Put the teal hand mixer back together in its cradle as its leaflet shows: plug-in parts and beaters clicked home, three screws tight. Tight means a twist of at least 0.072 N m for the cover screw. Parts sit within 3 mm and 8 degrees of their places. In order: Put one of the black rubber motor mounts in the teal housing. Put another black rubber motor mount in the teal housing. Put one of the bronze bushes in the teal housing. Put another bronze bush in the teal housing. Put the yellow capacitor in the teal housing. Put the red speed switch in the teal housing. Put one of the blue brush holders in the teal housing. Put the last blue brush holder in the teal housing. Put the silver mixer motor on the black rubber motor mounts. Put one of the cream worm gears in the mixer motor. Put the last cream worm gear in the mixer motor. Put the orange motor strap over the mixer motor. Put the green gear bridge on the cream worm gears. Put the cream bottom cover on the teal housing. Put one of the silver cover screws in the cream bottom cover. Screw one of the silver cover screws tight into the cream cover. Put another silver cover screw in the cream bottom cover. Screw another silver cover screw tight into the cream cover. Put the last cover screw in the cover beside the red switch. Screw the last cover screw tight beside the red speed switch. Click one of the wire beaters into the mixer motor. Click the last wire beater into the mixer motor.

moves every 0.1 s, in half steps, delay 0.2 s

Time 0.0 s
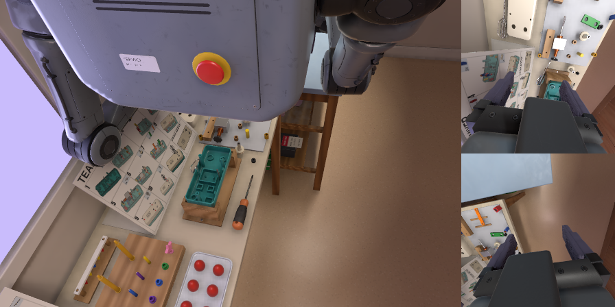C552 R561673481500600500597500474094e549619391 L446673446500600500597500474094e411628363

hold
R498502482
R495506453
R493512421
R493514397
R493516386
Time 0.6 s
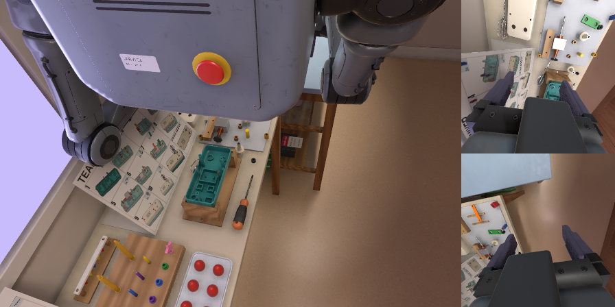C552 R561673474500600500597500474094e548621386 L446673446500600500597500474094e411628363

R490516383
R487516386
R487518386
R487516386
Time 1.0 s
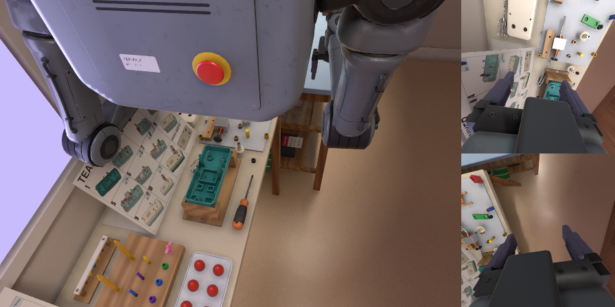C552 R559677449500600500597500474094e545629362 L446673446500600500597500474094e411628363

R486514384
R486514384
R489516384
R492516384
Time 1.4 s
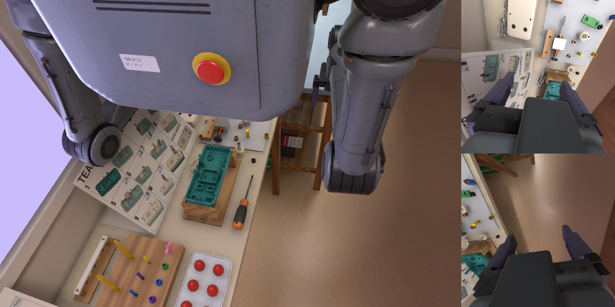C552 R556680423500600500597500474094e541630337 L446673446500600500597500474094e411628363

R490516383
R489516384
R490516386
R489514401
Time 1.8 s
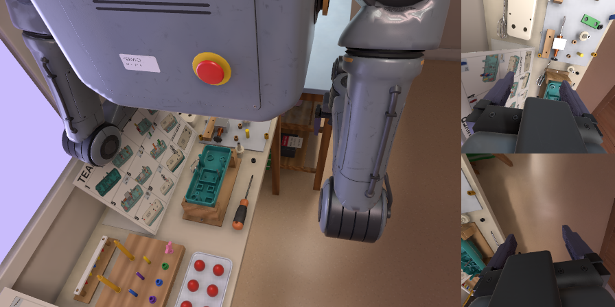C552 R554683397500600500597500474094e535623312 L446673446500600500597500474094e411628363

R491512422
R493508455
R498504482
hold
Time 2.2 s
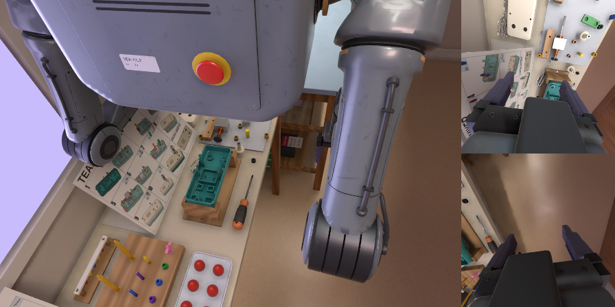C552 R552686378500600500597500474094e526610295 L445673446500600500597500474094e411628363

hold
hold
B500499501
B499498504
B499496508
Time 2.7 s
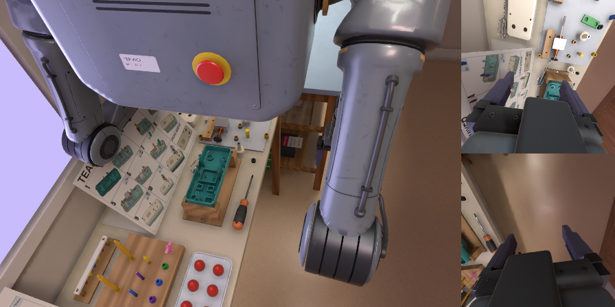C552 R552686377500600500597500474094e525609293 L446673446500600500597500474094e411628363

B498494513
B497492518
B497490522
B496488525
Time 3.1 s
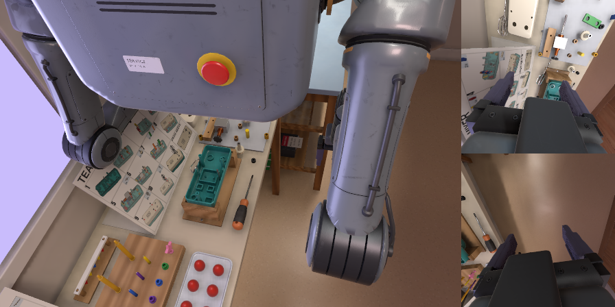C552 R553686378500600500597500476094e528609293 L445673444500600500597500476094e412628360

B496486529
B495484533
B494482537
R500500500 B494480541
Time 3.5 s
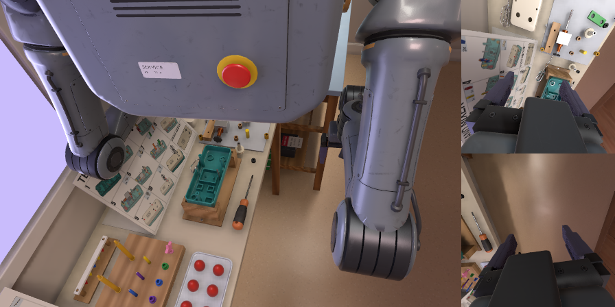C552 R556686380500600499599500484094e537609294 L443673438500600500599500484094e416628352

B494478545
B493477549
B493475552
B493473555
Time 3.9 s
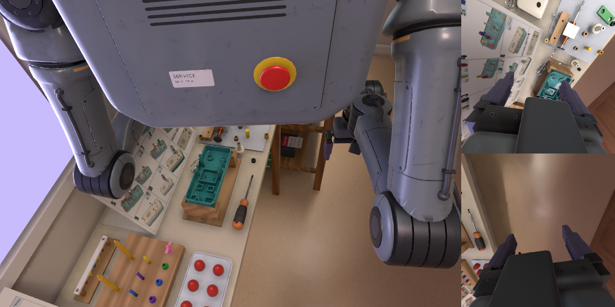C552 R559686385500600500600500496094e552609297 L440673428500600500600500496094e425628340

B492472558
B491471561
B491469564
B491467567
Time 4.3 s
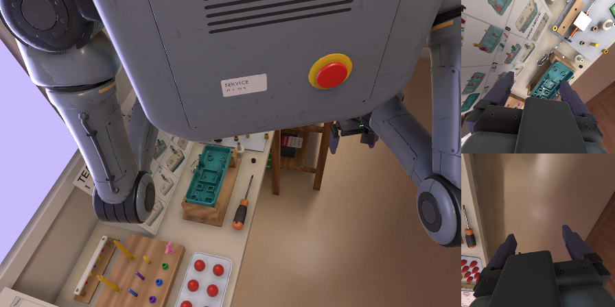C552 R564686392500600500599500513094e571609304 L439673415501600500599499513094e439628325

B491466570
B491465572
B491464575
B490463577
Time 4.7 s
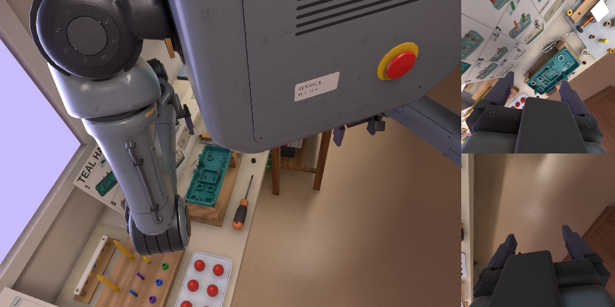C552 R567686401501600500594500533094e593609317 L441673398501600500594499533094e459628310

B490462578
B490461580
B490460582
B490460582
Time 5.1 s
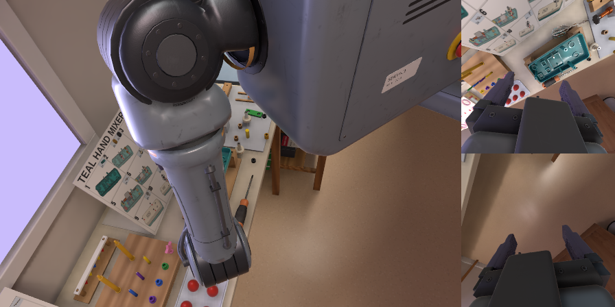C552 R569687412501600500584500554094e613609336 L446673379500600500584500554094e485628298

B490460584
B489459585
B489458586
B489458586
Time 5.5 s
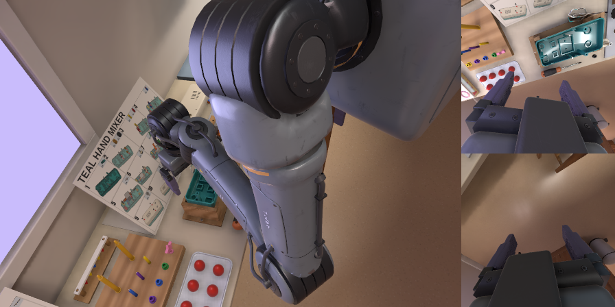C552 R568686424501600500568500574094e630609362 L457673362500600500568499574094e515628293

B490458586
B490458586
B489458586
B489459586
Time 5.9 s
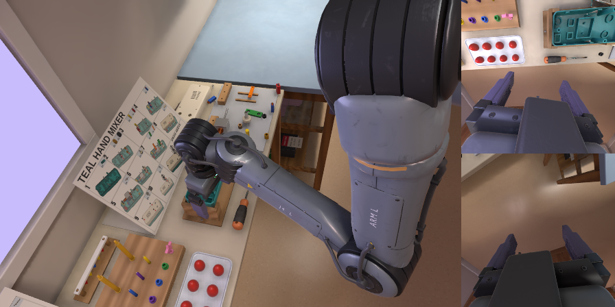C552 R563686436501600500546500589094e639609393 L473673347500600500546499589094e547628296

B489459585
B490459584
B490460583
B490460582
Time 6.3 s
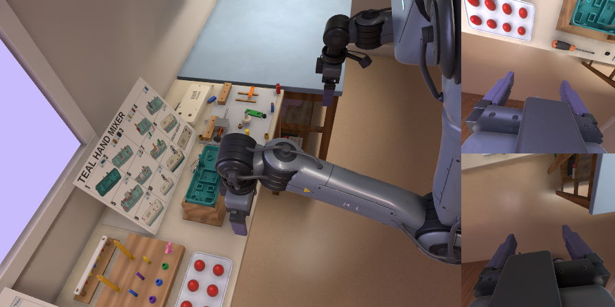C552 R556686447501600500521500598094e641609424 L492673337500600501521499598094e577628307

B490461581
B490462579
B490463578
B490464575
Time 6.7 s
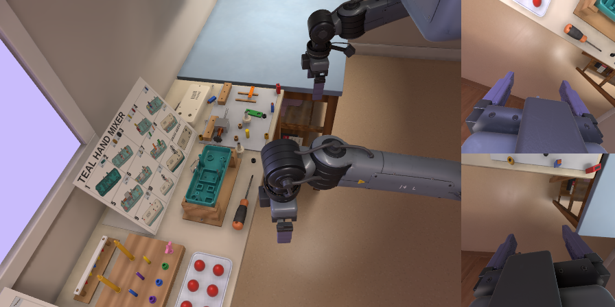C552 R546686455501600500496500600094e634609454 L512673332500600501496499600094e602628324

B490464573
B491465571
B491467568
B491469566
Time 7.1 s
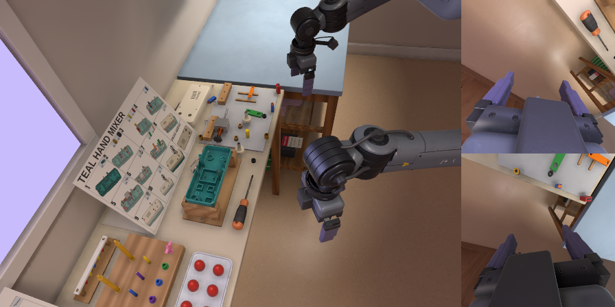C552 R536686459500600500473500596094e621609480 L532673333500600501473499596094e620628345

B492470563
B492471560
B492473556
B493474553
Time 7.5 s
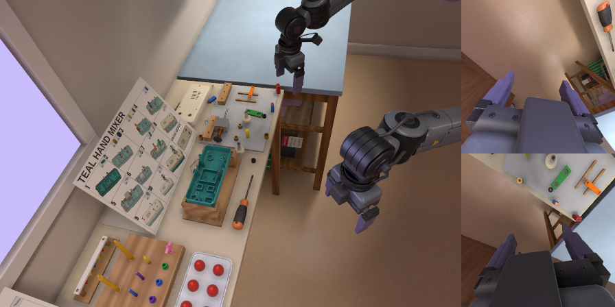C552 R526686461500600500454500589094e606609499 L548673336500600500454500589094e632628367

B493476550
B493478546
B494479543
B495481539
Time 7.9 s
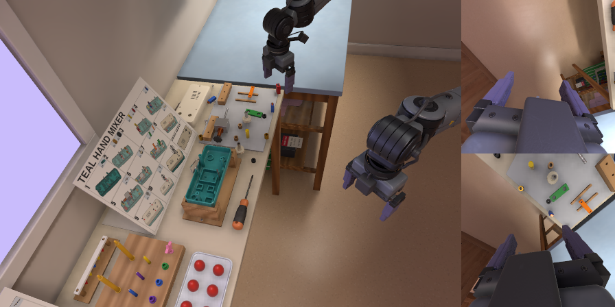C552 R518686462500600501440500580094e591609512 L560673342500600500440499580094e638628386

B495483535
B495485531
B496487527
B497489523
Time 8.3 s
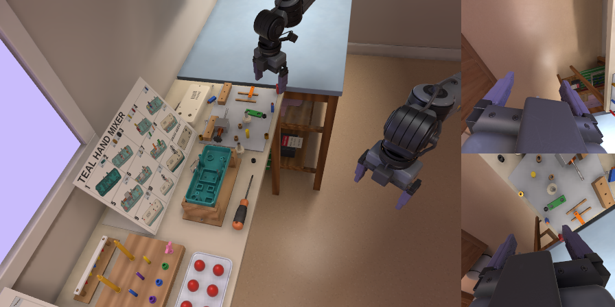C552 R512686461500600501430500572094e578609519 L568673347500600500430500572094e641628401

B497491519
B497493515
B498495511
B499497507
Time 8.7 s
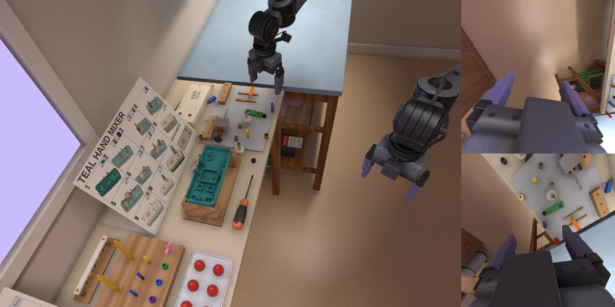C552 R508686460500600500425500566094e570609523 L573673351500600500425500567094e641628410

hold
hold
R500502500500496500460
R500516503500472500460
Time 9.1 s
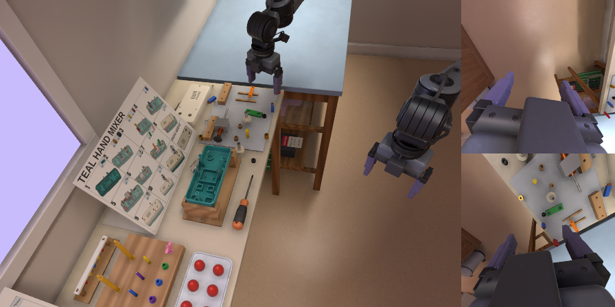C552 R508686460500600500424500565094e568609524 L574673352500600500424500565094e641628412

R500532506500446500460
R502540507500432500500
R502544507500424500460
R502546507500420500460
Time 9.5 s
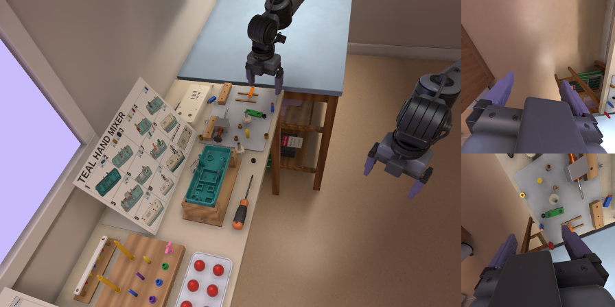C552 R508690461500600501412500547084e567609524 L575673352500600500424500565094e641628412

R502546507500418500473
R502546510499420499500
R500548511499420499500
R502548510500420500500
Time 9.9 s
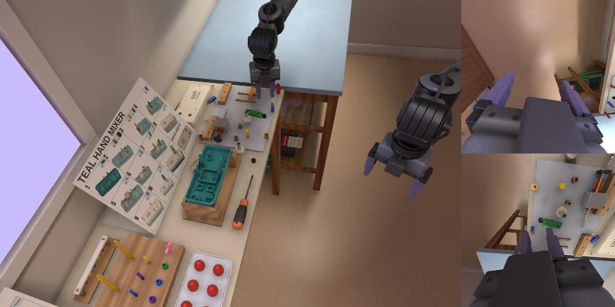C552 R508700462499600501401500489028e556611530 L575673352500600500424500565094e641628412

R500546508500422500500
R500548508499426499500e413500513
R502550507499434499500e425500503
R502546504500460500500
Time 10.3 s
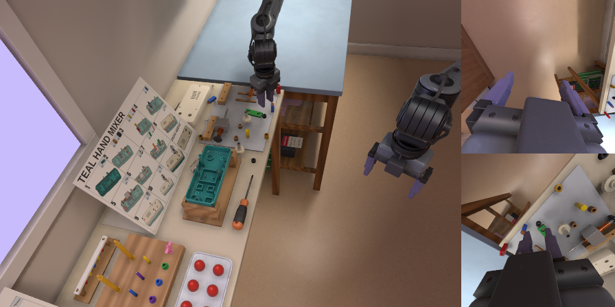C552 R508711464499600501425500433028e535611537 L574673352500600500424500565094e641628412

R501538501
R503522500
hold
R500500500
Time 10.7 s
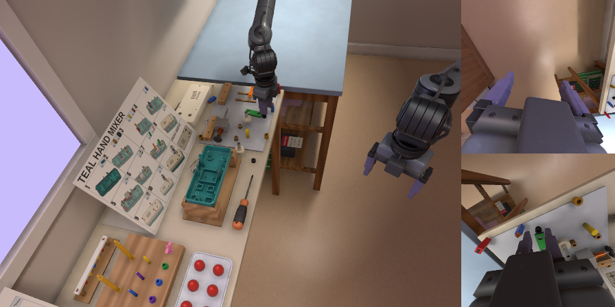C552 R509721466499600500450500413028e524612536 L574673352500600500424500565094e641628412

hold
R500504500
R499520499
R499536499
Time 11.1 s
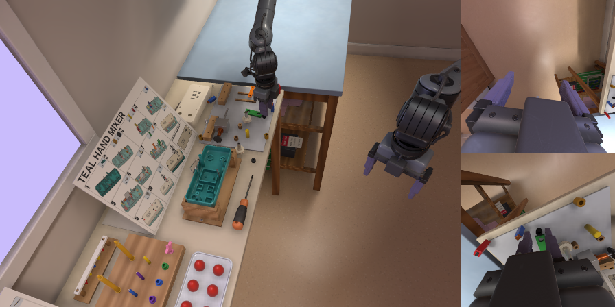C552 R509722466500600500450500414028e524612535 L574673352500600500424500565094e641628412

R500538500
R500530500
R501516501
R500504500
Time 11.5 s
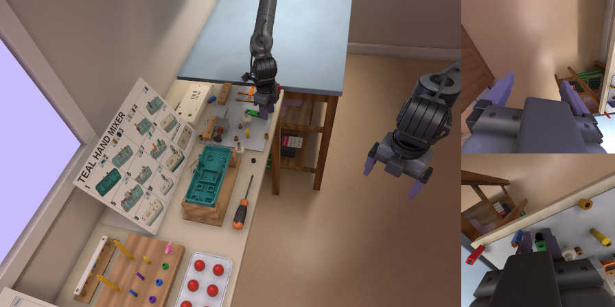C552 R509728465500600500450500414028e523614532 L575673352500600500424500565094e641628412

hold
hold
R500500500500498500472
hold
hold
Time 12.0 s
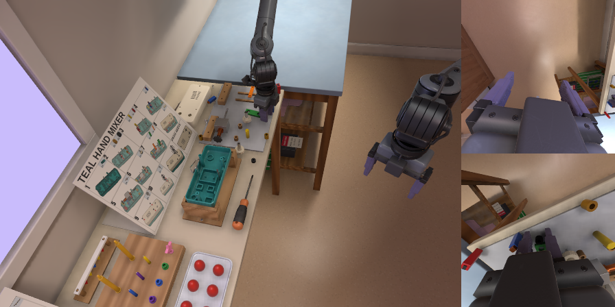C552 R509730466500600500450500414028e523615531 L574673352500600500424500565094e641628412

hold
hold
hold
R500496500
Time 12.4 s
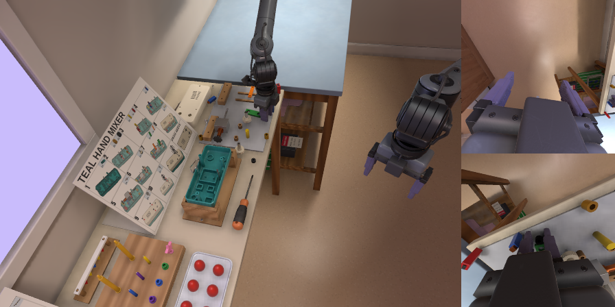C552 R509730466500600500450500413017e522615531 L574673352500600500424500565094e641628412

R499478499
R497458497
R491452489
R482456475499498499500e510502501
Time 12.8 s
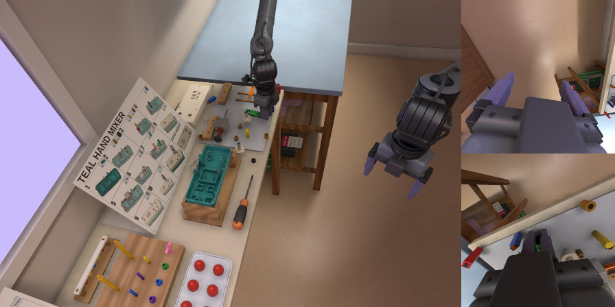C552 R509728465500600500450500413014e523614532 L575673352500600500424500565094e641628412

R468456453500496500500e512518478
R456452433500494500500
R446452418500492500500
R440456412500492500500
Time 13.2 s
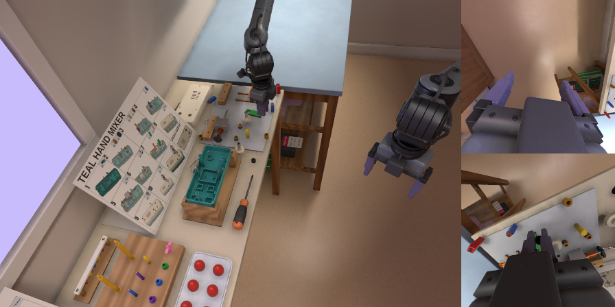C552 R505718460499600500452499412014e524615532 L575673353500600500424500565094e641628412

R440460409500492500500
R443464409501490499500
R440466409501490499500
R437470410501492501500
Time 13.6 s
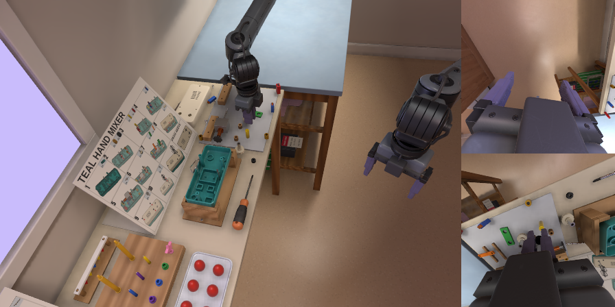C552 R492708441499600499457499410014e526624515 L574673352500600500424500565094e642628412

R434472410501492501500
R436474408500490500500e462504400
R437476407500492500500e451496409
R440478409499492501500
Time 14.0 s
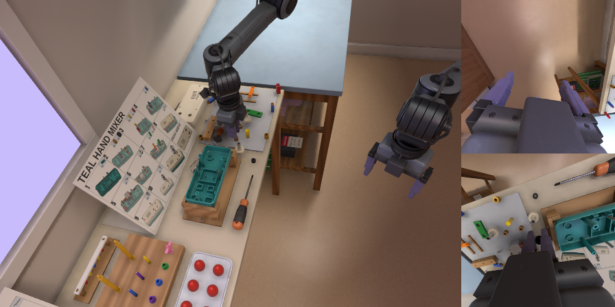C552 R479701421500600500464500407014e521630490 L574673352500600500424500565094e642628412

R436484411499490501500
R440492415500492500500
R458508437500494500500
R477526464
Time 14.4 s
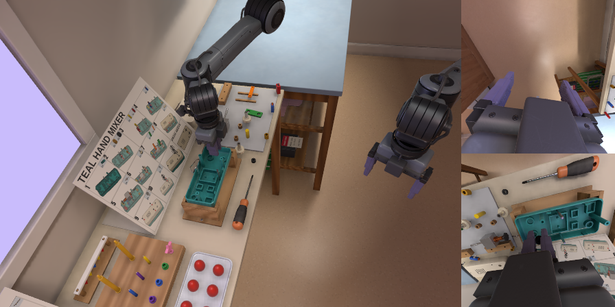C552 R465696400500600500471500404014e508627471 L574673352500600500424500565094e642628412

R493540487
R498544496
R500544500
R500540500
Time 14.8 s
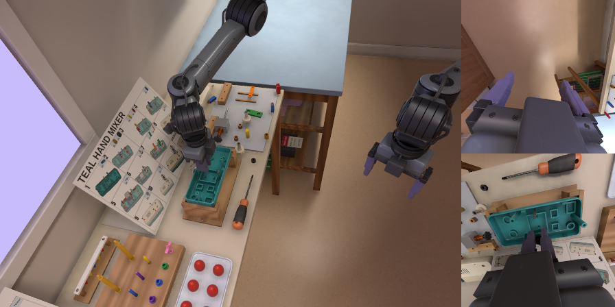C552 R459701391500600500473500404014e497622463 L574673352500600500424500565094e641628412

R500524500
hold
hold
hold
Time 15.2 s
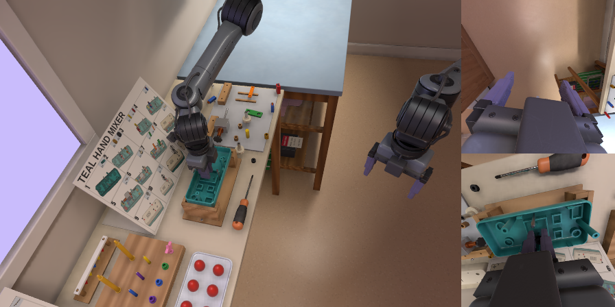C552 R459709391500600500473500404014e494621462 L574673352500600500424500565094e641628412

R500510500500498500500
R499518501
R499514501501498501500
R501508501
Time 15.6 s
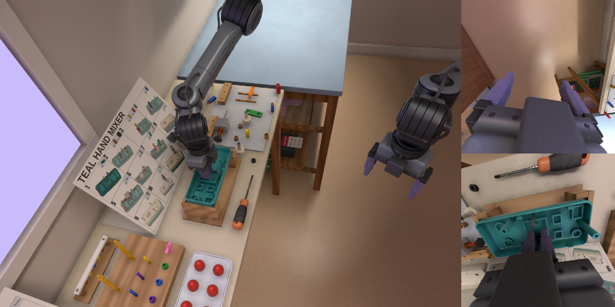C552 R459710391500600500474500404014e494621462 L574673352500600500424500565094e641628412

R500502500
hold
R501500501
R506500500
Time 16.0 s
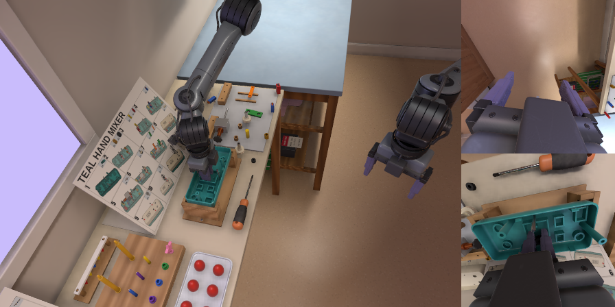C552 R459712391499600500474500403014e494620461 L574673352500600500424500565094e641628412

R504502498
R500500497
R499502499
R499504501
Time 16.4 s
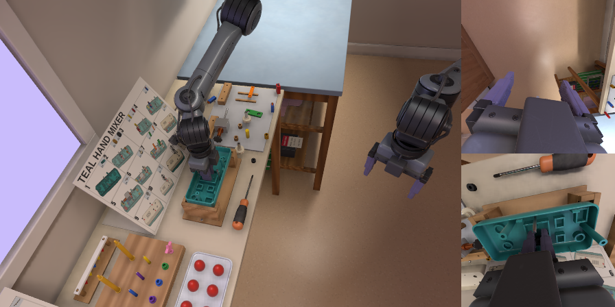C552 R459712391499600500474500403014e494620461 L575673352500600500424500565094e641628412

R500508500
R500512500
R500508500
hold
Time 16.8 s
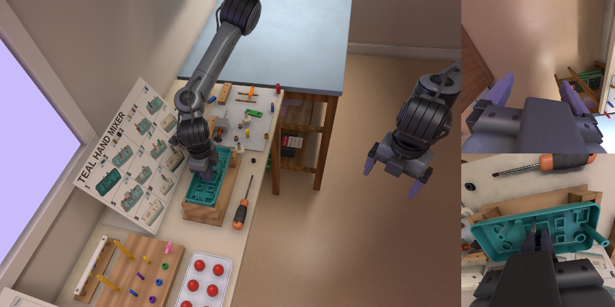C552 R459714391499600501474500403014e493620461 L574673352500600500424500565094e641628412

hold
R500500500500500500515
R500500500500500500506
hold
hold
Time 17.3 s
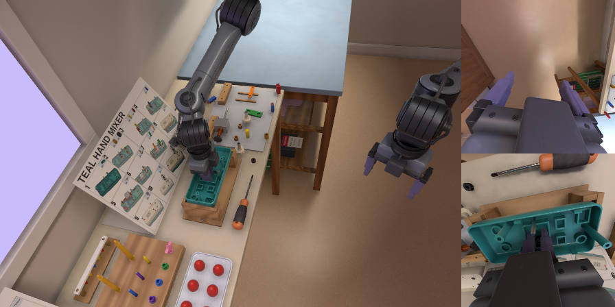C552 R459714391499600500474500403014e493620461 L574673352500600500424500565094e641628412

R500494500
R500482500
R500474500
R500474503
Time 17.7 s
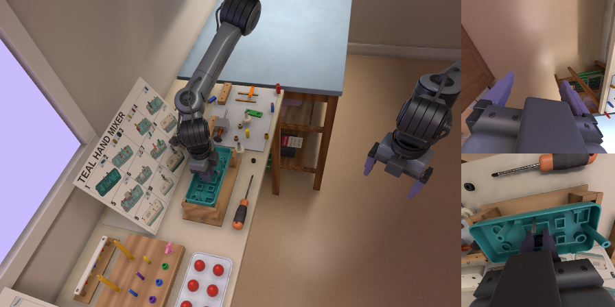C552 R459714391499600500474500403020e493620461 L574673352500600500424500565094e641628412

R501482501
R501492501
hold
hold
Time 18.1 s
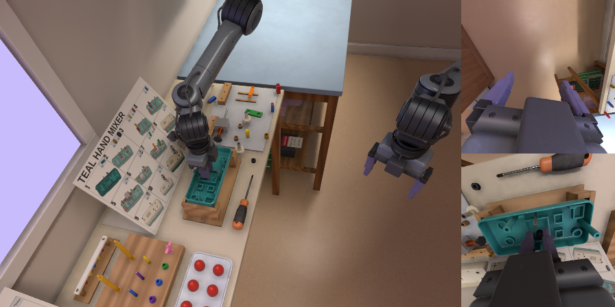C552 R459708391499600500474500403020e494621463 L574673352500600500424500565094e641628412

R501478501500500500508
R507458504
R517452511
R530454521
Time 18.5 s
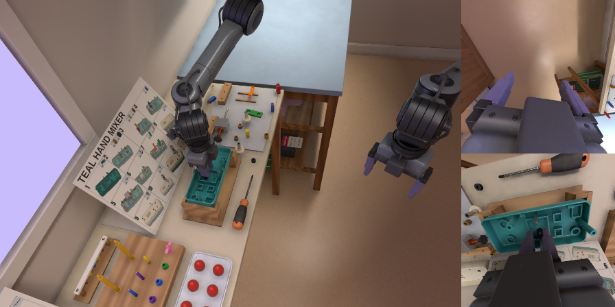C552 R459705391499600500474500403020e495621463 L574673352500600500424500565094e641628412

R552460538
R573470556
R588496567
R591524567e571518579
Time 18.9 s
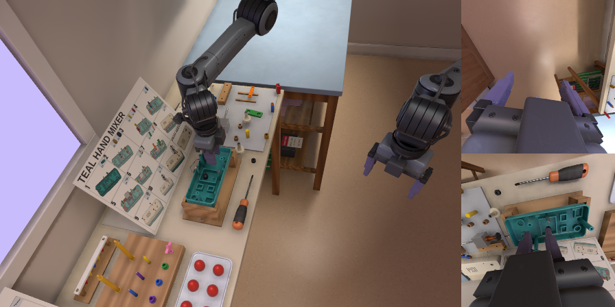C552 R468695398499600500474499403028e505626468 L574673352500600500424500565094e641628412

R584550563
R573568553500500497500
R553584540
R537596527
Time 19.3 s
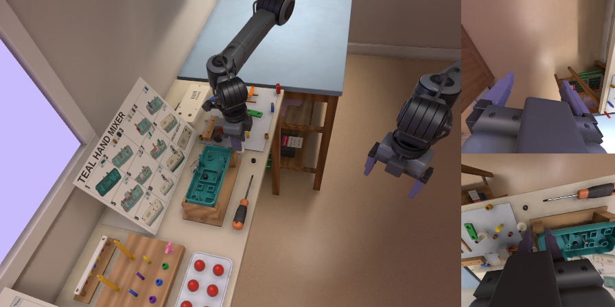C552 R487702412499600500474500403028e519630485 L575673352500600500424500565094e641628412

R519586515
R506564506
R499536501
hold
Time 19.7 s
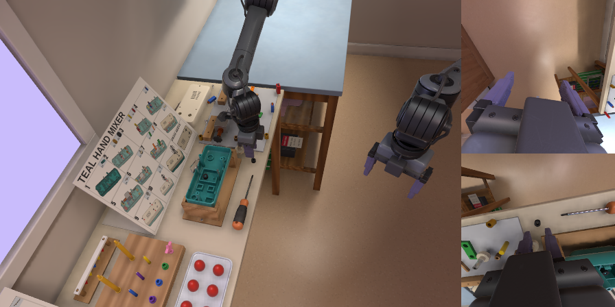C552 R493721417500600500474500403028e510628494 L574673352500600500424500565094e641628412

hold
hold
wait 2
R503518500
R503538500
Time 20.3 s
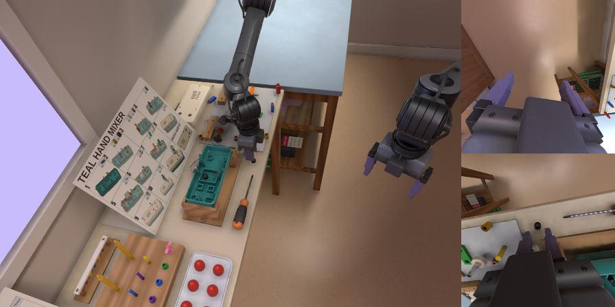C552 R493723417500600500474500403028e508628493 L574673352500600500424500565094e641628412

R500540500
R499530499499502501500
R500516500
hold
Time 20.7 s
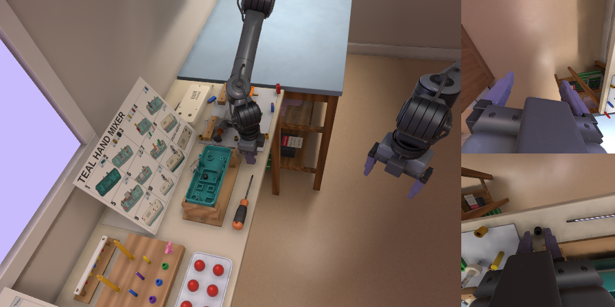C552 R493730417500600500474500403028e507627490 L574673352500600500424500565094e641628412

hold
R500500500500500500472
hold
hold
hold
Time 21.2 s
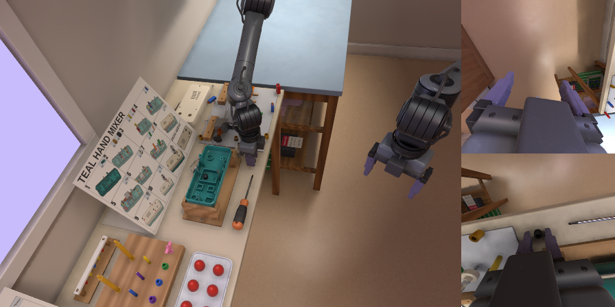C552 R493732417500600499474499404028e506627490 L574673352500600500424500565094e641628412

hold
hold
R500496500
R500478500
R499458501
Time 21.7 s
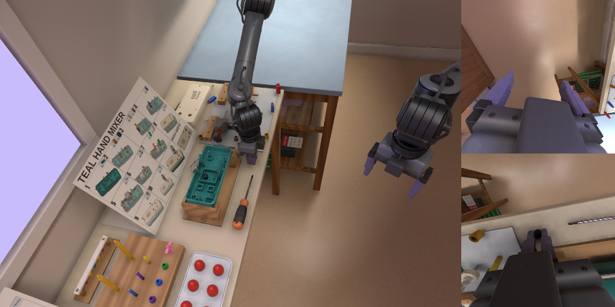C552 R493732417500600499474499404015e506627490 L574673352500600500424500565094e641628412

R497444500
R496436496
R490430490e530506504
R481424485
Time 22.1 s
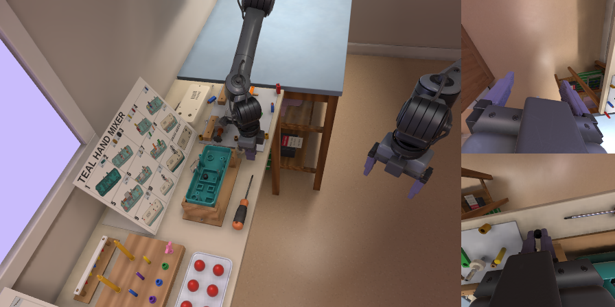C552 R493723417499600499474499404015e508627494 L574673352500600500424500565094e641628412

R465414473
R448410459
R434422442
R425442431
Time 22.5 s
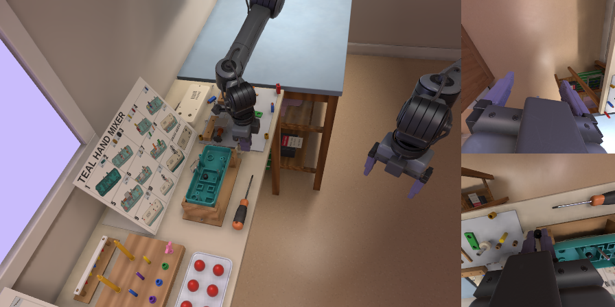C552 R489706413499600499474499404015e515629491 L575673353500600500424500565094e641628412

R415466421
R413490420
R434516439500500500500
R460536464
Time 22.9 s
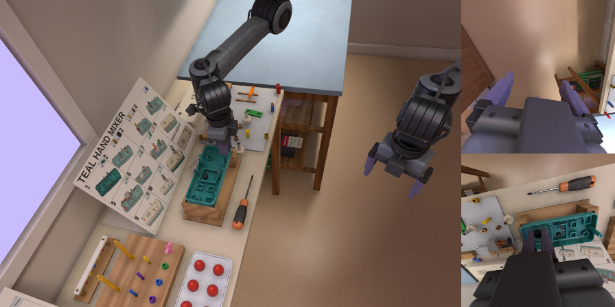C552 R473694399500600500474500404015e513628470 L575673352500600500424500565094e641628412

R483548486
R494552497
R501550501
R501544501
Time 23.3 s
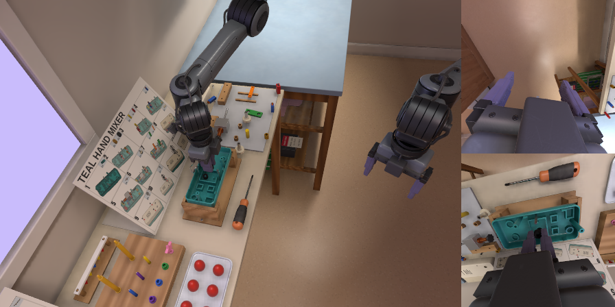C552 R462700390500600500474500404015e498622463 L574673352500600500424500565094e642628412

R500526500
hold
hold
hold
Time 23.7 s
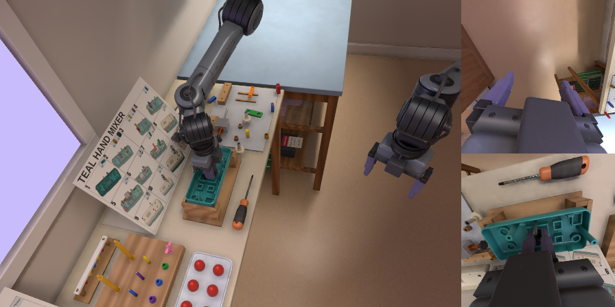C552 R462709390500600500474500404015e495621462 L574673352500600500424500565094e641628412

R501510501
R501520501
R500516500
R500506500
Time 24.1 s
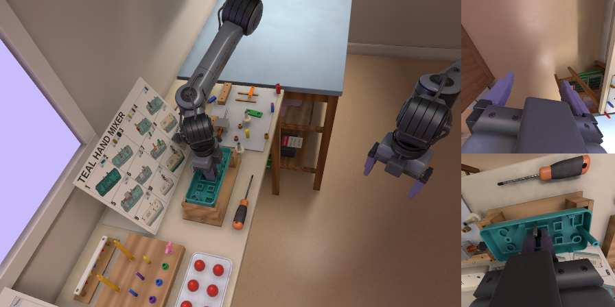C552 R462710390500600500474500404015e495621462 L574673352500600500424500565094e641628412

R500502500
R500502500
hold
R499500501
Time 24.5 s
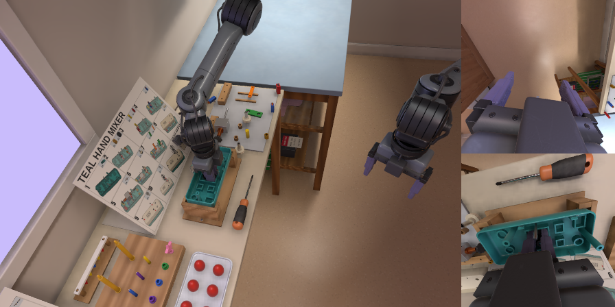C552 R462712390500600500474500404015e494621462 L574673352500600500424500565094e641628412

R501502501
R503502500
hold
R500502500
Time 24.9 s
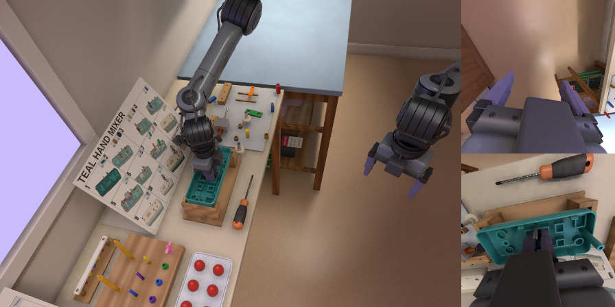C552 R462712390500600500474500404015e494620462 L574673352500600500424500565094e641628412

R500508500
R500512500
R499508499
hold
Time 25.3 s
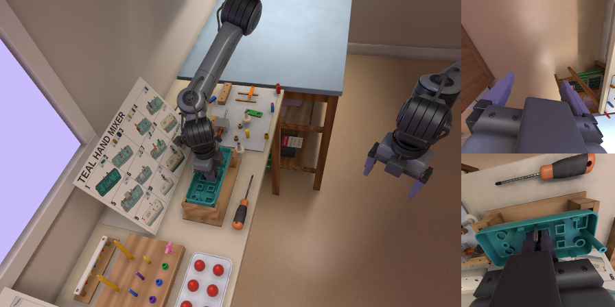C552 R462713390500600500474500404015e494620461 L574673352500600500424500565094e641628412

hold
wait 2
R500500500500498500515
R500500500500498500505
hold
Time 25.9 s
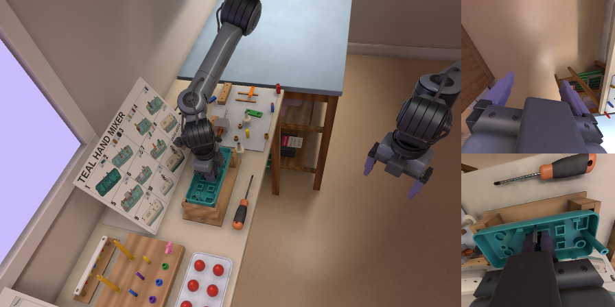C552 R462714390500600500474500403015e494620461 L574673352500600500424500565094e641628412

hold
hold
hold
R500496500
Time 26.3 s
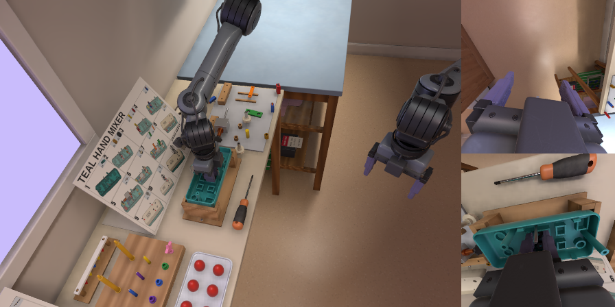C552 R462714390500600500474500403020e494620461 L574673352500600500424500565094e641628412

R500480500
R499460501e513510512
R500448500e519512512
R501444501
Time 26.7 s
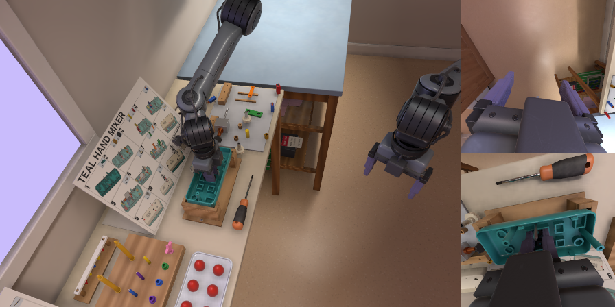C552 R462711390500600499475499403020e494620462 L574673352500600500424500565094e641628412

R500448500
R500460500
R501478501
hold
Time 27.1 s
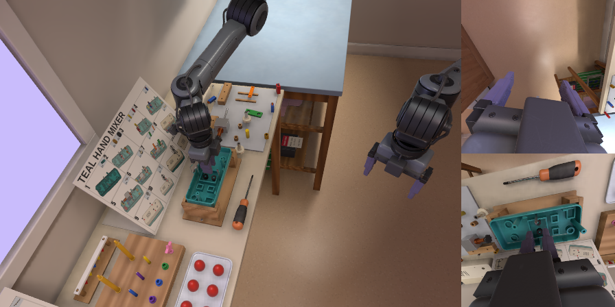C552 R462699390500600499475499403020e498623464 L574673352500600500424500565094e641628412

hold
hold
R496486510500522500508
R492476526500546500500
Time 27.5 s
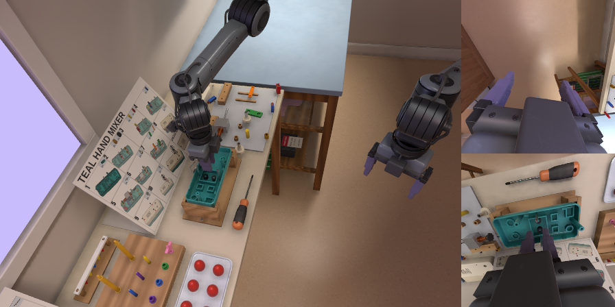C552 R462698390500600499474499403020e499623463 L574673352500600500424500565094e641628412

R490486540500564500500
R487498546501576501500
R484506548503580500500
R486510550500580500500
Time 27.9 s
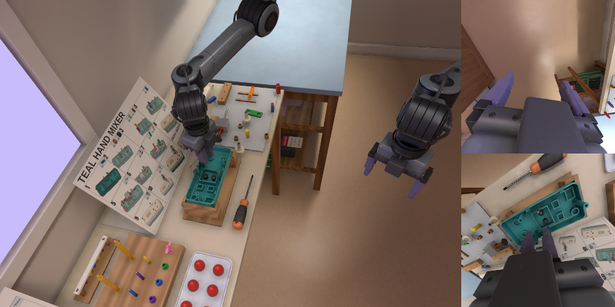C552 R461694395500600499446499416020e505626466 L575673352500600500424500565094e641628412

R486512550500580500500
R486516550500580500500
R484518548500580500500
R486518550501580501500
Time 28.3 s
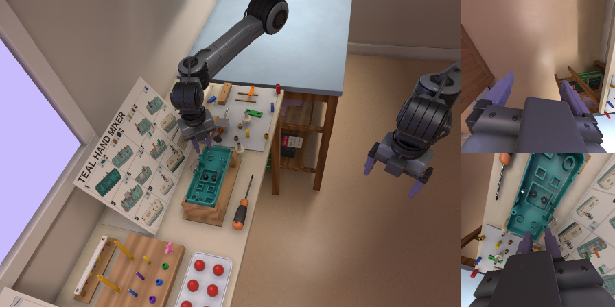C552 R457697407500600500405500469028e512628472 L575673352500600500424500565094e641628412

R486520550501580501500
R486522550500580500500
R484522551500580500500
R483524553501580501500
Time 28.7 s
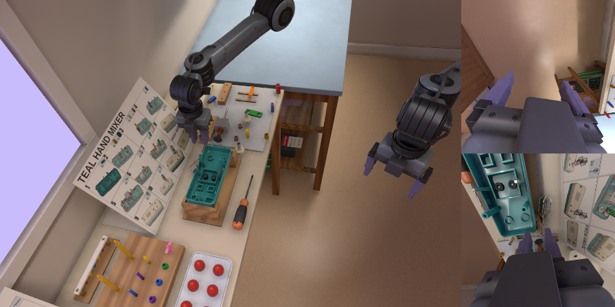C552 R453701418500600500405500531028e517630478 L574673352500600500424500565094e641628412

R481524551501580501500
R486526550500580500500
R486526547500580500500
R486528547501582501500
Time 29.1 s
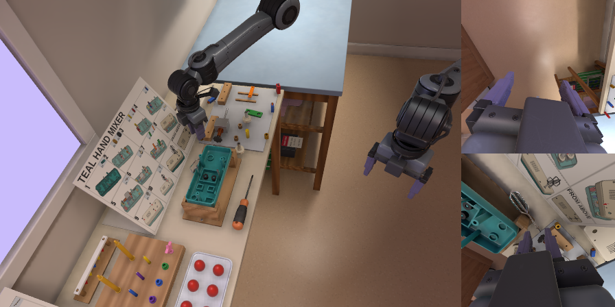C552 R449706430500600500441500580028e521630480 L574673352500600500424500565094e641628412

R486532547501580501500
R487538546501576501500
R488540536501562501500
R491536524500542500500
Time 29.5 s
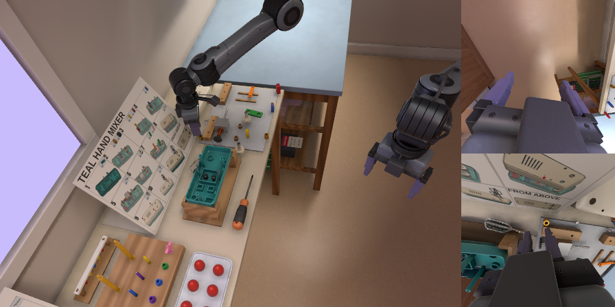C552 R446713441501600500499500600028e524630478 L575673352500600500424500565094e641628412

R495522514500522500500
hold
hold
R500500500
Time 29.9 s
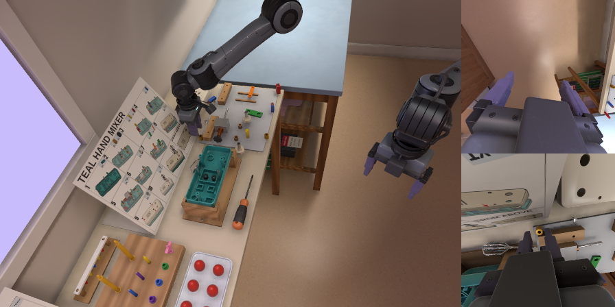C552 R444720445501600500526500596028e523630474 L574673352500600500424500565094e641628412

R500504500
R500520500
R497536500
R499538499
R501528499
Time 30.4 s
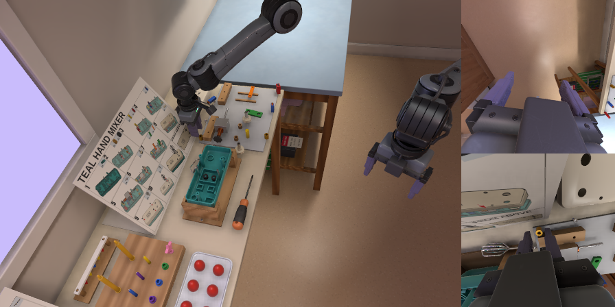C552 R444720445501600500526499597028e522630474 L574673352500600500424500565094e641628412

R503516500
hold
hold
hold
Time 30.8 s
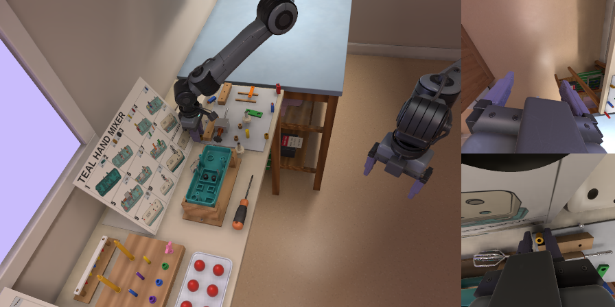C552 R444728445501600501526499597028e519630472 L575673352500600500424500565094e641628412

R503500500500500500473
hold
hold
hold
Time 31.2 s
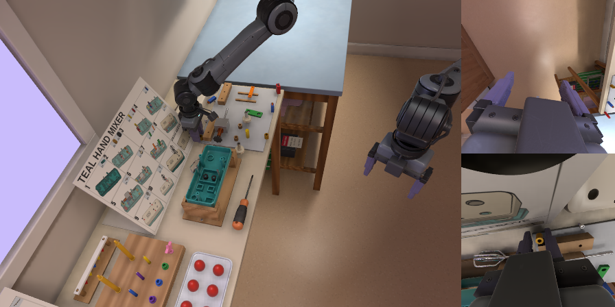C552 R444728445500600500526499597028e519630472 L574673352500600500424500565094e641628412

hold
hold
R500496500
R499478499
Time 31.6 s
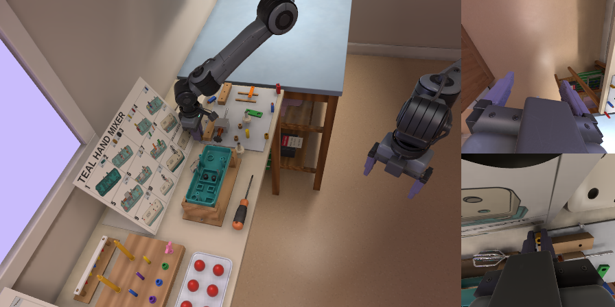C552 R445728445500600500526499597014e519630473 L574673352500600500424500565094e641628412

R499458499
R503446497500498500500
R508440491499494501500
R520434467496486504500
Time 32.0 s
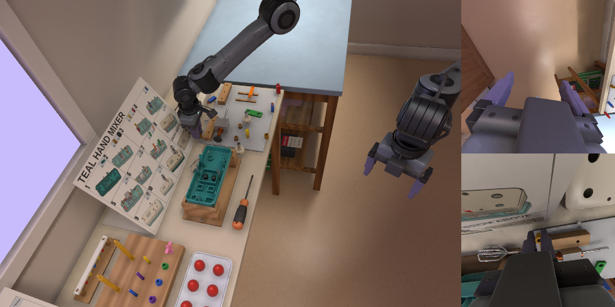C552 R444723445500600500526500597014e521630474 L574673352500600500424500565094e641628412

R535434440493478504500
R549446420492470506500
R554460408489466509500
R559476404486464506500
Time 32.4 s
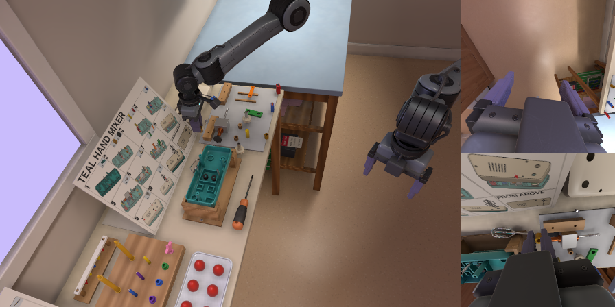C552 R449709438498600497516503599014e529631477 L574673352500600500424500565094e641628412

R557488405486462506500
R550500415487468505500
R542510433489474503500
R527522454492482503500
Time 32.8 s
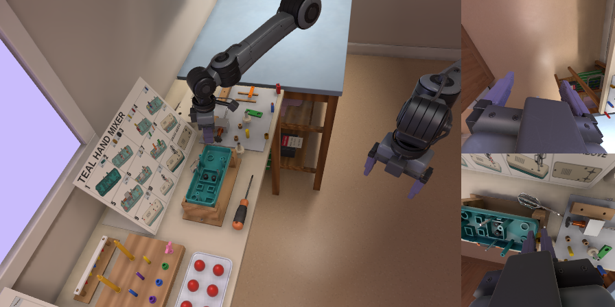C552 R460703420495599488492511599014e537630477 L575673352500600500424500565094e641628412

R515528476496490502500
R507518493
R501506499
hold
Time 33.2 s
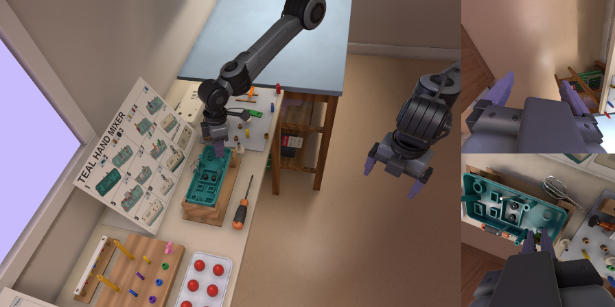C552 R468707407495598481474517595014e539630473 L575673352500600500424500565094e641628412

R500500500
R500502500
R499510501
R497518500500498500500
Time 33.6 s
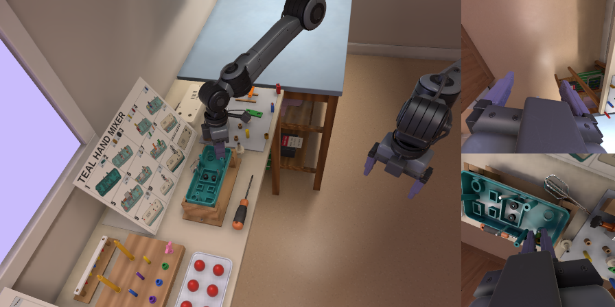C552 R468708407495598480474518595014e539630473 L574673352500600500424500565094e641628412

R497514500
R497506500
R496504504
R496504504
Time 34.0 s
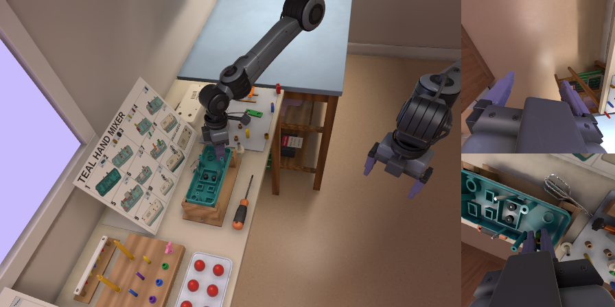C552 R468710407495598480473518595014e538630472 L574673352500600500424500565094e641628412

R499504504
R503504503
R501506501513500495500
R501506501525500494500
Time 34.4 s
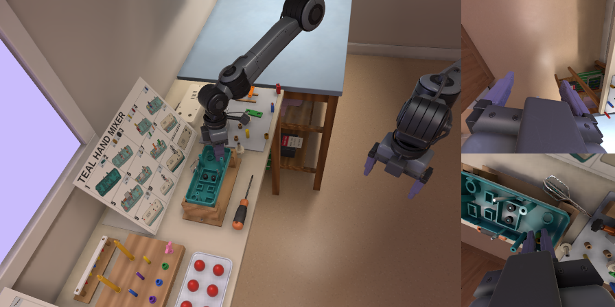C552 R467711407495598480473518595014e538630472 L574673352500600500424500565094e641628412

R496502496528500494500
R500502497522500494500
R500504497513500495500
R500506500
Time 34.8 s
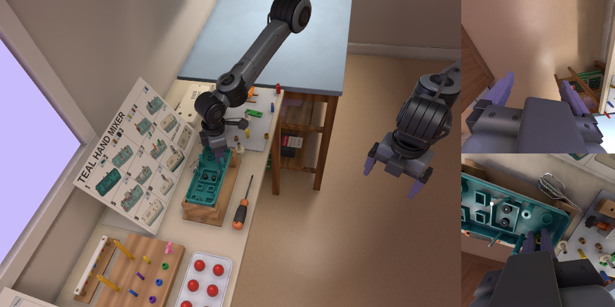C552 R467712407499600495474505596014e529630472 L574673352500600500424500565094e641628412

hold
hold
R501500499500500500514
hold
hold
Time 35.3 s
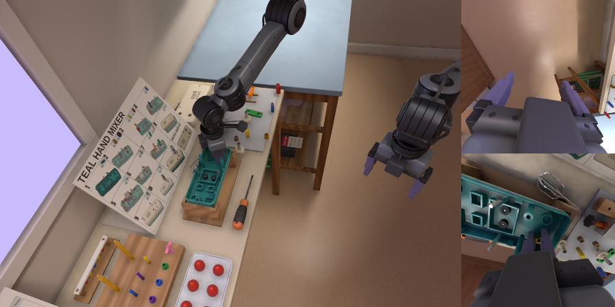C552 R467712407500600500474500597014e525630471 L574673352500600500424500565094e641628412

hold
R500498500
R500480500
R499460501
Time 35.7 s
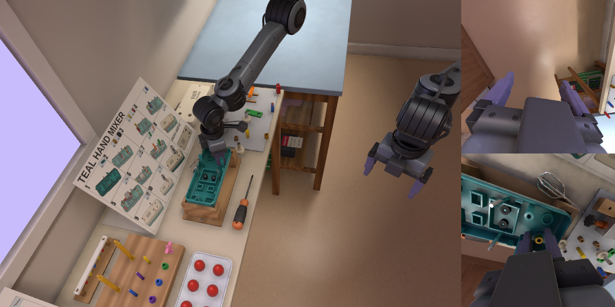C552 R467712407501600500474500597028e525630470 L574673352500600500424500565094e641628412

R499448501
R501448501
R507452507
R519464518
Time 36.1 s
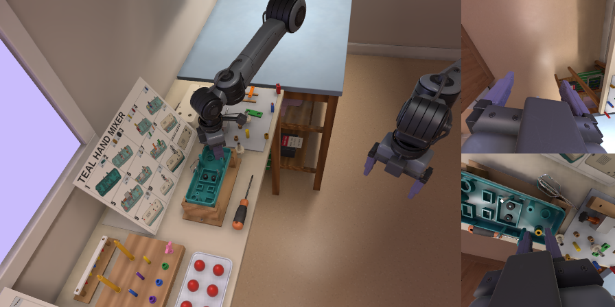C552 R467705407500600500474500596028e525630473 L574673352500600500424500565094e641628412

R543494539
R566524555
R579544567
R579550567
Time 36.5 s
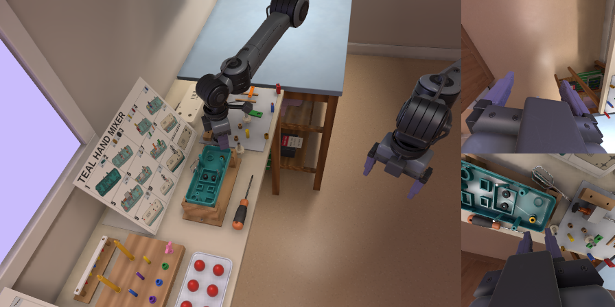C552 R474699413500600500474500596028e529631480 L574673352500600500424500565094e641628412

R578552566
R575550563
R575550563
R572548561
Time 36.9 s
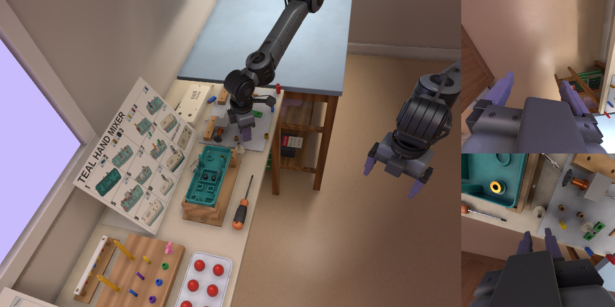C552 R491709428500600500474500597028e543629494 L574673352500600500424500565094e641628412

R559540548
R542528532
R520514517
R507504507
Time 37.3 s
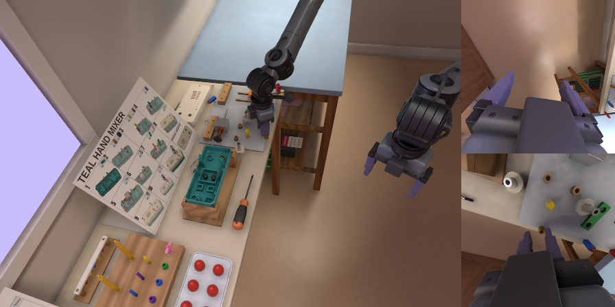C552 R505719439500600500474500597028e555624502 L575673352500600500424500565094e641628412

hold
hold
R500520497
R500538497500502500500
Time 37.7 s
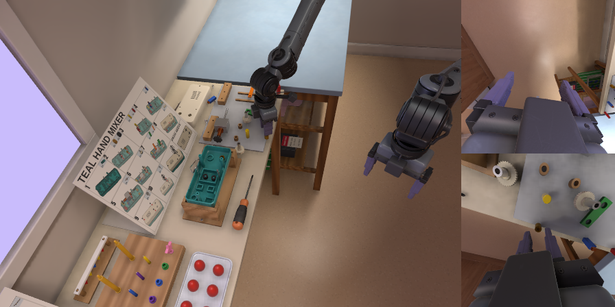C552 R507720441500600500474500597028e557623504 L574673352500600500424500565094e641628412

R500538497
R500528500
R500514500
hold
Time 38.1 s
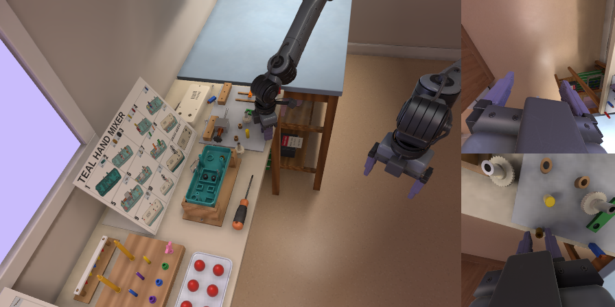C552 R507727440501600500475500597028e556624500 L575673352500600500424500565094e641628412

hold
R499500501
R499500501500500500472
hold
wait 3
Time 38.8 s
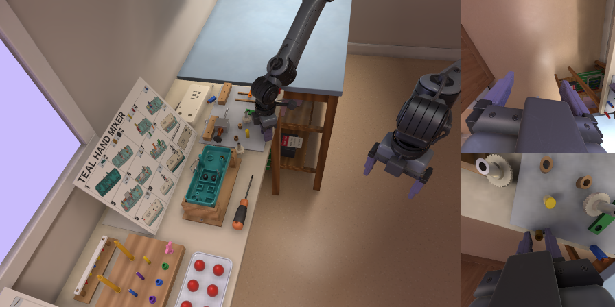C552 R507728441501600500475500597028e556625499 L574673352500600500424500565094e641628412

hold
hold
hold
R500496500
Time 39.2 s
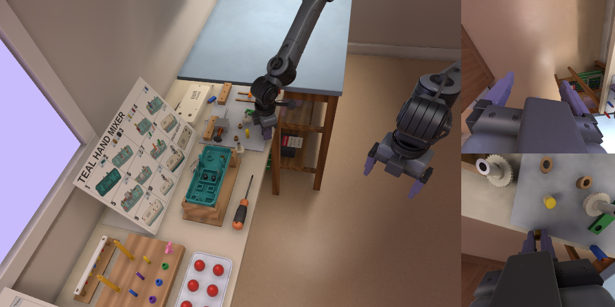C552 R507728441501600500475500597014e556625499 L574673352500600500424500565094e641628412

R494478497
R486456492500504500500
R460444475496512499500
R435438458493520499500
R418440447490526499500
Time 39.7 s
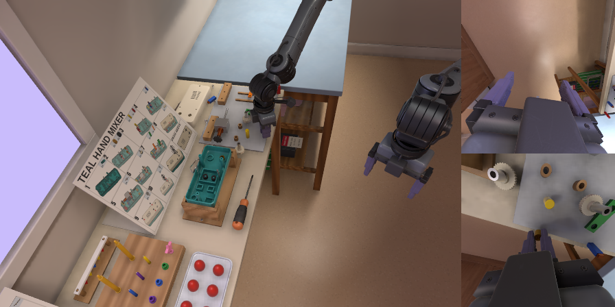C552 R505723440500600500476500597014e556624501 L575673352500600500424500565094e641628412

R414444445490528499500
R411452443489528500500
R407458438489528500500e459514433
R407468438489530500500e449512435
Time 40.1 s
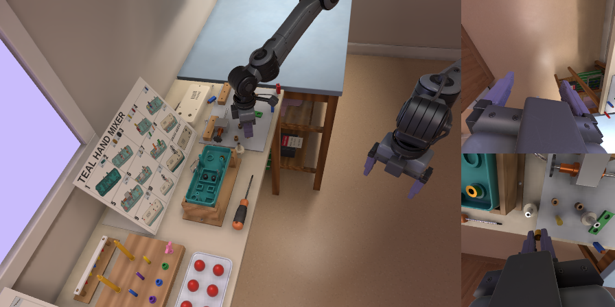C552 R489710429501600493494507600014e553627490 L575673352500600500424500565094e641628412

R408478440487530502500e449506435
R424494449489524503500e454502447
R441508460492518503500e459500461
R463524478496512502500
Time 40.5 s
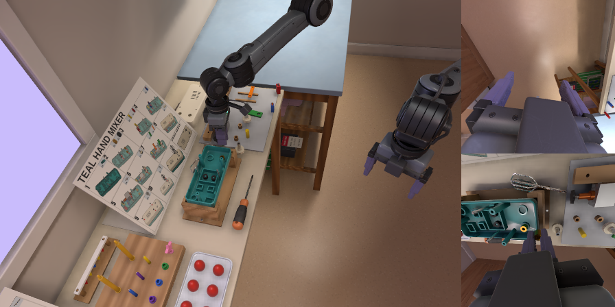C552 R469703416498599484516516597014e543629475 L574673352500600500424500565094e641628412

R480532489
R493522496499502501500
hold
hold
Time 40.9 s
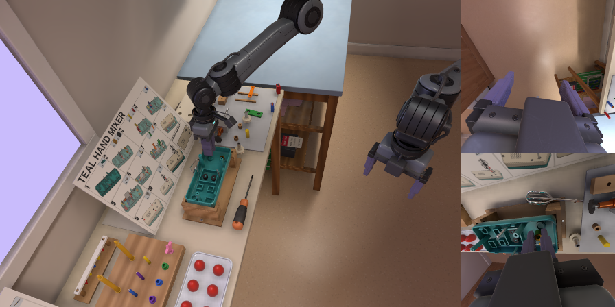C552 R460707410496598481525520595014e536629468 L574673352500600500424500565094e641628412

R500510503500500497500
R499520504498498496500
R497516503
R499508501
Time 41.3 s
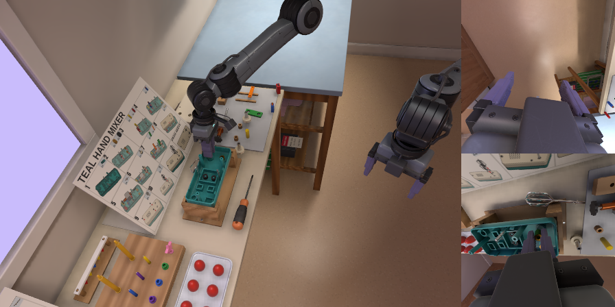C552 R459709410496598480526520594014e535629467 L575673352500600500424500565094e641628412

R497504503
R499504504
R500504506
R504504504503500500500
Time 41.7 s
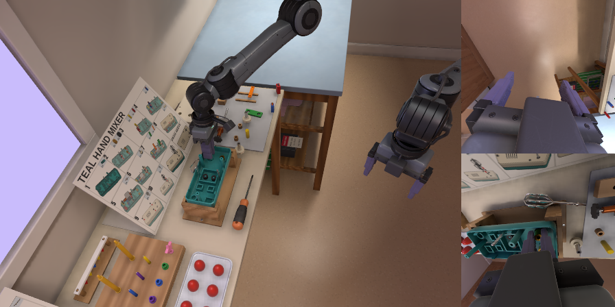C552 R459711410497598479525521595014e534629466 L574673352500600500424500565094e641628412

R503504503514500497500
R500502500525500494500
R497500497527500492500
R497502497522500494500
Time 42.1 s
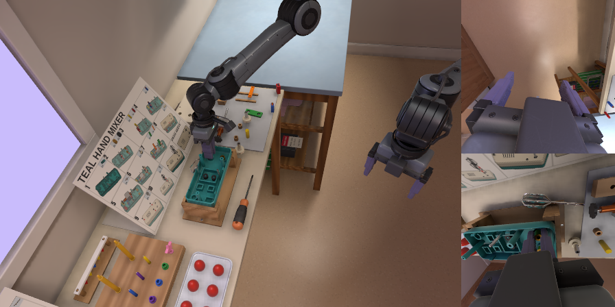C552 R459712411498599483525517595014e533629467 L575673352500600500424500565094e641628412

R500504497514500497500
R500504497
hold
hold
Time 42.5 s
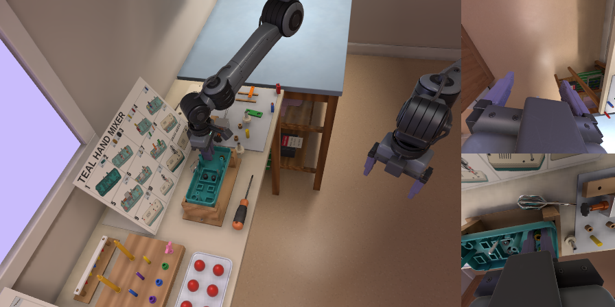C552 R459712410502600500526500597014e522629467 L574673352500600500424500565094e641628412

R500500500
hold
R500500500500500500514
R500500500500500500508
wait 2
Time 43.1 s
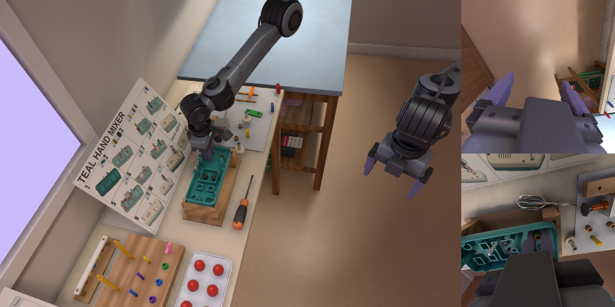C552 R459712410502600500525499597014e522629467 L574673352500600500424500565094e641628412

hold
hold
hold
Re499502507
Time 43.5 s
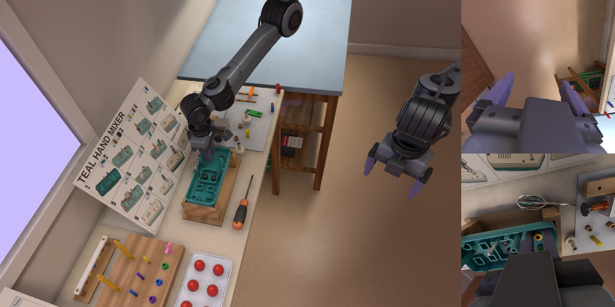C552 R459712410502600500525499597022e522629467 L574673352500600500424500565094e641628412

Re495502514
Re491502519
R500498500e489502517
R500482500e499502516
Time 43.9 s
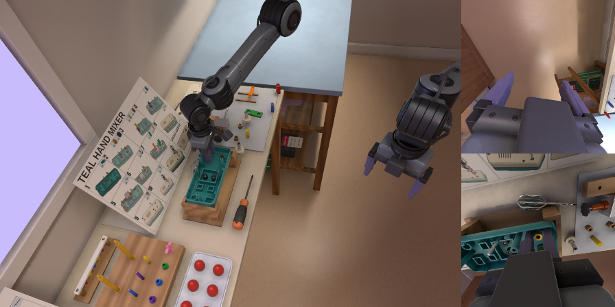C552 R459712410502600500525499597022e521629468 L574673352500600500424500565094e641628412

R501460501e507502513
R501448501e510502512
R501446501
R507452510500504500500
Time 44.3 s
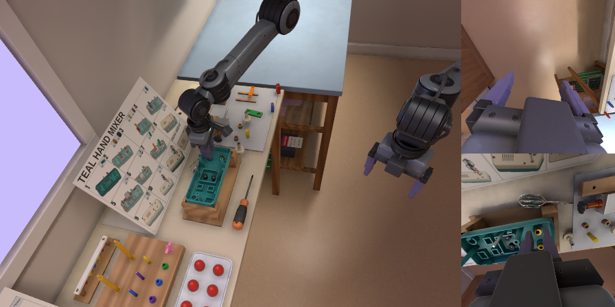C552 R459708410502600500525500597022e521630472 L574673352500600500424500565094e641628412

R519460521500510500500
R542488543500520500500
R561520564500530500500
R574542576500536500500
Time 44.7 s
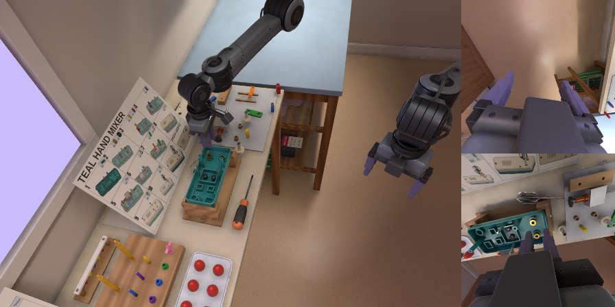C552 R462697414501600499531500595022e524630476 L574673352500600500424500565094e641628412

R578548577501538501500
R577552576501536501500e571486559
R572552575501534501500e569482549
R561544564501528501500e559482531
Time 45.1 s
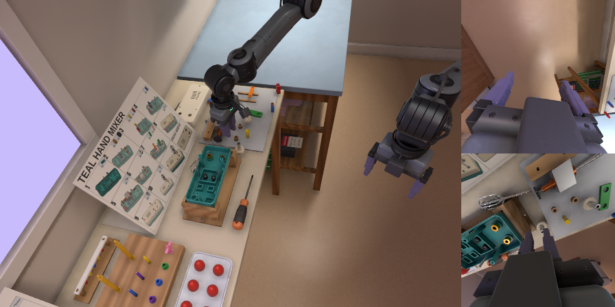C552 R476704428501600499552500585022e539630489 L574673352500600500424500565094e641628412

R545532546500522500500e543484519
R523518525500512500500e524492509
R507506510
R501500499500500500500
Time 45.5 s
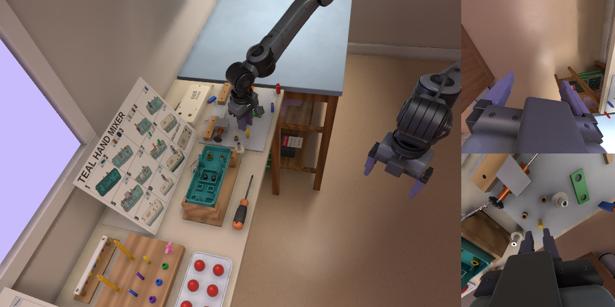C552 R490714443501600500571500571022e552626497 L575673352500600500424500565094e641628412

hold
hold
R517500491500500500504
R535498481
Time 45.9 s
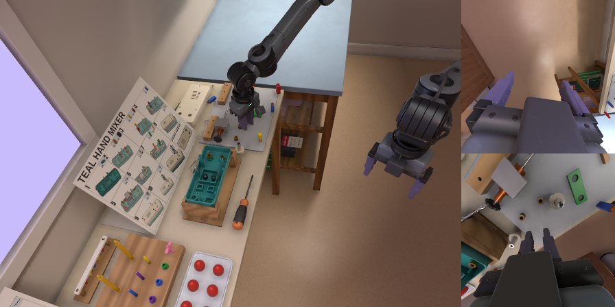C552 R490715443500600500571500571022e554626497 L574673352500600500424500565094e641628412

R539500479
R532500484
R518500490
R507500496
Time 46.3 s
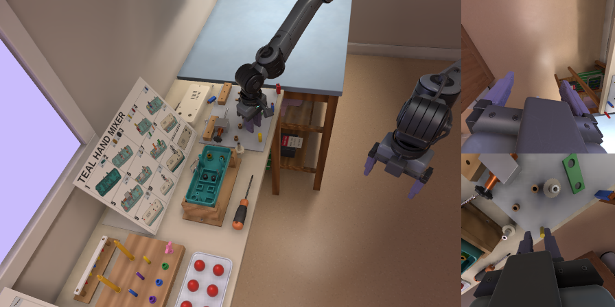C552 R497714440500600500571500571026e554625499 L575673352500600500424500565094e641628412

hold
hold
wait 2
R511508494
R521518490
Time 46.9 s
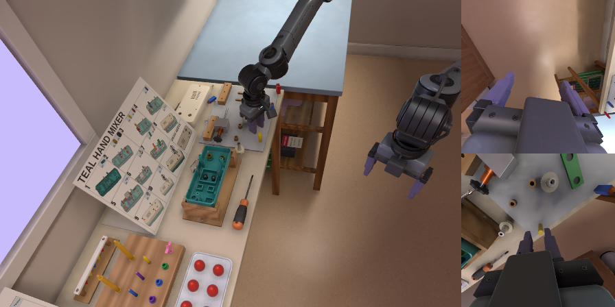C552 R499714439500600500571500571026e554625500 L574673352500600500424500565094e641628412

R515528493
R503532497
R500530500
R501524501
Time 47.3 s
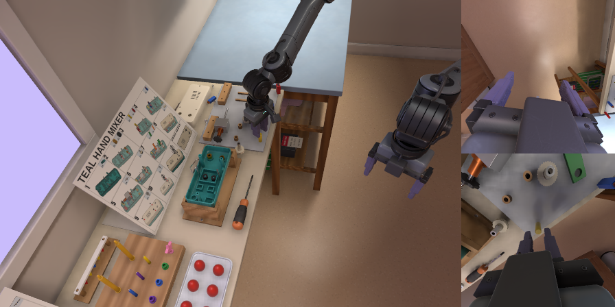C552 R501719437500600500571500571026e555625499 L575673352500600500424500565094e641628412

hold
R500502500
R500500500
hold
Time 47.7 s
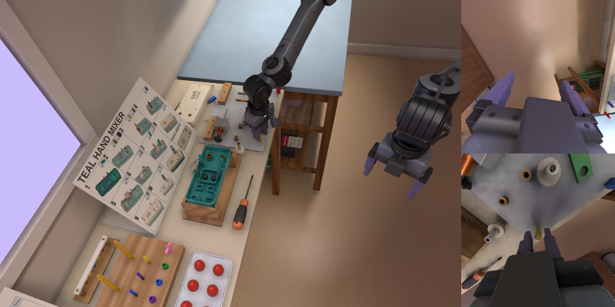C552 R501723438500600500571500571026e555626496 L574673352500600500424500565094e641628412

R500500500500500500474
hold
hold
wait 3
R500496500
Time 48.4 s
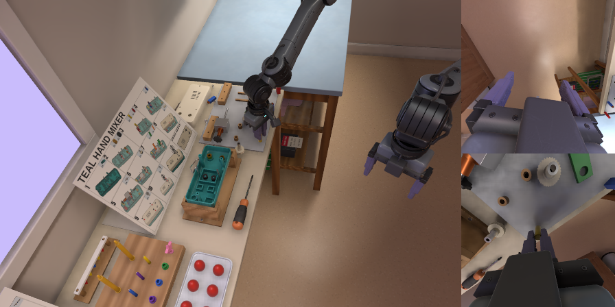C552 R501723438500600500571500571013e555626496 L574673352500600500424500565094e641628412

R496478499
R487456496
R462440491499500501500
R435434485496500502500
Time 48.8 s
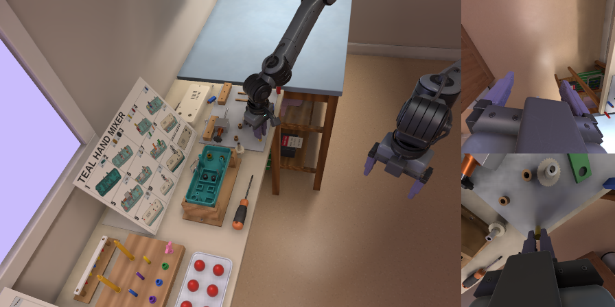C552 R501721437500600500571500571012e555626497 L575673352500600500424500565094e641628412

R417436474496500502500
R411444465496500502500
R409450460494500500500
R410450453493500502500
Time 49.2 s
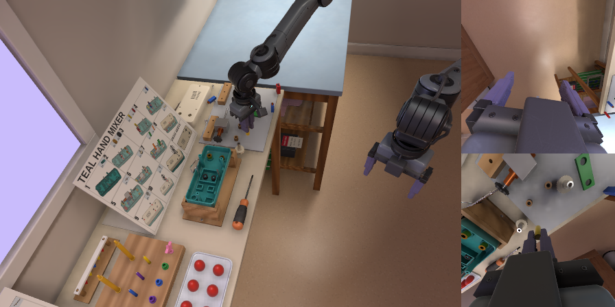C552 R489707434499600497571502571012e550627496 L574673352500600500424500565094e641628412

R415454441493500502500
R421460433493500502500
R429464418492500503500
R438468408492500503500
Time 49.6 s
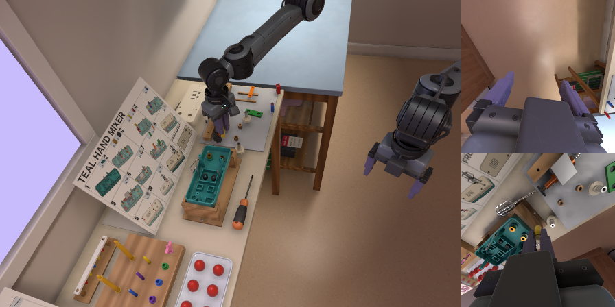C552 R469697423499600493571506571012e539630484 L574673352500600500424500565094e641628412

R448474404492500503500
R457480398492500503500
R469492393492500503500
R478502393493500502500
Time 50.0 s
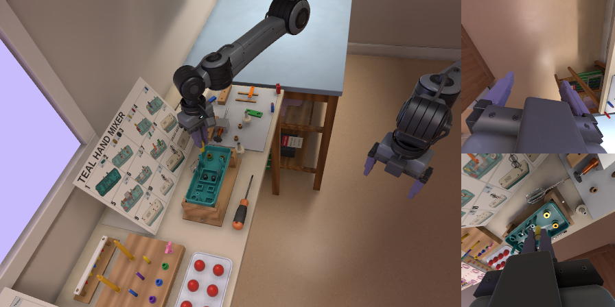C552 R455690404497599487570511570012e526630468 L574673352500600500424500565094e642628412

R487514407493500502500e466474440
R493524424e473476453
R497536451496500502500
R499542469
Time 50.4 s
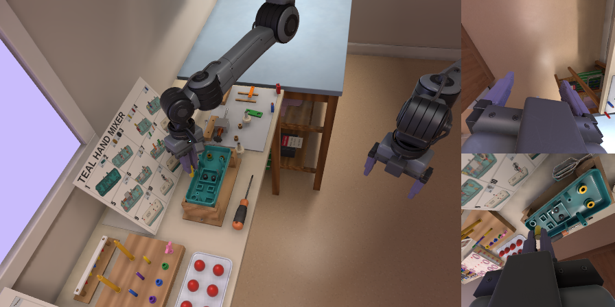C552 R450690381496598482570516569012e517624453 L574673352500600500424500565094e642628412

R497544489
R499542499
R499526501
hold
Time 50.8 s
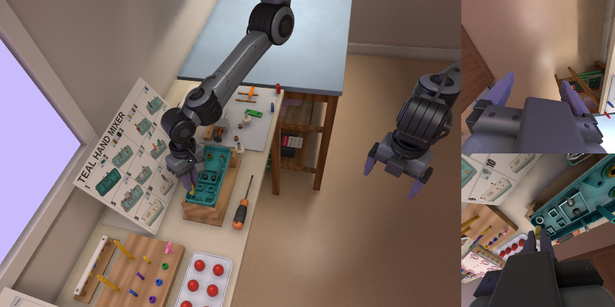C552 R449699373495598480570517569012e513621446 L575673352500600500424500565094e641628412

hold
hold
R501510501499498499500
R501518501497498497500
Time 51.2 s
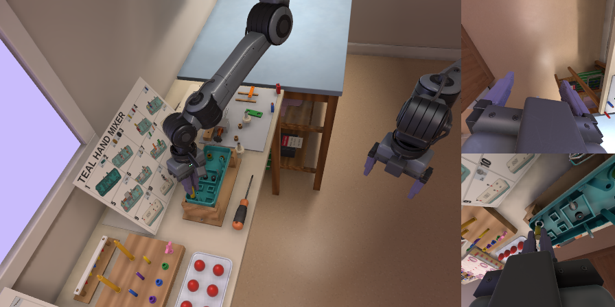C552 R449702373495598480570518569012e512620445 L574673352500600500424500565094e641628412

R501514501
R500506500
R497504503
R496502504
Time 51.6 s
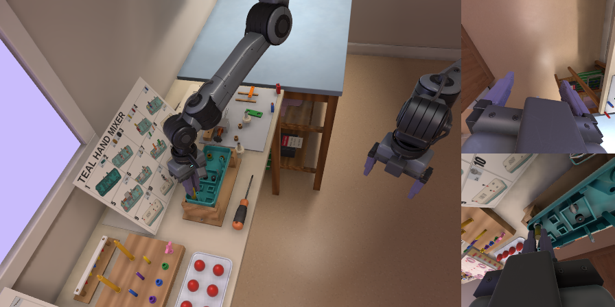C552 R449705373497598479570518569012e512620445 L574673352500600500424500565094e641628412

R499502504
R504500501501498499500
R504500498513498495500
R500500494525500494500
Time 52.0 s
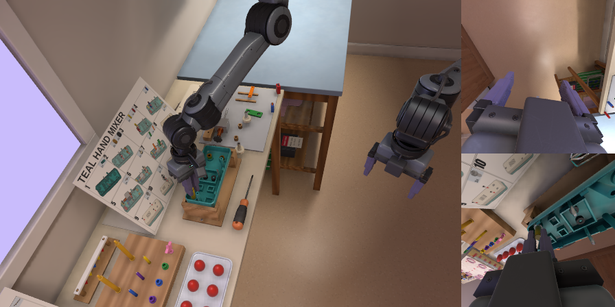C552 R449705374497598478570518569012e511620445 L574673352500600500424500565094e641628412

R497502492527500492500
R498504493522500494500
R498508496
R499512499504500498500
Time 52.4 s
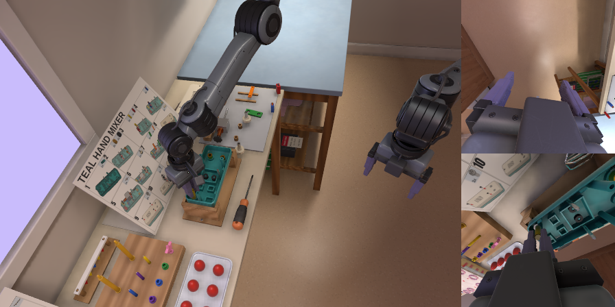C552 R449705373501600493570505572012e503614439 L574673352500600500424500565094e641628412

R500514500
R500510500
hold
hold
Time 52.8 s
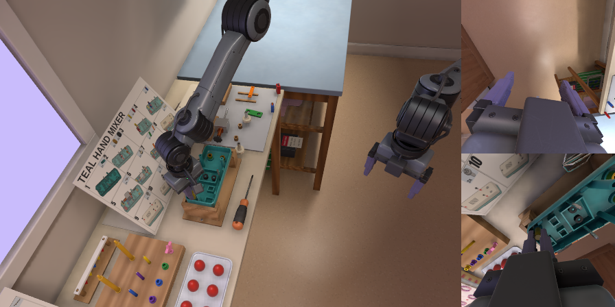C552 R449707372502600499570499572012e497607433 L574673352500600500424500565094e641628412

R501506501500500500514
hold
hold
hold
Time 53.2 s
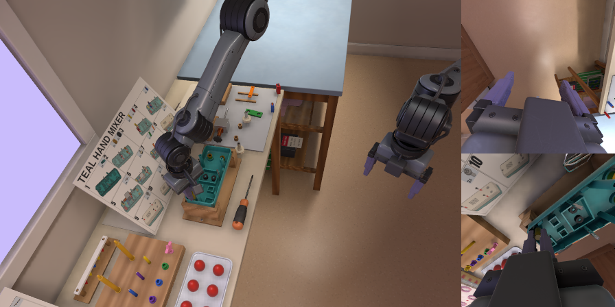C552 R449708372502600499570499572012e497607433 L574673352500600500424500565094e641628412

R499494499
R499478499
R501460499
R503448503500498500500
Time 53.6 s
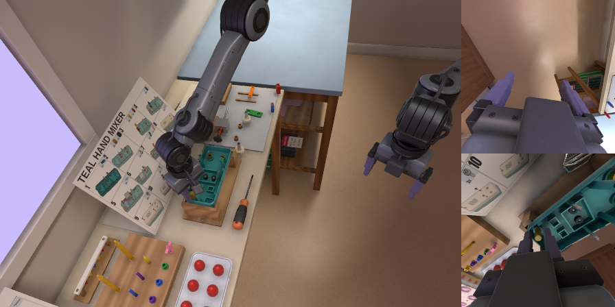C552 R449707372502600499570499572026e497607433 L574673352500600500424500565094e641628412

R506448514500494500500
R522464543500476500500
R543486574500458500500
R559502595500446500500
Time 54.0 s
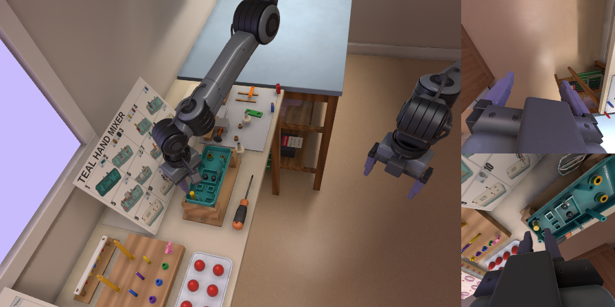C552 R450696374502600498567500575026e504614439 L574673352500600500424500565094e641628412

R563508599501440501500
R560512602503438500500
R559514603501440499500
R560512605500440500500
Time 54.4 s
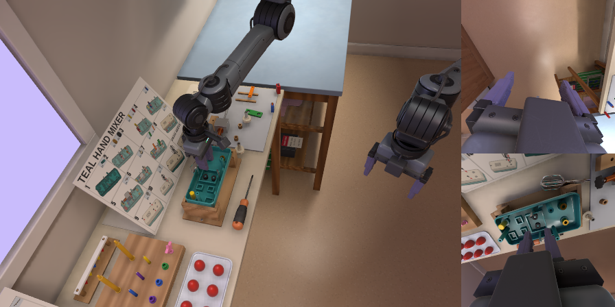C552 R462696394501600499531500595026e516627461 L574673352500600500424500565094e641628412

R563512605500440500500
R562516603501440499500
R559518603503440500500
R559518603501440501500
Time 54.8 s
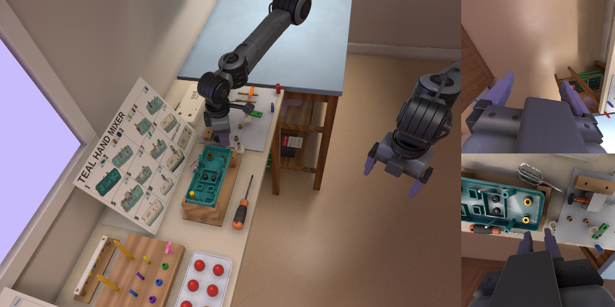C552 R473698414501600500492500600026e531631483 L575673352500600500424500565094e641628412

R560518602500442500500
R560520599500442500500e551470582
R559520598500442500500e536464587
R558518602500442500500e525456593
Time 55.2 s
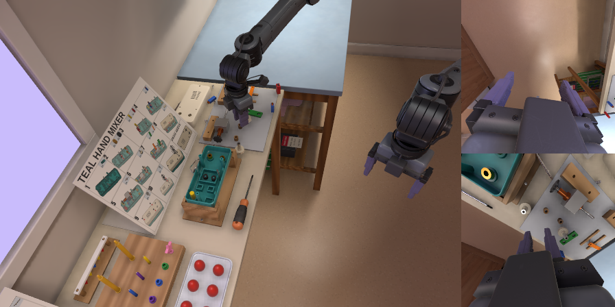C552 R488703440500600501444499583026e545627503 L575673352500600500424500565094e641628412

R560516602500442500500e511446602
R560518602500442500500e488438608
R557518599499442499500e467430607
R556520598499442499500e451426600
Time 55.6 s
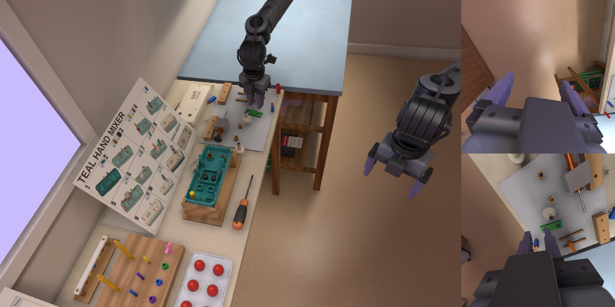C552 R501707462499600501413499550026e550617524 L575673352500600500424500565094e641628412

R559522598500440500500e443424589
R560520599500442500500
R555518596500446500500
R543516580500456500500
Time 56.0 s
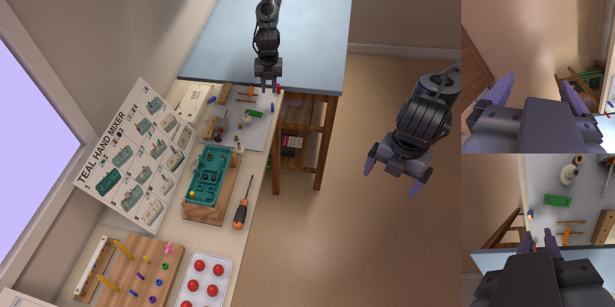C552 R514711484499600501400499506026e540601547 L574673352500600500424500565094e641628412

R531512554500468500500
R516506527500484500500
hold
R500500500
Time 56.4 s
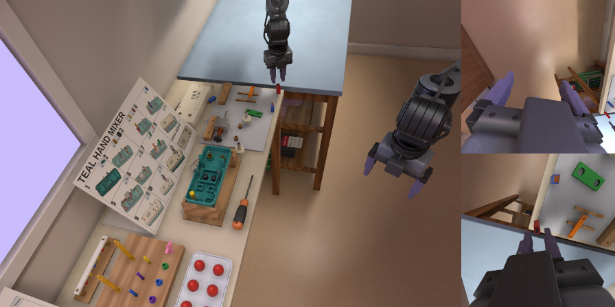C552 R522714499499600500403499476026e531589556 L574673352500600500424500565094e641628412

hold
R500502500
R500514497500504500500
R500526494500508500500
R500530494500508500500
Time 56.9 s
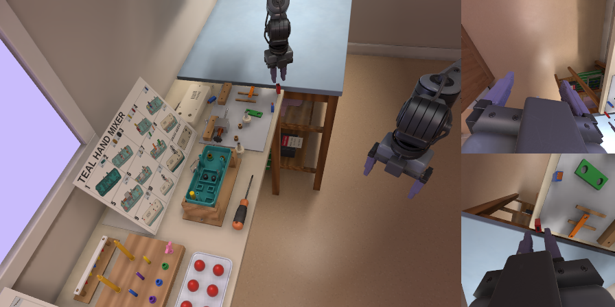C552 R522714499499600500403499476026e530589556 L574673352500600500424500565094e641628412

R499530499
R500526500
R501520501
hold
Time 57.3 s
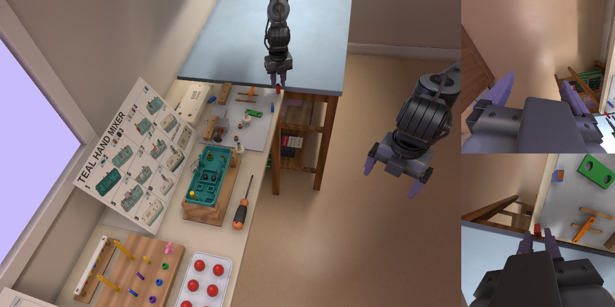C552 R522721499499600501402499481026e532594553 L574673352500600500424500565094e641628412

R500502500
hold
hold
R500500500500500500474
hold
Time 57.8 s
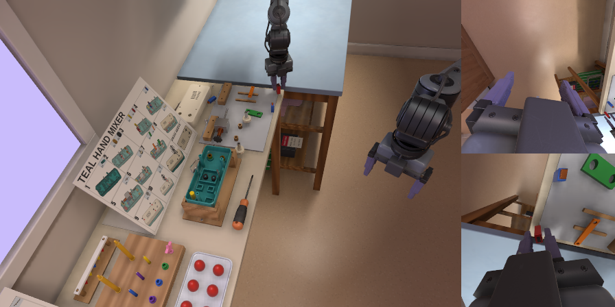C552 R523723499499600500402499481026e532595552 L574673352500600500424500565094e641628412

hold
hold
hold
hold
R497488497500498500500
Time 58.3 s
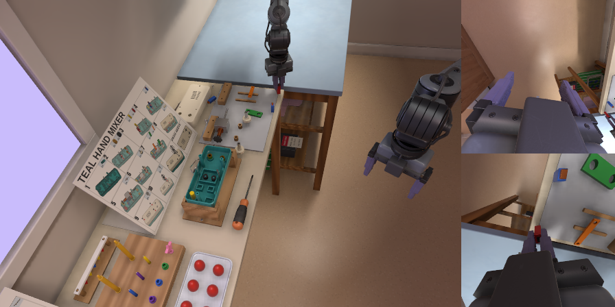C552 R523723499499600500402499481013e532595552 L574673352500600500424500565094e641628412

R494466489
R484452468500492500500
R470452436501484501500
R458458413502478504500
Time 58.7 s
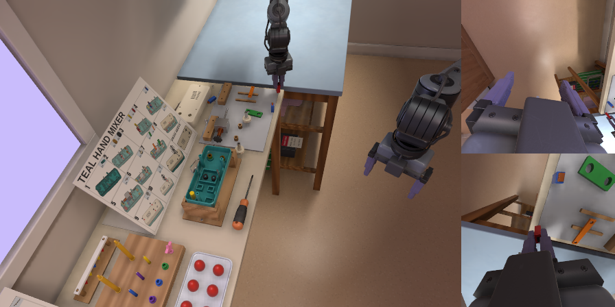C552 R522720498499600500402499480013e532594553 L574673352500600500424500565094e641628412

R454464403502476504500
R452468402503476503500
R451470398502476504500e492558448
R451472398502476504500
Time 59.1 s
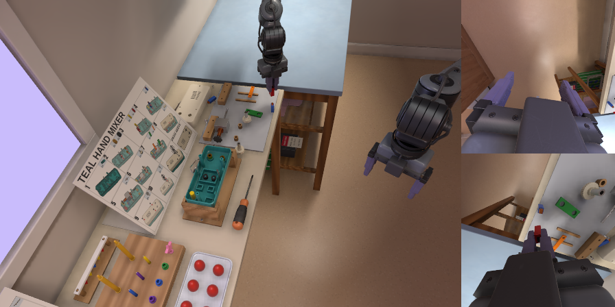C552 R515711483497600501405497467013e526598550 L574673352500600500424500565094e641628412

R452472399502476504500
R450472399502476504500
R454472401502474504500
R452472399500474506500
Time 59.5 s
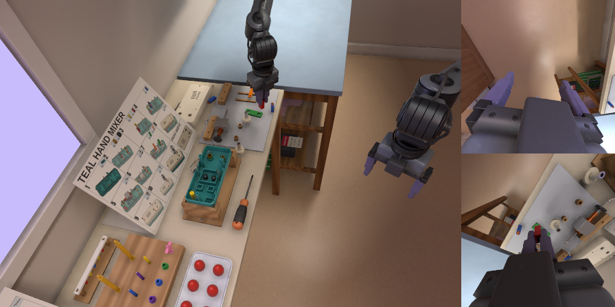C552 R503704458493600502414495449013e524611536 L575673352500600500424500565094e642628412

R448472398500476506500
R448476398500476503500
R450478396500476503500
R448478398500476506500
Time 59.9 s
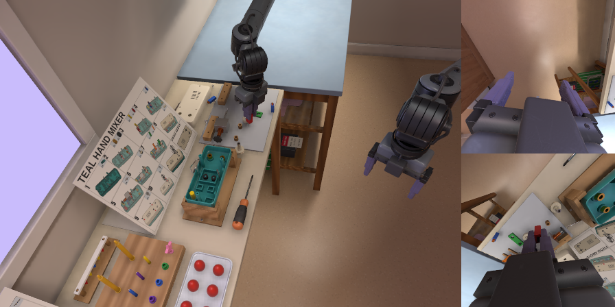C552 R493698436489599500426492433013e524623517 L574673352500600500424500565094e642628412

R448478398499474507500
R452480396499474504500
R454482395499474504500
R454484395497476506500
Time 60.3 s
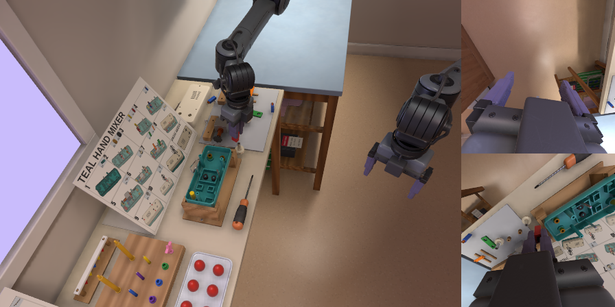C552 R482693413486599498441490420013e517629495 L574673352500600500424500565094e642628412

R451484398497476506500
R451488398499474504500
R451494398499474504500
R457504412497478503500
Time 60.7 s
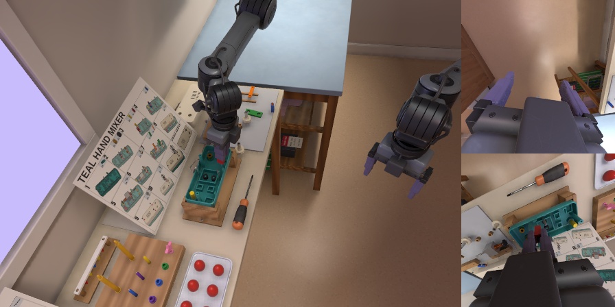C552 R471689390483598494458487410013e504627475 L574673352500600500424500565094e642628412

R469520437497484503500
R484534465497490503500
R493542487
R497544500
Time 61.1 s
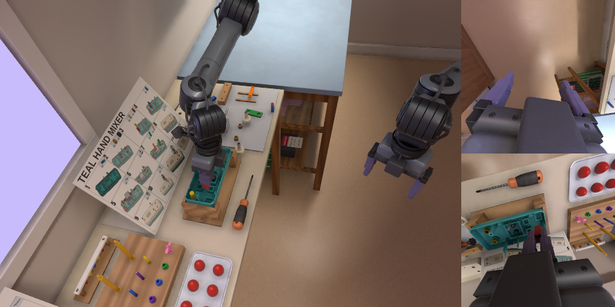C552 R463690372482598491472486405013e491618458 L574673352500600500424500565094e642628412

R500544503
R501532501
R501516501
hold
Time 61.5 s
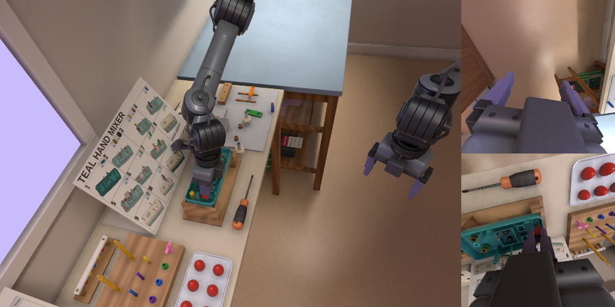C552 R461700369481598490475485404013e489616455 L574673352500600500424500565094e641628412

R500500500
hold
R501504499500500497500
R503514500498498496500
R504516498498498496500
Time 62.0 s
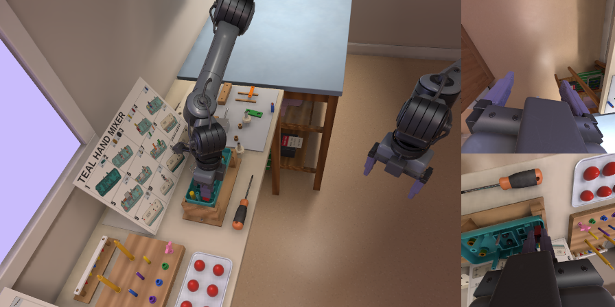C552 R461702369481598489475485404013e489616455 L574673352500600500424500565094e641628412

R503510500
R503504500
R503502503
hold
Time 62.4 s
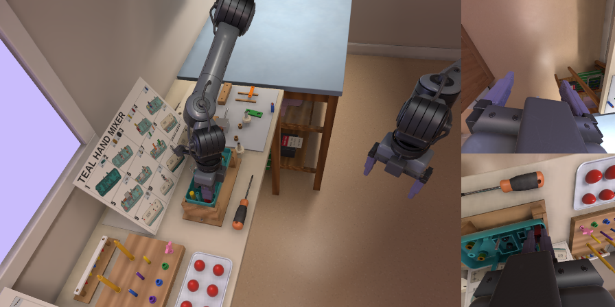C552 R462705369484598489476485404013e490615454 L574673352500600500424500565094e641628412

R506500500
R504502498503500494500
R499502499510500484500
R494504497514500477500
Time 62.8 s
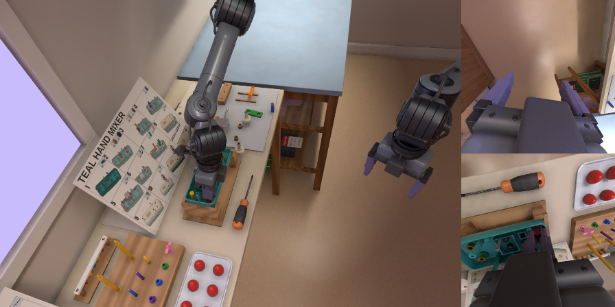C552 R462705370484598489476485404013e490616454 L574673352500600500424500565094e641628412

R494504494514500477500
R497504494509500481500
R500510497
R501514499501500499500
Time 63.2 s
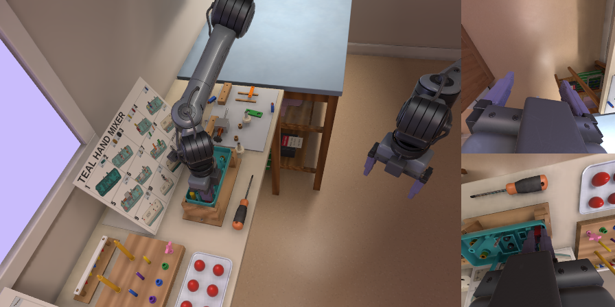C552 R461706369498600497474497403013e489609442 L574673352500600500424500565094e641628412

R501512499
R500508500
hold
hold
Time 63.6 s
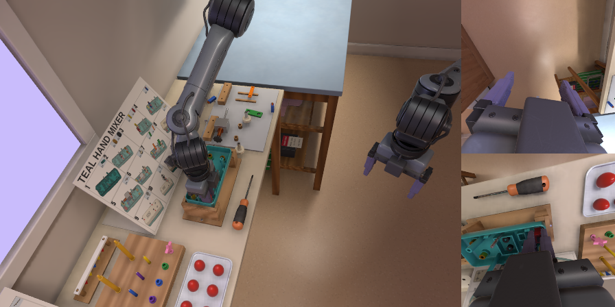C552 R461708369502600500474500403013e489604435 L574673352500600500424500565094e641628412

R501508499
R501512499
hold
hold
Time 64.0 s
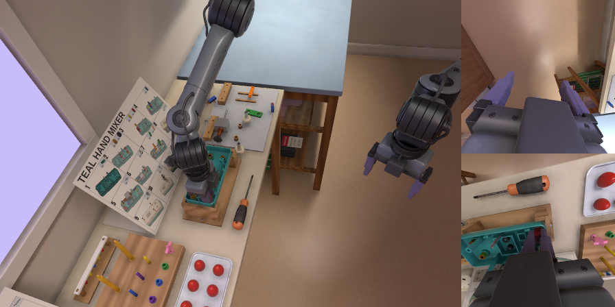C552 R461708369502600500474500403013e489604435 L574673352500600500424500565094e641628412

R500512500497500500514
R500512500497500500505
hold
hold
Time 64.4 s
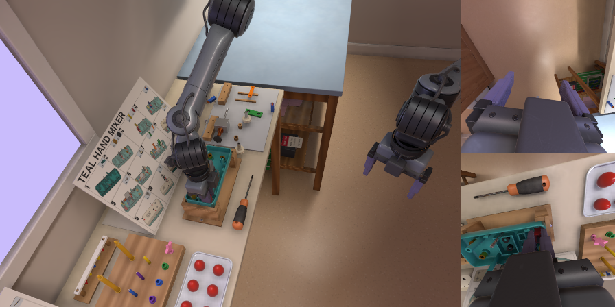C552 R461708369502600500474501403013e489603434 L574673353500600500424500565094e641628412

hold
hold
R503500500
R503480500
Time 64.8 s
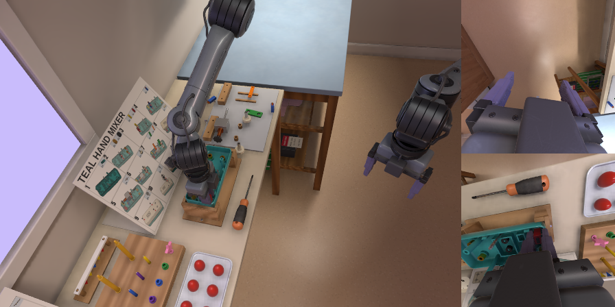C552 R461709369502600500474500403017e489603434 L574673352500600500424500565094e641628412

R501456499
R499446499
R497450500e498514523
R500470503e502510513
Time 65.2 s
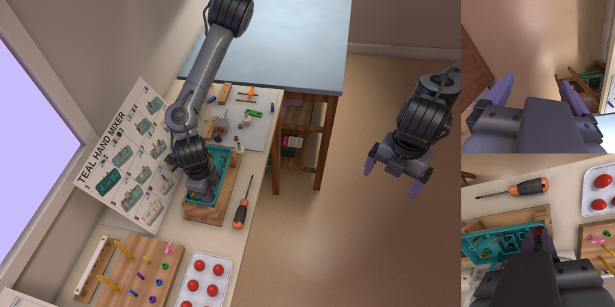C552 R461704369501600499474499403018e488606438 L575673352500600500424500565094e641628412

Re501502501
R500500500
hold
R499498504501504499533
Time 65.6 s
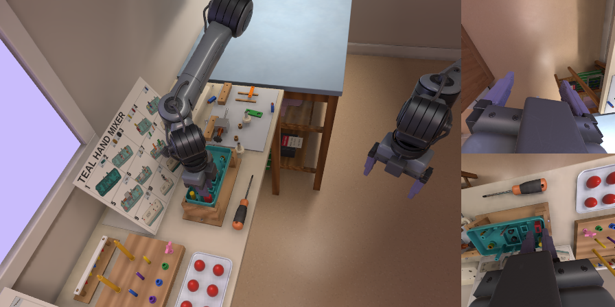C552 R461697369502600499474500403018e488608442 L574673352500600500424500565094e641628412

R499490524501518499500
R500482550500534500500
R496488585500556500500
R493500609500576500500
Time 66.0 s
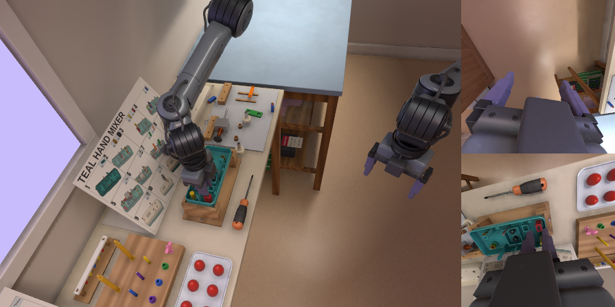C552 R461696370502600499469500405019e488609444 L574673352500600500424500565094e641628412

R493508620501584501500e570564595
R493512620501586501500e578552586
R493518623503588500500
R492520625503588500500
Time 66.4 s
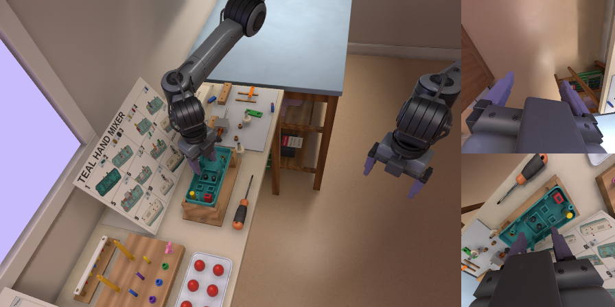C552 R459695392501600498426499433051e499623463 L574673352500600500424500565094e641628412

R493520623501588501500
R496522620500586500500
R494524619500586500500
R493524618501586501500
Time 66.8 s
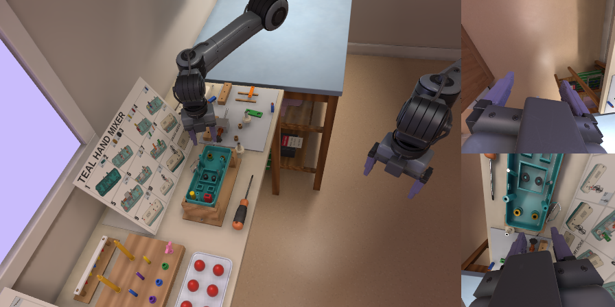C552 R457699419500600499400500494051e515630480 L574673352500600500424500565094e641628412

R494526619503584500500
R494528619501584499500
R494528616500584500500
R496530618501584501500
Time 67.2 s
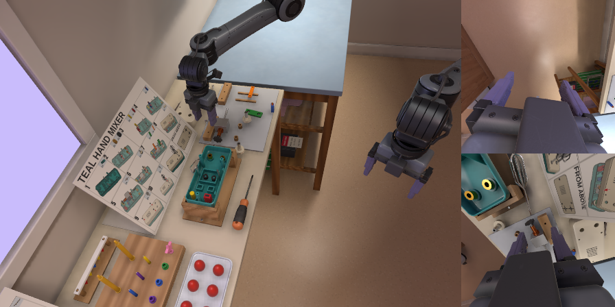C552 R456704445500600499417500556051e528630491 L574673352500600500424500565094e641628412

R496532620503584500500
R494534619501584499500
R496536612500580500500
R495538603501576501500
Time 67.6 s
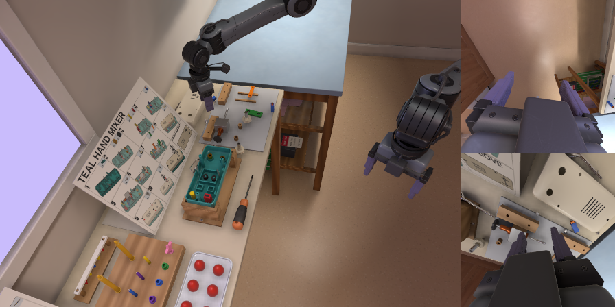C552 R455711472500600500469500595051e537630493 L575673352500600500424500565094e641628412

R496536579503558500500
R496532551500538500500
R496518524500518500500
R499506507501504501500
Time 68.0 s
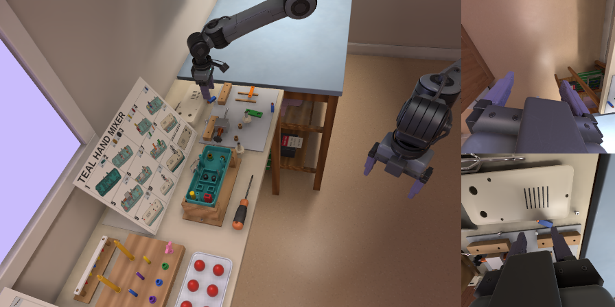C552 R454719494501600500523500597051e537630491 L575673352500600500424500565094e641628412

hold
hold
hold
hold
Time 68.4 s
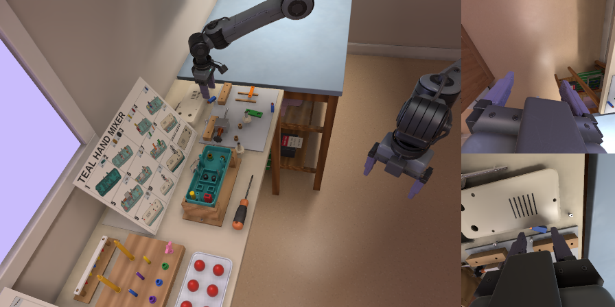C552 R453721497500600500531500595051e536630491 L574673352500600500424500565094e641628412

hold
hold
R499500499
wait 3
R504508501499498499500
R507516501499496499500
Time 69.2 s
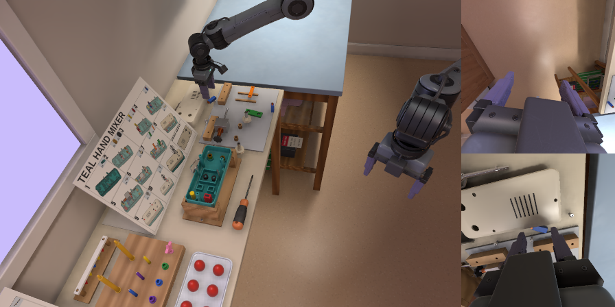C552 R453721497500600500531500595051e535630491 L574673352500600500424500565094e641628412

R506518500
R504518498
hold
hold
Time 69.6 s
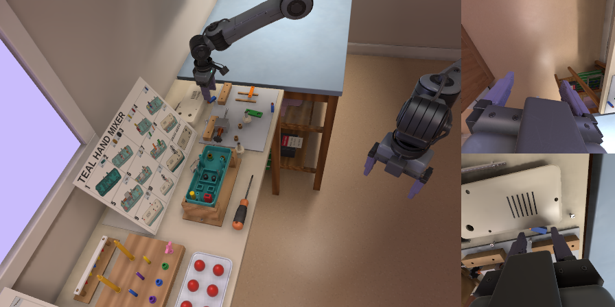C552 R454724497501600500529500596051e535630492 L575673352500600500424500565094e641628412

hold
R499510501
R497518500501500501500
R497520500
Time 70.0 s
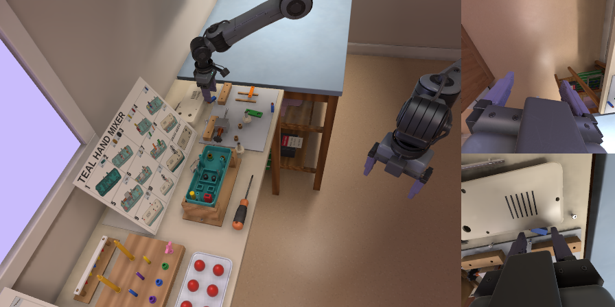C552 R454725497501600500529500596051e535630492 L574673352500600500424500565094e641628412

R500520500
R500520500
R500518500
R500510500
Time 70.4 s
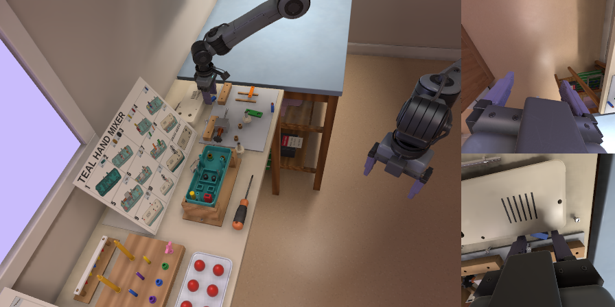C552 R454730497500600500529500596051e532630493 L574673352500600500424500565094e641628412

hold
hold
R500500500500500500497
hold
hold
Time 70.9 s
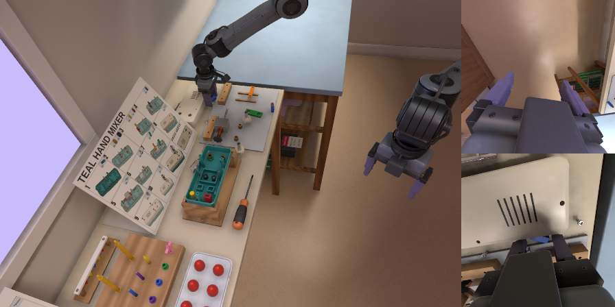C552 R454732497500600500529500596051e531630493 L574673352500600500424500565094e641628412

R500500500500500500497
hold
R500500500500500500497
hold
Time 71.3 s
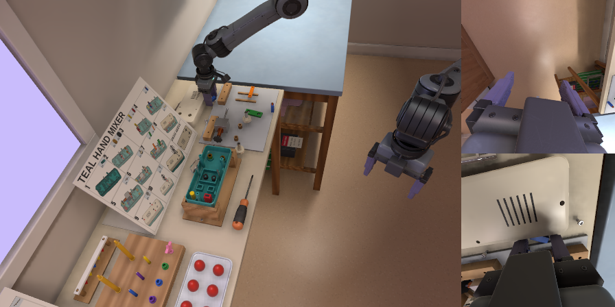C552 R454732497500600500529500596045e531630493 L574673352500600500424500565094e641628412

R500500500500500500497
hold
R500500500500500500497
R500492500500500500497
R499478499500500500497
R499466499
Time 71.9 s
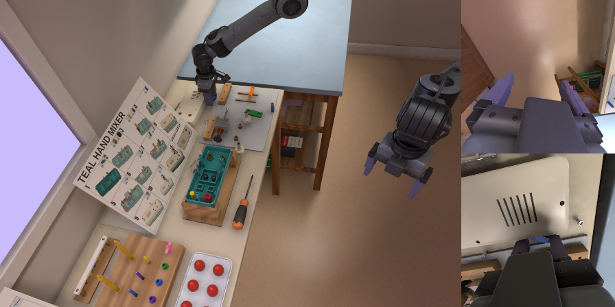C552 R454732497500600500529500596041e531630493 L574673352500600500424500565094e641628412

R500462500
R501462499
R501462499500498500500
R513468498500480500500
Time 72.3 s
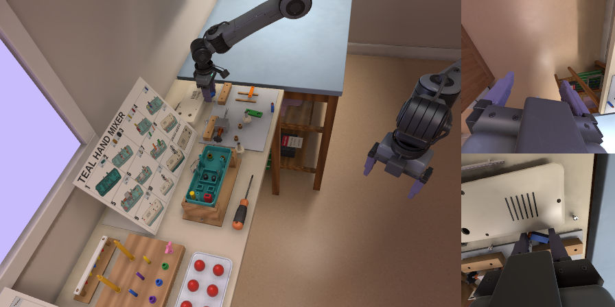C552 R454726497500600500529500596041e534630492 L574673352500600500424500565094e641628412

R532476498501450499500
R545484496501430499500
R552490495499422499500
R554494493499420499500e534484552
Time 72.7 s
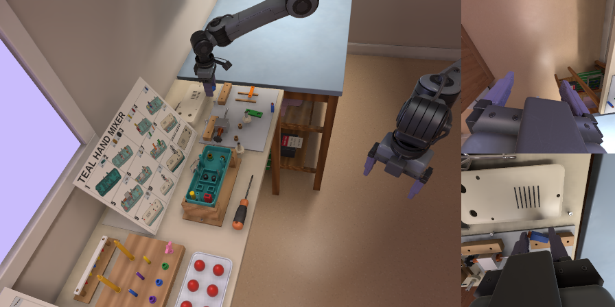C552 R457718496500600501512499599041e540629493 L574673352500600500424500565094e641628412

R554498493500420500500e528478563
R552502497500420500500
R552502495499418499500
R552502495499418499500
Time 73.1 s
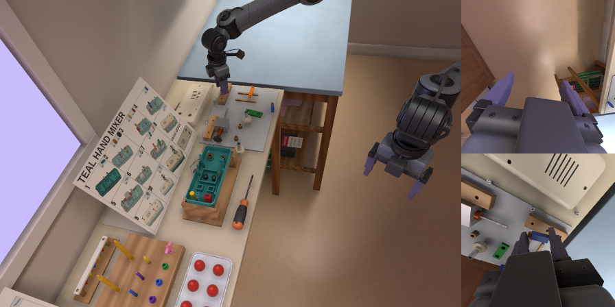C552 R469717495500600501453499588041e548625505 L574673352500600500424500565094e641628412

R552504495499418499500
R554506496499420499500
R551508496500420500500
R551510496499420501500e483462567
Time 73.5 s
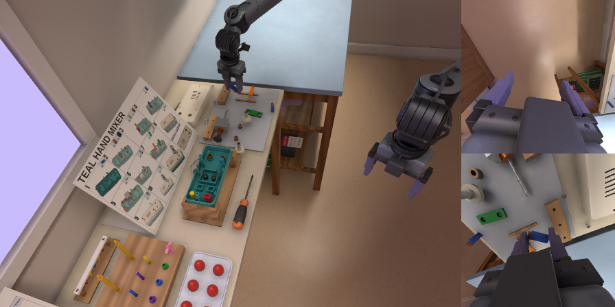C552 R481717494500600501410499543041e550618521 L575673352500600500424500565094e641628412

R552510495499420499500e476464560
R554512493499418499500e464464555
R551512496500418500500e456464549
R554514496500420500500e453468541
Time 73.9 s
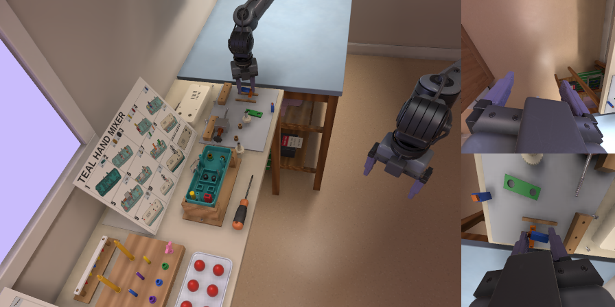C552 R491719493499600501400499490041e546610536 L574673352500600500424500565094e641628412

R555516494500420500500e450474532
R549520495500428500500e452484521
R538526498500442500500e459496508
R524522498499462499500e473502502
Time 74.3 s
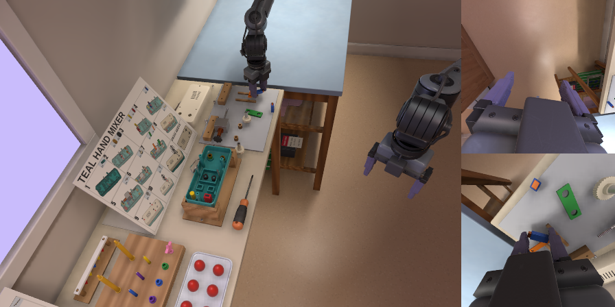C552 R504723492499600500431500428041e536603545 L574673352500600500424500565094e641628412

R510510498499482499500e489502500
hold
hold
R500508500
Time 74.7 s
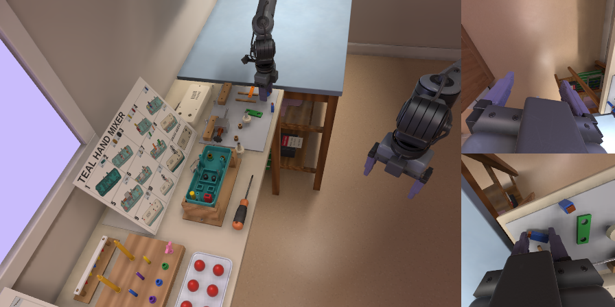C552 R510727491500600500456500410041e530603546 L574673352500600500424500565094e641628412

R501516499
R501516499
R500512500
R500506500
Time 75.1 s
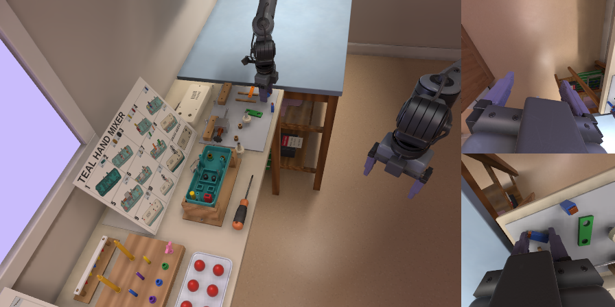C552 R510729491500600500456500410041e530604545 L574673352500600500424500565094e641628412

hold
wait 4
R501500501
hold
R501500501500500500497
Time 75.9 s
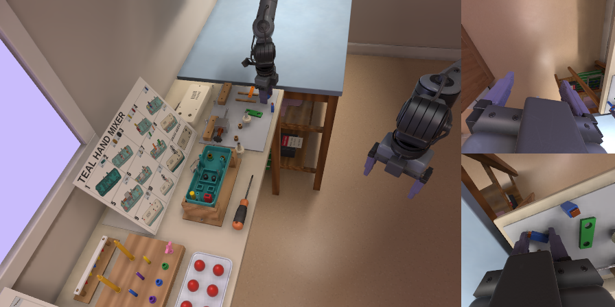C552 R510730491500600500456500410041e530605544 L574673352500600500424500565094e641628412

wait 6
R500500500500500500510
hold
hold
hold
hold
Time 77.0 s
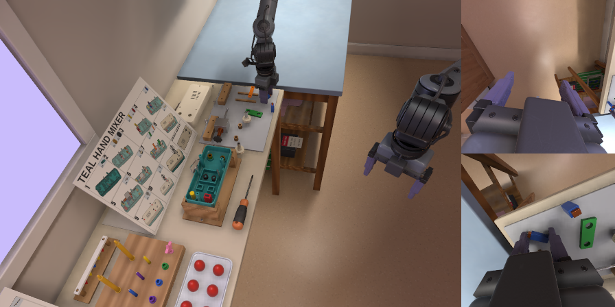C552 R511730492500600500456500410041e530605544 L574673352500600500424500565094e641628412

hold
R500488500
R500466500500498503500
R499460501505488513500
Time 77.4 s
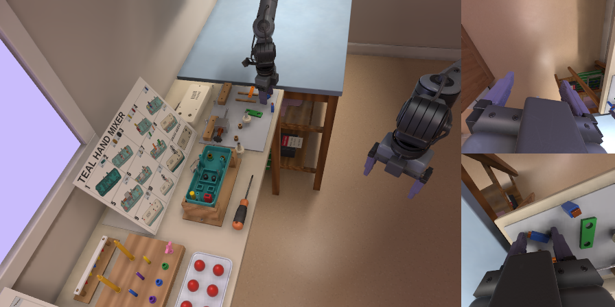C552 R511730492500600500456500410051e530605544 L574673352500600500424500565094e641628412

R497476506511474527500
R497490506512466536500
R499492507512462542500e481510491
R497492509510460545500e517522480
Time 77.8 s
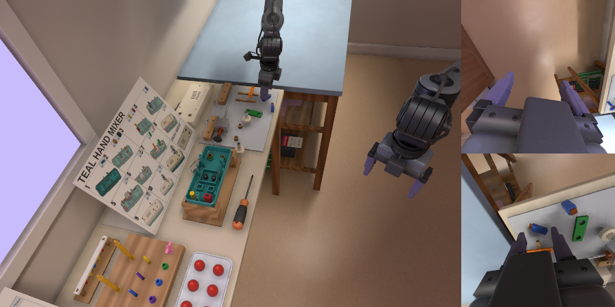C552 R510724492486599503468499405051e527600548 L574673352500600500424500565094e641628412

R499494507508458546500e538528475
R499494504503454552500
R496490502497448561500
R499488499490444565500
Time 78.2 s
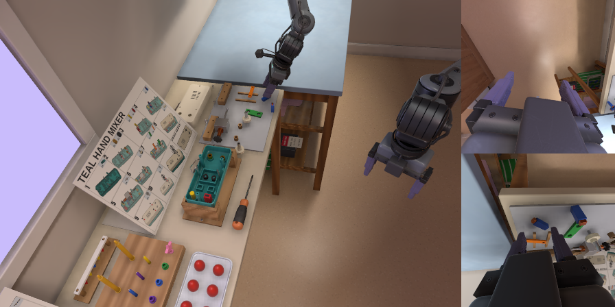C552 R510722494454589500499499400051e529604545 L575673352500600500424500565094e641628412

R503488494484444563500
R504488493483452553500e557534446
R504490493483462539500e561530445
R504492496484470531500e556530435
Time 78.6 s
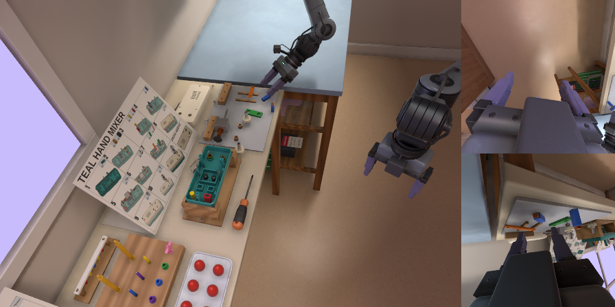C552 R510720493426559468539499408051e537611537 L575673352500600500424500565094e641628412

R504494496486474526500e548534421
R508498497493484513500
hold
hold
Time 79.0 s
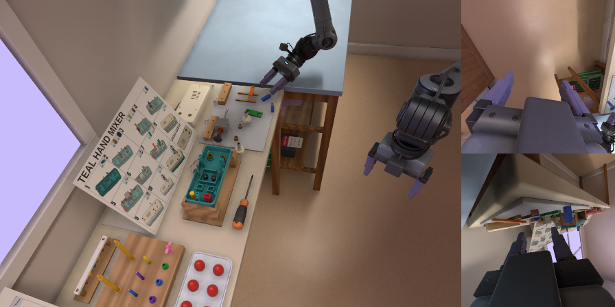C552 R511719492425538446558500419051e549618523 L575673352500600500424500565094e641628412

R500500500
R499504499
R493522499499500501500e510522446
R494538497e511534411
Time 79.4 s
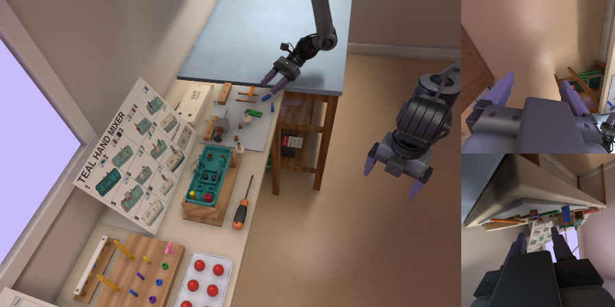C552 R511719492425538445559500419051e551619520 L574673352500600500424500565094e641628412

R504540496e501528424
R504530501500502497500e492516456
R500516503
hold
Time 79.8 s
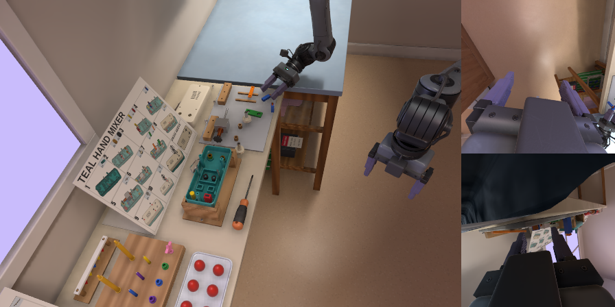C552 R511725492425536445559500419051e552624506 L575673352500600500424500565094e642628412

hold
hold
R501502501
R504504501
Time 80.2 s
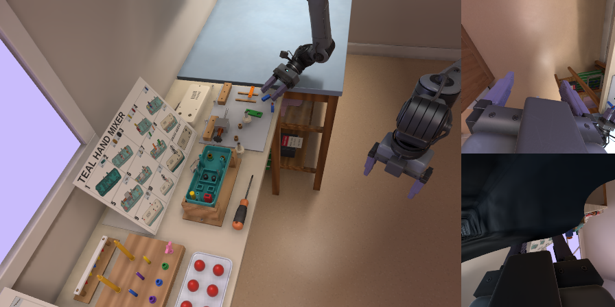C552 R511727492425537445559499419051e551625504 L574673352500600500424500565094e641628412

hold
hold
hold
R500500500500500500460
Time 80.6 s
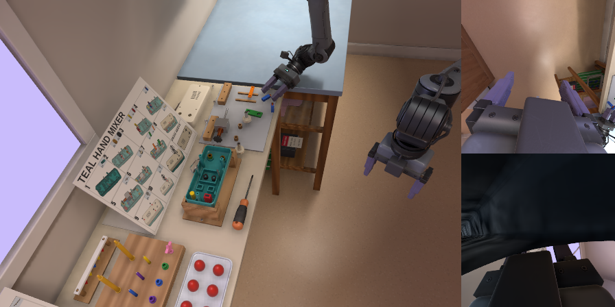C552 R511727492425537445559499419051e551625504 L574673352500600500424500565094e641628412

R500500500500500500460
R500500500500500500460
hold
R500500500500500500460
R500500500500500500467
hold
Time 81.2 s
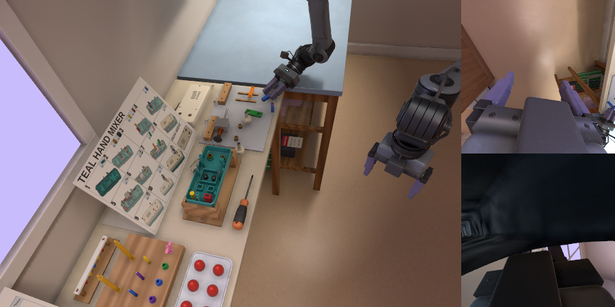C552 R511727492425537445559499419026e551625504 L574673352500600500424500565094e641628412

hold
hold
hold
R497494497499502499500
R490478493497504497500e506490528
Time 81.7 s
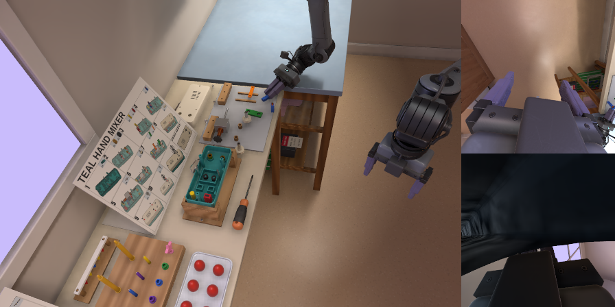C552 R511727492425537445559499419013e551625504 L574673352500600500424500565094e641628412

R483464486491508495500e502478565
R477460478483518489500e487468592
R474466469476526482500e474466591
R471470461473526479500
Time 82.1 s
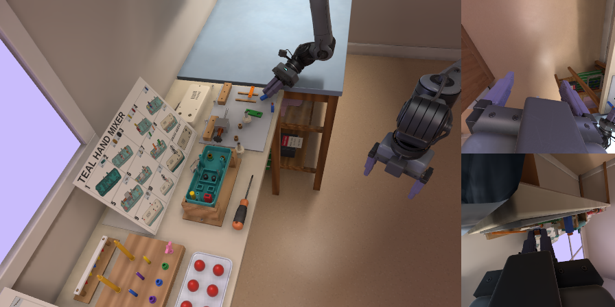C552 R509723490424538447556495417013e551623511 L575673352500600500424500565094e641628412

R462466447467532474500
R450458433458540466500
R444458422452544460500
R444460416452544457500
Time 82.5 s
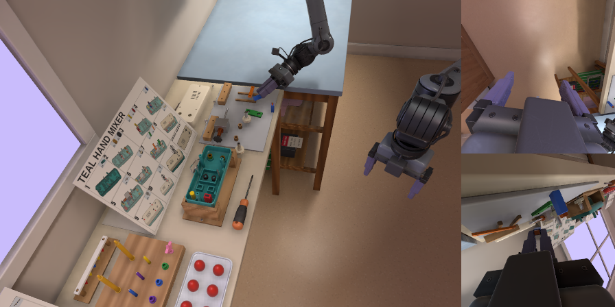C552 R502716482420540456534470411013e545616528 L575673352500600500424500565094e641628412

R448464409452542457500
R450466405452540457500
R453466405455538454500
R455466405458536454500
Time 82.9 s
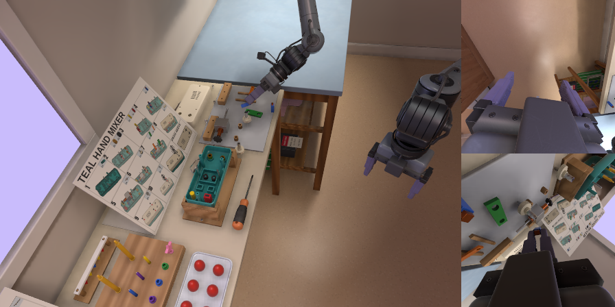C552 R490707463422553467489436424013e540613533 L574673352500600500424500565094e641628412

R461470405462534456500
R467472402465534456500
R468472400469532454500
R472472399472530454500
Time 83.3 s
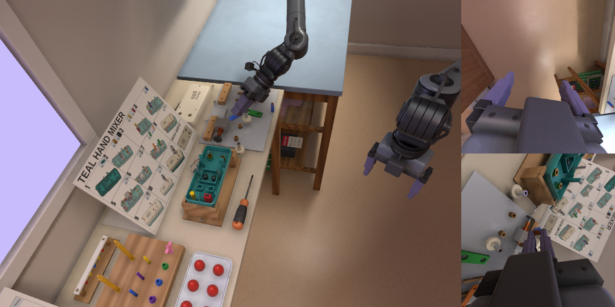C552 R481700442433568468447427456013e538616529 L574673352500600500424500565094e641628412

R474474397476528455500
R476476394482528455500e488538408
R473480392486528456500
R471482392492528459500
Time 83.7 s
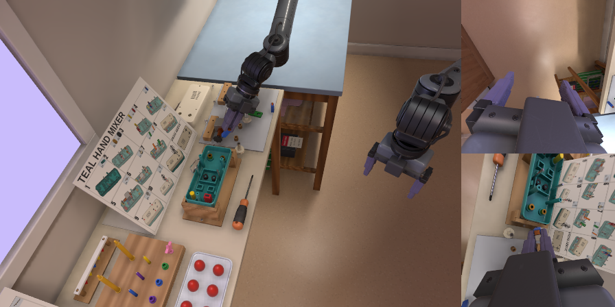C552 R475694420452581466418445487013e537624516 L574673352500600500424500565094e642628412

R472490396501528462500
R471496397505530466500
R471514412508526474500
R474536434511522486500
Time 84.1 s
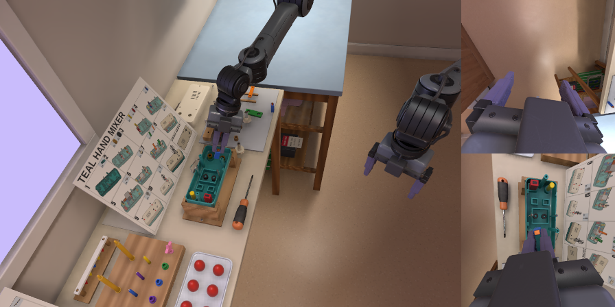C552 R469691396472591470404473509013e534630488 L575673352500600500424500565094e642628412

R481548462510514493500
R490546482504506498500
R497532494
R500514500500502500500
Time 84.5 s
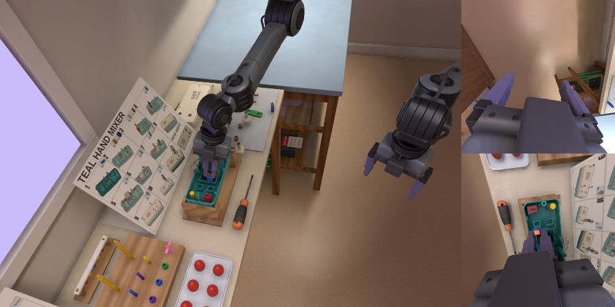C552 R463697381480596481404485524013e523629466 L574673352500600500424500565094e642628412

hold
hold
R499510501503498500500
R497520500504498498500
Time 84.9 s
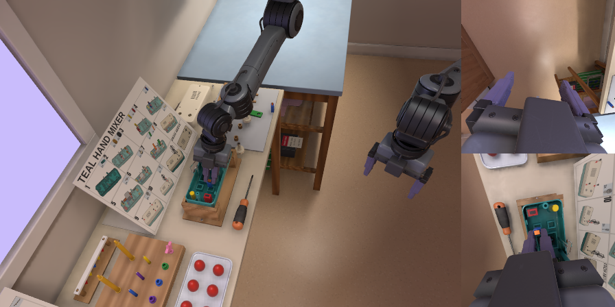C552 R463702380480596481404485525013e523628463 L574673352500600500424500565094e641628412

R496516499503500500500
R497508497
R501504499
R503502497
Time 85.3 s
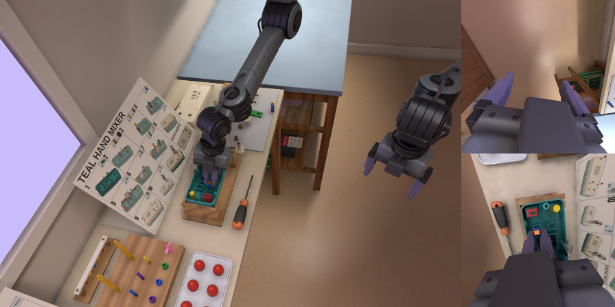C552 R462704380481597483404485524013e521628462 L574673352500600500424500565094e641628412

R503502497
R500502494499500499500
R499502499490500493500
R499502501480500489500
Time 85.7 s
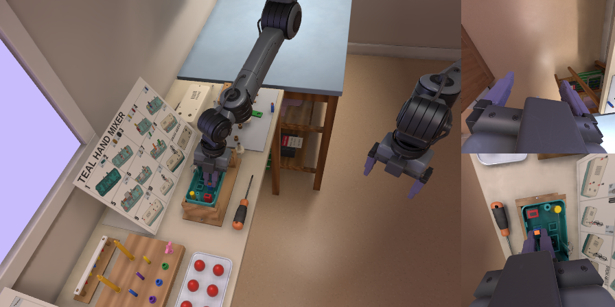C552 R462705379480597483404485524013e521628461 L574673352500600500424500565094e641628412

R497504503476500488500
R497506503477500489500
R497508503486500492500
R500510500
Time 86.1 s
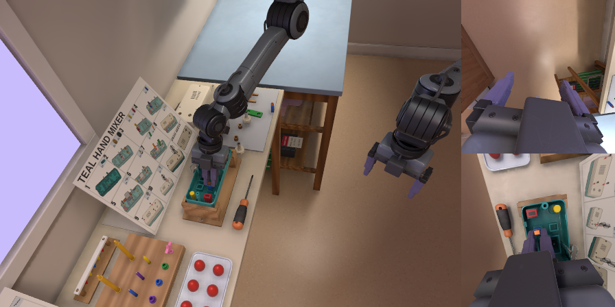C552 R462706380487595472403495526013e526628461 L574673353500600500424500565094e641628412

R500512500
R500512500
R500514500
R500514500
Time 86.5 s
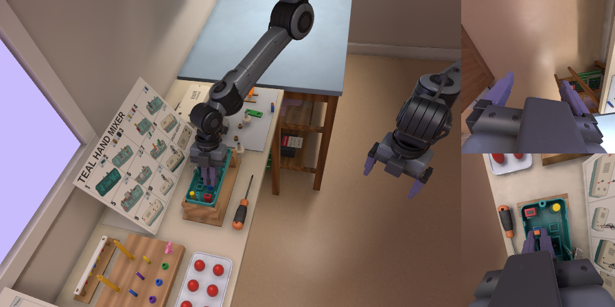C552 R462707381491594466403500526013e528628460 L574673352500600500424500565094e641628412

hold
hold
R500508500500500500515
R500508500500500500511
hold
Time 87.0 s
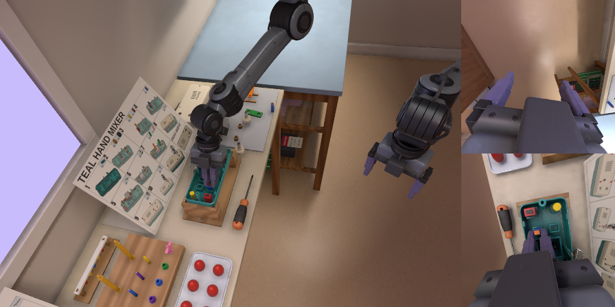C552 R462709381491594466403500526013e528628459 L574673352500600500424500565094e641628412

hold
hold
hold
R500494500
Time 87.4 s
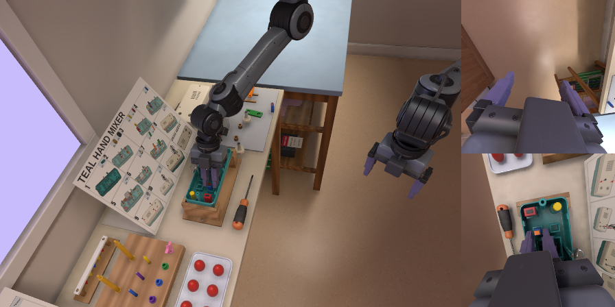C552 R462710381491594466403500526027e528628459 L574673352500600500424500565094e641628412

R500476500
R499458501
R502448504
R507448513
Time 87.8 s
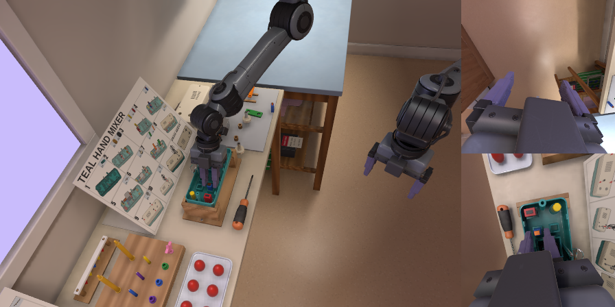C552 R462707381491594466403500526024e528628460 L574673352500600500424500565094e641628412

R524454539506498500500
R538464567510496498500
R553480589511494497500
R559494600511494497500
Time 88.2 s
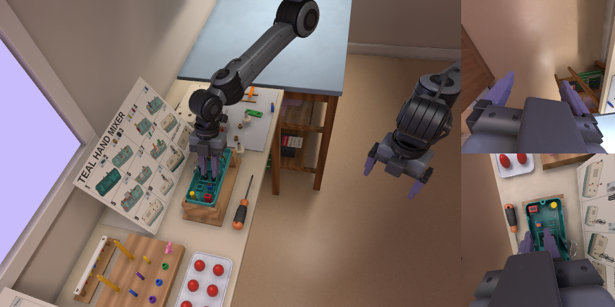C552 R464696385491594467403499525024e533629465 L574673352500600500424500565094e641628412

R563504605511492497500
R562510603511492497500
R560516602511494497500e562482562
R559518600511494497500
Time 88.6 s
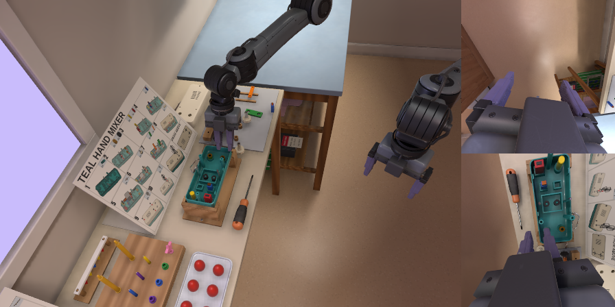C552 R476694406494597475402499520024e546629481 L574673352500600500424500565094e641628412

R557522599511494497500
R556526603513494498500
R558528605513494498500e539468575
R558528602511494497500e534464571
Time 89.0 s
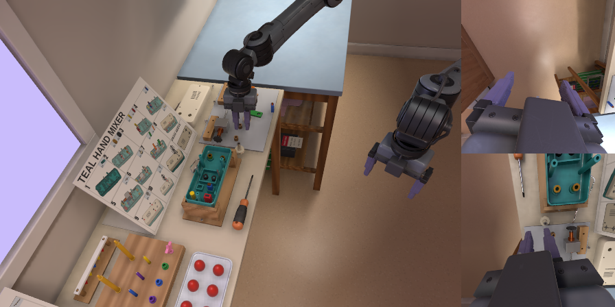C552 R489697428497598483401500516024e559624495 L575673352500600500424500565094e641628412

R556530601510494498500e534462566
R559532598510494498500e533460561
R559536595513494498500e525460557
R552536591511494500500e517462552
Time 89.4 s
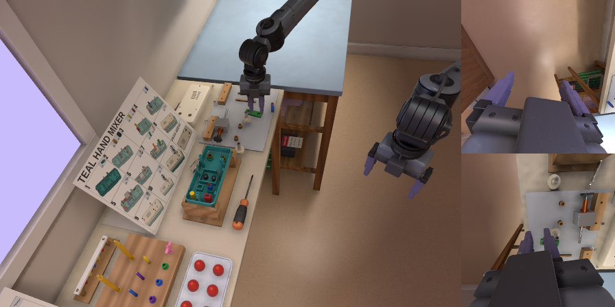C552 R500703448499600490401500512024e567616510 L574673352500600500424500565094e641628412

R541534573507496498500e509472539
R529528550504496498500e502484524
R516518524503498500500e500492511
hold
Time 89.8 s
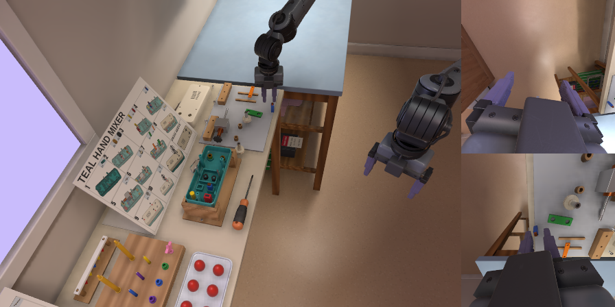C552 R513711470500600499400500507024e571609522 L575673353500600500424500565094e641628412

R500500500
hold
hold
hold
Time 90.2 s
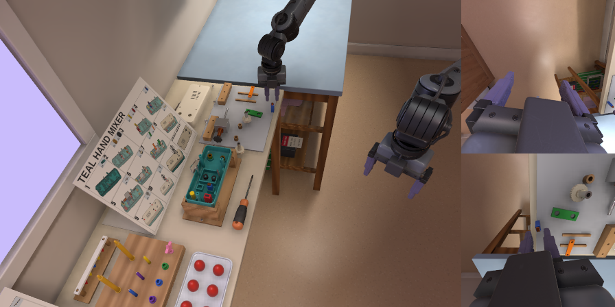C552 R515714473500600500400500506024e571607523 L574673352500600500424500565094e641628412

R501516499
R503532500501498499500
R501538499
R499536499
R500530503
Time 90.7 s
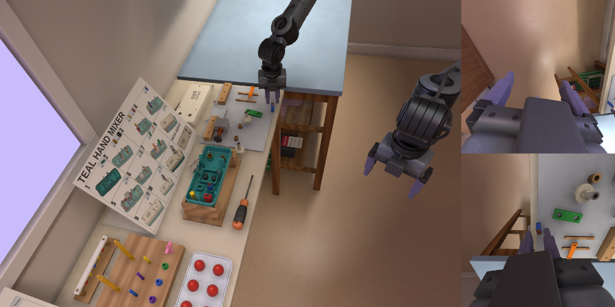C552 R515718473500600501400500505024e569609522 L575673352500600500424500565094e641628412

R500522503
R501512501
hold
hold
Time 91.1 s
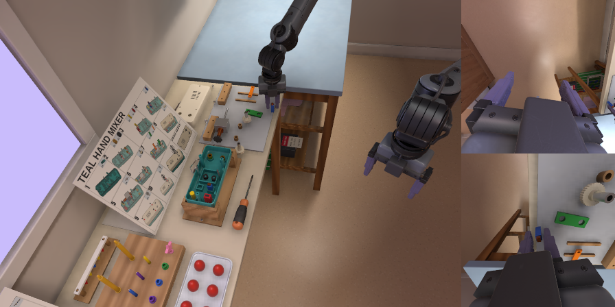C552 R515724473500600501400500505024e567612521 L574673352500600500424500565094e641628412

hold
R500500500500500500476
hold
hold
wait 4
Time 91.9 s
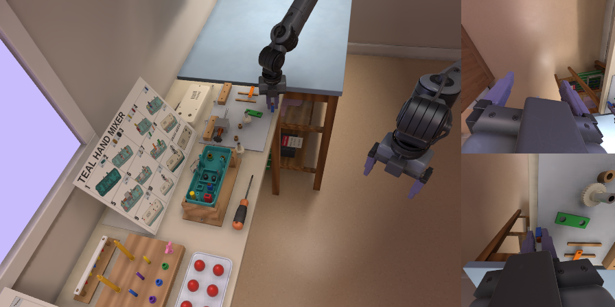C552 R515724473500600501400500505012e566612521 L574673352500600500424500565094e641628412

hold
R496488496501498501500
R491466489501496501500
R478452471501486501500
R462448444503474503500
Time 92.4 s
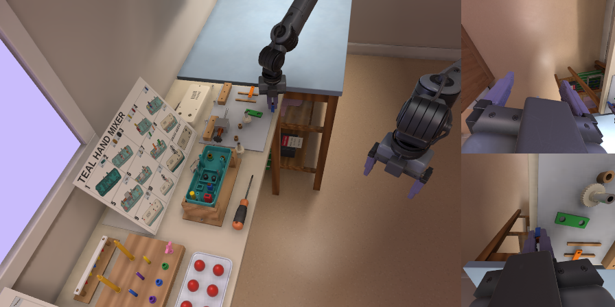C552 R515723473500600501400500505011e566612521 L575673352500600500424500565094e641628412

R444446422503468503500
R440448412503464503500
R439450411503462506500
R436452414503462506500
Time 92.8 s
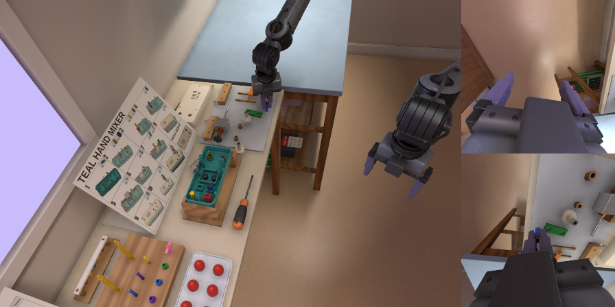C552 R507712462498600502401498488011e558614524 L574673352500600500424500565094e641628412

R434456410502460504500
R437460404502460504500
R438462402502460507500
R436464405500460506500
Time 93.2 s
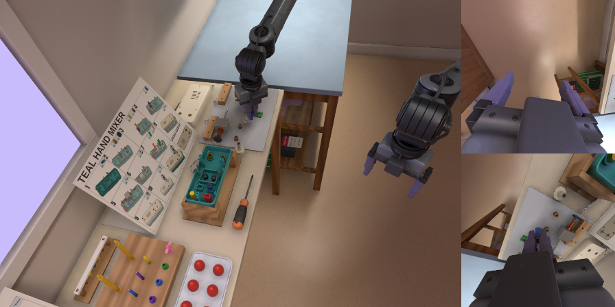C552 R493701442493600503409495459011e540623517 L574673352500600500424500565094e642628412

R437470404500460506500
R440474401499460507500
R436478402499460507500
R433480403497458506500
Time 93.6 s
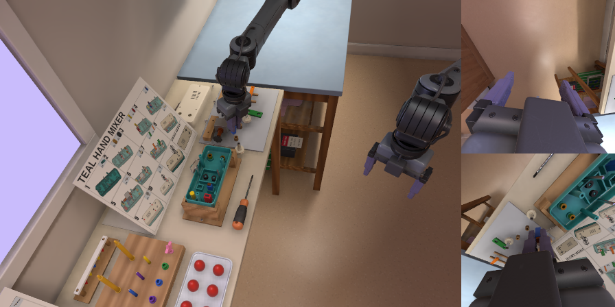C552 R480694420488599501426492433011e527629500 L575673352500600500424500565094e642628412

R433486400497458506500
R433500400497458506500
R441520408497462506500e437480426
R453540425497470506500e446476438
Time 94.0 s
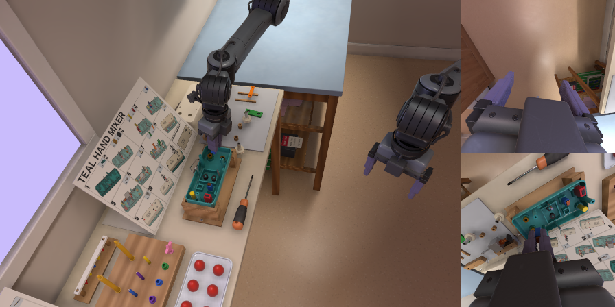C552 R465690399484599496451488414011e513629482 L575673352500600500424500565094e642628412

R469552448497478503500
R482552475497488503500
R493538493
hold
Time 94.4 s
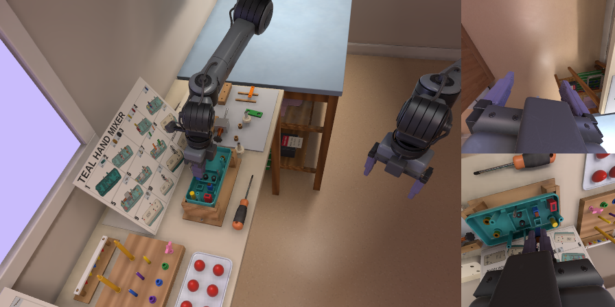C552 R455697382482598490474486405011e501624467 L574673352500600500424500565094e642628412

R501504501
hold
hold
R500500500
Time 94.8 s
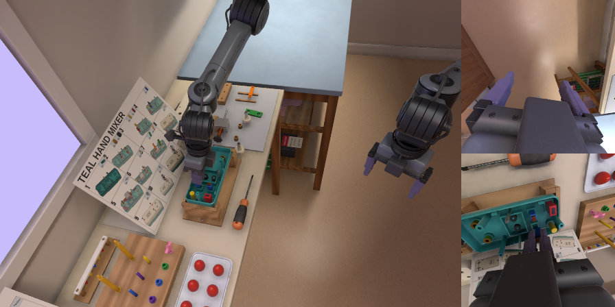C552 R454702381481598489475485404011e499623465 L574673352500600500424500565094e641628412

R500502500
R499510501
R500518503501498501500
R500516503
R499508501
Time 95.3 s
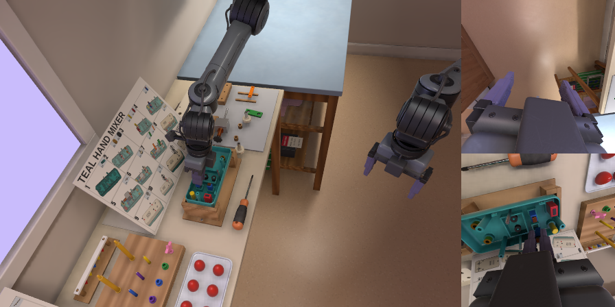C552 R454703381481598489475485404011e499623465 L574673352500600500424500565094e641628412

R500502503
R503502503
R506502503
R503500500501502499500
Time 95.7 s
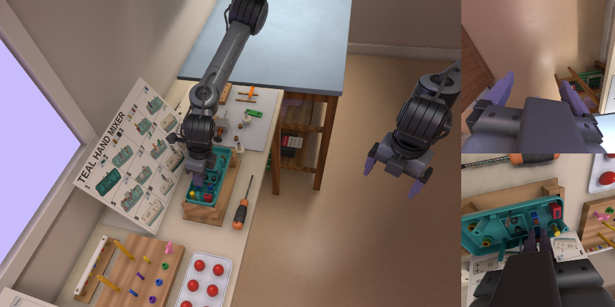C552 R454705381481598490476485404011e499623465 L574673352500600500424500565094e641628412

R499500499505502491500
R496502499511500480500
R494502497514500477500
R494502497512500478500
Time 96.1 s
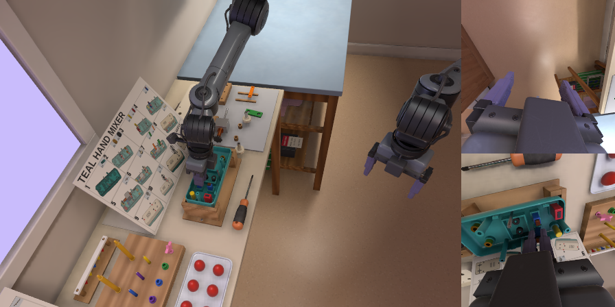C552 R454706382483598492475488404011e499623463 L575673352500600500424500565094e641628412

R497506497508500486500
R499510499
R500512500
R500512500
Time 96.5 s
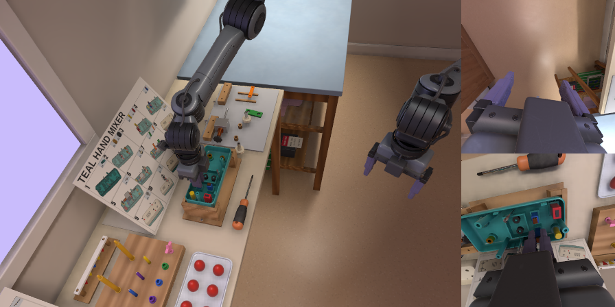C552 R453706381499600500474500403011e496618452 L574673352500600500424500565094e641628412

R500512500
R500514500
hold
hold
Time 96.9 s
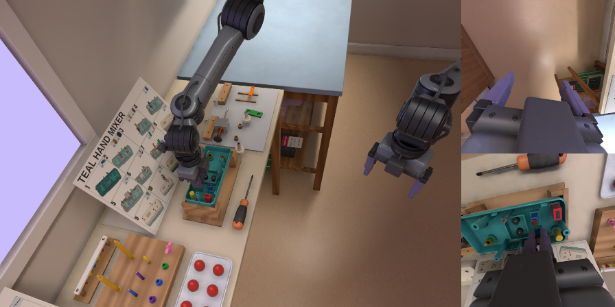C552 R453708381499600501474500403011e495617451 L574673352500600500424500565094e641628412

R500506500499500501514
R500506500499500501507
hold
hold
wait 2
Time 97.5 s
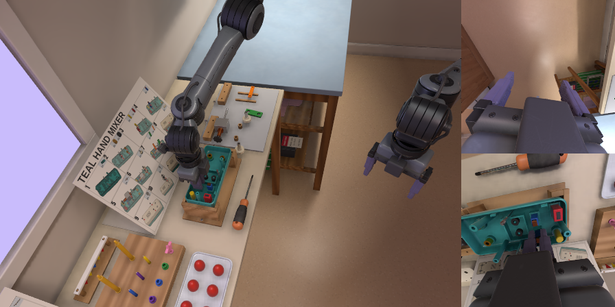C552 R453709381499600501474500403011e495617451 L574673352500600500424500565094e641628412

R499496499
R499482499
R500470500
R500466500
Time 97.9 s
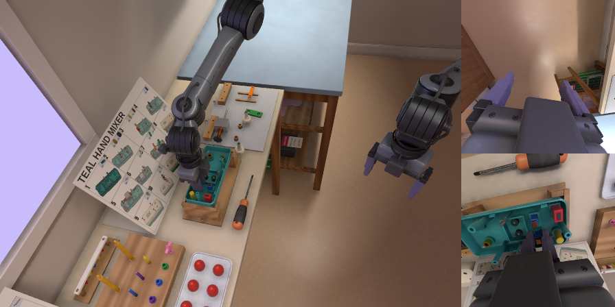C552 R453709381498600500474500403018e495617451 L574673352500600500424500565094e641628412

R500468500
R499480499
hold
hold
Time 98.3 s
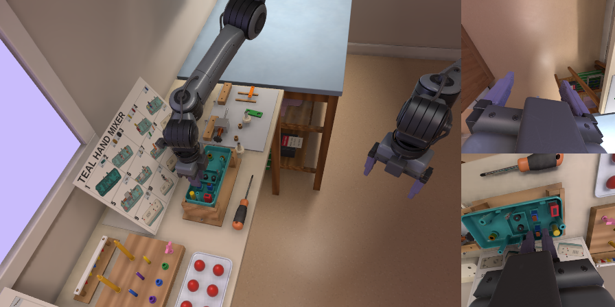C552 R453702381498600500474499403018e497619453 L574673352500600500424500565094e641628412

R501478501500500500534
R503460511
R510466545501498499500
R516482582
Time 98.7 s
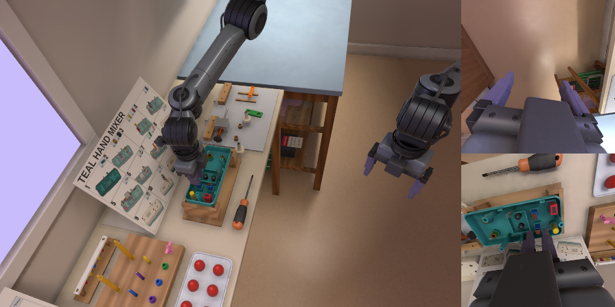C552 R453700381498600500474499403018e497619454 L574673352500600500424500565094e641628412

R521500603
R524514608
R525520613499498499500
R524522614
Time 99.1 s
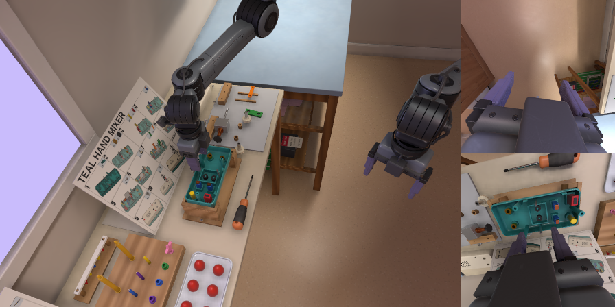C552 R456695396499600500475500403052e506626466 L574673352500600500424500565094e641628412

R522524610e558512569
R519526604e554506565
R519530607501498499500
R517534607
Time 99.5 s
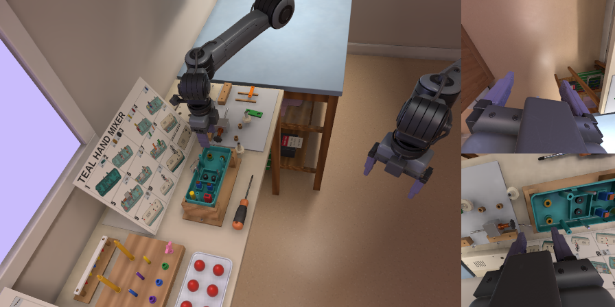C552 R461699420499600499476499403052e519630483 L574673352500600500424500565094e641628412

R515540606
R516546599500498500500
R514546575
R510538545
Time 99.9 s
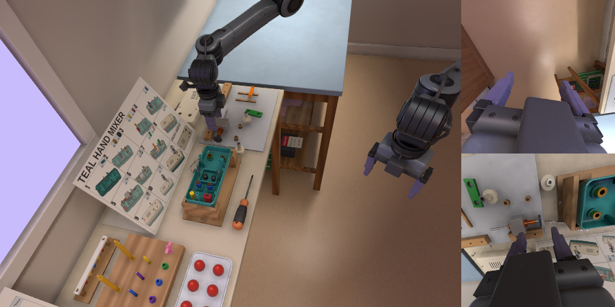C552 R464707444500600500477500403052e527629498 L574673352500600500424500565094e641628412

R503522520
hold
hold
hold
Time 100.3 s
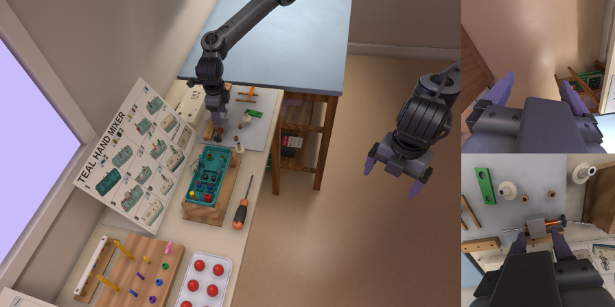C552 R467715455500600500477500403052e527627507 L574673352500600500424500565094e641628412

hold
R501518499
R501536499500498500500
R500536500
R497528500e489500497
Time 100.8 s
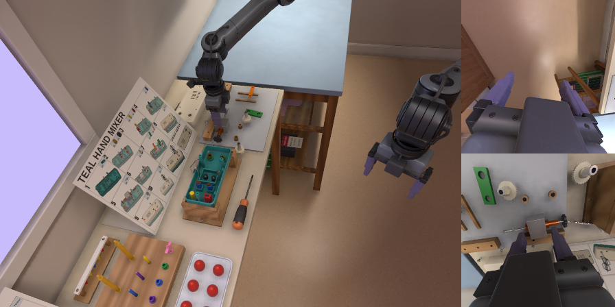C552 R467716455500600499477499403052e526627508 L574673352500600500424500565094e641628412

R500516500
hold
hold
hold
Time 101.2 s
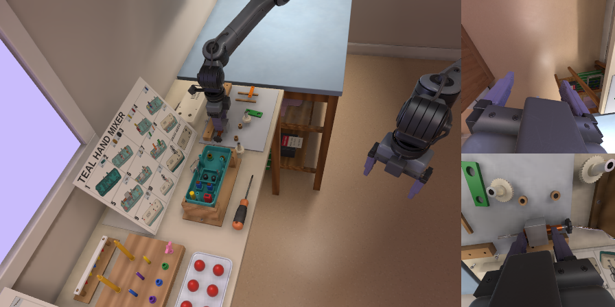C552 R466723455500600500478500402052e523627508 L574673352500600500424500565094e641628412

R500500500500500500460
R500500500500500500460
R500500500500500500460
hold
R500500500500500500460
R500500500500500500490
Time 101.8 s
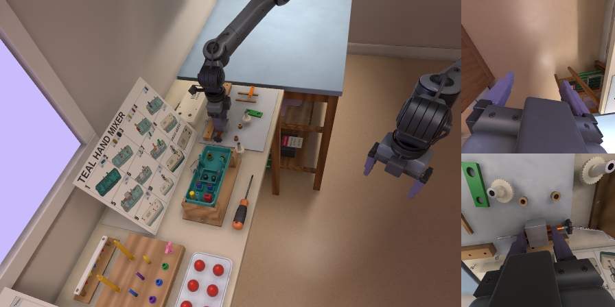C552 R467723455500600500478500402046e523627508 L574673352500600500424500565094e641628412

R500496500500500500490
R500478500500500500490
R500454497
R500440494
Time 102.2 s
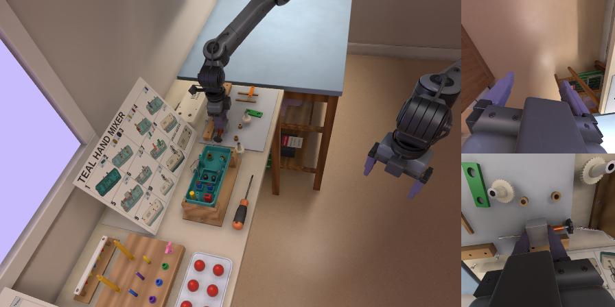C552 R467722455500600500478500402040e524627508 L575673352500600500424500565094e641628412

R498432487
R496426460
R493422432500502500500
R489428410
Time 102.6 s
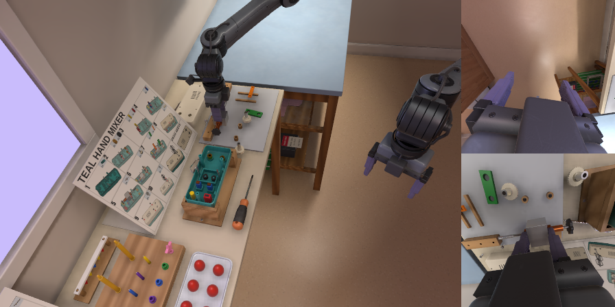C552 R467709453500600500478500402040e529627506 L575673353500600500424500565094e641628412

R486440401500502500500
R485450394
R483456390500502500500
R485462389
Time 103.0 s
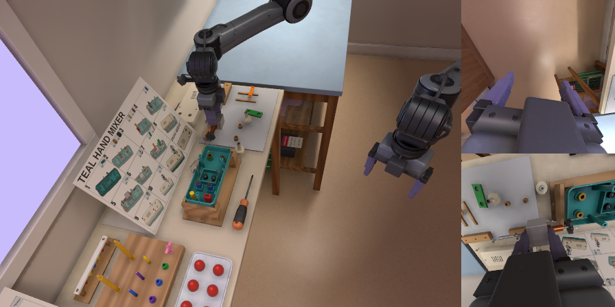C552 R465695434500600500477500403040e531630487 L575673352500600500424500565094e641628412

R483468387499502499500
R485478386
R486488387499502501500
R488506406499504501500
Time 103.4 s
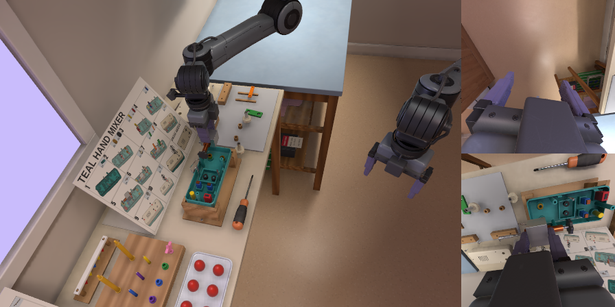C552 R462688409501600500475500403040e522630472 L575673352500600500424500565094e642628412

R490522430
R495536462
R500542489e480496503
R503544503e489500509
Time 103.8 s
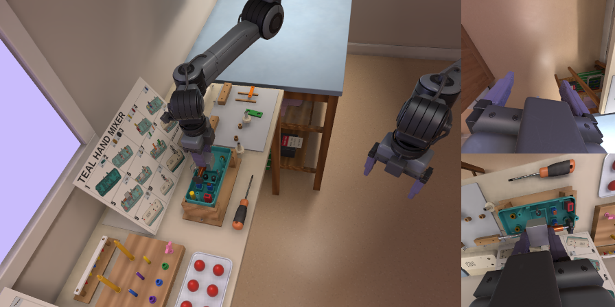C552 R459690390500600500474500403040e508626462 L575673352500600500424500565094e642628412

R502538504e490500507
R499520501
hold
R500498500
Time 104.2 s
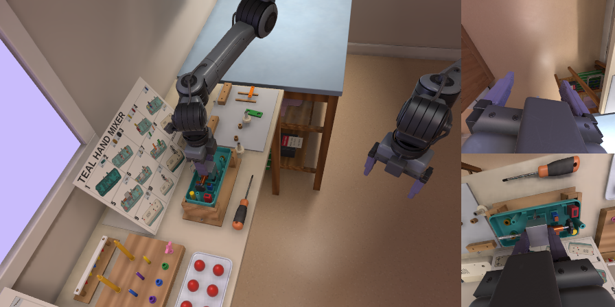C552 R460700390500600500474500403040e504625463 L575673352500600500424500565094e641628412

hold
R500500500
R500508500
R501514499501500501500
R501512499
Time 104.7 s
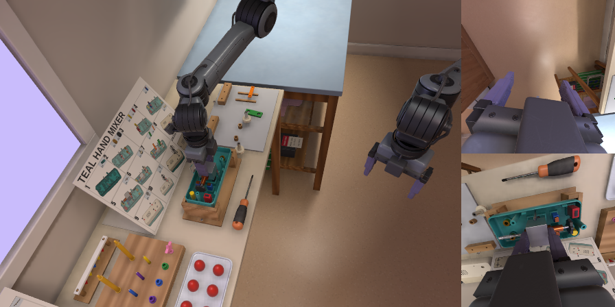C552 R460700390500600499474499404040e504625463 L575673352500600500424500565094e641628412

R499506499
R500502500
R503498500
R501498499
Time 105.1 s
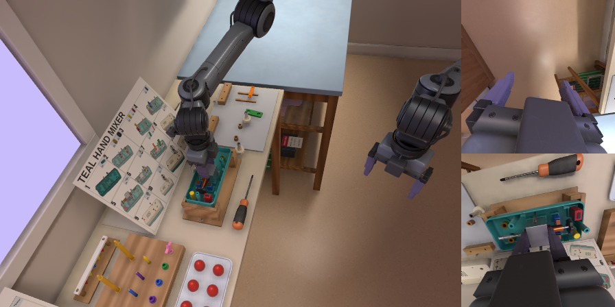C552 R460703390499600500474500404040e502624463 L575673352500600500424500565094e641628412

R497498497
R497498500
R497498503
R500500503
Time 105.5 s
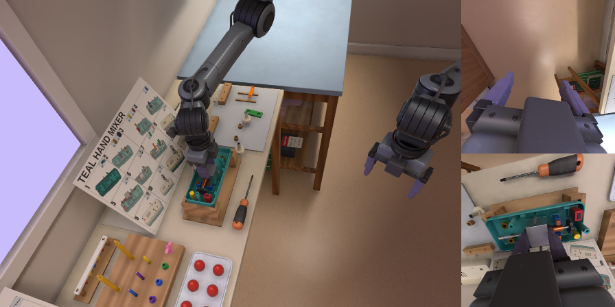C552 R460703390500600500474500404040e502624463 L575673352500600500424500565094e641628412

R500502500
R501502499
R500502497
hold
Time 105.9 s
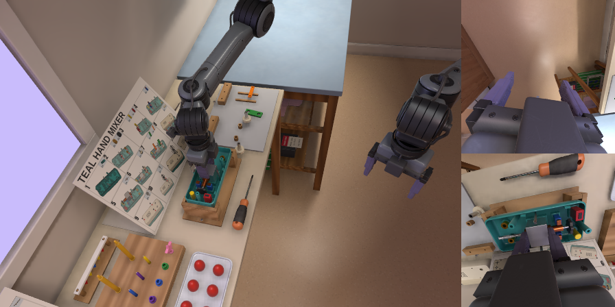C552 R460704391499600500474500403040e502624463 L575673352500600500424500565094e641628412

hold
hold
R500500500500500500514
R500500500500500500506
hold
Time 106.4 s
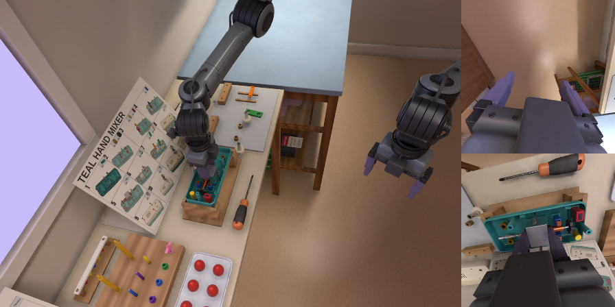C552 R460704390499600500474500403040e502624463 L575673352500600500424500565094e641628412

hold
R500492503
R500478503
R500476500
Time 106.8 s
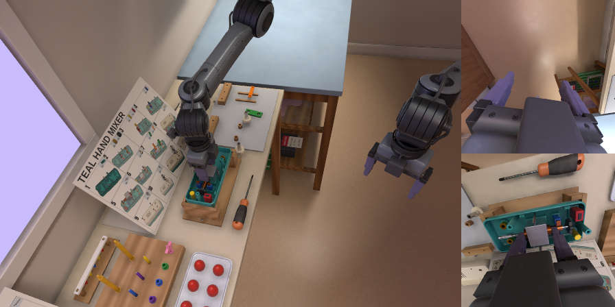C552 R460704390499600500474500403054e502624463 L574673352500600500424500565094e641628412

R500488500
hold
hold
hold
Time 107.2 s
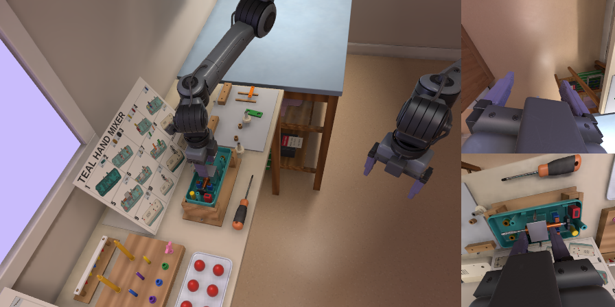C552 R460700390499600500474500404046e503625463 L574673352500600500424500565094e641628412

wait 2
R515482517500508500478
R528468538500516500500
R547480567500528500500
R557496588500538500500
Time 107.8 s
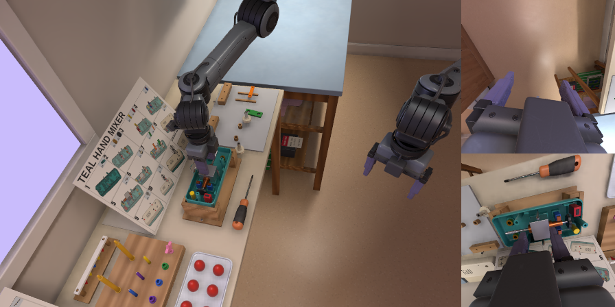C552 R462698393499600500470500405046e506626465 L574673352500600500424500565094e641628412

R565514600501542499500
R563528599501542499500
R557542588500538500500
R548552574500530500500
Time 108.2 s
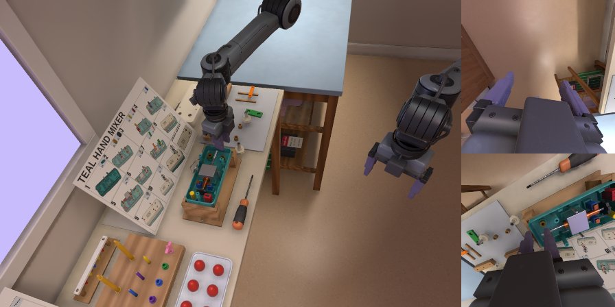C552 R472697409499600500448500415024e523631480 L575673352500600500424500565094e641628412

R529554547500518500500
R513548521500508500500
R503528506
hold
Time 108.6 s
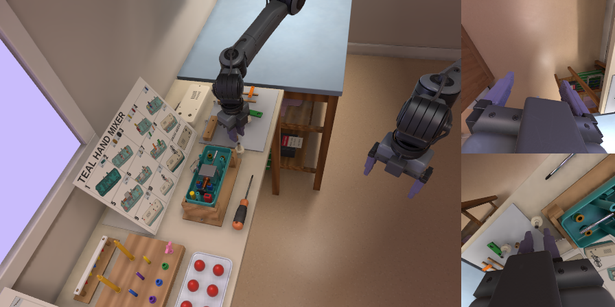C552 R483709425499600500430500429024e530630496 L575673352500600500424500565094e641628412

hold
hold
hold
R501516499e501500499
R501530499e493500499
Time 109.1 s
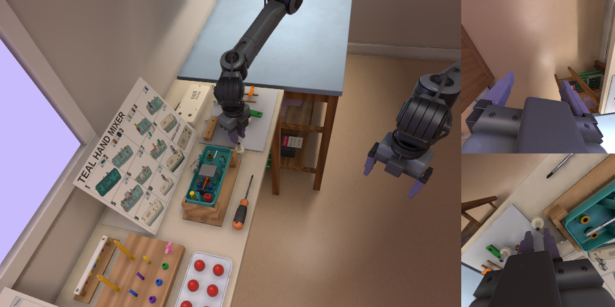C552 R483711426499600500429500429024e528629497 L574673352500600500424500565094e641628412

R501534499
R499532501
R500528500
R499520501
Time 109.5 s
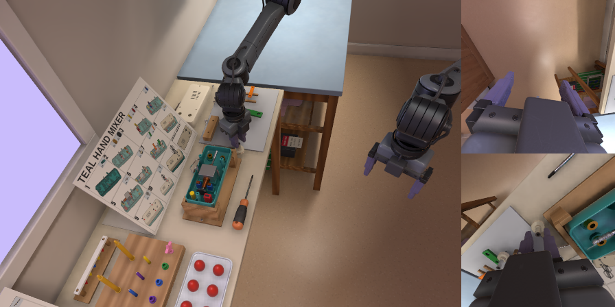C552 R483717425500600500430500429024e526630497 L574673352500600500424500565094e641628412

R499510501
hold
R501500499
hold
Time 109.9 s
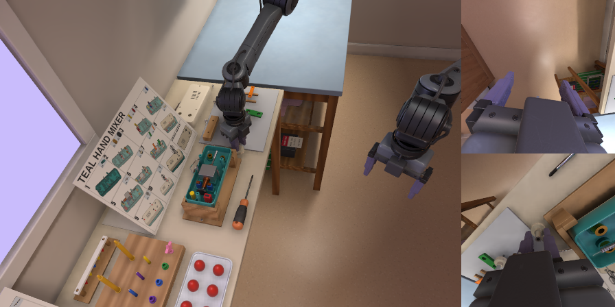C552 R483721426500600500429500429024e524630496 L574673352500600500424500565094e641628412

R500500500500500500476
hold
hold
hold
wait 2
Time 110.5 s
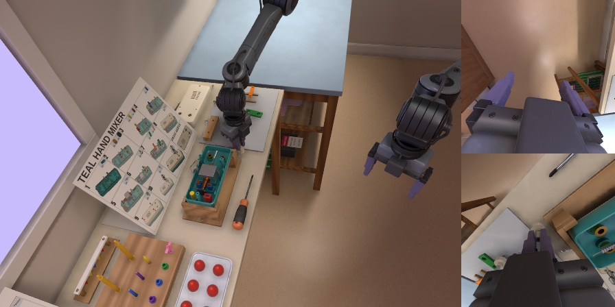C552 R483721426500600500429500429011e524630496 L574673352500600500424500565094e641628412

R500496500
R500478500
R500460500
R500452497
R497448497
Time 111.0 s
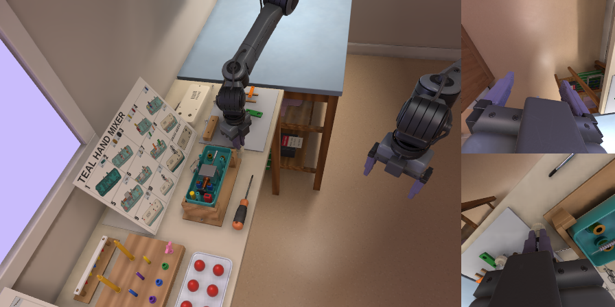C552 R483719426499600500429500429010e525629497 L574673352500600500424500565094e641628412

R496448496499498501500
R494446494499494501500
R485432483496484504500
R478422468492472506500
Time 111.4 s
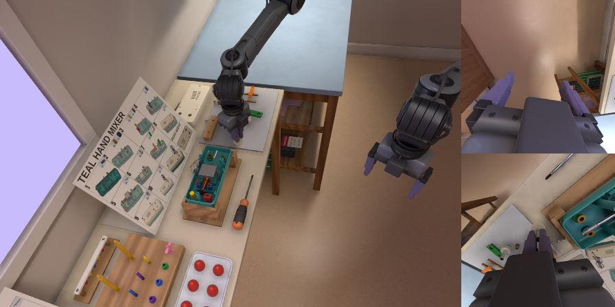C552 R482708425499600499430499429010e530629497 L574673352500600500424500565094e641628412

R465446450485454510500
R455480435480442512500
R458506446482448510500
R471518461486464506500
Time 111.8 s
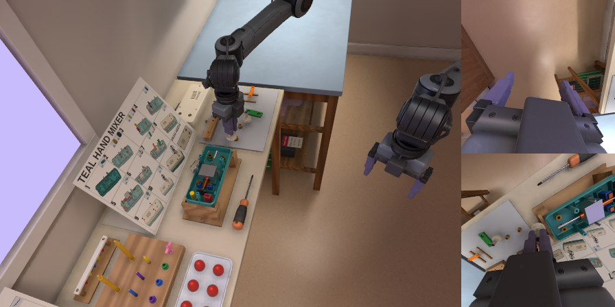C552 R478694418495600491447490415010e532630492 L575673352500600500424500565094e641628412

R488516480493482502500
R496506493497494500500
hold
R500500503
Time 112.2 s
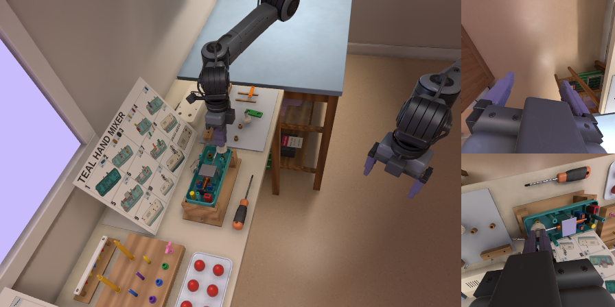C552 R471696409494598480474479406010e523630490 L574673352500600500424500565094e641628412

R500500500
R501510499499500499500
R500520497e497500500
R499516499
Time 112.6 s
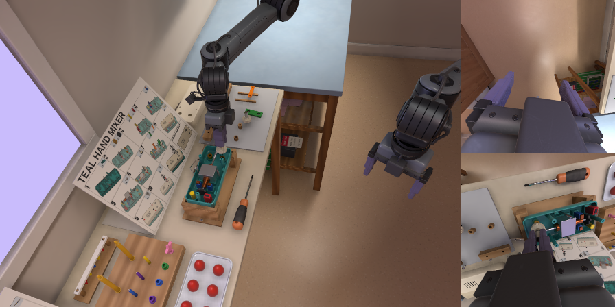C552 R471696409494598480475479406010e523630490 L574673352500600500424500565094e641628412

R500508500
R497504503
R494504503
R497502503
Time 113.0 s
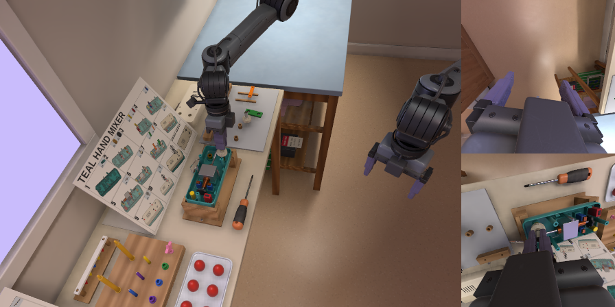C552 R471699409495598479475479406010e522630491 L574673352500600500424500565094e641628412

R503500503503500500500
R503500497514500497500
R497500492524500492500
R494498486527500492500
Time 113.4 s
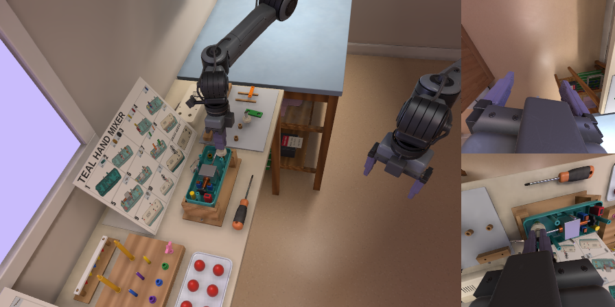C552 R471700410495598480475479405010e522630491 L574673352500600500424500565094e641628412

R497500489522500494500
R500506494514500497500
R500510500
R500512503
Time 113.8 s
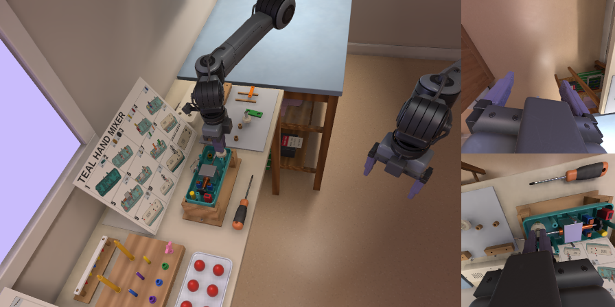C552 R470700408499600496474496404010e518630479 L574673352500600500424500565094e642628412

R500512500
hold
R499502501
hold
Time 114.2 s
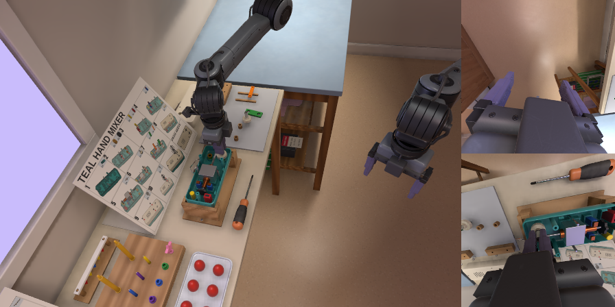C552 R470702407500600500474500403010e516630479 L574673352500600500424500565094e641628412

hold
R500500500500500500515
R500500500500500500514
hold
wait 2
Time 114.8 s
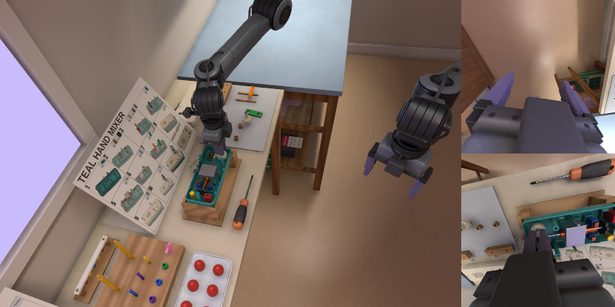C552 R470702407500600499474500403010e516630479 L574673352500600500424500565094e641628412

hold
R500496500
R500478500
R503462503
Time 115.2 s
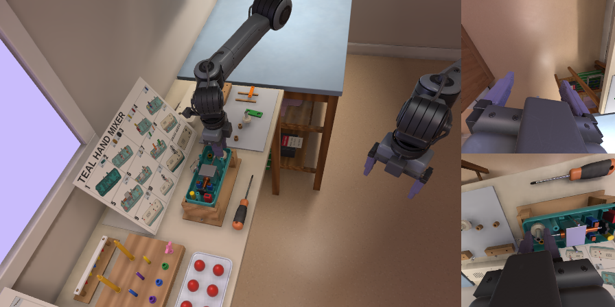C552 R470702407500600500474500403024e516630479 L574673352500600500424500565094e641628412

R510466521500506500500
R518480545500514500500
R527500573500520500500
R535516591500526500500
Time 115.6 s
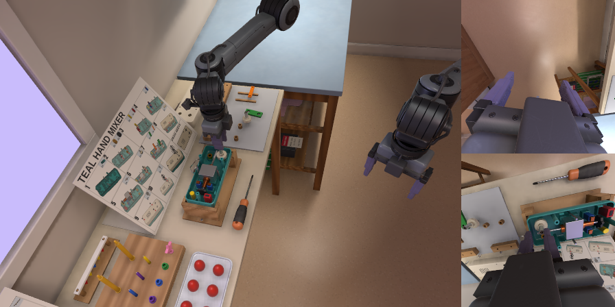C552 R471696410500600499471499404024e521630478 L574673352500600500424500565094e641628412

R539526598501528499500
R538528597501528501500
R538530594501526501500
R538532594500526500500
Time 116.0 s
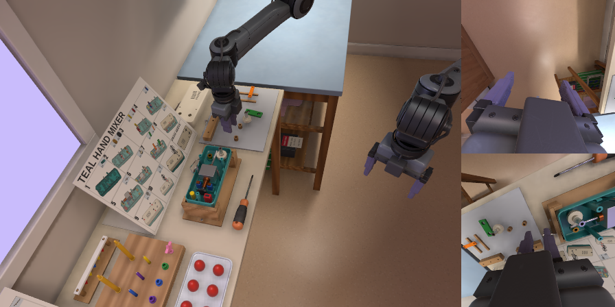C552 R479699430500600499453500412024e534630492 L575673352500600500424500565094e641628412

R536532593500526500500
R535530591500526500500e541468567
R527524573500520500500
R521518548500514500500
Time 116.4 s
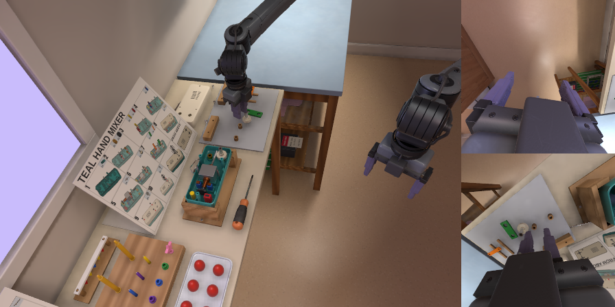C552 R487706451499600500436500423024e542625510 L574673352500600500424500565094e641628412

R509508525
hold
R500500500500500500500
hold
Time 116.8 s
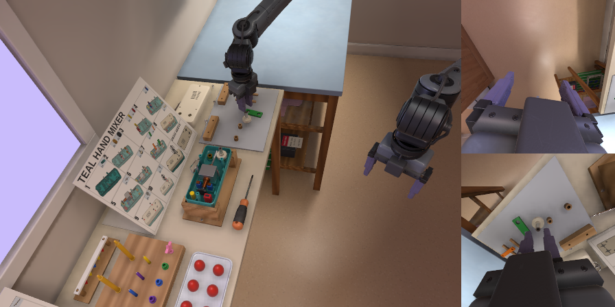C552 R490709460500600500429500429024e547620518 L575673352500600500424500565094e641628412

R501502499
R501514499
R500528500
R499534501
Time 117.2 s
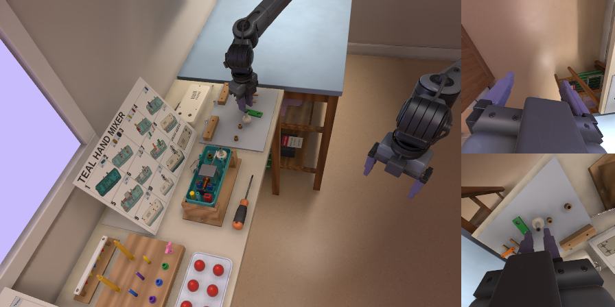C552 R490709460500600500429500429024e547620519 L574673352500600500424500565094e641628412

R500534500
R500528500
R499520501
R499510499
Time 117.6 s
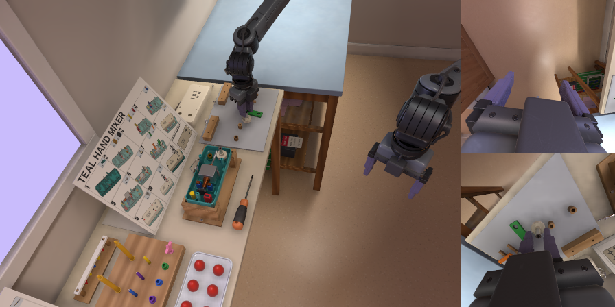C552 R490717460500600500429500429024e543621520 L574673352500600500424500565094e641628412

hold
R500500500
hold
R501500501501500499476
R500500500
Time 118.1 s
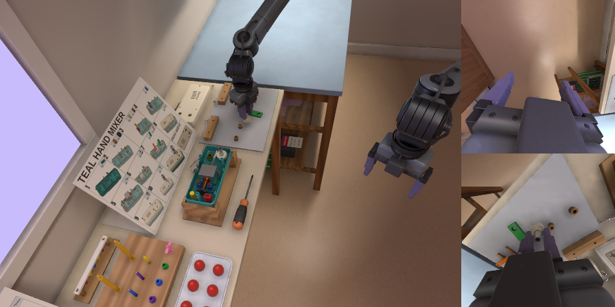C552 R490719460500600500429500429024e541621520 L574673352500600500424500565094e641628412

hold
hold
hold
hold
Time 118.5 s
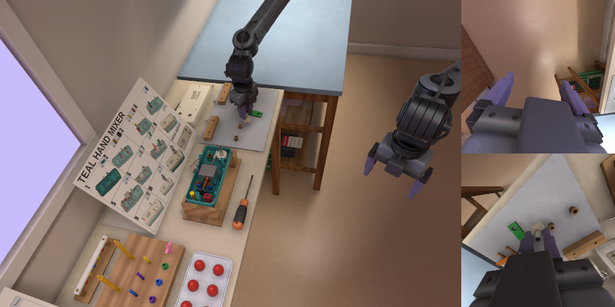C552 R490719460500600500429500429018e541621519 L574673352500600500424500565094e641628412

R500496500
R498480496499500501500
R494460489499496501500
R479446467497490503500
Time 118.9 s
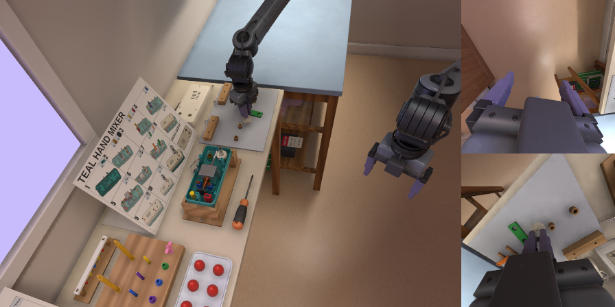C552 R490719460500600500429500429010e541621519 L574673352500600500424500565094e641628412

R463438443494482506500
R450438422493476507500e492526442
R446442412492474506500e485530423
R444444405490472504500
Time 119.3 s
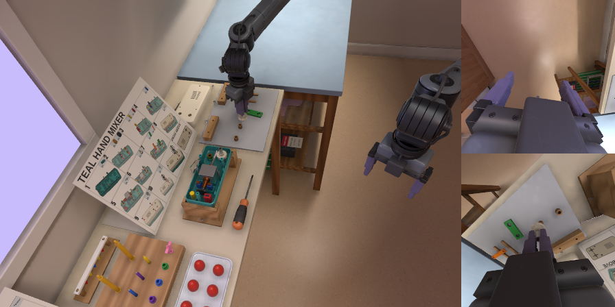C552 R486708453497600498435496424010e542623516 L574673352500600500424500565094e641628412

R440448407490470504500
R440458407489470506500
R441470405489472506500
R449484418490474504500
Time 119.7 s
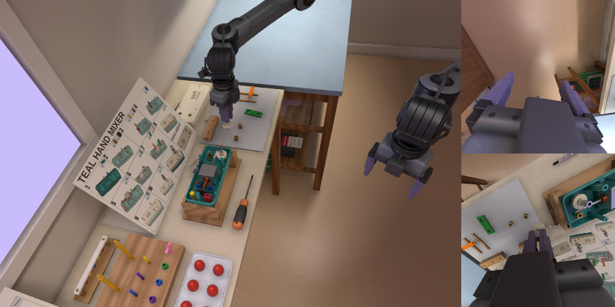C552 R474695433495599490453488412010e537629497 L574673352500600500424500565094e641628412

R460500432492480503500
R475520457494486503500
R485532478496492502500
R494524492
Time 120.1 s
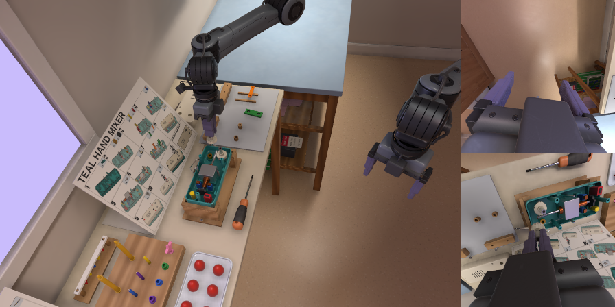C552 R463692414494598481471481406010e524631485 L574673352500600500424500565094e642628412

hold
hold
hold
R499510504
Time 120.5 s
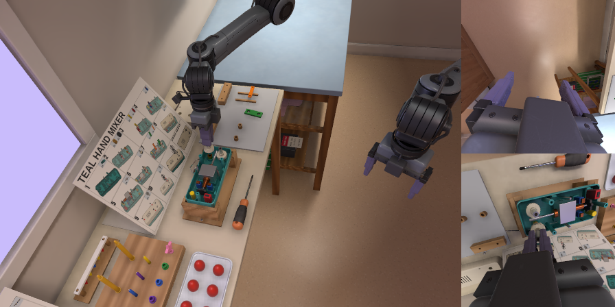C552 R461696411495598479475479406010e519630486 L574673352500600500424500565094e641628412

R499520504501500499500
R499516504
R499506501
R497504503
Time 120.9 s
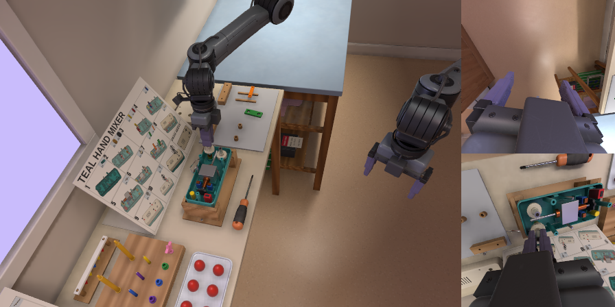C552 R461698412495598480475479406010e518630487 L574673352500600500424500565094e641628412

R497504503
hold
R504500501501500499500
R501500499513500495500
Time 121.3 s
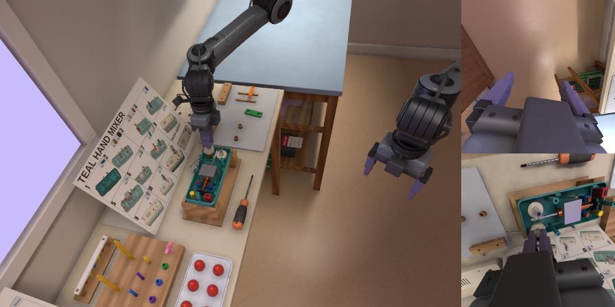C552 R460700412495598480475479406010e517630488 L574673352500600500424500565094e641628412

R497498492525500494500
R495500487527500492500
R497502489522500494500
R497506494514500497500
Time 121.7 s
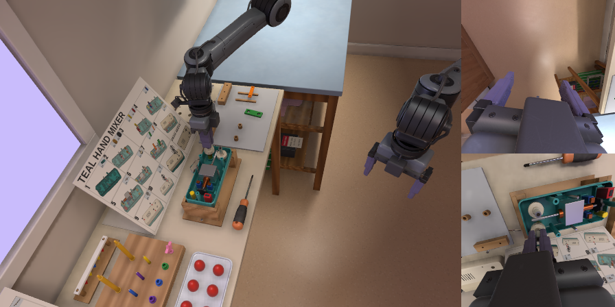C552 R460700412498599489474489404010e515630482 L574673352500600500424500565094e641628412

R499510499
R501512501
R500510500
hold
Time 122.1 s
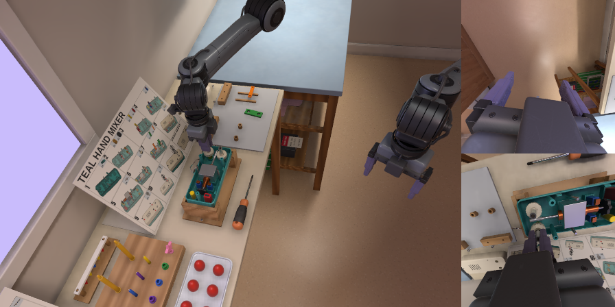C552 R459701410501600500474500403010e510628476 L574673352500600500424500565094e641628412

hold
hold
R500500500500500500516
hold
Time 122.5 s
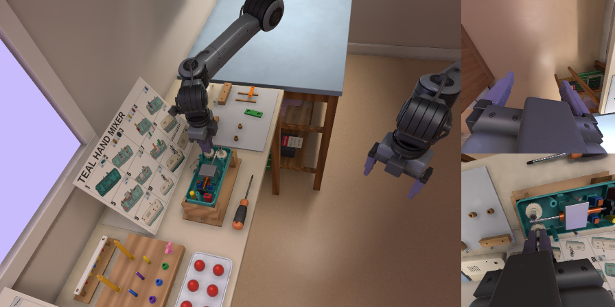C552 R459702410501600500474500403010e510628477 L574673352500600500424500565094e641628412

hold
hold
hold
hold
R501496499
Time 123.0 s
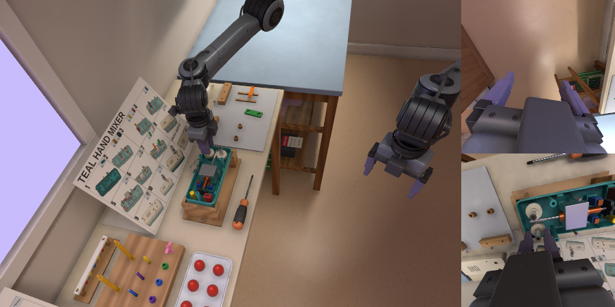C552 R459702410501600500474500403026e510628477 L574673352500600500424500565094e641628412

R501478499
R503460503499502499500
R513466529499514499500
R528484560500528497500
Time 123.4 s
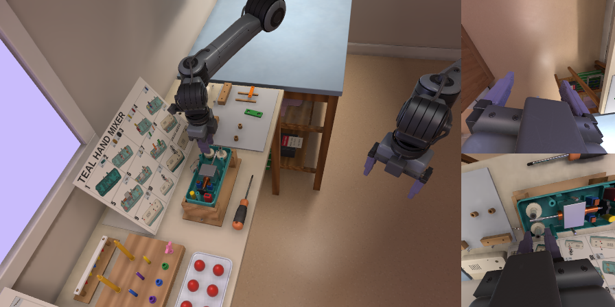C552 R460699410501600500474500403026e511629476 L574673352500600500424500565094e641628412

R539504590500540494500
R541516602497546494500
R544524608498548496500
R545526606498548496500
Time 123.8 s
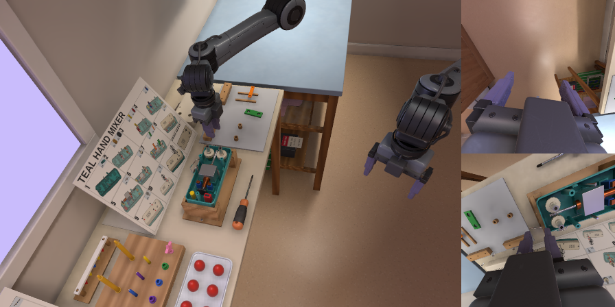C552 R466696425503600498452500412026e525631479 L574673352500600500424500565094e641628412

R546530602497548494500e587486539
R546532602496548496500
R545530604497548497500
R541528605497548497500e556480531
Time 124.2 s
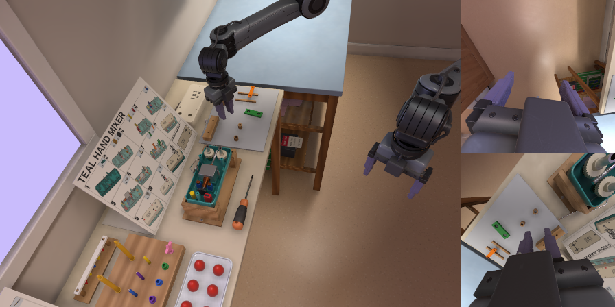C552 R476702448506600494423500436026e544629489 L574673352500600500424500565094e641628412

R539530604494548497500e538482547
R538530605494548497500e530480559
R538530605494548497500e528476560
R538530605496548499500e530472556
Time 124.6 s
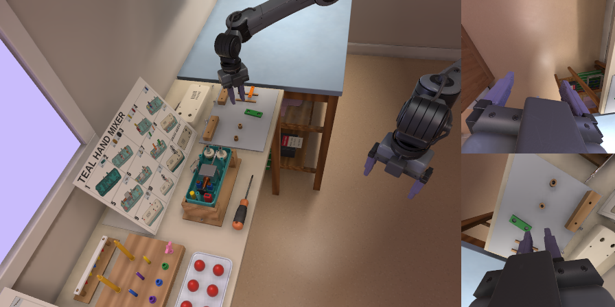C552 R484709471504599488405500468026e557624497 L574673352500600500424500565094e641628412

R539530607496546499500
R540530600494544500500e529474530
R531524577494536500500e521476533
R520518558497526500500e510486524
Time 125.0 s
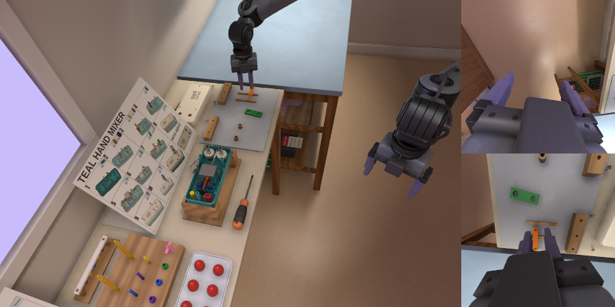C552 R493715494500599484400501503026e564619508 L574673352500600500424500565094e641628412

R508508530499514501500
R503502508
hold
hold
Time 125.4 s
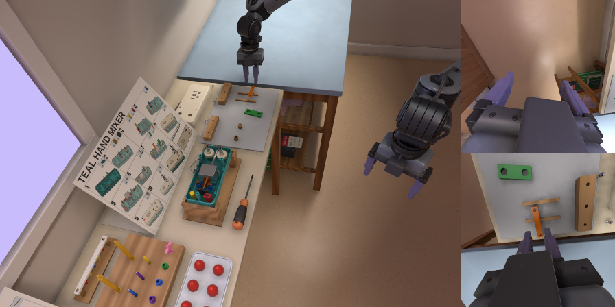C552 R496719505497598482402501520026e567616513 L575673352500600500424500565094e641628412

hold
R500516497501498499500
R500532497
R501536499
R500534500
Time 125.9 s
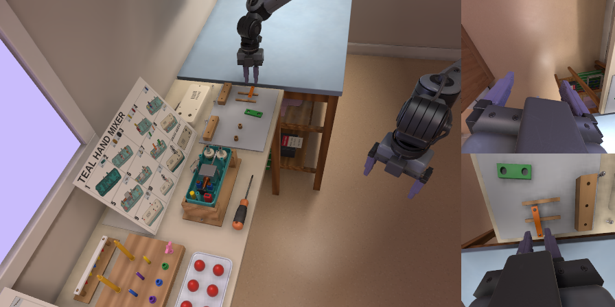C552 R496720505497598482402501519026e566616513 L574673352500600500424500565094e641628412

R500528500
R499522501
hold
R500502500
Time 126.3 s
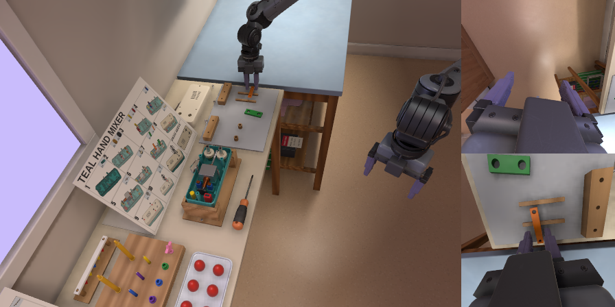C552 R496727504498598482402501519026e563618513 L574673352500600500424500565094e641628412

hold
hold
R500500500500500500474
hold
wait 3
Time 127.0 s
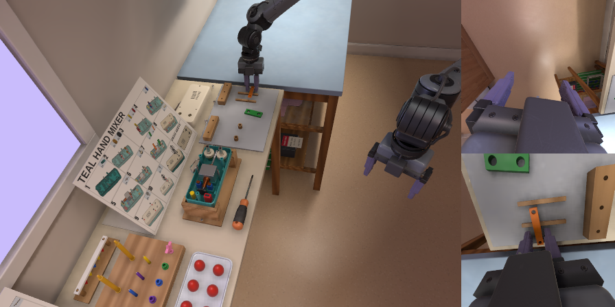C552 R496729504498598482402501519026e562618513 L574673352500600500424500565094e641628412

hold
R499496499
R497478492500498500500
R494458480500492500500
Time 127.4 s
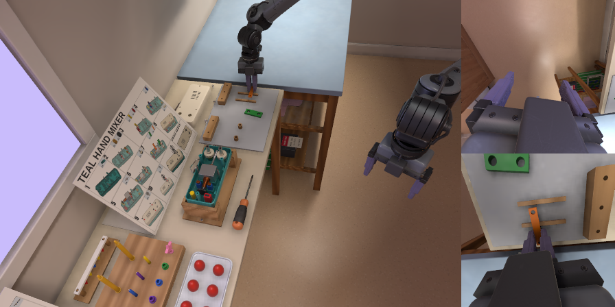C552 R496729504498598482402501519013e562618513 L574673352500600500424500565094e641628412

R483450451503480500500e508500491
R471448423504470498500e494508486
R464454402504464498500e477516486
R461460399504460501500e464520485
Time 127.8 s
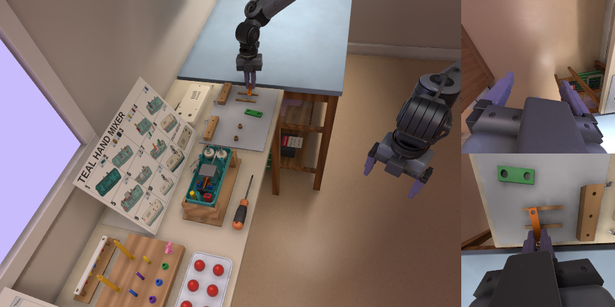C552 R495721499499599483401501512013e564617512 L575673353500600500424500565094e641628412

R461464396504460501500
R461464393504460501500
R462466392504458501500
R464468391504458501500
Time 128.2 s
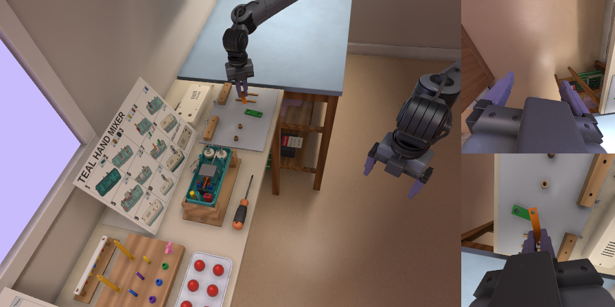C552 R487712477503599487402500483013e558621509 L575673352500600500424500565094e641628412

R465470389504460501500
R463472388504460501500
R459472389503458503500
R458472388503458503500
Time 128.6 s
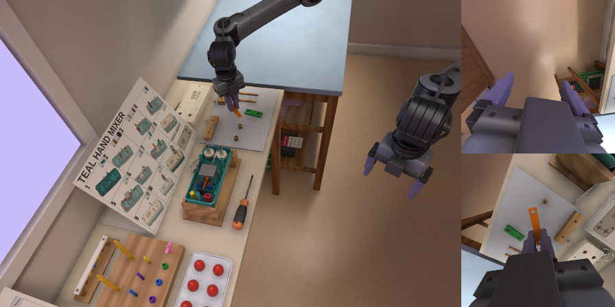C552 R479704453505600492412500453013e544627500 L574673352500600500424500565094e641628412

R459474389504460504500
R459474386504460504500
R459478389502458504500
R459482389502458504500
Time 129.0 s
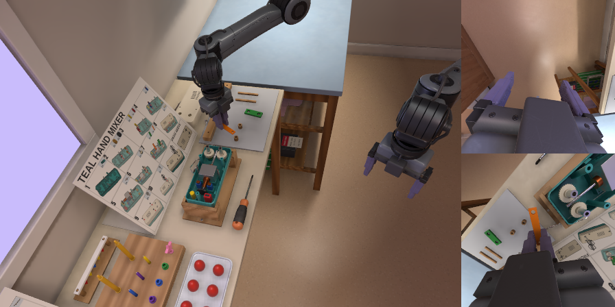C552 R471699431505600496428500430013e527631484 L574673352500600500424500565094e642628412

R458488391502458504500
R458494393499460504500e411468440
R468506420499470504500
R482516449500480503500
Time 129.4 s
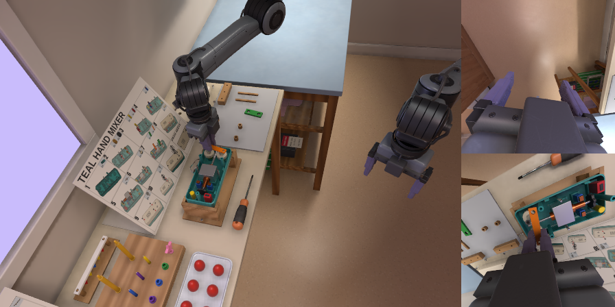C552 R461695403502600500458500409013e507627469 L575673352500600500424500565094e642628412

R492512476499490501500
R497504492
hold
R501500501500500500500
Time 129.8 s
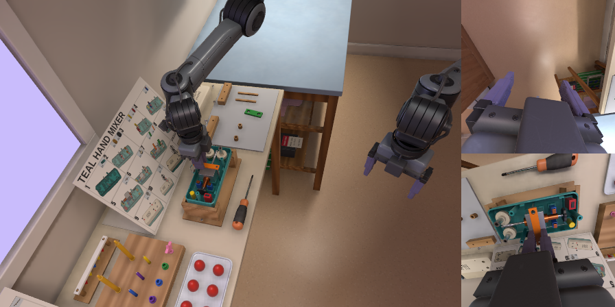C552 R456697391500600500474500404013e496621462 L574673352500600500424500565094e642628412

R500500500
R501512501
R500520506500498500500
R500516506
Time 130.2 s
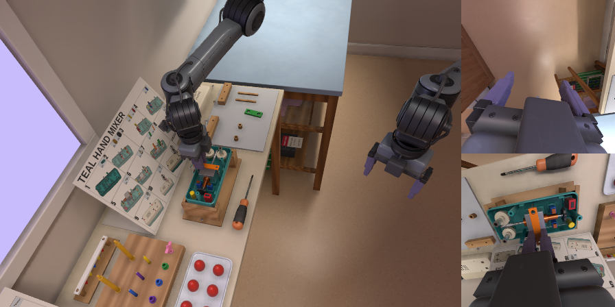C552 R456697391500600500474499404013e496622462 L574673352500600500424500565094e641628412

R500508503500500500500
R500504500
R499502499
hold
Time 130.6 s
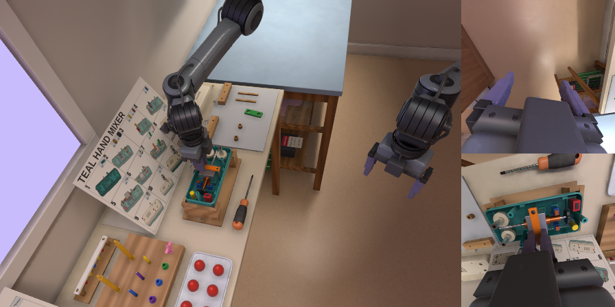C552 R456700392500600500474500403013e495621463 L574673352500600500424500565094e641628412

R497500503
R500500503
R503500503
R503502500
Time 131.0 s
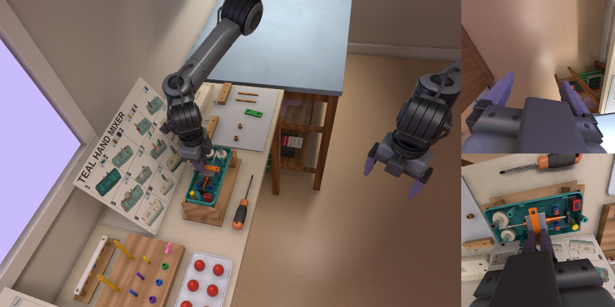C552 R456700392500600500474500403013e494621463 L574673352500600500424500565094e641628412

R500504500
R499510501
R499514501
R500510500
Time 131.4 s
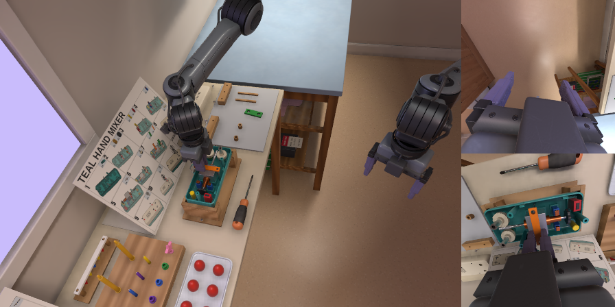C552 R456701392500600500474500403013e495621463 L574673352500600500424500565094e641628412

hold
hold
R500500500500500500523
hold
hold
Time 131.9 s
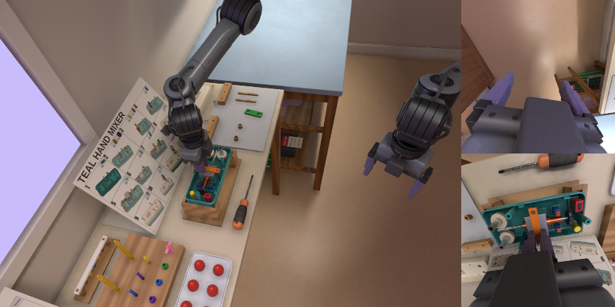C552 R456703392499600500474500403013e494621463 L574673352500600500424500565094e641628412

hold
hold
hold
R501488499
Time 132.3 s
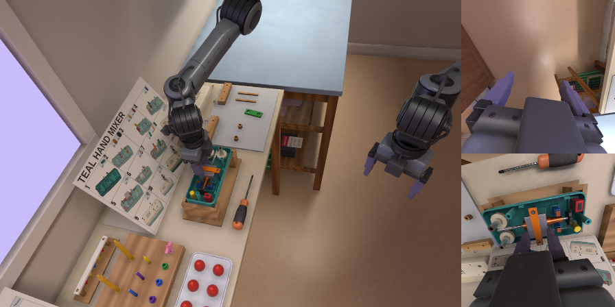C552 R456703392499600500474500403036e494621463 L574673352500600500424500565094e641628412

R503464500
R513452518
R529456550500502500500
R544476581501504499500
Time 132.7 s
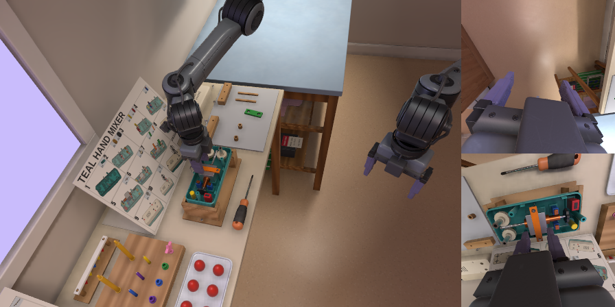C552 R457697392499600499474499403036e495622463 L574673352500600500424500565094e641628412

R552498599501506499500
R556516606501508499500e594526573
R558528610503508500500e584516591
R558536608503506500500e560506605
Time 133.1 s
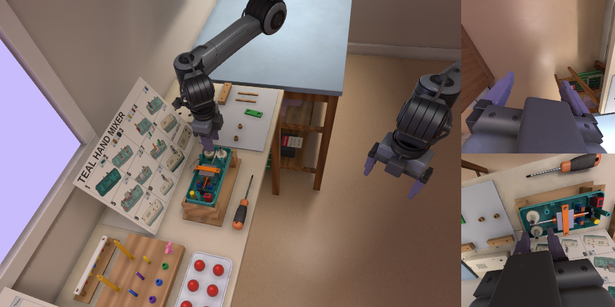C552 R466693410499600499471499404036e511628472 L574673352500600500424500565094e641628412

R553538603500504500500
R552540602500506500500
R549544602500506500500
R549546602499506499500
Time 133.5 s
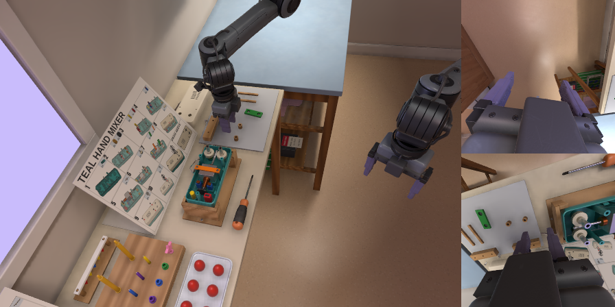C552 R478701433499600500466500406036e525630495 L574673352500600500424500565094e641628412

R549546602499506499500e507452612
R550548598500506500500e508450599
R552552591500506500500e503450583
R544550578e501460559
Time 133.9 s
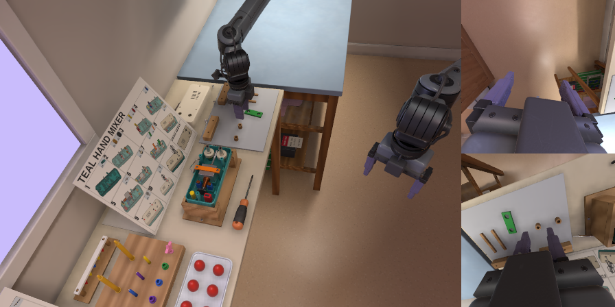C552 R489711456500600500462500408036e525621522 L574673352500600500424500565094e641628412

R530544559500502500500
R516530535500502500500
R507512513
hold
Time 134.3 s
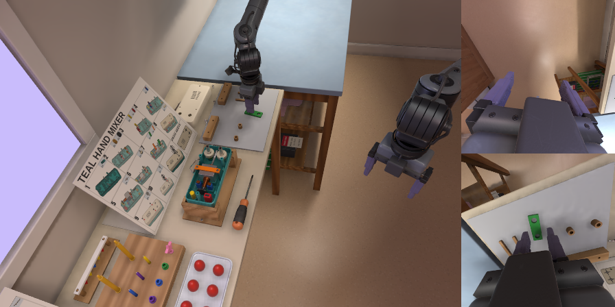C552 R497721471500600500459500409036e526613535 L575673352500600500424500565094e641628412

hold
hold
R496518499500502500500
R494536497
R497538497
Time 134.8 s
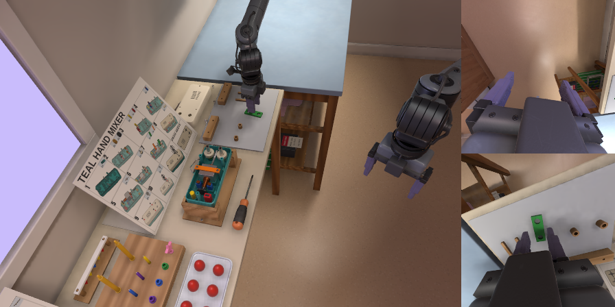C552 R497722472500600500459500409036e526612536 L574673352500600500424500565094e641628412

R500528500
R500516500
hold
hold
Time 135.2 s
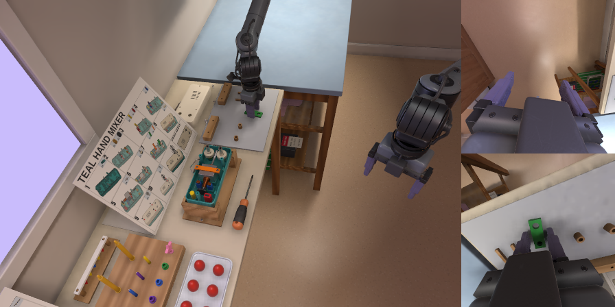C552 R497729472500600500458500409036e524615532 L574673352500600500424500565094e641628412

hold
R499500501500500500464
hold
R500500500
hold
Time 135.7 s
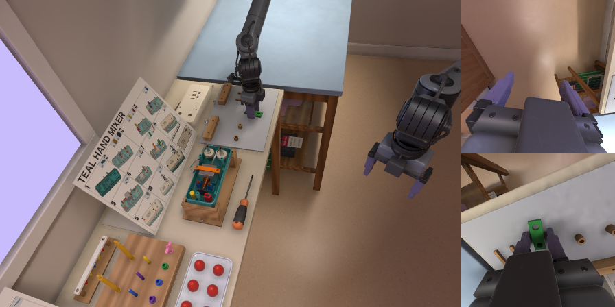C552 R497730472500600500458500409036e524615532 L574673352500600500424500565094e641628412

hold
hold
R500496500
R497478494
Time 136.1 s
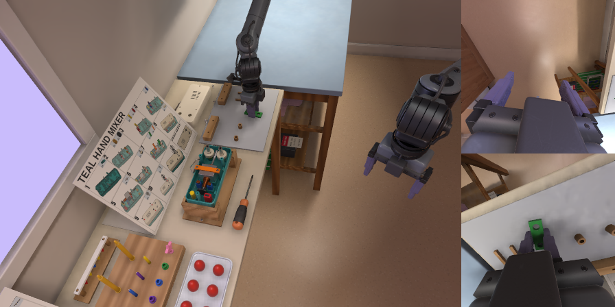C552 R497730472500600500458500409023e524615532 L574673352500600500424500565094e641628412

R493458485503500500500
R482446458508496497500
R467442430511494494500e510542438
R457440412513494493500e519558399
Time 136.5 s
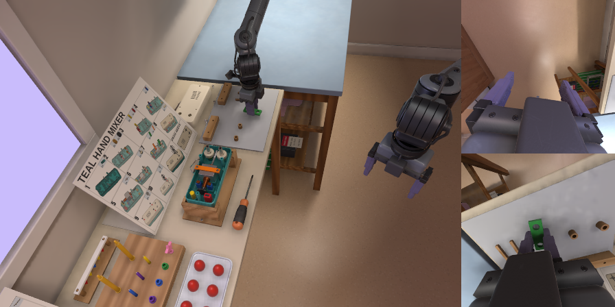C552 R496724469500600502459502409023e524614533 L574673353500600500424500565094e641628412

R455442410515494493500e522562367
R455446410517494494500e522556344
R457448409517494494500e516542336
R457450406518492493500e496522342
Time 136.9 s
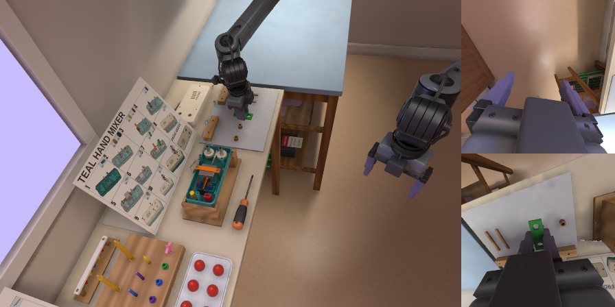C552 R486711451504599511463512408023e527625513 L574673352500600500424500565094e642628412

R454452403518492493500
R451456404517492494500
R450458405517492494500
R450462408515494495500
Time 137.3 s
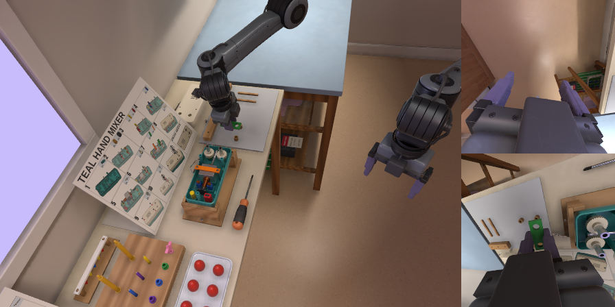C552 R477700431508597524469526408023e527631480 L575673352500600500424500565094e642628412

R453468411515494495500
R465488433511494497500
R476506455507496498500
R491510480
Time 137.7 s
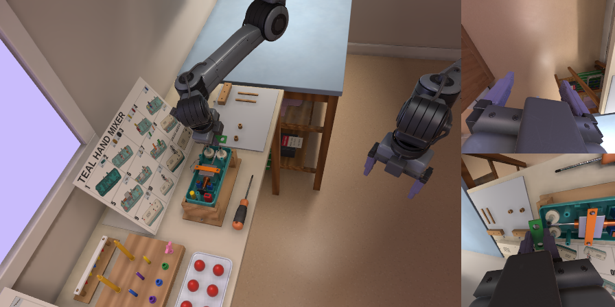C552 R467693413511593535474537411023e511625459 L574673352500600500424500565094e642628412

R497504494500500500500
hold
hold
R500512500
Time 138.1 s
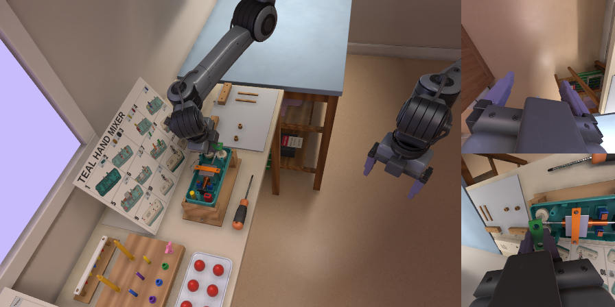C552 R464694407511592539476540412023e503621453 L574673352500600500424500565094e641628412

R500524503500498500500
R500520506
R500512503
R503506500
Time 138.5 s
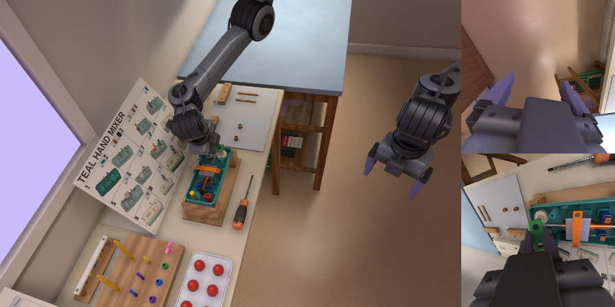C552 R464698408510591539477541412023e501621454 L574673352500600500424500565094e641628412

R504502501
R502500504
R499500504
R500500503
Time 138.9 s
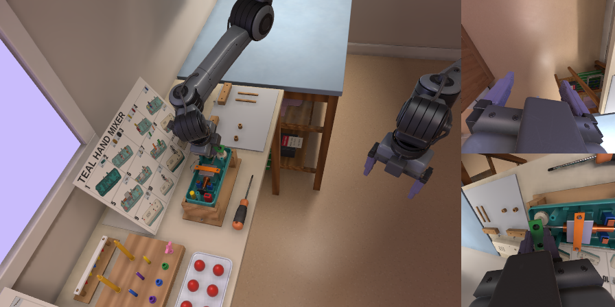C552 R465699408510592539477540411023e501621455 L574673352500600500424500565094e641628412

R504500501
R503502503
R496502504
R497500503
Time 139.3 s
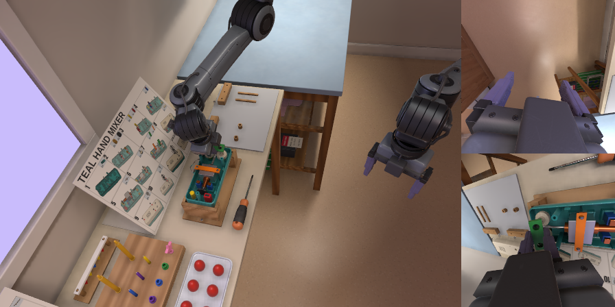C552 R465699409510592539477540411023e502621455 L574673352500600500424500565094e641628412

R503500500497500500500
R506502500486500503500
R501504501473500508500
R499504504466500509500
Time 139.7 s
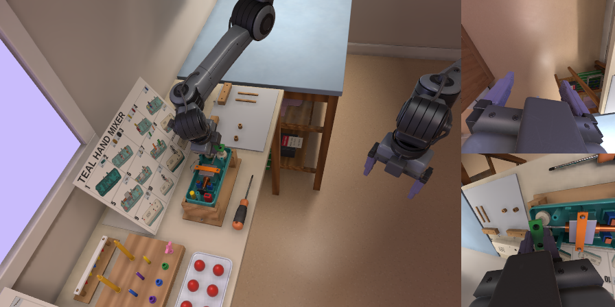C552 R465699409510592537477538411023e502622456 L574673352500600500424500565094e641628412

R500502503463500509500
R499502501463500509500
R500502500468500508500
R499502499480500506500
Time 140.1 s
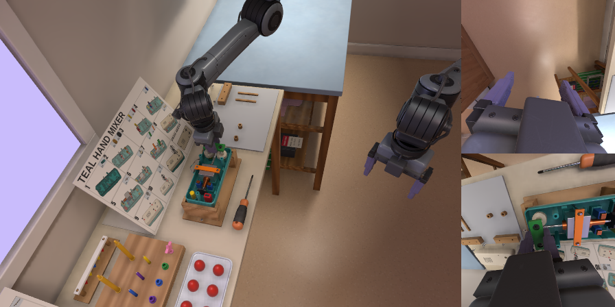C552 R465699409503599512475512404023e508627468 L574673352500600500424500565094e641628412

R500504497493500502500
hold
hold
hold
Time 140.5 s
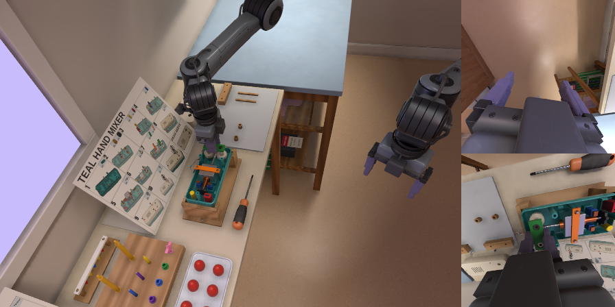C552 R465700409500600500475500403023e509628478 L574673352500600500424500565094e641628412

hold
R499506499
R499510499
R500512500
R500512500
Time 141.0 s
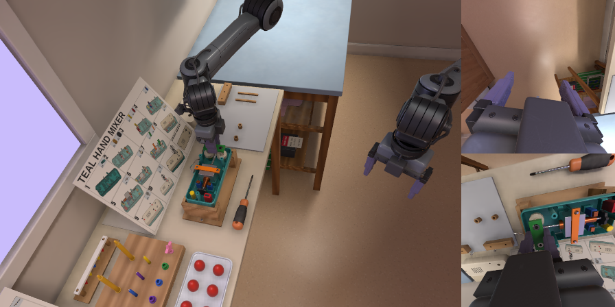C552 R465701409500600500475500403023e509628478 L574673352500600500424500565094e641628412

R499512499
R499512499
hold
R500502500
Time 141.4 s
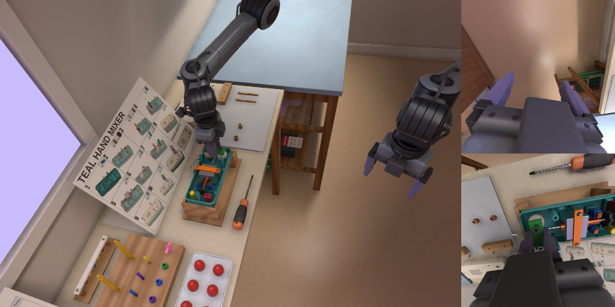C552 R465703409500600500475500403023e507628478 L575673352500600500424500565094e641628412

hold
hold
R501500501500500500515
R501500501500500500507
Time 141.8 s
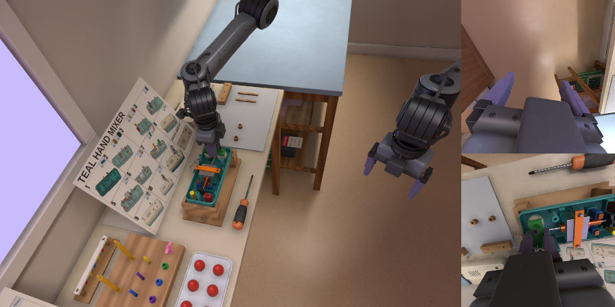C552 R465704409500600500475500403023e506627479 L574673352500600500424500565094e641628412

R500500500
hold
hold
hold
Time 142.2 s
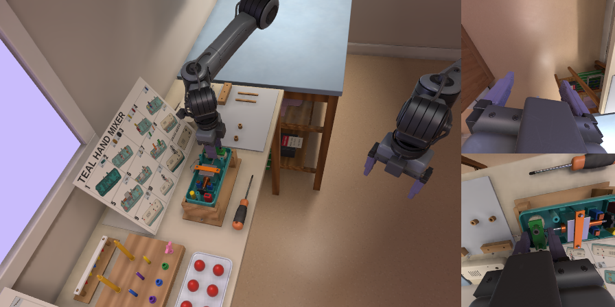C552 R465704409500600500475500403037e506628479 L574673352500600500424500565094e641628412

R500498500
R501482499
R501470499
R500478500
hold
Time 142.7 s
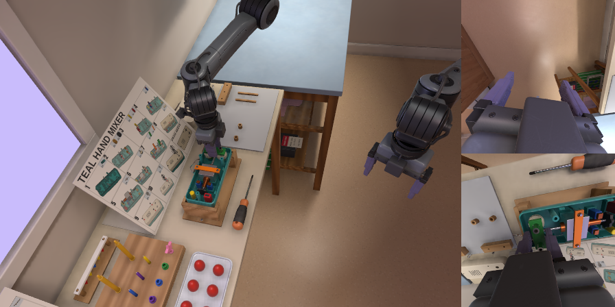C552 R465703409500600500475500403030e507628478 L574673352500600500424500565094e641628412

hold
hold
R499476507500514500540
R495456517500530500540
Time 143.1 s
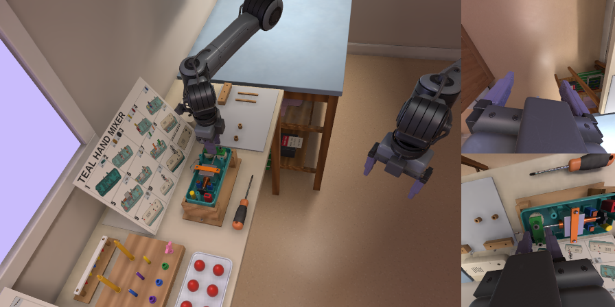C552 R465700409500600500475500403030e509628477 L574673352500600500424500565094e641628412

R489460531500552500540
R484470543500574500540
R483480547500582500540
R483490547500584500530
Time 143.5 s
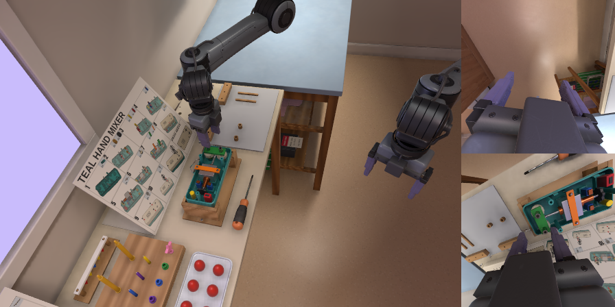C552 R463692414500600499447499415057e517630475 L575673352500600500424500565094e641628412

R481496549503584500500
R483500550503584500500
R481502549500582500500
R481504549500582500500
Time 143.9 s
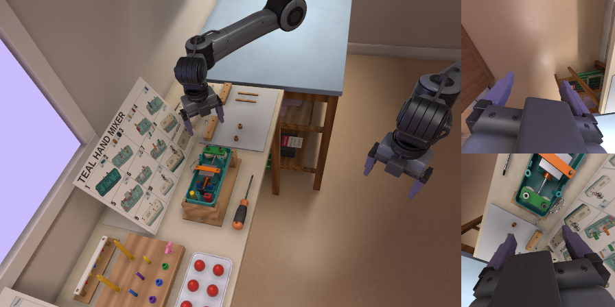C552 R459690424500600500407500464094e526630477 L574673352500600500424500565094e641628412

R480506547501584501500
R483508547501584501500
R483508547500582500500
R483510547500582500500
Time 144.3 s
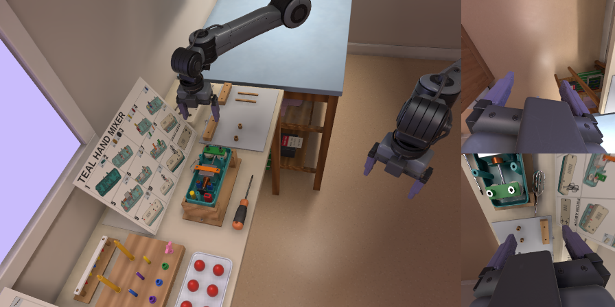C552 R455691434500600500402500520094e530631481 L574673352500600500424500565094e641628412

R481512546501582501500
R481514546501582501500
R483514547500582500500
R484514548500582500500
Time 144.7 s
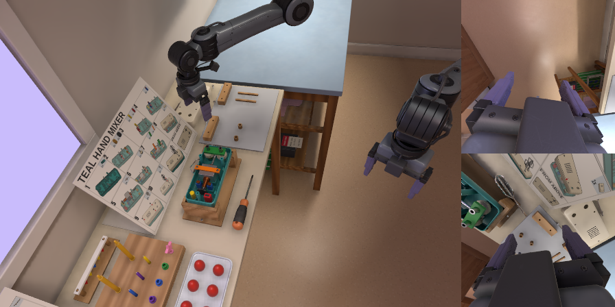C552 R450694445500600500440500580094e532631484 L574673352500600500424500565094e641628412

R483514547501584501500
R483514547501582501500
R481514549500582500500
R481516546500582500500
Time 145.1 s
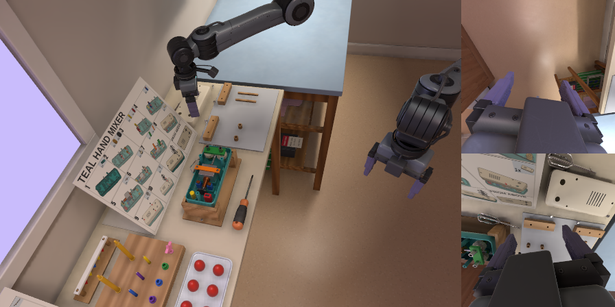C552 R446697456500600500500500600094e532631484 L574673352500600500424500565094e641628412

R481520546501582501500
R483522547501582501500
R483522547500584500500
R481522546500584500500
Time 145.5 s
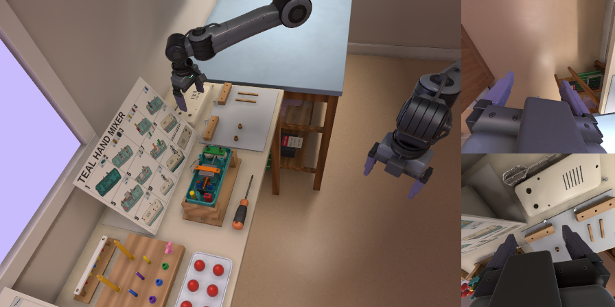C552 R443701467500600500559500581094e531631482 L574673352500600500424500565094e641628412

R481526546500582500500
R481532546501582499500
R481536546503582500500
R481538546501578501500
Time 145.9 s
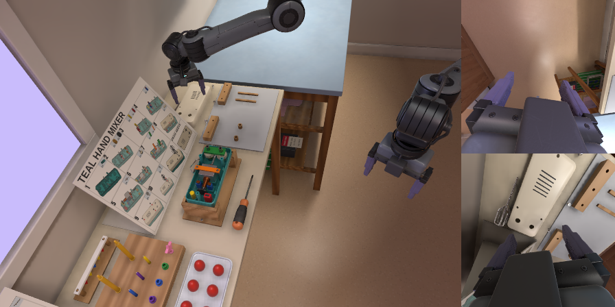C552 R439707477501600499596500528094e526630476 L575673352500600500424500565094e641628412

R487540537500562500500e461494480
R491540524500542500500
R496526513501522501500
hold
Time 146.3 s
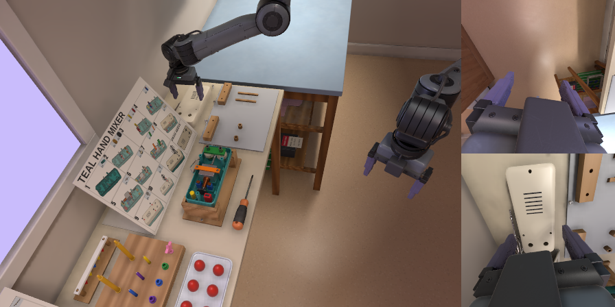C552 R435715486501600499597499476094e516629470 L574673352500600500424500565094e641628412

hold
hold
R497508500500500494500
R496516502498500490500
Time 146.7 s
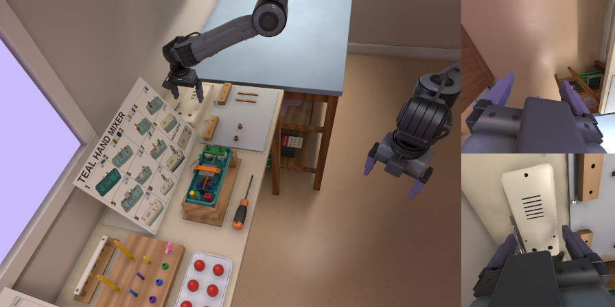C552 R435717486500600500595500470094e514628469 L574673352500600500424500565094e641628412

R496516502497498489500
R499516501496498490500
R500518500
R501518501
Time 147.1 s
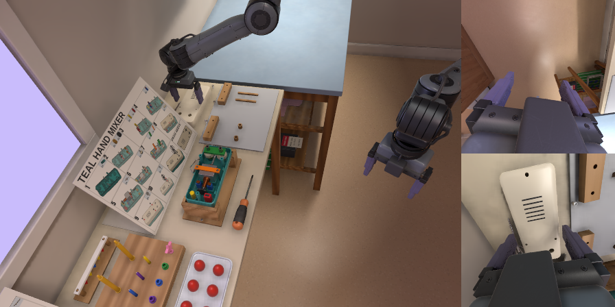C552 R434721487507600498595492471094e509628471 L574673352500600500424500565094e641628412

R506512500
R504504498
R504506498503500508500
R503508500506500517500
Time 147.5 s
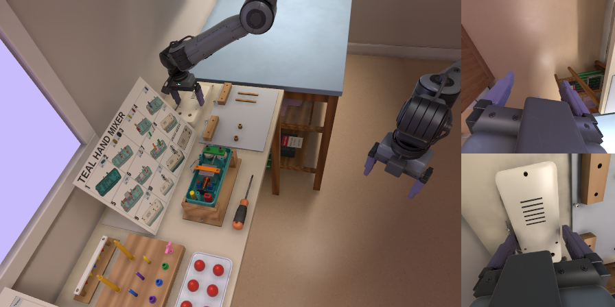C552 R435724487508600497595491471094e506627471 L574673352500600500424500565094e641628412

R503510500
R499510501502500504500
hold
R499502499
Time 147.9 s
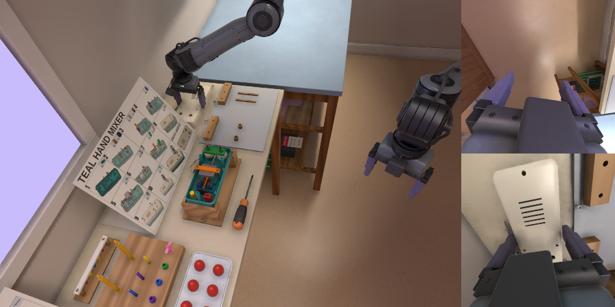C552 R435726487501600500596499471094e510628469 L575673352500600500424500565094e642628412

hold
hold
R499500501500500500460
R500500500500500500460
R500500500500500500460
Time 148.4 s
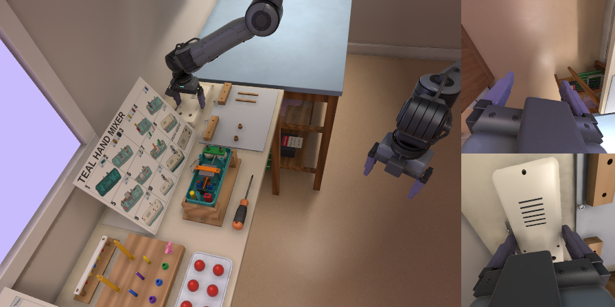C552 R435726487500600500596500471094e510627469 L574673352500600500424500565094e641628412

hold
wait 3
R500500500500500500490
R500496500500500500490
R500476500500500500490
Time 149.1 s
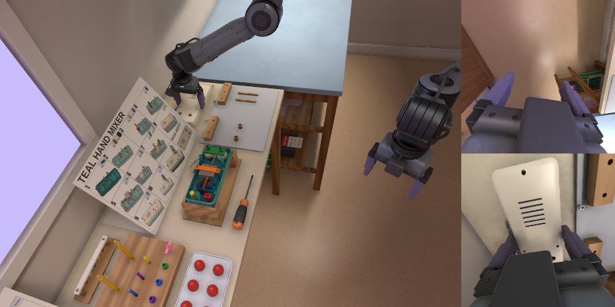C552 R435726487500600500596500471092e510627469 L574673352500600500424500565094e641628412

R499454501
R500440500
R501434499
R501424499500498500500
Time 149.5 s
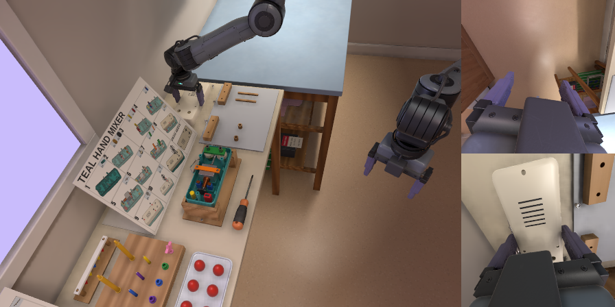C552 R435721487500600500596500471092e512628469 L574673352500600500424500565094e641628412

R500414494500494500500
R500422492500490497500
R501434490500490497500
R503440489500488500500
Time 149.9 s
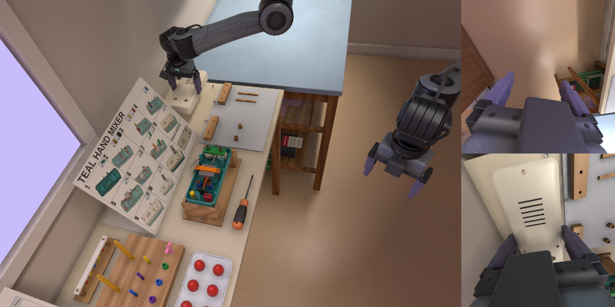C552 R435704486500600500596500473092e519630474 L575673352500600500424500565094e641628412

R505444486500484500500
R505448483499482499500
R504446479499478499500
R509434464500462500500
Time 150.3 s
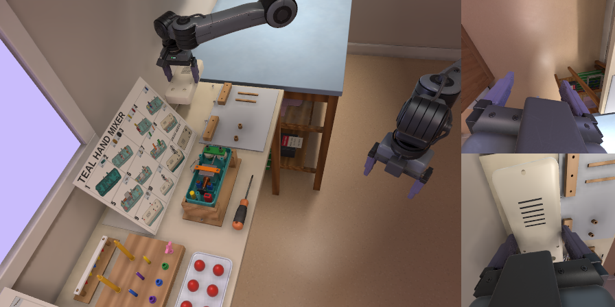C552 R436690483500600500598500482092e521630485 L575673352500600500424500565094e641628412

R516426449500446500500
R521432432500432500500e502496527
R522444419499422499500
R525462413499416499500
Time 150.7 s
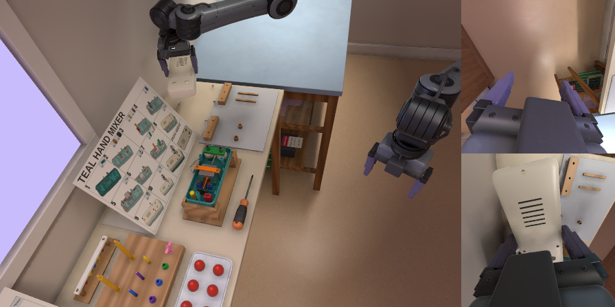C552 R438676476500600501599500511092e521630495 L575673352500600500424500565094e641628412

R521476412500414500500
R522488410500414500500
R523494409499414499500
R523502409499416499500
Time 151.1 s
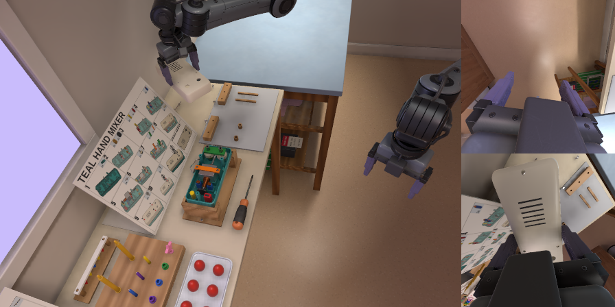C552 R443667457500600501574499567092e521629495 L575673352500600500424500565094e641628412

R521510412500416500500
R521516412499416501500
R523524412497414500500
R525530413499414499500
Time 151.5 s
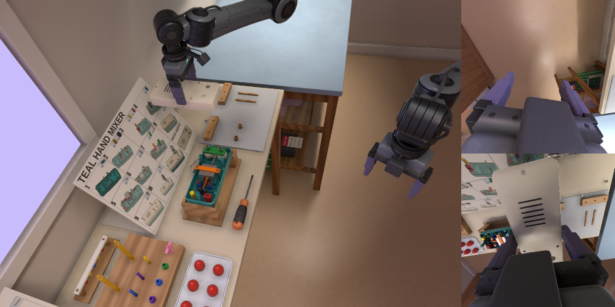C552 R448667437500600501517499598092e520630488 L575673352500600500424500565094e642628412

R525534413500416500500
R523538412500416500500
R523542412500416500500
R522546413497416500500
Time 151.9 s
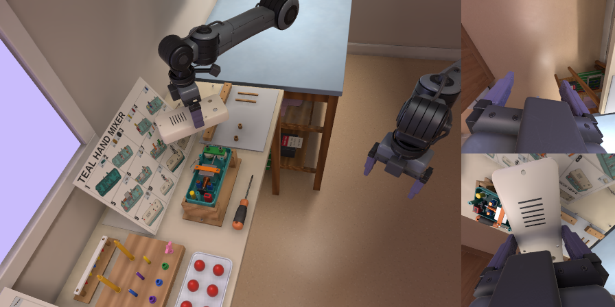C552 R454674418500600501453499588092e521630478 L574673352500600500424500565094e642628412

R521552420497420500500
R517550439500440500500
R510542463500464500500
R504526484497484500500
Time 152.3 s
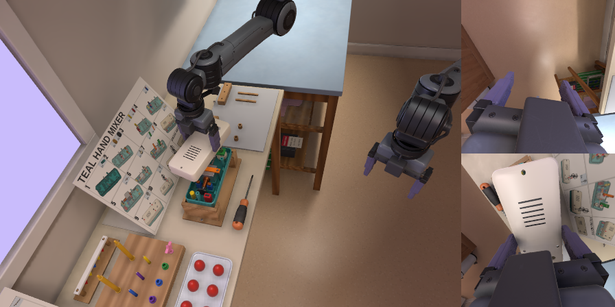C552 R459685399500600500409500542092e517629469 L575673352500600500424500565094e642628412

hold
R501500501500500500500
hold
R499502501
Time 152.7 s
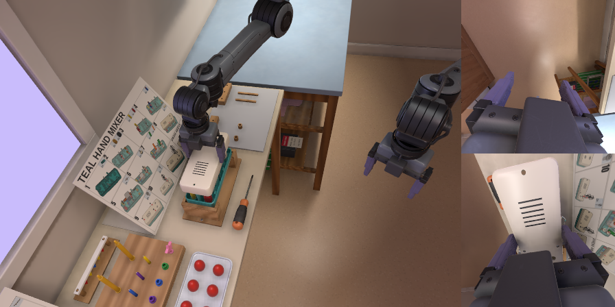C552 R461691394500600500403500526092e515628466 L575673352500600500424500565094e641628412

R497516500
R497532497
R500540497
R501538499
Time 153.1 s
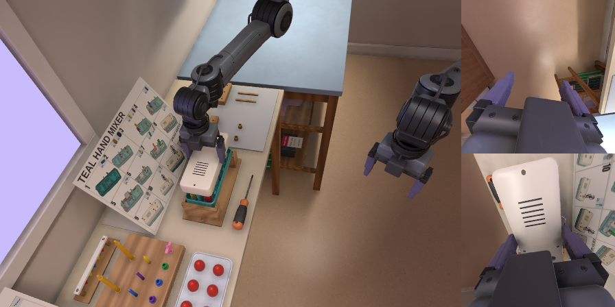C552 R461692394500600500403500526092e515628466 L574673352500600500424500565094e641628412

R501524499
hold
hold
hold
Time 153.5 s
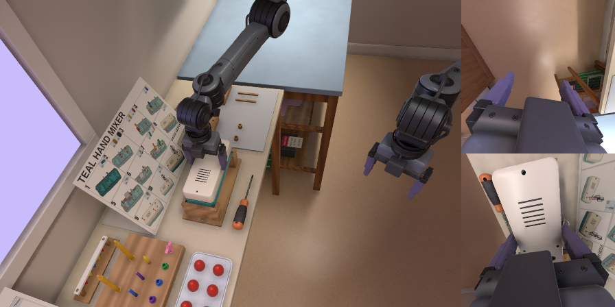C552 R461700393500600500403500526092e513628465 L575673352500600500424500565094e641628412

R499500504
R497502506
hold
R500502500
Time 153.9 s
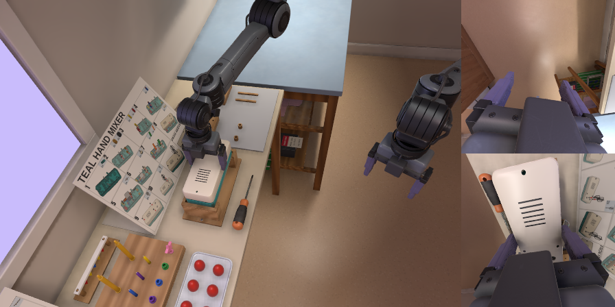C552 R461700393500600500403500526092e513628465 L575673352500600500424500565094e641628412

R500504500
R500504500
R500502500
hold
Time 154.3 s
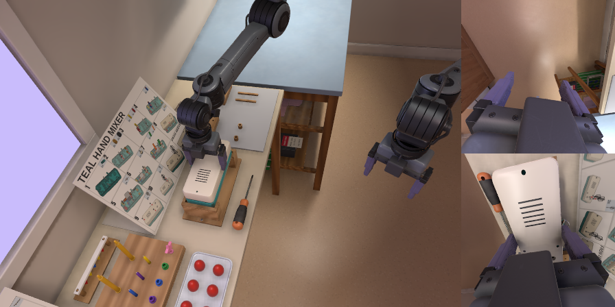C552 R461701394500600500403500526092e513628466 L574673352500600500424500565094e641628412

R500500500
R499502501
R500502500
hold
R501502499
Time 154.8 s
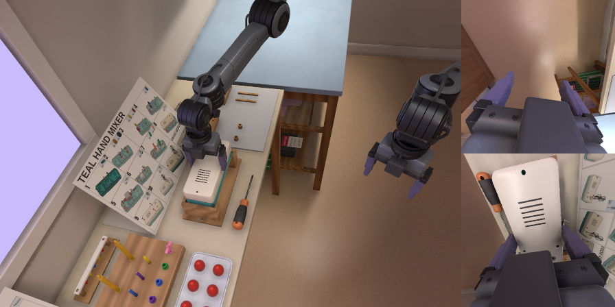C552 R460702394500600500403500526092e513628466 L574673352500600500424500565094e641628412

hold
hold
hold
R500500500499500499514
hold
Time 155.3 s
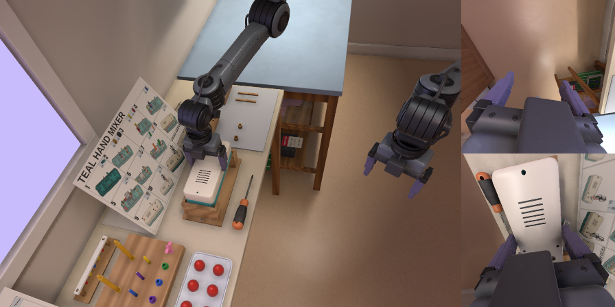C552 R461702394500600500403500526092e513628466 L574673352500600500424500565094e641628412

R500488500
R499466501
R496458521500488500500
R493464551500468500500
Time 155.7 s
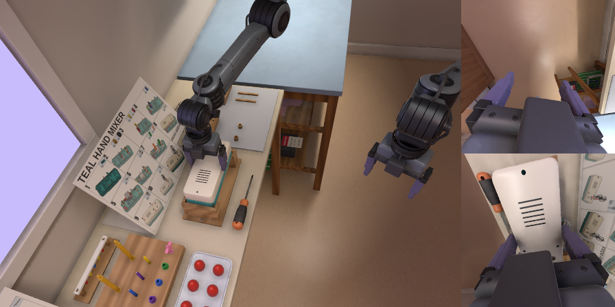C552 R461701394500600500403500526094e513628466 L574673352500600500424500565094e641628412

R489486584501450501500
R485510602501436501500
R483526611500430500500
R481534609500430500500
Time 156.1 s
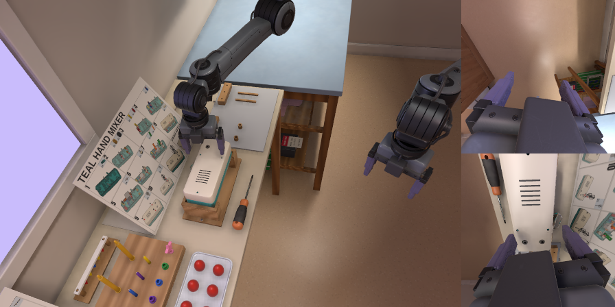C552 R459694404499600499400500504094e518629472 L574673352500600500424500565094e641628412

R483540608500430500500
R484544609501432499500
R487546609503434500500
R487550609501434501500
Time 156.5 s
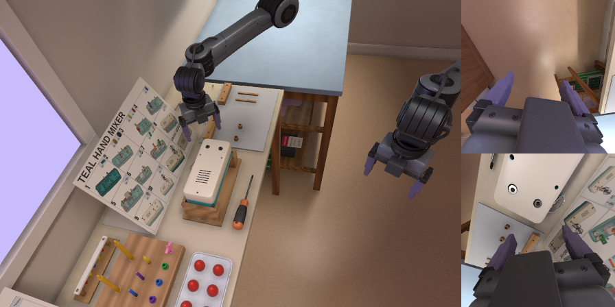C552 R455701428500600499412499452094e521630484 L574673352500600500424500565094e641628412

R487554606500436500500
R488558599500438500500
R491556582500448500500e463474565
R494548561499464499500
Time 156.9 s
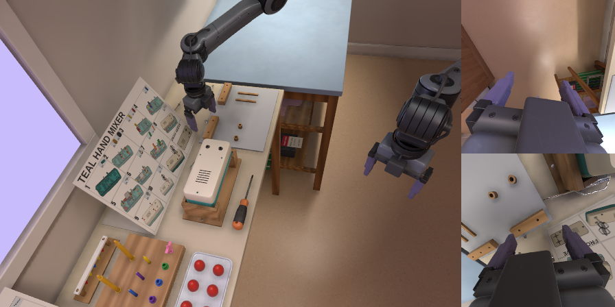C552 R452712452500600500447500415094e514627501 L575673352500600500424500565094e641628412

R497532533499480499500
R496514513
R499502501
hold
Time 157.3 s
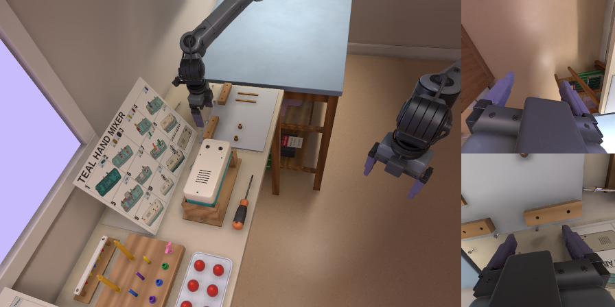C552 R451722465500600500473500404094e507623511 L575673352500600500424500565094e641628412

hold
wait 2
R500500497
hold
hold
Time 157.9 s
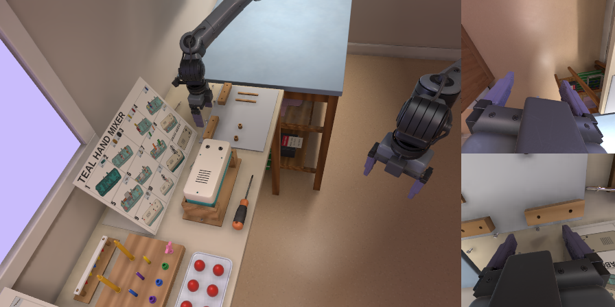C552 R450723466500600500474500403094e507623511 L574673352500600500424500565094e641628412

hold
R500516500501500501500
R501530501
R500530503
R499524501
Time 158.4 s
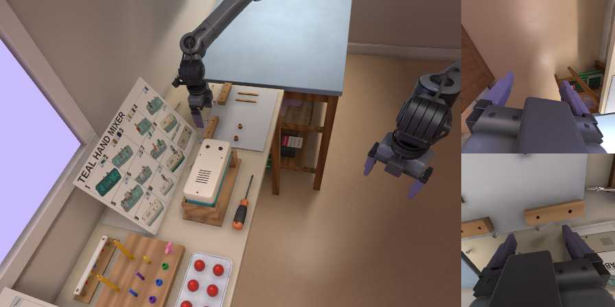C552 R450724466500600500474500403094e507623511 L574673352500600500424500565094e641628412

hold
R500502500
R499500501
hold
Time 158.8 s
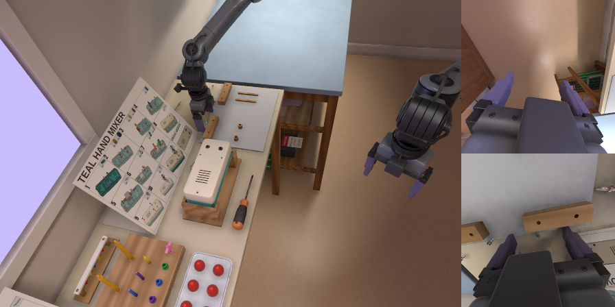C552 R450729466500600500474500403094e505623509 L574673352500600500424500565094e641628412

hold
R500502500
hold
R500502500
hold
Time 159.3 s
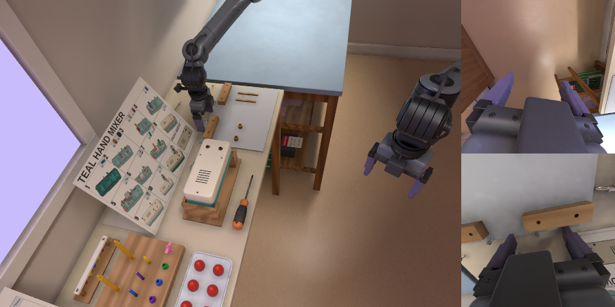C552 R450729466500600500474500403094e505623509 L574673352500600500424500565094e641628412

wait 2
R500500500500500500497
R501500501
hold
R500500500500500500497
hold
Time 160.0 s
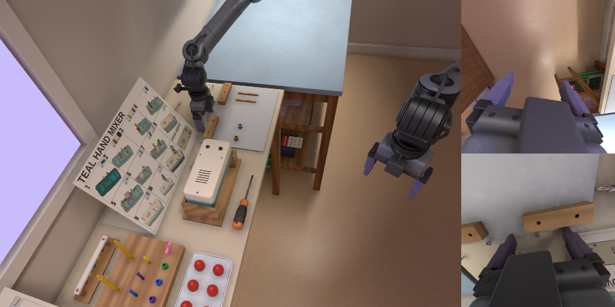C552 R450730466500600500474500403091e505623509 L574673352500600500424500565094e641628412

R500500500500500500497
hold
R500500500500500500497
hold
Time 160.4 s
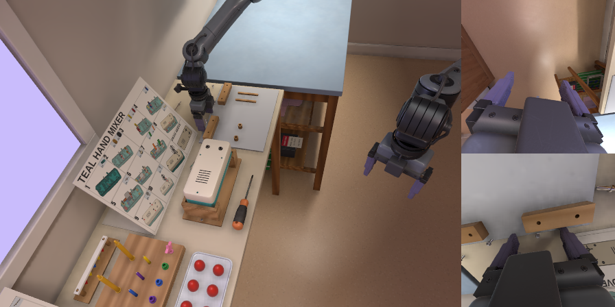C552 R450730466500600500474500403085e505623509 L574673352500600500424500565094e641628412

R500500500500500500497
hold
R500500500500500500497
hold
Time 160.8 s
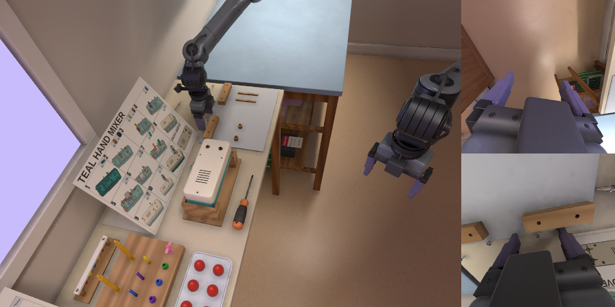C552 R450730466500600500474500403079e505623509 L574673352500600500424500565094e641628412

R500500500500500500497
hold
R500500500500500500497
hold
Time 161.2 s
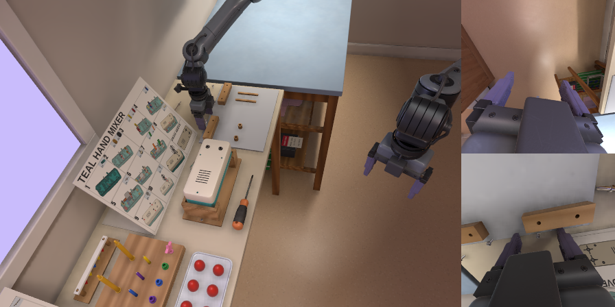C552 R450730466500600500474500403073e505623509 L574673352500600500424500565094e641628412

R500500500500500500497
hold
R500500500500500500497
hold
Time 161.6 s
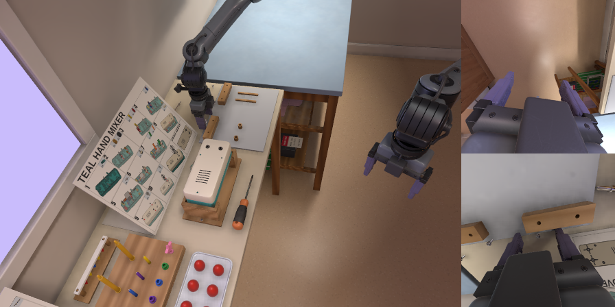C552 R450730466500600500474500403067e505623509 L574673352500600500424500565094e641628412

R500500500500500500497
hold
R500500500500500500497
hold
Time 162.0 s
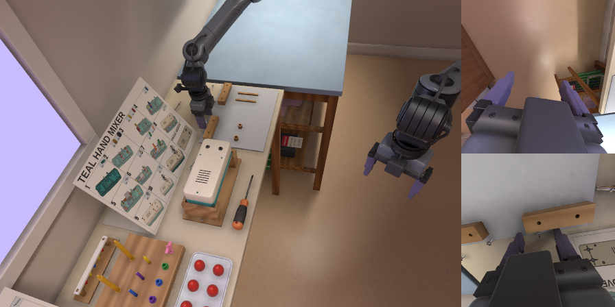C552 R450730466500600500474500403061e505623509 L574673352500600500424500565094e641628412

R500500500500500500497
hold
R500500500500500500497
hold
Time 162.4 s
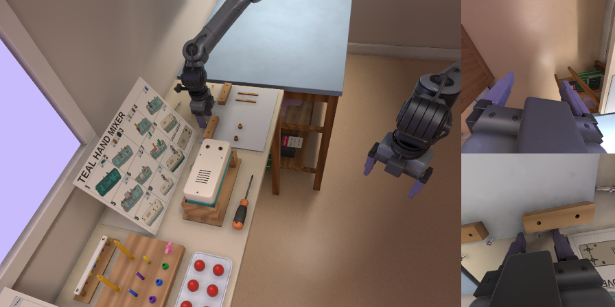C552 R450730466500600500474500403055e505623509 L574673352500600500424500565094e641628412

R500500500500500500497
hold
R500500500500500500497
hold
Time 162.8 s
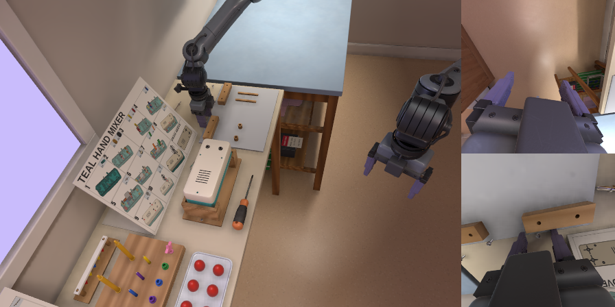C552 R450730466500600500474500403049e505623509 L574673352500600500424500565094e641628412

R500500500500500500497
R500500500500500500460
R500500500500500500460
R500492500500500500471
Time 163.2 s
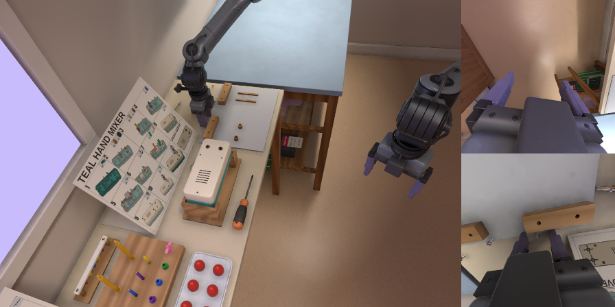C552 R450730466500600500474500403043e505623509 L574673352500600500424500565094e641628412

R500472500
R499452499
R498436493497496500500
R498426479494490500500e519502507
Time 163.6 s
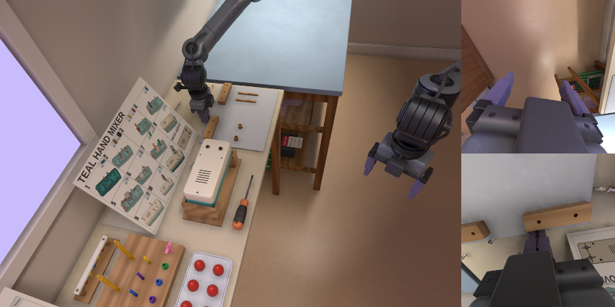C552 R451727466499600500474500403008e506623510 L575673352500600500424500565094e641628412

R502418452490478502500e513506493
R507418423484464502500e500508480
R512430404480452500500e487506473
R517444392479444502500e475504468
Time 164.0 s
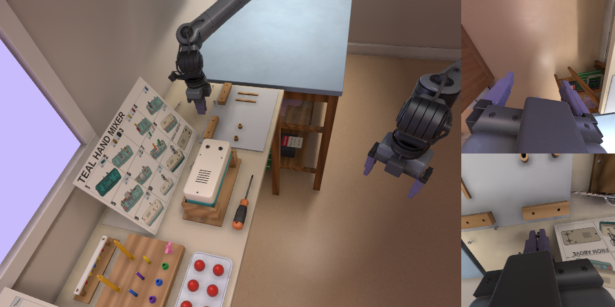C552 R451711461498600496482495402007e509623512 L574673352500600500424500565094e641628412

R521454385477438503500e471502464
R527462385477434503500e466502457
R534470386480428503500e458498454
R538476390485424505500e431484462
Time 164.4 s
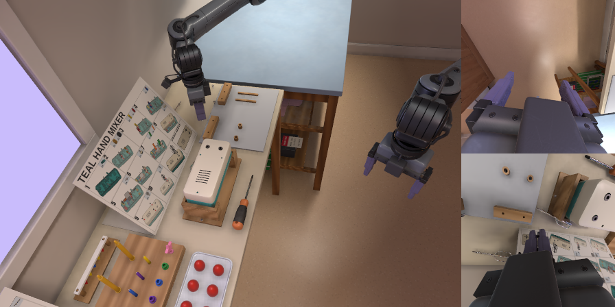C552 R454698438501598480523481405007e505624506 L574673352500600500424500565094e641628412

R542482399489420506500e407466464
R542486410496418504500e400456449
R541494423503418503500e403450422
R534500436509422503500e417450404
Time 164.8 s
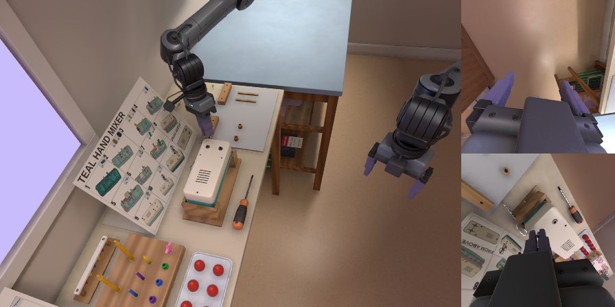C552 R463692414512596473572473436007e491620497 L574673352500600500424500565094e642628412

R522510454513434504500e440454398
R511514471514452505500e464462413
R504508487509476503500e485478449
R500502497
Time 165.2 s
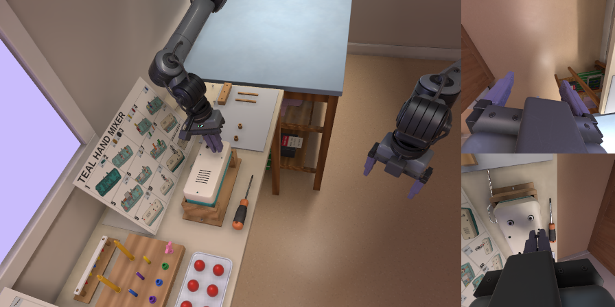C552 R470692400521597488596477484007e473610477 L574673352500600500424500565094e642628412

hold
R500500500500500500500
R501502499
R504512501
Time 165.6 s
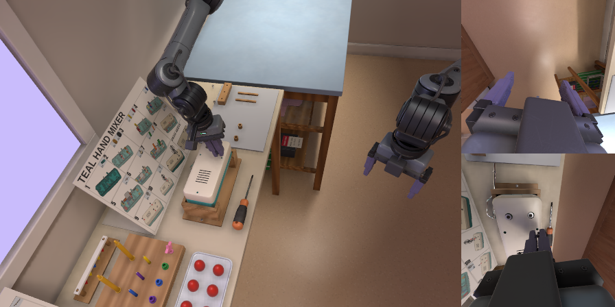C552 R470694399521598494598479494007e471607471 L574673352500600500424500565094e641628412

R506518503499500501500
R503514503
R500506500
R497502497
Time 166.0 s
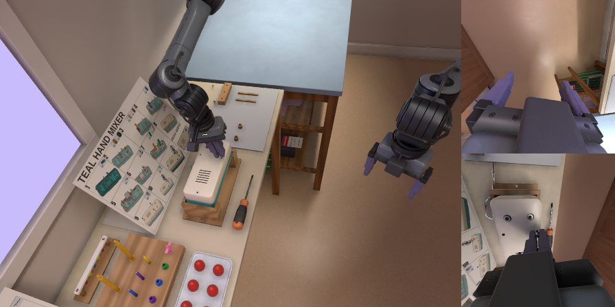C552 R471696399521598494598479494007e472608471 L574673352500600500424500565094e641628412

hold
R499502501
R499502504
hold
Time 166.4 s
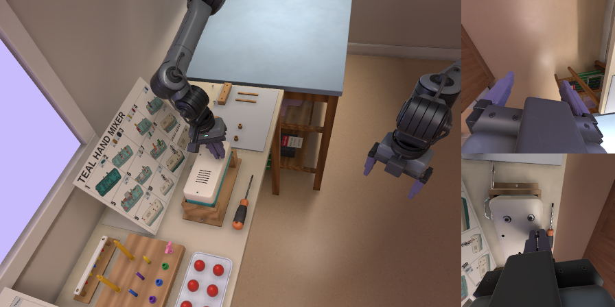C552 R471697399520598494598479494007e472608471 L574673352500600500424500565094e641628412

R500500500
R503500497
R503502497
hold
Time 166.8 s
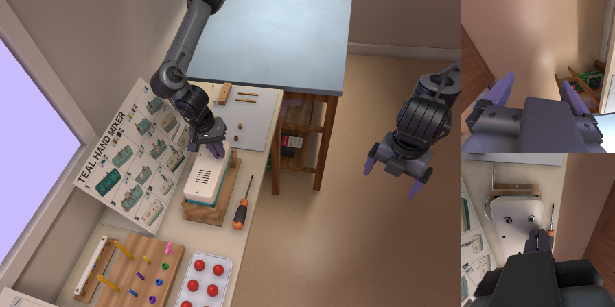C552 R471697399520598494598479494007e472608472 L574673352500600500424500565094e641628412

R501502499
hold
R500502497
R500502500
R500502503
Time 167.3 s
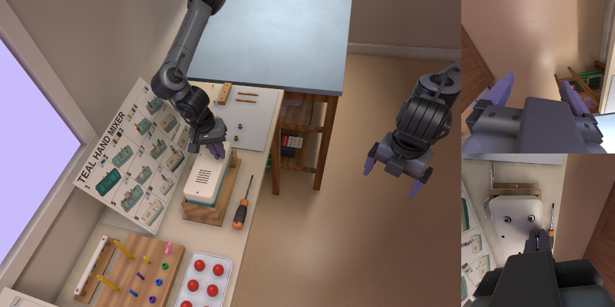C552 R471697399520598494598480494007e472608471 L574673352500600500424500565094e641628412

hold
R499502501502500504500
R501504501506500517500
R504502498509500525500
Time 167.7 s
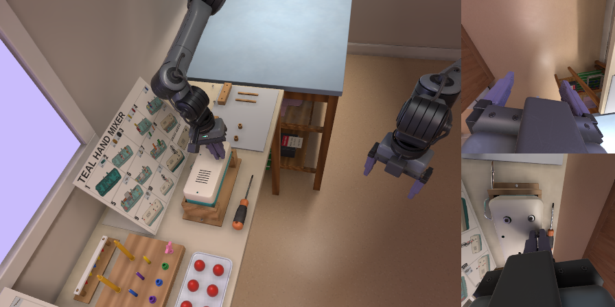C552 R471697399520598493598479494007e472608471 L574673352500600500424500565094e641628412

R506500497506500525500
R504500498505500521500
R504500498
hold
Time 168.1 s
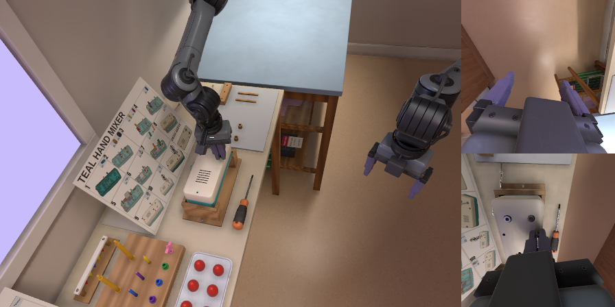C552 R471698399505600498600495494007e473609471 L574673352500600500424500565094e641628412

hold
R501500499500500500514
R501500499500500500511
hold
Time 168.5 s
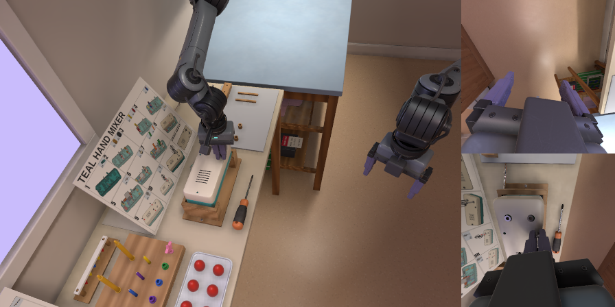C552 R471698399500600499600500493007e474609471 L574673352500600500424500565094e641628412

hold
hold
R497504497501500499500
R496506496
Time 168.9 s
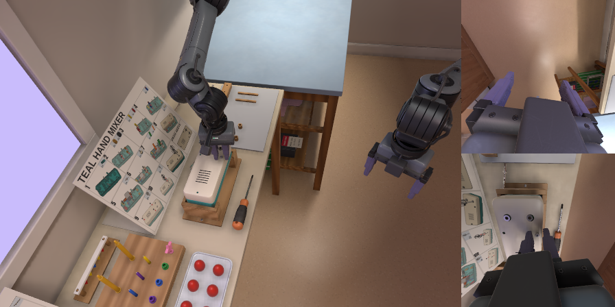C552 R472698399500600499600500493021e474609470 L575673352500600500424500565094e641628412

hold
hold
hold
hold
R500500503500500500482
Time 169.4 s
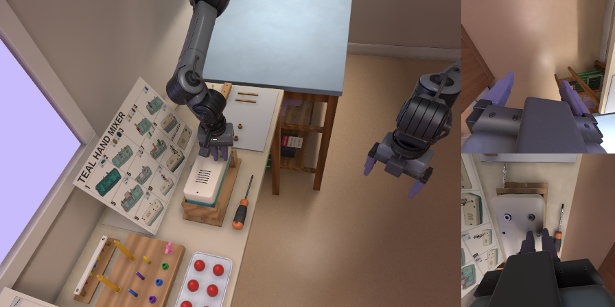C552 R471699398500600500600500493018e474609469 L574673352500600500424500565094e641628412

R502502504
hold
hold
hold
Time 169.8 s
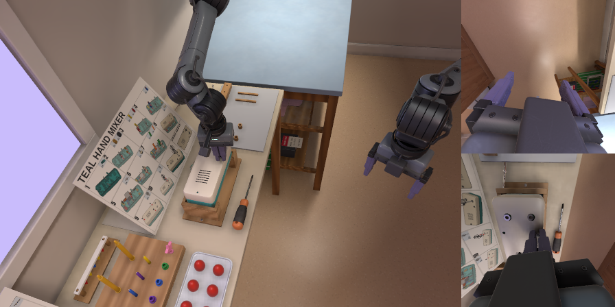C552 R471698398500600500600500493007e474609470 L574673352500600500424500565094e641628412

hold
R502504504
R502506504501506499500
R502506504501544499500
R502506504500586500500
R502506504500604500500e531528511
R503504503500606500500
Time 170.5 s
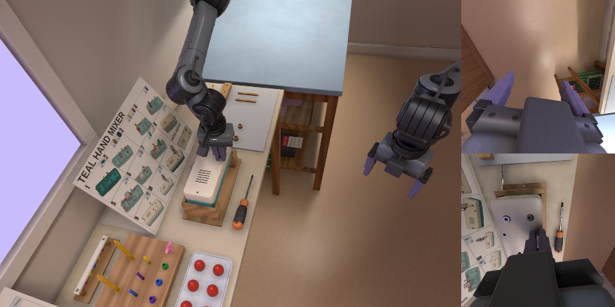C552 R471698398500600500598500480007e475610470 L574673352500600500424500565094e641628412

R503504503500606500500
R503504503500608497500
R504504501500608497500e542528502
R504504501500608500500
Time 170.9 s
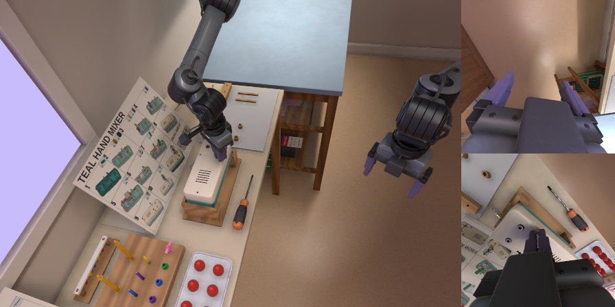C552 R471698398499600499554500416007e481615472 L574673352500600500424500565094e641628412

R503504500500606500500
R504506498499606499500
R504504498499608499500e559526499
R504504498499608499500
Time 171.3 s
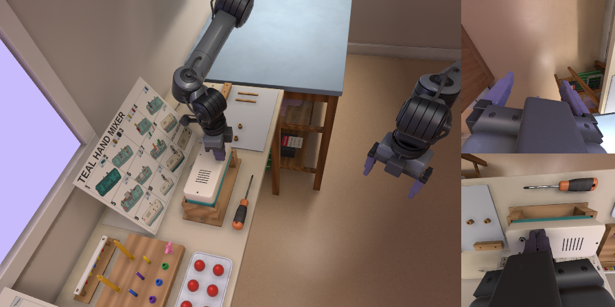C552 R471699398499600499477499403007e490621472 L574673352500600500424500565094e641628412

R503504497499608499500
R503504497499608499500
R503504497500608500500
R503506497500606500500
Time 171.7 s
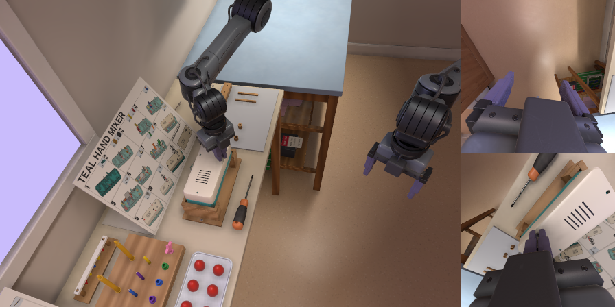C552 R471699398499600500414499450007e503626472 L574673353500600500424500565094e641628412

R503506497499608499500
R503506497497608500500
R501506496499608501500
R500506497499608499500
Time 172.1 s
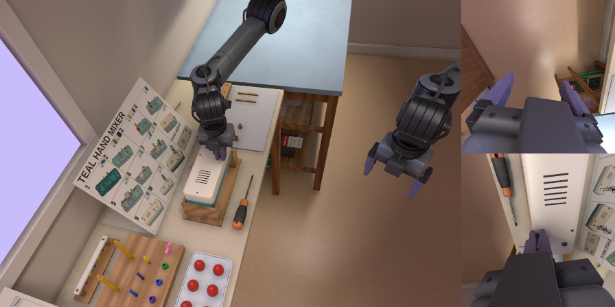C552 R471699398499600501404499528007e513629472 L574673353500600500424500565094e641628412

R500506497499608499500
R500504497499608501500
R500504497499606501500
R499504499499606501500
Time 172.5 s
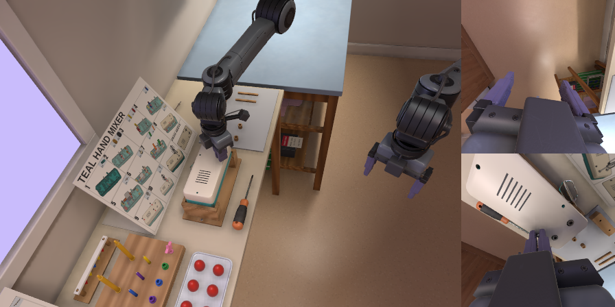C552 R471699398500600501454499589007e518630473 L575673352500600500424500565094e641628412

R499504499500608500500
R500504500499608499500
R500504500499608501500
R500506500500608500500
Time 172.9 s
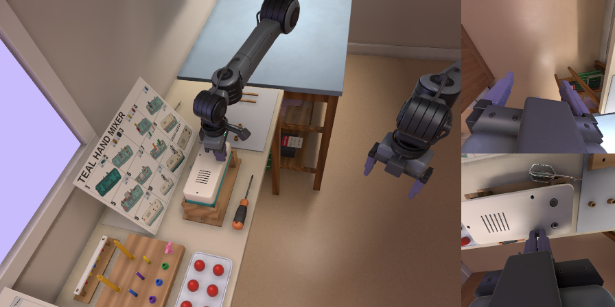C552 R471699398501600501532499595007e521630472 L575673352500600500424500565094e641628412

R500504500500608500500
R503504500500600500500
R503504500500562500500
R503504500500522500500
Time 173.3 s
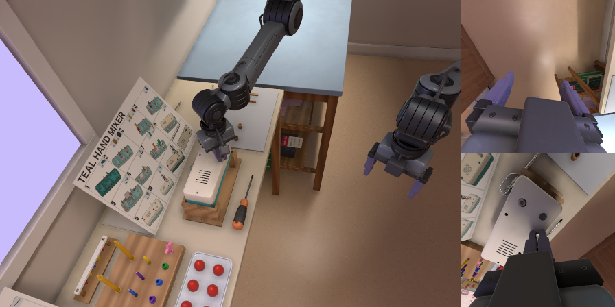C552 R471699398501600500591499542007e523629468 L574673352500600500424500565094e641628412

hold
hold
R504504501500500500514
R504504501500500500507
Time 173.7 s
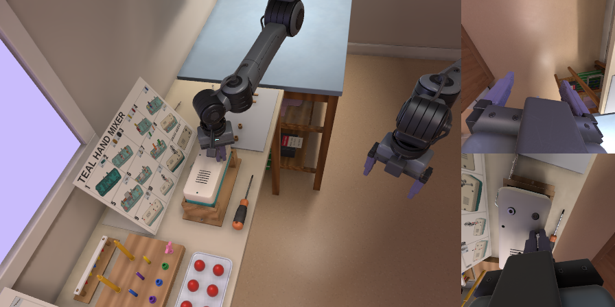C552 R471699398500600500599500516007e524629466 L574673352500600500424500565094e641628412

hold
hold
hold
R499500499
R499500499500474500500
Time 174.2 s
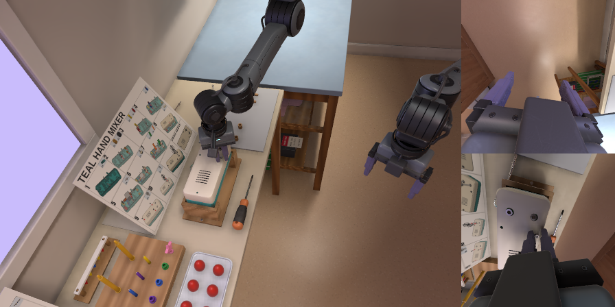C552 R471699398500600500599499516014e524629466 L575673352500600500424500565094e641628412

R499500499500430500500
R500500500500400500500
R500498500500390500500
R499498501500388500500
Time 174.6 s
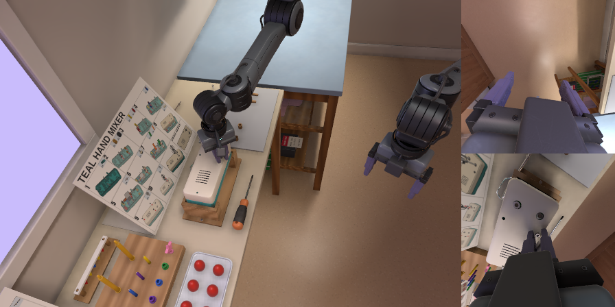C552 R471699398500600500587500548014e523629468 L574673352500600500424500565094e641628412

R499500501499390499500
R500500503500390497500
R500500500500390500500
R499500499500390500500
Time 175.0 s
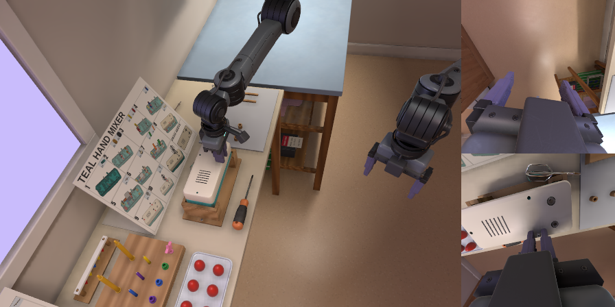C552 R471699398500600500521500598014e522630471 L574673352500600500424500565094e641628412

R500500500500390500500e476498502
R500498500500390500500
R500498500501390499500
R500500497500390497500
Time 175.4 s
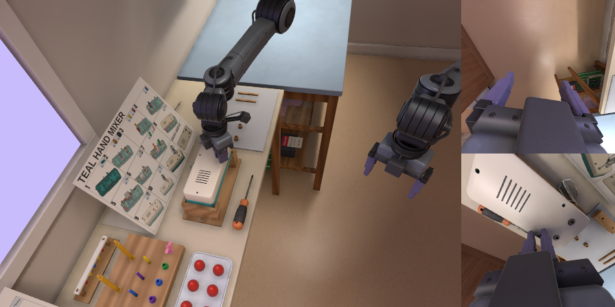C552 R471699398499600501440499580014e518630473 L574673352500600500424500565094e641628412

R499500499499390499500
R500500500500390500500
R500500500500390500500
R499500499500390500500
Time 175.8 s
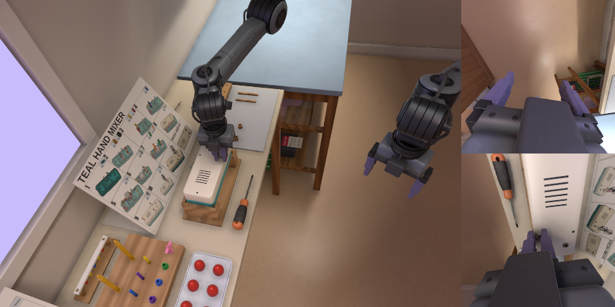C552 R471699397499600500400499508014e512629472 L574673352500600500424500565094e641628412

R500500500501390499500
R500500500501390499500
R500500500500390500500
R499500501500390500500
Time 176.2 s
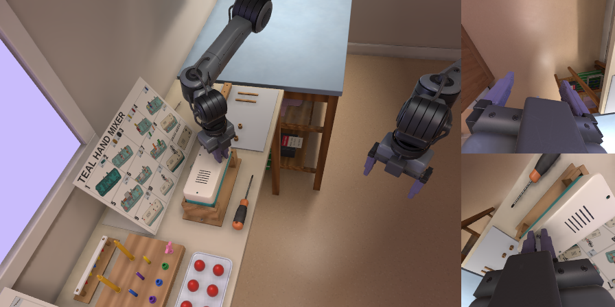C552 R471699397499600500428499430014e501626471 L574673352500600500424500565094e641628412

R500500500501390499500
R500500500501390499500
R500500500499390499500
R500498500499390499500e463476498
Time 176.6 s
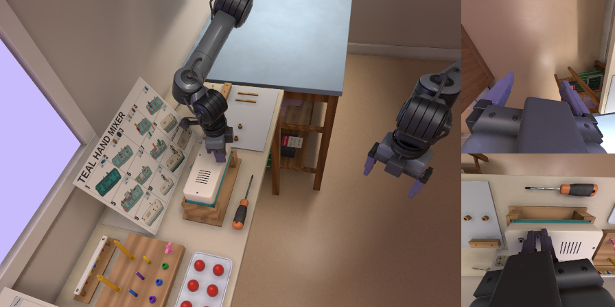C552 R471699398499600500494499400014e488620471 L574673352500600500424500565094e641628412

R499498499500390500500
R501500499500390500500
R500500500500390500500
R499500501500388500500e474478492
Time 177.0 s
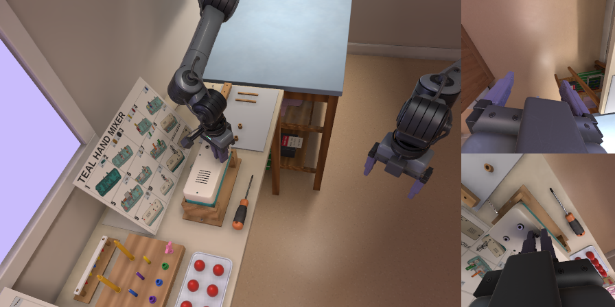C552 R471699398500600499578500437014e480614471 L575673352500600500424500565094e641628412

R499500499500388500500
R501500499501390499500
R500498500501390499500
R499500501500414500500
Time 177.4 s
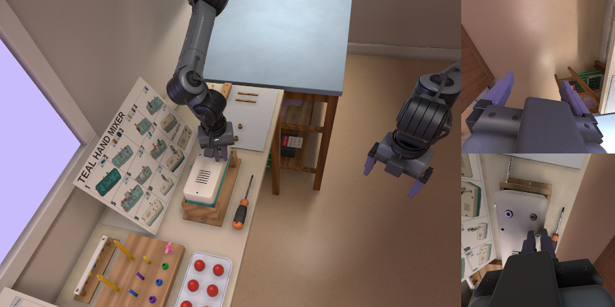C552 R471699398500600500598500517014e473609469 L575673352500600500424500565094e641628412

R500500500499460499500
hold
R500500500500500500500
hold
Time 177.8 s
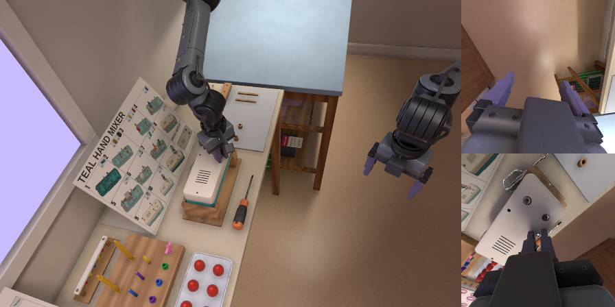C552 R471699398501600500578499562014e469604467 L574673352500600500424500565094e641628412

R500500503500500500486
R500500506
hold
hold
R501502501
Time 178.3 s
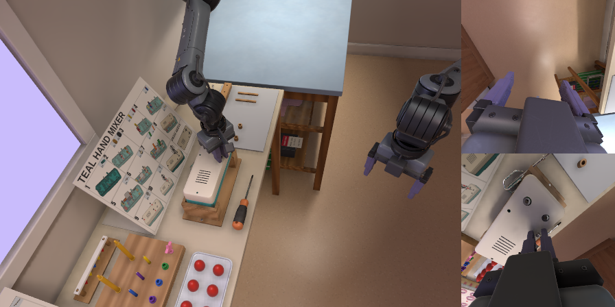C552 R471699399501600500578499562010e469604468 L574673352500600500424500565094e641628412

hold
R501502501500526500500
R501502501500570500500e519520507
R501502501500600500500
R500502500500610500500
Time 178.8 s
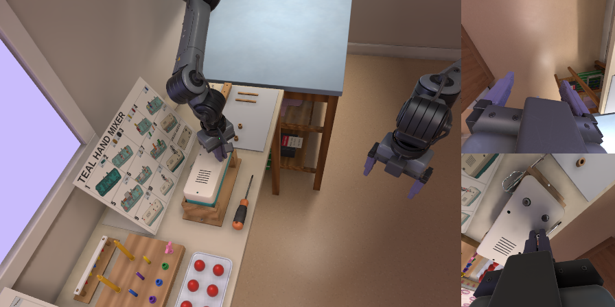C552 R471699399501600500583500556008e469605468 L574673352500600500424500565094e641628412

R500502500501612499500
R501502501500612500500e531528508
R501502501500612500500
R501502501500612500500
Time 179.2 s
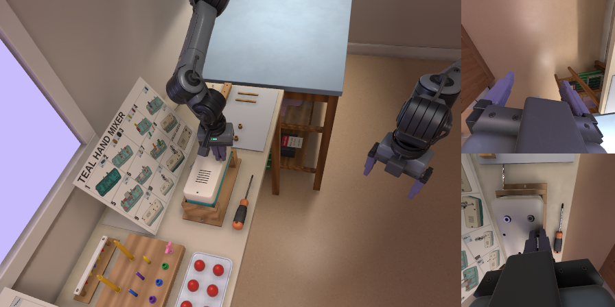C552 R471699399501600500598499480008e474610470 L574673352500600500424500565094e641628412

R501502499500612500500
R501502499500612500500e542528502
R501500499500612500500
R501500499500612500500
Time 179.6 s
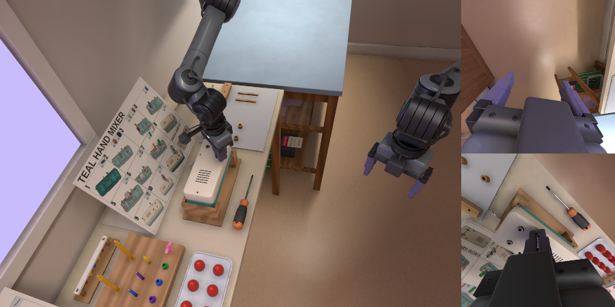C552 R471699399500600499549500413008e481616471 L574673352500600500424500565094e641628412

R500502497499612499500
R501502496499612499500e557526499
R501502496500612500500
R503502497500612500500
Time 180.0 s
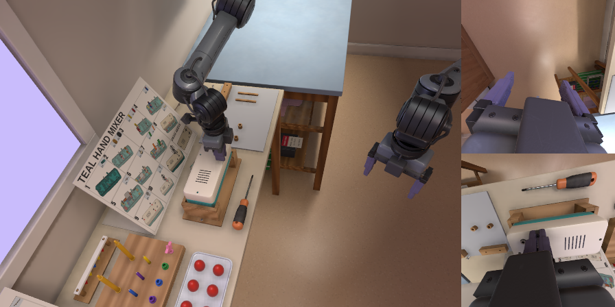C552 R471699398500600500467500406008e491621472 L574673352500600500424500565094e641628412

R501502499500610500500
R501502499500612500500
R501502499499612501500
R501502499499612501500
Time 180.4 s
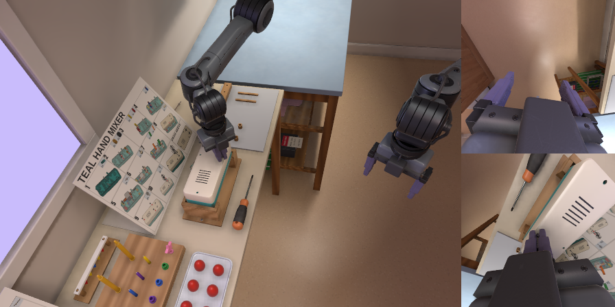C552 R471699398499600500407500462008e504626471 L574673352500600500424500565094e641628412

R501502499499612499500
R501502499499612499500
R501500499500612500500
R500500497500612500500
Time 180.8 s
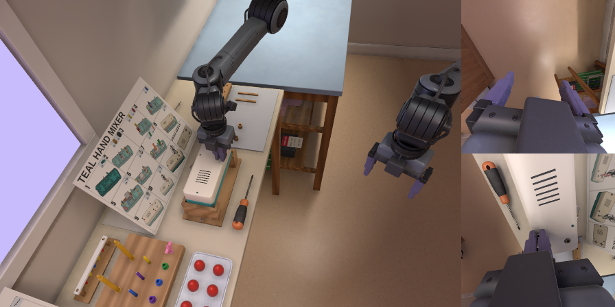C552 R471699398499600501411499545008e514629473 L574673352500600500424500565094e641628412

R500500497500610500500
R500500497500610500500
R500500497499612501500
R501500499499612501500
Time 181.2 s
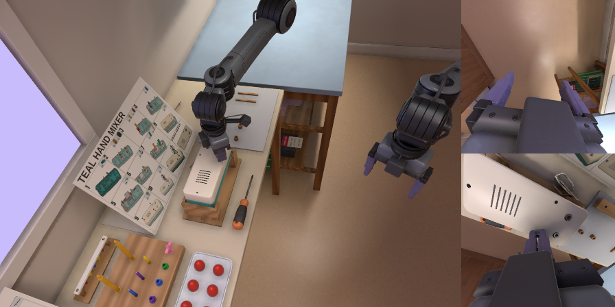C552 R471699398500600501475499597008e519630473 L575673352500600500424500565094e641628412

R501500499500610500500
R500500497500612500500
R500500497500612500500
R500500497500610500500
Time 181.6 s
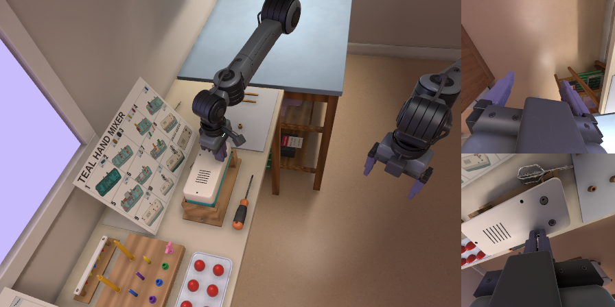C552 R471699398501600501556499583008e522630471 L574673352500600500424500565094e641628412

R501500499500586500500
R501500499500542500500
hold
hold
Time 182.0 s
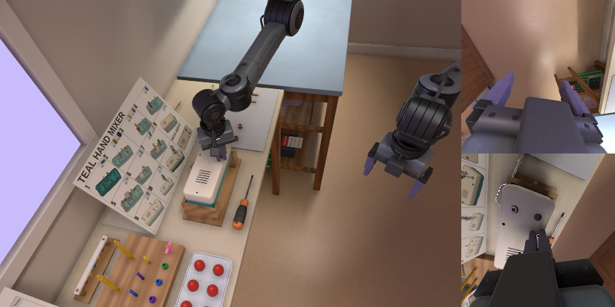C552 R471699398501600500597499526008e524629467 L574673352500600500424500565094e641628412

hold
R501500499500498500514
R501500499500500500506
hold
hold
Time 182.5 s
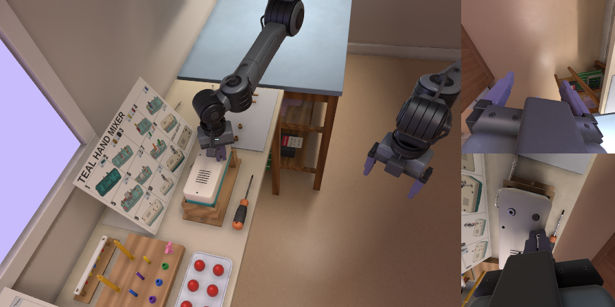C552 R471699398501600500599499516008e524629466 L574673352500600500424500565094e641628412

hold
hold
hold
hold
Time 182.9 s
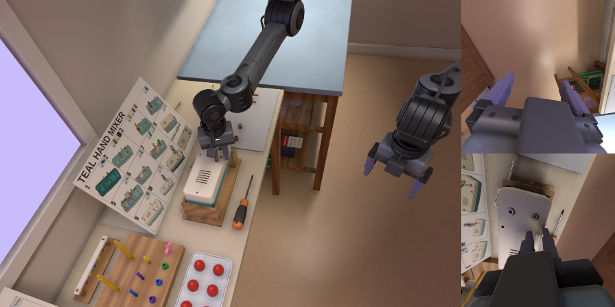C552 R471699398501600500599499515014e524629466 L575673352500600500424500565094e641628412

R500500500500474500500
R500500500500428500500
R500500500500398500500
R500500500500390500500
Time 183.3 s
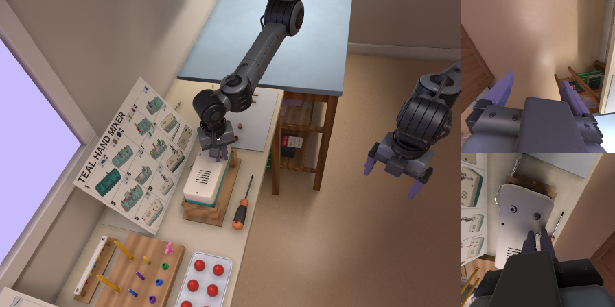C552 R471699398501600500595499530014e524629467 L574673352500600500424500565094e641628412

R500500500499390499500
R500500500499390499500
R499500501500390500500
R499500501500390500500
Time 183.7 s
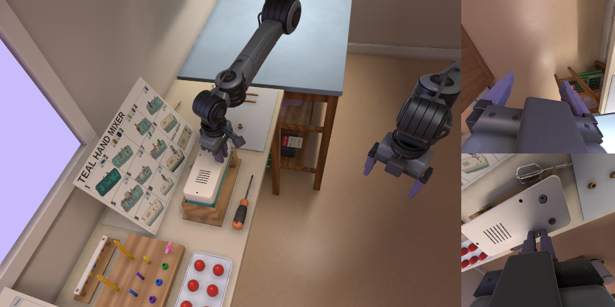C552 R471699398501600501541499591014e522630471 L574673352500600500424500565094e641628412

R500502500499390499500
R500502500499390499500e476498502
R500500500500390500500
R497498500500390500500
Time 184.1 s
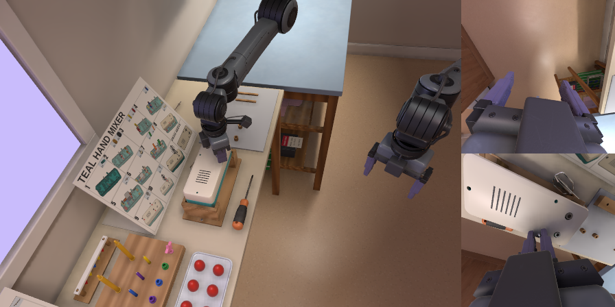C552 R471699398500600500459500591014e520630473 L575673352500600500424500565094e641628412

R500500497501390499500
R500500500501390499500
R499500499500390500500
R500500500500390500500
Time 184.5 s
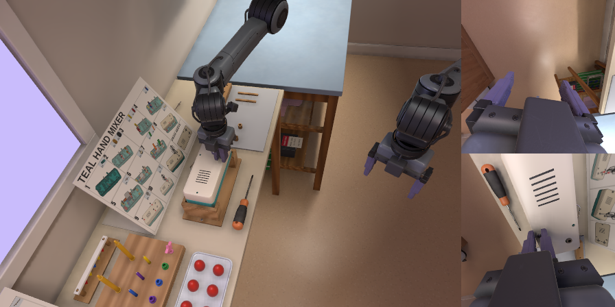C552 R471699398499600501404499529014e513629472 L575673352500600500424500565094e641628412

R500500500501390499500
R500500500500390497500
R500500500499390499500
R500500500500390500500
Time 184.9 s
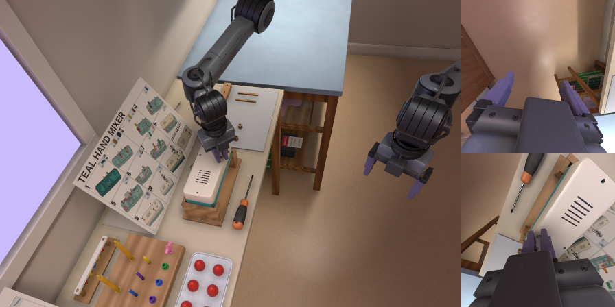C552 R471699398499600500415499447014e503626472 L574673352500600500424500565094e641628412

R500500500500390500500
R500498500501390499500
R500500500501390499500e457476495
R499500499500390500500
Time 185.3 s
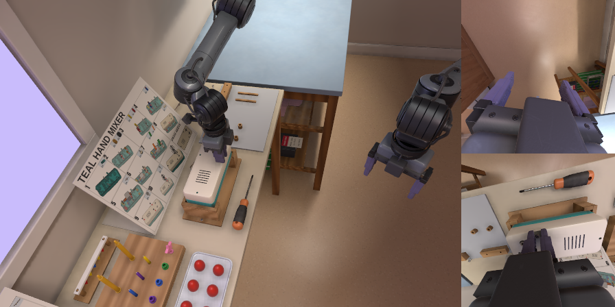C552 R471699398499600499484499401014e490621472 L574673352500600500424500565094e641628412

R500500500500390500500
R500498500500390500500
R500498500500390497500e472476495
R500498500500388497500
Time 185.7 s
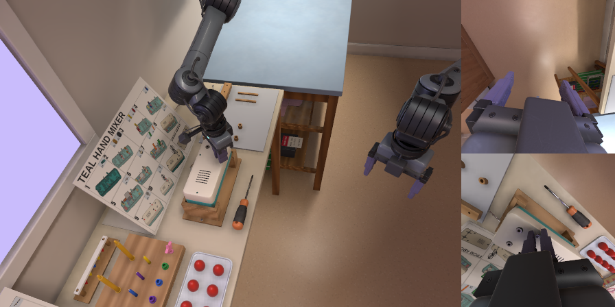C552 R471699398500600500563500422014e481615471 L574673352500600500424500565094e641628412

R501500499500390500500
R501500499500390500500
R501500499500390500500
R499498499500390500500e479480493
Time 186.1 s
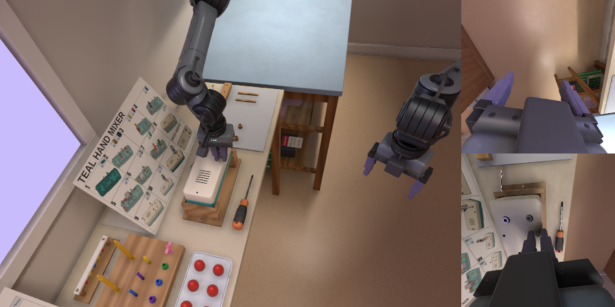C552 R471699398500600500600500496014e474609469 L574673352500600500424500565094e641628412

R499500501500414500500
R501500501499458499500
hold
R500500500
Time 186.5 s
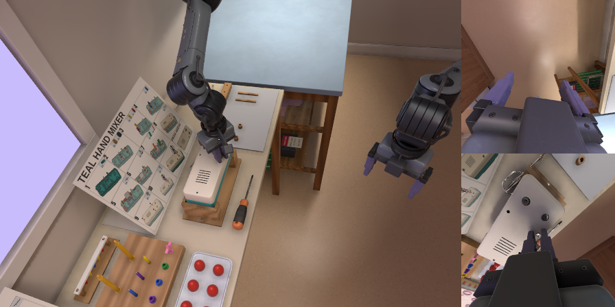C552 R471699398500600500579500561014e470605467 L574673352500600500424500565094e641628412

hold
R500502500500500500486
R500504503
R500506503
hold
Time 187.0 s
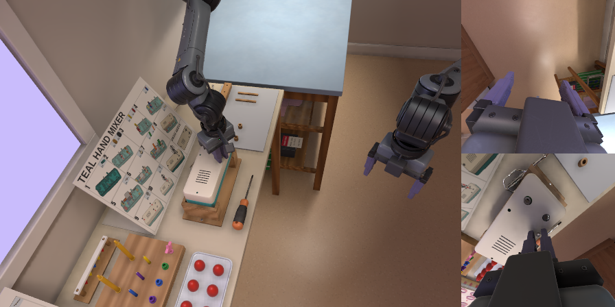C552 R471699398501600500578500562014e469605468 L574673352500600500424500565094e641628412

hold
hold
R500500500500526500500
R500500500500572500500
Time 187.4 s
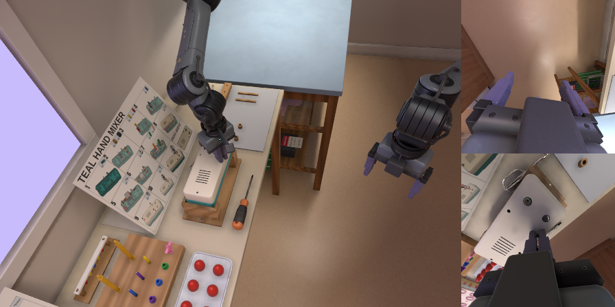C552 R471699398501600500578500562008e469605468 L574673352500600500424500565094e641628412

R500500500500602500500
R500500500500608500500
R500500500500610500500e530526506
R501500501500612500500
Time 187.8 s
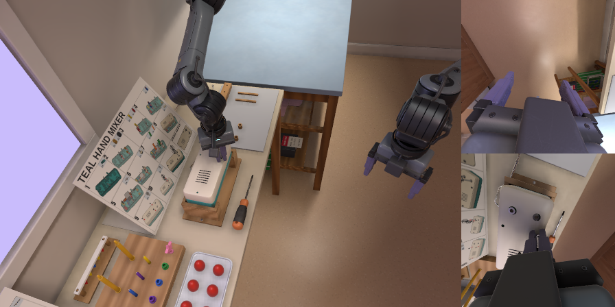C552 R471699398500600499599500511008e472607469 L574673352500600500424500565094e641628412

R503500500500612500500
R501500499501610499500
R501500499499610499500e537528502
R503500497499610499500
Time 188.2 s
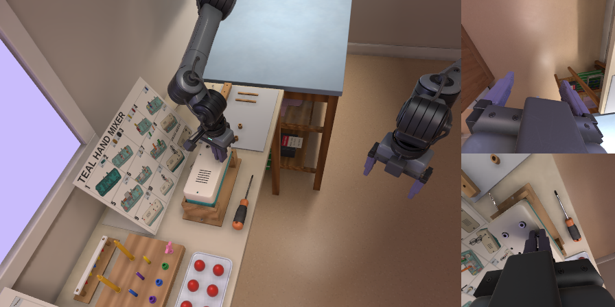C552 R471699398500600500574500432008e478613471 L574673352500600500424500565094e641628412

R503500497500612500500
R503498497500612500500
R503498497499612499500e552528500
R501498496499610499500
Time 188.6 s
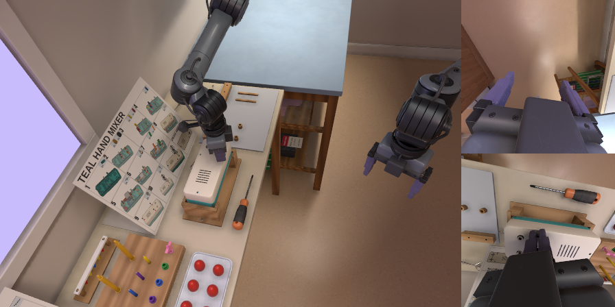C552 R471699398499600500498500400008e486618471 L574673352500600500424500565094e641628412

R503498494499610501500
R503498494499610501500
R503498494499610499500
R501498496499612499500
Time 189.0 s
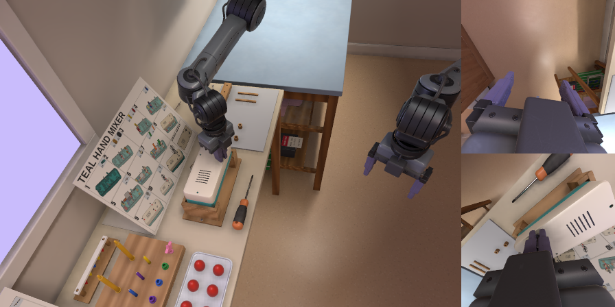C552 R471700398499600500423499436008e497624472 L574673352500600500424500565094e641628412

R501498496497612500500
R500498497497610500500
R500498497500610500500
R500498497500610500500
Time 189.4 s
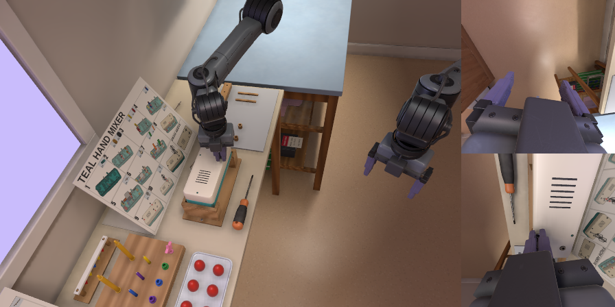C552 R471700398499600501401499515008e509628472 L575673352500600500424500565094e641628412

R498498496500612500500
R498498496499612501500
R498498496499612501500
R498498496499610501500
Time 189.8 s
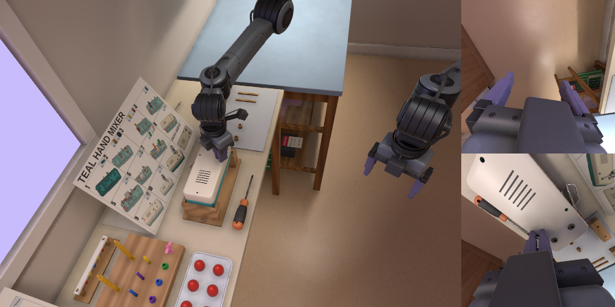C552 R471700398500600501437499578008e516629473 L575673352500600500424500565094e641628412

R498498496499610501500
R498498496499610501500
R500498497499610501500
R500498497499610501500
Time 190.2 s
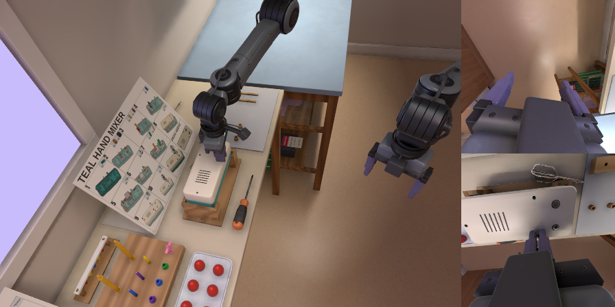C552 R471700398501600501528499596008e521630472 L575673352500600500424500565094e641628412

R500498497500612500500
R500496497500612500500
R501496499500586500500
R499496499500540500500
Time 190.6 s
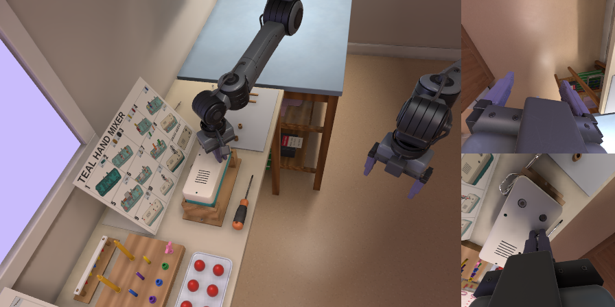C552 R471700398501600500590499543008e523630469 L574673352500600500424500565094e641628412

hold
hold
R500496497500500500514
R500496497500500500506
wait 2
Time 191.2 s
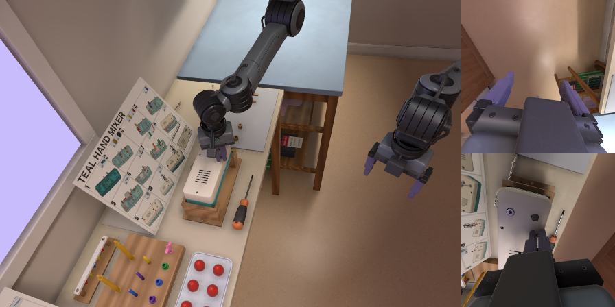C552 R471700398501600500599499515008e524629466 L574673352500600500424500565094e641628412

hold
hold
R500502503500492500500
R500502503500452500500
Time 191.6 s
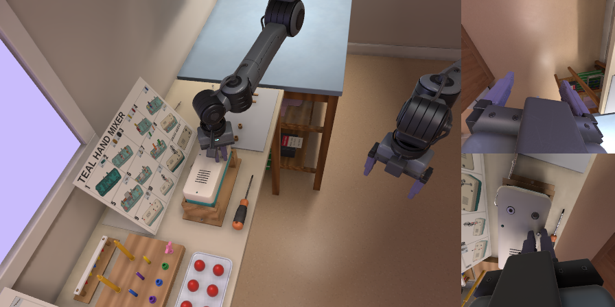C552 R471699398501600500599499515014e524629466 L574673352500600500424500565094e641628412

R500500500500410500500
R499500501500392500500
R499500501500390500500
R500500500500390500500
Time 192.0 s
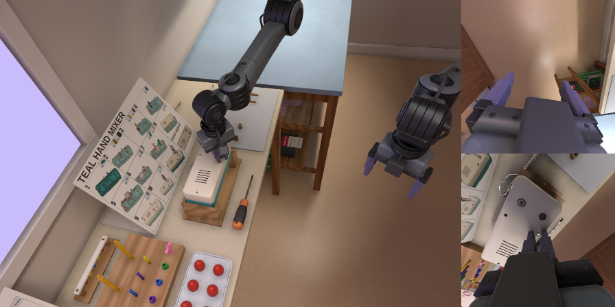C552 R471699398501600500582499558014e523629468 L574673352500600500424500565094e641628412

R500500500500390500500
R500500500500390500500
R500498500501390499500
R500498500500390497500
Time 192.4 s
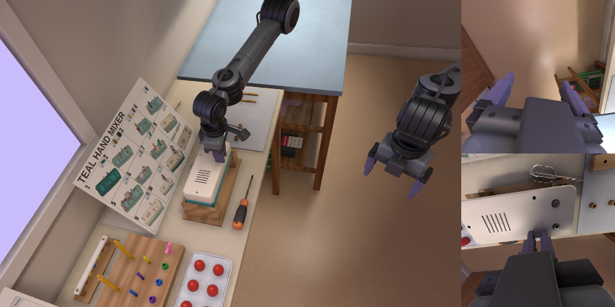C552 R470699398500600501510499599014e521630472 L574673352500600500424500565094e641628412

R500500500499390499500e477496501
R500502500500390500500
R499500499500390500500
R501500499499390499500
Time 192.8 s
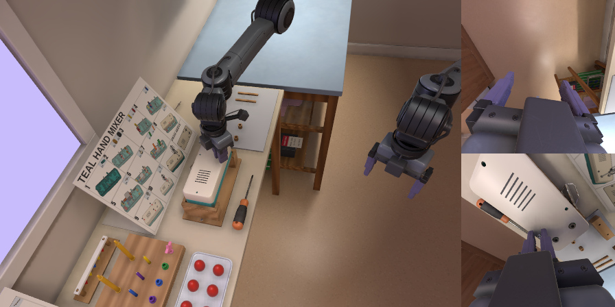C552 R471699398499600501432499574014e517629473 L575673352500600500424500565094e641628412

R500498500500388500500
R499498501500388500500
R500500500501390499500
R501500499501392499500
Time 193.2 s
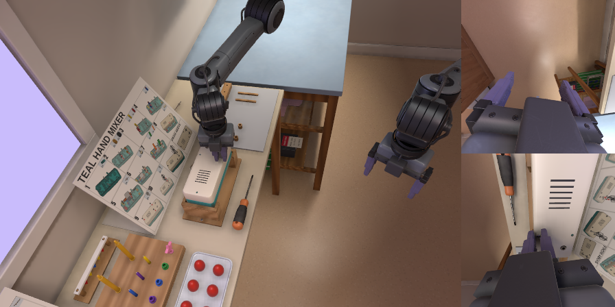C552 R471699398499600500400499508014e510628473 L575673352500600500424500565094e641628412

R501500499500390500500
R500500500500390500500
R499500501501390499500
R500500500501390499500
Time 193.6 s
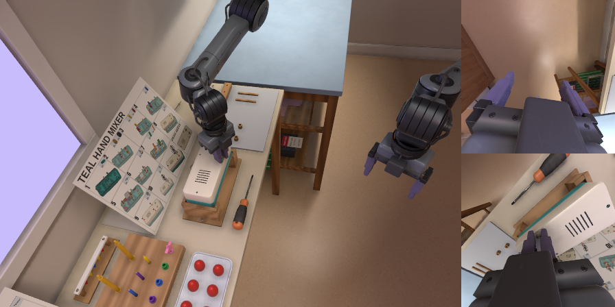C552 R471699398499600499436499423014e499625472 L574673352500600500424500565094e641628412

R500500500501390499500
R501500501500390500500e459476500
R500498500499390499500
R500500500500390497500
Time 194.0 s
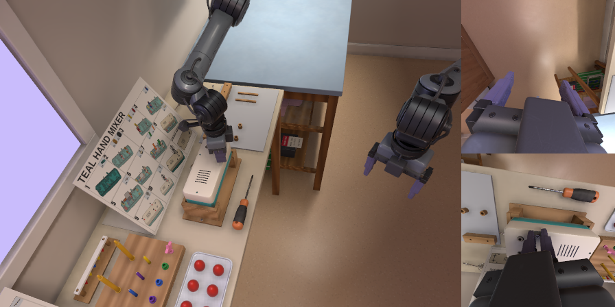C552 R471699398499600500516500401014e486619471 L574673352500600500424500565094e641628412

R499498499500390500500
R501498499500390500500e472478495
R500500500500390500500
R499500499500388500500
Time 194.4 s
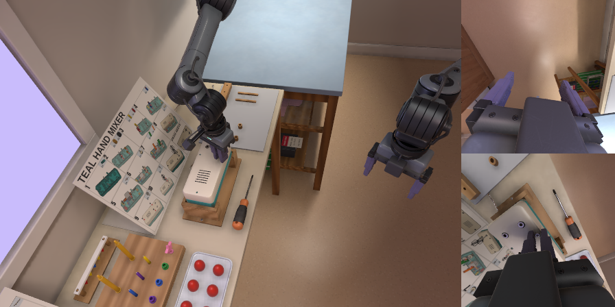C552 R471699398500600500584500446014e478613470 L574673352500600500424500565094e641628412

R497500500500388500500
R500500500501390499500e479480491
R500500500501398499500
R500500500499436499500
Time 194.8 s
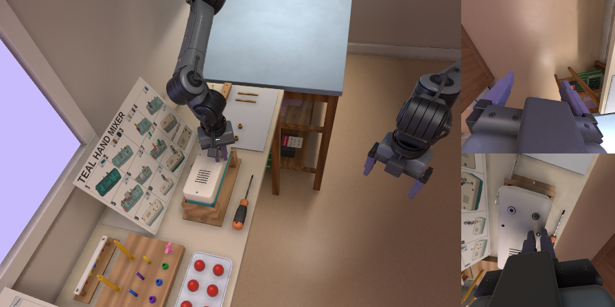C552 R471699398500600500596500528014e472607469 L574673352500600500424500565094e641628412

R500500500499478499500
hold
hold
R500502500500500500486
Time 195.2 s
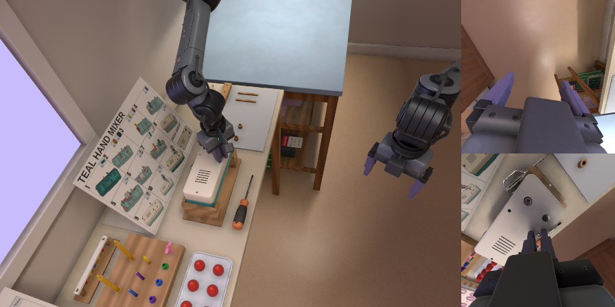C552 R471699398501600500578499562014e469605468 L574673352500600500424500565094e641628412

hold
hold
hold
hold
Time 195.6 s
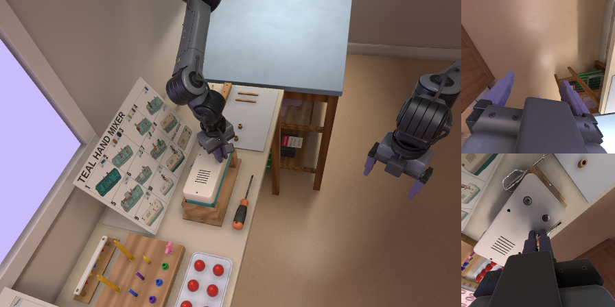C552 R471699398501600500578499563008e469605468 L574673352500600500424500565094e641628412

R500500500500508500500
R500500500500548500500
R500500500500590500500
R500500500500608500500
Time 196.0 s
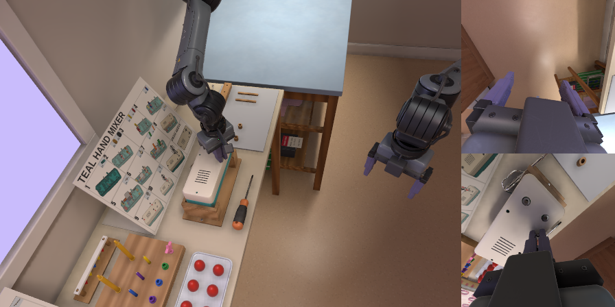C552 R471699398501600500582499557008e469605468 L574673352500600500424500565094e641628412

R500500500500610500500e530526509
R501500501500612500500
R503500500500610500500
R501498499500610500500
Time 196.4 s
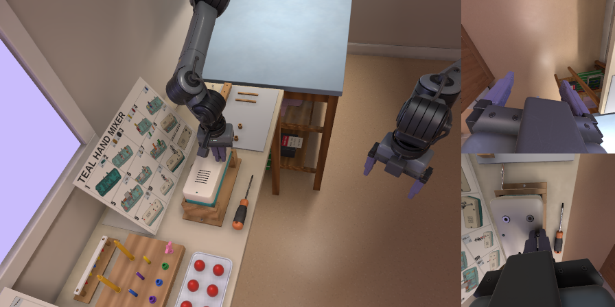C552 R471699398501600499598499479008e474610470 L574673352500600500424500565094e641628412

R501498499500612500500e537528502
R503498497500612500500
R503498497500610500500
R501498496499610499500
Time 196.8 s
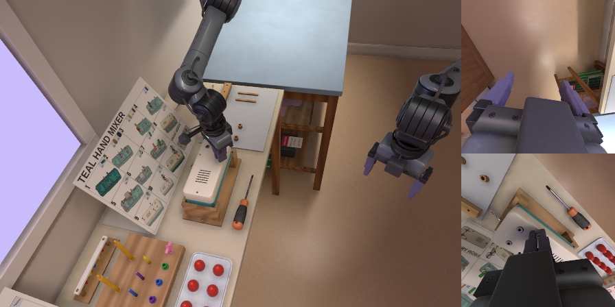C552 R471699398500600499548500412008e481615471 L574673352500600500424500565094e641628412

R501498496499612499500e549526497
R503498494499610499500
R501498496500610500500
R501498496500612500500
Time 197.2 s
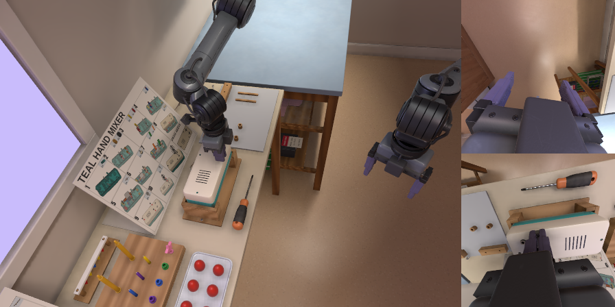C552 R471699398499600500477500403008e490621472 L574673352500600500424500565094e641628412

R501498496497612500500
R501498496497610500500
R501498496500610500500
R501498496500612500500
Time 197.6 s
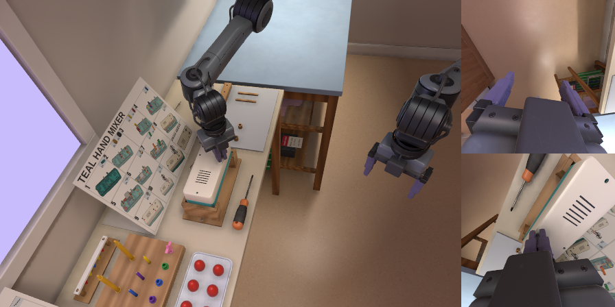C552 R471699398499600500407499463008e502626472 L575673352500600500424500565094e641628412

R498498496499612501500
R498498496499612501500
R498498496497612500500
R498498496497610500500
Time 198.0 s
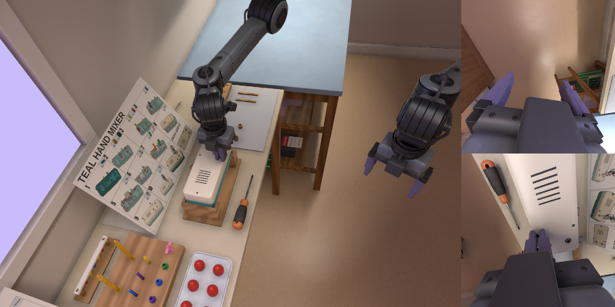C552 R471699398499600501411499545008e512628472 L575673352500600500424500565094e641628412

R498498496499610501500
R497498497499610501500
R497498497499610501500
R499498499500610500500
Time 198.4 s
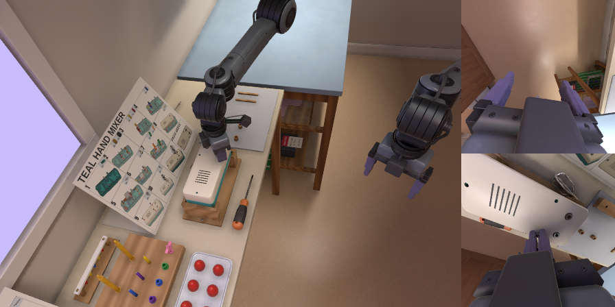C552 R471699398500600501475499597008e518629473 L575673352500600500424500565094e641628412

R499498499500610500500
R499498499500612500500
R499498499500610500500
R500498500500610500500
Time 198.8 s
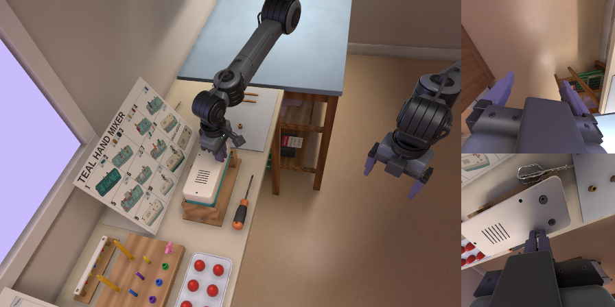C552 R471699398501600501556499583008e522630471 L575673352500600500424500565094e641628412

R500498500500602500500
R500498500500564500500
hold
hold
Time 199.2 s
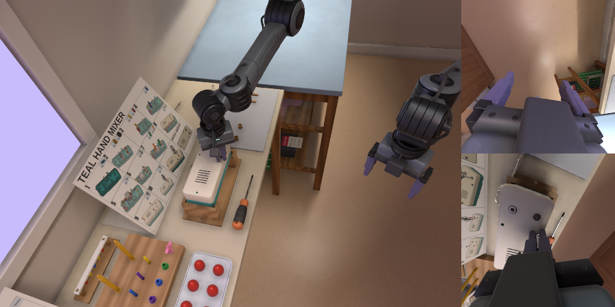C552 R471699398501600500598499519008e524629467 L574673352500600500424500565094e641628412

hold
hold
R500496500500500500500
hold
hold
R500496500500500500515
R500496500500500500506
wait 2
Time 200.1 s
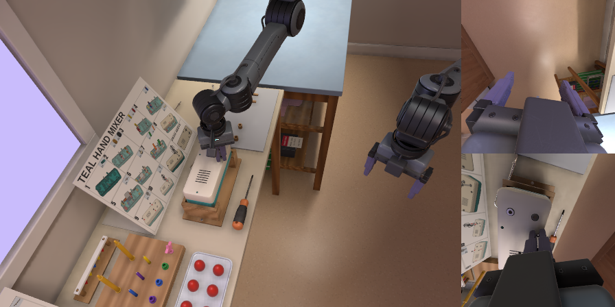C552 R471699399501600500599499516008e524629466 L575673352500600500424500565094e641628412

hold
hold
R500502500500492500500
R500500500500452500500
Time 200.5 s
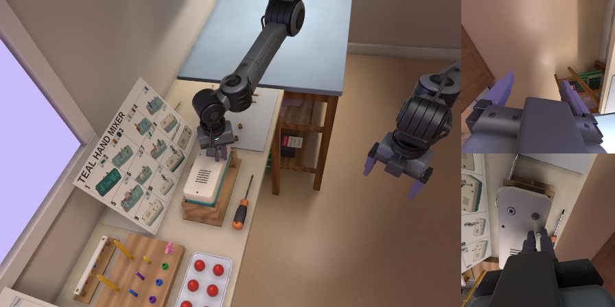C552 R471699398501600500599499516014e524629466 L574673352500600500424500565094e641628412

R500500500500412500500
R501500501500394500500
R500500500500388500500
R500500500500388500500
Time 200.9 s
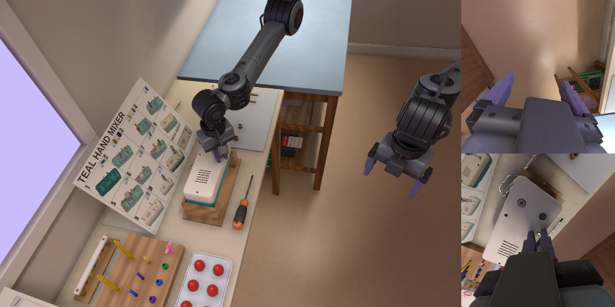C552 R471699398501600500582499557014e523629468 L574673352500600500424500565094e641628412

R500500500500390500500
R500500500500390500500
R500500500500390500500
R500498500499390499500
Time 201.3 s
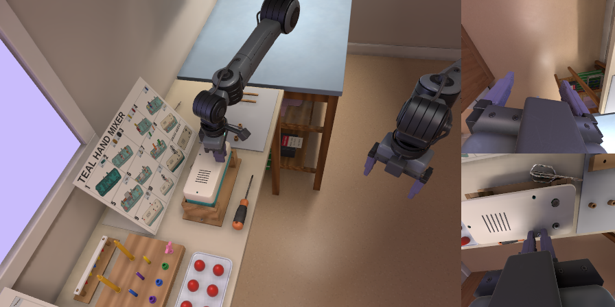C552 R471699398500600501510499599014e521630472 L575673352500600500424500565094e641628412

R500498500500390497500e477498501
R500500500500390500500
R497500500500390500500
R500500500501390499500
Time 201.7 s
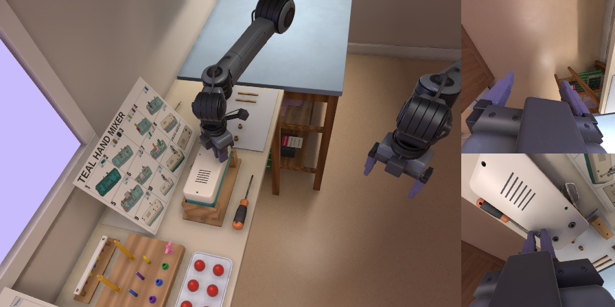C552 R471699398499600501432499574014e518629473 L575673352500600500424500565094e641628412

R499500499501390499500
R499500499500388500500
R500500500499390499500
R500500500501392499500
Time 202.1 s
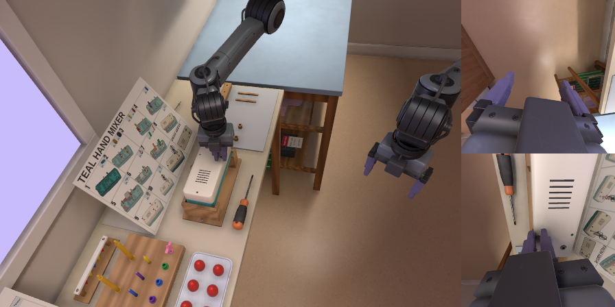C552 R471699398499600501400499497014e510628472 L574673352500600500424500565094e641628412

R500500497500390500500
R500500500500390500500
R500500503501390499500
R500500500501390499500
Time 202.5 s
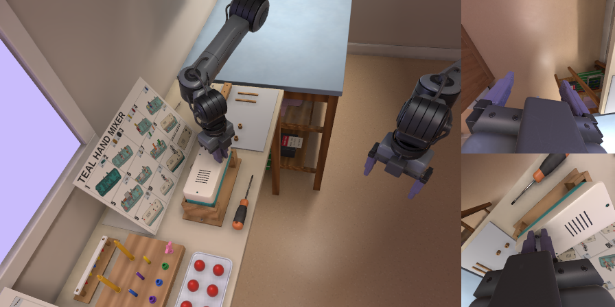C552 R471699398499600499436499423014e499625472 L575673352500600500424500565094e641628412

R501500499501390499500
R500500500499390499500
R499498499499390499500e462476499
R500498500500388500500
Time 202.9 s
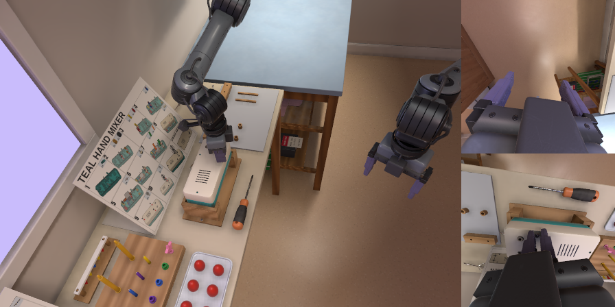C552 R471699398499600500515500401014e487619471 L574673352500600500424500565094e641628412

R501500499500388500500
R499500501500390500500
R497500500500390500500e473478494
R500500500501390499500
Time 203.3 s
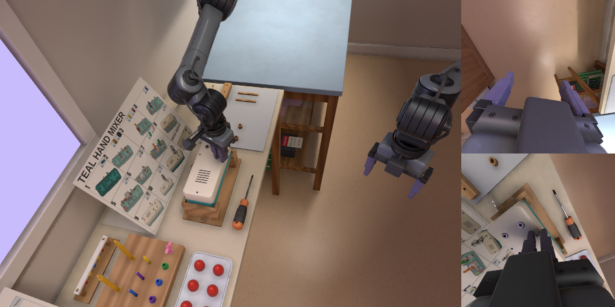C552 R471699398500600499584500446014e478613471 L574673352500600500424500565094e641628412

R500500500501388499500
R499500499499388499500
R500500500499396499500
R501500501500436500500
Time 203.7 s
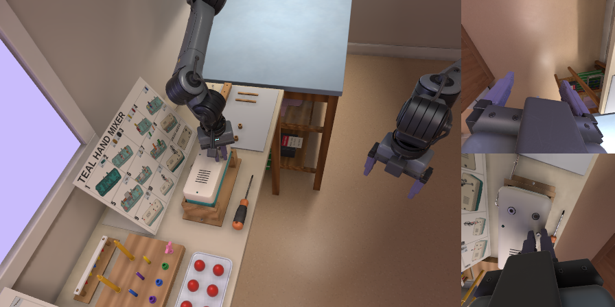C552 R471699398500600500596500528014e472608469 L574673352500600500424500565094e641628412

hold
R500500500500498500500
hold
R500500500500500500486
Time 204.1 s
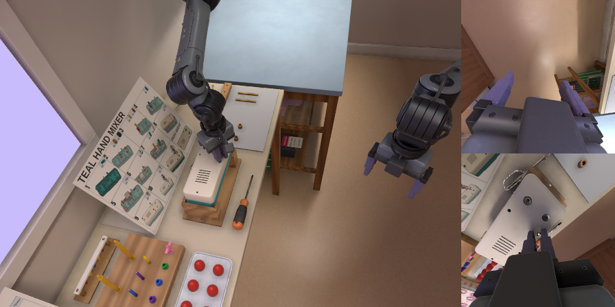C552 R471699398500600500578500562014e469604468 L574673352500600500424500565094e641628412

R500502503
R500504503
R500504503
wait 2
R500500500500508500500
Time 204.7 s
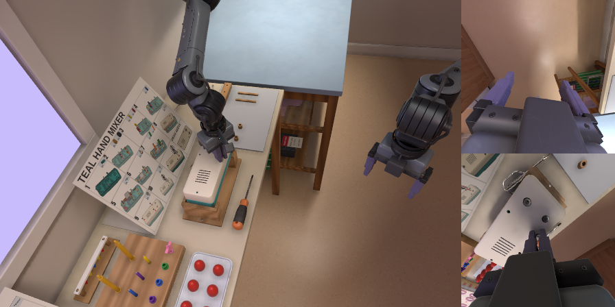C552 R471699399501600500578500562008e469604468 L574673352500600500424500565094e641628412

R500500500500548500500e514516505
R500500500500590500500
R501500499500608500500
R501500499500610500500
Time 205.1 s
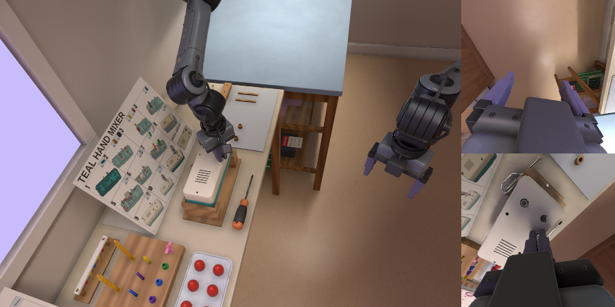C552 R471699399501600500587499550007e470606468 L574673352500600500424500565094e641628412

R501498499500610500500e530526509
R501498499500610500500
R501498499500612500500
R500498500500612500500
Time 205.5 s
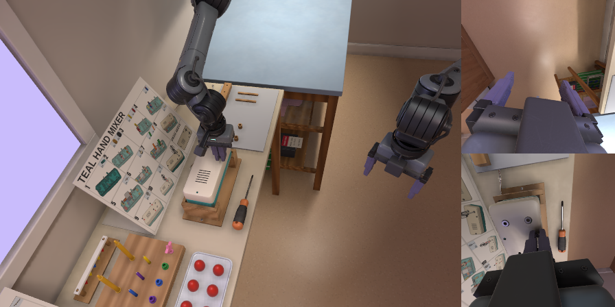C552 R471699399500600500595500469007e476611470 L574673352500600500424500565094e641628412

R499498499500610500500e538526506
R499498499500610500500
R500498497500612500500
R499498499500612500500
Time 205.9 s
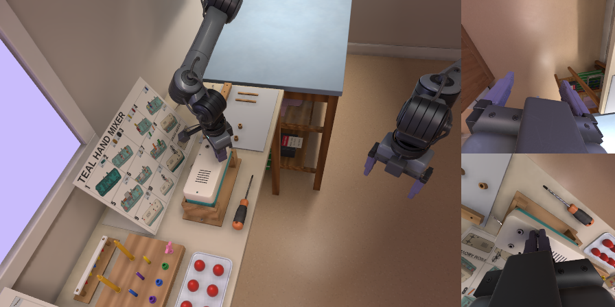C552 R471699399500600500539500408007e483617472 L575673352500600500424500565094e641628412

R499498499500610500500e554528499
R499496499499610501500
R500496500500610500500
R500498500500610500500
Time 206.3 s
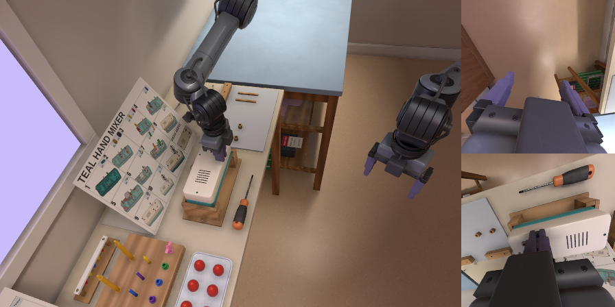C552 R471699398500600500457500410007e493622472 L575673352500600500424500565094e641628412

R501498499500612500500
R501498499500612500500
R500496497500610500500
R500496497500610500500
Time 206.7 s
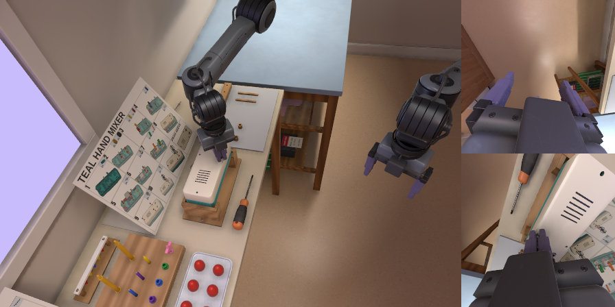C552 R471699398499600500404499473007e506627472 L575673352500600500424500565094e641628412

R500496497500610500500
R500496497500610500500
R500496497499610501500
R500496497499610501500
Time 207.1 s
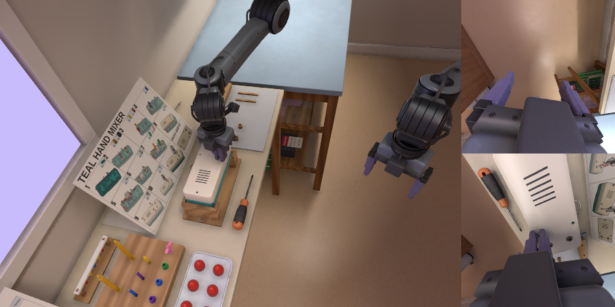C552 R471699398500600501416500555007e515629473 L575673352500600500424500565094e641628412

R500496497500610500500
R500496497500610500500
R499496499501610501500
R499496499500610503500
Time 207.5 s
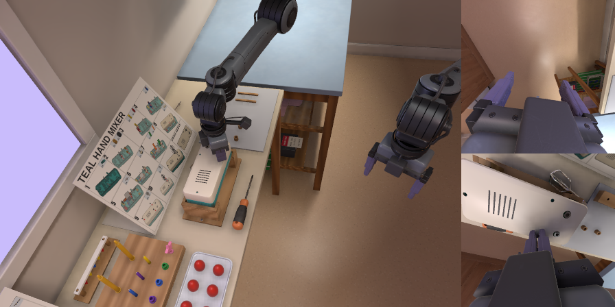C552 R471699399501600501486499599007e520630473 L575673352500600500424500565094e641628412

R499496499499612501500
R499496499500612500500
R500496497500610500500
R500496497501602501500
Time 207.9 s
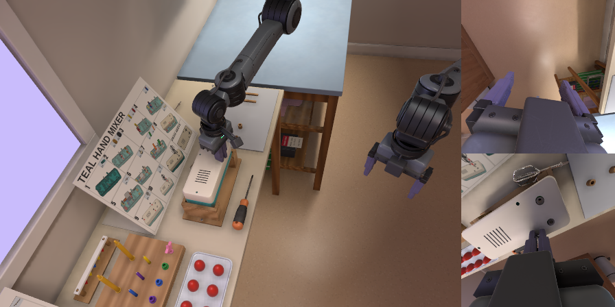C552 R471699399501600500565499576008e523630471 L575673352500600500424500565094e641628412

R500496497501564501500
hold
hold
R499496499500500500514
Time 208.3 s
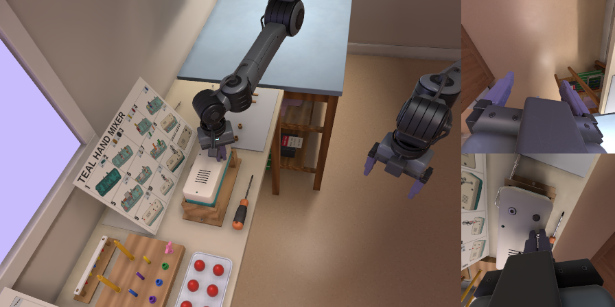C552 R471699399501600500599499517008e524629467 L574673352500600500424500565094e641628412

R499496499500500500507
hold
hold
R501498501
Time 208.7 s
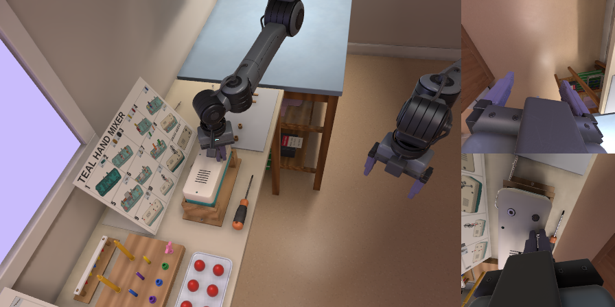C552 R471699398501600500599499516014e524629466 L575673352500600500424500565094e641628412

R501490501
R500480500
R499484501
hold
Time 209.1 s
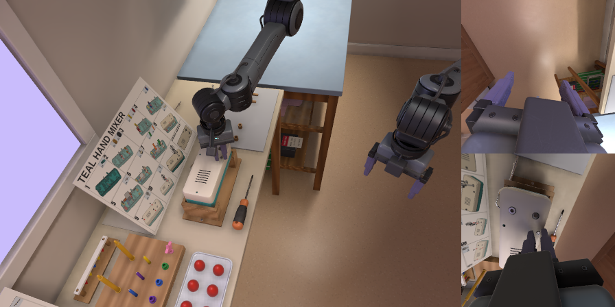C552 R471697398501600500599499516014e523629467 L575673352500600500424500565094e641628412

hold
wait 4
R500502500
hold
hold
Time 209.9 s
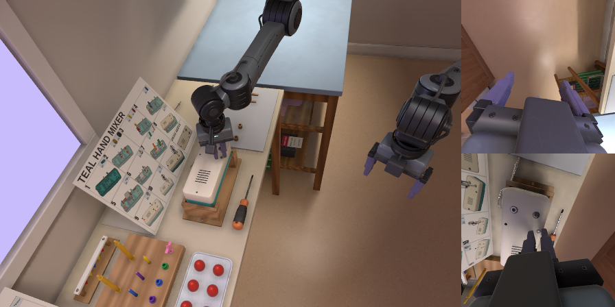C552 R471696399501600500599499516014e522629468 L574673352500600500424500565094e641628412

hold
R496492521500484500506
R494488547500466500500
R489498578500446500500
R488508596499430499500
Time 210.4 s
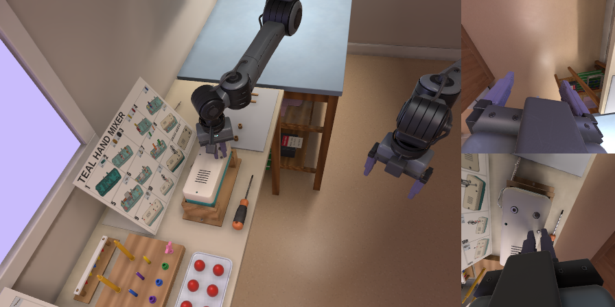C552 R470695400501600500598499520014e523630469 L575673352500600500424500565094e641628412

R488514608499424499500
R486516611500420500500
R484518612500420500500
R484520612500420500500
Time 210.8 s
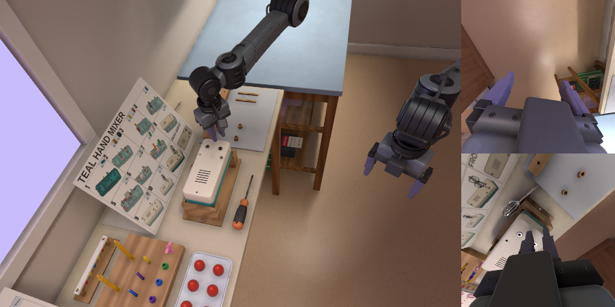C552 R468696420501600500577499564020e530631483 L574673352500600500424500565094e641628412

R486524611500420500500
R484526609500420500500
R486528608500420500500e516496521
R488532611500420500500
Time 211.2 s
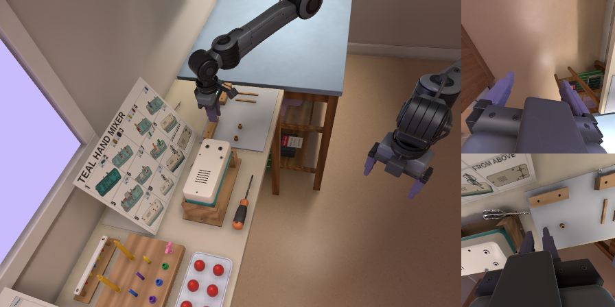C552 R464701445501600500526499597020e541630490 L575673352500600500424500565094e641628412

R487532615500420500500
R488532611500420500500
R488528608500420500500
R490524606500422500500
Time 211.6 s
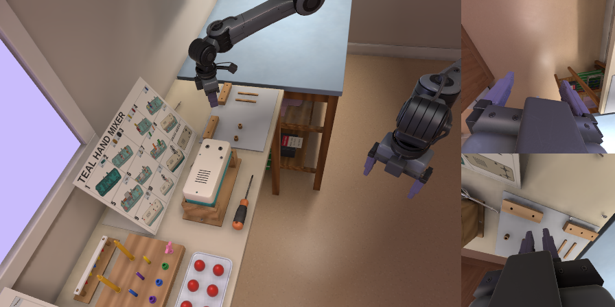C552 R461707469500600500465500594020e542629495 L574673352500600500424500565094e641628412

R488526608500422500500
R487530606500422500500
R487534604500426500500
R489534595500430500500
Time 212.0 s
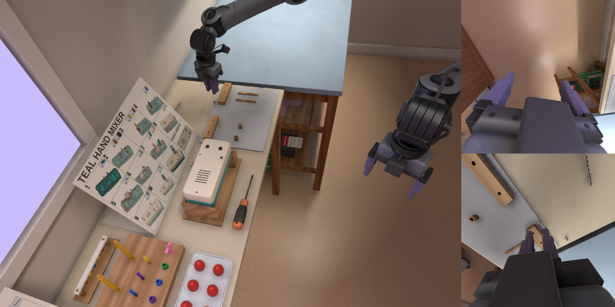C552 R458714493500600501418499557020e535626510 L575673352500600500424500565094e641628412

R492530575500444500500
R493522551500462500500
R498514526500482500500
R499504507
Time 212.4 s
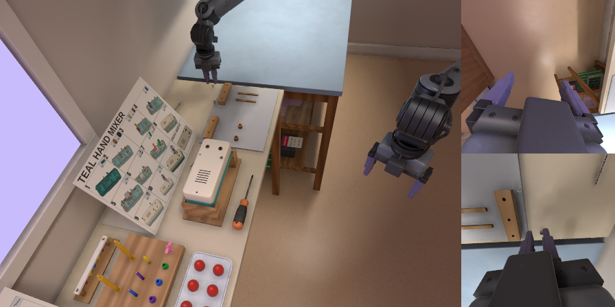C552 R456721513500600500400500509020e524618527 L574673353500600500424500565094e641628412

R500500500500500500500
hold
R500502500
R501516501
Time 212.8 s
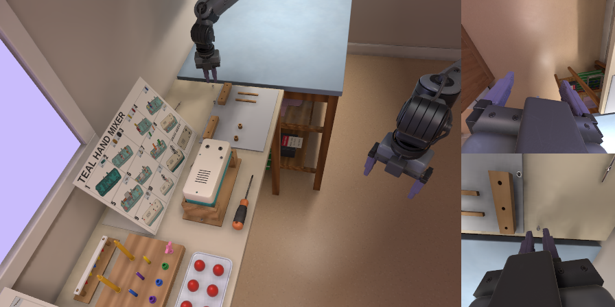C552 R455722516500600500400500500020e522617529 L574673352500600500424500565094e641628412

R501530501
R500530500
R499522499
R500512500
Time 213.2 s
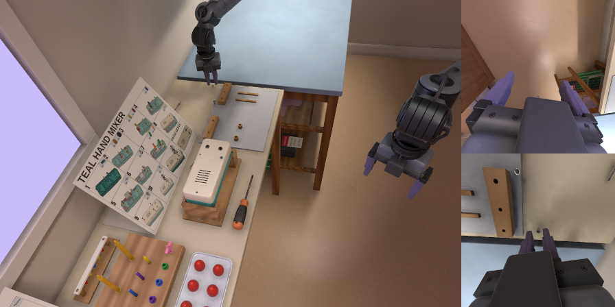C552 R455727517500600500400500500020e521617528 L574673352500600500424500565094e641628412

hold
hold
hold
R499502499
R500504497
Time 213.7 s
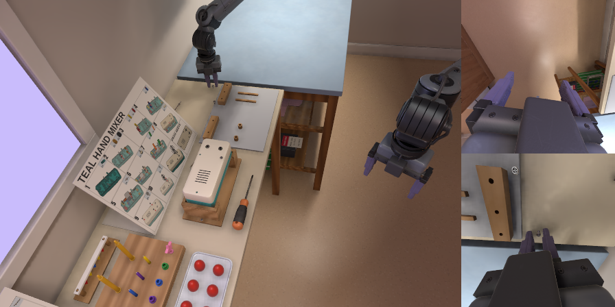C552 R455729517500600500400500500020e519618527 L574673352500600500424500565094e641628412

hold
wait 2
R500500500500500500497
R500502500500500500509
hold
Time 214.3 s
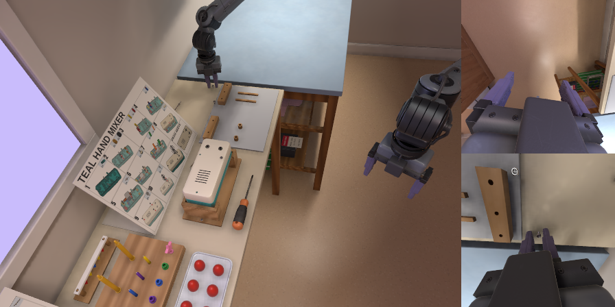C552 R455729516500600500400500500020e519618527 L574673352500600500424500565094e641628412

R497500500
hold
R500500500500500500497
hold
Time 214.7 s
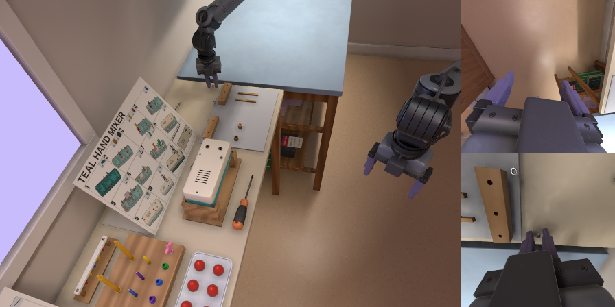C552 R455730516500600500400500500019e519618527 L574673352500600500424500565094e641628412

hold
R500500500500500500509
R500500500500500500497
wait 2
R500500500500500500509
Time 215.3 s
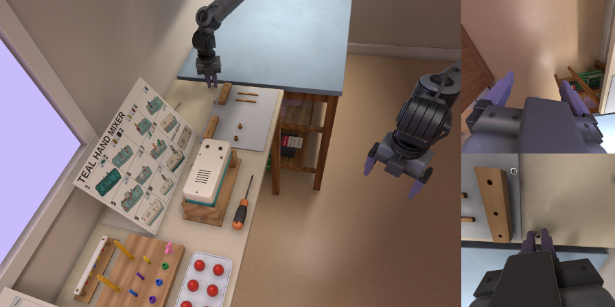C552 R455730516500600500400500500016e519618527 L574673352500600500424500565094e641628412

hold
R500500500500500500497
hold
hold
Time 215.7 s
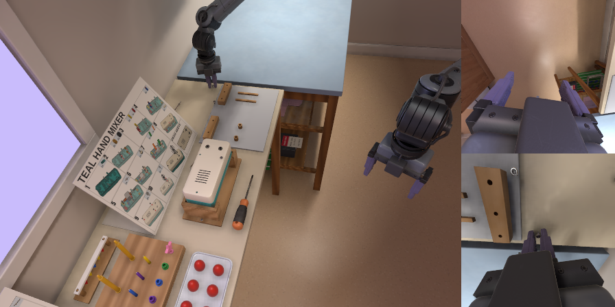C552 R455730516500600500400500500013e519618527 L574673352500600500424500565094e641628412

hold
R500500500500500500497
hold
hold
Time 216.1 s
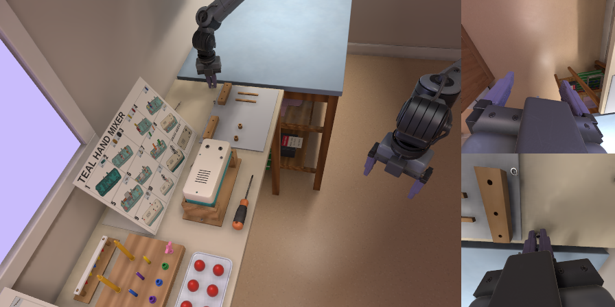C552 R455730516500600500400500500010e519618527 L574673352500600500424500565094e641628412

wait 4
R500496500
R499476499500498500500
R497458494500494500500
R495450468499476501500
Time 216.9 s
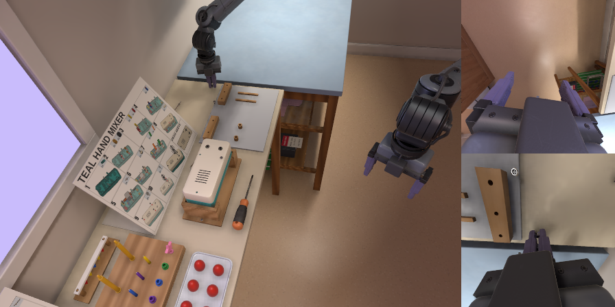C552 R455729516500600500400500500008e519618527 L574673352500600500424500565094e641628412

R496450435499456504500e510494510
R496454408499440504500
R498460393497430503500
R495460387496424504500
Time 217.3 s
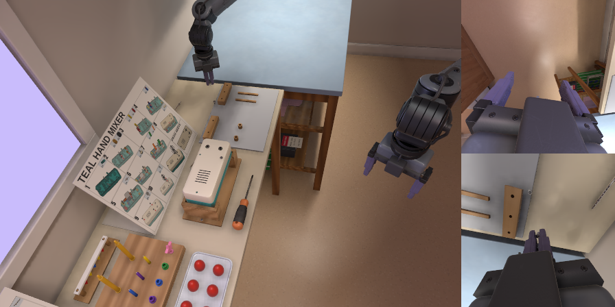C552 R454718506497600500403497477008e522616530 L574673352500600500424500565094e641628412

R496462388496424504500
R499464388494424503500e453502483
R497466384493424502500e447506472
R497466384493424502500e438506463
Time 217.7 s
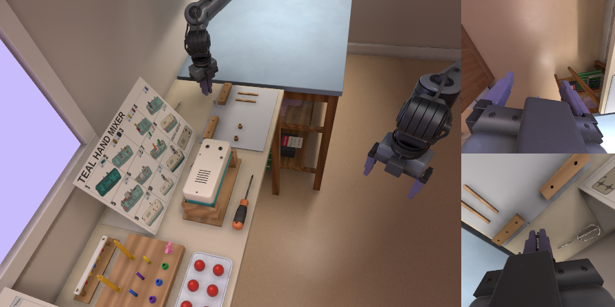C552 R454709482496600495431494427008e515615530 L575673352500600500424500565094e641628412

R499466385494424500500e432506455
R499466385493422499500e429506441
R496468386493422499500e429504429
R497470384494424497500e422498420
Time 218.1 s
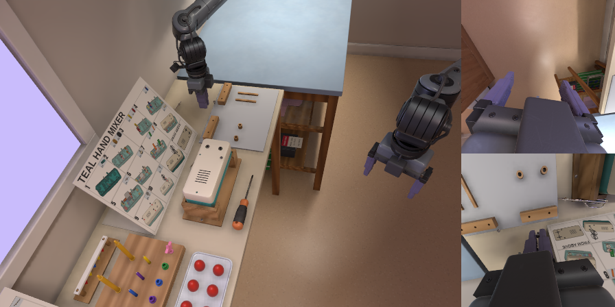C552 R454702456500599489484489402008e502616522 L574673352500600500424500565094e642628412

R497470381493424496500e406478416
R497470384494422494500e396460409
R497474390496422496500e401452398
R499480391496424496500e417448385
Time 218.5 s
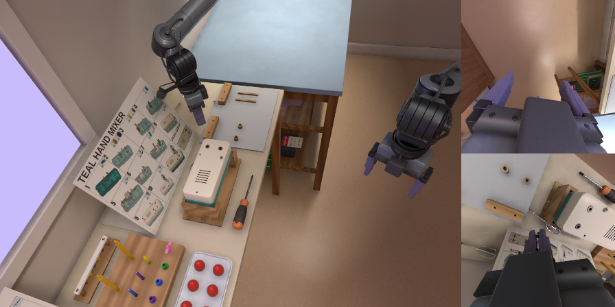C552 R454695430509599487541484410008e484615505 L575673352500600500424500565094e642628412

R499486400497428494500e438448377
R497498419497444494500e462458392
R497510448498462496500
R501510476500480500500
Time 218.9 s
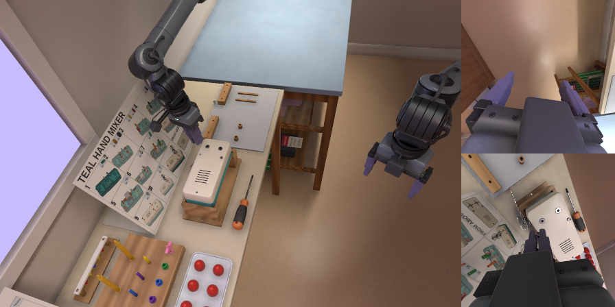C552 R453691408519598492582480446008e467604481 L574673352500600500424500565094e642628412

hold
hold
hold
R501512499497502500500
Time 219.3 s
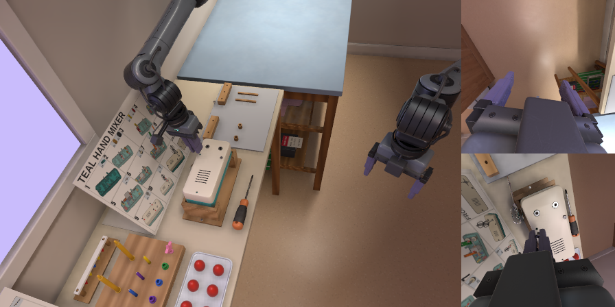C552 R453693403520598495588480457008e465601470 L574673352500600500424500565094e642628412

R503522500
R503520503
R500510500
hold
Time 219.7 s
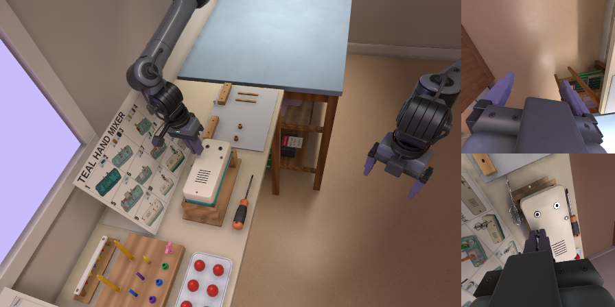C552 R454696403520598493588479457008e466601470 L575673352500600500424500565094e641628412

R499502499
R499502501
R497502503
R497504503
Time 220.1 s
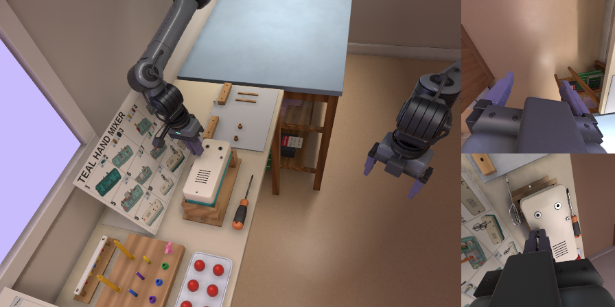C552 R453697403520598493588479457008e466602469 L574673352500600500424500565094e641628412

hold
R500502500
R501500499
R503502500
hold
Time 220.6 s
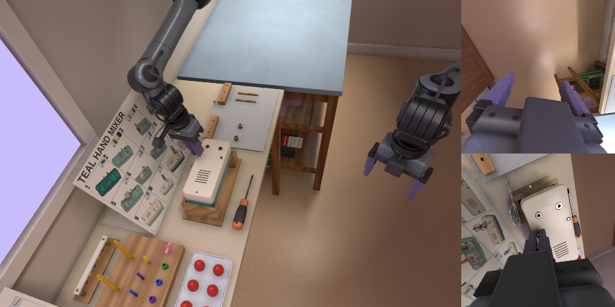C552 R453697403520598493588479457008e466602469 L575673352500600500424500565094e641628412

R500502500
R497500497
R497500500
R499500501
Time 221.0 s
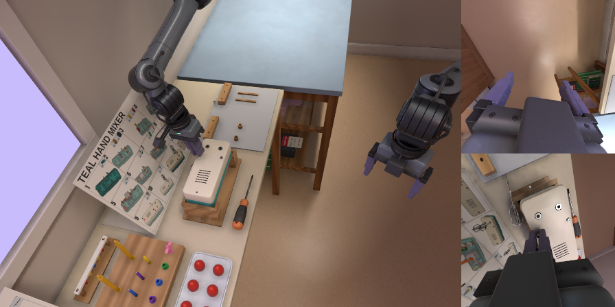C552 R454698403520598493588479457008e466602469 L574673352500600500424500565094e641628412

hold
R497502500500500503500
R499502499503500514500
R501502499506500525500
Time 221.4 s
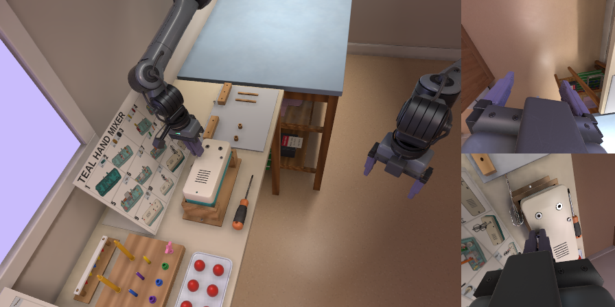C552 R453698403520598493588479457008e466602469 L574673352500600500424500565094e641628412

R504500498508500527500
R504500498506500522500
hold
R503500500502500504500
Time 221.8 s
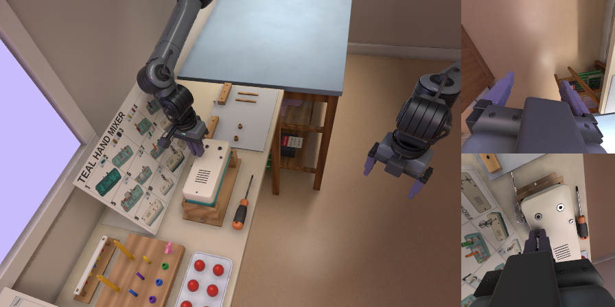C552 R454698403505600497590494456008e467603472 L575673352500600500424500565094e641628412

hold
hold
R500500500499500499510
hold
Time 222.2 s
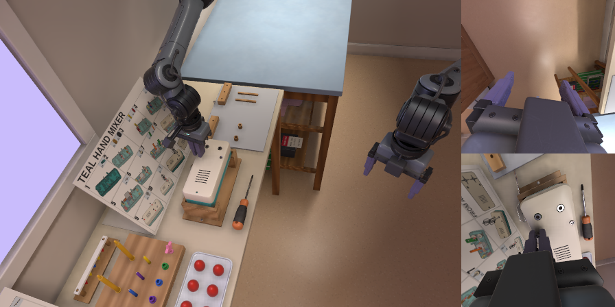C552 R454698403499600499590500456008e467604472 L574673352500600500424500565094e641628412

hold
hold
hold
hold
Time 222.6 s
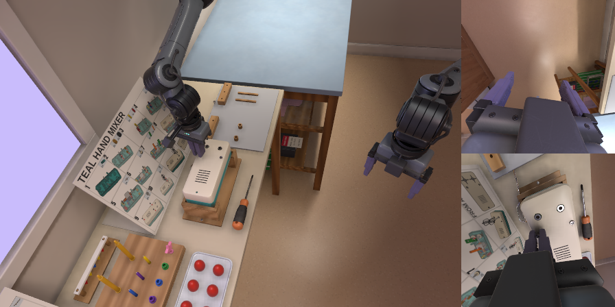C552 R454698403500600498590499456008e467604473 L574673352500600500424500565094e641628412

hold
R500502500
R499504501503500500500
hold
R500500500
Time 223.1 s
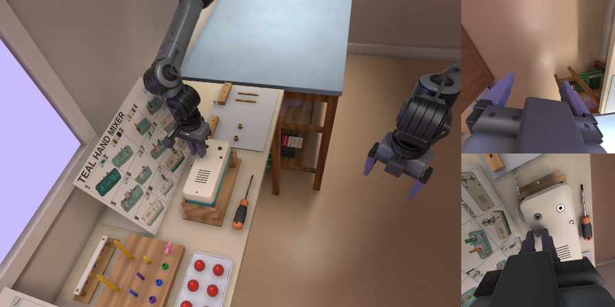C552 R454698403500600499590499456018e467604472 L574673352500600500424500565094e641628412

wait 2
R500502500500500500482
hold
R501502499
hold
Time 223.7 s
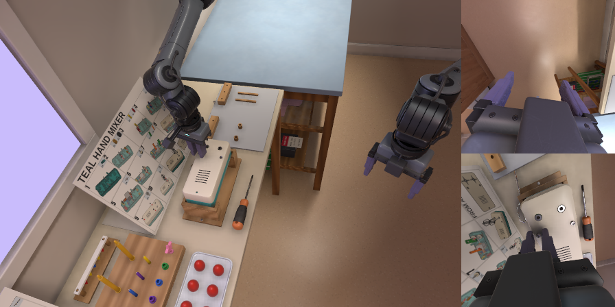C552 R454699403500600499590500456018e467604472 L574673352500600500424500565094e641628412

hold
hold
R501502499
R500504497499508499500
R500504497499544499500
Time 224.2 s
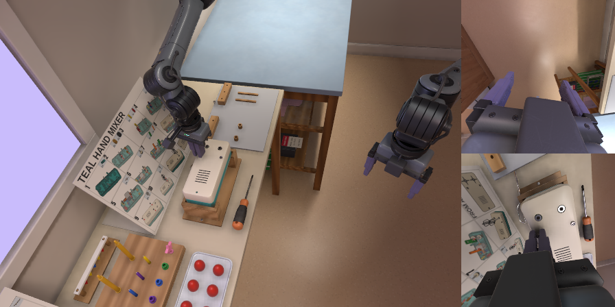C552 R454699404500600500590500456008e467604471 L574673352500600500424500565094e641628412

R500504497500584500500
R500504497500602500500
R499504499500608500500
R499504499500608500500
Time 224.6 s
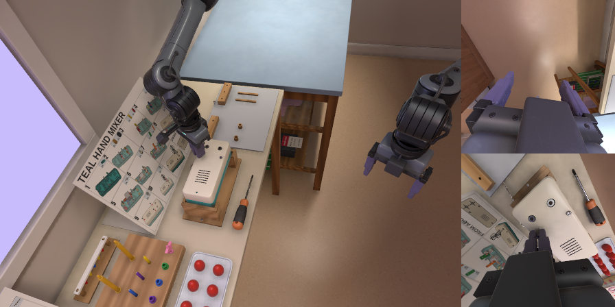C552 R454699403500600499564499423008e469605472 L574673352500600500424500565094e641628412

R500504500500608500500e531528505
R500504500500606500500
R499504501500606500500
R499504501500608500500
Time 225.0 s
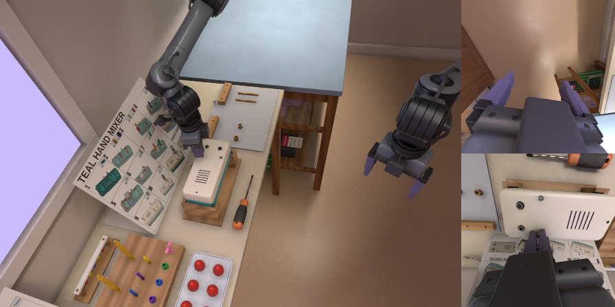C552 R454699403500600499488499401008e474610473 L574673352500600500424500565094e641628412

R499504501500608500500
R499504501500606500500e542528496
R499502501501608501500
R499502501500608500500
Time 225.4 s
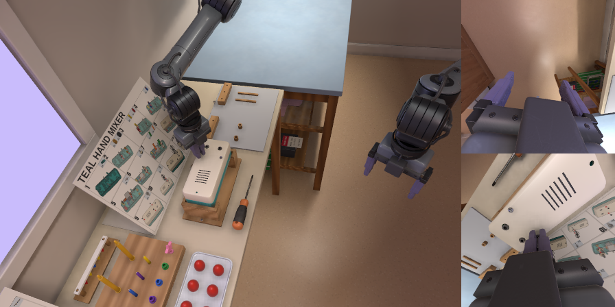C552 R454699403499600500420499439008e481616473 L574673352500600500424500565094e641628412

R499502501500606500500
R500502500500608500500
R500502500500608500500
R500504500500606500500
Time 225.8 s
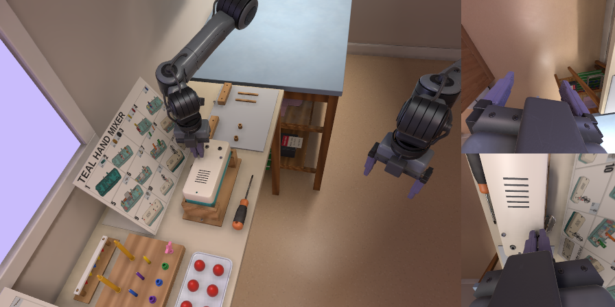C552 R453699403499600500401499516008e491621471 L575673352500600500424500565094e641628412

R500504500500606500500
R501504501500606500500
R501504501500606500500
R501504501500608500500
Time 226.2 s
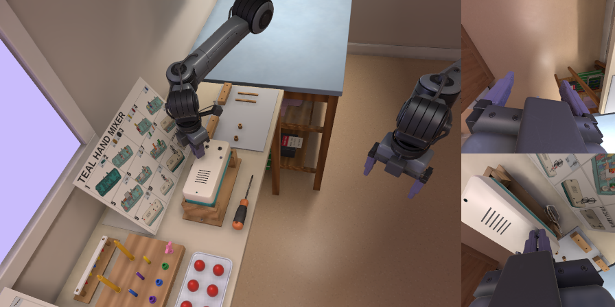C552 R453699403500600501443499582008e502625470 L574673352500600500424500565094e641628412

R501502501499608499500
R501502501499606499500
R501502501500606500500
R500502500500606500500
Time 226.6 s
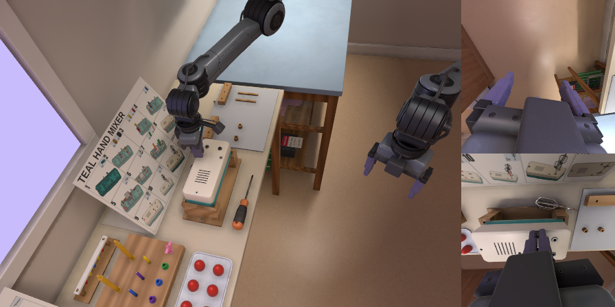C552 R453699403501600501511499599008e510628470 L574673352500600500424500565094e641628412

R500502500500606500500
R501502499500608500500
R501502499500608500500
R500502500500606500500
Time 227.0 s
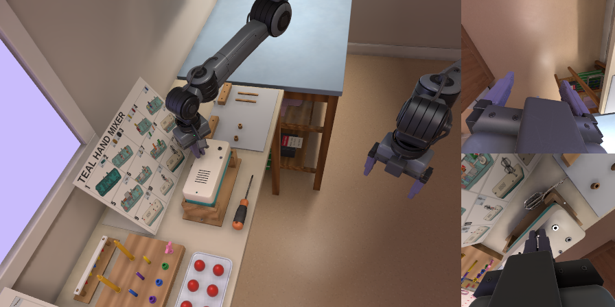C552 R453699403501600500585499553008e514628468 L575673352500600500424500565094e641628412

R500502500500600500500
R499502499500562500500e503498494
R499502499500522500500
hold
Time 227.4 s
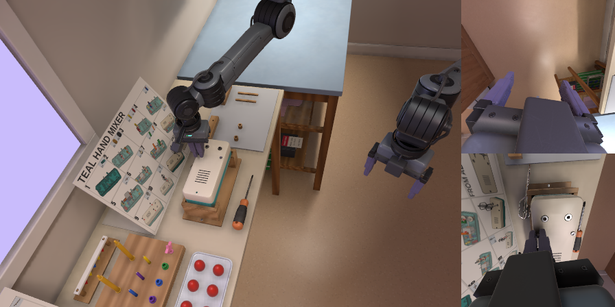C552 R454699403501600499598499482008e517628465 L575673352500600500424500565094e641628412

hold
R500502500500500500514
R500502500500500500506
hold
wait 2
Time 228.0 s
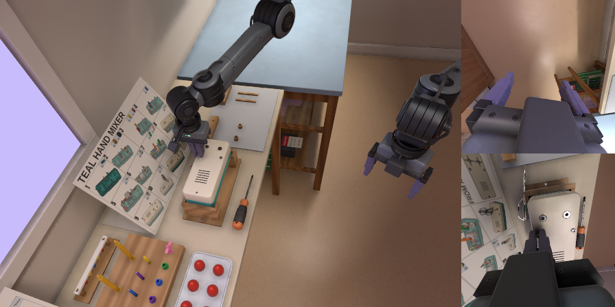C552 R454699403501600500597499477008e516628465 L574673352500600500424500565094e641628412

hold
R499500499500492500500
R500500500500452500500
R499500501500410500500
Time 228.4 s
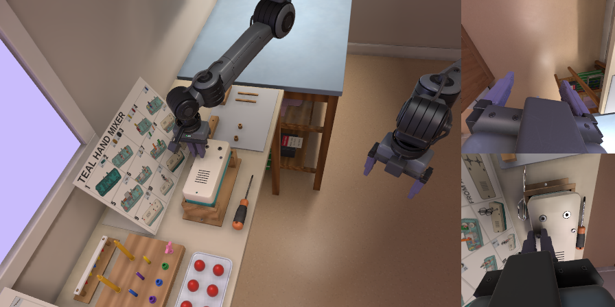C552 R454699403501600500598499478014e516628465 L574673352500600500424500565094e641628412

R499500501500392500500
R499498501500390500500
R500498500499390499500
R500500500499390499500
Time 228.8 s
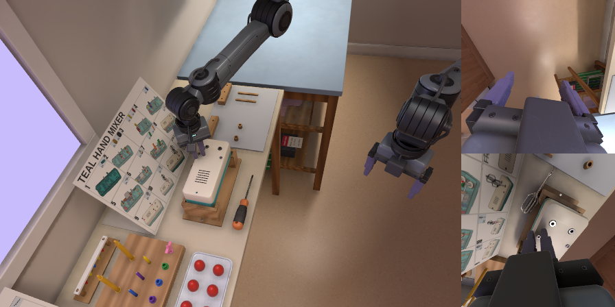C552 R453699403501600500590499543014e515628467 L574673352500600500424500565094e641628412

R500500500500390500500
R500498500500390500500
R500500500499390499500e470494505
R500500500499390499500
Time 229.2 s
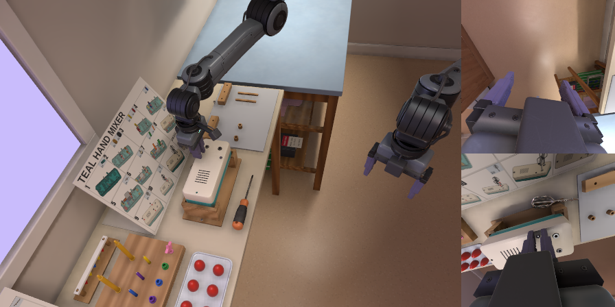C552 R453699403500600501527499596014e512628469 L574673352500600500424500565094e641628412

R499498501500390500500
R499498499501390499500
R499500499501390499500
R499500499499390499500
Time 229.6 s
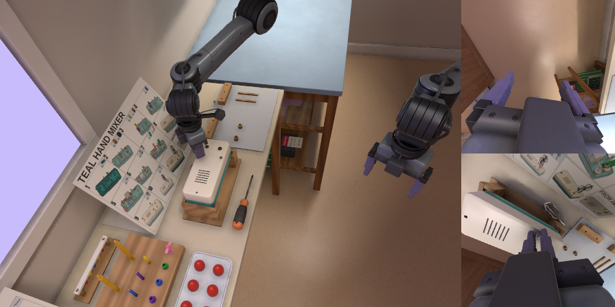C552 R453699403499600501445499584014e505626471 L575673352500600500424500565094e641628412

R501500501500390500500
R500500500500390500500
R500500500501390499500
R499500501501390499500
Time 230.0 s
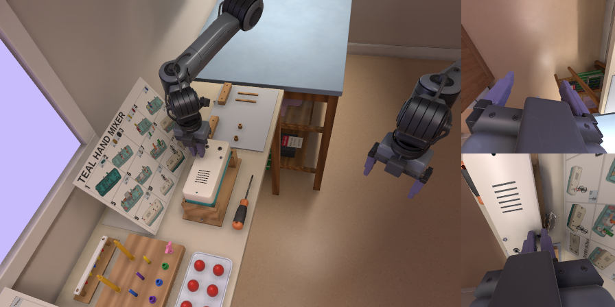C552 R453699403498600500401498514014e495623471 L574673352500600500424500565094e641628412

R500500500501390499500
R500498500500390500500
R501498499499390499500
R500500500500390497500
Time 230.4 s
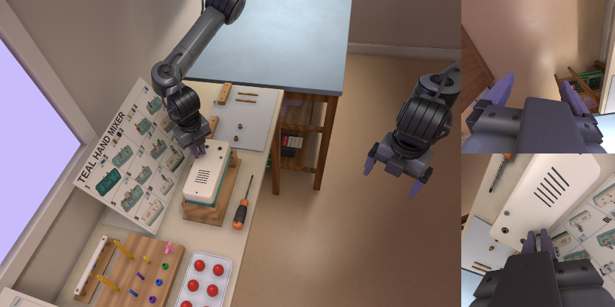C552 R453699403499600500424499435014e484617472 L574673352500600500424500565094e641628412

R499500499500388500500
R501498499500388500500
R501500501500390500500
R500500500500390500500
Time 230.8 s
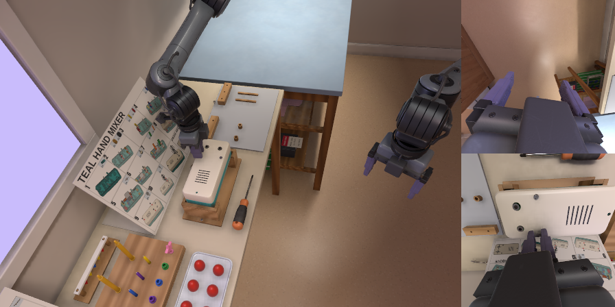C552 R454699403499600499499499400014e475611473 L574673352500600500424500565094e641628412

R500500500500388500500e480480495
R499500499499390499500
R501500499500390500500
R500500500500390500500
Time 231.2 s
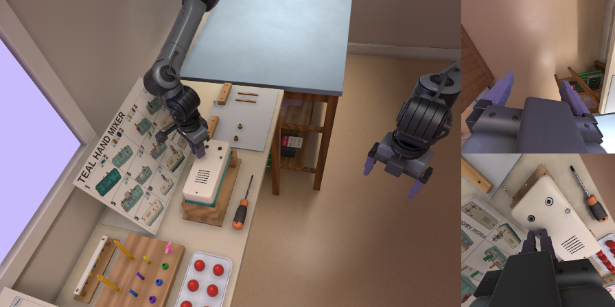C552 R454699403500600499574500433014e469606472 L574673352500600500424500565094e641628412

R500500500500388500500
R500500500500396500500
R500498500500436500500
R500498500
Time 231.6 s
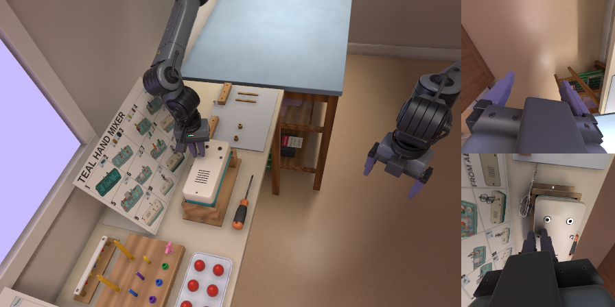C552 R454699403500600500599500511014e465601470 L574673352500600500424500565094e641628412

R501500501501498499500
hold
hold
R500502500500500500486
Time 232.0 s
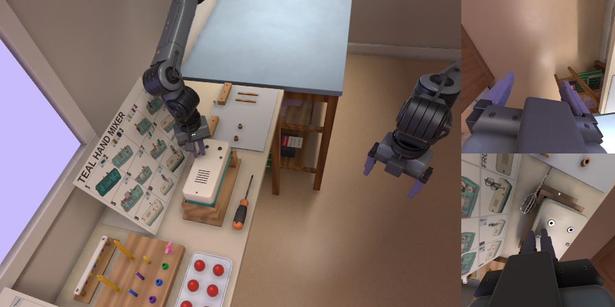C552 R454699404501600500596499529014e463599470 L574673352500600500424500565094e641628412

hold
R501502499
hold
hold
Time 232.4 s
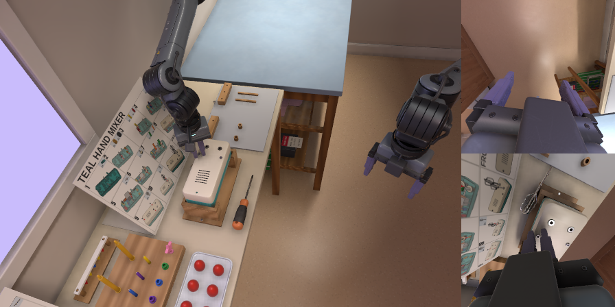C552 R454699403501600500596499529014e464599469 L574673352500600500424500565094e641628412

R500500500500508500500
R500500500500548500500
R500500500499590501500e519524512
R500500500499608501500
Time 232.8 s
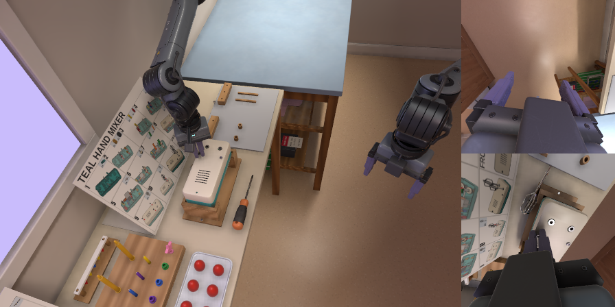C552 R454699403501600500598499522008e464599469 L574673352500600500424500565094e641628412

R500500500500610500500
R499500499500610500500
R499500499500610500500
R499500499500610500500
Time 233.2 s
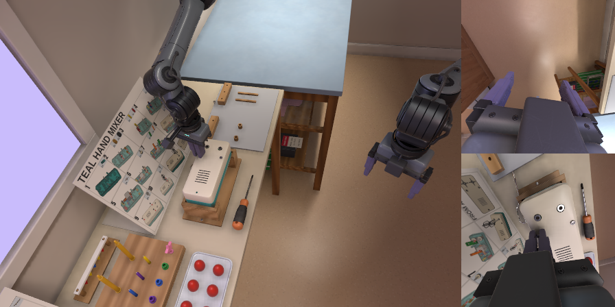C552 R454699403500600500583499444008e468604471 L575673352500600500424500565094e641628412

R500500500500612500500
R500500500499612501500e531530505
R500500500500610500500
R500500500500612500500
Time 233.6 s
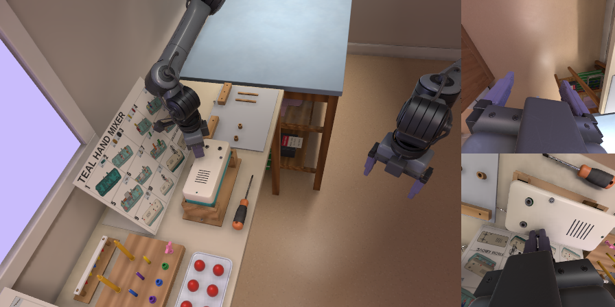C552 R454699403500600499513499401008e473609472 L575673352500600500424500565094e641628412

R500500500500612500500
R500500500500610500500
R499500499500610500500e542528496
R499500499500612500500
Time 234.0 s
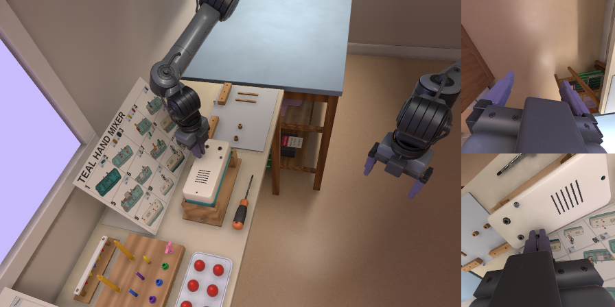C552 R454699403499600500434499425008e480614473 L575673352500600500424500565094e641628412

R500500500500612500500
R500500500500610500500
R500500500500610500500
R499500499500610500500
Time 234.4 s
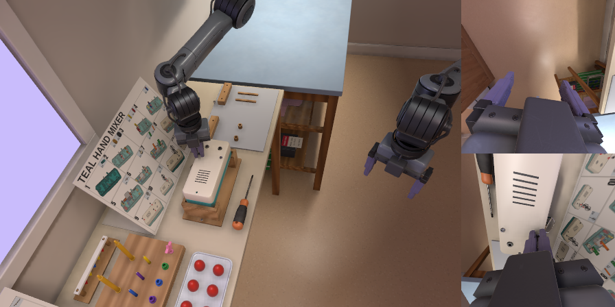C552 R453699403499600501400499500008e489620472 L575673352500600500424500565094e641628412

R500500497500610500500
R500500497500610500500
R501500499499610501500
R501500499499610501500
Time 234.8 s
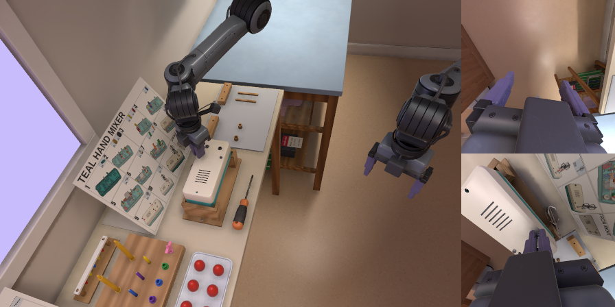C552 R453699403500600501434499575008e500625470 L575673352500600500424500565094e641628412

R501498499500610500500
R500498497500610500500
R500498497500610500500
R500498497499610501500
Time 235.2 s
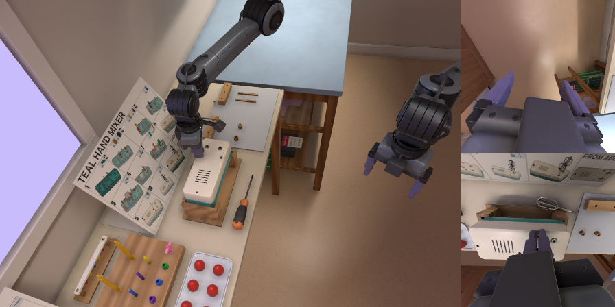C552 R453699403501600501513499599008e509627470 L574673352500600500424500565094e641628412

R498498496500610503500
R498498496500610500500
R498498496500610500500
R500498497500610500500
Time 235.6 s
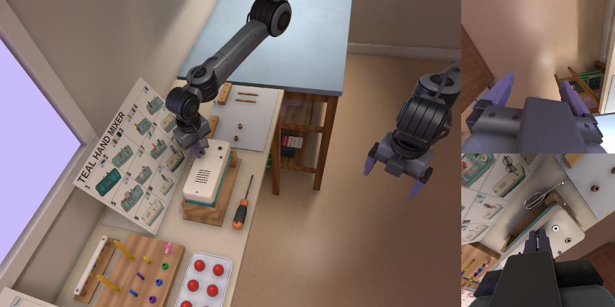C552 R454699404501600500583499556008e514628468 L575673352500600500424500565094e641628412

R500498497500602503500
R500498497501564501500
R500498497500522500500
hold
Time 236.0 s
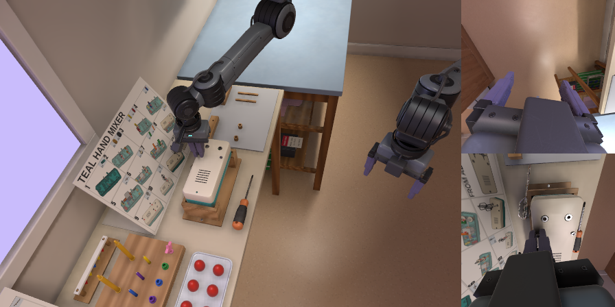C552 R454699404501600500598499481008e517628465 L574673352500600500424500565094e641628412

hold
R499498499499498501514
R499498499499498501506
R499498499500500500500
hold
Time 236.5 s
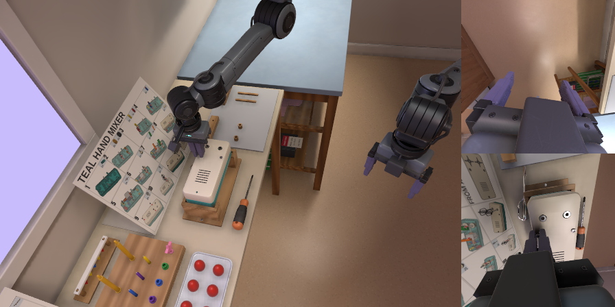C552 R454699404501600499597499478008e517628464 L575673352500600500424500565094e641628412

R500500500500474500500
R500502500500430500500
R500500500500400500500
R500500500500390500500
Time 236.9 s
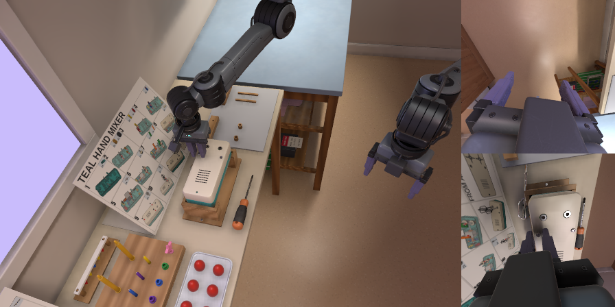C552 R454699403501600499599499485014e517628464 L574673352500600500424500565094e641628412

R499500501500388500500e483500520
R499500501500388500500
R499500501499390499500
R501500499499390499500
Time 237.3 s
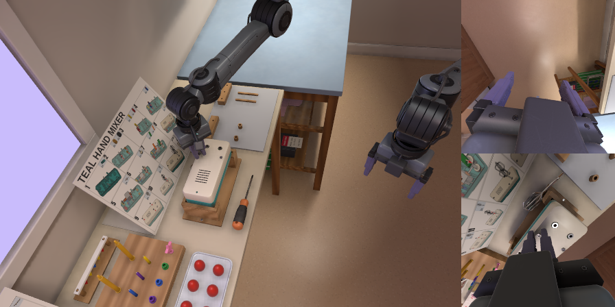C552 R454699403501600501579499561014e514628468 L575673352500600500424500565094e641628412

R500500500500390500500
R499500501500390500500
R500500500500390497500e465490499
R499498499501390499500
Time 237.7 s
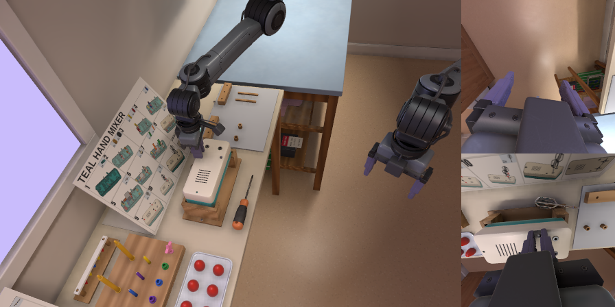C552 R453699403500600501506499600014e510628470 L575673352500600500424500565094e641628412

R499498499500390500500
R501500499499390499500
R500500500501390499500
R497498500501390499500
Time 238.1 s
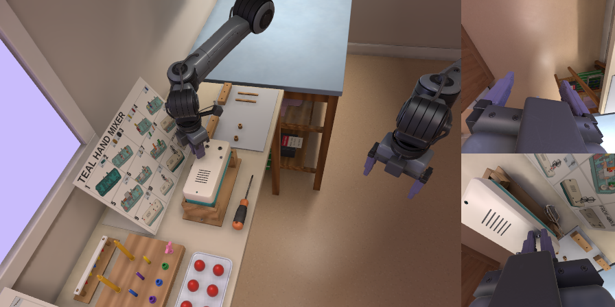C552 R453699403499600501429499570014e501625471 L574673352500600500424500565094e641628412

R499500499500390500500
R500500500500390500500
R501500501501390499500
R500500500501390499500
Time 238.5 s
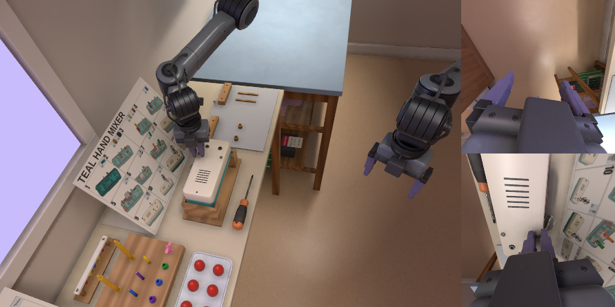C552 R453699402499600500400499493014e490621472 L574673352500600500424500565094e641628412

R500500500499390499500
R500500500499390499500
R500500500500390500500
R499500499500390500500
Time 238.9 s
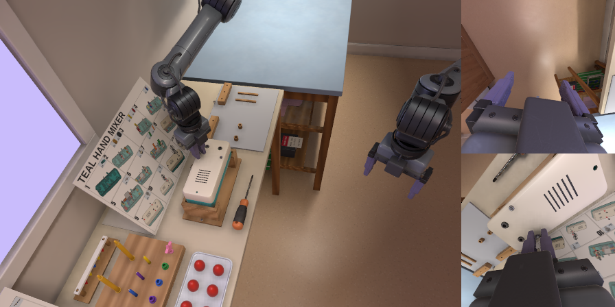C552 R454699403499600500439499420014e480615473 L574673352500600500424500565094e641628412

R500500500500390500500
R500498500500390500500e476480496
R500498500500388500500
R500500500500388500500
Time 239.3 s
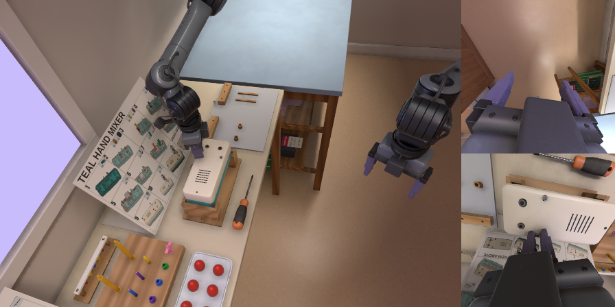C552 R454699403499600499519499402014e473609473 L574673352500600500424500565094e641628412

R500500500500390500500
R500500500501390499500
R500498500500390500500
R499498499500390500500
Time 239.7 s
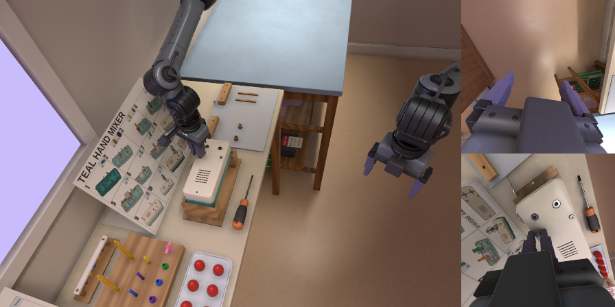C552 R454699403500600499587500450014e468604472 L574673352500600500424500565094e641628412

R500500500500414500500
R500500500500458500500
R501500501
hold
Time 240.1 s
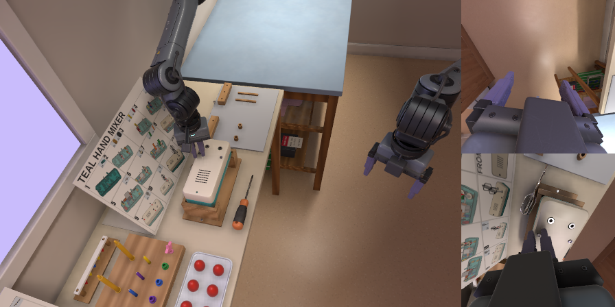C552 R453699403500600500597500524014e463599469 L574673352500600500424500565094e641628412

hold
hold
R501502501499500499486
hold
hold
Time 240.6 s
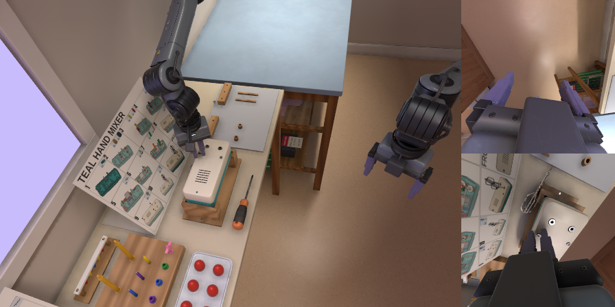C552 R454699403500600500596500529014e463598469 L574673352500600500424500565094e641628412

hold
hold
R500500500501508501500e507508498
R500502500500548500500
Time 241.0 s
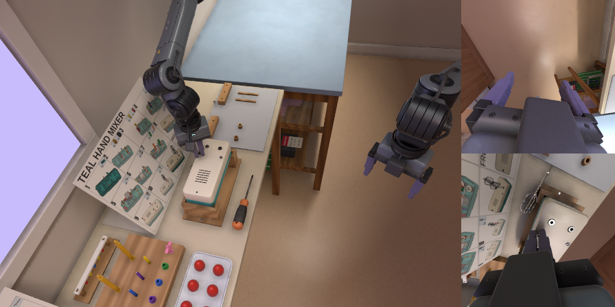C552 R454699403501600499596499529007e463599470 L574673352500600500424500565094e641628412

R501502499500590500500
R501502499500608500500
R501502499500610500500
R501502499500612500500
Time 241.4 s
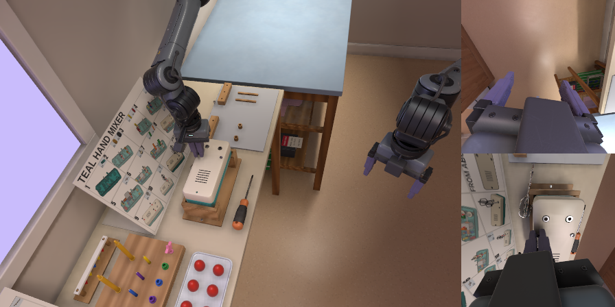C552 R454699403500600500599500484007e465601471 L574673352500600500424500565094e641628412

R501502499500612500500
R501502499499612499500e527528506
R501502499499614499500
R501502499500614500500
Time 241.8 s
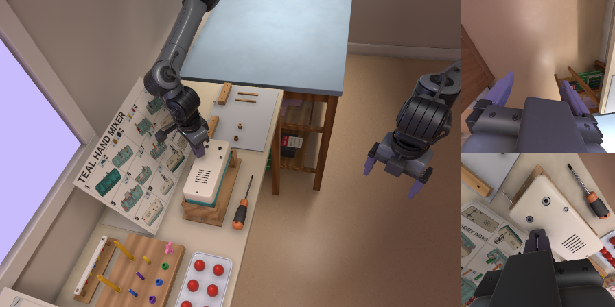C552 R454699403500600500553500416007e470606472 L574673352500600500424500565094e641628412

R501502499500612500500
R501502499500612500500
R501502499500612500500e538528501
R501500499500612500500
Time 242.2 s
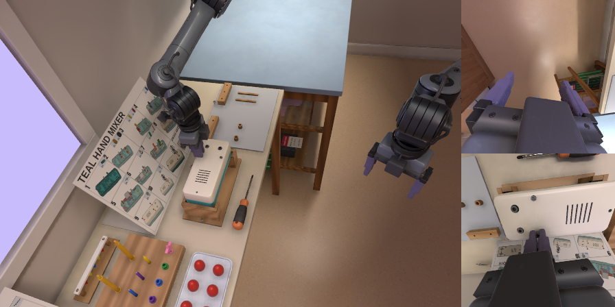C552 R454699403499600500471500404007e476611473 L574673352500600500424500565094e641628412

R501500499500612500500
R499500499500612500500
R499502499499614501500
R499502499499612501500
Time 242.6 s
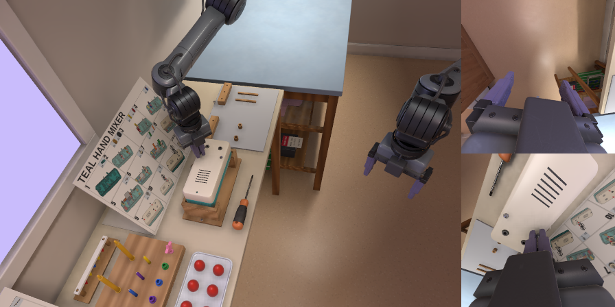C552 R454699403499600501409500458007e484617472 L574673352500600500424500565094e641628412

R499500499500612500500
R499500499500612500500
R499500499499612501500
R499500499499612501500
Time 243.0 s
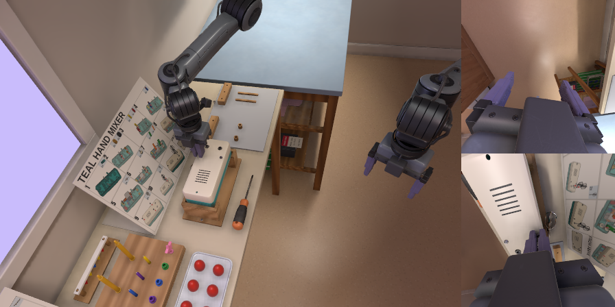C552 R453699403500600501409499541007e494622471 L575673352500600500424500565094e641628412

R499500499500612500500
R499500499500612500500
R499500499499612501500
R500500500499612501500
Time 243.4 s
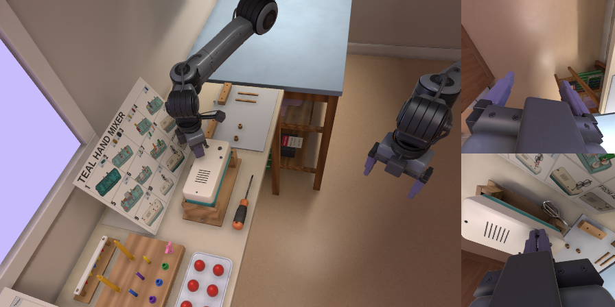C552 R453699403500600502470499596007e505626470 L575673352500600500424500565094e641628412

R500500500497610500500
R500500500499612499500
R500500500500612500500
R500500500500612500500
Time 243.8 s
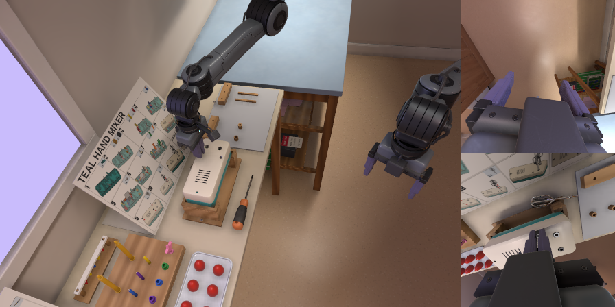C552 R453699403501600500552499585007e512628469 L574673352500600500424500565094e641628412

R500500500500612500500
R499500499500612500500
R499500499500602500500
R500500497500564500500
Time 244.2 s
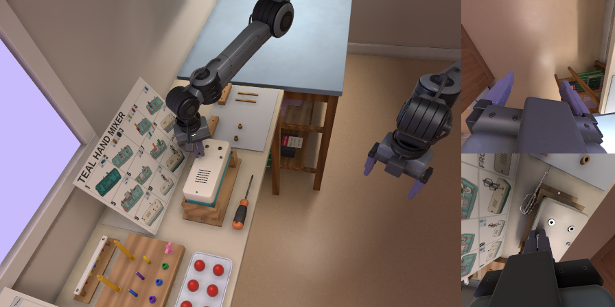C552 R454699403501600500599499517007e516628467 L574673352500600500424500565094e641628412

hold
R499500499500504500500
hold
R499500499500500500514
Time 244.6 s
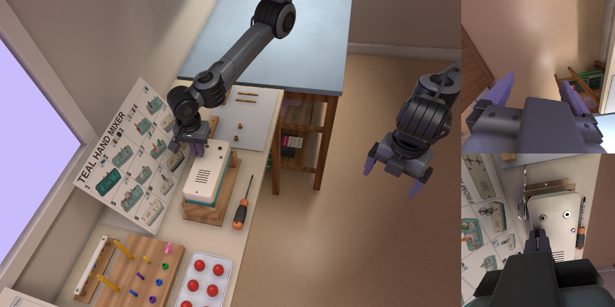C552 R454699403501600499597499478007e517628464 L574673352500600500424500565094e641628412

R499500499500498500507
hold
hold
hold
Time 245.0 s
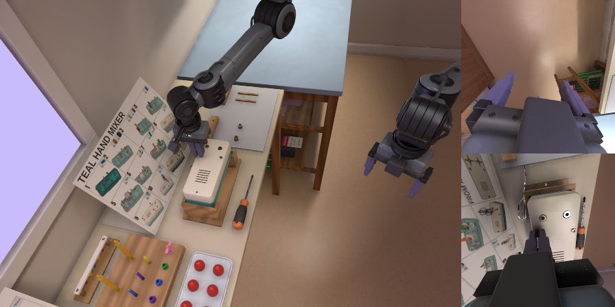C552 R454699403501600499598499478007e517628464 L575673352500600500424500565094e641628412

hold
hold
hold
R501500499500494500500
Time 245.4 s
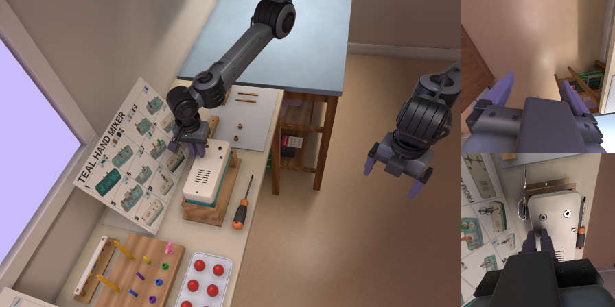C552 R454699403501600499598499478014e517628464 L574673352500600500424500565094e641628412

R501500499500454500500
R501500501500410500500
R500500503500392500500
R499500501500390500500
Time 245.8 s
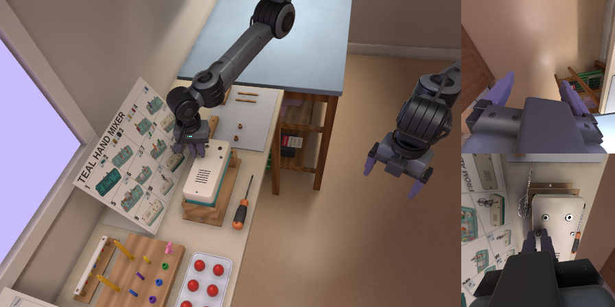C552 R454699403501600500600499493014e516628465 L575673352500600500424500565094e641628412

R499498501500390500500e483500517
R500498500499390499500
R499500501499390499500
R500500497499390499500
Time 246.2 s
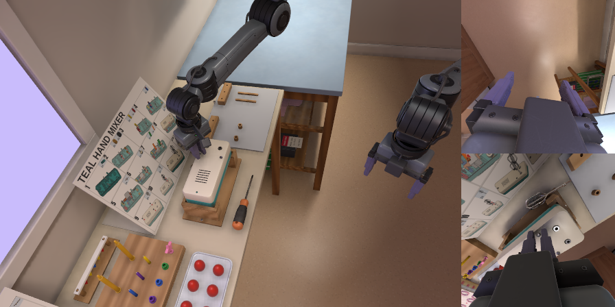C552 R453699403500600501564499577014e514628468 L574673352500600500424500565094e641628412

R500500500500390500500
R499500501500388500500e463492504
R500500500500390500500
R497498500500390500500
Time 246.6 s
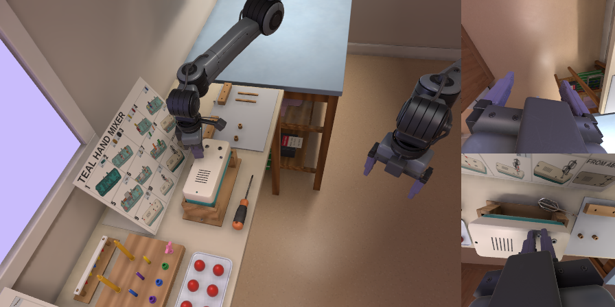C552 R453699403500600501485499599014e509627470 L574673352500600500424500565094e641628412

R500500500501390499500
R500500500501390499500
R499500499500390497500
R500500500500390497500
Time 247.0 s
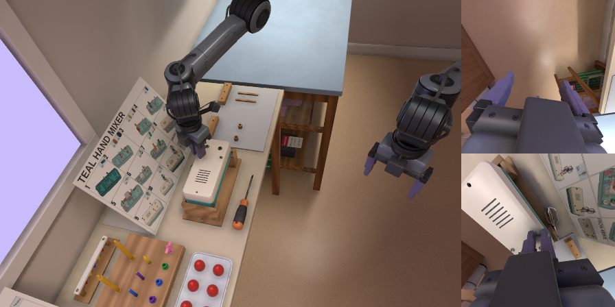C552 R453699403499600501416499554014e500625471 L574673352500600500424500565094e641628412

R500498500500390500500
R500500500500390500500
R500500500501390499500
R499500499500390500500
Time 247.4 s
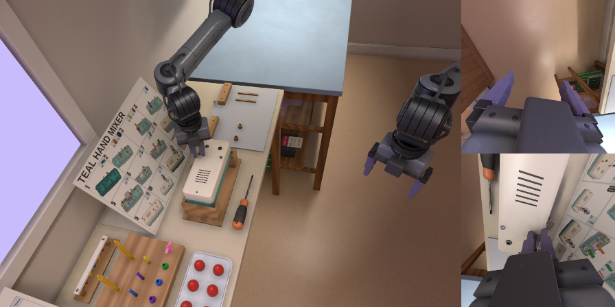C552 R454699403499600500404499472014e489620472 L574673352500600500424500565094e641628412

R500500500499390499500
R501500501501390499500
R500500500500390500500
R501500499499390499500
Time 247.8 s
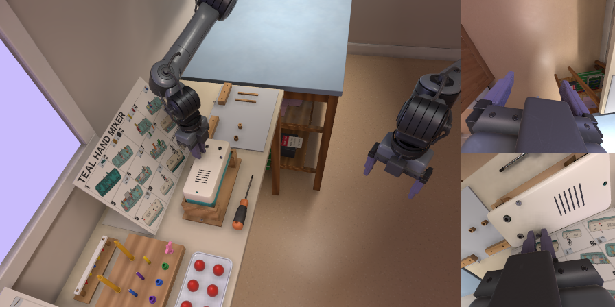C552 R454699403499600500457499410014e479614473 L575673352500600500424500565094e641628412

R501500501500390500500
R499498499500388500500
R500500497500388500500e480480495
R500500500500390500500
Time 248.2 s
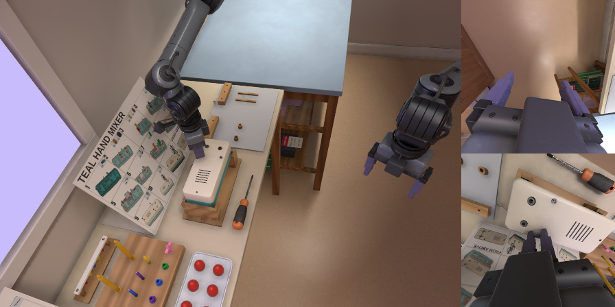C552 R454699403500600499540500408014e472608473 L574673352500600500424500565094e641628412

R503500500500390500500
R500498500500390500500
R499498499500388500500
R500500500501396499500
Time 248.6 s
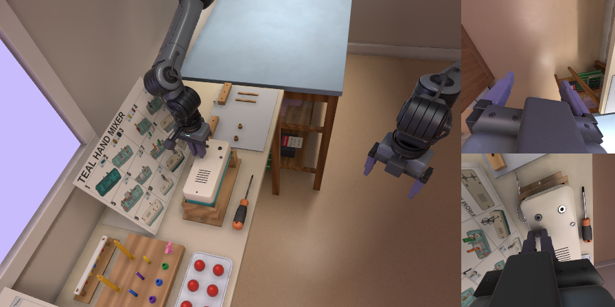C552 R454699403500600499595500469014e467603471 L574673352500600500424500565094e641628412

R500500500501436499500
R500500500499478499500
hold
hold
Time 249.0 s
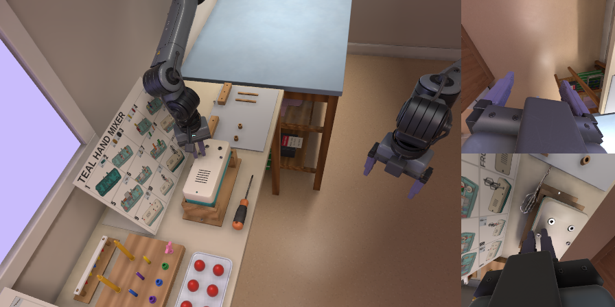C552 R454699403501600500596499529014e463599469 L574673352500600500424500565094e641628412

hold
hold
R500502500500500500486
hold
hold
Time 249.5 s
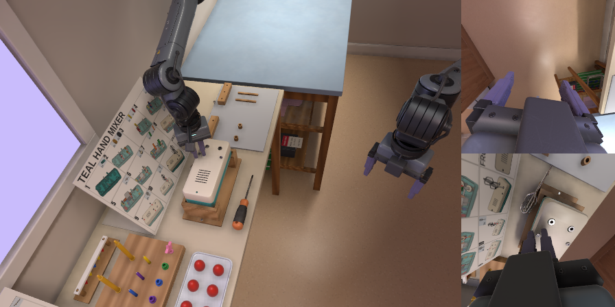C552 R454699403501600500596499529014e463599470 L574673352500600500424500565094e641628412

hold
hold
R500500500500508500500
R500500500500548500500
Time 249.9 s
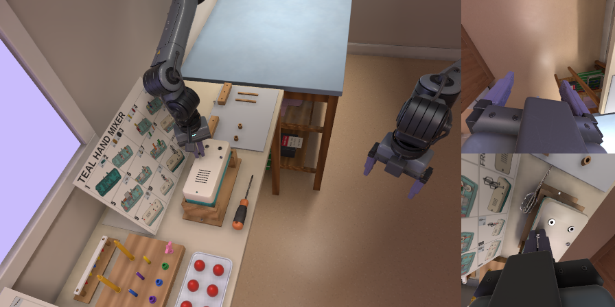C552 R454699403501600500596499529007e463599470 L574673352500600500424500565094e641628412

R500500500500590500500e519524507
R500500500500606500500
R500500500500610500500
R500500500500612500500
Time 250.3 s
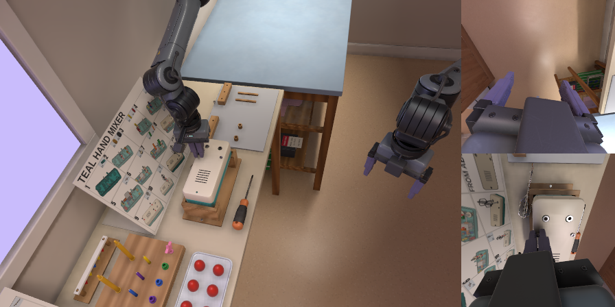C552 R454699403501600499599499483007e465601471 L574673352500600500424500565094e641628412

R500500500500610500500
R500500500500610500500
R501498499500612500500
R501498499500612500500e531528502
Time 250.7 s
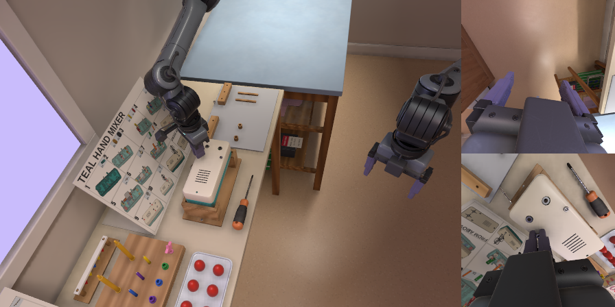C552 R454699403500600499553499415007e470606472 L574673352500600500424500565094e641628412

R500500497500610500500
R499500499500610500500
R499500499500612500500
R499500499500612500500
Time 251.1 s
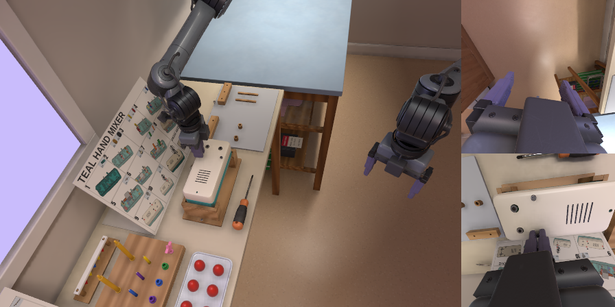C552 R454699403499600500471499404007e476612473 L575673352500600500424500565094e641628412

R500500497500612500500e544528498
R500498497500610500500
R501498499499610501500
R499498499499612501500
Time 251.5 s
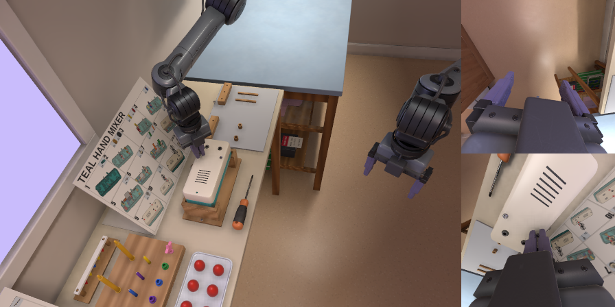C552 R454699403499600501409500459007e484617472 L575673352500600500424500565094e641628412

R499500499500612500500
R499498499500610500500
R499498499499610501500
R499498499499610501500
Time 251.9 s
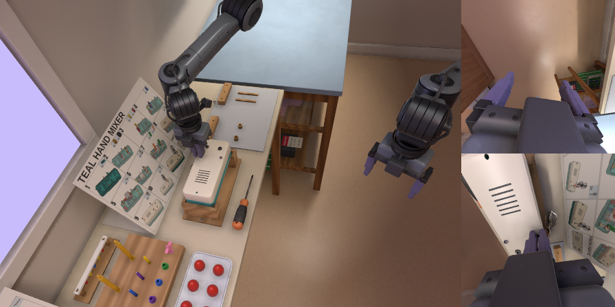C552 R453699403500600501409499541007e494623471 L575673352500600500424500565094e641628412

R499498499500612500500
R499498499500612500500
R499498499499610501500
R499498499499610501500
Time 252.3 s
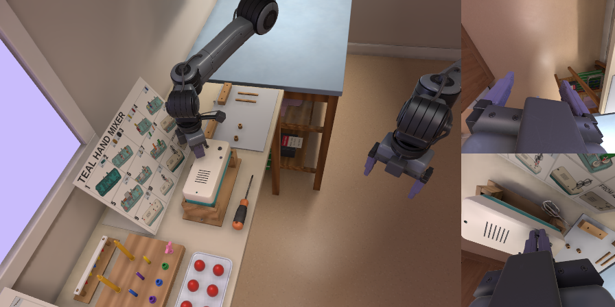C552 R453699403501600501471499596007e505626470 L575673352500600500424500565094e641628412

R499498499500610500500
R497498500500610500500
R497498500499610501500
R499498501499610501500
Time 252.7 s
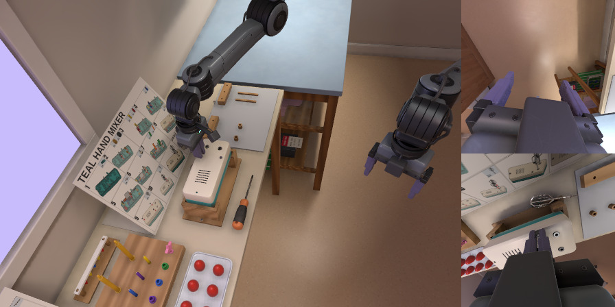C552 R454699403501600501553499585007e512628469 L575673352500600500424500565094e641628412

R499498501500610500500
R497498500500610500500
R497498500500602500500
R500496500500564500500e501500496
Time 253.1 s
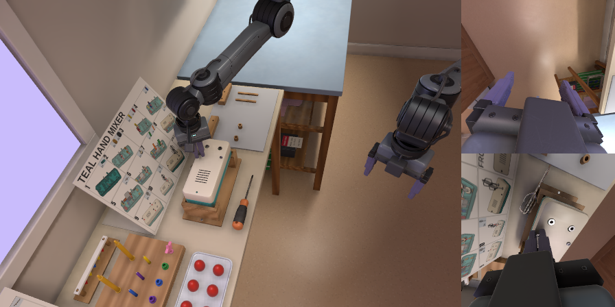C552 R454699403501600500599499516007e516628467 L575673352500600500424500565094e641628412

hold
R499498501500502500500
hold
R500496500500498500514
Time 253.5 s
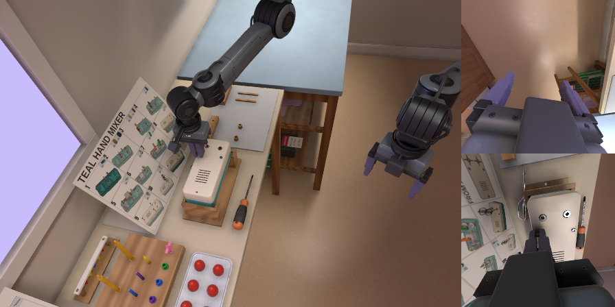C552 R454699403501600499597499477007e517628465 L575673352500600500424500565094e641628412

R500496500500498500507
hold
hold
hold
hold
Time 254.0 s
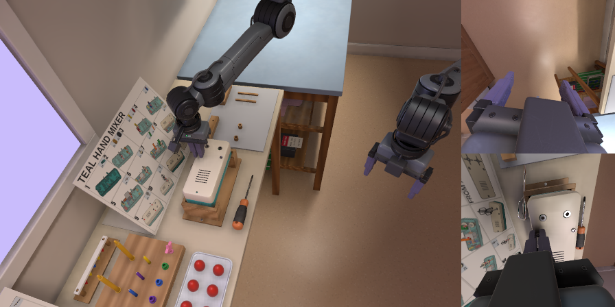C552 R454699403501600499598499478007e517628465 L575673352500600500424500565094e641628412

R500502500500492500500
R500502500500454500500
R500500500500412500500
R499500501500392500500
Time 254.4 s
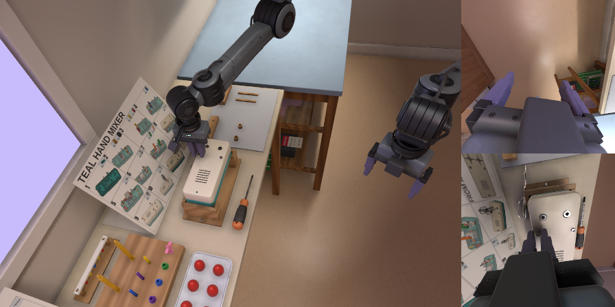C552 R454699403501600499598499480014e517628465 L574673352500600500424500565094e641628412

R499500501500388500500
R500500500500388500500
R500500500500390500500
R500500500500390500500
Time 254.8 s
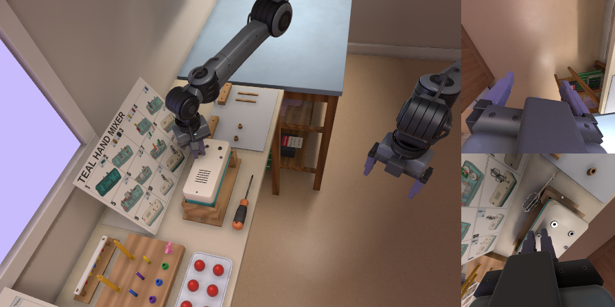C552 R453699403501600500585499553014e514628468 L574673352500600500424500565094e641628412

R500500500499390499500
R500500500499390499500e468492502
R499500499500390500500
R499498499500390500500
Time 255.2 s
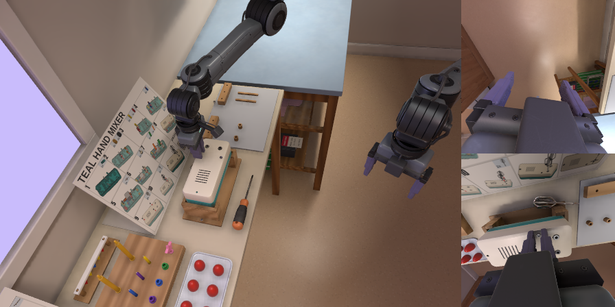C552 R453699403500600501516499599014e511628470 L575673352500600500424500565094e641628412

R501500499501390499500
R500500500501390499500
R499500501501390499500
R500500500500390500500
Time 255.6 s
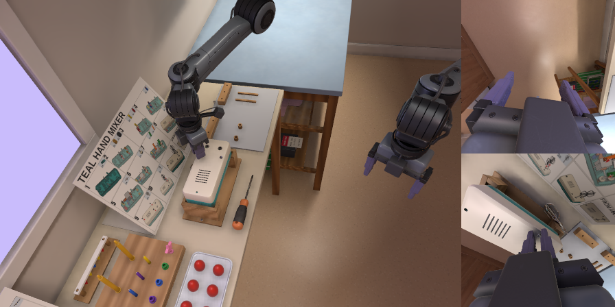C552 R453699403499600501437499577014e502625470 L575673352500600500424500565094e641628412

R500500500499390499500
R499500501500390497500
R499500499501390499500
R500500500500390500500
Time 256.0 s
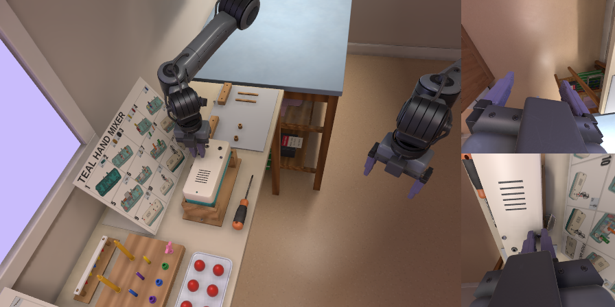C552 R453699403499600500400499503014e491621472 L575673352500600500424500565094e641628412

R500500500500390500500
R500500500500390500500
R500500500500390500500
R500498500500390500500
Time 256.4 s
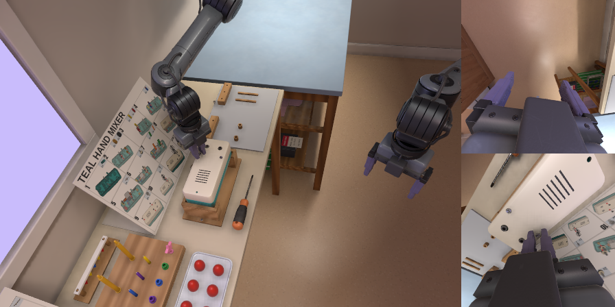C552 R454699403499600500431499427014e481615473 L574673352500600500424500565094e641628412

R500498500500390500500
R500498500500390497500e476480496
R500500500501388499500
R501500499500388500500
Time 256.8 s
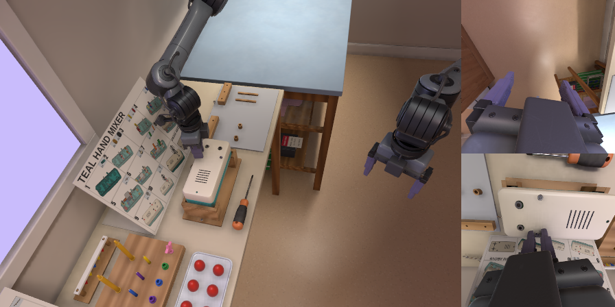C552 R454699403499600499509499400014e473609473 L574673352500600500424500565094e641628412

R499500499500388500500
R500500500500390500500
R500500500499390499500
R500500500499388499500
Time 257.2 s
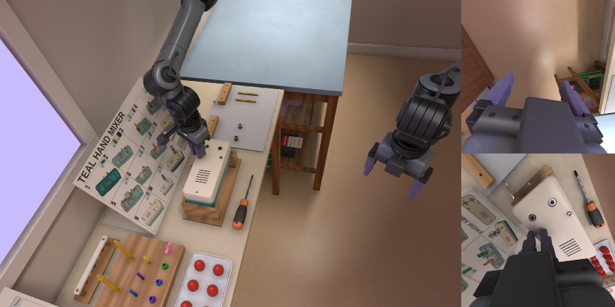C552 R454699403500600500581500441014e468604471 L574673352500600500424500565094e641628412

R500500500500396500500
R500500500500436500500
R500498500500478500500
hold
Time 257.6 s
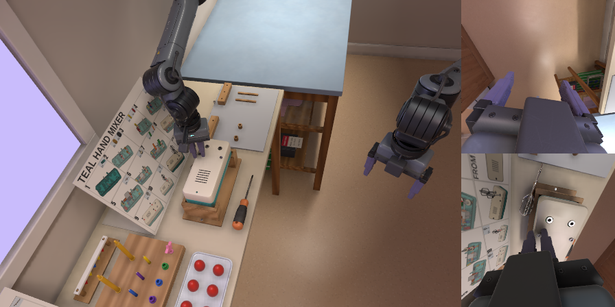C552 R453699403501600500598499520014e464599470 L574673352500600500424500565094e641628412

hold
R500502500500502500486
R501504501
hold
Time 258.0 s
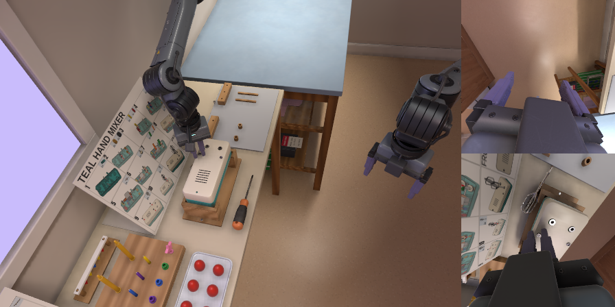C552 R453699403501600500596499529014e463598469 L574673352500600500424500565094e641628412

hold
hold
R500500500500508500500
R500500500500546500500
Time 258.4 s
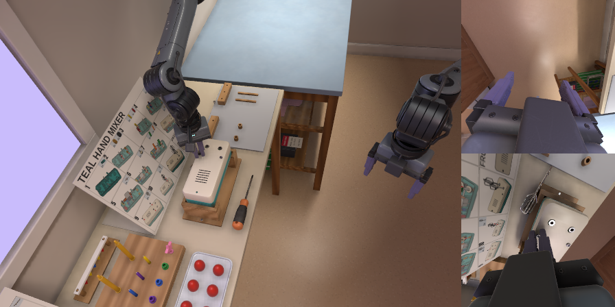C552 R454699404501600500596499529008e463599469 L574673352500600500424500565094e641628412

R500500500500588500500e519524509
R500500500500608500500
R500500500500612500500
R500500500500612500500
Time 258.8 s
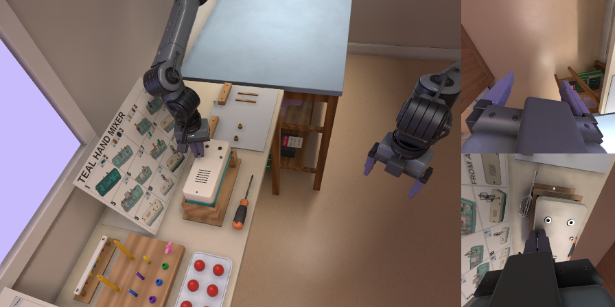C552 R454699404501600500600499494007e465601470 L574673352500600500424500565094e641628412

R500498500500610500500
R500498500500610500500
R500498500500612500500
R499498499500612500500e531526505
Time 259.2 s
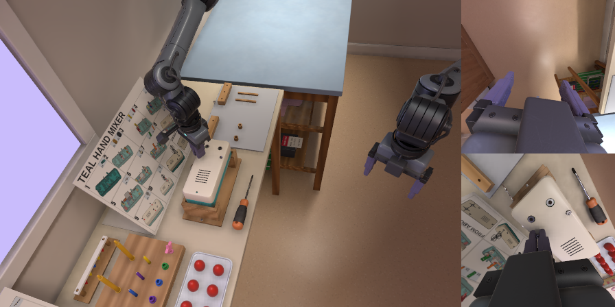C552 R454699403500600499562500421007e470606472 L575673352500600500424500565094e641628412

R499500499500610500500
R499498499500610500500
R499498499500612500500
R499498499499612501500
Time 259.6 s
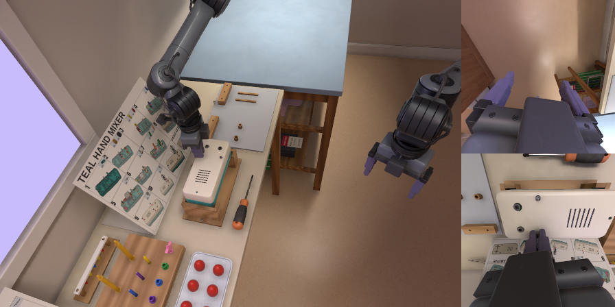C552 R454699403499600500481500402007e476611473 L575673352500600500424500565094e641628412

R499498499499610501500e542528499
R499498499500610500500
R499498499500612500500
R499498499500612500500
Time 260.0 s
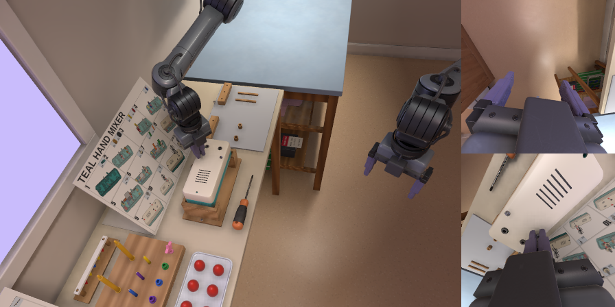C552 R454699403499600500414499449007e484617472 L575673352500600500424500565094e641628412

R499498499499610501500
R499498499499610501500
R499498499500610500500
R500498500500610500500
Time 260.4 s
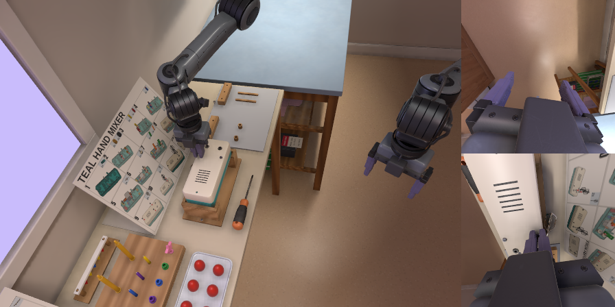C552 R453699403499600501405499531007e494622471 L575673352500600500424500565094e641628412

R500498500499612501500
R500498500499610501500
R499498499500610500500
R499498499500610500500
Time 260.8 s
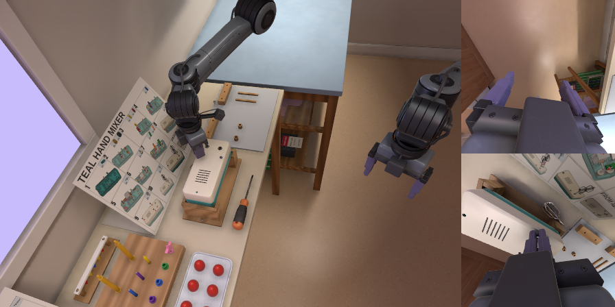C552 R453699403500600501461499592007e505626470 L575673352500600500424500565094e641628412

R499498499499610501500
R499498499499610501500
R499498499500610500500
R499498499500610500500
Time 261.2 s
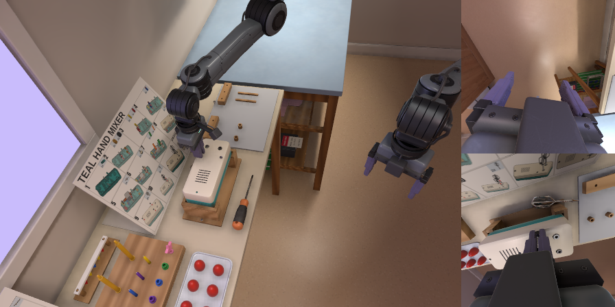C552 R453699403501600501544499590007e512628469 L575673352500600500424500565094e641628412

R500498497499610501500
R498498496500610503500
R498498496501602501500e504498490
R497498497500564500500
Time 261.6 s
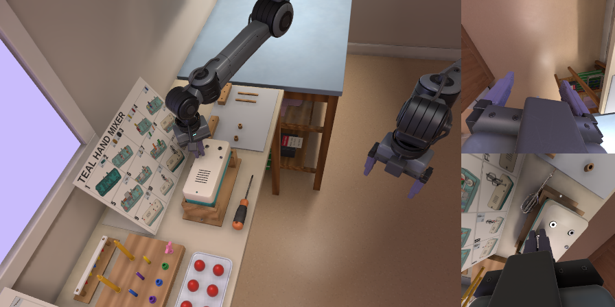C552 R454699404501600499596499527008e516628467 L575673352500600500424500565094e641628412

hold
hold
hold
R499498499501500501514
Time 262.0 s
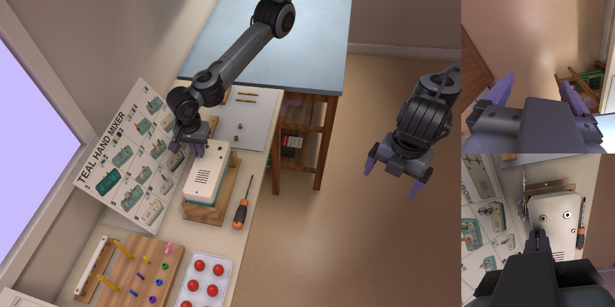C552 R454699403501600499598499478007e516628465 L575673352500600500424500565094e641628412

R499498499501500501507
hold
hold
hold
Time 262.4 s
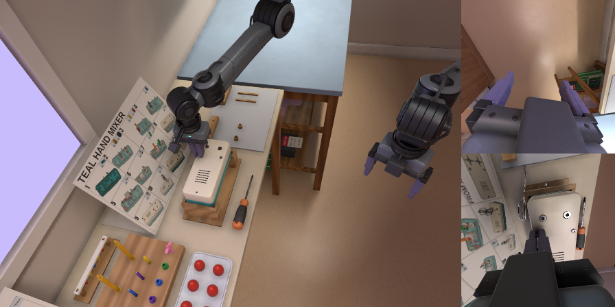C552 R454699403501600500598499478008e516628465 L575673352500600500424500565094e641628412

R501500501
R500494503
R499482501
R500480500
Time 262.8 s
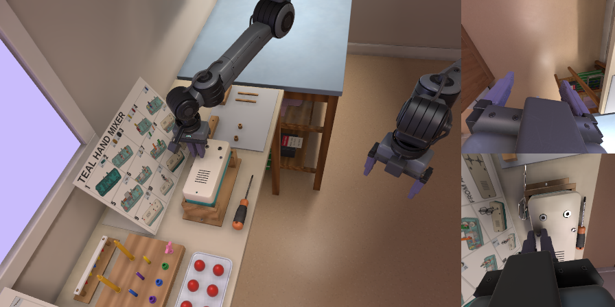C552 R454699403501600500598499478014e516628465 L574673352500600500424500565094e641628412

R500490500
hold
hold
R501488523500486500507
R501482551500470500500
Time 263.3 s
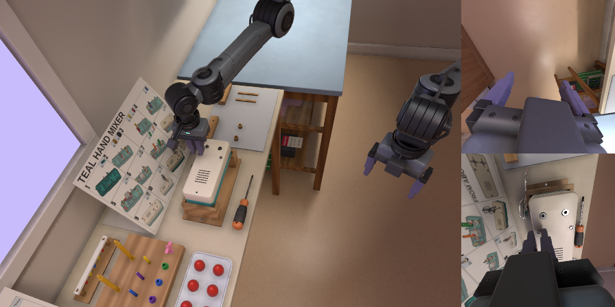C552 R453696403501600500598499478014e516628466 L574673352500600500424500565094e641628412

R503498583500452500500
R505518605499438499500
R504528617500432500500
R501532617500432500500
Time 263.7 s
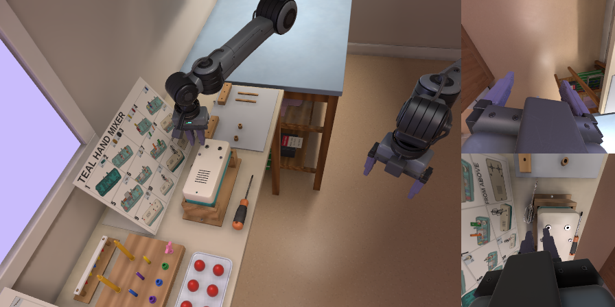C552 R453694414500600500600500499021e520630474 L574673352500600500424500565094e641628412

R501534615500432500500
R504538612500432500500
R505542610500434500500
R505544610500434500500
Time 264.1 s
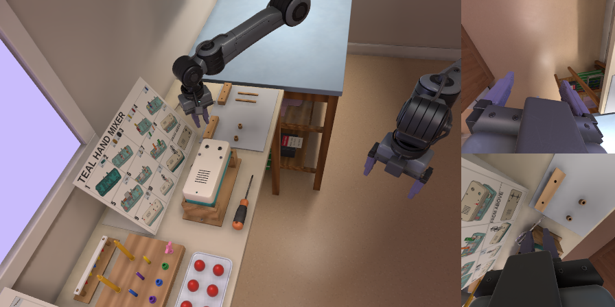C552 R454701439501600500587500550021e531631484 L574673352500600500424500565094e641628412

R504544612500432500500e504496548
R504542612500434500500
R503540610500436500500
R504540600500438500500
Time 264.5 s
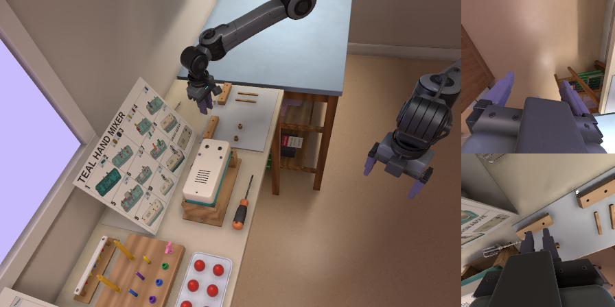C552 R455710464500600500551500586021e535630493 L575673352500600500424500565094e641628412

R502534582500450500500
R500524561500466500500
R499514530500482500500
hold
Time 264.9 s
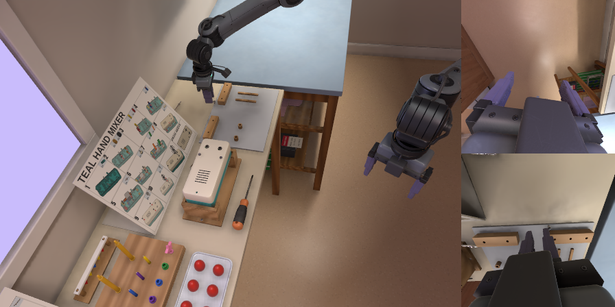C552 R455719486500600500508500600021e531627507 L574673353500600500424500565094e641628412

hold
hold
R501516499
R503530500
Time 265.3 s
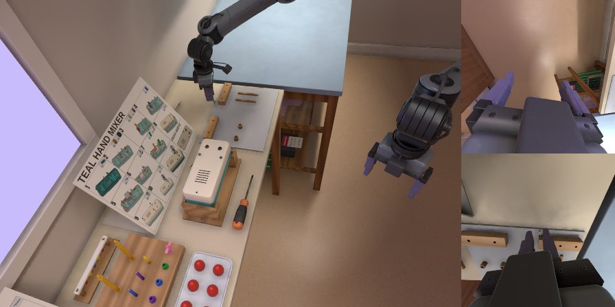C552 R455721489500600500500500600021e530626509 L574673352500600500424500565094e641628412

R503530500
R501524499
R501514499
hold
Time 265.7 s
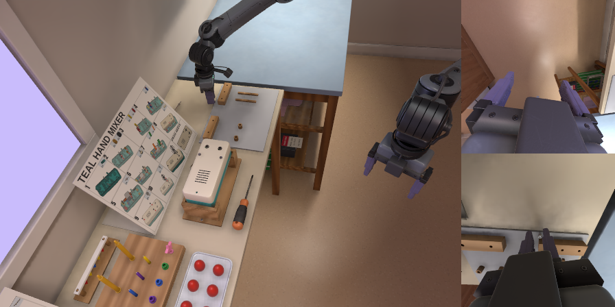C552 R455726489500600500500500600021e528626510 L574673352500600500424500565094e641628412

hold
hold
R500502500
R500502503
hold
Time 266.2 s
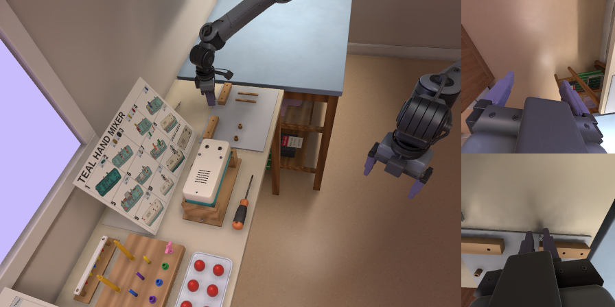C552 R455727489500600500500500600021e527626510 L574673352500600500424500565094e641628412

hold
hold
R501500501500500500497
R500500503500500500496
R500500503500500500509
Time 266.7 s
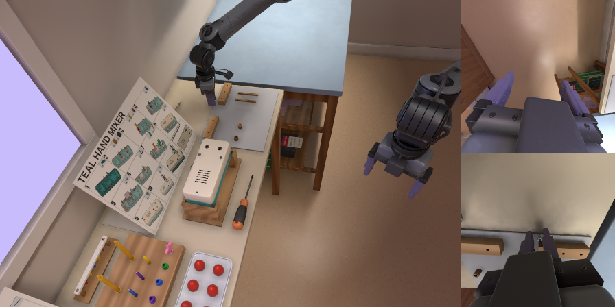C552 R455728490500600500500500600021e527626510 L574673352500600500424500565094e641628412

hold
R500500500500500500497
R500500500500500500497
hold
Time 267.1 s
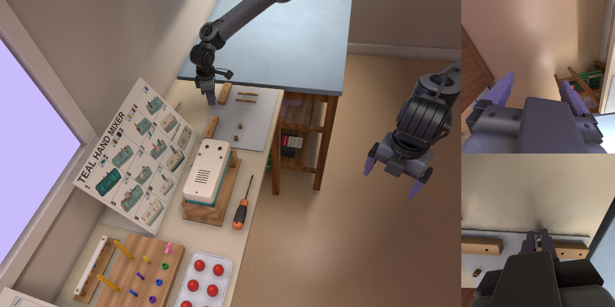C552 R456728490500600500500500600017e527626510 L574673352500600500424500565094e641628412

R500500500500500500497
R500500500500500500497
hold
hold
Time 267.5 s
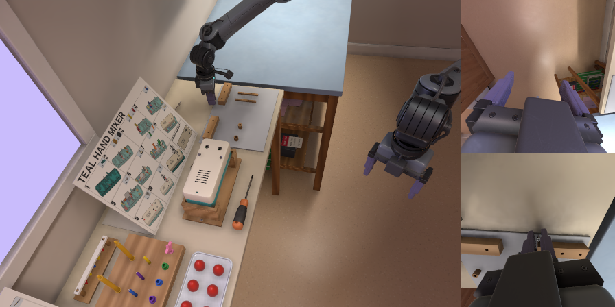C552 R456728490500600500500500600014e527626510 L574673352500600500424500565094e641628412

R500500500500500500509
R500500500500500500497
hold
R500500500500500500497
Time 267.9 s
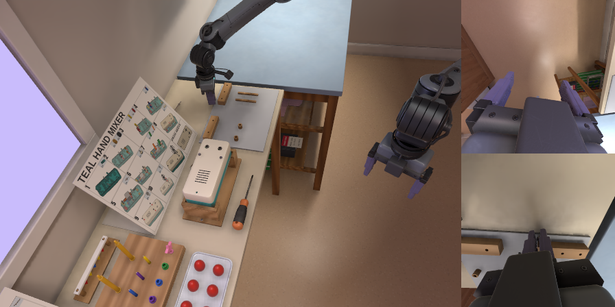C552 R456728490500600500500500600011e527626510 L574673352500600500424500565094e641628412

hold
hold
R500500500500500500497
R500500500500500500495
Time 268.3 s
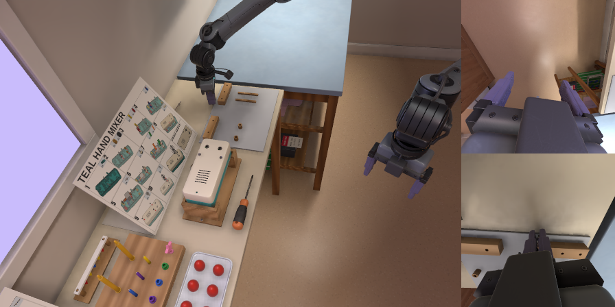C552 R456728490500600500500500600008e527626510 L574673352500600500424500565094e641628412

R500500500500500500490
R499488499
R499466499
R498444490500490500500
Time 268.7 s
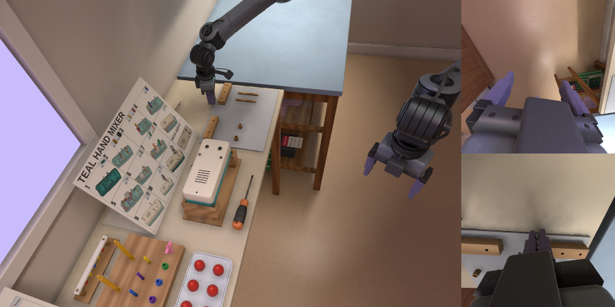C552 R456727490500600500500500600008e527626510 L574673352500600500424500565094e641628412

R501432470499470499500
R502432449499448499500
R501440432497428497500e477502492
R501452421496416496500e460504487
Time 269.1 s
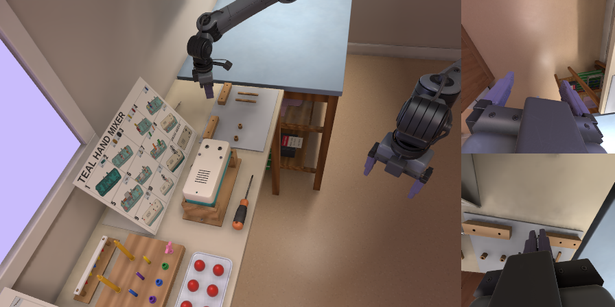C552 R455717487500600500490500599008e531626509 L575673352500600500424500565094e641628412

R501460418496414496500
R502466414497414494500
R501472412498414496500
R497476419498418496500e466512426
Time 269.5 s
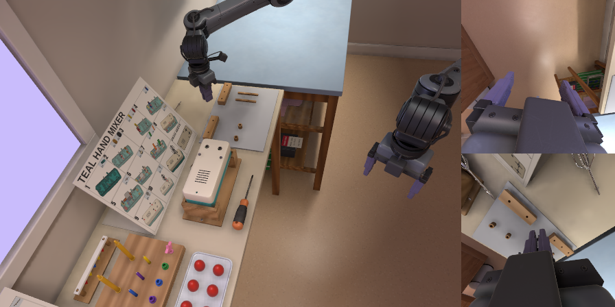C552 R456704468503600498430503572008e524627507 L574673352500600500424500565094e641628412

R500482431498426496500e503518387
R504488432500430494500e514514389
R503486428501426496500e504502409
R498480421501418496500e493498424
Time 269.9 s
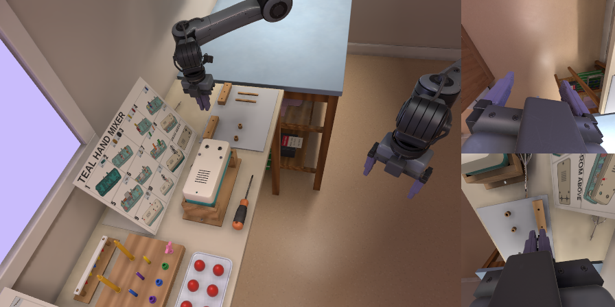C552 R456699452506600499402506520008e518630490 L575673352500600500424500565094e642628412

R499482417503414497500e486494442
R502484416503414497500e481494459
R500486419503416497500e475492471
R498488418503416497500e470492479
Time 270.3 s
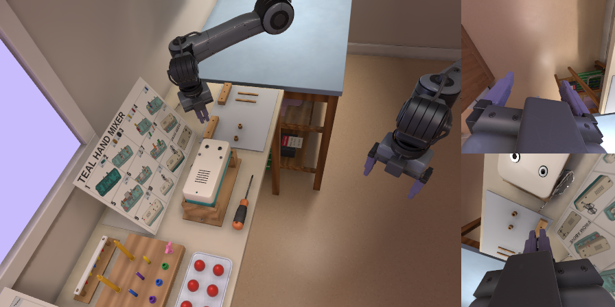C552 R456696434508600506409509459008e517629473 L575673352500600500424500565094e641628412

R498490418501414499500e466490481
R498490418501414499500e458486477
R495490421503414500500e447480472
R495490424503414500500e444476472
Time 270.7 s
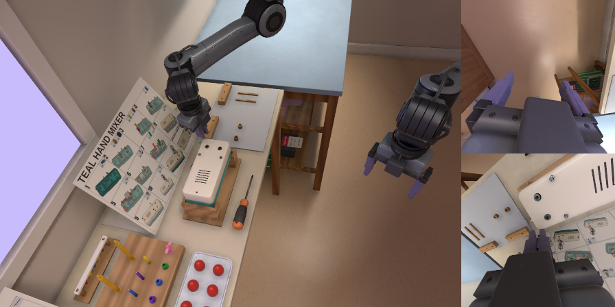C552 R457693416504599512453513413008e510627467 L575673352500600500424500565094e642628412

R497494422503414500500e443470470
R498496421503414500500
R497494417503416500500
R497494414501416501500
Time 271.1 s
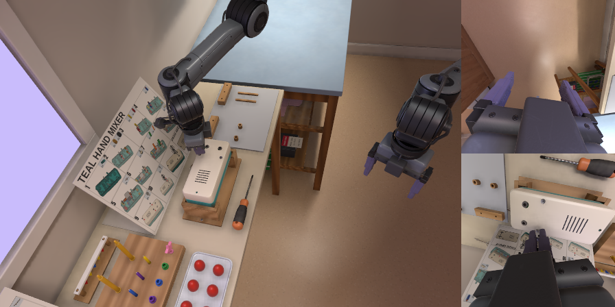C552 R456692399494599515517516403008e498622461 L575673352500600500424500565094e642628412

R497498414503414503500
R498504421503416503500
R498510429500430503500
R497516445499448501500
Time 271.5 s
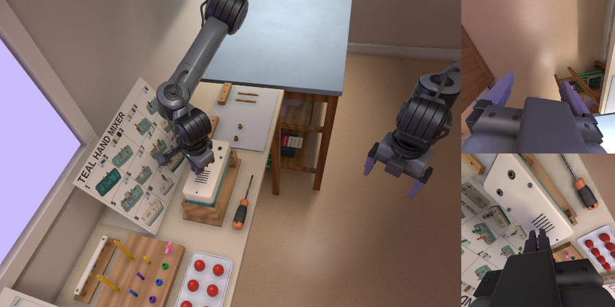C552 R455691381484598511572519433008e485611450 L574673352500600500424500565094e642628412

R499512469499470501500
hold
R501500499
hold
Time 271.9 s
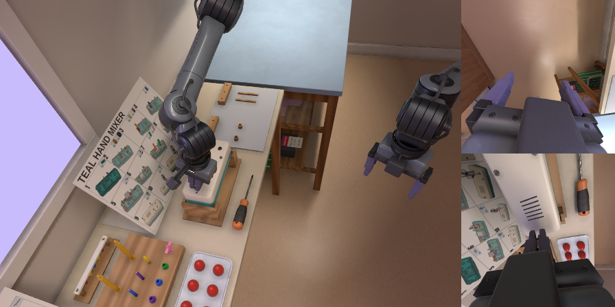C552 R455694371480598505590521461008e482604442 L574673352500600500424500565094e642628412

hold
R501508501501500499500
R501518501500498497500
R500516500
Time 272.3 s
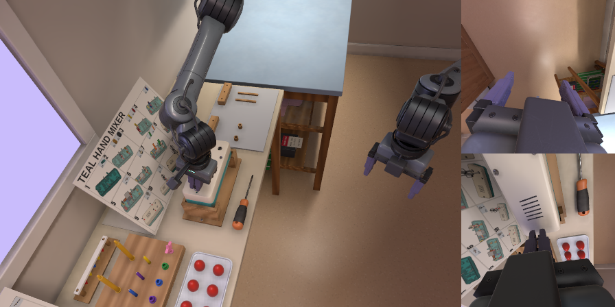C552 R455694371480598505589520460008e482604442 L574673352500600500424500565094e641628412

R500508500
hold
R501502501
R503502500
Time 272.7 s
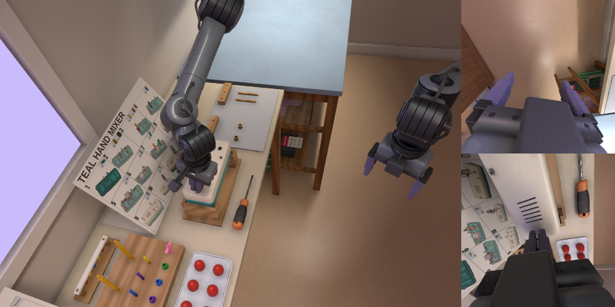C552 R455697371481598505590519461008e483604441 L574673352500600500424500565094e641628412

R503502497
hold
R500500500
hold
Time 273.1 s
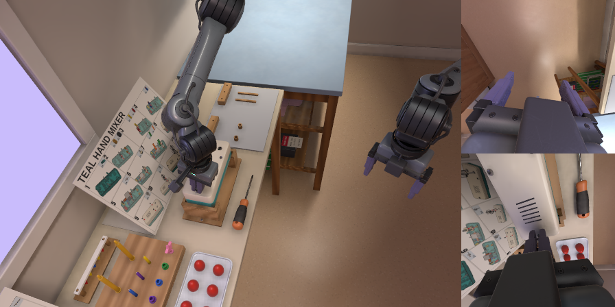C552 R455697371481598505590519461008e483604441 L574673352500600500424500565094e641628412

R497502503
hold
R499504501
hold
R503502500
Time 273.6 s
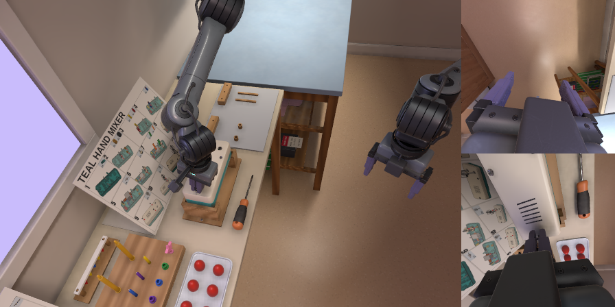C552 R455697371481598505590519461008e483604441 L574673352500600500424500565094e641628412

R503502500
R503500497
R501500496
R501500499
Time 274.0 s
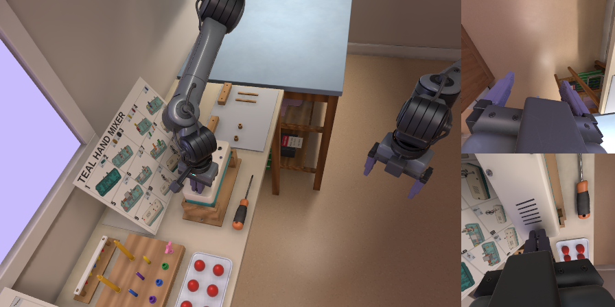C552 R455698371481598505590520461008e483604441 L574673352500600500424500565094e641628412

R500502500497500489500
R497502500492500476500
R494500500492500473500
R496500502495500476500
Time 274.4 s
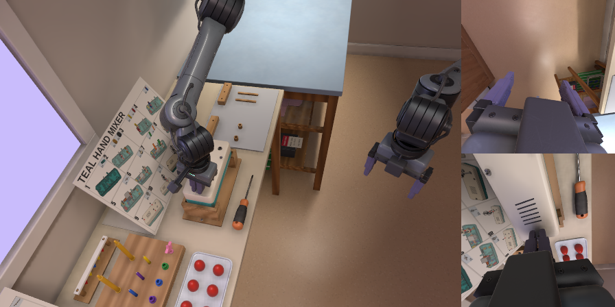C552 R455698371486599503591514461008e483604440 L575673352500600500424500565094e641628412

R497500500497500486500
hold
hold
hold
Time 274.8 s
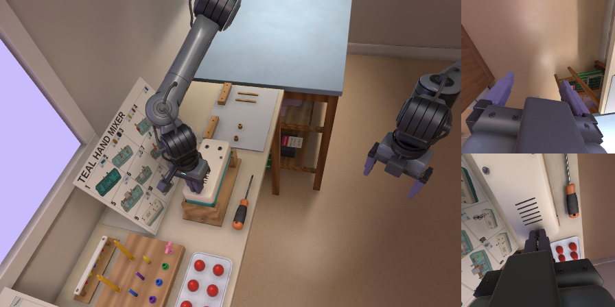C552 R454698371501600500592499461008e481599436 L574673352500600500424500565094e641628412

R500500500500500500514
R500500500500500500510
hold
hold
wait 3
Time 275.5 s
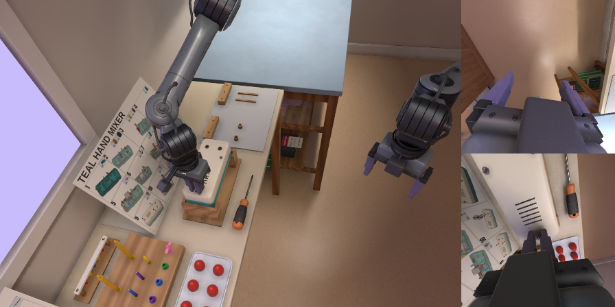C552 R454698371501600500592499461018e481599437 L574673352500600500424500565094e641628412

R498500496
R496502493
R497502492499500501500
R498502493
R498502496
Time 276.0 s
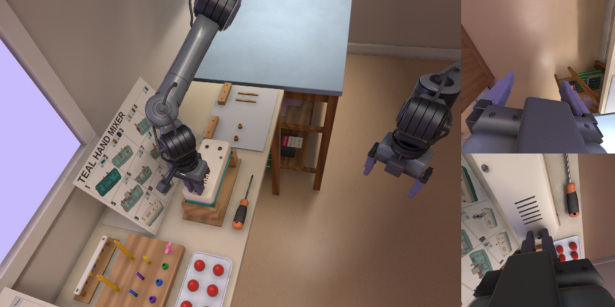C552 R454698370501600500592499461018e482598435 L574673352500600500424500565094e641628412

R498500496
hold
hold
R500500500500500500482
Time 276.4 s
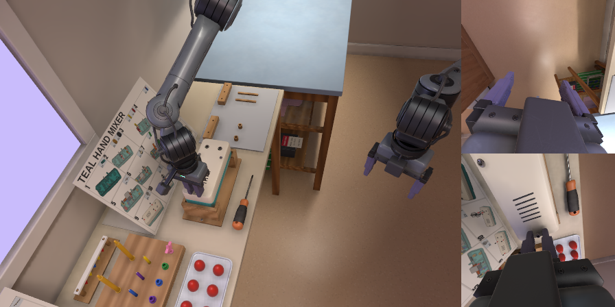C552 R454699369500600499592500461018e482598434 L574673352500600500424500565094e641628412

hold
hold
hold
hold
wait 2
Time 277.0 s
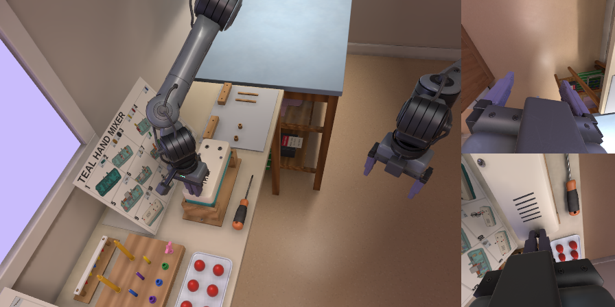C552 R454699369500600499592500461008e482598434 L574673352500600500424500565094e641628412

hold
R500502500500506500500
R500502500500542500500e506514511
R500502500500582500500
R500502500500602500500
R500502500500606500500
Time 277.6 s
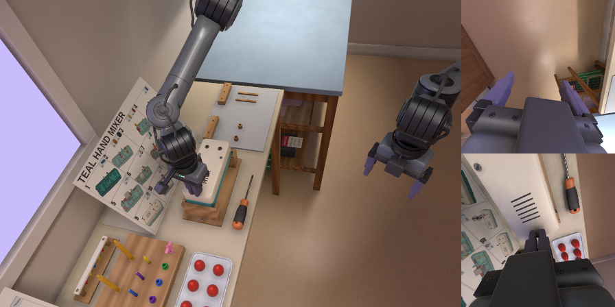C552 R454699369500600500586500449008e483599435 L574673352500600500424500565094e641628412

R500502500500606500500
R500502500500606500500e526534519
R500502500500608500500
R500502500500608500500
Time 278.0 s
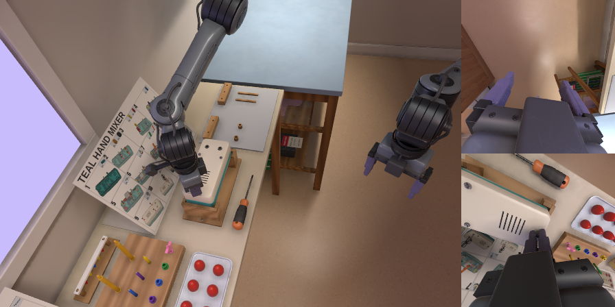C552 R454699369500600500525500403008e485604439 L575673352500600500424500565094e641628412

R499502499500608500500
R499502499500606500500
R499502499500606500500
R499502499500608500500
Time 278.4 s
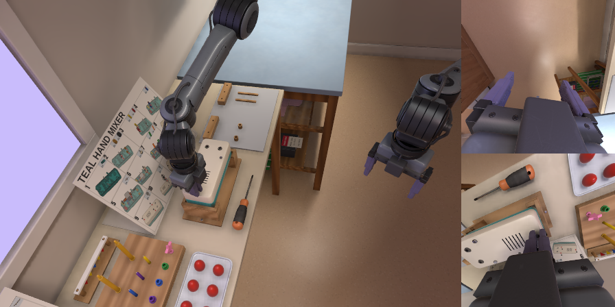C552 R454699369500600500447500415008e492610442 L575673352500600500424500565094e641628412

R499502499500608500500
R499502499499606501500
R497502500499606501500
R497502500500606500500
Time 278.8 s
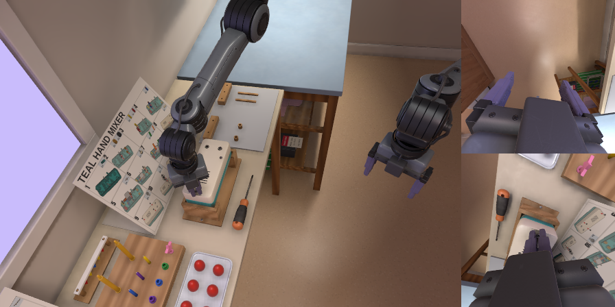C552 R453699369500600501402500480008e498613441 L575673352500600500424500565094e641628412

R497502500500608500500
R497502500500608500500
R497502500500606500500
R497502500499606501500
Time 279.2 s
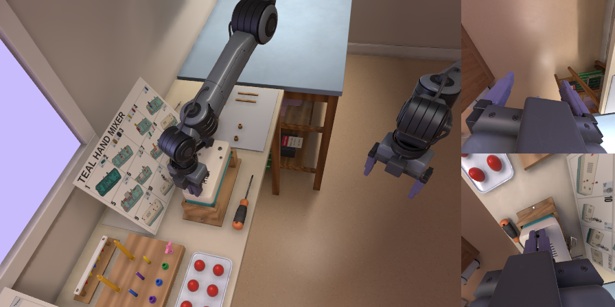C552 R453699369500600501418500557008e503613438 L575673352500600500424500565094e641628412

R497502500500606503500
R497502500500608500500
R497502500500608500500
R497502500501606501500
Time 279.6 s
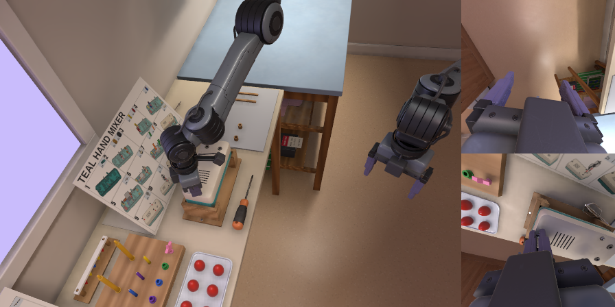C552 R453699369501600500484500599008e505610432 L575673352500600500424500565094e641628412

R497502500501606501500
R499502501500606500500
R499502501499606501500
R499502501501606501500
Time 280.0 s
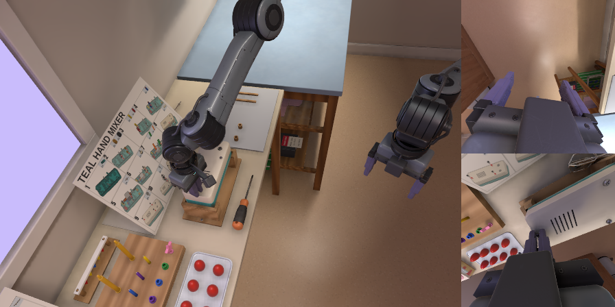C552 R453699369501600500561499580008e504603425 L575673352500600500424500565094e641628412

R499502501501608501500
R499502501500602500500
R499502501500564500500
R499502501500522500500
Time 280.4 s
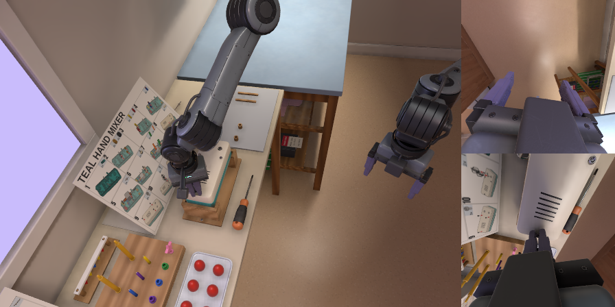C552 R454699369501600500599500510008e501598421 L574673352500600500424500565094e641628412

R499502501500504500500
hold
hold
R499502501500498500514
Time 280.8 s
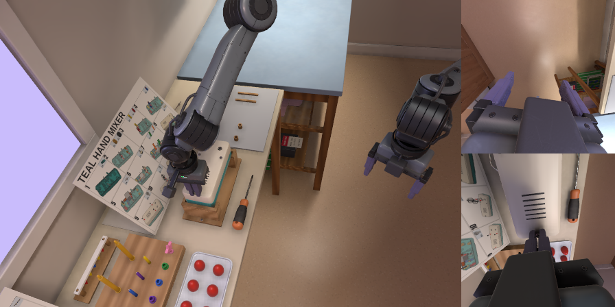C552 R454699369501600499598499481008e500596420 L574673352500600500424500565094e641628412

R499502501500498500506
hold
hold
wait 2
R500500500500494500500
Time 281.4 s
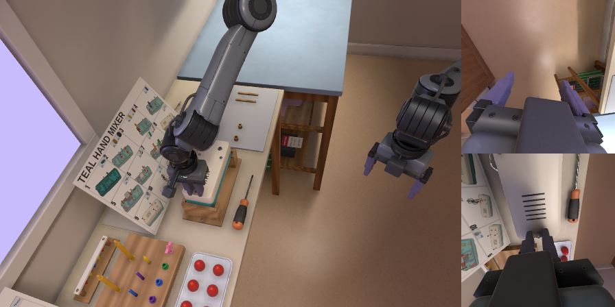C552 R454699369501600499598499481014e500596420 L574673352500600500424500565094e641628412

R500500500500458500500
R500500500499414501500
R500500500500392500500
R503500500500388500500
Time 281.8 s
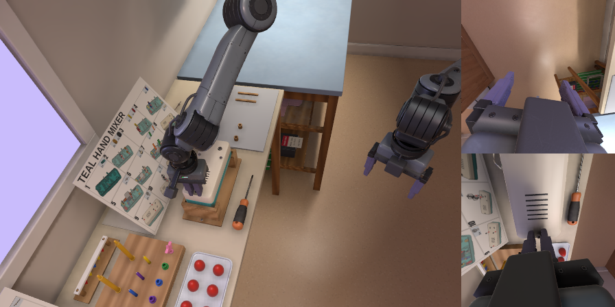C552 R453699369501600500600499495014e500596421 L574673352500600500424500565094e641628412

R497498500500390500500
R500500500500390500500e513530524
R499500501500388500500
R501502501500388500500
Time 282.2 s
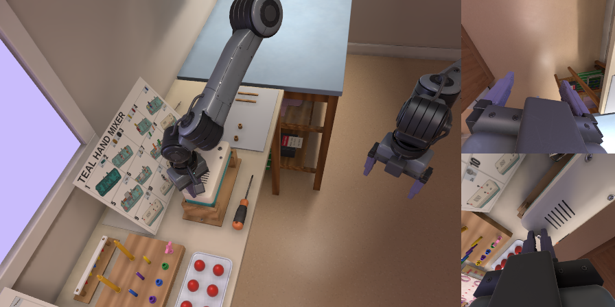C552 R453699369501600500571500570014e504601423 L575673352500600500424500565094e641628412

R500500500500390500500
R500500500500390500500
R500500500499390499500
R500500500499390499500
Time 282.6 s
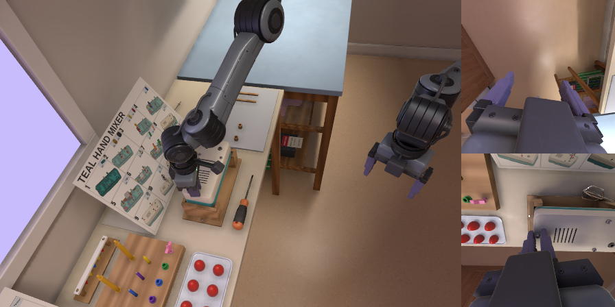C552 R453699369500600501504499600014e505608430 L575673352500600500424500565094e641628412

R499500501500390500500
R500500500500390500500
R500500500499390499500
R499498499499390499500
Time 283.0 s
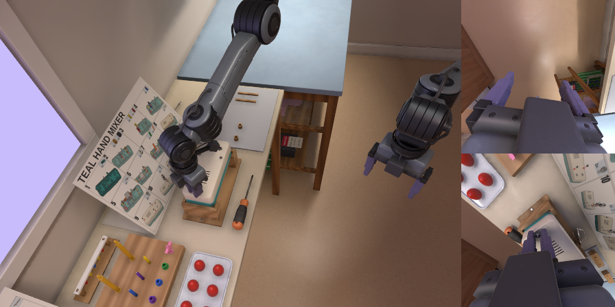C552 R453699369500600501421499561014e504613437 L574673352500600500424500565094e641628412

R500500500500390500500
R501500499500390500500
R500500500499390499500
R499498499499390499500
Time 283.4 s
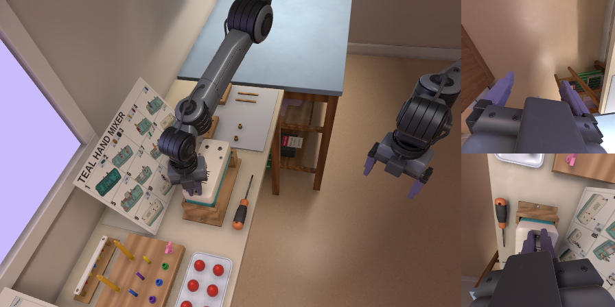C552 R453699369499600501402499481014e499614441 L574673352500600500424500565094e641628412

R499500499500390500500
R500500500500390500500
R500500500501390499500
R499500501501390499500
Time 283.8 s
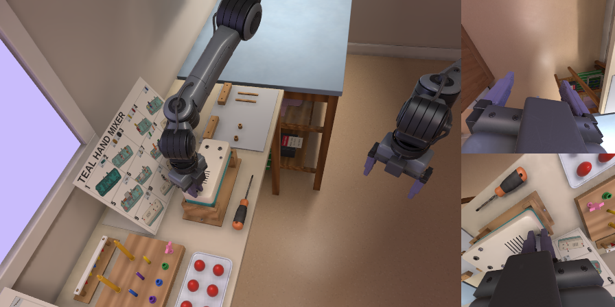C552 R453699369499600500450499414014e492611442 L574673352500600500424500565094e641628412

R500498500499390499500e474474486
R500500503499390499500
R500500500500390500500
R499500499500390500500
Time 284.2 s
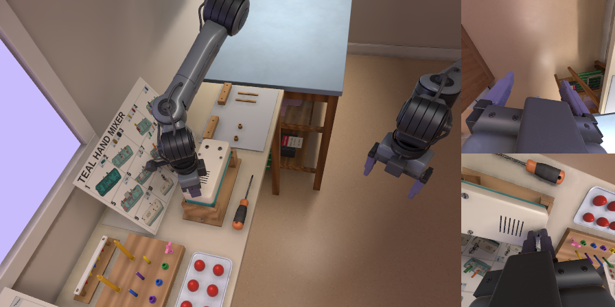C552 R453699369499600500532500405014e485605439 L574673352500600500424500565094e641628412

R500500500501390499500e491474478
R500500500501390499500
R501500499500390500500
R500498497500394500500
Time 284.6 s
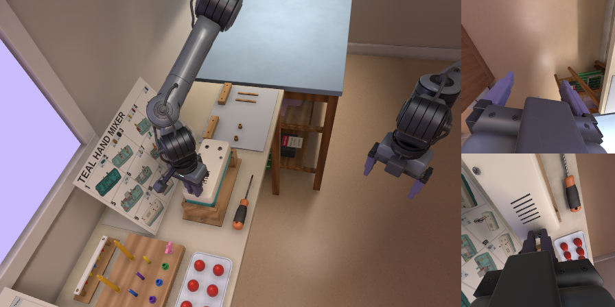C552 R453699370500600500592500461014e482598435 L574673352500600500424500565094e641628412

R500500500500432500500
R501498499500474500500
R500500503
hold
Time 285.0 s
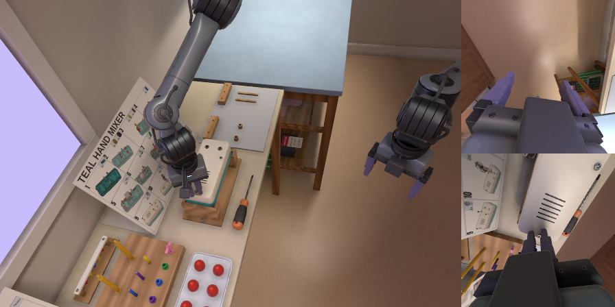C552 R453699369500600500595500531014e482594430 L574673352500600500424500565094e641628412

R500500500500502500486
hold
hold
hold
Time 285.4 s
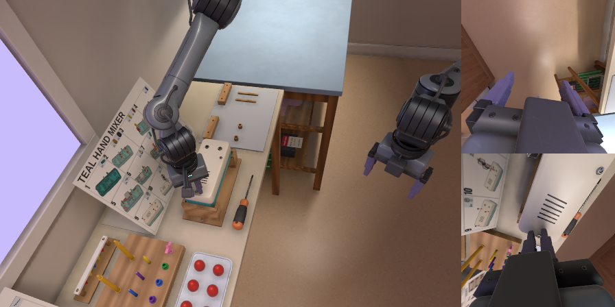C552 R453699370500600500595500532014e482594430 L574673352500600500424500565094e641628412

hold
hold
R499500499500506500500
R499500499500542500500
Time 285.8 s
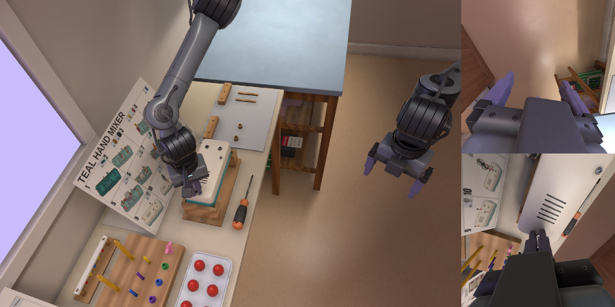C552 R453699370500600500595500532007e482594431 L575673352500600500424500565094e641628412

R499500499500586500500
R499500499499608501500
R499500499499612501500e503530528
R499500499499612501500
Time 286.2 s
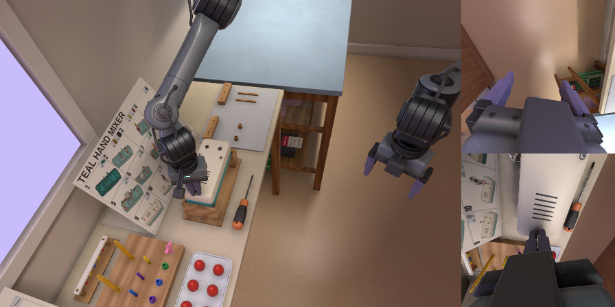C552 R454699370501600500600499500007e482595431 L575673352500600500424500565094e641628412

R497500500500612500500
R496500499500612500500
R496500499499610501500e522534524
R496500499499610501500
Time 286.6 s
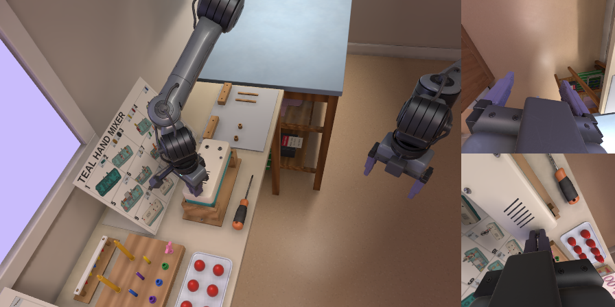C552 R454699369500600500566500425007e483601436 L575673352500600500424500565094e641628412

R497500500499612501500
R496500502500612500500
R496500502500612500500
R496500502501612501500
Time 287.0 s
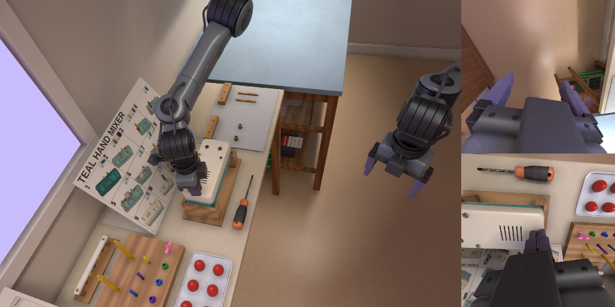C552 R454699369500600499487499401007e489608441 L575673352500600500424500565094e641628412

R496500502501610501500
R497500503501610501500
R497500503501610501500
R497500503500610500500
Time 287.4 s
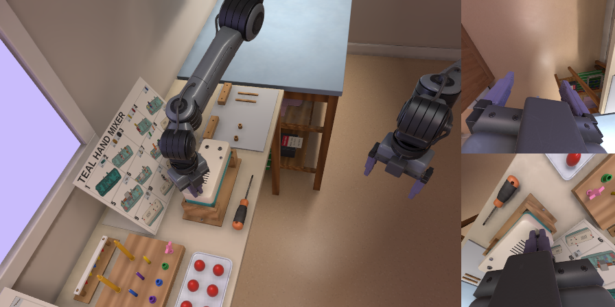C552 R454699369500600500417500444007e495612442 L575673352500600500424500565094e641628412

R497500503500612500500
R497500503500612500500
R497500503500610500500
R499500504501610499500
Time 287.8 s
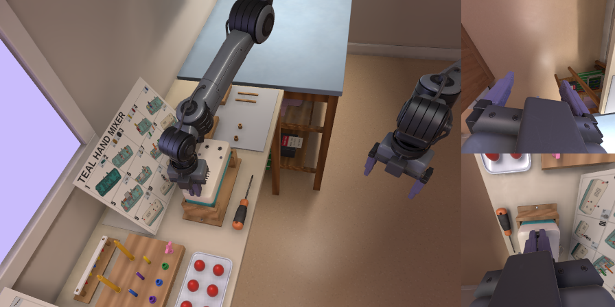C552 R453699369500600500403500526007e501614440 L575673352500600500424500565094e641628412

R500500503501610499500
R499500501501610501500e510474460
R500500500500610500500
R500500500500610500500
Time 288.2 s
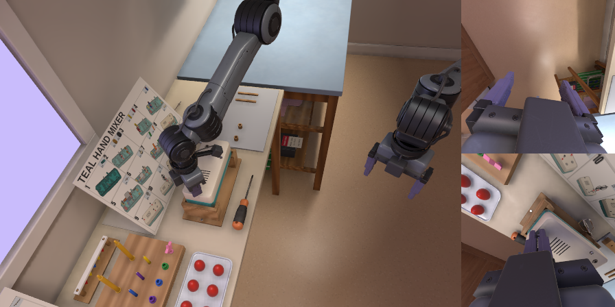C552 R453699369501600500456500590007e505612435 L575673352500600500424500565094e641628412

R501500499500610500500
R501500499500610500500
R500500497500610500500
R500500497500610500500
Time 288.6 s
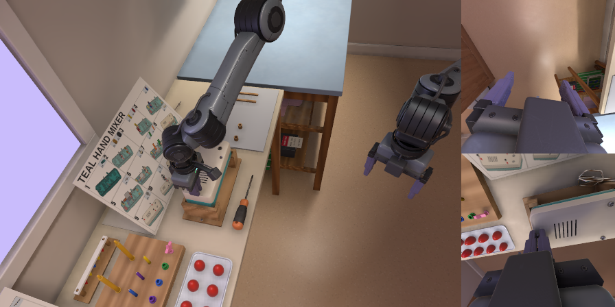C552 R453699370500600500539500592007e505605427 L574673352500600500424500565094e641628412

R500502497500608500500
R500502497500610500500
R500502497499606501500
R500502497499568501500
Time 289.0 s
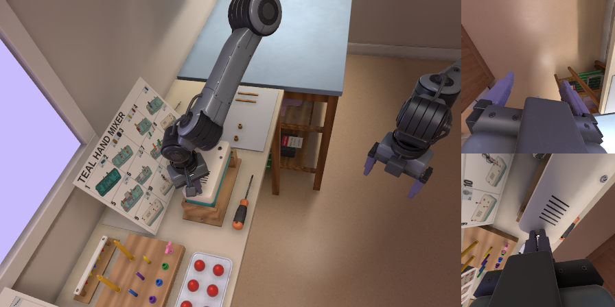C552 R453699370501600500595499533007e502598422 L574673352500600500424500565094e641628412

hold
hold
hold
R498500496497498500514
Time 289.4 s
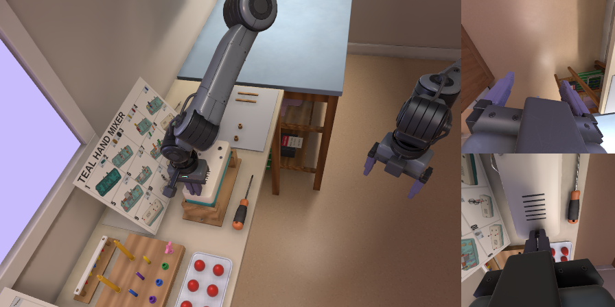C552 R454699370500600500598500481007e500596420 L574673352500600500424500565094e641628412

R498500496497498500507
R498500496500498500500
hold
hold
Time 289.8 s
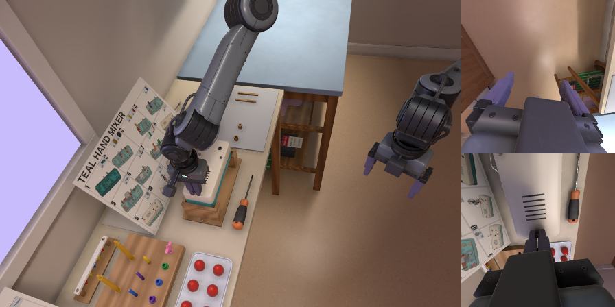C552 R454699370500600500598500481007e501596420 L574673352500600500424500565094e641628412

R500502500
R499502501499478501500
R500500500500434500500
R501500499500400500500e517522511
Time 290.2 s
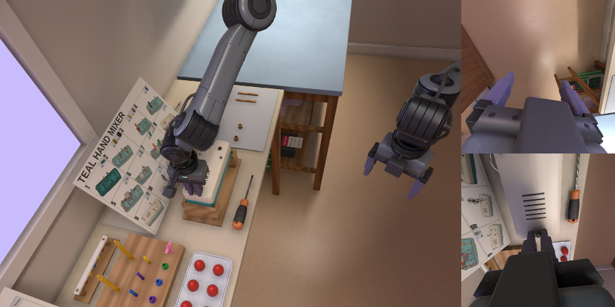C552 R454699369500600500599500484014e500595420 L574673352500600500424500565094e641628412

R497500500500390500500
R501502501500390500500
R500500500500388500500
R500500500500388500500
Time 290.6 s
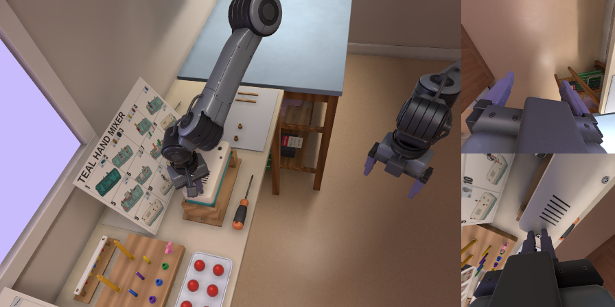C552 R453699370500600500584500554014e503599422 L575673352500600500424500565094e641628412

R500500500499388499500e508534530
R500500500499390499500
R499500501500390500500
R499500499500390500500
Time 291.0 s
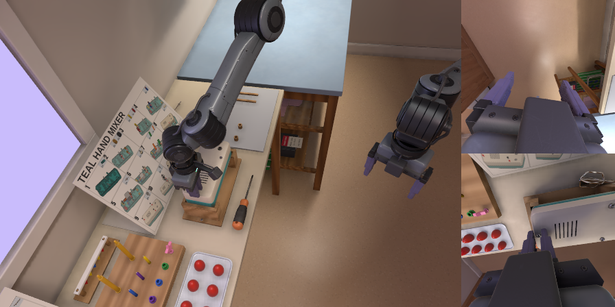C552 R453699369501600500515500599014e505606427 L574673352500600500424500565094e641628412

R499502499500390500500
R500502500500390500500
R500500500500390500500
R500500500499390499500
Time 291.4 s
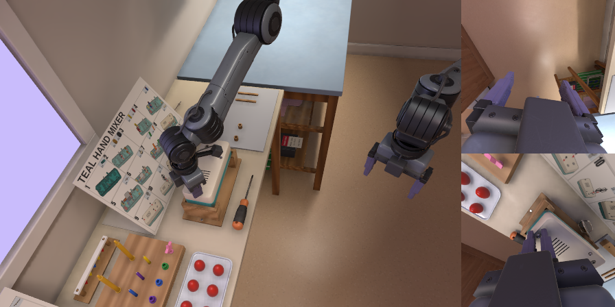C552 R453699369500600501436499576014e505611434 L574673352500600500424500565094e641628412

R500500500499390499500
R500500500499390499500
R500500500500390500500
R500500500500390500500
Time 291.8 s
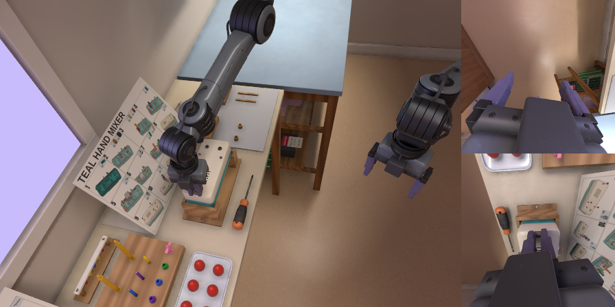C552 R453699369499600501400499502014e501614440 L574673352500600500424500565094e641628412

R500500500499390499500
R499498499499390499500
R500500500500390500500
R500500500500390500500
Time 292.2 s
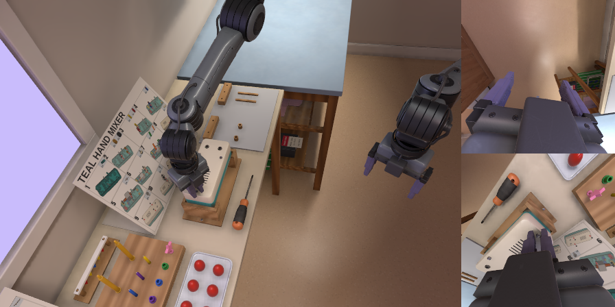C552 R454699369499600500433499426014e495613442 L574673352500600500424500565094e641628412

R500500500501390499500
R499498499501390499500
R499498499499390499500
R500500500499390499500
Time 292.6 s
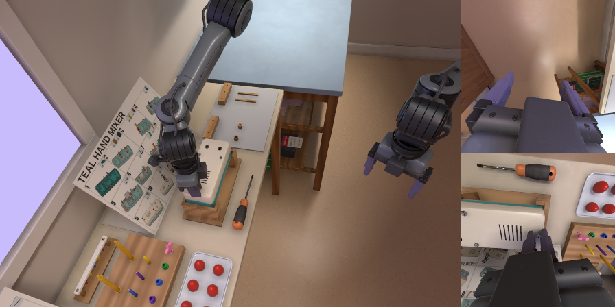C552 R454699369499600500511500401014e488607440 L574673352500600500424500565094e641628412

R501500501501390499500e487474482
R500498500500390500500
R500500500500390500500
R497500500500390500500
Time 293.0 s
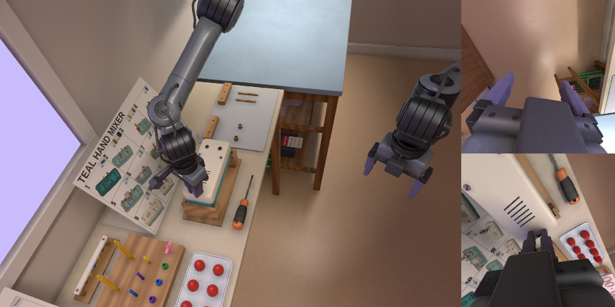C552 R454699369500600499582500442014e483600436 L574673352500600500424500565094e641628412

R501498499500388500500
R501500501500410500500
R501500501501456499500
R500500500501488499500
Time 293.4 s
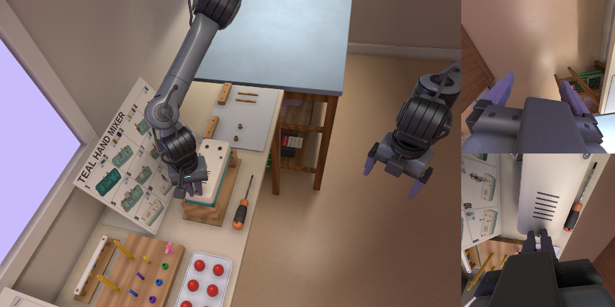C552 R453699369500600499598500521014e482595432 L574673352500600500424500565094e641628412

hold
hold
R500502500500502500486
R500502500
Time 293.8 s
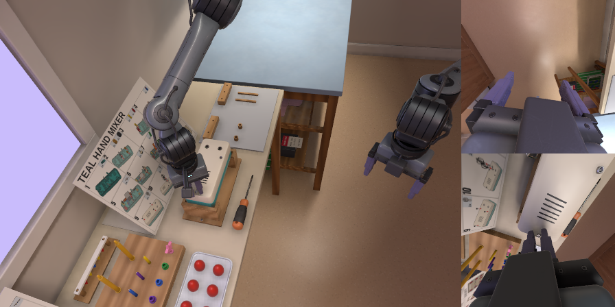C552 R453699369501600500595499533014e482593429 L574673352500600500424500565094e641628412

hold
hold
hold
R500500500499508501500
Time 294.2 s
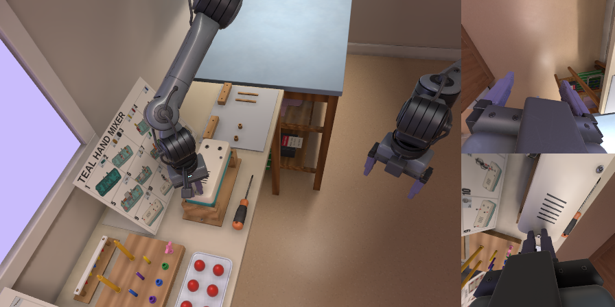C552 R453699369501600500595499532013e483593429 L574673352500600500424500565094e641628412

R500500500500546500500
R500500500500588500500e500516517
R499500499500608500500
R497500500500610500500
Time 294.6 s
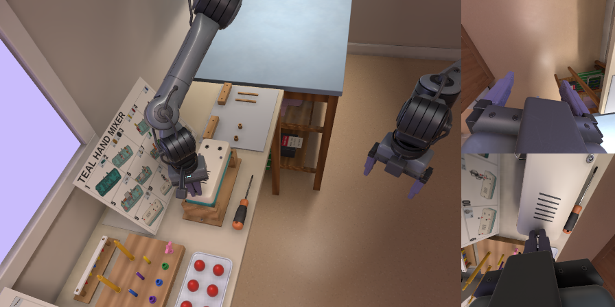C552 R454699370501600500600499508008e482594430 L574673352500600500424500565094e641628412

R497500500500612500500e506530525
R497500500500612500500
R497500500500612500500
R497500500501610501500
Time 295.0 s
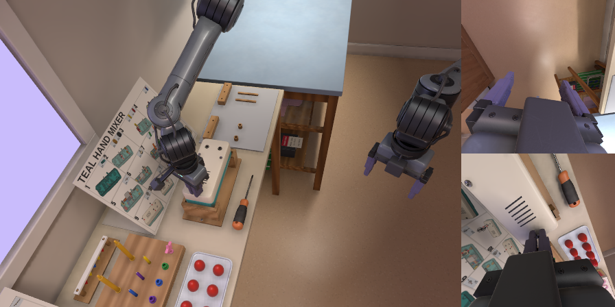C552 R454699369500600499572499431008e483599435 L575673352500600500424500565094e641628412

R497500500501612501500
R497500500500612503500e530534518
R497500500499612501500
R497500500500610500500
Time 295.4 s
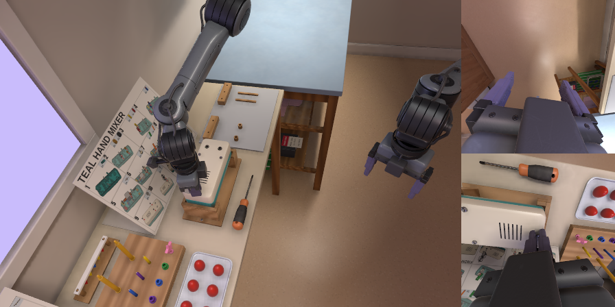C552 R454699369500600500495500400008e487605439 L575673352500600500424500565094e641628412

R497500500500610500500
R497500500500610500500
R497500500500610500500
R497500500500610500500
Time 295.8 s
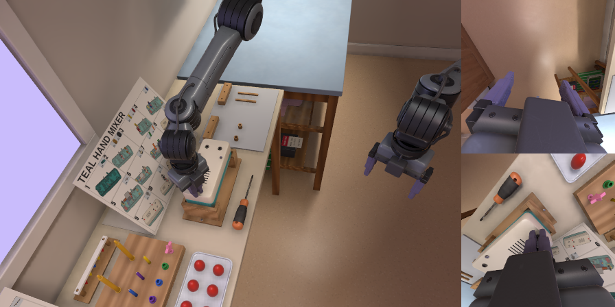C552 R454699369500600500422500438008e494611442 L575673352500600500424500565094e641628412

R497500500500610500500
R497500500500612500500
R497500500500612500500
R497500500500610500500
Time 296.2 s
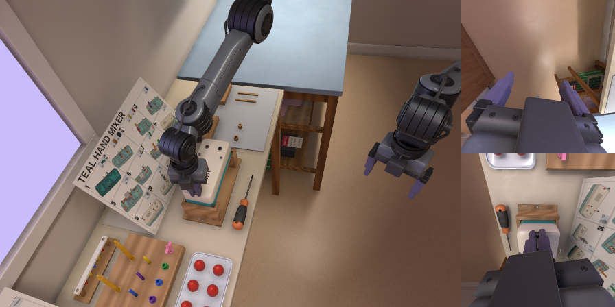C552 R453699369500600500402500517008e500614441 L575673352500600500424500565094e641628412

R499500501500610500500
R499500501500610500500
R499498499500610500500
R499498499500610500500
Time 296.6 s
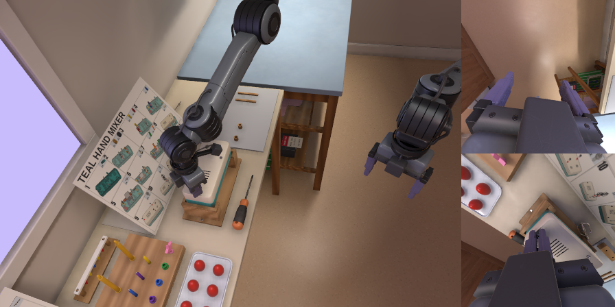C552 R453699369500600500449500586008e504612436 L575673352500600500424500565094e641628412

R499498499500610500500
R499498499500610500500
R499498499500610500500
R499498499500610500500
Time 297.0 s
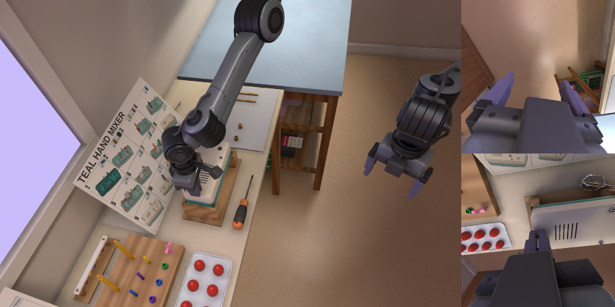C552 R453699369501600500530500595008e505607428 L575673352500600500424500565094e641628412

R499498499500610500500
R499498499500610500500
R499498499500610500500
R499498499500602500500
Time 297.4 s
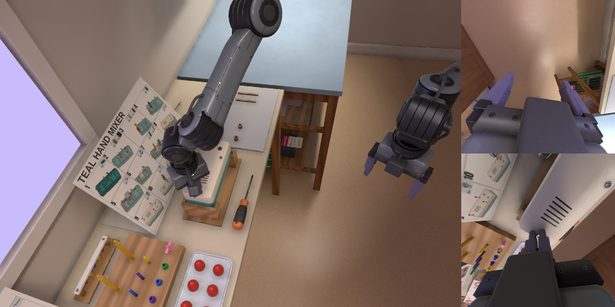C552 R453699369501600500592500540008e503600423 L575673352500600500424500565094e641628412

R499498499500562500500
R499498499500520500500
hold
hold
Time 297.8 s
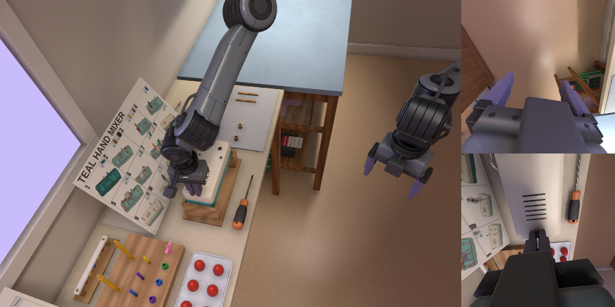C552 R454699369500600500598499482008e500596420 L574673352500600500424500565094e641628412

hold
hold
R497496497
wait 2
R497496497500500500514
R497496497500500500506
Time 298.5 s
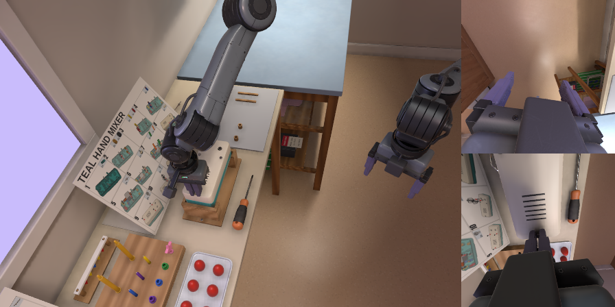C552 R454699369501600500598499482008e499596420 L575673352500600500424500565094e641628412

hold
hold
R504502501500476500500
R503504503500430500500
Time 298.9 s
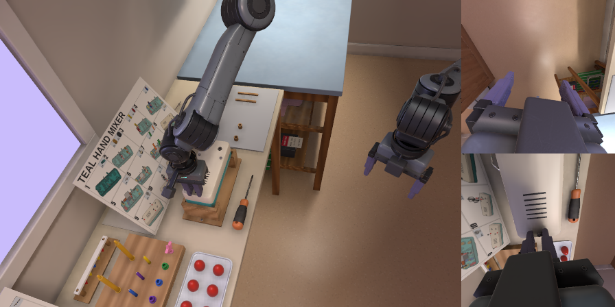C552 R453699369500600499598500482022e499595420 L574673352500600500424500565094e641628412

R501502501500400500500
R499500501500390500500
R500500500500388500500
R500500500500388500500e515532522
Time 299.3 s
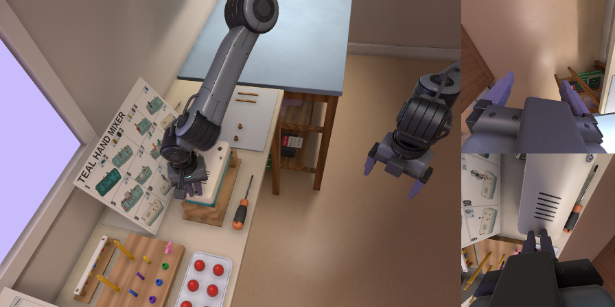C552 R453699369500600500596500527014e501598421 L574673352500600500424500565094e641628412

R500500500500390500500
R501500501500390500500
R499500499500390500500
R499500499500390500500
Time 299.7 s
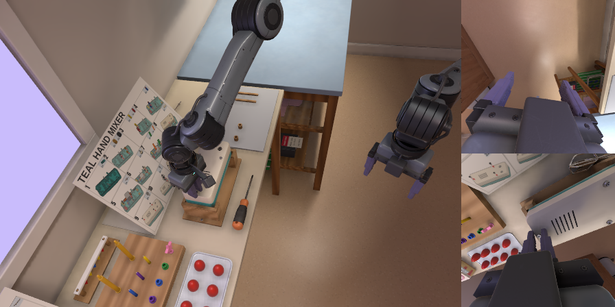C552 R453699369500600500543499590014e504604426 L574673352500600500424500565094e641628412

R500500500499388499500
R500500500499388499500
R500500500500390500500
R500500500500390500500
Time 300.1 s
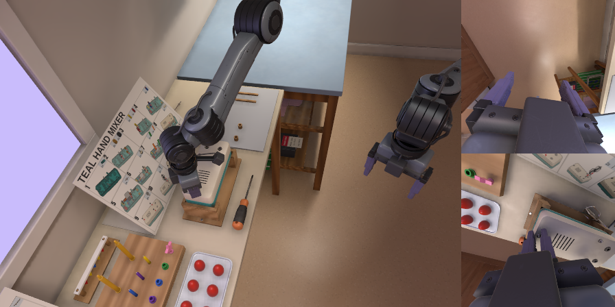C552 R453699369500600501461500592014e505610432 L574673352500600500424500565094e641628412

R501500501500390500500
R500500500500390500500
R499500499499392499500
R497500500499392499500
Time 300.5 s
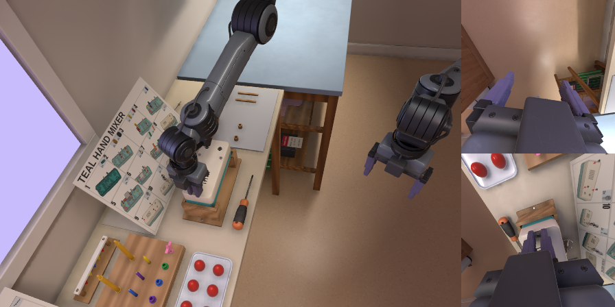C552 R453699369499600501405499531014e502613439 L574673352500600500424500565094e641628412

R500500500500390500500
R501500499500388500500
R499500499500390497500
R500500500500390497500
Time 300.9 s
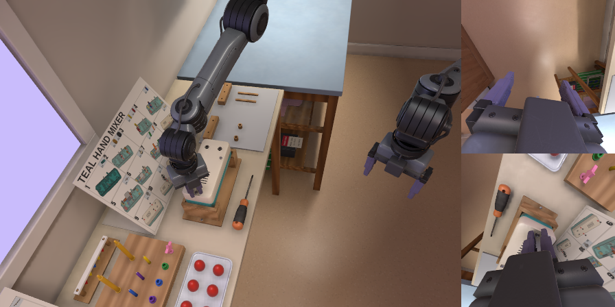C552 R453699369499600501414499449014e496613442 L574673352500600500424500565094e641628412

R501498499499390499500
R500500500500390500500
R500500500500390500500e476474485
R500498500500390500500
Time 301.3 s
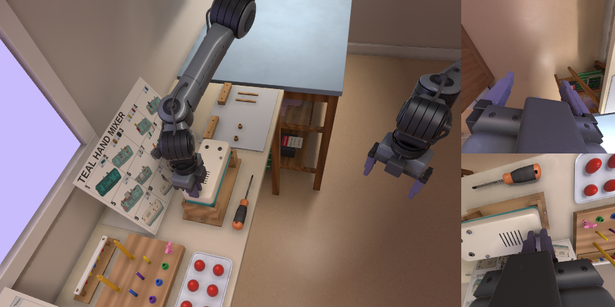C552 R454699369499600500482500402014e489608440 L574673352500600500424500565094e641628412

R501500501500390500500
R497498500501390499500
R499498499501390499500
R501498499499390499500
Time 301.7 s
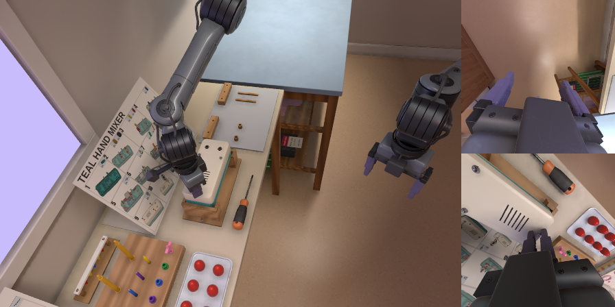C552 R454699369499600499562500421014e484602437 L575673352500600500424500565094e641628412

R503502500499390499500e498482484
R500500500500390500500
R501498499500414500500
R500500500500458500500
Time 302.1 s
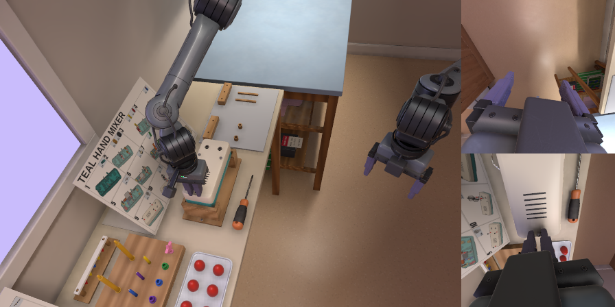C552 R453699369500600499600500494014e482596432 L574673352500600500424500565094e641628412

hold
hold
hold
hold
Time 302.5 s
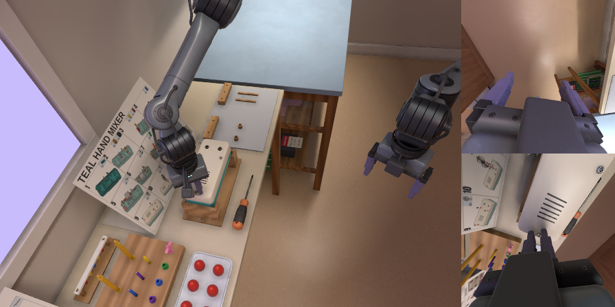C552 R453699369500600499594500533014e482594430 L574673352500600500424500565094e641628412

hold
R501502501
hold
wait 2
R499500501500500500486
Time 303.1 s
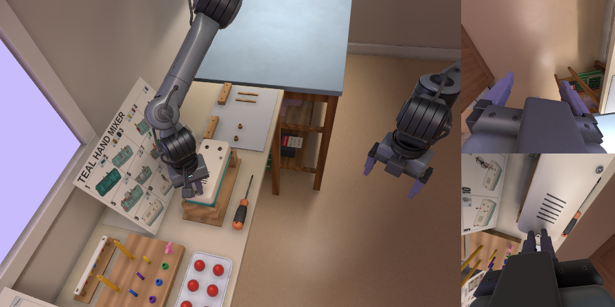C552 R453699369500600499595500532014e482594430 L574673352500600500424500565094e641628412

hold
R499502501
hold
hold
R499500499500508500500
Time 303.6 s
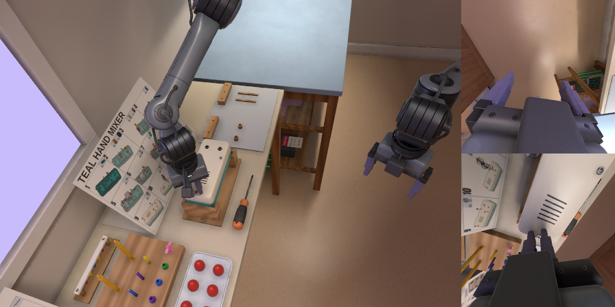C552 R453699370501600499595500532013e482594430 L574673352500600500424500565094e641628412

R499500499500548500500
R499500499500590500500
R499500499500608500500e501524523
R499500499500612500500
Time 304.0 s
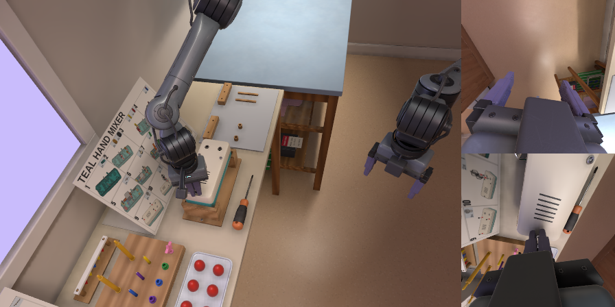C552 R453699370501600500600499509007e482594430 L575673352500600500424500565094e641628412

R499500499499614501500
R499500499499612501500
R496500499500612500500
R496500499500612500500
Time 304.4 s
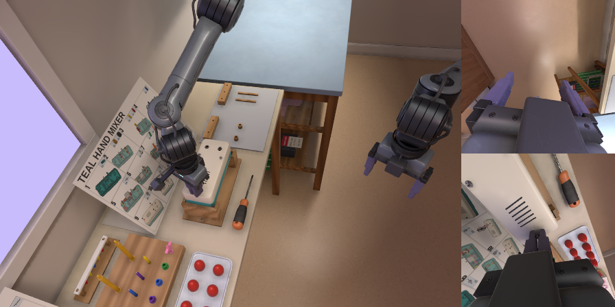C552 R454699369500600499572500431007e483600435 L575673352500600500424500565094e641628412

R496500499500612500500e525534521
R496500499499612501500
R496500499500612503500
R496500502500612500500
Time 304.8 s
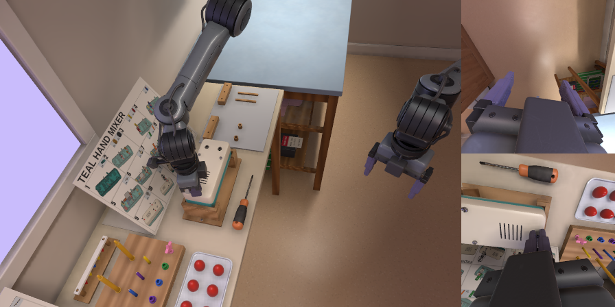C552 R454699369500600500496500400007e487606439 L575673352500600500424500565094e641628412

R496500502500612500500
R496500502501612501500
R497500503501610501500
R497500503500610500500
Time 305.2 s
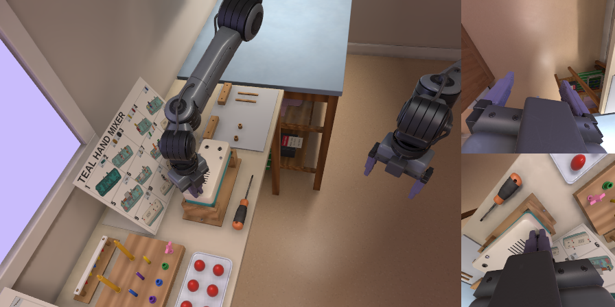C552 R454699368500600500422500438007e494612441 L575673352500600500424500565094e641628412

R497500503500612500500
R499500504500610500500
R499500504500610500500
R500500503501610499500
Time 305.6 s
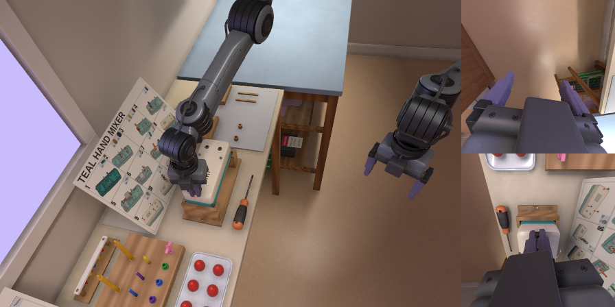C552 R453699368500600500402500518007e500614440 L575673352500600500424500565094e641628412

R500500500501610499500e515480464
R500500500500610500500
R500500500500610500500
R501500499500610500500
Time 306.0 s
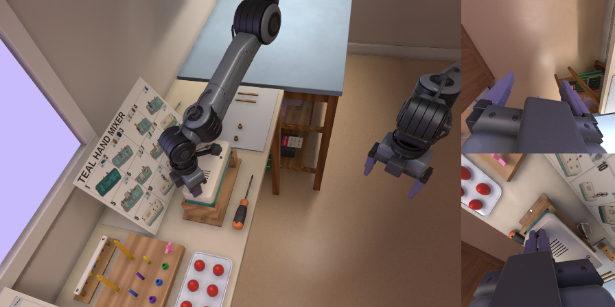C552 R453699369500600500448500586007e504612435 L574673352500600500424500565094e641628412

R501500499500610500500
R501500499500610500500
R501500499500610500500
R500500497500610500500
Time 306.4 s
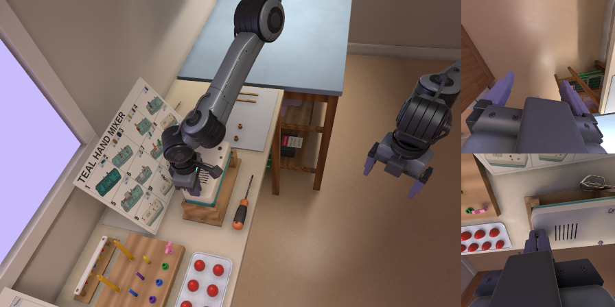C552 R453699369500600500530500595007e505606428 L574673352500600500424500565094e641628412

R500500497500610500500
R501500496500610500500
R501498496500610500500
R500498497499602501500
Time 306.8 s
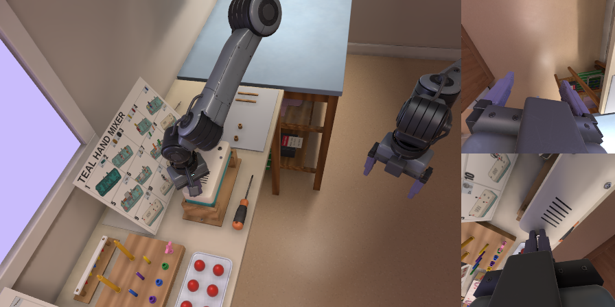C552 R453699370500600500592499540007e503600422 L574673352500600500424500565094e641628412

R498498496499564501500
R498498496
hold
hold
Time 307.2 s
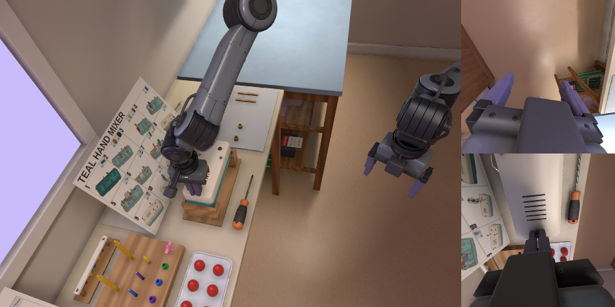C552 R454699370500600500598500481007e500596420 L575673352500600500424500565094e641628412

R497498497500500500515
R497498497499500499507
hold
hold
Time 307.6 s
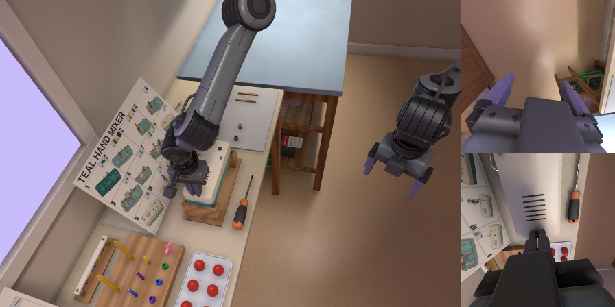C552 R454699369500600500598500481007e499595420 L575673352500600500424500565094e641628412

hold
hold
R501502501500474500500
R501500501500430500500
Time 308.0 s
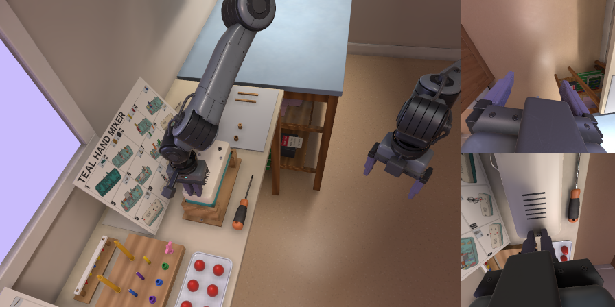C552 R453699369501600499598499482014e499595420 L574673352500600500424500565094e641628412

R501500501500400500500
R500500500500390500500e519528515
R500500500500388500500
R500502500500388500500
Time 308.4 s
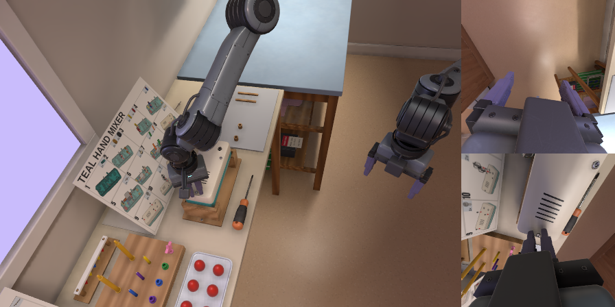C552 R453699369501600500593499537014e501598421 L574673352500600500424500565094e641628412

R500500500499390501500
R500500500500390500500
R501502501500388500500
R497500500500388500500
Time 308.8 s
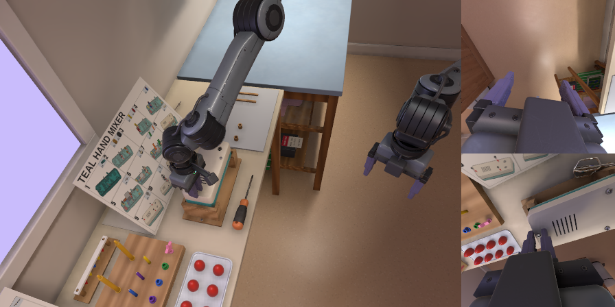C552 R453699369500600500534500594014e505604425 L574673352500600500424500565094e641628412

R501502501500390500500
R500500500499390499500
R501500499499390499500
R499498499500390500500
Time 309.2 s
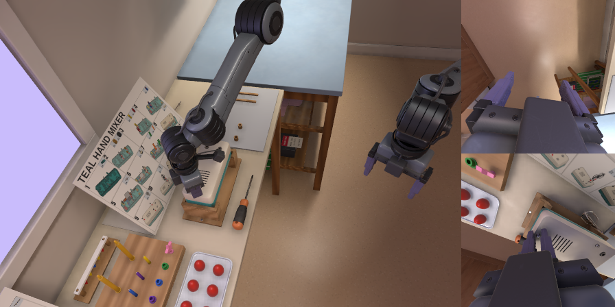C552 R453699369500600501451499587014e505610432 L574673352500600500424500565094e641628412

R500500500500390500500
R500500500500390500500
R500500500499390499500
R499500499499390499500
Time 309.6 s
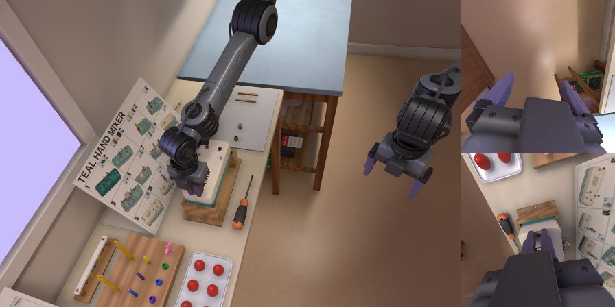C552 R454699369499600501402499521014e503614438 L574673352500600500424500565094e641628412

R499500499500390500500
R500500500500390500500
R500500500499390499500
R500500500500390497500
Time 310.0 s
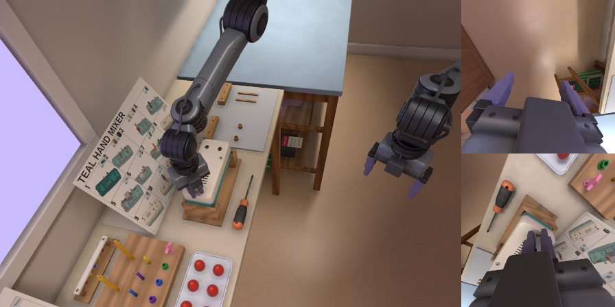C552 R454699368499600501420499440014e497613442 L574673352500600500424500565094e641628412

R500500500501390499500
R500500500500390500500
R499500501499390499500
R499500501499390499500
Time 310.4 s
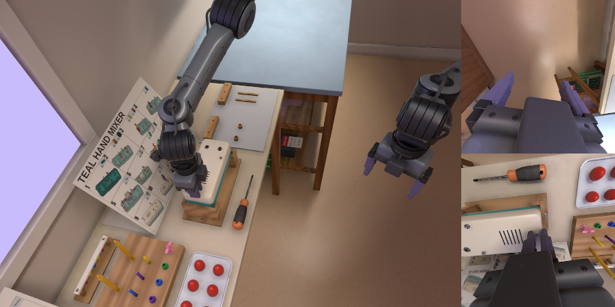C552 R454699369499600500492500400014e489609441 L574673352500600500424500565094e641628412

R499498499500390500500
R501500499501390499500
R500498500501390499500
R500498500500390500500
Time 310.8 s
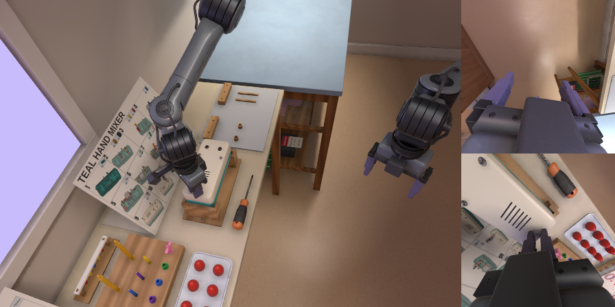C552 R454699369499600499570500428014e484602437 L574673352500600500424500565094e641628412

R500500500500390500500e498484487
R501500499500390500500
R501500499500414500500
R500498500500460500500
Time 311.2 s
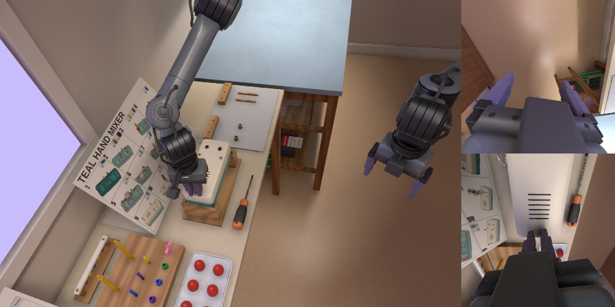C552 R453699369500600500600500504014e482596432 L574673352500600500424500565094e641628412

hold
R499500501500500500500
hold
hold
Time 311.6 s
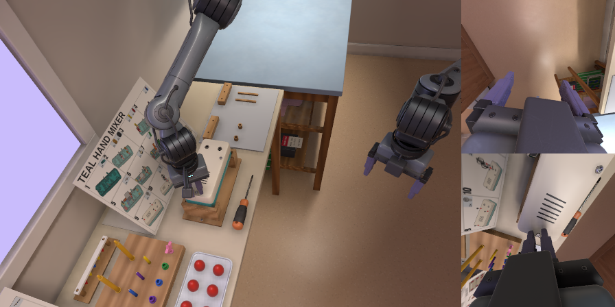C552 R453699369500600500595500532014e482595431 L574673352500600500424500565094e641628412

R500502500500500500486
R501504499
hold
hold
hold
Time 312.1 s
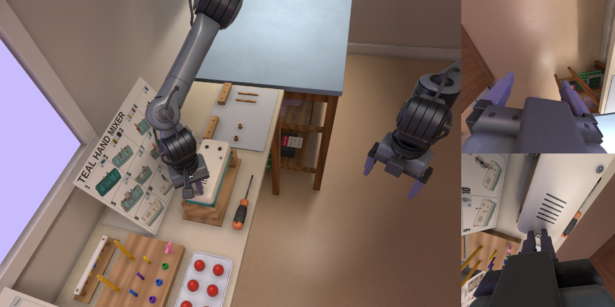C552 R454699369500600500595500532014e483594430 L574673352500600500424500565094e641628412

R499500501500508500500
R499500501500548500500
R499500501500590500500
R499500501500606500500
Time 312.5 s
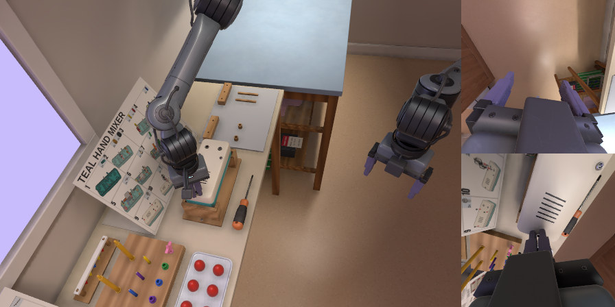C552 R454699369500600499595500530007e483594430 L575673352500600500424500565094e641628412

R499500501500610500500
R500500500500612500500
R500498500500612500500
R500498500499610499500e515532525
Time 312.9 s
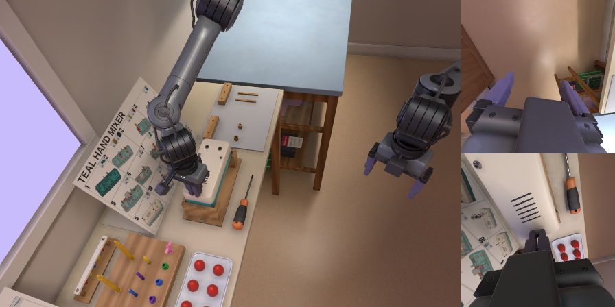C552 R454699369500600500585500448007e483598434 L575673352500600500424500565094e641628412

R500498500500610500500
R500498500500612500500
R500498497499612501500
R499498499499610501500
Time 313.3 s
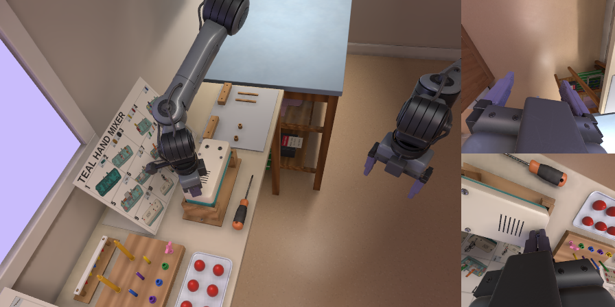C552 R454699369500600500517500401007e486604438 L575673352500600500424500565094e641628412

R500500497500610500500
R500500497500610500500
R500498497500610500500
R500498497500610500500
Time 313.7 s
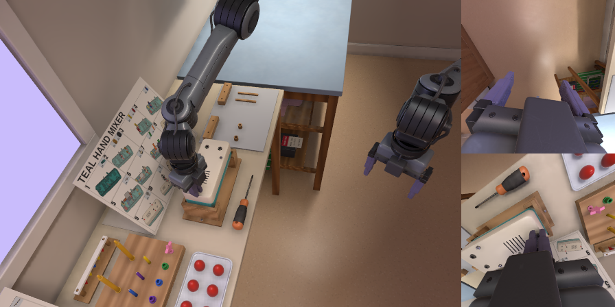C552 R453699369500600500437500423007e492610441 L574673352500600500424500565094e641628412

R500498497500610500500
R500498497499610501500
R500498497499610501500
R499498499500612500500
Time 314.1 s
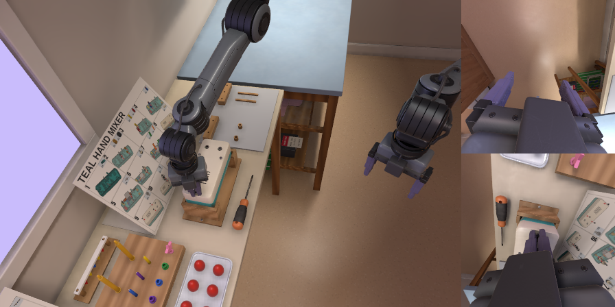C552 R453699369500600501400500496007e498613441 L575673352500600500424500565094e641628412

R499498499500610500500
R497498497500610500500
R497498497500610500500
R497498497501610501500
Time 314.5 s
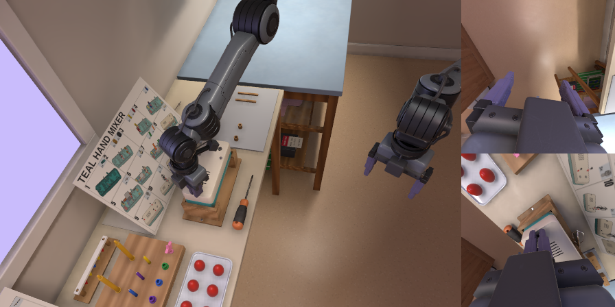C552 R453699369500600500424500565007e503613437 L575673352500600500424500565094e641628412

R496498499501610501500
R496498499499610501500
R496498499499612501500
R496498499500610500500
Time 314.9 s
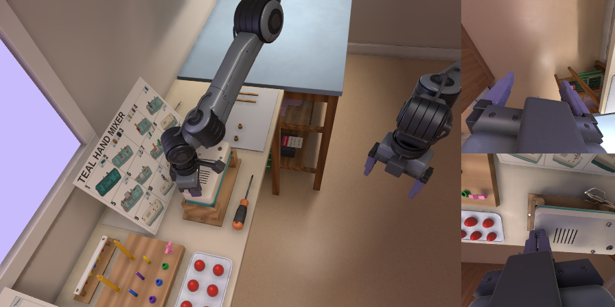C552 R454699369501600500509499600007e505608430 L575673352500600500424500565094e641628412

R497498500501610501500
R497498500501612501500
R497498500500612500500
R499498499500610500500
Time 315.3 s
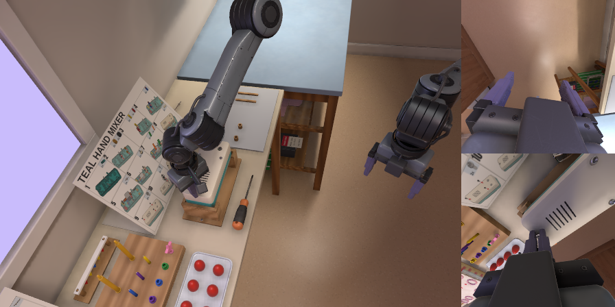C552 R453699369501600500581500559007e503601424 L575673352500600500424500565094e641628412

R499498499500602500500
R497498500500564500500
R497498500500524500500
hold
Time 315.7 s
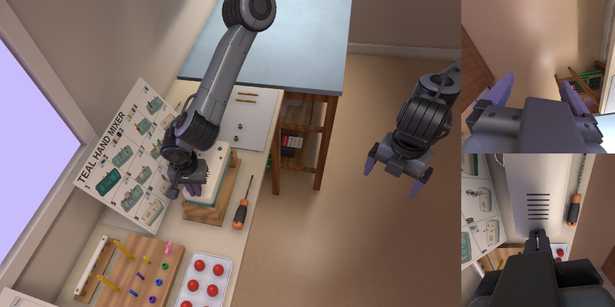C552 R454699369501600499599499486008e500596421 L575673352500600500424500565094e641628412

hold
R497498500500500503514
R497498500500500503507
hold
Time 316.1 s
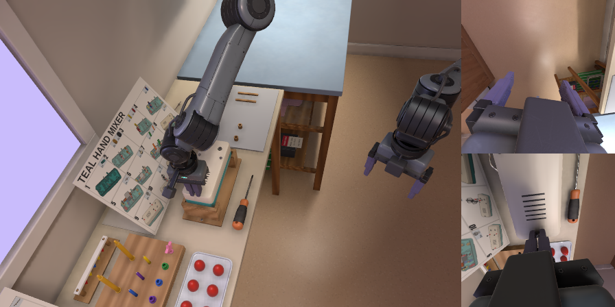C552 R454699369501600499598499481007e499595420 L575673352500600500424500565094e641628412

hold
R503500500
hold
R500498500
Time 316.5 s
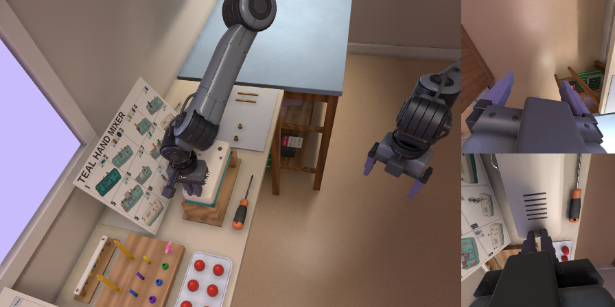C552 R453699369500600499598500481014e500596420 L574673352500600500424500565094e641628412

R500488500
R500480500
R501484499
hold
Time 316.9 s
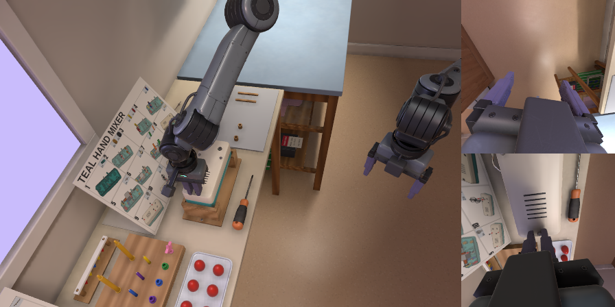C552 R453697369500600499598500481014e501596420 L574673352500600500424500565094e641628412

hold
hold
hold
Re506512506
R499500501e513522512
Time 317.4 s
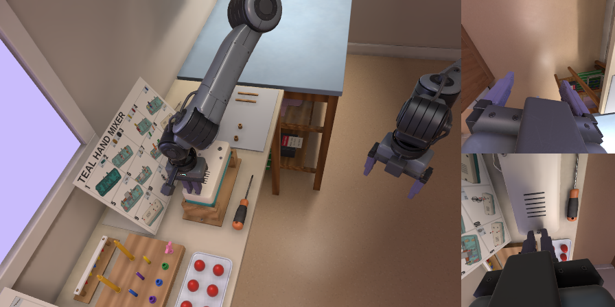C552 R453696369500600499598500481014e503596420 L574673352500600500424500565094e641628412

Re513528518
Re510528521
Re509528522
Re508530524
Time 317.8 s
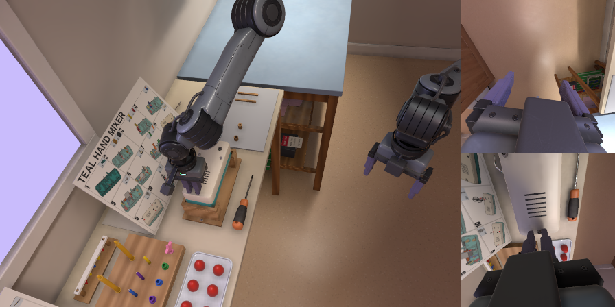C552 R453696369500600500598500481014e505600422 L574673352500600500424500565094e641628412

Re505530527
Re503526528
Re501524528
R500498503500496500505e499526533
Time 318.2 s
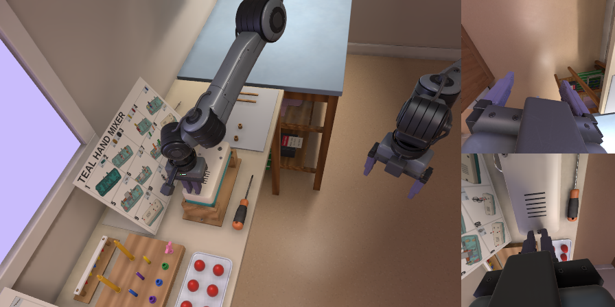C552 R453696369500600500598500481014e506606427 L574673352500600500424500565094e641628412

R500488520504476498500e501536545
R502478541507450498500e501542559
R503470555511432500500e499544571
R503466561513422501505e493540579
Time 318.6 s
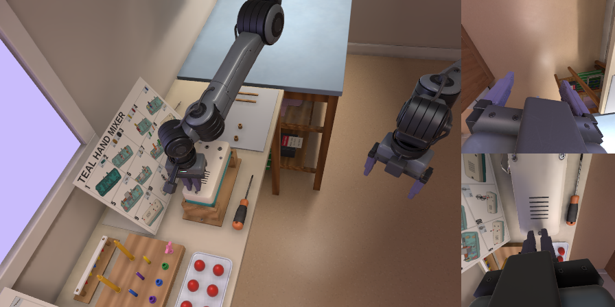C552 R453694372500600502600500494014e506612435 L574673352500600500424500565094e641628412

R500468564513416504497
R500470566514416505500
R499474565513416507500
R494474564510416510507
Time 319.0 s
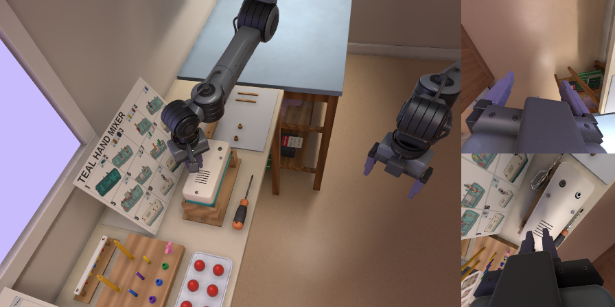C552 R454687386493599510586501552019e505622452 L574673352500600500424500565094e641628412

R494478564509416511500
R497482564507416513500
R497488561503418514500
R499494559500418514500
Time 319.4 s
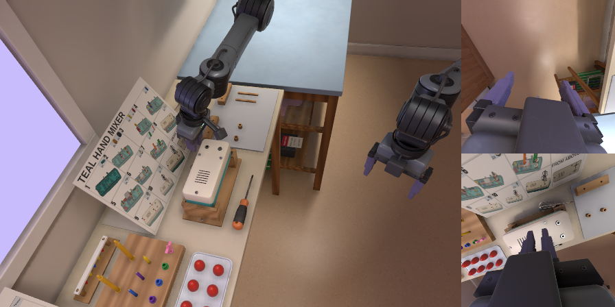C552 R453681400479597509538500593016e503626473 L574673352500600500424500565094e641628412

R498502557500418514500
R498508554497418514500
R501520554495418514500e553492584
R504536554493418513500e537484580
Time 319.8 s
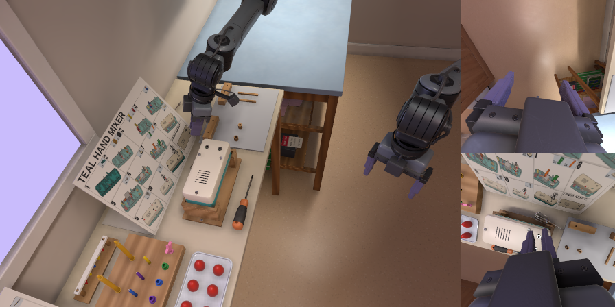C552 R453680412467594492475500597016e509627496 L574673352500600500424500565094e641628412

R504558551493424510500
R508576544492432509500
R506576531493452504500
R502566521496474502500
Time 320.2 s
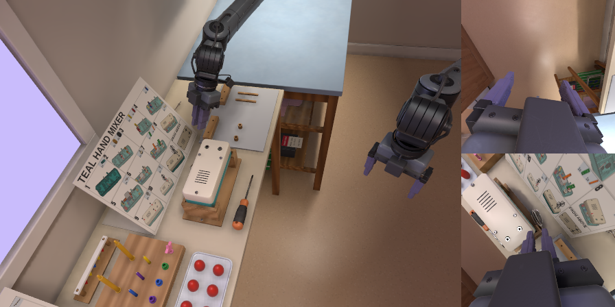C552 R454690423471590468425499566016e516624514 L574673352500600500424500565094e641628412

R500558508497486500500
R500556506497492500500
R500552503499496501500
R503552500500498500500
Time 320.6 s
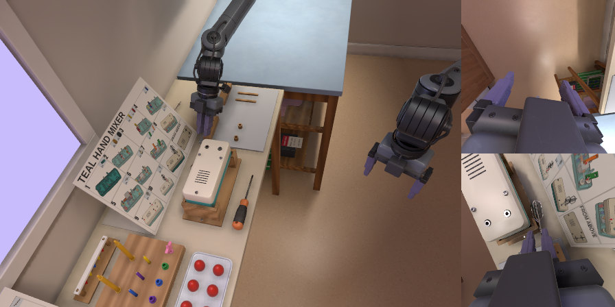C552 R454705427477589460413500549016e512621519 L575673352500600500424500565094e641628412

R500550497
R497548497
R500548500
R498544496
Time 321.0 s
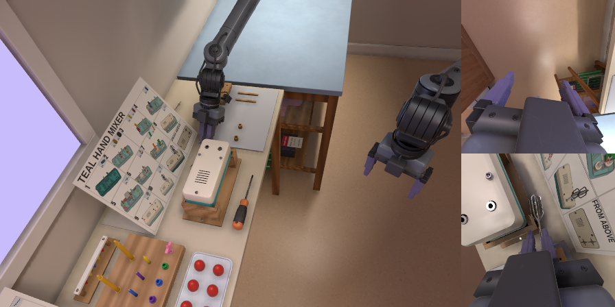C552 R454715428478588459412500548016e511623514 L574673353500600500424500565094e642628412

R499526499
hold
hold
hold
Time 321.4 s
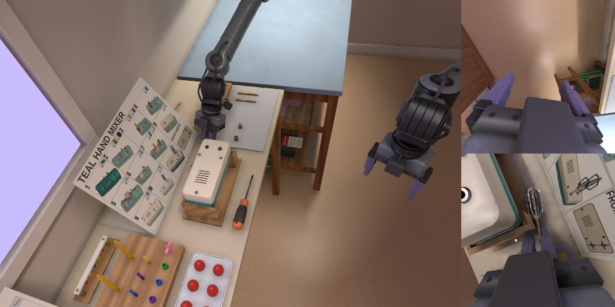C552 R454723427478588459412500548016e510624510 L574673352500600500424500565094e642628412

R501518501
R502534504
R500534503
R499526501
R500514500
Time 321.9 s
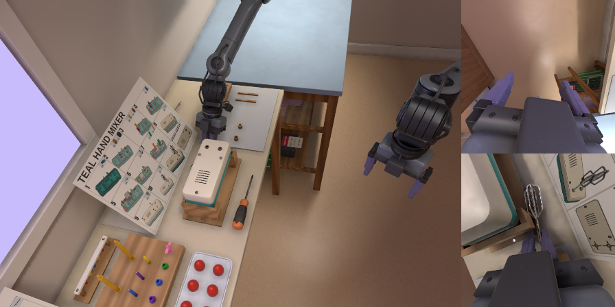C552 R455727428478588459412500548016e510625508 L574673352500600500424500565094e641628412

hold
hold
R501504499501500501484
hold
hold
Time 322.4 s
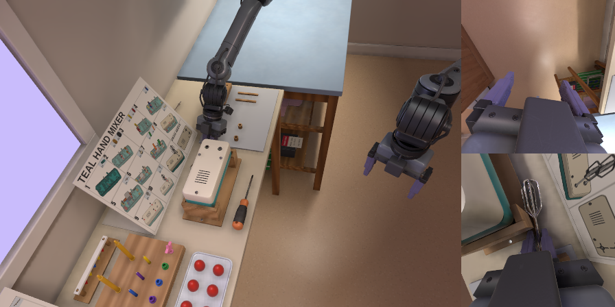C552 R454730428478588459412500548016e510625506 L574673352500600500424500565094e641628412

hold
hold
R494504503
hold
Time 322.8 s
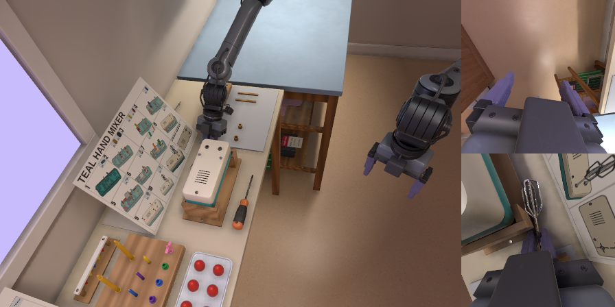C552 R455730427478588459412500547009e510625506 L574673352500600500424500565094e641628412

R501504501
R500494503
R497476506501500499500
R492458506
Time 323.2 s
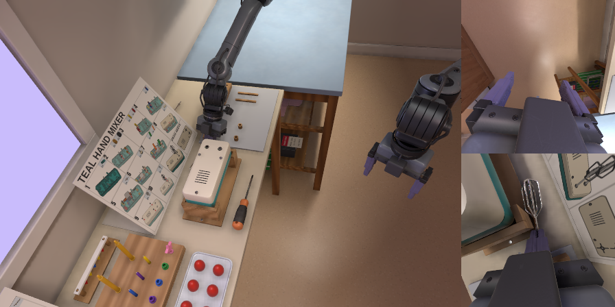C552 R454730428477588459412499548004e510625506 L574673352500600500424500565094e641628412

R493450504
R496448502
R497446500
R497446500
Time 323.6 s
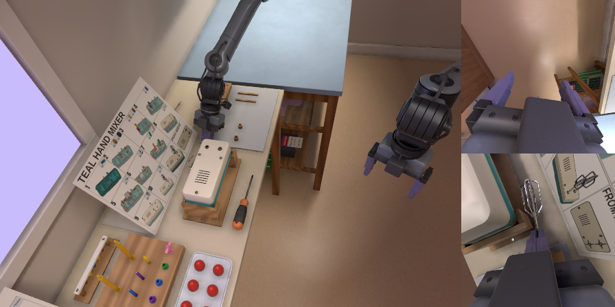C552 R453722429477589459412499548004e510624511 L574673352500600500424500565094e641628412

R499448504500502500500
R506460514499512501500
R519482529497526500500
R528502540497530500500
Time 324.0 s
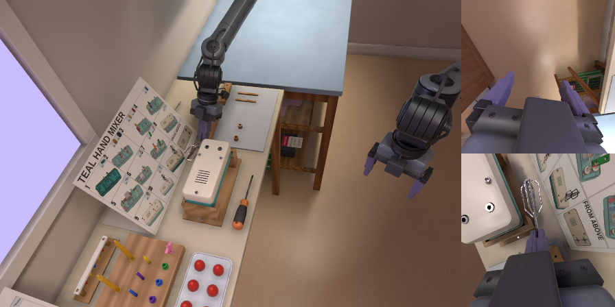C552 R453712429477589460412499548004e511621517 L574673352500600500424500565094e641628412

R531510540497526503500
R532510539497522503500
R535510539499520501500
R541510542499518501500
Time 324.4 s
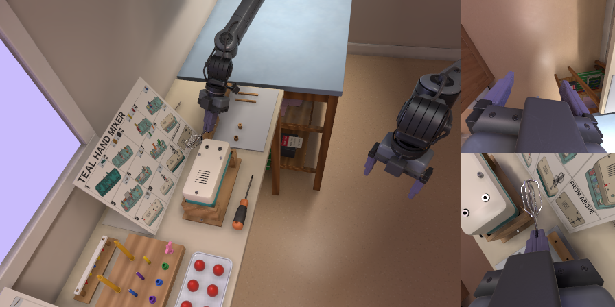C552 R458709437469588463424500564004e521620523 L574673352500600500424500565094e641628412

R553512548499520501500
R566518558500522503500
R578524566500522503500
R582524570499522501500
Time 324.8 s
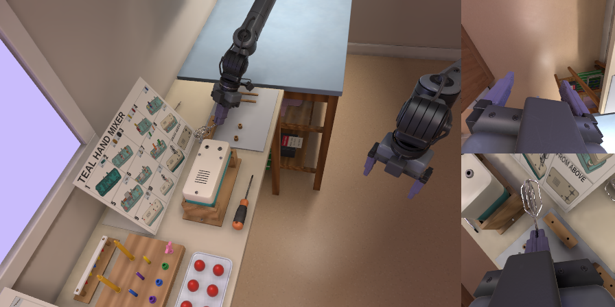C552 R467711447463587467434500575004e532617529 L574673352500600500424500565094e641628412

R584526574499520501500
R584528572500518503500
R584530566500518503500
R575532555499516501500
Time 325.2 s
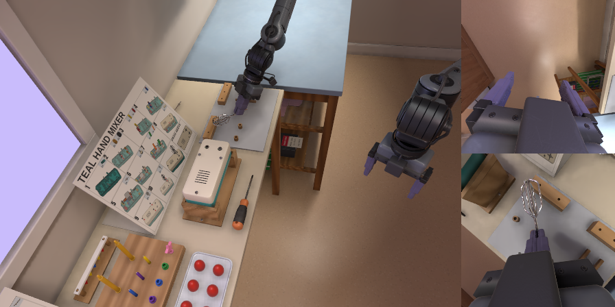C552 R485717462457586473447500585004e548611534 L574673352500600500424500565094e641628412

R553532540499510501500
R530524523500506500500
R512512508
hold
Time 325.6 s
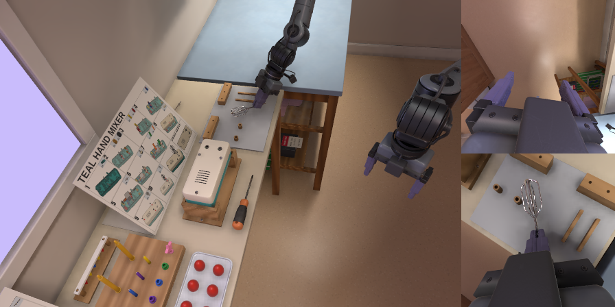C552 R500723475453585478457500590004e559607533 L575673352500600500424500565094e641628412

hold
hold
R500508500
R501516499
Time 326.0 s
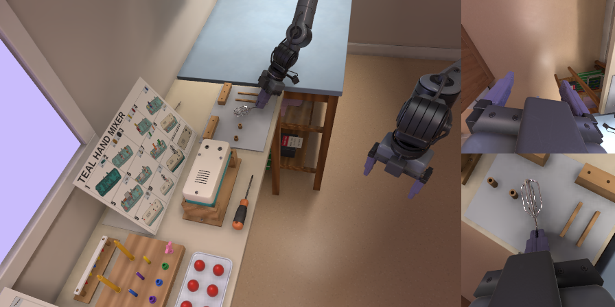C552 R502725476453586478458500591004e560607533 L574673352500600500424500565094e641628412

R501518499
R500514500
hold
hold
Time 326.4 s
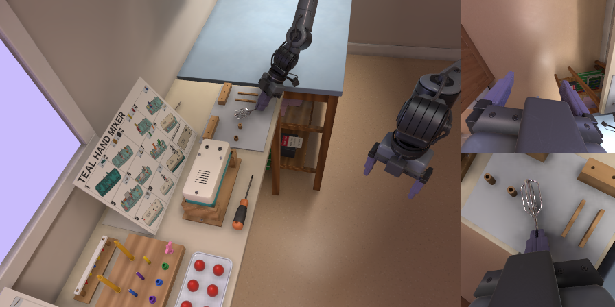C552 R502728475453586478458500591004e559609531 L575673352500600500424500565094e641628412

hold
R500500500500500500514
hold
hold
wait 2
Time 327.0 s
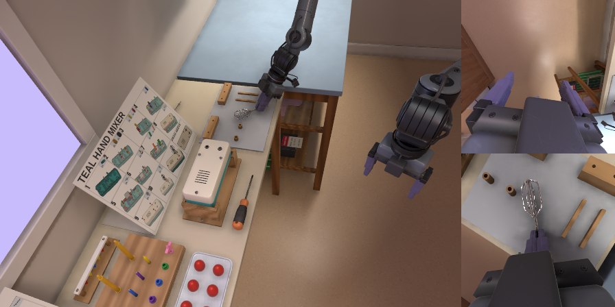C552 R502728476453586478458500591008e559609531 L574673352500600500424500565094e641628412

hold
R500490500
R501472501
R499466501507500487500
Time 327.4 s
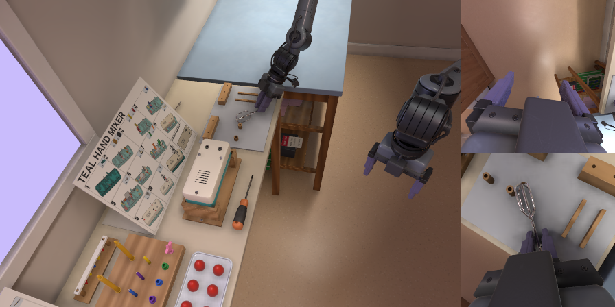C552 R502728475453586478458500591018e559609531 L574673352500600500424500565094e641628412

R494472497516500463500
R490480493523500447500
R491486495527500440500e463534478
R491490497530500440500e502560414
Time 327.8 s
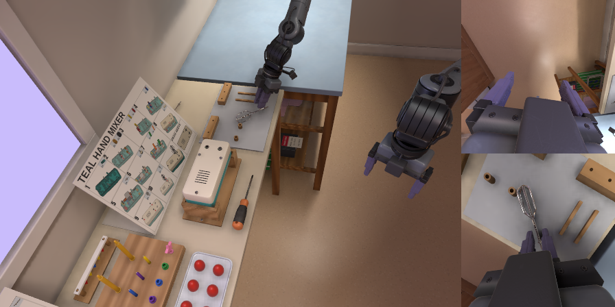C552 R501722475470594486458500591018e558606535 L575673352500600500424500565094e641628412

R492488500531500438500e525582344
R500488497530502434500
R501488496527500437500
R500488494523500447500
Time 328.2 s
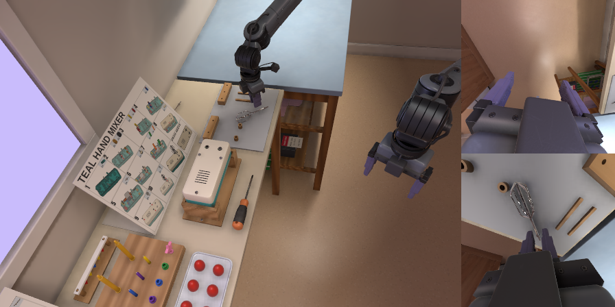C552 R500720475514599508458499591018e556618518 L575673352500600500424500565094e642628412

R503492494513500469500
hold
R504500501
hold
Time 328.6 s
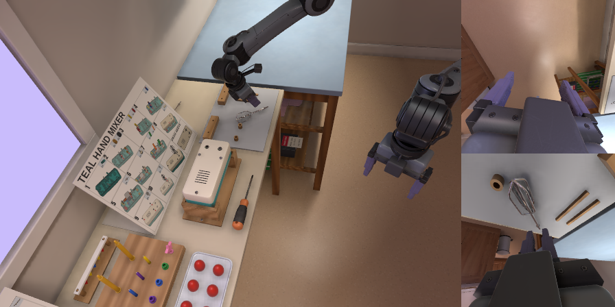C552 R499717474543588520458500591018e549628491 L574673352500600500424500565094e642628412

hold
hold
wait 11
Re487502493
hold
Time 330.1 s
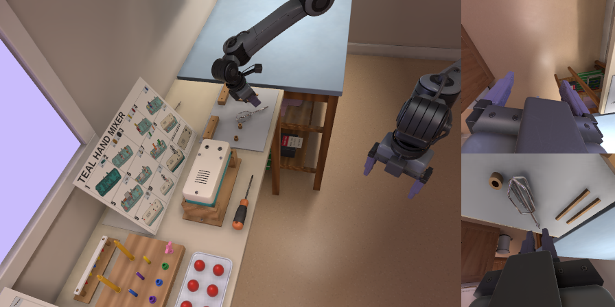C552 R500717474543588520458500591018e548628490 L574673352500600500424500565094e641628412

Re481504491
Re478506488
Re480506489
hold
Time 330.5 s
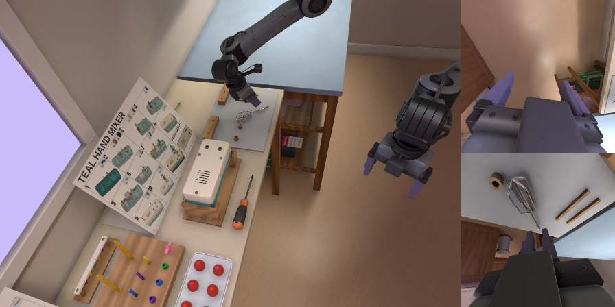C552 R500718474543588520458499591018e546629489 L575673352500600500424500565094e641628412

hold
hold
R501514493500486500500
R503528489500474500500
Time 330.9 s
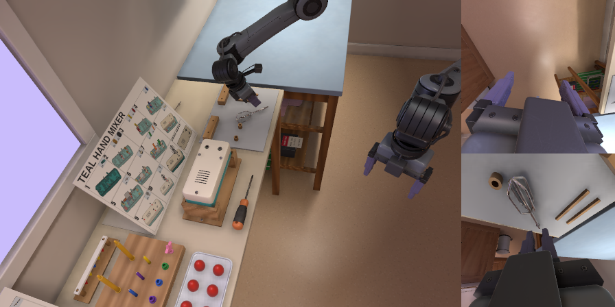C552 R500717474543588520458499591018e543629488 L574673352500600500424500565094e641628412

R503536494500482500500
R503540497499494499500
R500536500
R499526499
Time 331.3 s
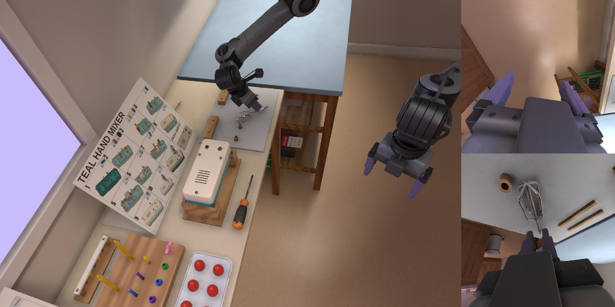C552 R500723473540588525448499585018e537629494 L574673352500600500424500565094e641628412

R500512500
R500504500
hold
hold
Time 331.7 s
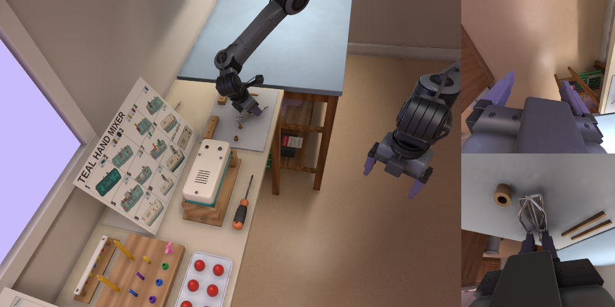C552 R500729473540588525447500585018e532629497 L574673352500600500424500565094e641628412

R499500501500500500482
R499500504
hold
hold
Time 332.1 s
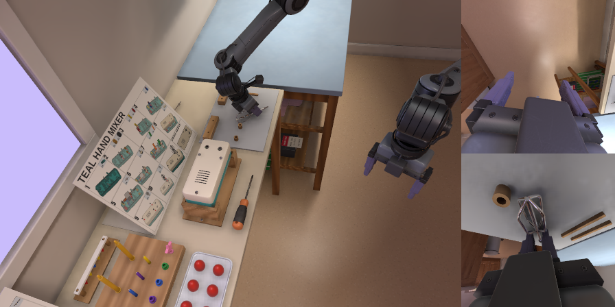C552 R500729473540588525447500585018e532629498 L574673352500600500424500565094e641628412

hold
hold
hold
hold
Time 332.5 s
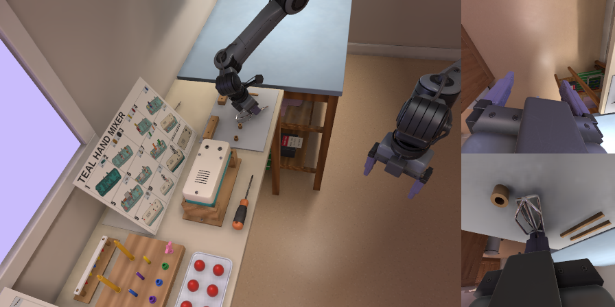C552 R500729473540588525447500585004e532629498 L574673352500600500424500565094e641628412

hold
R500496500
R501478499
R497456494500500503500
R484444476493500513500
R465440456484500526500e540496499
R449438435477502539500
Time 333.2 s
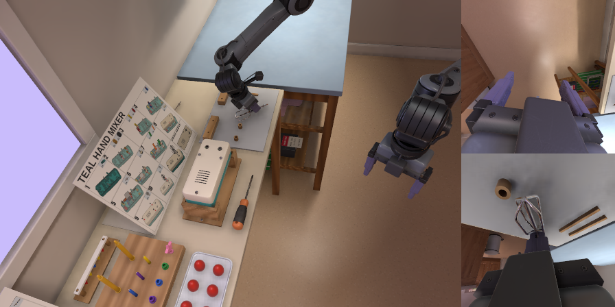C552 R500724473539589525447500585004e536629496 L574673352500600500424500565094e641628412

R439436419474502547500
R437438410469500550500
R440442407466500550500
R448446412469500547500
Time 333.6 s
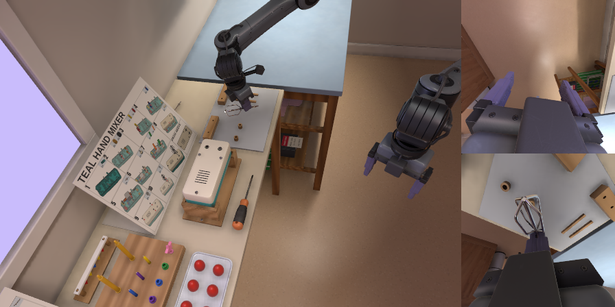C552 R491712462518597513448499585004e541627504 L574673352500600500424500565094e641628412

R454448420471500542500
R456452427473500540500
R456456430473500540500
R456458436475500540500
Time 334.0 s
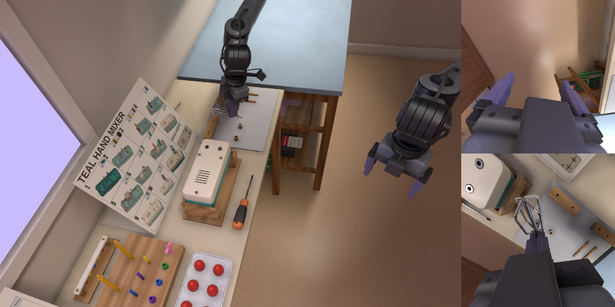C552 R478698440479597489449499586004e519618527 L574673352500600500424500565094e641628412

R456458436477502542500
R450456430474502544500
R447456428474502547500
R456472439477502542500
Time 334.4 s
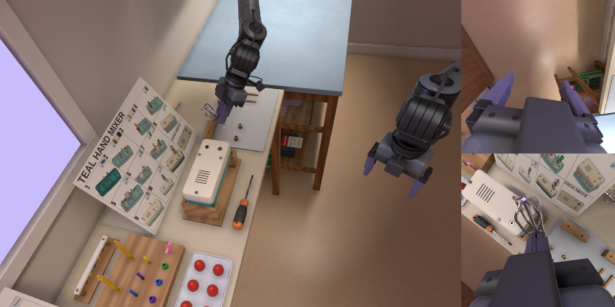C552 R469688425452583472449500586004e497612525 L574673352500600500424500565094e642628412

R468492453484502531500
R481502474491500519500
hold
R500500500
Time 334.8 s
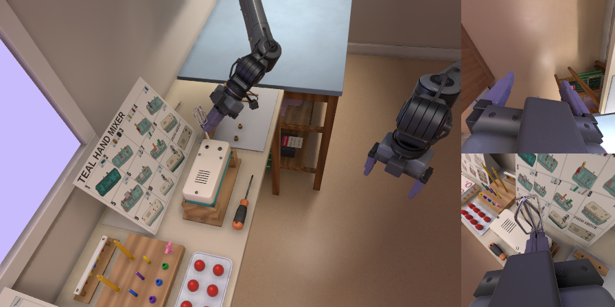C552 R459682412431560460450500587004e496619512 L575673352500600500424500565094e642628412

hold
hold
hold
R500512497
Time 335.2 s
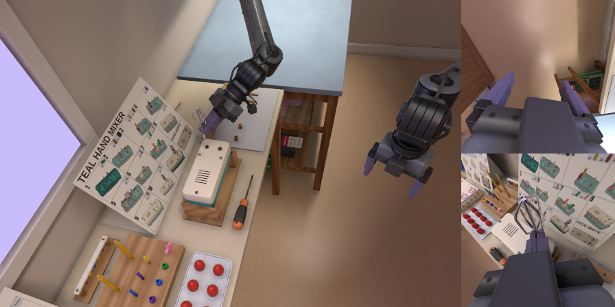C552 R459682411429558459450500587004e497619511 L574673352500600500424500565094e641628412

R501522496
R501518496
R500508497
hold
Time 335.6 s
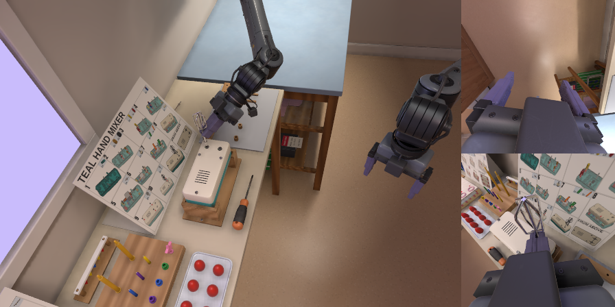C552 R459685410429558459450500587004e498620510 L575673352500600500424500565094e641628412

R501502499
R499502499
R497502500
R497502503
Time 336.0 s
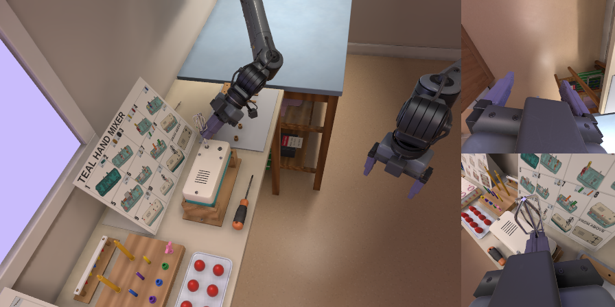C552 R459686410429557459450500587004e498621509 L574673352500600500424500565094e641628412

R502502504
hold
R501504499
R501508499
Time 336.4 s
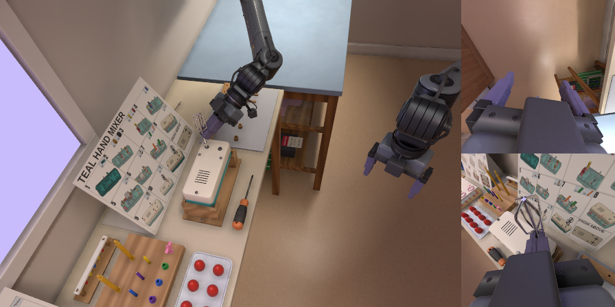C552 R459686410429557459450501587004e498620509 L574673352500600500424500565094e641628412

R501510501
hold
R501500499500500500500
hold
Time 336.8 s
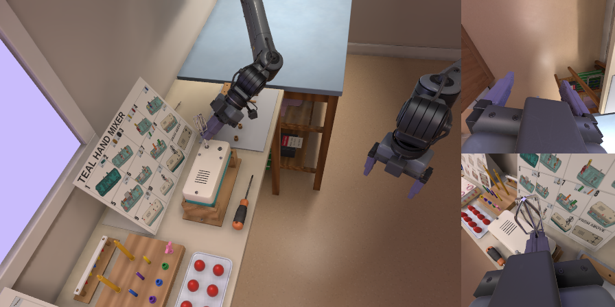C552 R459687410429557459450500587004e499621509 L574673352500600500424500565094e641628412

hold
hold
R500506500
R500514500
R500518500
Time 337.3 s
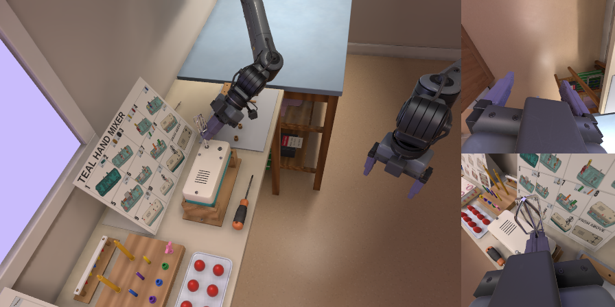C552 R459687410429557459450500587004e499621509 L574673352500600500424500565094e641628412

R499518499
R499518499
R499522499
hold
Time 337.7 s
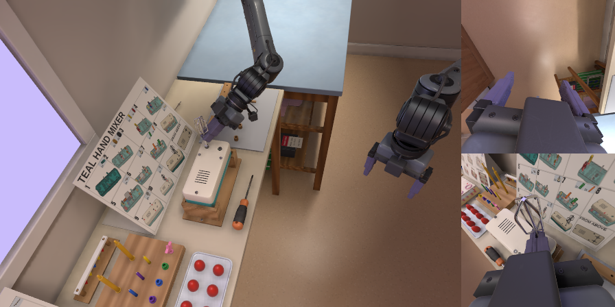C552 R459690410429557459450500587004e500621508 L574673352500600500424500565094e641628412

hold
R500514500501500499514
hold
hold
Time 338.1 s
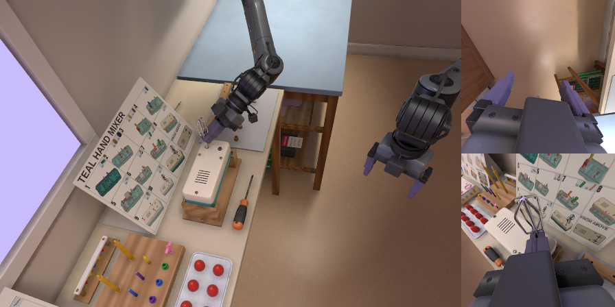C552 R459691410429557459450500587004e500622508 L574673352500600500424500565094e641628412

hold
hold
hold
R503496503
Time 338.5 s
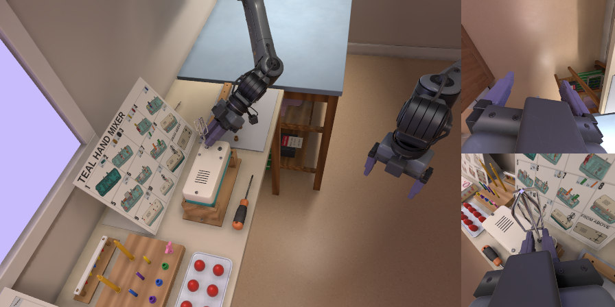C552 R459693410429557459450500587018e500622507 L575673352500600500424500565094e641628412

R517486511
R532474519e500492520
R540466522
R534462522
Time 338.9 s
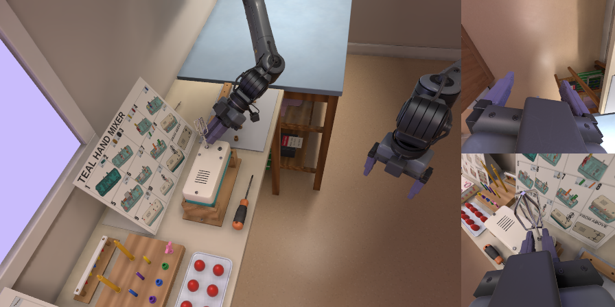C552 R461690411429557459450500587018e501622508 L574673352500600500424500565094e641628412

R513470524503496494500
R487482529507492490500
R470496535508488488500
R470510537510486484500
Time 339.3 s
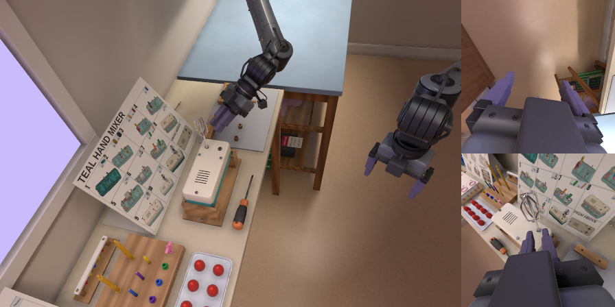C552 R466683417432560459448500586018e500619514 L575673352500600500424500565094e641628412

R470518543511486483500
R467522546512486481500
R460530559516482477500
R451536572521478475500e434414531
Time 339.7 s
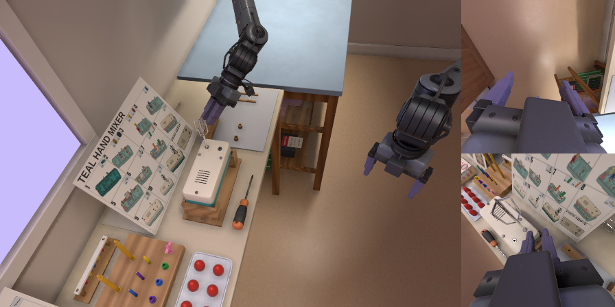C552 R459686425443571458440500580018e489608525 L574673352500600500424500565094e641628412

R444542582523476473500
R440548586528474471500
R440550592532474470500
R440550592532474472500
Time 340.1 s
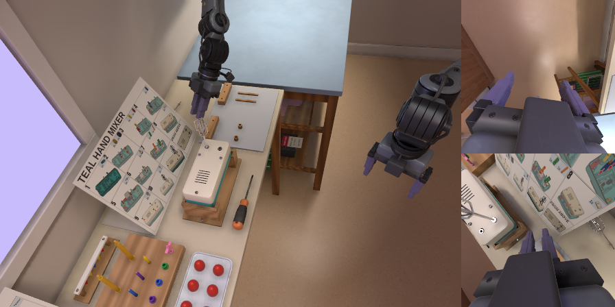C552 R448694441464586463428500569018e476591531 L574673352500600500424500565094e641628412

R497504506503500500500
hold
R499502501500500500500
hold
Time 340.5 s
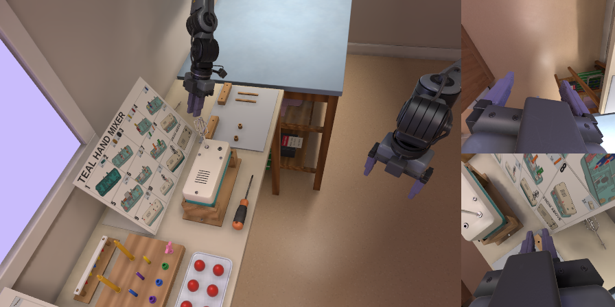C552 R446696444468588465425499567018e473588531 L574673352500600500424500565094e641628412

R500500500
Re507506504
Re526518511
R503500500e541530515
Re548536516
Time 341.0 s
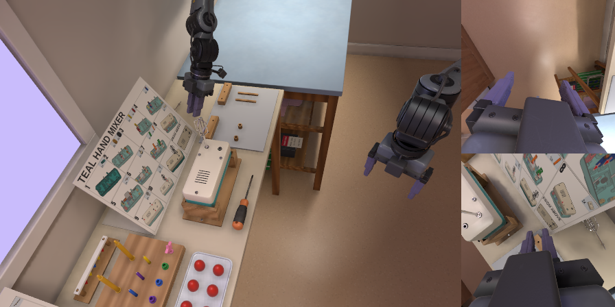C552 R446696444468588465425499567018e474589531 L574673352500600500424500565094e641628412

Re554538513
Re558540509
Re561542506
Re565544501
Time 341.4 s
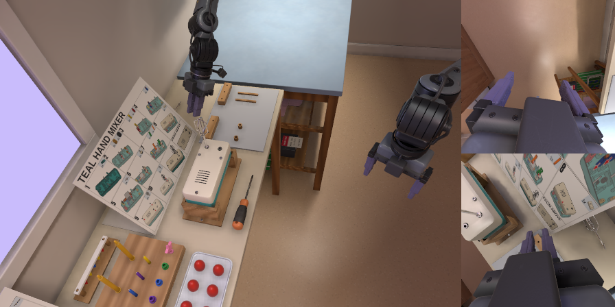C552 R446696444468588465425500567018e484596535 L574673352500600500424500565094e641628412

Re568544496
Re569544489
Re570544481
Re572542474
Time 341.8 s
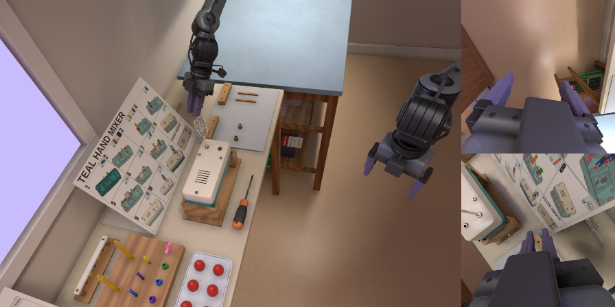C552 R446696444468588465425500567018e498605535 L574673352500600500424500565094e641628412

Re570540470
Re568540463
Re567538456
Re558530456
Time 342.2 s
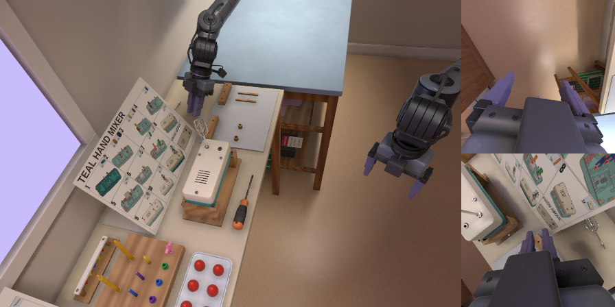C552 R446696444468588465425500566018e514615530 L574673352500600500424500565094e641628412

hold
hold
hold
hold
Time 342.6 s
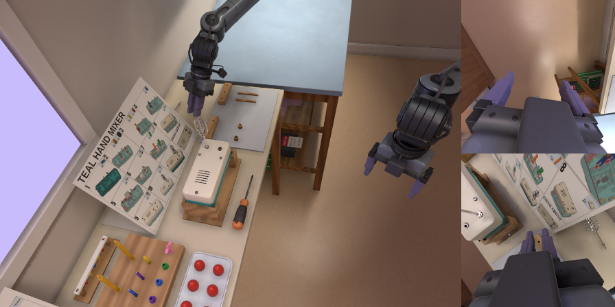C552 R446696444468588465425500567018e525621522 L575673352500600500424500565094e641628412

R500502500
R500508500e506510497 L500508500e500508500
R500522500e506526497 L500524500e500524500
R500538500e503538500 L500538500e500538500
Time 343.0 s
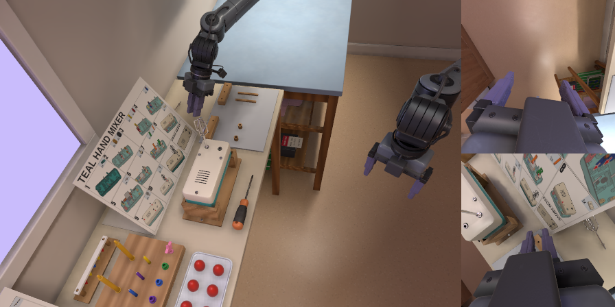C552 R446696444468588465425499567018e525621522 L574673352500600500424500565094e641628412

R499544501e500542500 L500542500e500542500
R500540500e501540501 L500540500e500542500
R501528499e500532503 L500530500e500534500
R500514500e500516503 Le500516500
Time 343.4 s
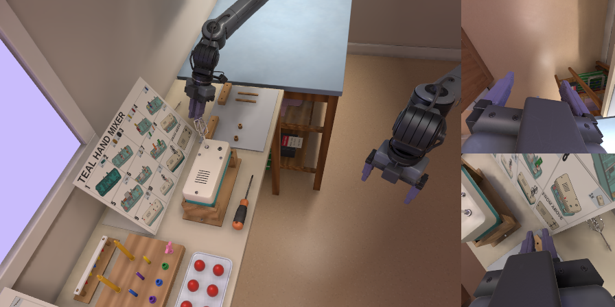C552 R446704444468588465425499567018e525628521 L574681352500600500424500565094e641635412

hold
R500500500
hold
hold
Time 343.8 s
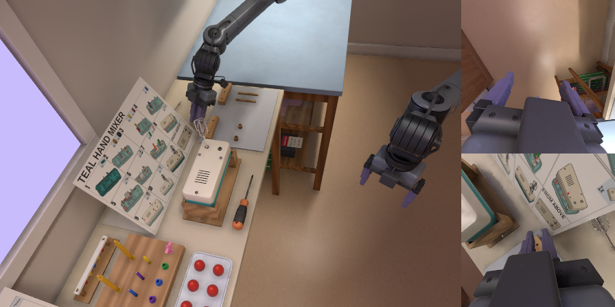C552 R446707444468588465425499567018e525632522 L574684352500600500424500565094e641639412

R489484517506496497500
R478472537513492493500
R462486557522486488500
R454508572528482485500
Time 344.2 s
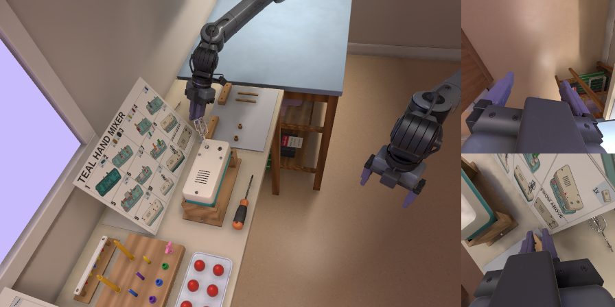C552 R445705447470590467424499565018e524632522 L575684352500600500424500565094e641639412

R455518570527484487500
R460522565524486487500
R459534572527484487500
R450542585534480488500
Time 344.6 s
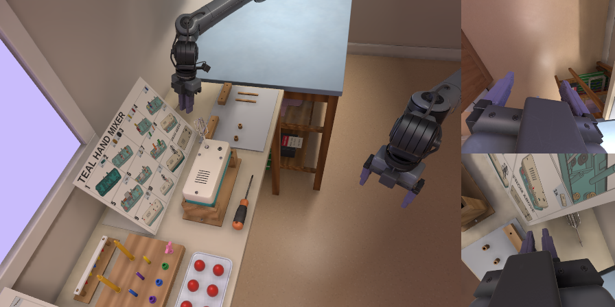C552 R436707461482597482417495555018e510630522 L574684352500600500424500565094e641639412

R444544590536478488500
R444544588535480489500
R454536572530484492500
R467526552521488495500
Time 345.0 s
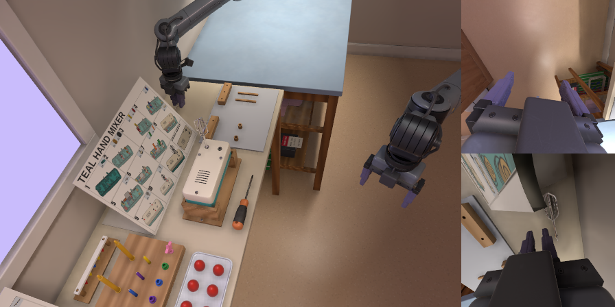C552 R424716479492600504409491540018e493625518 L574684352500600500424500565094e641639412

R484514526513494498500
R495504509
hold
hold
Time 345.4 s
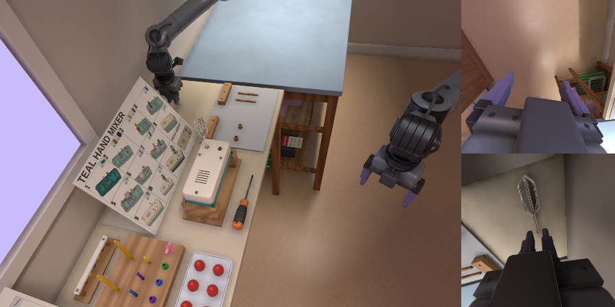C552 R418721488495598517406489532018e483622513 L574684352500600500424500565094e641639412

R500516497500500503500
R500534494
R501540496
R499534499
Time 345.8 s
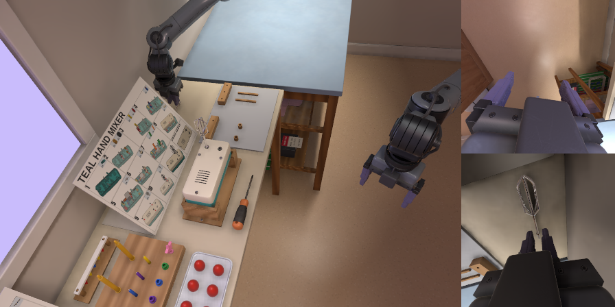C552 R418723488494598517406488532018e483622513 L574684352500600500424500565094e641639412

R500528500
R500522497
hold
R500502500
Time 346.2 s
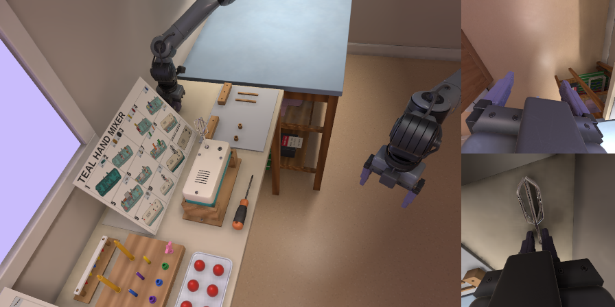C552 R418731488494598517406488532018e482623509 L574684352500600500424500565094e641639412

hold
hold
R497502500500500500482
hold
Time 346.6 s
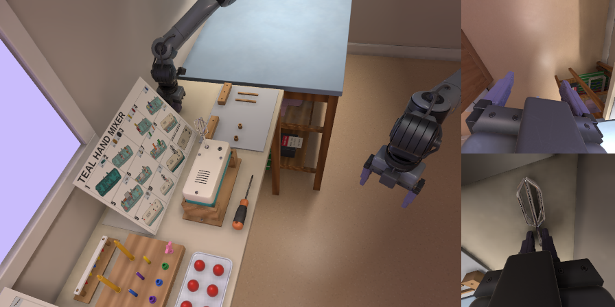C552 R418731488493598517406488532018e482623508 L574684352500600500424500565094e641639412

R497500500
hold
hold
hold
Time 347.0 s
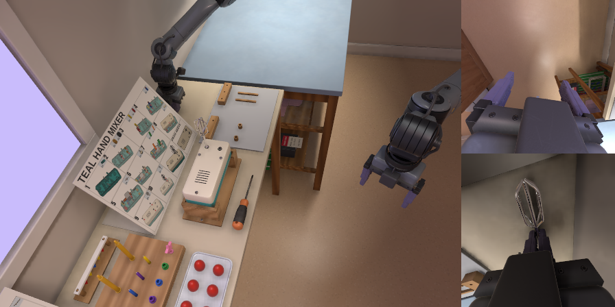C552 R418732488493598517406488532005e481623507 L574684352500600500424500565094e641639412

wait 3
R500498500
R501480499
R506460500499502501500
R520458500494504503500
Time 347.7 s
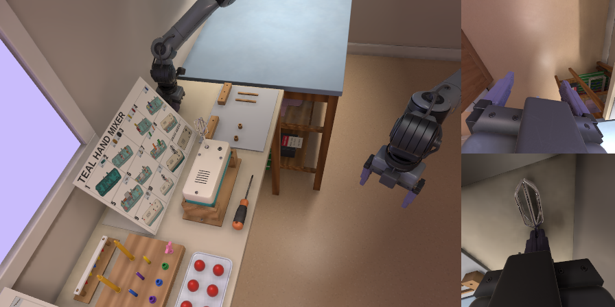C552 R418731488494598517406488532004e481623507 L574684352500600500424500565094e641639412

R537468496489504503500
R546476492487506505500
R549478492487508505500
R551476490485508505500
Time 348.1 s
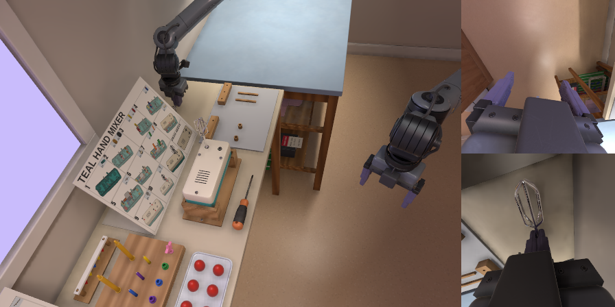C552 R423723487491599512407488535004e487623517 L574684352500600500424500565094e641639412

R555476489483508506500e566502547
R570472481478510509500
R586464474472514512500
R594456468469518515500
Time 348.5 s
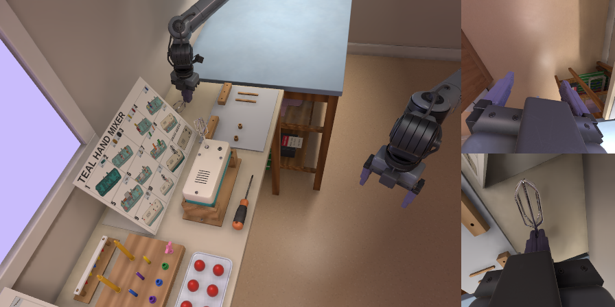C552 R435717484487599501410488543004e500623527 L574684352500600500424500565094e641639412

R597450460465520519500
R594450448462520522500
R586450439462522525500
R575446422462522528500
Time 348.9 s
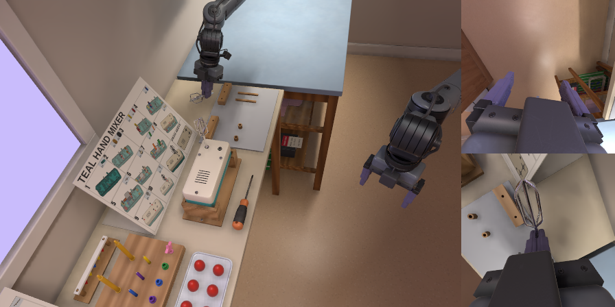C552 R456707477474594480419490557004e526619540 L574684352500600500424500565094e641639412

R563444411463524531500
R546444403464524532500e627500431
R530446396465524533500
R516450388470522535500
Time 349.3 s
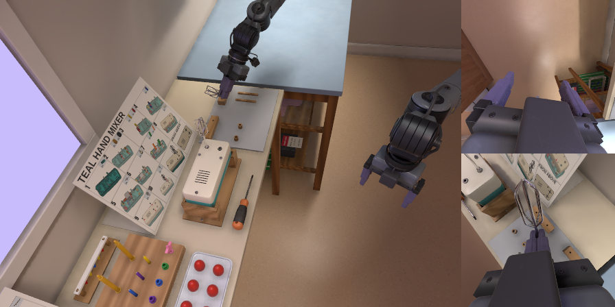C552 R472695460451579462432493573004e556615538 L574684352500600500424500565094e641639412

R504454385473522535500e545528413
R496458383474520533500e497542434
R487460386477518530500e468552441
R481466396481516526500e460552437
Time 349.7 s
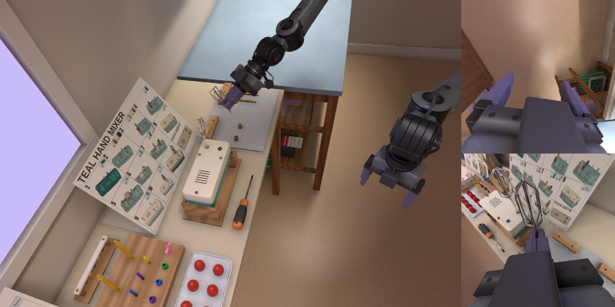C552 R475684436427553457447496585004e574619519 L575684352500600500424500565094e641639412

R479474406484514523500e455548435
R481484424488512519500e463538437
R486494445492508514500e469528448
R491514466495504509500e468522470
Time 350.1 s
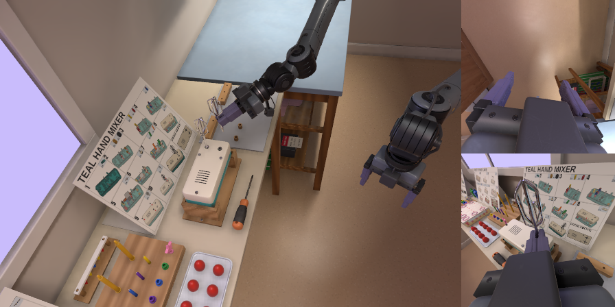C552 R471677414414532460457499590004e566630506 L574684352500600500424500565094e641639412

R495530485e476516482
R498522496e487506490
R500508500500500500500e496502496
hold
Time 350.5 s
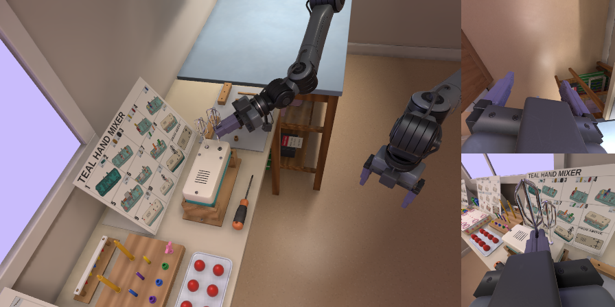C552 R469681407411526462460500592004e560635498 L574684352500600500424500565094e641639412

hold
R500510500 L500500500
R500522500
R500526500500502500500
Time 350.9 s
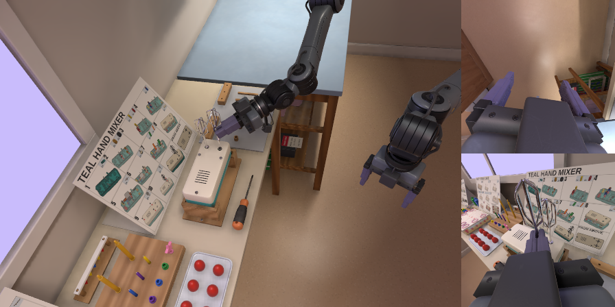C552 R469681407411526462460500592004e559635497 L574684352500600500424500565094e641639412

R500524500
R501516499
R500508500
hold
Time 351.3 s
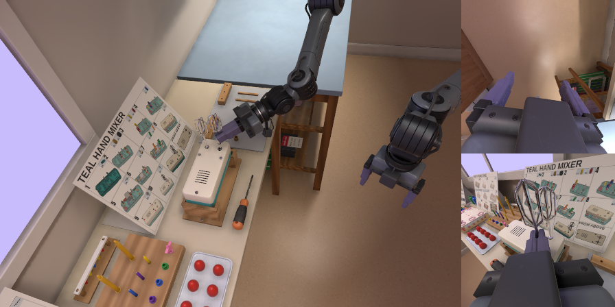C552 R469687407411526463461500592004e558635495 L574684352500600500424500565094e641639412

R499504501
R501504501
R504504501
R504504498
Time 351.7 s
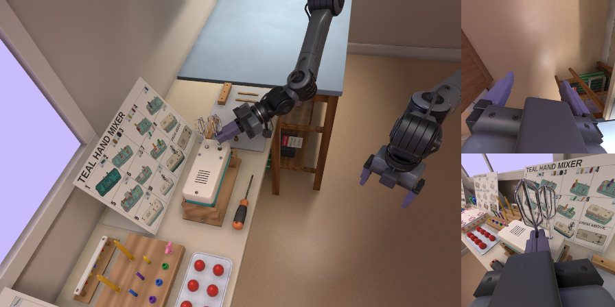C552 R469687407411525462461500592004e558636495 L574684352500600500424500565094e641639412

R500504497
R500506500
R500508503
R502510504
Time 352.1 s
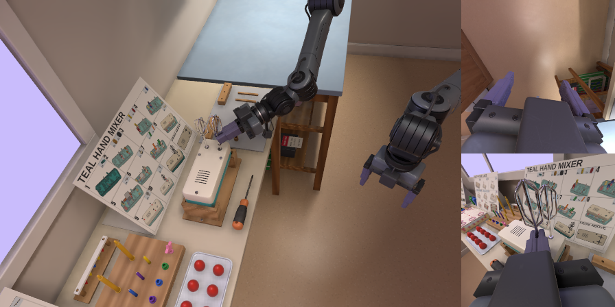C552 R469687407411525462461500592004e558636495 L574684352500600500424500565094e641639412

R501512501
hold
hold
hold
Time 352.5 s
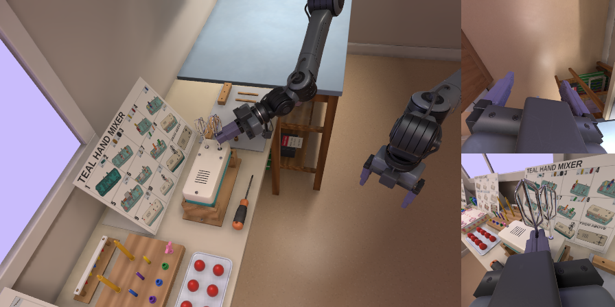C552 R469687407411524462461500592004e558636495 L574684352500600500424500565094e641639412

R503504503
R503498503
hold
R500496500
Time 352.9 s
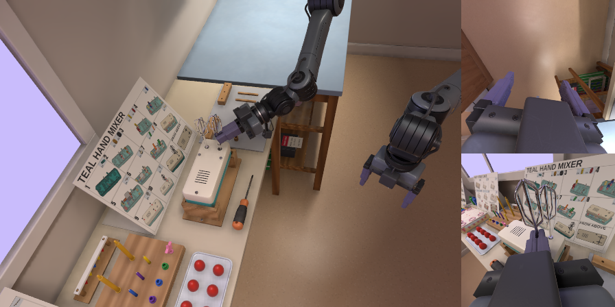C552 R469687407411525463461500592004e558636495 L574685352500600500424500565094e641639412

R500498500
hold
hold
hold
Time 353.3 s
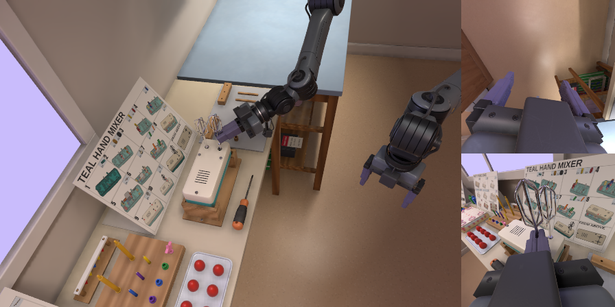C552 R469687407411526462461500592004e559635495 L574684352500600500424500565094e641639412

R499500501
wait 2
R500502500
R500504500
R500504500
R500506500
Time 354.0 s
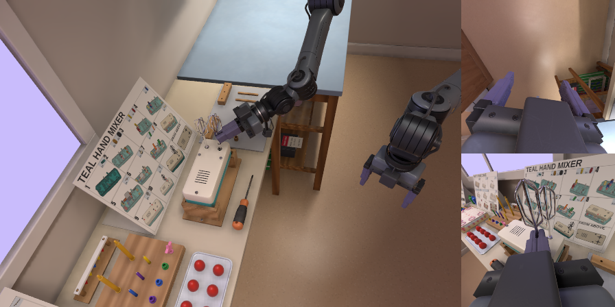C552 R469687407411526462461500592004e558635495 L574684352500600500424500565094e641639412

hold
hold
R503502500
R503500500
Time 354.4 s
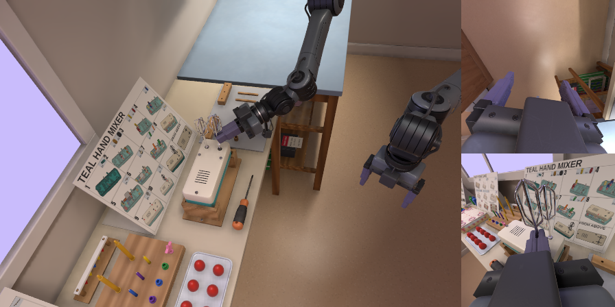C552 R469687407411525462461500592004e558636495 L574684352500600500424500565094e641639412

R501498501
R500496500
R497496500
R496496499
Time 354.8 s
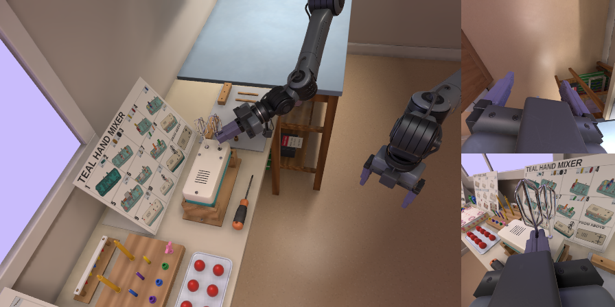C552 R469687407411526463461500592004e558635495 L574684352500600500424500565094e641639412

R496498499
R499500499
R500504500
R500506500
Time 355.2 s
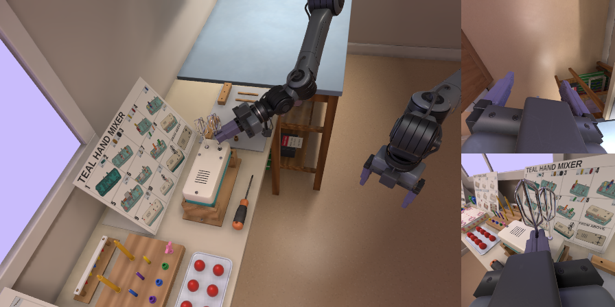C552 R468686407411526462461500592004e558636495 L574684352500600500424500565094e641639412

R500506500
R500506500
hold
hold
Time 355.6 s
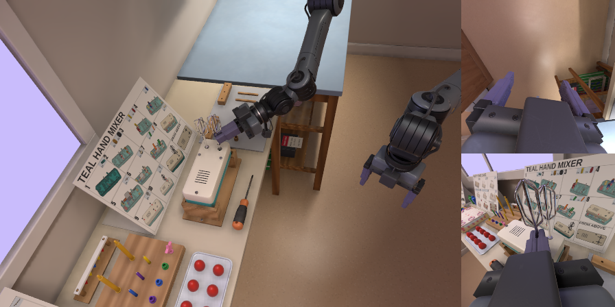C552 R468687407411526462461500592004e558636495 L574684352500600500424500565094e641639412

hold
R500506500
R500512500
R500514500
R500516500
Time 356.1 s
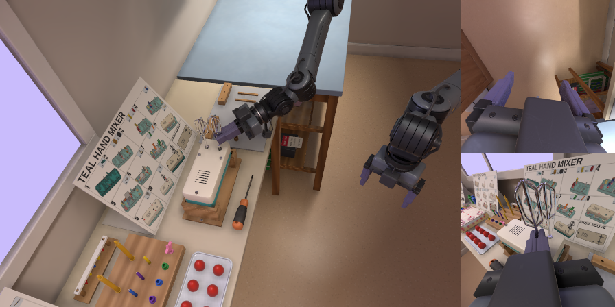C552 R468688407411526462461500592004e558636494 L574684352500600500424500565094e641639412

R500516500
R500514500
R500516500
R500518500
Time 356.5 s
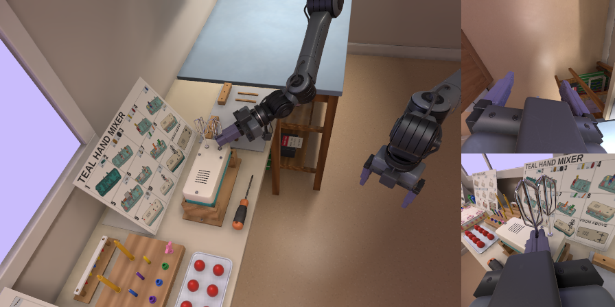C552 R468690407411525462461500592004e557636493 L574684352500600500424500565094e641639412

R501516499
hold
hold
R501514501
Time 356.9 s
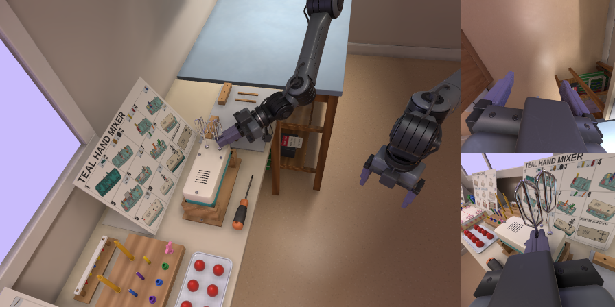C552 R468692407411525463461500592004e557636493 L574685352500600500424500565094e641639412

R503516500
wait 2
R503516500501498496515
R503516500501498496512
hold
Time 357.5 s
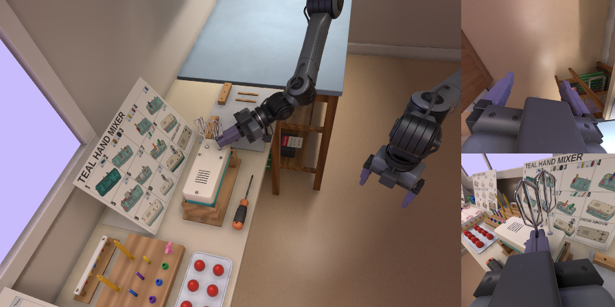C552 R469692407410524463461500592004e557636492 L574685352500600500424500565094e641639412

hold
hold
hold
R510496507
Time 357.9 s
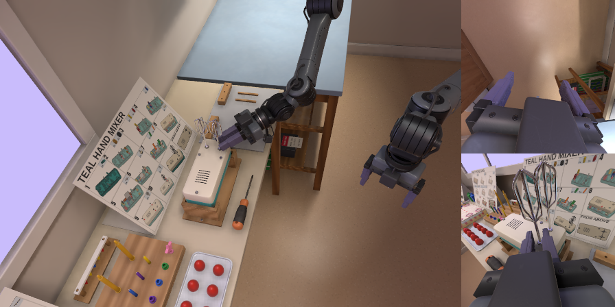C552 R469694407411526462461500592019e557637493 L575684352500600500424500565094e641639412

R529492513
R544488520
R549484522e526484528
R540476519e509488534
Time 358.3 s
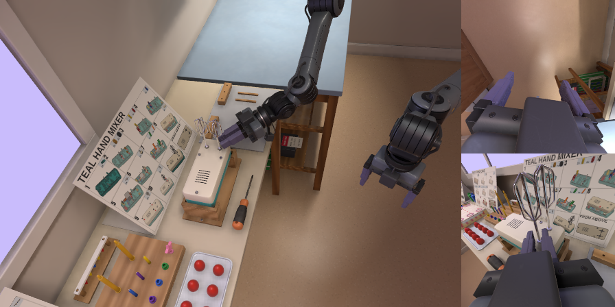C552 R472693409411526462461500592016e559635494 L574684352500600500424500565094e641639412

R523462511e499492533
R521450509e509490531
R534444513
R543446519
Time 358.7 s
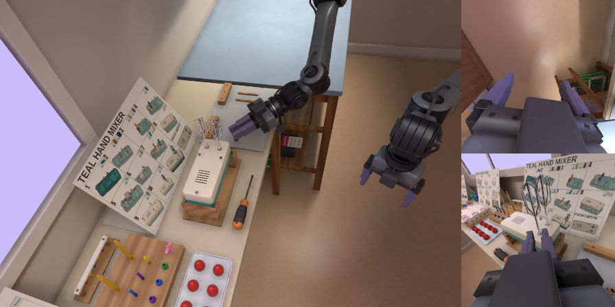C552 R480687413411526462461500592016e562633502 L574684352500600500424500565094e641639412

R540454516
R527468509
R513486504
hold
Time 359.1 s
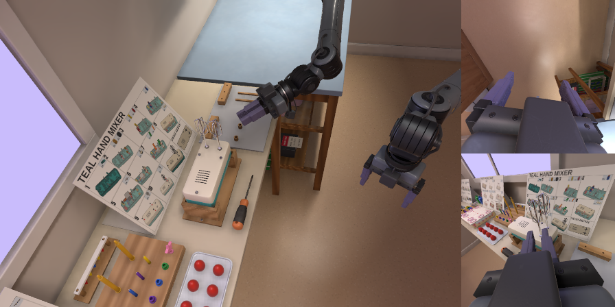C552 R488676416411527462461500592016e568628509 L575684352500600500424500565094e641639412

hold
R499500499
hold
hold
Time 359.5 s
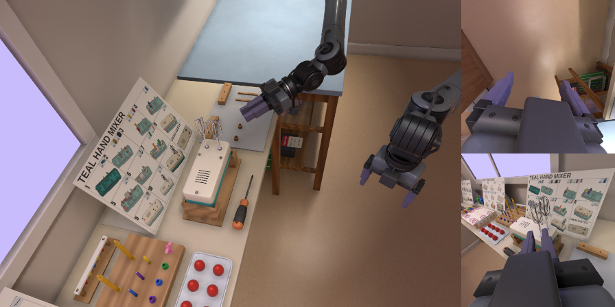C552 R490674416411526462461500592016e569627510 L574684352500600500424500565094e641639412

hold
hold
hold
hold
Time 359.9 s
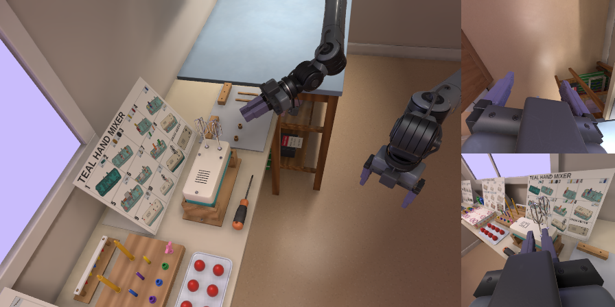C552 R490674416411526462461500592016e569627510 L574684352500600500424500565094e641639412

hold
hold
hold
hold
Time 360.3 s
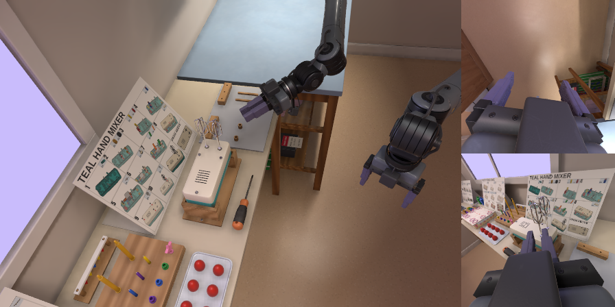C552 R490674416411526462461500592016e569627510 L574684352500600500424500565094e641639412

done
